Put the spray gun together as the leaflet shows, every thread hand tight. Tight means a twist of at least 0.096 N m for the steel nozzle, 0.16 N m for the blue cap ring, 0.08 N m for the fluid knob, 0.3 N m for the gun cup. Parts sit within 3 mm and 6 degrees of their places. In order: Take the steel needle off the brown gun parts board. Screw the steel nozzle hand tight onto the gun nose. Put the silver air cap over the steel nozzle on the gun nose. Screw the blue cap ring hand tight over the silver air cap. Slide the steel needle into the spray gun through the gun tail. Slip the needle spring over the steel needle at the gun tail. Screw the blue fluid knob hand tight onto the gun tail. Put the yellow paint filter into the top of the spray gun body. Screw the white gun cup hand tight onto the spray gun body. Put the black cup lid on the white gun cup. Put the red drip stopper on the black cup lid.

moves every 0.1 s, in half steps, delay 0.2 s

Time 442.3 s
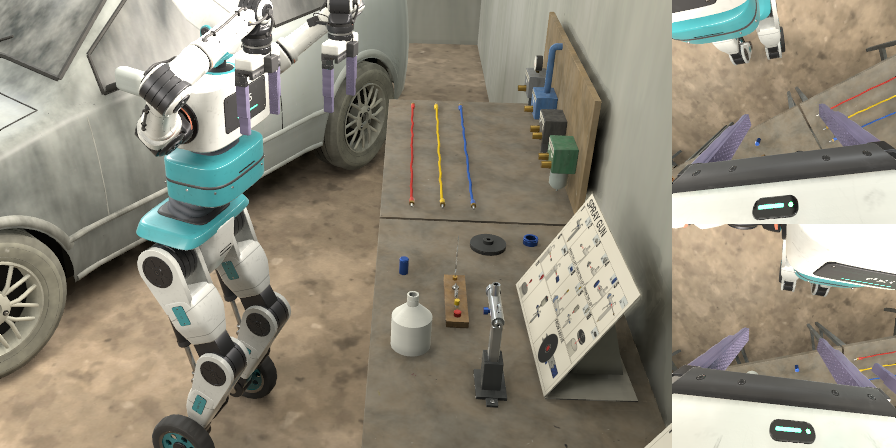C530 R460689709500600500543500590128e418647652 L508701773500600500543500590128e513655845

hold
R502500500
R506502499502502498500
R516504496503506493500
R527506492502510490500
R536506486504514485500
R546506483505516481500
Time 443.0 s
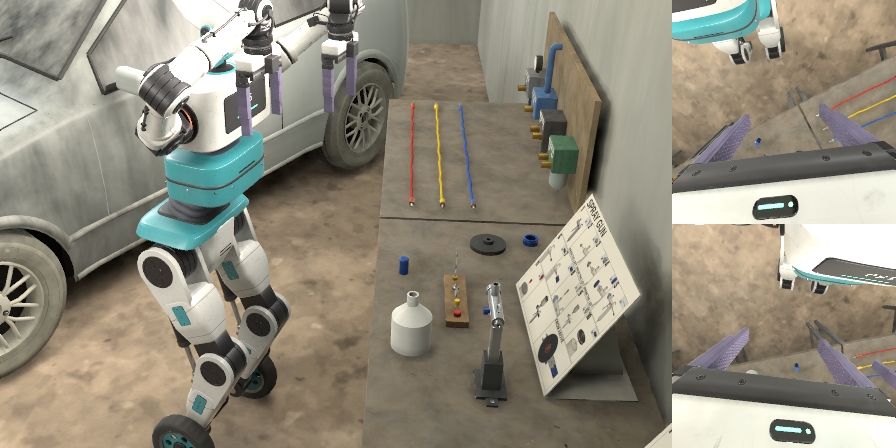C530 R462690708503600501545498589128e417648651 L508701773500600500543500590128e513655845

R557506477507518477500
R567504472508522473500
R576502464509526468500
R580500456511528464500
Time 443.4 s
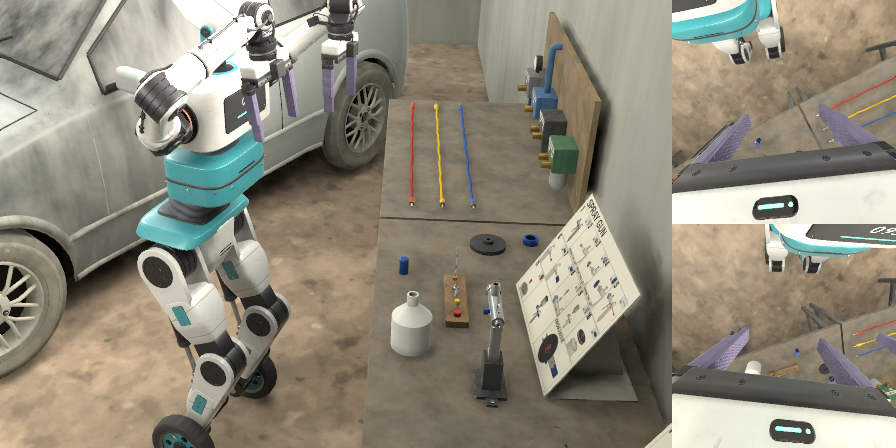C530 R472691705516599504554488583128e415651648 L508701773500600500543500590128e513655845

R585494447510528460500e468530476
R588488436510528458500e466530477
R588482426509530454500e464536477
R584476415507530452500e462542477
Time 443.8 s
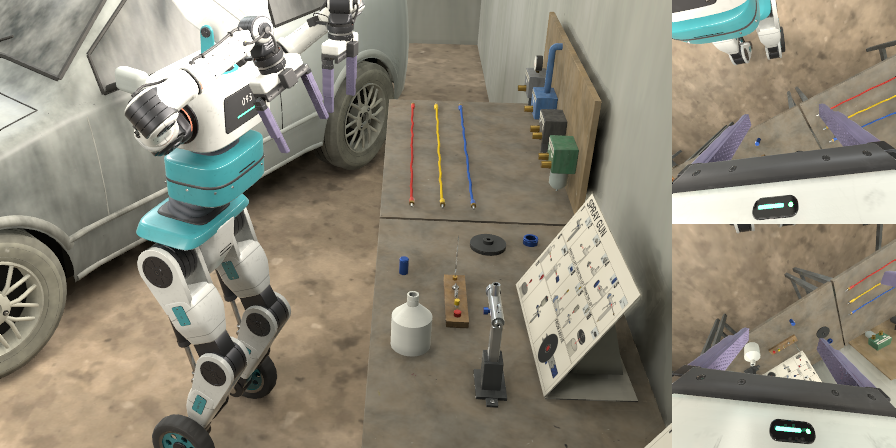C530 R489691695542591505564466569128e410657643 L508701773500600500543500590128e513655845

R577468408507528450500e458546478
R568462403504526447500e454546478
R558458398502524445500e451548481
R544454398500520445500e449552485
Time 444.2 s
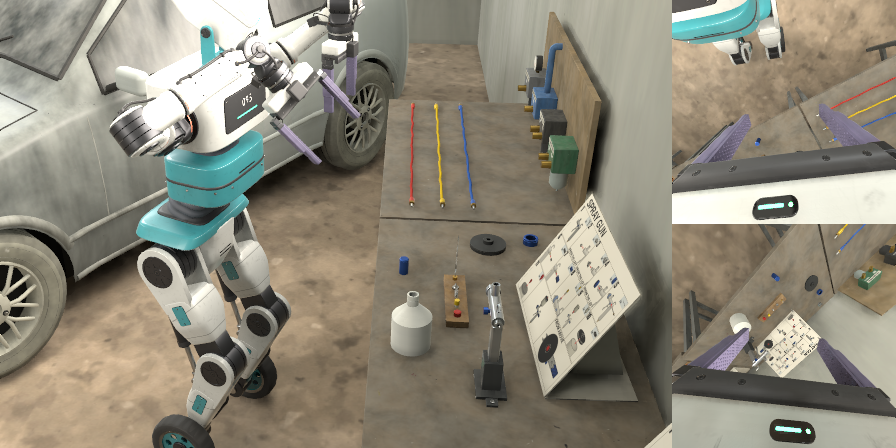C530 R507686678570571498561441553128e403665638 L508701773500600500543500590128e513655845

R528452403498516448500e446554490
R511452411494514448500e443552494
R497456424491510451500e441552499
R485460440485502454500e440552503
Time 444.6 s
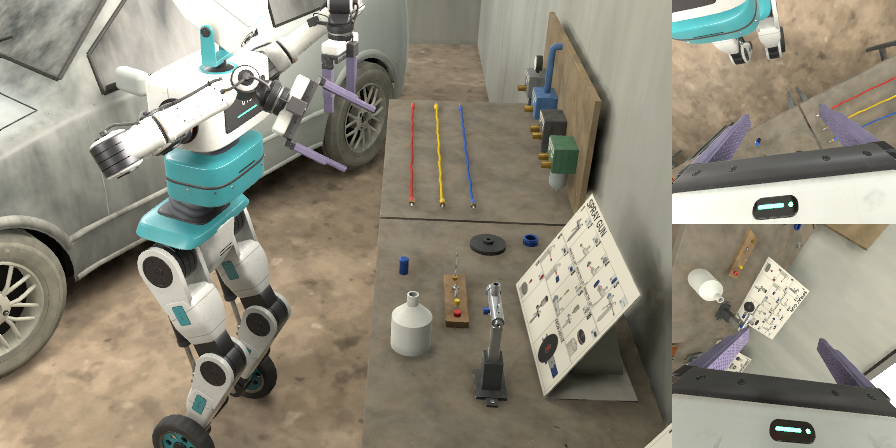C530 R517676656591538487540420544128e392676635 L508701773500600500543500590128e513655845

R475464455482498458500
R468464474472492462500
R465458497459488466500
R464448519443484470500
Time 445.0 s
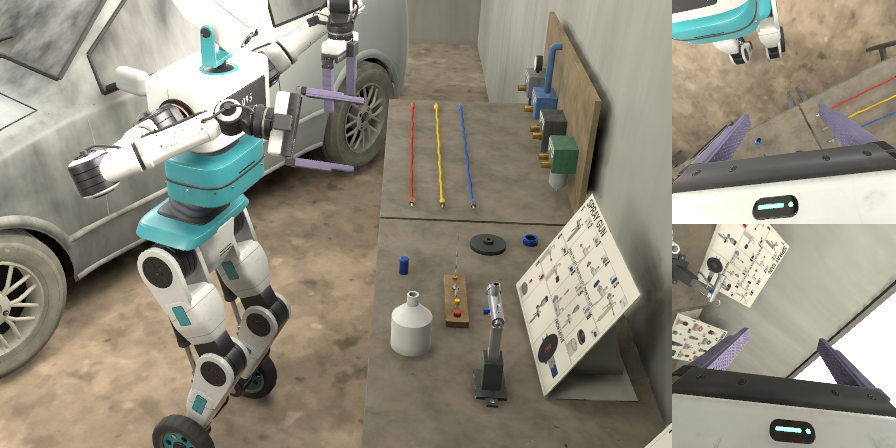C530 R515668642598503482512415551128e379687635 L508701773500600500543500590128e513655845

R466440541427484472500
R466444556413484474500
R469460565404486480500
R469484565401488484500
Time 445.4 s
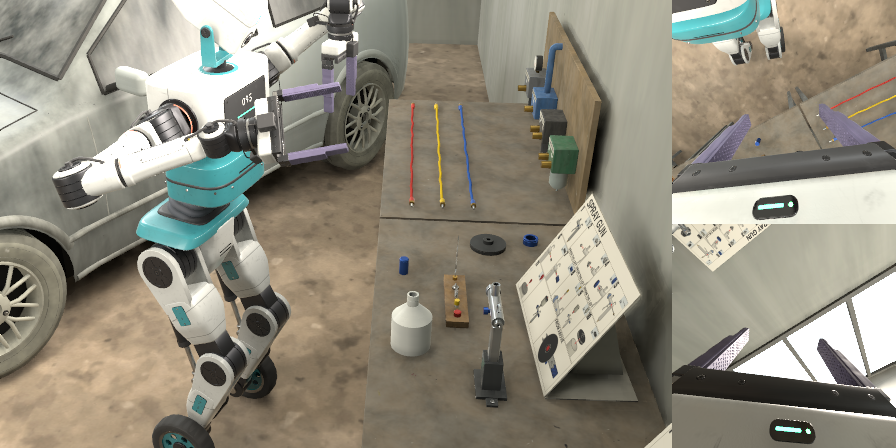C530 R507657646597476498488444582128e370694638 L508701773500600500543500590128e513655845

R472510559399490489500
R475536546402492494500
R478556532407492500500
R480574513410494505500
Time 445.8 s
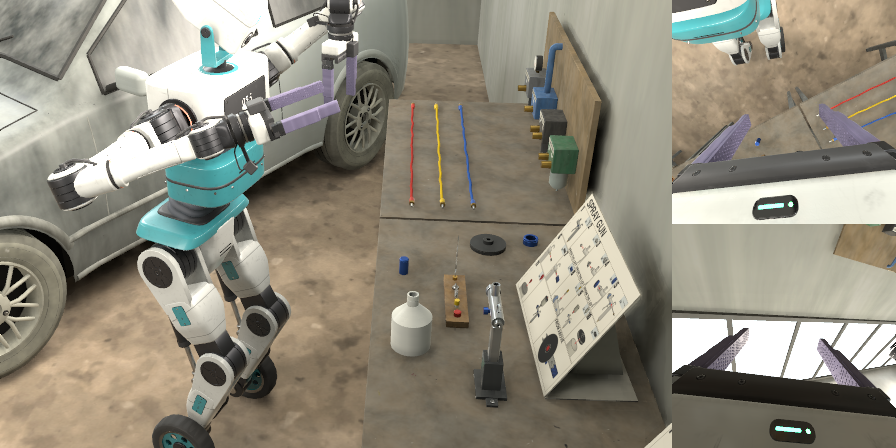C530 R500653659593474528476515596128e367695639 L508701773500600500543500590128e513655845

R481586495414496509500
R481590479421498512500
R479590465427498515500
R477586453434498520500
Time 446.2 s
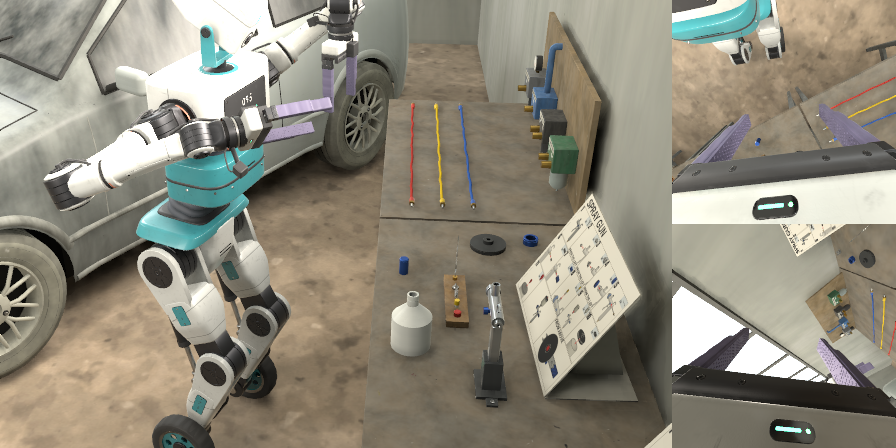C530 R496668663591501541471572563128e365696641 L508701773500600500543500590128e513655845

R474582445440500521500
R471574440448502520500
R469564438455502521500
R469556440459502520500
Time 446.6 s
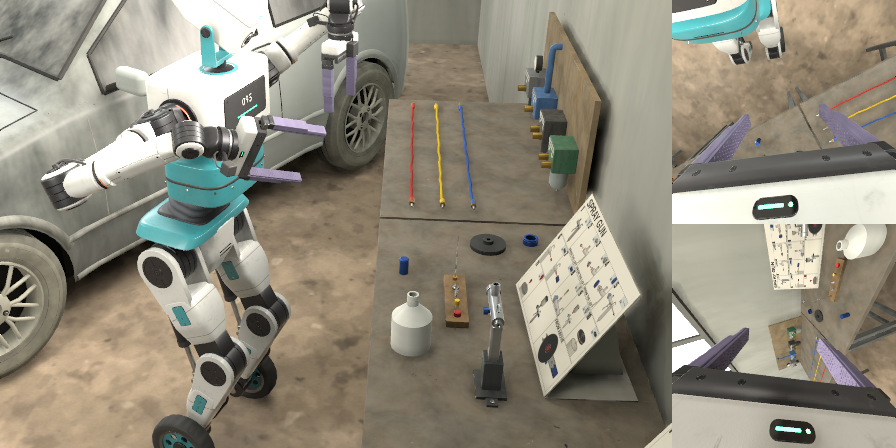C530 R491687653588533534459589520128e363696641 L508701773500600500543500590128e513655845

R470548446464504519500
R473538452472504516500e500506500 Le500500502
R476528459478502515500
R479522467484502513500
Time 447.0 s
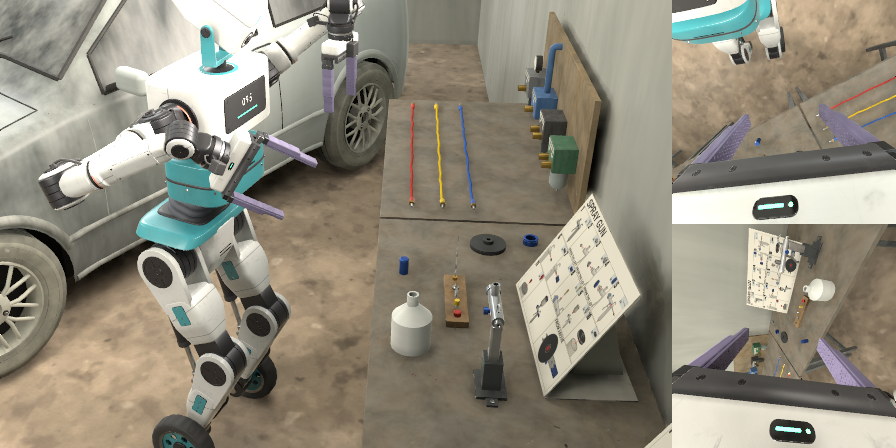C530 R484700640582553518447584493128e362696642 L508701773500600500543500590128e513655845

R485518478489502508500
R492508487493502505500
R497502494
hold
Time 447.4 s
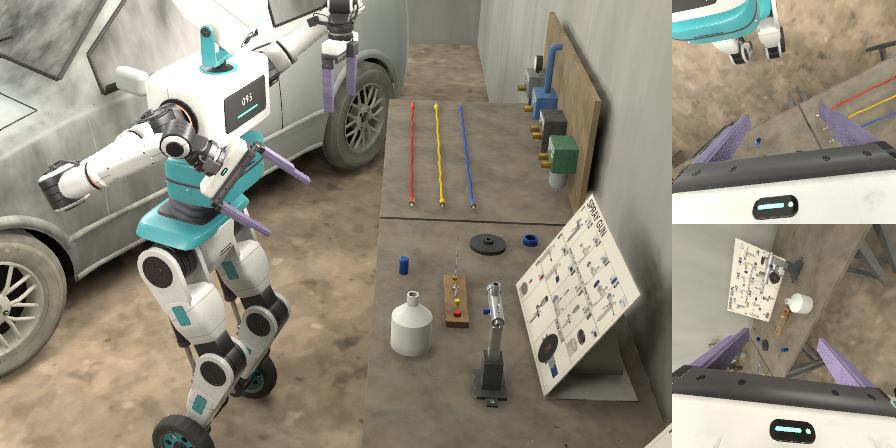C530 R479705633578562510440578483128e361697642 L508701773500600500543500590128e513655845

hold
hold
L502500498
L507502495498498498500
L515506490495496495500
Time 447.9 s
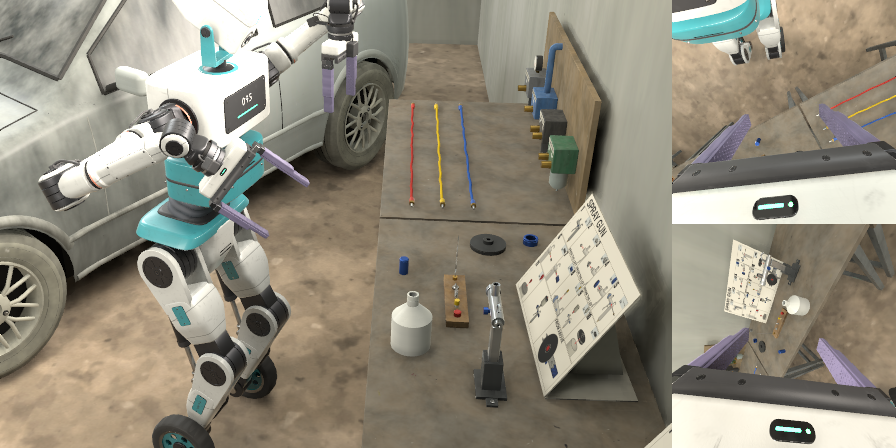C530 R479705632577563508439577482128e362697642 L508701773500600500543500590128e513655845

L522510485491496493500
L529512477489496492500
L538512472486494488500
L546512467482492485500
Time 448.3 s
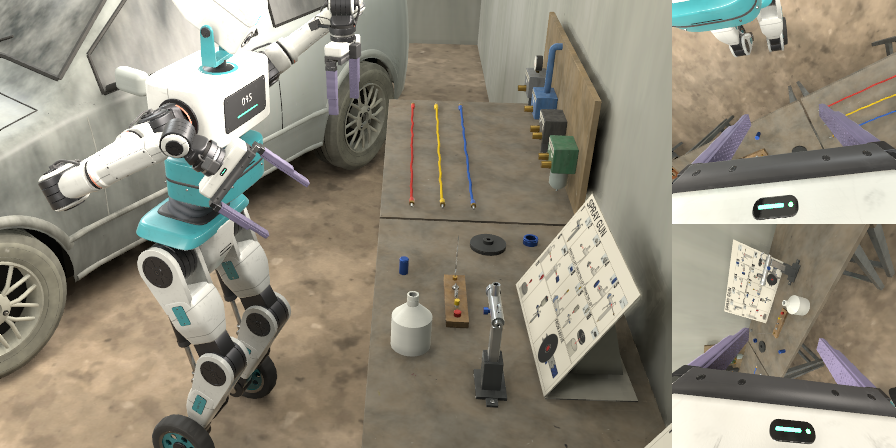C530 R479705632577563508439577482128e362697642 L511703770504600495541503591128e513656845

L553512462479492481500e500510512
L561510459477492479500e500510512
L568506455474492478500e502514514
L572504453472494476500e504518514
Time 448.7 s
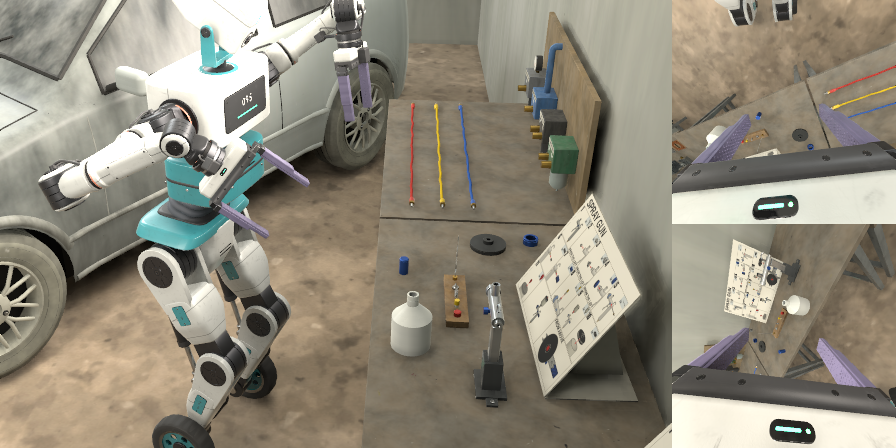C530 R479705632577563508439577482128e362697642 L522706763516597483537510593128e514658847

L576498452472496472500e502518516
L577490450469498468500e503520518
L573482449467502467500e503524520
L569474449466506465500e501524520
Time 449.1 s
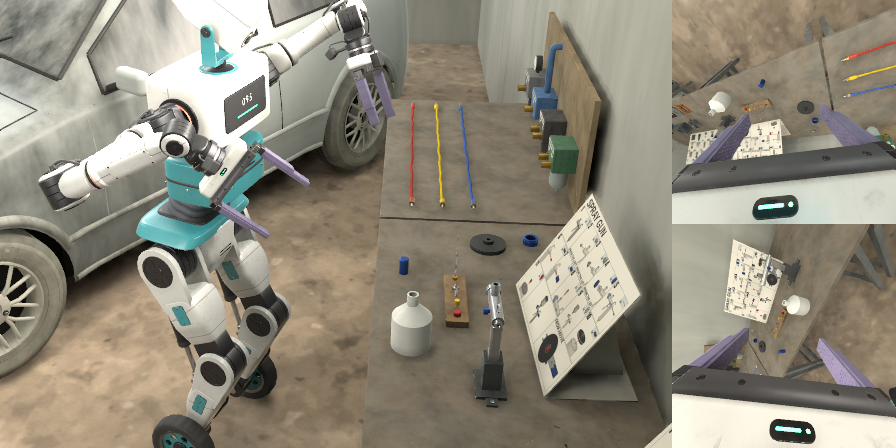C530 R479705632577563508439577482128e362697642 L538706752535587465536522591128e514661849

L561468450466510463500e499526522
L549462450466514463500e499526522
L535456450468518460500e499526522
L517456453470524460500e497528523
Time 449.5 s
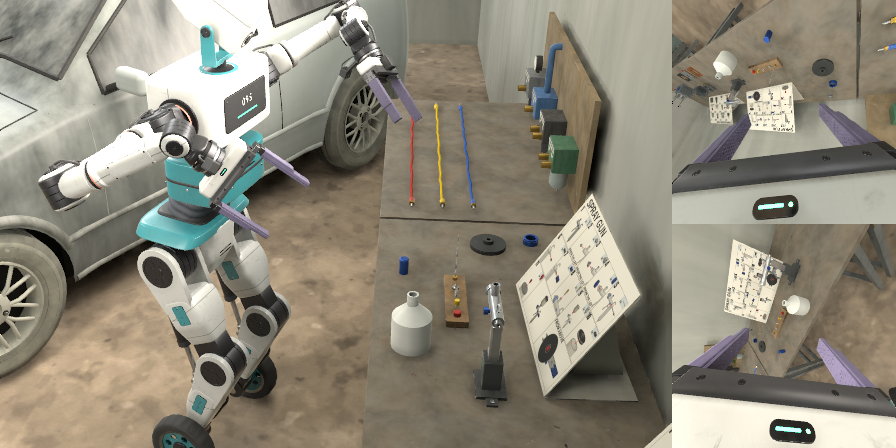C530 R479705632577563508439577482128e362697642 L552700741552564443548533581128e515666853

L495456454472530460500e496530525
L473460457474534461500e496530525
L452466463478540461500e496530525
L430474466482544460500e494528525
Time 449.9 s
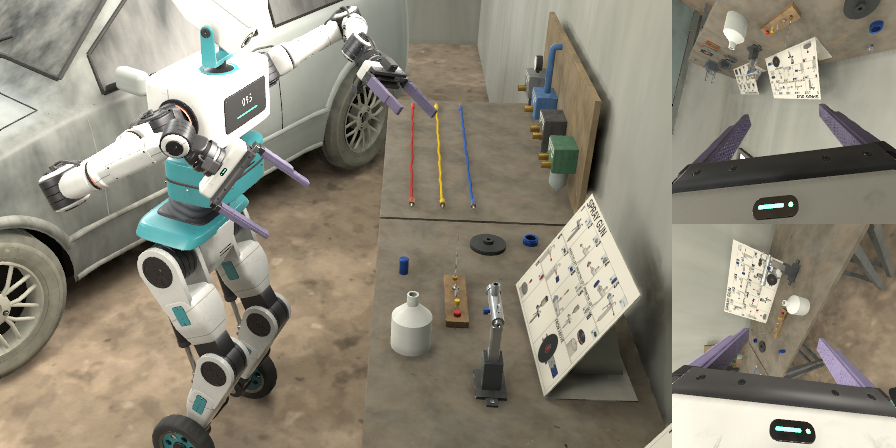C530 R479705632577563508439577482128e362697642 L554691731553533422572531562128e515672858

L408476469484550458500e493524521
L391472472487556453500e494520517
L379466478492560445500e495510509
L379466486497560438500
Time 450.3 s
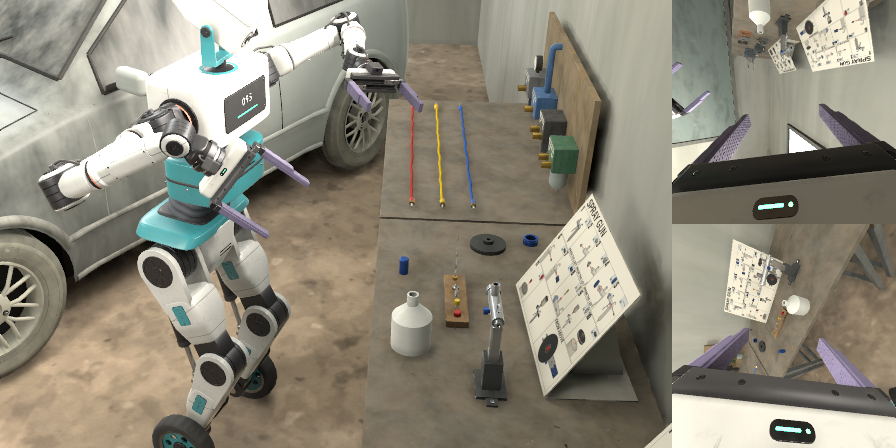C530 R479705632577563508439577482128e362697642 L537685723529509405595511529128e513678863

L382474495500560435500
L390488506504558433500e505490491
L406510518508554432500e506492489
L424536530514550433500e506488489
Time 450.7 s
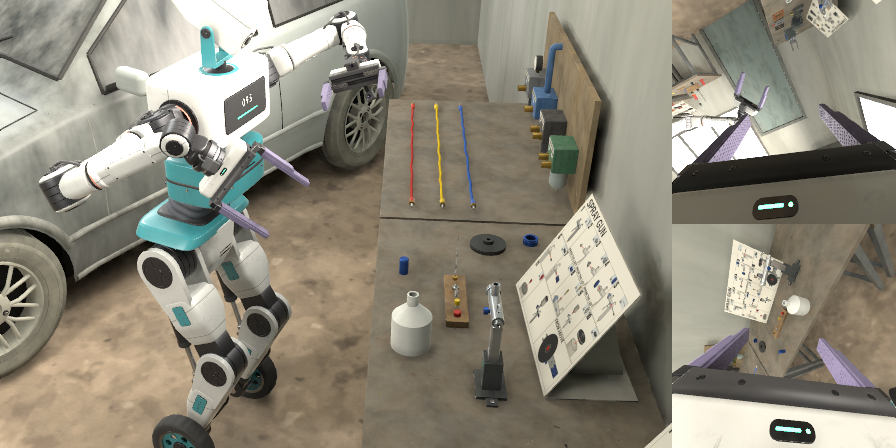C530 R479705632577563508439577482128e362698642 L511679721486504401593466486128e513677863

L443554539521548436500e504486489
L469566547525542438500e502486488
R500500500 L492572554529536439500e502486490
L513572561532532443500e502484490
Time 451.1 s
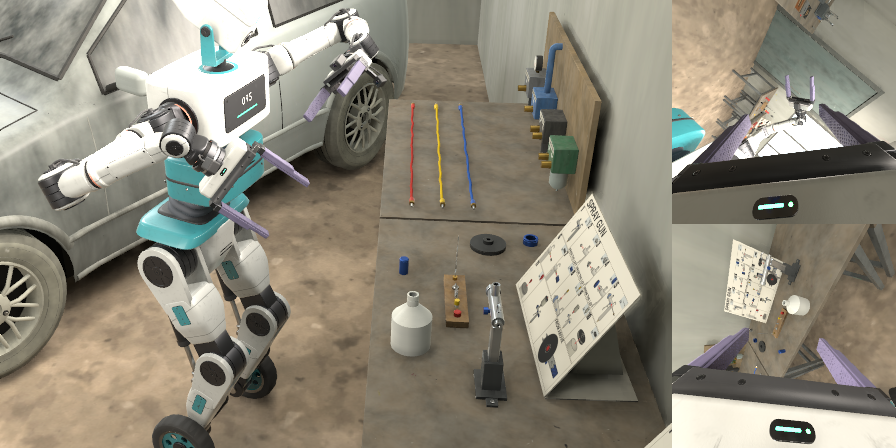C530 R479705632577563508438577482128e362697642 L496687728459530414554432451128e514675861

L532572566534528446500e502486488
L549564570537522450500e500486488
L559552570537518452500e501486490
L565540571536514456500e502486490
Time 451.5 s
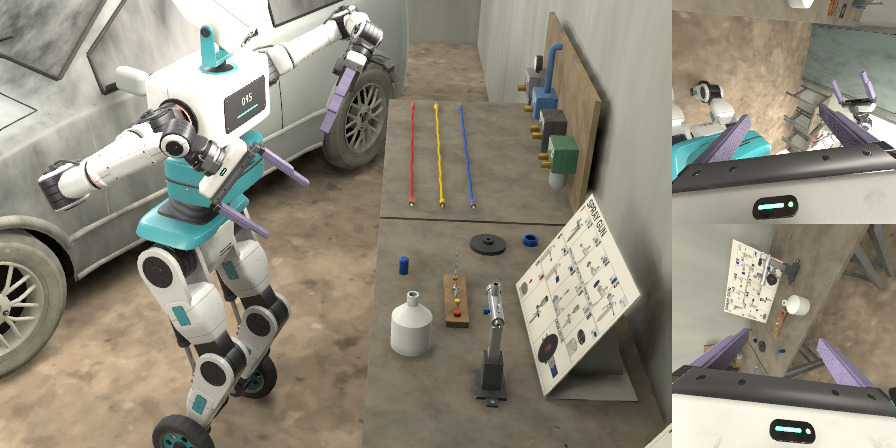C530 R479705632577563508439577482128e362697642 L501703742462566435510433426128e514672859

L571530572537508460500e501486492
L571522570535504464500e501486492
L567510567532502469500e501488492
L562502564530500471500e501490492
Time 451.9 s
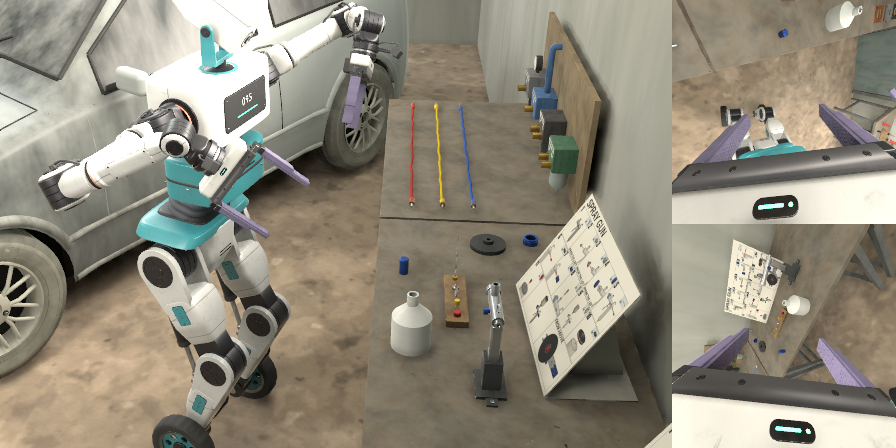C530 R479705632577563508439577482128e362697642 L516711758483589459485456411128e514670857

L555496559529500476500e501490492
L548492551525498478500e499490492
L541490546522496483500e499492494
L532490540518496485500e499496496
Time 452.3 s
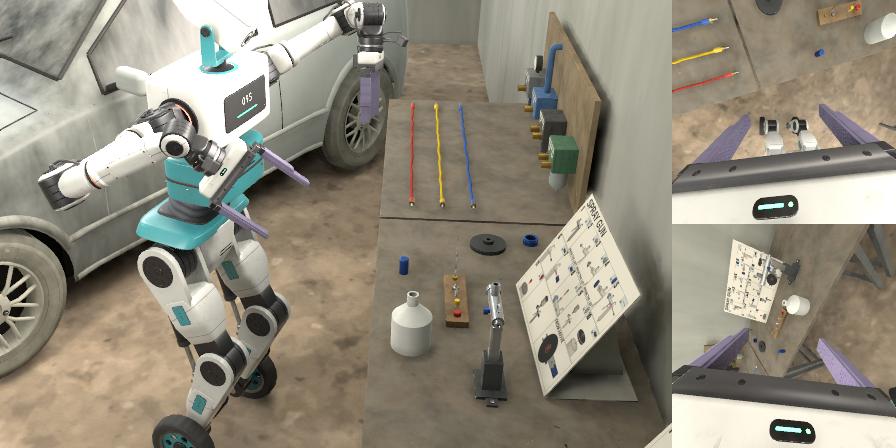C530 R479705632577563508439577482128e362697642 L529711771501598479478480405128e514668856

L525488531512498488500e499496496
L518492524511498492500
L513494516507498495500
hold
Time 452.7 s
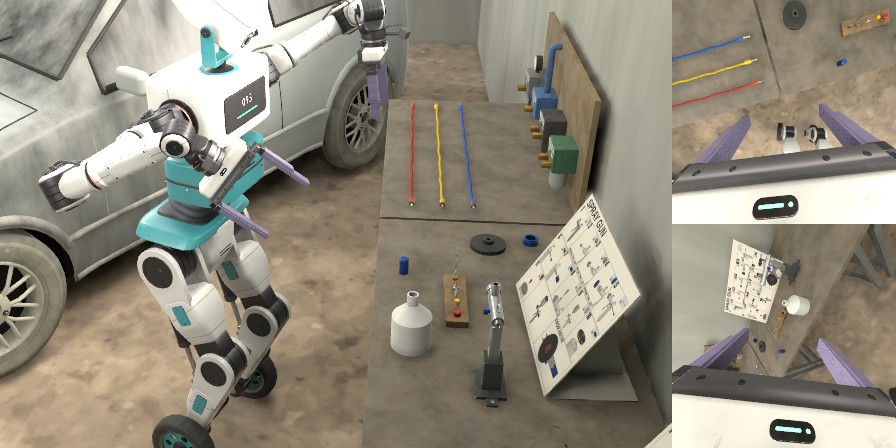C530 R479705632577563508439577482128e362697642 L535709779512599491478493403128e514667855

hold
hold
B500500497
L500500500 B500500488
B500500474
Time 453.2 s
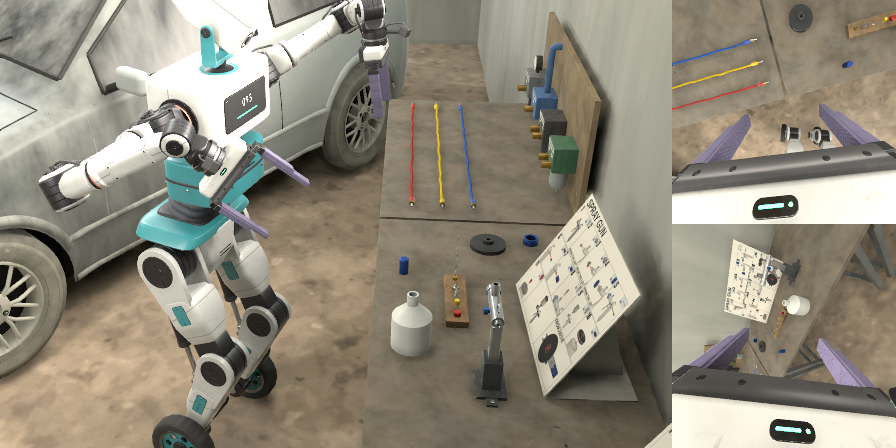C530 R479705632577563508439577482128e362697642 L537708780513599493479496402128e514666855

R498500498 L500500498 B500500459
B500500447
R496500499 L500500498 B500500438
L500500498 B500500432
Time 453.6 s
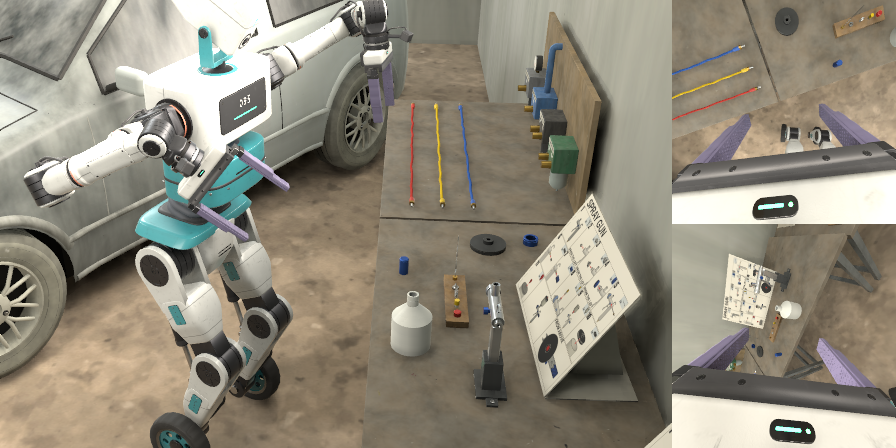C530 R465705627577563501437577488128e353697646 L537708769513599492470496405128e520666847

B500500428
B500500428
B500500431
R500500500 B500500438
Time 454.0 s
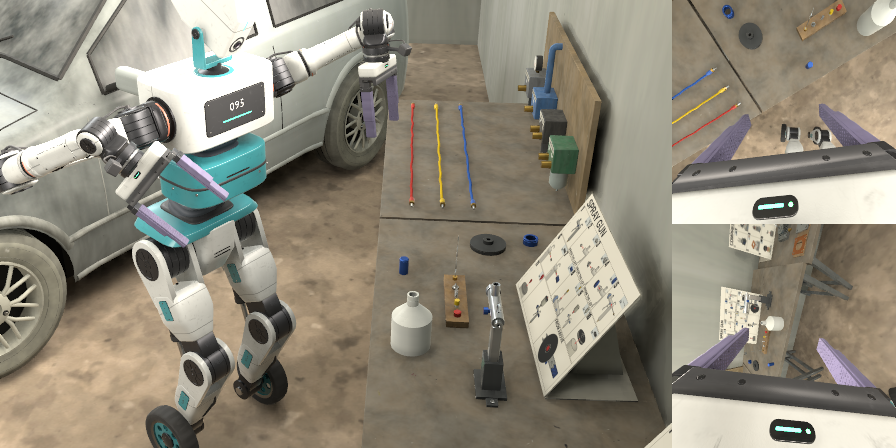C530 R434705619576563485436577502128e329697662 L534708743511599490451496413128e533666824

B500500447
B500500458
R502500500 B500500471
R504500499 L502500502 B500500486
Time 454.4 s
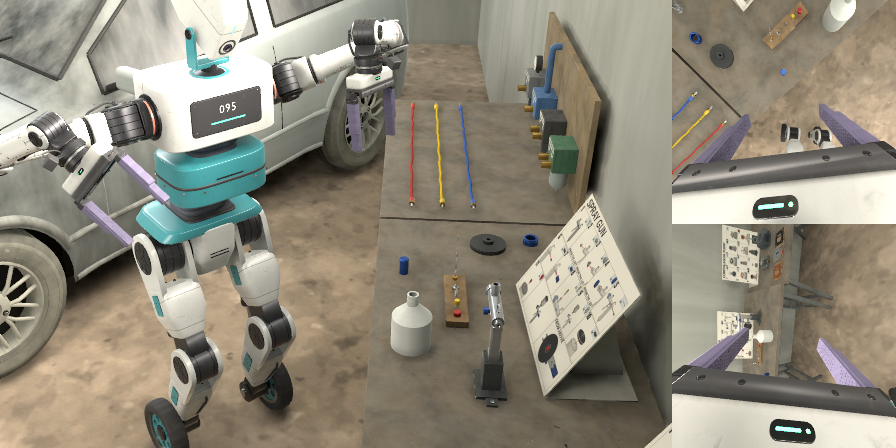C530 R407705618572563472438577513128e310698680 L527708722509599488436496423128e541666800

L503500504 B505500491
B518500481
B534499464
R501506494 L501504490 B547498450
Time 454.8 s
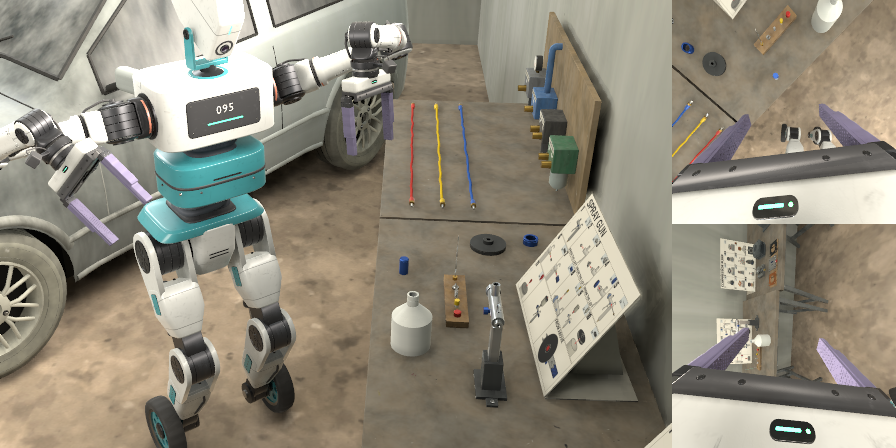C530 R400705618571563468438577516128e305697686 L526708716508599487432496427128e544666793

B554497441
B556497438
R498500500 B552497442
B544498452
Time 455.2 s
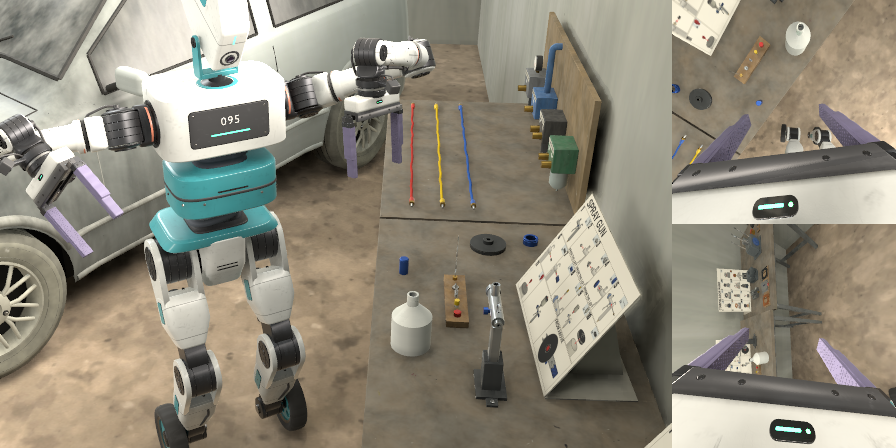C530 R387705604565563457441577526128e304697686 L527708681506599486422496438128e555666759

B531499466
B515499483
R503496504 L501498508
hold
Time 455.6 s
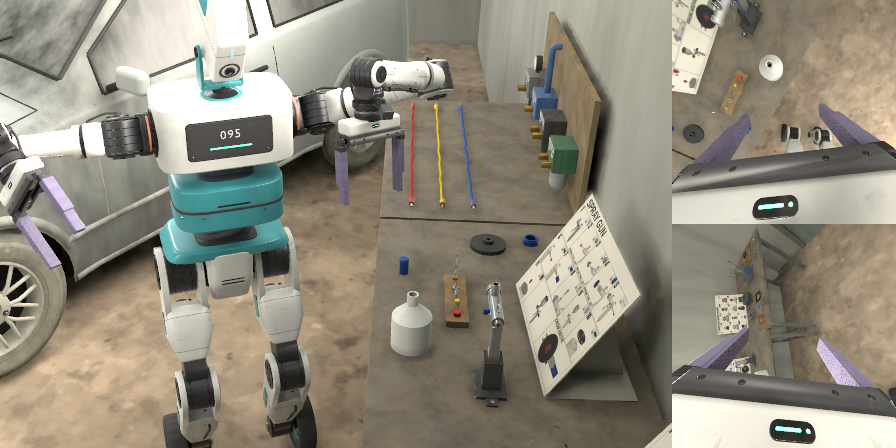C530 R374706593559563450445577533128e303697686 L523709651504599486414496449128e561666721

L500498502
hold
hold
hold
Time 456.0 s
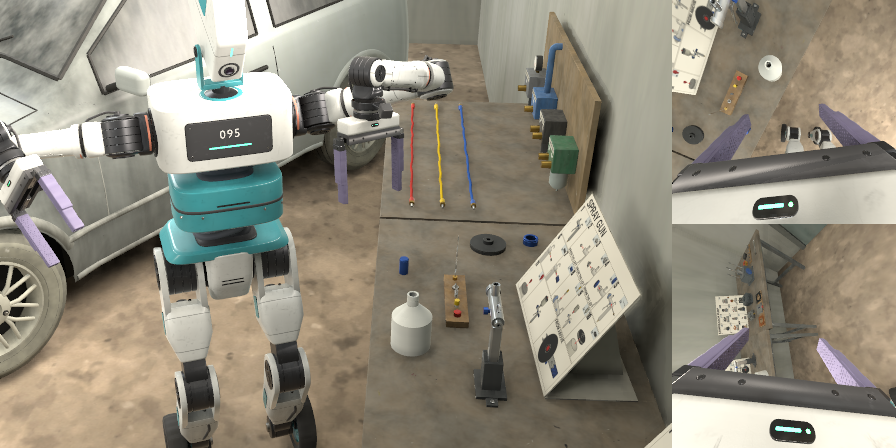C530 R374705594559563449445577533128e302697686 L523708653504599486414496449128e562666720

L513508508500488502485
L531518516501476504460
L551530531503458506460
L567540543503444508460
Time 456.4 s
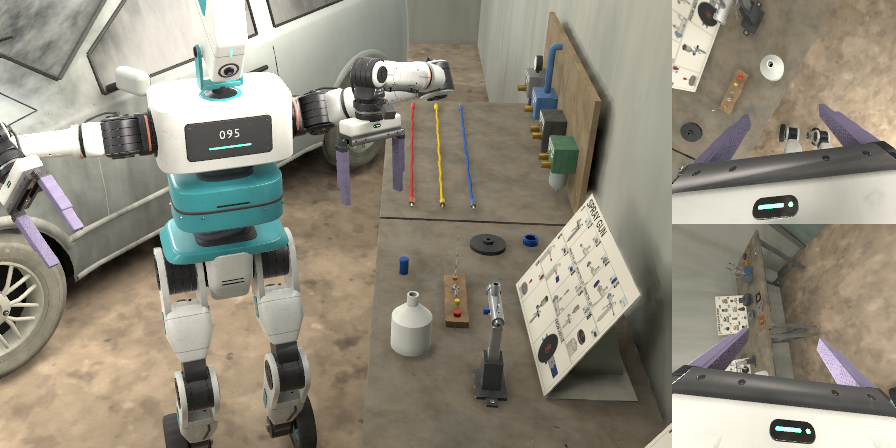C530 R374705594559563449445577533128e302697686 L525710654504599486418495444128e562667721

L580546549503434510460
L589548552503426510460
L589550554505424509460
L587552554505424507460
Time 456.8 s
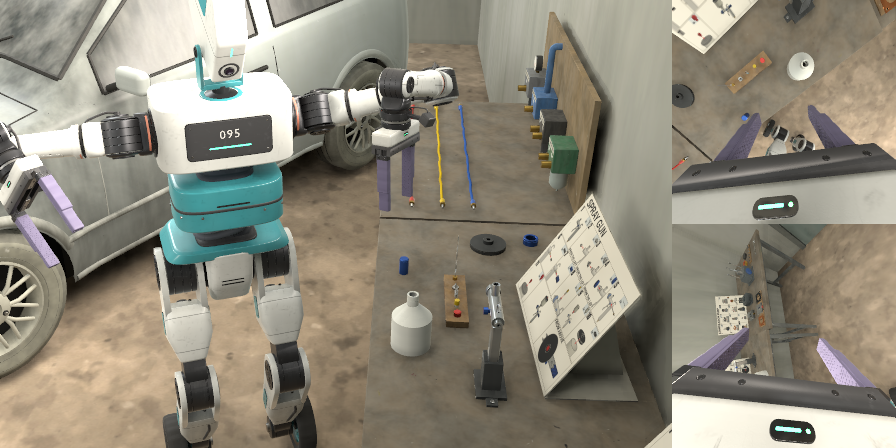C530 R374705594559563449445577533128e302697686 L540718663503599489450492414088e567675732

L587550552505424505460
L587550554505424505500
L589550554507424505460
L587550552507426503463
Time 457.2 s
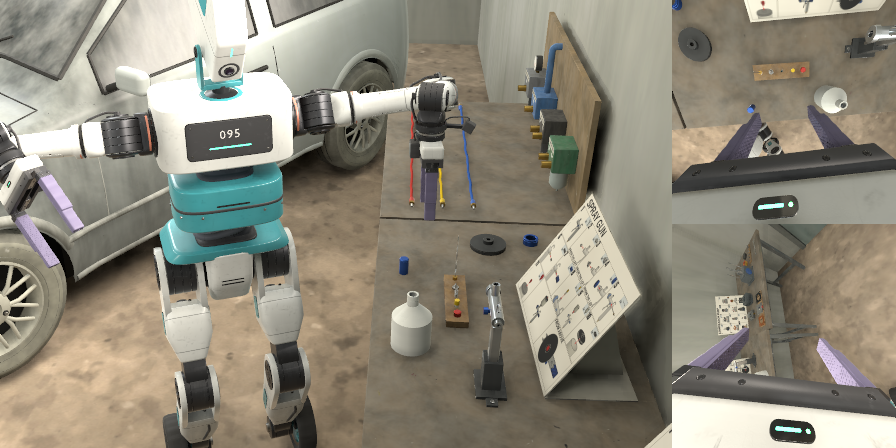C530 R374705594559563449445577533128e302697686 L559729674501600494506494400076e570686747

L576550547506434501500
L561550542506444501500
L536548525504466499500
L515546508502488498500
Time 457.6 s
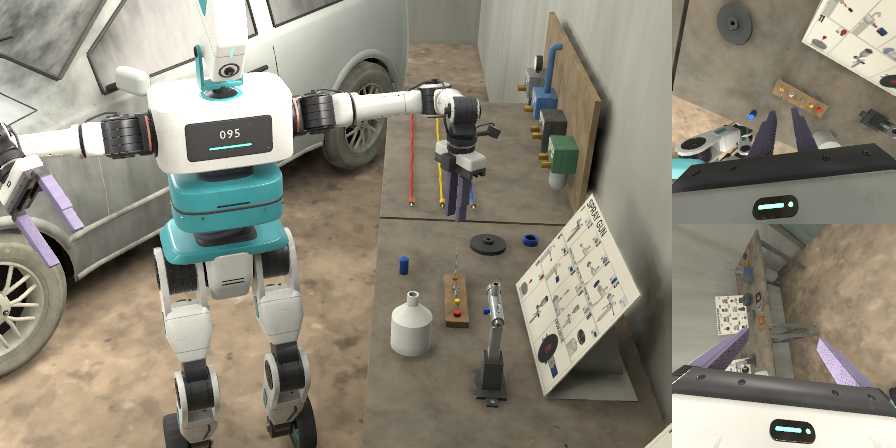C530 R374705594559563449445577533128e302697686 L577741685500600499556499417028e569693757

L502534500500498498500
L498522500
L498510500
hold
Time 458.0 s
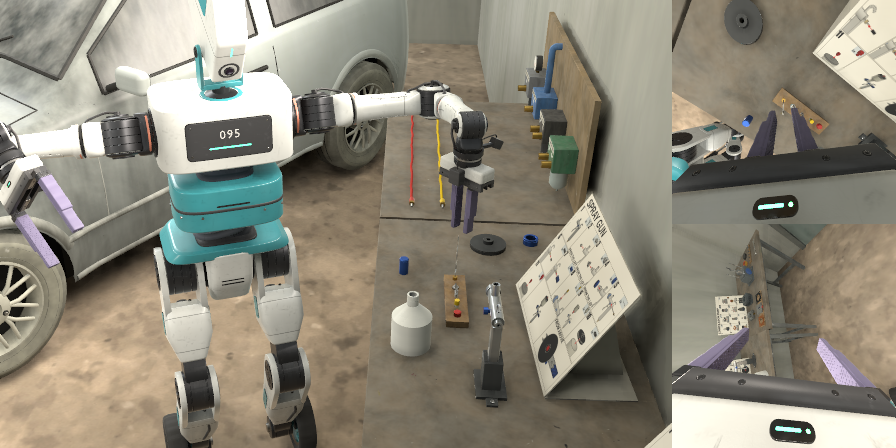C530 R374705594559563449445577533128e302697686 L580749687500600500565500424028e568695760

hold
L500500500
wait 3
L498512498
L493526497
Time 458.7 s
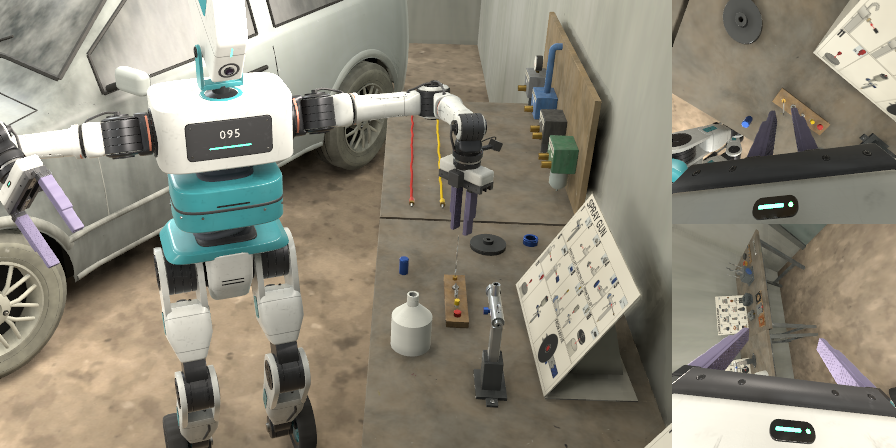C530 R374705594559563449445577533128e302697686 L580750687500600500564500423028e568695761

L492538499
L494544499
L496546499
L496544499
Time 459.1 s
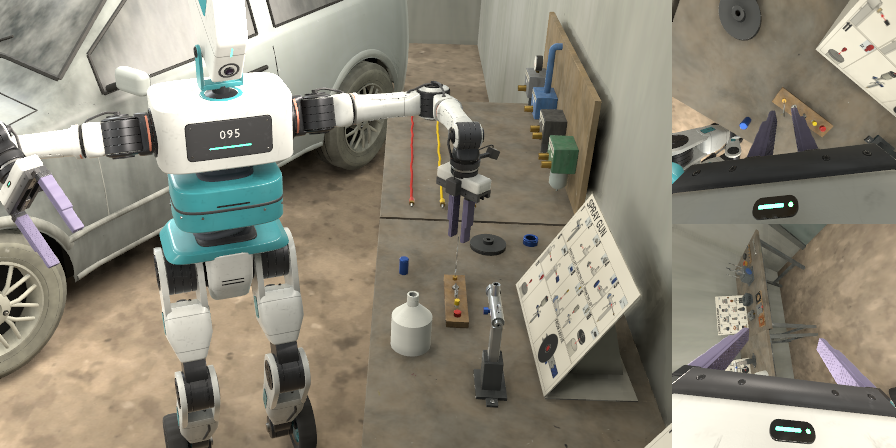C530 R374705594559563449445577533128e302697686 L579756687500600500564500423028e568696761

L498534500
L500524500
L500514500
hold
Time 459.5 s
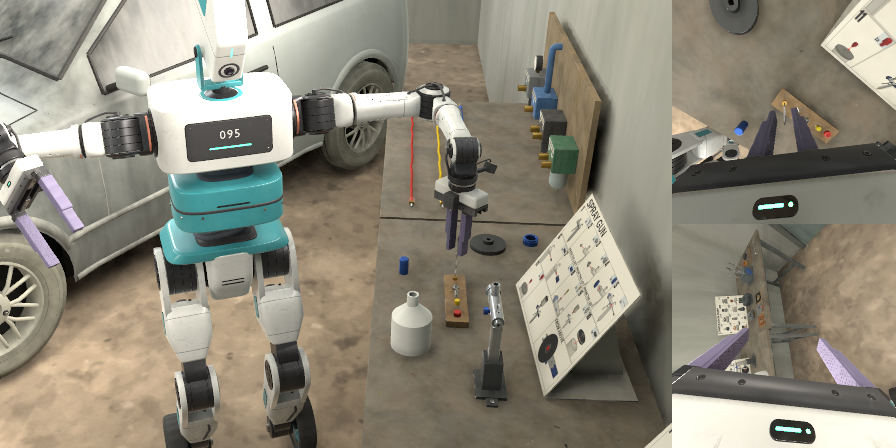C530 R374705594559563449445577533128e302697686 L578765687500600500564500423028e568696761

hold
L500498500500500500472
hold
hold
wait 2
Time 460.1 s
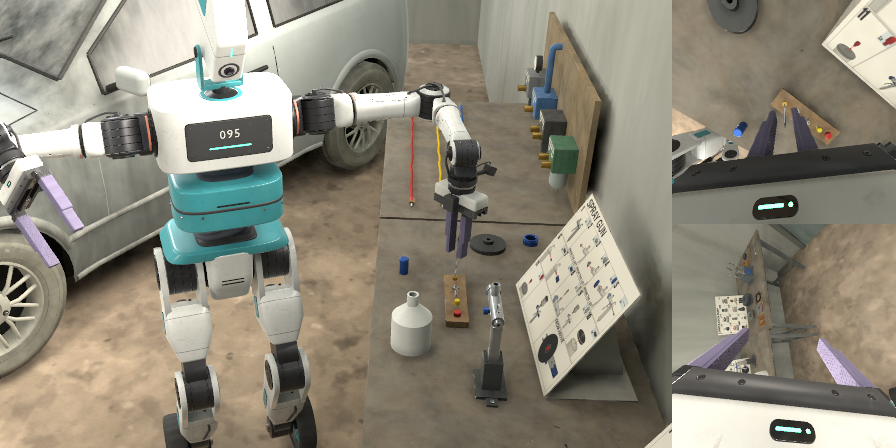C530 R374705594559563449445577533128e302697686 L578766687500600500564500423027e568696761

hold
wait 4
L498500502
hold
hold
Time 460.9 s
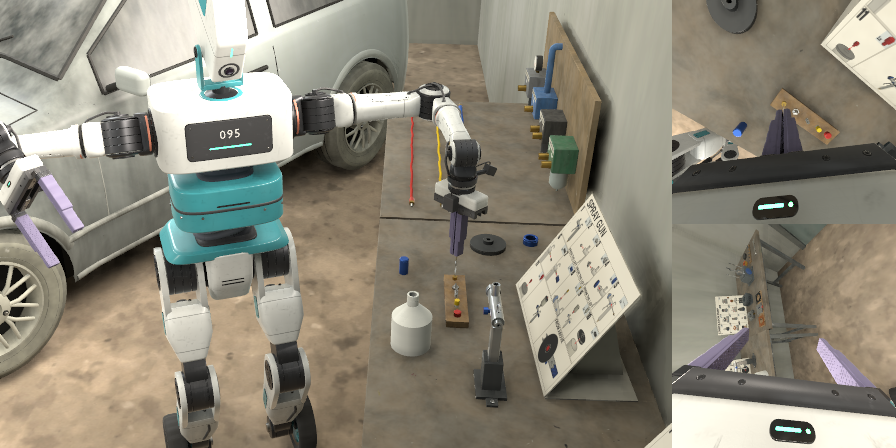C530 R374705594559563449445577533128e302697686 L578766687500600500564499423002e568696761

R517504508501492494482 L500482502
R539512516500482488460 L500462502
R567520528501470482460 L498446500500502502500
R591526539502458473460 L489442492499506504500
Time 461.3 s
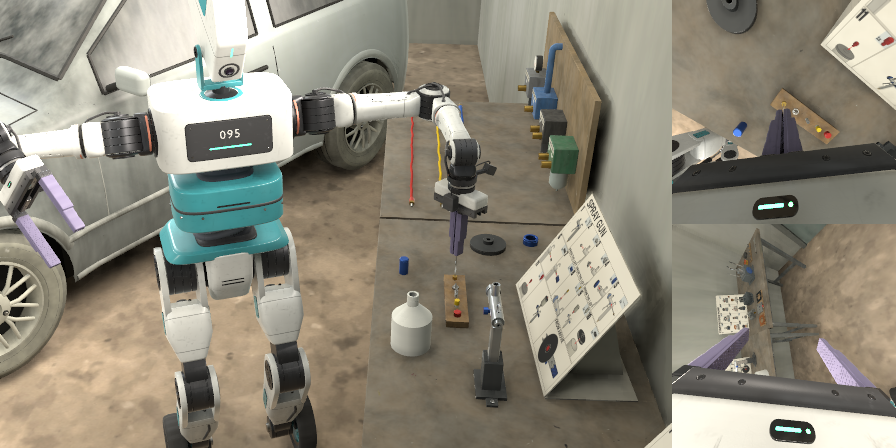C530 R376706594561563451446578532128e302697686 L578765687501600499564499423002e567696762

R603532543501450467460 L455448472492524517500
R608534545501448464460 L419460456486542530500
R608534549498448460471 L395468445479552537500
R609534553498450458500 L386472442472558543500
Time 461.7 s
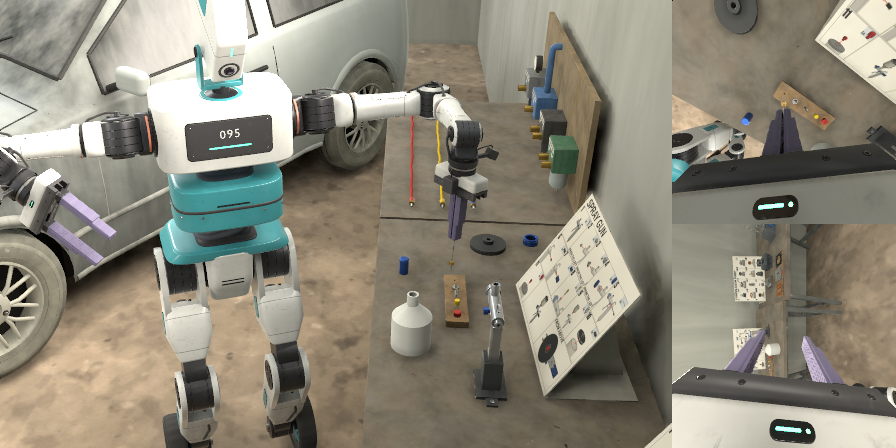C530 R394711602582550473453587518059e303697684 L574753685494600498558501418002e568695760

R611532550498452458500 L382472441466558543500
R608528549498452458500e559502394 L380472441460556540500
R598522544498460462500e566510399 L380470441455554539500
R585514538498470470500 L382468439451550538500
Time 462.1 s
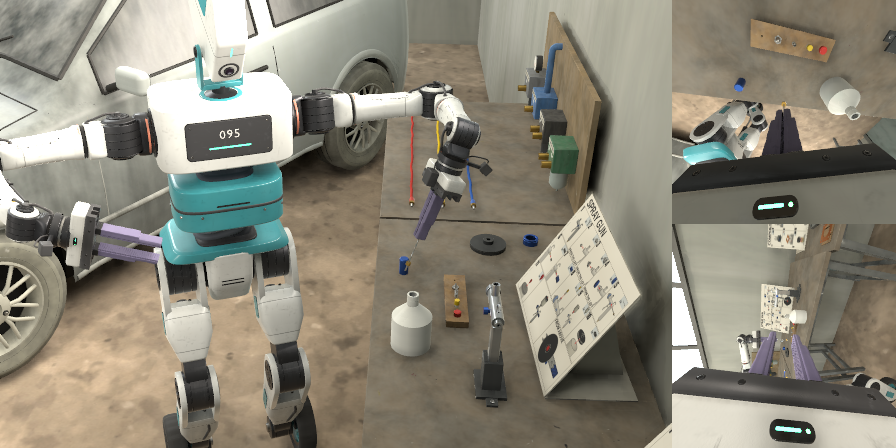C530 R418718613597522507478597504030e309695669 L550746672463592488520495402002e569694755

R569508530498484484500 L384468438445546537500
R554502520499494494500 L388468440441542535500
R536500513 L389464444438538533500e501502465
R523500507 L389462444436534534500e502504457
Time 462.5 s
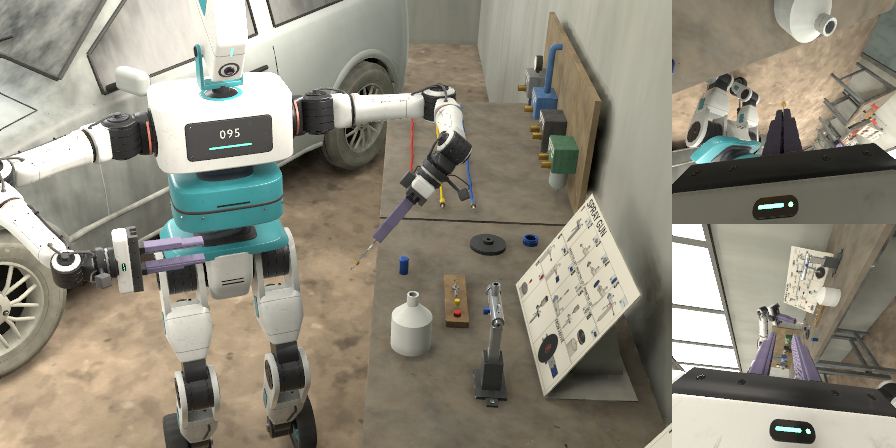C530 R437722621595501530499600500030e322698651 L524740659433572479487462409002e570693749

R510500502 L388462440432528532500e501512449
L392464437430522531500
L396464439431516528500
L403466444433512528500
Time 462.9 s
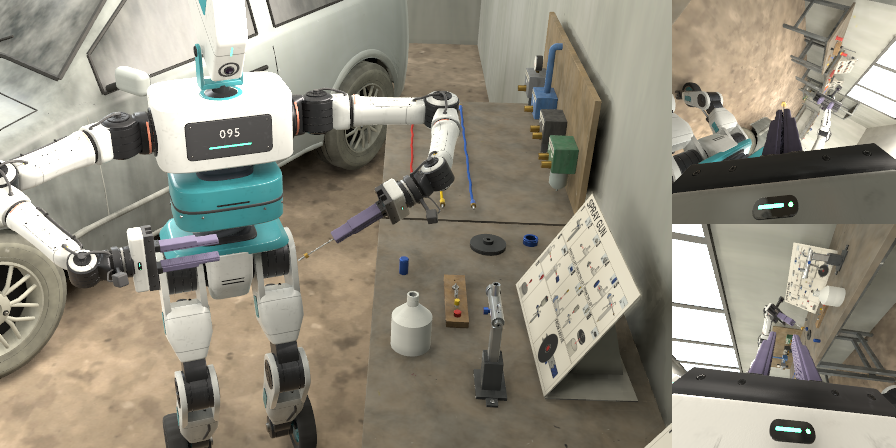C530 R443722623595500531500600500030e324699649 L500731647413541473481421442002e570695739

L421474455445506522500
L443482468460500516500
L463488481473498512500
L478494489485500506500
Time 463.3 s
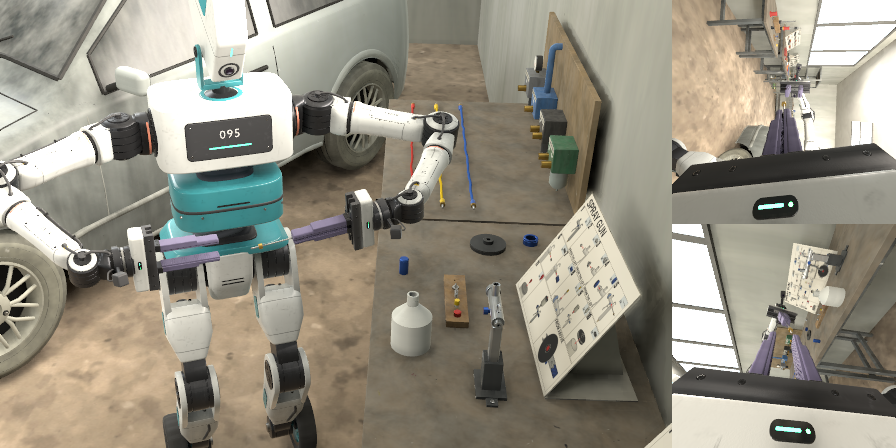C530 R443722623595500531500600500030e324699649 L479724636405509471494401486002e568704725

L489498494492500503500
L498500498
hold
hold
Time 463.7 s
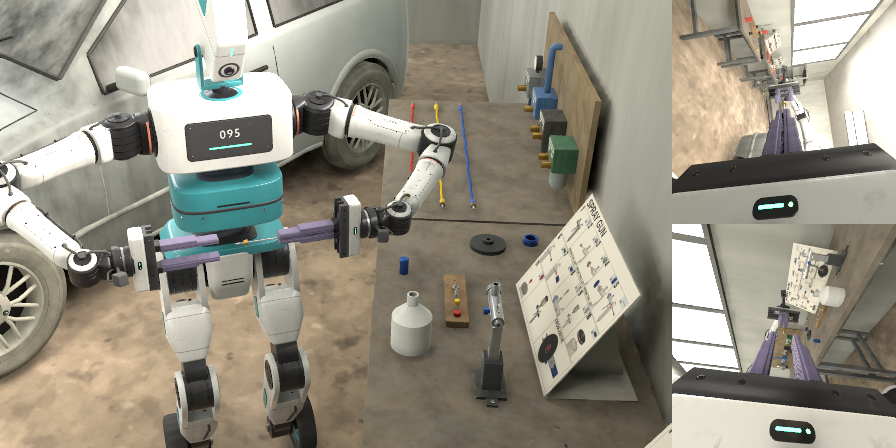C530 R443722623595500531500600500030e324699649 L473722633405500470500400500002e567708721

hold
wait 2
R509500503
R519500507500502500500
R530500510
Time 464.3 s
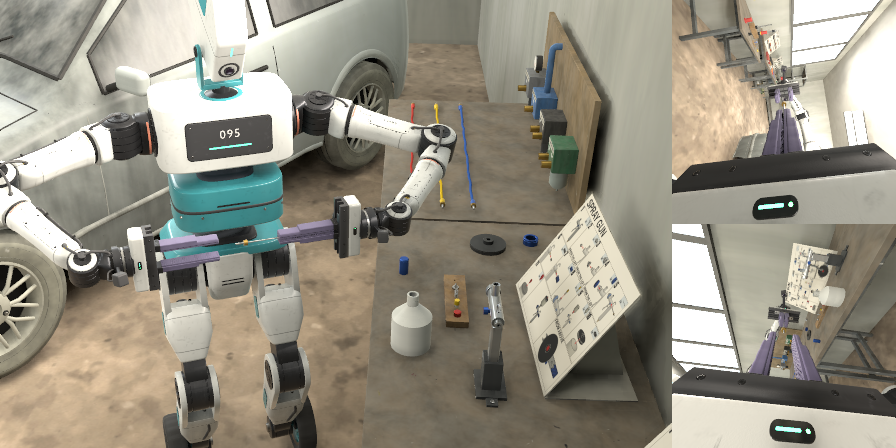C530 R443722623595500530500600500030e324699649 L473722633405500470500400500002e567709721

R534500511
R536500509
R533500507e520498483
R525500506e514496488
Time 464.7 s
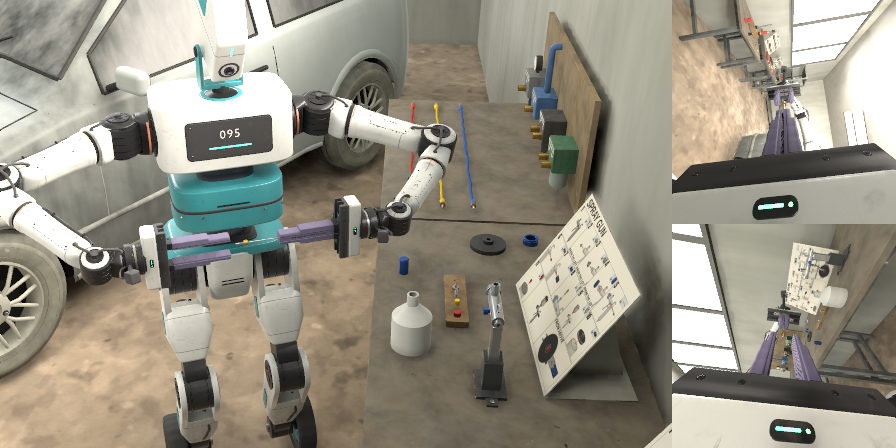C530 R449722625595500530500600500030e326700647 L473722633405500470500400500002e567709721

R517498506
R509500505
hold
hold
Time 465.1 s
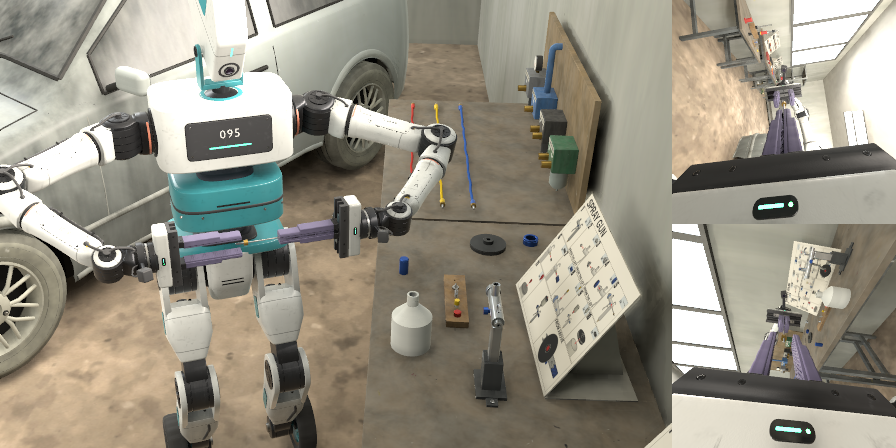C530 R454722626595500530500600500030e329699644 L473722633405500470500400500002e567709721

R500500500500500500470
hold
hold
hold
hold
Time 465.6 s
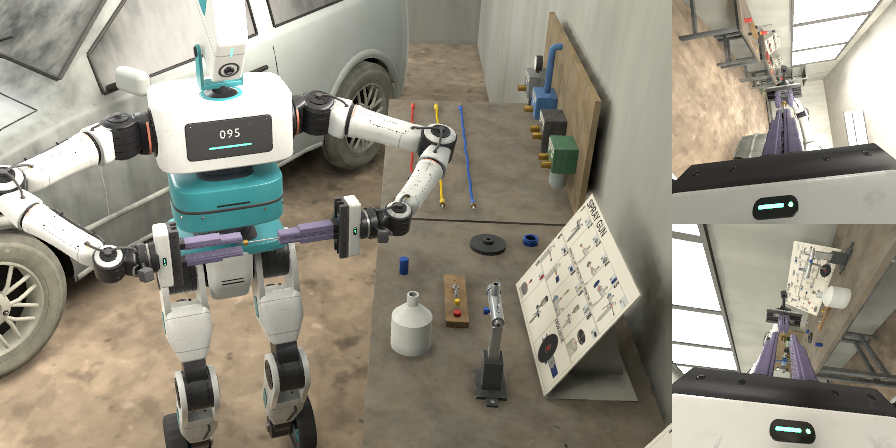C530 R455722626595500530500600500011e329700644 L473722633405500470500400500002e567709721

hold
hold
hold
L500500500500500500526
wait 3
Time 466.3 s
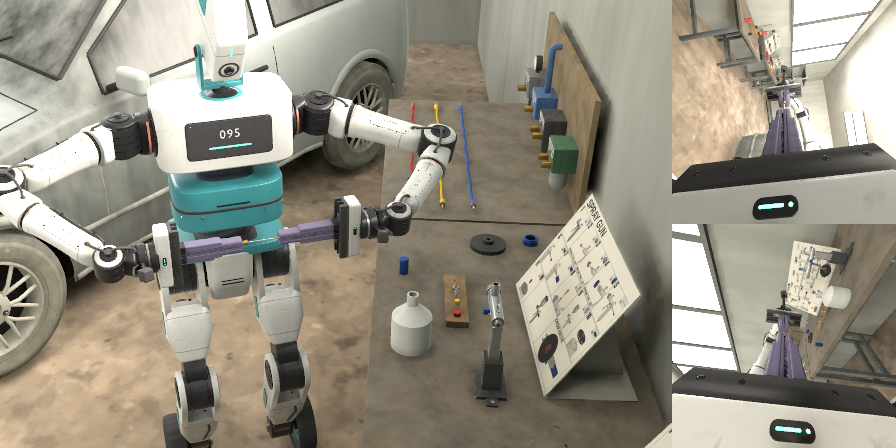C530 R455722626595500530500600500002e329700644 L473722633405500470500400500002e567709721

hold
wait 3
R483500494 L517500506
R464498487500502500500 L536500511
R445490472500508500500 L551500515
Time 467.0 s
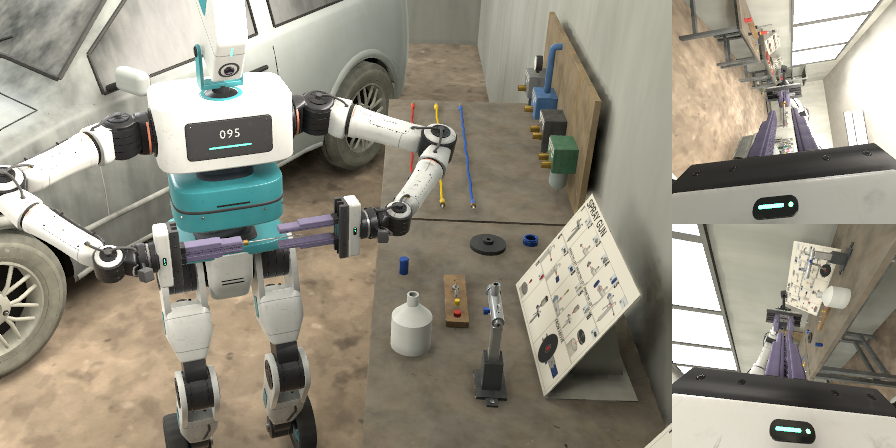C530 R455722626595500530500600500002e329700644 L473722633405500470500400500028e567709721

R436482453500518500500 L557500518
R427470434500528498500 L568504522508500497500
R422462423500536498500 L575512527517500493506
R415456420500540500500 L582528532540498484500
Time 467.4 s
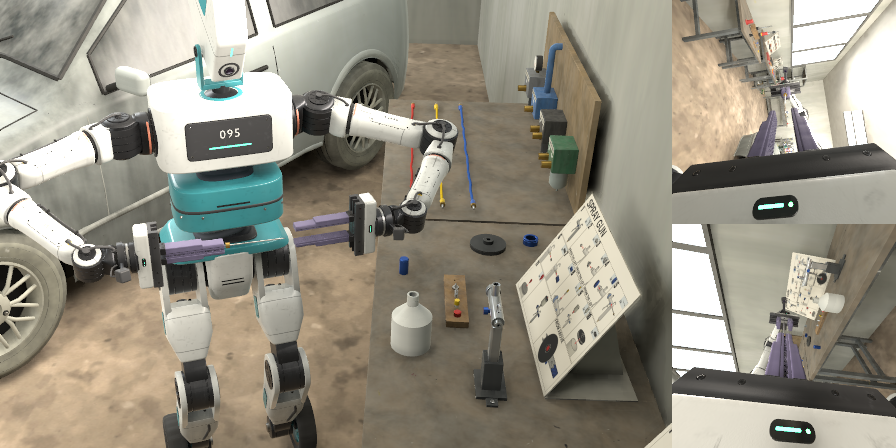C530 R444720620597501523499600500002e322698650 L483722636405500470500400500028e568707727

R413456418500540500500 L585544538563494476504
R413456420500540500500 L589552541573486471500
R413458418500540500500 L592558545572482469506
R411456416500540498500 L594556545570476469500
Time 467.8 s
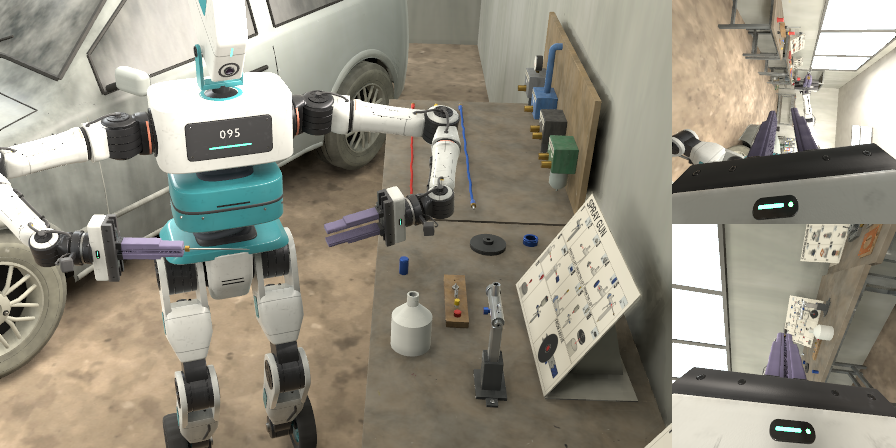C530 R426711603600500494500600500002e312696664 L501728643406519470490405471028e570701737

R409460417500540498500 L594554545570470469500
R411462420500540500500 L595552542566466468500
R418466427500536500500 L597550542564462466500
R437474443500530500500 L598550544559456465500
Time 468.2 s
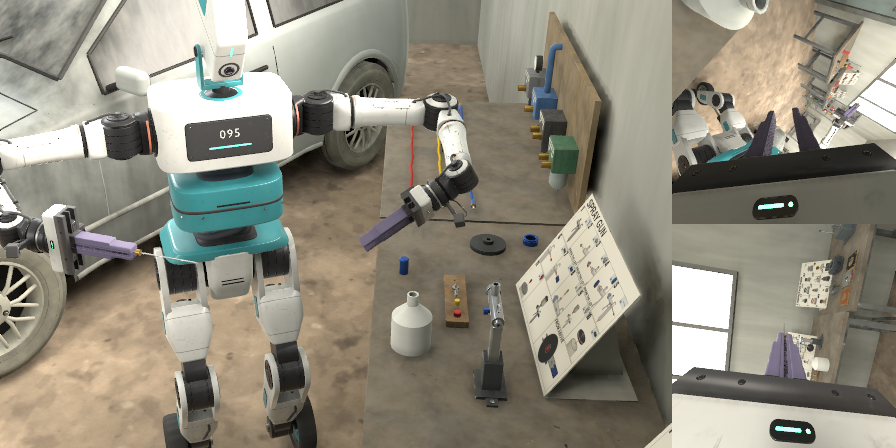C530 R406702585594500465500600500002e306696674 L521740653420554474482437425032e570696745

R455480458500522498500 L598552544555452461500
R470486474500514500500 L597554542549448460500
R482492485500510500500 L597552542544444459500
R493496493 L600548544540442460500
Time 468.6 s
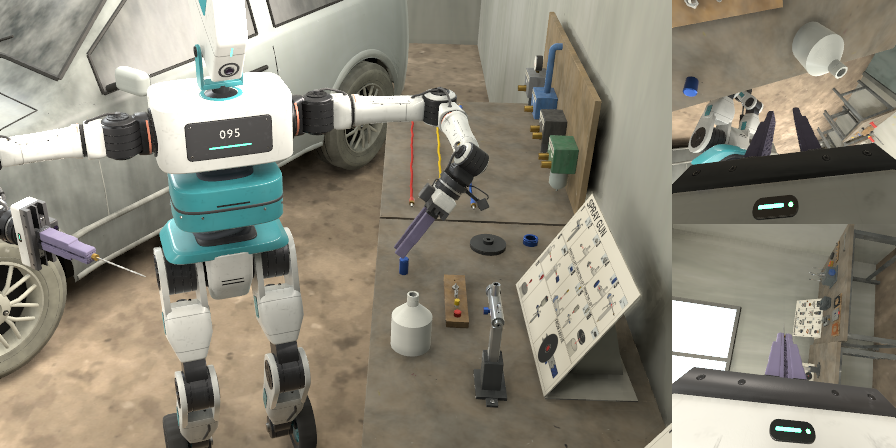C530 R392696572584500445500600500002e305695678 L543751662445582482500479402034e570695749

L602546544534442459500
L598546544528442457500
L585546540522446458500
L554548526512466472500
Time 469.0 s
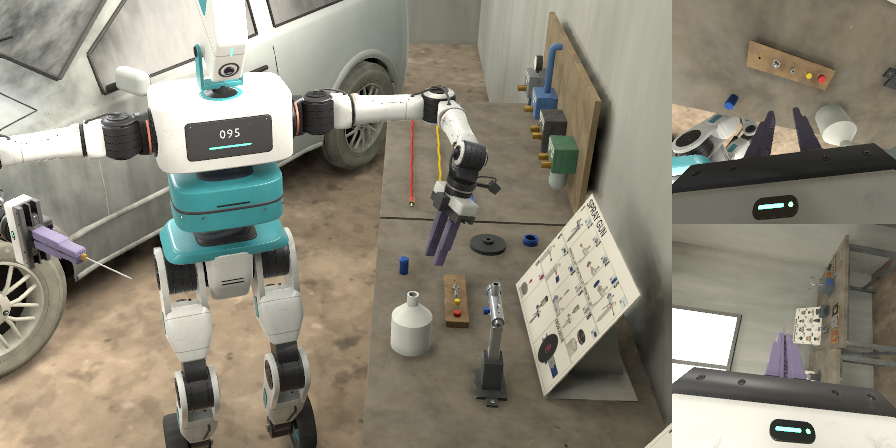C530 R389695570581500442500600500002e305695679 L565762672478597492540502408034e570695751

L522550511504486487500
Re500502500 L505540503501496496500e501496494
L500526498
L499510496
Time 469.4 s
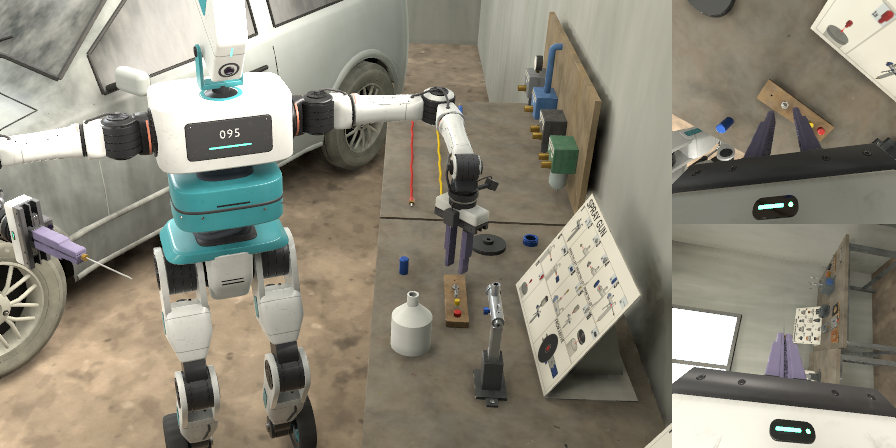C530 R389695570581500442500600500002e305695678 L577772678500600500564500423034e570696752

hold
hold
hold
hold
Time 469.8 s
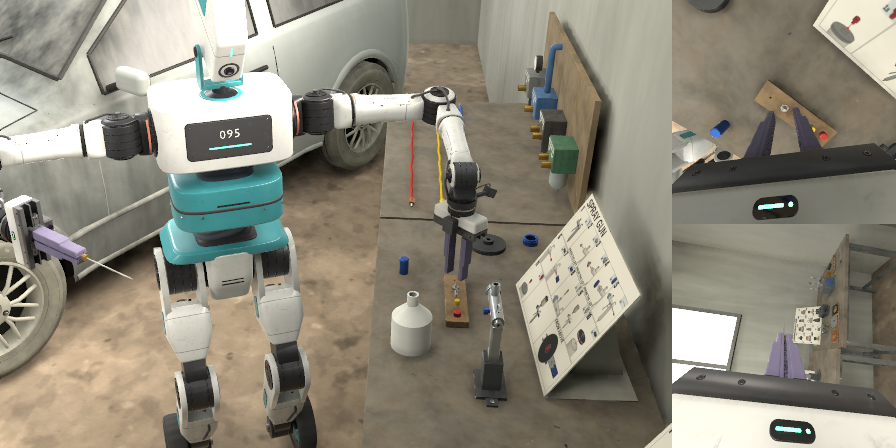C530 R389695570581500442500600500002e305696678 L577775678500600500564500423034e570695751

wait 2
L502512502
L502524502500498500500
L502532500
L500534498
L500530500
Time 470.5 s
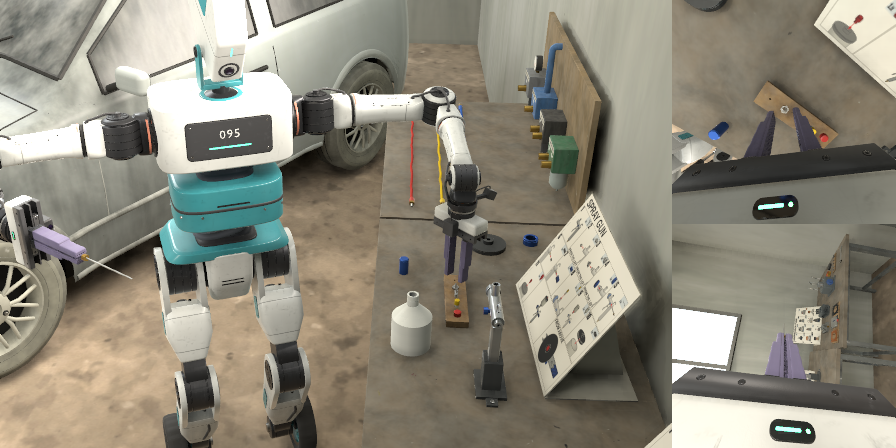C530 R389695570581500442500600500002e305696678 L577778678500600500564500423034e570695751

L500522500
L500512500
hold
hold
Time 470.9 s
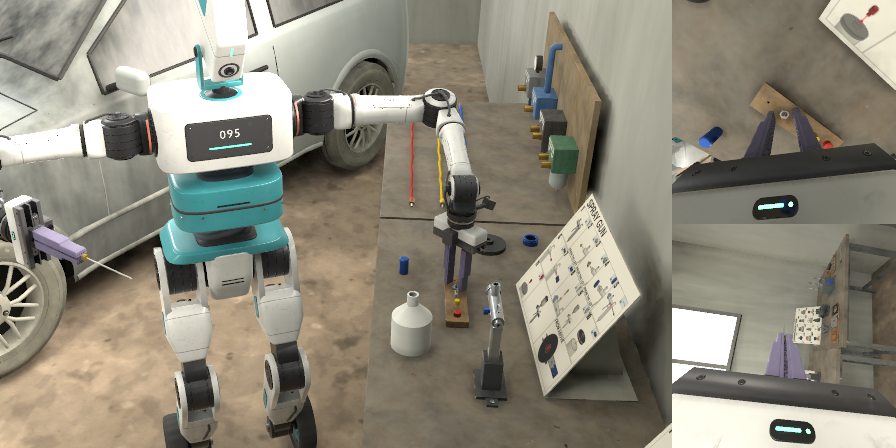C530 R389695570581500442500600500002e305696678 L577784678500600500565500424034e570696750

L500500500500500500466
hold
hold
hold
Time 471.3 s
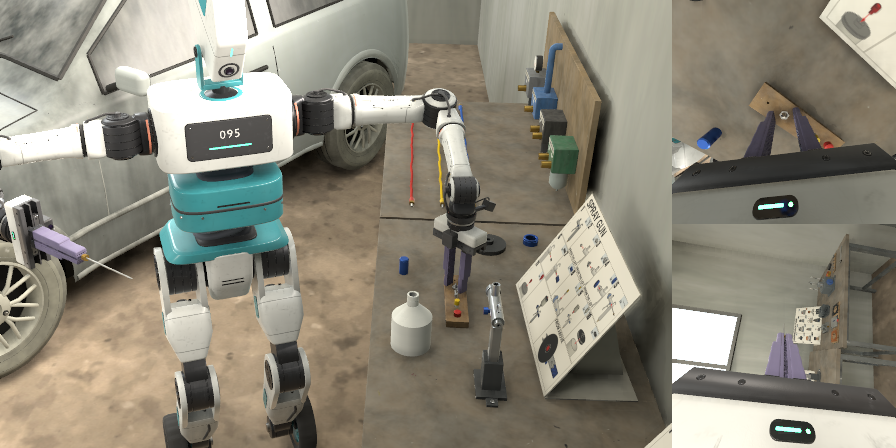C530 R389695570581500442500600500002e305696678 L577785678500600500565500424032e570696749

hold
hold
L500480500
L502462502
L502448502
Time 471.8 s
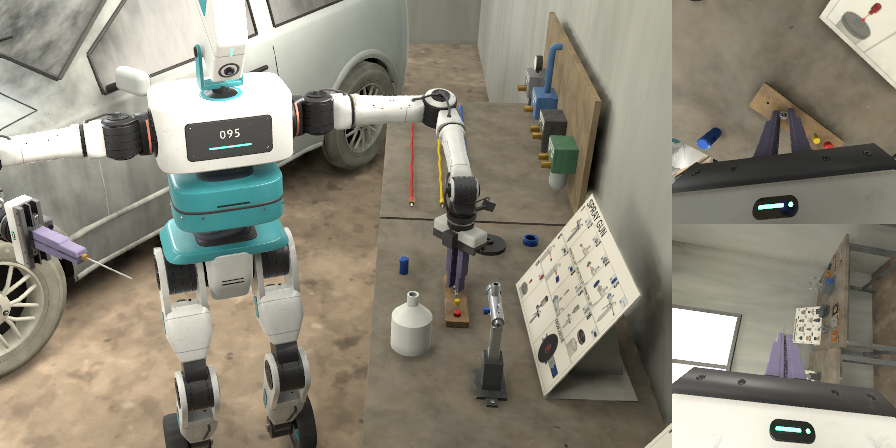C530 R389695570581500442500600500002e305696678 L577785678500600500565500424016e570696749

L504452501500498500500
L512496500494486501500
L520544499484472502500
R500500500 L527546490473452508500
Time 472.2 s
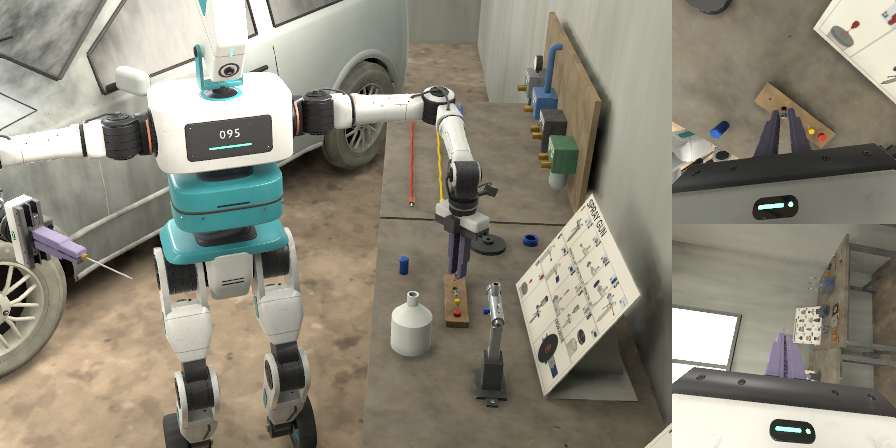C530 R389695570581500442500600500002e305696678 L578775678500600499566499425016e570695752

L533524477465434511500
L534510471462428518500
L538510470461428522500
L540510468462428528500
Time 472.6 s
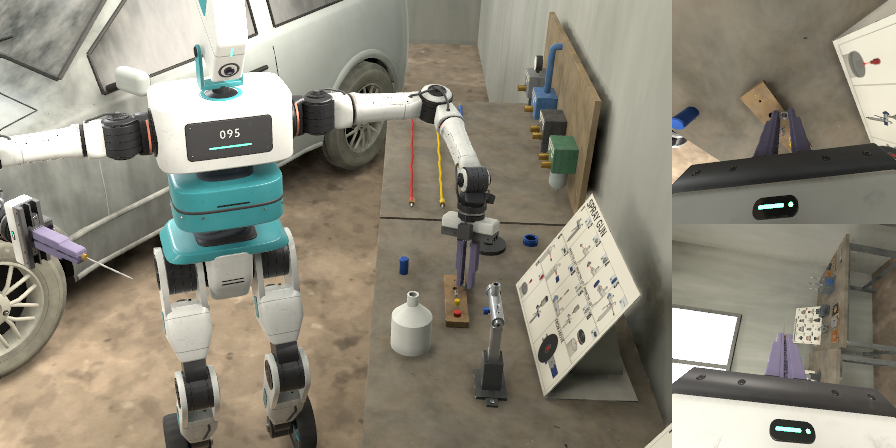C530 R389695570581500442500600500002e305696678 L584782675497598478590493457016e568697758

L533504467463432534500
L528494468461436538500
L523488466462438544500
L521484465465440550500e497508509
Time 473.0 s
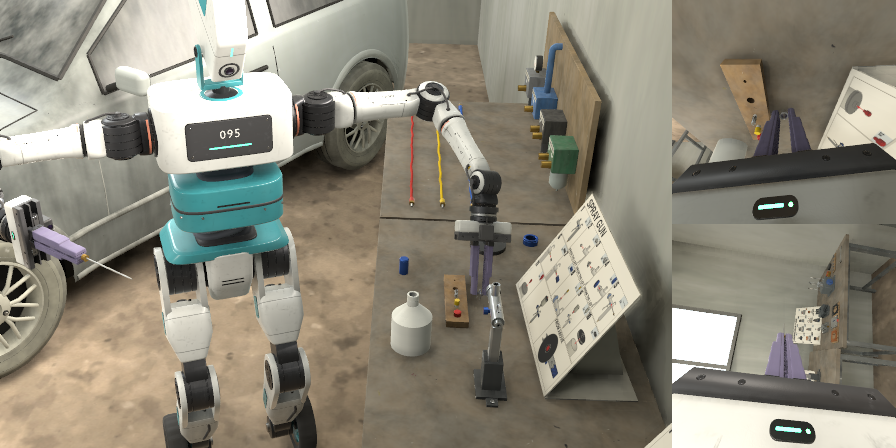C530 R389695570581500442500600500002e305696678 L592784668495586450599511509016e567697765

L516476459463444552500
L508468458464450556500
L506460459466456558500
L499454456467460562500
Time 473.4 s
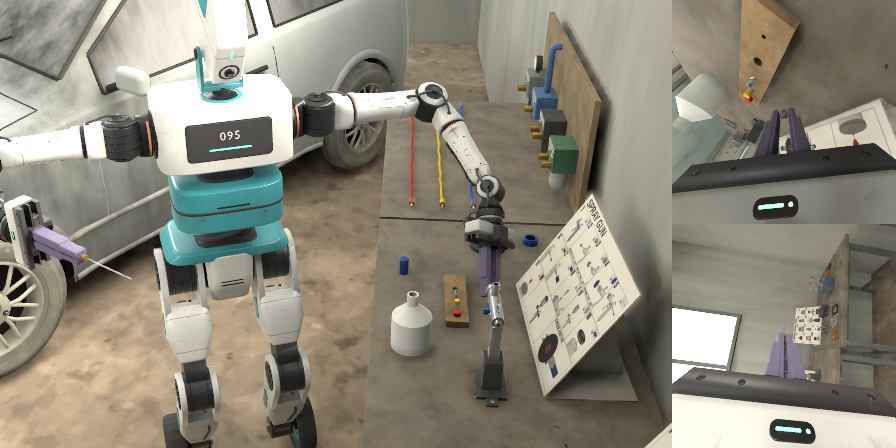C530 R389695570581500442500600500002e305697678 L596780660493567426575552540016e566698766

L491450455465464566500
L485440452466468568500e507496479
L484432448466472572500
L482428446466476574500
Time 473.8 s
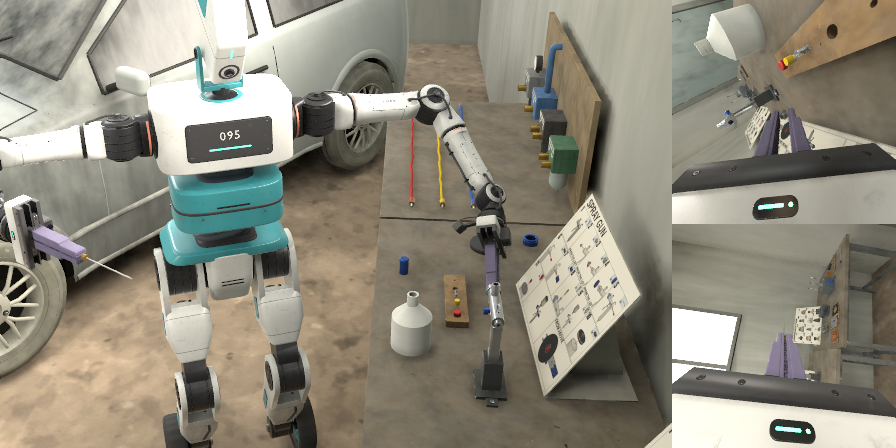C530 R389695570581500442500600500002e305697678 L595770650491542410529588538016e567699764

L480428446465482576500
L478430445466488574500
L481438442470494567500
L486458444478498546500
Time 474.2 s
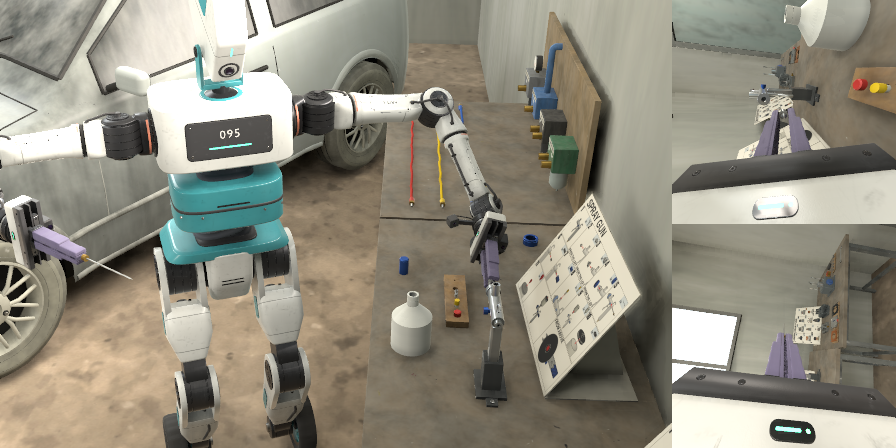C530 R389695570581500442500600500002e305696678 L590755639491513401472595515016e568699758

L490480449491498520500
L494492460
L498498474
L500500488500500500500
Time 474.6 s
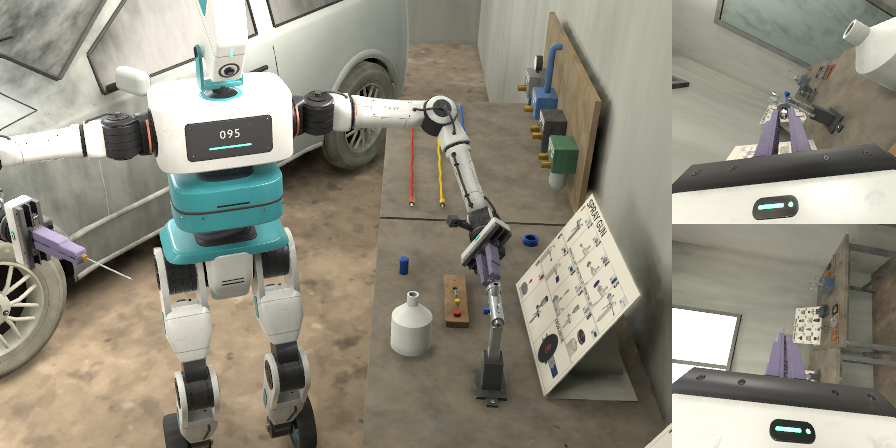C530 R389695570581500442500600500002e305696678 L587747627491498400446584503016e570700748

hold
L500500500
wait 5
L502500498
L501502496
L501502492
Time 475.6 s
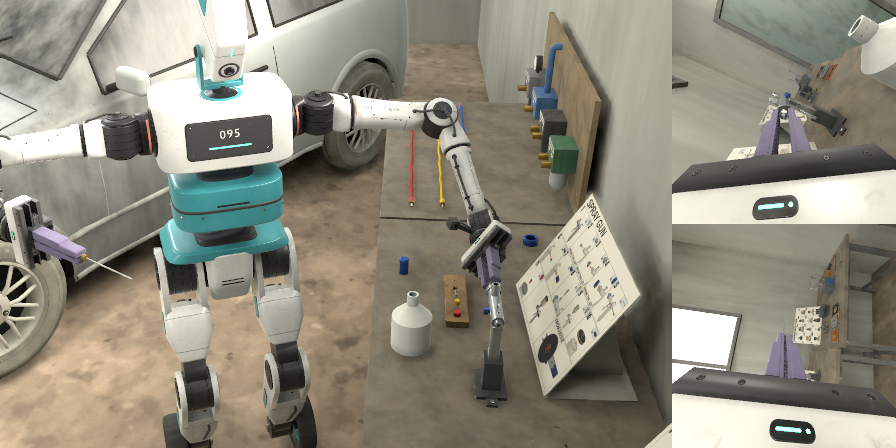C530 R389695570581500442500600500002e305696678 L587747624491498400446584503016e570701745

L501500492
L501498492
L499500494
L499500494
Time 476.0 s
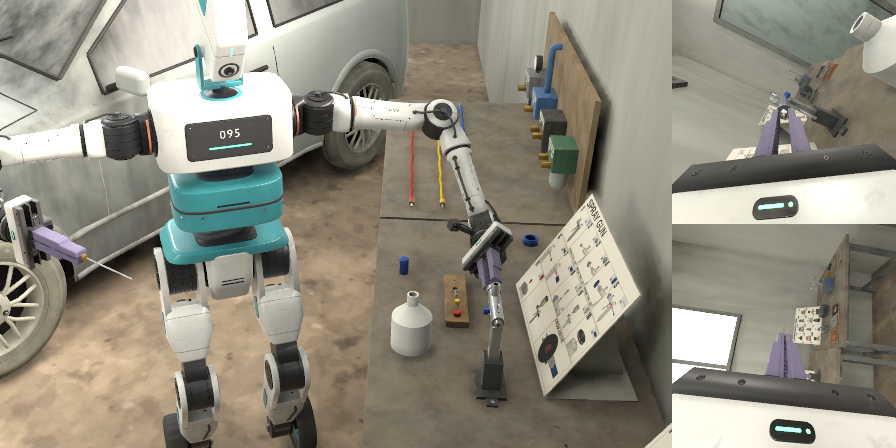C530 R389695570581500442500600500002e305696678 L588747623491498400446584503016e570701744

L499500494
L499500494
hold
L499500496
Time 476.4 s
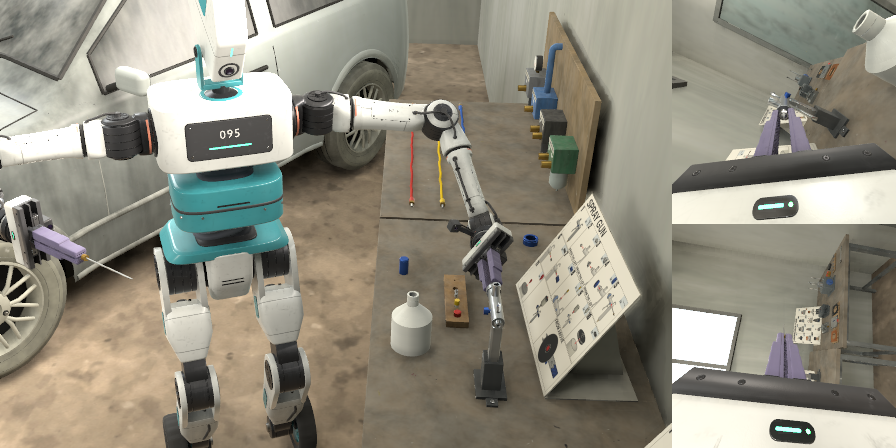C530 R389695570581500442500600500002e305696678 L587747622491498400446584503016e570701743

L499500496
L499500494
hold
L499500494
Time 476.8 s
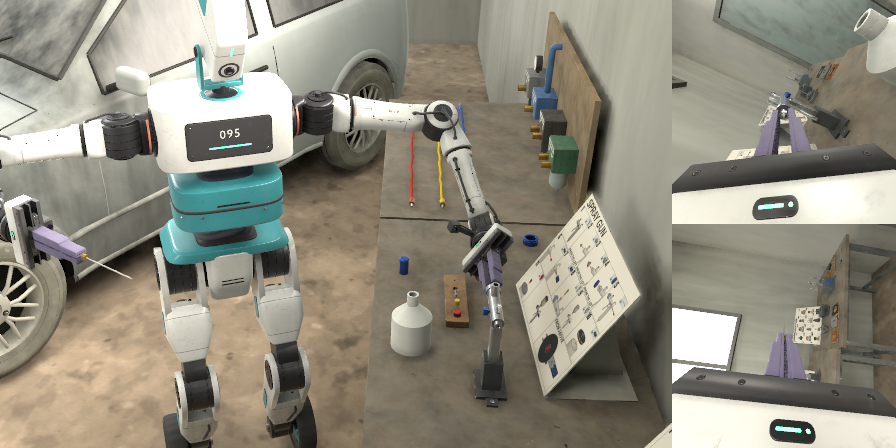C530 R389695570581500442500600500002e305696678 L587747621491498400446584503016e570702742

hold
L500500498498502500500
hold
L500500498500500500500
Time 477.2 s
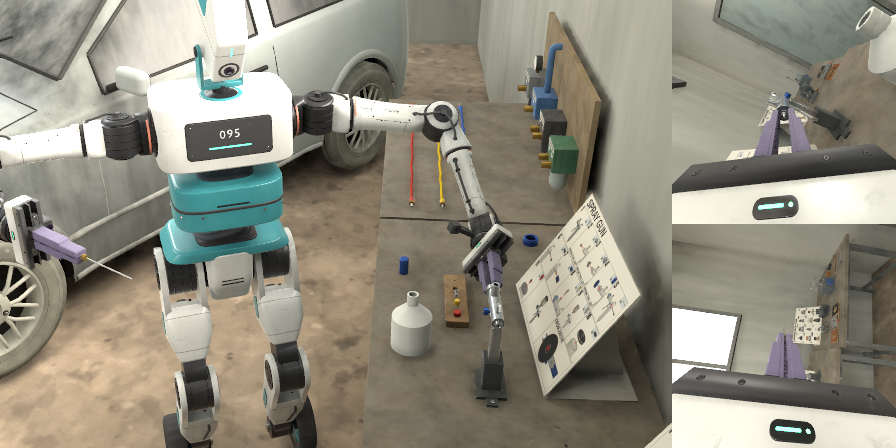C530 R389695570581500442500600500002e305696678 L587747620491498400446584503016e570702742

hold
L500502500
hold
hold
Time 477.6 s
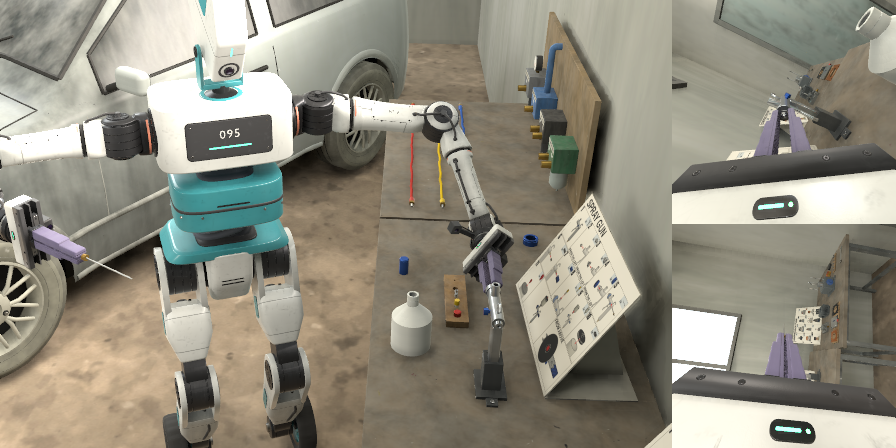C530 R389695570581500442500600500002e305696678 L587747620491498400446584503016e570702741

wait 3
L499500496
hold
L499502496
hold
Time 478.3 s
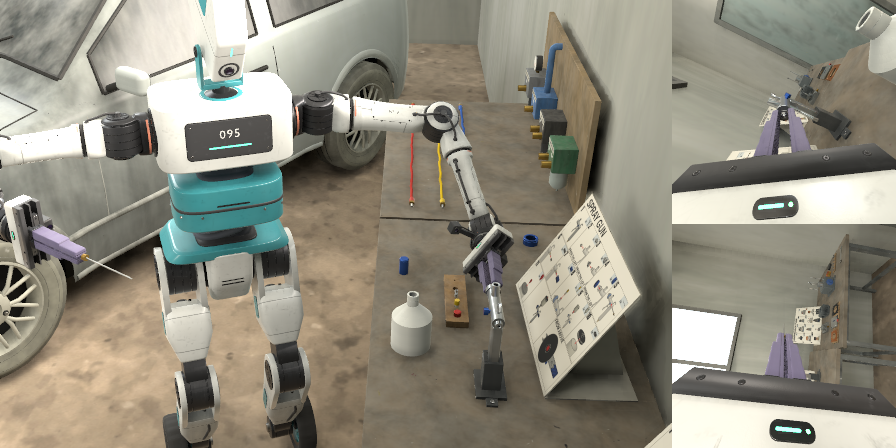C530 R389695570581500442500600500002e305696678 L587747620491498400446584503016e570702741

hold
L499502496497498456500
L499502496493498410500
L499504496490498392500
L501504496490498392500
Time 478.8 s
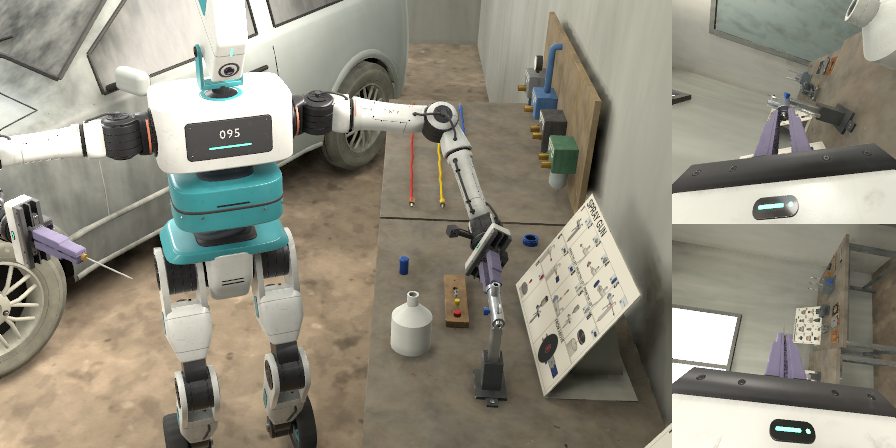C530 R389695570581500442500600500002e305696678 L587747620491498400466594501016e570702741

L499504496490496392500
L499504496490496392500
L497504496492496392500
L499506496492498390500e500500498
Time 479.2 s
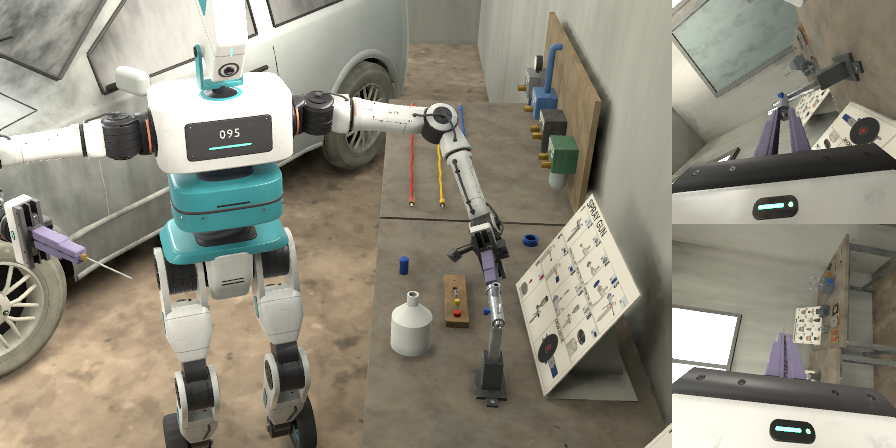C530 R389695570581500442500600500002e305696678 L587747620491497400544589493016e570703742

L499506496492498390500e499498496
L499506496492496392500e500502498
L500508498492496392500e500502502
L500508498492496392500
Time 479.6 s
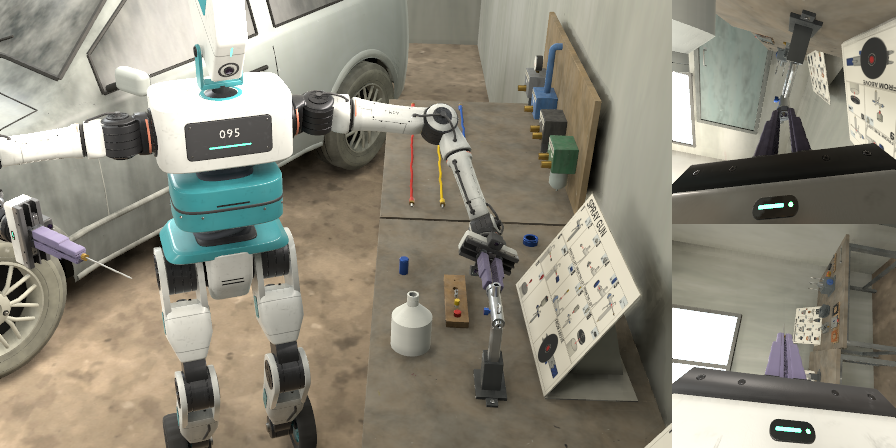C530 R389695570581500442500600500002e305695678 L588746620491497400595529490016e570704742

L499506496492496392500
L499506496492496392500
L502506498492496390500
L502506498492496390500
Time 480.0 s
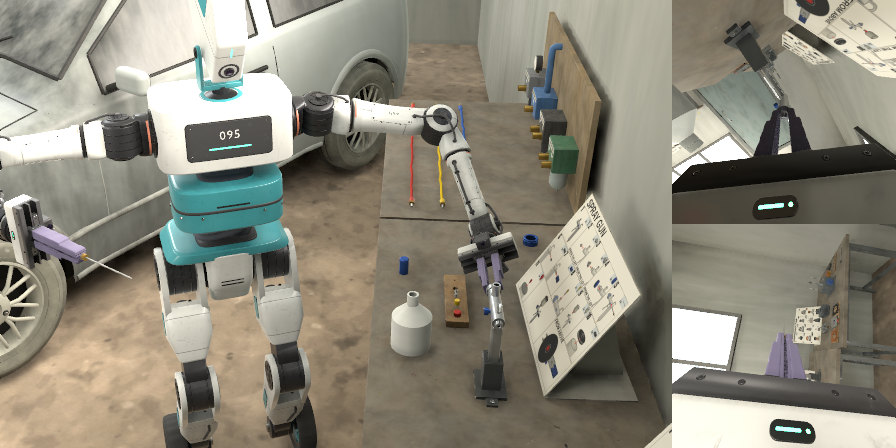C530 R389695570581500442500600500002e305696678 L587746620491497400587451494016e570705743

L502506498492496392500
L502504498492496392500e500500498
L502504498490496392500e500500498
L501502496490496392500e500502498
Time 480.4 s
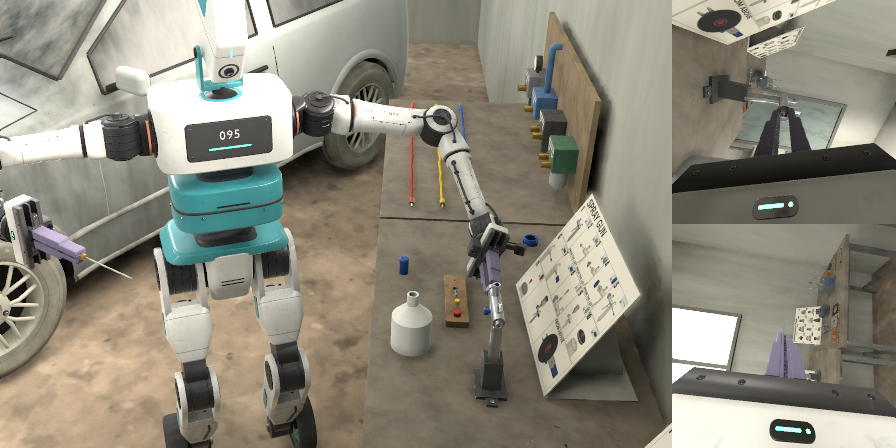C530 R389695570581500442500600500002e305696678 L587747620490497400524403500016e570706744

L502502498490496390500
L502502498490498390500
L500502498490498392500
L500502498490496392500
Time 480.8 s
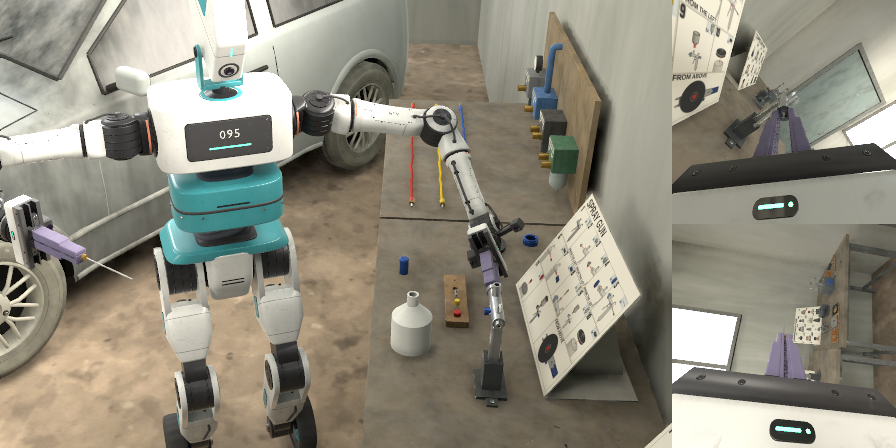C530 R389695570581500442500600500002e305696678 L587747620491497400446416507017e570706744

L500502500490496392500
L500502500491498400515
L500500500495498438513
L500500500499498478500
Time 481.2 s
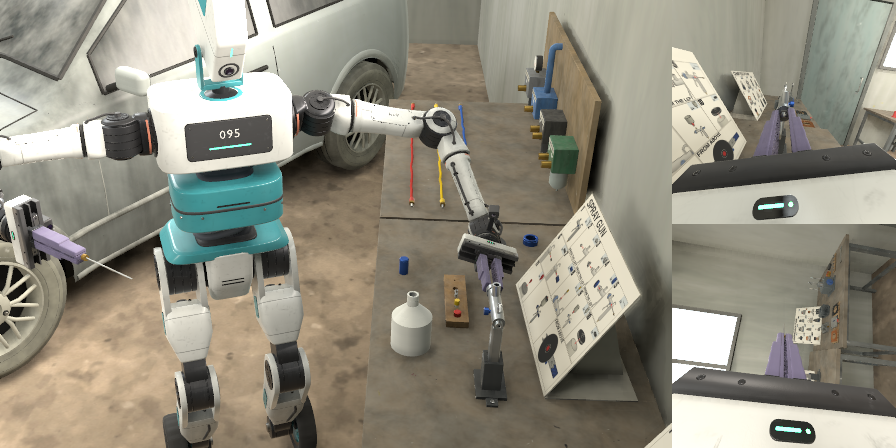C530 R389695570581500442500600500002e305696678 L587747620491497400402482510017e569707745

hold
L500500500501500508500
L500500500504502542500e501492494
L500500500508502580500
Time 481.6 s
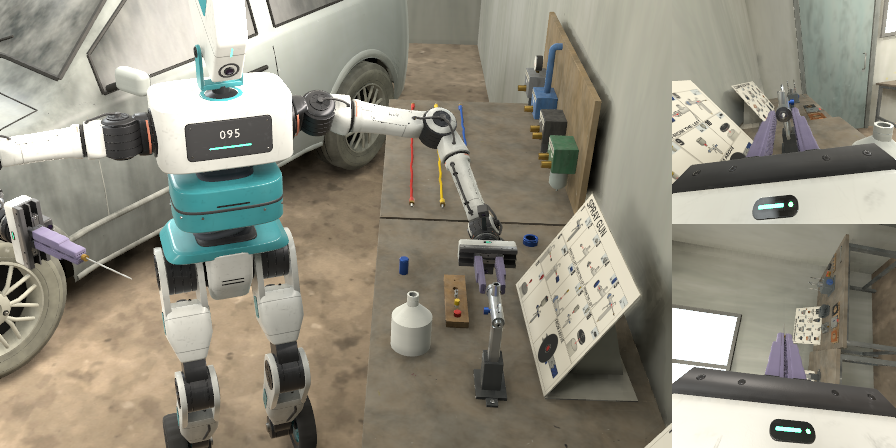C530 R389695570581500442500600500002e305696678 L587747620491497400400499509030e569708745

L502498500508502598500
L500500500509502600500
L500498498509502600500
L500500498509502600500
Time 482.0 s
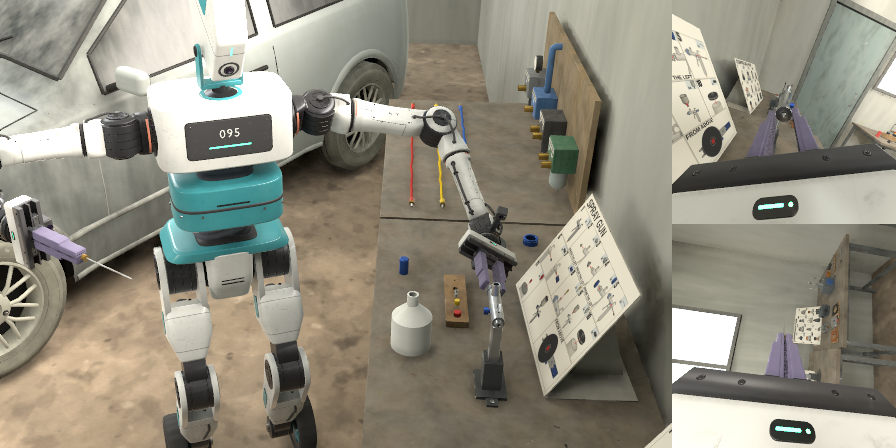C530 R389695570581500442500600500002e305695678 L587747620491498400418444509030e569707744

L500500500509502600500
L500500500509502600500
L500500500509502600500e503492493
L500500500509502600500
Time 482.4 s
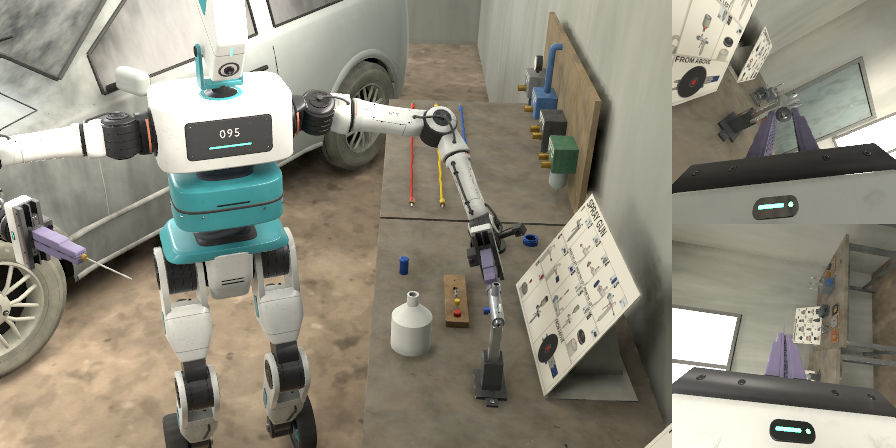C530 R389695570581500442500600500002e305695678 L587747620491497400478402505030e569706744

L502498500509502600500
L502500502509504600500
L500502500509504600500
L500502500509502600500
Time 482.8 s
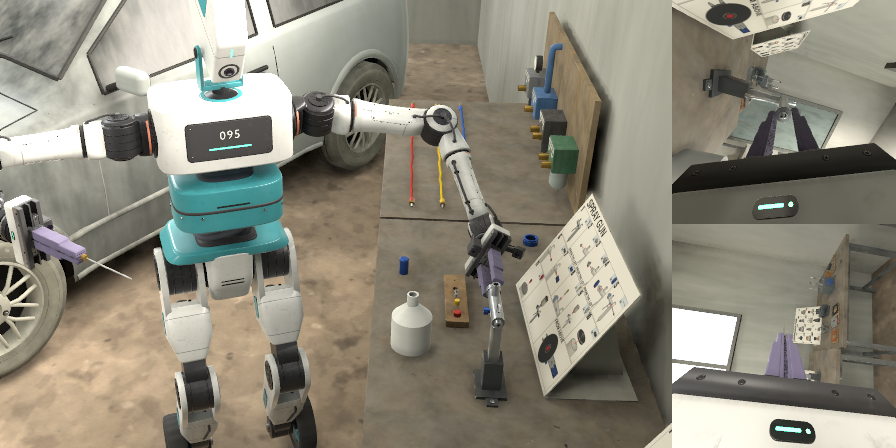C530 R389695570581500442500600500002e305696678 L587747620491497400551414498030e570705744

L500500500509502600500
L500498500509502600500
L500498500509504600500e501490494
L500500500509504600500
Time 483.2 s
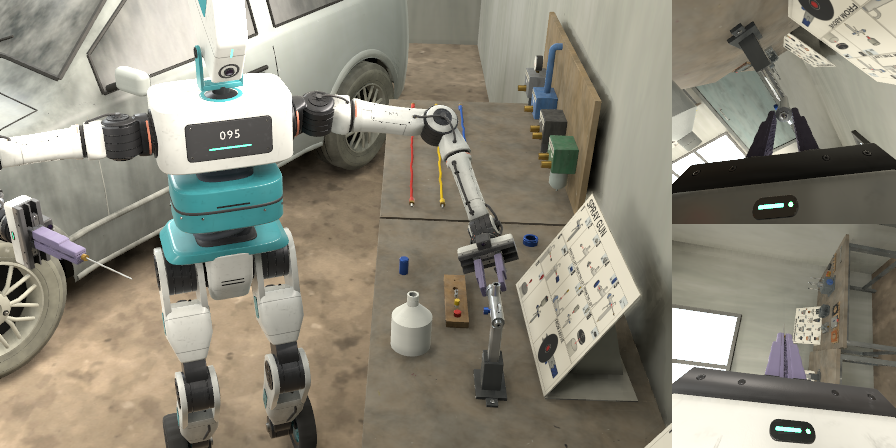C530 R389695570581500442500600500002e305696678 L588747620491497400596473492030e570705743

L500500500511502599500
L500502500511502599500
L502500500509502600500
L500502500509502600500
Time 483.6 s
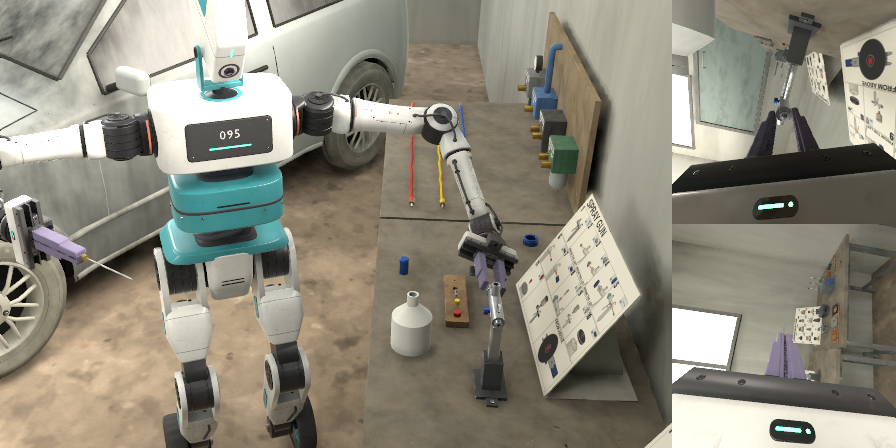C530 R389695570581500442500600500002e305696678 L587747620491498400588546491030e570704743

L500500500509504600500
L500500502509504600500e501494494
L500500500509502600500e501492494
L498498498508502594500
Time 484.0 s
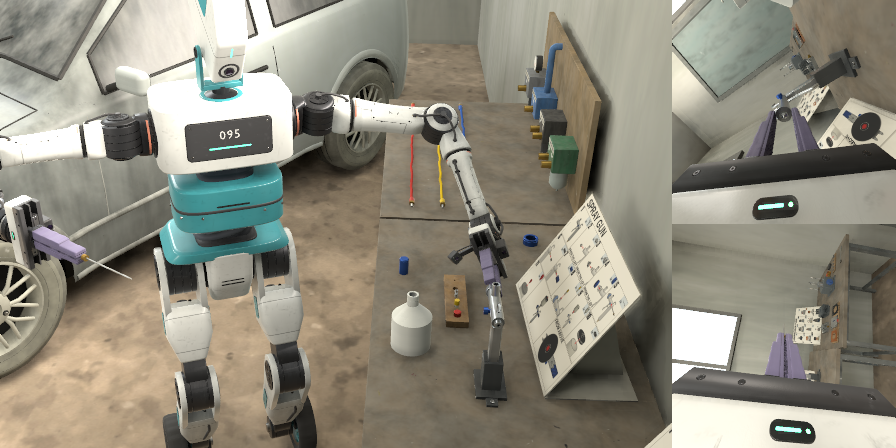C530 R389695570581500442500600500002e305696678 L588747620491498400533594495030e570704742

L498500500505502558500
L500500500501500520500
hold
L500500500500500500471
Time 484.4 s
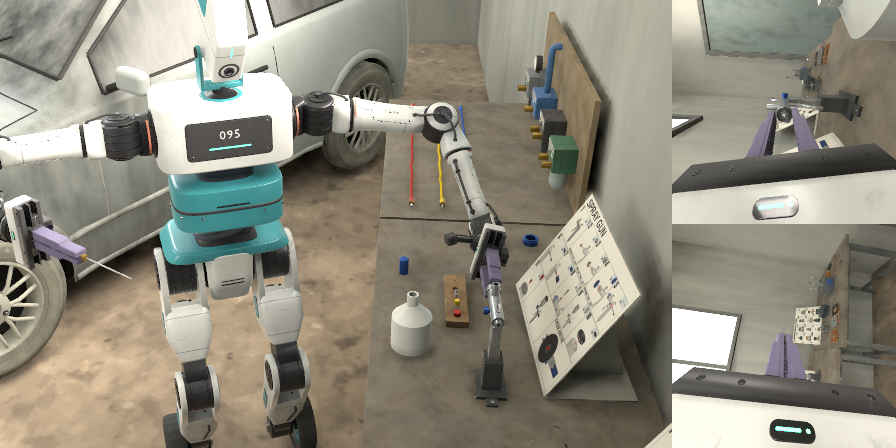C530 R389695570581500442500600500002e305696678 L587747620491498400479598500030e570703742

hold
hold
hold
hold
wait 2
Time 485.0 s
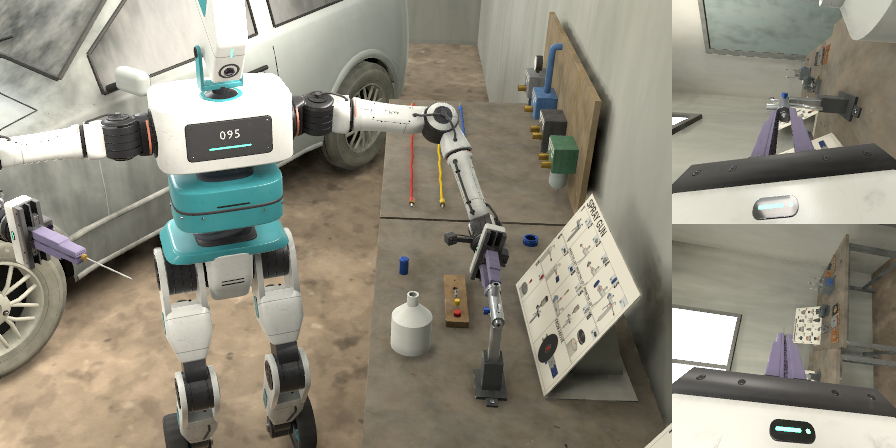C530 R389695570581500442500600500002e305696678 L587747620491498400479598500017e570703741

hold
L500498500496500458500
L500500500494498416500
L500500500491496400500
L498500500491498400500
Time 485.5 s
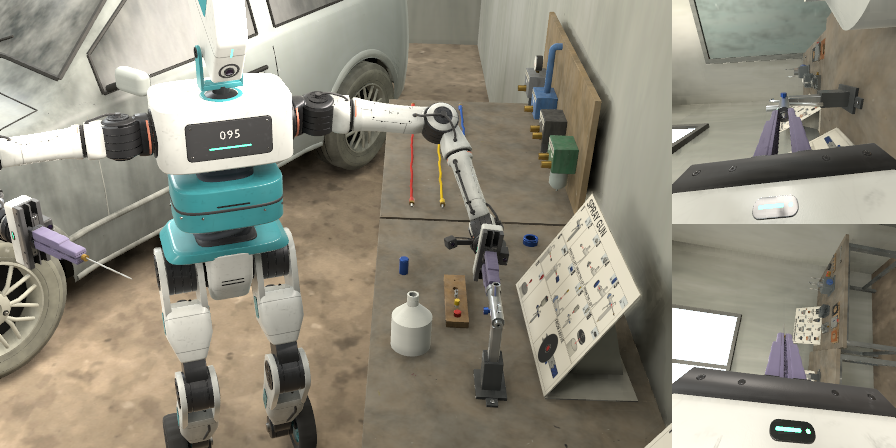C530 R389695570581500442500600500002e305696678 L587747620491498400500600498017e570703742

L500500500491498400500
L502500500491498400500e500498498
L500500500491498400500e500498498
L500500500491498400500e500500502
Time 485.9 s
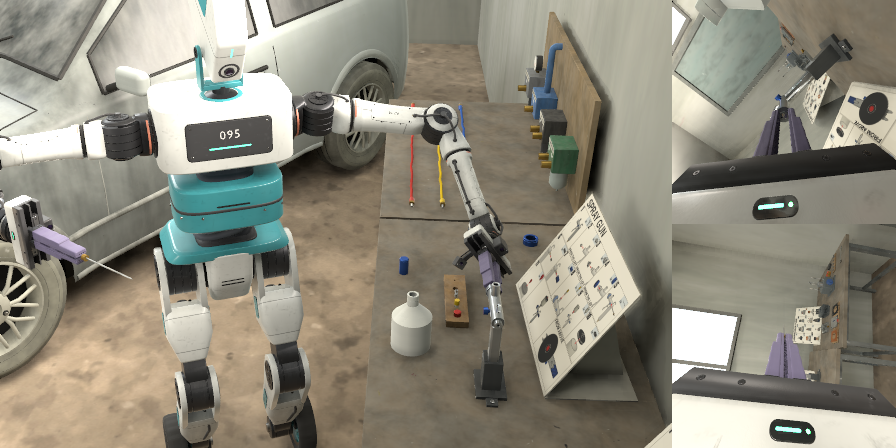C530 R389695570581500442500600500002e305696678 L587747620491498400568573492017e570704743

L500500500489498401500e500504500
L500500500489496401500
L500500500491496400500
L500500500491498400500
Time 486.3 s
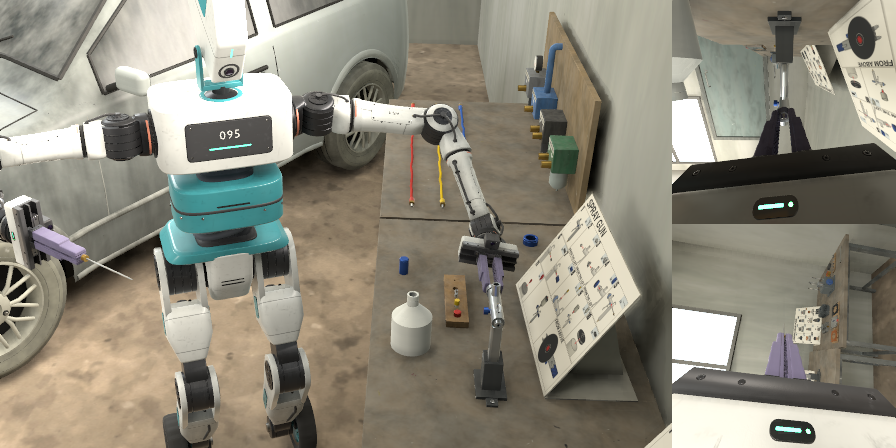C530 R389695570581500442500600500002e305696678 L588747620491498400599506491017e570704742

L500500500491498400500
L500500500491498400500
L500500500491496400500
L500500500489496401500e500500498
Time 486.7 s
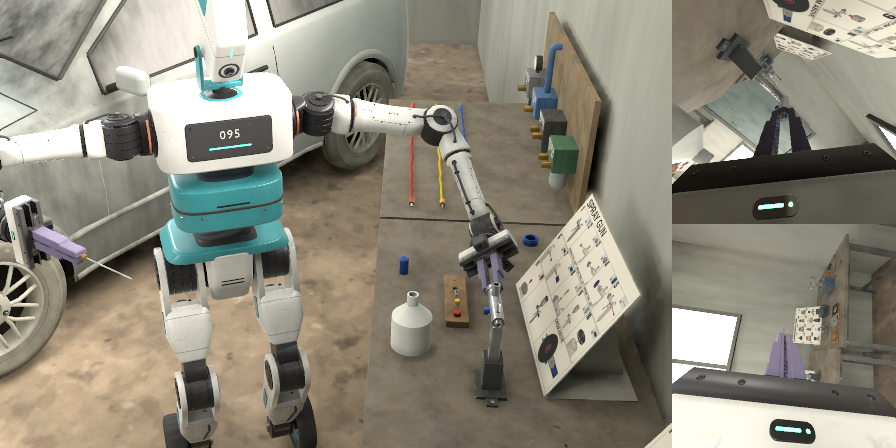C530 R389695570581500442500600500002e305696678 L587747620491498400576436494017e570705743

L500500500491498400500
L500500500491498398500
L500500500489498399500
L500500500491498400500
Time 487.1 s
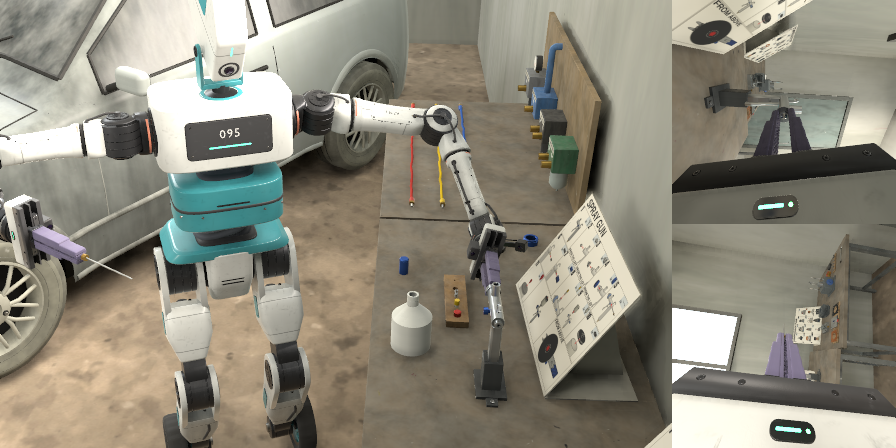C530 R389695570581500442500600500002e305695678 L587747620491498400512401501017e570705743

L500500498491498400500
L500500500491498400500
L498500500491498400500
L500500500489498401500e500500498
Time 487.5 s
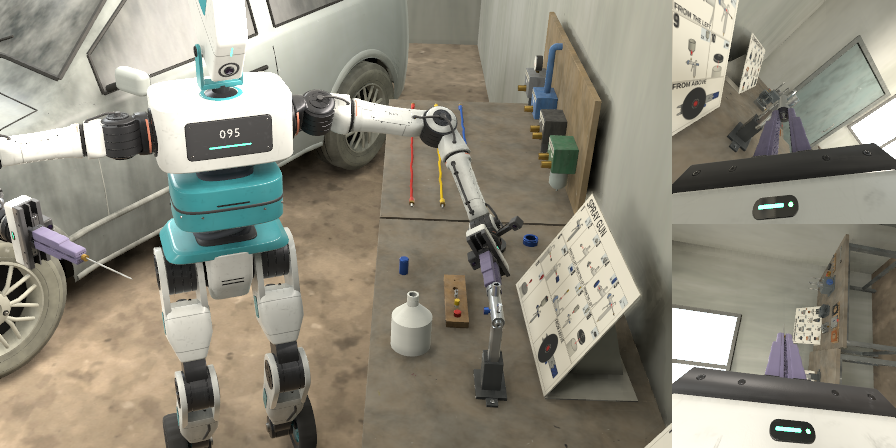C530 R389695570581500442500600500002e305695678 L587747620491498400440420507017e569706744

L500500500489498401500e501498496
L500500500492498406515
L500500500495498442513
L500500500497500480500
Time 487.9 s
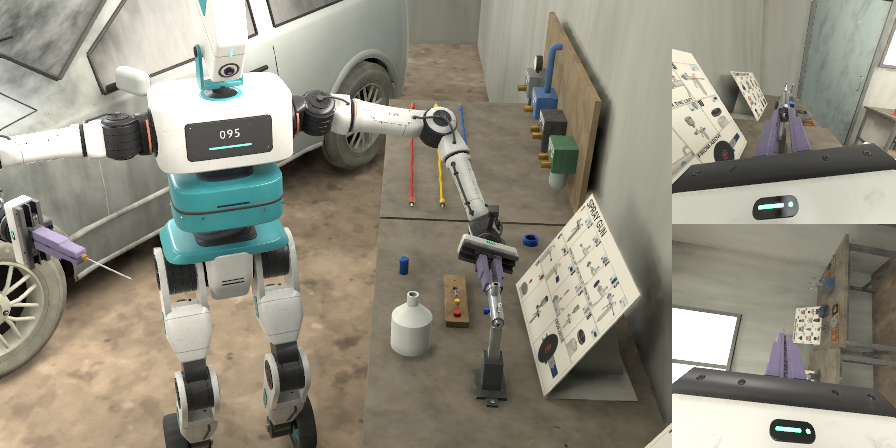C530 R389695570581500442500600500002e305696678 L587747620491497400402483510017e569707744

L500500500499500496500
L500500500501500506500
L500500500504500542500
L500500498508502580500
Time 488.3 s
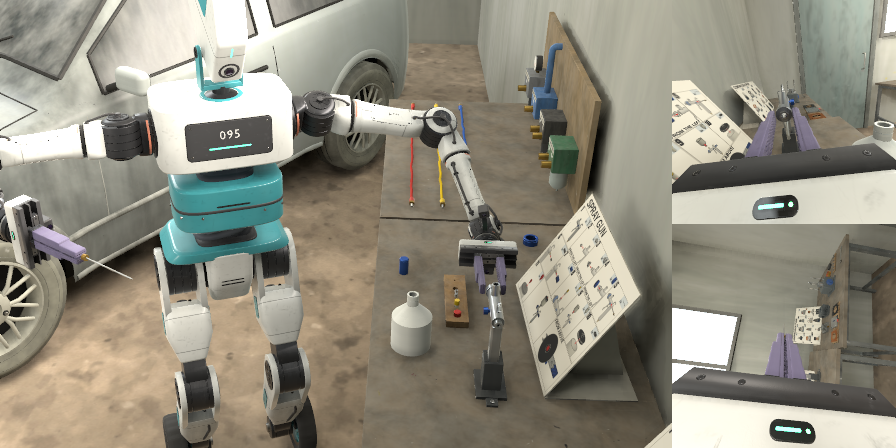C530 R389695570581500442500600500002e305696678 L587747620491498400400500509029e569707744

L500500498508502598500
L500500500509502600500
L500500500509502600500
L502500500509502600500
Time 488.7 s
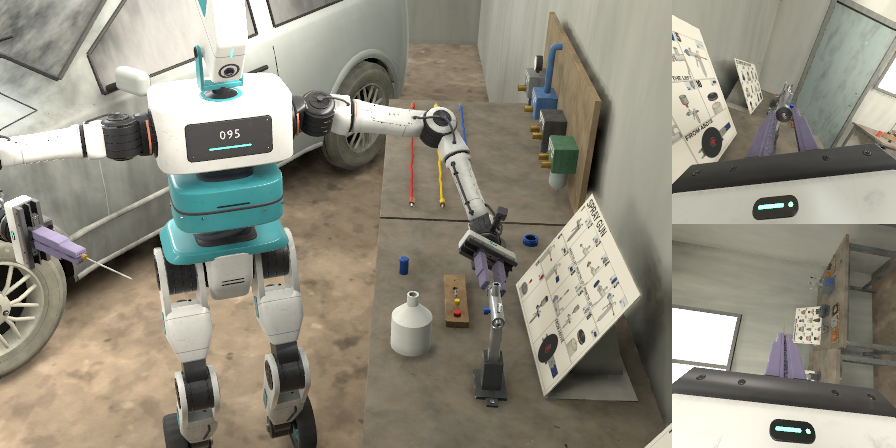C530 R389695570581500442500600500002e305696678 L587747619491498400417444509030e570707744

L502498500509502600500e501492494
L500498500509502600500
L500500500509502600500
L498502500509502602500
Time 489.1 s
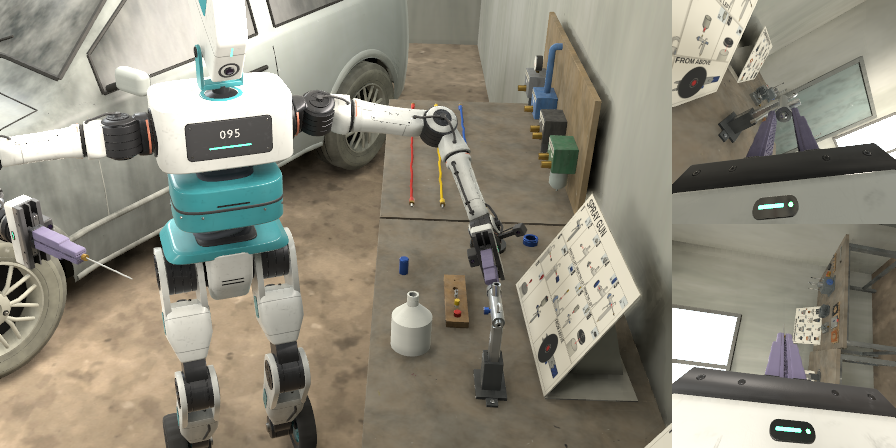C530 R389695570581500442500600500002e305696678 L587747619491497400478403505030e570706744

L500500500509502602500
L500500500509504600500
L500500500509504600500
L500500500509502600500e501492496
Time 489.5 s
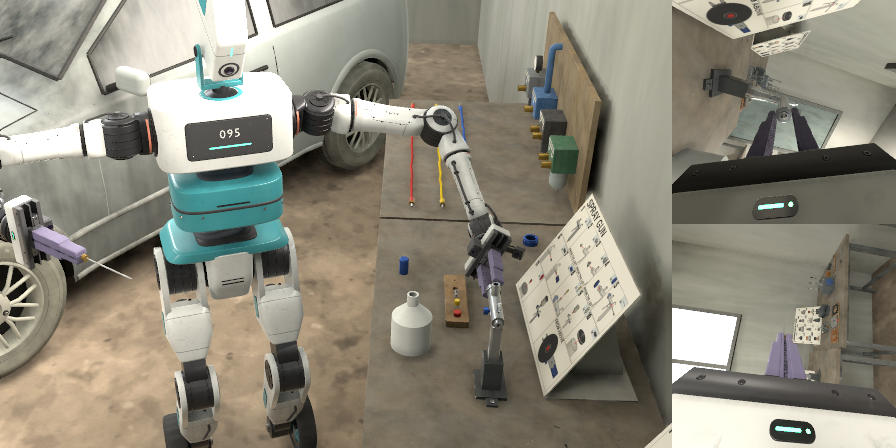C530 R389695570581500442500600500002e305695678 L587747619491497400551414498030e570706744

L500498500509502600500
L500498500509502600500
L500502500511502599500
L500502500509504600500
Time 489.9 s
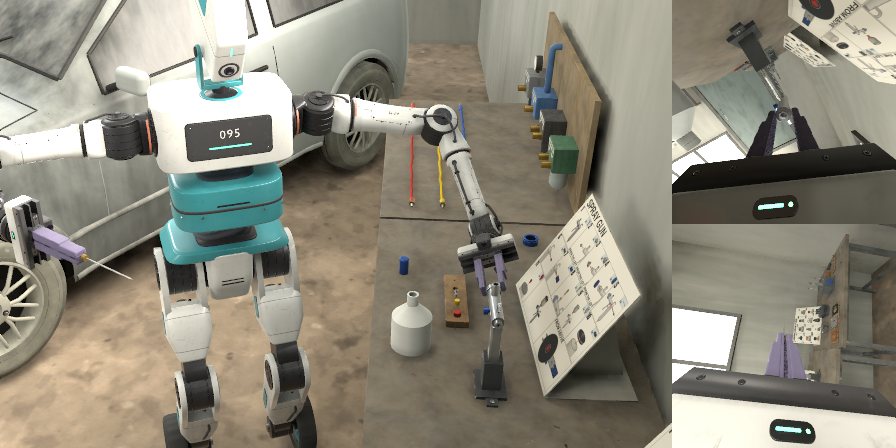C530 R389695570581500442500600500002e305696678 L587747619491497400596473492030e570705743

L500500500509504600500
L500500500509502600500
L500500500509502600500e501492496
L500500502509502600500e501490494
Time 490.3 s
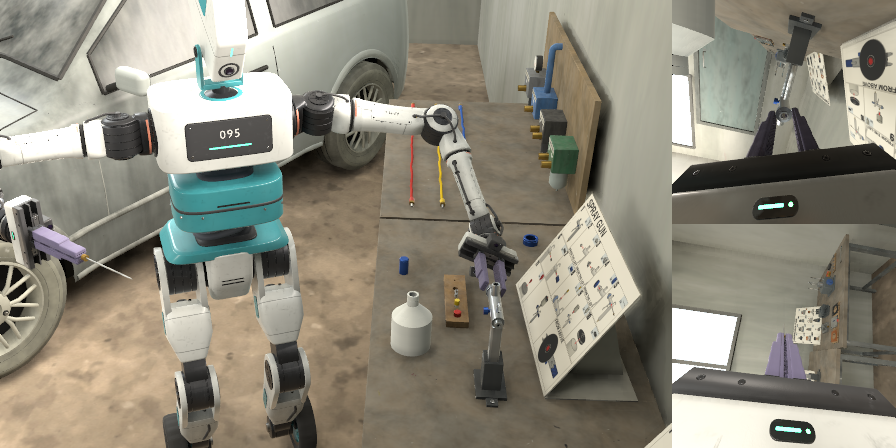C530 R389695570581500442500600500002e305696678 L587747619491498400588546491030e570704742

L500498500509502600500
L500502500509504600500
L500502500509504600500
L500500498508502592500
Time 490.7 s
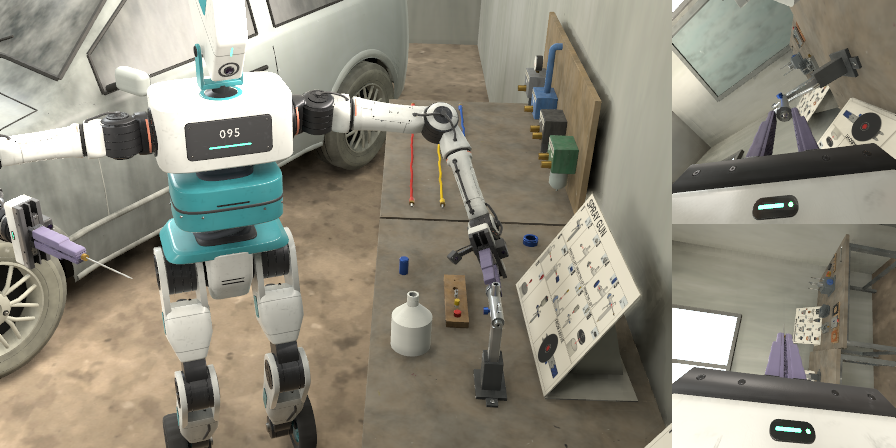C530 R389695570581500442500600500002e305695678 L587747620491498400532595495030e570703742

L500500500505502558500
hold
L500500500501500504500
L500500500500500500471
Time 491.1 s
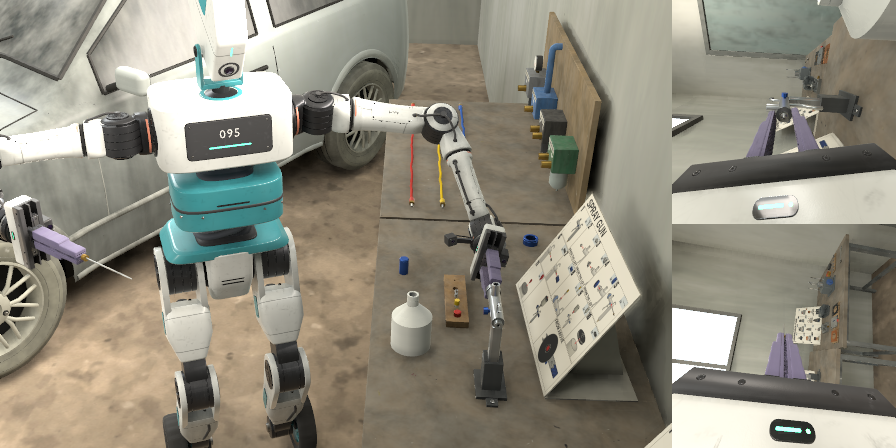C530 R389695570581500442500600500002e305695678 L587747620491497400479598499030e570703741

hold
hold
hold
hold
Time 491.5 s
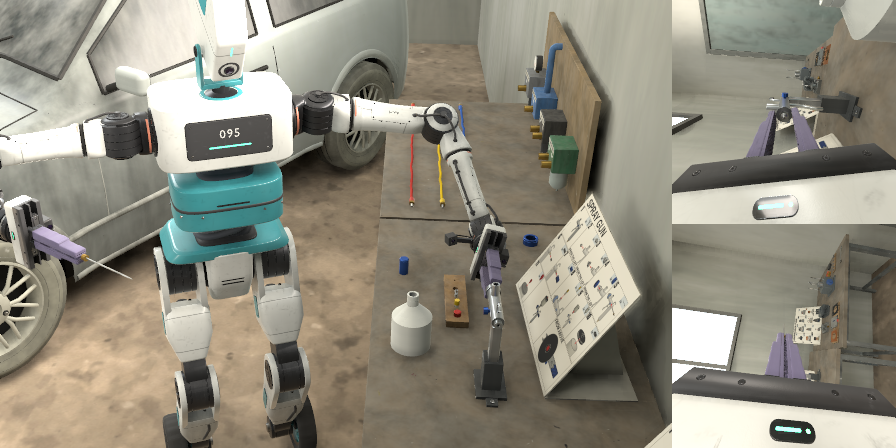C530 R389695570581500442500600500002e305695678 L587747620490497400479598499030e570703741

hold
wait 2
L500500500498498458500
L500500500494498416500
L500500500492498402500
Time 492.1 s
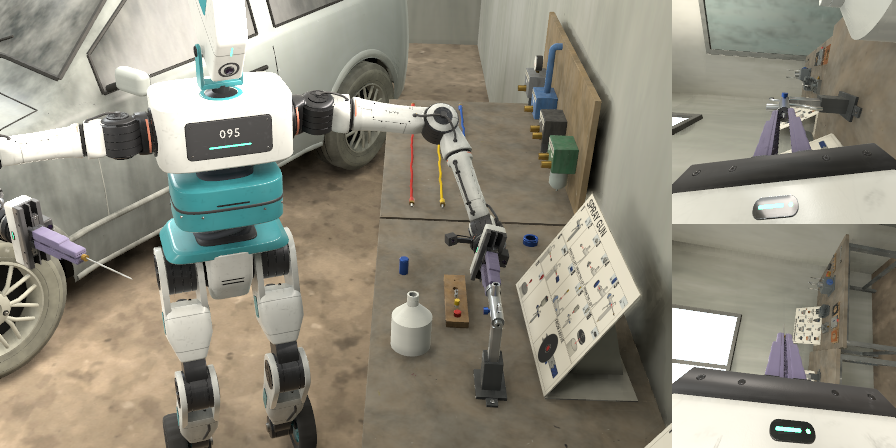C530 R389695570581500442500600500002e305695678 L587747620491497400482598499017e570703741

L500500500491498400500e500498500
L500500500491496400500e500496500
L500500500491496400500
L500500500491498400500
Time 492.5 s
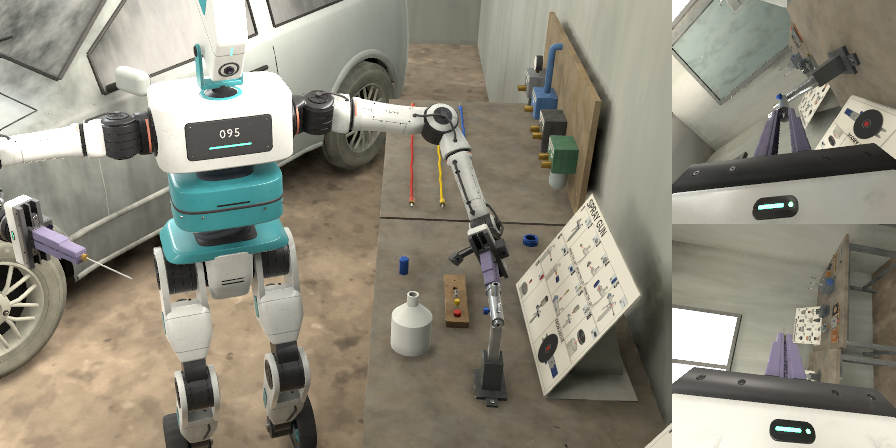C530 R389695570581500442500600500002e305695678 L587747620491498400553584493017e570703742

L500500500491498400500
L500500500491498400500
L500500500491496400500
L500500500491496398500
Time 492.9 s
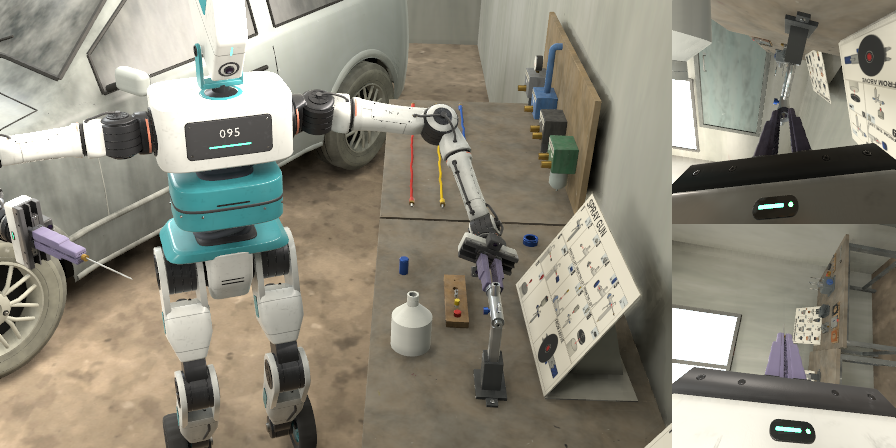C530 R389695570581500442500600500002e305695678 L587747620491498400596525491017e570704742

L500500500491498400500
L500500500491498400500e502498498
L500500500491498400500
L500500500491496400500
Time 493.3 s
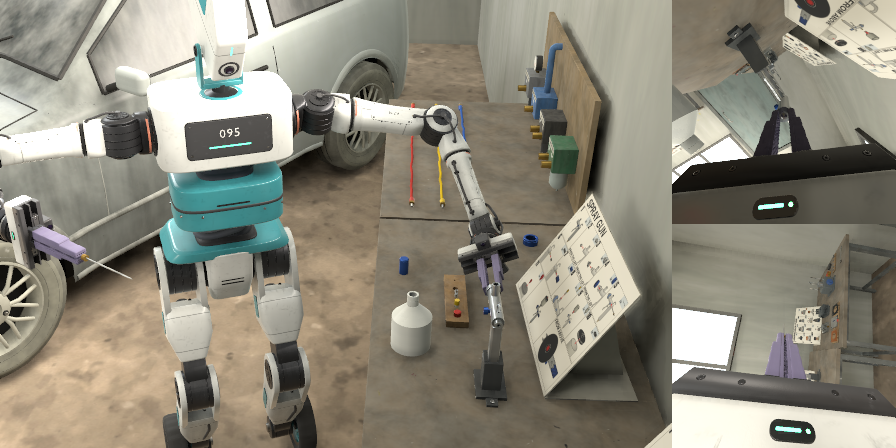C530 R389695570581500442500600500002e305695678 L587747619491498400587451493017e570705743

L500500500489498401500
L500500500491498400500
L500500500491496400500
L500500500489498399500
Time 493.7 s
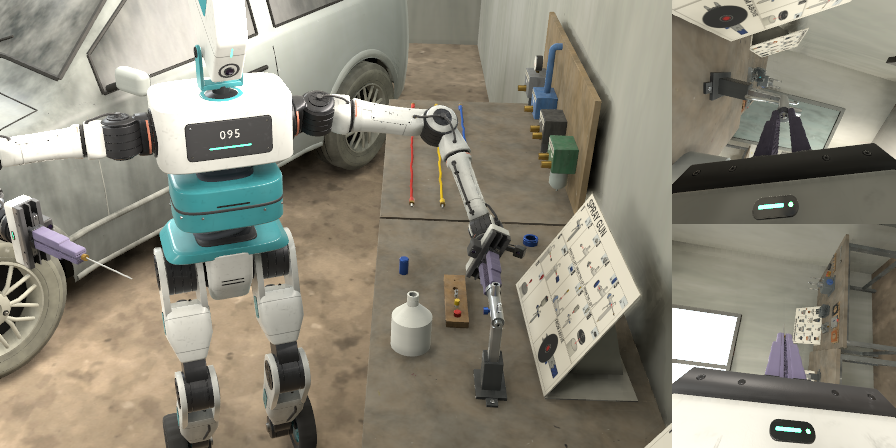C530 R389695570581500442500600500002e305696678 L587747619491498400530405500017e570705743

L502498500491498398500
L502498500491498400500e500498500
L500500500489498401500e499498496
L500500500489498401500
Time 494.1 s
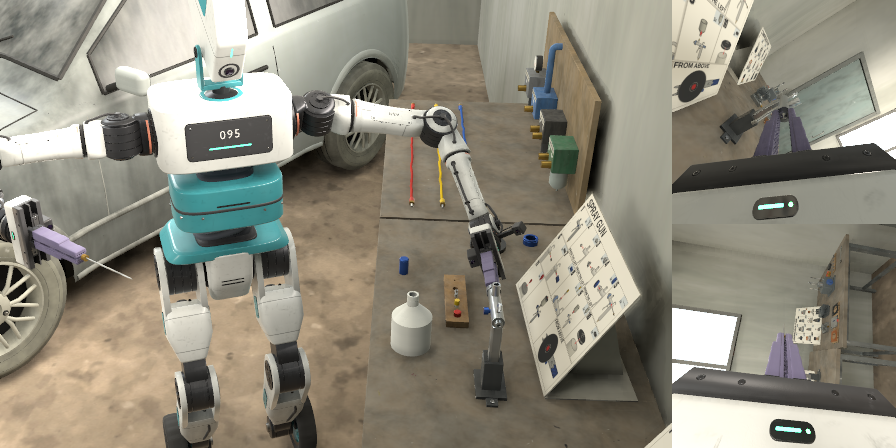C530 R389695570581500442500600500002e305696678 L587747619491498400456410506017e570707744

L500500500491498400500
L500500500491498400500
L500500500490498406515
L500500500493498442513
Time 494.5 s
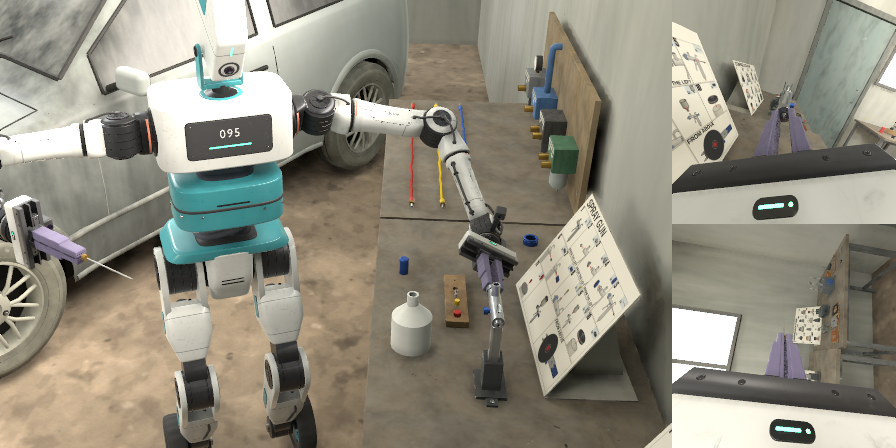C530 R389695570581500442500600500002e305695678 L587747619491498400407465510017e569707744

L500500500499498478500
L500498500499500496500
hold
hold
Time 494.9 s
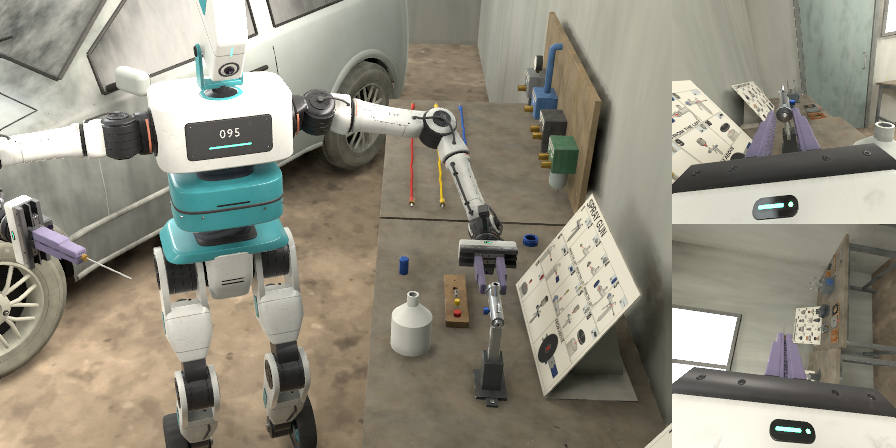C530 R389695570581500442500600500002e305695678 L587747619491498400400501509032e569707745

L500500500501500508500
L500500500504500542500
L500500500508502580500
L500500500508502598500
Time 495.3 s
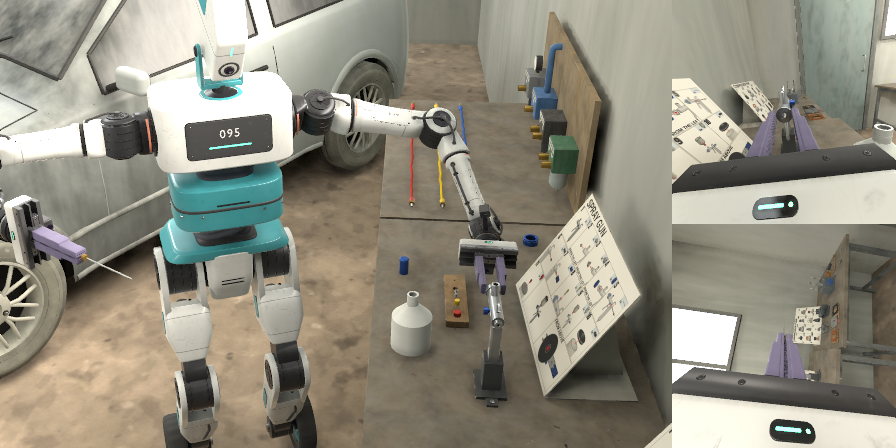C530 R389695570581500442500600500002e305695678 L587747619491498400401494509030e569707745

L500500500509502600500e503492493
L500500500509502600500
L502498498509502600500
L500502500509502600500
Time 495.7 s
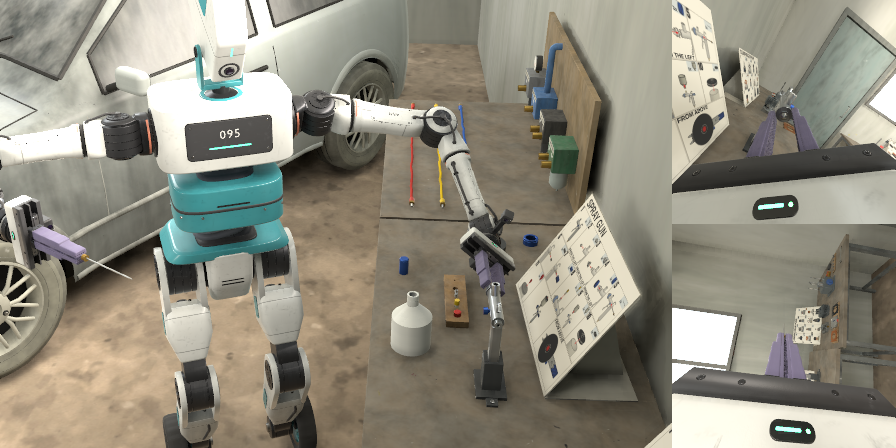C530 R389695570581500442500600500002e305696678 L587747619491497400430430508030e570707744

L498502498509502600500
L498500500509502600500
L500500500509504600500
L502500500509504600500e501492494
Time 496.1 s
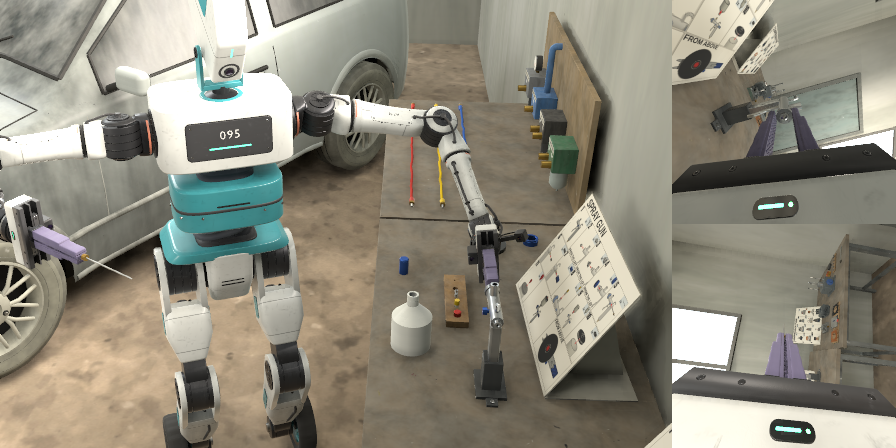C530 R389695570581500442500600500002e305696678 L587747619491497400497400503030e570706744

L500502500509502600500e501492494
L500500500509502600500
L500500500509502600500
L500500500509502600500
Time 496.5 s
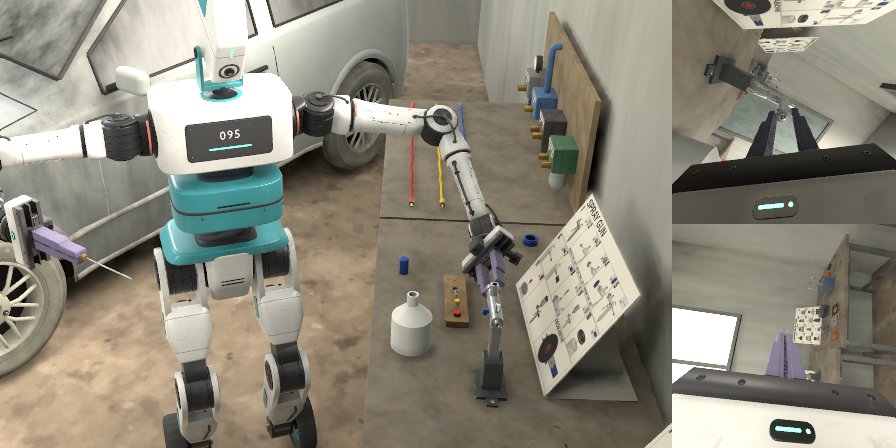C530 R389695570581500442500600500002e305696678 L587747619491497400566425496030e570705743

L500500500509504600500
L500498500509504600500
L500500500511502599500
L500500500511502599500e501492496
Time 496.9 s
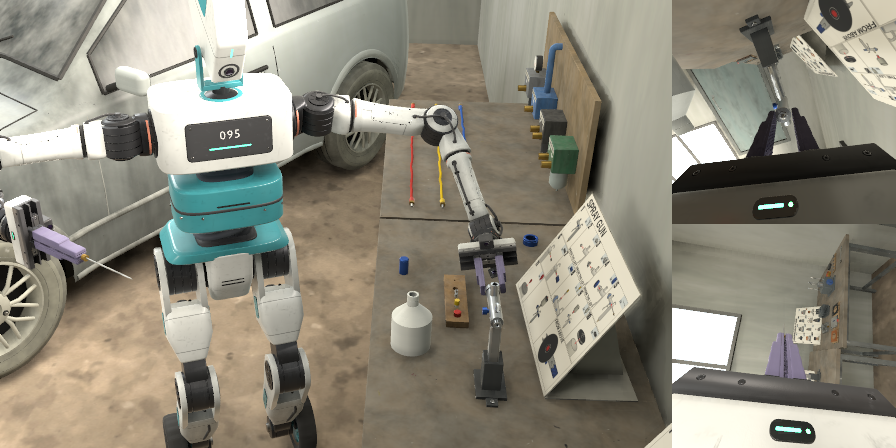C530 R389695570581500442500600500002e305696678 L587747619491497400599491491030e570705743

L500500500509502600500e501492492
L500500500507502600500
L500502500509502600500
L500500500509504600500
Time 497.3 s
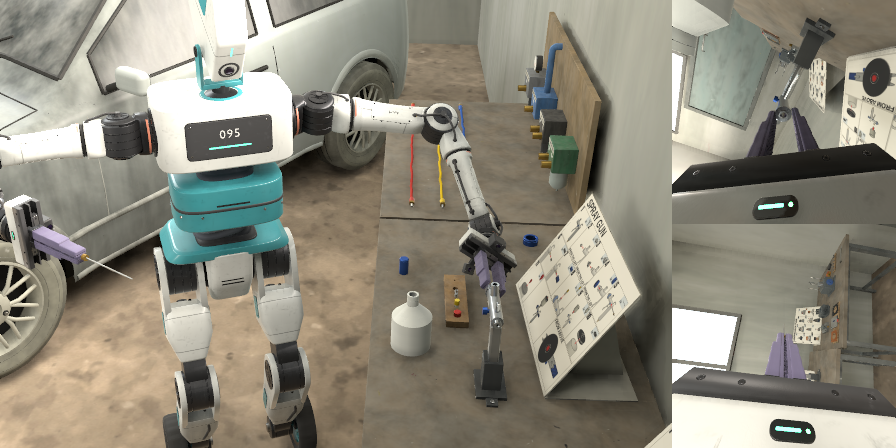C530 R389695570581500442500600500002e305695678 L587747619491498400578562492030e570703742

L500498500509504600500
L500500500509502600500
L500500500508502594500
L500500500505502560500
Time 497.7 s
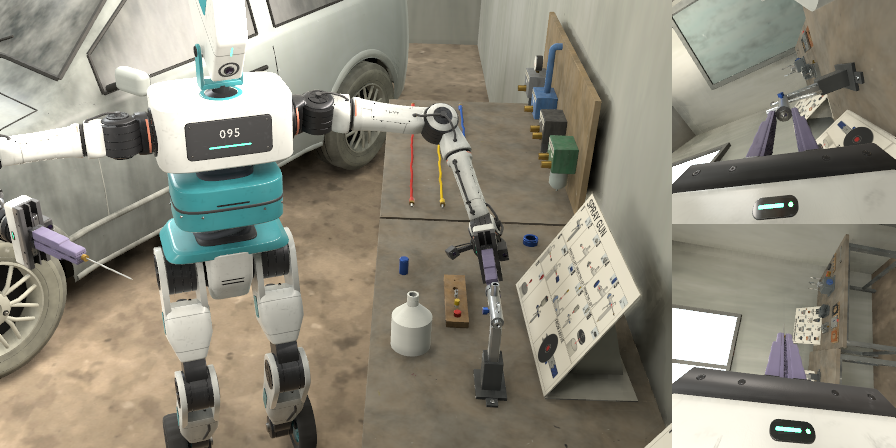C530 R389695570581500442500600500002e305695678 L587747619491498400515599497030e570703742

hold
hold
L500500500500500500471
hold
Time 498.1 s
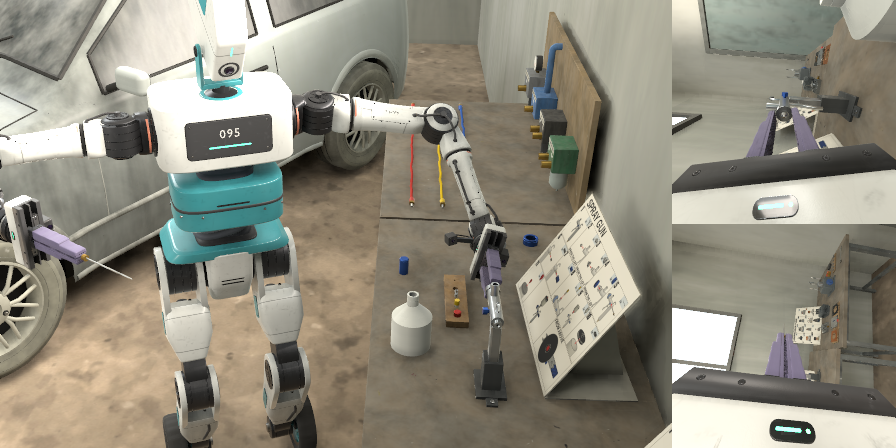C530 R389695570581500442500600500002e305695678 L587747619491498400479598500030e570703742

hold
hold
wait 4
L500498500495498454500e502494498
L500498500492498408500
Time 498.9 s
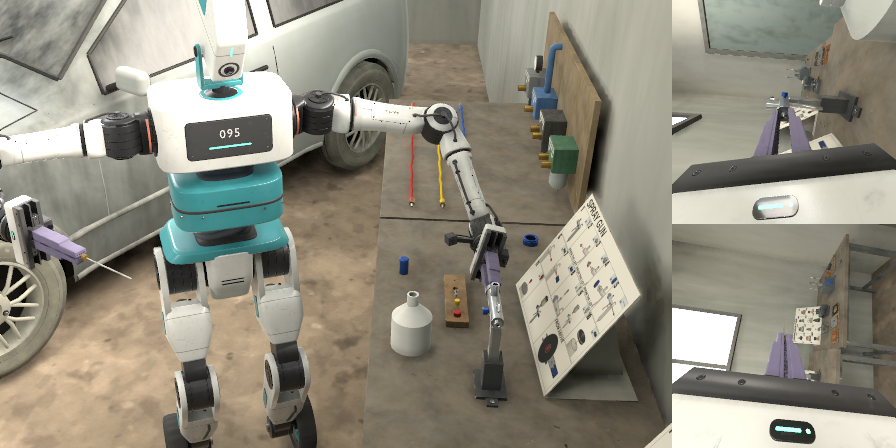C530 R389695570581500442500600500002e305695678 L587747619491498400479598500017e570703742

L500498500490498392500
L500500500490498392500
L500500500490498392500
L500500500490496392500
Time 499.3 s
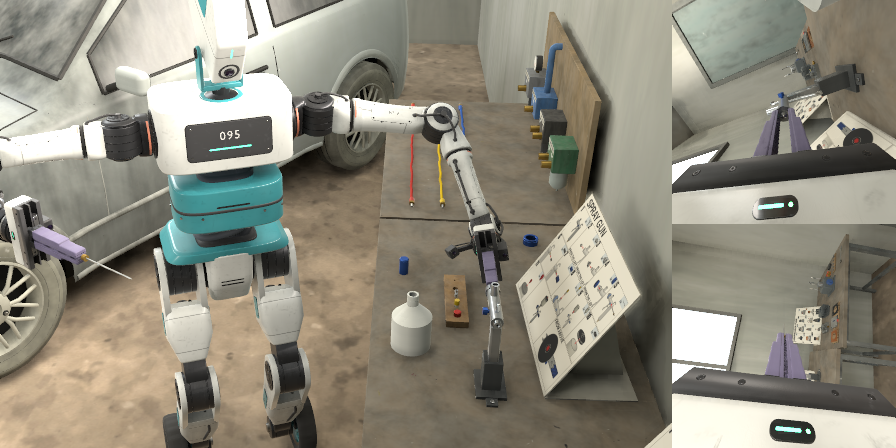C530 R389695570581500442500600500002e305696678 L587747619491498400532595495017e570703742

L500502500490496392500
L500502498490496392500e500498498
L500502498492496392500
L500502498492496392500
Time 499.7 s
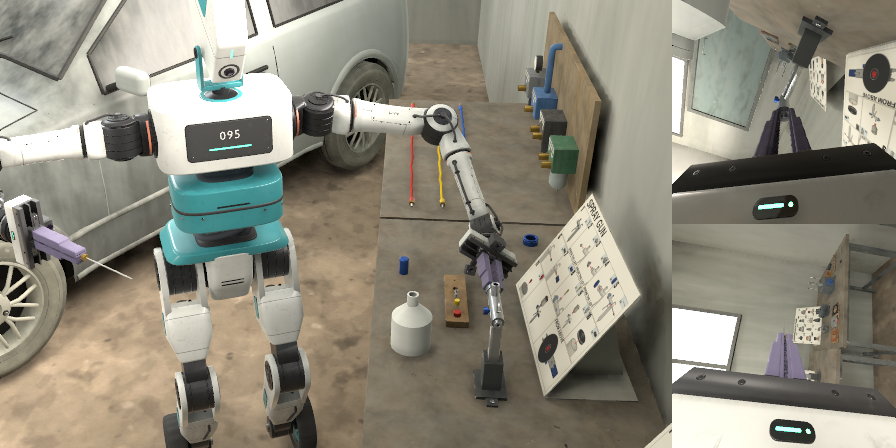C530 R389695570581500442500600500002e305696678 L587747619491497400590542491017e570704743

L500504500492498392500
L502504500490498392500
L502502500490496392500
L502502500490496392500
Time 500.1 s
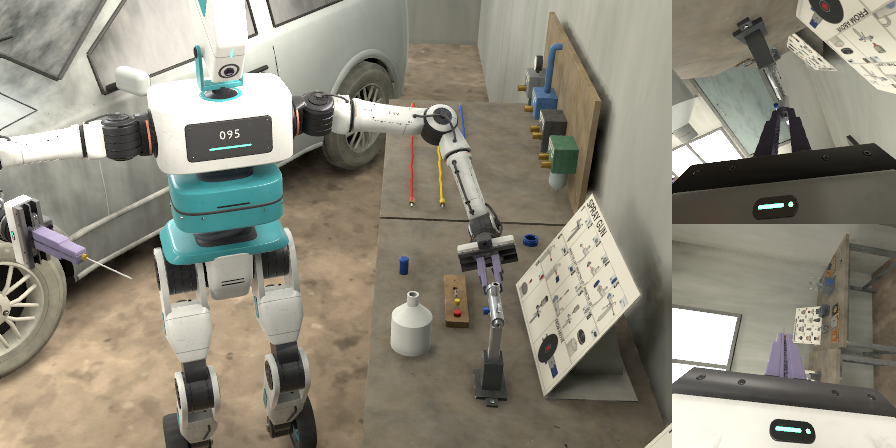C530 R389695570581500442500600500002e305696678 L587747619491498400592462492017e570705743

L502502500490496390500e500500498
L502502498490496394500
L502500498493498414500
L502500498494498434500
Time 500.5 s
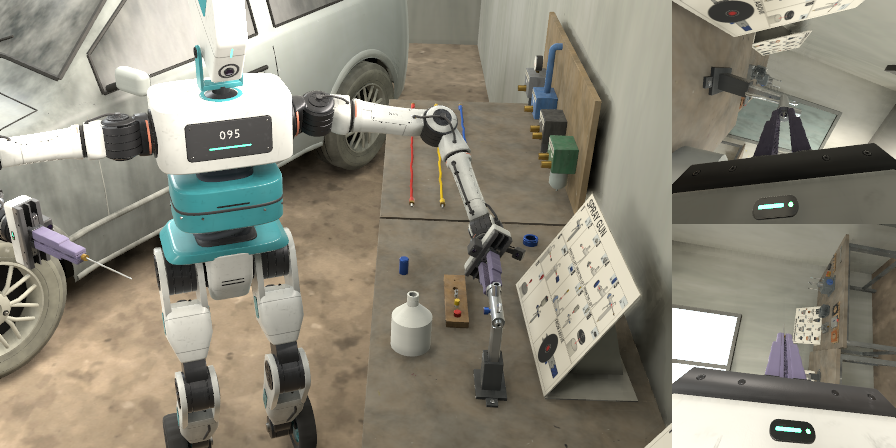C530 R389695570581500442500600500002e305696678 L587747619491497400536407499017e570705743

L502500498493498442500
L502500498494498444500
L502498498494498444500
L502498498494498446500
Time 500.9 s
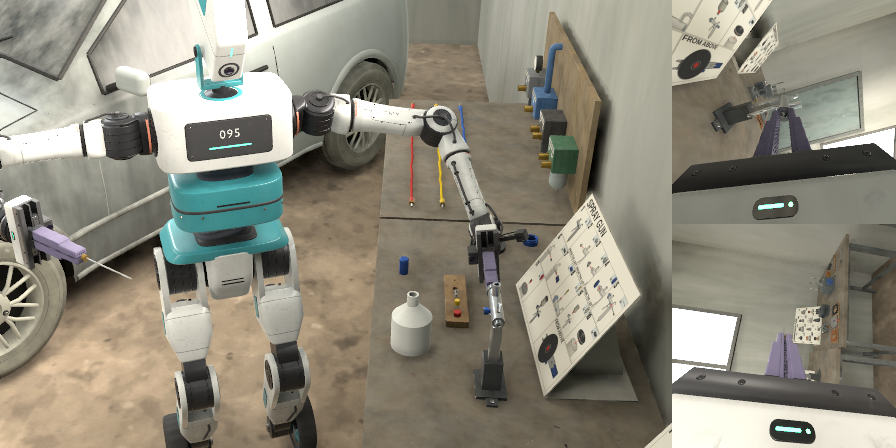C530 R389695570581500442500600500002e305695678 L587747619490497400481402504017e570706743

L502498498496498458500
L500500500498498472500
L500500500497498480500
L500500500497500482500
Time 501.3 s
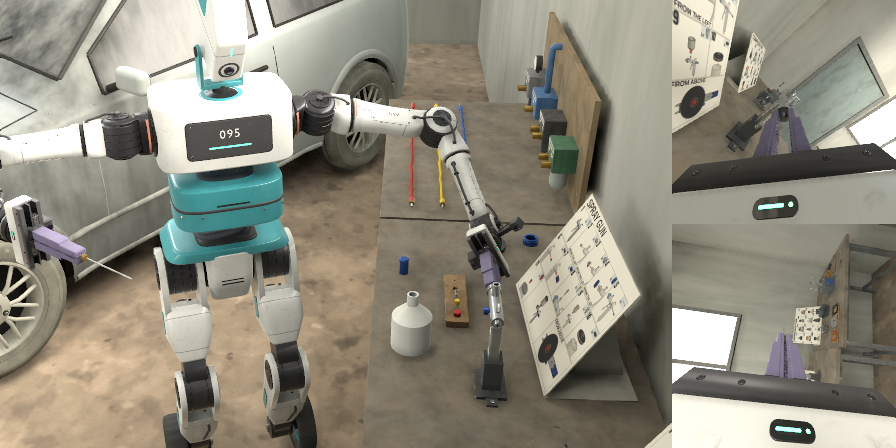C530 R389695570581500442500600500002e305695678 L587747619491498400447415507016e570707744

L500500500499500480500
L500500500499500478500
L500500500497498466500
L500500498495498456500
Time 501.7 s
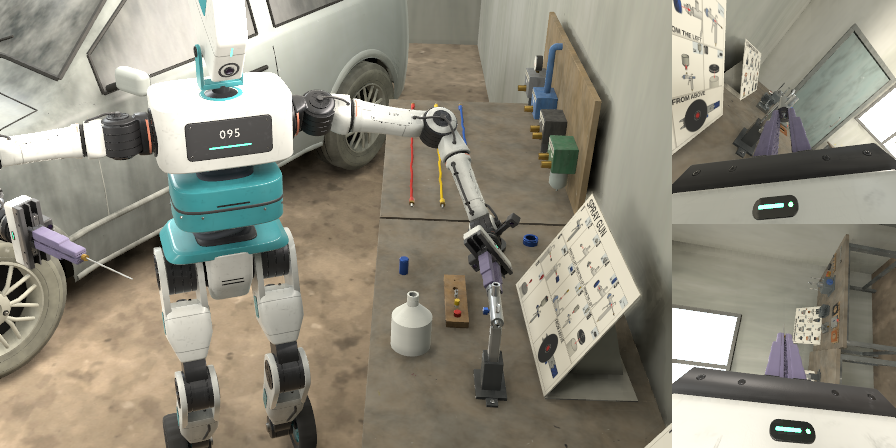C530 R389695570581500442500600500002e305695678 L587747619491497400435424508017e569707744

L500500498497500468500
L500502500
hold
hold
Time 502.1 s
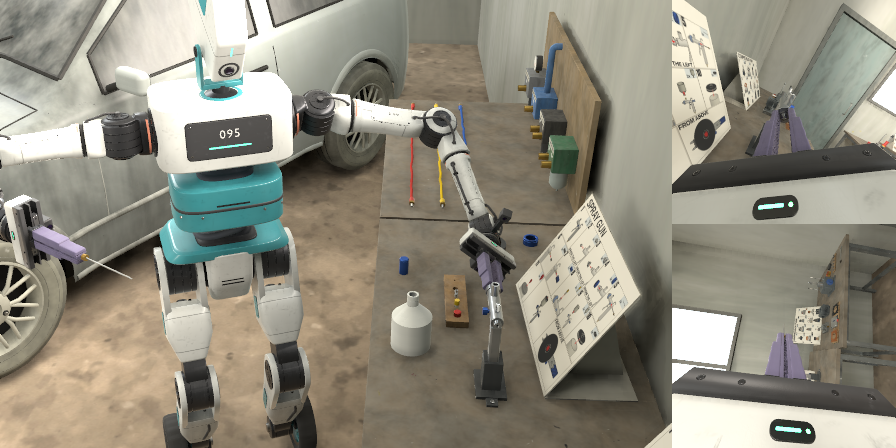C530 R389695570581500442500600500002e305695678 L587747619491497400419442509016e569707744

hold
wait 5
L500500498498498476500e502494498
L500500500497498454500
L502500500496498446500
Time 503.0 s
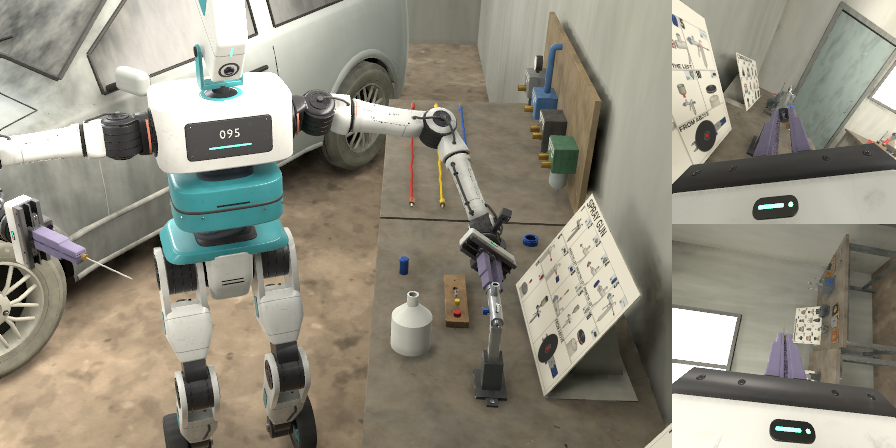C530 R389695570581500442500600500002e305695678 L587747619491497400417445509017e569707744

L502502500494500446500
L502502500494500446500
L502502498497498450500
L502500498498498470500
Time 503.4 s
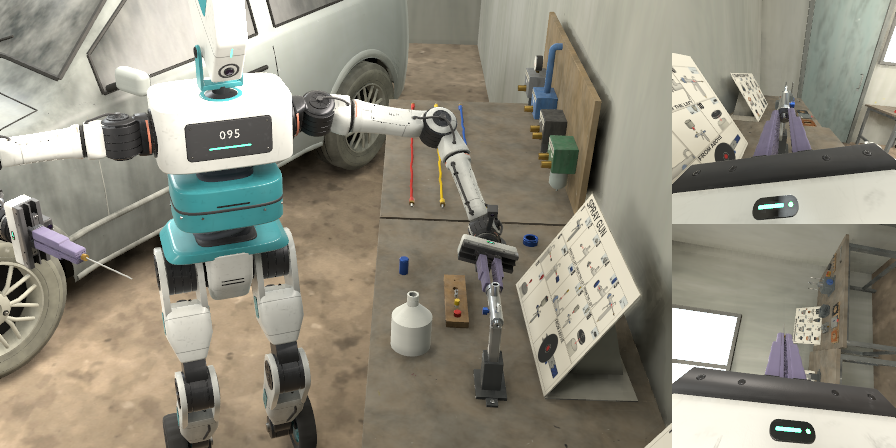C530 R389695570581500442500600500002e305696678 L587747619490497401402481510017e570707744

hold
hold
L502500500500500498500
hold
hold
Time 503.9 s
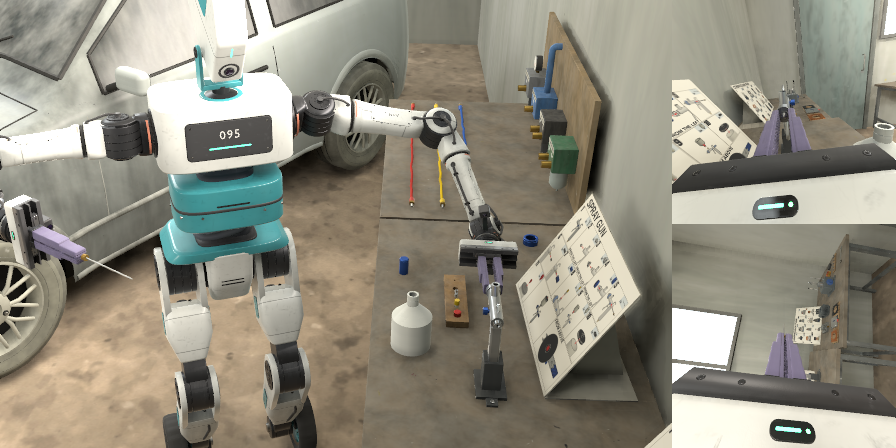C530 R389695570581500442500600500002e305696678 L587747619490497400400499510017e569707744

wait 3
L500500500500498500514
L500500500500498500513
hold
hold
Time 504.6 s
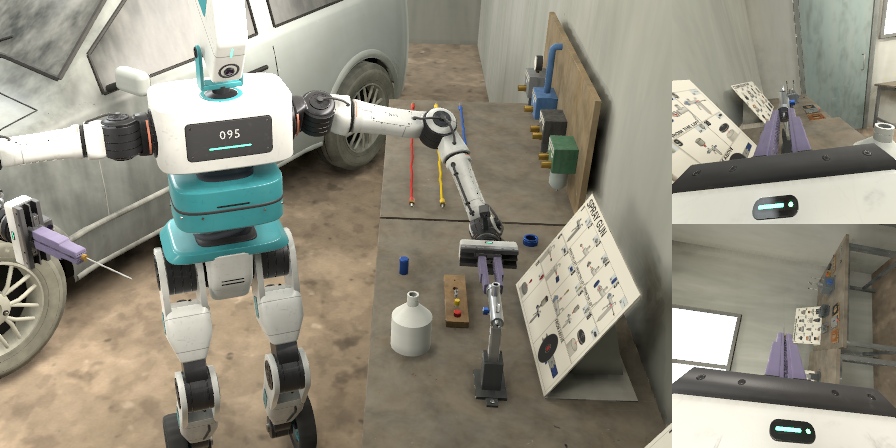C530 R389695570581500442500600500002e305696678 L587747619490497400400499510017e569707744

L500500498503502522500
L500500498506502566500
L498500500508502596500
L498500500509502604500
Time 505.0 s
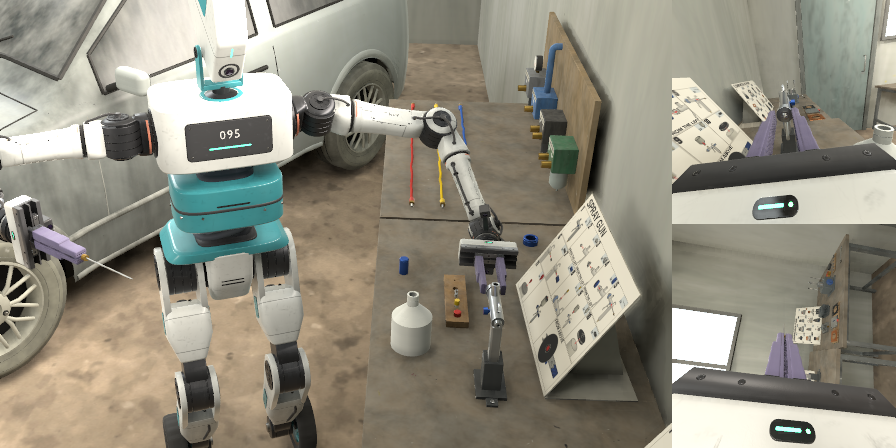C530 R389695570581500442500600500002e305696678 L587747619491498400401493510030e569707744

L500498500510502606500e501492496
L500500500510502606500e501492494
L500500500510502606500e501494494
L500502500510502606500
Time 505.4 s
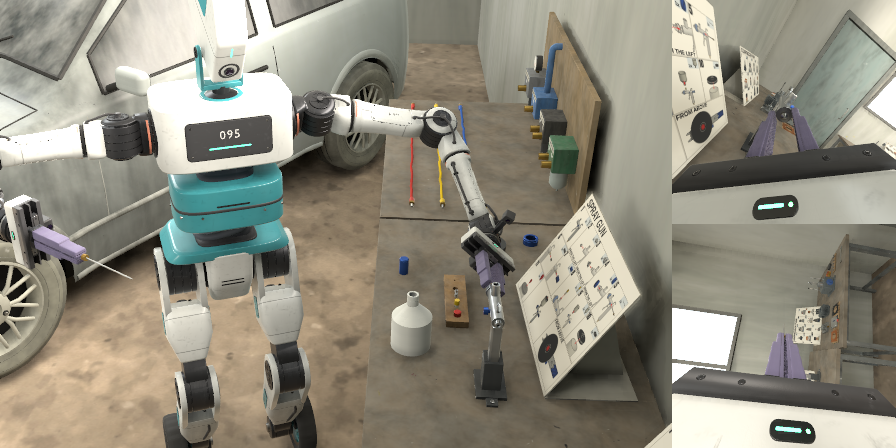C530 R389695570581500442500600500002e305696678 L587747619491498400433426508030e570707744

L500500498510502606500
L500500498510502606500
L500500500510502606500
L500500500510502606500
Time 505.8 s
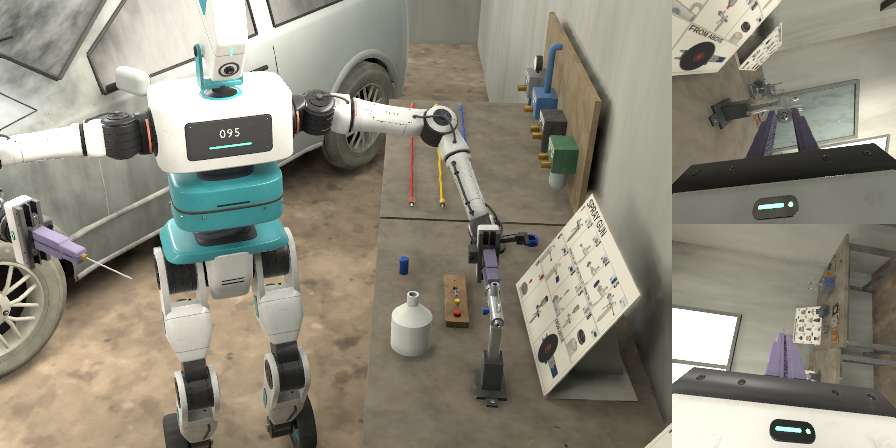C530 R389695570581500442500600500002e305695678 L587747619491497400506400502030e570706743

L500500500510504606500
L500500500510504606500
L500498500510502606500e503492493
L498498500510502606500
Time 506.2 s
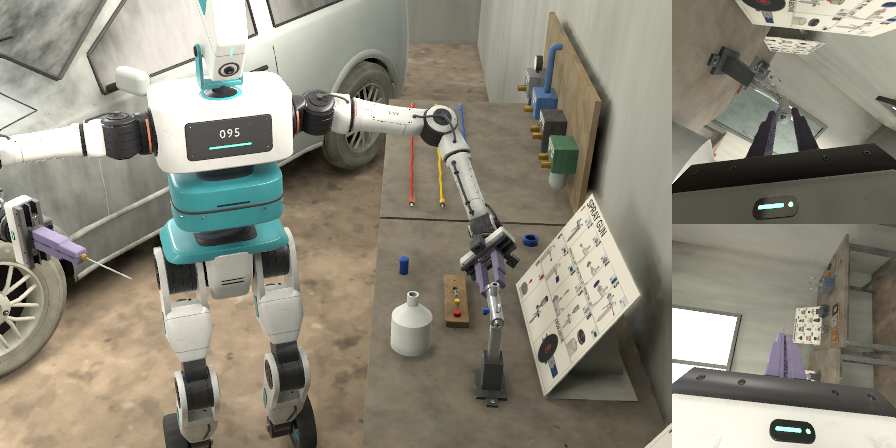C530 R389695570581500442500600500002e305695678 L587747619491498400575434495030e570705743

L500498500510502606500
L500502500510502606500
L500502500509502604500
L500500498509504604500
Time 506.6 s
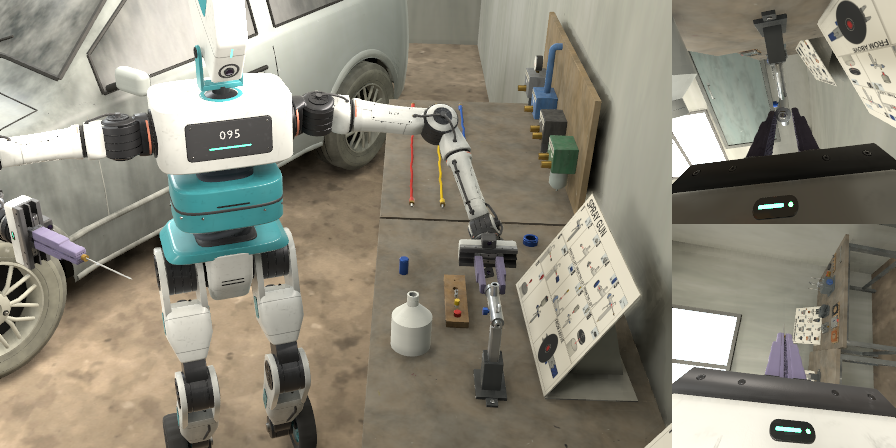C530 R389695570581500442500600500002e305696678 L587747619491498400599509491030e570704743

L500498498506502582500
L500498500502500540500
hold
L500500500
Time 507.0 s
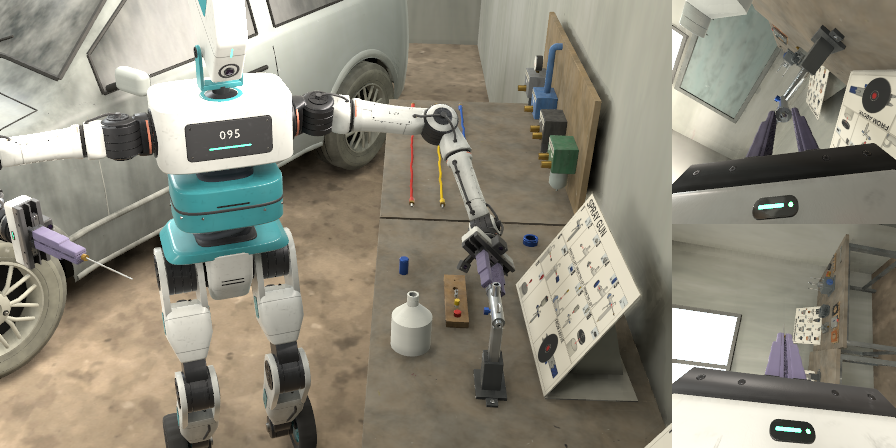C530 R389695570581500442500600500002e305696678 L587747619491498400568573492030e570704742

L500500500500500500471
hold
hold
hold
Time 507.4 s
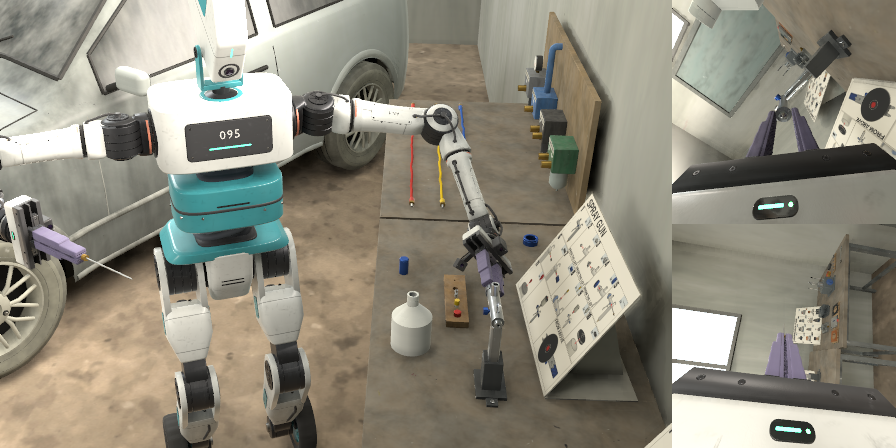C530 R389695570581500442500600500002e305696678 L587747619491497400565576492029e570704742

hold
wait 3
L500502498498500472500e499494496
L500502498496500444500
L502500498496498434500
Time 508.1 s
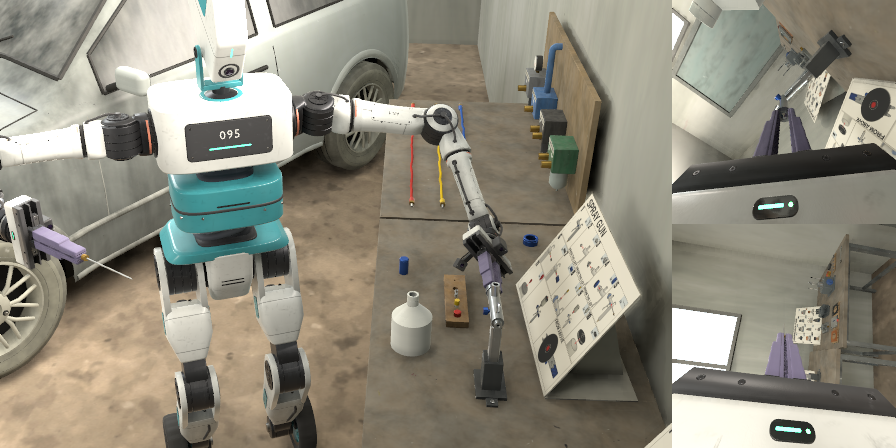C530 R389695570581500442500600500002e305696678 L587747619491497400565576492017e570704742

L500500500495498436500
L500502500496498460500
hold
hold
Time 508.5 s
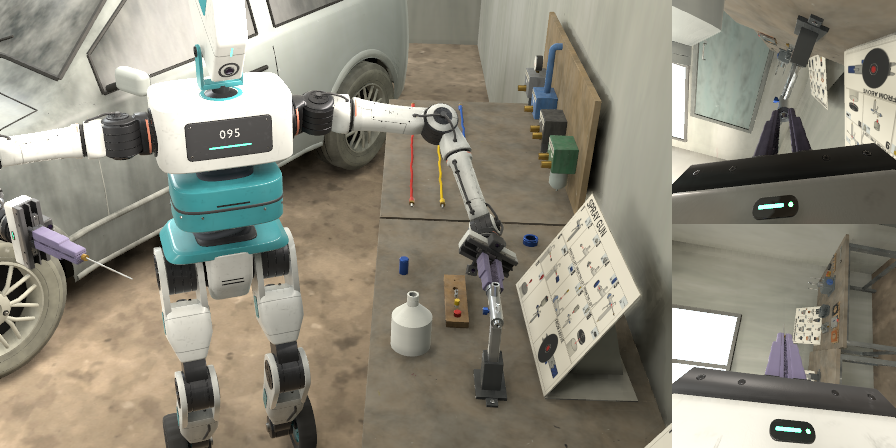C530 R389695570581500442500600500002e305696678 L587747619491498400591541491017e570704742

hold
hold
L502502500502500498516
hold
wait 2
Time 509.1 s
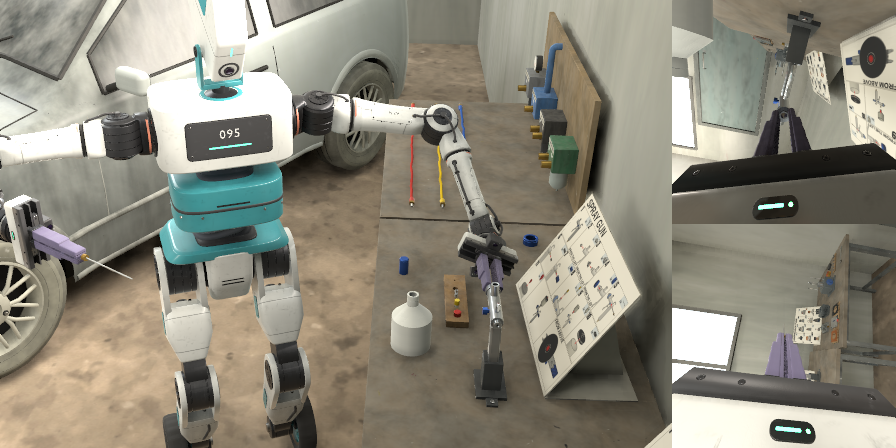C530 R389695570581500442500600500002e305696678 L587747619491498400593535491017e570704742

hold
hold
L498498498
hold
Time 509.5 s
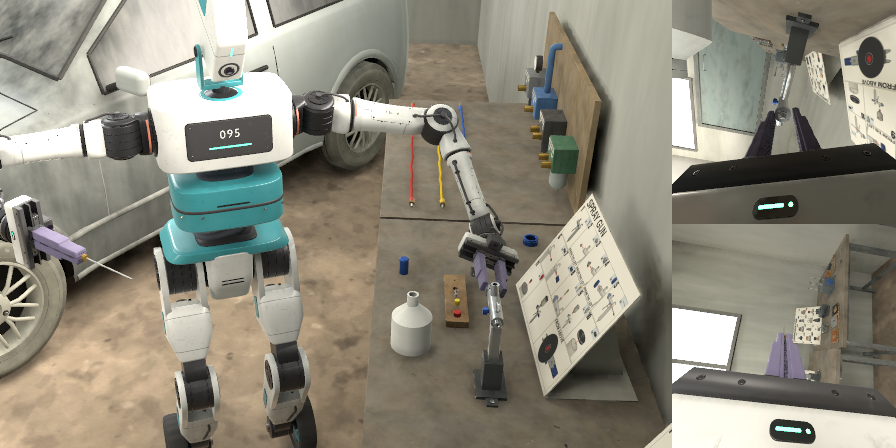C530 R389695570581500442500600500002e305696678 L588747619491498400593535491033e570704742

hold
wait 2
L503500518
L505500536
L508500551
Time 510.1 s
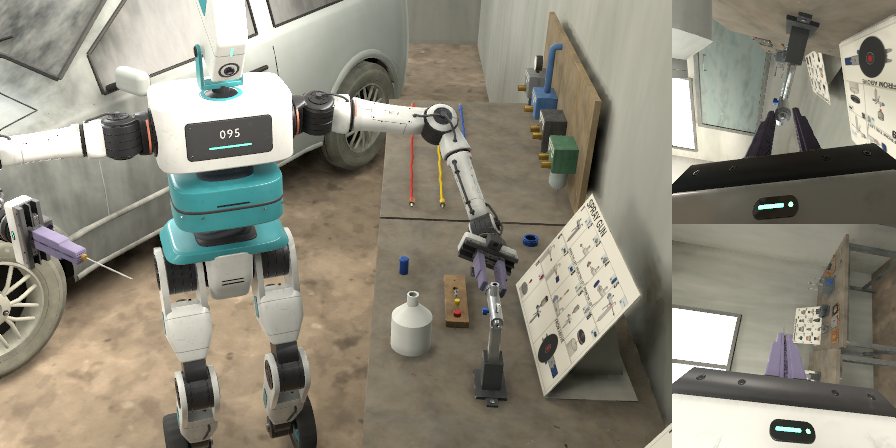C530 R389695570581500442500600500002e305696678 L587747619491498400593535491033e570704742

L512496557501498494503
L533478558508496474500
L551456555518494455508
L564444551526494442500
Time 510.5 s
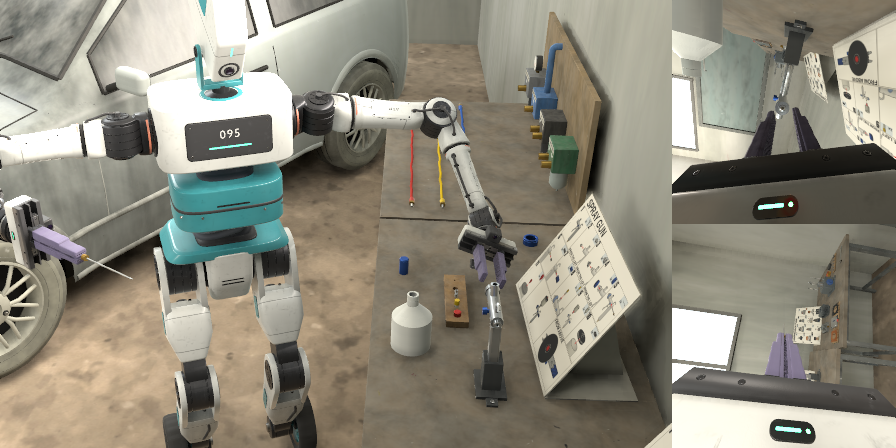C530 R389695570581500442500600500002e305696678 L589747629492499400594533492033e570702750

L574442550529494435505
Re500502500 L575446554530496433500e481468551
L569454558532500432505e483456537
L557470572538506430500e481446535
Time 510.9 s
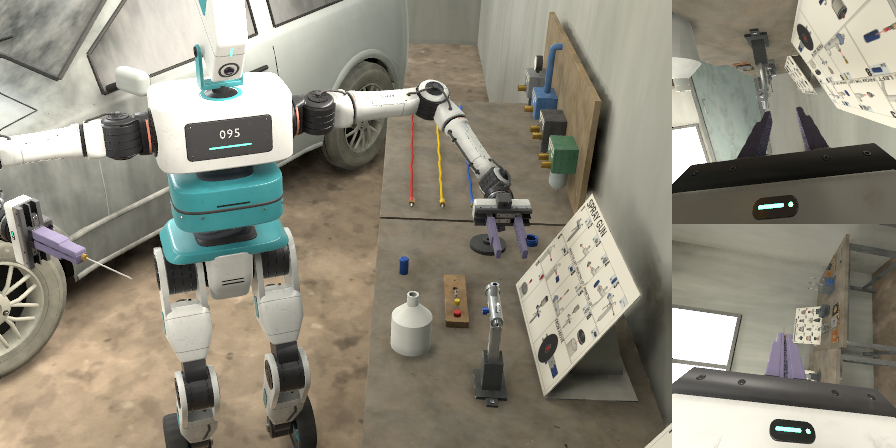C530 R389695570581500442500600500002e305696678 L602736641500517402600494499046e566696766

L545484588542510427500
L528508605544516429500
L515528615543518435500
L509542618544520441500
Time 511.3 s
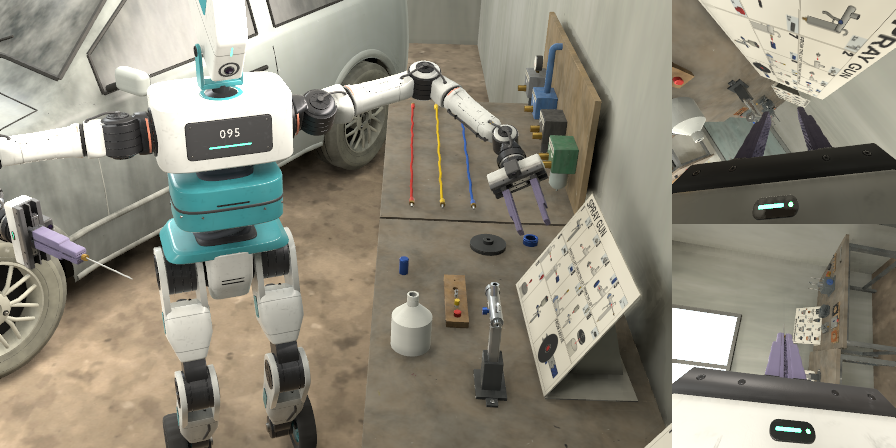C530 R389695570581500442500600500002e305695678 L615729657512541410583446487051e561685775

L509550618546524445505
L517554615547528449500
L531558611549530450500
L546560604550532454497
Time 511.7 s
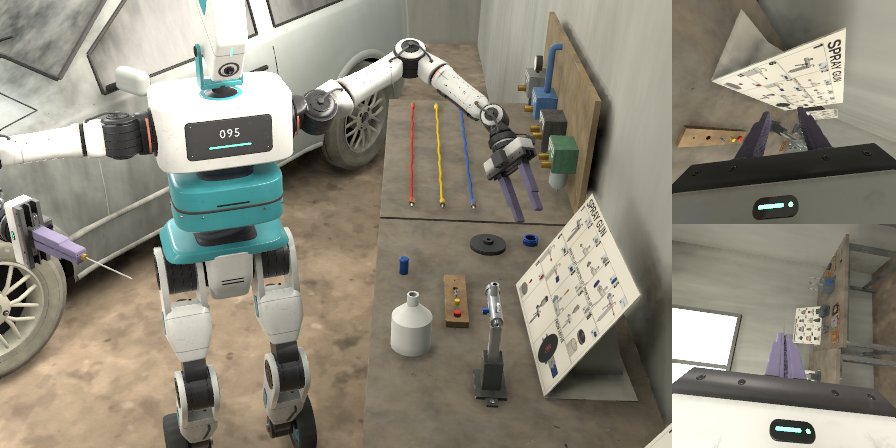C530 R389695570581500442500600500002e305695678 L618737682523560424547424454051e553674785

L559562596550532458500e507506493
L570560591551532462500
L579556585550534466500
L583556583550536470500
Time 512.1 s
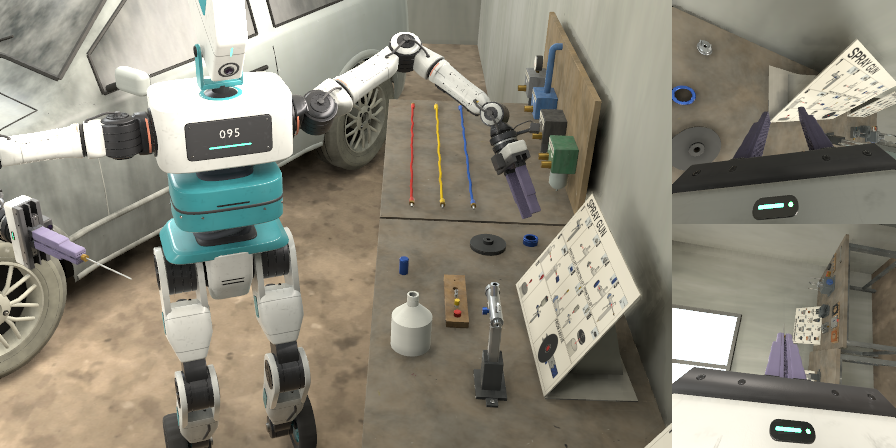C530 R389695570581500442500600500002e305696678 L627749705532575443506438422053e551672787

L584558578551536474500
L582558573549534477500
L576558565546532481500
L559554544534524487500
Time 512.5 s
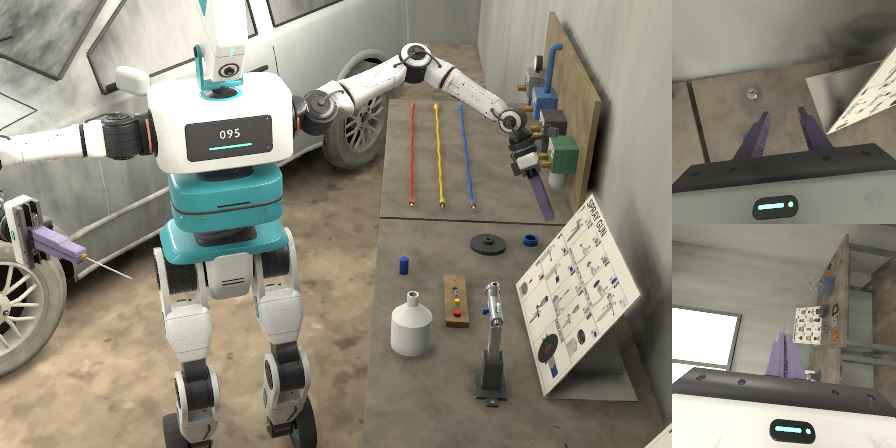C530 R389695570581500442500600500002e305696678 L645762723537585463471473408053e557678780

L539548514517512493500
L524538496
L515524492
L507514495
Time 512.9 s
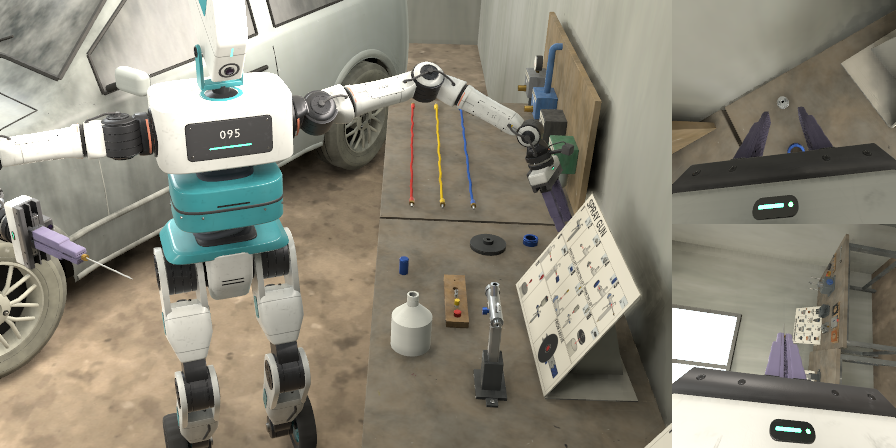C530 R389695570581500442500600500002e305696678 L658773733540589478453499412053e564687771

hold
hold
hold
hold
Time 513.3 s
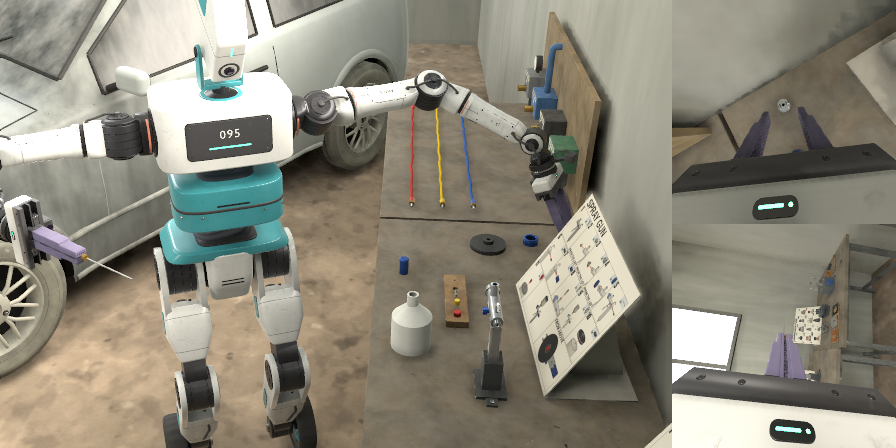C530 R389695570581500442500600500002e305696678 L660777731541589478453499412053e565691768

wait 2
L506508497502500500500
L514516496
L519526491
L519530489
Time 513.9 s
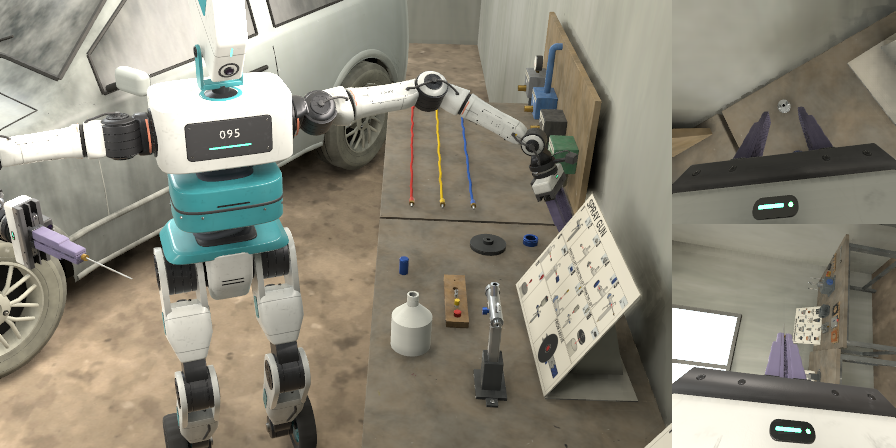C530 R389695570581500442500600500002e305696678 L660778731541589479453500412053e566691767

L517532489
L515530494
L511524494
L508514497
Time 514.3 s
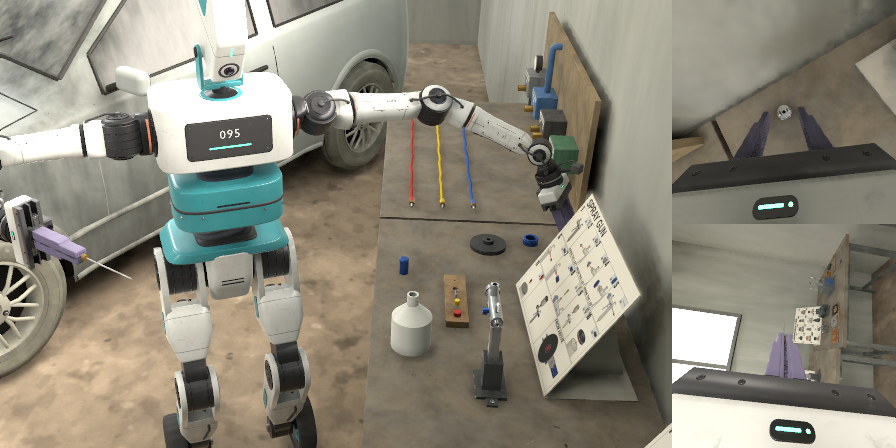C530 R389695570581500442500600500002e305696678 L664785729541589479453500412053e568698760

L506506499
hold
hold
L500500500500500500460
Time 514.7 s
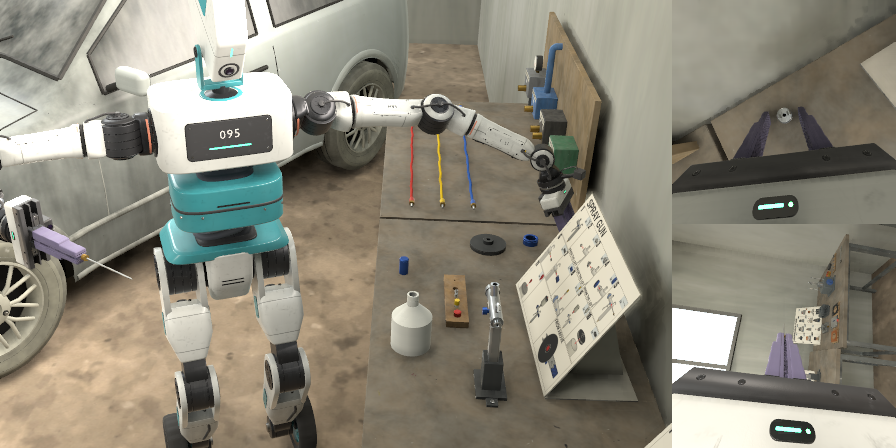C530 R389695570581500442500600500002e305696678 L666787728541589479453500412053e569702756

L500500500500500500460
L500500500500500500460
hold
L500500500500500500460
hold
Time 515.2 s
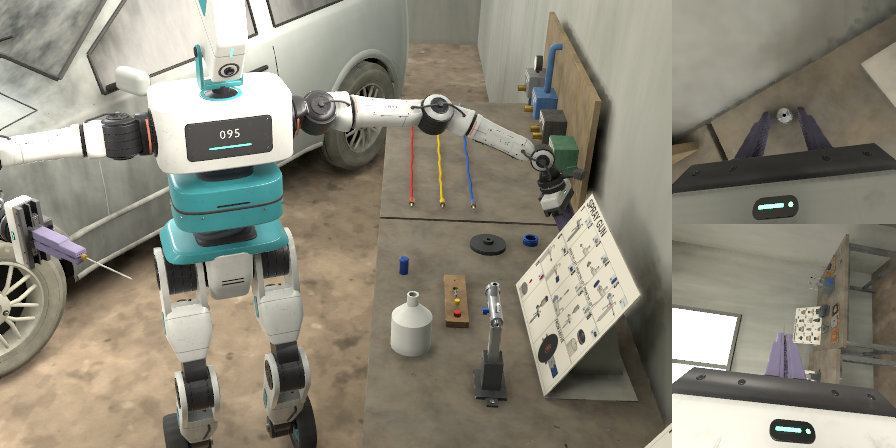C530 R389695570581500442500600500002e305696678 L666787728541589479453500412040e569703756

hold
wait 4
L492484503
L487466506
L481450511
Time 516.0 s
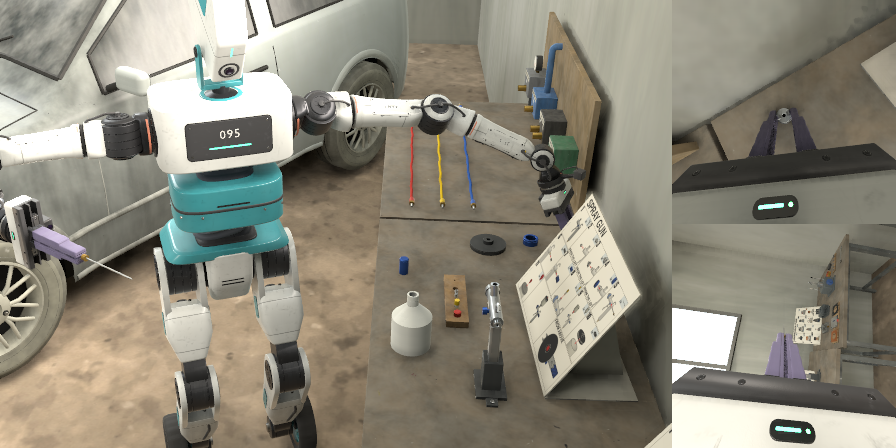C530 R389695570581500442500600500002e305696678 L666787728541589479453500412025e569703756

L475444506498500500500
L465434485496498503500
L457426458492494503500
L455422440489492506500e481466535
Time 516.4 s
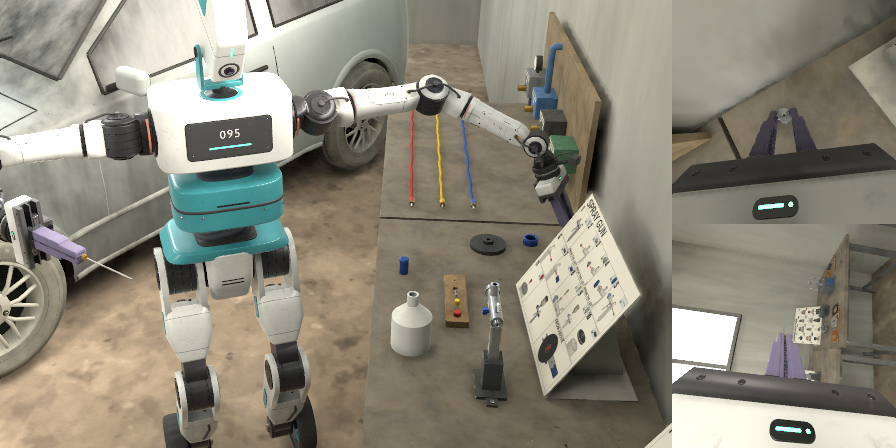C530 R389695570581500442500600500002e305696678 L661776730541588479454500411025e566693765

L453418430487490506500
L452416424487490506500
L450418423489490506500
L452418424487490506500
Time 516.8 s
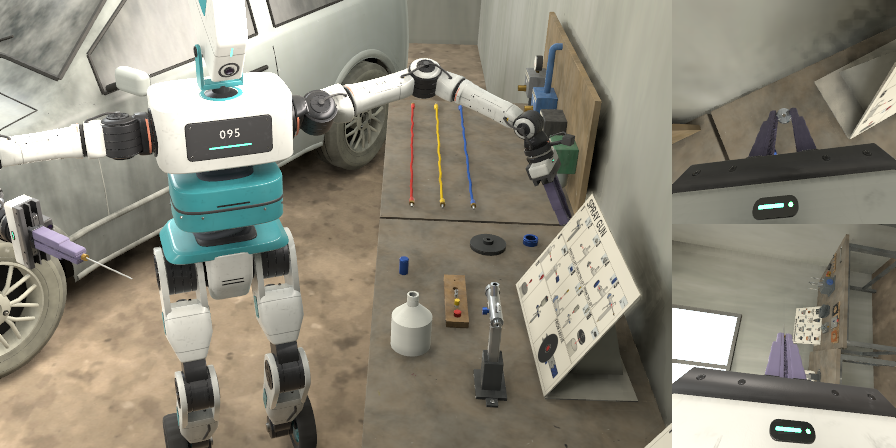C530 R389695570581500442500600500002e305696678 L651758716540588474460492409025e562684773

L453420426485490508500
L447424427483488511500
L440430424479484511500
L436436421474478514500e504508497
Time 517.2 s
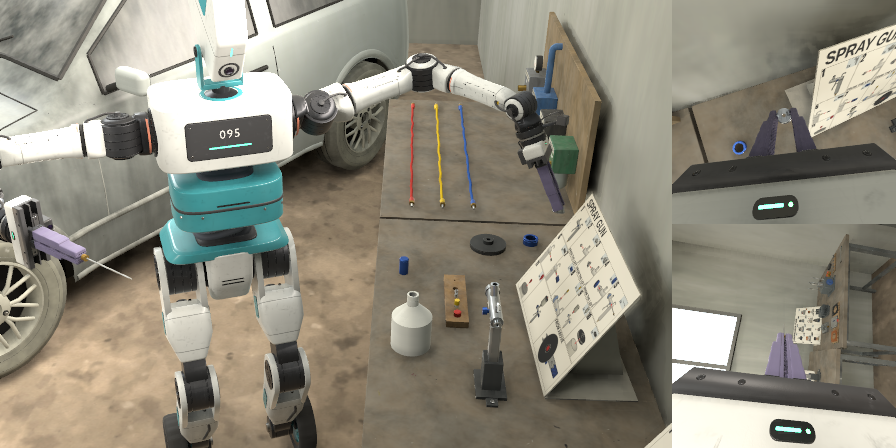C530 R389695570581500442500600500002e305696678 L640741700538587469468481407025e561681774

L433440417468474519500
L428450414463470526500
L422460412460468530500
L418468411457464535500
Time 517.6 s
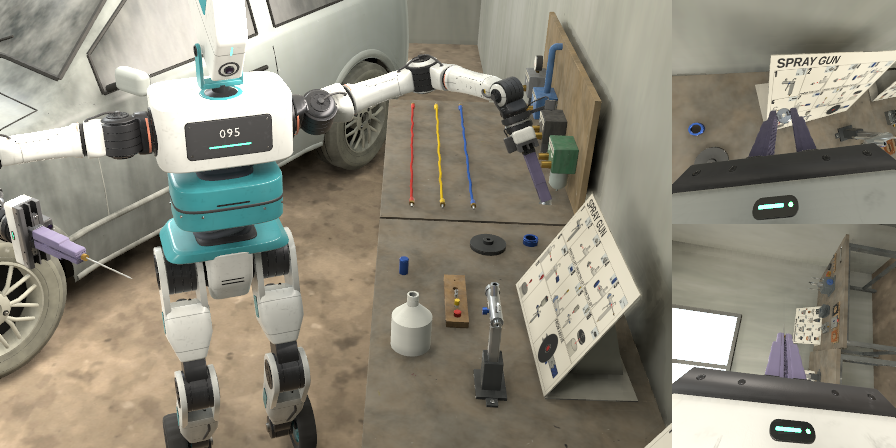C530 R389695570581500442500600500002e305695678 L626727683535584458488459409025e562682773

L416474411456462541500
L418486411452462548500
L422502412451462554500
L431528417453462562500
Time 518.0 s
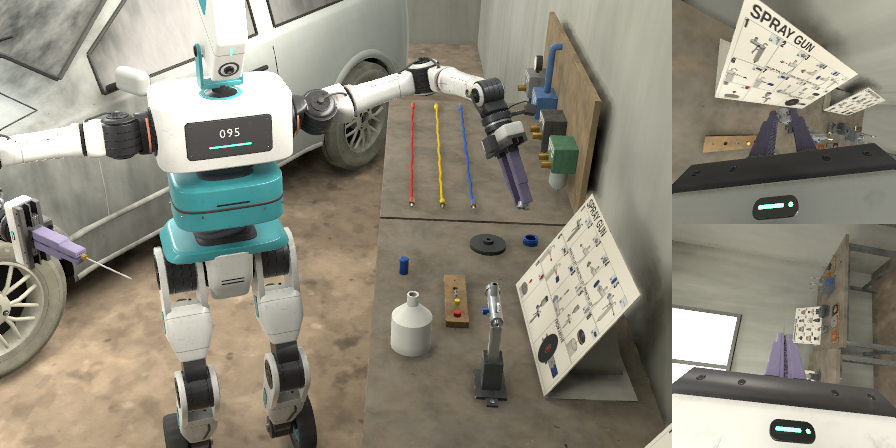C530 R389695570581500442500600500002e305695678 L608720663527576440526435429025e563683772

L442554426453464566500
L454578436455468567500
L466588446459472567500
L477580457468480557500
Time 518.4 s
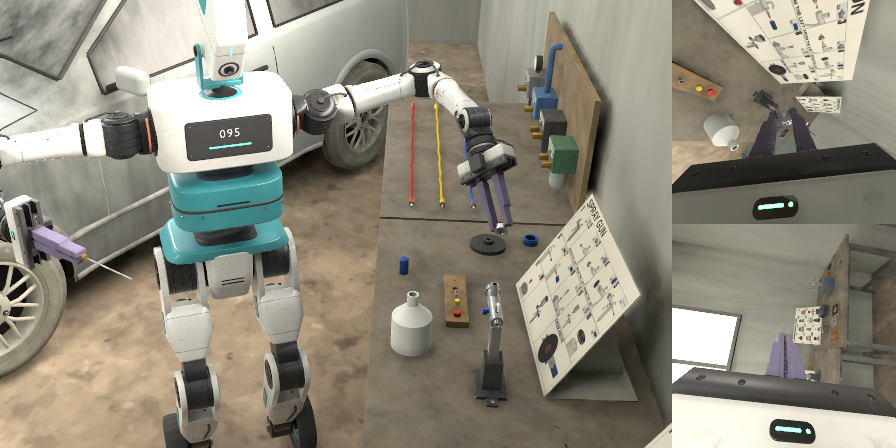C530 R389695570581500442500600500002e305695678 L594728646514561422572439466025e563684771

L484566462477484548500
L488552461483488537500
L494534458489492522500
L496516458495496509500
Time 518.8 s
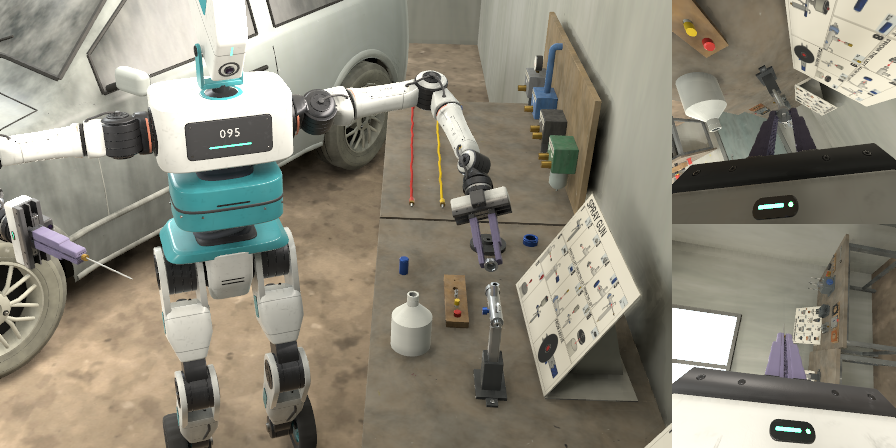C530 R389695570581500442500600500002e305695678 L588744636504546411595470489025e566690766

L497504468
L499500480
L501500492
hold
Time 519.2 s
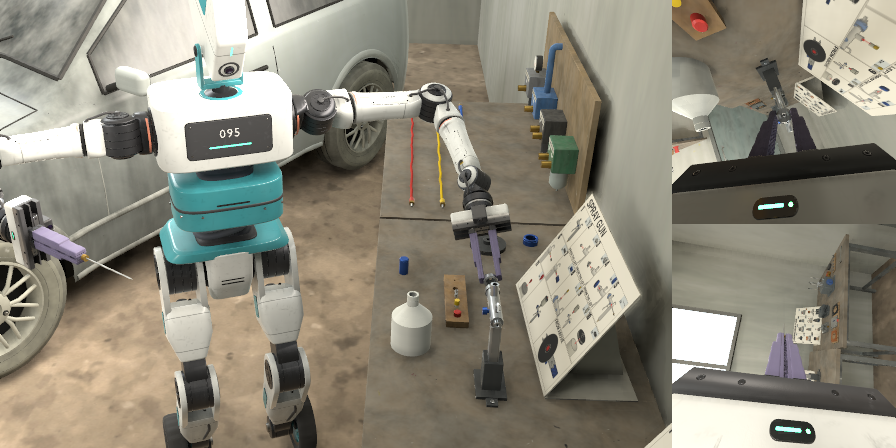C530 R389695570581500442500600500002e305695678 L588747628503543410597475492025e568696760

hold
hold
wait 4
L500500498500500498500
L501502494499500496500
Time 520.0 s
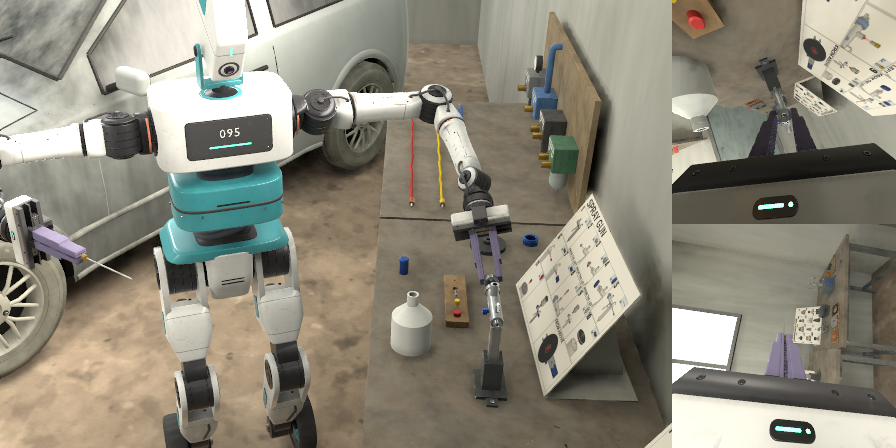C530 R389695570581500442500600500002e305695678 L588747628504543410597475492025e568697759

L501502492499500496500
L501502492
L499500492500500498500
L499500490
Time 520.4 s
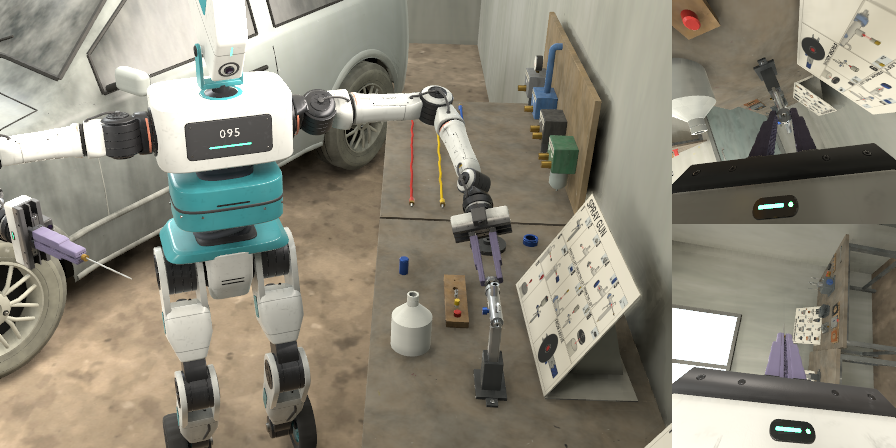C530 R389695570581500442500600500002e305695678 L588747626505542410596473492025e568697758

L499500490
L499500492
L499500492
L499500490
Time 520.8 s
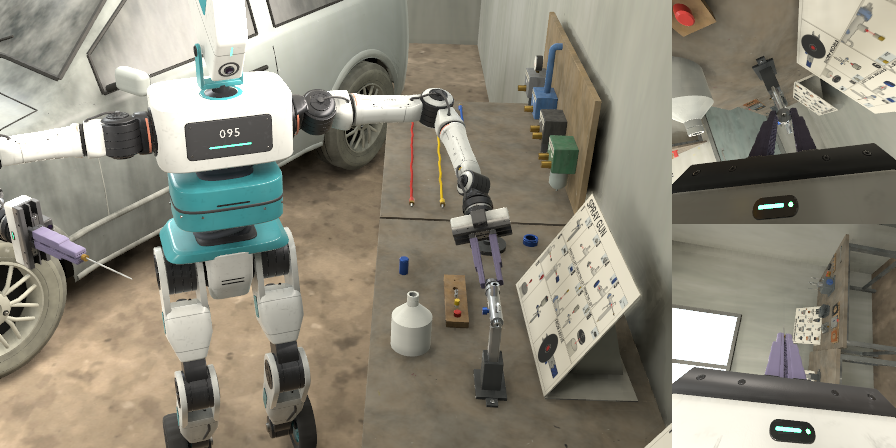C530 R389695570581500442500600500002e305695678 L588747624505542410596472492025e569698756

L499500490
L499500492
L499498494502500500500
L501496494504500499500
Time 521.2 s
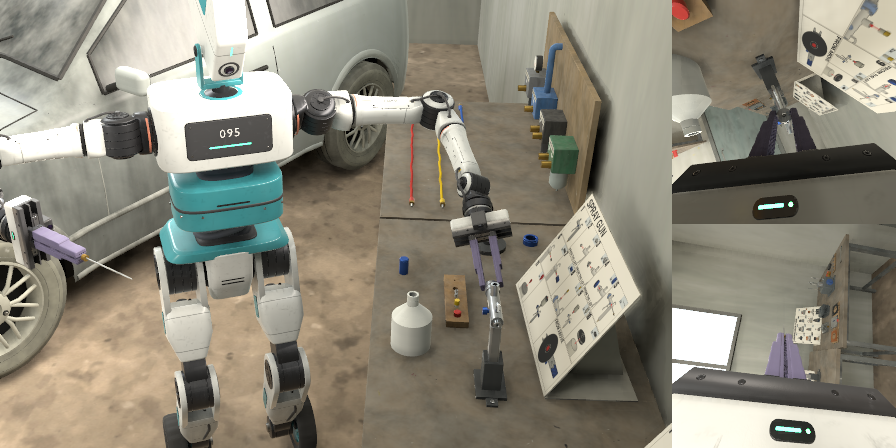C530 R389695570581500442500600500002e305695678 L587747622505542410596473492025e569699755

L501496494504500499500
L499496494504500499500
L499498494
L499498492502500500500
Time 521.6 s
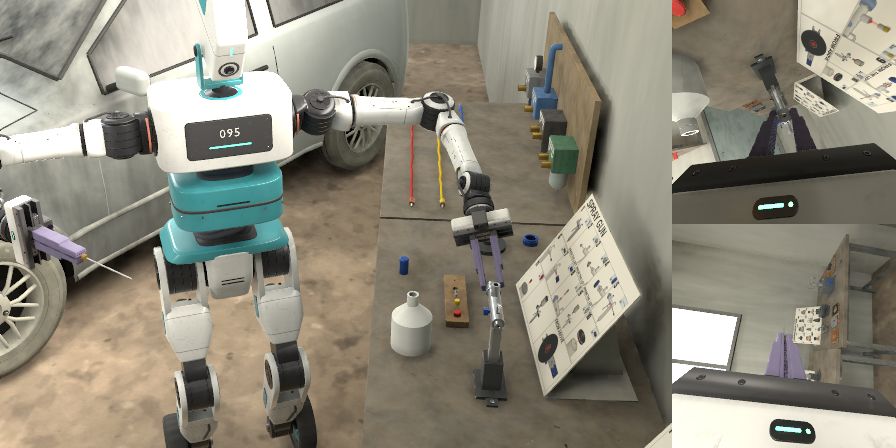C530 R389695570581500442500600500002e305695678 L588747621505545411596472491025e569700754

L499500492
hold
L497500492
L497500490
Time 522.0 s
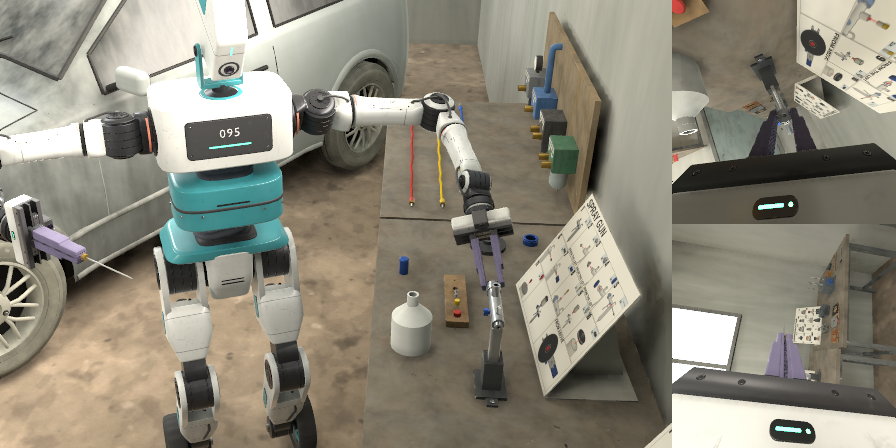C530 R389695570581500442500600500002e305695678 L588746621505546412596472491025e569700753

L498500488
L498502488
L498502486
hold
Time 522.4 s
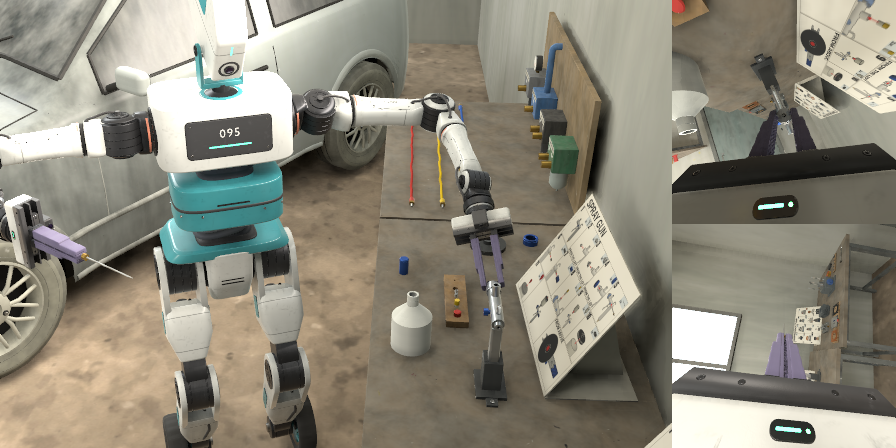C530 R389695570581500442500600500002e305695678 L587746621505547412596472491025e569700752

L498502484
L497504482
hold
L500502498500500500500
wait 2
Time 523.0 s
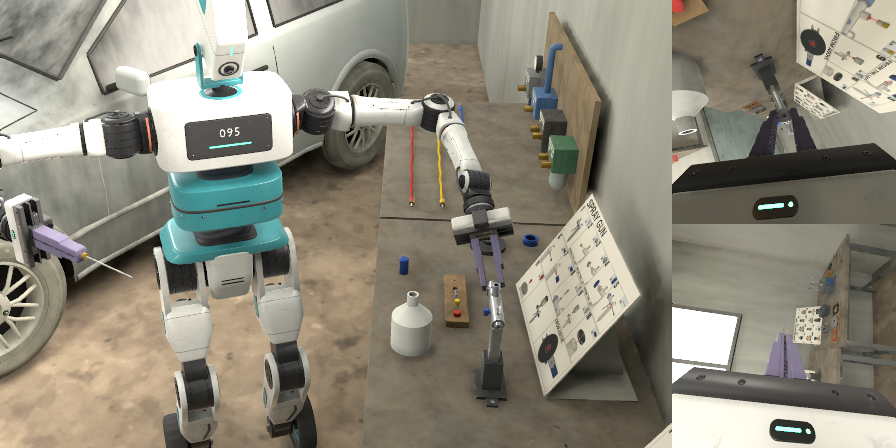C530 R389695570581500442500600500002e305695678 L588746621505547412596472491025e569700752

hold
R502500498 L499502496
hold
hold
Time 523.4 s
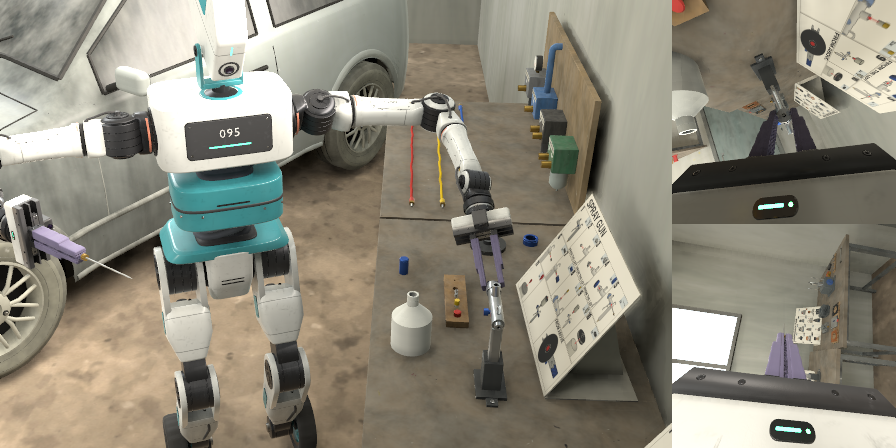C530 R389695570581500442500600500002e305695678 L588746621505547412596472491025e569700752

R498502500 L497502496
hold
hold
L499502496500500500516
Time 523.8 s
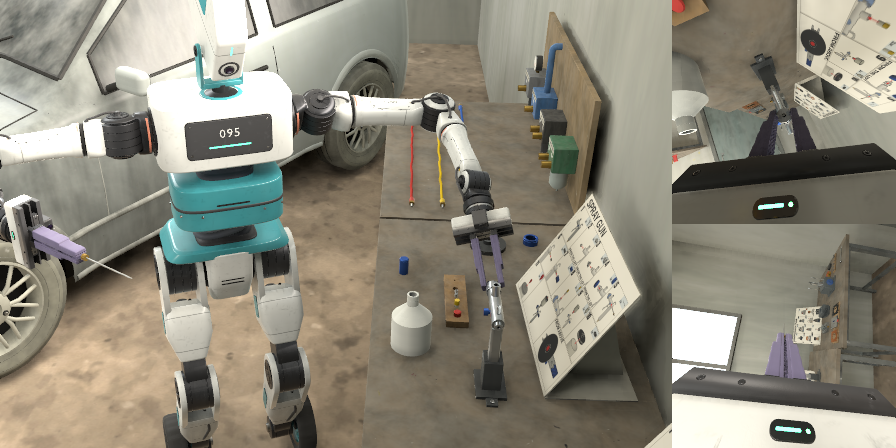C530 R389695570581500442500600500002e305695678 L587746621506547412596472491025e569700752

hold
hold
hold
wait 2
L500500502
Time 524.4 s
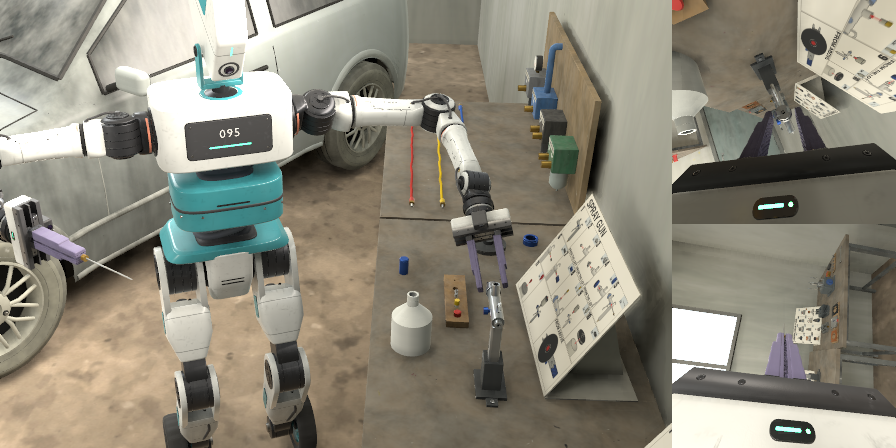C530 R389695570581500442500600500002e304695679 L587746620505547412596472491041e569700752

hold
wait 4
L502500500
hold
hold
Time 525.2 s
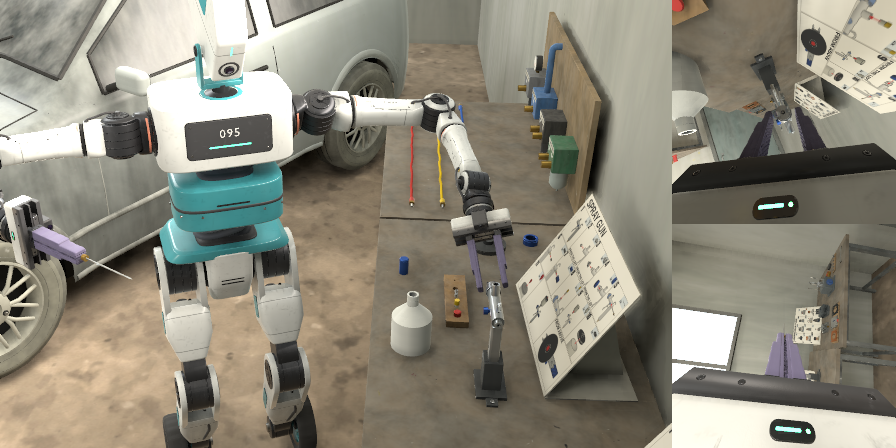C530 R389695570581500442500600500002e305695679 L587746620506547412596472491041e569700752

L501500518
L503500536
L504500552
L507504562502502498504
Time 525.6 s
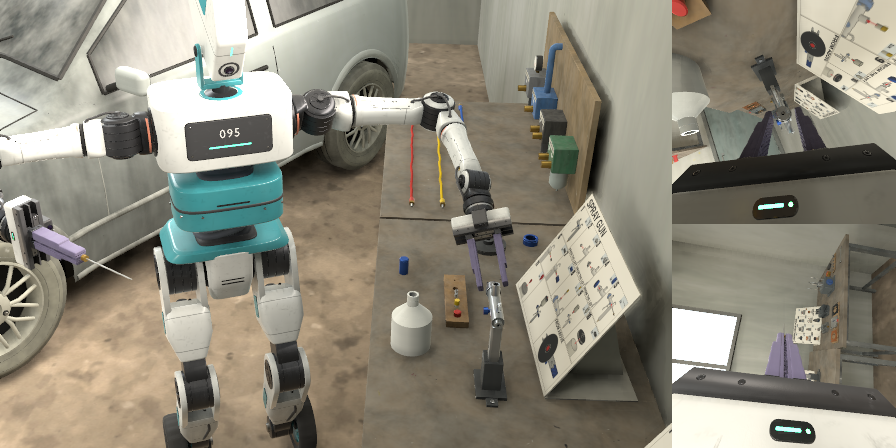C530 R389695570581500442500600500002e305695679 L588746623506547412596472491041e569700753

L519510576511508490500
L529518589519514481510
L541522601528520474500
L548524608534524471515
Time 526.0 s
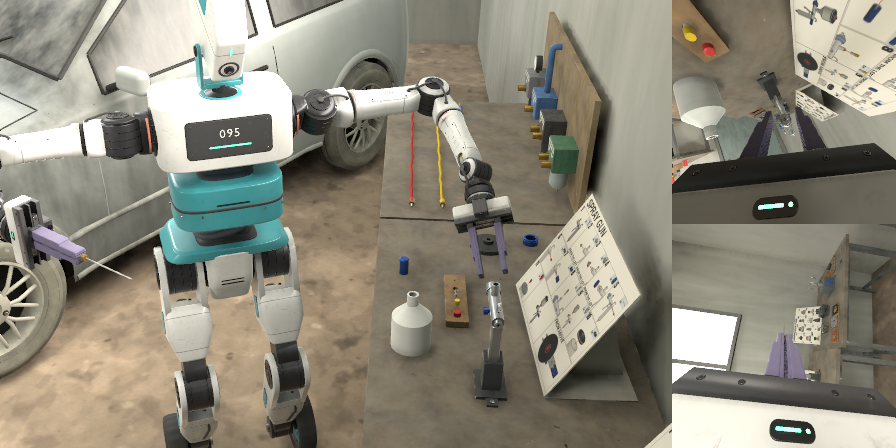C530 R389695570581500442500600500002e305695679 L591748638505551414594468487041e567693763

L553528609536526468500
L551530610536530470505
L551528612536532472500
L551526612537534474500e492496515
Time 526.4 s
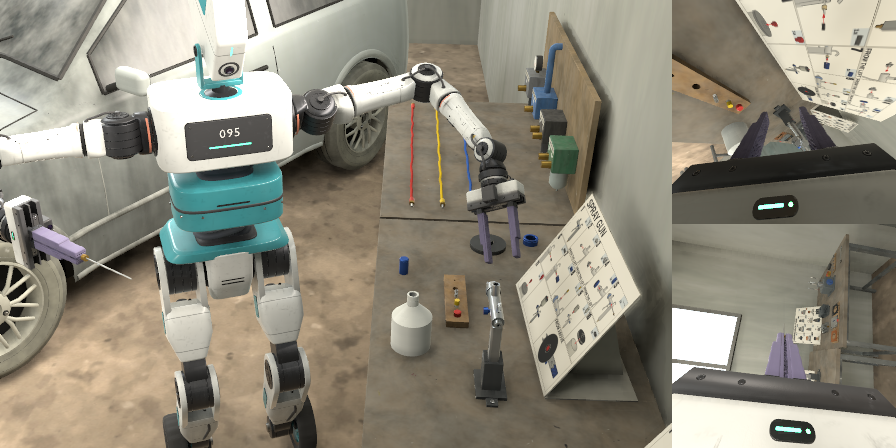C530 R389695570581500442500600500002e305695679 L601754661504569428580454461063e563687772

L553526613537534476500e495500509
L553526613535536479500e498500502
L551528612536538481500
L550526608536538483500
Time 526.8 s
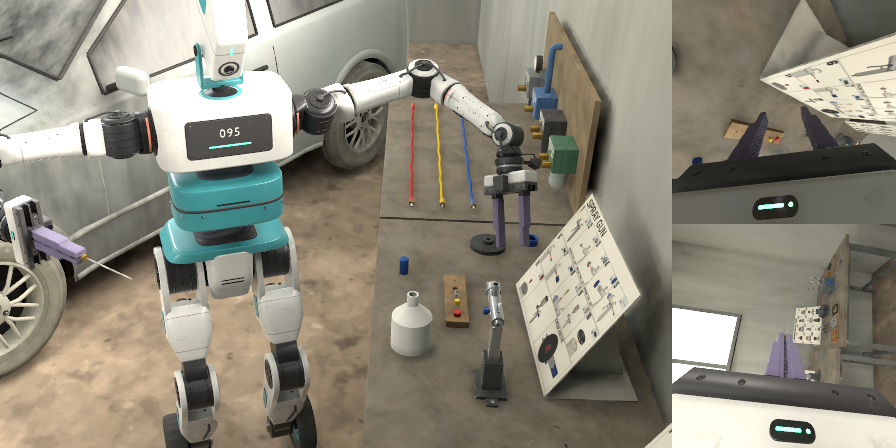C530 R389695570581500442500600500002e305695679 L613759686503585448557456431063e562685775

L552522607534540485500
L554518607535540489500
L553518611535542491500
L551524614535542493500
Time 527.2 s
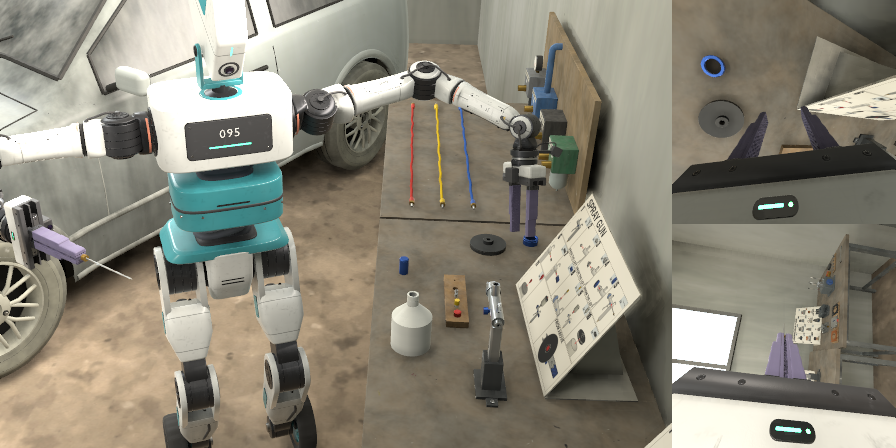C530 R389695570581500442500600500002e305695679 L624764710501595470528471409063e563686773

L549528610532540495500
L543534597528534498500
L527542561520522497500
L513546522
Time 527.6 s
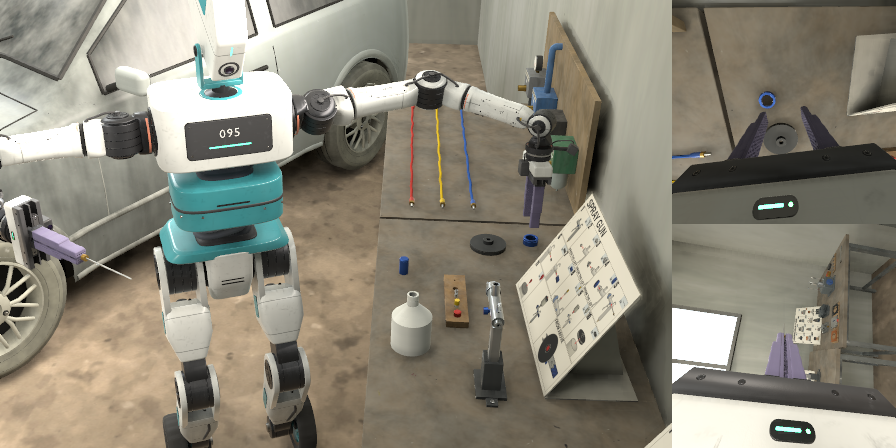C530 R389695570581500442500600500002e305695679 L634769734499600494498494400063e566690767

L507538505504502497500
L504526499
hold
L500504498
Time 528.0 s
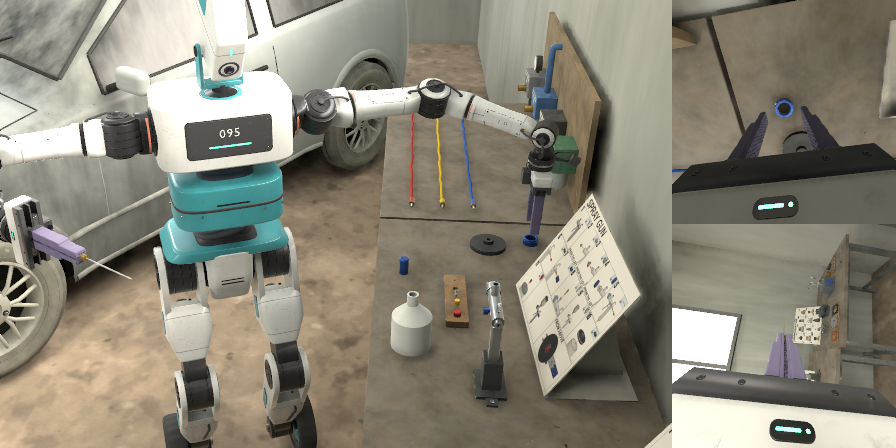C530 R389695570581500442500600500002e305695679 L637778739500600500491500400063e567694762

hold
L500500500
hold
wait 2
L500512500498500500500
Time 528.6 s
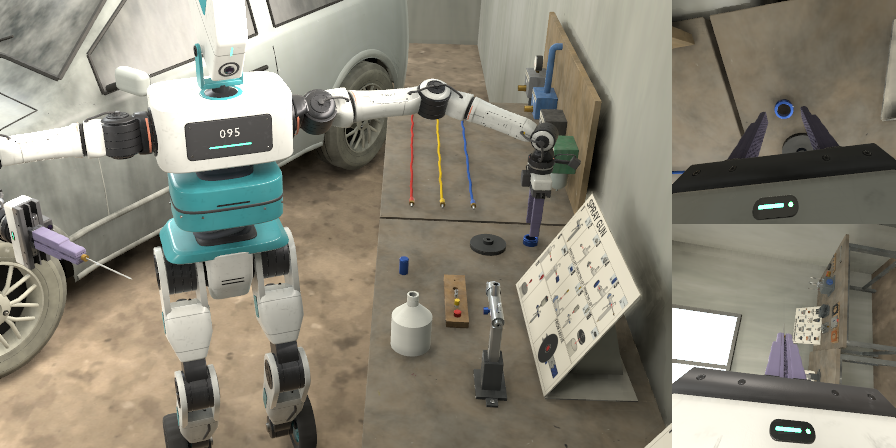C530 R389695570581500442500600500002e305695679 L637779739500600500491500400063e567695762

L500524500
L500534500
L500538498
L498532500
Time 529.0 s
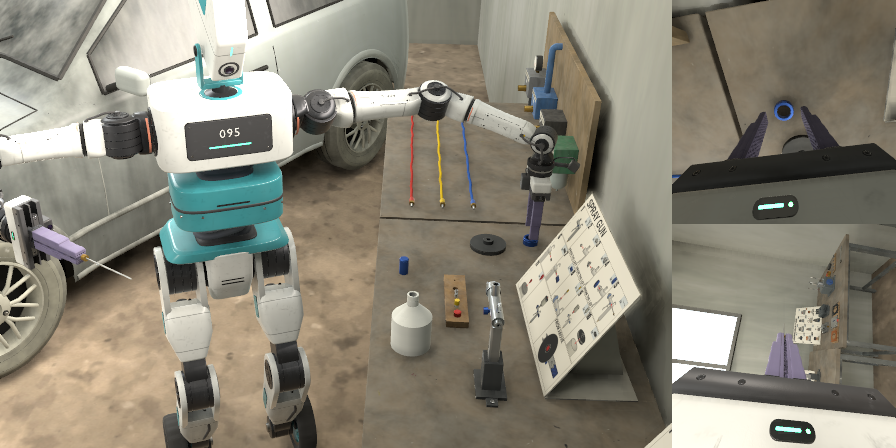C530 R389695570581500442500600500002e305695679 L637782739500600499491499400063e568695761

L500524500
hold
L500504500
hold
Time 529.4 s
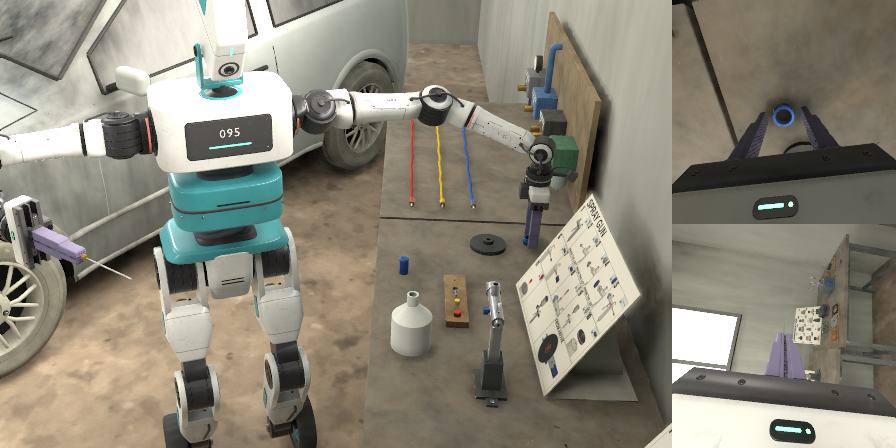C530 R389695570581500442500600500002e305695679 L637788739500600500491500400063e568698759

L500500500500500500460
L500500500500500500460
L500500500500500500460
L500498500500500500460
L500498500500500500490
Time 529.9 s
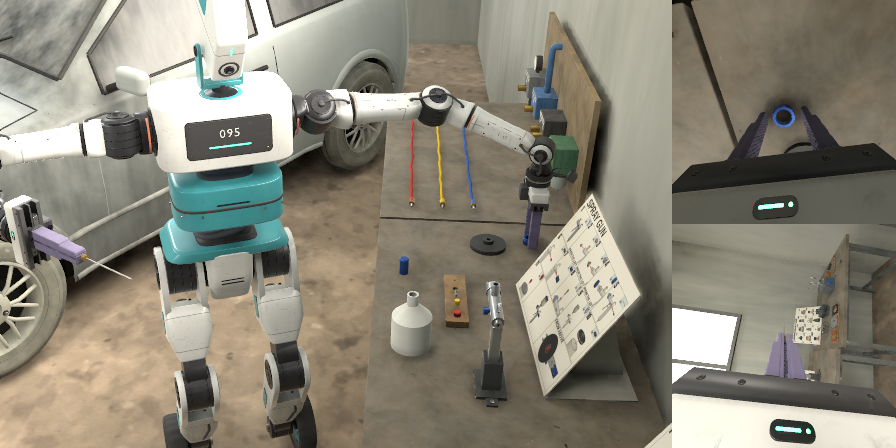C530 R389695570581500442500600500002e305695679 L637789739500600500491500400054e568698759

L500500500500500500490
L500500500500500500490
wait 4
L500482500
L502464500
L500448498
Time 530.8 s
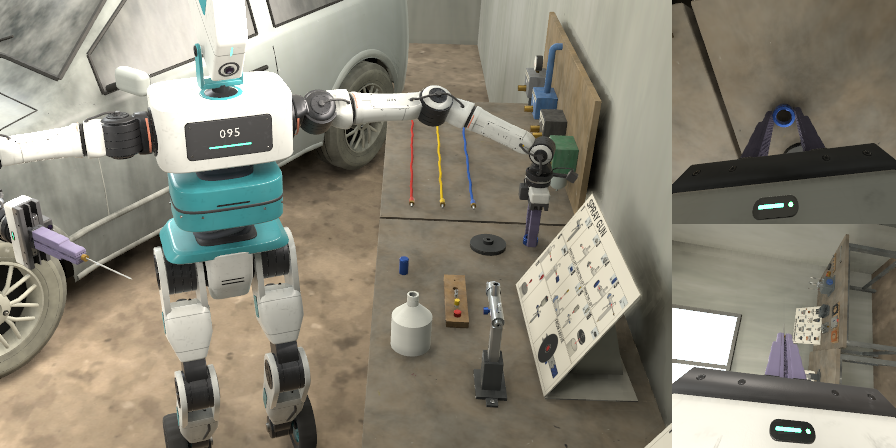C530 R389695570581500442500600500002e305695679 L637788739500600500491500400040e568698759

L491442491499500504500
L464442477499498510500
L435448459500494516500
L415456444499494520500
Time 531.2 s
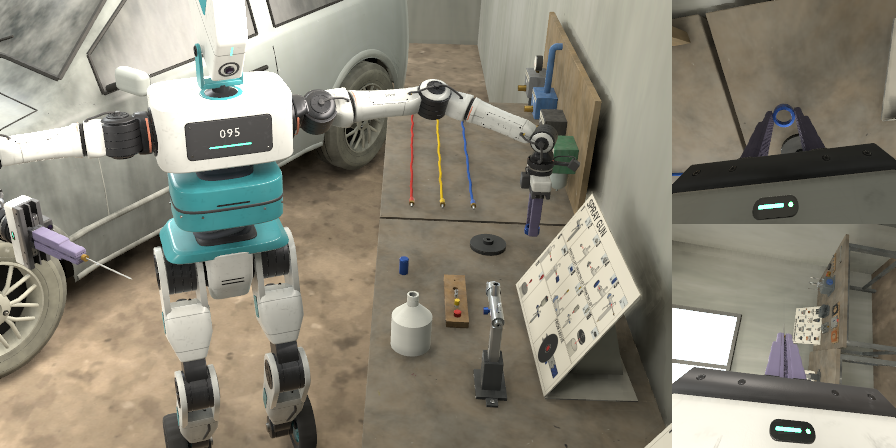C530 R389695570581500442500600500002e305695679 L636778738499600499491499400040e567694762

L403460436500494524500
L399462434500492526500
L397462432500492528500e500506500
L397460432500492528500e503512495
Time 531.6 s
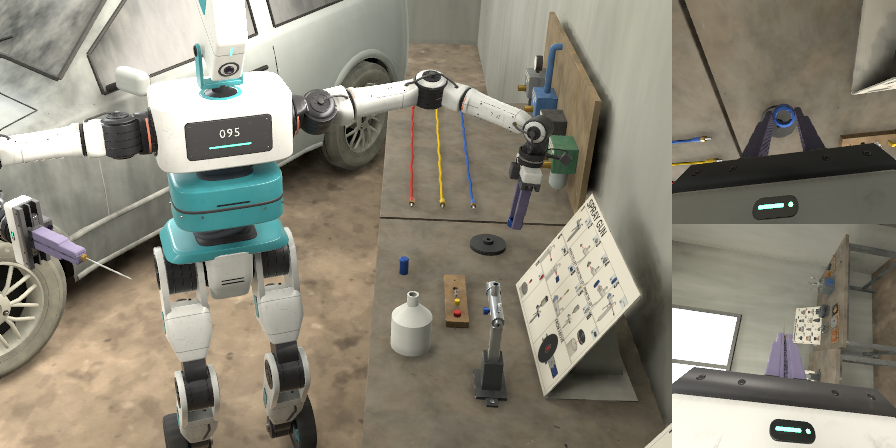C530 R389695570581500442500600500002e305695679 L620768727486599499495498400040e566690767

L401458432500492528500
L401458432500494528500
L401460432500494526500
L401458430502494526500
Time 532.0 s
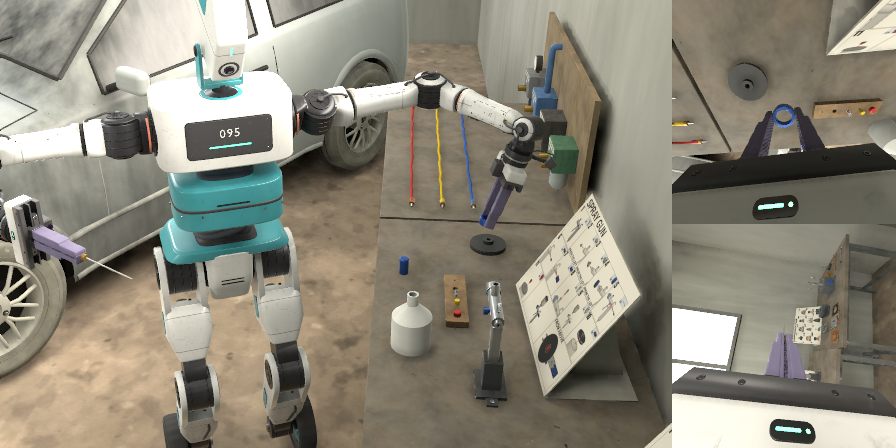C530 R389695570581500442500600500002e305695679 L598759713468595498502499400040e566690766

L400458428502492528500
L401458430502492528500
L399454432502494526500
L399450434502494526500
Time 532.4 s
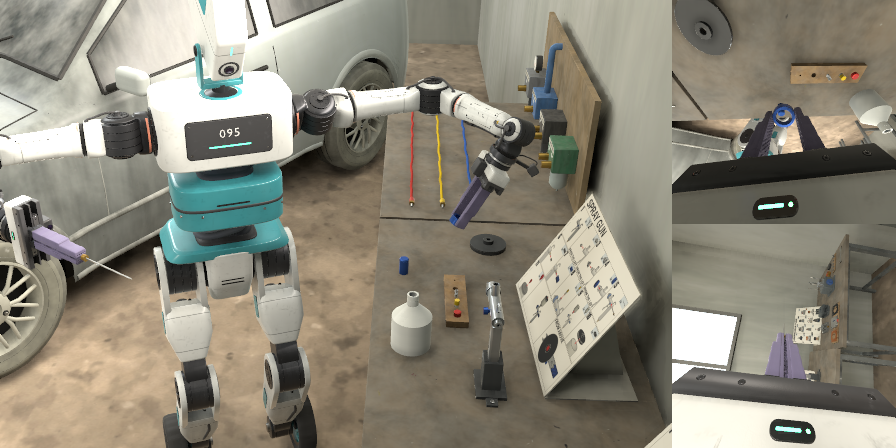C530 R389695570581500442500600500002e305695679 L577750698451587498507501400040e568693762

L401450436504494526500
L404452437504494526500
L406456437504494526500
L406456437504494526500
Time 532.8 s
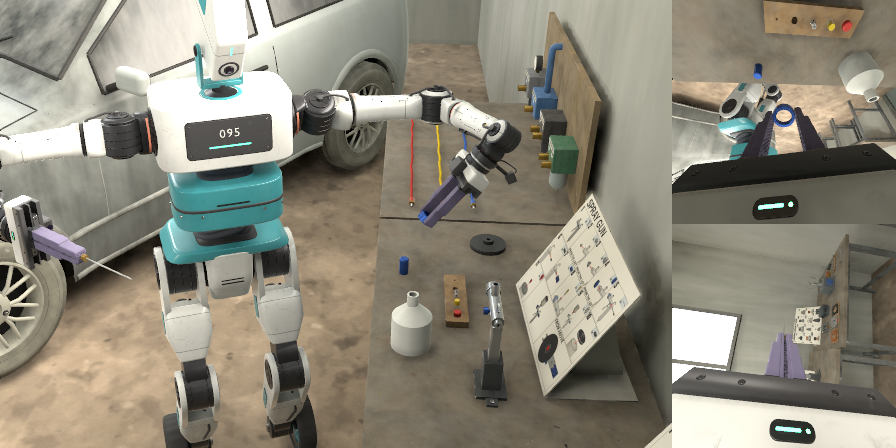C530 R389695570581500442500600500002e305695679 L555740683436577497511505401040e569697754

L403456436504496526500e503514451
L401456432504496526500
R500500500 L400454428504494526500
L402454428504494526500
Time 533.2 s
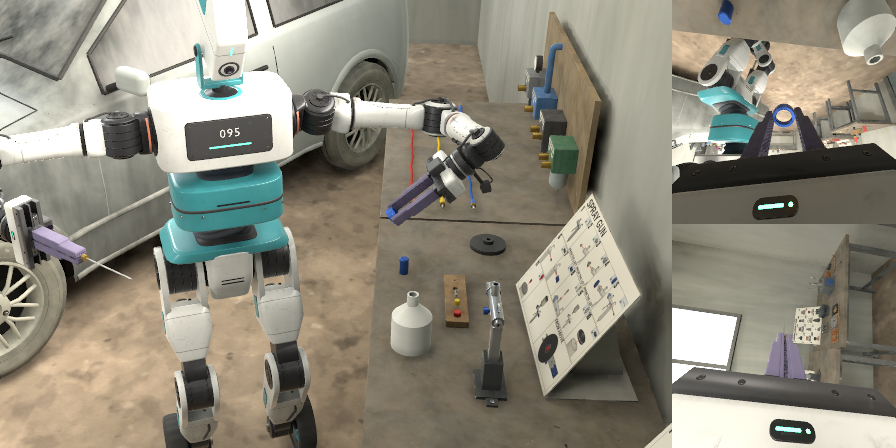C530 R389695570581500442500600500002e305695679 L534730670423564497513511401040e570701744

L406454427504494526500
L407456429504496526500
L407458431504496526500
L407458433506496525500
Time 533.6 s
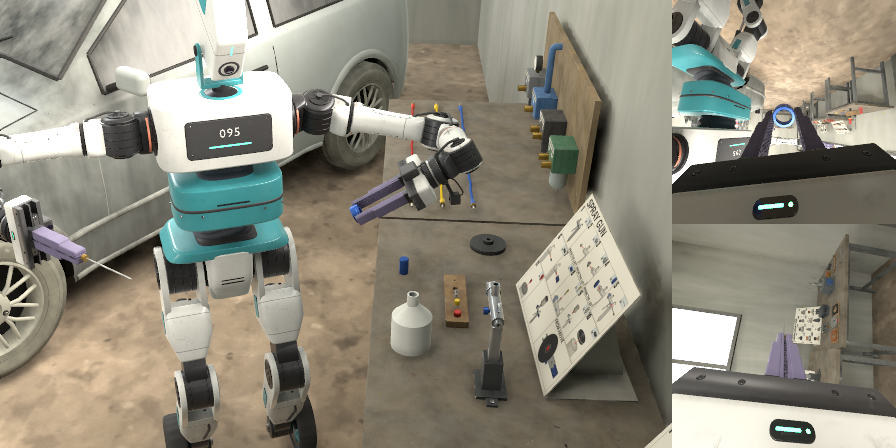C530 R389695570581500442500600500002e305695679 L512720654413548497514517402040e569705729

L409456435506496525500
L409454435506496525500
L409454435506496525500
L409454435506496525500
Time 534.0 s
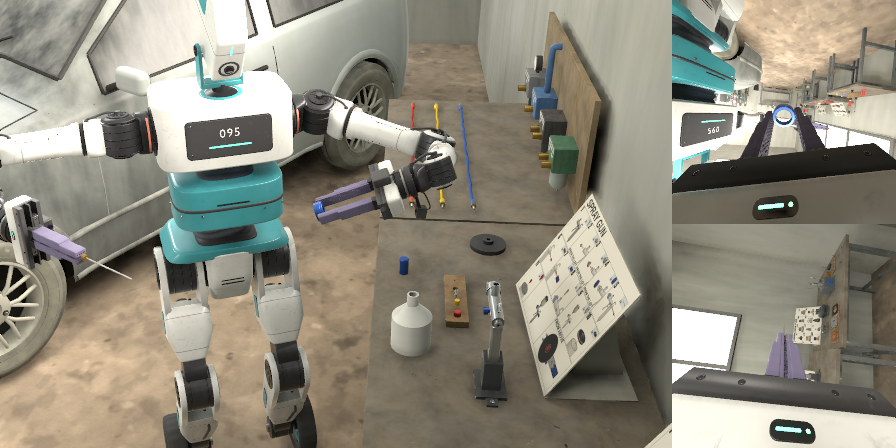C530 R389695570581500442500600500002e305695679 L492710640405531497511524404040e564710714

L409454435506496525500
L414456436506496523500
L420458441505498521500
L438468451503498518500
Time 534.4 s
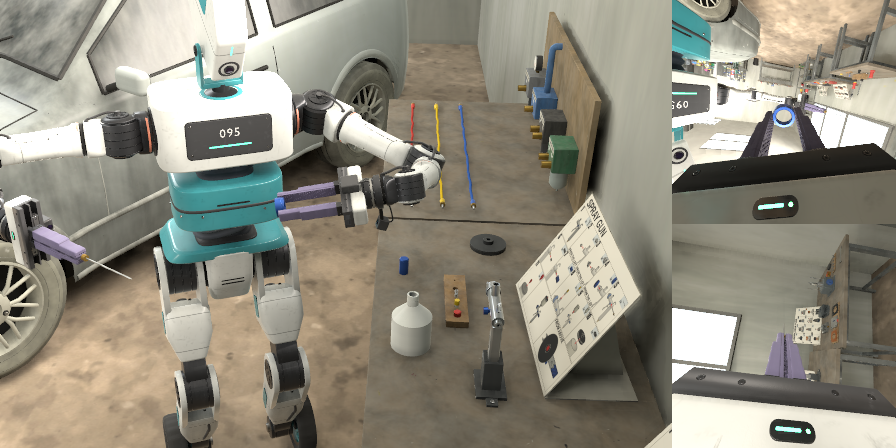C530 R389695570581500442500600500002e305695679 L472700626401513497507531405040e555713698

L456478462502498514500
L472484476501498508500
L484490484501498504500
L493496491500498502500
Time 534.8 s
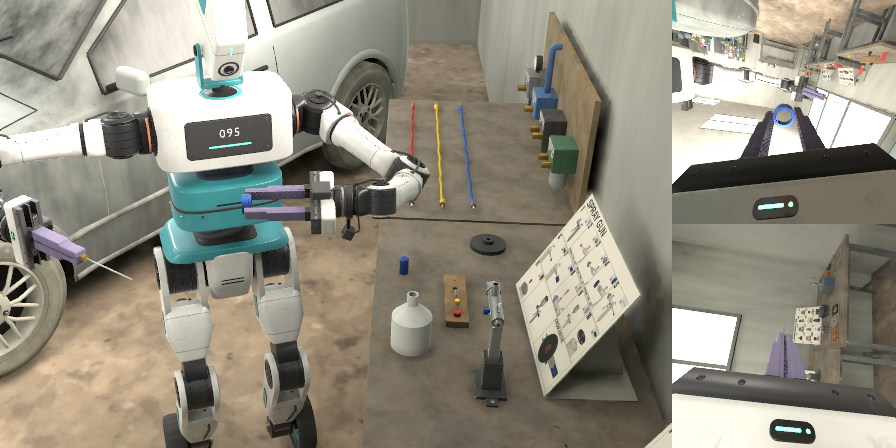C530 R389695570581500442500600500002e305695679 L458693615400500497503535406040e545715687

L498500498
hold
hold
B500500499
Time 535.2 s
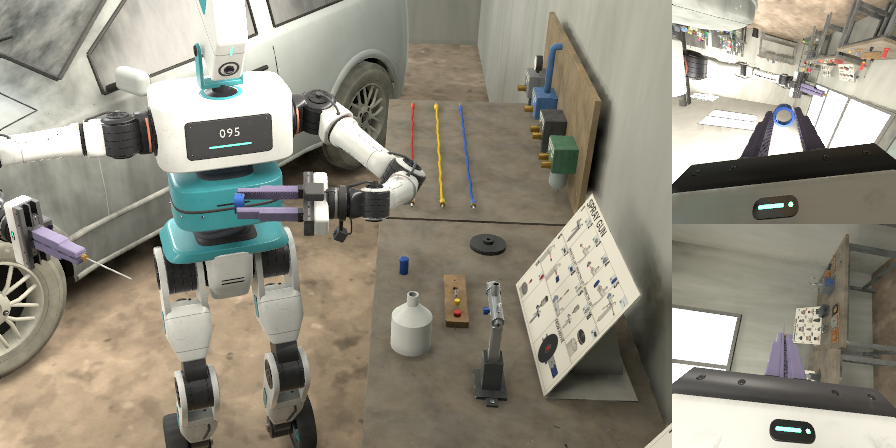C530 R389695570581500442500600500002e305695679 L455691613400498496503535406040e543715685

B500500489
B500500473
R496500501 L496500501 B500500460
B500500460
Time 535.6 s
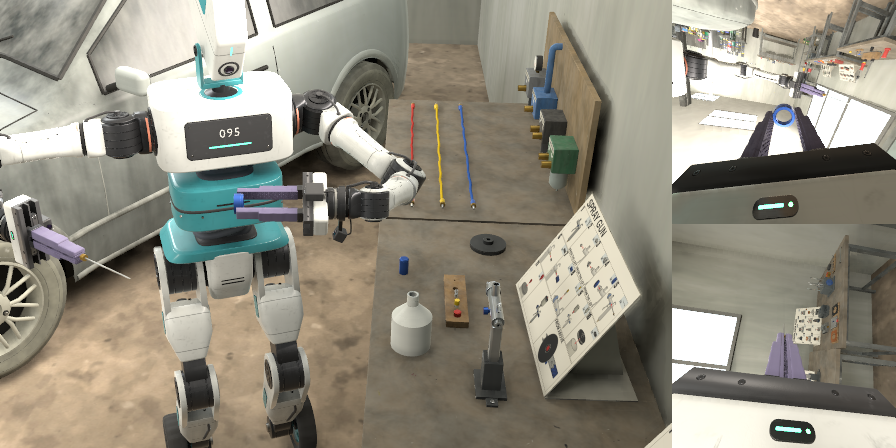C530 R388695570581500441500600500002e304695680 L454692613400498497502535406040e543715684

B500500473
B502500491
R506500499 L506500499 B508500501
B518500502
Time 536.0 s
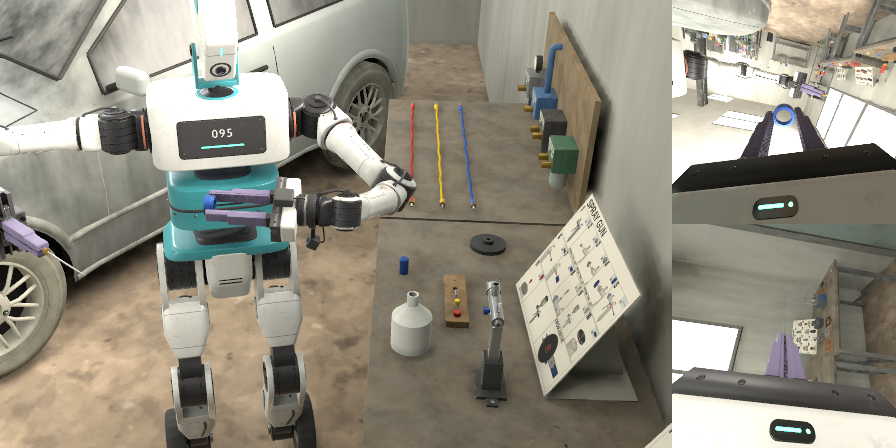C530 R370695576574500433500600500002e299695694 L440692611400498508492535407040e536715672

R501502496 B530500501
B540500500
L499502496 B547500500
B554500500
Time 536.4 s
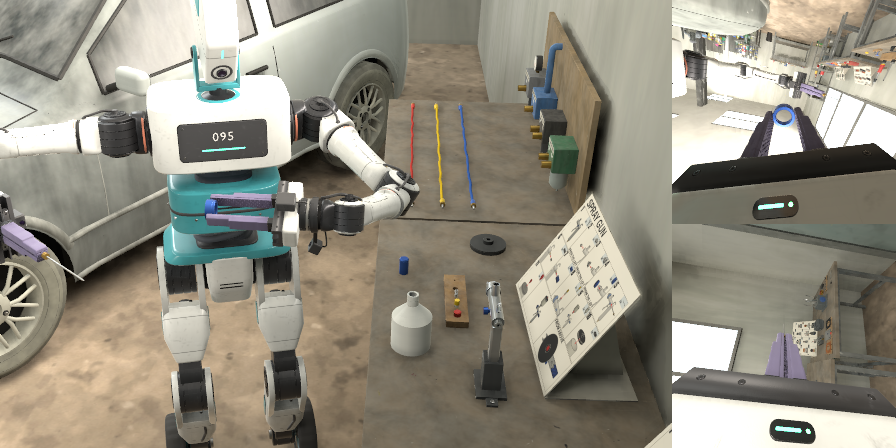C530 R372695569574500433500600500002e300695686 L442691605400498507493535407040e538715666

B560500501
B564500501
B566500500
B567500500
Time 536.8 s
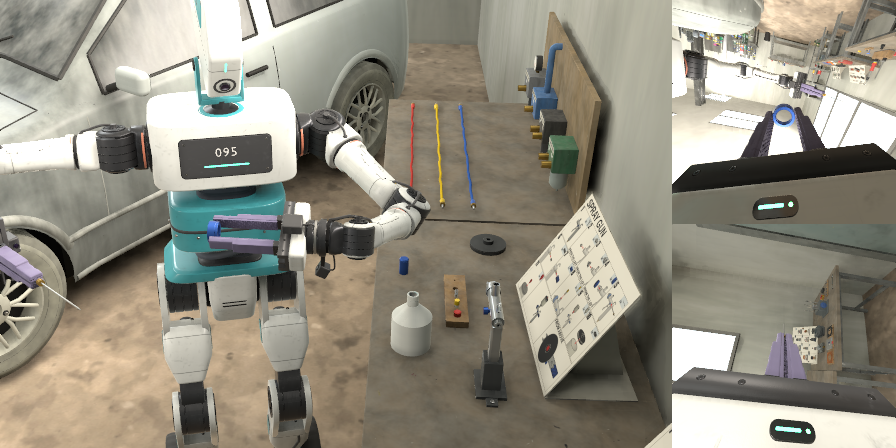C530 R376695546574500433500600500002e305695664 L447691582400498507493535407040e543715643

B566500501
B563500501
B559500500
B554500500
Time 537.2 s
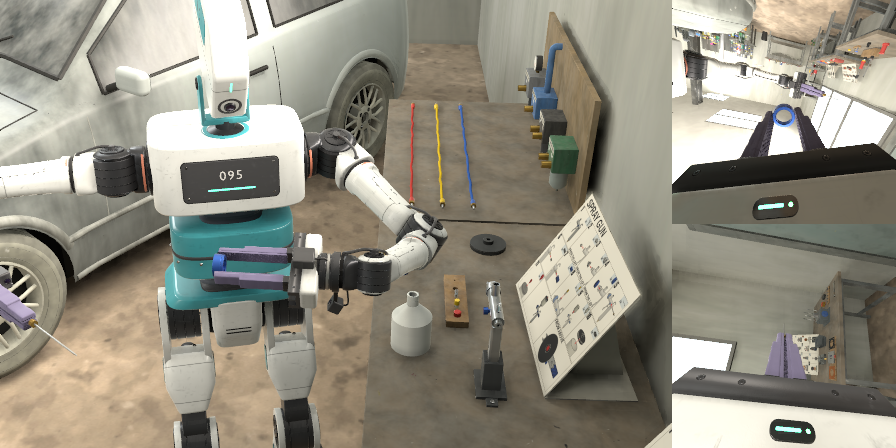C530 R382695517574500433500600500002e310695635 L453692553400498507493535407040e548715614

B547500500
B538500501
B528500501
B518500500
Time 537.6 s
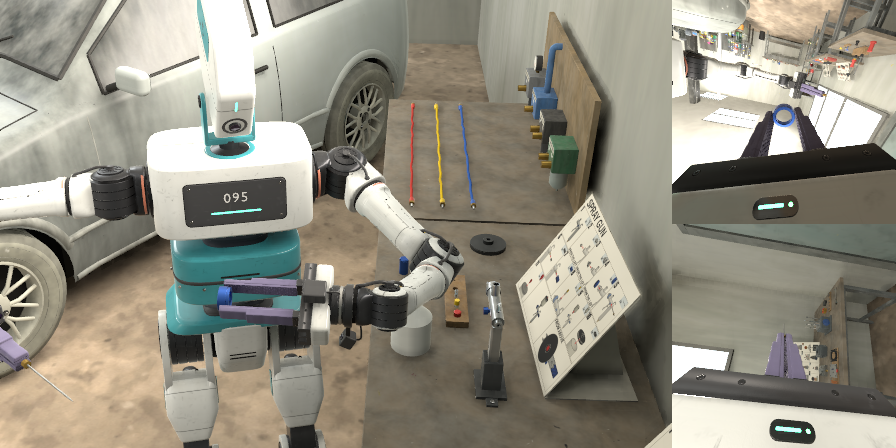C530 R387695493574500433500600500002e315695611 L457692529400498507493535407040e553715591

B509500500
B502500502
B500500508
B501500515
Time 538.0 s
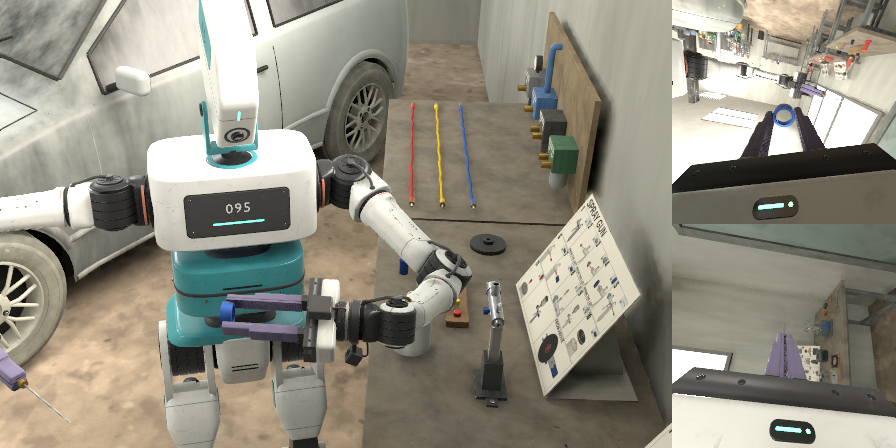C530 R389695485574500433500600500002e317695602 L459692520400498507493535407040e554715582

B503500522
B503500529
R502500500 L502500500 B504500536
B504500542
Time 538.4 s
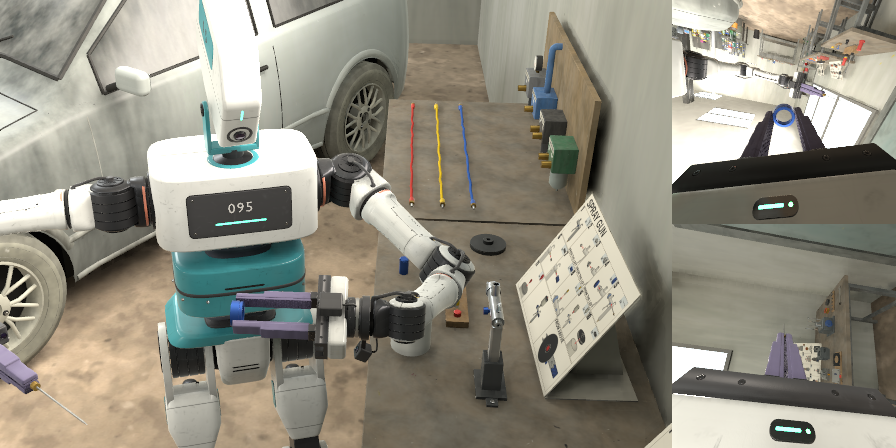C530 R395695482577500436500600500002e318695596 L464692521400498503497535406040e557715586

L502500500 B505500547
R502500500 B505501552
B506501558
L502500502 B506500563
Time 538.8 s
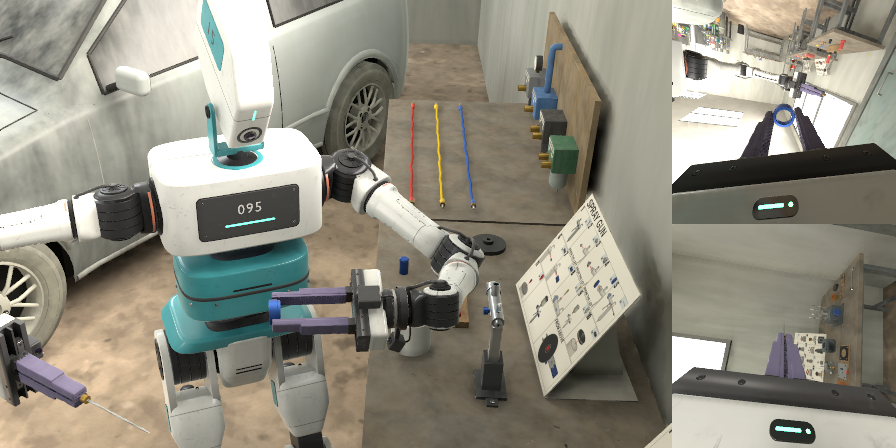C530 R416695475584500446500600500002e326695579 L480692522401498490509535407040e564715599

R502500500 B506500567
B507500571
B507501575
B507501578
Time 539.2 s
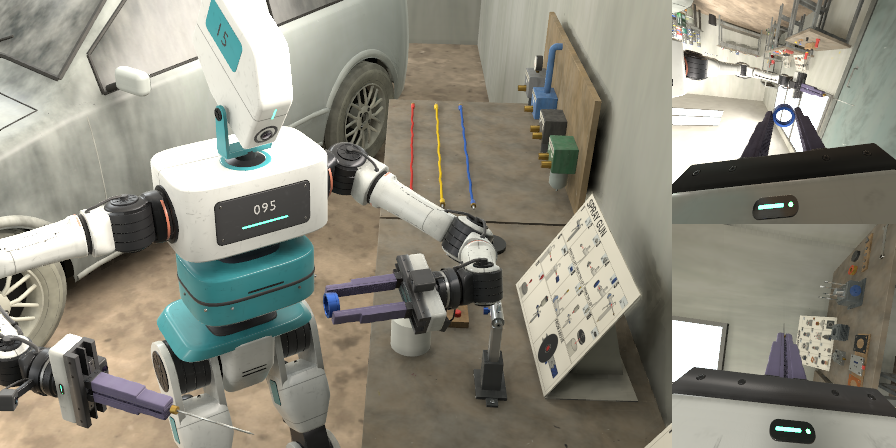C530 R450695470593500463500600500002e341695554 L503692528404498472526535410040e571715619

B508501580
B508500582
B508500583
B508501584
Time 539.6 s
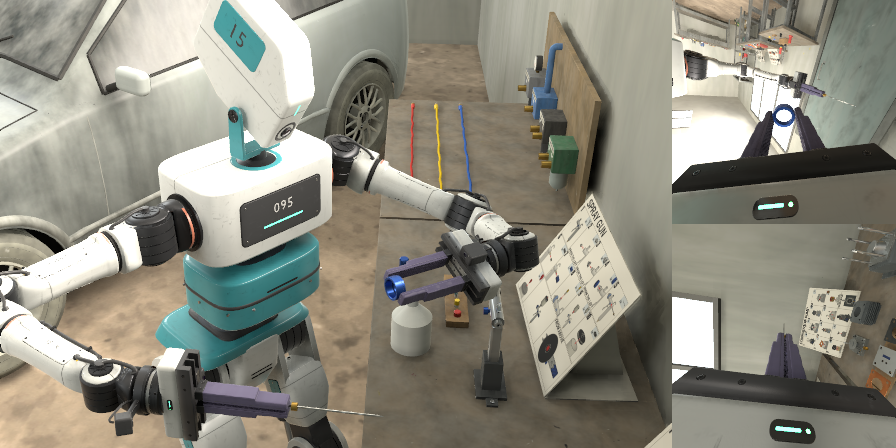C530 R492695472599500486500600500002e366695528 L530692541413498450546535419040e575715645

B508501584
R502500502 B508501583
B507500582
B507500581
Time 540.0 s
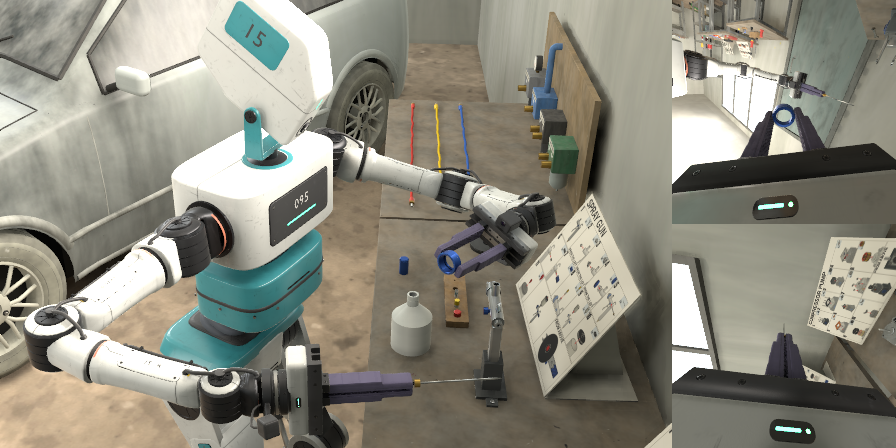C530 R535695485599500511500600500002e399695508 L555692561429498430565535433040e572715674

B507500579
B508501576
B507501573
B507501570
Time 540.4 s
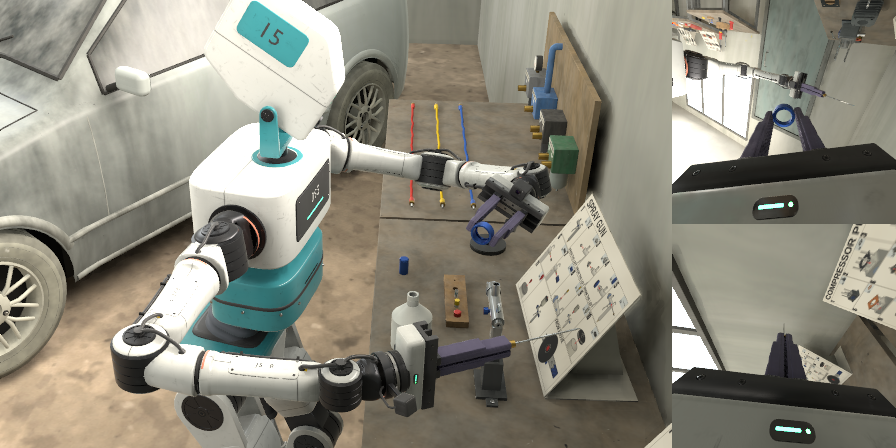C530 R572695508594500535500600500002e435695497 L573692586448498414580535451040e561715699

R498498498 B506500565
B506500560
B505500555
R498500498 B505500550
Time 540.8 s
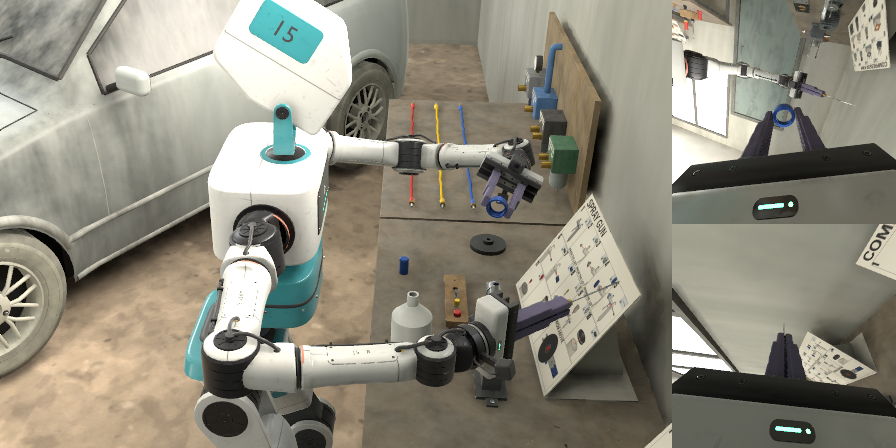C530 R600695534584500554500600500002e468695494 L583692611468498405588535469040e548715719

B504500545
L500500498 B504500539
B503500532
B502500525
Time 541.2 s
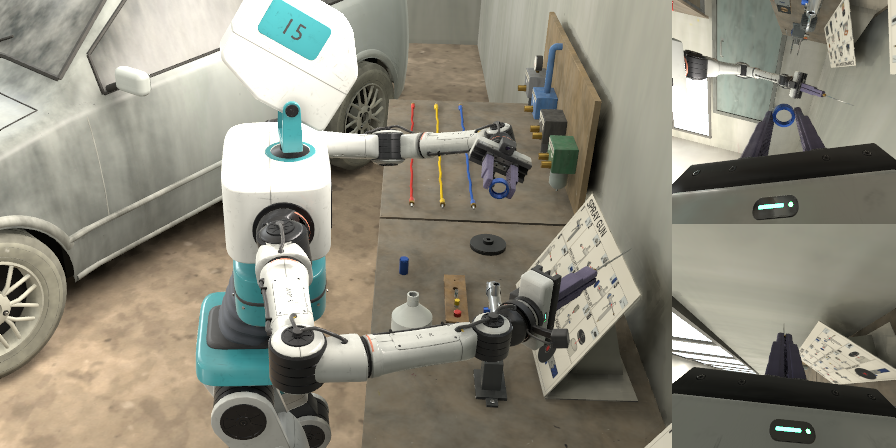C530 R615695556574500567500600500002e491695497 L587692630483498402592535483040e536715732

R500500498 B502500518
L500498498 B501500512
R499500496
L500500498
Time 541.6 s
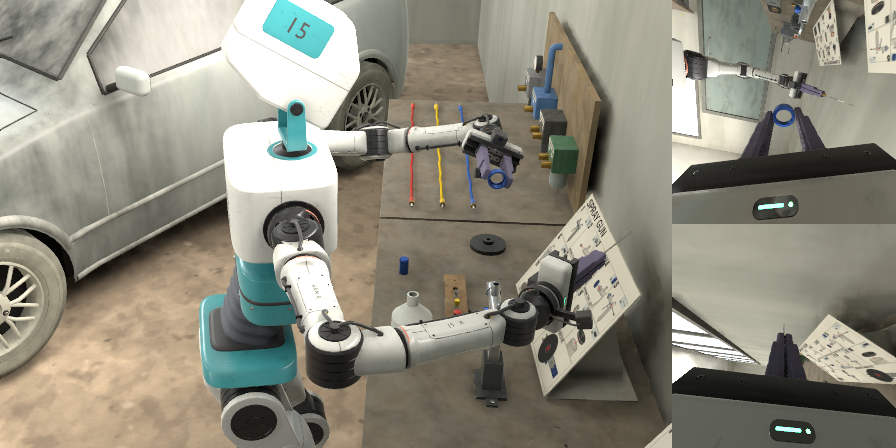C530 R622695569569500573500600500002e503695500 L588692640491498400593535490040e529715737

hold
hold
R500500502
hold
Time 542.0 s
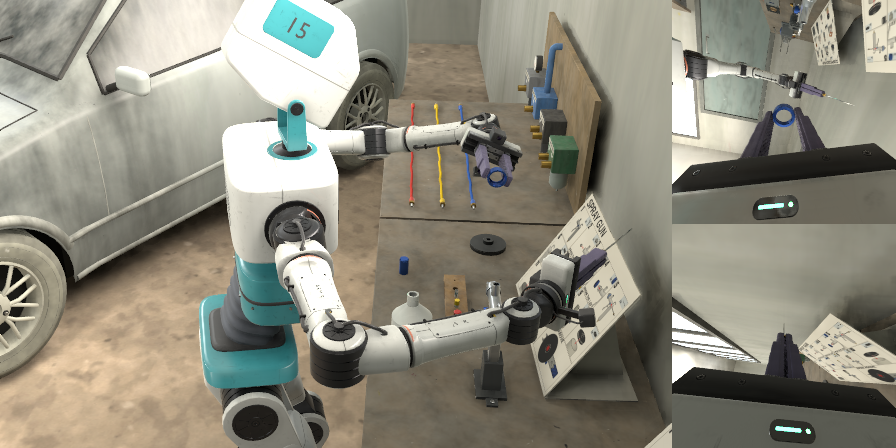C530 R622695570568500573500600500002e504695500 L588692641491498400593535491040e528715737

hold
hold
L500520498501500508500
L500542498500500516500
L500570498502500528500
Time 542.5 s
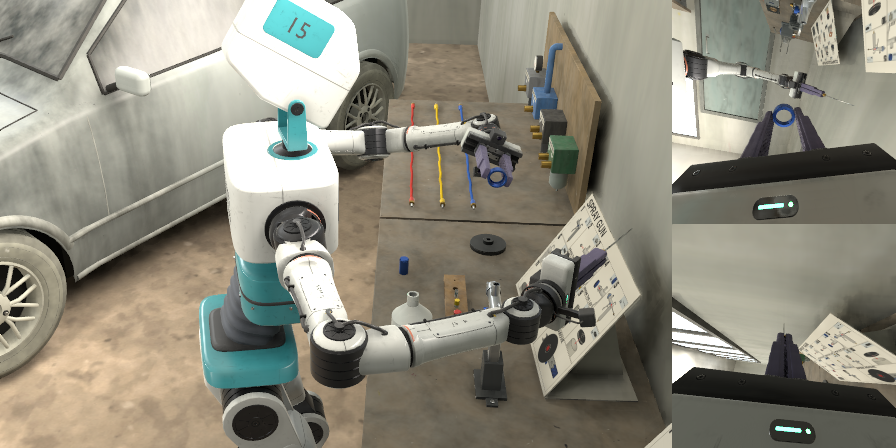C530 R622695570568500573500600500002e504695500 L588692641491498400593536491040e528715738

L501592496504502538500
L501608494505502546500
L501616492505502548500
L501620492505500550500
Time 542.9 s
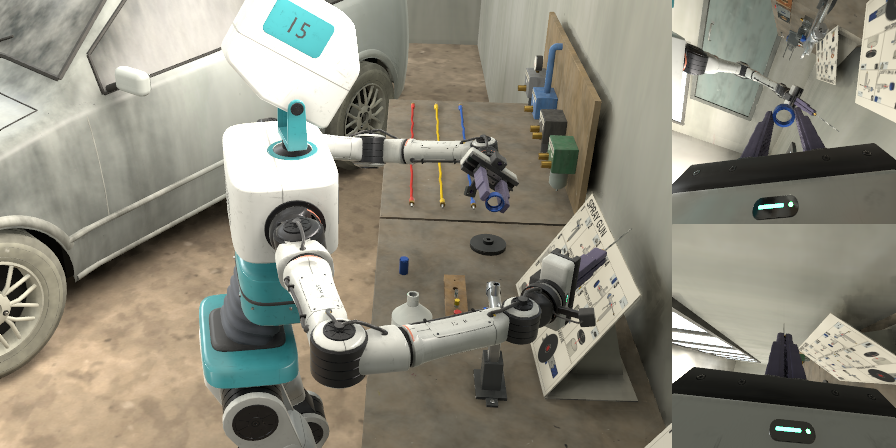C530 R622695570568500573500600500002e504695500 L588709640491498400582557491040e526720737

L503620491505500550500
L504616487505500546500
L501604482504502540500
L499566468504500526500
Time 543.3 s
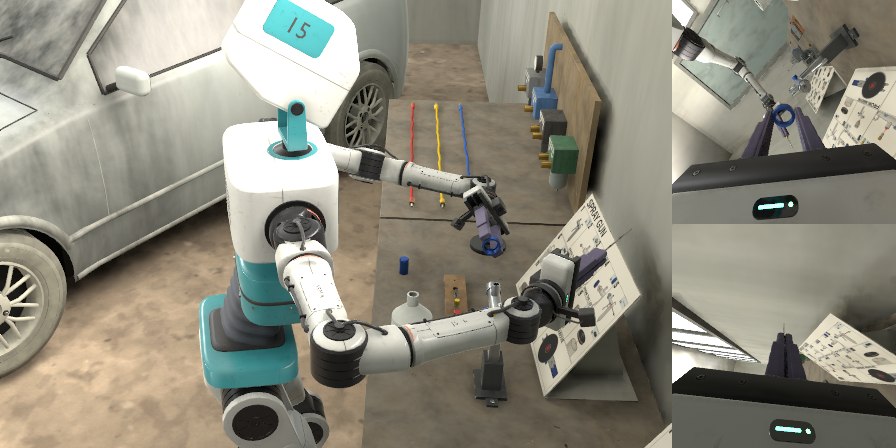C530 R622695570568500573500600500002e504695500 L588735638491498400555583493040e525728734

L498526458502500512500
L496506462
L498502476
L498500488
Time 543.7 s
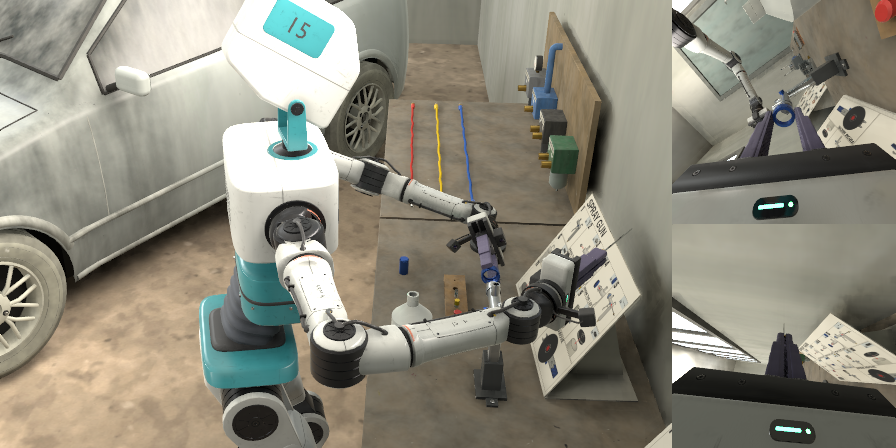C530 R622695570568500573500600500002e504695500 L588747631491498400540591494040e526733726

hold
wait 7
L502500500
hold
hold
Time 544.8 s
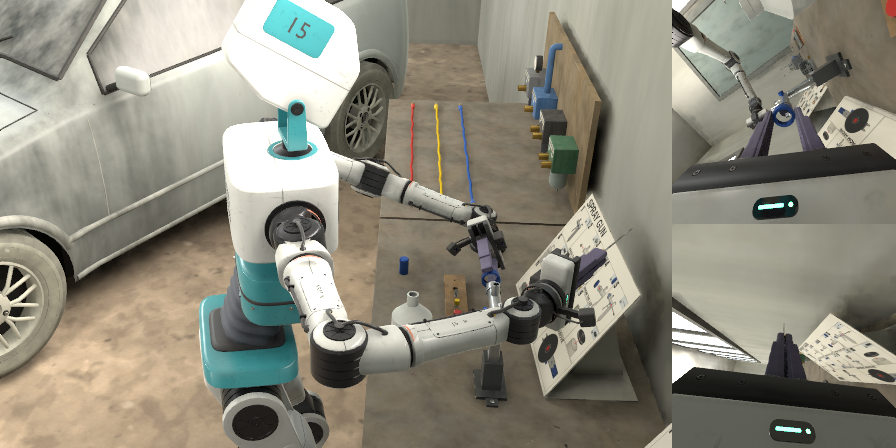C530 R622695570568500573500600500002e504695500 L588747629491498400541591494040e526734725

hold
L500500498
L501502496
L503502493
L503502491
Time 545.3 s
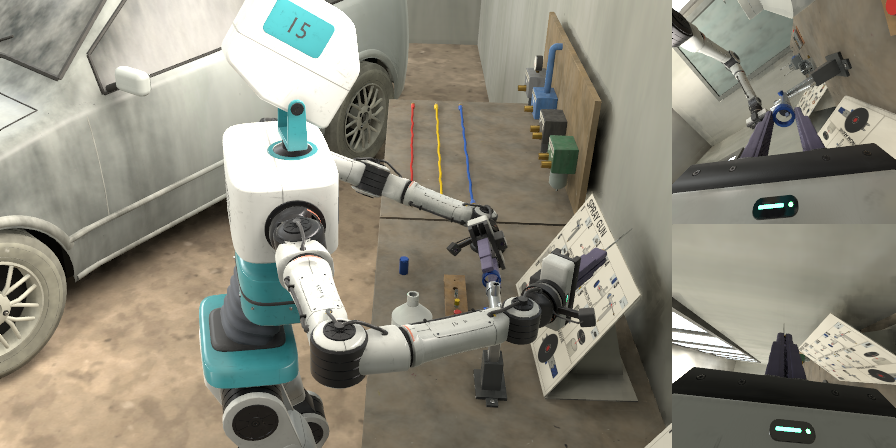C530 R622695570568500573500600500002e504695500 L588747628491498400541591494040e526733725

L501500492
L501500490
L498500488
L498500488
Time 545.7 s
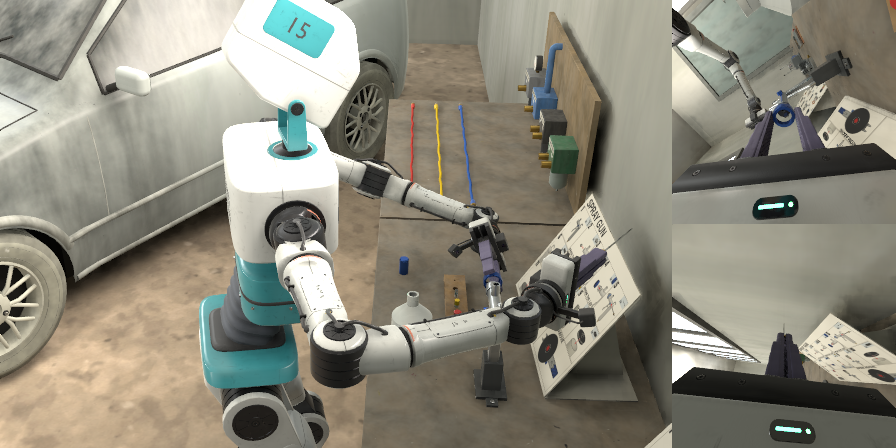C530 R622695570568500573500600500002e504695500 L589747627491498400541591494040e527734723

L498500488
L498500488
L499500490
L499500490
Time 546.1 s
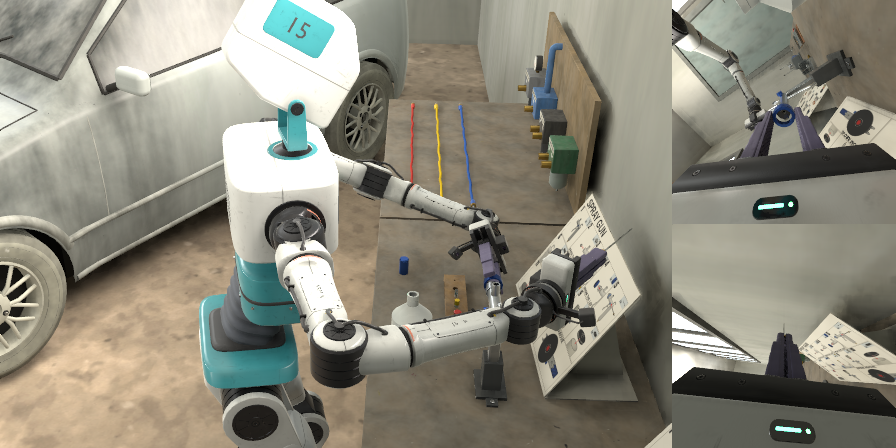C530 R622695570568500573500600500002e504695500 L588747624491498400541591494040e528734722

L499500490
L499500490
L498500488
L500500488
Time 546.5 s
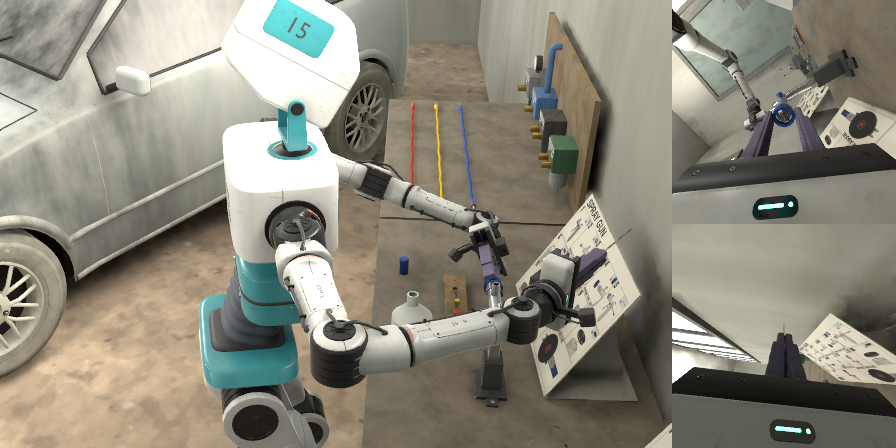C530 R622695570568500573500600500002e504695500 L588747622491498400541591494040e528734721

L501500490
L501498492
hold
L502500498
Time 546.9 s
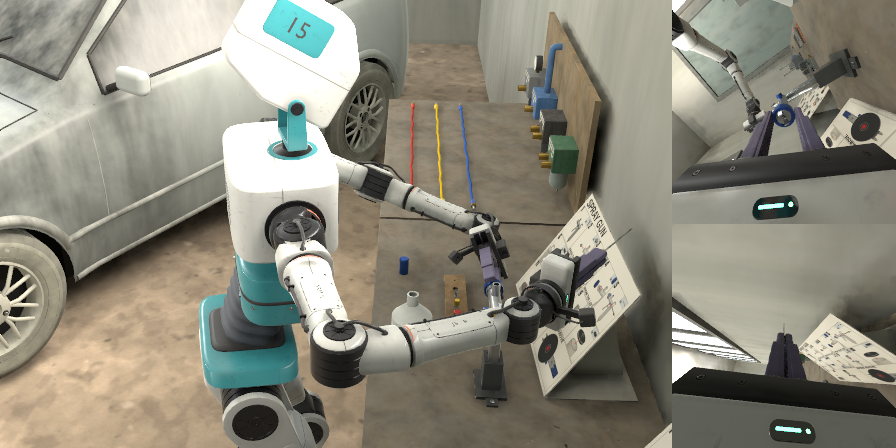C530 R622695570568500573500600500002e504695500 L588747620491498400541591494040e528734720

L501500496
L501500494500498500500
L499500494
hold
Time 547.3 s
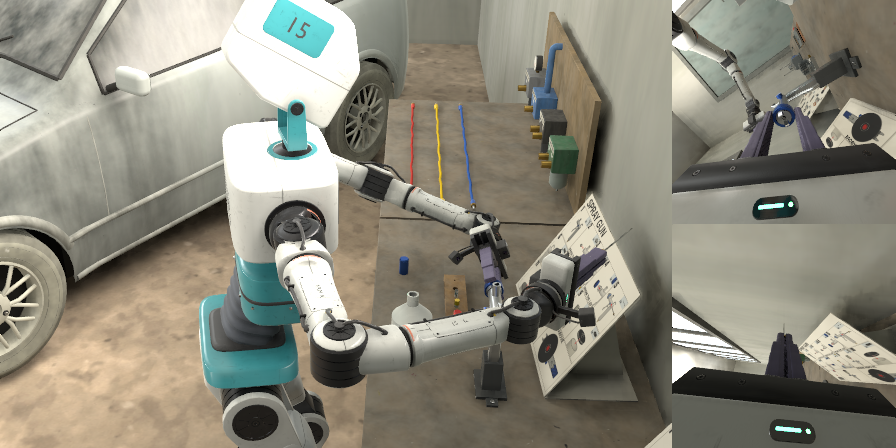C530 R622695570568500573500600500002e504695500 L588747619491498400541591495040e528734720

L499502494
hold
L500500500
hold
hold
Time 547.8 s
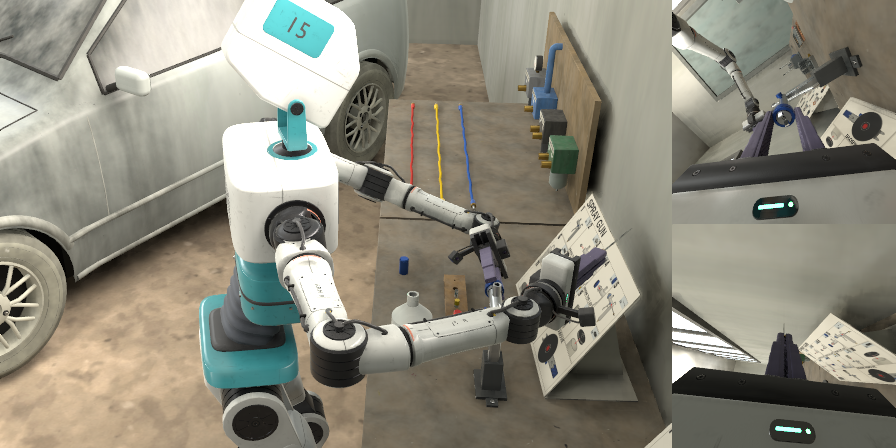C530 R622695570568500573500600500002e504695500 L588747619492498400541591495040e528734720

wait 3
L498502498496500458500
L498502498493498414500
L498502498491498400500
L500502500491498398500
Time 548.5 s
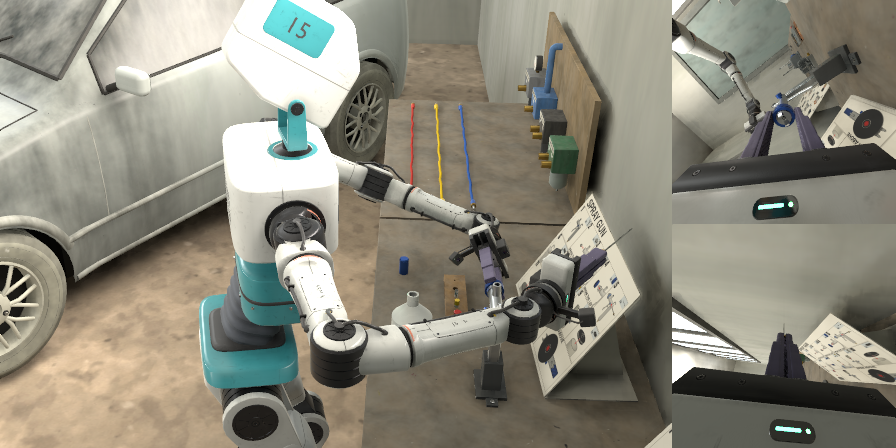C530 R622695570568500573500600500002e504695500 L588747619491498400552585494040e528735720

L502502500493496398500
L502502500493496398500
L500502500493496398500
L500502498491496398500
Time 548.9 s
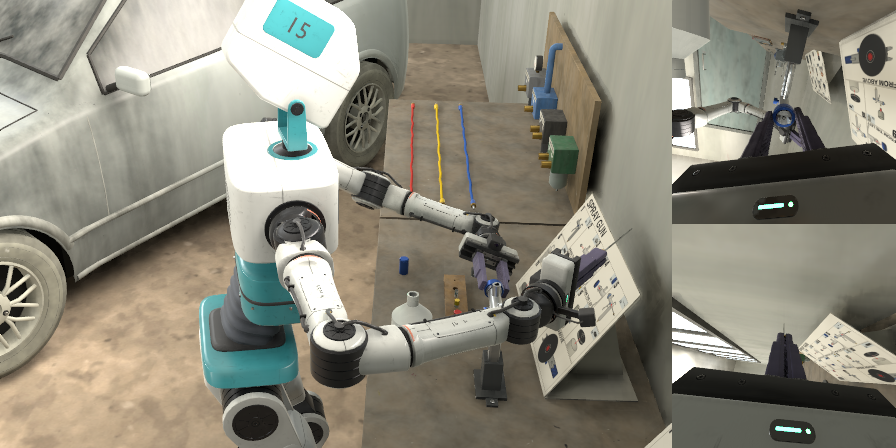C530 R622695570568500573500600500002e504695500 L588747619491497400596525491040e526738718

L502502498491496398500
L502500498491496398500
L502500498491496398500
L502500498491496396500
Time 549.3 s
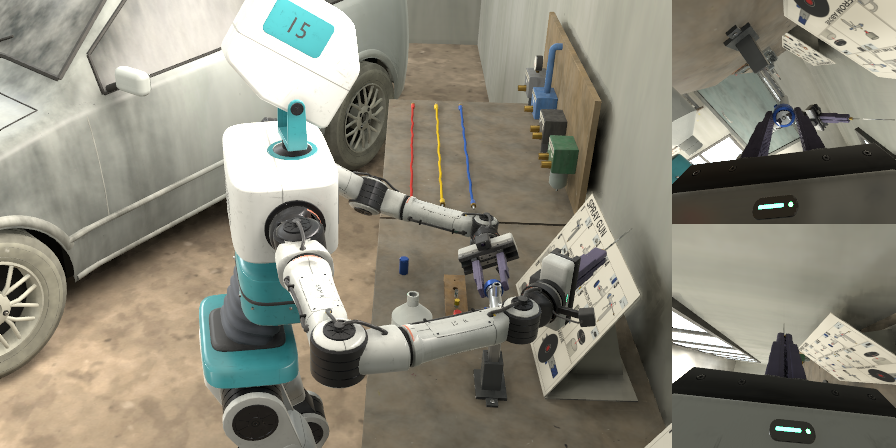C530 R622695570568500573500600500002e504695500 L588747619491498400587451493040e525741716

L502500498491496396500
L502500498491496398500
L502498498491496398500
L502498498491498398500
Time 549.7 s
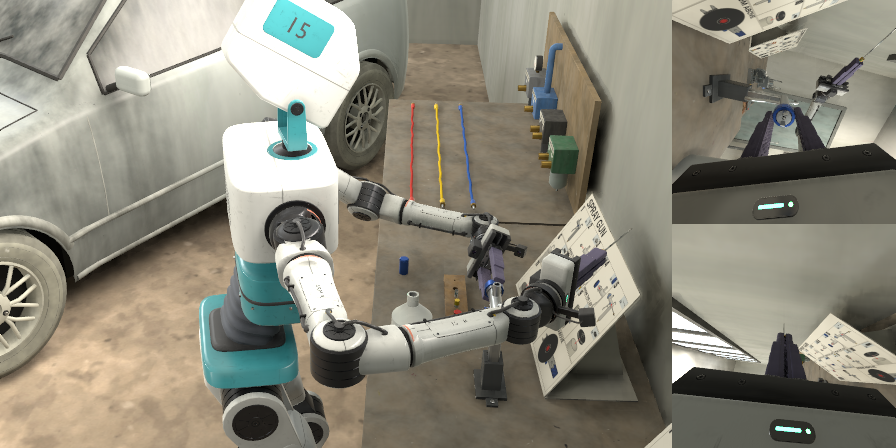C530 R622695570568500573500600500002e504695500 L588747619491498400527404500040e524744713

L502498500491498398500
L502498500491498398500
L500498500491498396500
L500498500491498396500
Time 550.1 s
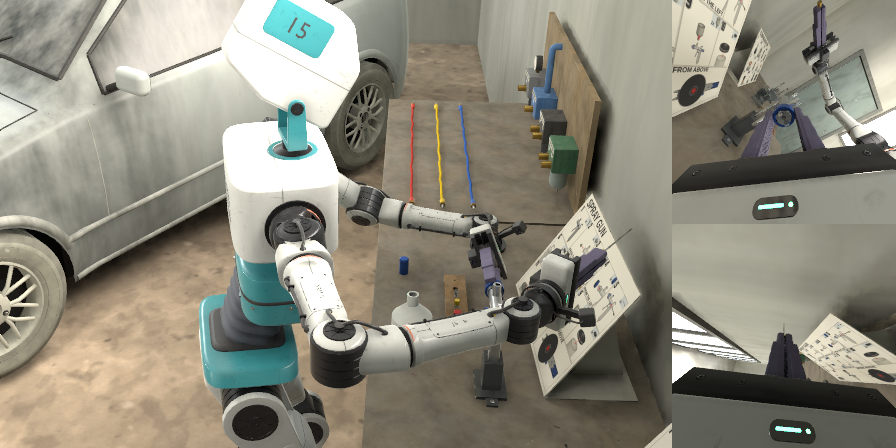C530 R622695570568500573500600500002e504695500 L588747619491498400453412506040e523746711

L500500502489498399500
L500500502491498398500
L500500502491496398500
L500498502491496398500
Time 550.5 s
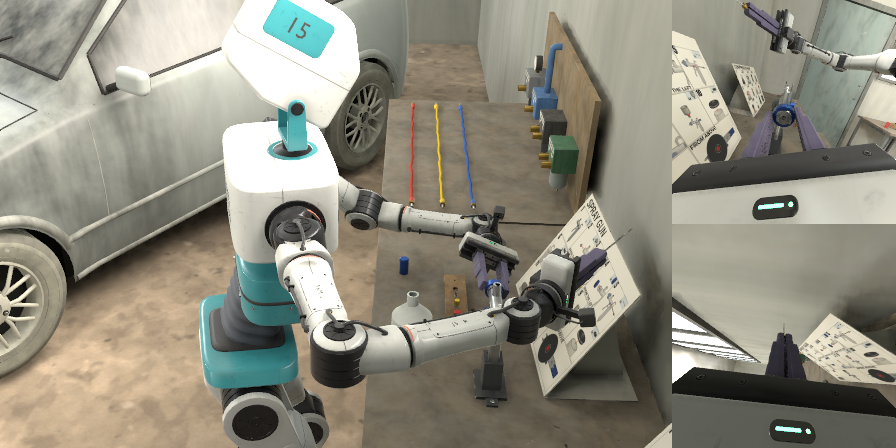C530 R622695570568500573500600500002e504695500 L588747619491498400405470510040e522747708

L500498502491498396500
L502498500491498396500
L500498500491498398500
L500498500492498404515
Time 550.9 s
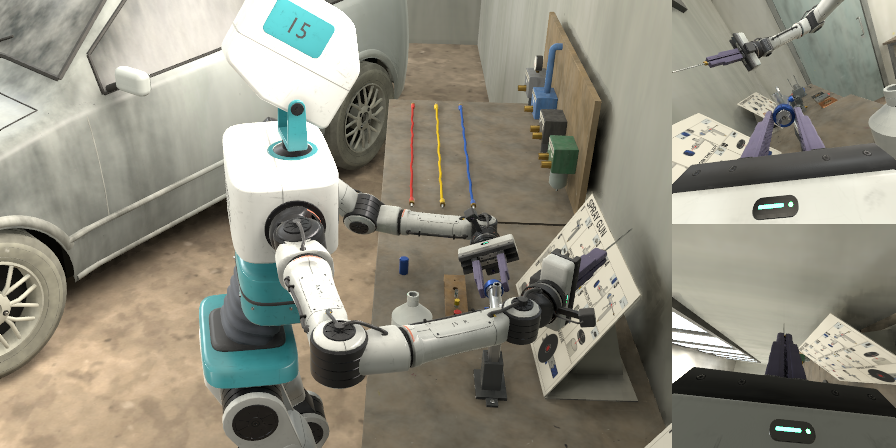C530 R622695570568500573500600500002e504695500 L588747619491498400411546507040e521749706

L500498500493498440513
L500498502497500478500
hold
hold
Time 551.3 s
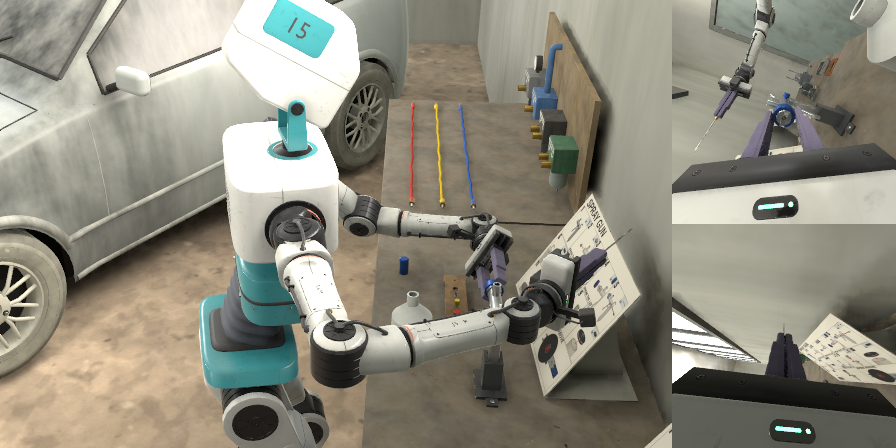C530 R622695570568500573500600500002e504695500 L588747619491498400456590502040e521749704

hold
L500502498501500508500
L500502498505500544500
L500502500508502582500
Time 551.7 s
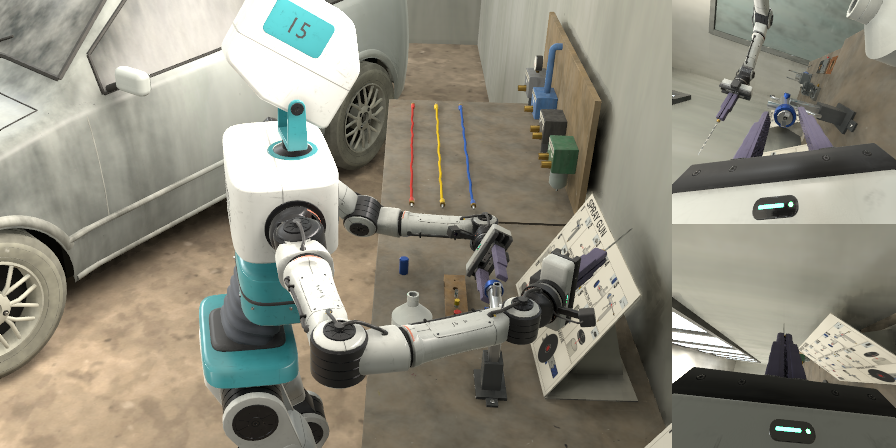C530 R622695570568500573500600500002e504695500 L588747619491498400457590502053e521749704

L498502500509502600500e499500504
L500502502509502604500
L498502500509502604500
L500500500509502602500
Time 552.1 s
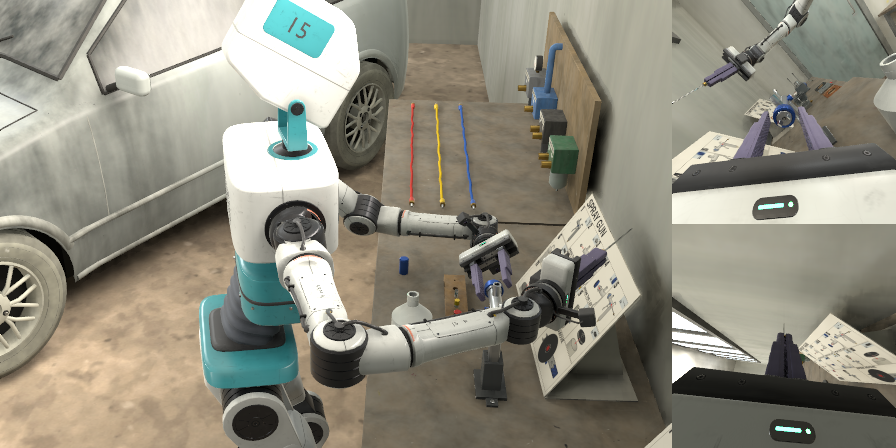C530 R622695570568500573500600500002e504695500 L587747619491498400414550507053e521749705

L500500500507502602500
L500500500507502604500
L500500500509502604500
L500500502509502602500
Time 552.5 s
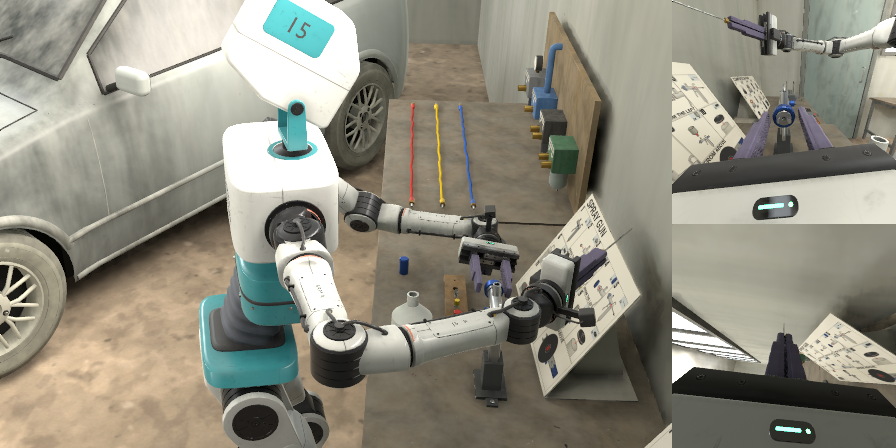C530 R622695570568500573500600500002e504695500 L587747619491497400404474510053e522748707

L500500500509502602500
L500500500509502604500
L500500500509502604500
L500500500509502602500
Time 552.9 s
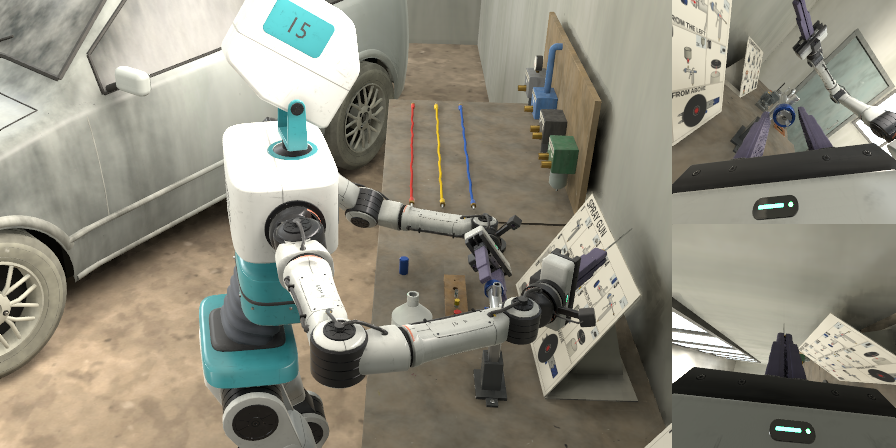C530 R622695570568500573500600500002e504695500 L588747619491497400450414507053e522746710

L500498500509502602500
L498500500509502604500
L498500500509502604500
L500500500509502602500
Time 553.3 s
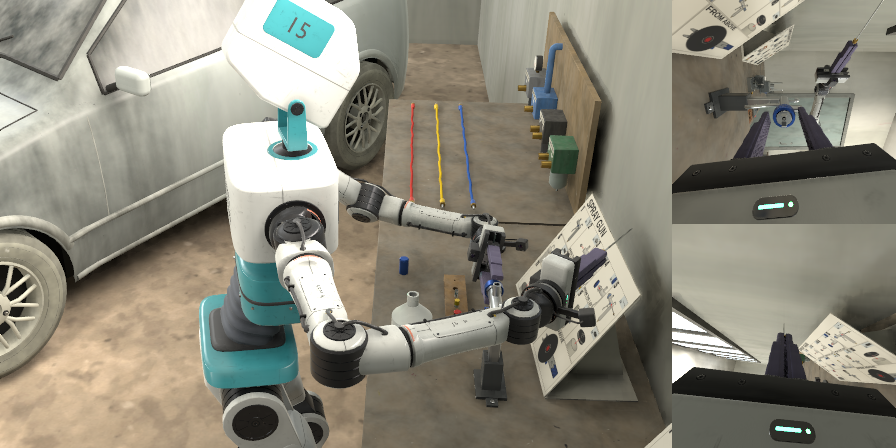C530 R622695570568500573500600500002e504695500 L588747619492498400525403500053e523744713

L502500500509502602500
L502502500509502602500
L500500500509502602500
L500500500509502604500e505492505
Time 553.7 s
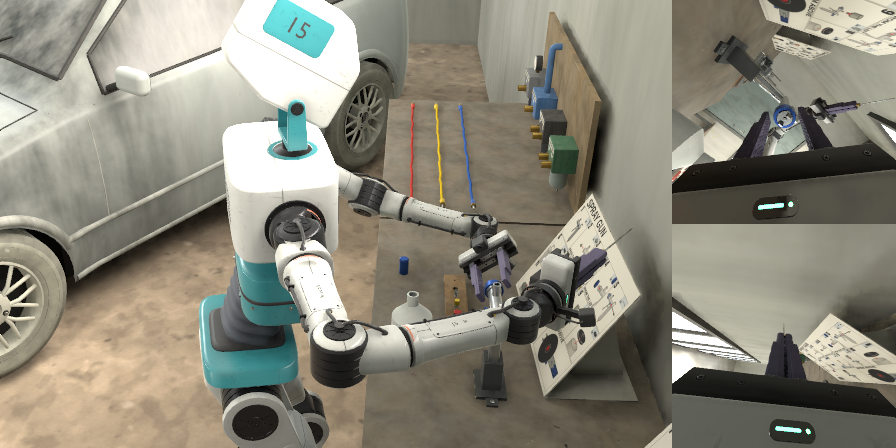C530 R622695570568500573500600500002e504695500 L588747619492498400585448494053e524742716

L500498500507502604500e505492505
L500500500508502596500
L500500500505502560500
hold
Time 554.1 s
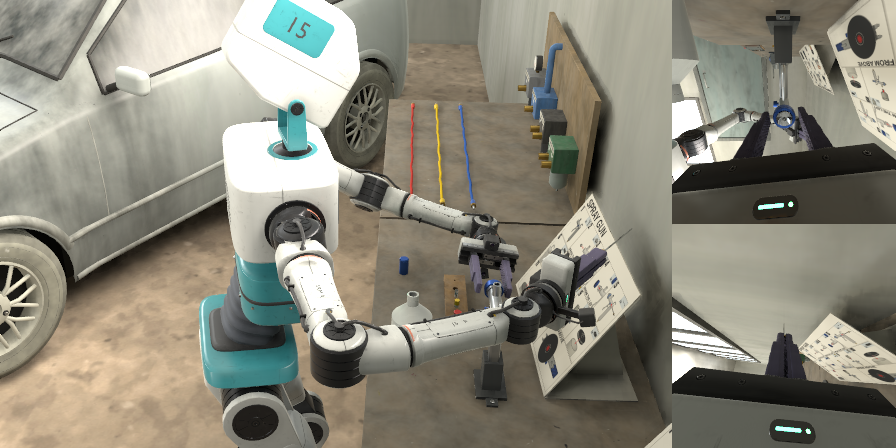C530 R622695570568500573500600500002e504695500 L588747619492498400597523492053e526739717

hold
L500500500500500498460
L500500500500500500460
L500500500500500500460
hold
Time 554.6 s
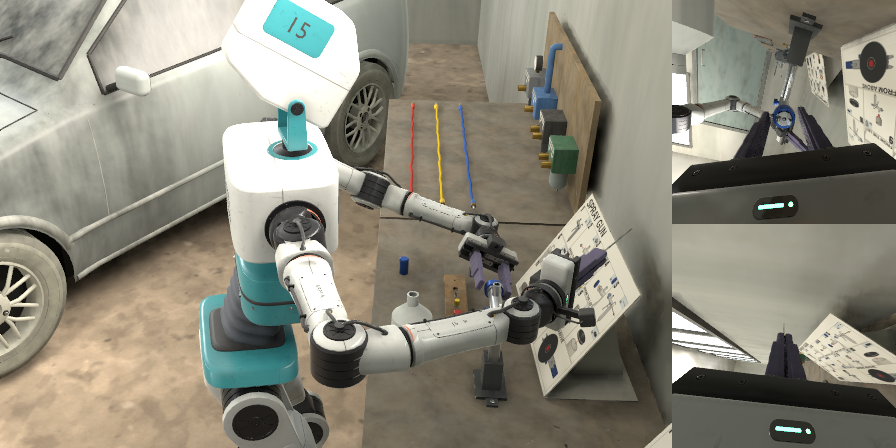C530 R622695570568500573500600500002e504695500 L588747619492498400591540491053e526738718

L500500500500500500460
L500500500500500500490
L500500500500500500490
L500500500500500500490
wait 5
L500500500497500456500
L500500500493498414500
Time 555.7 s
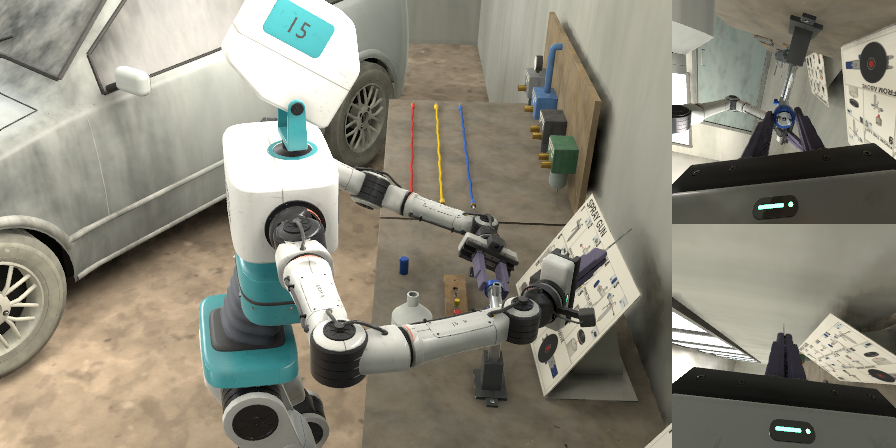C530 R622695570568500573500600500002e504695500 L588747619491498400591540491039e526738718

L500500500491498398500
L498500500491498398500
L498500500491498396500
L498500500491498396500
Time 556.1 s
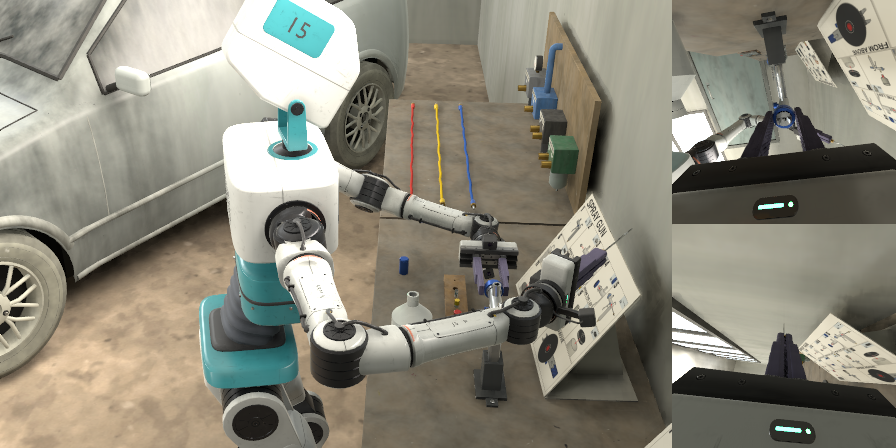C530 R622695570568500573500600500002e504695500 L588747619491498400599490492039e525740717

L500500500491498398500
L500500500491498398500
L500500500491498396500
L500500500491498396500
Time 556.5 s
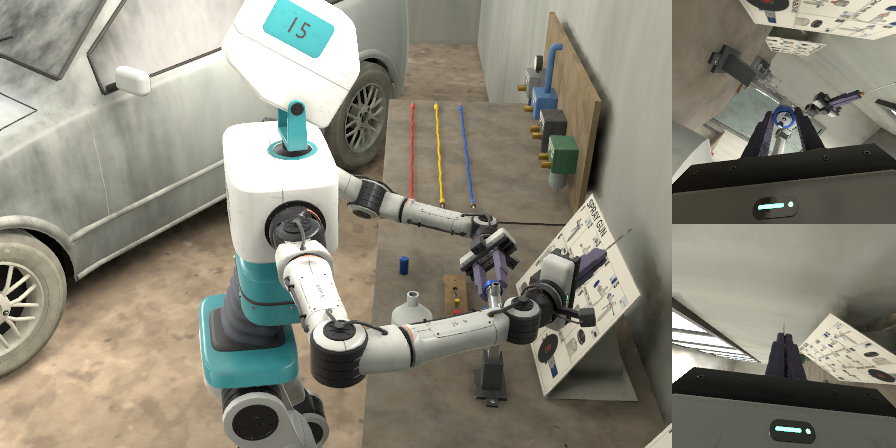C530 R622695570568500573500600500002e504695500 L587747619491498400563423496039e524743714

L500500500491498398500
L500502500491498398500
L500502500493498396500
L500502500493498396500
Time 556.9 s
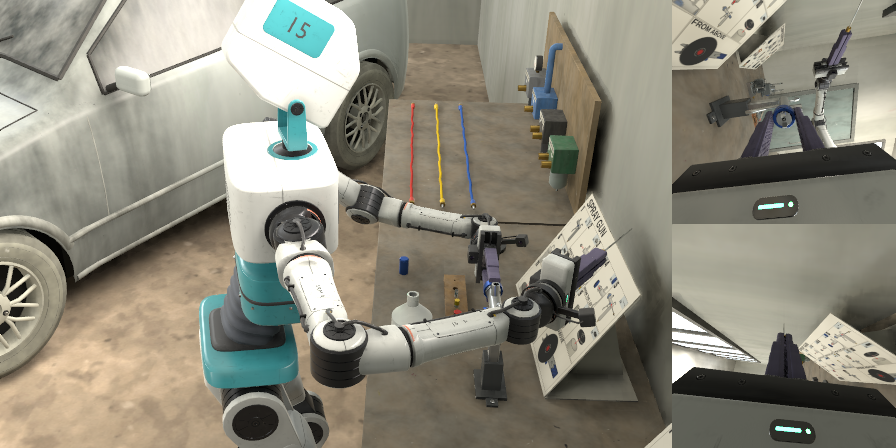C530 R622695570568500573500600500002e504695500 L587747619491497400491400503039e523745712

L500502500491498398500
L502502502491498398500
L502502502493496396500
L502502502493496396500
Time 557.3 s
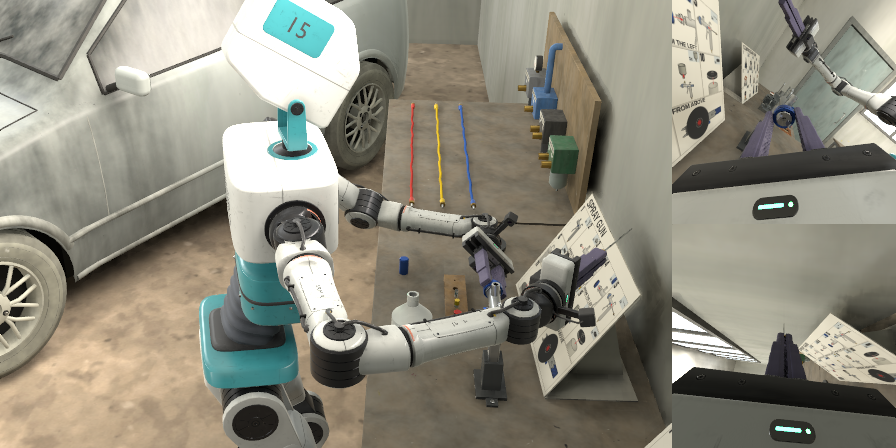C530 R622695570568500573500600500002e504695500 L587747619491497400424436509039e522747709

L502502502491498398500
L502502502491496398500
L502502502491496396500
L502502502493496396500
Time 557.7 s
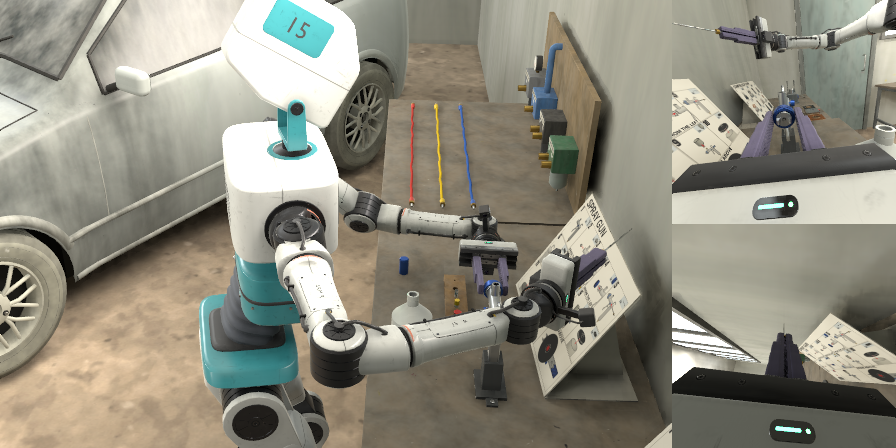C530 R622695570568500573500600500002e504695500 L587747619490497400401508509039e521748707

L504502501493496398500
L504502501492498404515
L502502502495498440513
L502500502499498478500
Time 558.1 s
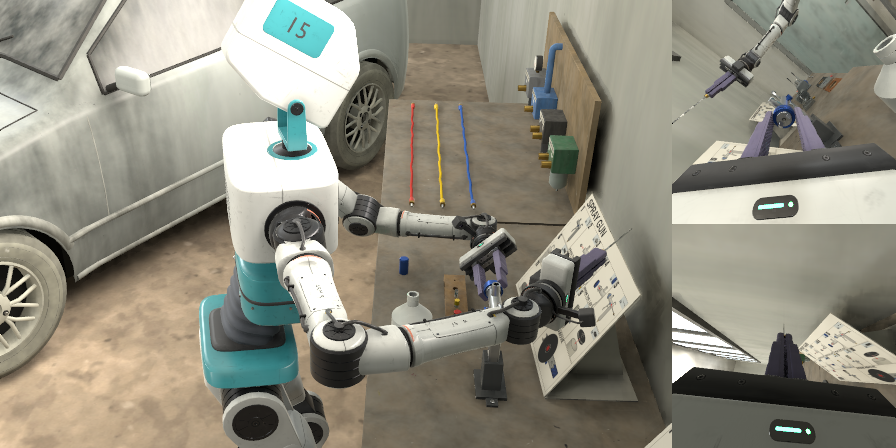C530 R622695570568500573500600500002e504695500 L587747618491498400435576504039e521749705

hold
hold
hold
L500500498501500508500
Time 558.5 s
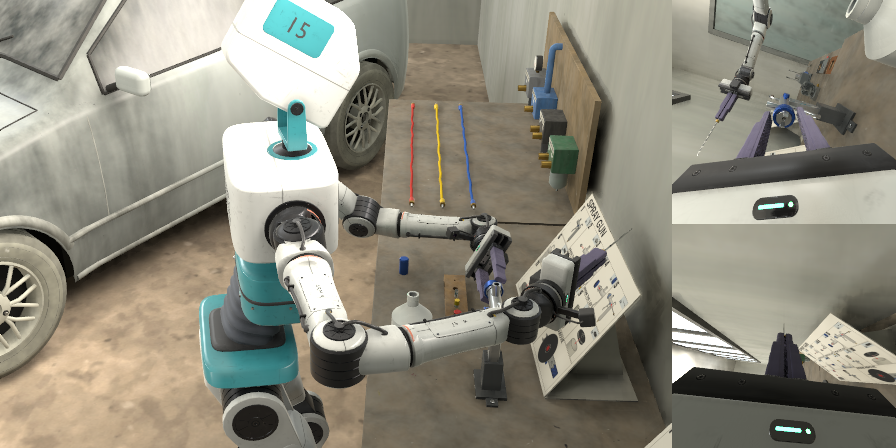C530 R622695570568500573500600500002e504695500 L587747619491498400458591502055e520750704

L500500498505502544500
L500500500506502582500e500500502
L500500500509502600500e499500504
L500500500509502602500
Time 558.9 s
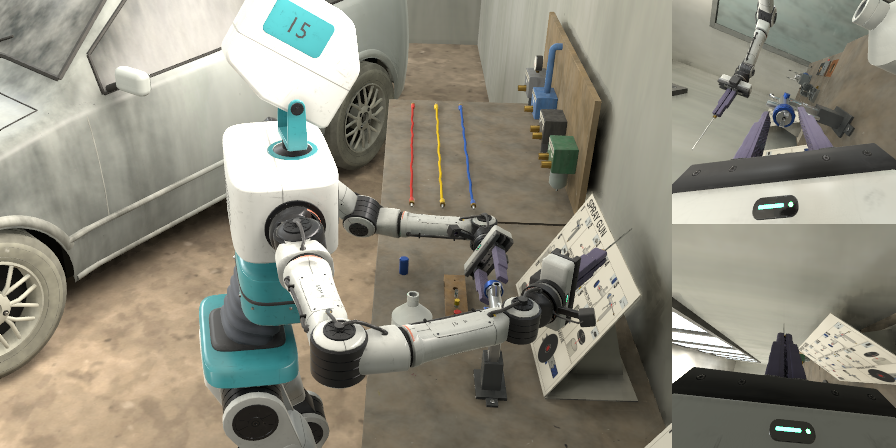C530 R622695570568500573500600500002e504695500 L587747619491498400445584504052e521749704

L500498500509502602500
L500500500509502604500
L500500500507502604500
L500500500507502604500
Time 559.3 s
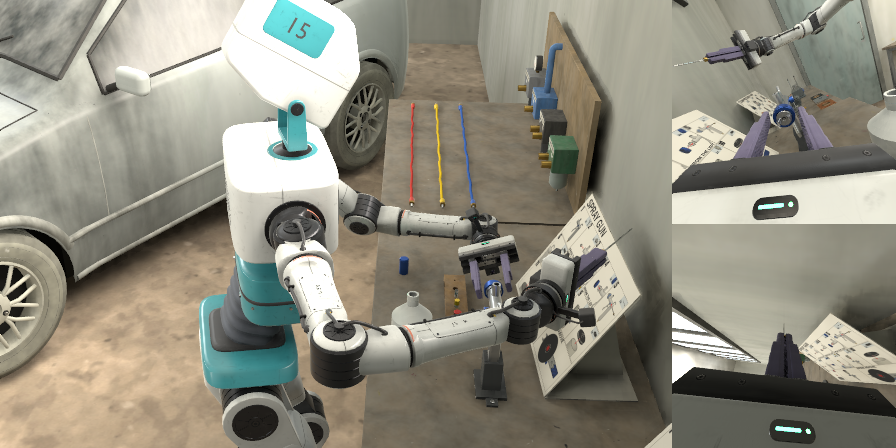C530 R622695570568500573500600500002e504695500 L587747619491498400403523509052e521749706

L500500500509502602500
L500500502509502602500
L500500500509502604500
L500500500509502604500
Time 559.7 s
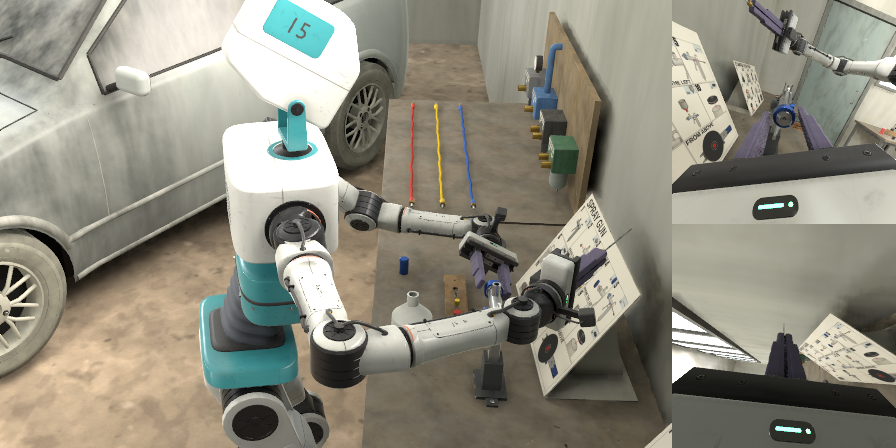C530 R622695570568500573500600500002e504695500 L587747618491498400415448509052e522747708

L500500500509502602500
L500500500509502602500
L500500500509502602500
L500500502509502604500
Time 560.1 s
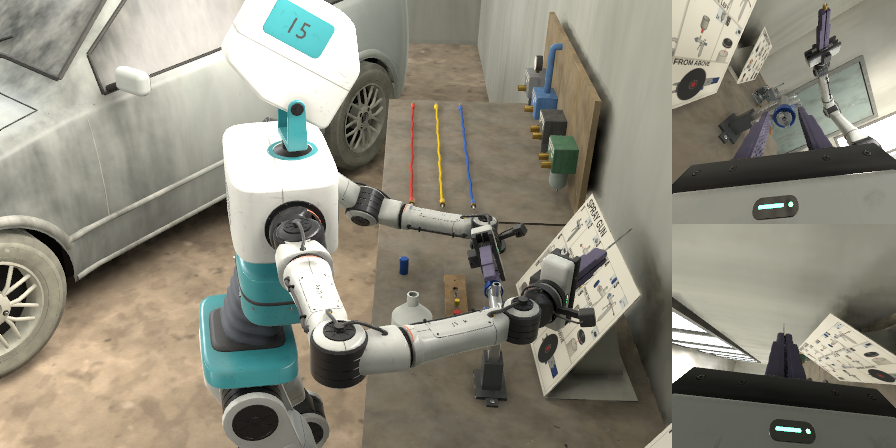C530 R622695570568500573500600500002e504695500 L587747619491498400477403504052e523746711

L500500502509502604500
L500500500509502602500
L500500500509502602500
L500500500509502602500e503492506
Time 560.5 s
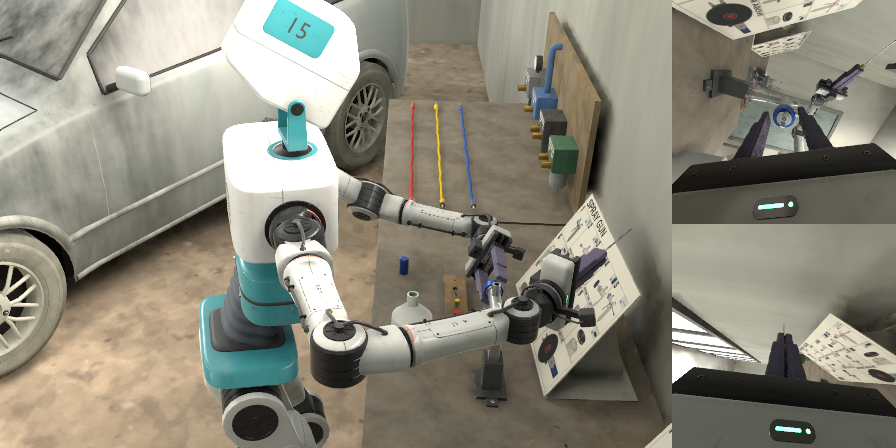C530 R622695570568500573500600500002e504695500 L588747619492498400552414498052e524743714

L500500500509502602500
L500500498509502604500
L500500500509502604500
L498500500508502596500
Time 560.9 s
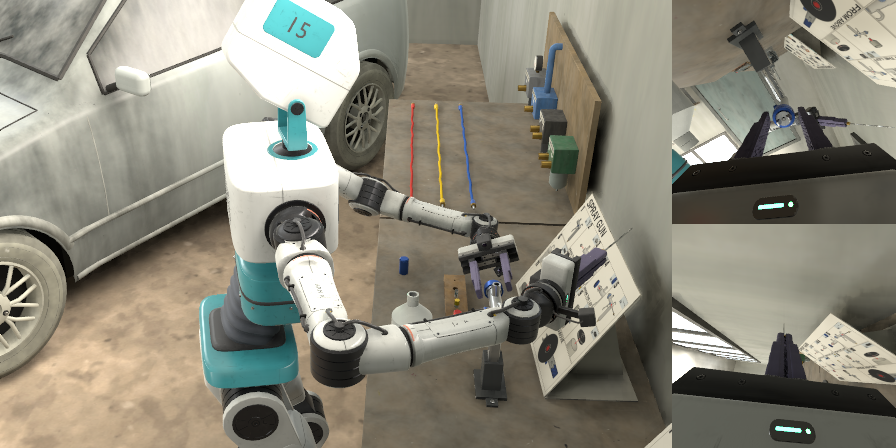C530 R622695570568500573500600500002e504695500 L588747619492498400597475492052e525741716

L500500500505502560500
hold
hold
L500500500500500500460
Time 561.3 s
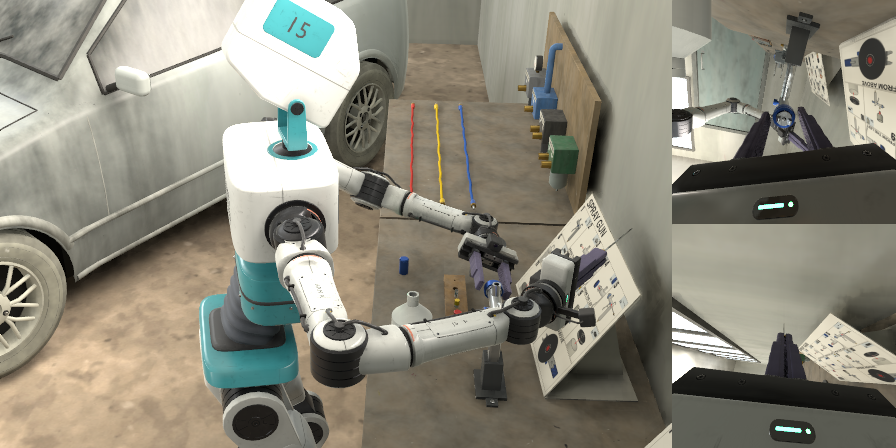C530 R622695570568500573500600500002e504695500 L588747619492498400592539492052e526738718

L500500500500500500460
L500500500500500498460
hold
L500502500500500500460
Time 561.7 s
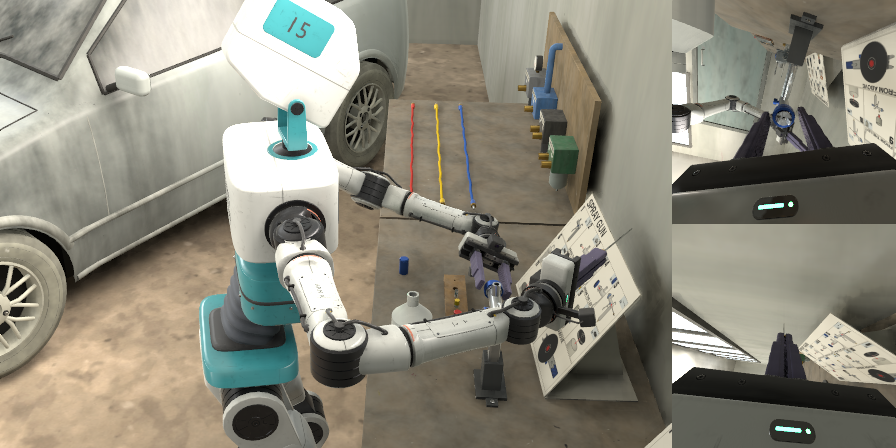C530 R622695570568500573500600500002e504695500 L588747618491498400591540491049e526738718

hold
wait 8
L500502500498498458500
L500502500493498414500
L500500500491498398500
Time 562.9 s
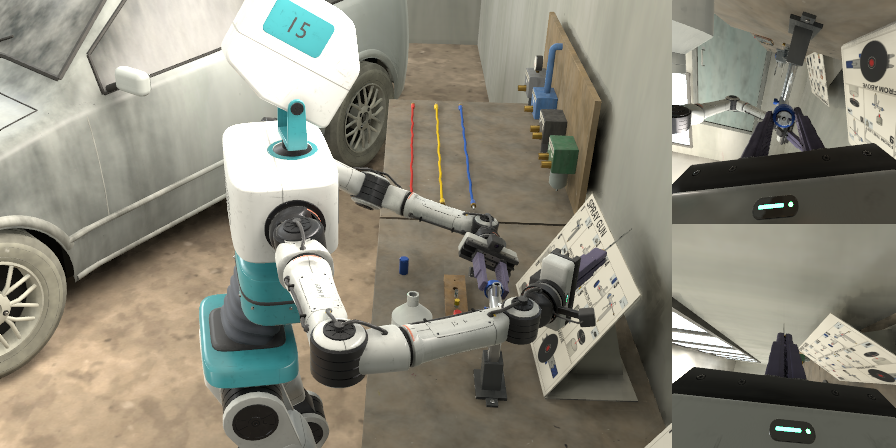C530 R622695570568500573500600500002e504695500 L588747619491498400591539491039e526738718

L500500500491498398500
L500500500491498396500
L500502500491498396500
L500500500491498398500
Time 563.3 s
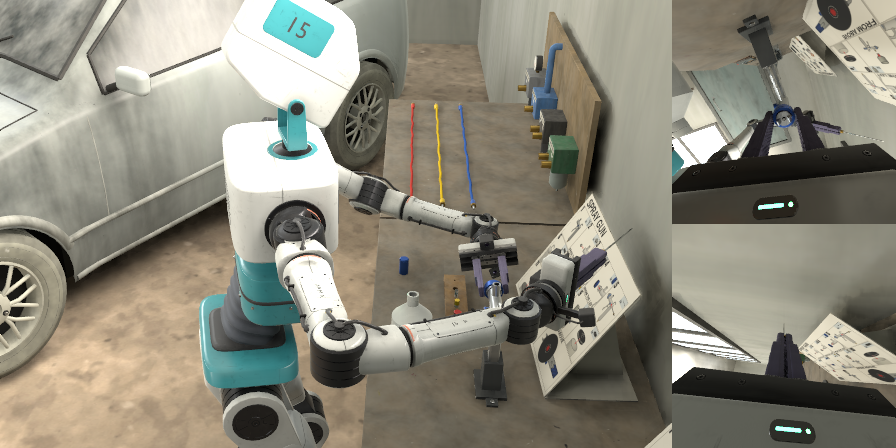C530 R622695570568500573500600500002e504695500 L588747618491498400595471492039e525741716

L500500500491496398500
L500500500491496396500
L500500500493498396500
L500500500491498398500
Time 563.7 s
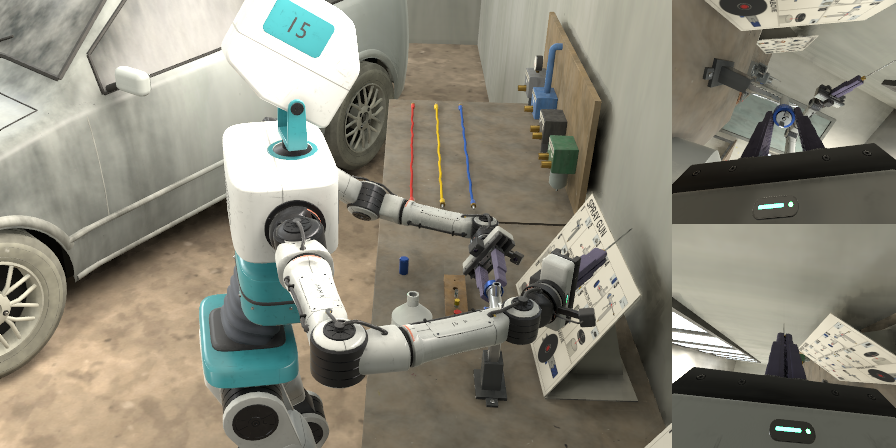C530 R622695570568500573500600500002e504695500 L587747618492497400548412498039e524744713

L500500500491498398500
L500500500493498396500
L500500500491498396500
L500500500491498396500
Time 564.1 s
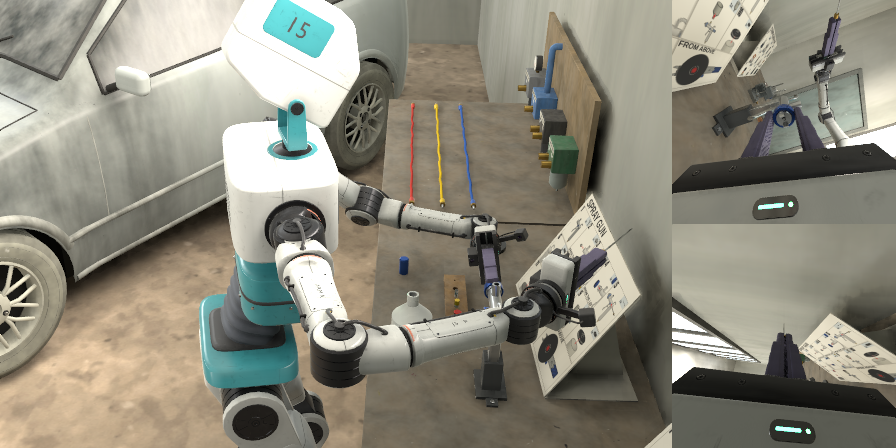C530 R622695570568500573500600500002e504695500 L587747618491497400472404505039e522746711

L502500500491498396500
L502500502491498398500
L500500502491496398500
L500500502491496396500
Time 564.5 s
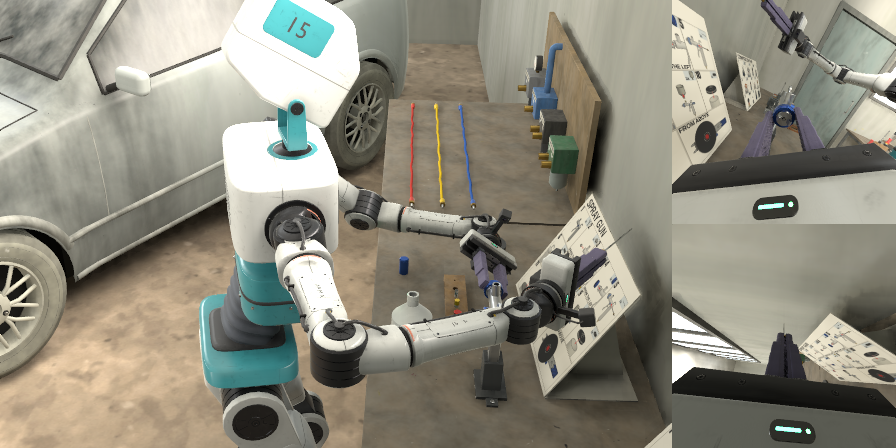C530 R622695570568500573500600500002e504695500 L587747618491497400413452509039e522747708

L502500502493498396500
L502500502493498398500
L502500502491496398500
L500500502491496396500
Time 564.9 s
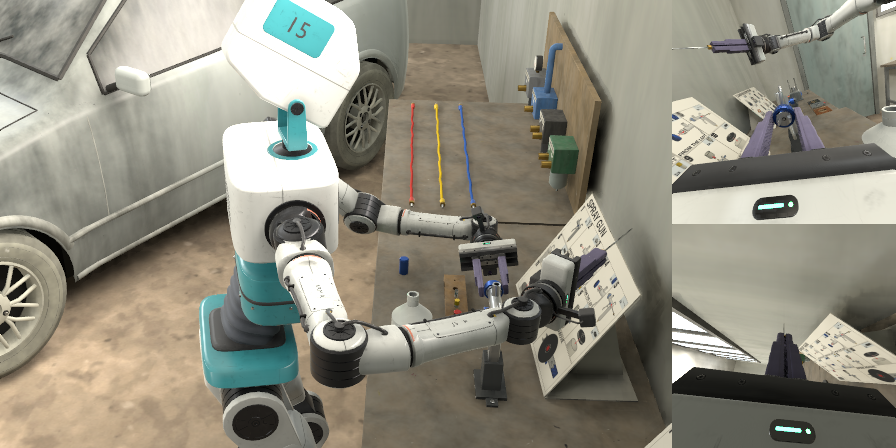C530 R622695570568500573500600500002e504695500 L587747618491498400404527509039e521748706

L502500502492498402514
L502500502493498440500
L500500502497500480500
L500500500500500498500
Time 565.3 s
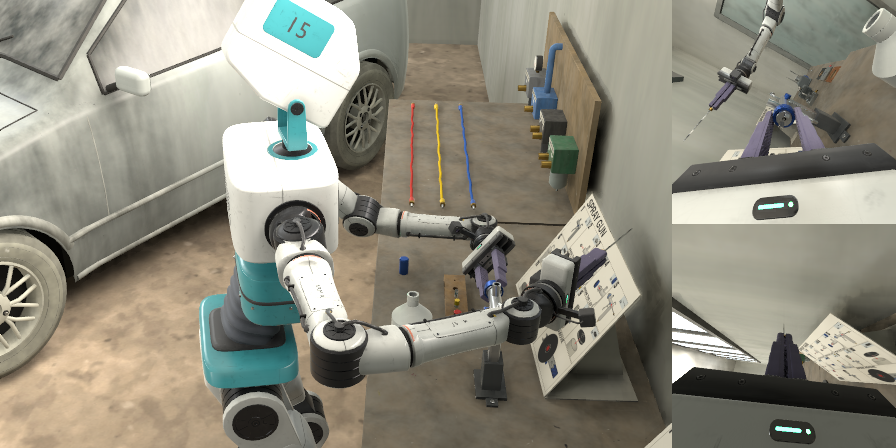C530 R622695570568500573500600500002e504695500 L587747618491498400449586503039e521749704

L500498498501500508500
L498500498505500544500
L498500500508502582500e498502502
L500502500509502600500
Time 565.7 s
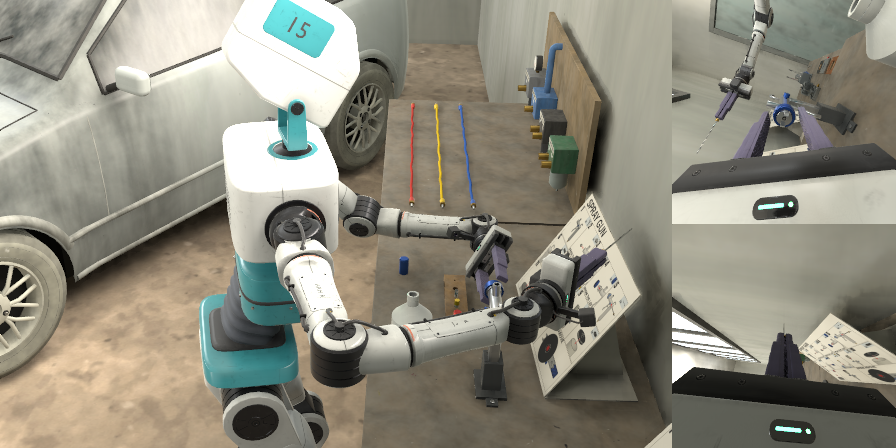C530 R622695570568500573500600500002e504695500 L588747618491498400455589502053e521749704

L500500500507502602500
L500500500507502602500
L500500500509502604500
L500500500509502604500
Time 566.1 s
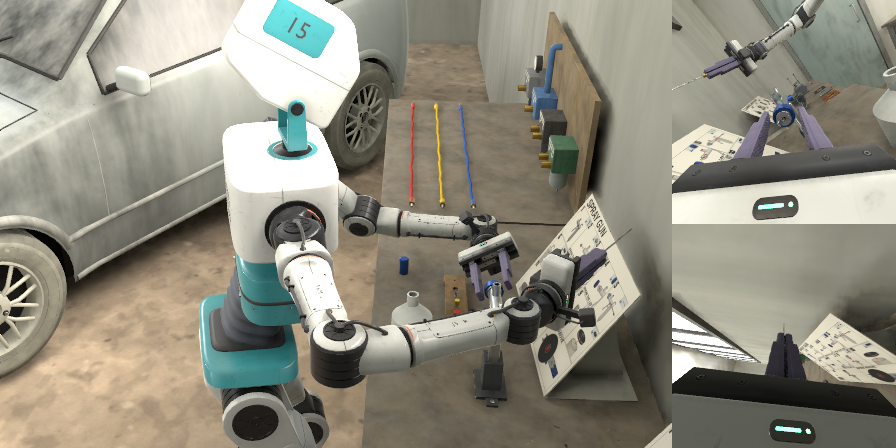C530 R622695570568500573500600500002e504695500 L587747618491498400409541507053e521749705

L500500500509502602500
L500500500507502602500
L500500500507502604500
L500500500509502604500
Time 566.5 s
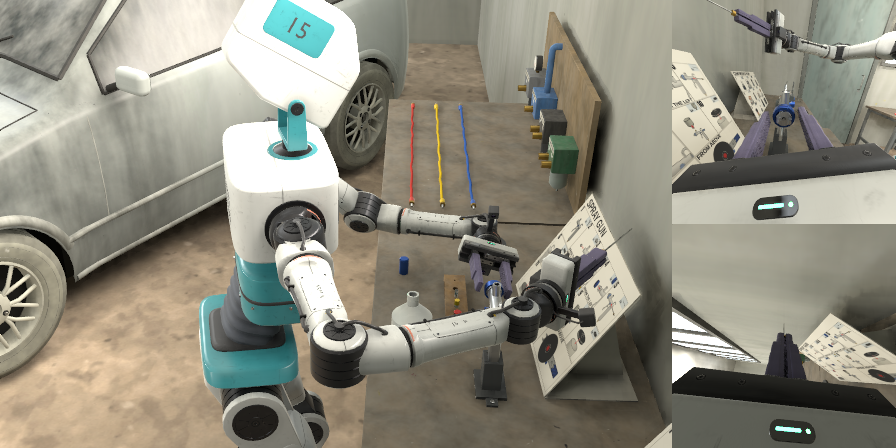C530 R622695570568500573500600500002e504695500 L587747618491498400407465509053e522748708

L500500500509502602500
L500500500509502602500
L500500500509502602500
L500500500509502602500
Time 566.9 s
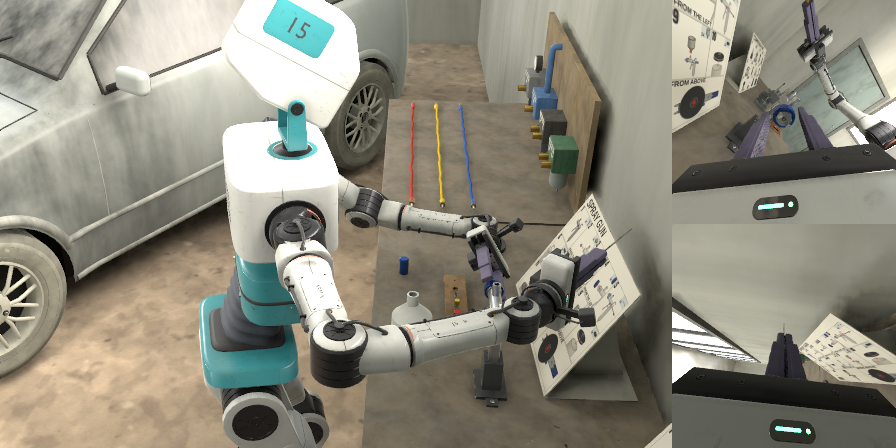C530 R622695570568500573500600500002e504695500 L587747618491498400458409506053e522746710

L500500500509502604500
L500500502509502604500
L500500500509502602500
L500500500507502602500
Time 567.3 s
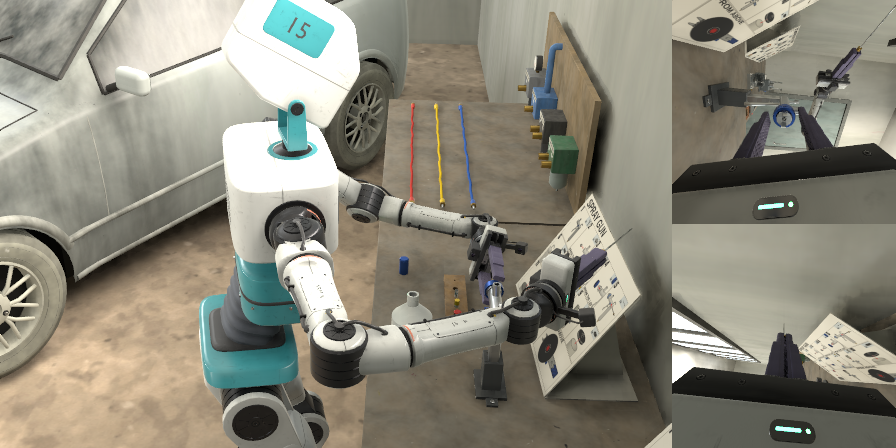C530 R622695570568500573500600500002e504695500 L588747618492498400534406499053e523744713

L500500500507502604500
L500500500509502604500
L500500500509504602500e505490507
L500500500509504602500e505490505
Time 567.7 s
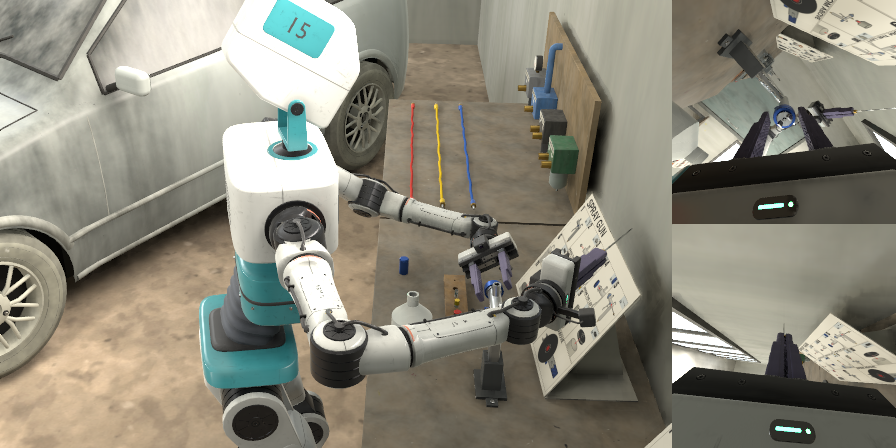C530 R622695570568500573500600500002e504695500 L588747618492497400590457494053e525742716

L500500500508502596500
L500500500505502560500
hold
L500498500500500502500
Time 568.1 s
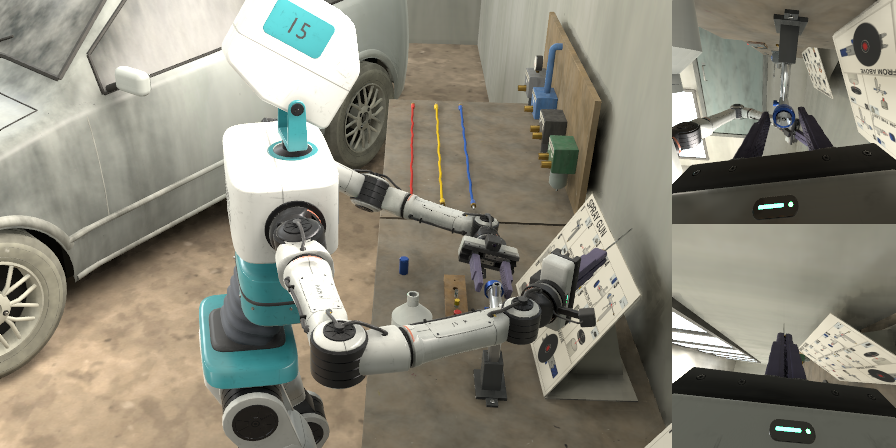C530 R622695570568500573500600500002e504695500 L588747618492498400595531491053e526739717

L500500500502500500460
L500500500500500500460
L500500500500500500460
hold
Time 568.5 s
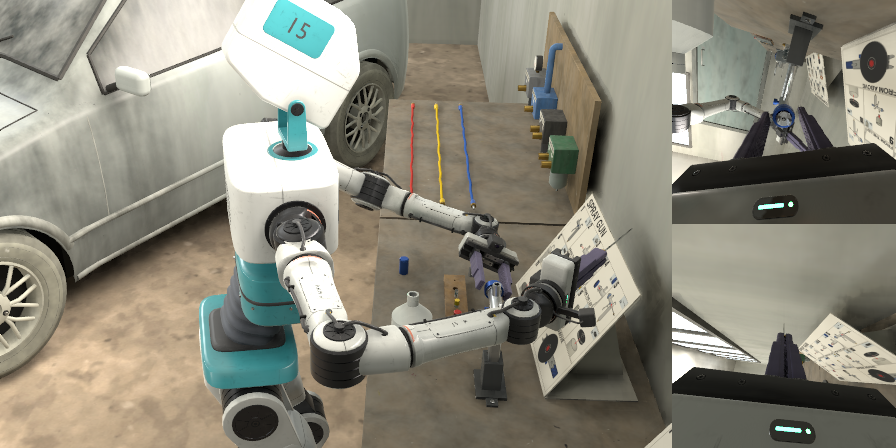C530 R622695570568500573500600500002e504695500 L588747618491498400591540491053e526739718

L500500500500500498461
hold
L500500500500500500500
hold
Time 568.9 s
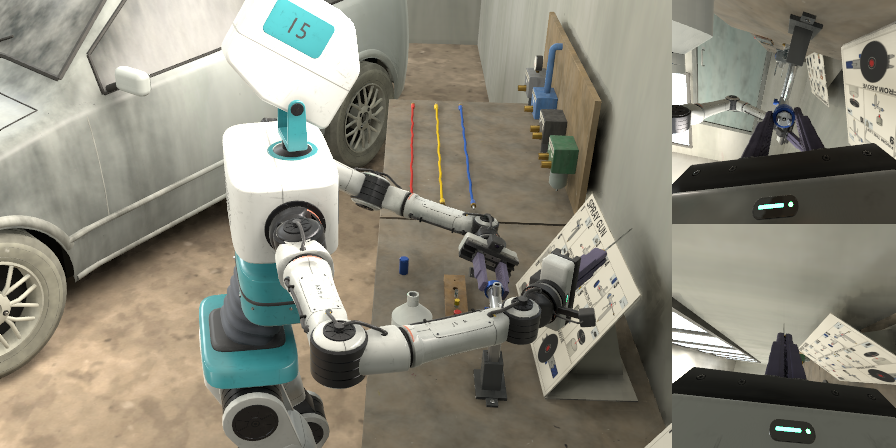C530 R622695570568500573500600500002e504695500 L588747618491498400591539491039e526739718

hold
L498500500495498456500
L498500500493498410500
L500500500490498394500
L502500500490498394500
L502500500490496394500
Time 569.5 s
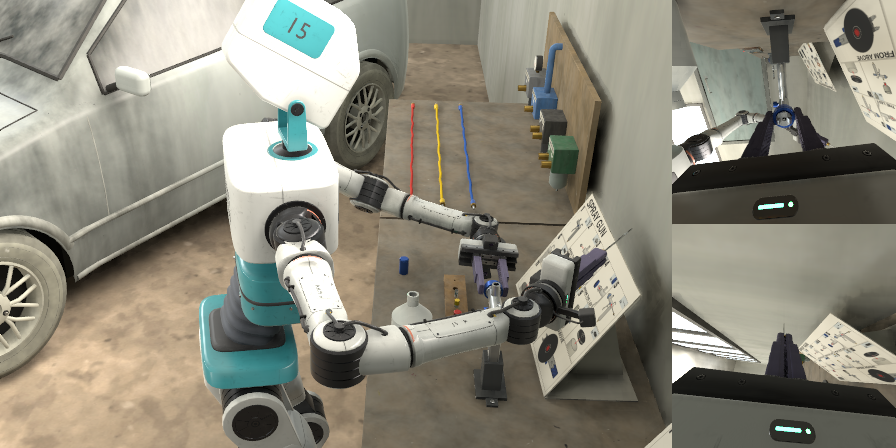C530 R622695570568500573500600500002e504695500 L587747618491498400600498491039e526740717

L502500500490496394500
L500500500492496394500
L500500500492498394500
L500500500490498392500
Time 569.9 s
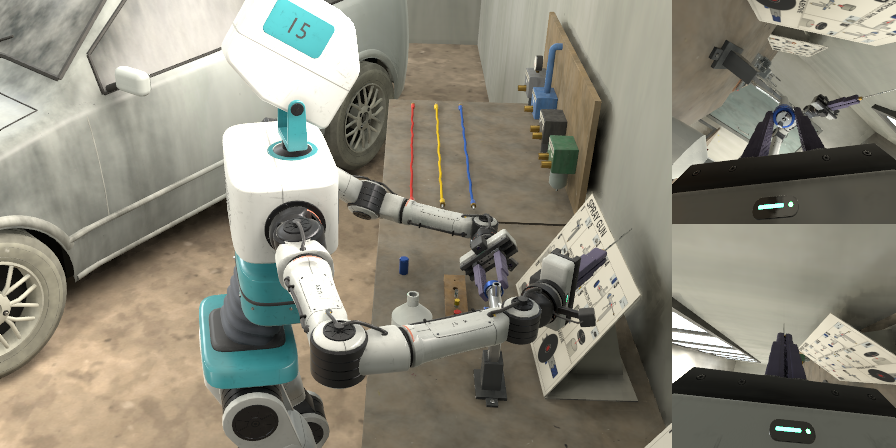C530 R622695570568500573500600500002e504695500 L588747618492498400568427496039e524743714

L500500500490498392500
L500500500490496394500
L500500500490496394500
L500500500492498394500
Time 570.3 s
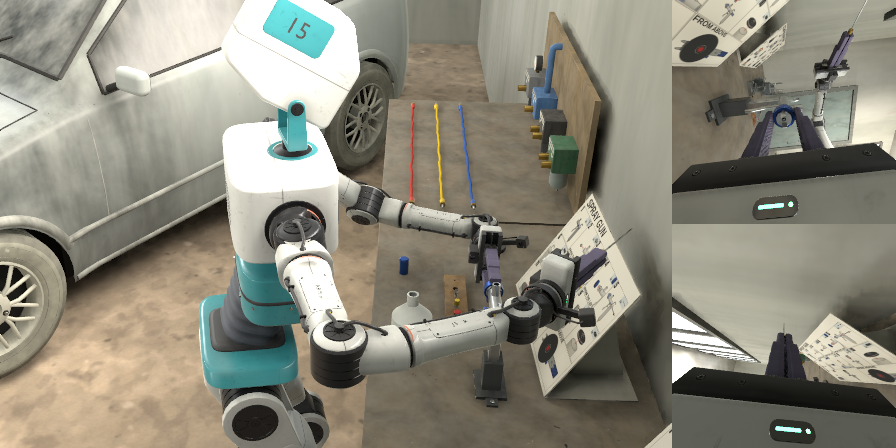C530 R622695570568500573500600500002e504695500 L587747618491497400494400503039e523745711

L500500500492498394500
L502502500492498392500
L502500500492496392500
L502500500490496394500
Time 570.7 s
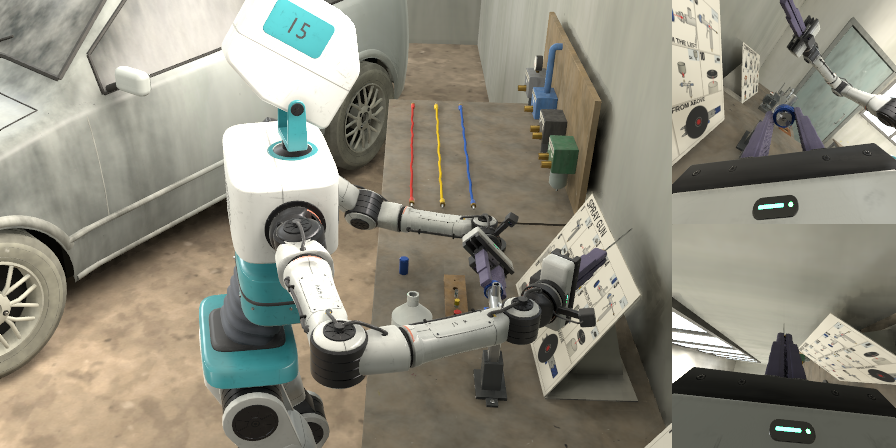C530 R622695570568500573500600500002e504695500 L587747618491497400424435509039e522747709

L500500500491498400500
L500500500495498424500
L500500500497498452500
L500500500497498466500
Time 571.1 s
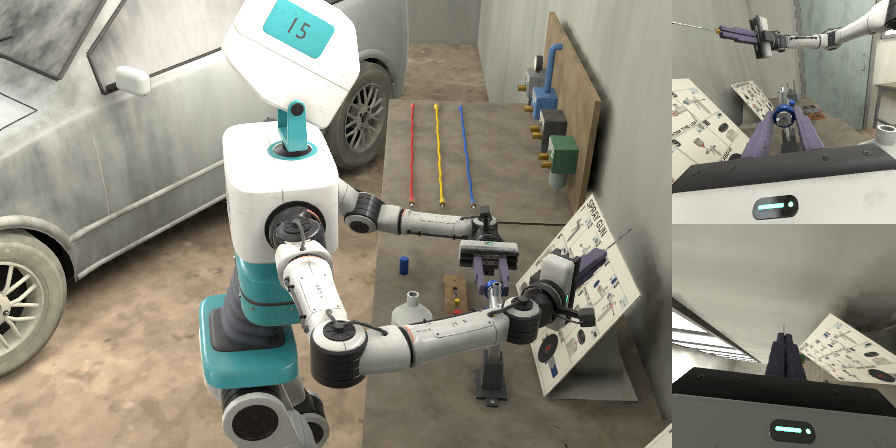C530 R622695570568500573500600500002e504695500 L587747618491498400401505509039e521748707

L500500500497498468500
L500500500497498468500
L500502502497498468500
L500502502497498468500
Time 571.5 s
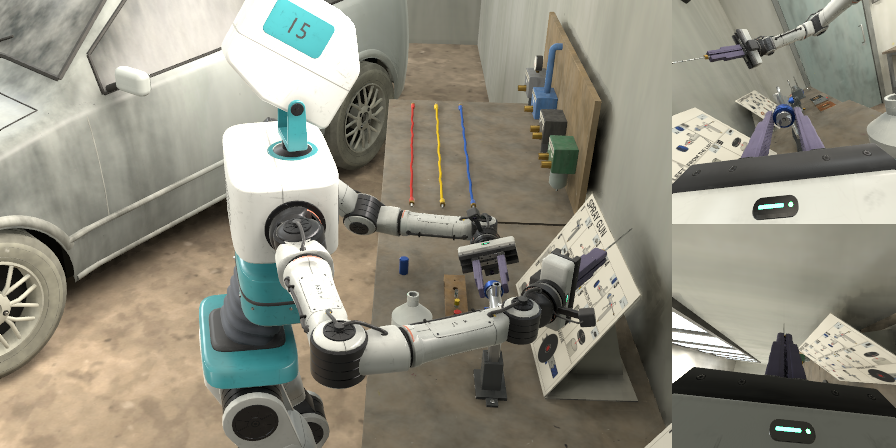C530 R622695570568500573500600500002e504695500 L587747618491498400406532508039e521749706

L502500502498498470500
L502500500498498476500
L502500500500498484500
L502502500498498486500
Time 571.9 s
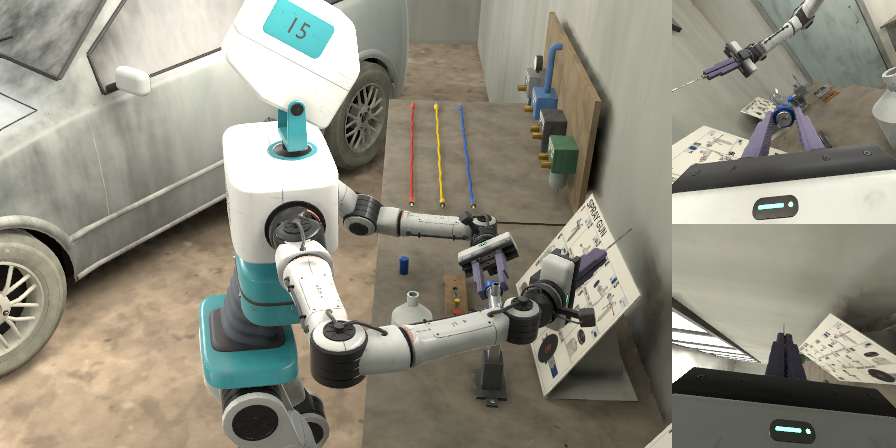C530 R622695570568500573500600500002e504695500 L587747618491498400415552507039e521749705

L502502502498498488500
L502502500498498488500
L502502500500498486500
L500500500501500504500
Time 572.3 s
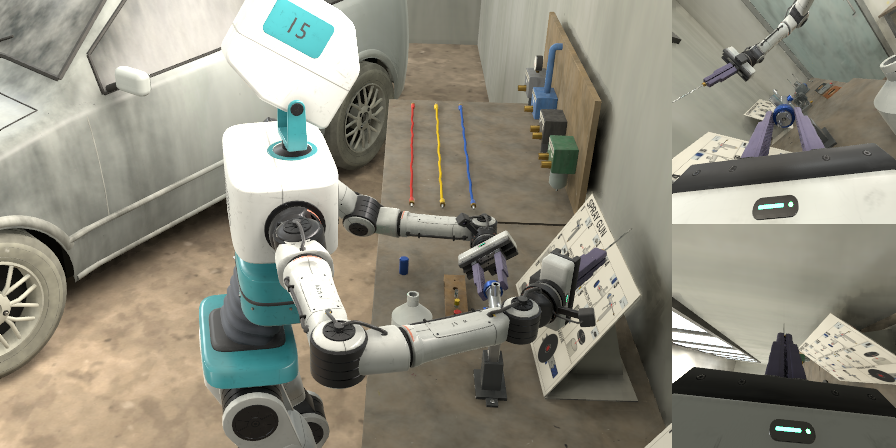C530 R622695570568500573500600500002e504695500 L587747618491498400419558506039e521749705

hold
hold
hold
hold
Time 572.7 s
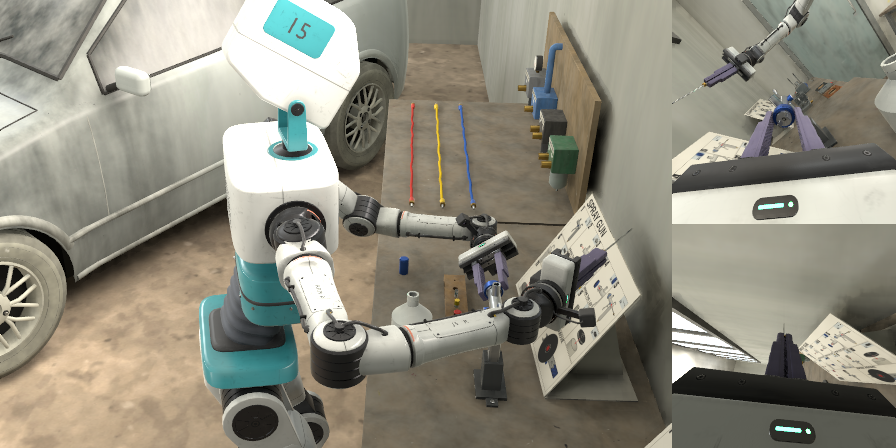C530 R622695570568500573500600500002e504695500 L587747618491498400419558506039e521750705

L498500500500502502516
hold
L498500500500500500500
hold
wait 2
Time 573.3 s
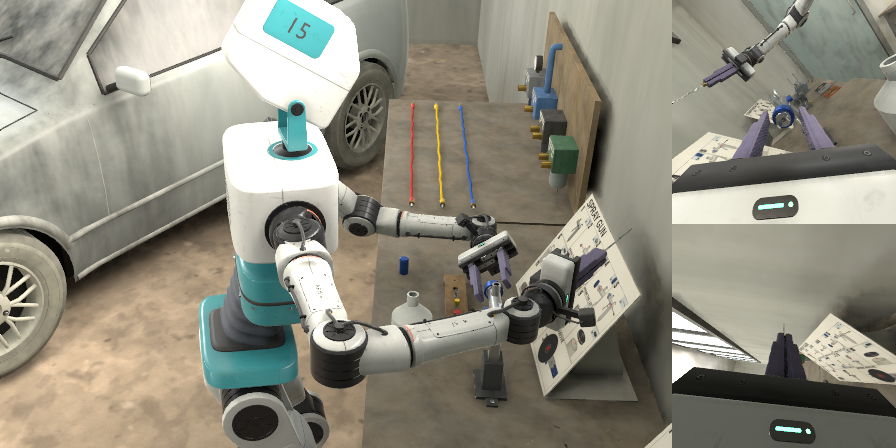C530 R622695570568500573500600500002e504695500 L587747618491498400419558506055e520750705

R489514494500496500500 L503500518
R476530485500488500500 L505500536
R460548474500480500500 L505502550
R448564465498474500500 L505500558502498502500
R437578459498470500500 L505490576507492509500
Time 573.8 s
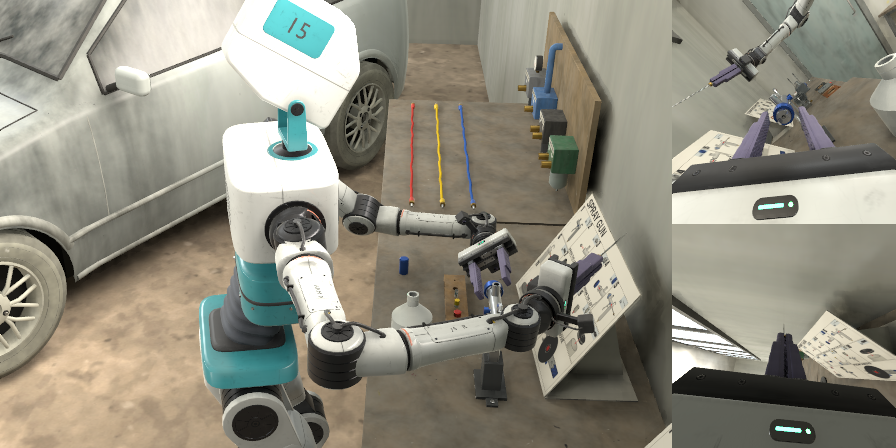C530 R620698569565500576500600500002e503695500 L587747622491498400419558506055e520749707

R429586458500468502500 L503478590515484516500
R425588457500466502500 L503470605519476521500
R424588455498466500500 L502466611522470525500
R424590453498466500500 L502464611522468527500
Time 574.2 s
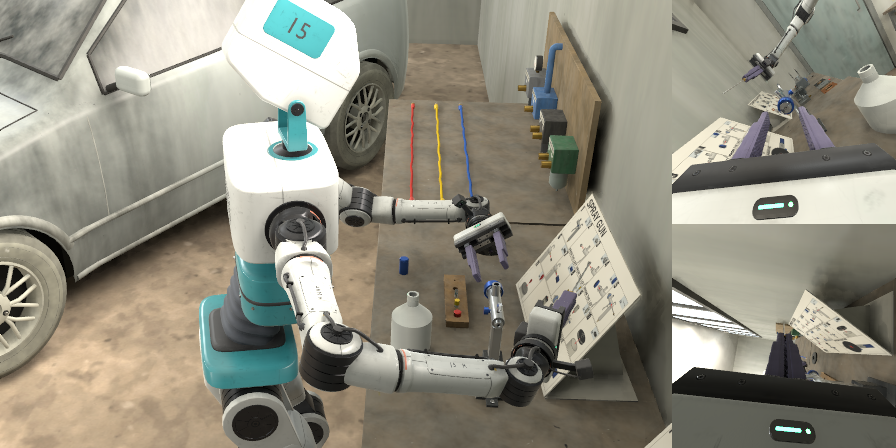C530 R607714560548501588500600500002e501696499 L589745638498504400415552504055e516749719

R426590452498466500500 L502464611520468527500
R429586456498466500500 L505464613518466526500
R434578467498468502500 L505464613518464524500
R458554502498478502500 L503462615516462524500e453452566
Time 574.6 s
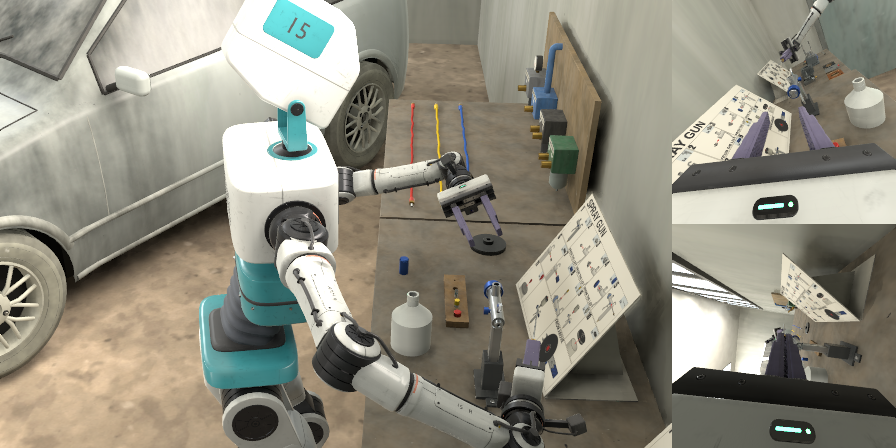C530 R590733550526501597500600499002e508698501 L589738662519522404407535490055e505744740

R485528533 L503462615514460524500
R500512538498496500500 L501462617511460523500
R502504526 L501462617511460521500
L499464617511458519500
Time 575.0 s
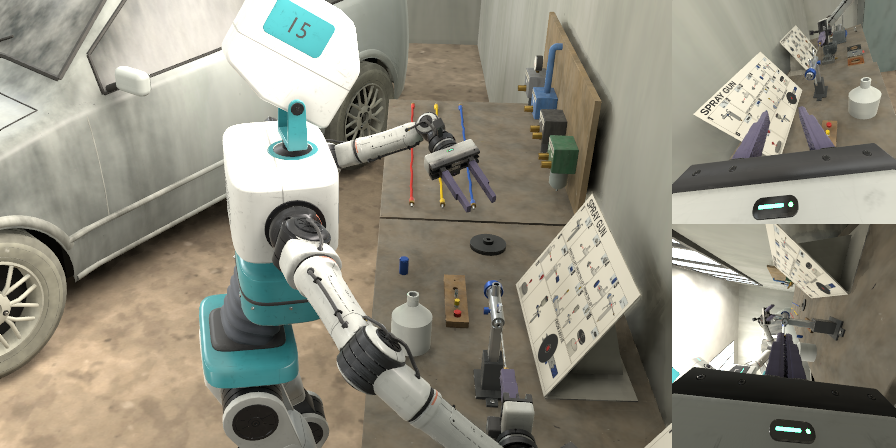C530 R581745549510502599500600498002e516701504 L590730687540539417408521466055e495733756

L499466617511456519500
R500500500 L499466617509456517500
L501464617508456515500
L501464613508456513500
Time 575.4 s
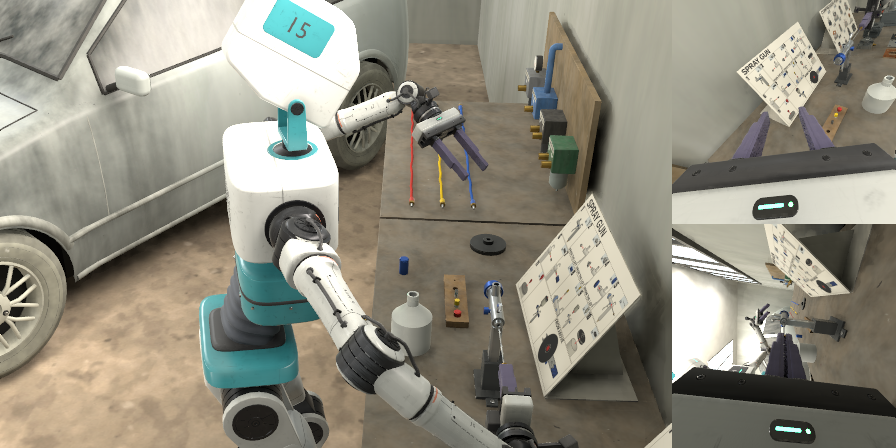C530 R581746552509502600500600498002e516701504 L590722713557552436421512439055e485720765

L500464607505458509500
L501472587505466507500
L501480563503476504500
L500490540502484502500
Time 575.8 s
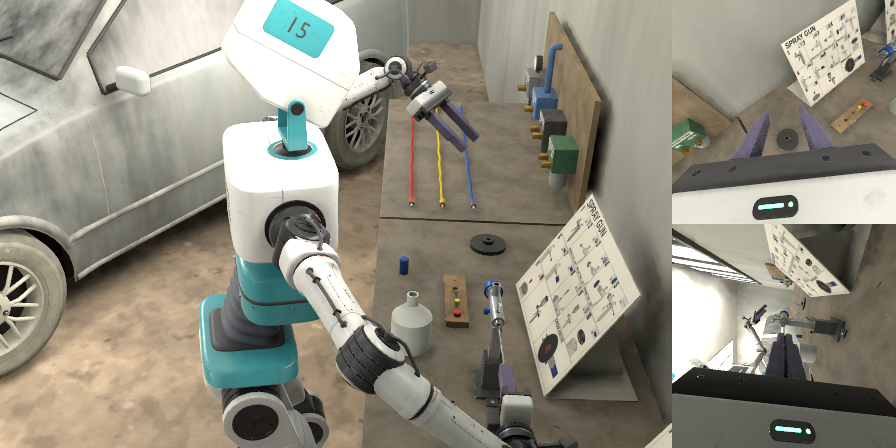C530 R581746552510503600499600498002e516701504 L590714738569561460444509418055e479710770

L500494524502490502500
L499496510
hold
hold
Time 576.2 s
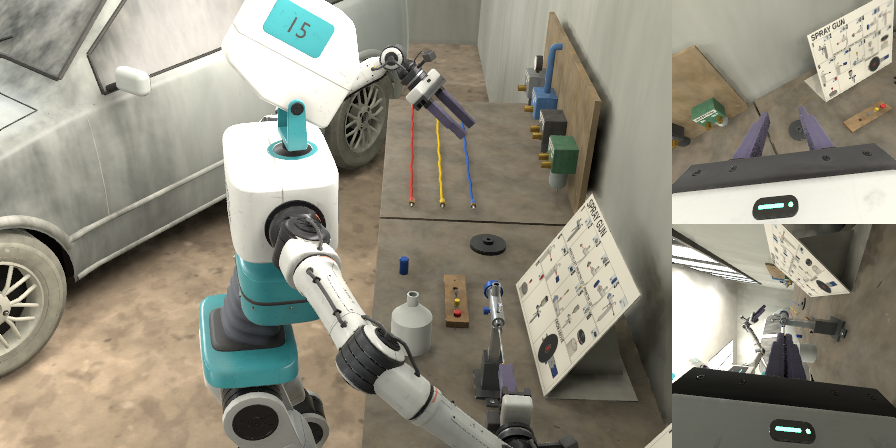C530 R581746552510503600499600498002e516701504 L590711748572563471456509411055e478707770

hold
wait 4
R502498502500502500500
hold
R500498502
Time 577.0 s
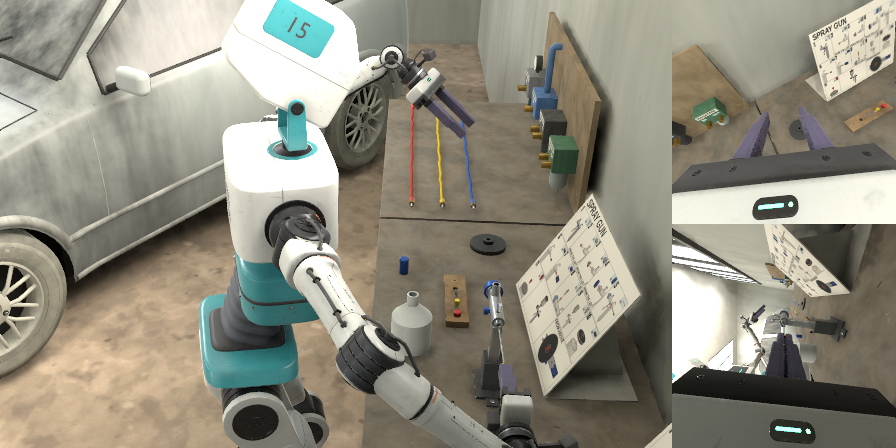C530 R581746552510503599499600497002e516701504 L590710748572563471456509411055e478707770

R501500504
R503500508
R503500510
R502500512
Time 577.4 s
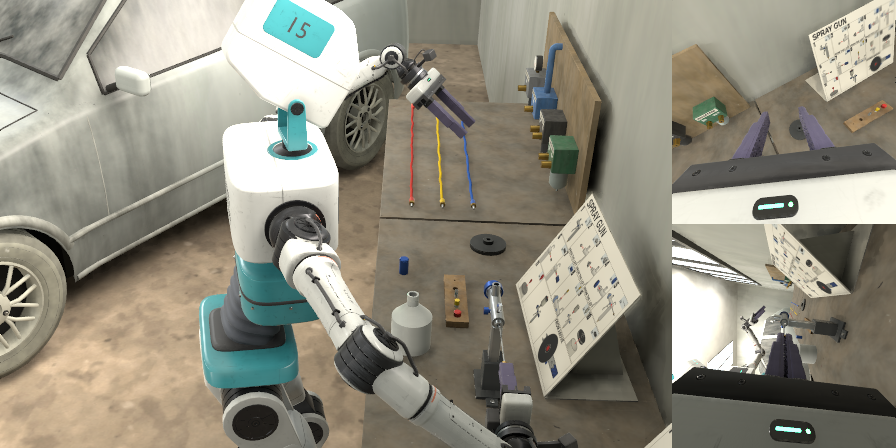C530 R582745553510503599499600498002e515701504 L590710748572563471456509411055e478707770

R500500512
R499498510
R501500510
R502500512
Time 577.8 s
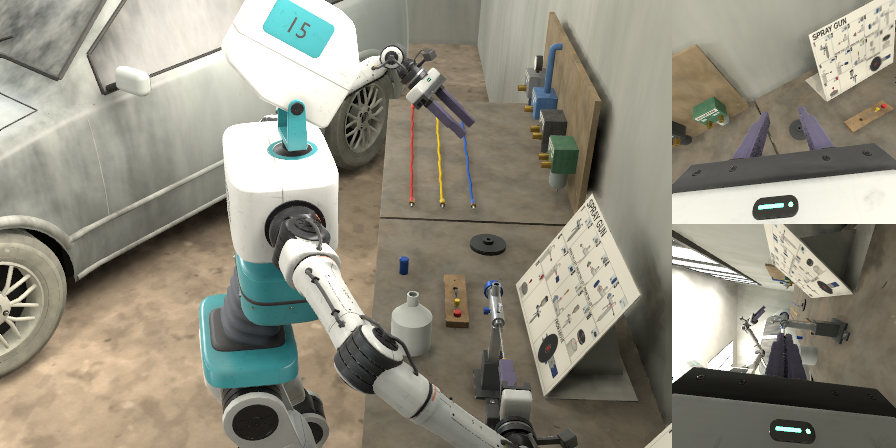C530 R582745556510502599499600498003e515701504 L590710748572563471456509411055e478707770

R502500512
R501500510
R501500510
R499500510
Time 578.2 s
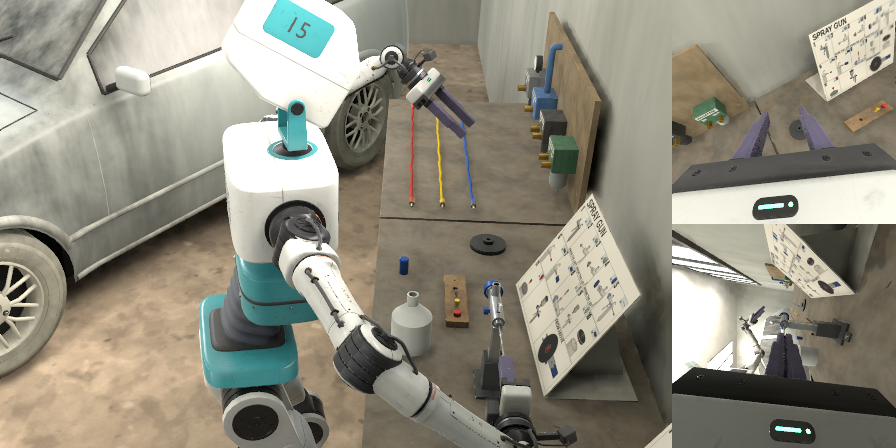C530 R582745558510503599499600497003e515701503 L590710748572563471456509411055e478707770

R499500510
R501500510
R502500512
R502500512
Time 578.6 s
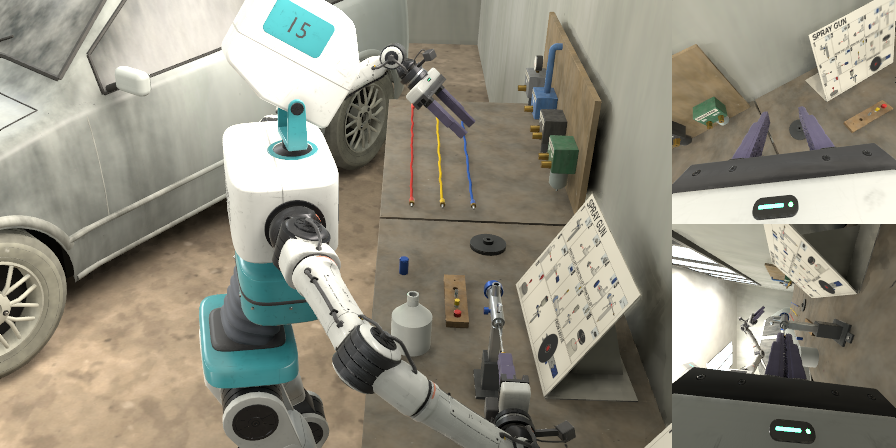C530 R582745560510503599499600497003e515700503 L590710748572563471456509411055e478707770

R502500512
R502500512
R502500512
R499500510
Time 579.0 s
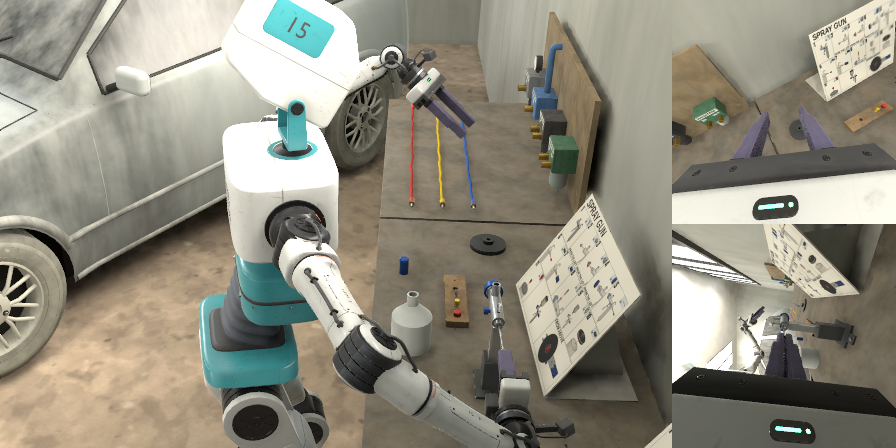C530 R583745563510503599499600497003e515700503 L590710748572563471456509411055e478707770

R499500510
R501500510
R502500512
R502500512
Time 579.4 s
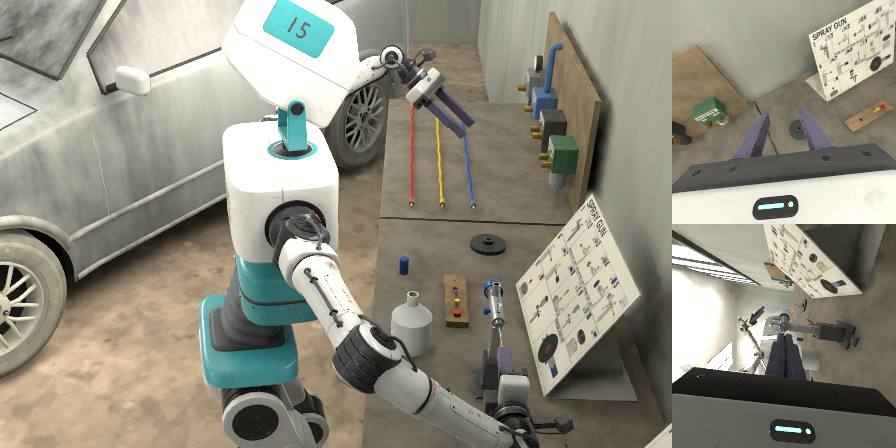C530 R583746565510503599499600497003e515700503 L590710748572563471456509411055e478707770

R501500510
R501500510
R501500510
R500500512
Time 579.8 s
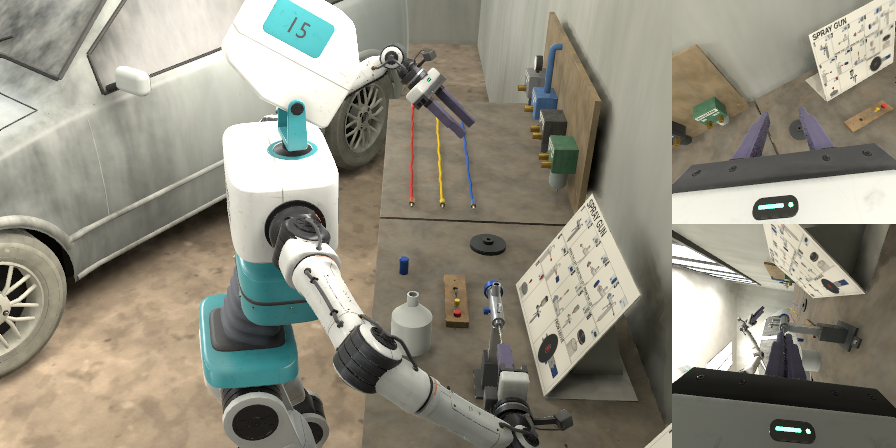C530 R583746567510503599499600497003e515700503 L590710748572563471456509411055e478707770

R500500512
R501500510
R502500512
R500500512
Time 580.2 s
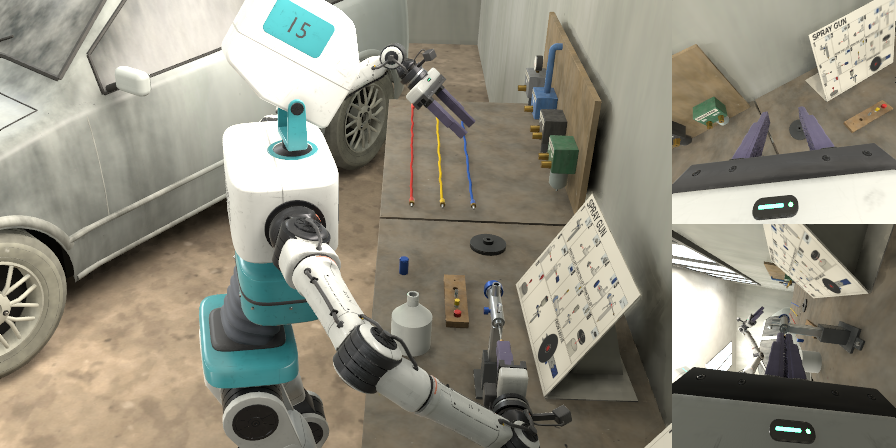C530 R583746570510503599499600497003e515700503 L590710748572563471456509411055e478707770

R500500512
R501500510
R501500510
R502500512
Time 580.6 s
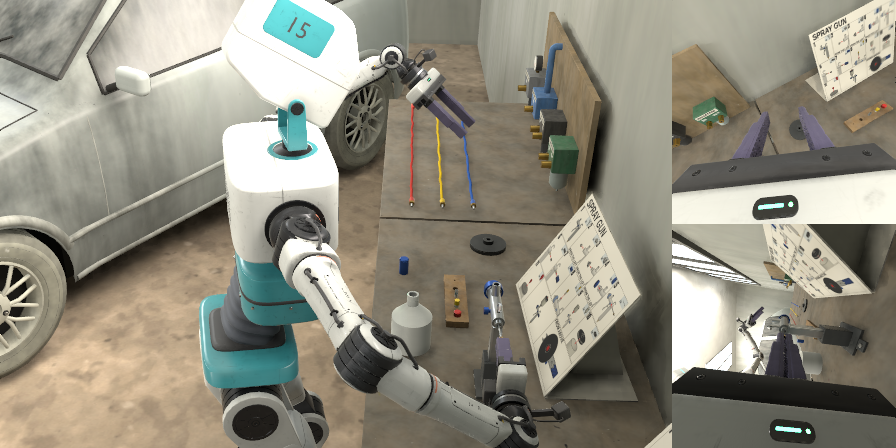C530 R584746572510503599499600497003e515700503 L590710748572563471456509411055e478707770

R502500514e506494501
R502500512
R501500510
R501500510
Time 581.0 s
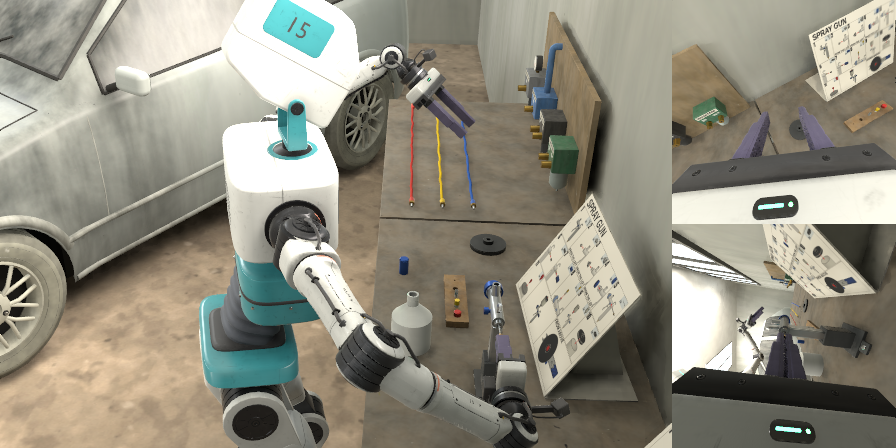C530 R584746575510503599499600497003e516700504 L590710748572563471456509411055e478707770

R500500512
R500498512
R502498512
R501500510
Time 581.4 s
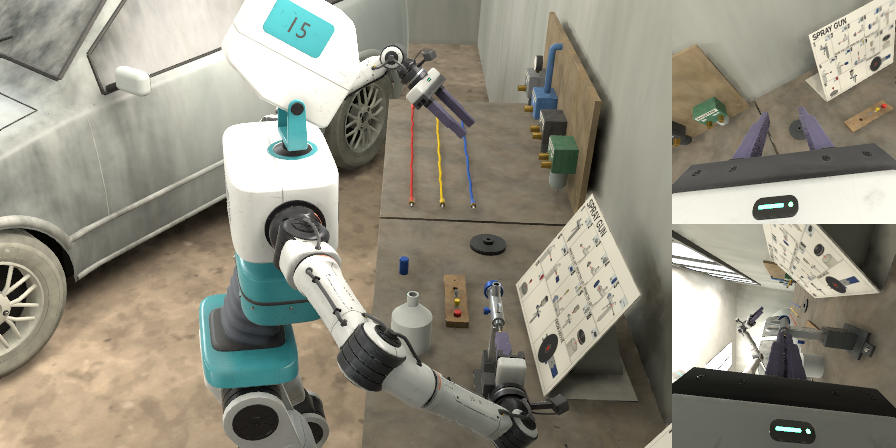C530 R584746577510503599499600497003e516700504 L590710748572563471456509411055e478707770

R502500512
R502500512
R501500510
R501500510
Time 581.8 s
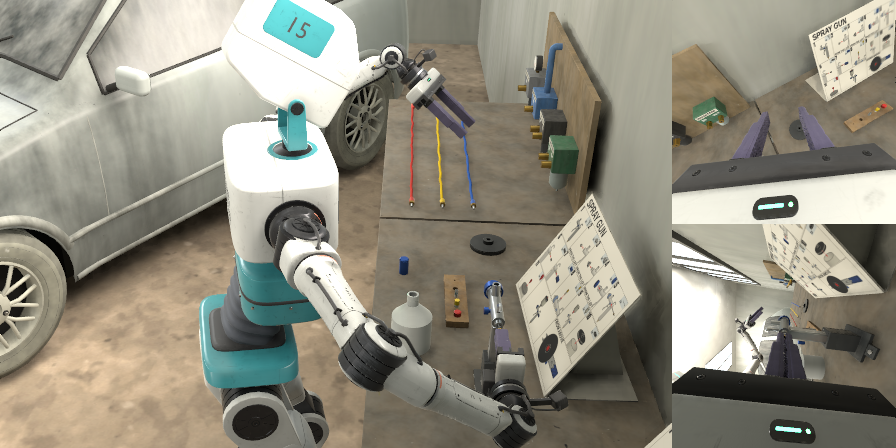C530 R584746580510503599499600497003e517700504 L590710748572563471456509411055e478707770

R501500510
R501500510
R501500508
R501500506
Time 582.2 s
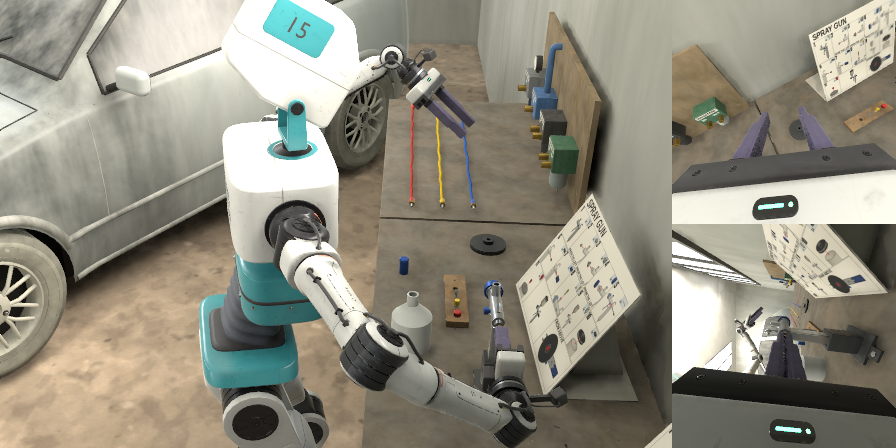C530 R585746582510503599499600497003e517700504 L590710748572563471456509411055e478707770

R501500506
R499500506
R499498504
R501498504
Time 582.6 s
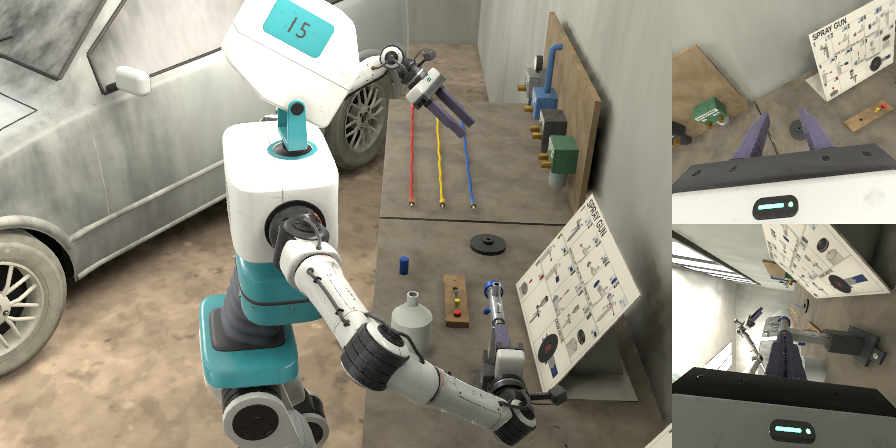C530 R585746583510503599499600497003e518700505 L590710748572563471456509411055e478707770

R501498504
R501500506
hold
R500500500
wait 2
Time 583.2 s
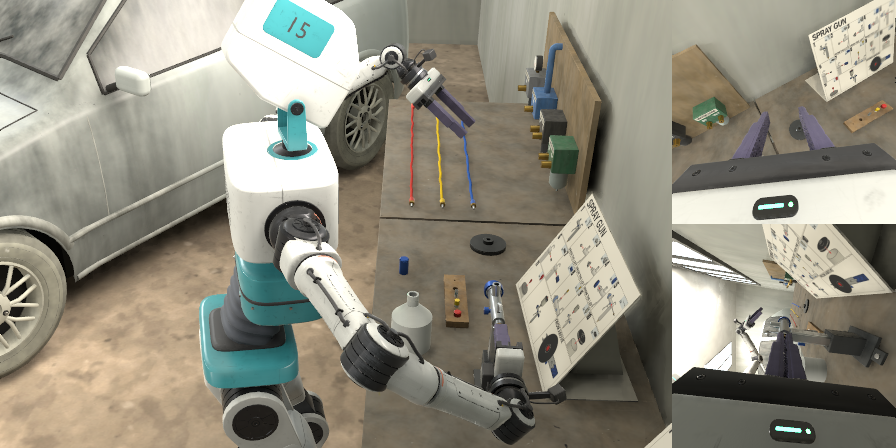C530 R585746584511503599499600497003e518700505 L590710748572563471456509411055e478707770

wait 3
R500498502500500500515
R500498502500500500511
hold
hold
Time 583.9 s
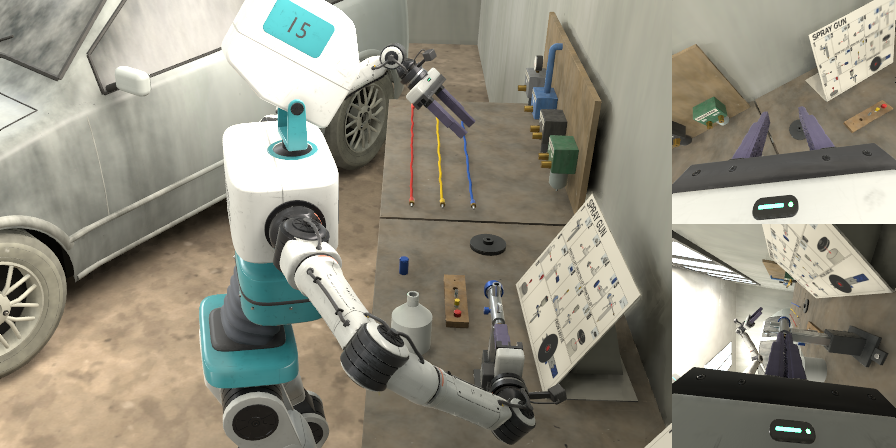C530 R585746584510503599499600497004e518700505 L590710748572563471456509411055e478707770

hold
hold
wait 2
R499500482
R496500462
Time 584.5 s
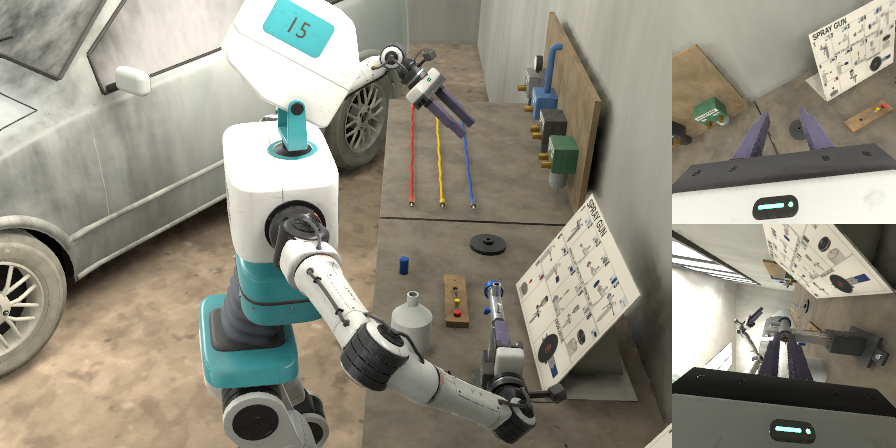C530 R585746584510503599499600497014e518700505 L590710748572563471456509411055e478707770

R492498449500500498500
R485494452495500495503
R467476483481498481500
R448456520469496466506
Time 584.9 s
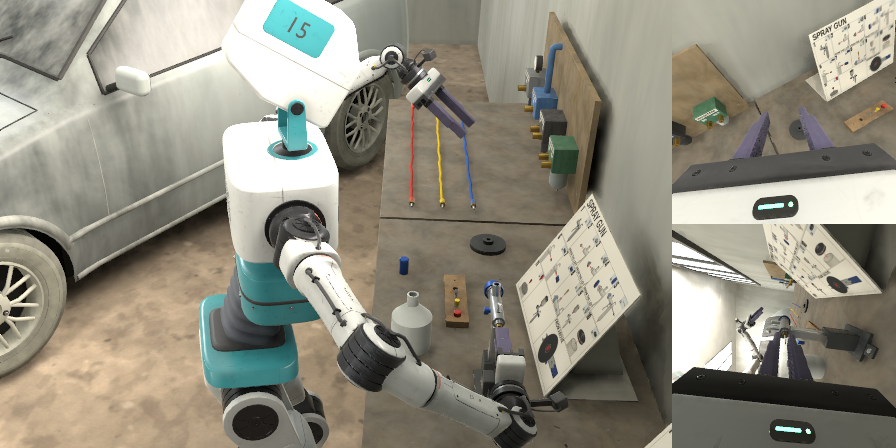C530 R584746577511503599500600497014e516700504 L590710748572563471456509411055e478707770

R437446550459492458500
R439448568452486452504
R450462584450480451500
R464482598448476451500
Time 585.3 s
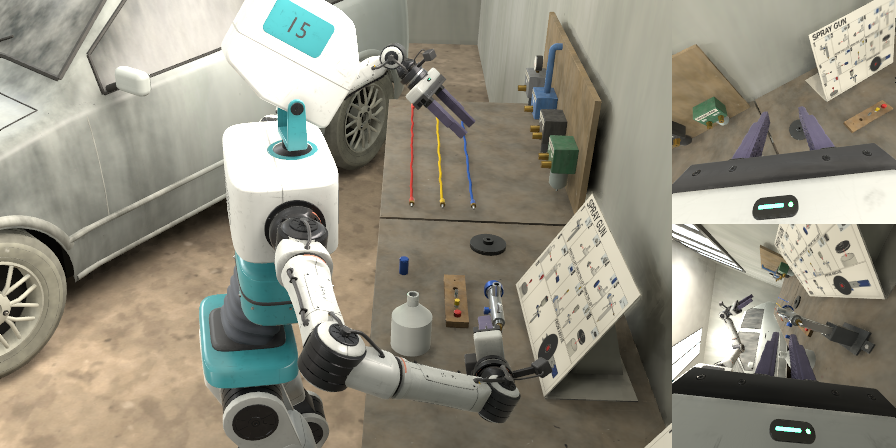C530 R574738579510521597522595477020e499696499 L590710748572563471456509411055e478707770

R482502608449472453500
R496514612451468457500
R504524611454466460500
R508528608456464462505e657482564 Le500502500
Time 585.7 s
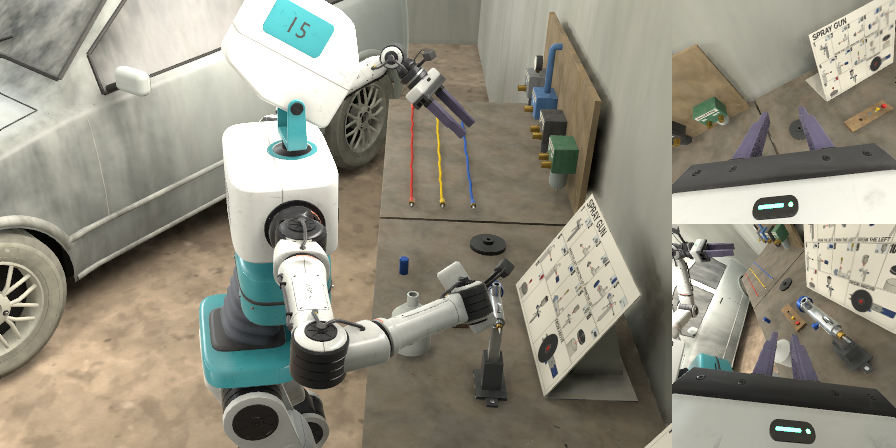C530 R566733600508554584559565452024e499694499 L590710748572563471456509411055e478707770

R510528606455460466500
R513526603453458471500
R514528605454456475500
R511530603456454478497
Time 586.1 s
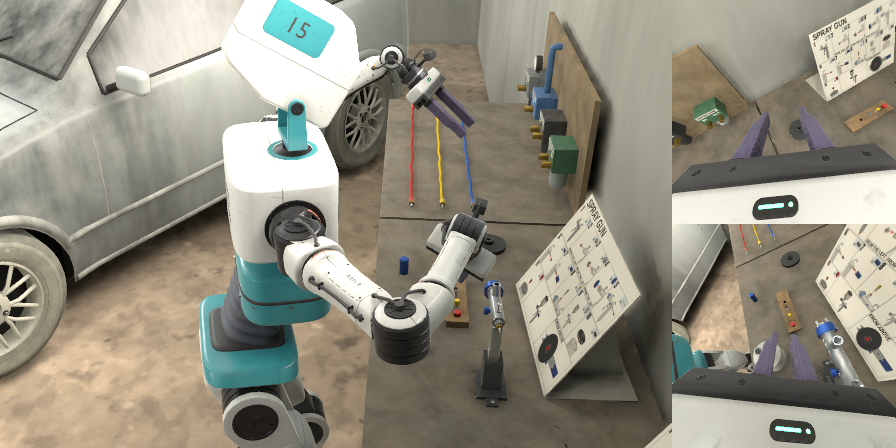C530 R567738624506578563586528457025e533691513 L590710748572563471456509411055e478708770

R513538599457452482500e589460675
R518550594457450484500
R525562585460452488500
R528572577463454493500
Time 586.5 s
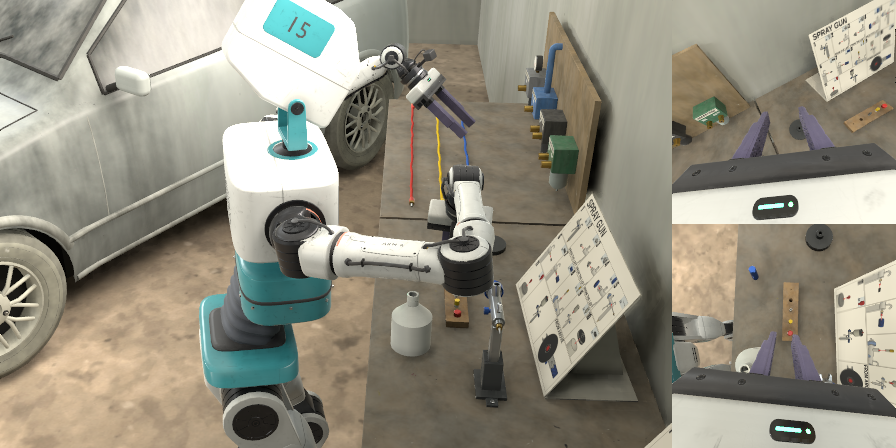C530 R570745647503594535599503485029e559682548 L590710748572563471456509411055e478707770

R528576567467458497500
R525576557474464500500
R517568534484478500500
R508556511494492499500
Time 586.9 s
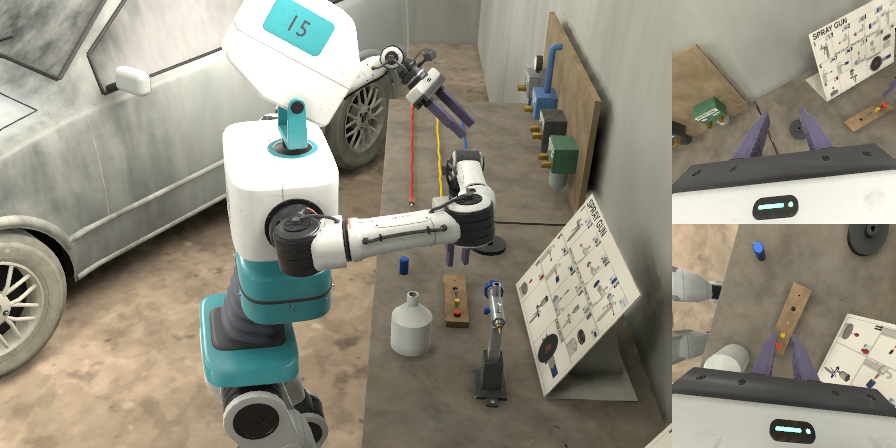C530 R575759664501600508598498520026e564685585 L590710748572563471456509411055e478707770

R504540497
R503526495
R504514497
R502504500500500500500
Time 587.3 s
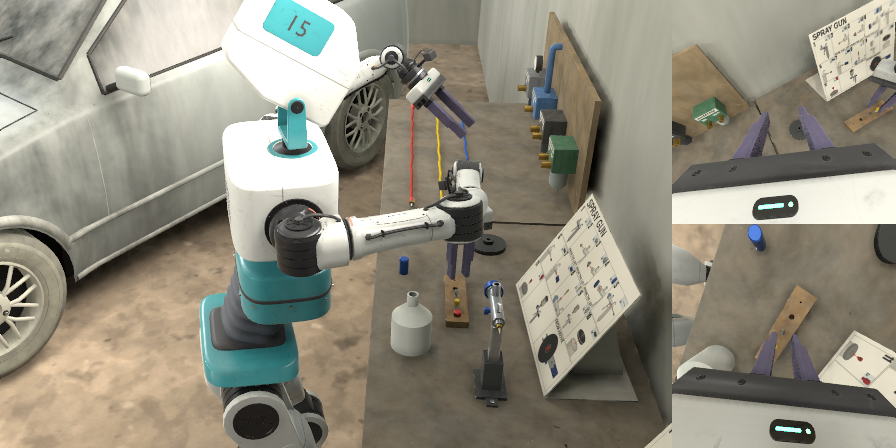C530 R577771669500600500596500530026e562691596 L590710748572563471456509411055e478707770

R500500500
hold
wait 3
R497512496
R495524495
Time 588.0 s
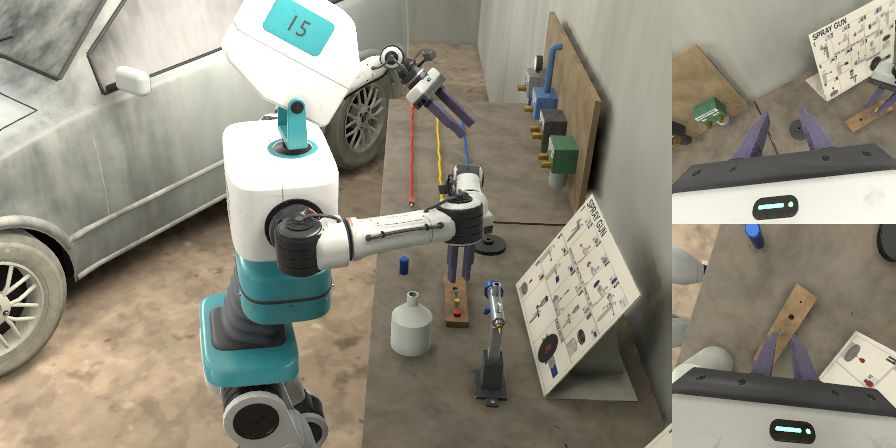C530 R577773669500600500596500530026e562692596 L590710748572563471456509411055e478707770

R495532497
R498534498
R500530500
R500522500
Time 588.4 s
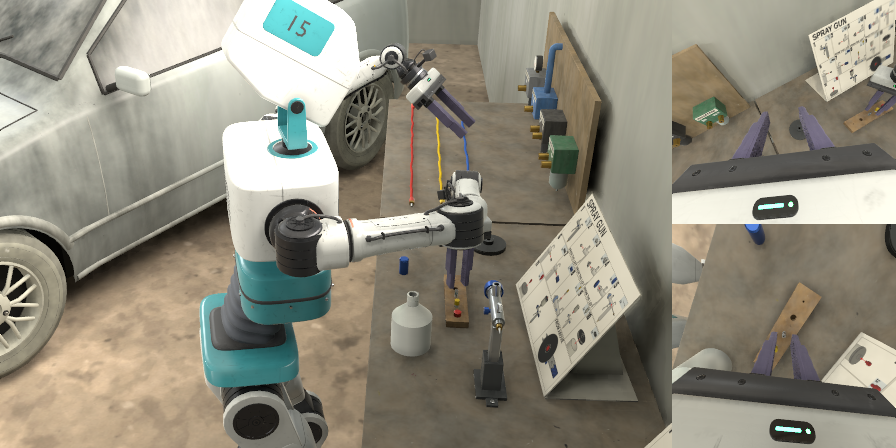C530 R577777668500600500596500530026e563694596 L590710748572563471456509411055e478707770

R500510502
hold
R500500500
R500500500498498500474
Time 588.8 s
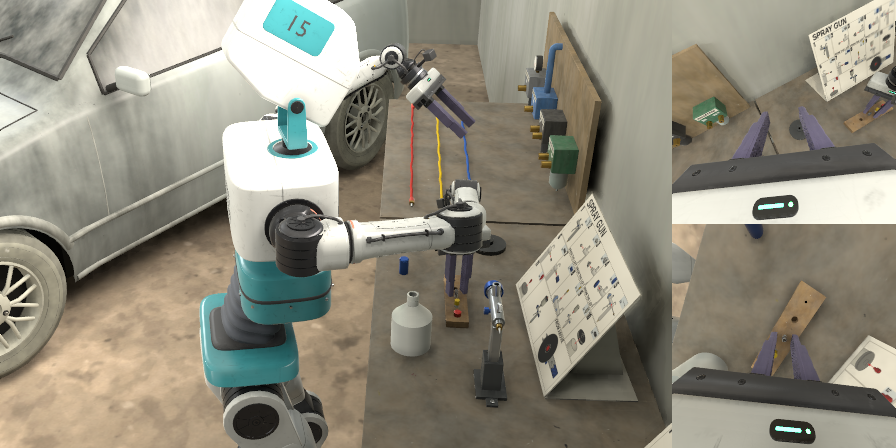C530 R577782668500600500596500530026e562697596 L590710748572563471456509411055e478707770

hold
R500500500500500500500
hold
hold
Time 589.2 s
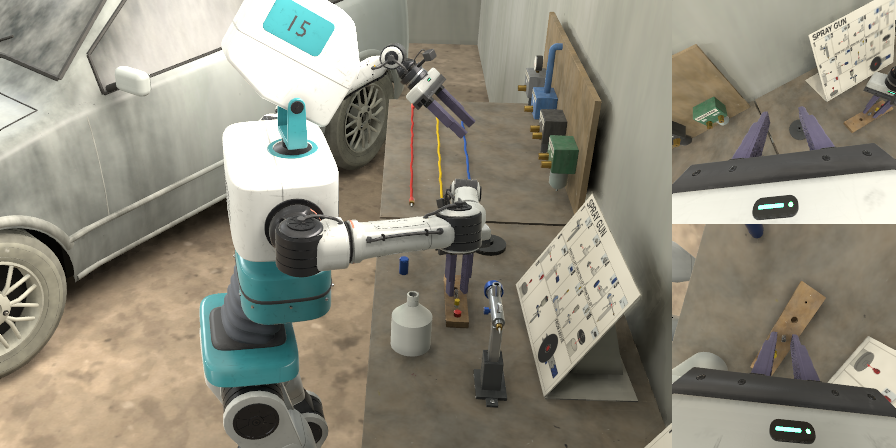C530 R577782668500600499595500530026e562697597 L590710748572563471456509411055e478707770

hold
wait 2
R500482500
R498464500
R498448498
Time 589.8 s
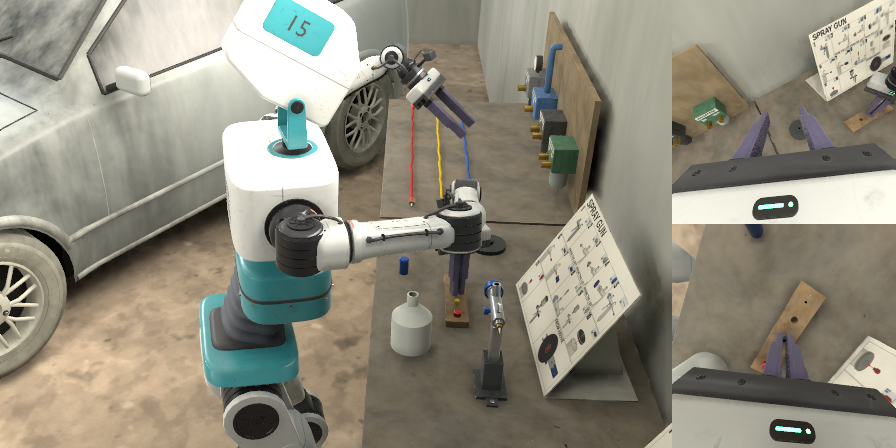C530 R577782668500600500595500530007e562697597 L590710748572563471456509411055e478707770

R497440490
R489438465504504499500
R479442438508508501500
R471446415512510500500
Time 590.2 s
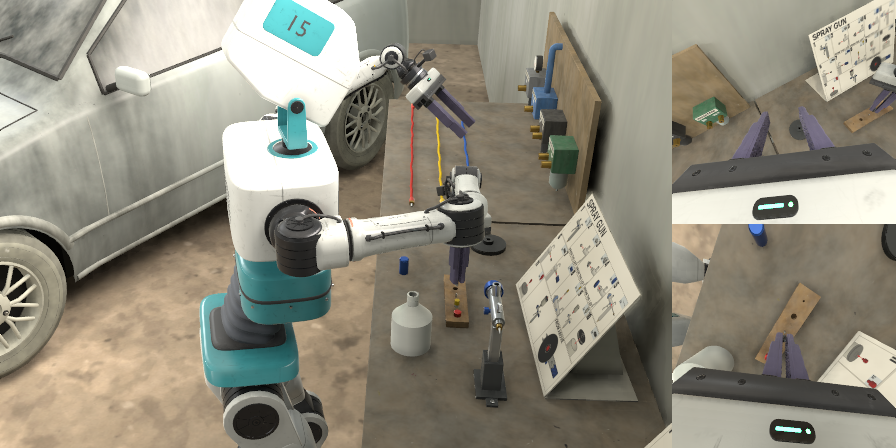C530 R576772667501600500595500530007e563691594 L590710748572563471456509411055e478707770

R467450404514512502500
R469454398518514501500e482476353
R473460397523518503500e464488342
R480464396531524505500e440508329
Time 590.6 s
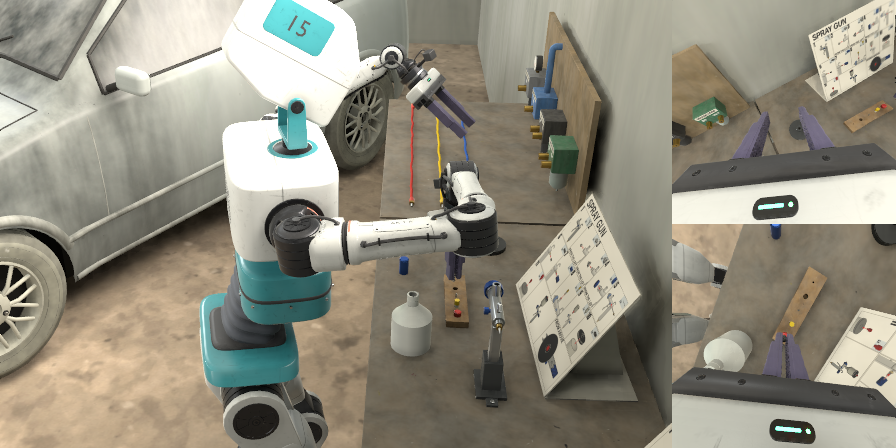C530 R571760651502600509597496523007e564684570 L590710748572563471456509411055e478707770

R487468397538528509500
R493474400542530510500
R498476403544532512500
R501476401547532515500
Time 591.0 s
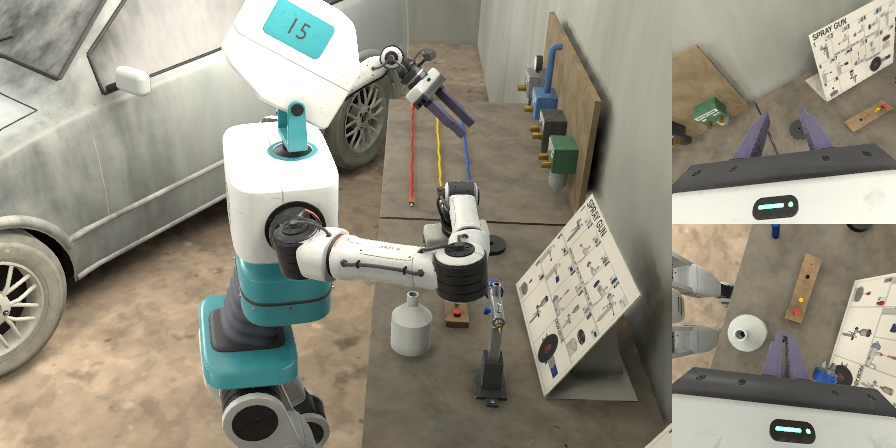C530 R566751629503595531600495505007e551685533 L590710748572563471456509411055e478708770

R505472396549532519500
R506468392550530521500
R506468390550528523500
R508474394553526529500
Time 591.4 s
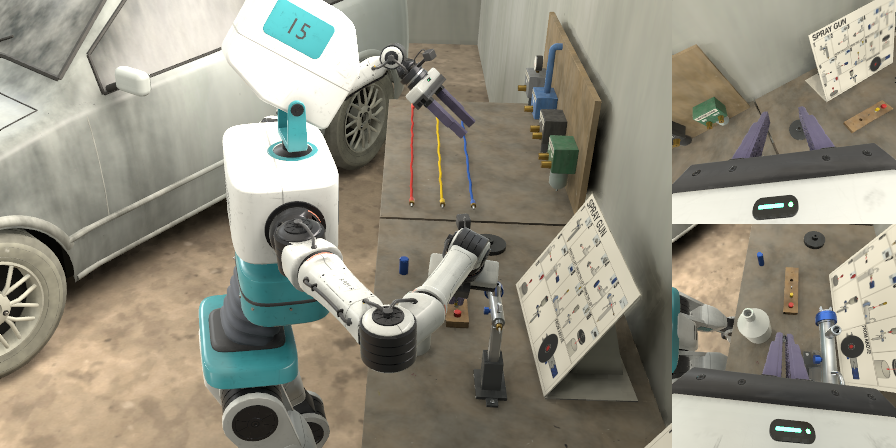C530 R566746607505579562598508481007e518694505 L590710748572563471456509411055e478708770

R513484397557524532500
R529498409560520534500
R545514424560516534500
R558530441556510536500
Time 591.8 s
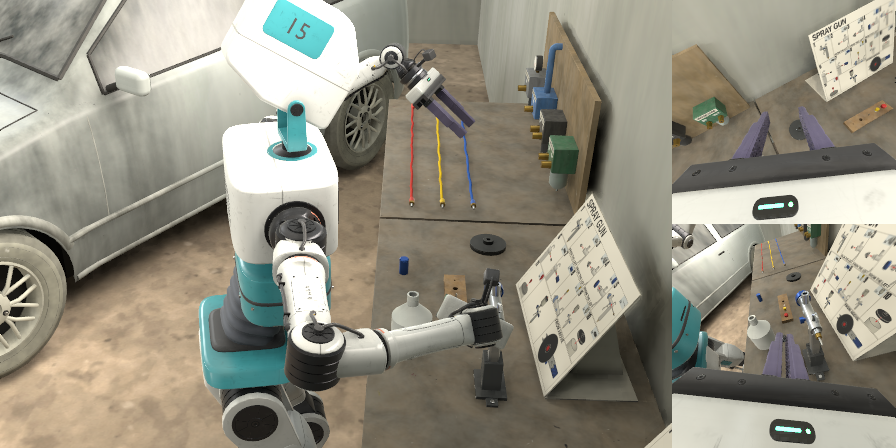C530 R568740583507549587588538471007e494695498 L590710748572563471456509411055e478708770

R564538454552508535500e620522529
R551530490538506523500e597520530
R528516528520502511500
R510504541
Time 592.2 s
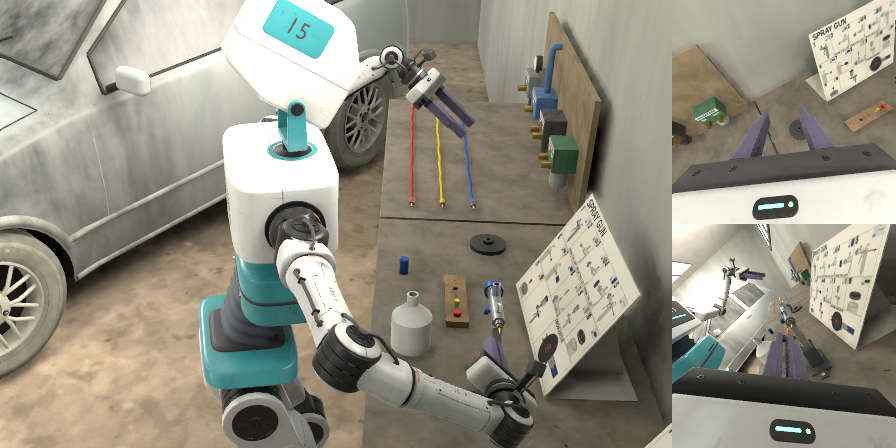C530 R580745568508511599571569487007e510698502 L590710748572563471456509411055e478708770

R501498532500500502500
R500498516
hold
R500500502
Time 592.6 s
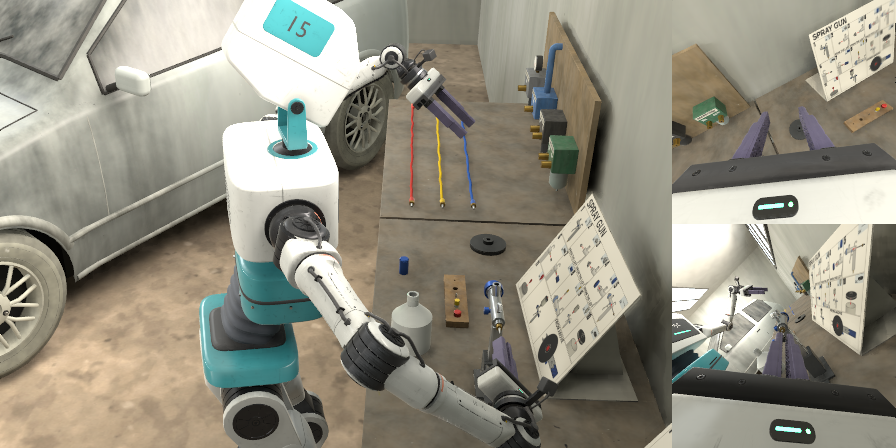C530 R583747574509503600568573492007e518700505 L590710748572563471456509411055e478707770

hold
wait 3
R498498502
R499496504
R499496504
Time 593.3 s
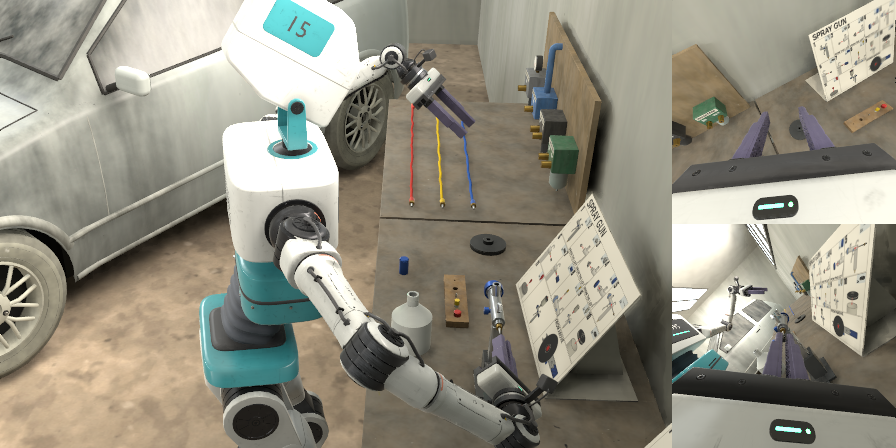C530 R584747575509503600568573492007e518700505 L590710748572563471456509411055e478707770

R499496506
R501498508
R501498510
R501498510
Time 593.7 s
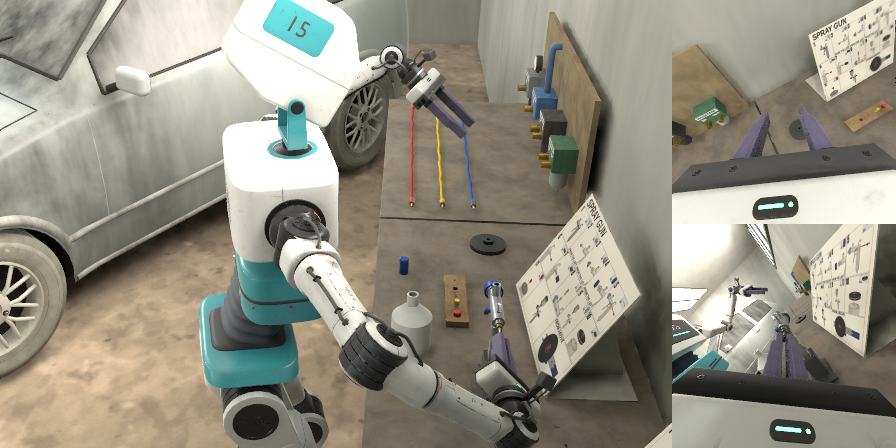C530 R583746576509503600568573492007e517700504 L590710748572563471456509411055e478707770

R501500510
R499500510
R499500510
R501500508500502500500
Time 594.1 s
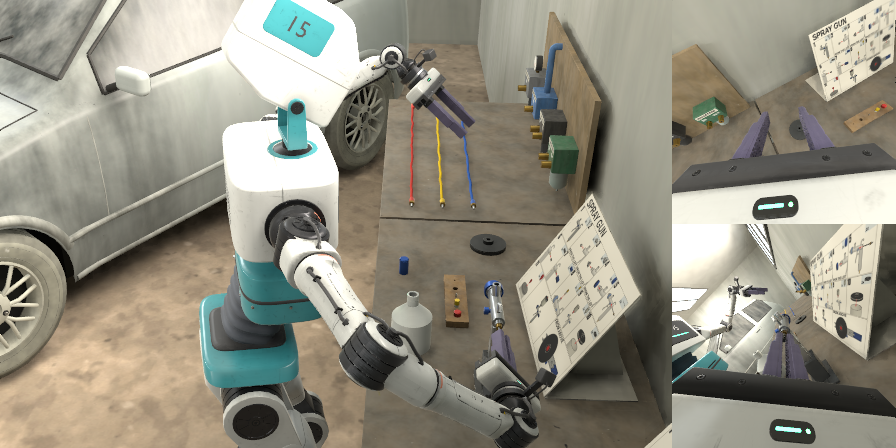C530 R584746578509503600568573492007e517700504 L590710748572563471456509411055e478707770

R501500510
R499500508
R499500508
hold
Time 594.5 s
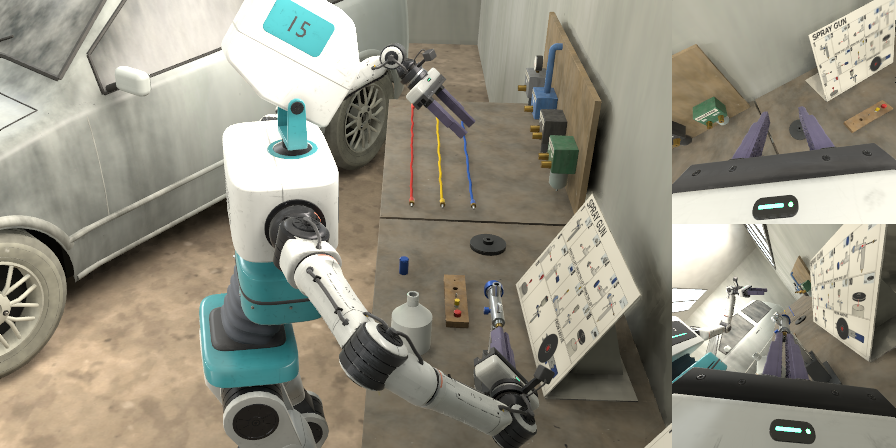C530 R584746580510503600568573491007e517700504 L590710748572563471456509411055e478707770

R501500504
hold
R501500504
R501500506
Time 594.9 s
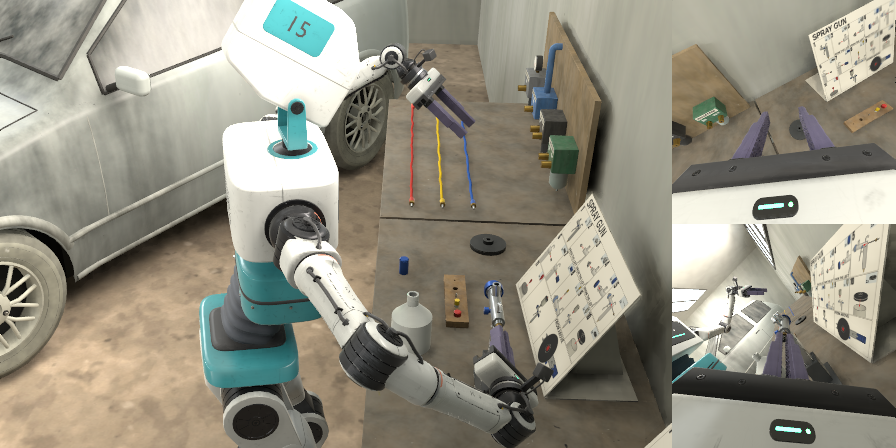C530 R584746581510503599568573491007e517700504 L590710748572563471456509411055e478707770

R501500508
hold
R500500500
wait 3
R500500502
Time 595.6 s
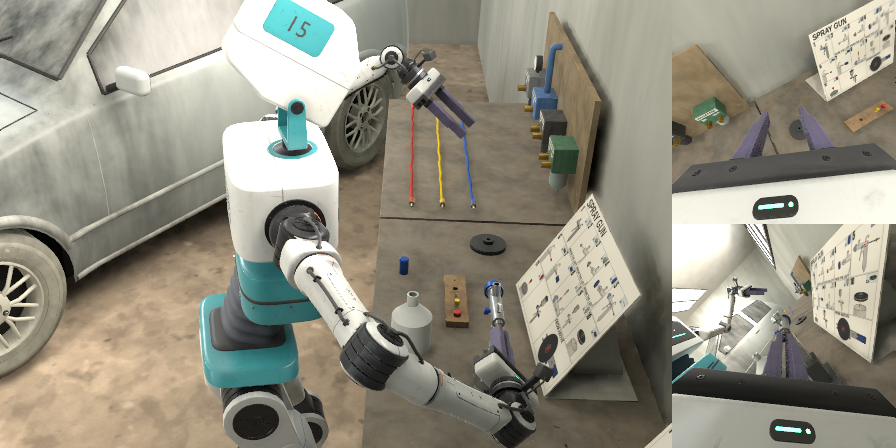C530 R584746581510503600568573491007e517700504 L590710748572563471456509411055e478707770

hold
R500500502500500500516
hold
hold
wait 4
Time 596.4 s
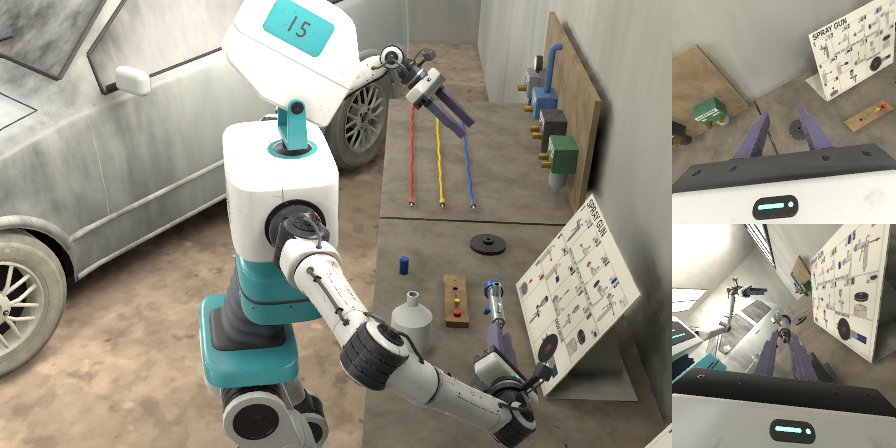C530 R584746582510503600568573492023e517700504 L590710748572563471456509411055e478707770

hold
R497500482
R497498464
R495498450
R492494445498498498504
R485472442488498486500
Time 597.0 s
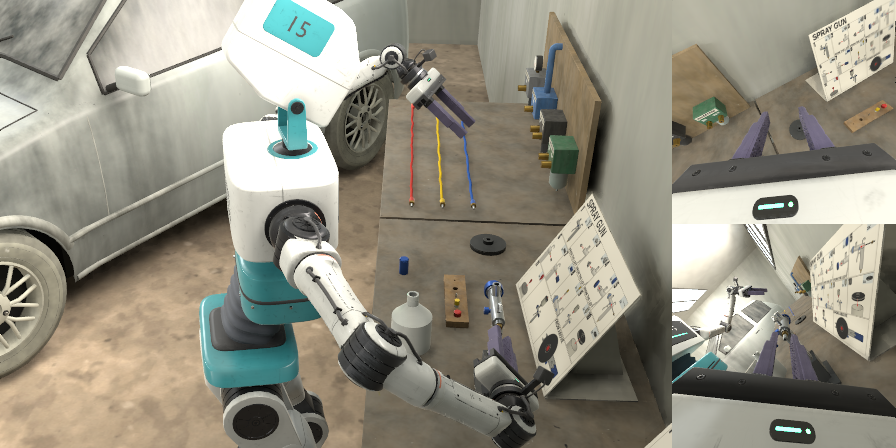C530 R583746578510503599568573491023e516700504 L590710748572563471456509411055e478707770

R482448448478498473511
R488436475464492459500
R503436510454488450507
R527454548452484447500
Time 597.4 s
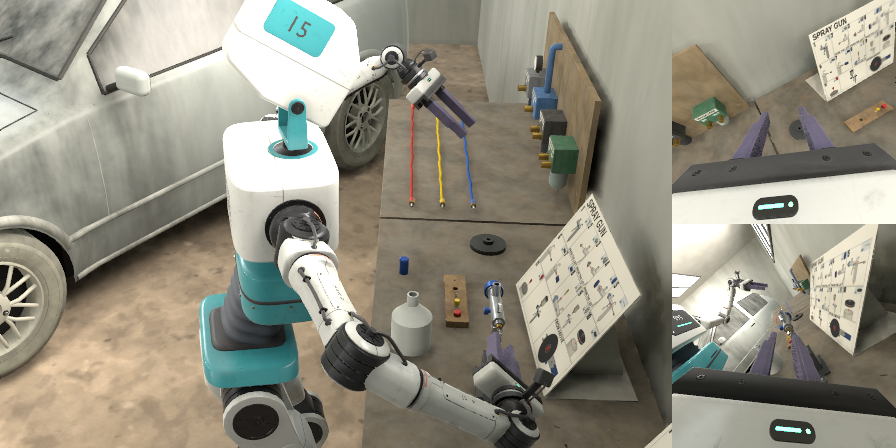C530 R580740566510511599575565486034e508697501 L590710748572563471456509411055e478707770

R546474576452478447505
R554482591452472449500
R554484591452470451500
R554488589452466452500e600470544
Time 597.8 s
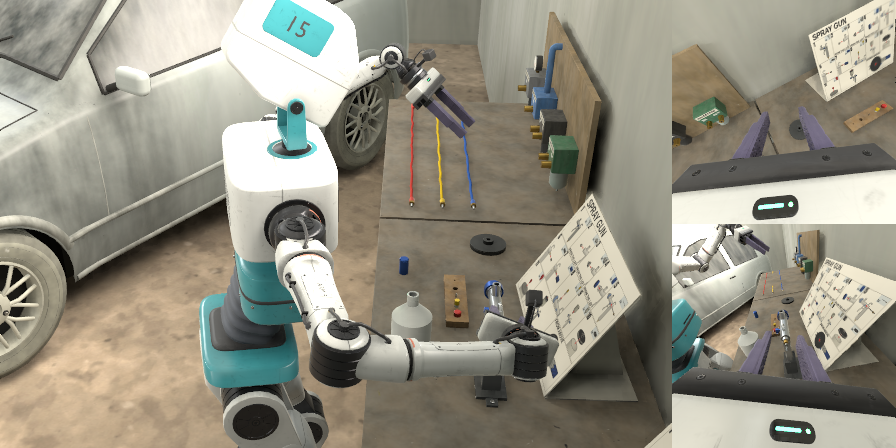C530 R585730574508542591595524480046e506695501 L590710748572563471456509411055e478707770

R553492587451460455500
R553504583451456459500
R551520581452454463500
R548530578451450467500
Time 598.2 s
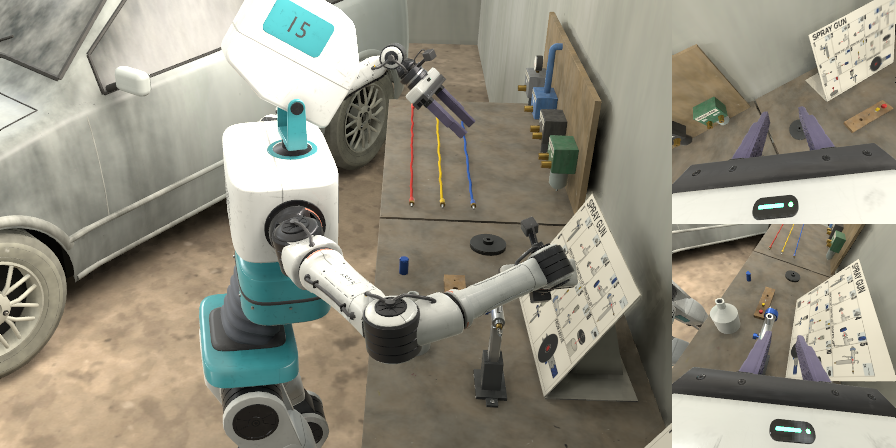C530 R597727594506569572599485506046e528689510 L590710748572563471456509411055e478707770

R548538576451448471500
R545552574452444477500
R541562571453442483500
R540564563456444488500
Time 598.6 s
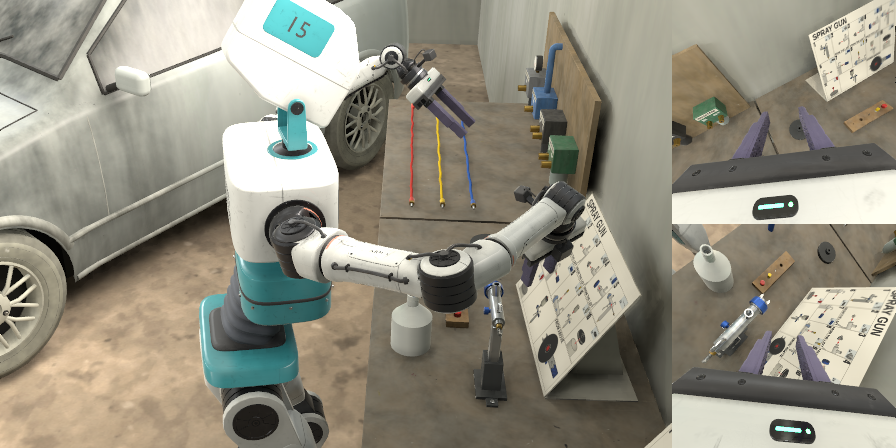C530 R608733611504590544582472549046e550681532 L590710748572563471456509411055e478707770

R538562553460446492500
R528552540469456495500
R521538529477468497500
R515524518486480498500
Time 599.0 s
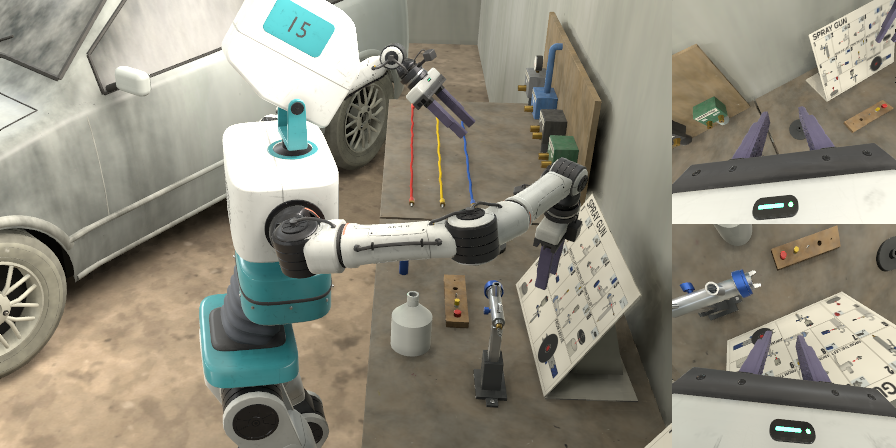C530 R617746625501599513550488586046e563680564 L590710748572563471456509411055e478707770

R510514513490488499500
hold
hold
hold
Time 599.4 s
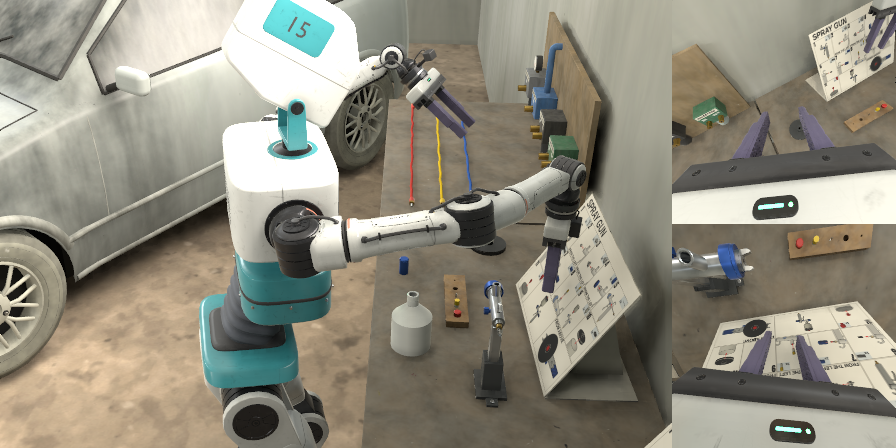C530 R620751630500600500534500594046e564683580 L590710748572563471456509411055e478707770

hold
hold
B496500507
B490500518
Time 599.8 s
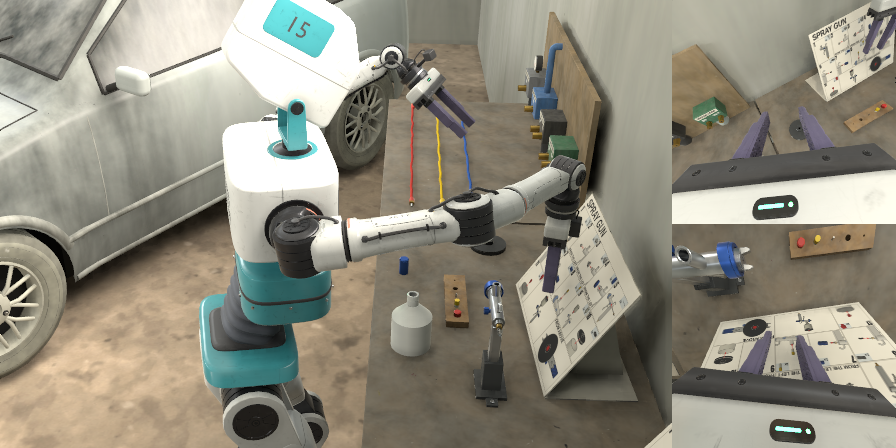C530 R620751630500600500534500594046e564683581 L590710748572563471456509411055e478707770

B483499532
R496498503 L494498503 B476499544
R499498504 B470499554
B466498562
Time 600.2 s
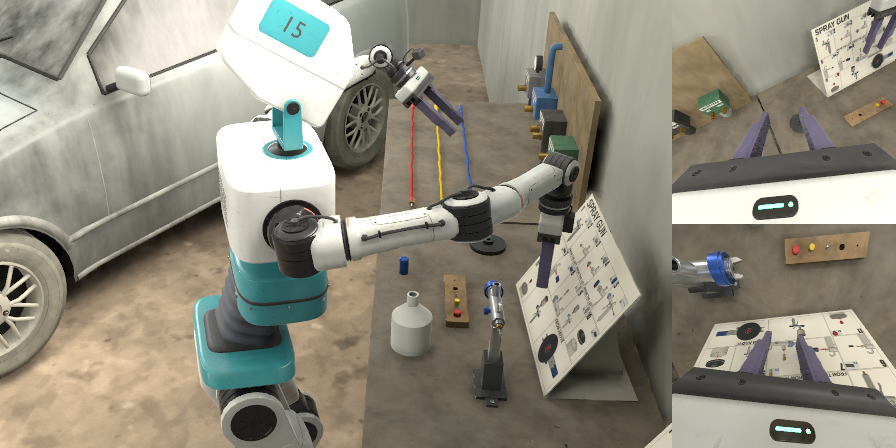C530 R617752638500600500529500596046e563683585 L580710754573563475460509409055e467707770

L496498501 B463497569
L498498500 B461497574
B459498576
B460498575
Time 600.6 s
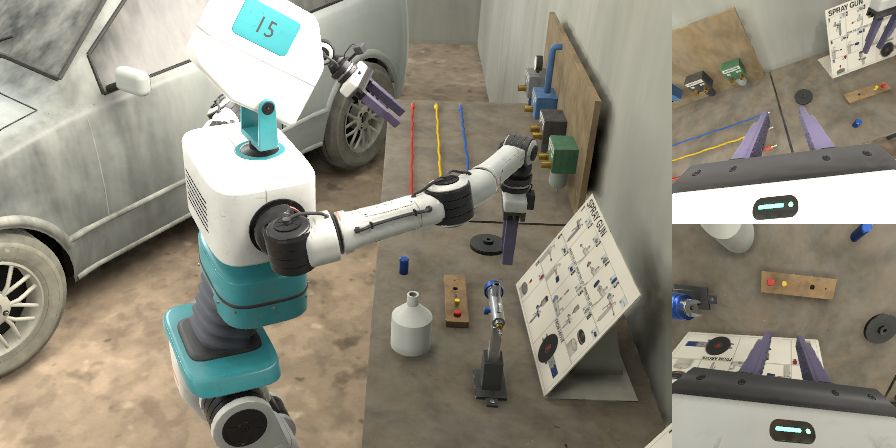C530 R599751662500600500511500599046e556683601 L542710769577563488478509403055e427707764

B462497571
B465497566
R502502500 B468498558
B474499549
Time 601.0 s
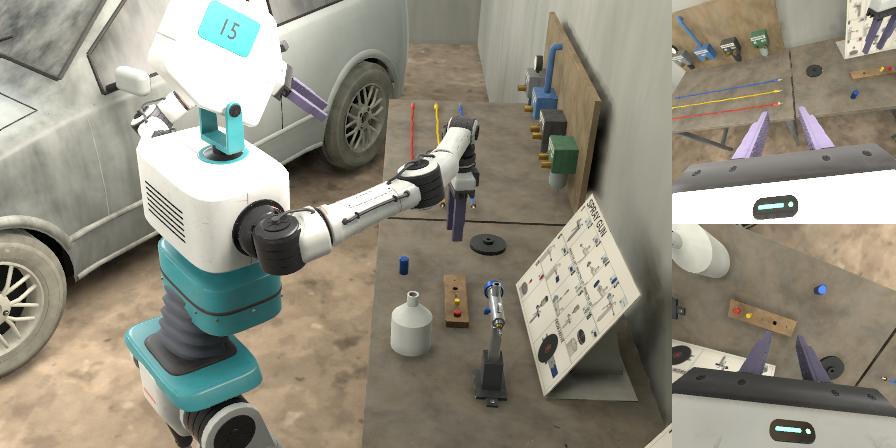C530 R572751687500600500488501599046e544683618 L492710779577563506500509400055e382707748

L502502500 B480499538
R504502499 B487500525
L506502499 B493500512
R504500497 L506502501
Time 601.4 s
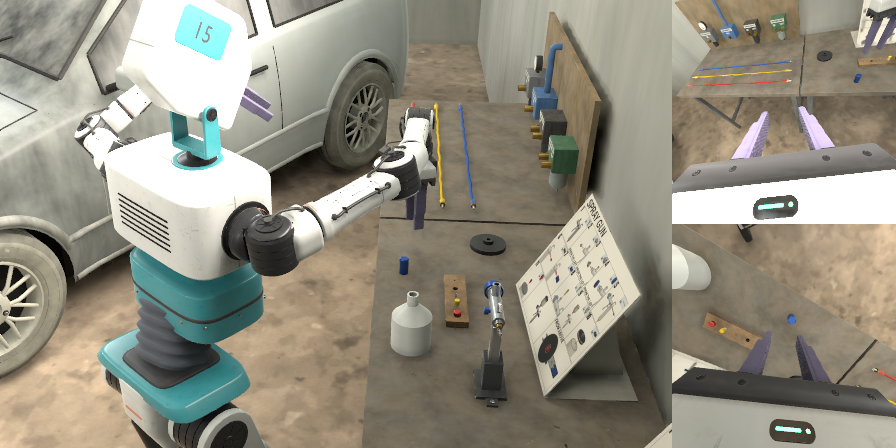C530 R551751700501600500473500596046e534683627 L458710778576563518516509402055e354707730

hold
hold
hold
R498516502500486500500
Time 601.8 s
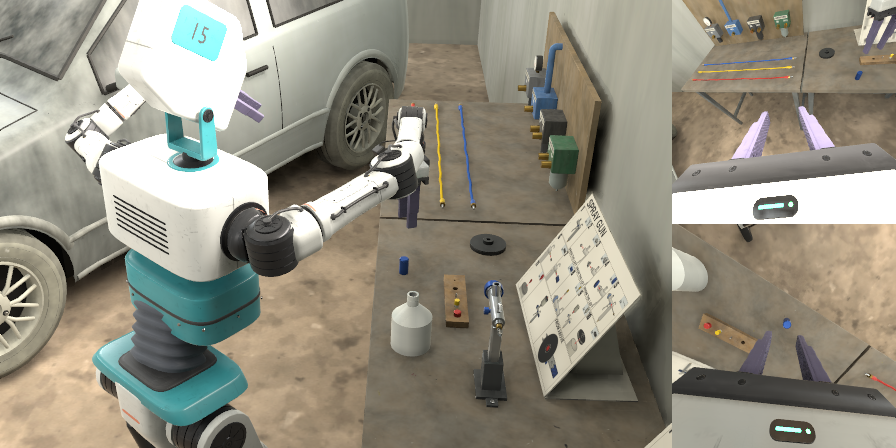C530 R549751700500600500471500596046e533683627 L454710777575563519517509402055e351707728

R499536504500468500500
R495558507500450500500
R493570509500442500500
R495570507500460500500
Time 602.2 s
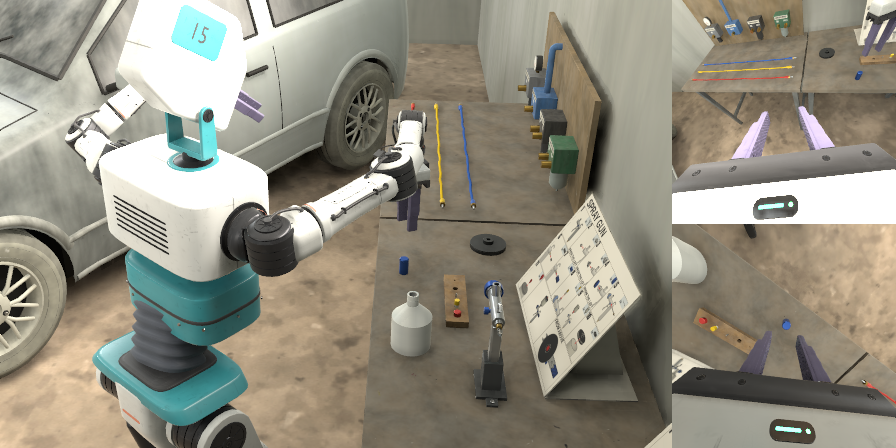C530 R548755701500600500460500592046e533685628 L454710777575563519518509402055e351707728

R499558504
R500540500502498500500
R500524500
R500510500500500500500
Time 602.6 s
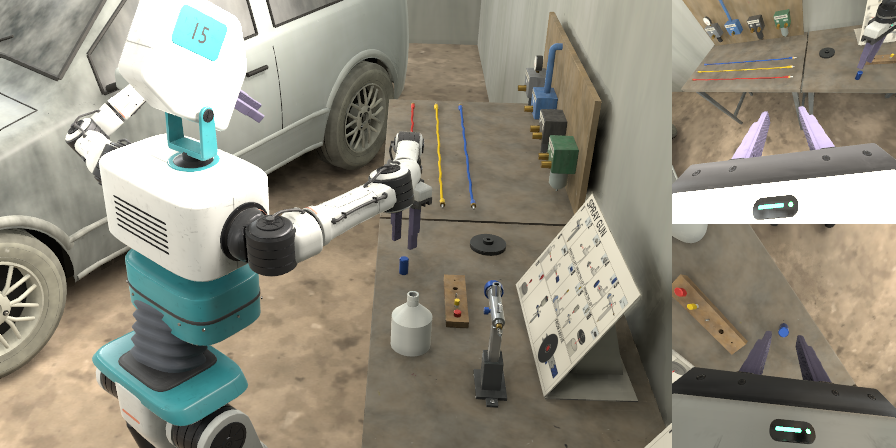C530 R547769702500600500436500577046e532693630 L454710777575563519518509402055e351707728

hold
R500500500
hold
hold
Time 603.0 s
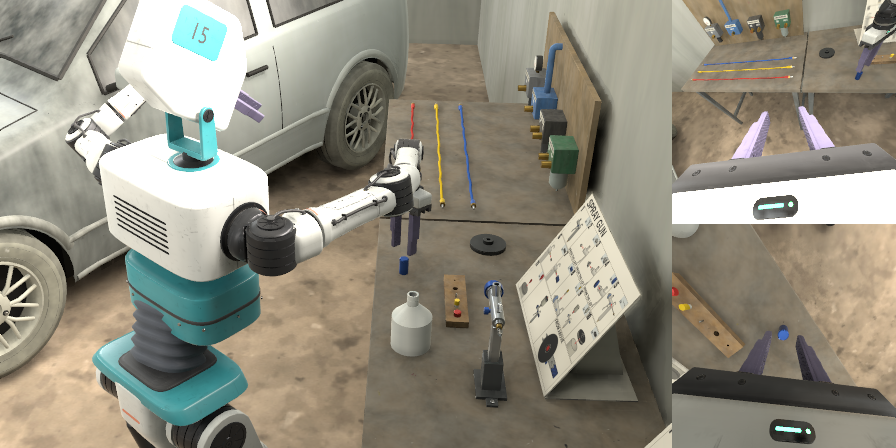C530 R547772702500600500436500577046e532694630 L454710777575563519518509402055e351707728

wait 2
R502514502
R504528501
R504540501
R502542502
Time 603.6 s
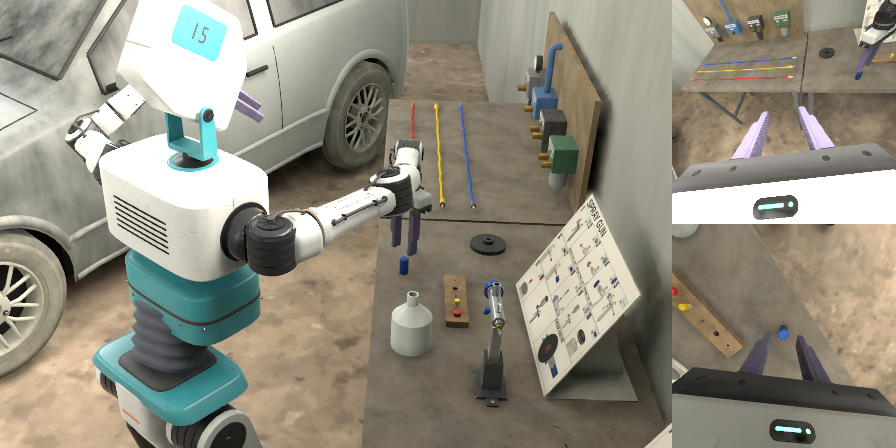C530 R547773702500600500436500577046e532695630 L454710777575563519518509402055e351707728

R498536502
R498524500
R500512500
hold
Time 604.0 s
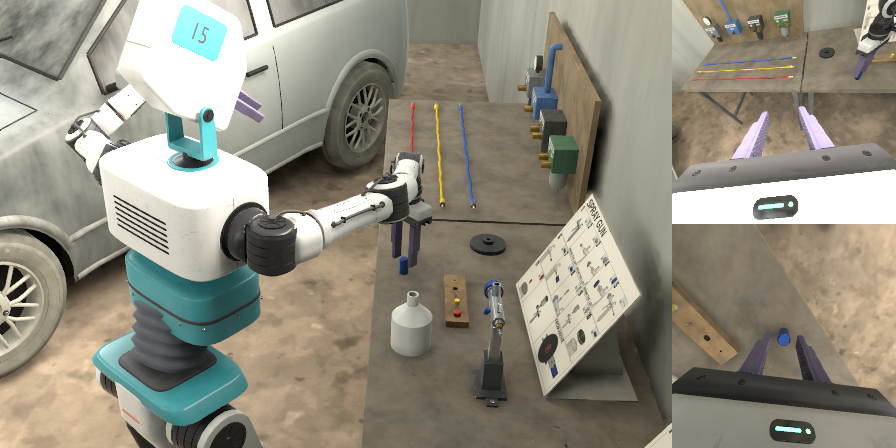C530 R548782703500600500436500577046e530700631 L454710777575563519518509402055e351707728

R500500500
R500500500500500500460
R500500500500500500460
R500500500500500500460
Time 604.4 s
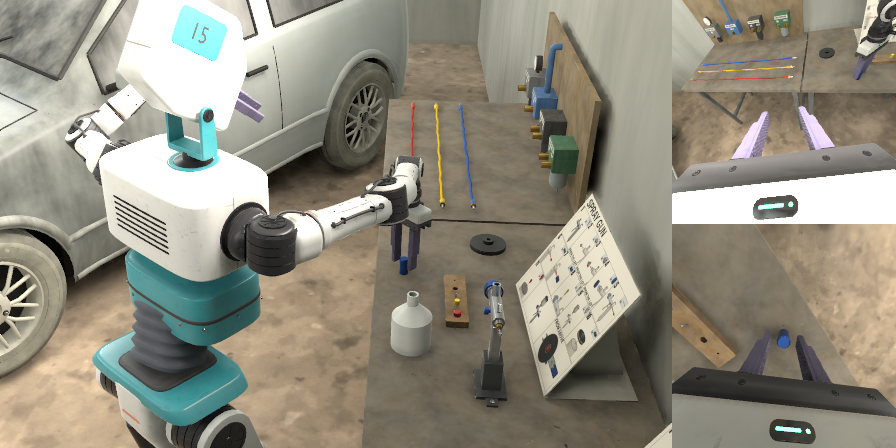C530 R548783703500600500436500577046e530701631 L454710777575563519518509402055e351707728

R500500500500500500466
hold
hold
hold
hold
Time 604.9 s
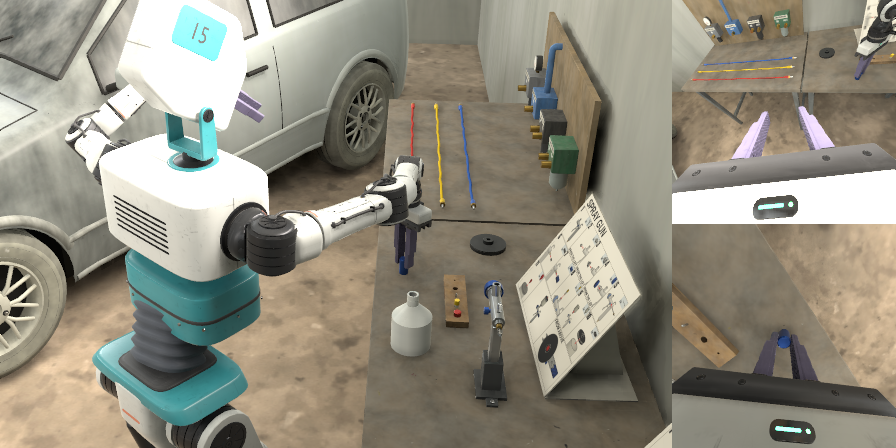C530 R548784703500600500436500577023e530701631 L454710777575563519518509402055e351707728

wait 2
R500482500
R500462500
R500446498
R499438492505502505500
R493430481517506518500
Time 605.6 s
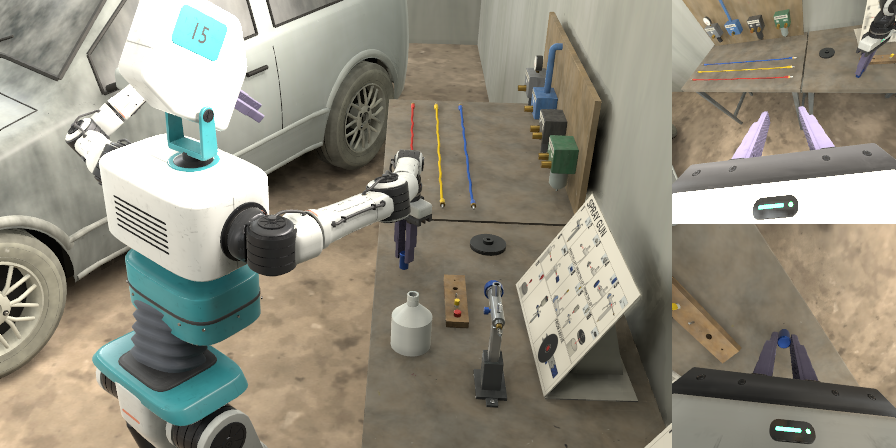C530 R548778703500600500436500577023e531699631 L454710777575563519518509402055e351707728

R489422467527508532500
R486416458535510543500
R483414454540512549500
R485412452540512553500e545516366
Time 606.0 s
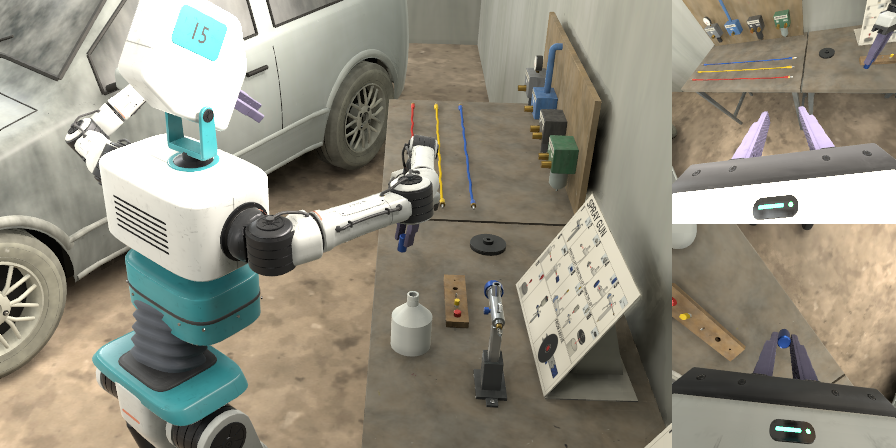C530 R546762698485598515441479578023e541692617 L454710777575563519517509402055e351707728

R486410449539510555500e528522377
R484408450539510555500e515528386
R482408448539510555500
R486404449537508555500
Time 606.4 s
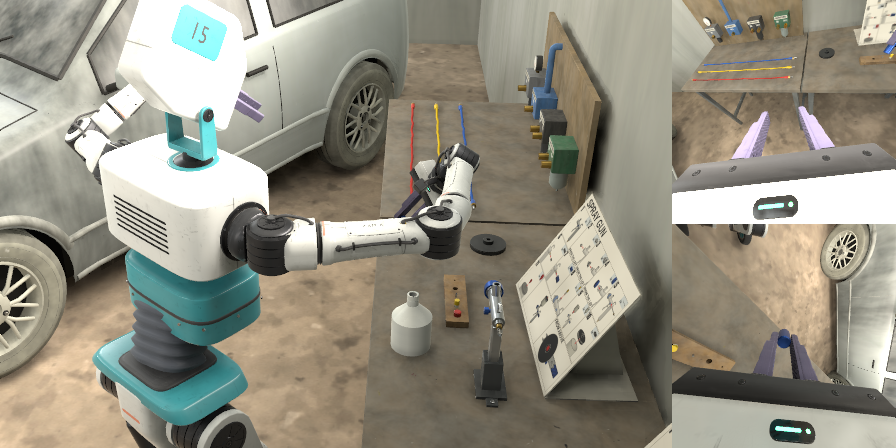C530 R543743687454577545464438570023e551694589 L454710777575563519517509402055e351707728

R492404449537506555500
R494406448537504555500
R494410448534502552500
R495426456527502543500
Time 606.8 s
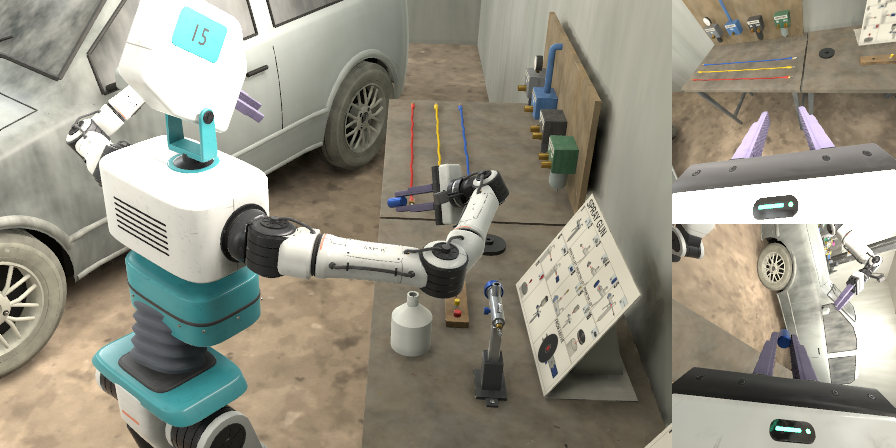C530 R540722676434539565498414550023e551701568 L454710777575563519517509402055e351708728

R495446466519500532500e491506469
R497466478513498522500
R500480488508500513500
R501492496
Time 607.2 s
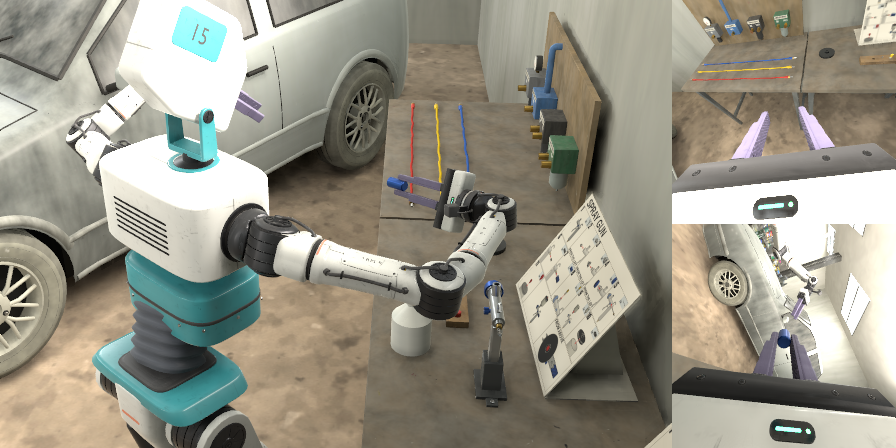C530 R539708667428507569524409534023e548705557 L454710777575563519518509402055e351708728

R500498498502500502500
R500500500
hold
B500500499
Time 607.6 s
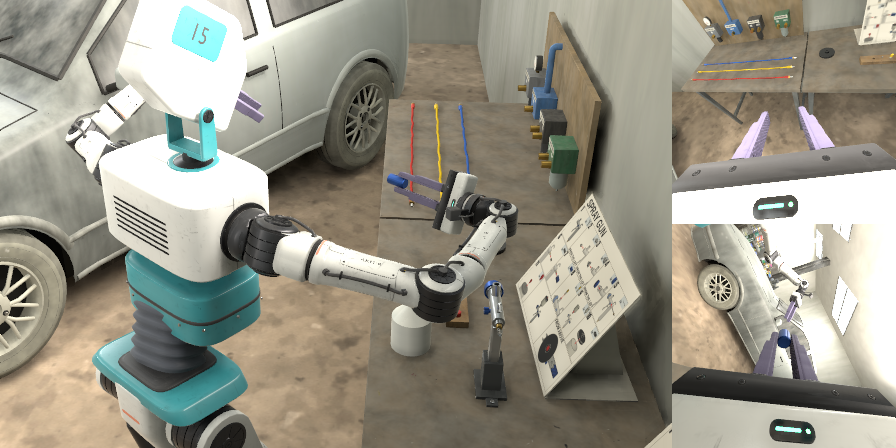C530 R539706666428502570528409531023e548706555 L454710777575563519518509402055e351708728

B500500490
B500500473
R502500498 L504500499 B500500456
L506500497 B500500444
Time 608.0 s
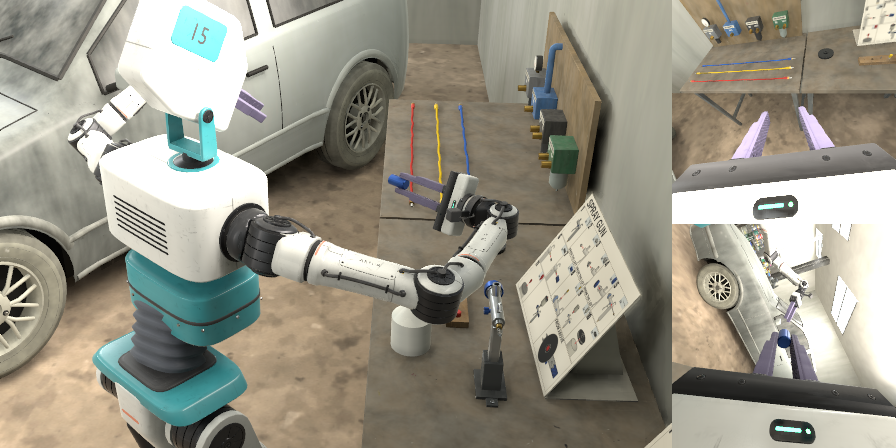C530 R540706664430502571528409531023e547706554 L457710777575563518515509402055e352708729

R502500498 B500500438
B500500439
B500500447
B500500460
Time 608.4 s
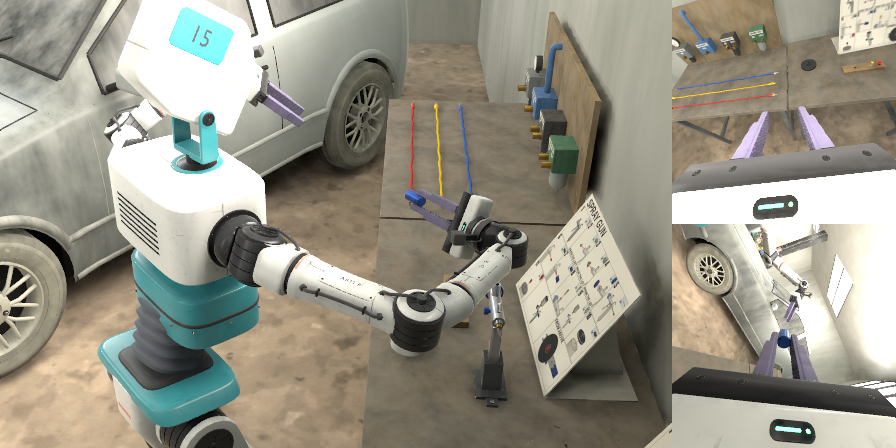C530 R548706642443502582533409525023e537706535 L486711768577563505498509400055e372708738

B500500478
R498500502 L496500503 B502500490
R499500504 B507500488
B514500476
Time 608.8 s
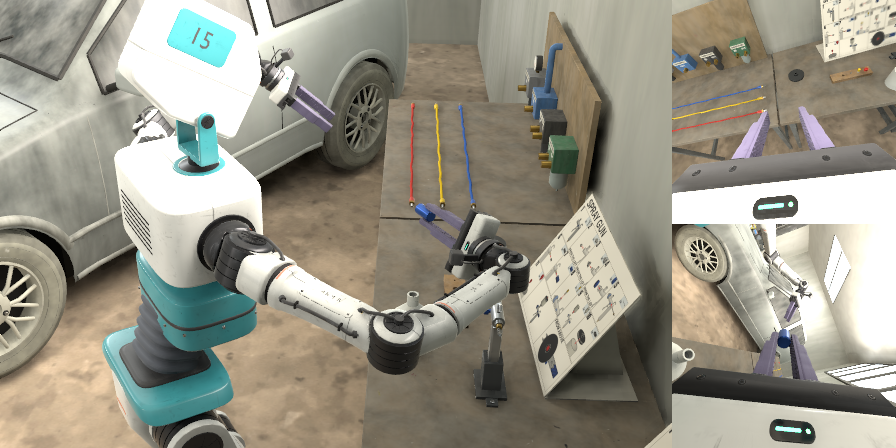C530 R551706629452502588536409522023e527706521 L502710760577564497488509401055e389708744

R504502499 B521499461
L506500499 B527499449
R501500496 L504500497 B531498440
B535498433
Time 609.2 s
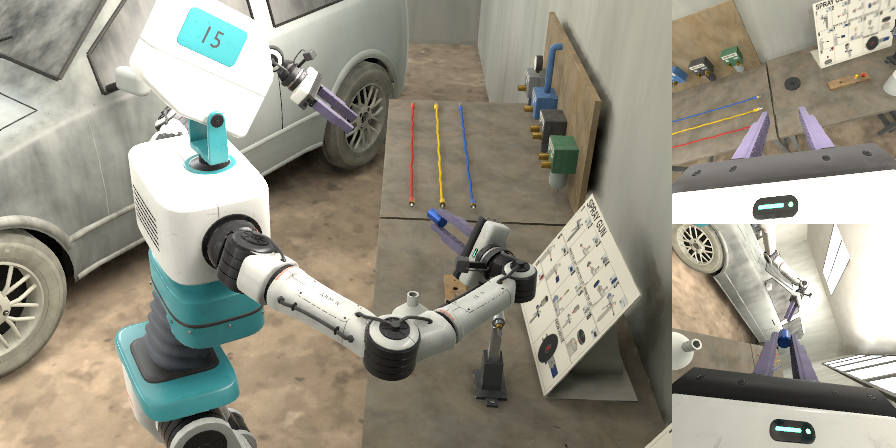C530 R558706621459502591537409519023e525706517 L520710756577563490480509403055e402708748

L502500498 B538497428
B539497425
B539497426
B537498429
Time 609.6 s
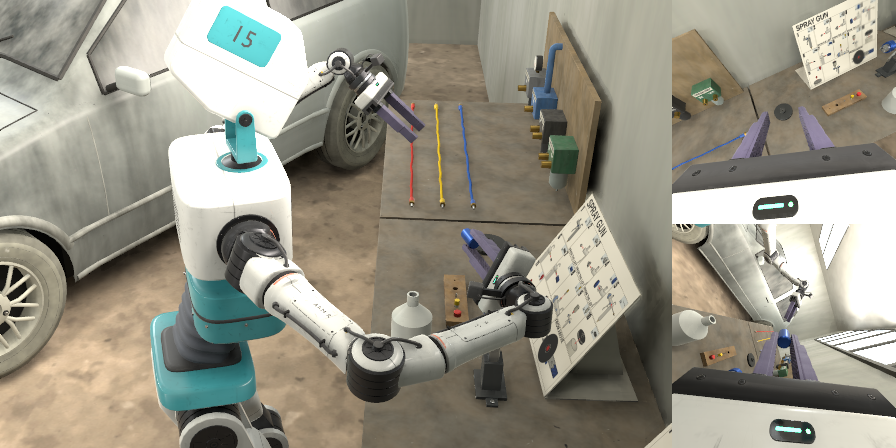C530 R571706599479502598540409511023e518706504 L563710739573563474460509409055e444708755

B534498435
B529498443
B524499453
L498498502 B518500465
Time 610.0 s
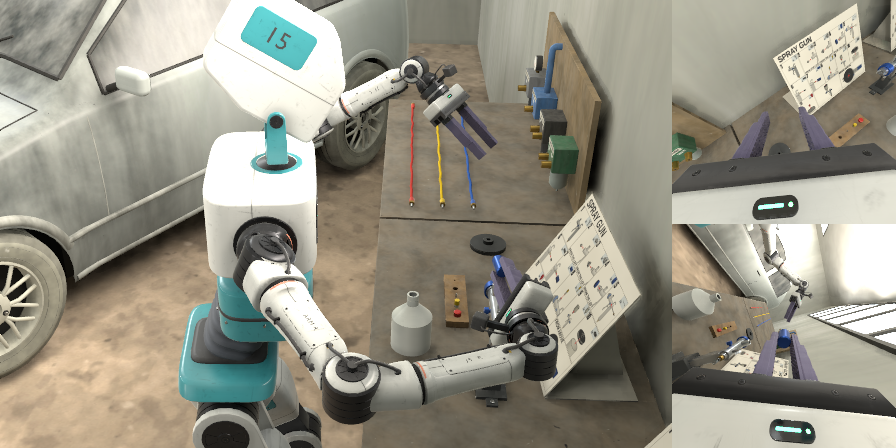C530 R581706575500502600542409502023e508706493 L601711713566564460442509419055e490708754

R498498502 B512500478
R499498504 L497500505 B505500491
R501498504
L496498503
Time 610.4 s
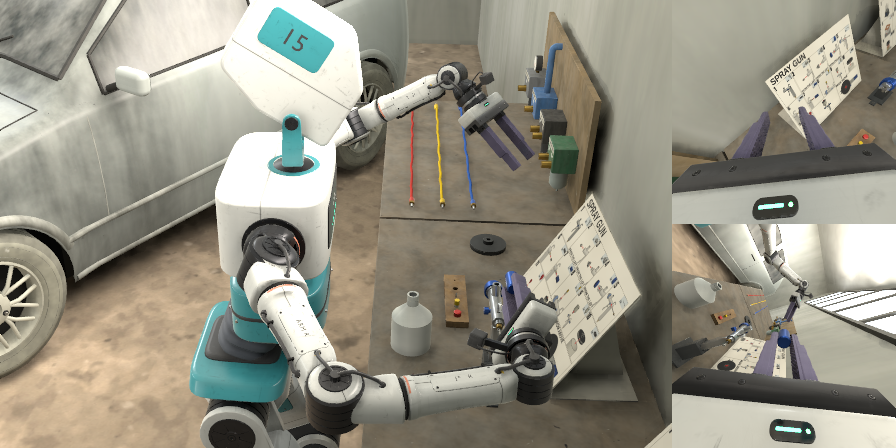C530 R583706563509502600542409498023e502706488 L617711699562564454434509425055e513708749

R500500500
hold
hold
hold
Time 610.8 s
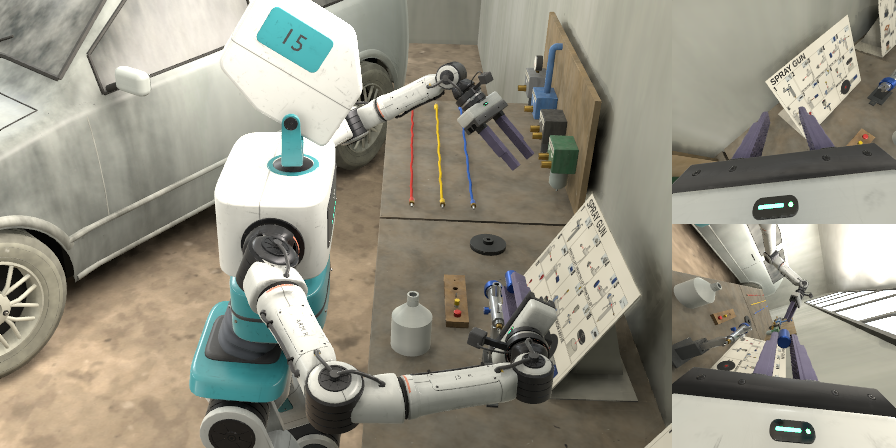C530 R583706564509502600542409498023e502706488 L616710700562563454435509425055e513708749

R500518500501500506500
R500538498502500512500
R497566496503500518500
R497588496502500524500
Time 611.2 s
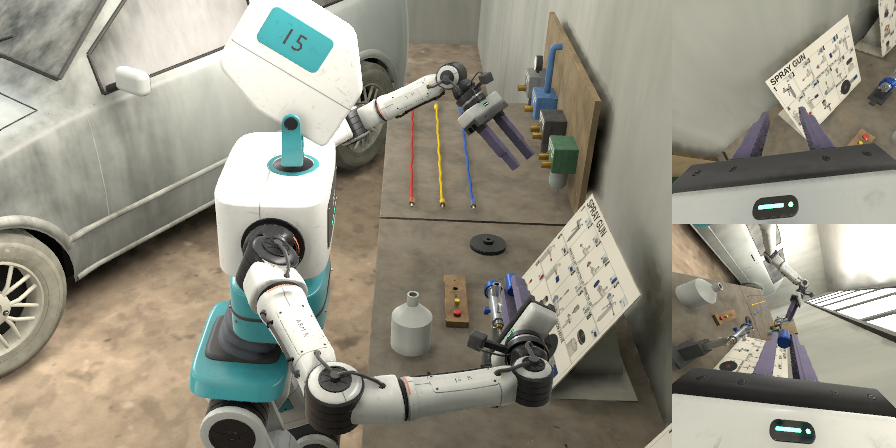C530 R583709564509502600544410498023e502706488 L616710700562563454435509425055e513708749

R497604494502502530500
R499610494501502532500
R500608500501502532500e516528516
R502596512502500528500e521528517
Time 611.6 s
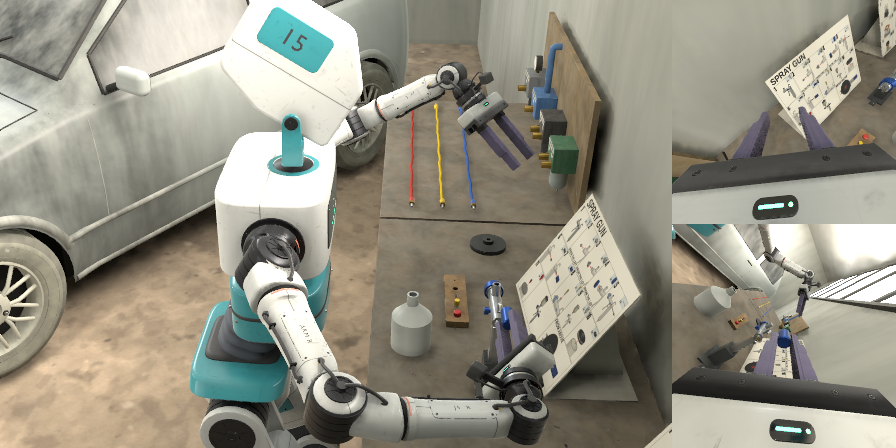C530 R582728562510502600561421495023e502712489 L616710700562563454435509425055e513708749

R502562528500500516500e516522514
R502526540499500506500
R503506536
R502502524
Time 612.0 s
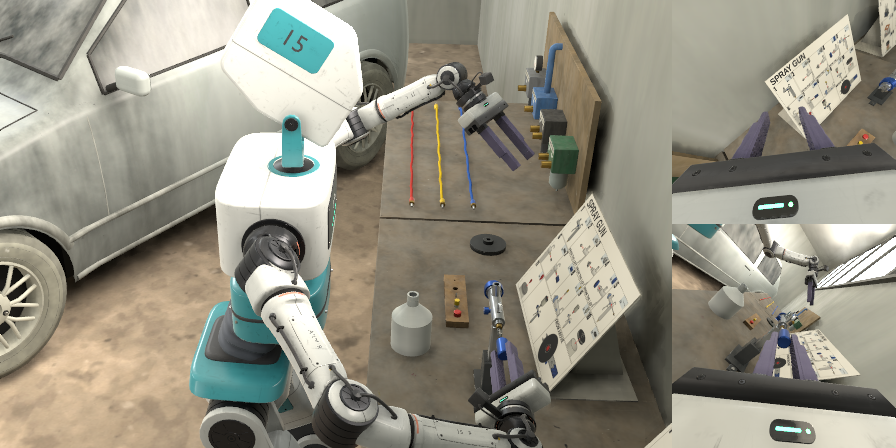C530 R583745566509502600573432494023e506718492 L616710699562563454435509425055e513708749

R501500510
hold
R500500500
hold
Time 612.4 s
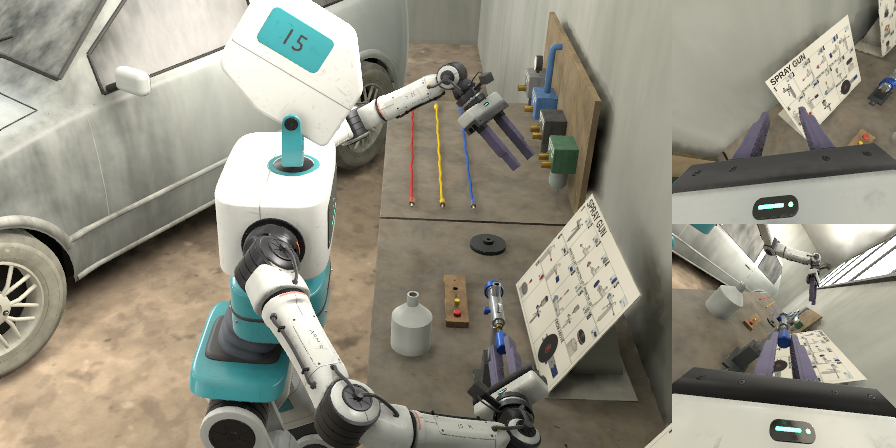C530 R583746571509503600573432495023e507719493 L616710699562563454435509425055e513708749

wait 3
R500500502
R499502504
R499504506500500502500
R499504506
R499502508
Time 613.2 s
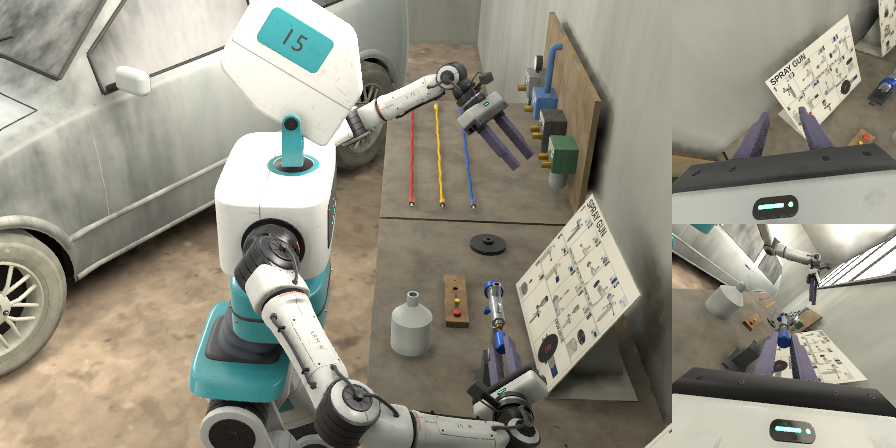C530 R583746571509502600573432495023e507719493 L616710700562563454435509425055e513708749

R501500510
R501500510
R499500508
R499500508
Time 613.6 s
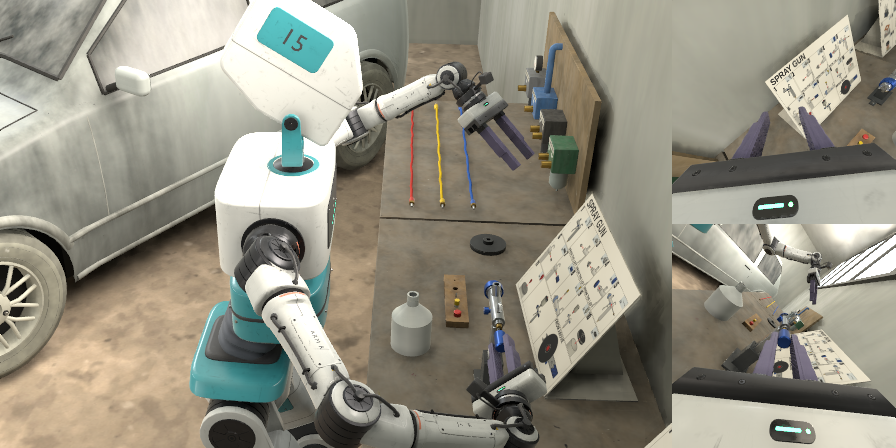C530 R583747573509502600574433495023e507720493 L616710699562563454435509425055e513708749

R499500510
R502500512
R501500510
R501500510
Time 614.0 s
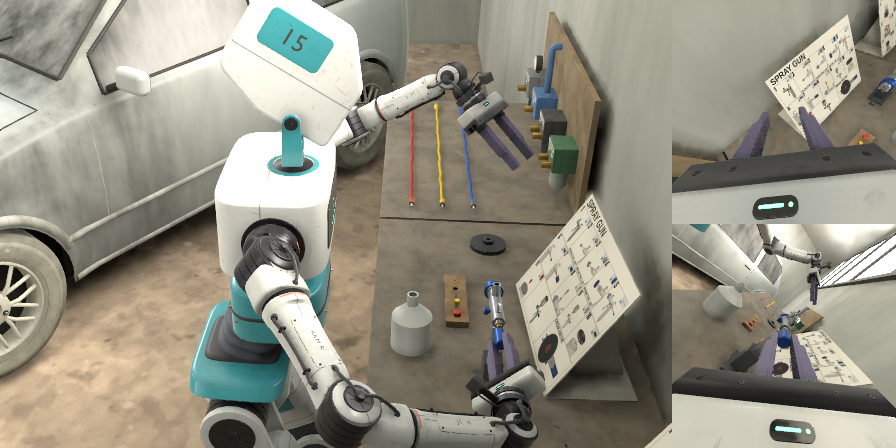C530 R583747575509502600574433495023e507720494 L616710699562563454435509425055e513708749

R502500512
R502500512
R499500510
R499500510
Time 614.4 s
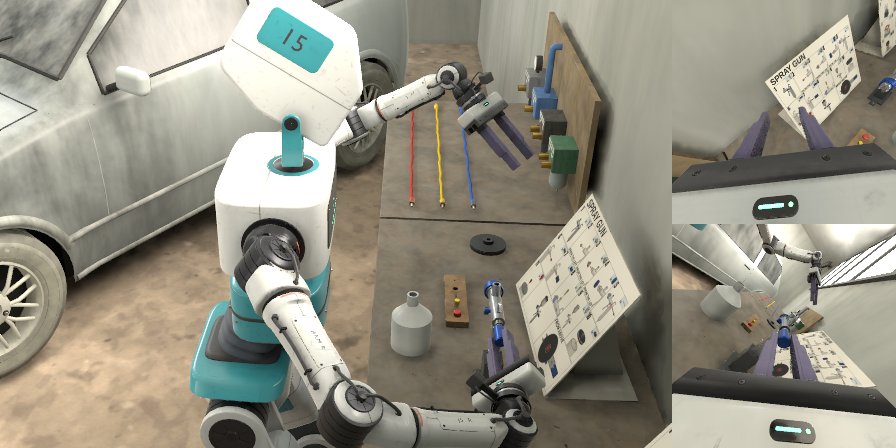C530 R583747578509502600574433495023e508720494 L616710699562563454435509425055e513708749

R502500512
R501500510
R501500506
R501502504
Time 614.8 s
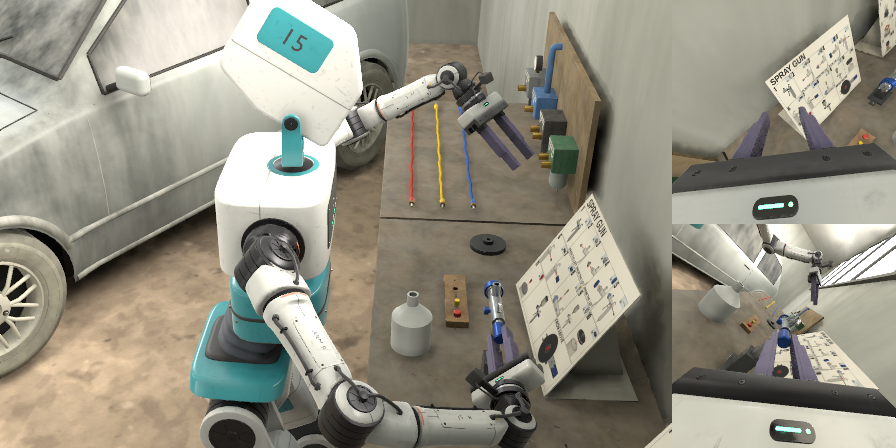C530 R583747580509502600574433495023e509721495 L616710699562563454435509425055e513708749

R501502504
R499502506
hold
R500500500500500500500
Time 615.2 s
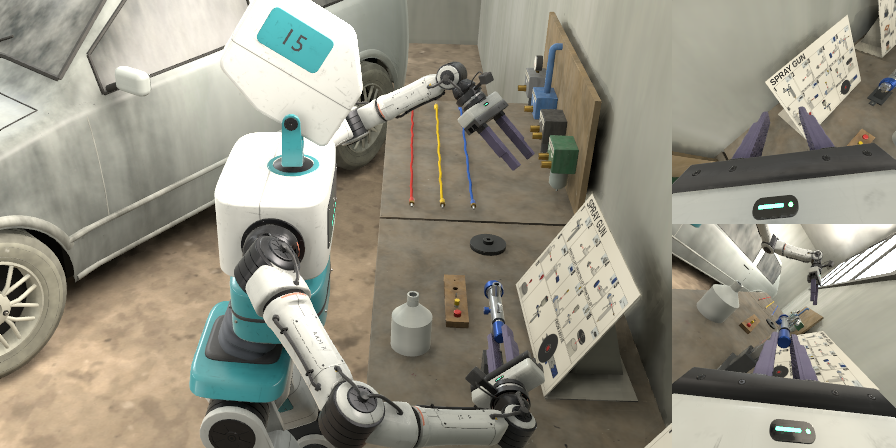C530 R584747581510502600574433494023e509721495 L616710699562563454435509425055e513708749

hold
hold
hold
hold
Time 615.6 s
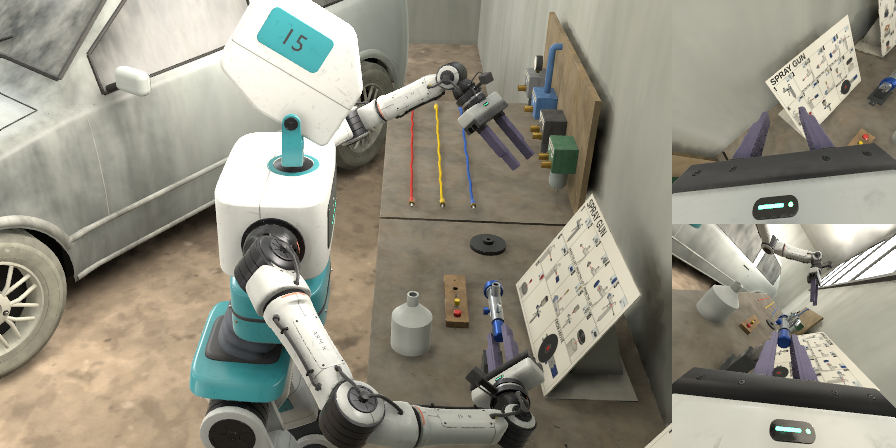C530 R584746581509502600574433494023e509721495 L616710700562563454435509425055e513708749

hold
R500502498503502544500
R500502498507502590500
R500500498510502606500
R500500498508502606500e510476497
R498500498508502608500e510474497
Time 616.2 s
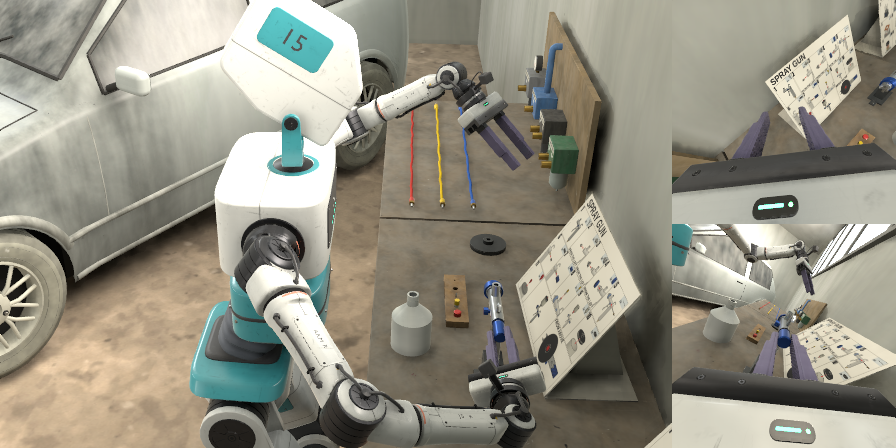C530 R584747581510502600595469491023e509720495 L616710700562563454435509425055e513708749

R498500500510502608500e508478497
R500500500510502606500e508480499
R500500500510502606500e508480499
R500500500510502608500
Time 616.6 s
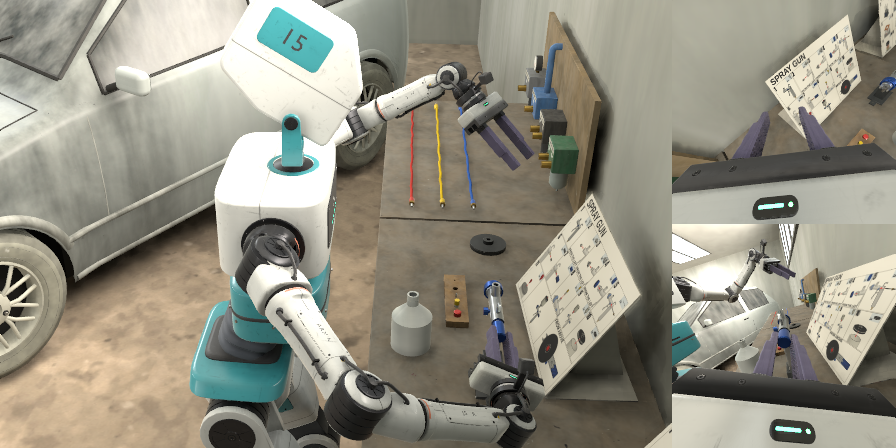C530 R583747581509502600587548491023e511715494 L616710700562563454435509425055e513708749

R500500498508502608500
R502500498508502606500
R502500498508504606500e510478501
R500502498508504608500e510476501
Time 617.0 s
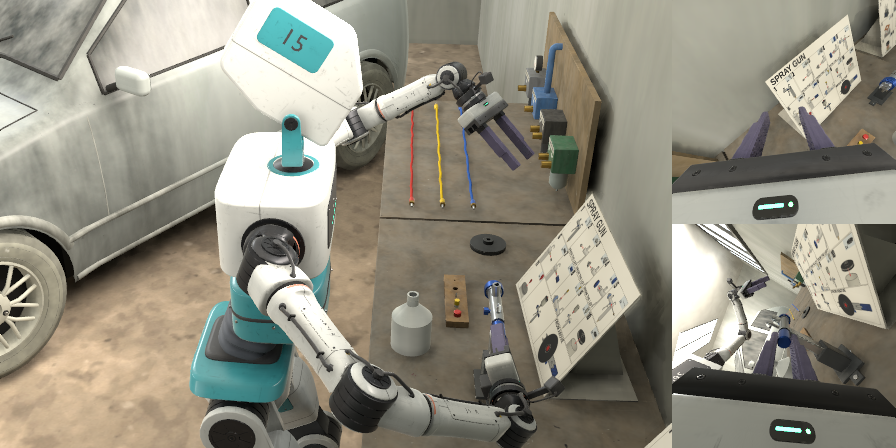C530 R584746581509502600526597496023e513712494 L616710700562563454435509425055e513708749

R500502498508502608500e510478502
R500502498508502606500e510480502
R500502498508502606500e510478502
R500502500508502608500
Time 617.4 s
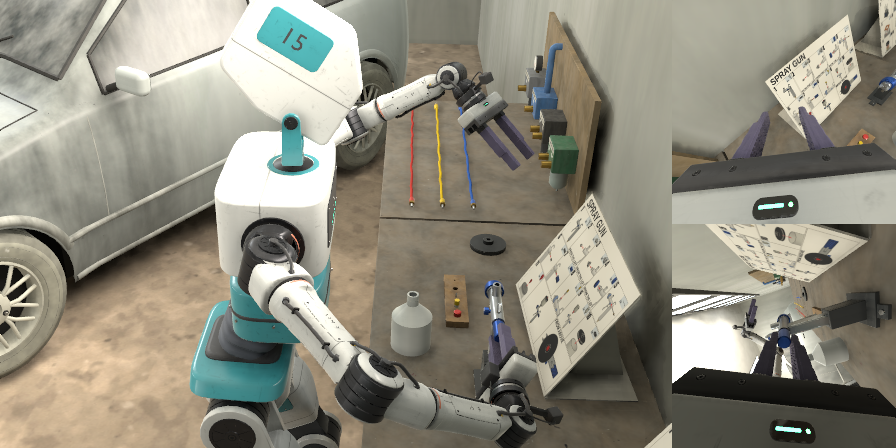C530 R584746581509501600448585504023e515708495 L616710700562563454435509425055e513708749

R500502500508502608500
R500504500508502608500
R500504500508502606500e515478508
R500504500508502606500e509486505
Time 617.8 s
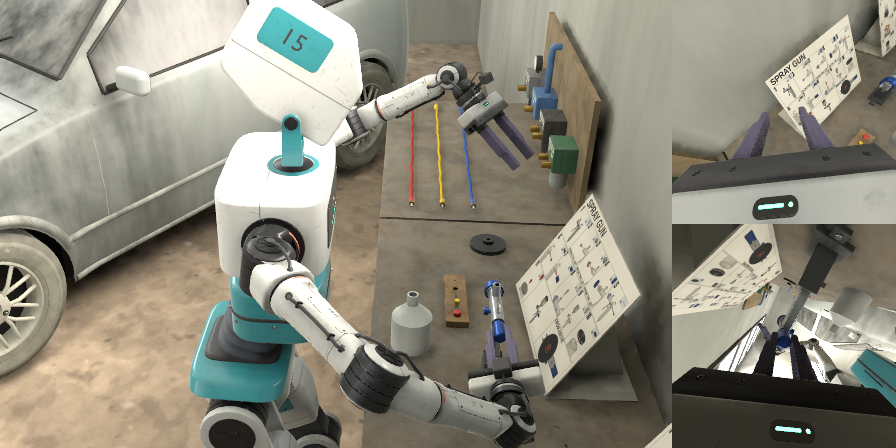C530 R584747581510501600403521509023e517704495 L616710700562563454435509425055e513708749

R500504500508502608500e504498501
R500504500508502608500e500500500
R500502500510502608500e500502500
R500502500510502608500e502500502
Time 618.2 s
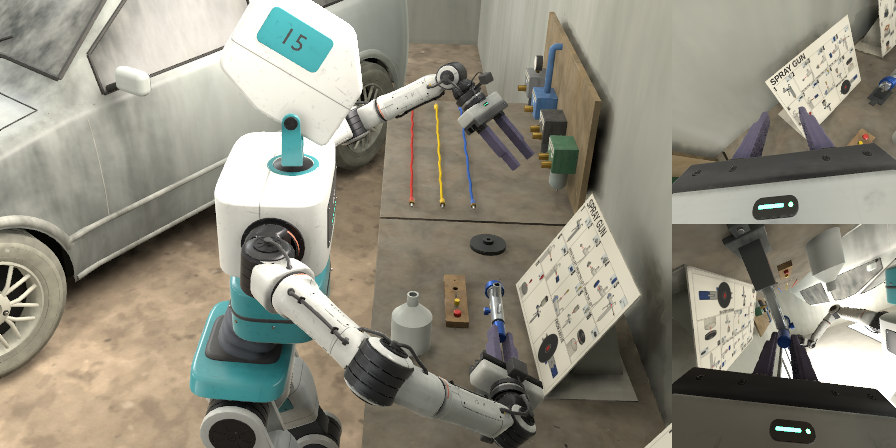C530 R584747581510501600418444509023e519701496 L616710699562563454435509425055e513708749

R500502500508502608500e502500500
R500502500508502606500e507492503
R500502498509502600514
R500502498505500562500
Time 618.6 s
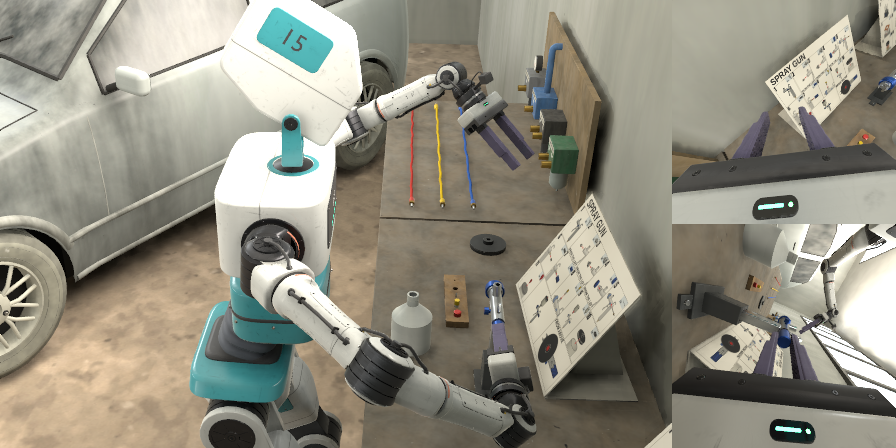C530 R584747581510502600484401503023e519701496 L616710700562563454435509425055e513708749

R500502498499500522500
hold
hold
hold
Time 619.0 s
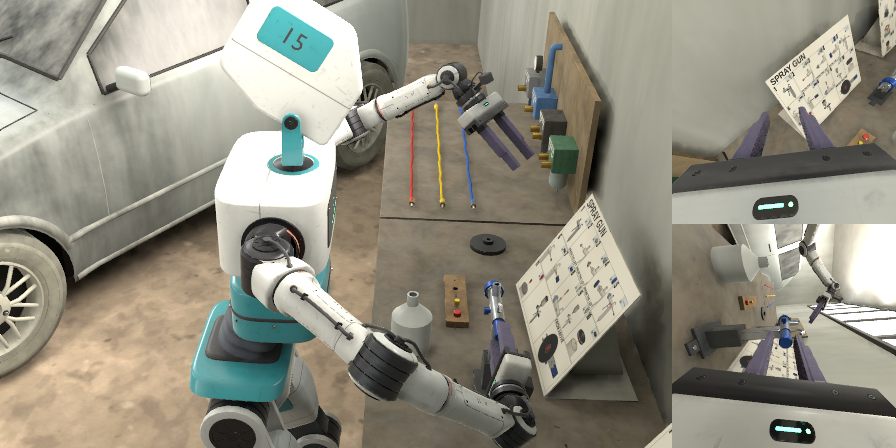C530 R583747581510502600522403500037e520699497 L616710699562563454435509425055e513707749

R500498502499500492500
R500498500495500456500
R500500500494498418500
R500502500492496402500
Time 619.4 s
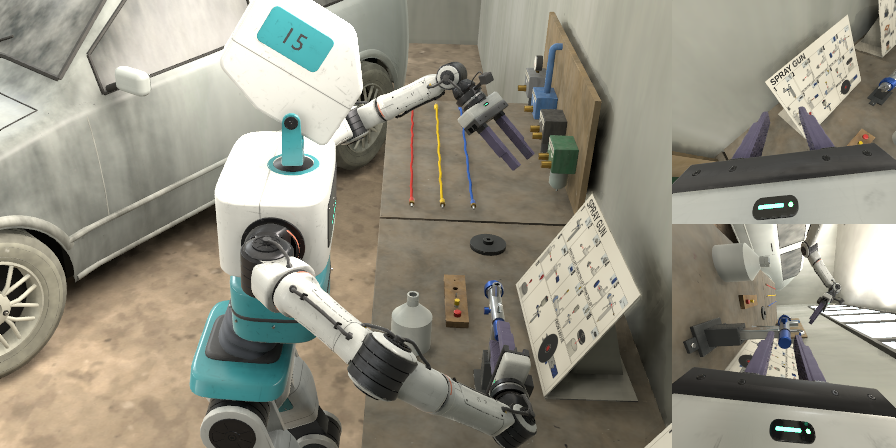C530 R584747581510502600516401501037e520699497 L616710700562563454435509425055e513707749

R500502500491498398500
R500500500491498398500e489512494
R498498500491498398500e491510495
R500498500491498398500
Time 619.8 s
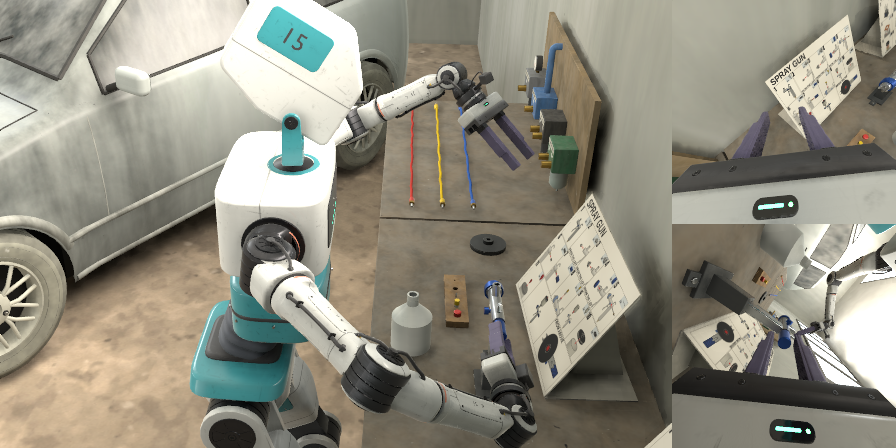C530 R584747581509502600446416507037e518704496 L616710700562563454435509425055e513707749

R500500500491498398500
R500502500489498399500
R500500500491498396500
R500498500491498396500
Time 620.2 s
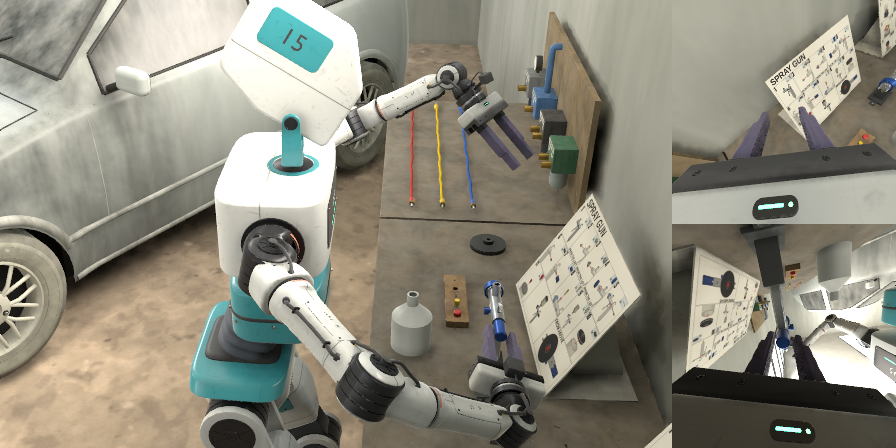C530 R584747581509502600403478509037e516707495 L616710699562563454435509425055e513708749

R502500500491498398500e491512497
R500500500491498398500e494512499
R500500500491498398500e492516499
R500500500491498398500e490516499
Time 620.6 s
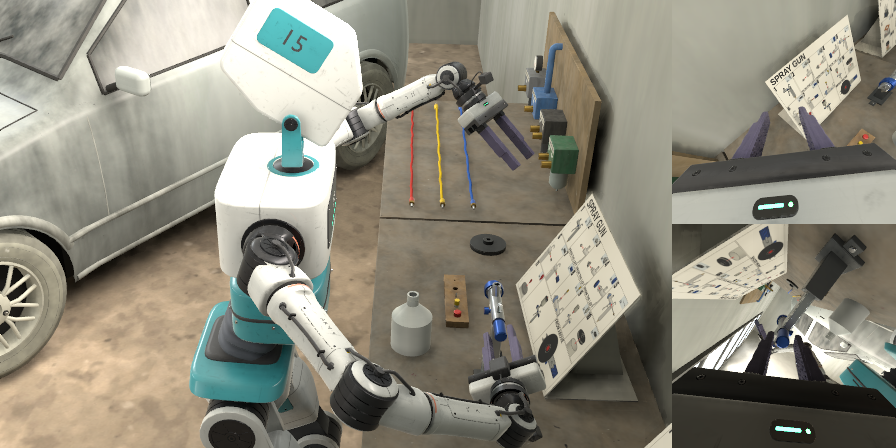C530 R584747581509502600416553506037e513711494 L616710699562563454435509425055e513708749

R500500500491498398500e492518499
R500500500491498398500e492518501
R500500500491498398500e492518501
R500500500491498398500e492518501
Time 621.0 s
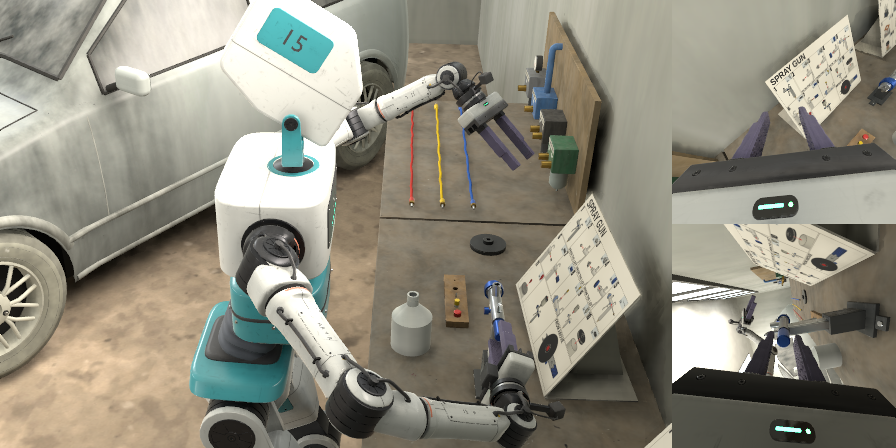C530 R584747581509503600477597500037e512714494 L616710700562563454435509425055e513708749

R500502500491498398500e492520501
R500500500491498398500e492518503
R500500500491498398500e492518503
R500500500491498398500e494518503
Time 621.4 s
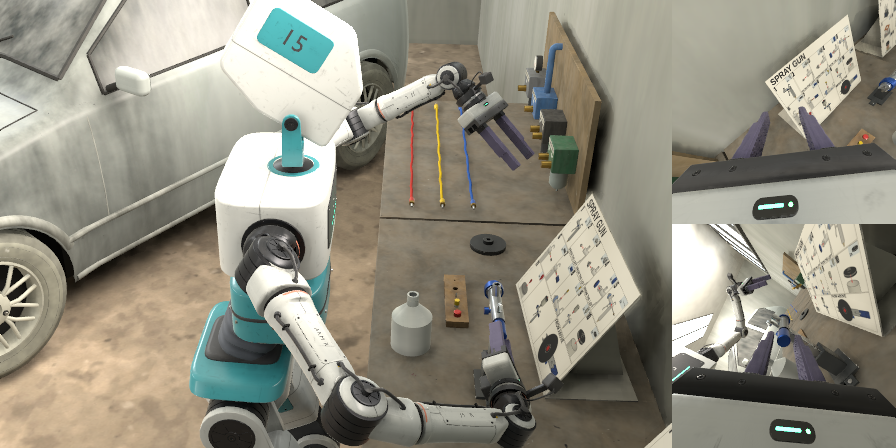C530 R584747581509503600551586493037e510718494 L616710700562563454435509425055e513708749

R500500500491496398500
R500500500491496398500
R500500500492498404500
R500500500495500440500
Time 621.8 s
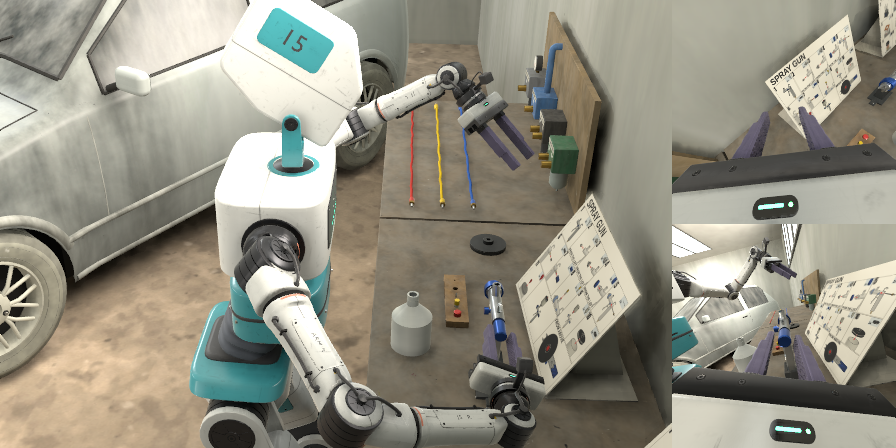C530 R584746581509502600596525491037e508722495 L616710700562563454435509425055e513708749

hold
R500500500500500498500
R500500500500500500463
hold
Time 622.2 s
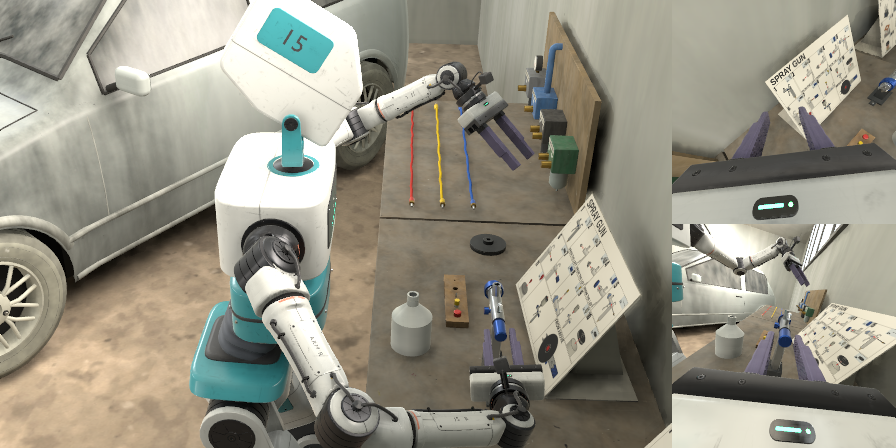C530 R584747581510502600599489491037e507725496 L616710699562563454435509425055e513708749

hold
hold
hold
hold
hold
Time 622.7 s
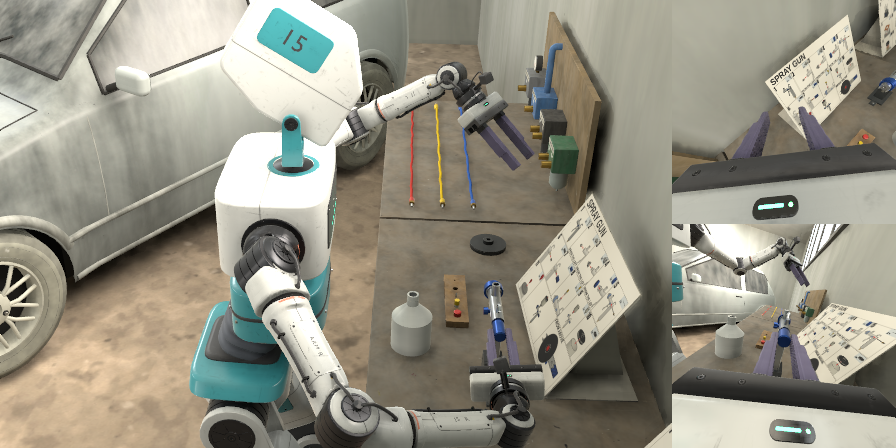C530 R584747581510502599599489491023e507725496 L616710699562563454435509425055e513708749

hold
R500500500505500544500
R500500500507502586500e509478495
R500500500509502602500e509474495
R500500500509502602500
R500500500509502602500
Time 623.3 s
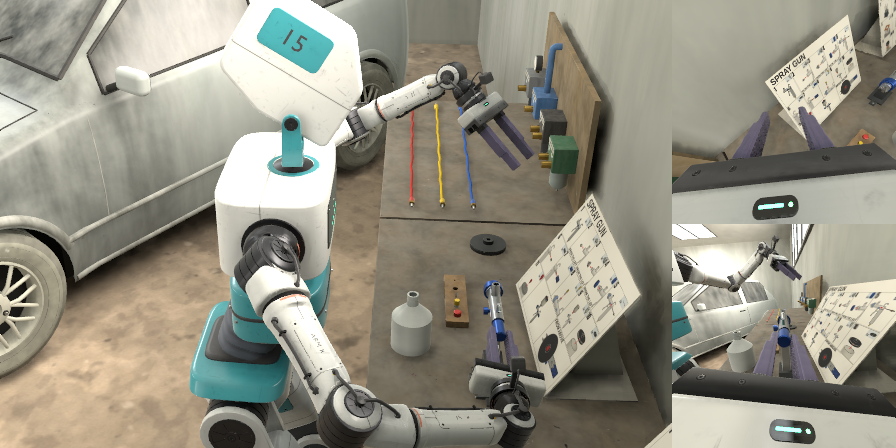C530 R584746581509503600595530490023e508723495 L616710699562563454435509425055e513708749

R500502500509502602500
R500502500509502602500
R500502500509502602500
R500502502509502602500e510476497
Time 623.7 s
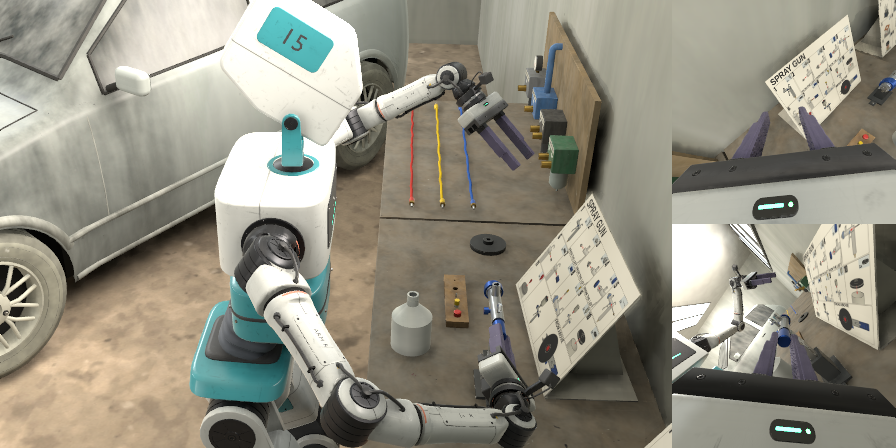C530 R584746581509502600547588494023e510719495 L616710699562563454435509425055e513708749

R500502502509502604500
R500502502507502604500
R498504502507502602500
R498504500509502602500
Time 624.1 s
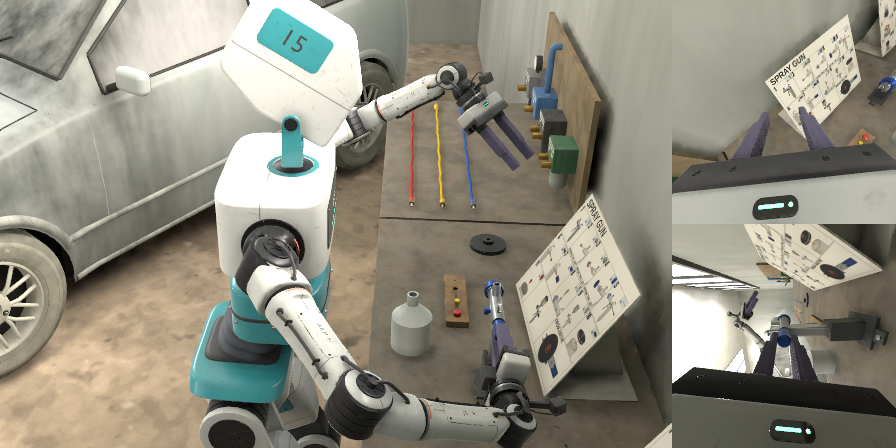C530 R584746581509502600472596501023e511715494 L616710700562563454435509425055e513708749

R498504500509502604500
R500504502507502604500e512478502
R500504502507502602500e512476502
R500504502507502602500e513480504
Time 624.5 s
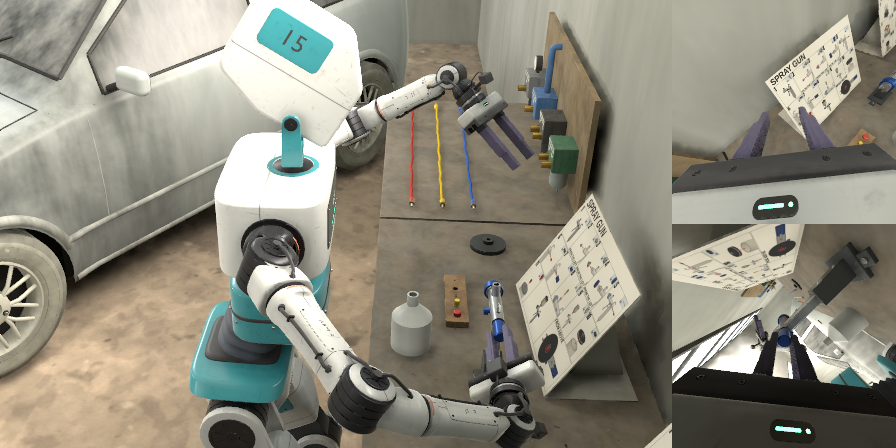C530 R584746581509501600413549508023e513712494 L616710699562563454435509425055e513708749

R500504500509500602500e513482504
R500504500509500602500e513482504
R500504502507502604500e511482504
R498504502507502604500e511480504
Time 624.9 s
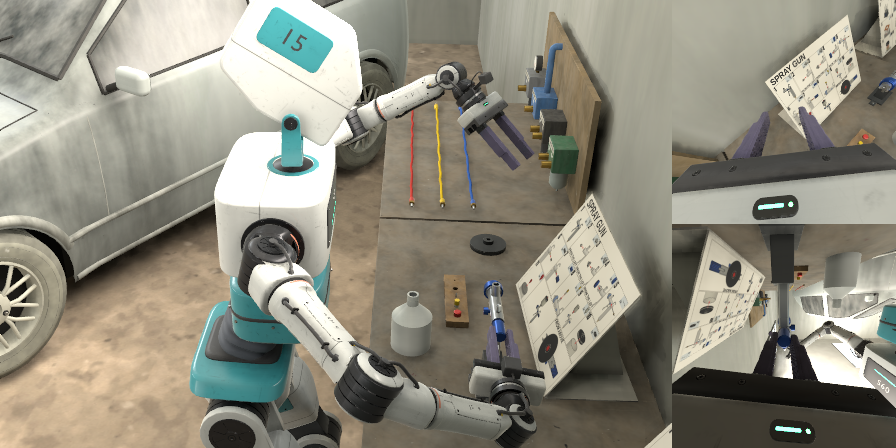C530 R584746581509501600404474509023e515707495 L616710699562563454435509425055e513708749

R498504500509502602500e513480506
R500504500509502602500
R500504502507500602500
R498504502509500602500
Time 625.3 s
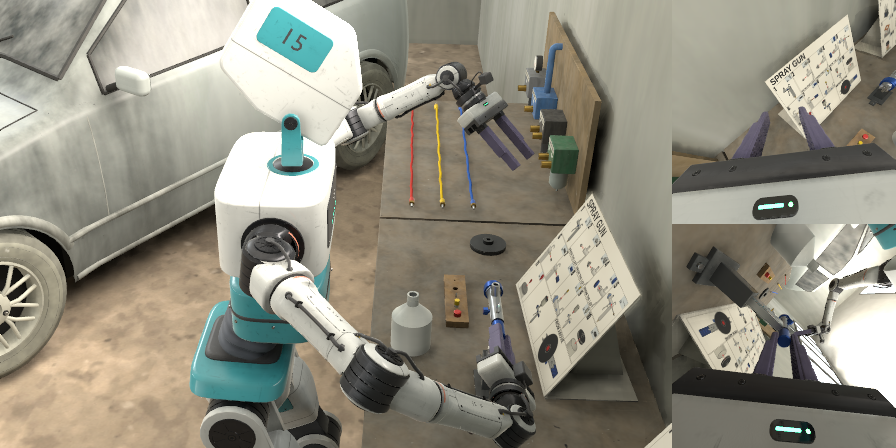C530 R584746581510501599450414506023e517703495 L616710700562563454435509425055e513708749

R500502502508502596515
R500502502505500560513
R498502500501500522500
hold
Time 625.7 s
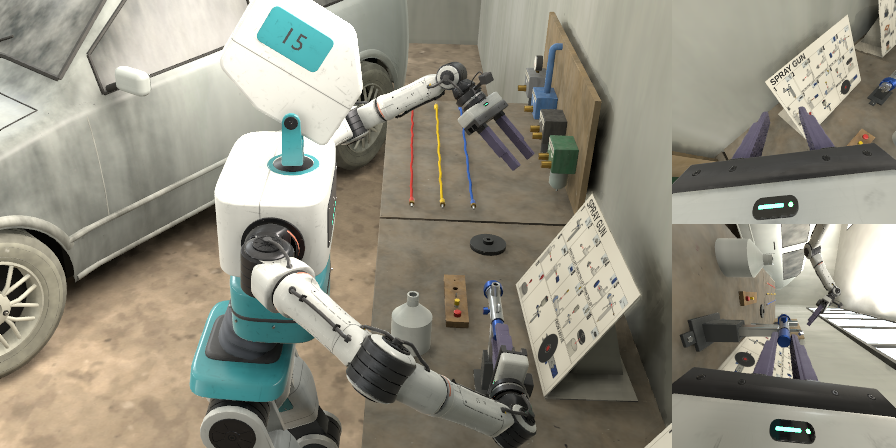C530 R584747581510502599518402500023e520700497 L616710699562563454435509425055e513707749

hold
hold
R502498502499500492500
R502500502495498456500
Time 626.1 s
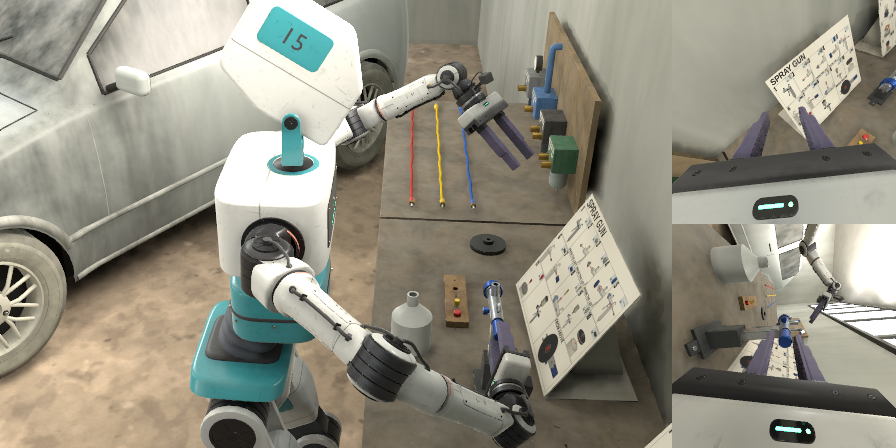C530 R583747581510502600523403500036e520699497 L616710700562563454435509425055e513707749

R498500500492498418500e493512495
R498500498491498400500e489514494
R500498500491498398500e489516494
R500500500491498398500e491518495
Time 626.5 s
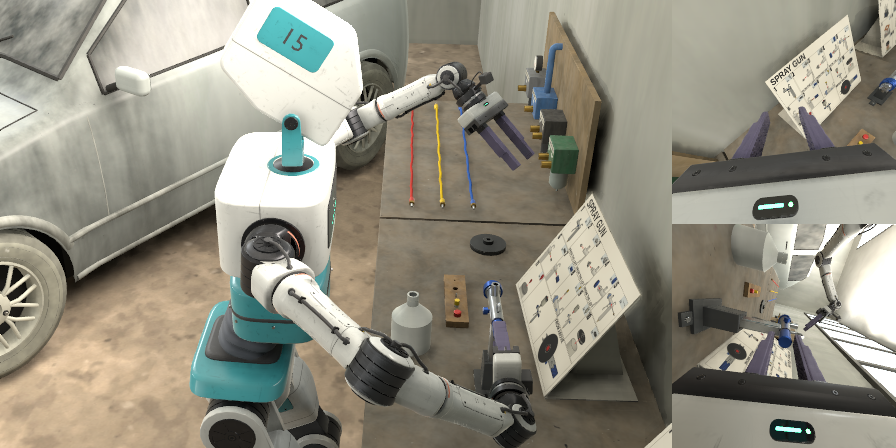C530 R583747581510502600481402504036e519701496 L616710699562563454435509425055e513708749

R500502500491498398500
R500500498491498398500
R500502498489498399500
R500500500489498397500
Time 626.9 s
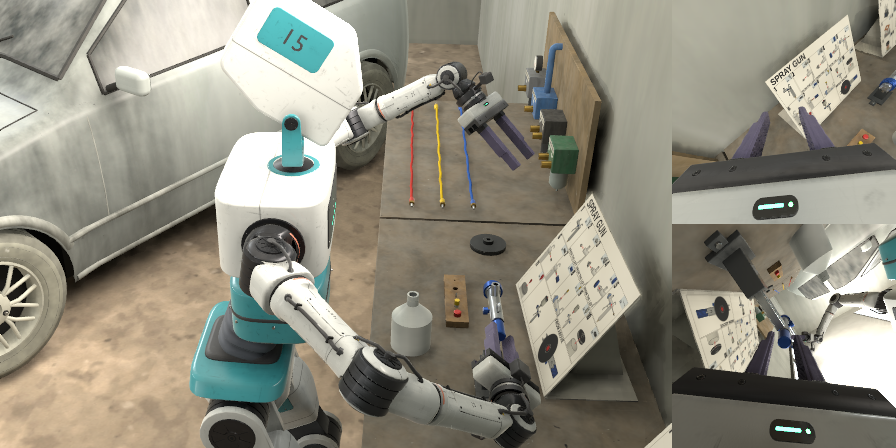C530 R584747581509502600418443509036e517705495 L616710700562563454435509425055e513708749

R500500500491498396500
R500500500491498398500e494514499
R500500500491498398500
R500500502491498398500
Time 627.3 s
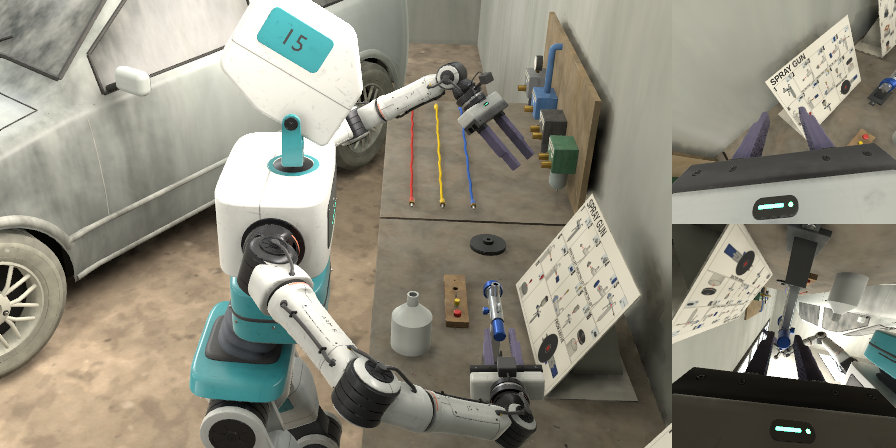C530 R584747581509502600402517509036e514709494 L616710699562563454435509425055e513708749

R500502500491498398500
R500500500491498398500
R500500500491498398500e494514501
R500500500491498398500e496512501
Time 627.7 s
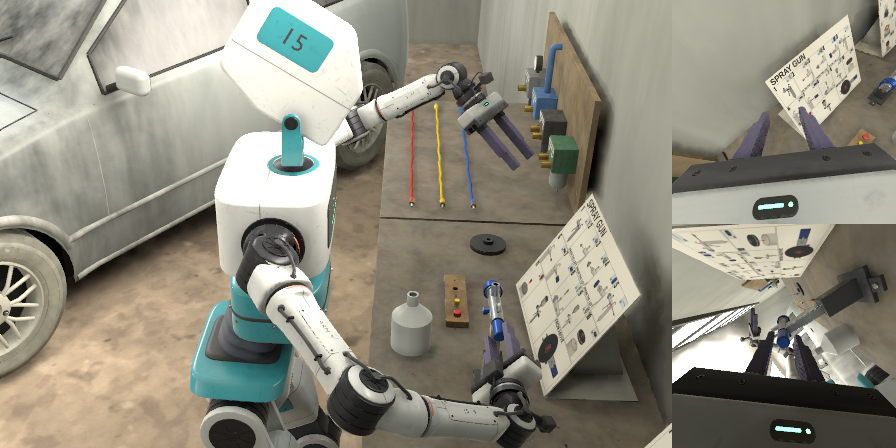C530 R584747581509502600442581503036e512713494 L616710699562563454435509425055e513708749

R500500500491498398500
R500500500491498398500
R500500500491498398500
R500500500491498398500
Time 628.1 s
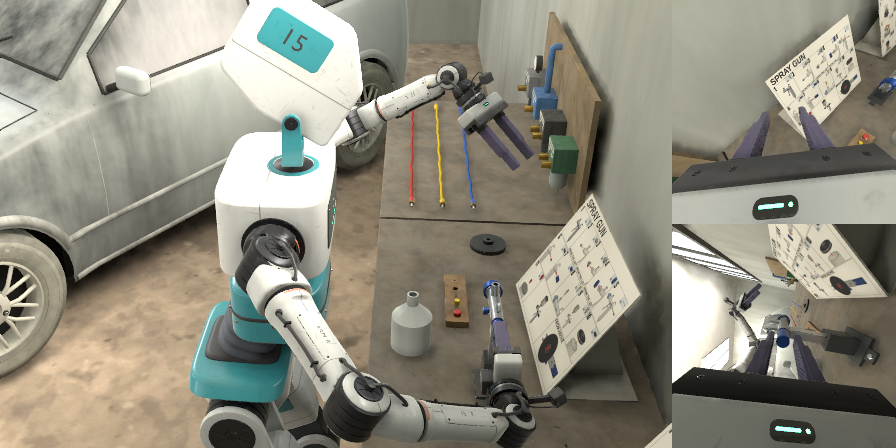C530 R584747581509502600515599496036e511716494 L616710700562563454435509425055e513708749

R500500500491498398500
R500500500491498398500e496514503
R500500500491498398500
R500500500489498399500
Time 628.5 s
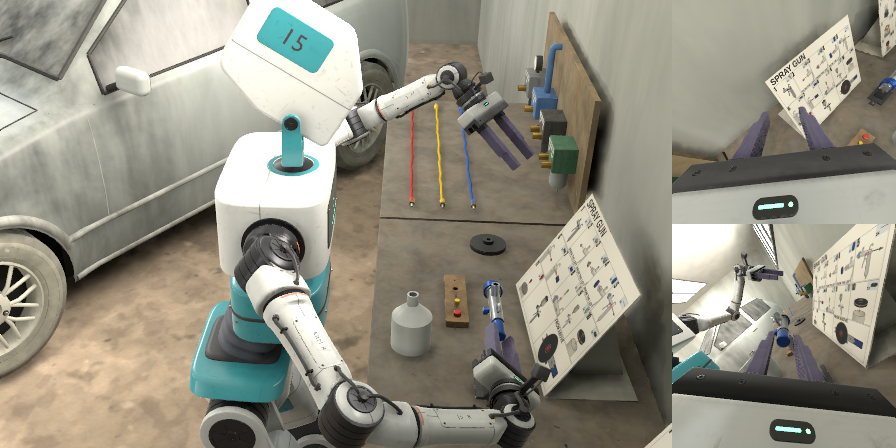C530 R584747581510502600579560491036e509721495 L616710699562563454435509425055e513708749

R498500502490498404500
R500500502495498440500
R500500500499498480500
hold
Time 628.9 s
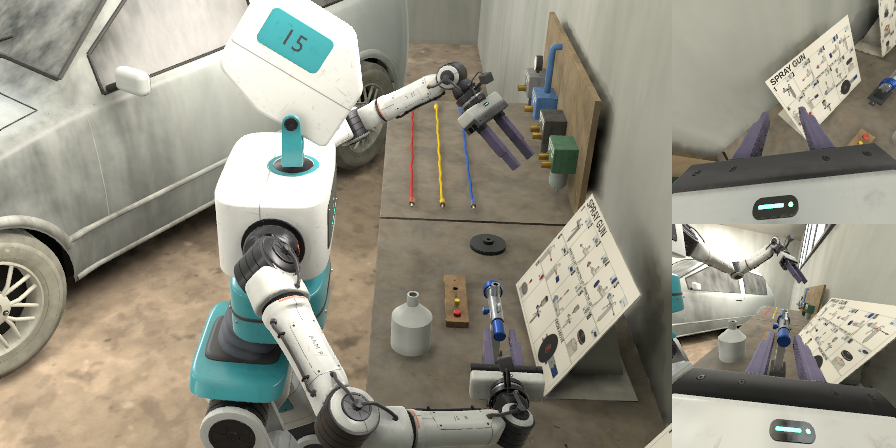C530 R584747581510503599599493490036e507725495 L616710699562563454435509425055e513708749

R500500500500500500464
hold
hold
hold
hold
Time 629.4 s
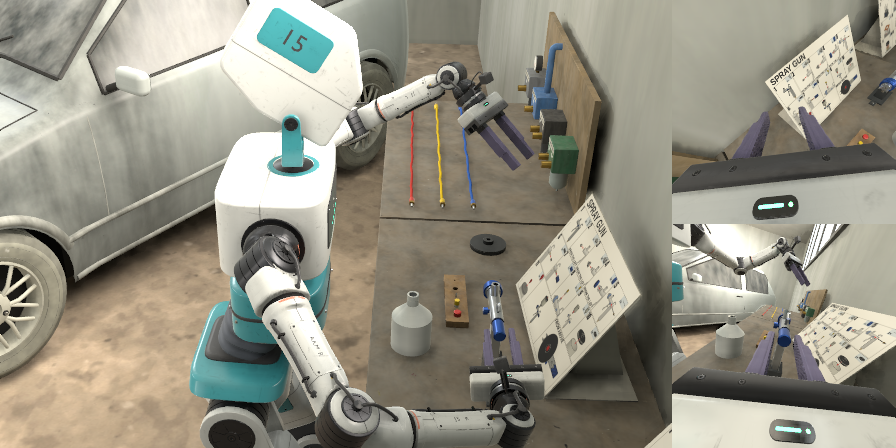C530 R583747581509502600599489491036e507725496 L616710699562563454435509425055e513708749

hold
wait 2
R500500500504502542500
R500498500507502586500e507478495
R502498500509502602500e511474494
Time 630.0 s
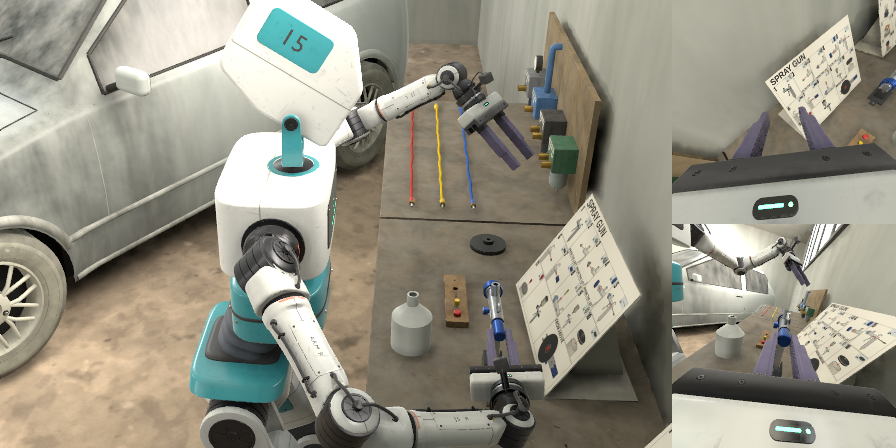C530 R583747581509502600599489491023e507725496 L616710699562563454435509425055e513708749

R502500500509502602500e510478497
R500498500509502602500e508482497
R498500500509504602500e505482495
R500500500509504602500e506482497
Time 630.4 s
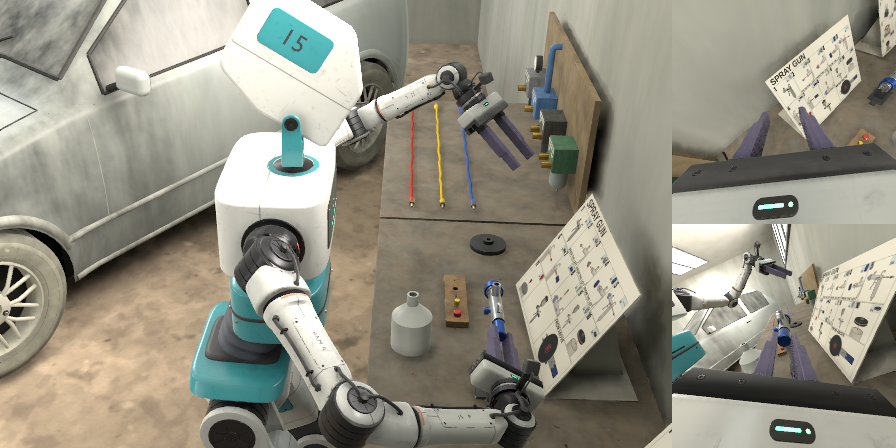C530 R584747581509503600582556491023e509721495 L616710700562563454435509425055e513708749

R500500500509502602500e508482499
R500500500509502604500e510482499
R500502500509502604500e508482499
R500502500509502602500e508482499
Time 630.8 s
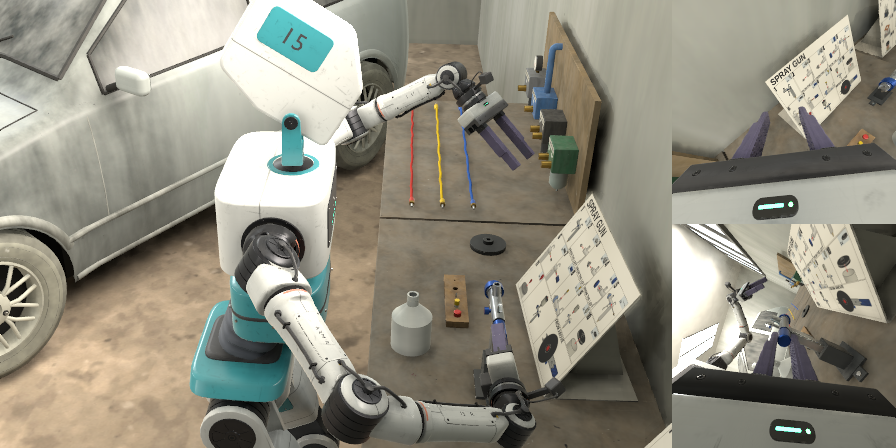C530 R584746581509502600520598496023e510717494 L616710700562563454435509425055e513708749

R500502502509502602500
R500504502507502602500
R500504500507502602500
R498506500509502604500
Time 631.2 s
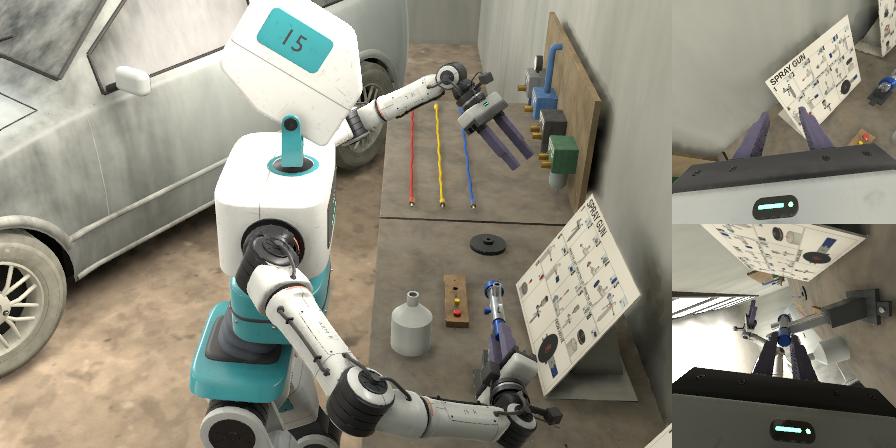C530 R584746581509502600446584503023e512713494 L616710699562563454435509425055e513708749

R498506500509502604500e510480502
R500506502507502602500
R500506502507500602500
R498506502507500604500
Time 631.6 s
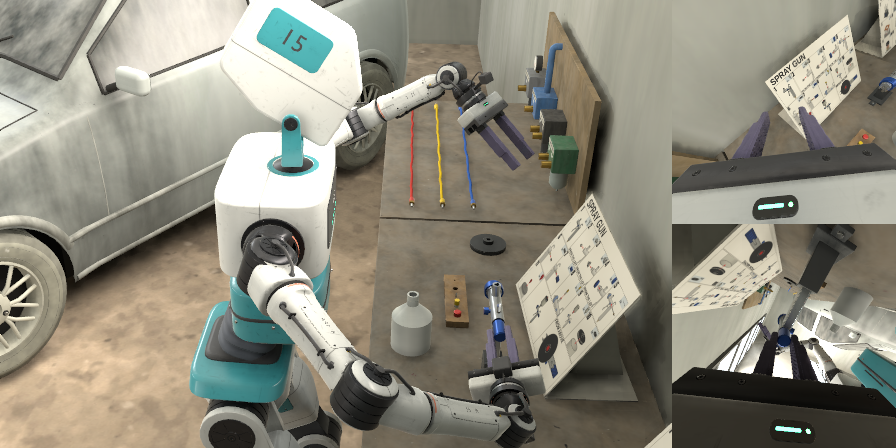C530 R584746581509501600403522509023e514710494 L616710699562563454435509425055e513708749

R498506502507502604500
R500506502507502602500e513478504
R498504502507502602500e515476506
R498504502507500602500e513480506
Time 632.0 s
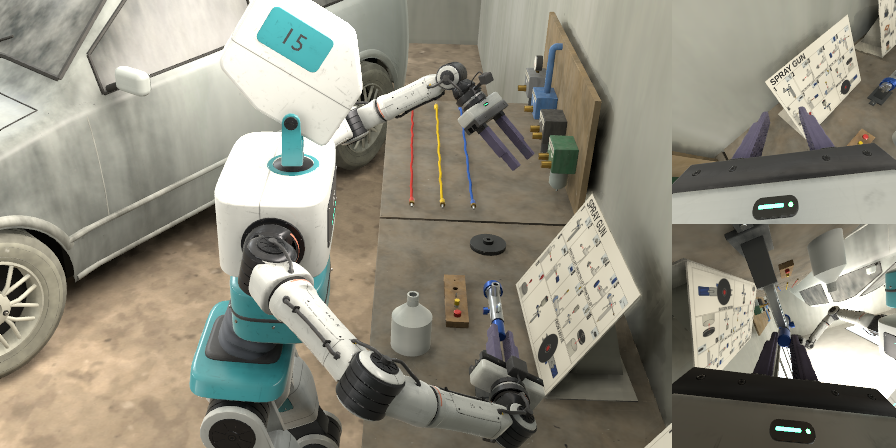C530 R584746581510501600416447509023e516706495 L616710699562563454435509425055e513708749

R498504500509500602500e513480508
R498504500509502602500
R498504502508500596515
R498502502505500560513
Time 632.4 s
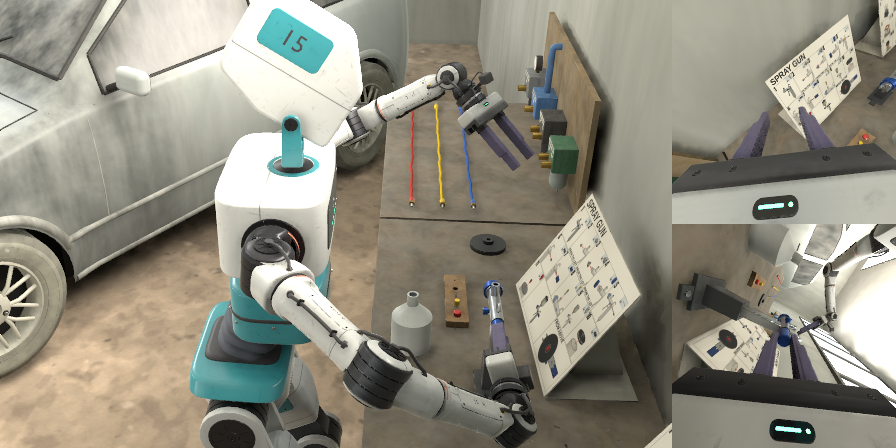C530 R584746581510501599476403504023e519701496 L616710700562563454435509425055e513708749

R498502502501500522500
hold
R500500500499498492500
R500498500495498456500
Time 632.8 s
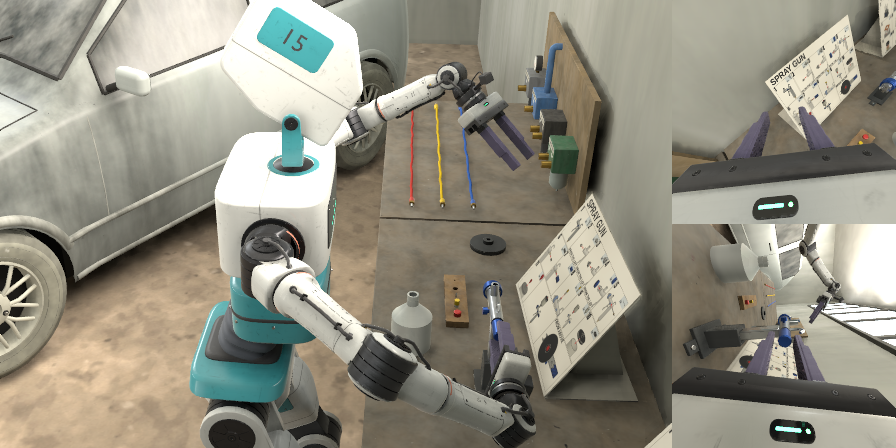C530 R584747581510502599522403500038e520699497 L616710699562563454435509425055e513708749

R500498500492498418500
R500500498491498400500e489514494
R500500500491498398500
R500500500491498398500
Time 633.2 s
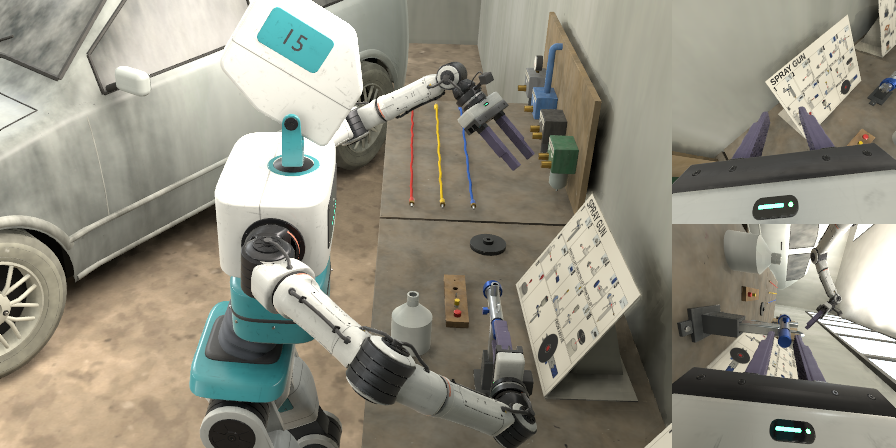C530 R584747581509502600491400503036e519701496 L616710700562563454435509425055e513708749

R500502500491498396500
R500502498491498396500
R500500500491498398500
R500500500491498398500e491512497
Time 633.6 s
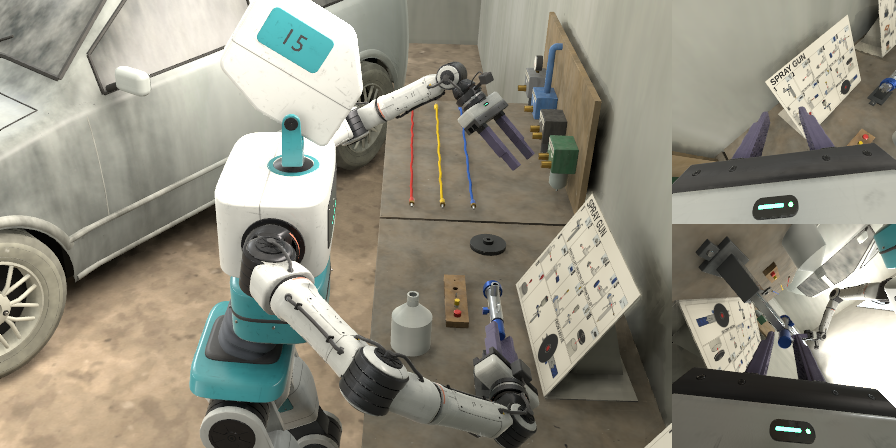C530 R584747581509502600424436508036e517705495 L616710700562563454435509425055e513708749

R500500500491498398500e491510497
R500500500491498398500e491514497
R500500500491498398500
R500500500491498398500
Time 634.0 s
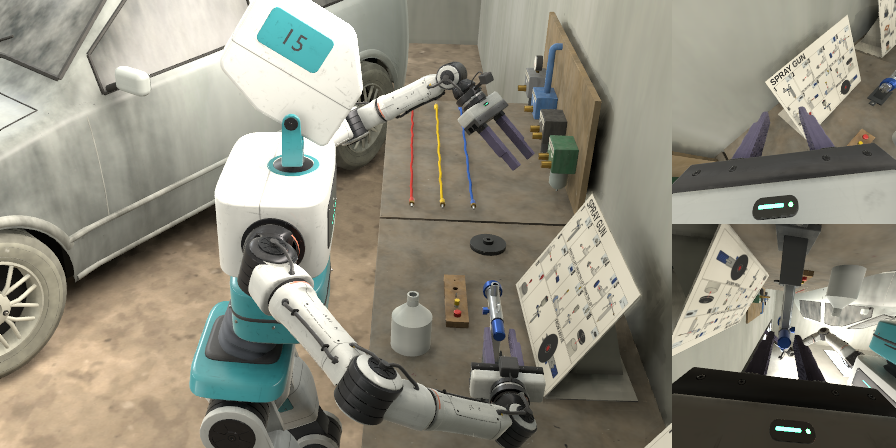C530 R584747581509502600401508509036e515709495 L616710699562563454435509425055e513708749

R500500500491498398500
R502500500491498398500
R502500500491498398500
R500500500491498398500e492512501
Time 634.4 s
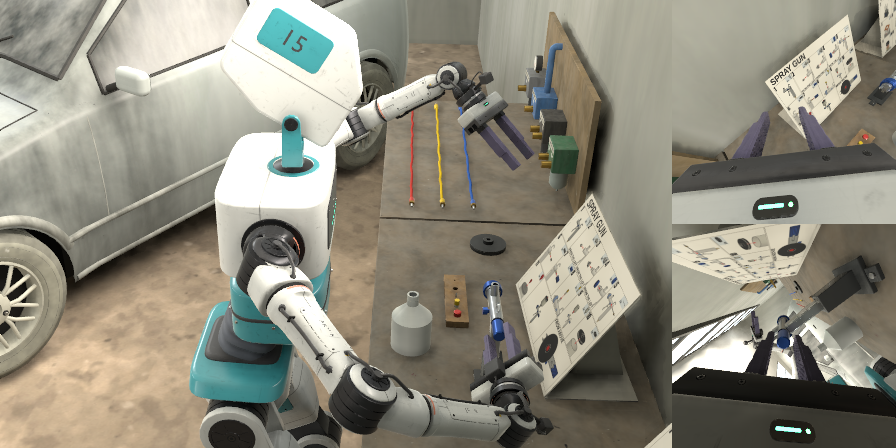C530 R584747581509502600434575504036e513713494 L616710700562563454435509425055e513708749

R498500500491498398500e492512501
R500500500491498398500e492516501
R500502502491498398500e492518501
R500500502491498398500e492518501
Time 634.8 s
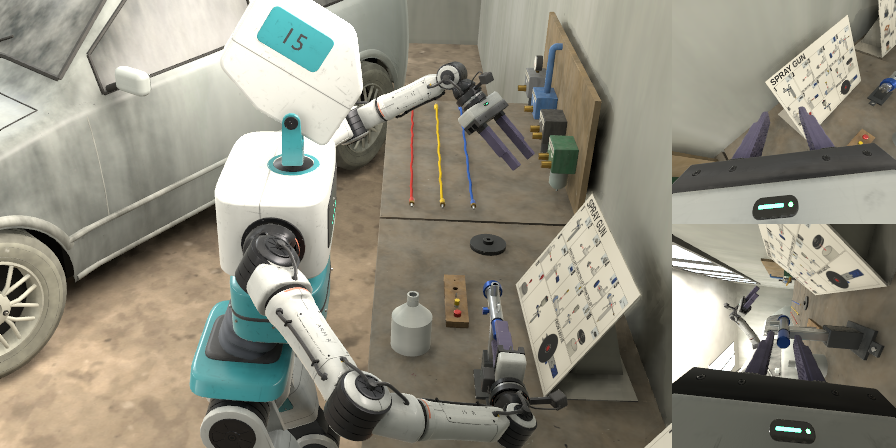C530 R584746581509503600505600497036e511716494 L616710699562563454435509425055e513707749

R500498500491498398500e492518503
R500498500491498396500e492518503
R500500500491498396500e492518503
R498502500491496398500
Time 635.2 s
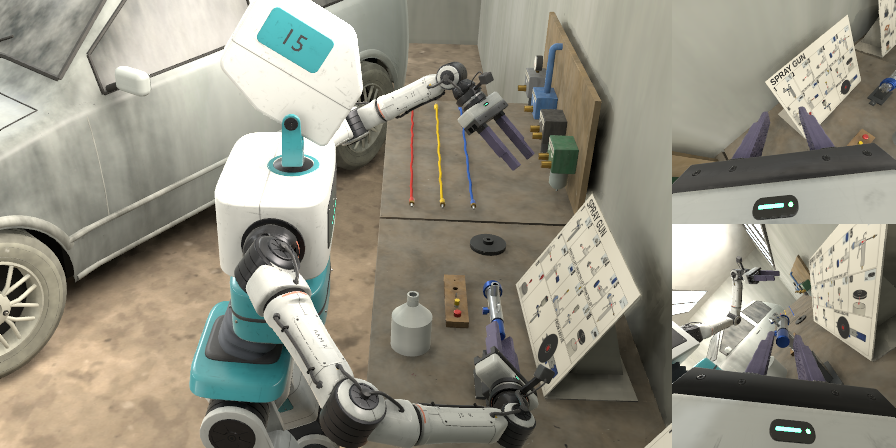C530 R584747581509503600573568491036e509720495 L616710699562563454435509425055e513708749

R498500500492496406500
R500500500495498442500
R500500500499500480500
R500500500499500496500
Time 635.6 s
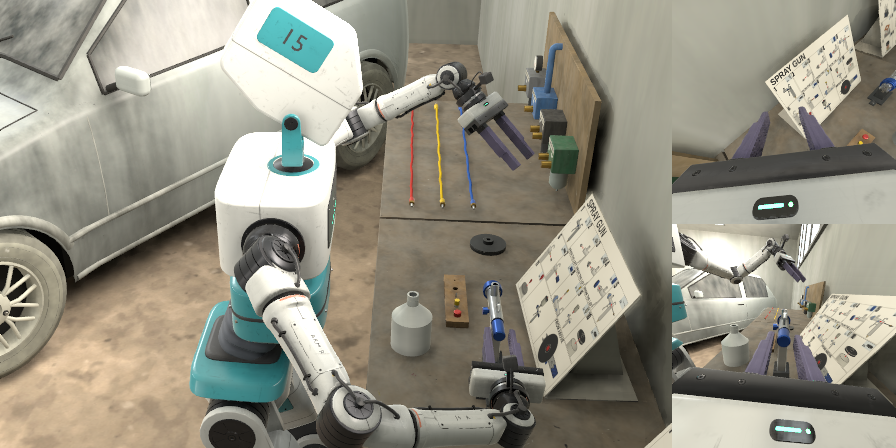C530 R583747581509502600600499491036e508725496 L616710700562563454435509425055e513708749

R500500500500500500464
hold
hold
hold
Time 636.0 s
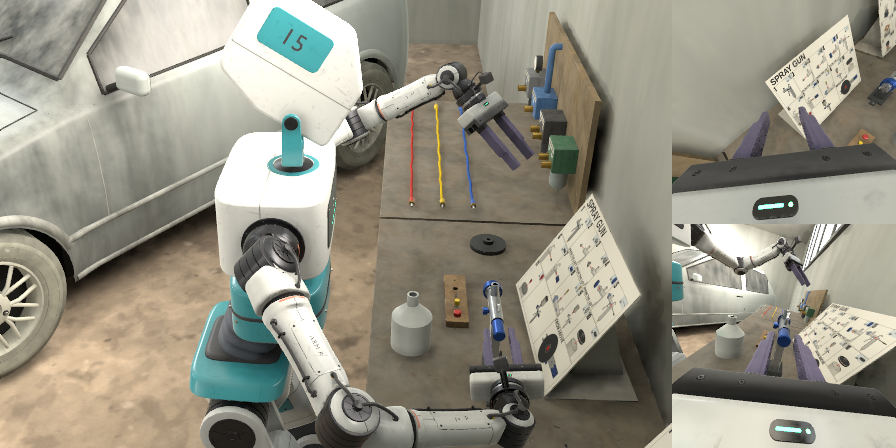C530 R583747581509502600599489491036e507725496 L616710699562563454435509425055e513708749

hold
hold
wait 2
R500500500502502542500
R500500500507502586500
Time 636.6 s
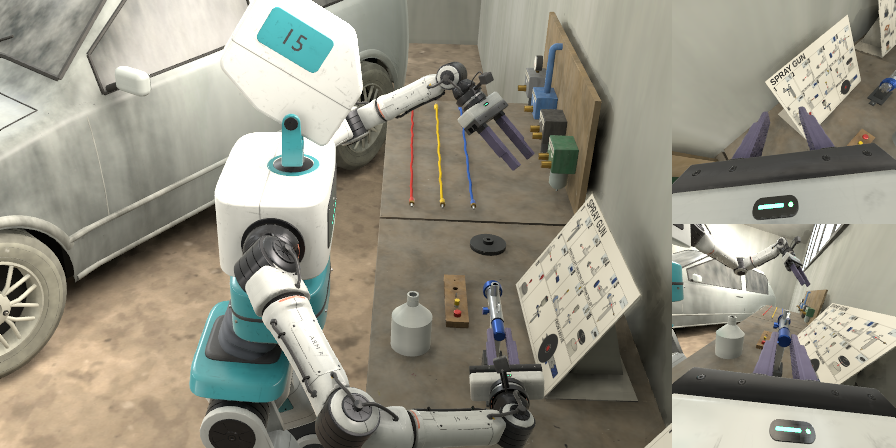C530 R583747581509502600599489491023e507725496 L616710699562563454435509425055e513708749

R500500500509502602500e509476495
R502498500509502602500
R500498500509502602500
R500498500509504602500
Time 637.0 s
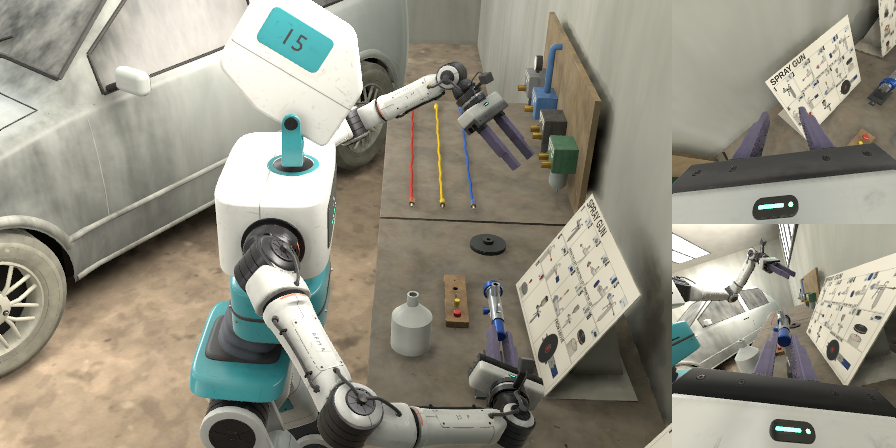C530 R583747581509503600587548491023e508722495 L616710699562563454435509425055e513708749

R500500500509504602500
R500500500509502602500e510478499
R502500500509502604500e512478498
R502502500509502604500e510480499
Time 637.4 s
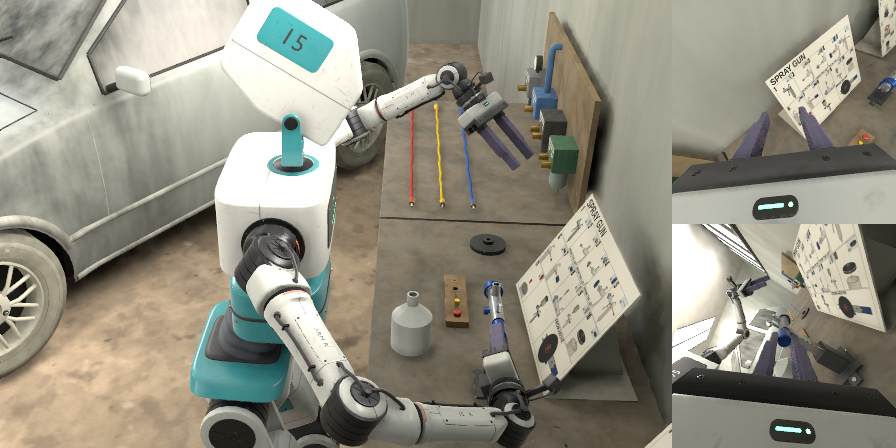C530 R584746581509502600529595495023e510719494 L616710699562563454435509425055e513708749

R500502500509502602500
R500502500509502602500
R500502500509502602500
R500504500509502602500
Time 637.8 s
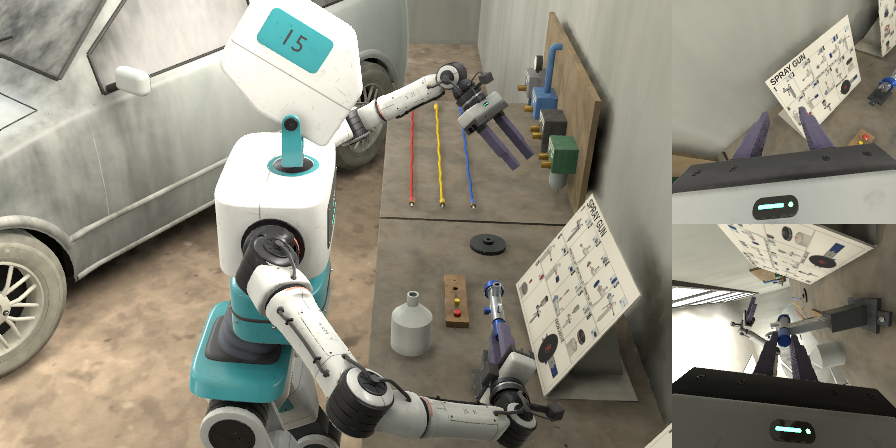C530 R584746581509502600454589502023e512714494 L616710700562563454435509425055e513708749

R498504500507502602500e510478501
R498504500507502604500e510476501
R500506502507502604500e510480502
R500506502507502602500e511482504
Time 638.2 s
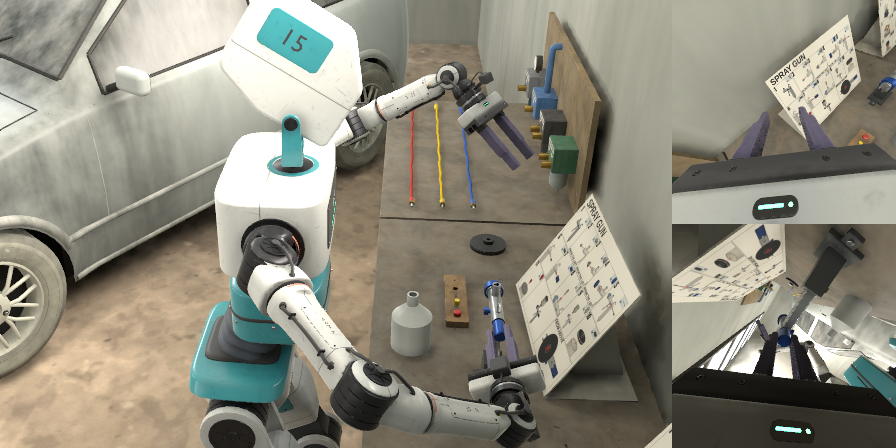C530 R584746581509501600405532508023e514711494 L616710699562563454435509425055e513708749

R500506502509502602500e511482504
R498506502509502602500
R498506502507500604500
R498504502507500604500
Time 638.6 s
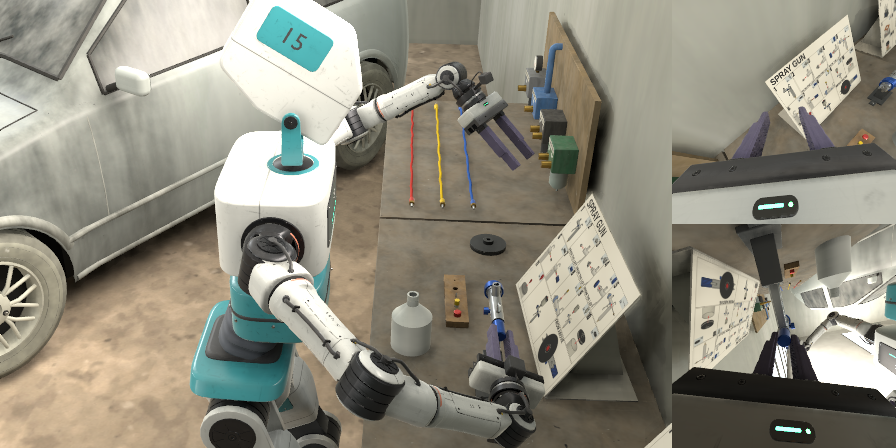C530 R584746581510501599411456509023e516706495 L616710699562563454435509425055e513707749

R498504502507500602500
R498504500509502602500e515478508
R498504500509502602500
R498504500508500596514
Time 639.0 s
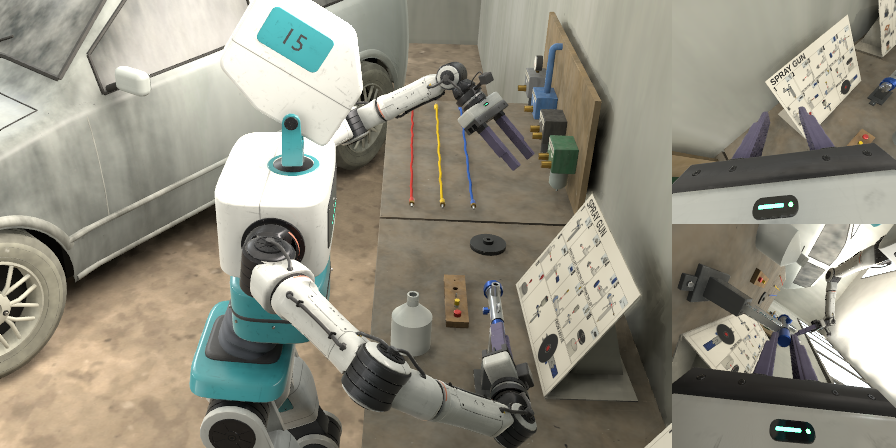C530 R584746581510502600467406505023e518703496 L616710699562563454435509425055e513708749

R498502500505500560500
R498502500499500522500
hold
hold
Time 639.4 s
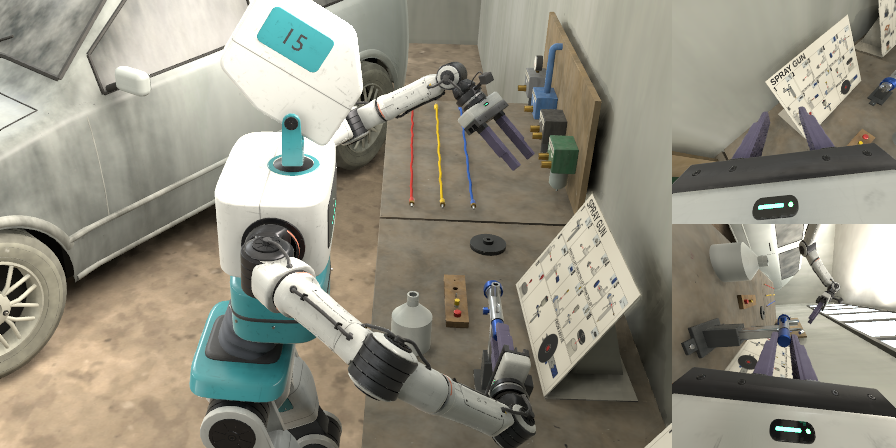C530 R584747581510502599522402499023e520699497 L616710700562563454435509425055e513708749

hold
R500498500501500492500
R500498502497498456500
R500500502492498418500
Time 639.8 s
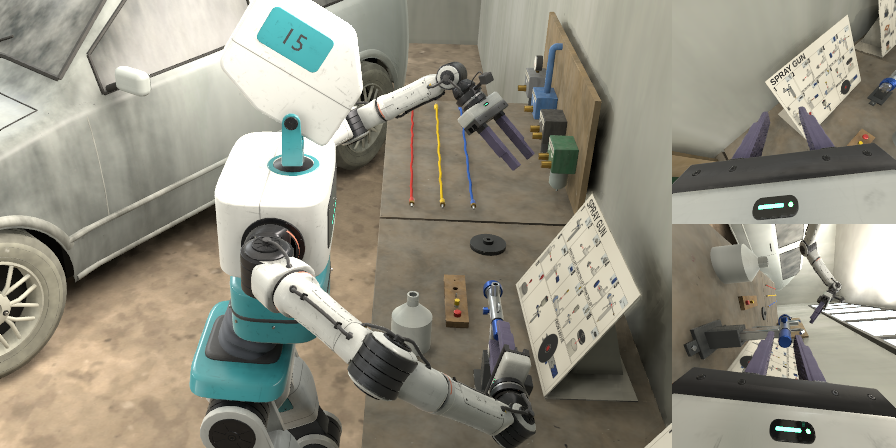C530 R583747581510502599522402500037e520699497 L616710699562563454435509425055e513708749

R502500500489498401500
R502500498491498398500e491516495
R502502500491498398500e493516497
R500500500491498398500e489516496
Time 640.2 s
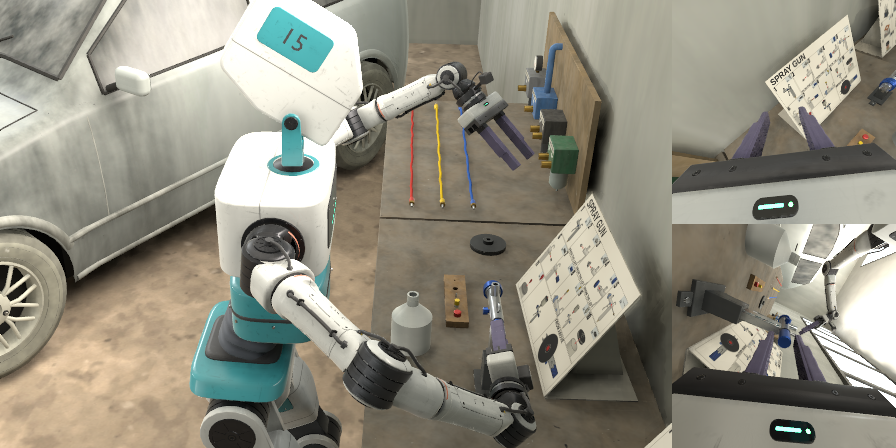C530 R584747582509502600463407506037e518702496 L616710699562563454435509425055e513708749

R500500500491498398500
R500500500491498398500
R500500500489498399500
R500500500489498397500
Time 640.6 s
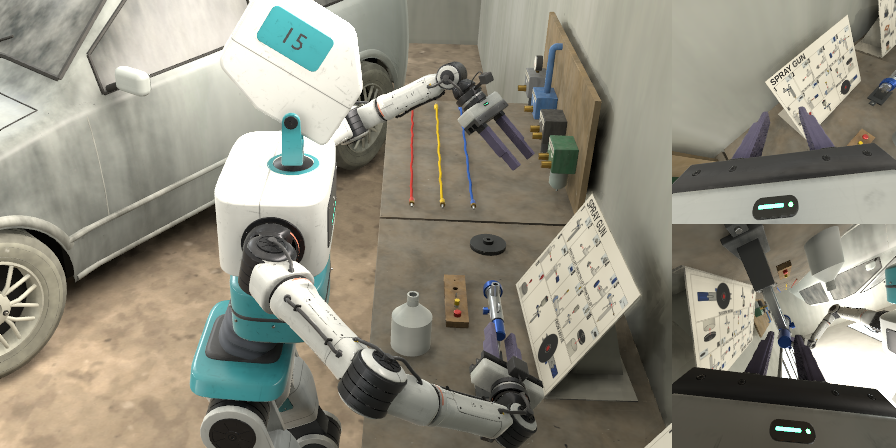C530 R584747581509502600409460509037e517706495 L616710699562563454435509425055e513707749

R500500500491498398500
R500500500491498398500e494514499
R500500500491498398500e494512499
R500500500491498398500e492516499
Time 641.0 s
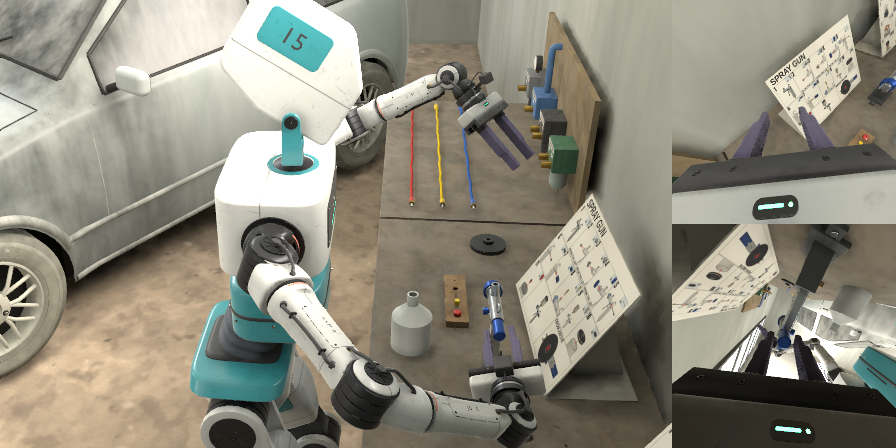C530 R584747582509502600407535508037e514710495 L616710699562563454435509425055e513707749

R500502498491498398500e492518499
R500500498491498398500
R500500500491498398500
R500500502491498398500
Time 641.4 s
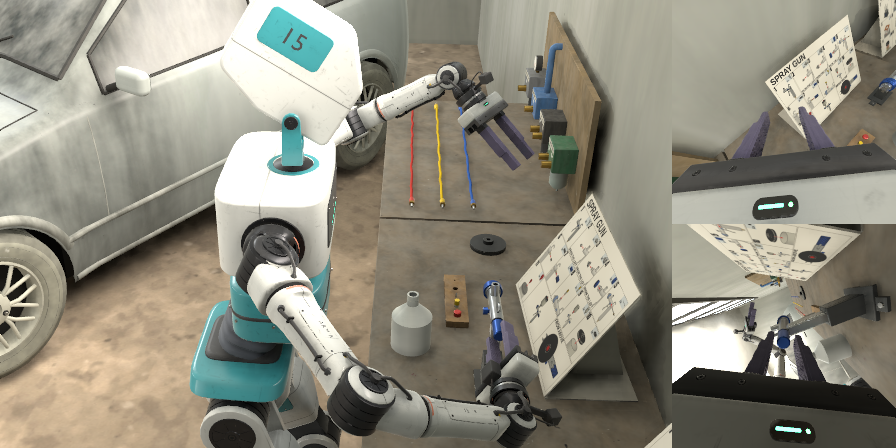C530 R584747581509502600458591502037e512713494 L616710699562563454435509425055e513708749

R500500502491498398500
R498500500491498398500
R498500500491496398500e494514501
R500500500491496398500e496512503
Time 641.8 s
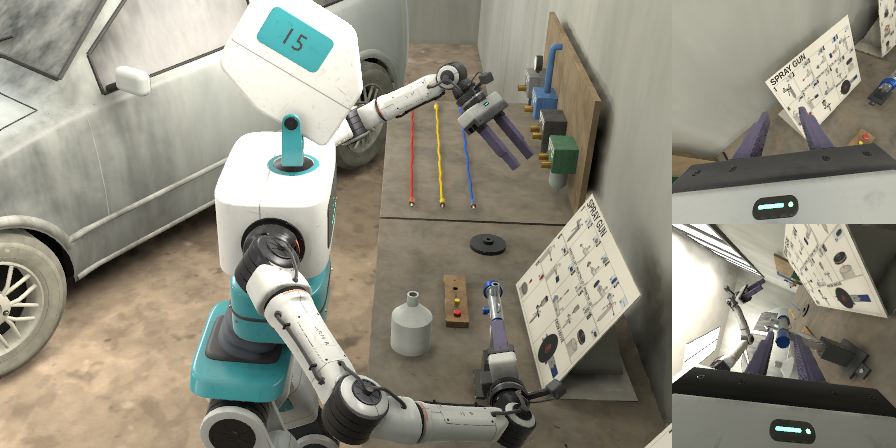C530 R584747581509503600533594494037e510718495 L616710700562563454435509425055e513708749

R502498500491498396500e494516503
R500500500491498398500e492518503
R498500500491498398500e493518505
R498500500492498404500e493518505
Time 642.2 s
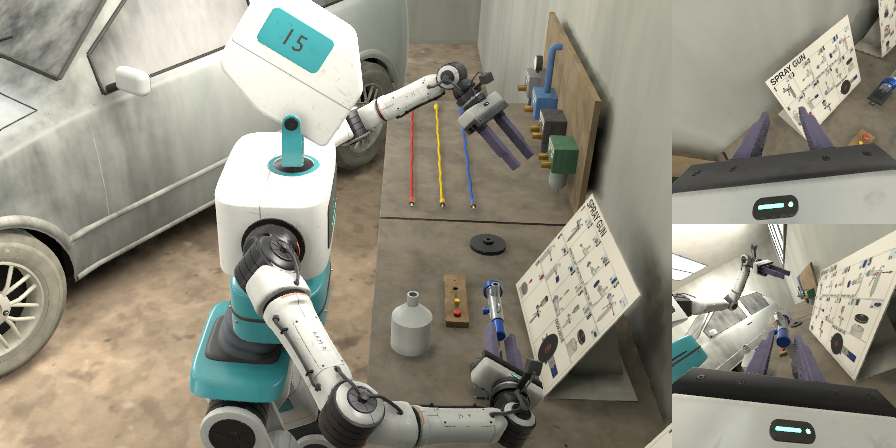C530 R584746581510503600590543490037e509721495 L616710699562563454435509425055e513708749

R500500500495498440500
hold
R500500500500500498500
R500500500500500500463
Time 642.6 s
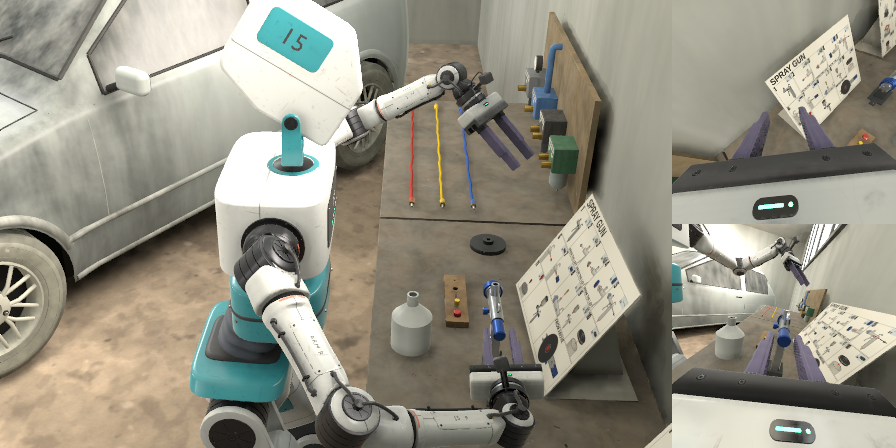C530 R584746581510502600599489491037e507725496 L616710699562563454435509425055e513708749

hold
R500500500
hold
hold
hold
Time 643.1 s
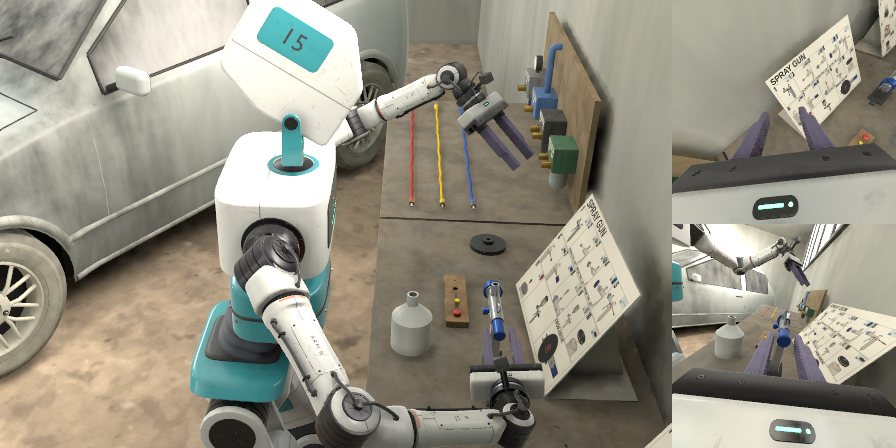C530 R584747581509502600599489491029e507725496 L616710700562563454435509425055e513708749

hold
hold
R500500500503500544500
R500500500507502586500
R500500500509502602500
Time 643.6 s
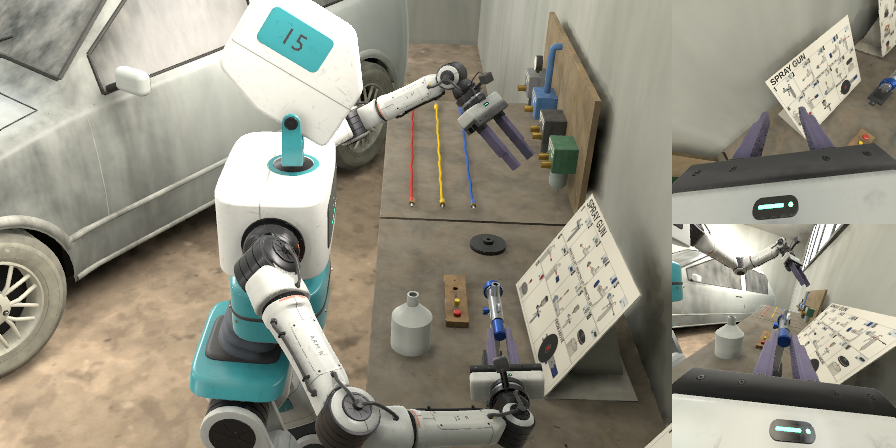C530 R584747581510502600599489491023e507725496 L616710699562563454435509425055e513708749

R500500502509502602500
R500500502509502602500e509478495
R500500502509502602500e509476495
R500502500509502604500e508480497
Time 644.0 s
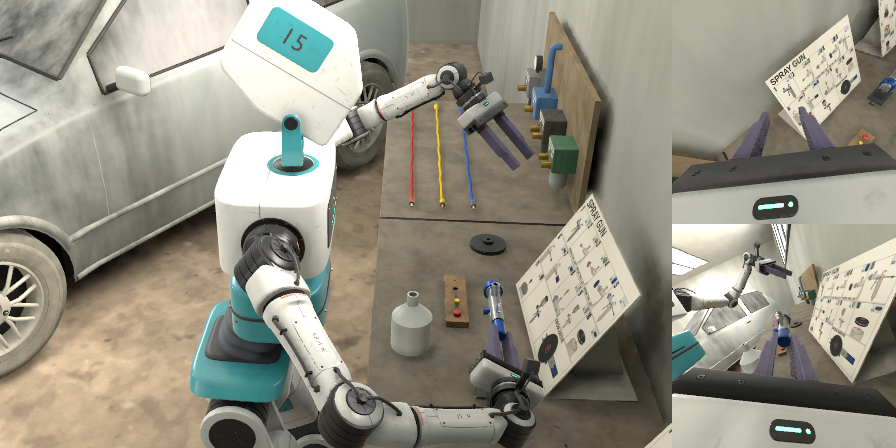C530 R584746581509503600582556491023e509722495 L616710699562563454435509425055e513708749

R500502500509502604500e508482499
R500502500509502602500e508482499
R500502502509502602500e508482499
R500502502509502604500e508482499
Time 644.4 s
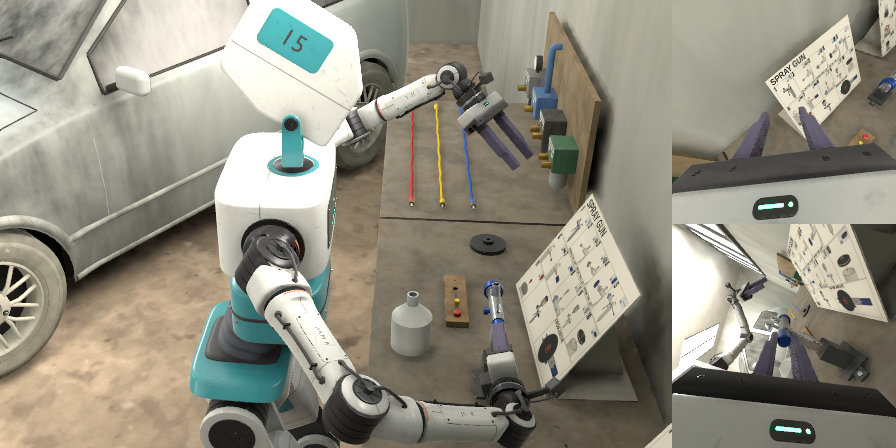C530 R584746581509502600519598496023e511717494 L616710699562563454435509425055e513708749

R500504502509502604500e508484501
R500504502509502602500e508484501
R498504502509502602500e508482501
R498504502507502604500
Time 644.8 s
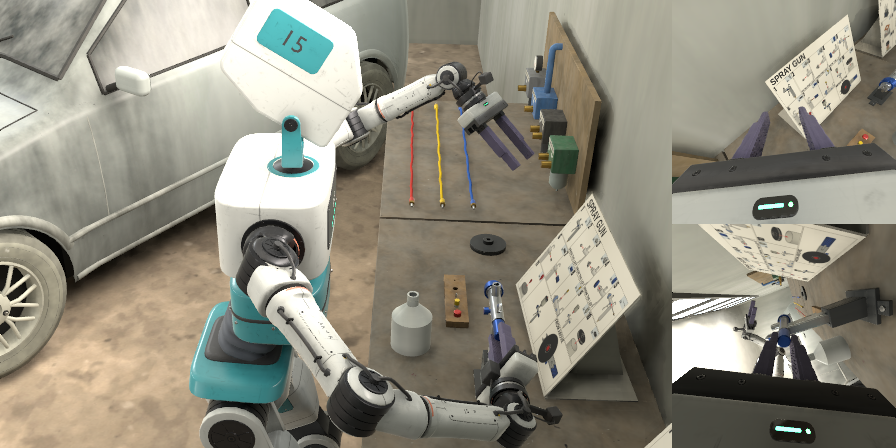C530 R584746581509502600445583504023e512713494 L616710699562563454435509425055e514708749

R500504500507502604500
R500504500509502604500
R500506502509502602500
R500506502507500602500
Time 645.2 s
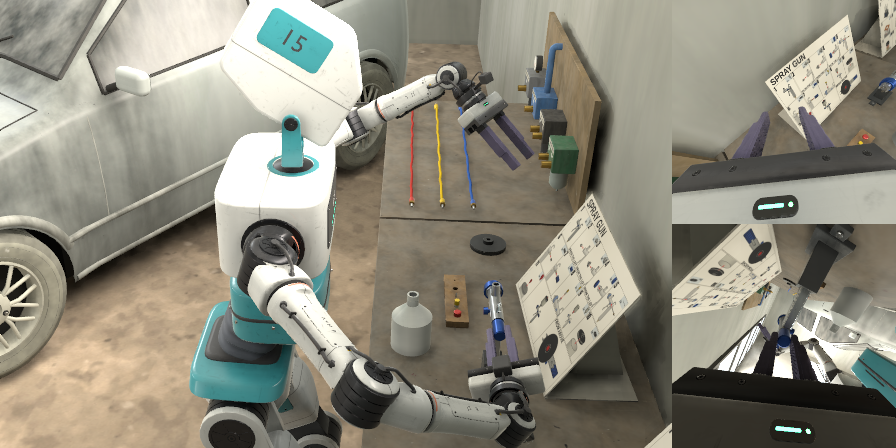C530 R584746581509502600403521509023e514709494 L616710700562563454435509425055e513708749

R500504502507500600500e515478506
R498504502506502584500e513480504
R498504502506502566500
R498504502505500558500
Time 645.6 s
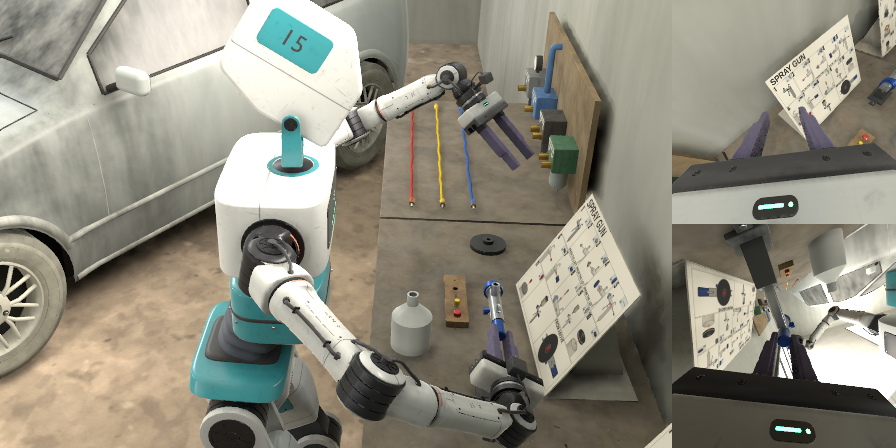C530 R584746581509501600415447509023e516706495 L616710700562563454435509425055e513708749

R498504502504500556500
R498504502504500556500
R498504502504500556500
R498504502504500556500
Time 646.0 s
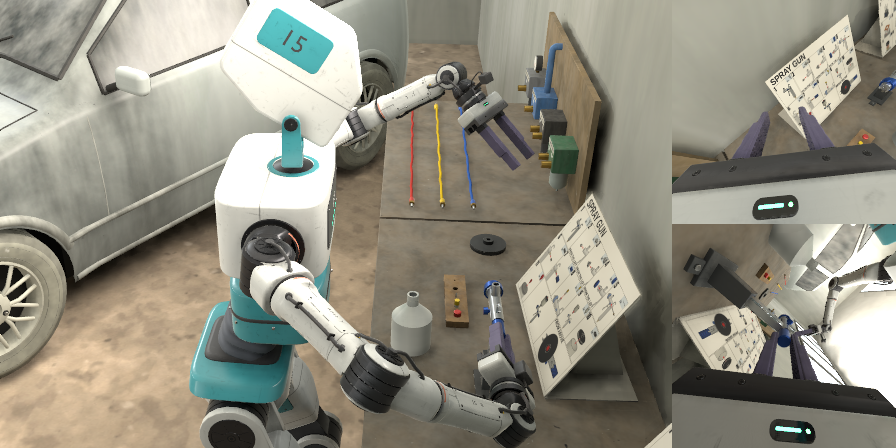C530 R584746581510501599448415507023e518703496 L616710700562563454435509425055e514708749

R498502502504500554500
R500502502504500540500
R500502502502500526500
R500502500501500520500
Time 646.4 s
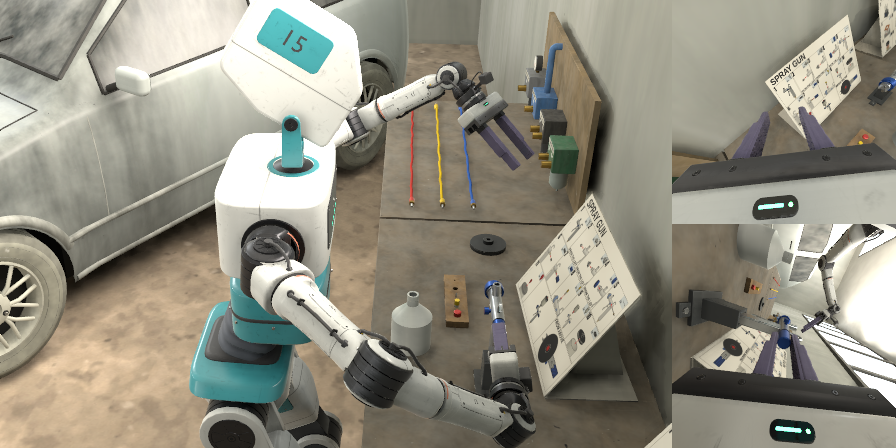C530 R584747582510502599486401503023e519701496 L616710700562563454435509425055e514708749

R500502500501500520500e507488505
R500502502501500520500e507490505
R500502502501500520500
hold
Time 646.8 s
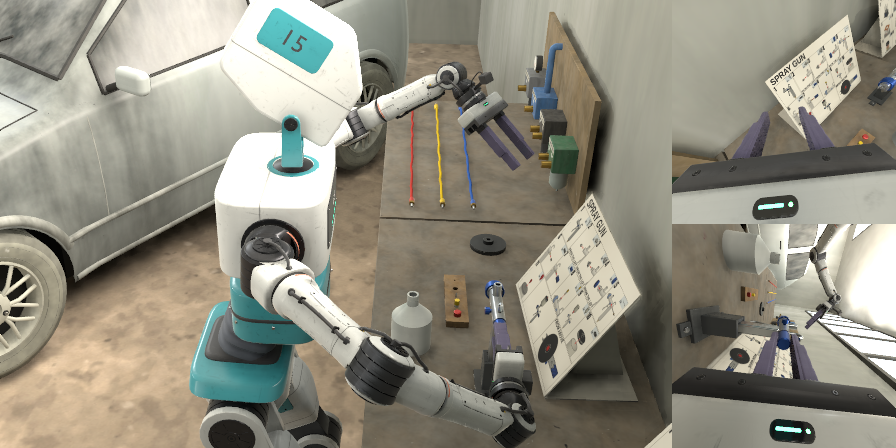C530 R583746582510502600503400501023e520700497 L616710699562563454435509425055e513708749

hold
hold
hold
hold
hold
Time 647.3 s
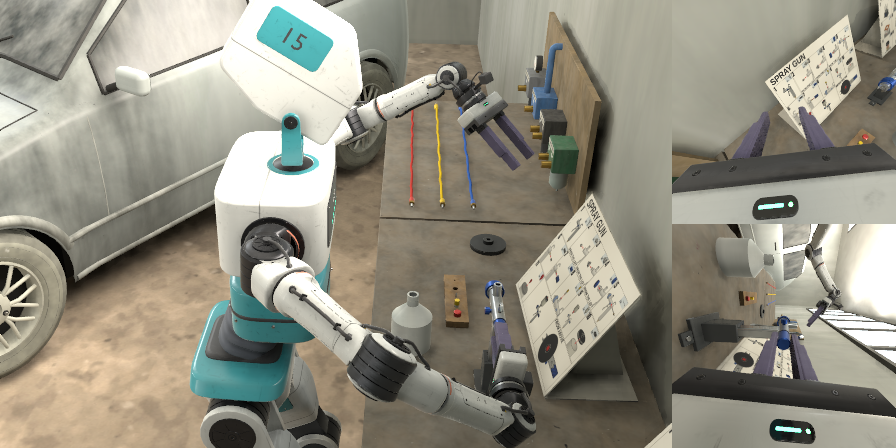C530 R583746582509502600511401501023e520699497 L616710700562563454435509425055e513707749

hold
hold
hold
R500500500500500500500
hold
hold
hold
R500500500500500500516
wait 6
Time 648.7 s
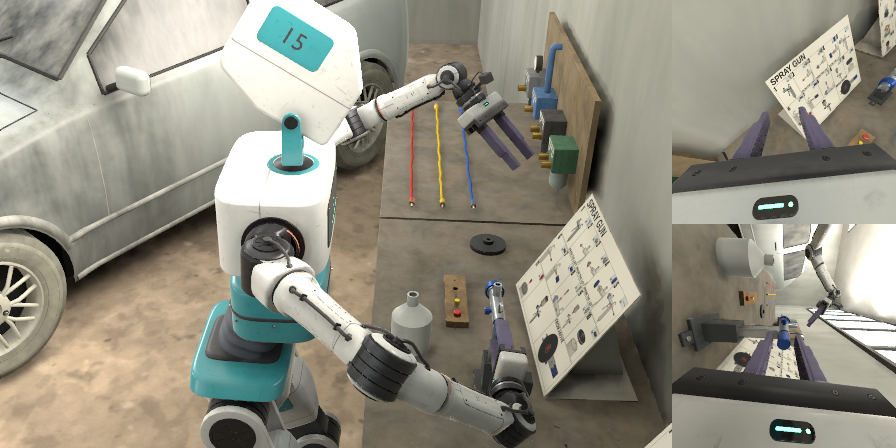C530 R583746582509502600511401501039e520699497 L616710699562563454435509425055e513707749

hold
R499502482500500502500 L493512491508506501496
R496502460 L483528480518512501488
R496502444498500498500 L468550464531522503500
R495498440497502490500 L456568452541532506477
R498490444490504461500 L447578443548540509500
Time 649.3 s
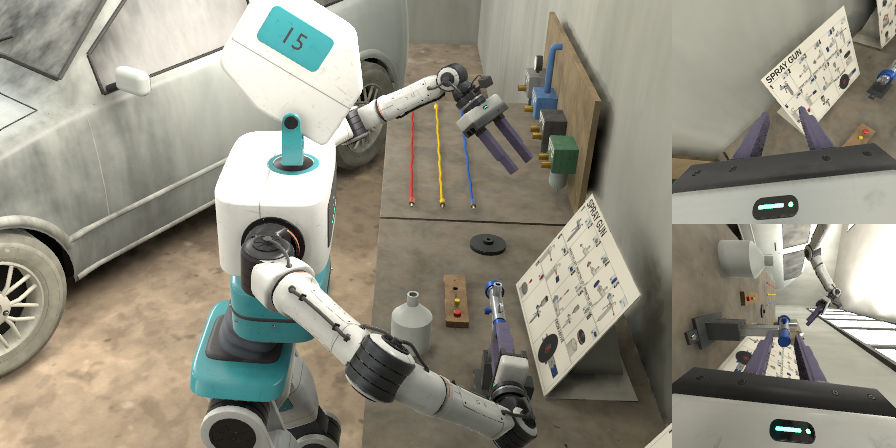C530 R583747577510502600512401501039e519700496 L614713698560567455431514429055e513707749

R499482450482506432500e451496469 L443580440550544511500
R500478458475506415500 L438582438548546513500
R500478462470506409500 L438584438545550516500
R499476466468502408500 L438584438541552518500
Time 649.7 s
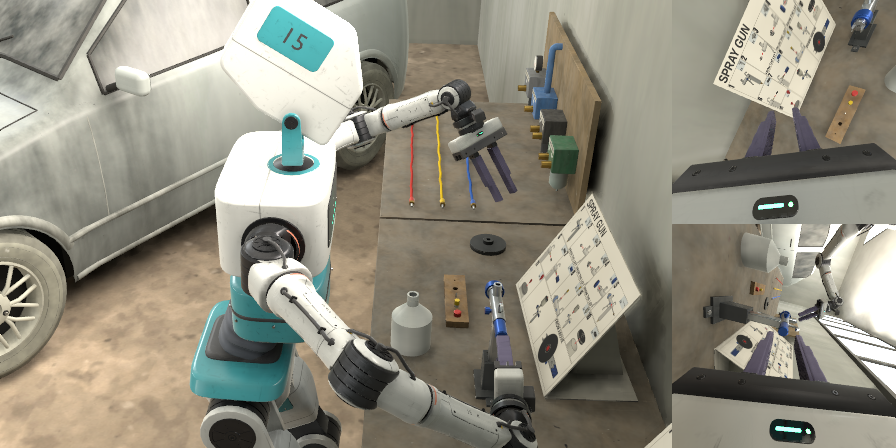C530 R582745565514506599484402509039e511699491 L603729686544583467414529458032e519710746

R497478466466500408500 L436586439539552520503
R499480466462498409500 L436584437536554523500
R499480466460496411500 L440584436532556524500e555506445
R499480466457492413500 L445582443526550524495e548488454
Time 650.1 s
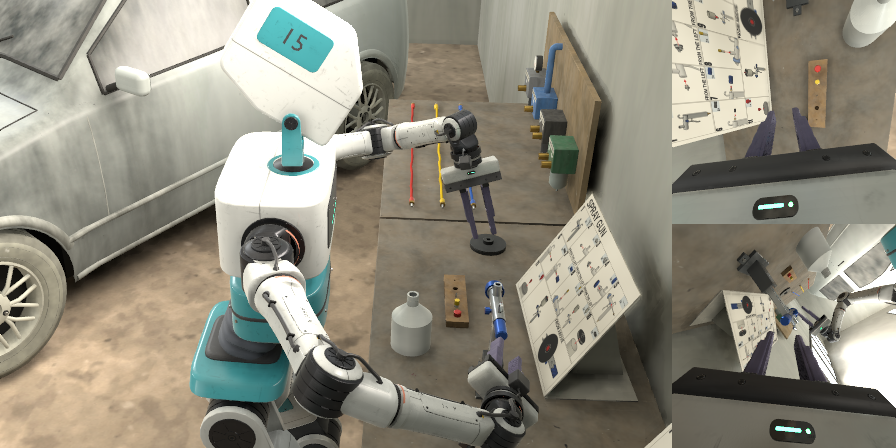C530 R582740557524517596426439529039e498697485 L590748672523596483403524503032e531715737

R501478464455490414500 L451576457519542521500e536498458
R501476464453488416500 L468564474510526515500
R499478464451486416500 L488554490503510506500
R498478462447482419500 L498538498500502502500
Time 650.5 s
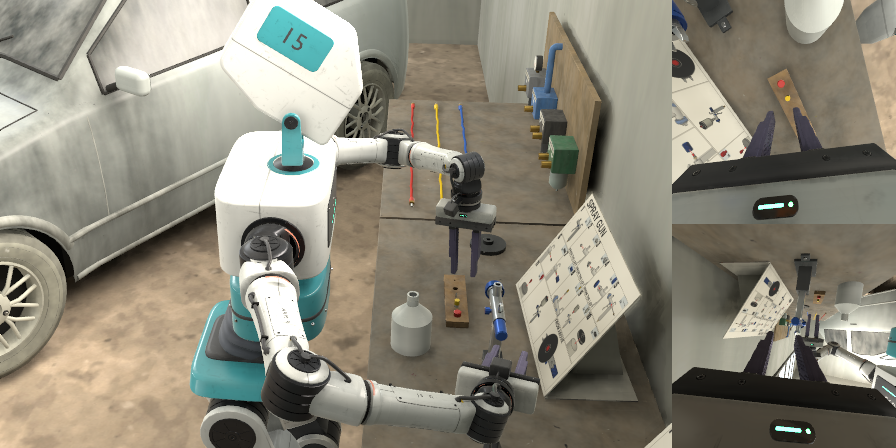C530 R582735549535527590406508534039e487695482 L578766660503600498410503542032e541715726

R498478462446480421500 L500524500
R498478462444478423500
R496478462442478426500
R498476462441476428500 L500500500
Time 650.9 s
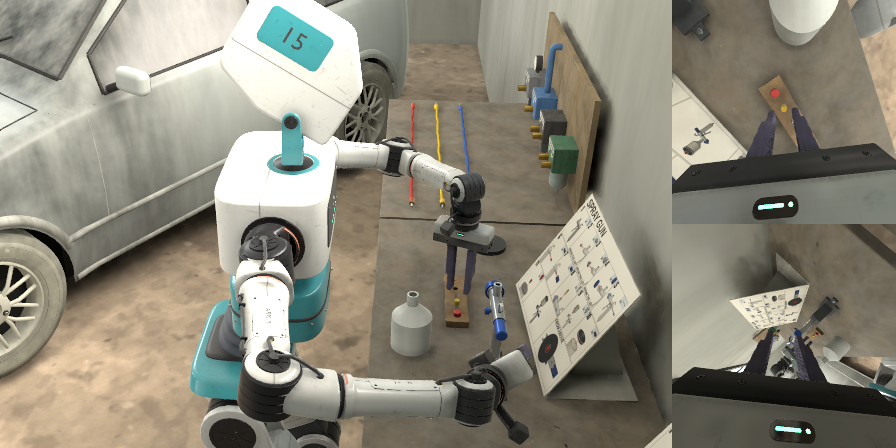C530 R582730541544537582429570506039e478694481 L576774659499600500412499547030e541719724

R498478462439472430500
R500478462435470433500
R500478462434468435500
R498476462432466437500
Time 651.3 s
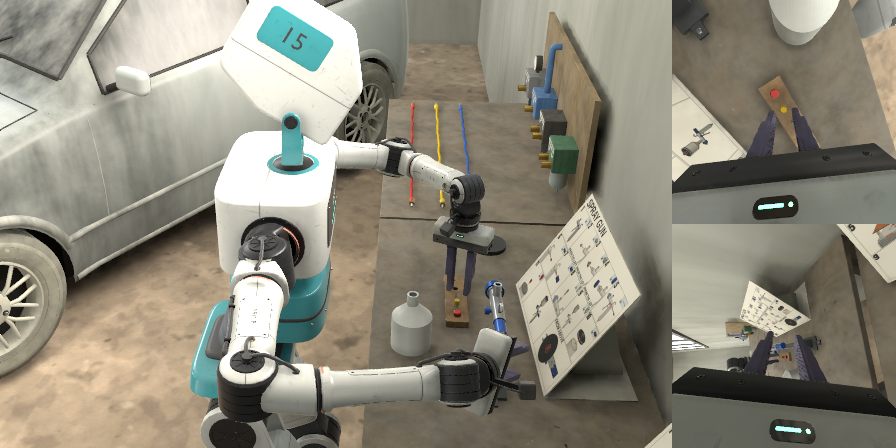C530 R581725533552546572479589459039e471694481 L576775659499600500412499547030e541719724

R496478460430466440500
R496478460429464444500
R498478462430462448500e490506501
R498476462428460450500e492510501 Le500504500
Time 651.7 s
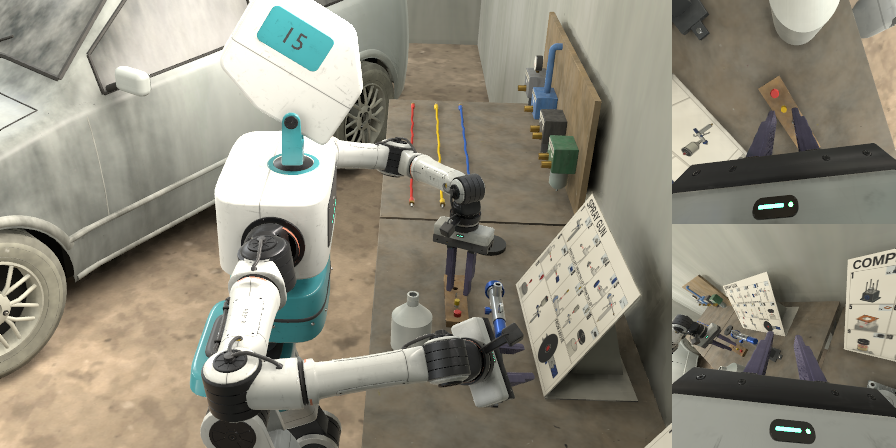C530 R581720524560553560530554422039e466694481 L576775659499600500412499547030e541719724

R498476460424458453500
R496476462425460457500
R497480464430462464500
R498482472443468472500
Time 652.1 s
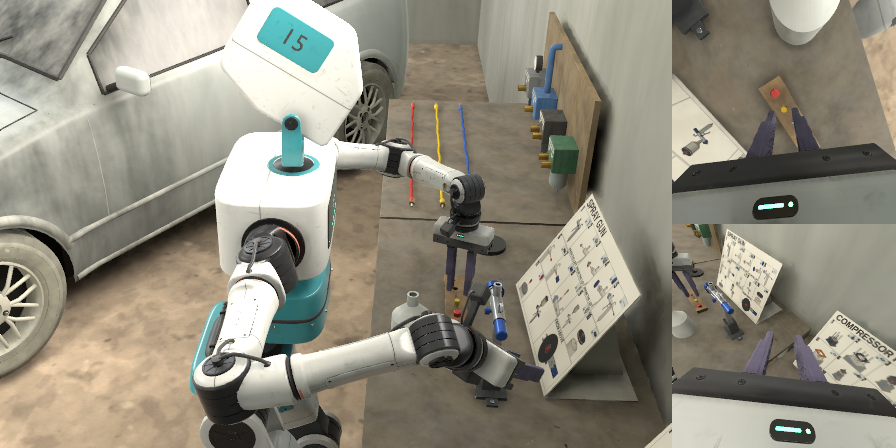C530 R581715516565559547564490424039e464695482 L576775659499600500411500547030e541719724

R499486480459476480500
R500490488472484488500
R499496492483490494500
R499498496491496497500
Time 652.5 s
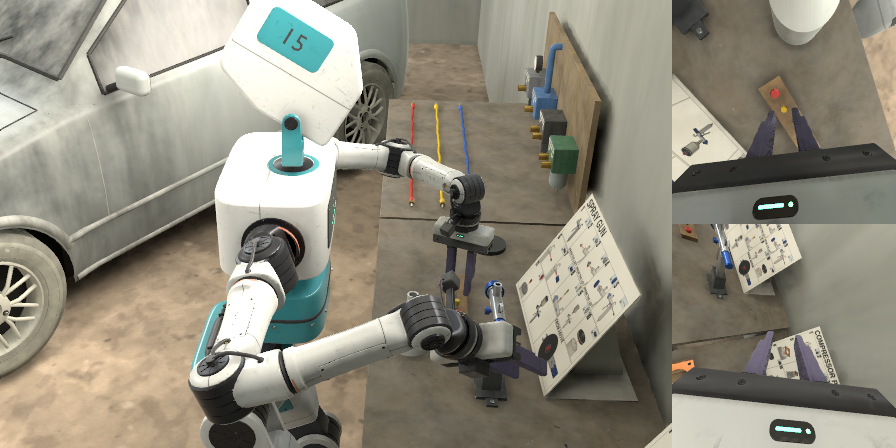C530 R580711509569562537572447455039e463695482 L576775659499600500412499547030e541719724

hold
hold
hold
hold
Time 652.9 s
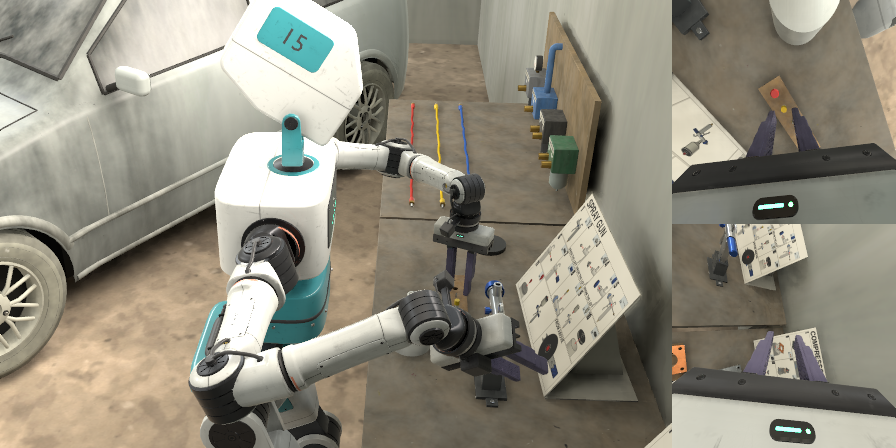C530 R580710508569563534572442462039e463695482 L576775659499600500412499547030e541719724

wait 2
L500510498
L499520496
L497528496
L500530498500500498500
L500526500
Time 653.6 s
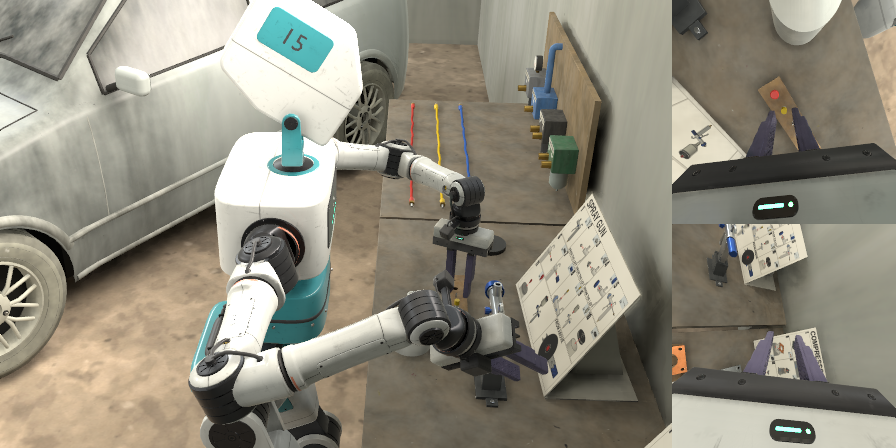C530 R580710508569563535572442462039e463695482 L576777659499600500412499547030e541720724

L500520500
hold
hold
L500500500500500500470
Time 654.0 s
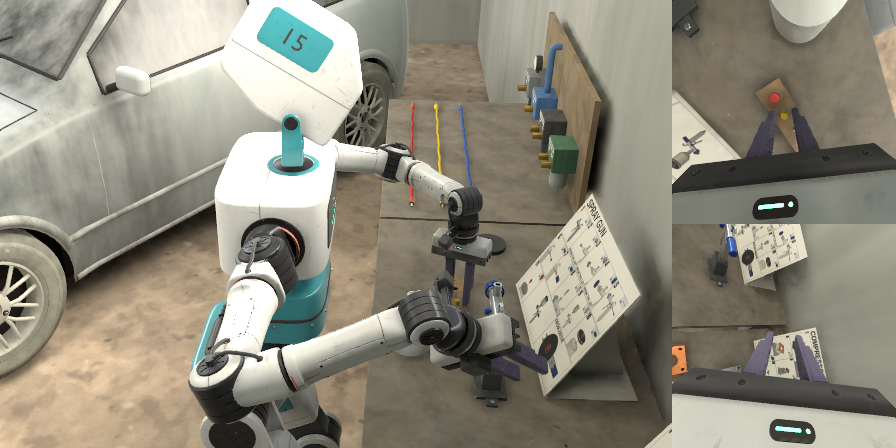C530 R580710508569563535572442462039e463695482 L576783659500600500411500547030e540722724

hold
hold
hold
hold
hold
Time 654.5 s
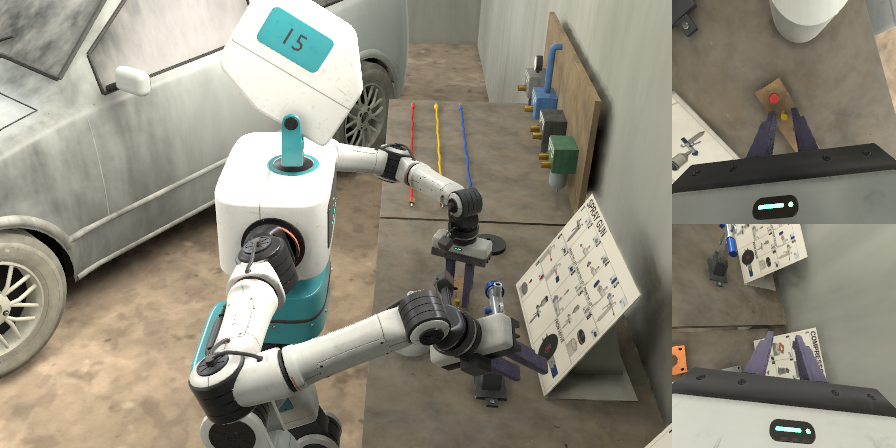C530 R580710508569563535572442462039e463695482 L576783659500600500411500547018e540722724

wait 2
L500480500
L500460500
L500446500500502500500
L504436497500508500500
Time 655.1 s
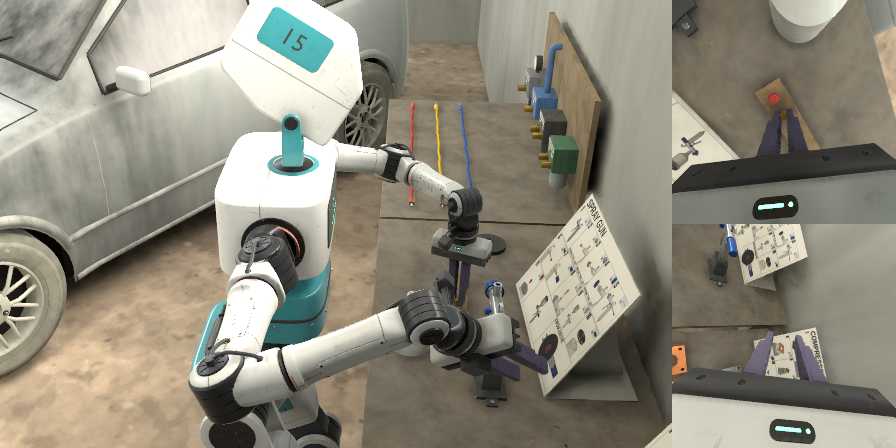C530 R580710508569563535572442462039e463695482 L576781658500600500411500547011e540722724

L512420486500526500500e527450488
L518406473500548502500e539420480
L527398466500564502500e542398471
L528394459498572500500e535396466
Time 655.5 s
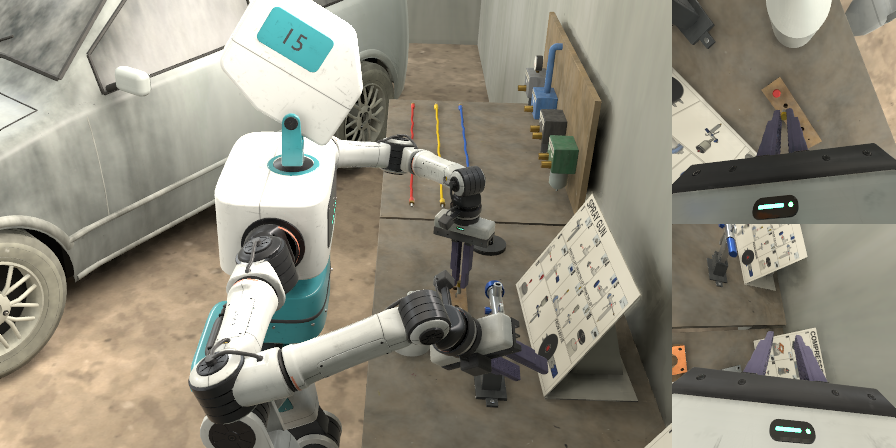C530 R580710508569563534572442462039e463695482 L577767657501600500416501554011e543715723

Re500500500 L523394450498568500500e530402455
L512396442500562500500e526408446
Re502502500 L504400433500554498500e519406439
L501408425498552498500e512408433
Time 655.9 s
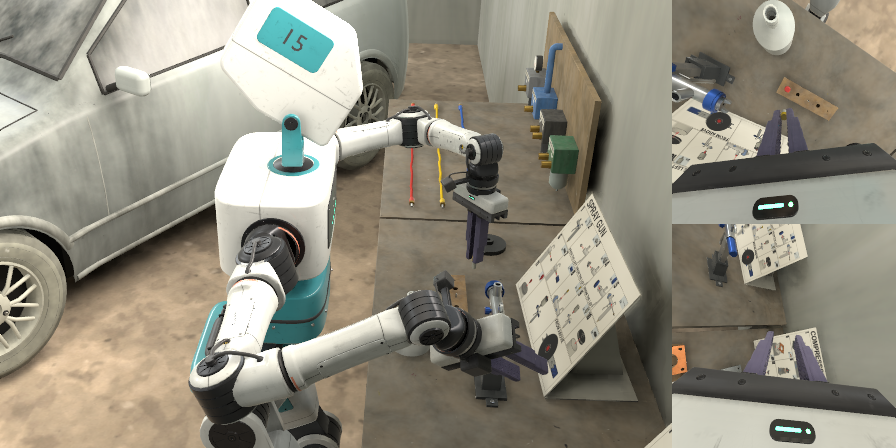C530 R580710508569563534572442462039e463695482 L582744648500600499453500588011e551693715

L505426410498562498500e514434417
L511446399498574498500e518462402
L513476395498582498500
L514500401498582498500
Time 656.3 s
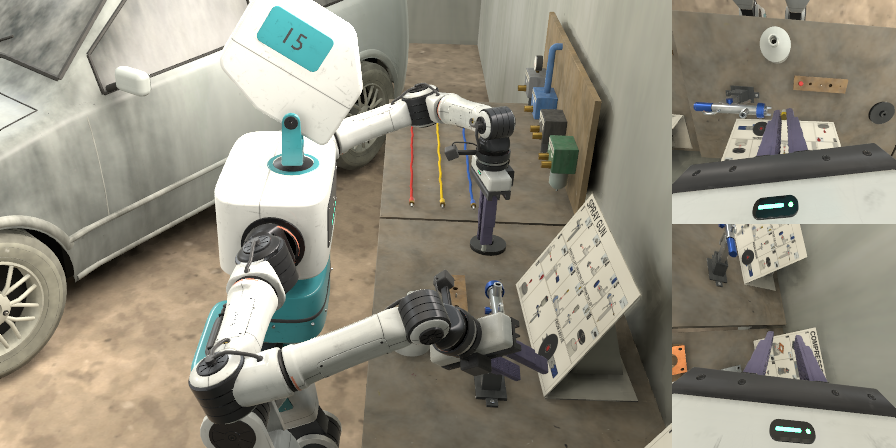C530 R580710508569563534572442462039e463695482 L583724632500600499495501600011e555675700

L510528434497556496500
L505542469497526496500
L503540491
L502526498
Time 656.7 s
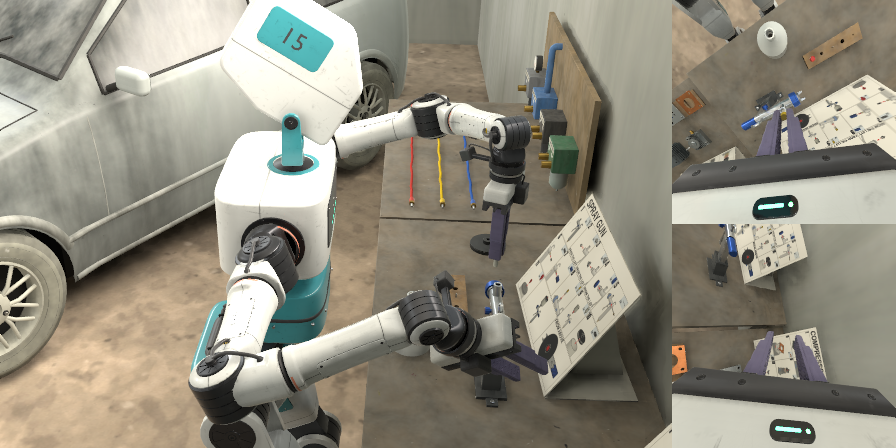C530 R580711508569563534572442462039e463695482 L586723612499600499547502588011e558674681

R500500500 L500514500
hold
L500500502
hold
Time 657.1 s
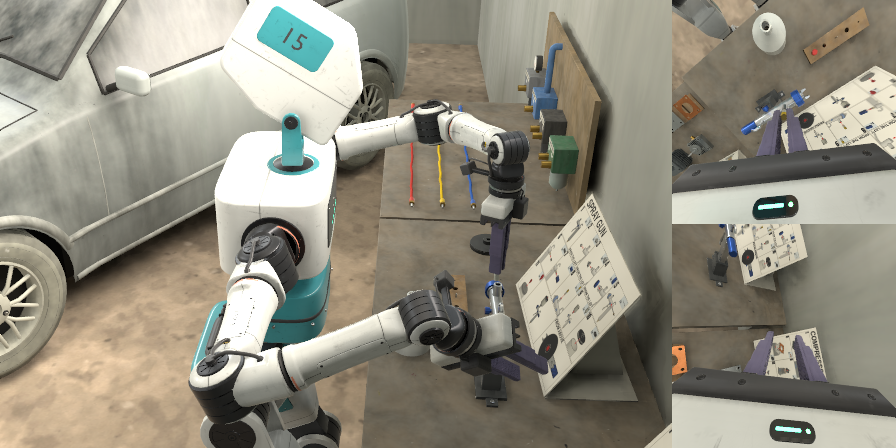C530 R580710508569563535572442462039e463695482 L586729611500600498550502587011e559678681

hold
hold
hold
L502502500502500502500
L506504499503500504500
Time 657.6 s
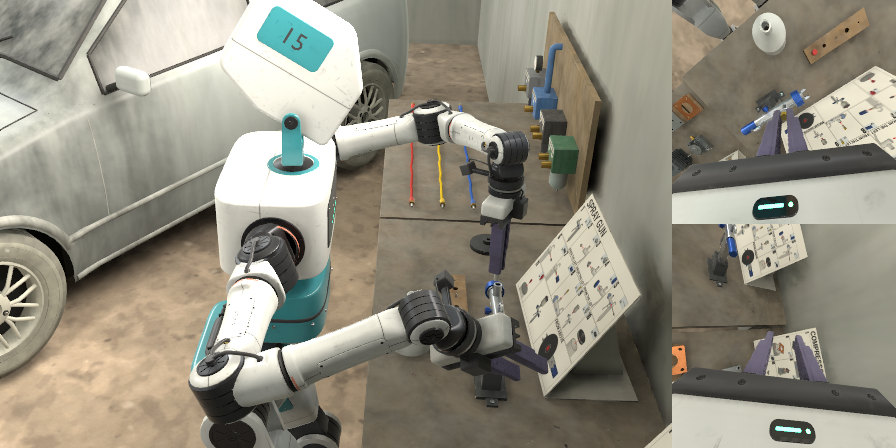C530 R580710508569563535572442462039e463695482 L586729611500600498550502587011e559678681

L508506499501500504500
L506508499
L504508499500500502500
L502510500
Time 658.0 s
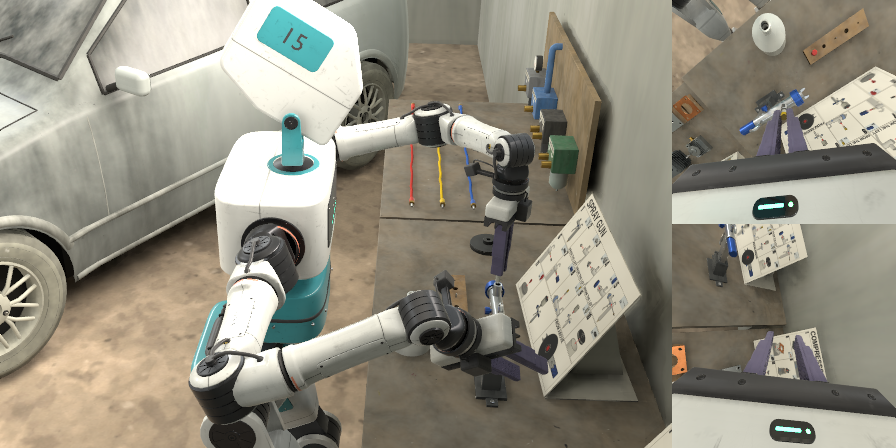C530 R580710508569563535572442462039e463695482 L587730611498600498550502587011e559678679

L500510500
L500510500
L500510500
L500512500
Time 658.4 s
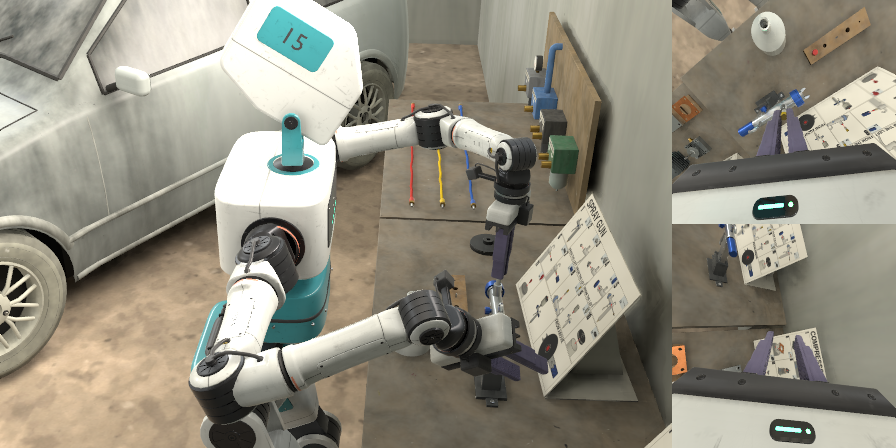C530 R580710508569563535572442462039e463695482 L587732611497600499550502587011e559679679

L500512500
L500512500
L500508500
L500506500
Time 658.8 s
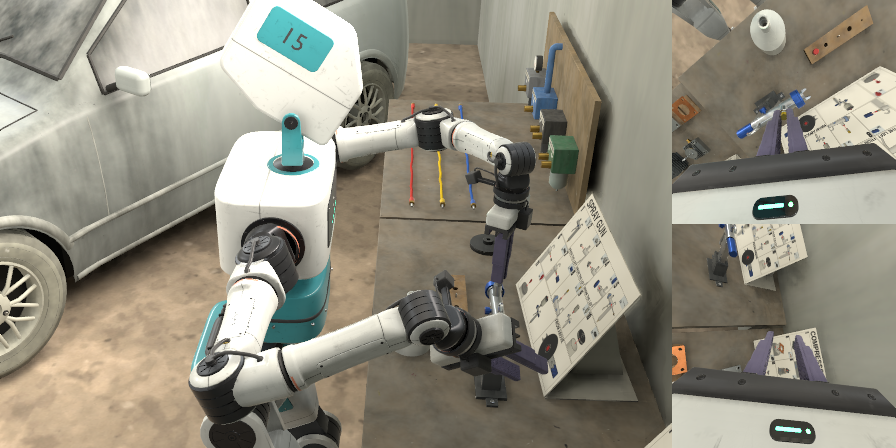C530 R580710508569563535572442462039e463695482 L587735611497600499550503587011e559680679

L500504500
L500504500
L500504500
L500504500
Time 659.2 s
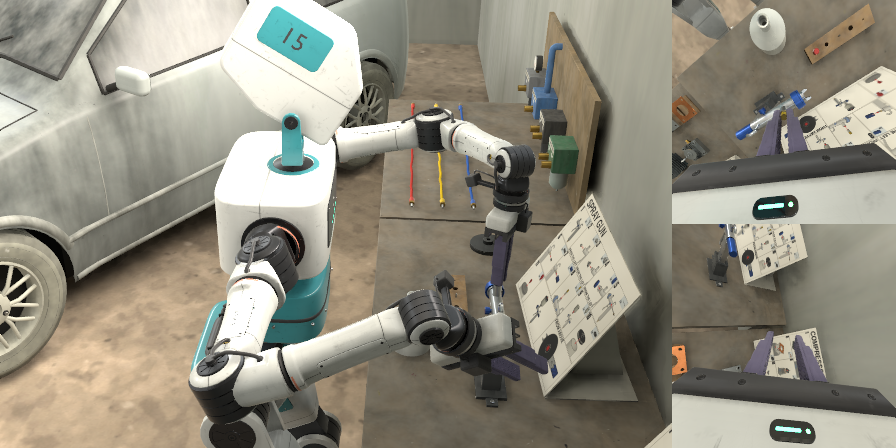C530 R580710508569563535572442462039e463695482 L587736611497600499550503587011e559681679

L498504500
L498506498
hold
L500500500500500500500
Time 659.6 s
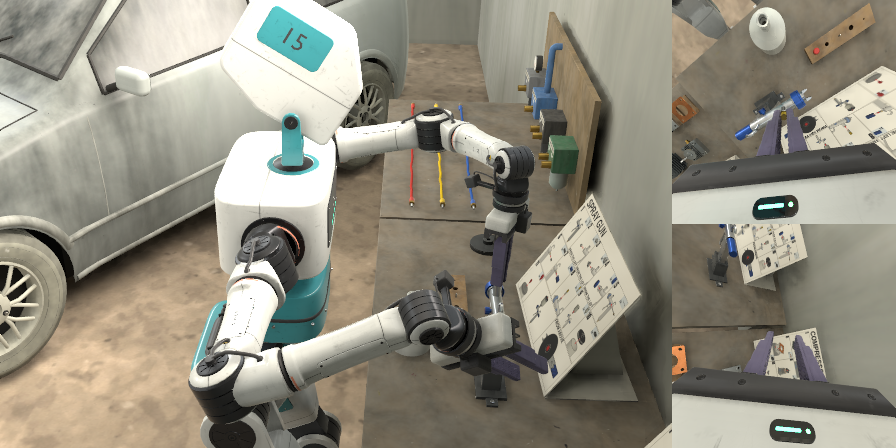C530 R580710508569563535572442462039e463695482 L587737611498600499550502587011e559681680

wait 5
L500500500500500500516
hold
hold
hold
hold
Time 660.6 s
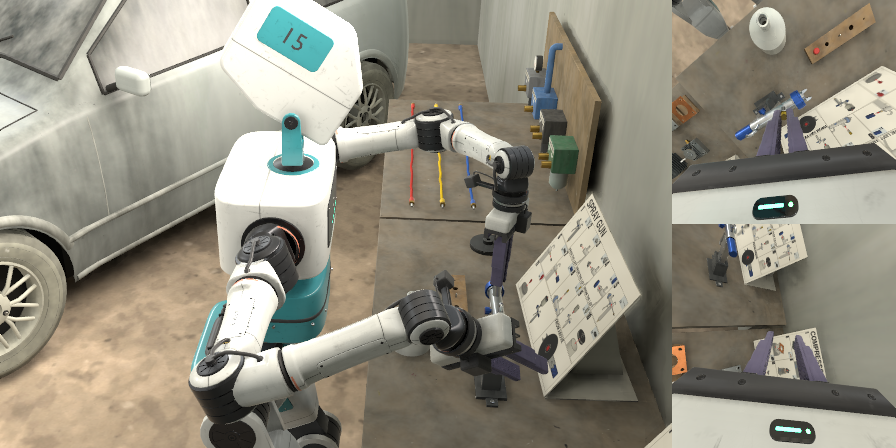C530 R580710508569563535572442462039e463695482 L587737611498600498550502587013e559681680

hold
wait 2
R496504517490492499504 L500482500
R491510538480484499500 L500462502
R485516565467472497500 L501448504
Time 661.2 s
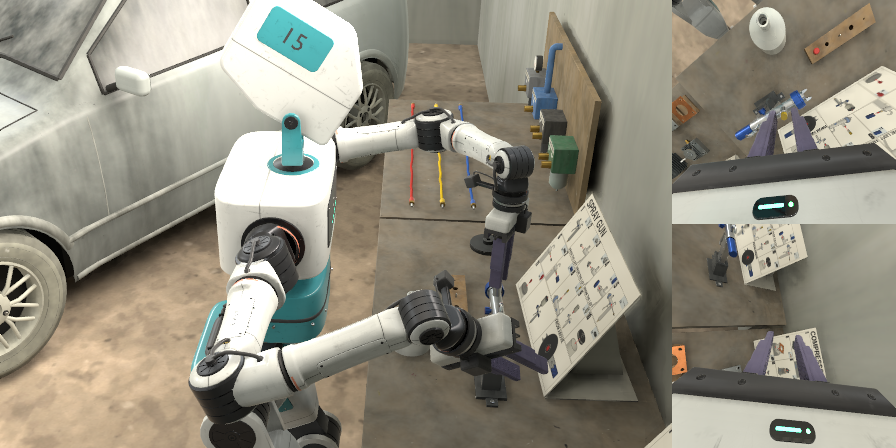C530 R580710509569564534572441463039e463695482 L587736611498600499550502587027e559681680

R478522584455460497507 L503444510500496498500
R474528599447452498500 L514450540495486491500
R471530607445446498503 L527462575487476484500
R470530614447442498500 L533476600481470481500
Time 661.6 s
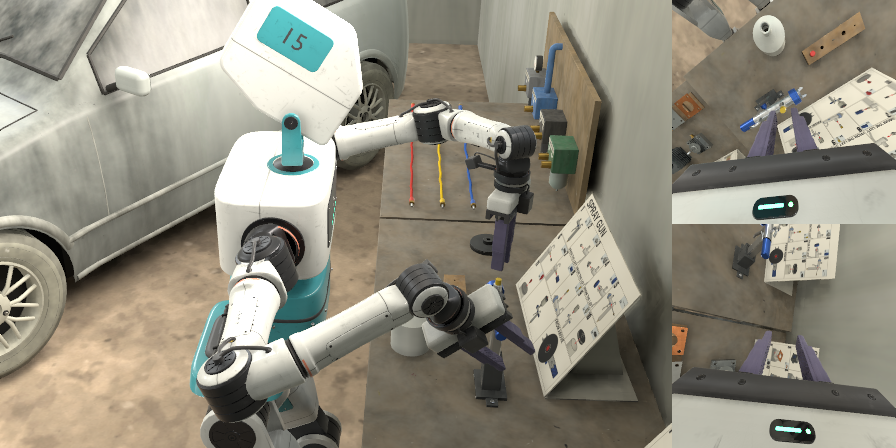C530 R576714524563571531575434499046e466694481 L588725612499600498548502588027e558676679

R470530612449438499503 L534484608479466479500
R470528608452436501500e595462514 L536488606477464479500
R470524608454436503500e607454525 L536488606475464481500
R466526610456434505500e615454538 L534488608473466482500
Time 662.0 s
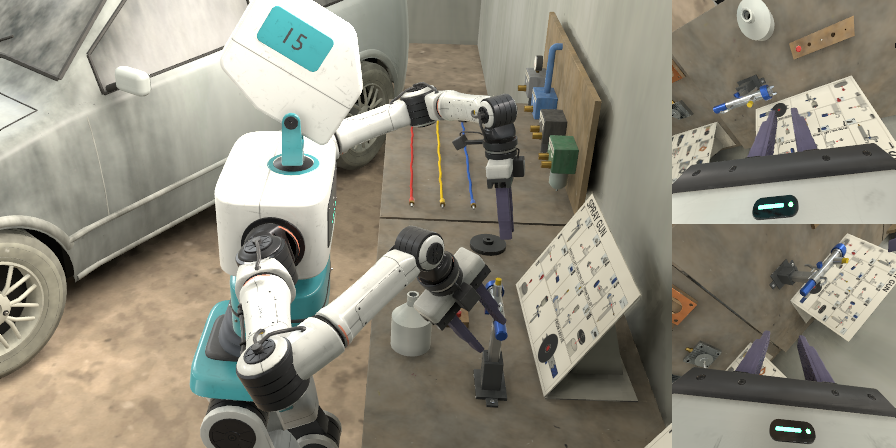C530 R569721548551582526562445556052e480689482 L595720634517597485527510596027e554677705

R464530611458432506500e619456551 L535486610471466484500
R466528608462432506500e619456567 L533482610469468484500
R470526608465430507500e615456582 L533480610469468484500
R470526610467428509500 L533482610468468487500
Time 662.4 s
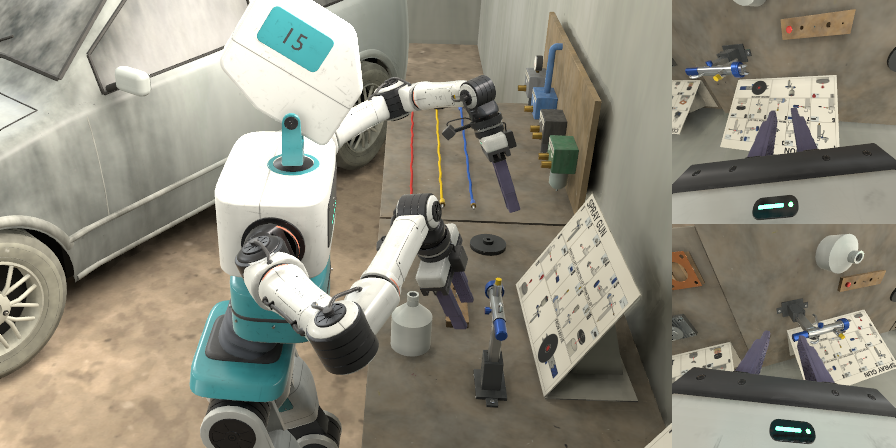C530 R562727572537591518524472593052e505680489 L603717657535589472503529596027e540683730

R470524610471428510500 L533482610466470487500
R470526612473428512500 L532482606466474487500
R470526610476426514500 L531484601468476489500
R470526612480424515500e565498626 L527488583473480492500
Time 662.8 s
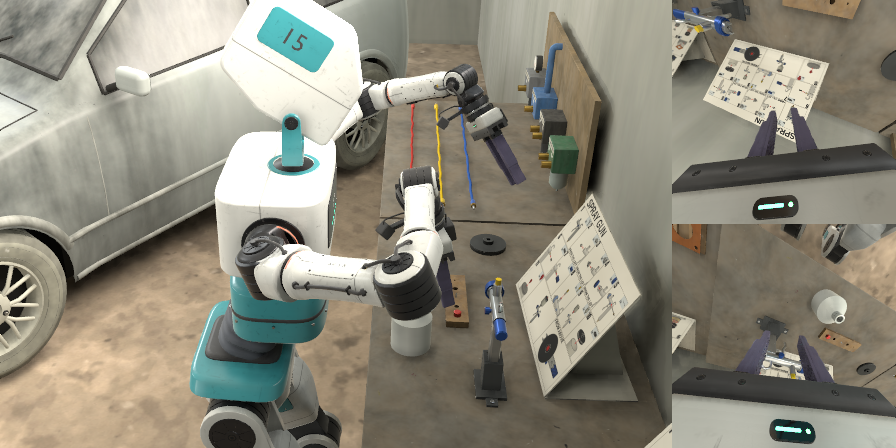C530 R556733595522597511472495596052e529671510 L610713682552576461487552584027e521690747

R470526610484426515500 L519492560479486495500
R470528599488430514500 L512494537487492496500
R474532587490438514500 L505496521493494497500
R484540553495462509500 L503500510
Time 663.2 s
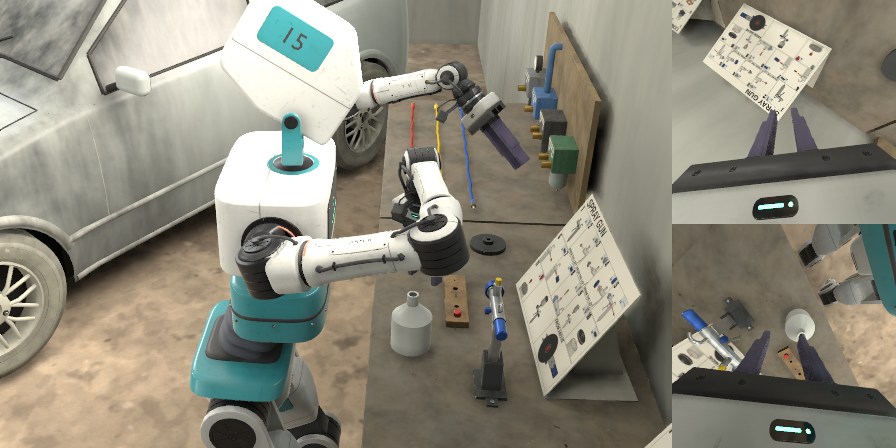C530 R549738619506600503425503567052e545671539 L615710698561565455480568571027e508693752

R493544521499484504500
R498536502 L500500498500500500500
R502524498
R502512498
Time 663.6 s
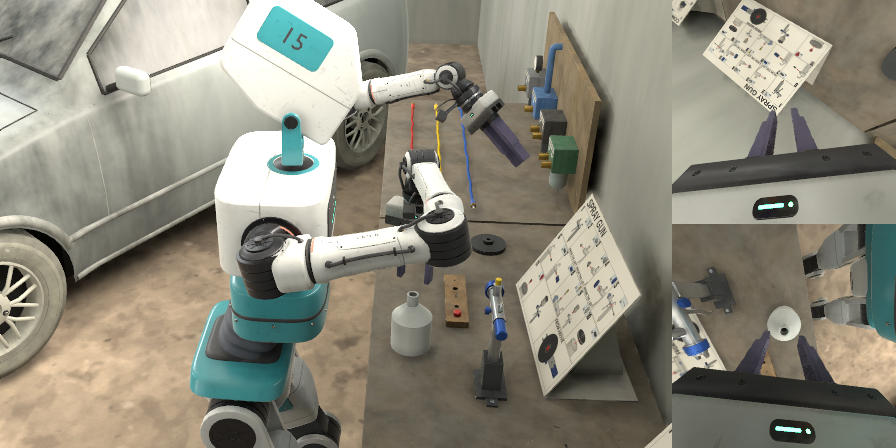C530 R546747629500600499411500546052e549677554 L615710700563564455479569569027e506693753

hold
R500500500
hold
hold
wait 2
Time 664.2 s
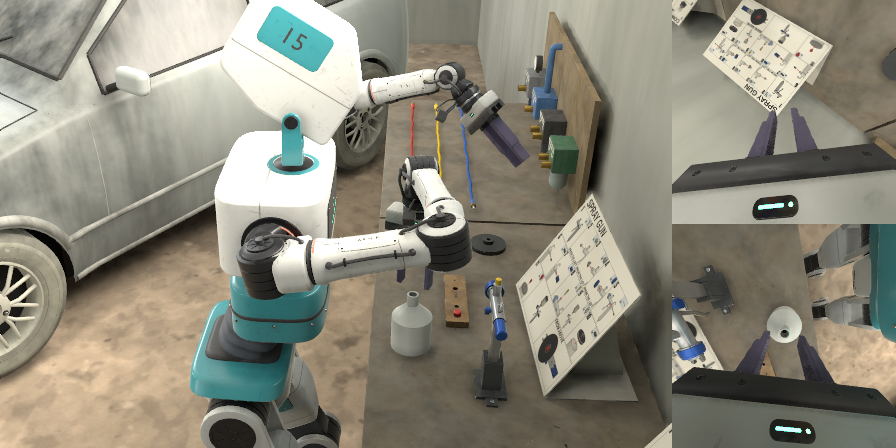C530 R546749628500600500411500546052e549679554 L615710700563564455479569569027e506693753

R500510500
R498522498502500500500
R498532498
R500536498
R500536500
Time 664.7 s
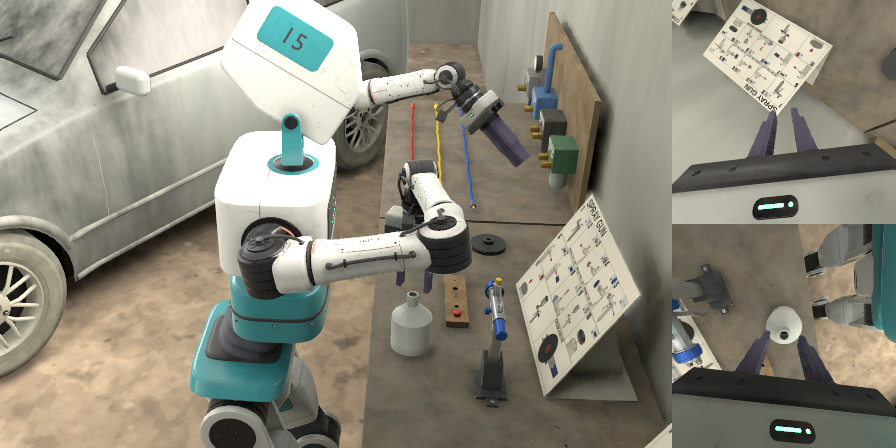C530 R546752628500600501411500546052e549680553 L615710700563564455479569569027e506693753

R500534500
R500528500
R498518502
R500510500
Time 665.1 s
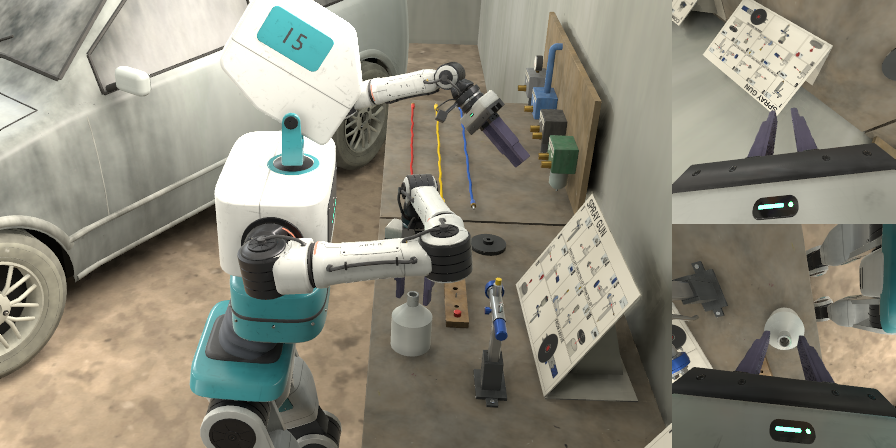C530 R546760628500600501411500546052e550684553 L615710700563564455479569569027e506693753

hold
R500500500
R500498500500500500460
R500498500500500500460
R500500500500500500460
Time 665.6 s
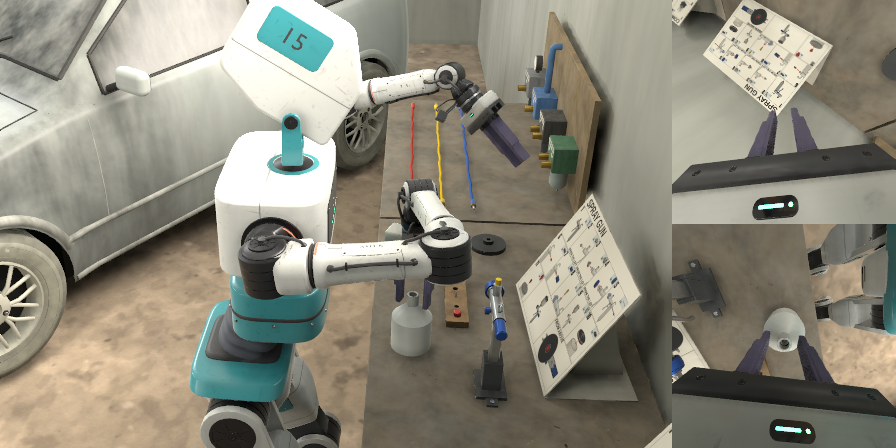C530 R546762628500600501411500546052e550685554 L615710700563564455479569569027e506693753

hold
R500500500500500500469
hold
hold
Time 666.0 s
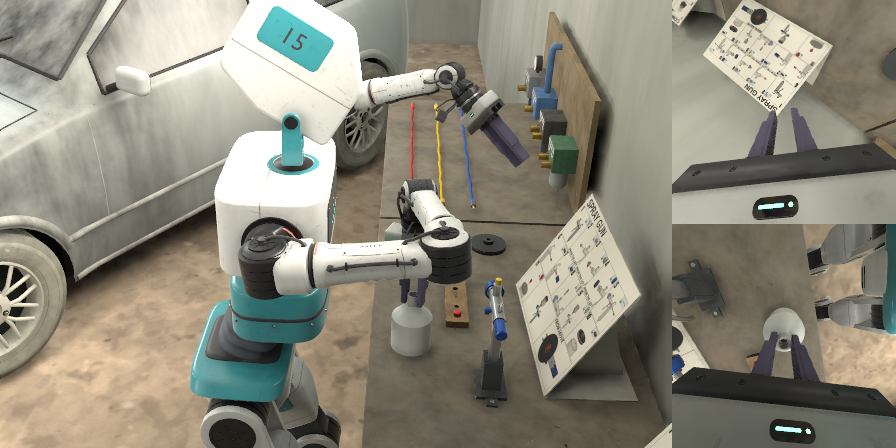C530 R546762628500600501411500546025e550685554 L615710700563564455479569569027e506693753

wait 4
R500484500
R498464500
R500450502e496466499
R505442503504504499500
R517442504520516499500 L500500500
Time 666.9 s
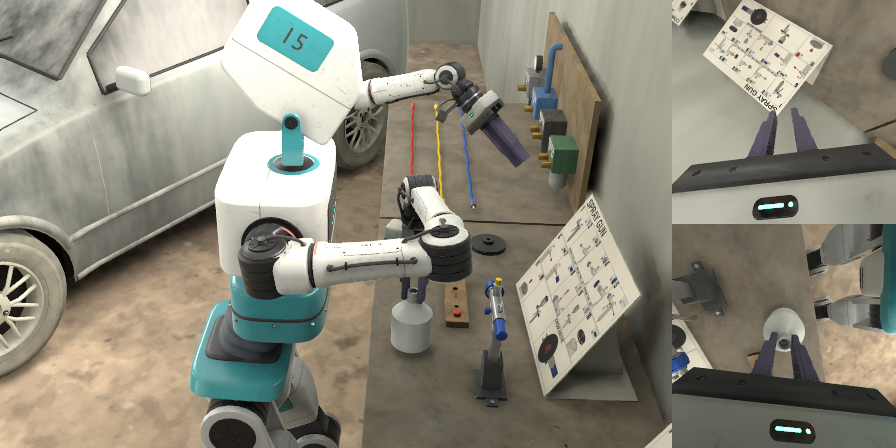C530 R546758628500600501411500546025e550683553 L615710700563564455479569569027e506693753

R527444504536528501500 L500500498498502500516
R535448507549536505500 L492500489490504503500
R538454509556538508500 L481502481481508507540
R538456509556538510500 L466502473467514511540
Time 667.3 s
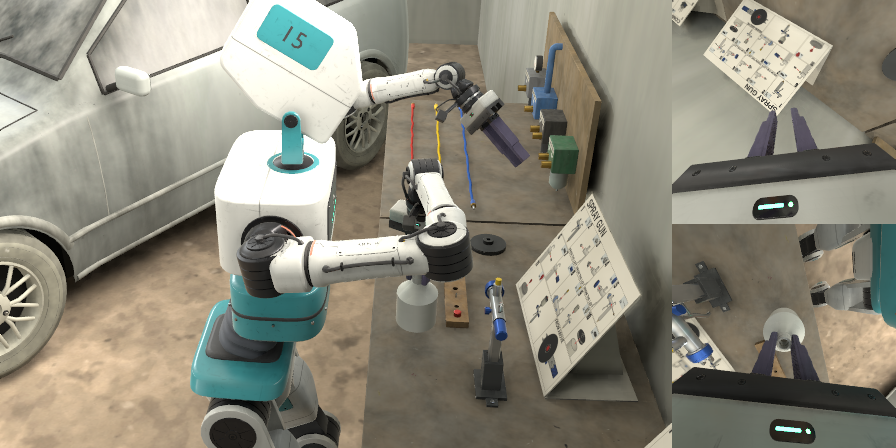C530 R549746629501599515417493556025e548679544 L615710700562563454480570569027e506692753

R538456509557536514500 L454502462456520517540
R538454509558534520500 L445502458449526522540
R537454507558532522500 L440502452445530526524
R537454505558530526500 L436498453446532528500
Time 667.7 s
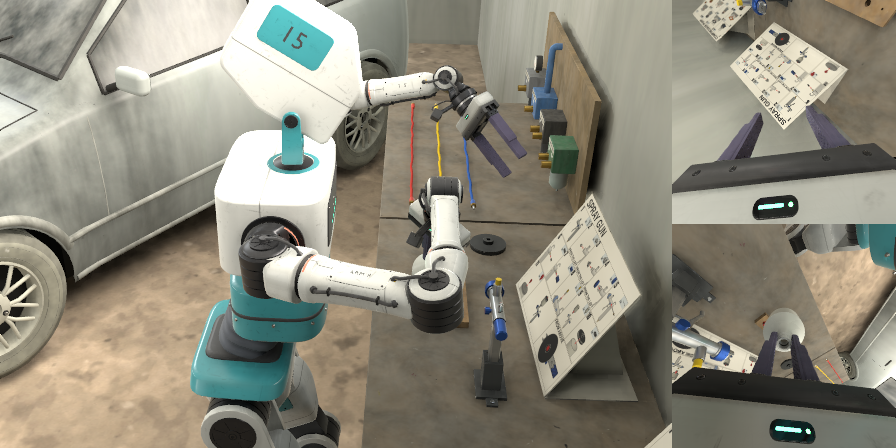C530 R557736631504584554437460567025e541690522 L608711694552555435479582553092e503693754

R536452501559526528500 L434496453448534530500
R538450500559522530500 L433496455450536532500
R540450500559518532500 L435498455452536533500
R538452500556514534500 L441498454460536530500
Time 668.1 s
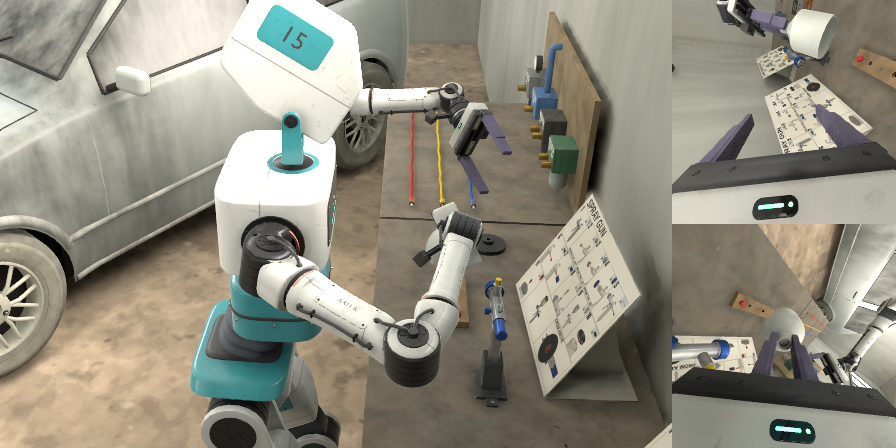C530 R565725632506554584463423552025e531704508 L595710684524531408469592523116e504696754

R534454499551510533500e477570506 L449498453467532525500
R526462498542506526500e484560513 L466500450480520515500e525512490
R520470497533504517500e488550514 L483500452493510507500
R512480498522502511500 L494498462
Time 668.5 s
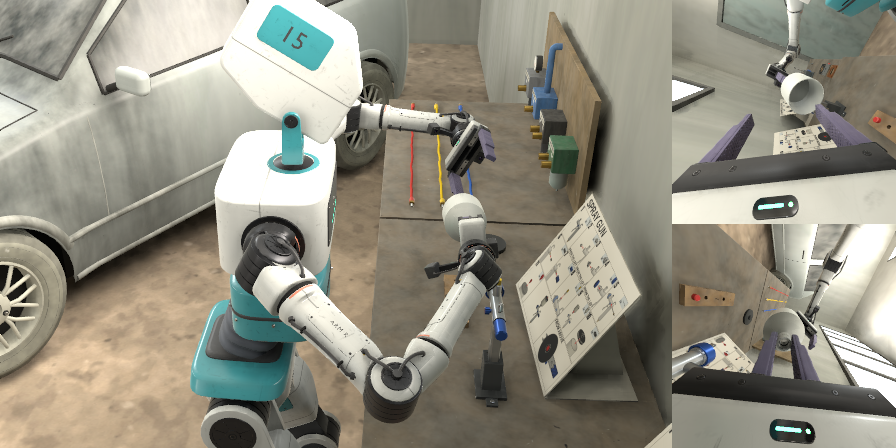C530 R574715632508517598489402518025e525720507 L582710674496503400453588505116e511702751

R508490499513500508500 L498500476500500500500
R502496500 L499500490
R500498500
L500500500
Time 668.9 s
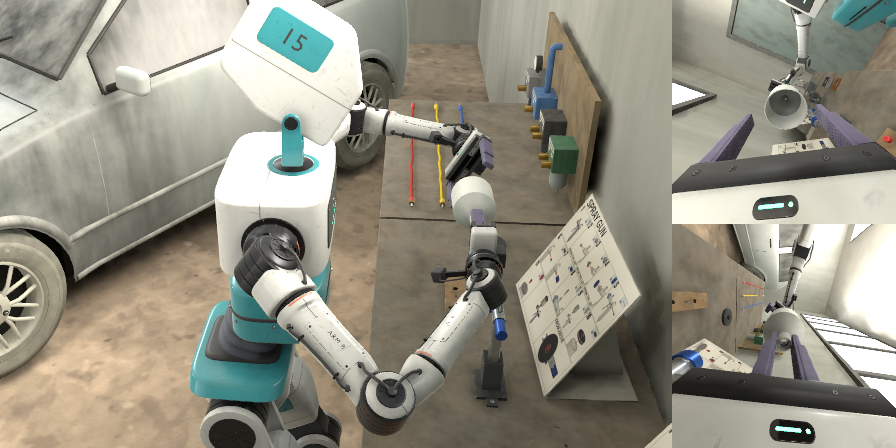C530 R577710631508500600500400500025e523728510 L580710666491500400450587504116e513702750

hold
hold
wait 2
L498500488
L496500476500498500500
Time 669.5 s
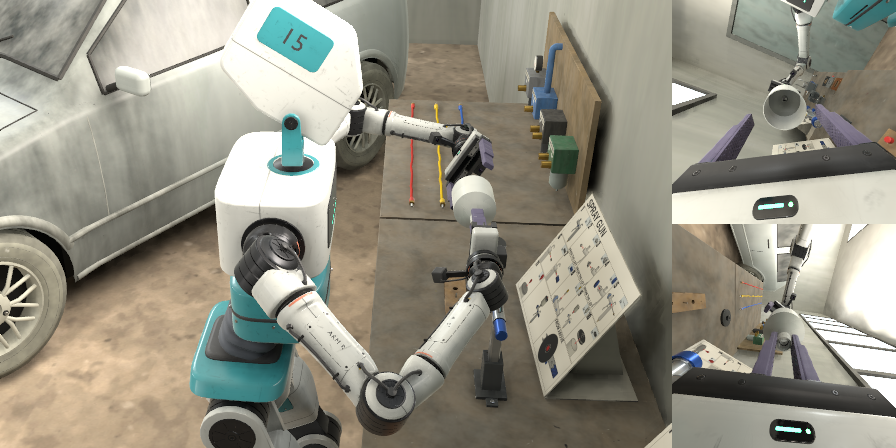C530 R577710631508500600500400500025e523729510 L580710665492500400450587504116e513702750

L495502468
L497502466
L499500464
L499500464
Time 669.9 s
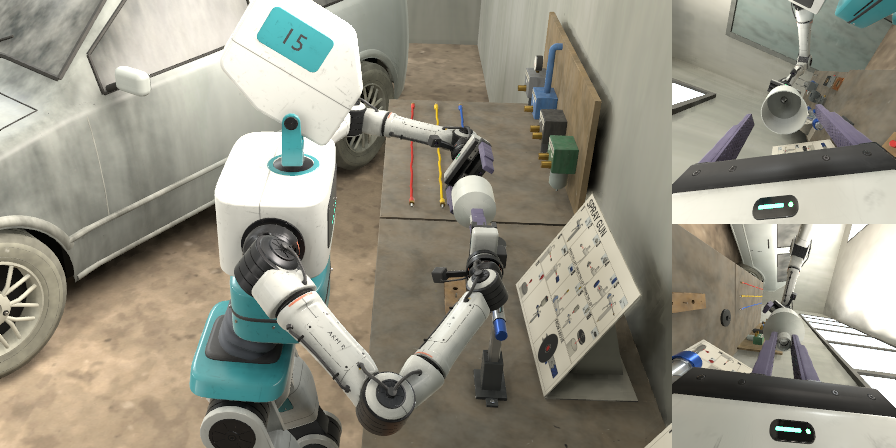C530 R577710631508500600500400500025e523729510 L579710660492500400450587504116e513703750

L498500470
L497500480
L499498490
hold
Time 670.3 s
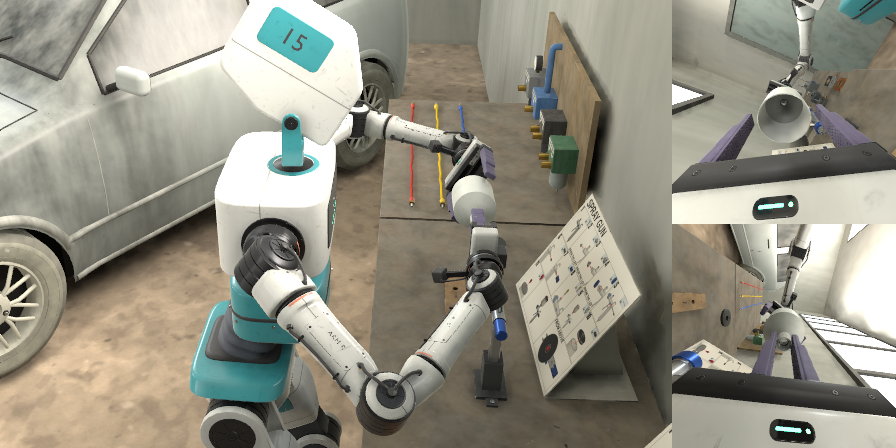C530 R577710631508500600500400500025e523729510 L579710653492500400450587504116e515704749

hold
L500500500500500500460
L500500500500500500460
L500500500500500500460
hold
L500500500500500500460
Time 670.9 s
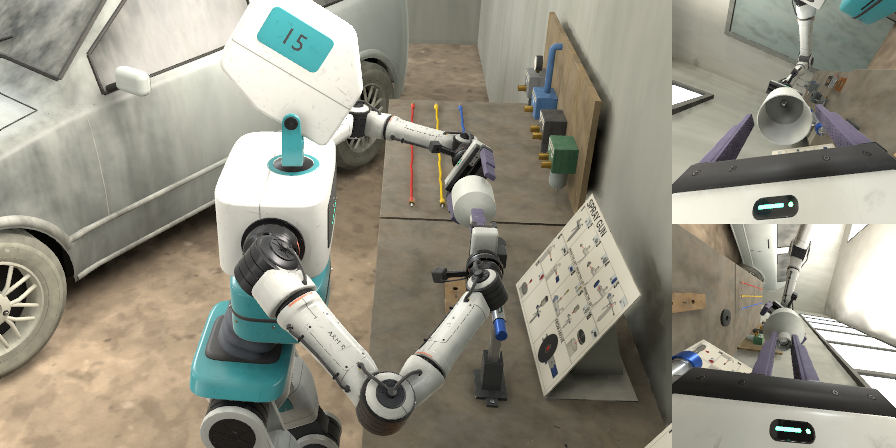C530 R577710631508500600500400500025e523729510 L578710652492500400450587504116e515704749

L500500500500498500490
L500500500500498500490
L502500500500500500490
hold
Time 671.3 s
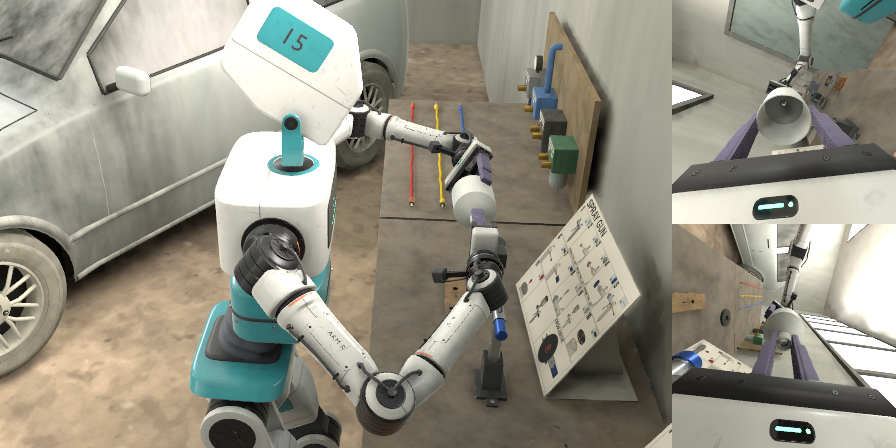C530 R577710631508500600500400500025e523729510 L578710652493500400450587504089e515704749

hold
hold
hold
hold
R498500500500500500527
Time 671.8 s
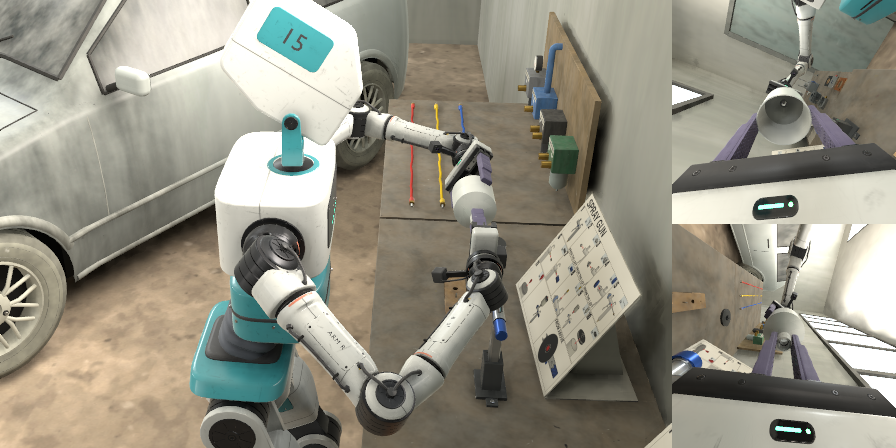C530 R577710631508500600500400500025e523729510 L578710652492500400450587504089e515704749

hold
hold
hold
hold
hold
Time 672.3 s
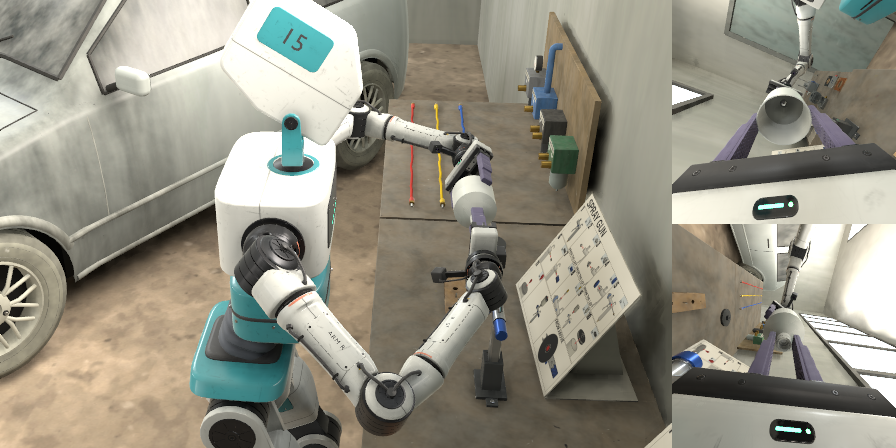C530 R577710631508500600500400500042e523729510 L579710652492500400450587504089e515704749

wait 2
R499500482 L499498518
R497500464 L501498532502500502500
R496498448 L505496519516498510500
R500498435497504505500 L507494493531498520500
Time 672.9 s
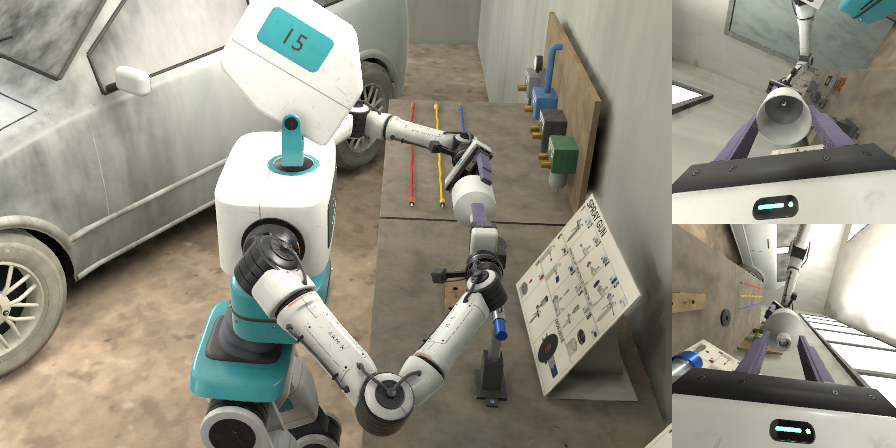C530 R577710630508500600500400500052e522729509 L579710653493500400450587504089e514703749

R512502415490512516500 L509492462545498530500e529466490
R521504398486520526500 L512490442552494535500e549458478
R529500384482528531500e466462465 L511488436556488536500e558450469
R532498378481532535500e439424440 L511490436556482536500
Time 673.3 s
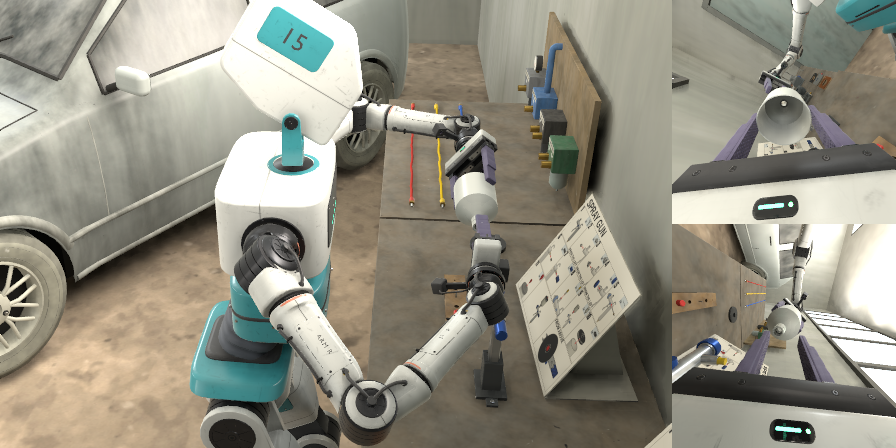C530 R577710615513504599505400503052e514725500 L580709653492520402439576521089e516699749

R532500378483536535500e435402441 L511486440555476532500
R534498376483540533500 L509484440555474530500
R532504378485540535500 L512484442555470528500
R534500376487542532500 L514484443556468524500
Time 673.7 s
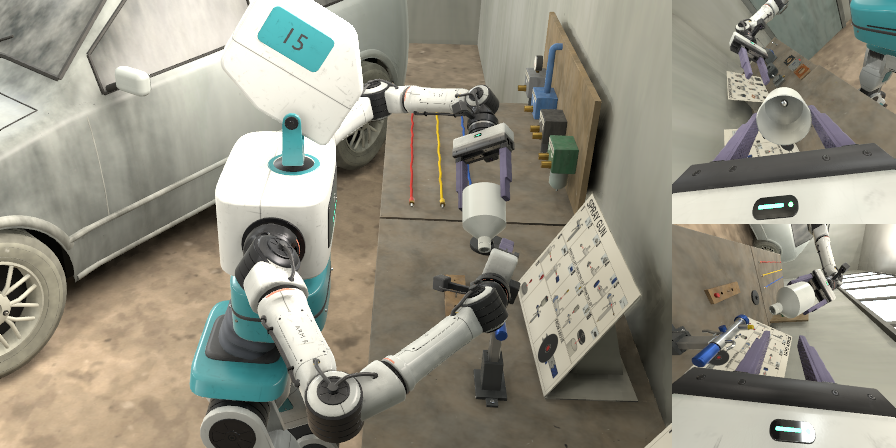C530 R584710589532522592532406512052e500709488 L582707639492557418419544538089e530686740

R532500374488542530500 L512482444556466520500
R528500375490544528500 L510482444555464518500
R530500372492546527500 L512482444555462514500
R530500374492548526500 L512484446554462508500
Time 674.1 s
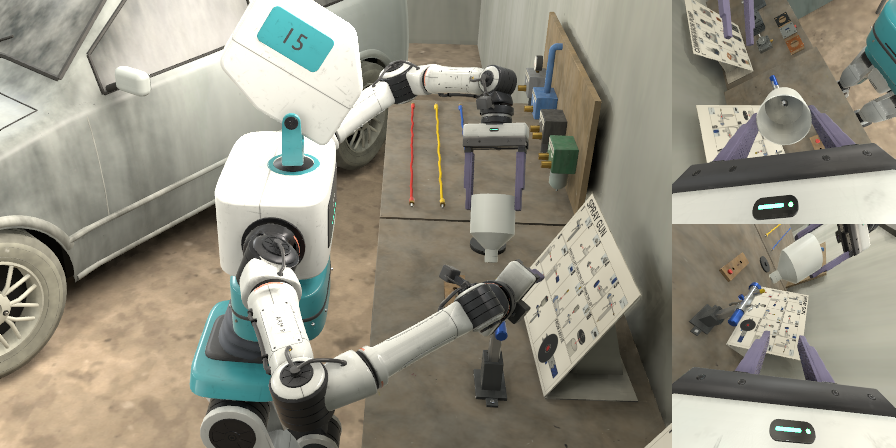C530 R591710562550541576557418507052e490700483 L585703626494585448405512530089e544666718

R526500377493548523500 L510488448551462505500
R523500385495544519500 L509494454545466501500
R520500404496536513500 L506514471528480498500
R518500431497528509500 L502534488510492499500
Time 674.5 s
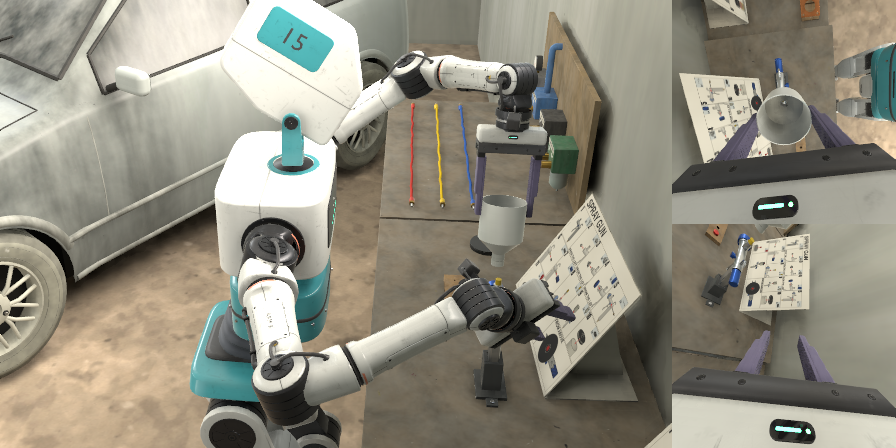C530 R597710535564556553571430488052e485696482 L587700615496599485400496503089e547651684

R512498458497520507500 L502534500
R507498479497512505500 L500522502
R502500488 L498510500
hold
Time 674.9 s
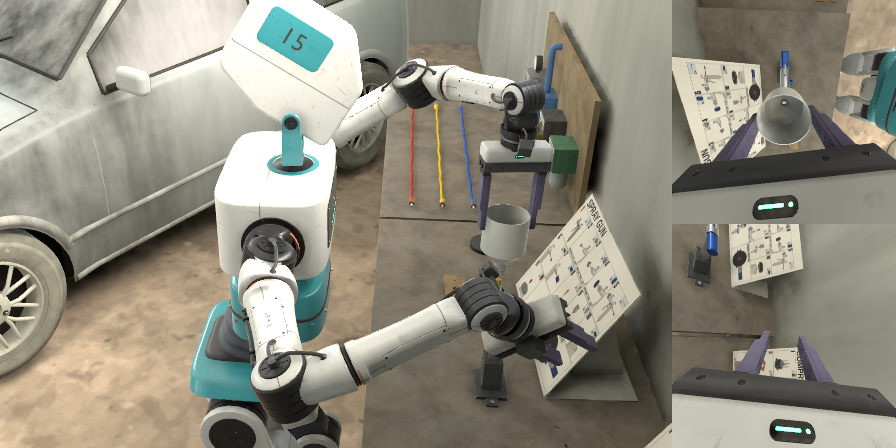C530 R600710519569562537572436474052e485695482 L588705611497600498400497492089e548652673

hold
hold
hold
hold
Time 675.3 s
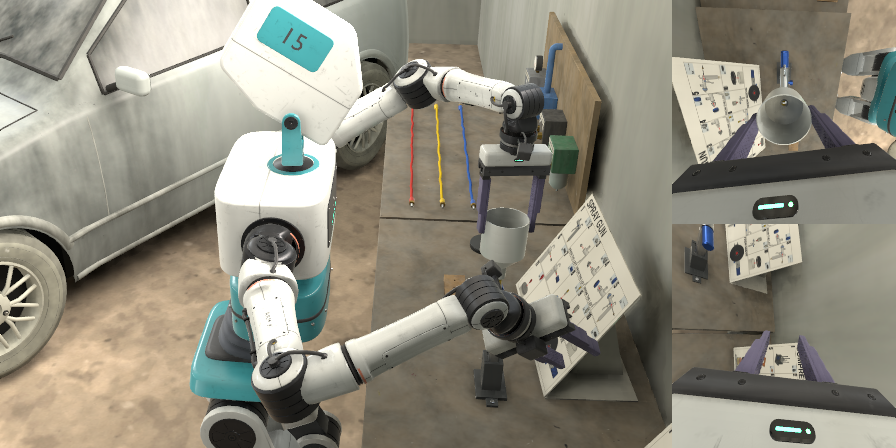C530 R601710517569563535572436473052e485695482 L588706611497600497400497492089e548652674

hold
L500500500502500500500
L500504500
L500506500
L500508502500500498500
L500508502e496494503
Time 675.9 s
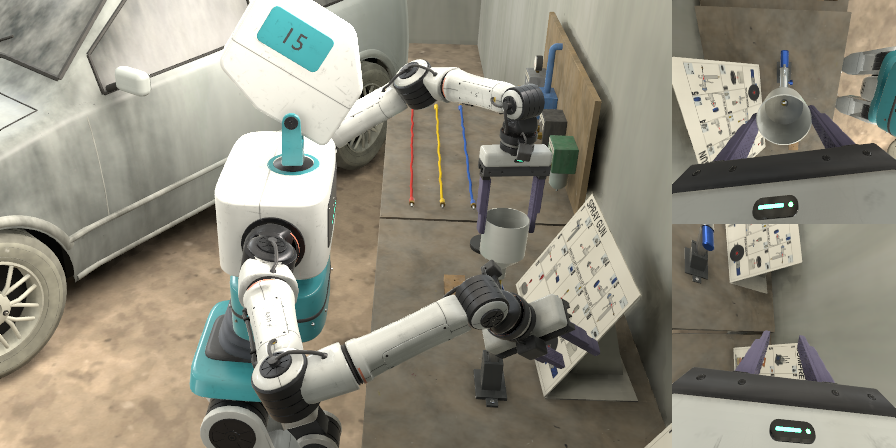C530 R601710517569563535572436473052e485695482 L588706611497600498400497492089e548652673

L500508500e498496500
L500510498
L500510500
L498510502
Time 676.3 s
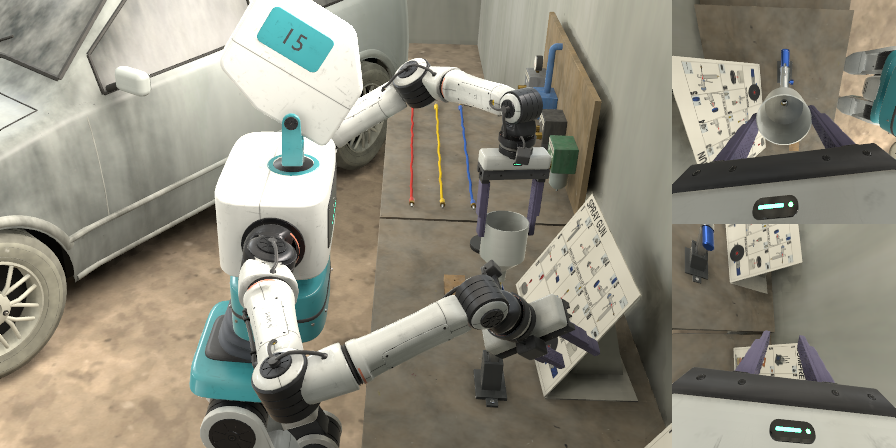C530 R601710517569563535572436473052e485695482 L588708611498600498400498492089e548652674

L498510500
L500510500
L500510500
L500510500
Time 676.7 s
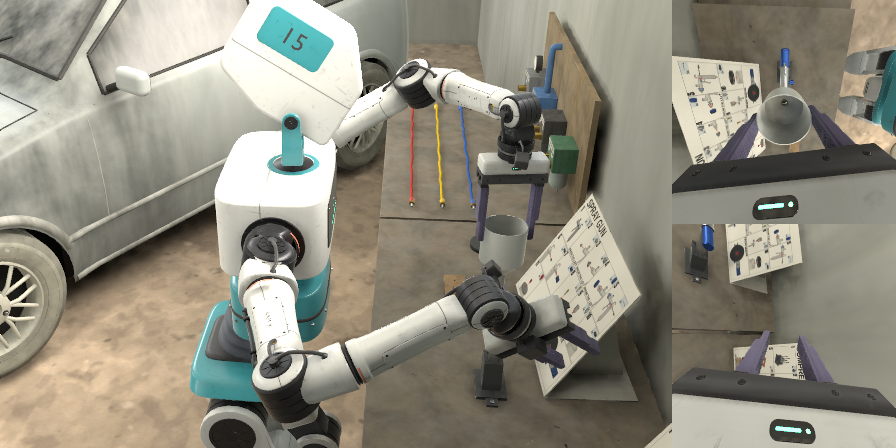C530 R601710517569563535572436473052e485695482 L588711611498600498400498492089e548653675

L500508500
L500506500
hold
L500504502
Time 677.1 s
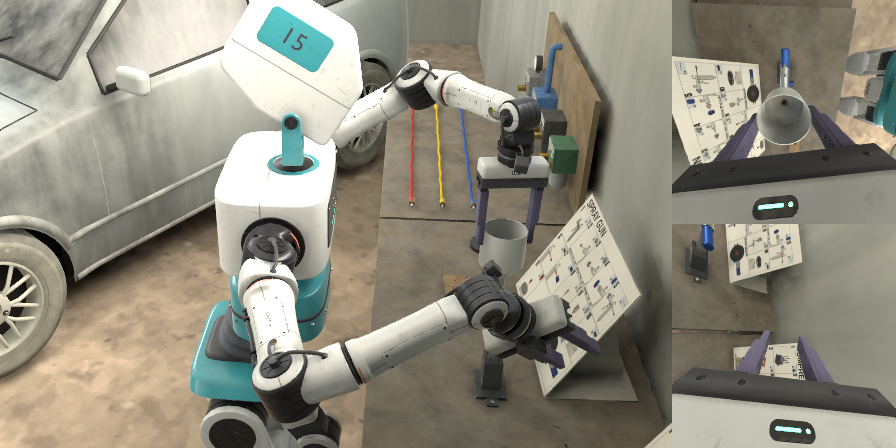C530 R601710517569563535572436473052e485695482 L588713611498600498400498492089e549653675

L500506502
L500500500
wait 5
L500500502500542500500
L500500502500584498500
L500500502500598498500
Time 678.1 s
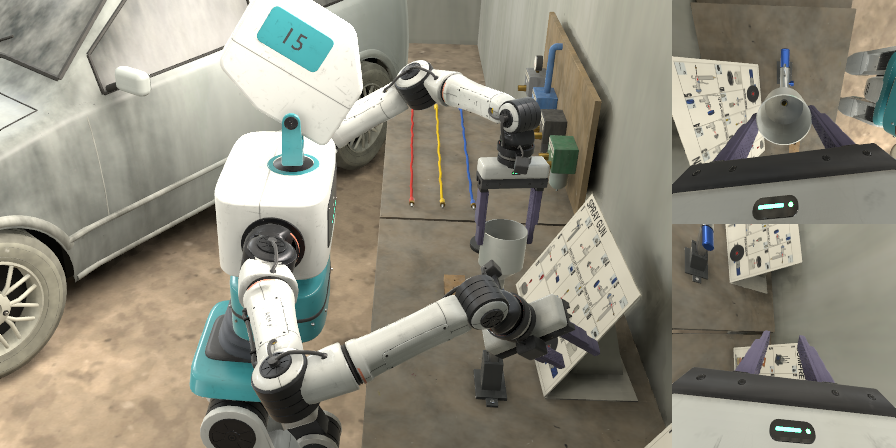C530 R601710517569563535572436473052e485695482 L588713611498600498400498492089e549653675

L500500502500598498500
L500500502500600498500
L502500502500600498500e506510497
L502500502500600498500e504508497
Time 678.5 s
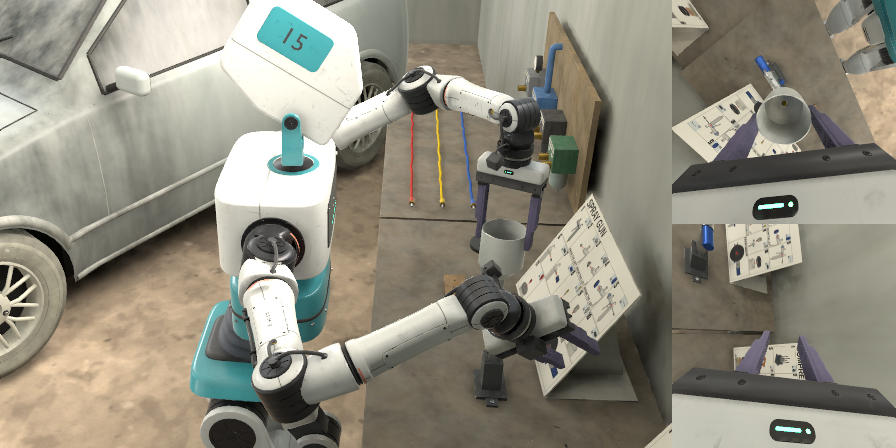C530 R601710517569563535572436473052e485695482 L588713611498600498418500557089e551657676

L500500502500600498500e506510497
L500500502500600498500
L500500502500600498500
L500500502500598498500
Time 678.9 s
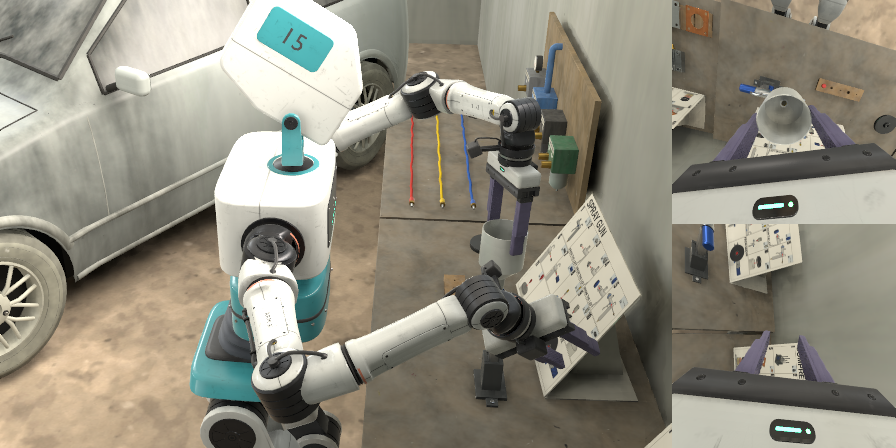C530 R601710517569563535572436473052e485695482 L588713611498600498479502598089e552660676

L500500502500592498514
L500500502502558498513
L500500502502520498500
hold
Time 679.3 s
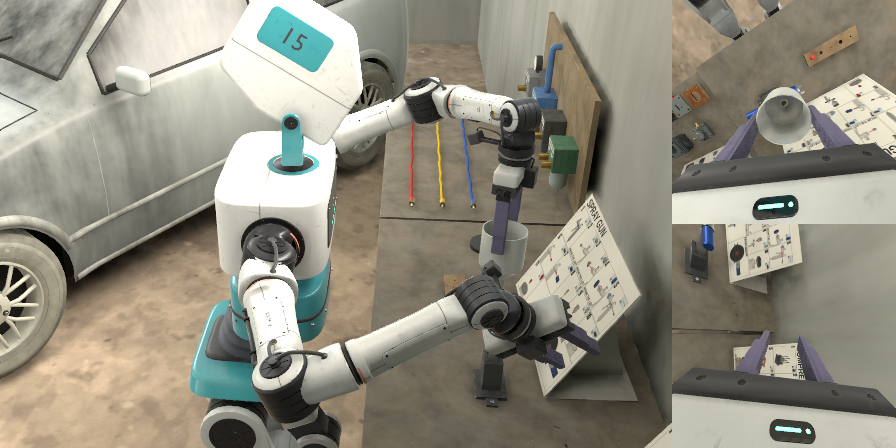C530 R601710517569563535572436473052e485695482 L588713611498600498550503587089e554663676

L500500498500492500500
L500500498500456502500
L500500498502418502500e493484497
L500500498502400502500e491482497
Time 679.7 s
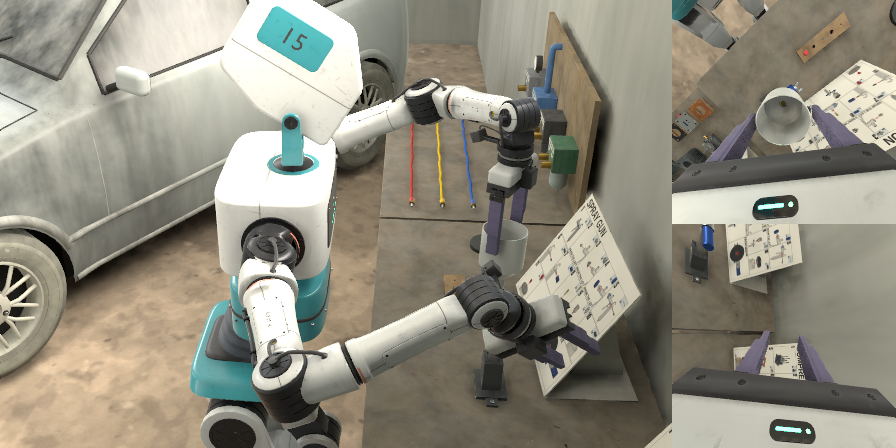C530 R601710517569563535572436473052e485695482 L588713611498600499555502583102e554663676

L498500498502398502500e492484499
L498500500502398502500
L500500500502396502500
L500500500500396502500
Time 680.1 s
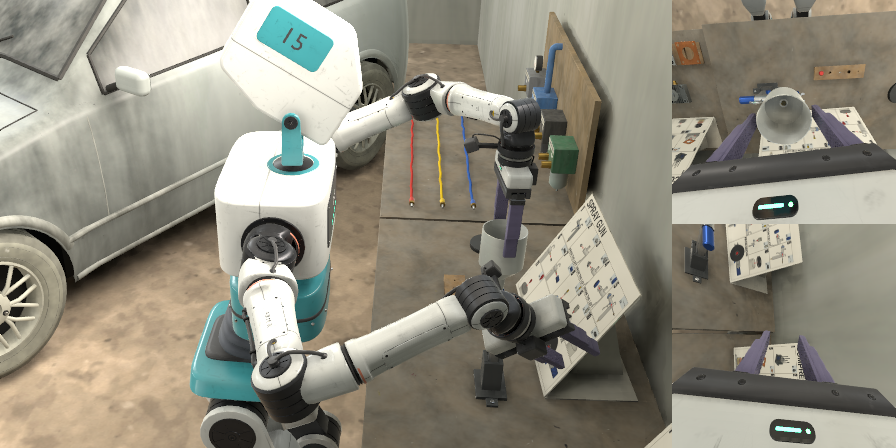C530 R601710517569563535572436473052e485695482 L588713611498600499490501600102e552660676

L500500500500396502500
L500500500502396502500
L500500500502398502500e487480496
L498500500502398500500
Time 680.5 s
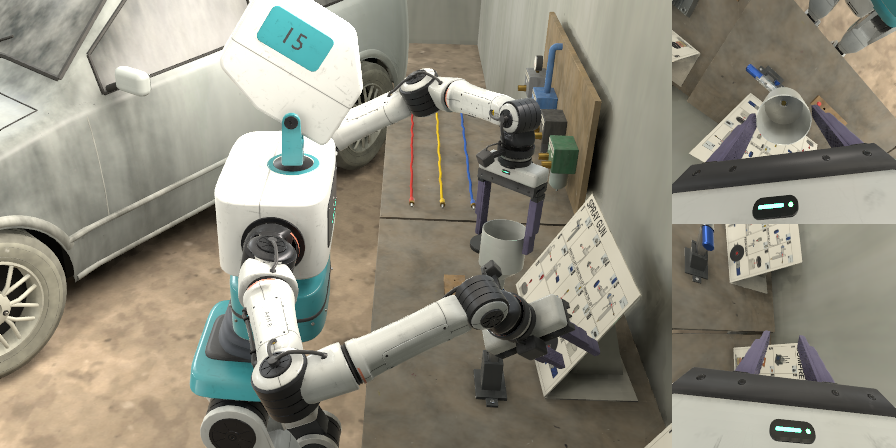C530 R601710517569563535572436473052e485695482 L588713611498600498423499563102e551657676

L498498500502396500500
L500500500500396502500
L502500500500396502500
L500500500502398502500
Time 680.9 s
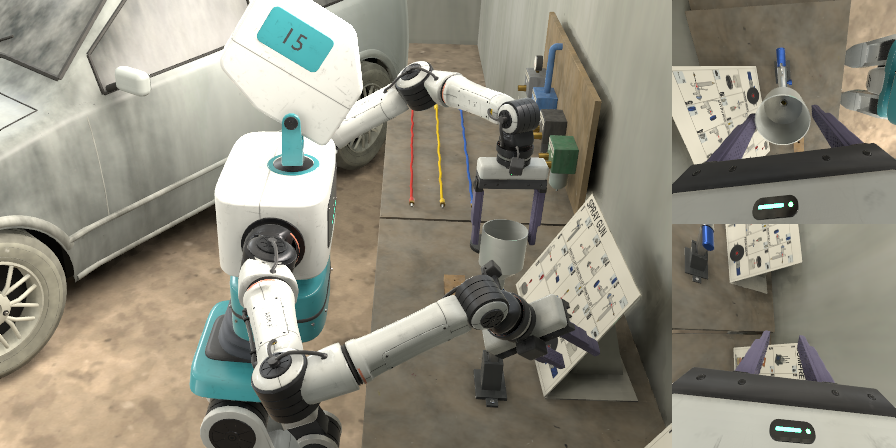C530 R601710517569563535572436473052e485695482 L587713611498600499400498491102e549653675

L500500500502398502500e485478492
L500500500502396502500
L500498500502396502500
L500500500502398502500
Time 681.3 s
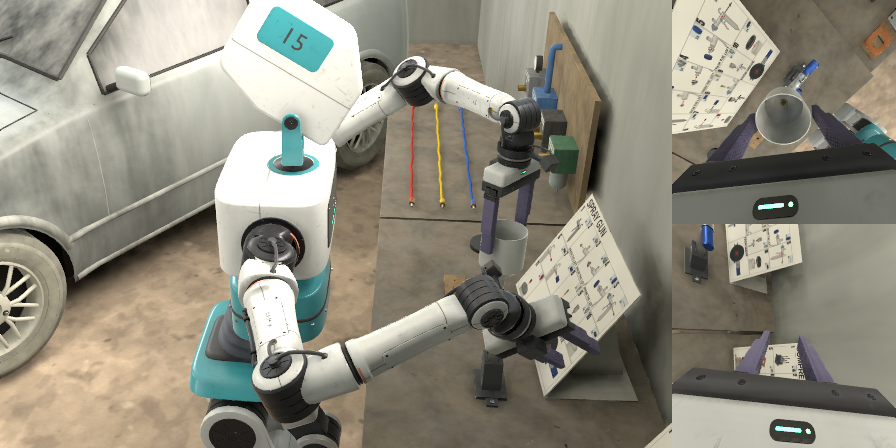C530 R601710517569563535572436473052e485695482 L588713611498600498436497423102e546650674

L500500500502398500500
L500500498502398500500
L500500500502404502500e482480487
L500500500500440502500e486486490
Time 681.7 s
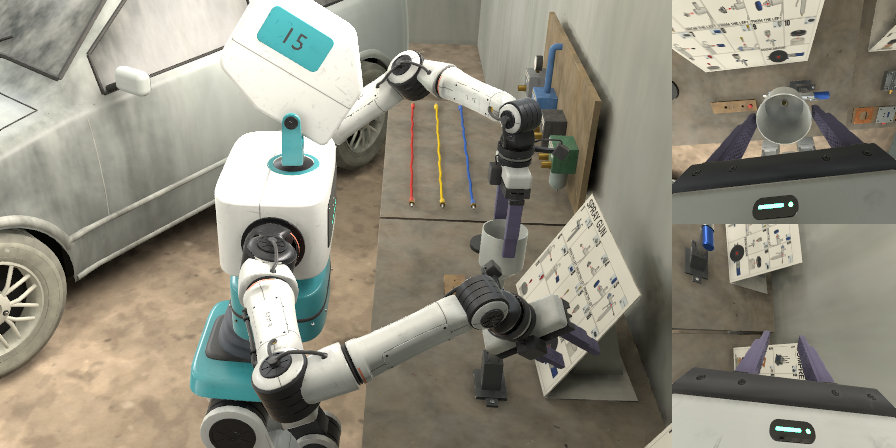C530 R601710517569563535572436473052e485695482 L588713611498600498508499400102e544646672

L500500500500478500500e495496497
L500500500
L500500500500502500460
L500500500500502500460
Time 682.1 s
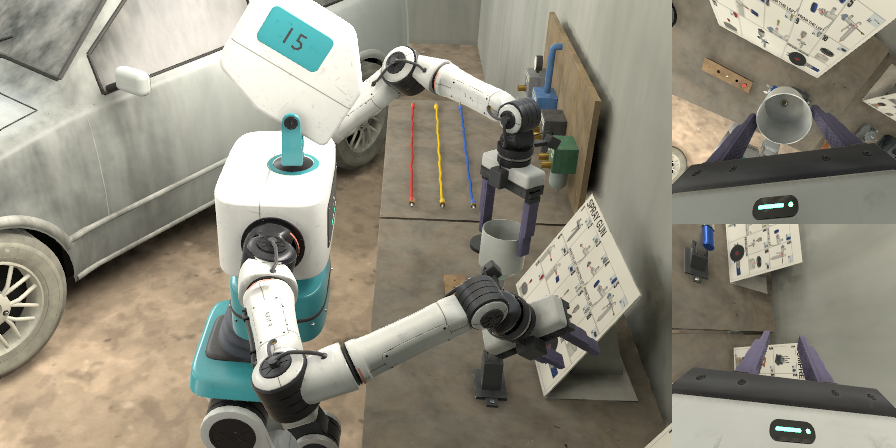C530 R601710517569563535572436473052e485695482 L588713611498600498553499415102e541644670

L500500500500500500460
hold
L500500500500500500460
L500500502500500500490
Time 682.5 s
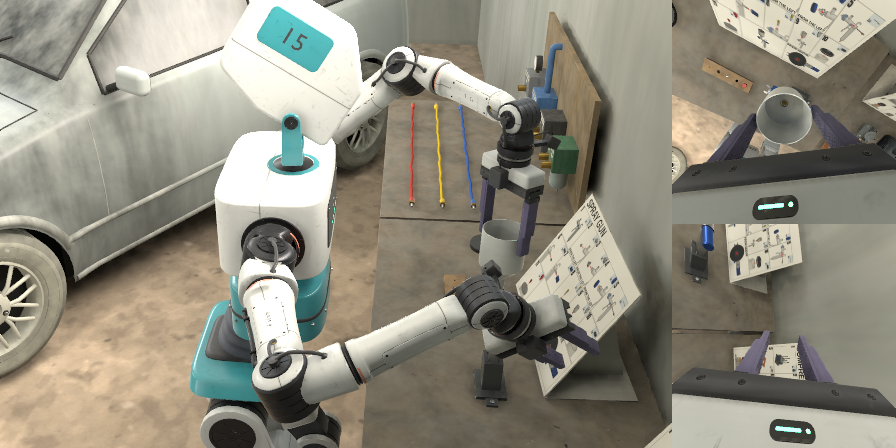C530 R601710517569563535572436473052e485695482 L588713611498600498552499415090e541644670

L500500502500500500490
L500500500500500500490
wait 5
L500500500500544500500
L500500500498588498500
L500500502498602498500
L500500502498602498500
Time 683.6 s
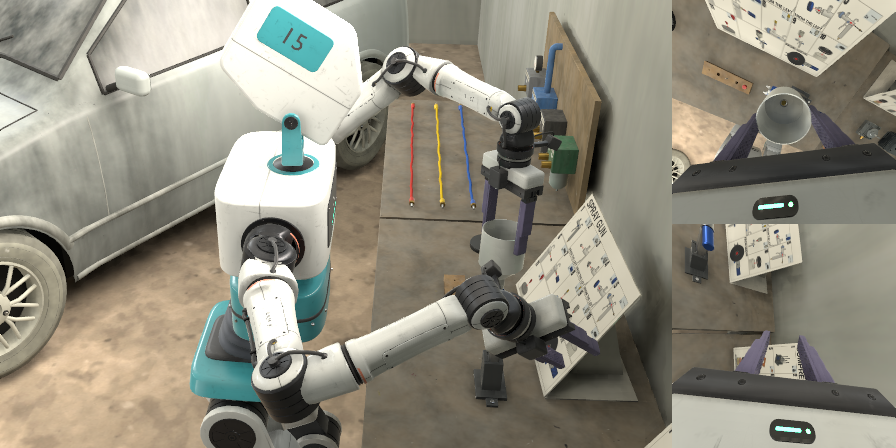C530 R601710517569563535572436473052e485695482 L588713611499600498541499409088e542644670

L500500500498604498500
L500500500500604498500e511514504
L500500500500604500500e510514502
L500500500500604500500e511516504
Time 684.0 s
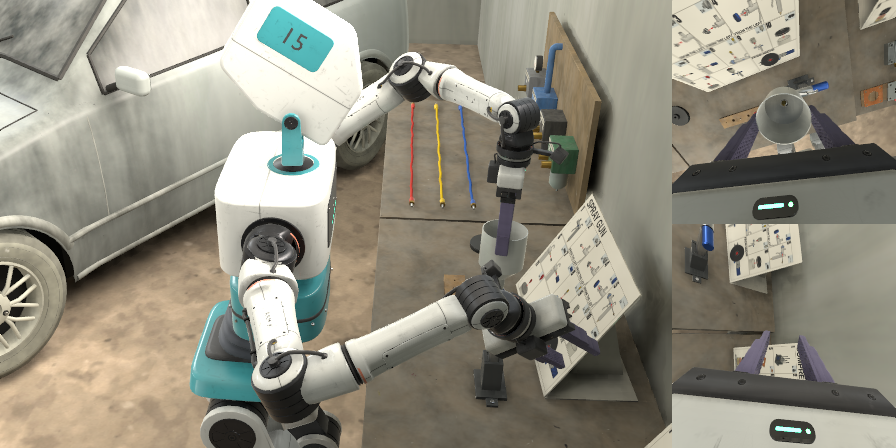C530 R601710517569563535572436473052e485695482 L588713611499600498465498406088e546649674

L500500500500602498500e511518504
L500500502500602498500e510518502
L500500502500604500500e510516502
L500502502500604500500e510516502
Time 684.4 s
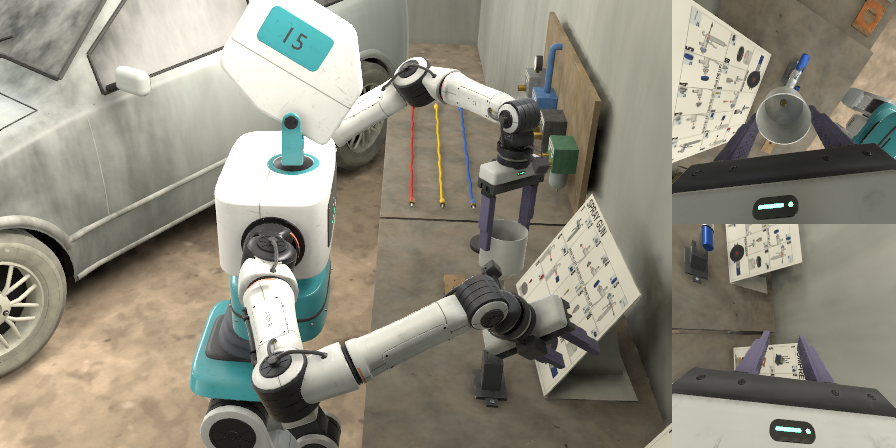C530 R601710517569563535572436473052e485695482 L588713611498600498409498458088e548652675

L498502502500604498500e508516501
L498500502500604498500e508516499
L500500500500604498500e510516499
L500500502500602498500e510514497
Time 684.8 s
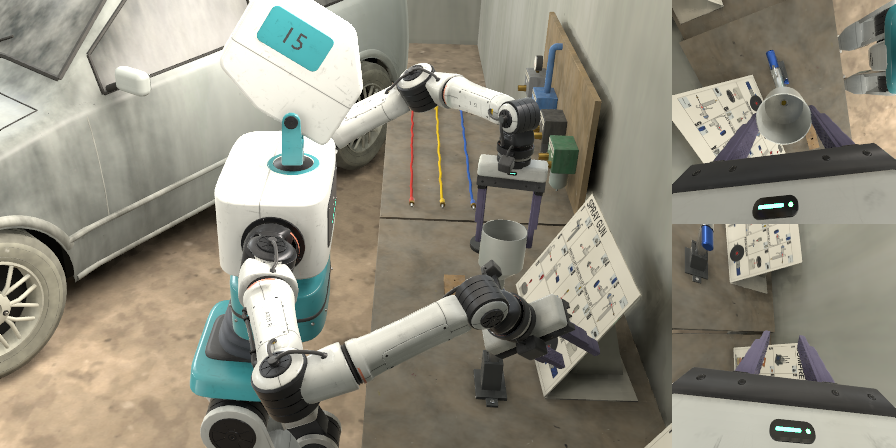C530 R601710517569563535572436473052e485695482 L588713611498600498406499534088e550656676

L500500502500602498500e508514497
L500500502500604498500e508514499
L500500500500604498500e508512497
L500500500500604498500e506512497
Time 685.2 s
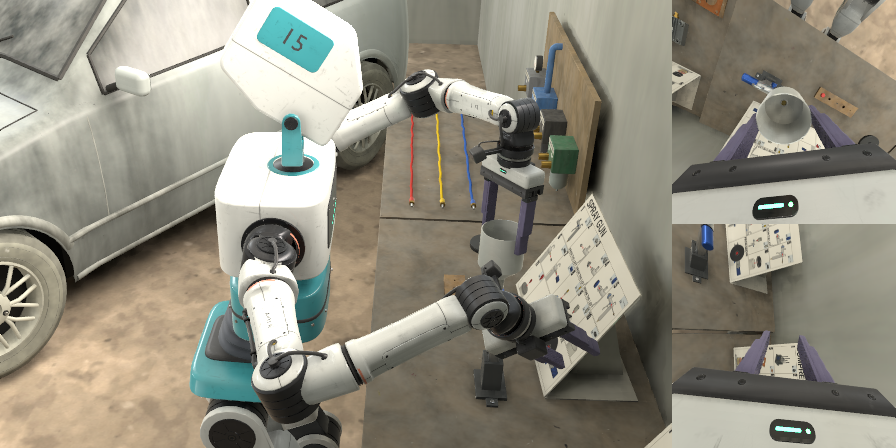C530 R601710517569563535572436473052e485695482 L588713611498600498457501590088e552659677

L498500500500604498500e506512497
L498500500500596498514e504510497
L500500500500560498500
hold
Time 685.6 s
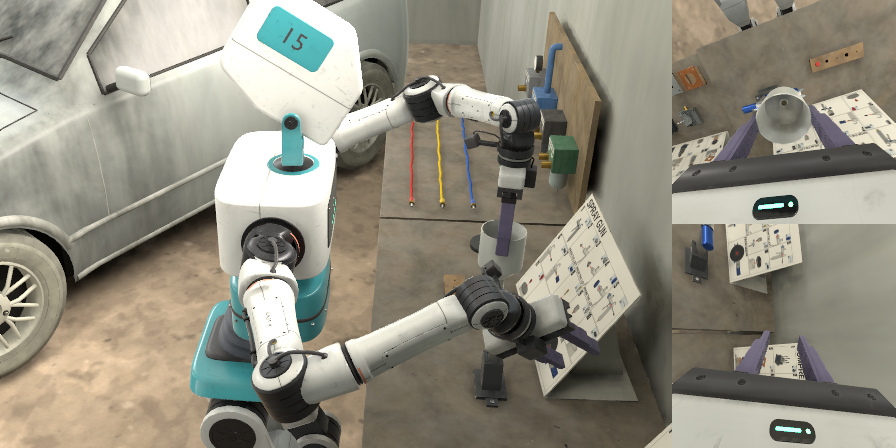C530 R601710517569563535572436473052e485695482 L588713611498600498533502594088e554662676

L500500500
L500500500502494500500
L500500500502458502500
L498500500500418502500
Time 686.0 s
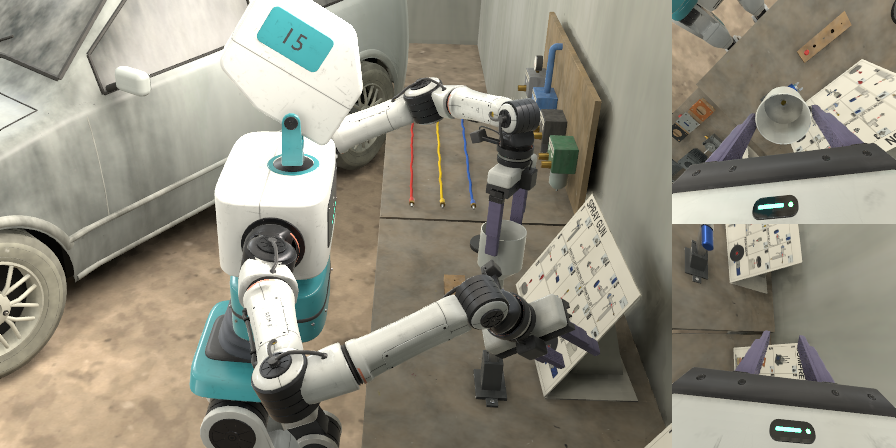C530 R601710517569563535572436473052e485695482 L588713611498600498557502582102e554663676

L498500500500400502500
L500500500502396502500
L502500500502396502500
L500500498502396502500e492482499
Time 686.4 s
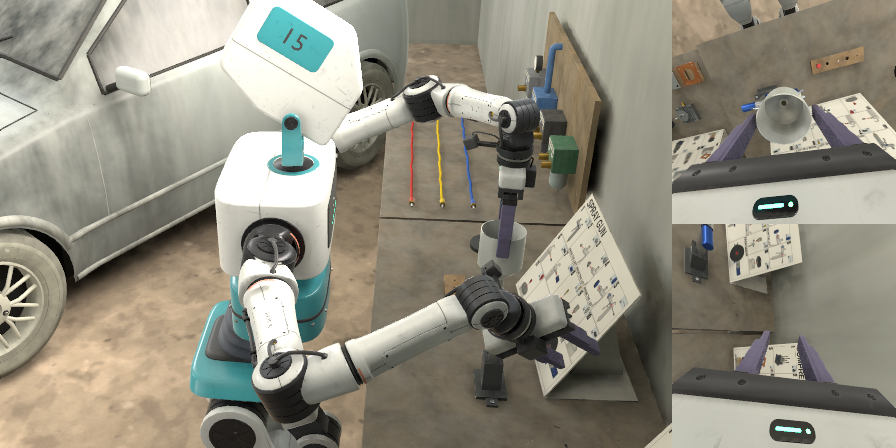C530 R601710517569563535572436473052e485695482 L587713611498600498510502599102e553661676

L500500500502396502500e490480499
L500500500502396502500e490482499
L500500500500398502500
L500498500502398502500
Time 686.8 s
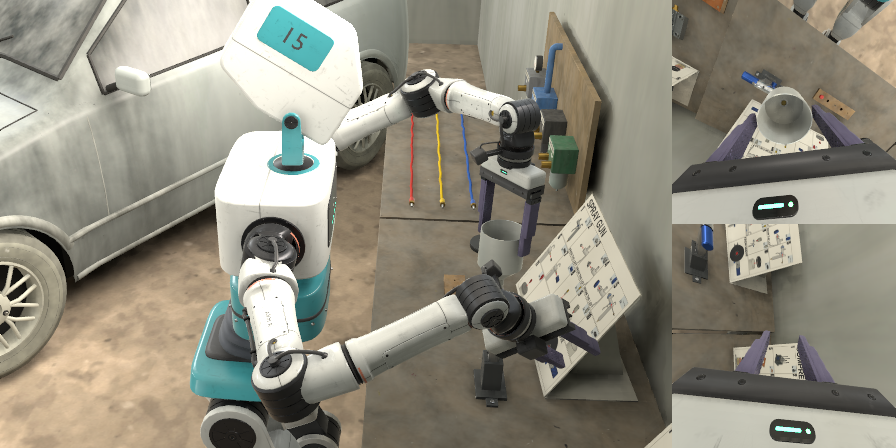C530 R601710517569563535572436473052e485695482 L587713611498600499437499577102e552658676

L500500502502396502500
L500500500502396500500
L500500500502398500500e488480498
L500498500500398502500e485480494
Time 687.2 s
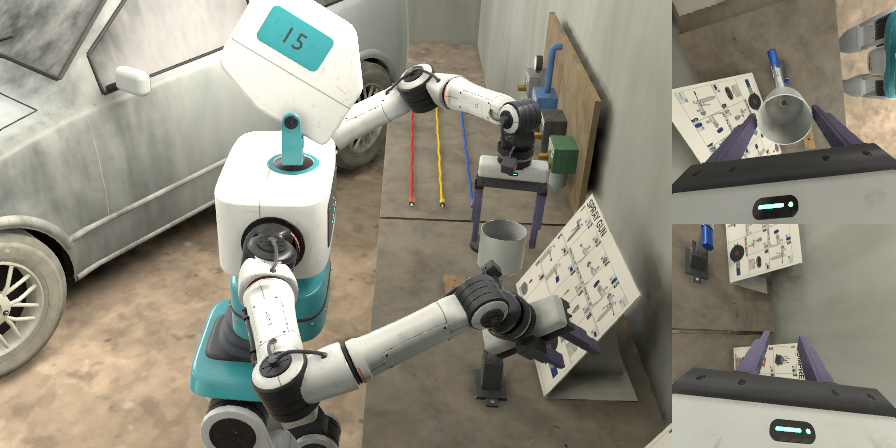C530 R601710517569563535572436473052e485695482 L587713611498600499401498510102e550655675

L500498500500396502500e487482494
L500500500502396502500e487482494
L500500500502398502500
L500500500502398502500
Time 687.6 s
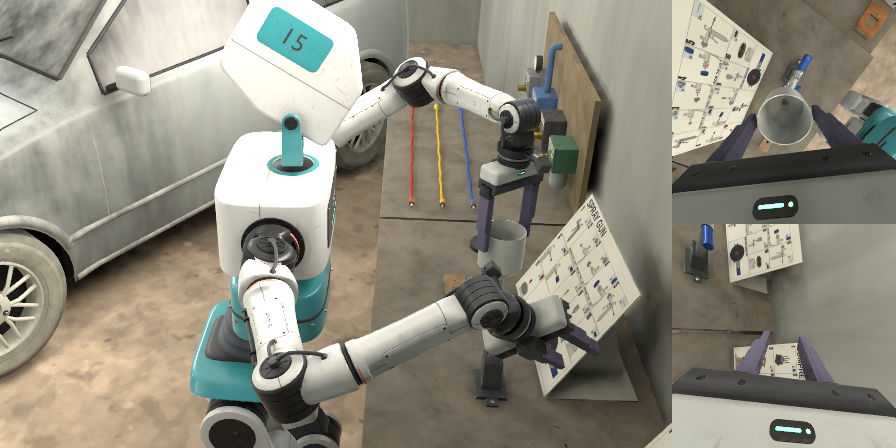C530 R601710517569563535572436473052e485695482 L588713611498600498422497437102e547651674

L500500500502396502500
L500500500502396500500
L500500500502398500500
L500500500502404502500e484482484
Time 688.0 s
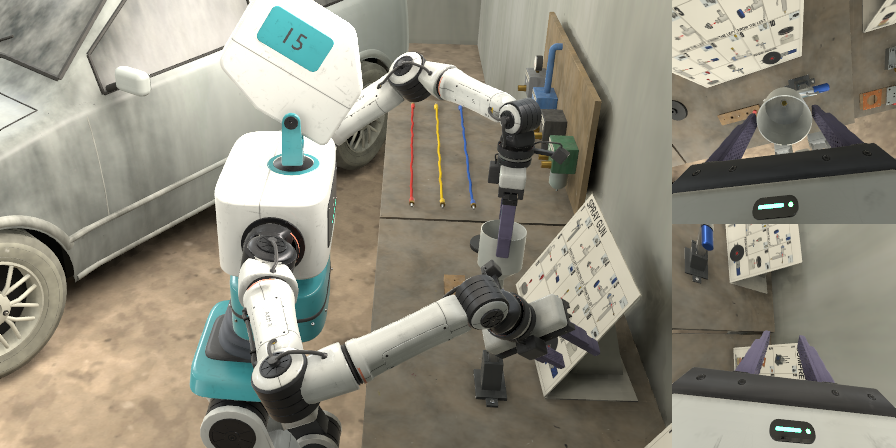C530 R601710517569563535572436473052e485695482 L588713611498600498489498401102e545647673

L500500498500440502500
L500500500500478500500
hold
L502500500500502500460
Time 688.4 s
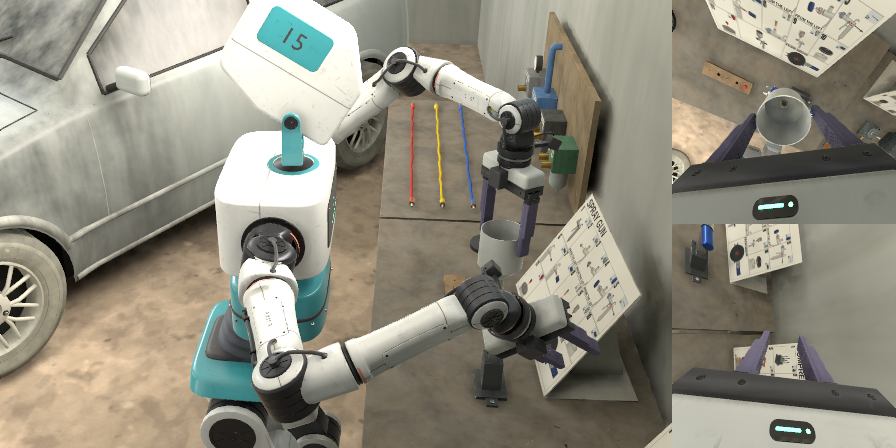C530 R601710517569563535572436473052e485695482 L588713611498600498551499414102e541644670

L500500498500502500460
L500500500500502500460
hold
L500500500500500500460
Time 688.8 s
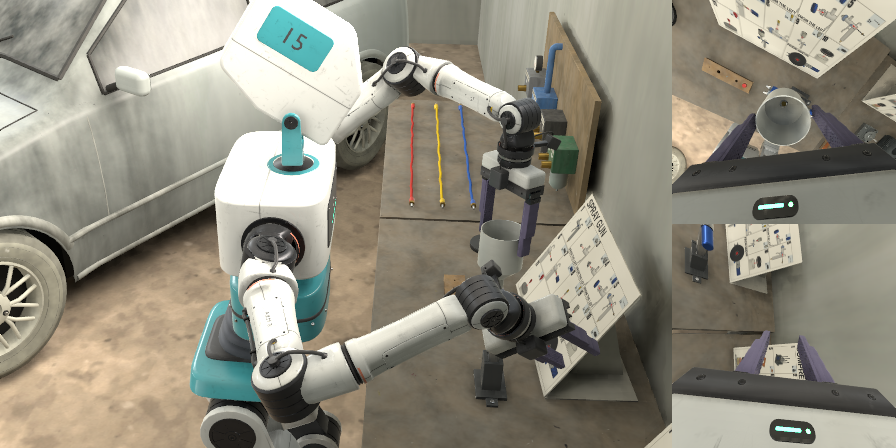C530 R601710517569563535572436473052e485695482 L588713611498600498552499415102e541644670

L500500498500500500490
L500500500500500500490
L500500500500500500490
hold
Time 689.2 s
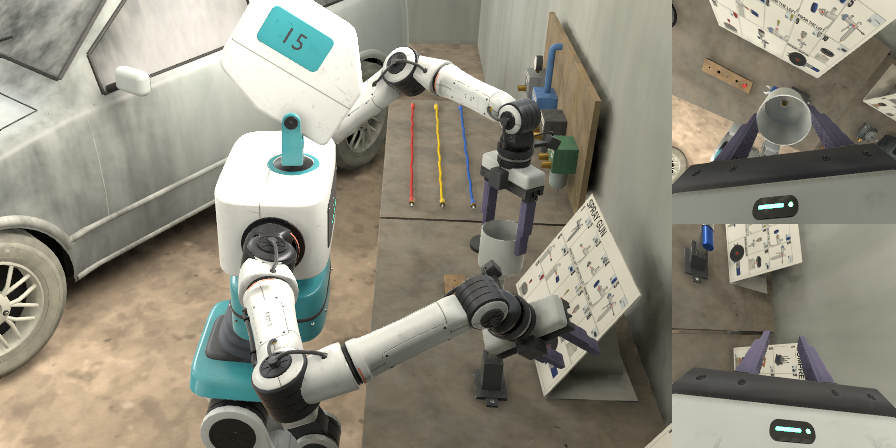C530 R601710517569563535572436473052e485695482 L588713611498600498552499415088e542644670

hold
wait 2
L500500500500542500500
L500500500498586498500
L500500500498602498500
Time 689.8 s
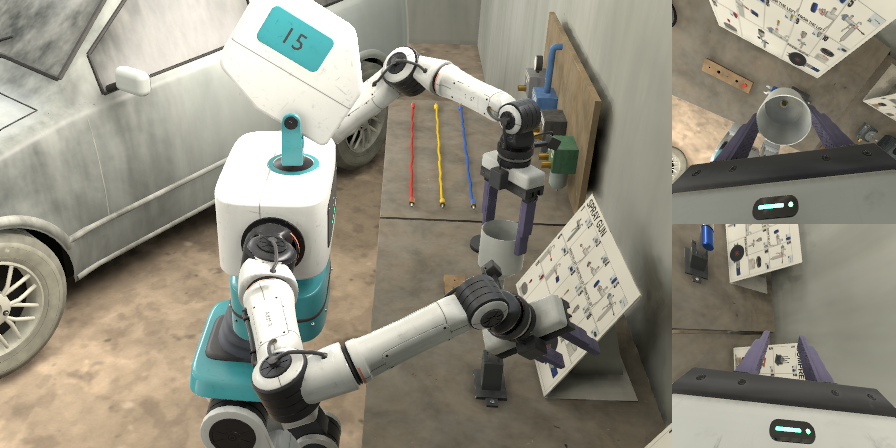C530 R601710517569563535572436473052e485695482 L588713611498600498549499413088e542644670

L500500502498604498500
L500500502498604500500
L500500502498604500500e511514506
L498500502498602500500
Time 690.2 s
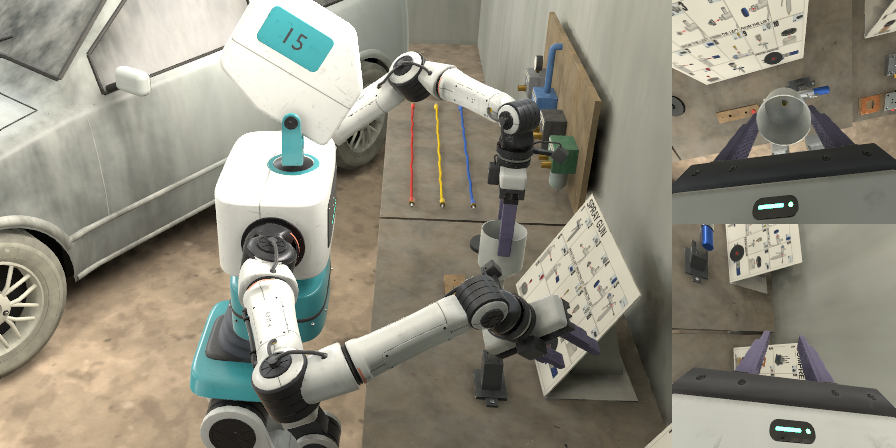C530 R601710517569563535572436473052e485695482 L588713611499600498474498403088e545648673

L498500500498602498500
L498500500500604500500
L498500502500604500500
L498500502500604500500
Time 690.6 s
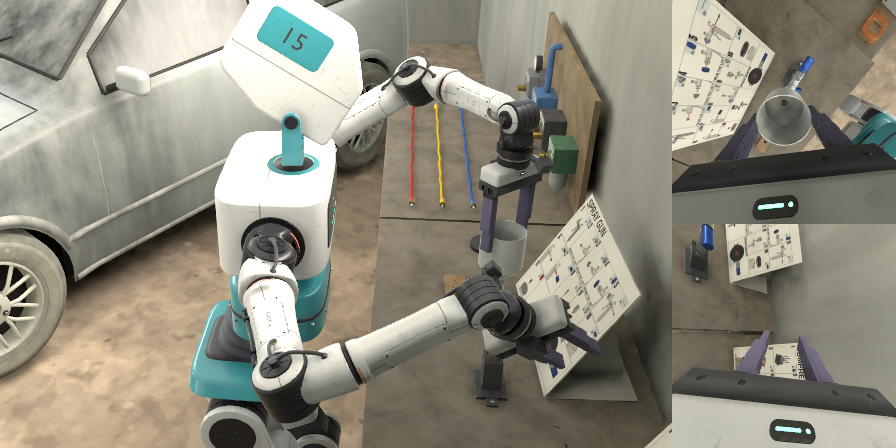C530 R601710517569563535572436473052e485695482 L588713611499600498414498449088e547651675

L500500502500604500500
L500500502500604500500e506512499
L498500502500602500500
L498500502500602498500
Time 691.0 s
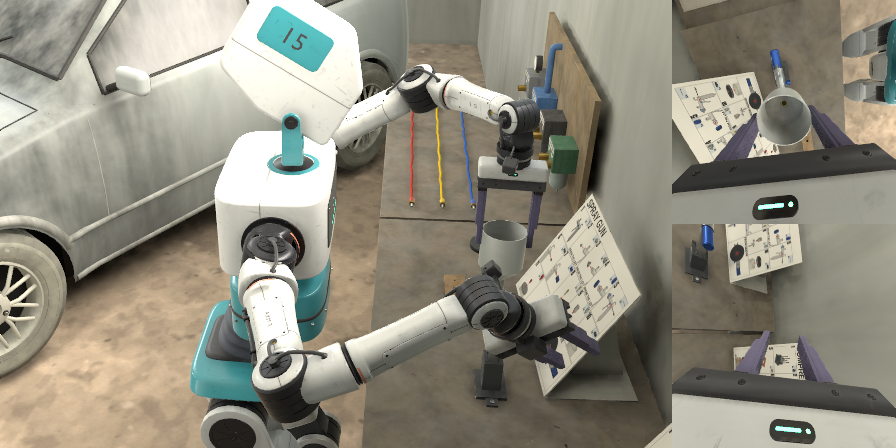C530 R601710517569563535572436473052e485695482 L588713611498600498403499525088e550656676

L500500502500604498500
L500498502500604498500
L500500502500604498500
L500500502500604498500
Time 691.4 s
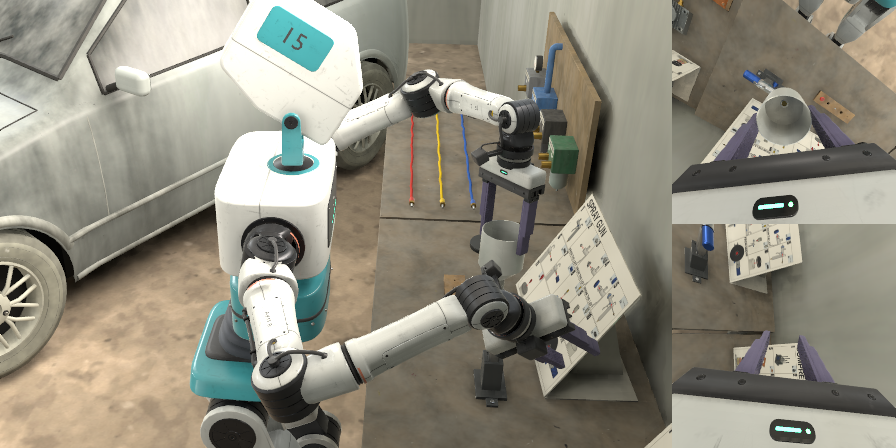C530 R601710517569563535572436473052e485695482 L588713611498600498449501586088e552659677

L500500500500604498500e501506494
L500500500502604498500
L500500500502596498514
L500500502502560498500
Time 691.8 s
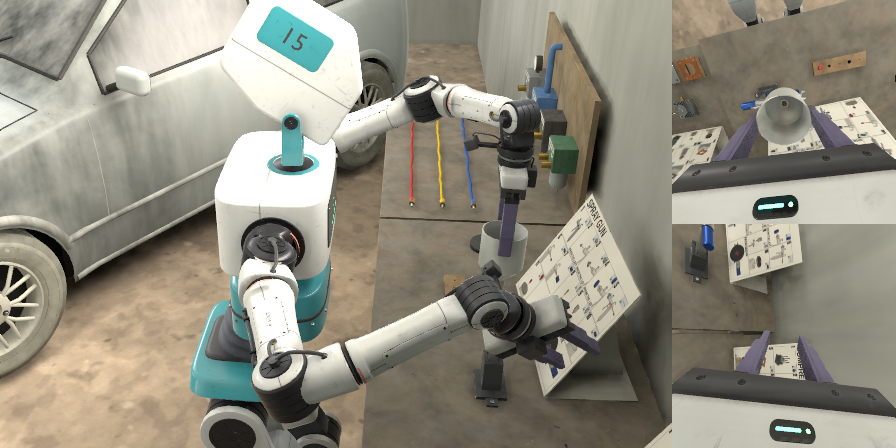C530 R601710517569563535572436473052e485695482 L588713611498600498524503597088e553662677

hold
hold
L500500498500492500500
L500500498500458500500
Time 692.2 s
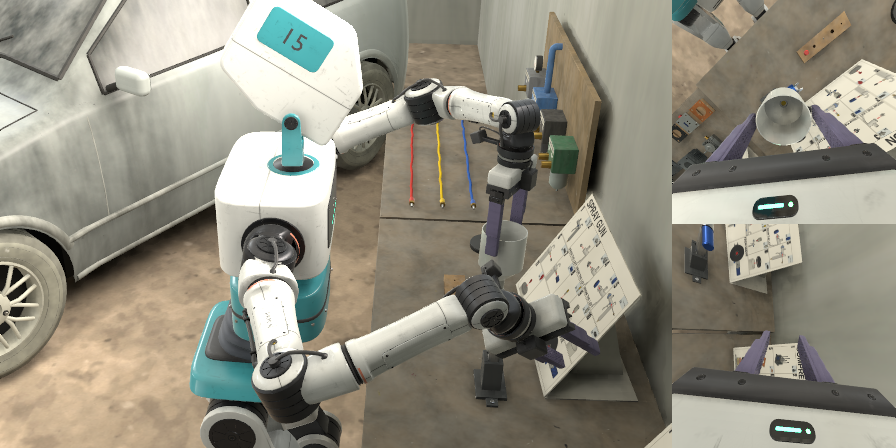C530 R601710517569563535572436473052e485695482 L588713611498600499557502582102e554663676

L500500500502418502500
L500500500502400502500
L500498500502396502500
L498498500502396502500e492482501
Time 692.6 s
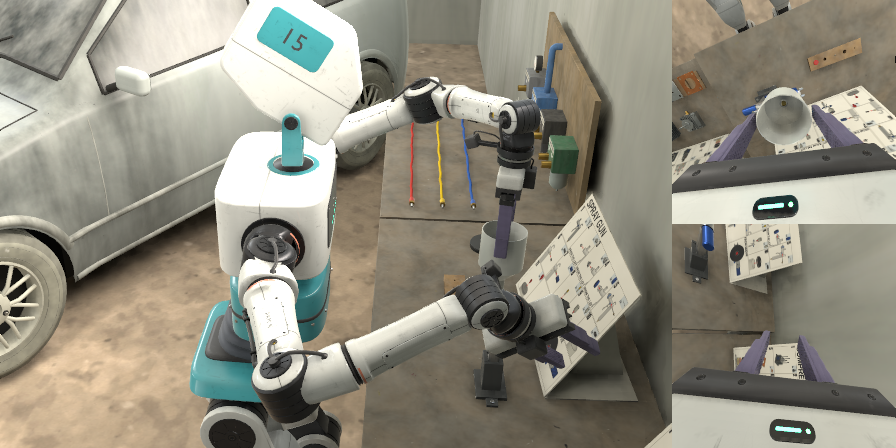C530 R601710517569563535572436473052e485695482 L588713611498600499519501598102e554662676

L500500500500396502500e492480501
L500500500500398502500
L500500500502398502500
L500500500502396502500
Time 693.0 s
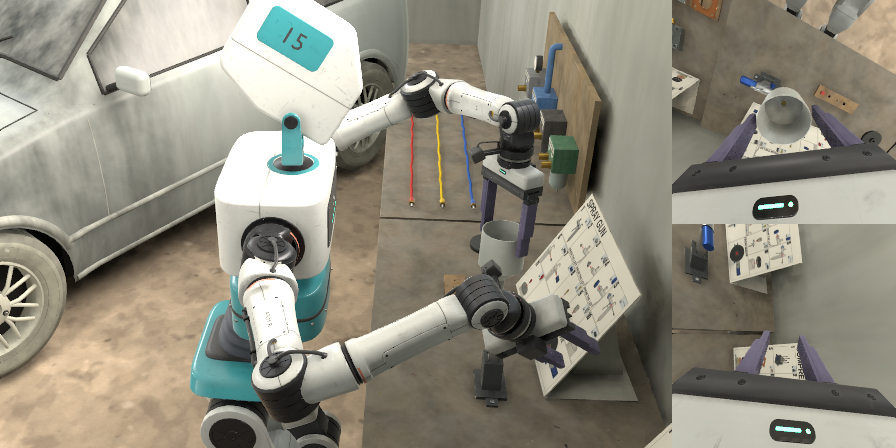C530 R601710517569563535572436473052e485695482 L588713611498600499444500583102e552659676

L500500500502396502500
L500500500502396502500e490482498
L500500500500398500500e488480498
L500500500500398500500e488482500
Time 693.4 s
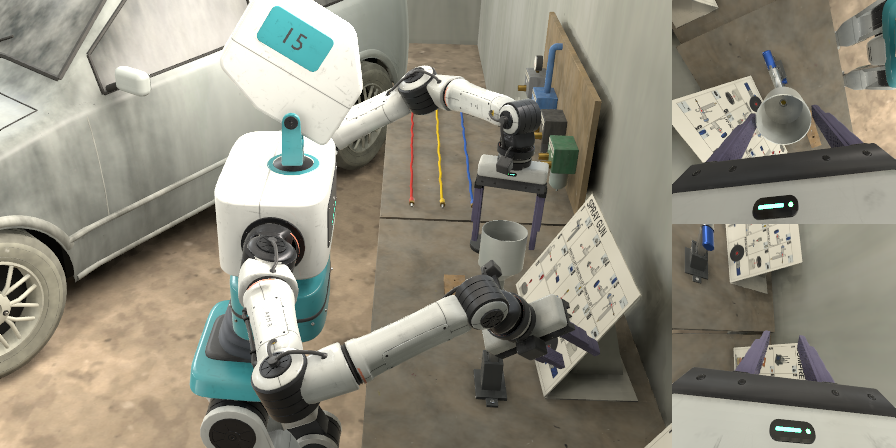C530 R601710517569563535572436473052e485695482 L587713611497600499402498520102e551656675

L500500500502396502500e489482496
L500498500502396502500e489482494
L500500500502398502500e487482494
L500500500502398502500
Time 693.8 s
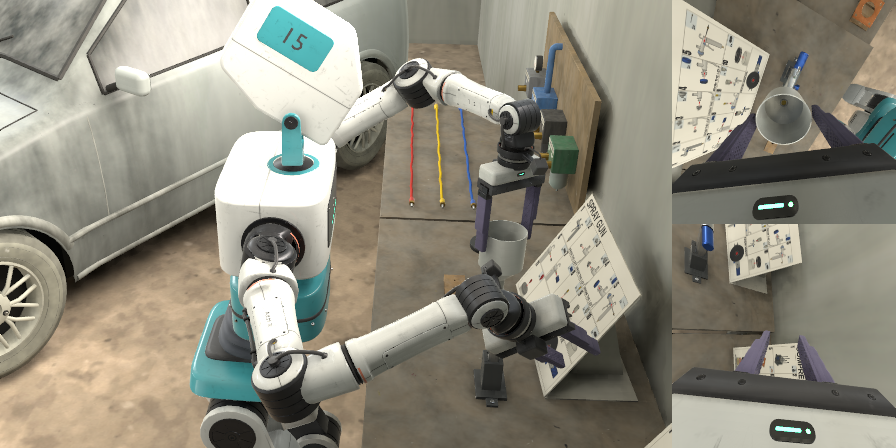C530 R601710517569563535572436473052e485695482 L588713611498600499417497445102e548652675

L500498498502396500500
L500500500502396500500
L500500502500398502500
L500500500500398502500
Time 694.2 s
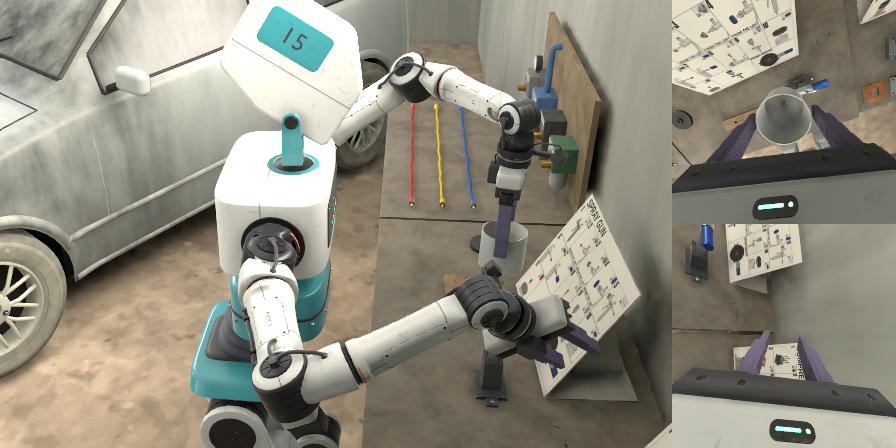C530 R601710517569563535572436473052e485695482 L587713611498600499479498402102e545648673

L500500500502404502500
L498500500502440502500e486486488
L500500500500478500500e491492493
Le498498498
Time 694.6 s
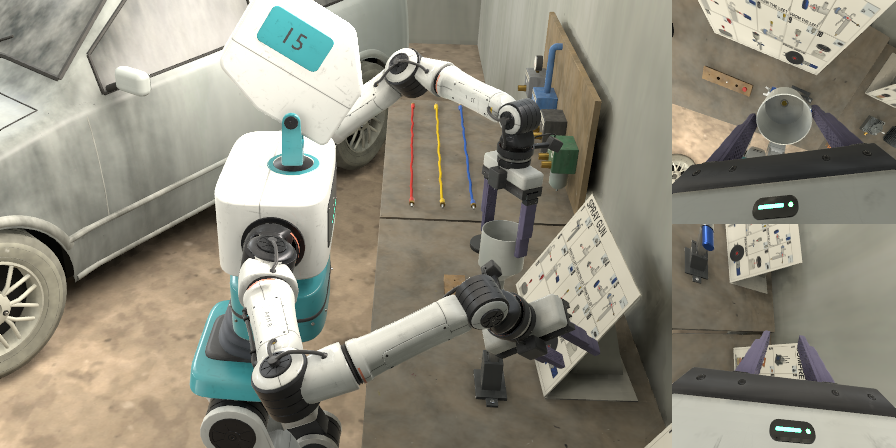C530 R601710517569563535572436473052e485695482 L588713611498600498549499413102e543645671

L500500500500502500460
L500500500500502500460
L500500500500500500460
hold
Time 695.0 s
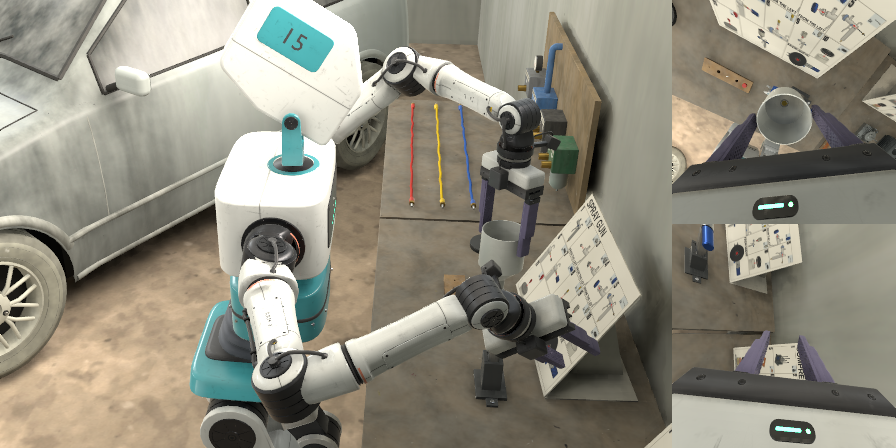C530 R601710517569563535572436473052e485695482 L588713611498600498552499415102e541644671

hold
L500500500500500500460
L500500502500500500490
L500500500500500500490
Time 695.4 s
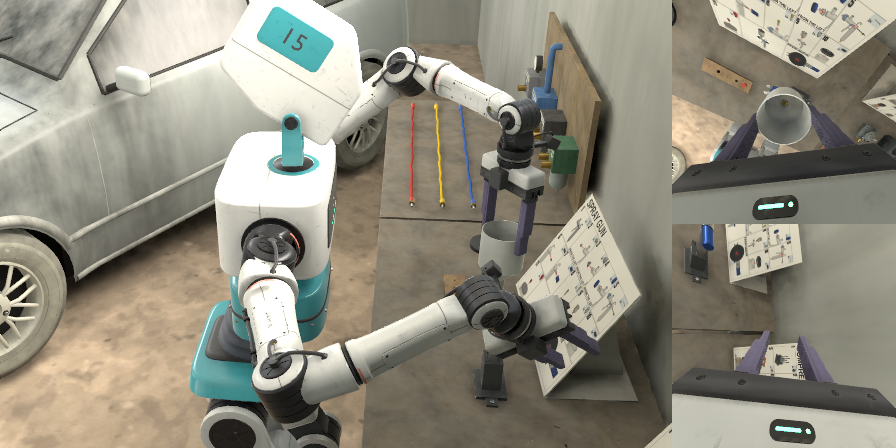C530 R601710517569563535572436473052e485695482 L588713611498600498552499415088e542644670

L500500500500500500490
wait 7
L500500500500544500500
L500500500500588498500
L500500502498602498500
L500500502498602500500
L500500500498604498500
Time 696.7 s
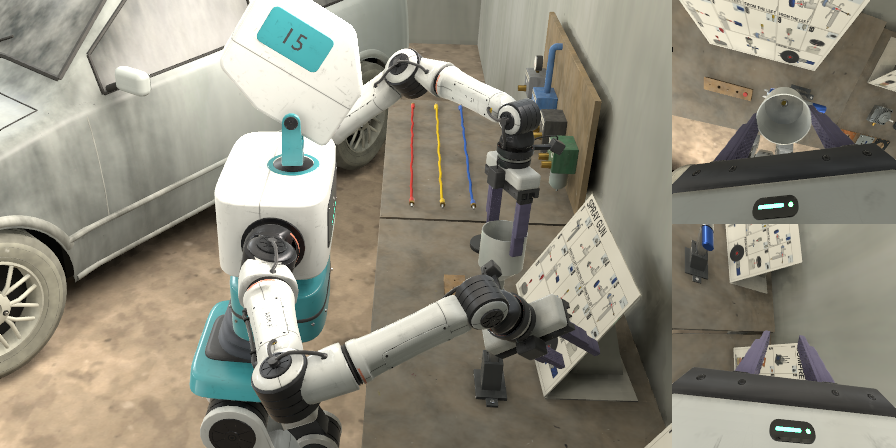C530 R601710517569563535572436473052e485695482 L588713611499600498522499403088e543646672

L498500500498604498500
L498500500500604498500e511514504
L500502500500604500500e509512503
L500502502500602500500e510516502
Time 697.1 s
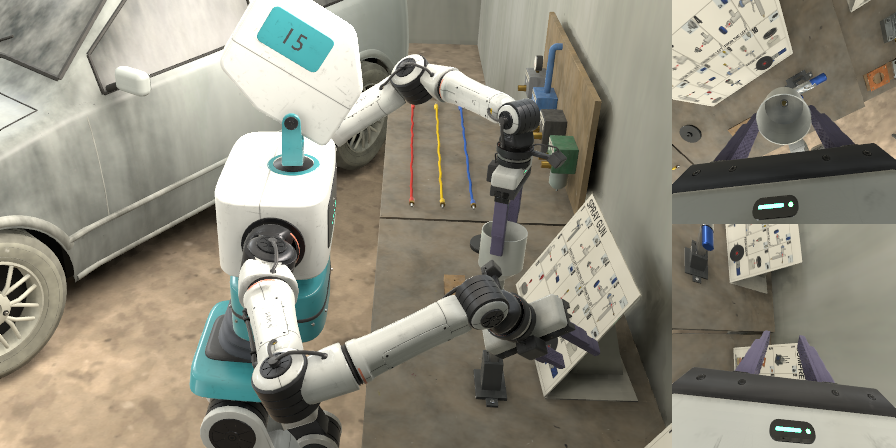C530 R601710517569563535572436473052e485695482 L588713611499600498448498415088e547650674

L500502502500602500500e510518502
L500502502500604500500
L500502502500604500500
L498500502500604498500
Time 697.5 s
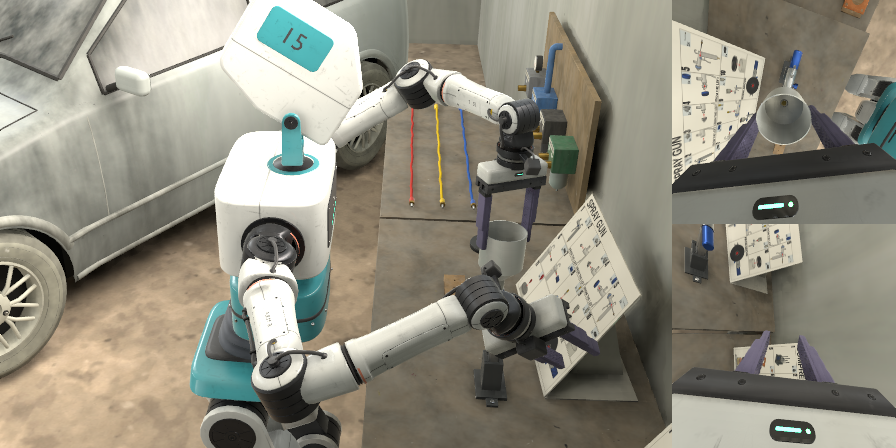C530 R601710517569563535572436473052e485695482 L588713611498600498403498476088e549653675

L498500502500604498500
L500500502500604498500
L500500500500604498500e505510495
L500500500500602498500
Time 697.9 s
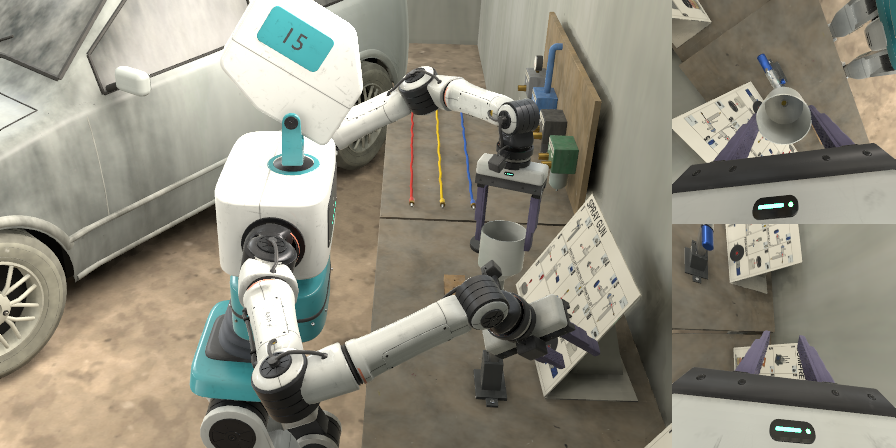C530 R601710517569563535572436473052e485695482 L587713611498600498414500552088e551657677

L500500500500602498500
L500500502500604498500
L500500502500604498500
L500500502500604498500
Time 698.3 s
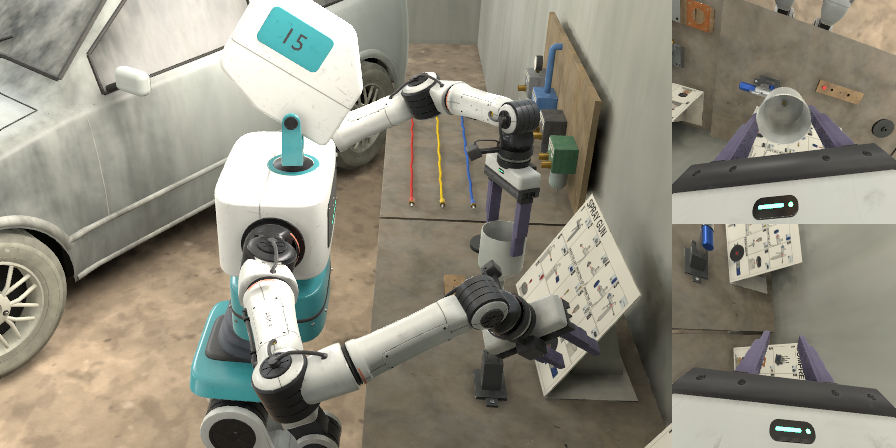C530 R601710517569563535572436473052e485695482 L588713611498600498475502597088e553661677

L500500500500596498514
L500500500502560498500
L500500500502522500500
hold
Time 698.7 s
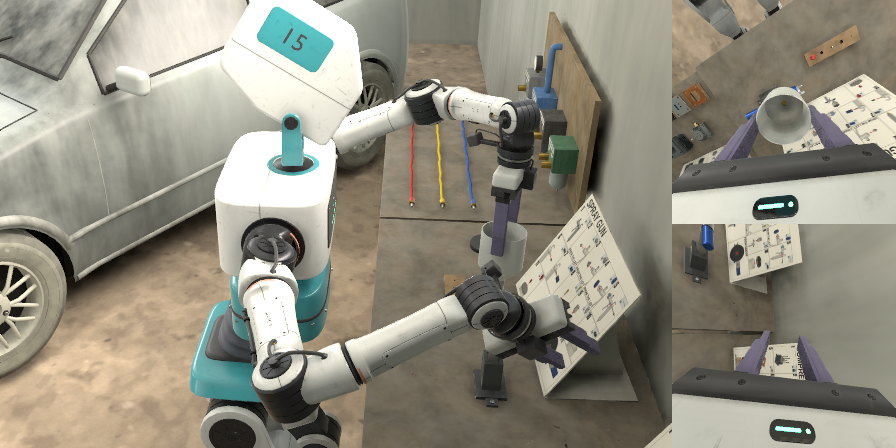C530 R601710517569563535572436473052e485695482 L588713611498600498549503587088e554664677

L500500500500492500500e496492501
L498500500500456500500e494486503
L498500500502418502500
L500500500502400502500
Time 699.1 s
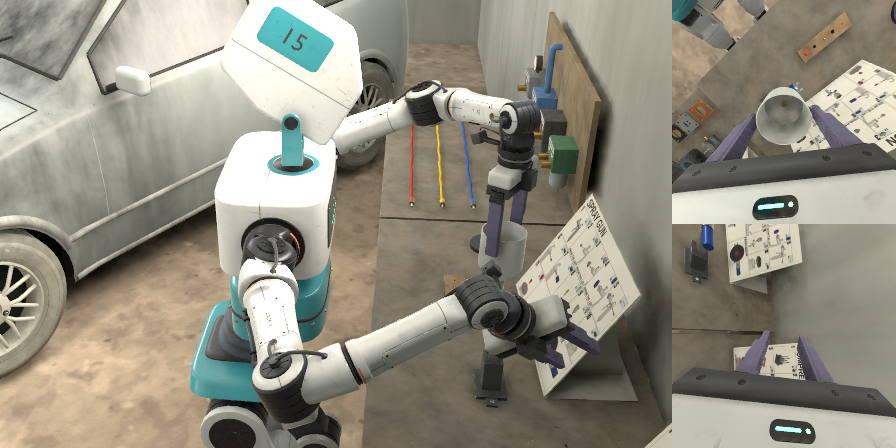C530 R601710517569563535572436473052e485695482 L588714611498600499556502583102e554664676

L500500500502396502500
L500500500502396502500
L500500500502396502500
L500500500500396502500e492482501
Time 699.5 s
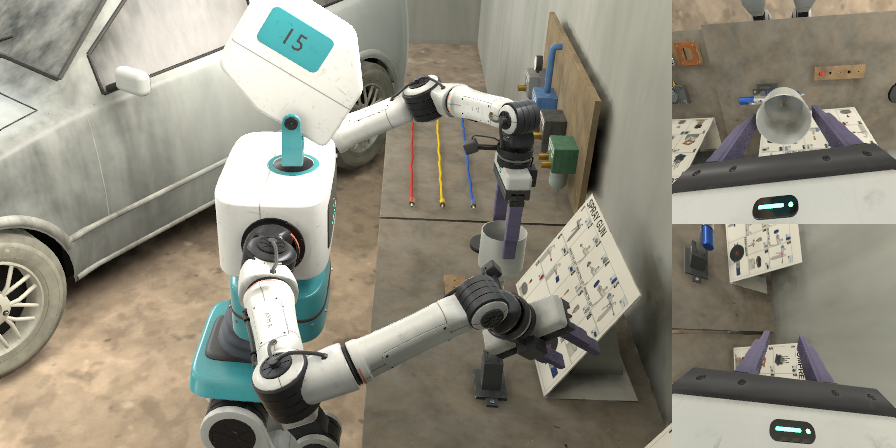C530 R601710517569563535572436473052e485695482 L587713611498600499490501600102e553661676

L500500500500398500500
L500500500502398500500
L500500500502396502500
L502500498500396502500
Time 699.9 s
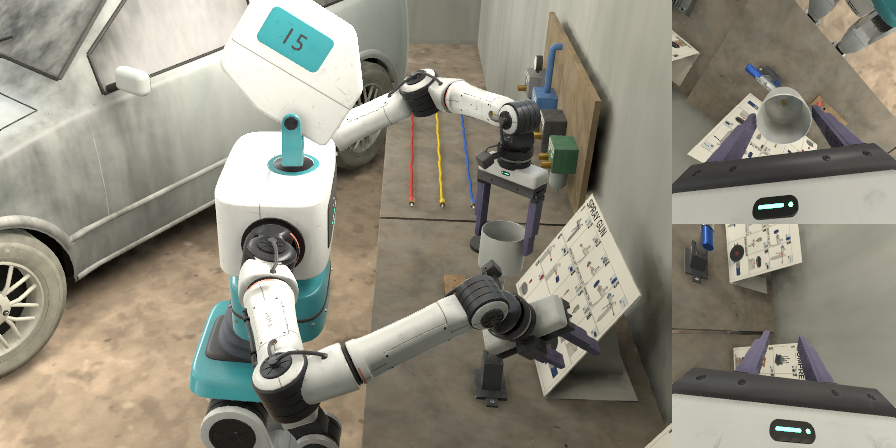C530 R601710517569563535572436473052e485695482 L587714611498600498423500564102e551658676

L500498500500396502500e489480496
L500498500502398502500
L500500500502398502500
L500502500502396502500
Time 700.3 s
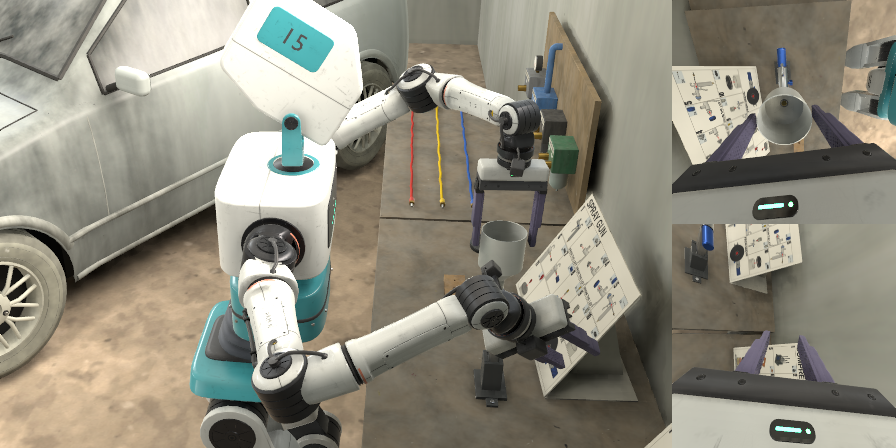C530 R601710517569563535572436473052e485695482 L587713611498600498400498491102e549654675

L500500502502396502500
L500498500502398500500e485478496
L498500500502398500500e485476494
L500500500502396502500e485480492
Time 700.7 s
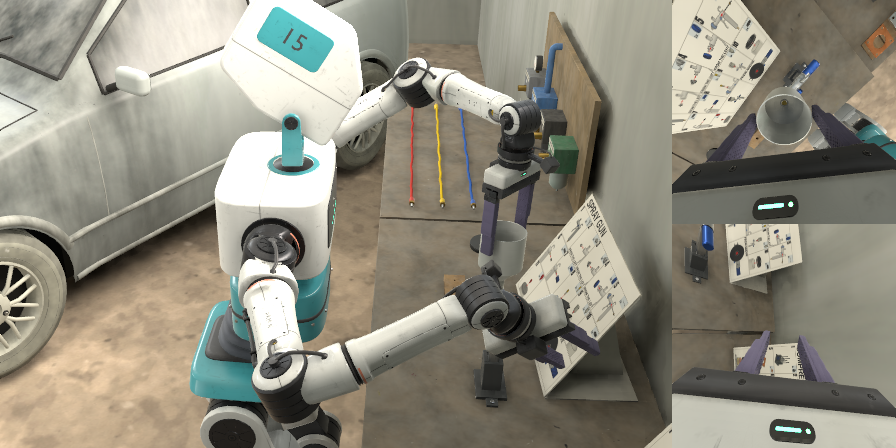C530 R601710517569563535572436473052e485695482 L588714611498600499436497423102e547651674

L500500500500396502500e484484490
L500500500500398502500e484482490
L500500500502404502500
L500500500502440500500
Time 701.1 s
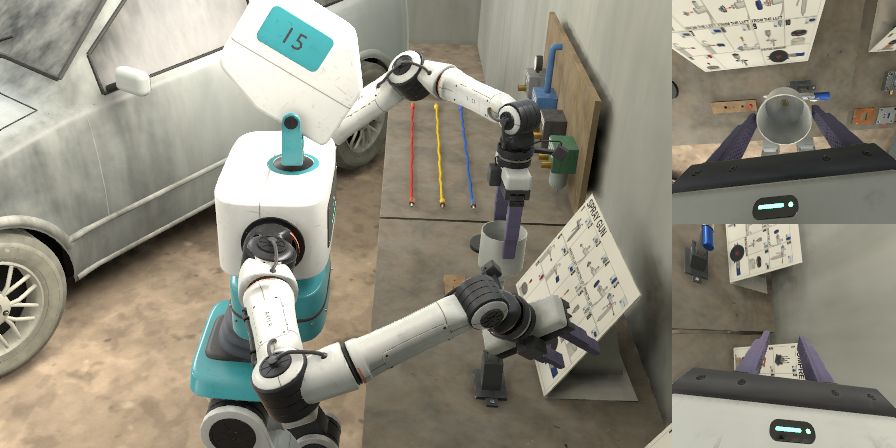C530 R601710517569563535572436473052e485695482 L588714611498600498509498400102e544647672

L500500500500480500500
hold
L500500500500500500460
L500500500500500500460
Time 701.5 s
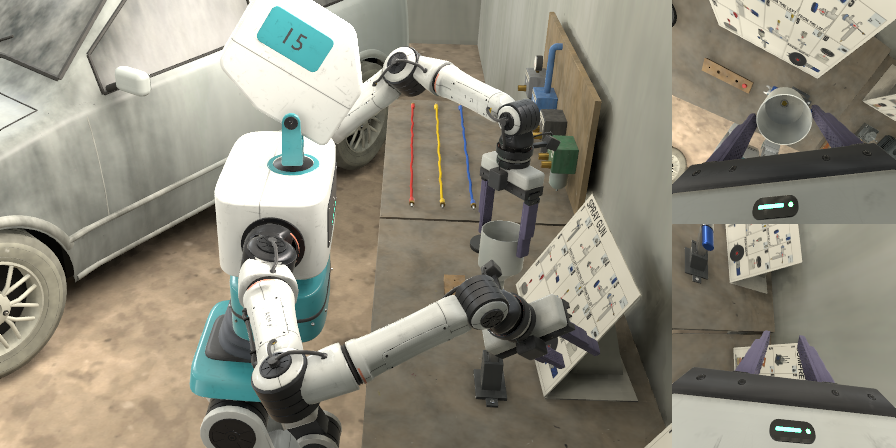C530 R601710517569563535572436473052e485695482 L588713611499600498552499415102e542644671

L500500500500500500460
hold
hold
L500500500500500500460
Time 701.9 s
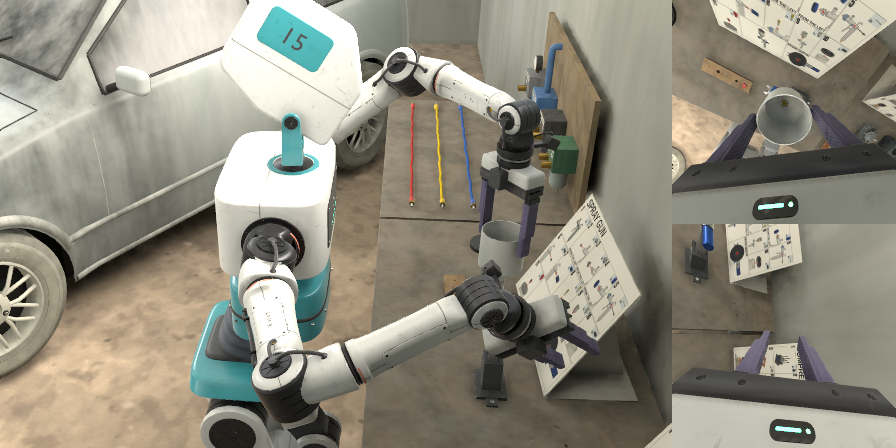C530 R601710517569563535572436473052e485695482 L588713611498600498552499415096e542644671

L500500500500502500490
L500500500500502500490
L500500500500500500490
hold
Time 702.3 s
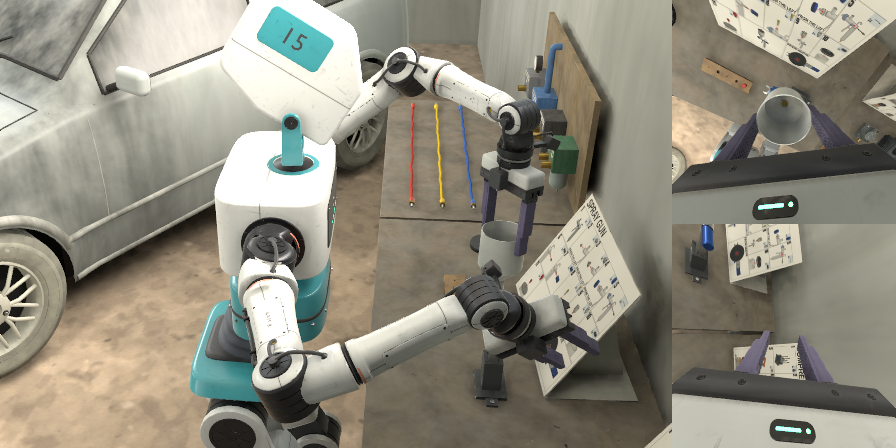C530 R601710517569563535572436473052e485695482 L588713611499600498552499415089e542644671

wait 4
L500500500500544500500
L500500500500590498500
L500500500498606498500
L500500500498608498500
L498500500498608498500
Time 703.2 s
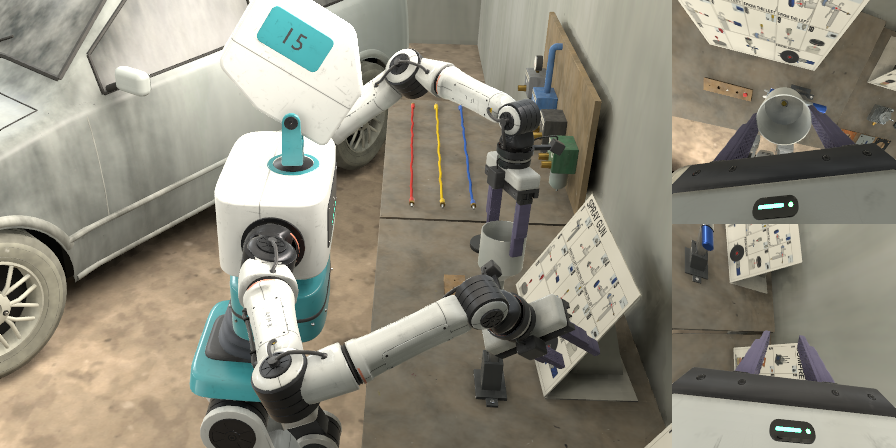C530 R601710517569563535572436473052e485695482 L588713611499600498521499402089e543646672

L498500502498608500500e511514506
L500500502500608500500
L498500500500608498500
L498500502500606500500
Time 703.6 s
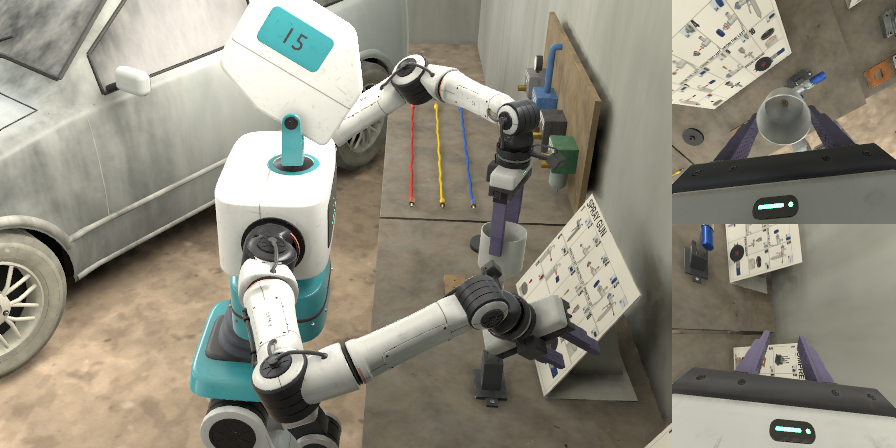C530 R601710517569563535572436473052e485695482 L588714611499600498444497417089e547650674

L500500502500606500500
L500500502500608500500
L500500502500608498500
L500500502500608498500e506512499
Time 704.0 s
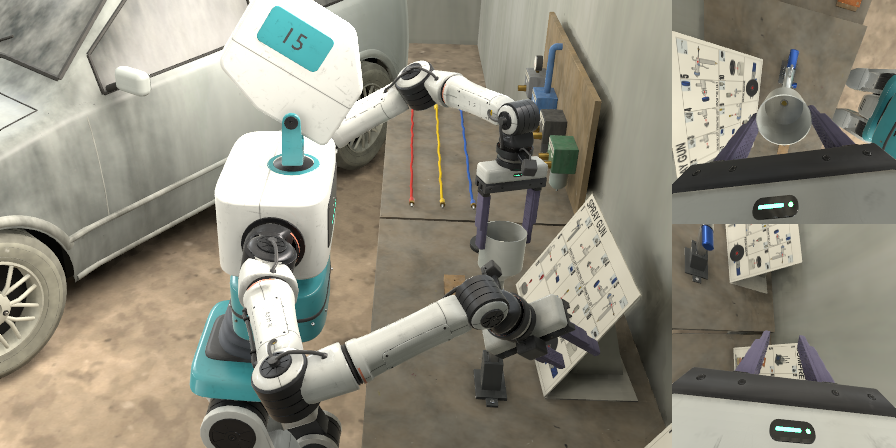C530 R601710517569563535572436473052e485695482 L587714611498600498401498483089e549654676

L500500502500608498500e506510499
L500500502500608498500e508514499
L500500502500602498500e508514499
L500500502500576500500e504510497
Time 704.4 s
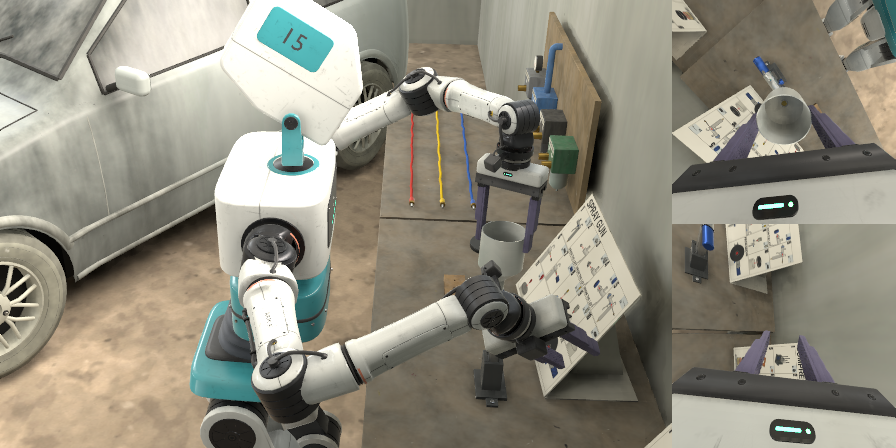C530 R601710517569563535572436473052e485695482 L587714611498600498420500561089e551658677

L498500502502548500500
L498500500502534500500
L500500502502530500500
L500500502502532500500
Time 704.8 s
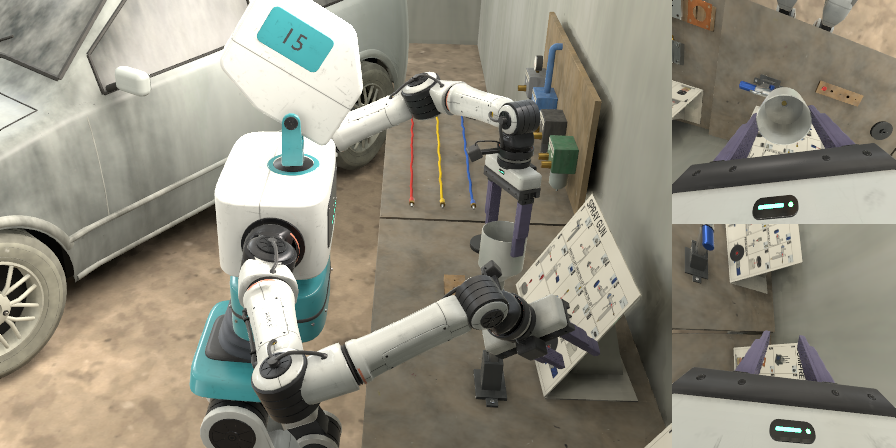C530 R601710517569563535572436473052e485695482 L588714611498600498467501594089e553660677

L500500502502532500500
L500500500502532500500
L500500500502532500500
L500500502502522500500
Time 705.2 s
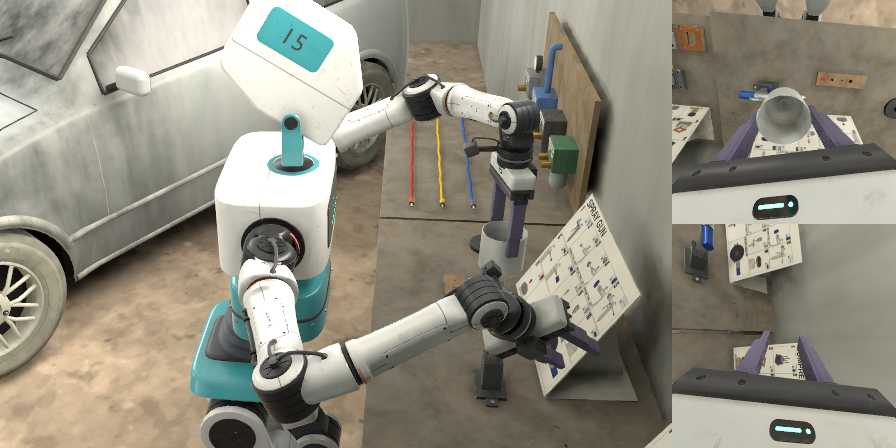C530 R601710517569563535572436473052e485695482 L588714611498600498489502599089e553661677

hold
hold
hold
hold
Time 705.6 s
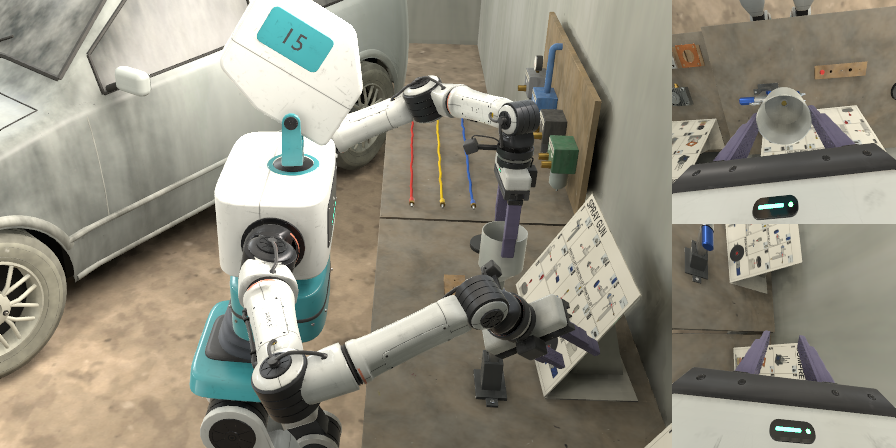C530 R601710517569563535572436473052e485695482 L588714611498600498503502600089e553662677

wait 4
L500500502502504500516
hold
hold
hold
L498500498500500500500
hold
hold
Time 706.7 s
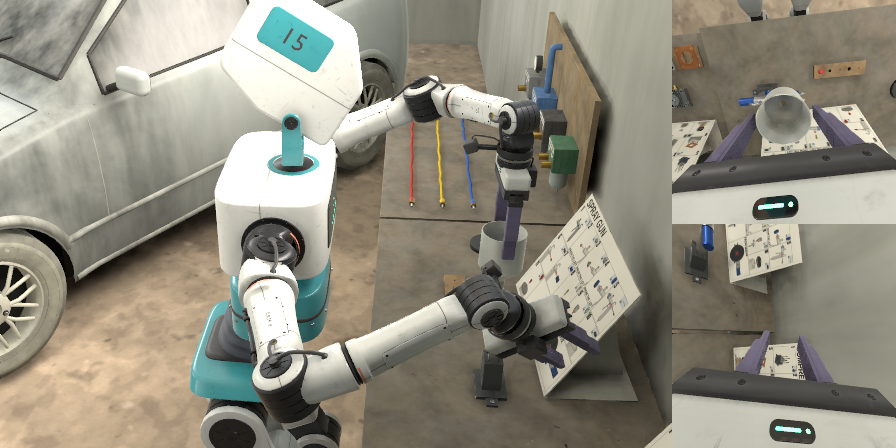C530 R601710517569563535572436473052e485695482 L588714611498600499504501600105e553662676

hold
L502482500
L502464500
L500448502
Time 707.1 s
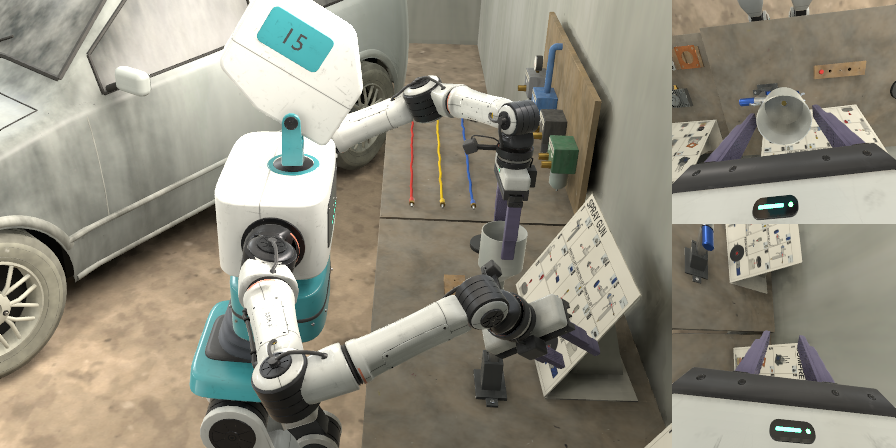C530 R601710517569563535572436473052e485695482 L588713611498600499504501600105e553662676

L499442506500496500493
L503446532500478500500
L507458562502454502482
L510478592502430502500
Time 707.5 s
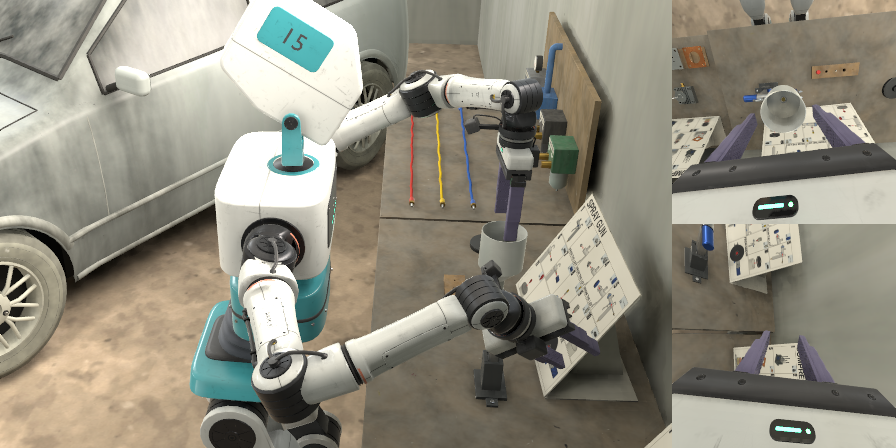C530 R601710517569563535572436473052e485695482 L588702612498600498501502600105e551658674

L511498612502416500484e486488597
L510506620502410500500e479490602
L508504620502408502488e474496595
L509512618502410502500e473504589
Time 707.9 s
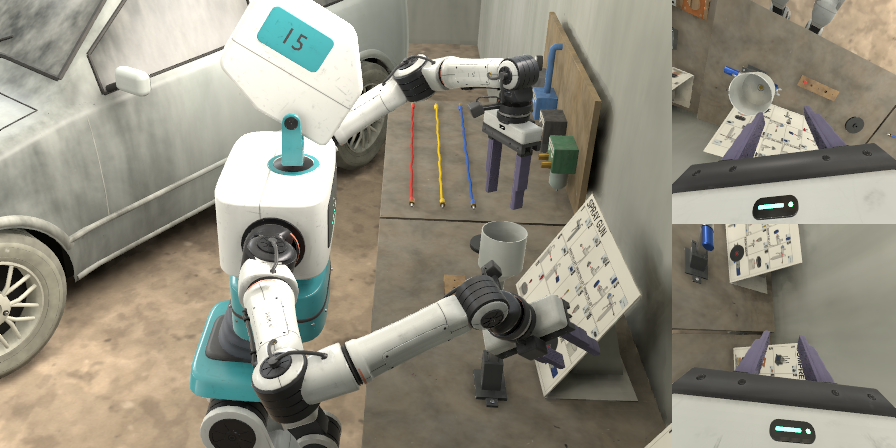C530 R601710517569563535572436473052e485695482 L590698633499600499449500586074e549654689

L513524615502414502488e472512583
L518546607500422502500e477522574
L522566596502434502500e481530565
L525578583502444500500e488534552
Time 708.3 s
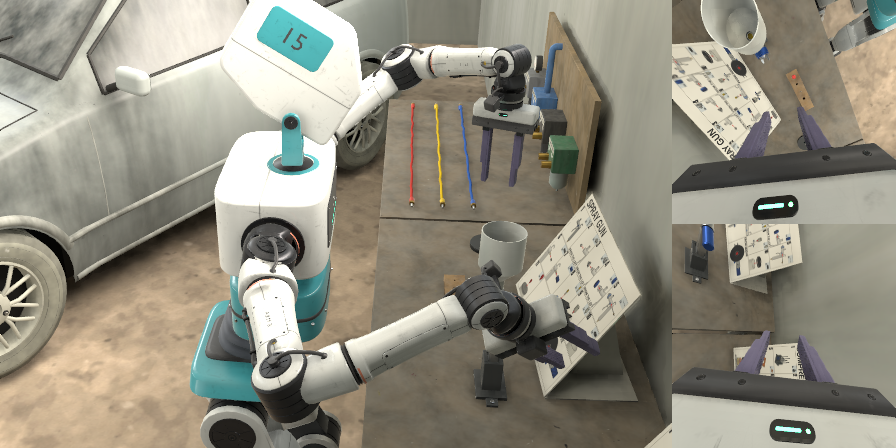C530 R601710517569563535572436473052e485695482 L592702658499600499407500536050e543655709

L526582577502450500500e489536546
L524582579502450500500e488538542
L523582584502446500500e486536543
L519578588500442500500e482536541
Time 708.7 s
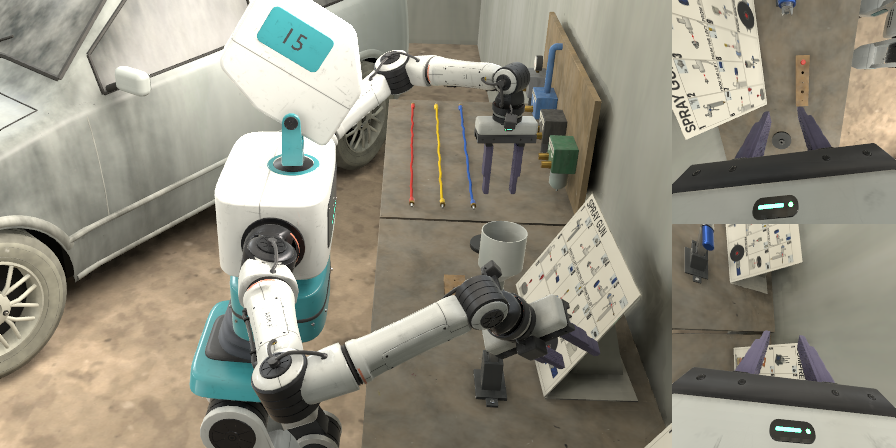C530 R601710517569563535572436473052e485695482 L598719677499600499400499494050e539662721

L516576591500438500500e482534539
L516574593502434500500e481534535
L516574593502434498500e484532529
L516576591502434498500e485532524
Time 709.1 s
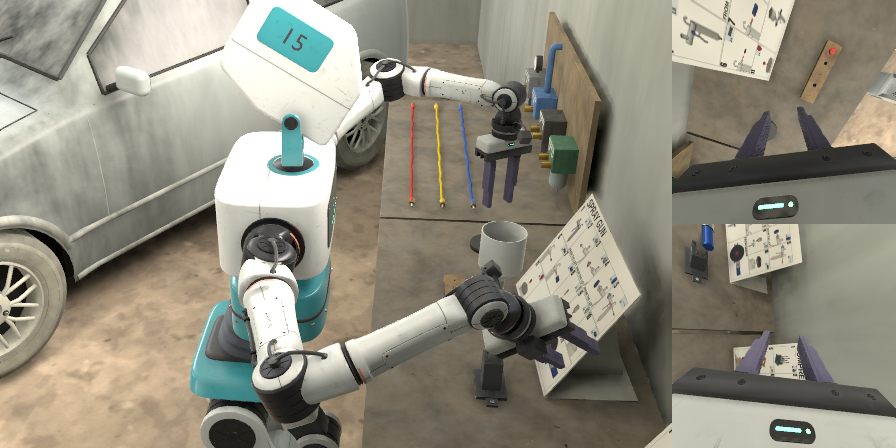C530 R601710517569563535572436473052e485695482 L601737696499600499413498450050e536670730

L516576591502434500500e491532520
L516578591502436500500e496532515
L514580591502436498500e498534510
L513576587502440498500e501534506
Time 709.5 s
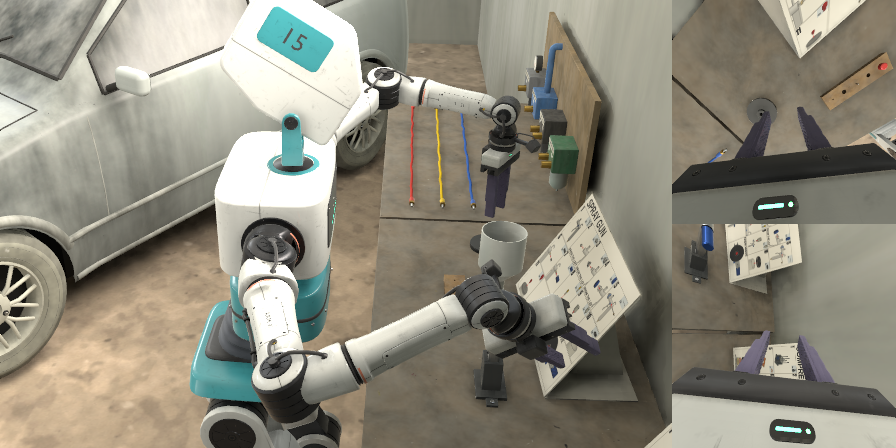C530 R601710517569563535572436473052e485695482 L605753716499600499448499414050e533677735

L511572577500448498500e508534501
L507564549500468498500
L503554520502486500500
L502538502
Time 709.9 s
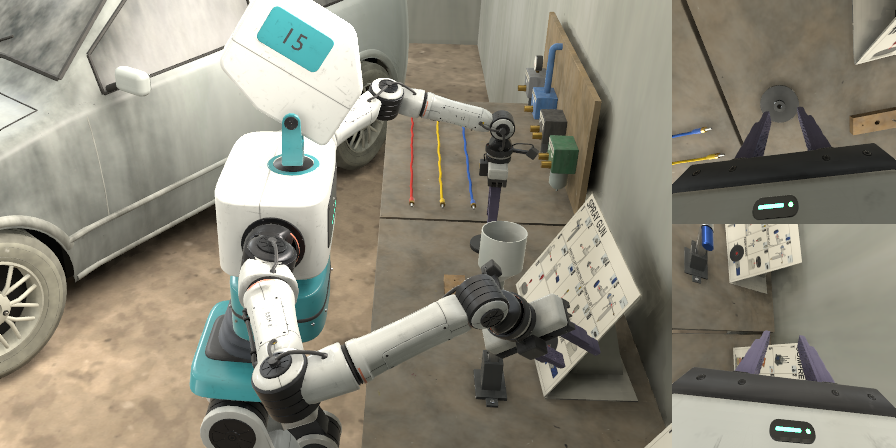C530 R601710517569563535572436473052e485695482 L607770734500600499488499401050e534685736

L502526500
hold
hold
hold
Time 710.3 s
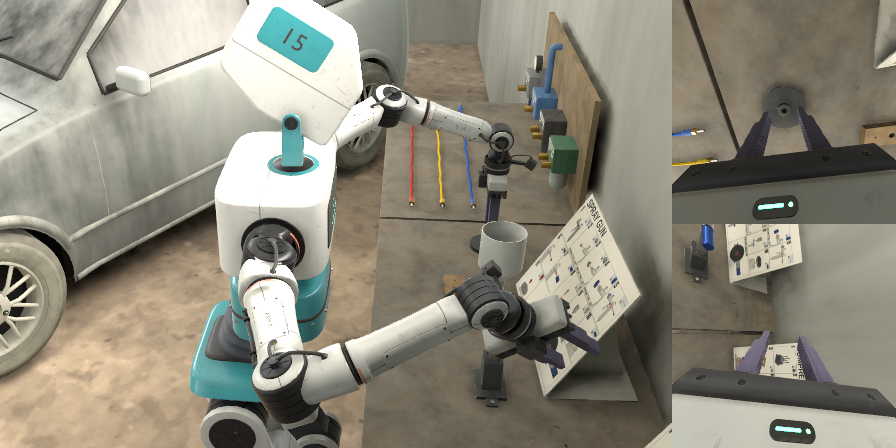C530 R601710517569563535572436473052e485695482 L608778735500600500491500400050e536689735

hold
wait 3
L498512500
L498522500
L496530501
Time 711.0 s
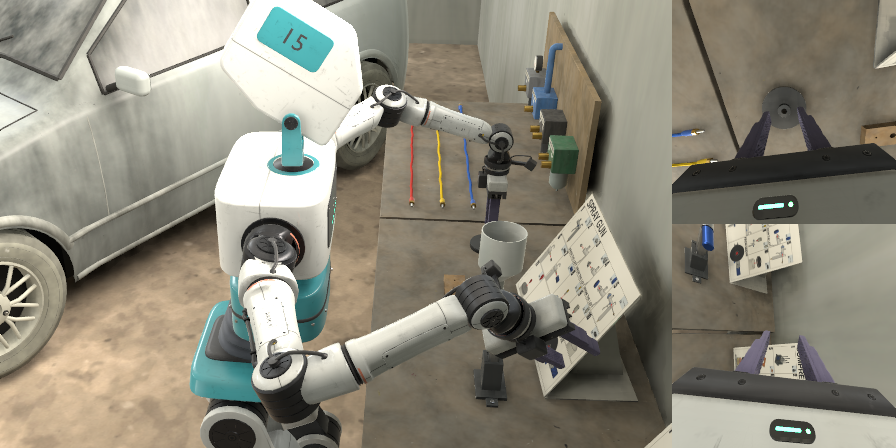C530 R601710517569563535572436473052e485695482 L608778735500600500491500400050e536689735

L498532500
L498528500500500498500
L500518500
L500510500
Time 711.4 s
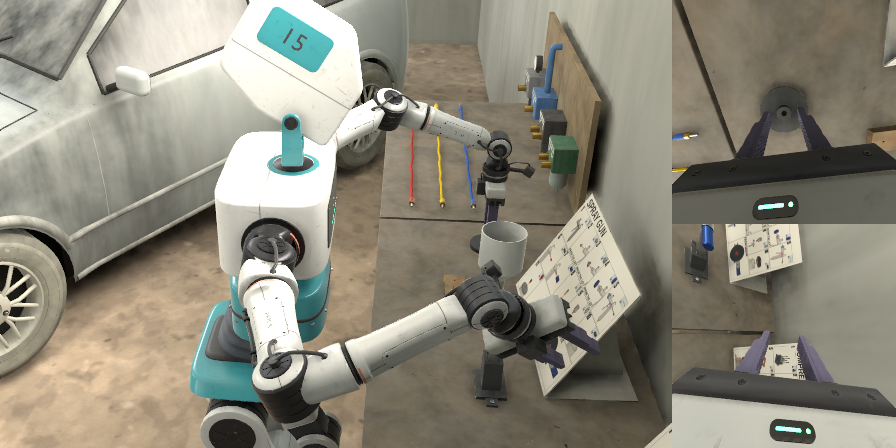C530 R601710517569563535572436473052e485695482 L607784735500600500491500400050e536691735

hold
L500500500
L500498500500500500460
L500498500500500500460
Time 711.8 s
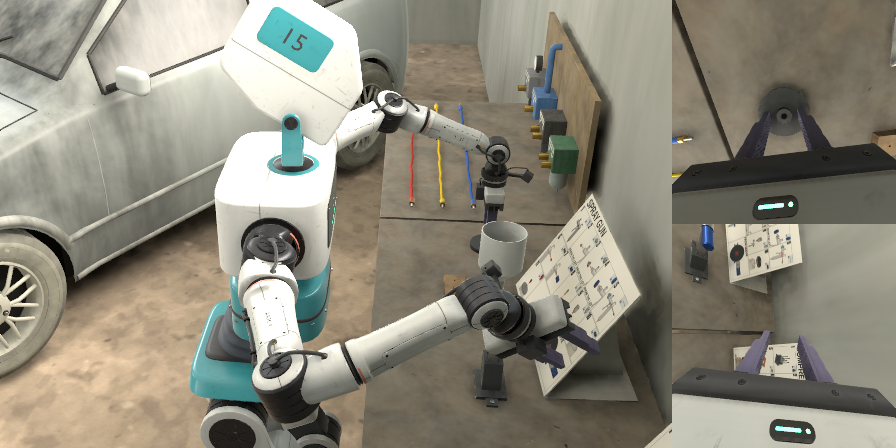C530 R601710517569563535572436473052e485695482 L607786735501600500491500400050e536693735

L500500500500500500460
hold
L500500500500500500460
L500500500500500500473
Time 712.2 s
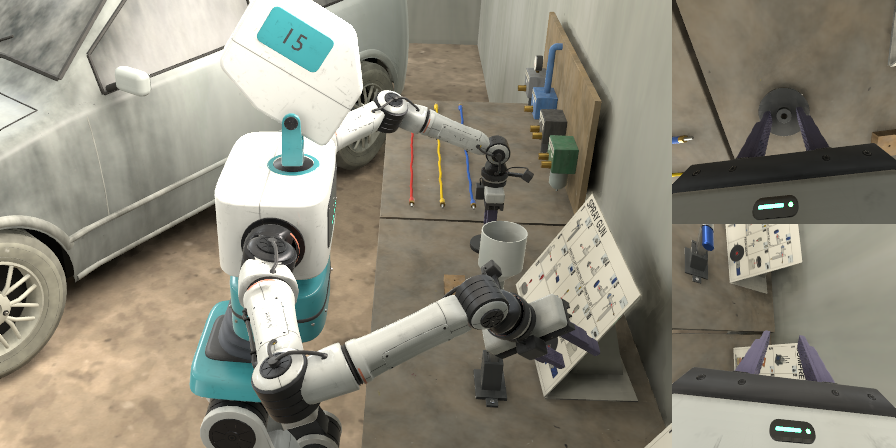C530 R601710517569563535572436473052e485695482 L607786735501600500491500400036e536693735

hold
hold
L500480502
L500460502
L498444498
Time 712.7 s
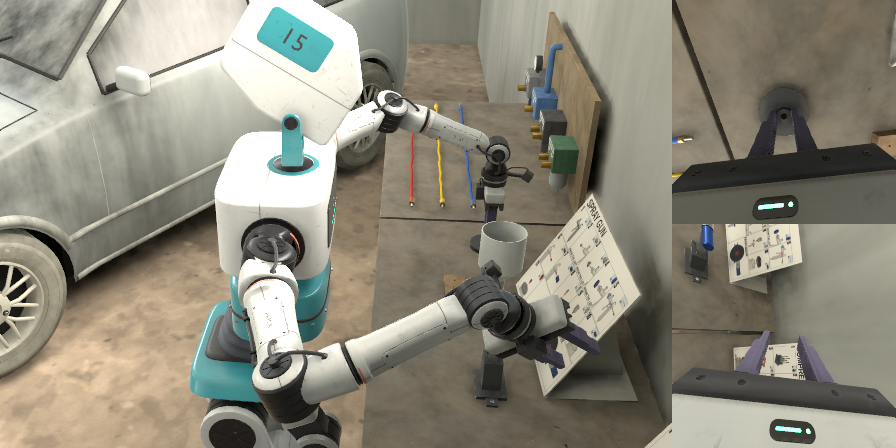C530 R601710517569563535572436473052e485695482 L607786735500600500491500400027e536693735

L497436492500506502500
L490422475500522502500
L481412456500540500500
L475404443500554500500e475458512
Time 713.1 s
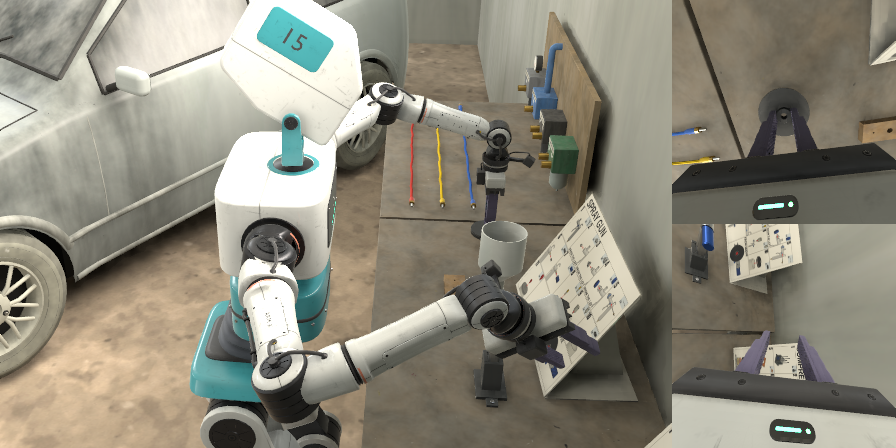C530 R601710517569563535572436473052e485695482 L607773734500600500487500401027e534688737

L474404435498562502500e482458505
L474404433498566502500
L474404433498566502500
L472404433500566502500
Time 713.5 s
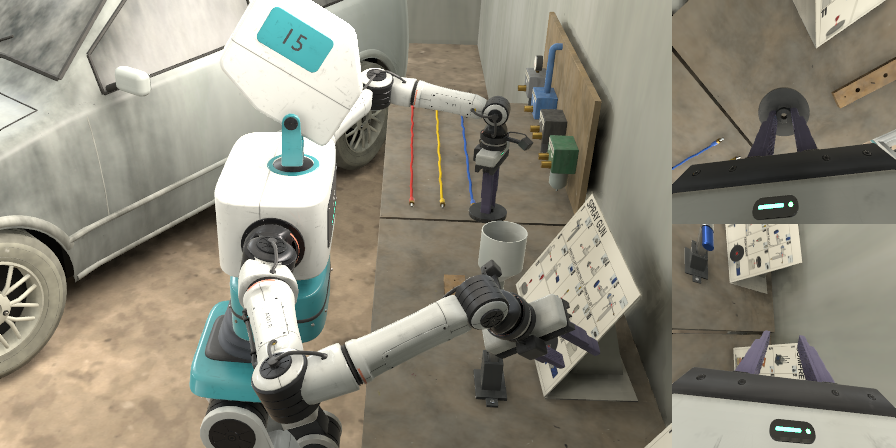C530 R601710517569563535572436473052e485695482 L602752721501600500448500415027e529679740

L475404429500568502500
L478406422498572502500
L481410416498578502500e518458469
L481414412500582502500e521456463
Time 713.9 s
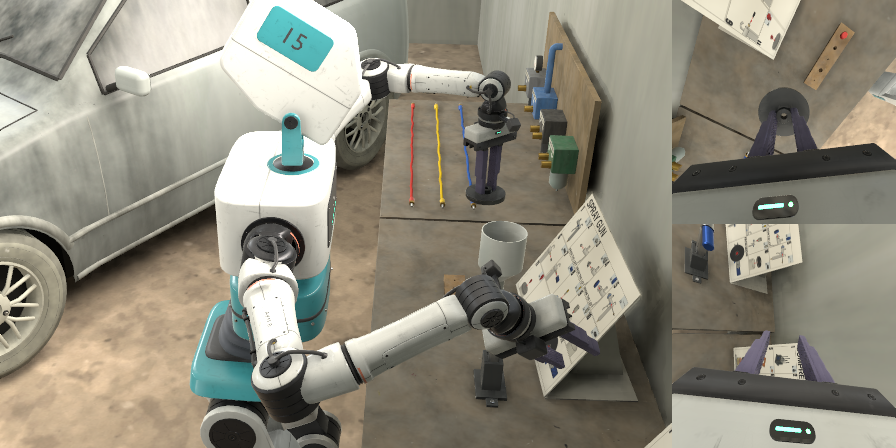C530 R601710517569563535572436473052e485695482 L596731706501600500413500451027e527673739

L482418408500586500500e524458456
L486422405498590500500
L492424404498594500500
L493432398498596500500
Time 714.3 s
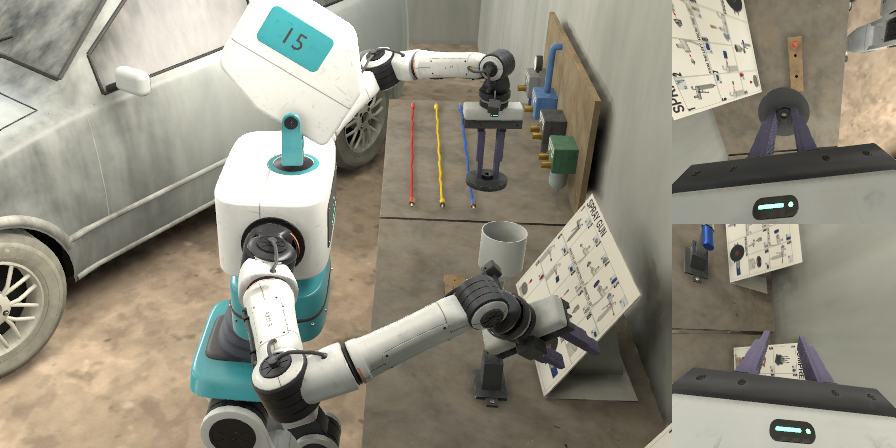C530 R601710517569563535572436473052e485695482 L592713687500600500401500513027e532664731

L494442392500594500500
L493456384500592500500e530466419
L494468380498592498500e522462414
L494476380498588498500e522474414
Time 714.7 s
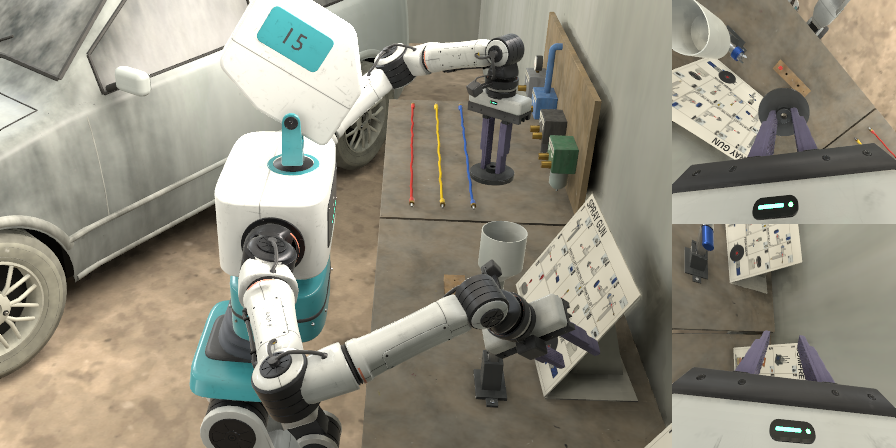C530 R601710517569563535572436473052e485695482 L590698664499600499434500575027e539657717

L492484380498584498500e525488411
L492492378498582498500e525498407
L492498378498580498500e520502402
L493500382498576498500
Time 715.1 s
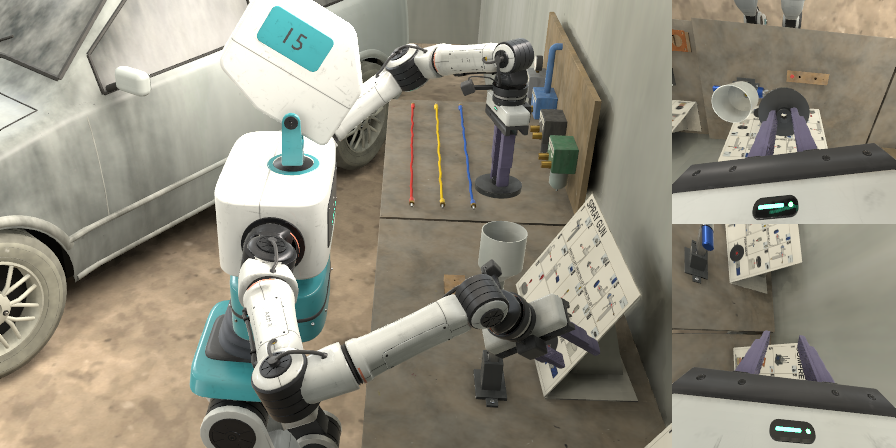C530 R601710517569563535572436473052e485695482 L589694638499600499494501600027e545651697

L492504392498568498500
L495522428498544498500
L499538468500520498500
L501536494500508498500
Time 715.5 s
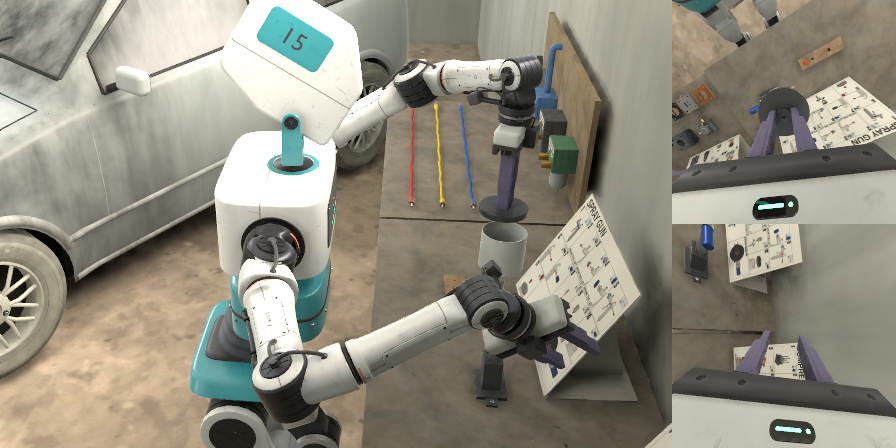C530 R601710517569563535572436473052e485695482 L587694613498600499545502589027e548652675

L500526502
hold
L500504500
L500500500
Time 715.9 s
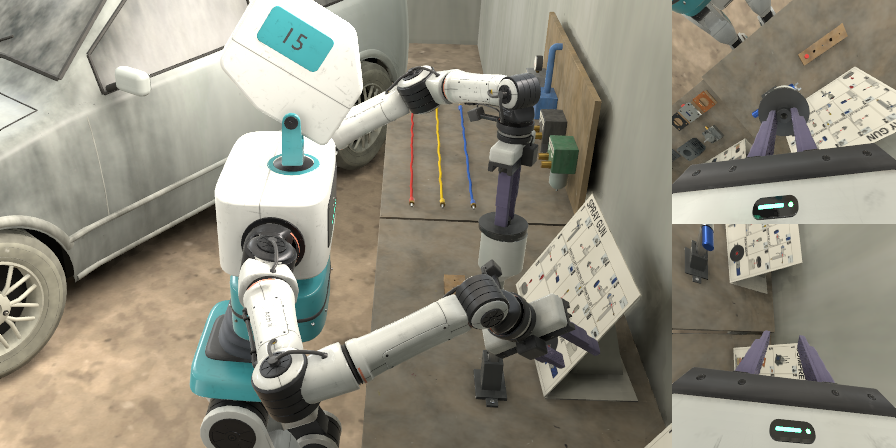C530 R601710517569563535572436473052e485695482 L587701611499600498550502586027e550655674

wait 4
L502500500
L506500499498498502500
L506502499
hold
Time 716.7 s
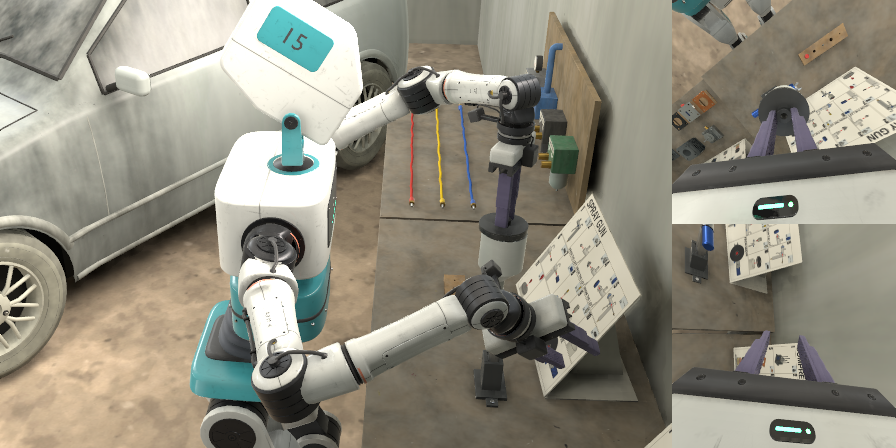C530 R601710517569563535572436473052e485695482 L587701611499600498550502587027e550656674

L500502498
L500504498
L502508498
L502510500
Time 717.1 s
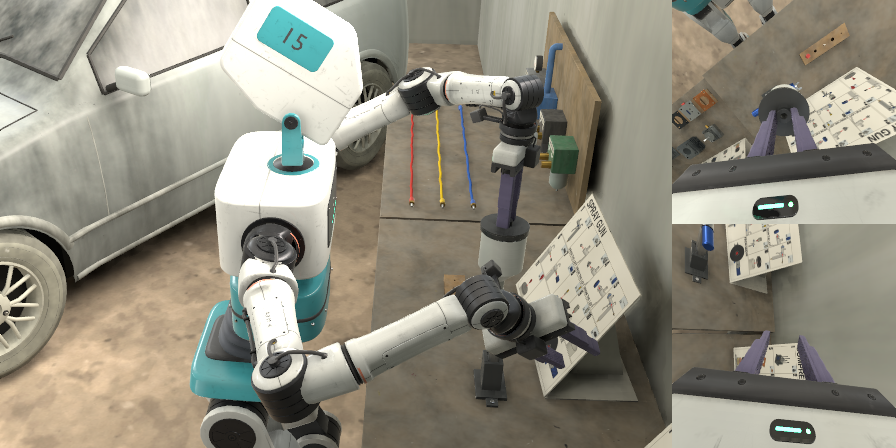C530 R601710517569563535572436473052e485695482 L588702611498600498549503587027e550656673

L500508500
L500508500
L500506500
L500504500
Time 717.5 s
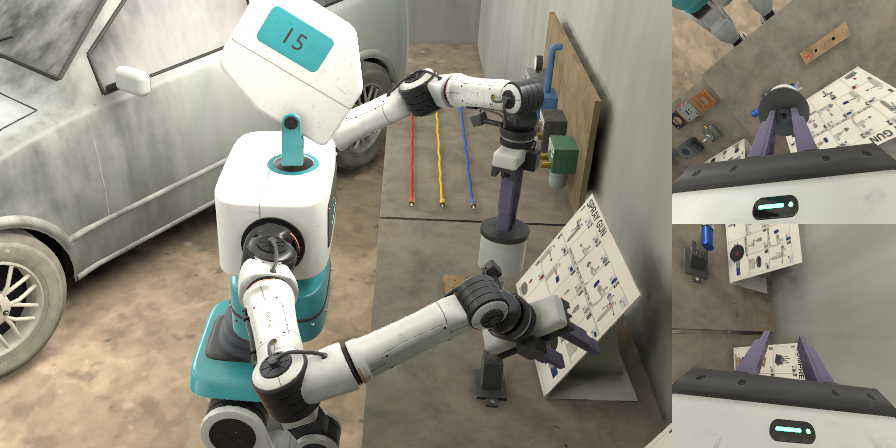C530 R601710517569563535572436473052e485695482 L588704611498600498549503587027e551657674

L500504500
L500504500
L500504500
L500506500
L500508500
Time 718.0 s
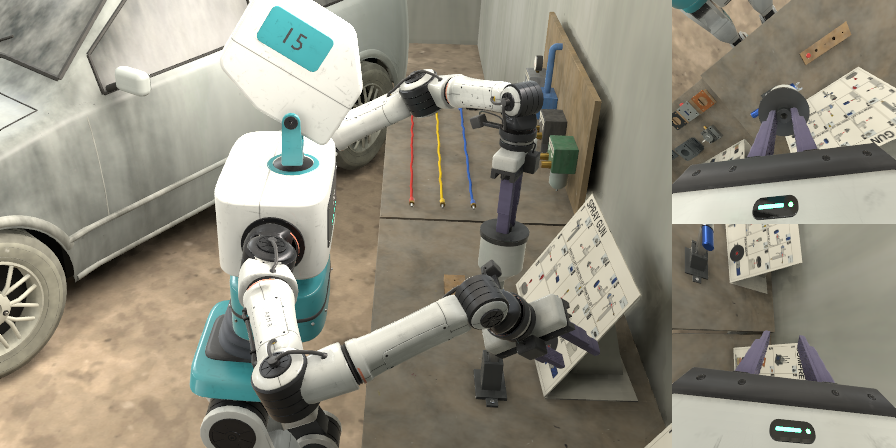C530 R601710517569563535572436473052e485695482 L588705611498600498549503587027e551657674

L502508500
L502510500
L502512500
L502514500
hold
L502516500
L502518500
hold
L502520500
hold
L502522498
L502524498
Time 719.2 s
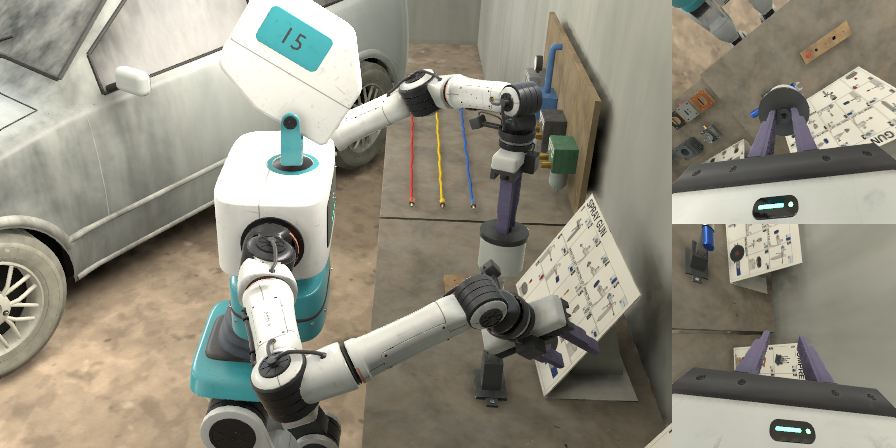C530 R600710517569563535572436473052e485695482 L588705611499600497549503587027e551658675

L502502500500500500500
L502502500500500502500
hold
hold
hold
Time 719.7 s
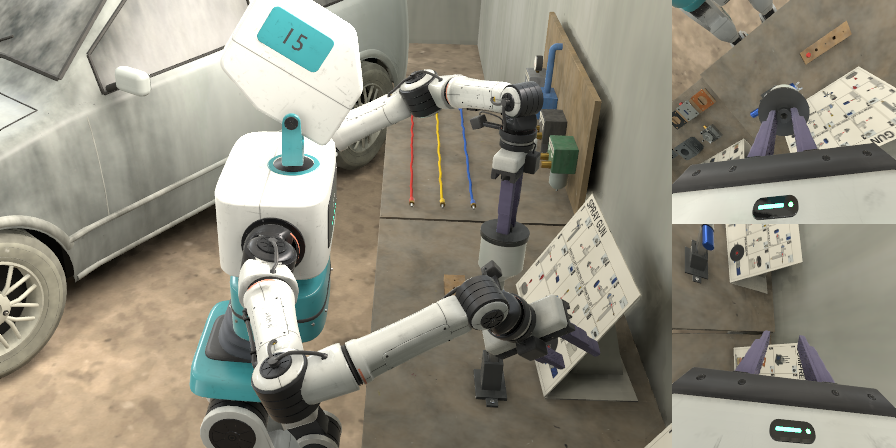C530 R601710517569563535572436473052e485695482 L588705611498600498549503587027e551658675

hold
L500502500500502500516
hold
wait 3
L500500500
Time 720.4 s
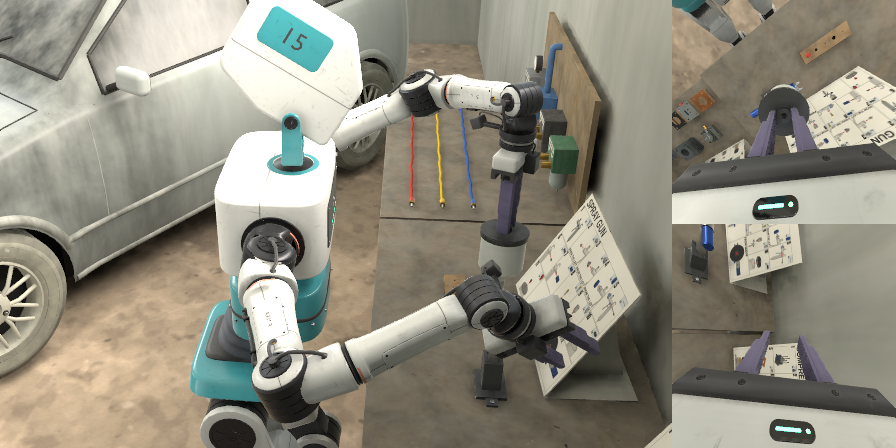C530 R601710517569563535572436473052e485695482 L588705611499600498549503587027e551658674

hold
hold
L500482500
L500464500
L500450502
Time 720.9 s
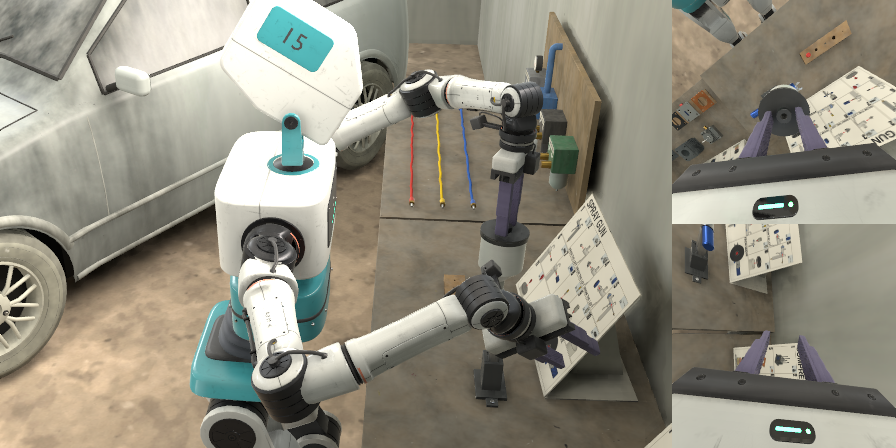C530 R601710517569563535572436473052e485695482 L588705611498600498550503587043e551658674

L497448509500498500503
L486468541500496500500
L472496573502492500496
L467524592500486502500
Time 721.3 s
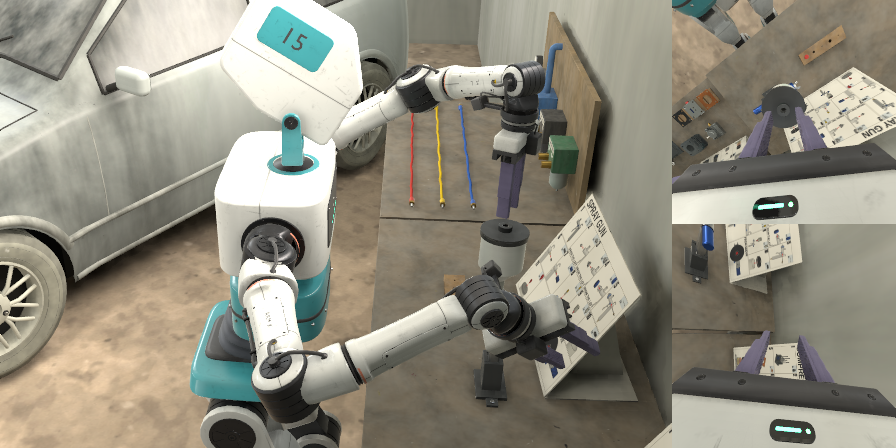C530 R601710517569563535572436473052e485695482 L588695613499600497549503587043e549654672

L465544592500478502491e491512617
L470568585502464502500
L475584577502450502500
L479596566502442502500
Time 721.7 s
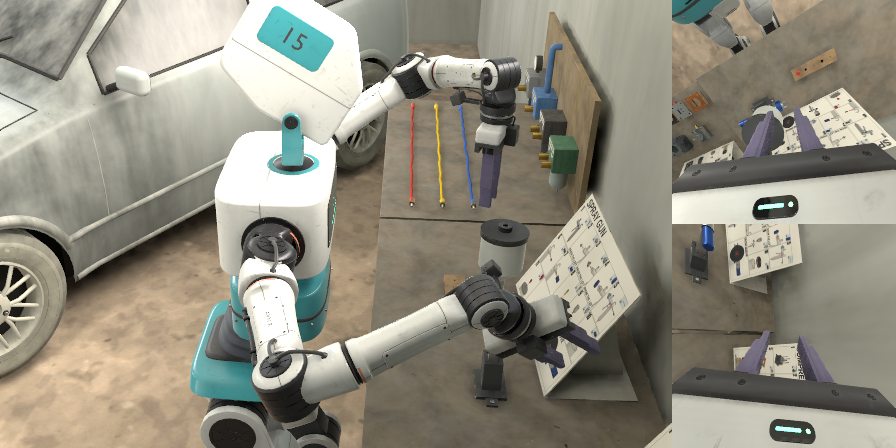C530 R601710517569563535572436473052e485695482 L581701632499600498537502593036e548655694

L482602557502438502500
L485606547502438502500e488532554
L489610538500442502500e490532542
L492612527500448500500
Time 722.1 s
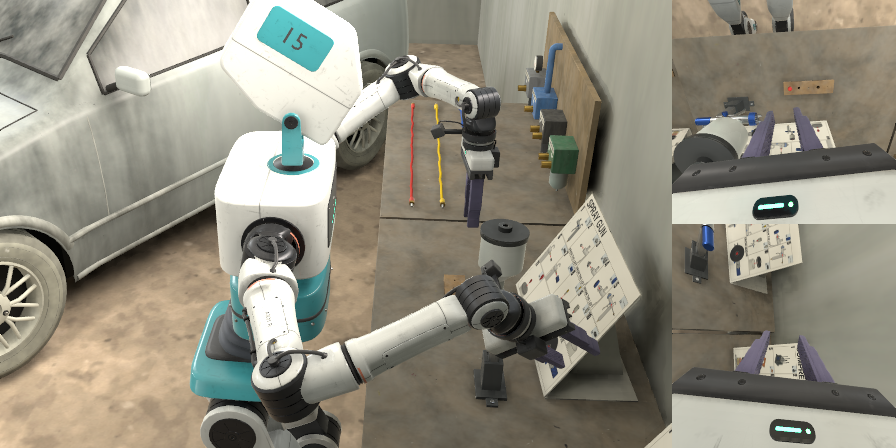C530 R601710517569563535572436473052e485695482 L576722645500600499493501600036e545662712

L492614515502452500500
L497614505502458500500
L502614500500462500500e518540495
L506608497500468500500e519538489
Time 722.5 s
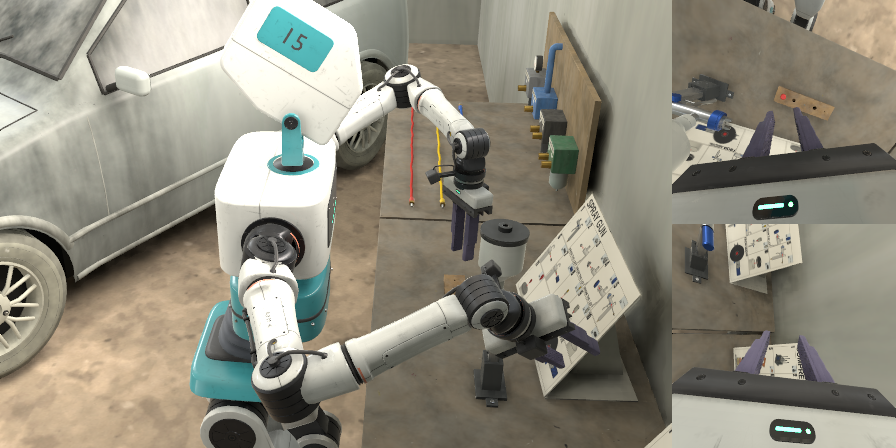C530 R601710517569563535572436473052e485695482 L575747650500600500456500590036e545670719

L506598497500474498500e516538487
L504576497500484498500
L502554498
L502534498
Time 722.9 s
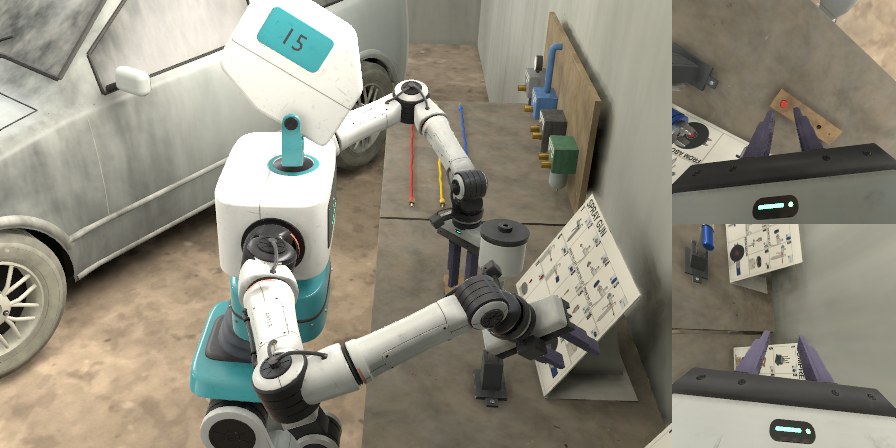C530 R601710517569563535572436473052e485695482 L575770650500600500437500578036e549679717

L500522500
L500510502
hold
L500500500
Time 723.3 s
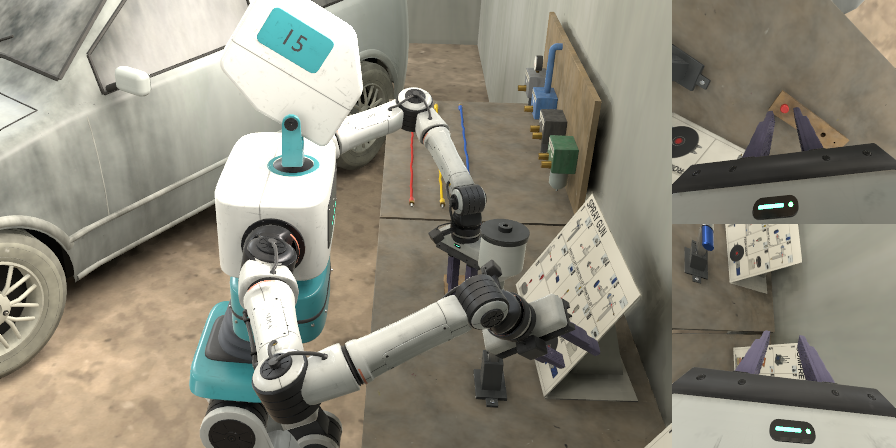C530 R601710517569563535572436473052e486696482 L576777650500600500436500577036e550683716

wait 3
L500500500500498500500
hold
hold
L496508499
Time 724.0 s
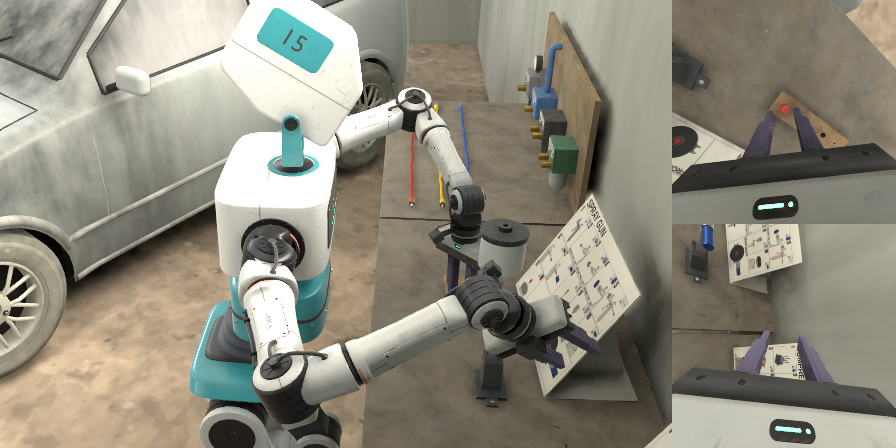C530 R601710517569563535572436473052e486696482 L576777650500600500436500577036e550684716

L493518497
L493528497500502502500
L498530498
L500526500
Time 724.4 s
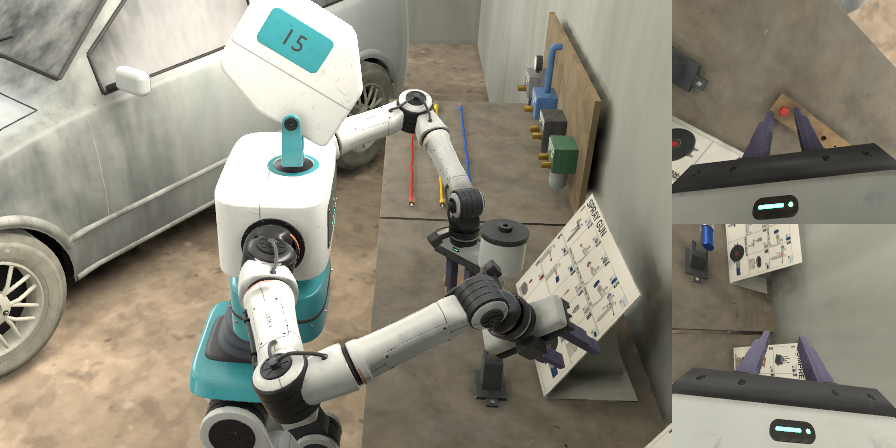C530 R601710517569563535572436473052e486696482 L575780649500600500436500577036e551684715

L498518500
L498510500
hold
L500500500
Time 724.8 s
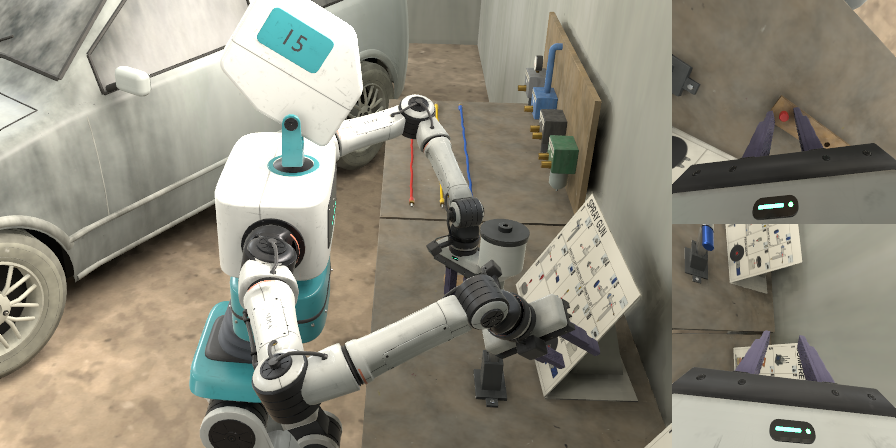C530 R601710517569563535572436473052e486696482 L574785649499600500436499577036e552687714

L500500500500500500464
hold
hold
hold
hold
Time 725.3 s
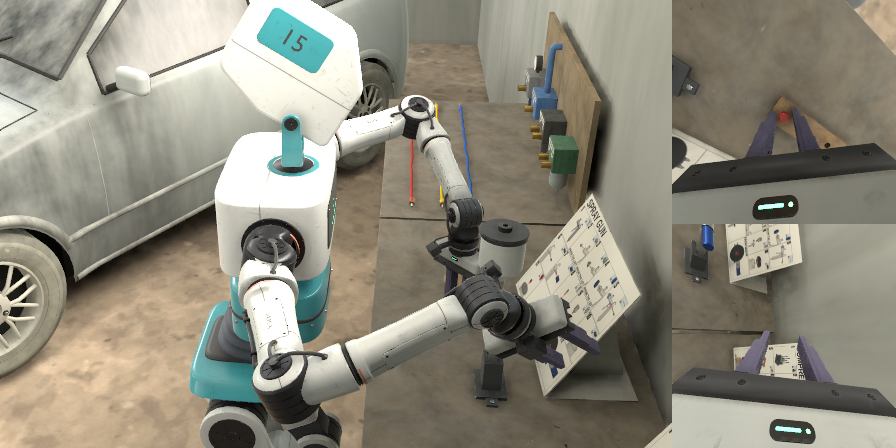C530 R601710517569563535572436473052e486696482 L574785649499600500436500577020e552688714

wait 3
L500480500
L502460500
L502444500
L502434502500502500500e491464507
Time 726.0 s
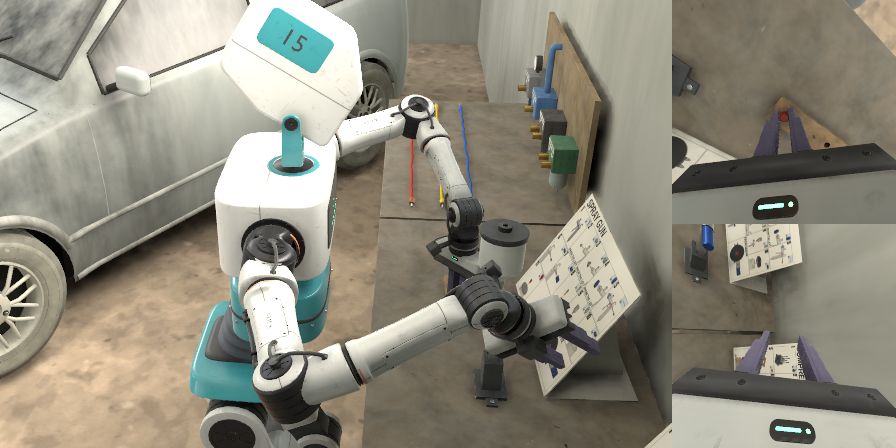C530 R601710517569563535572436473052e486696482 L574783649499600500436499577017e551687715

L511418504500512500500e487456508
L521402505500522500500e485456508
L528390510500530502500e485460508
L532384511500534502500e486460504
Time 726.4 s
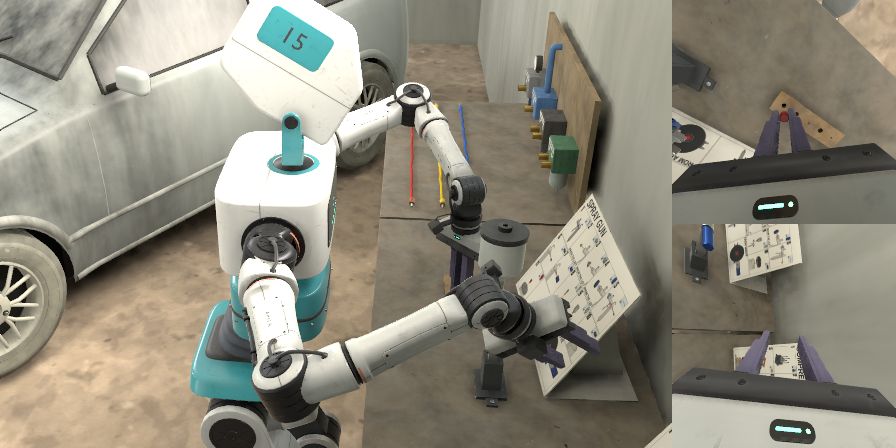C530 R601710517569563535572436473052e485695482 L576769650500600500439500580017e549679717

L527386506500534500500e489460496
L522386497500532500500e492460487
L518384483500530500500e498458474
L514386474500526500500e502458461
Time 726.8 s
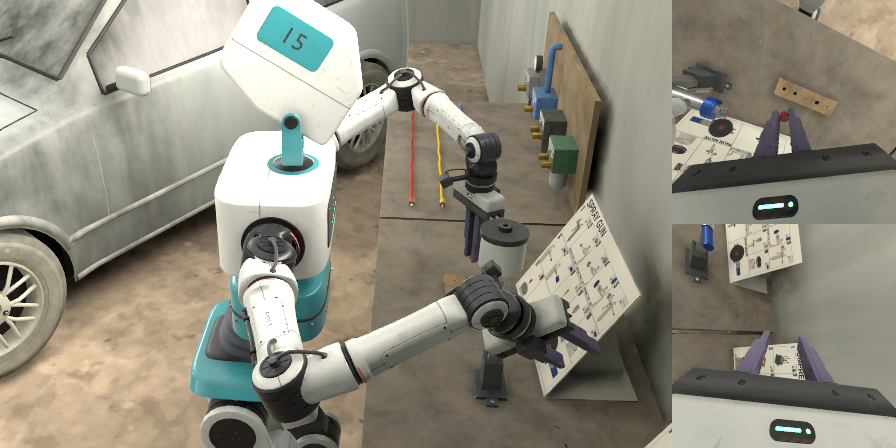C530 R601710517569563535572436473052e485695482 L582744652499600499460501592017e546671718

L511388464500522500500e503456453
L508388456500518500500e504454445
L505390449500518500500e504454433
L505398437500520500500e504458419
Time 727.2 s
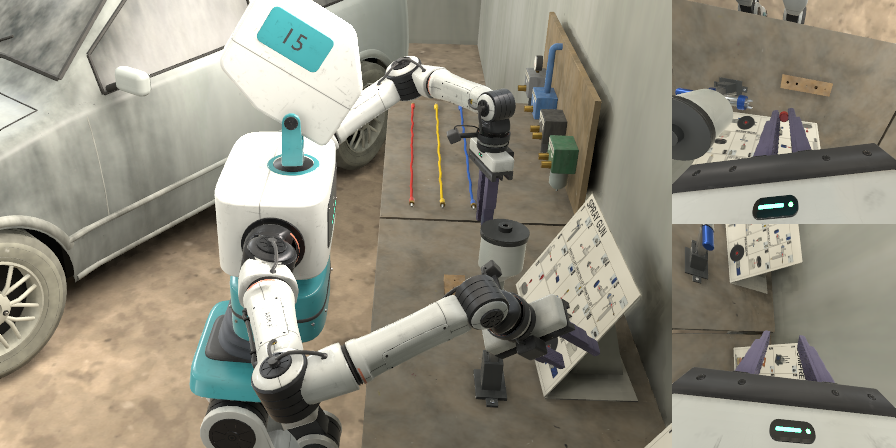C530 R601710517569563535572436473052e485695482 L585719646499600499479501598017e546661710

L506418418500524500500e506466402
L506438402498526500500e506474390
L507460396498526498500
L508482402498524498500
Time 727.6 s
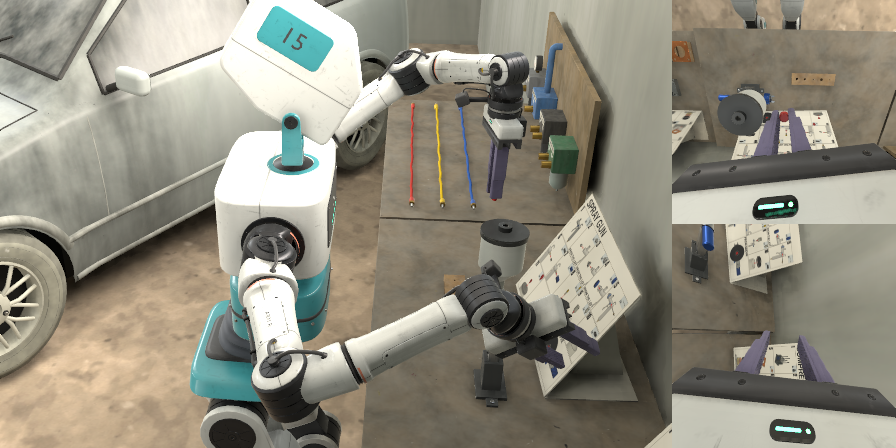C530 R601710517569563535572436473052e485695482 L586697633498600499495501600017e547652693

L504514433500516498500
L501536467500508498500
L501536490
L502526498
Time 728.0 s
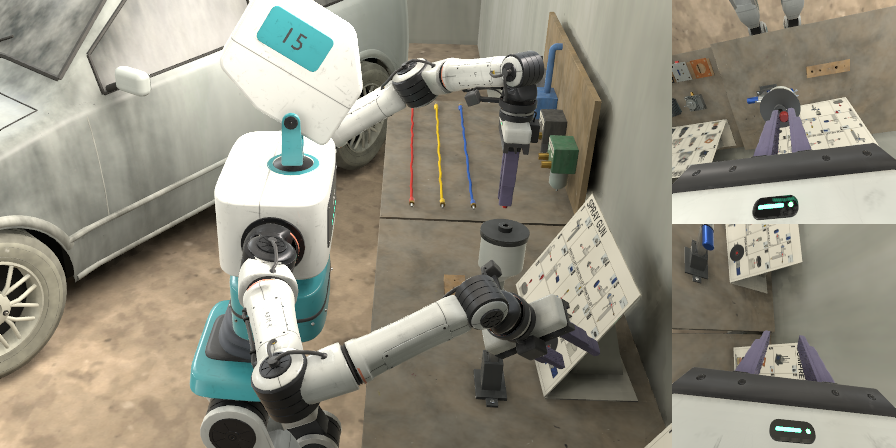C530 R601710517569563535572436473052e485695482 L587692613498600499512502599017e547651671

L500512498
hold
L500500500
hold
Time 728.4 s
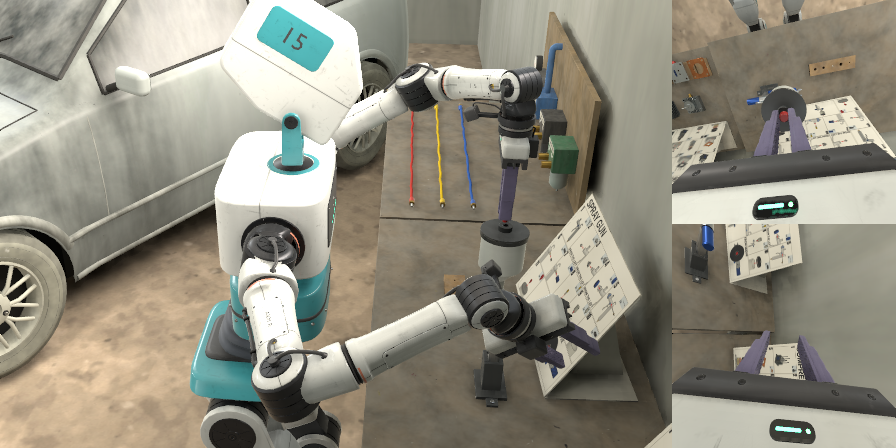C530 R601710517569563535572436473052e485695482 L587698612498600498513502599017e549654673

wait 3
L502500500
L504500497
L504502497
hold
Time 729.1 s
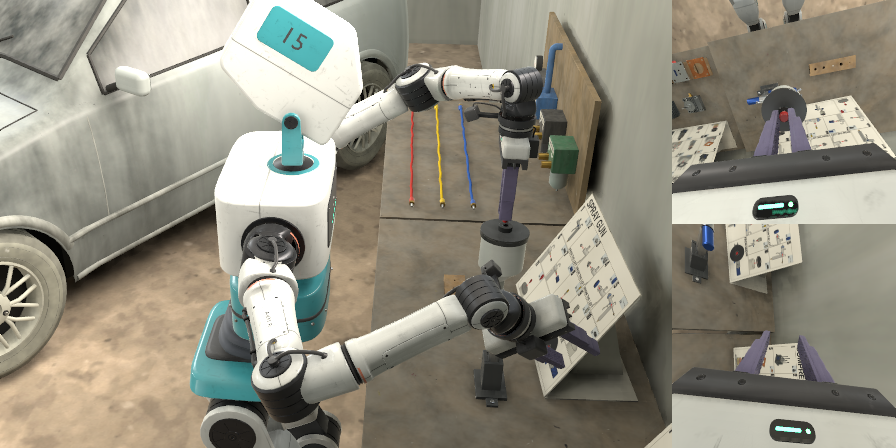C530 R601710517569563535572436473052e485695482 L587698611498600498513502599017e549654673

L502504500
L500508498
L500510498
L500510500
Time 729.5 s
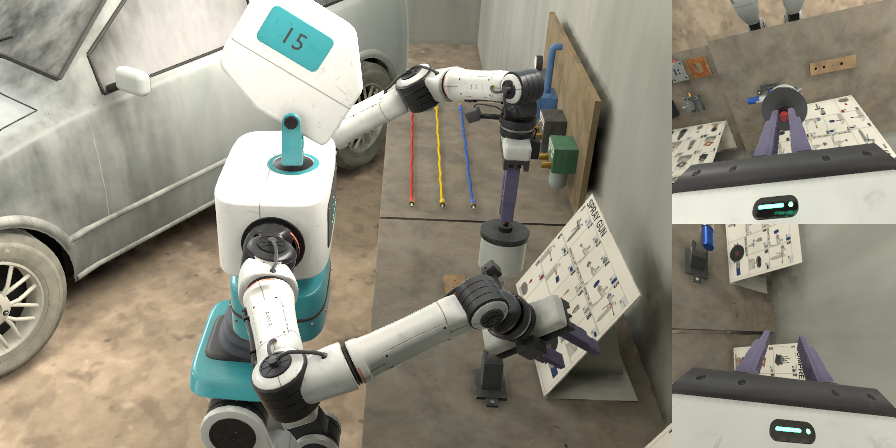C530 R601710517569563535572436473052e485695482 L588699611498600498513502599017e549654672

L500510500
L500510500
L500510498
L500508498
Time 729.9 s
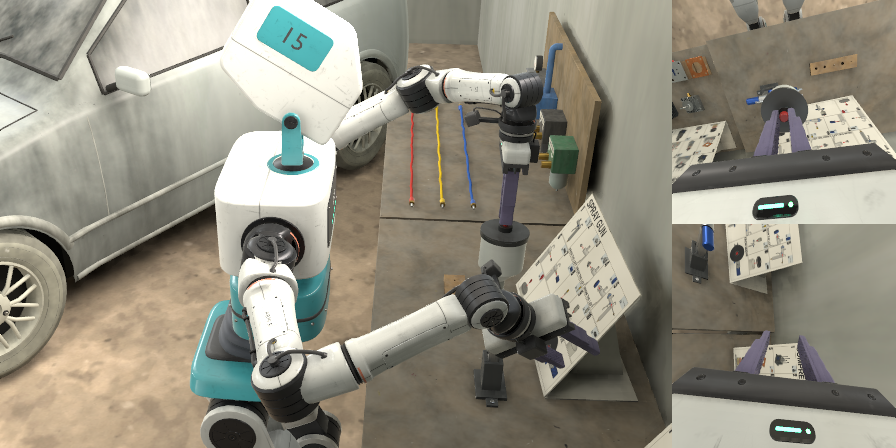C530 R601710517569563535572436473052e485695482 L587701611499600498513502599017e549655673

L500504500
L500504500
hold
L500504498
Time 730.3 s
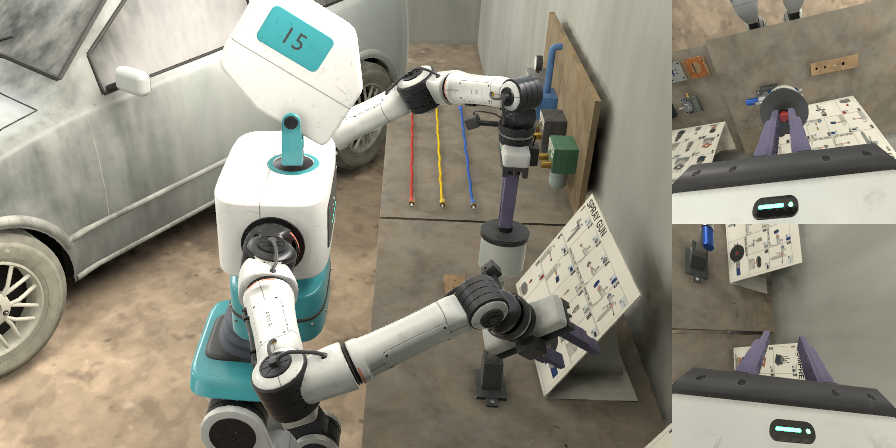C530 R601710517569563535572436473052e485695482 L587702611498600498513502599017e550655673

L500506498
hold
L500508498
L502510498
hold
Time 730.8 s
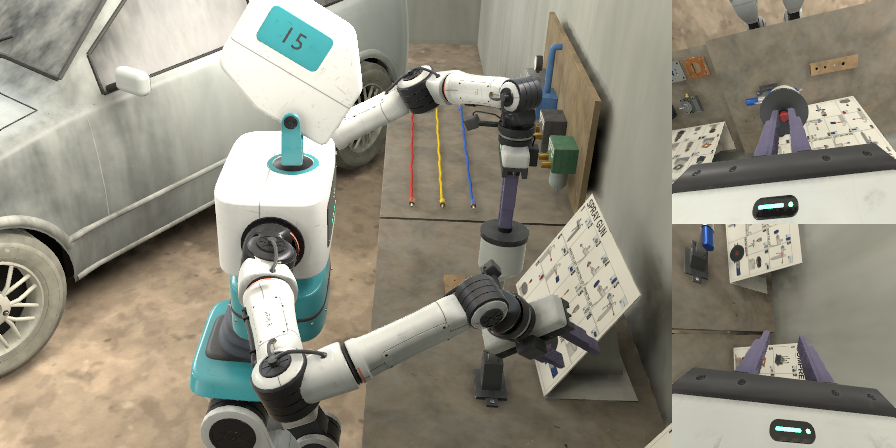C530 R601710517569563535572436473052e485695482 L587702611499600498513502599017e550655673

L502500500
L500500498
hold
hold
hold
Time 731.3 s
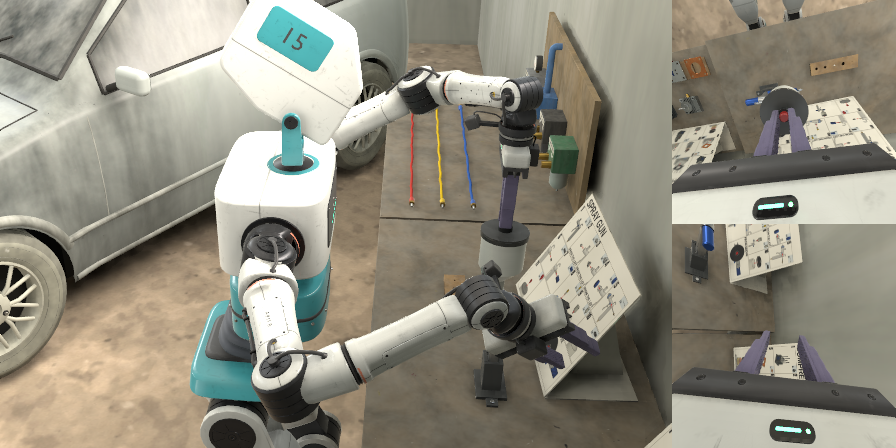C530 R601710517569563535572436473052e485695482 L587702611498600498513502599017e550656673

hold
L502502498500500500516
hold
hold
L500502500
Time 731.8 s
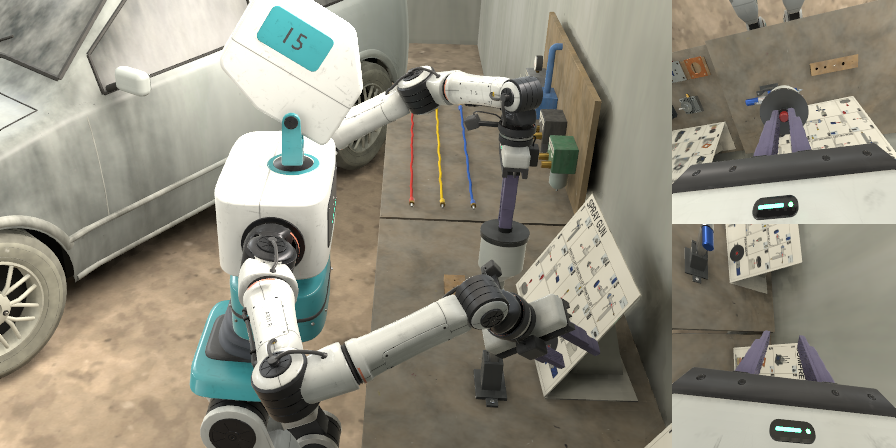C530 R601710517569563535572436473052e485695482 L587702611498600498513502599017e550656673

hold
hold
hold
hold
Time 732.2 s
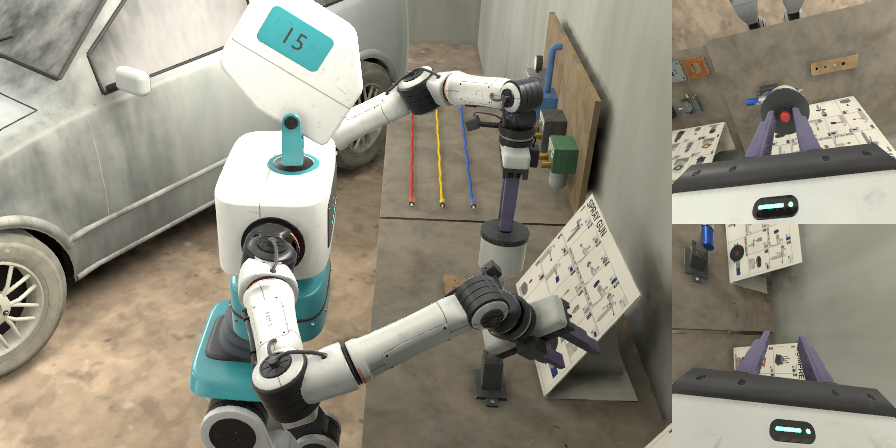C530 R601710517569563535572436473052e485695482 L587703611498600499513502599033e550656673

L500482500
L500462500
L500446502
L496444511
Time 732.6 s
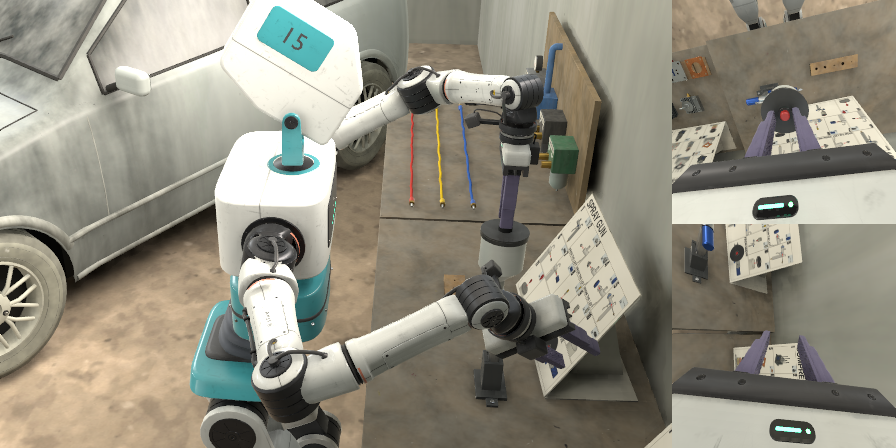C530 R601710517569563535572436473052e485695482 L588700611498600498513502599033e550655673

L485456547e484470541
L474474585e483468591
L469484604e474472613
L467492602e469478606
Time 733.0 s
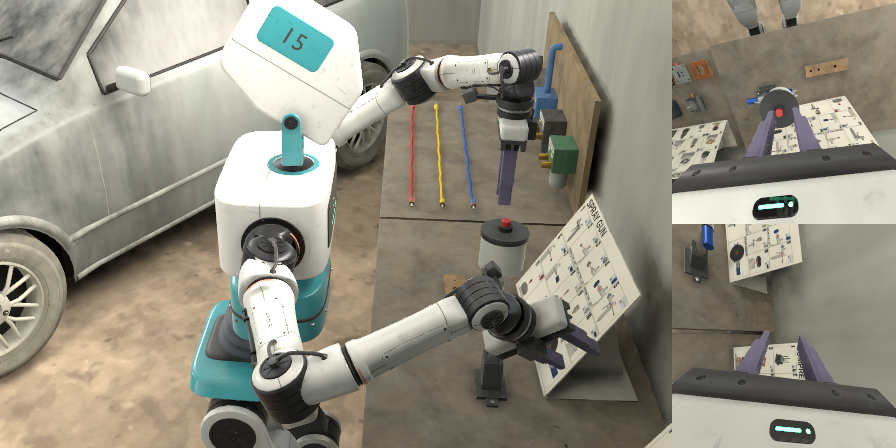C530 R601710517569563535572436473052e485695482 L585690618499600499513502599033e547650674

L472496583500500502500e472488585
L481498561
L488498542
L494498525
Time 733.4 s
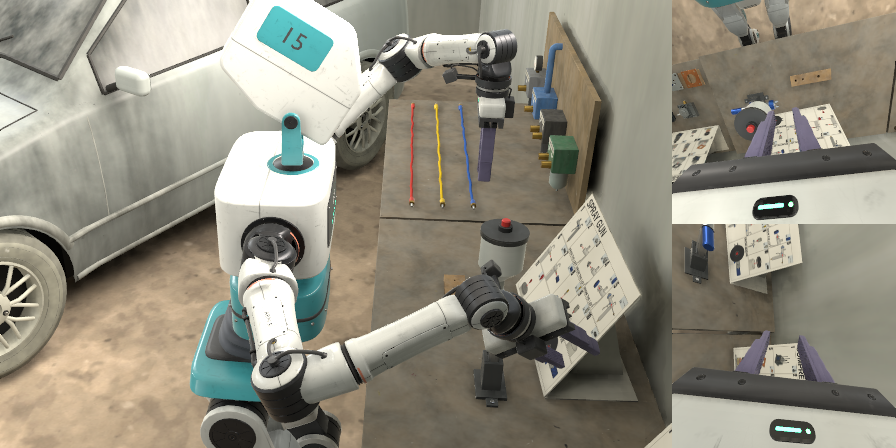C530 R601710517569563535572436473052e485695482 L579688637499600498513503599033e541645696

L498500510
L498500502
hold
hold
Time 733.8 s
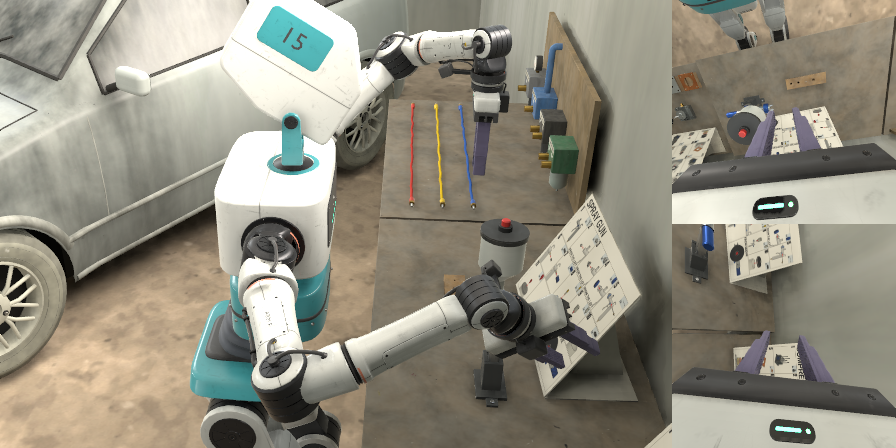C530 R601710517569563535572436473052e485695482 L578688642498600498513502599033e539646702

hold
hold
hold
hold
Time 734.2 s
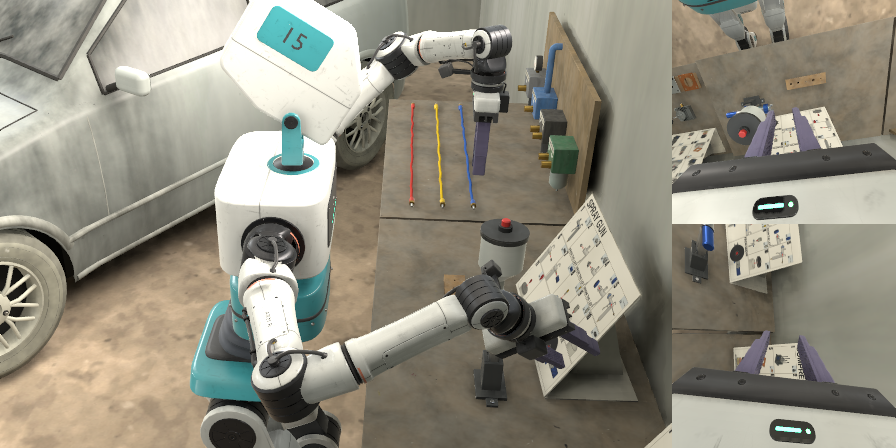C530 R601710517569563535572436473052e485695482 L578688642498600498513502599033e539646702

hold
hold
hold
hold
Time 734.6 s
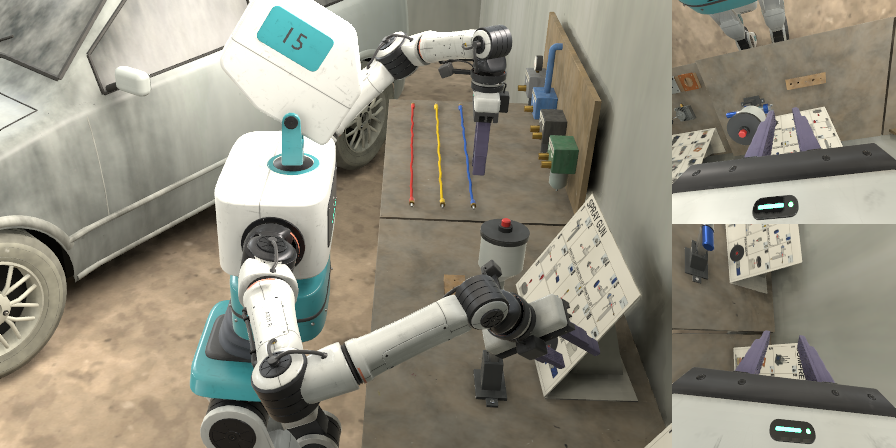C530 R601710517569563535572436473052e485695482 L578688642498600498513502599033e539646702

done
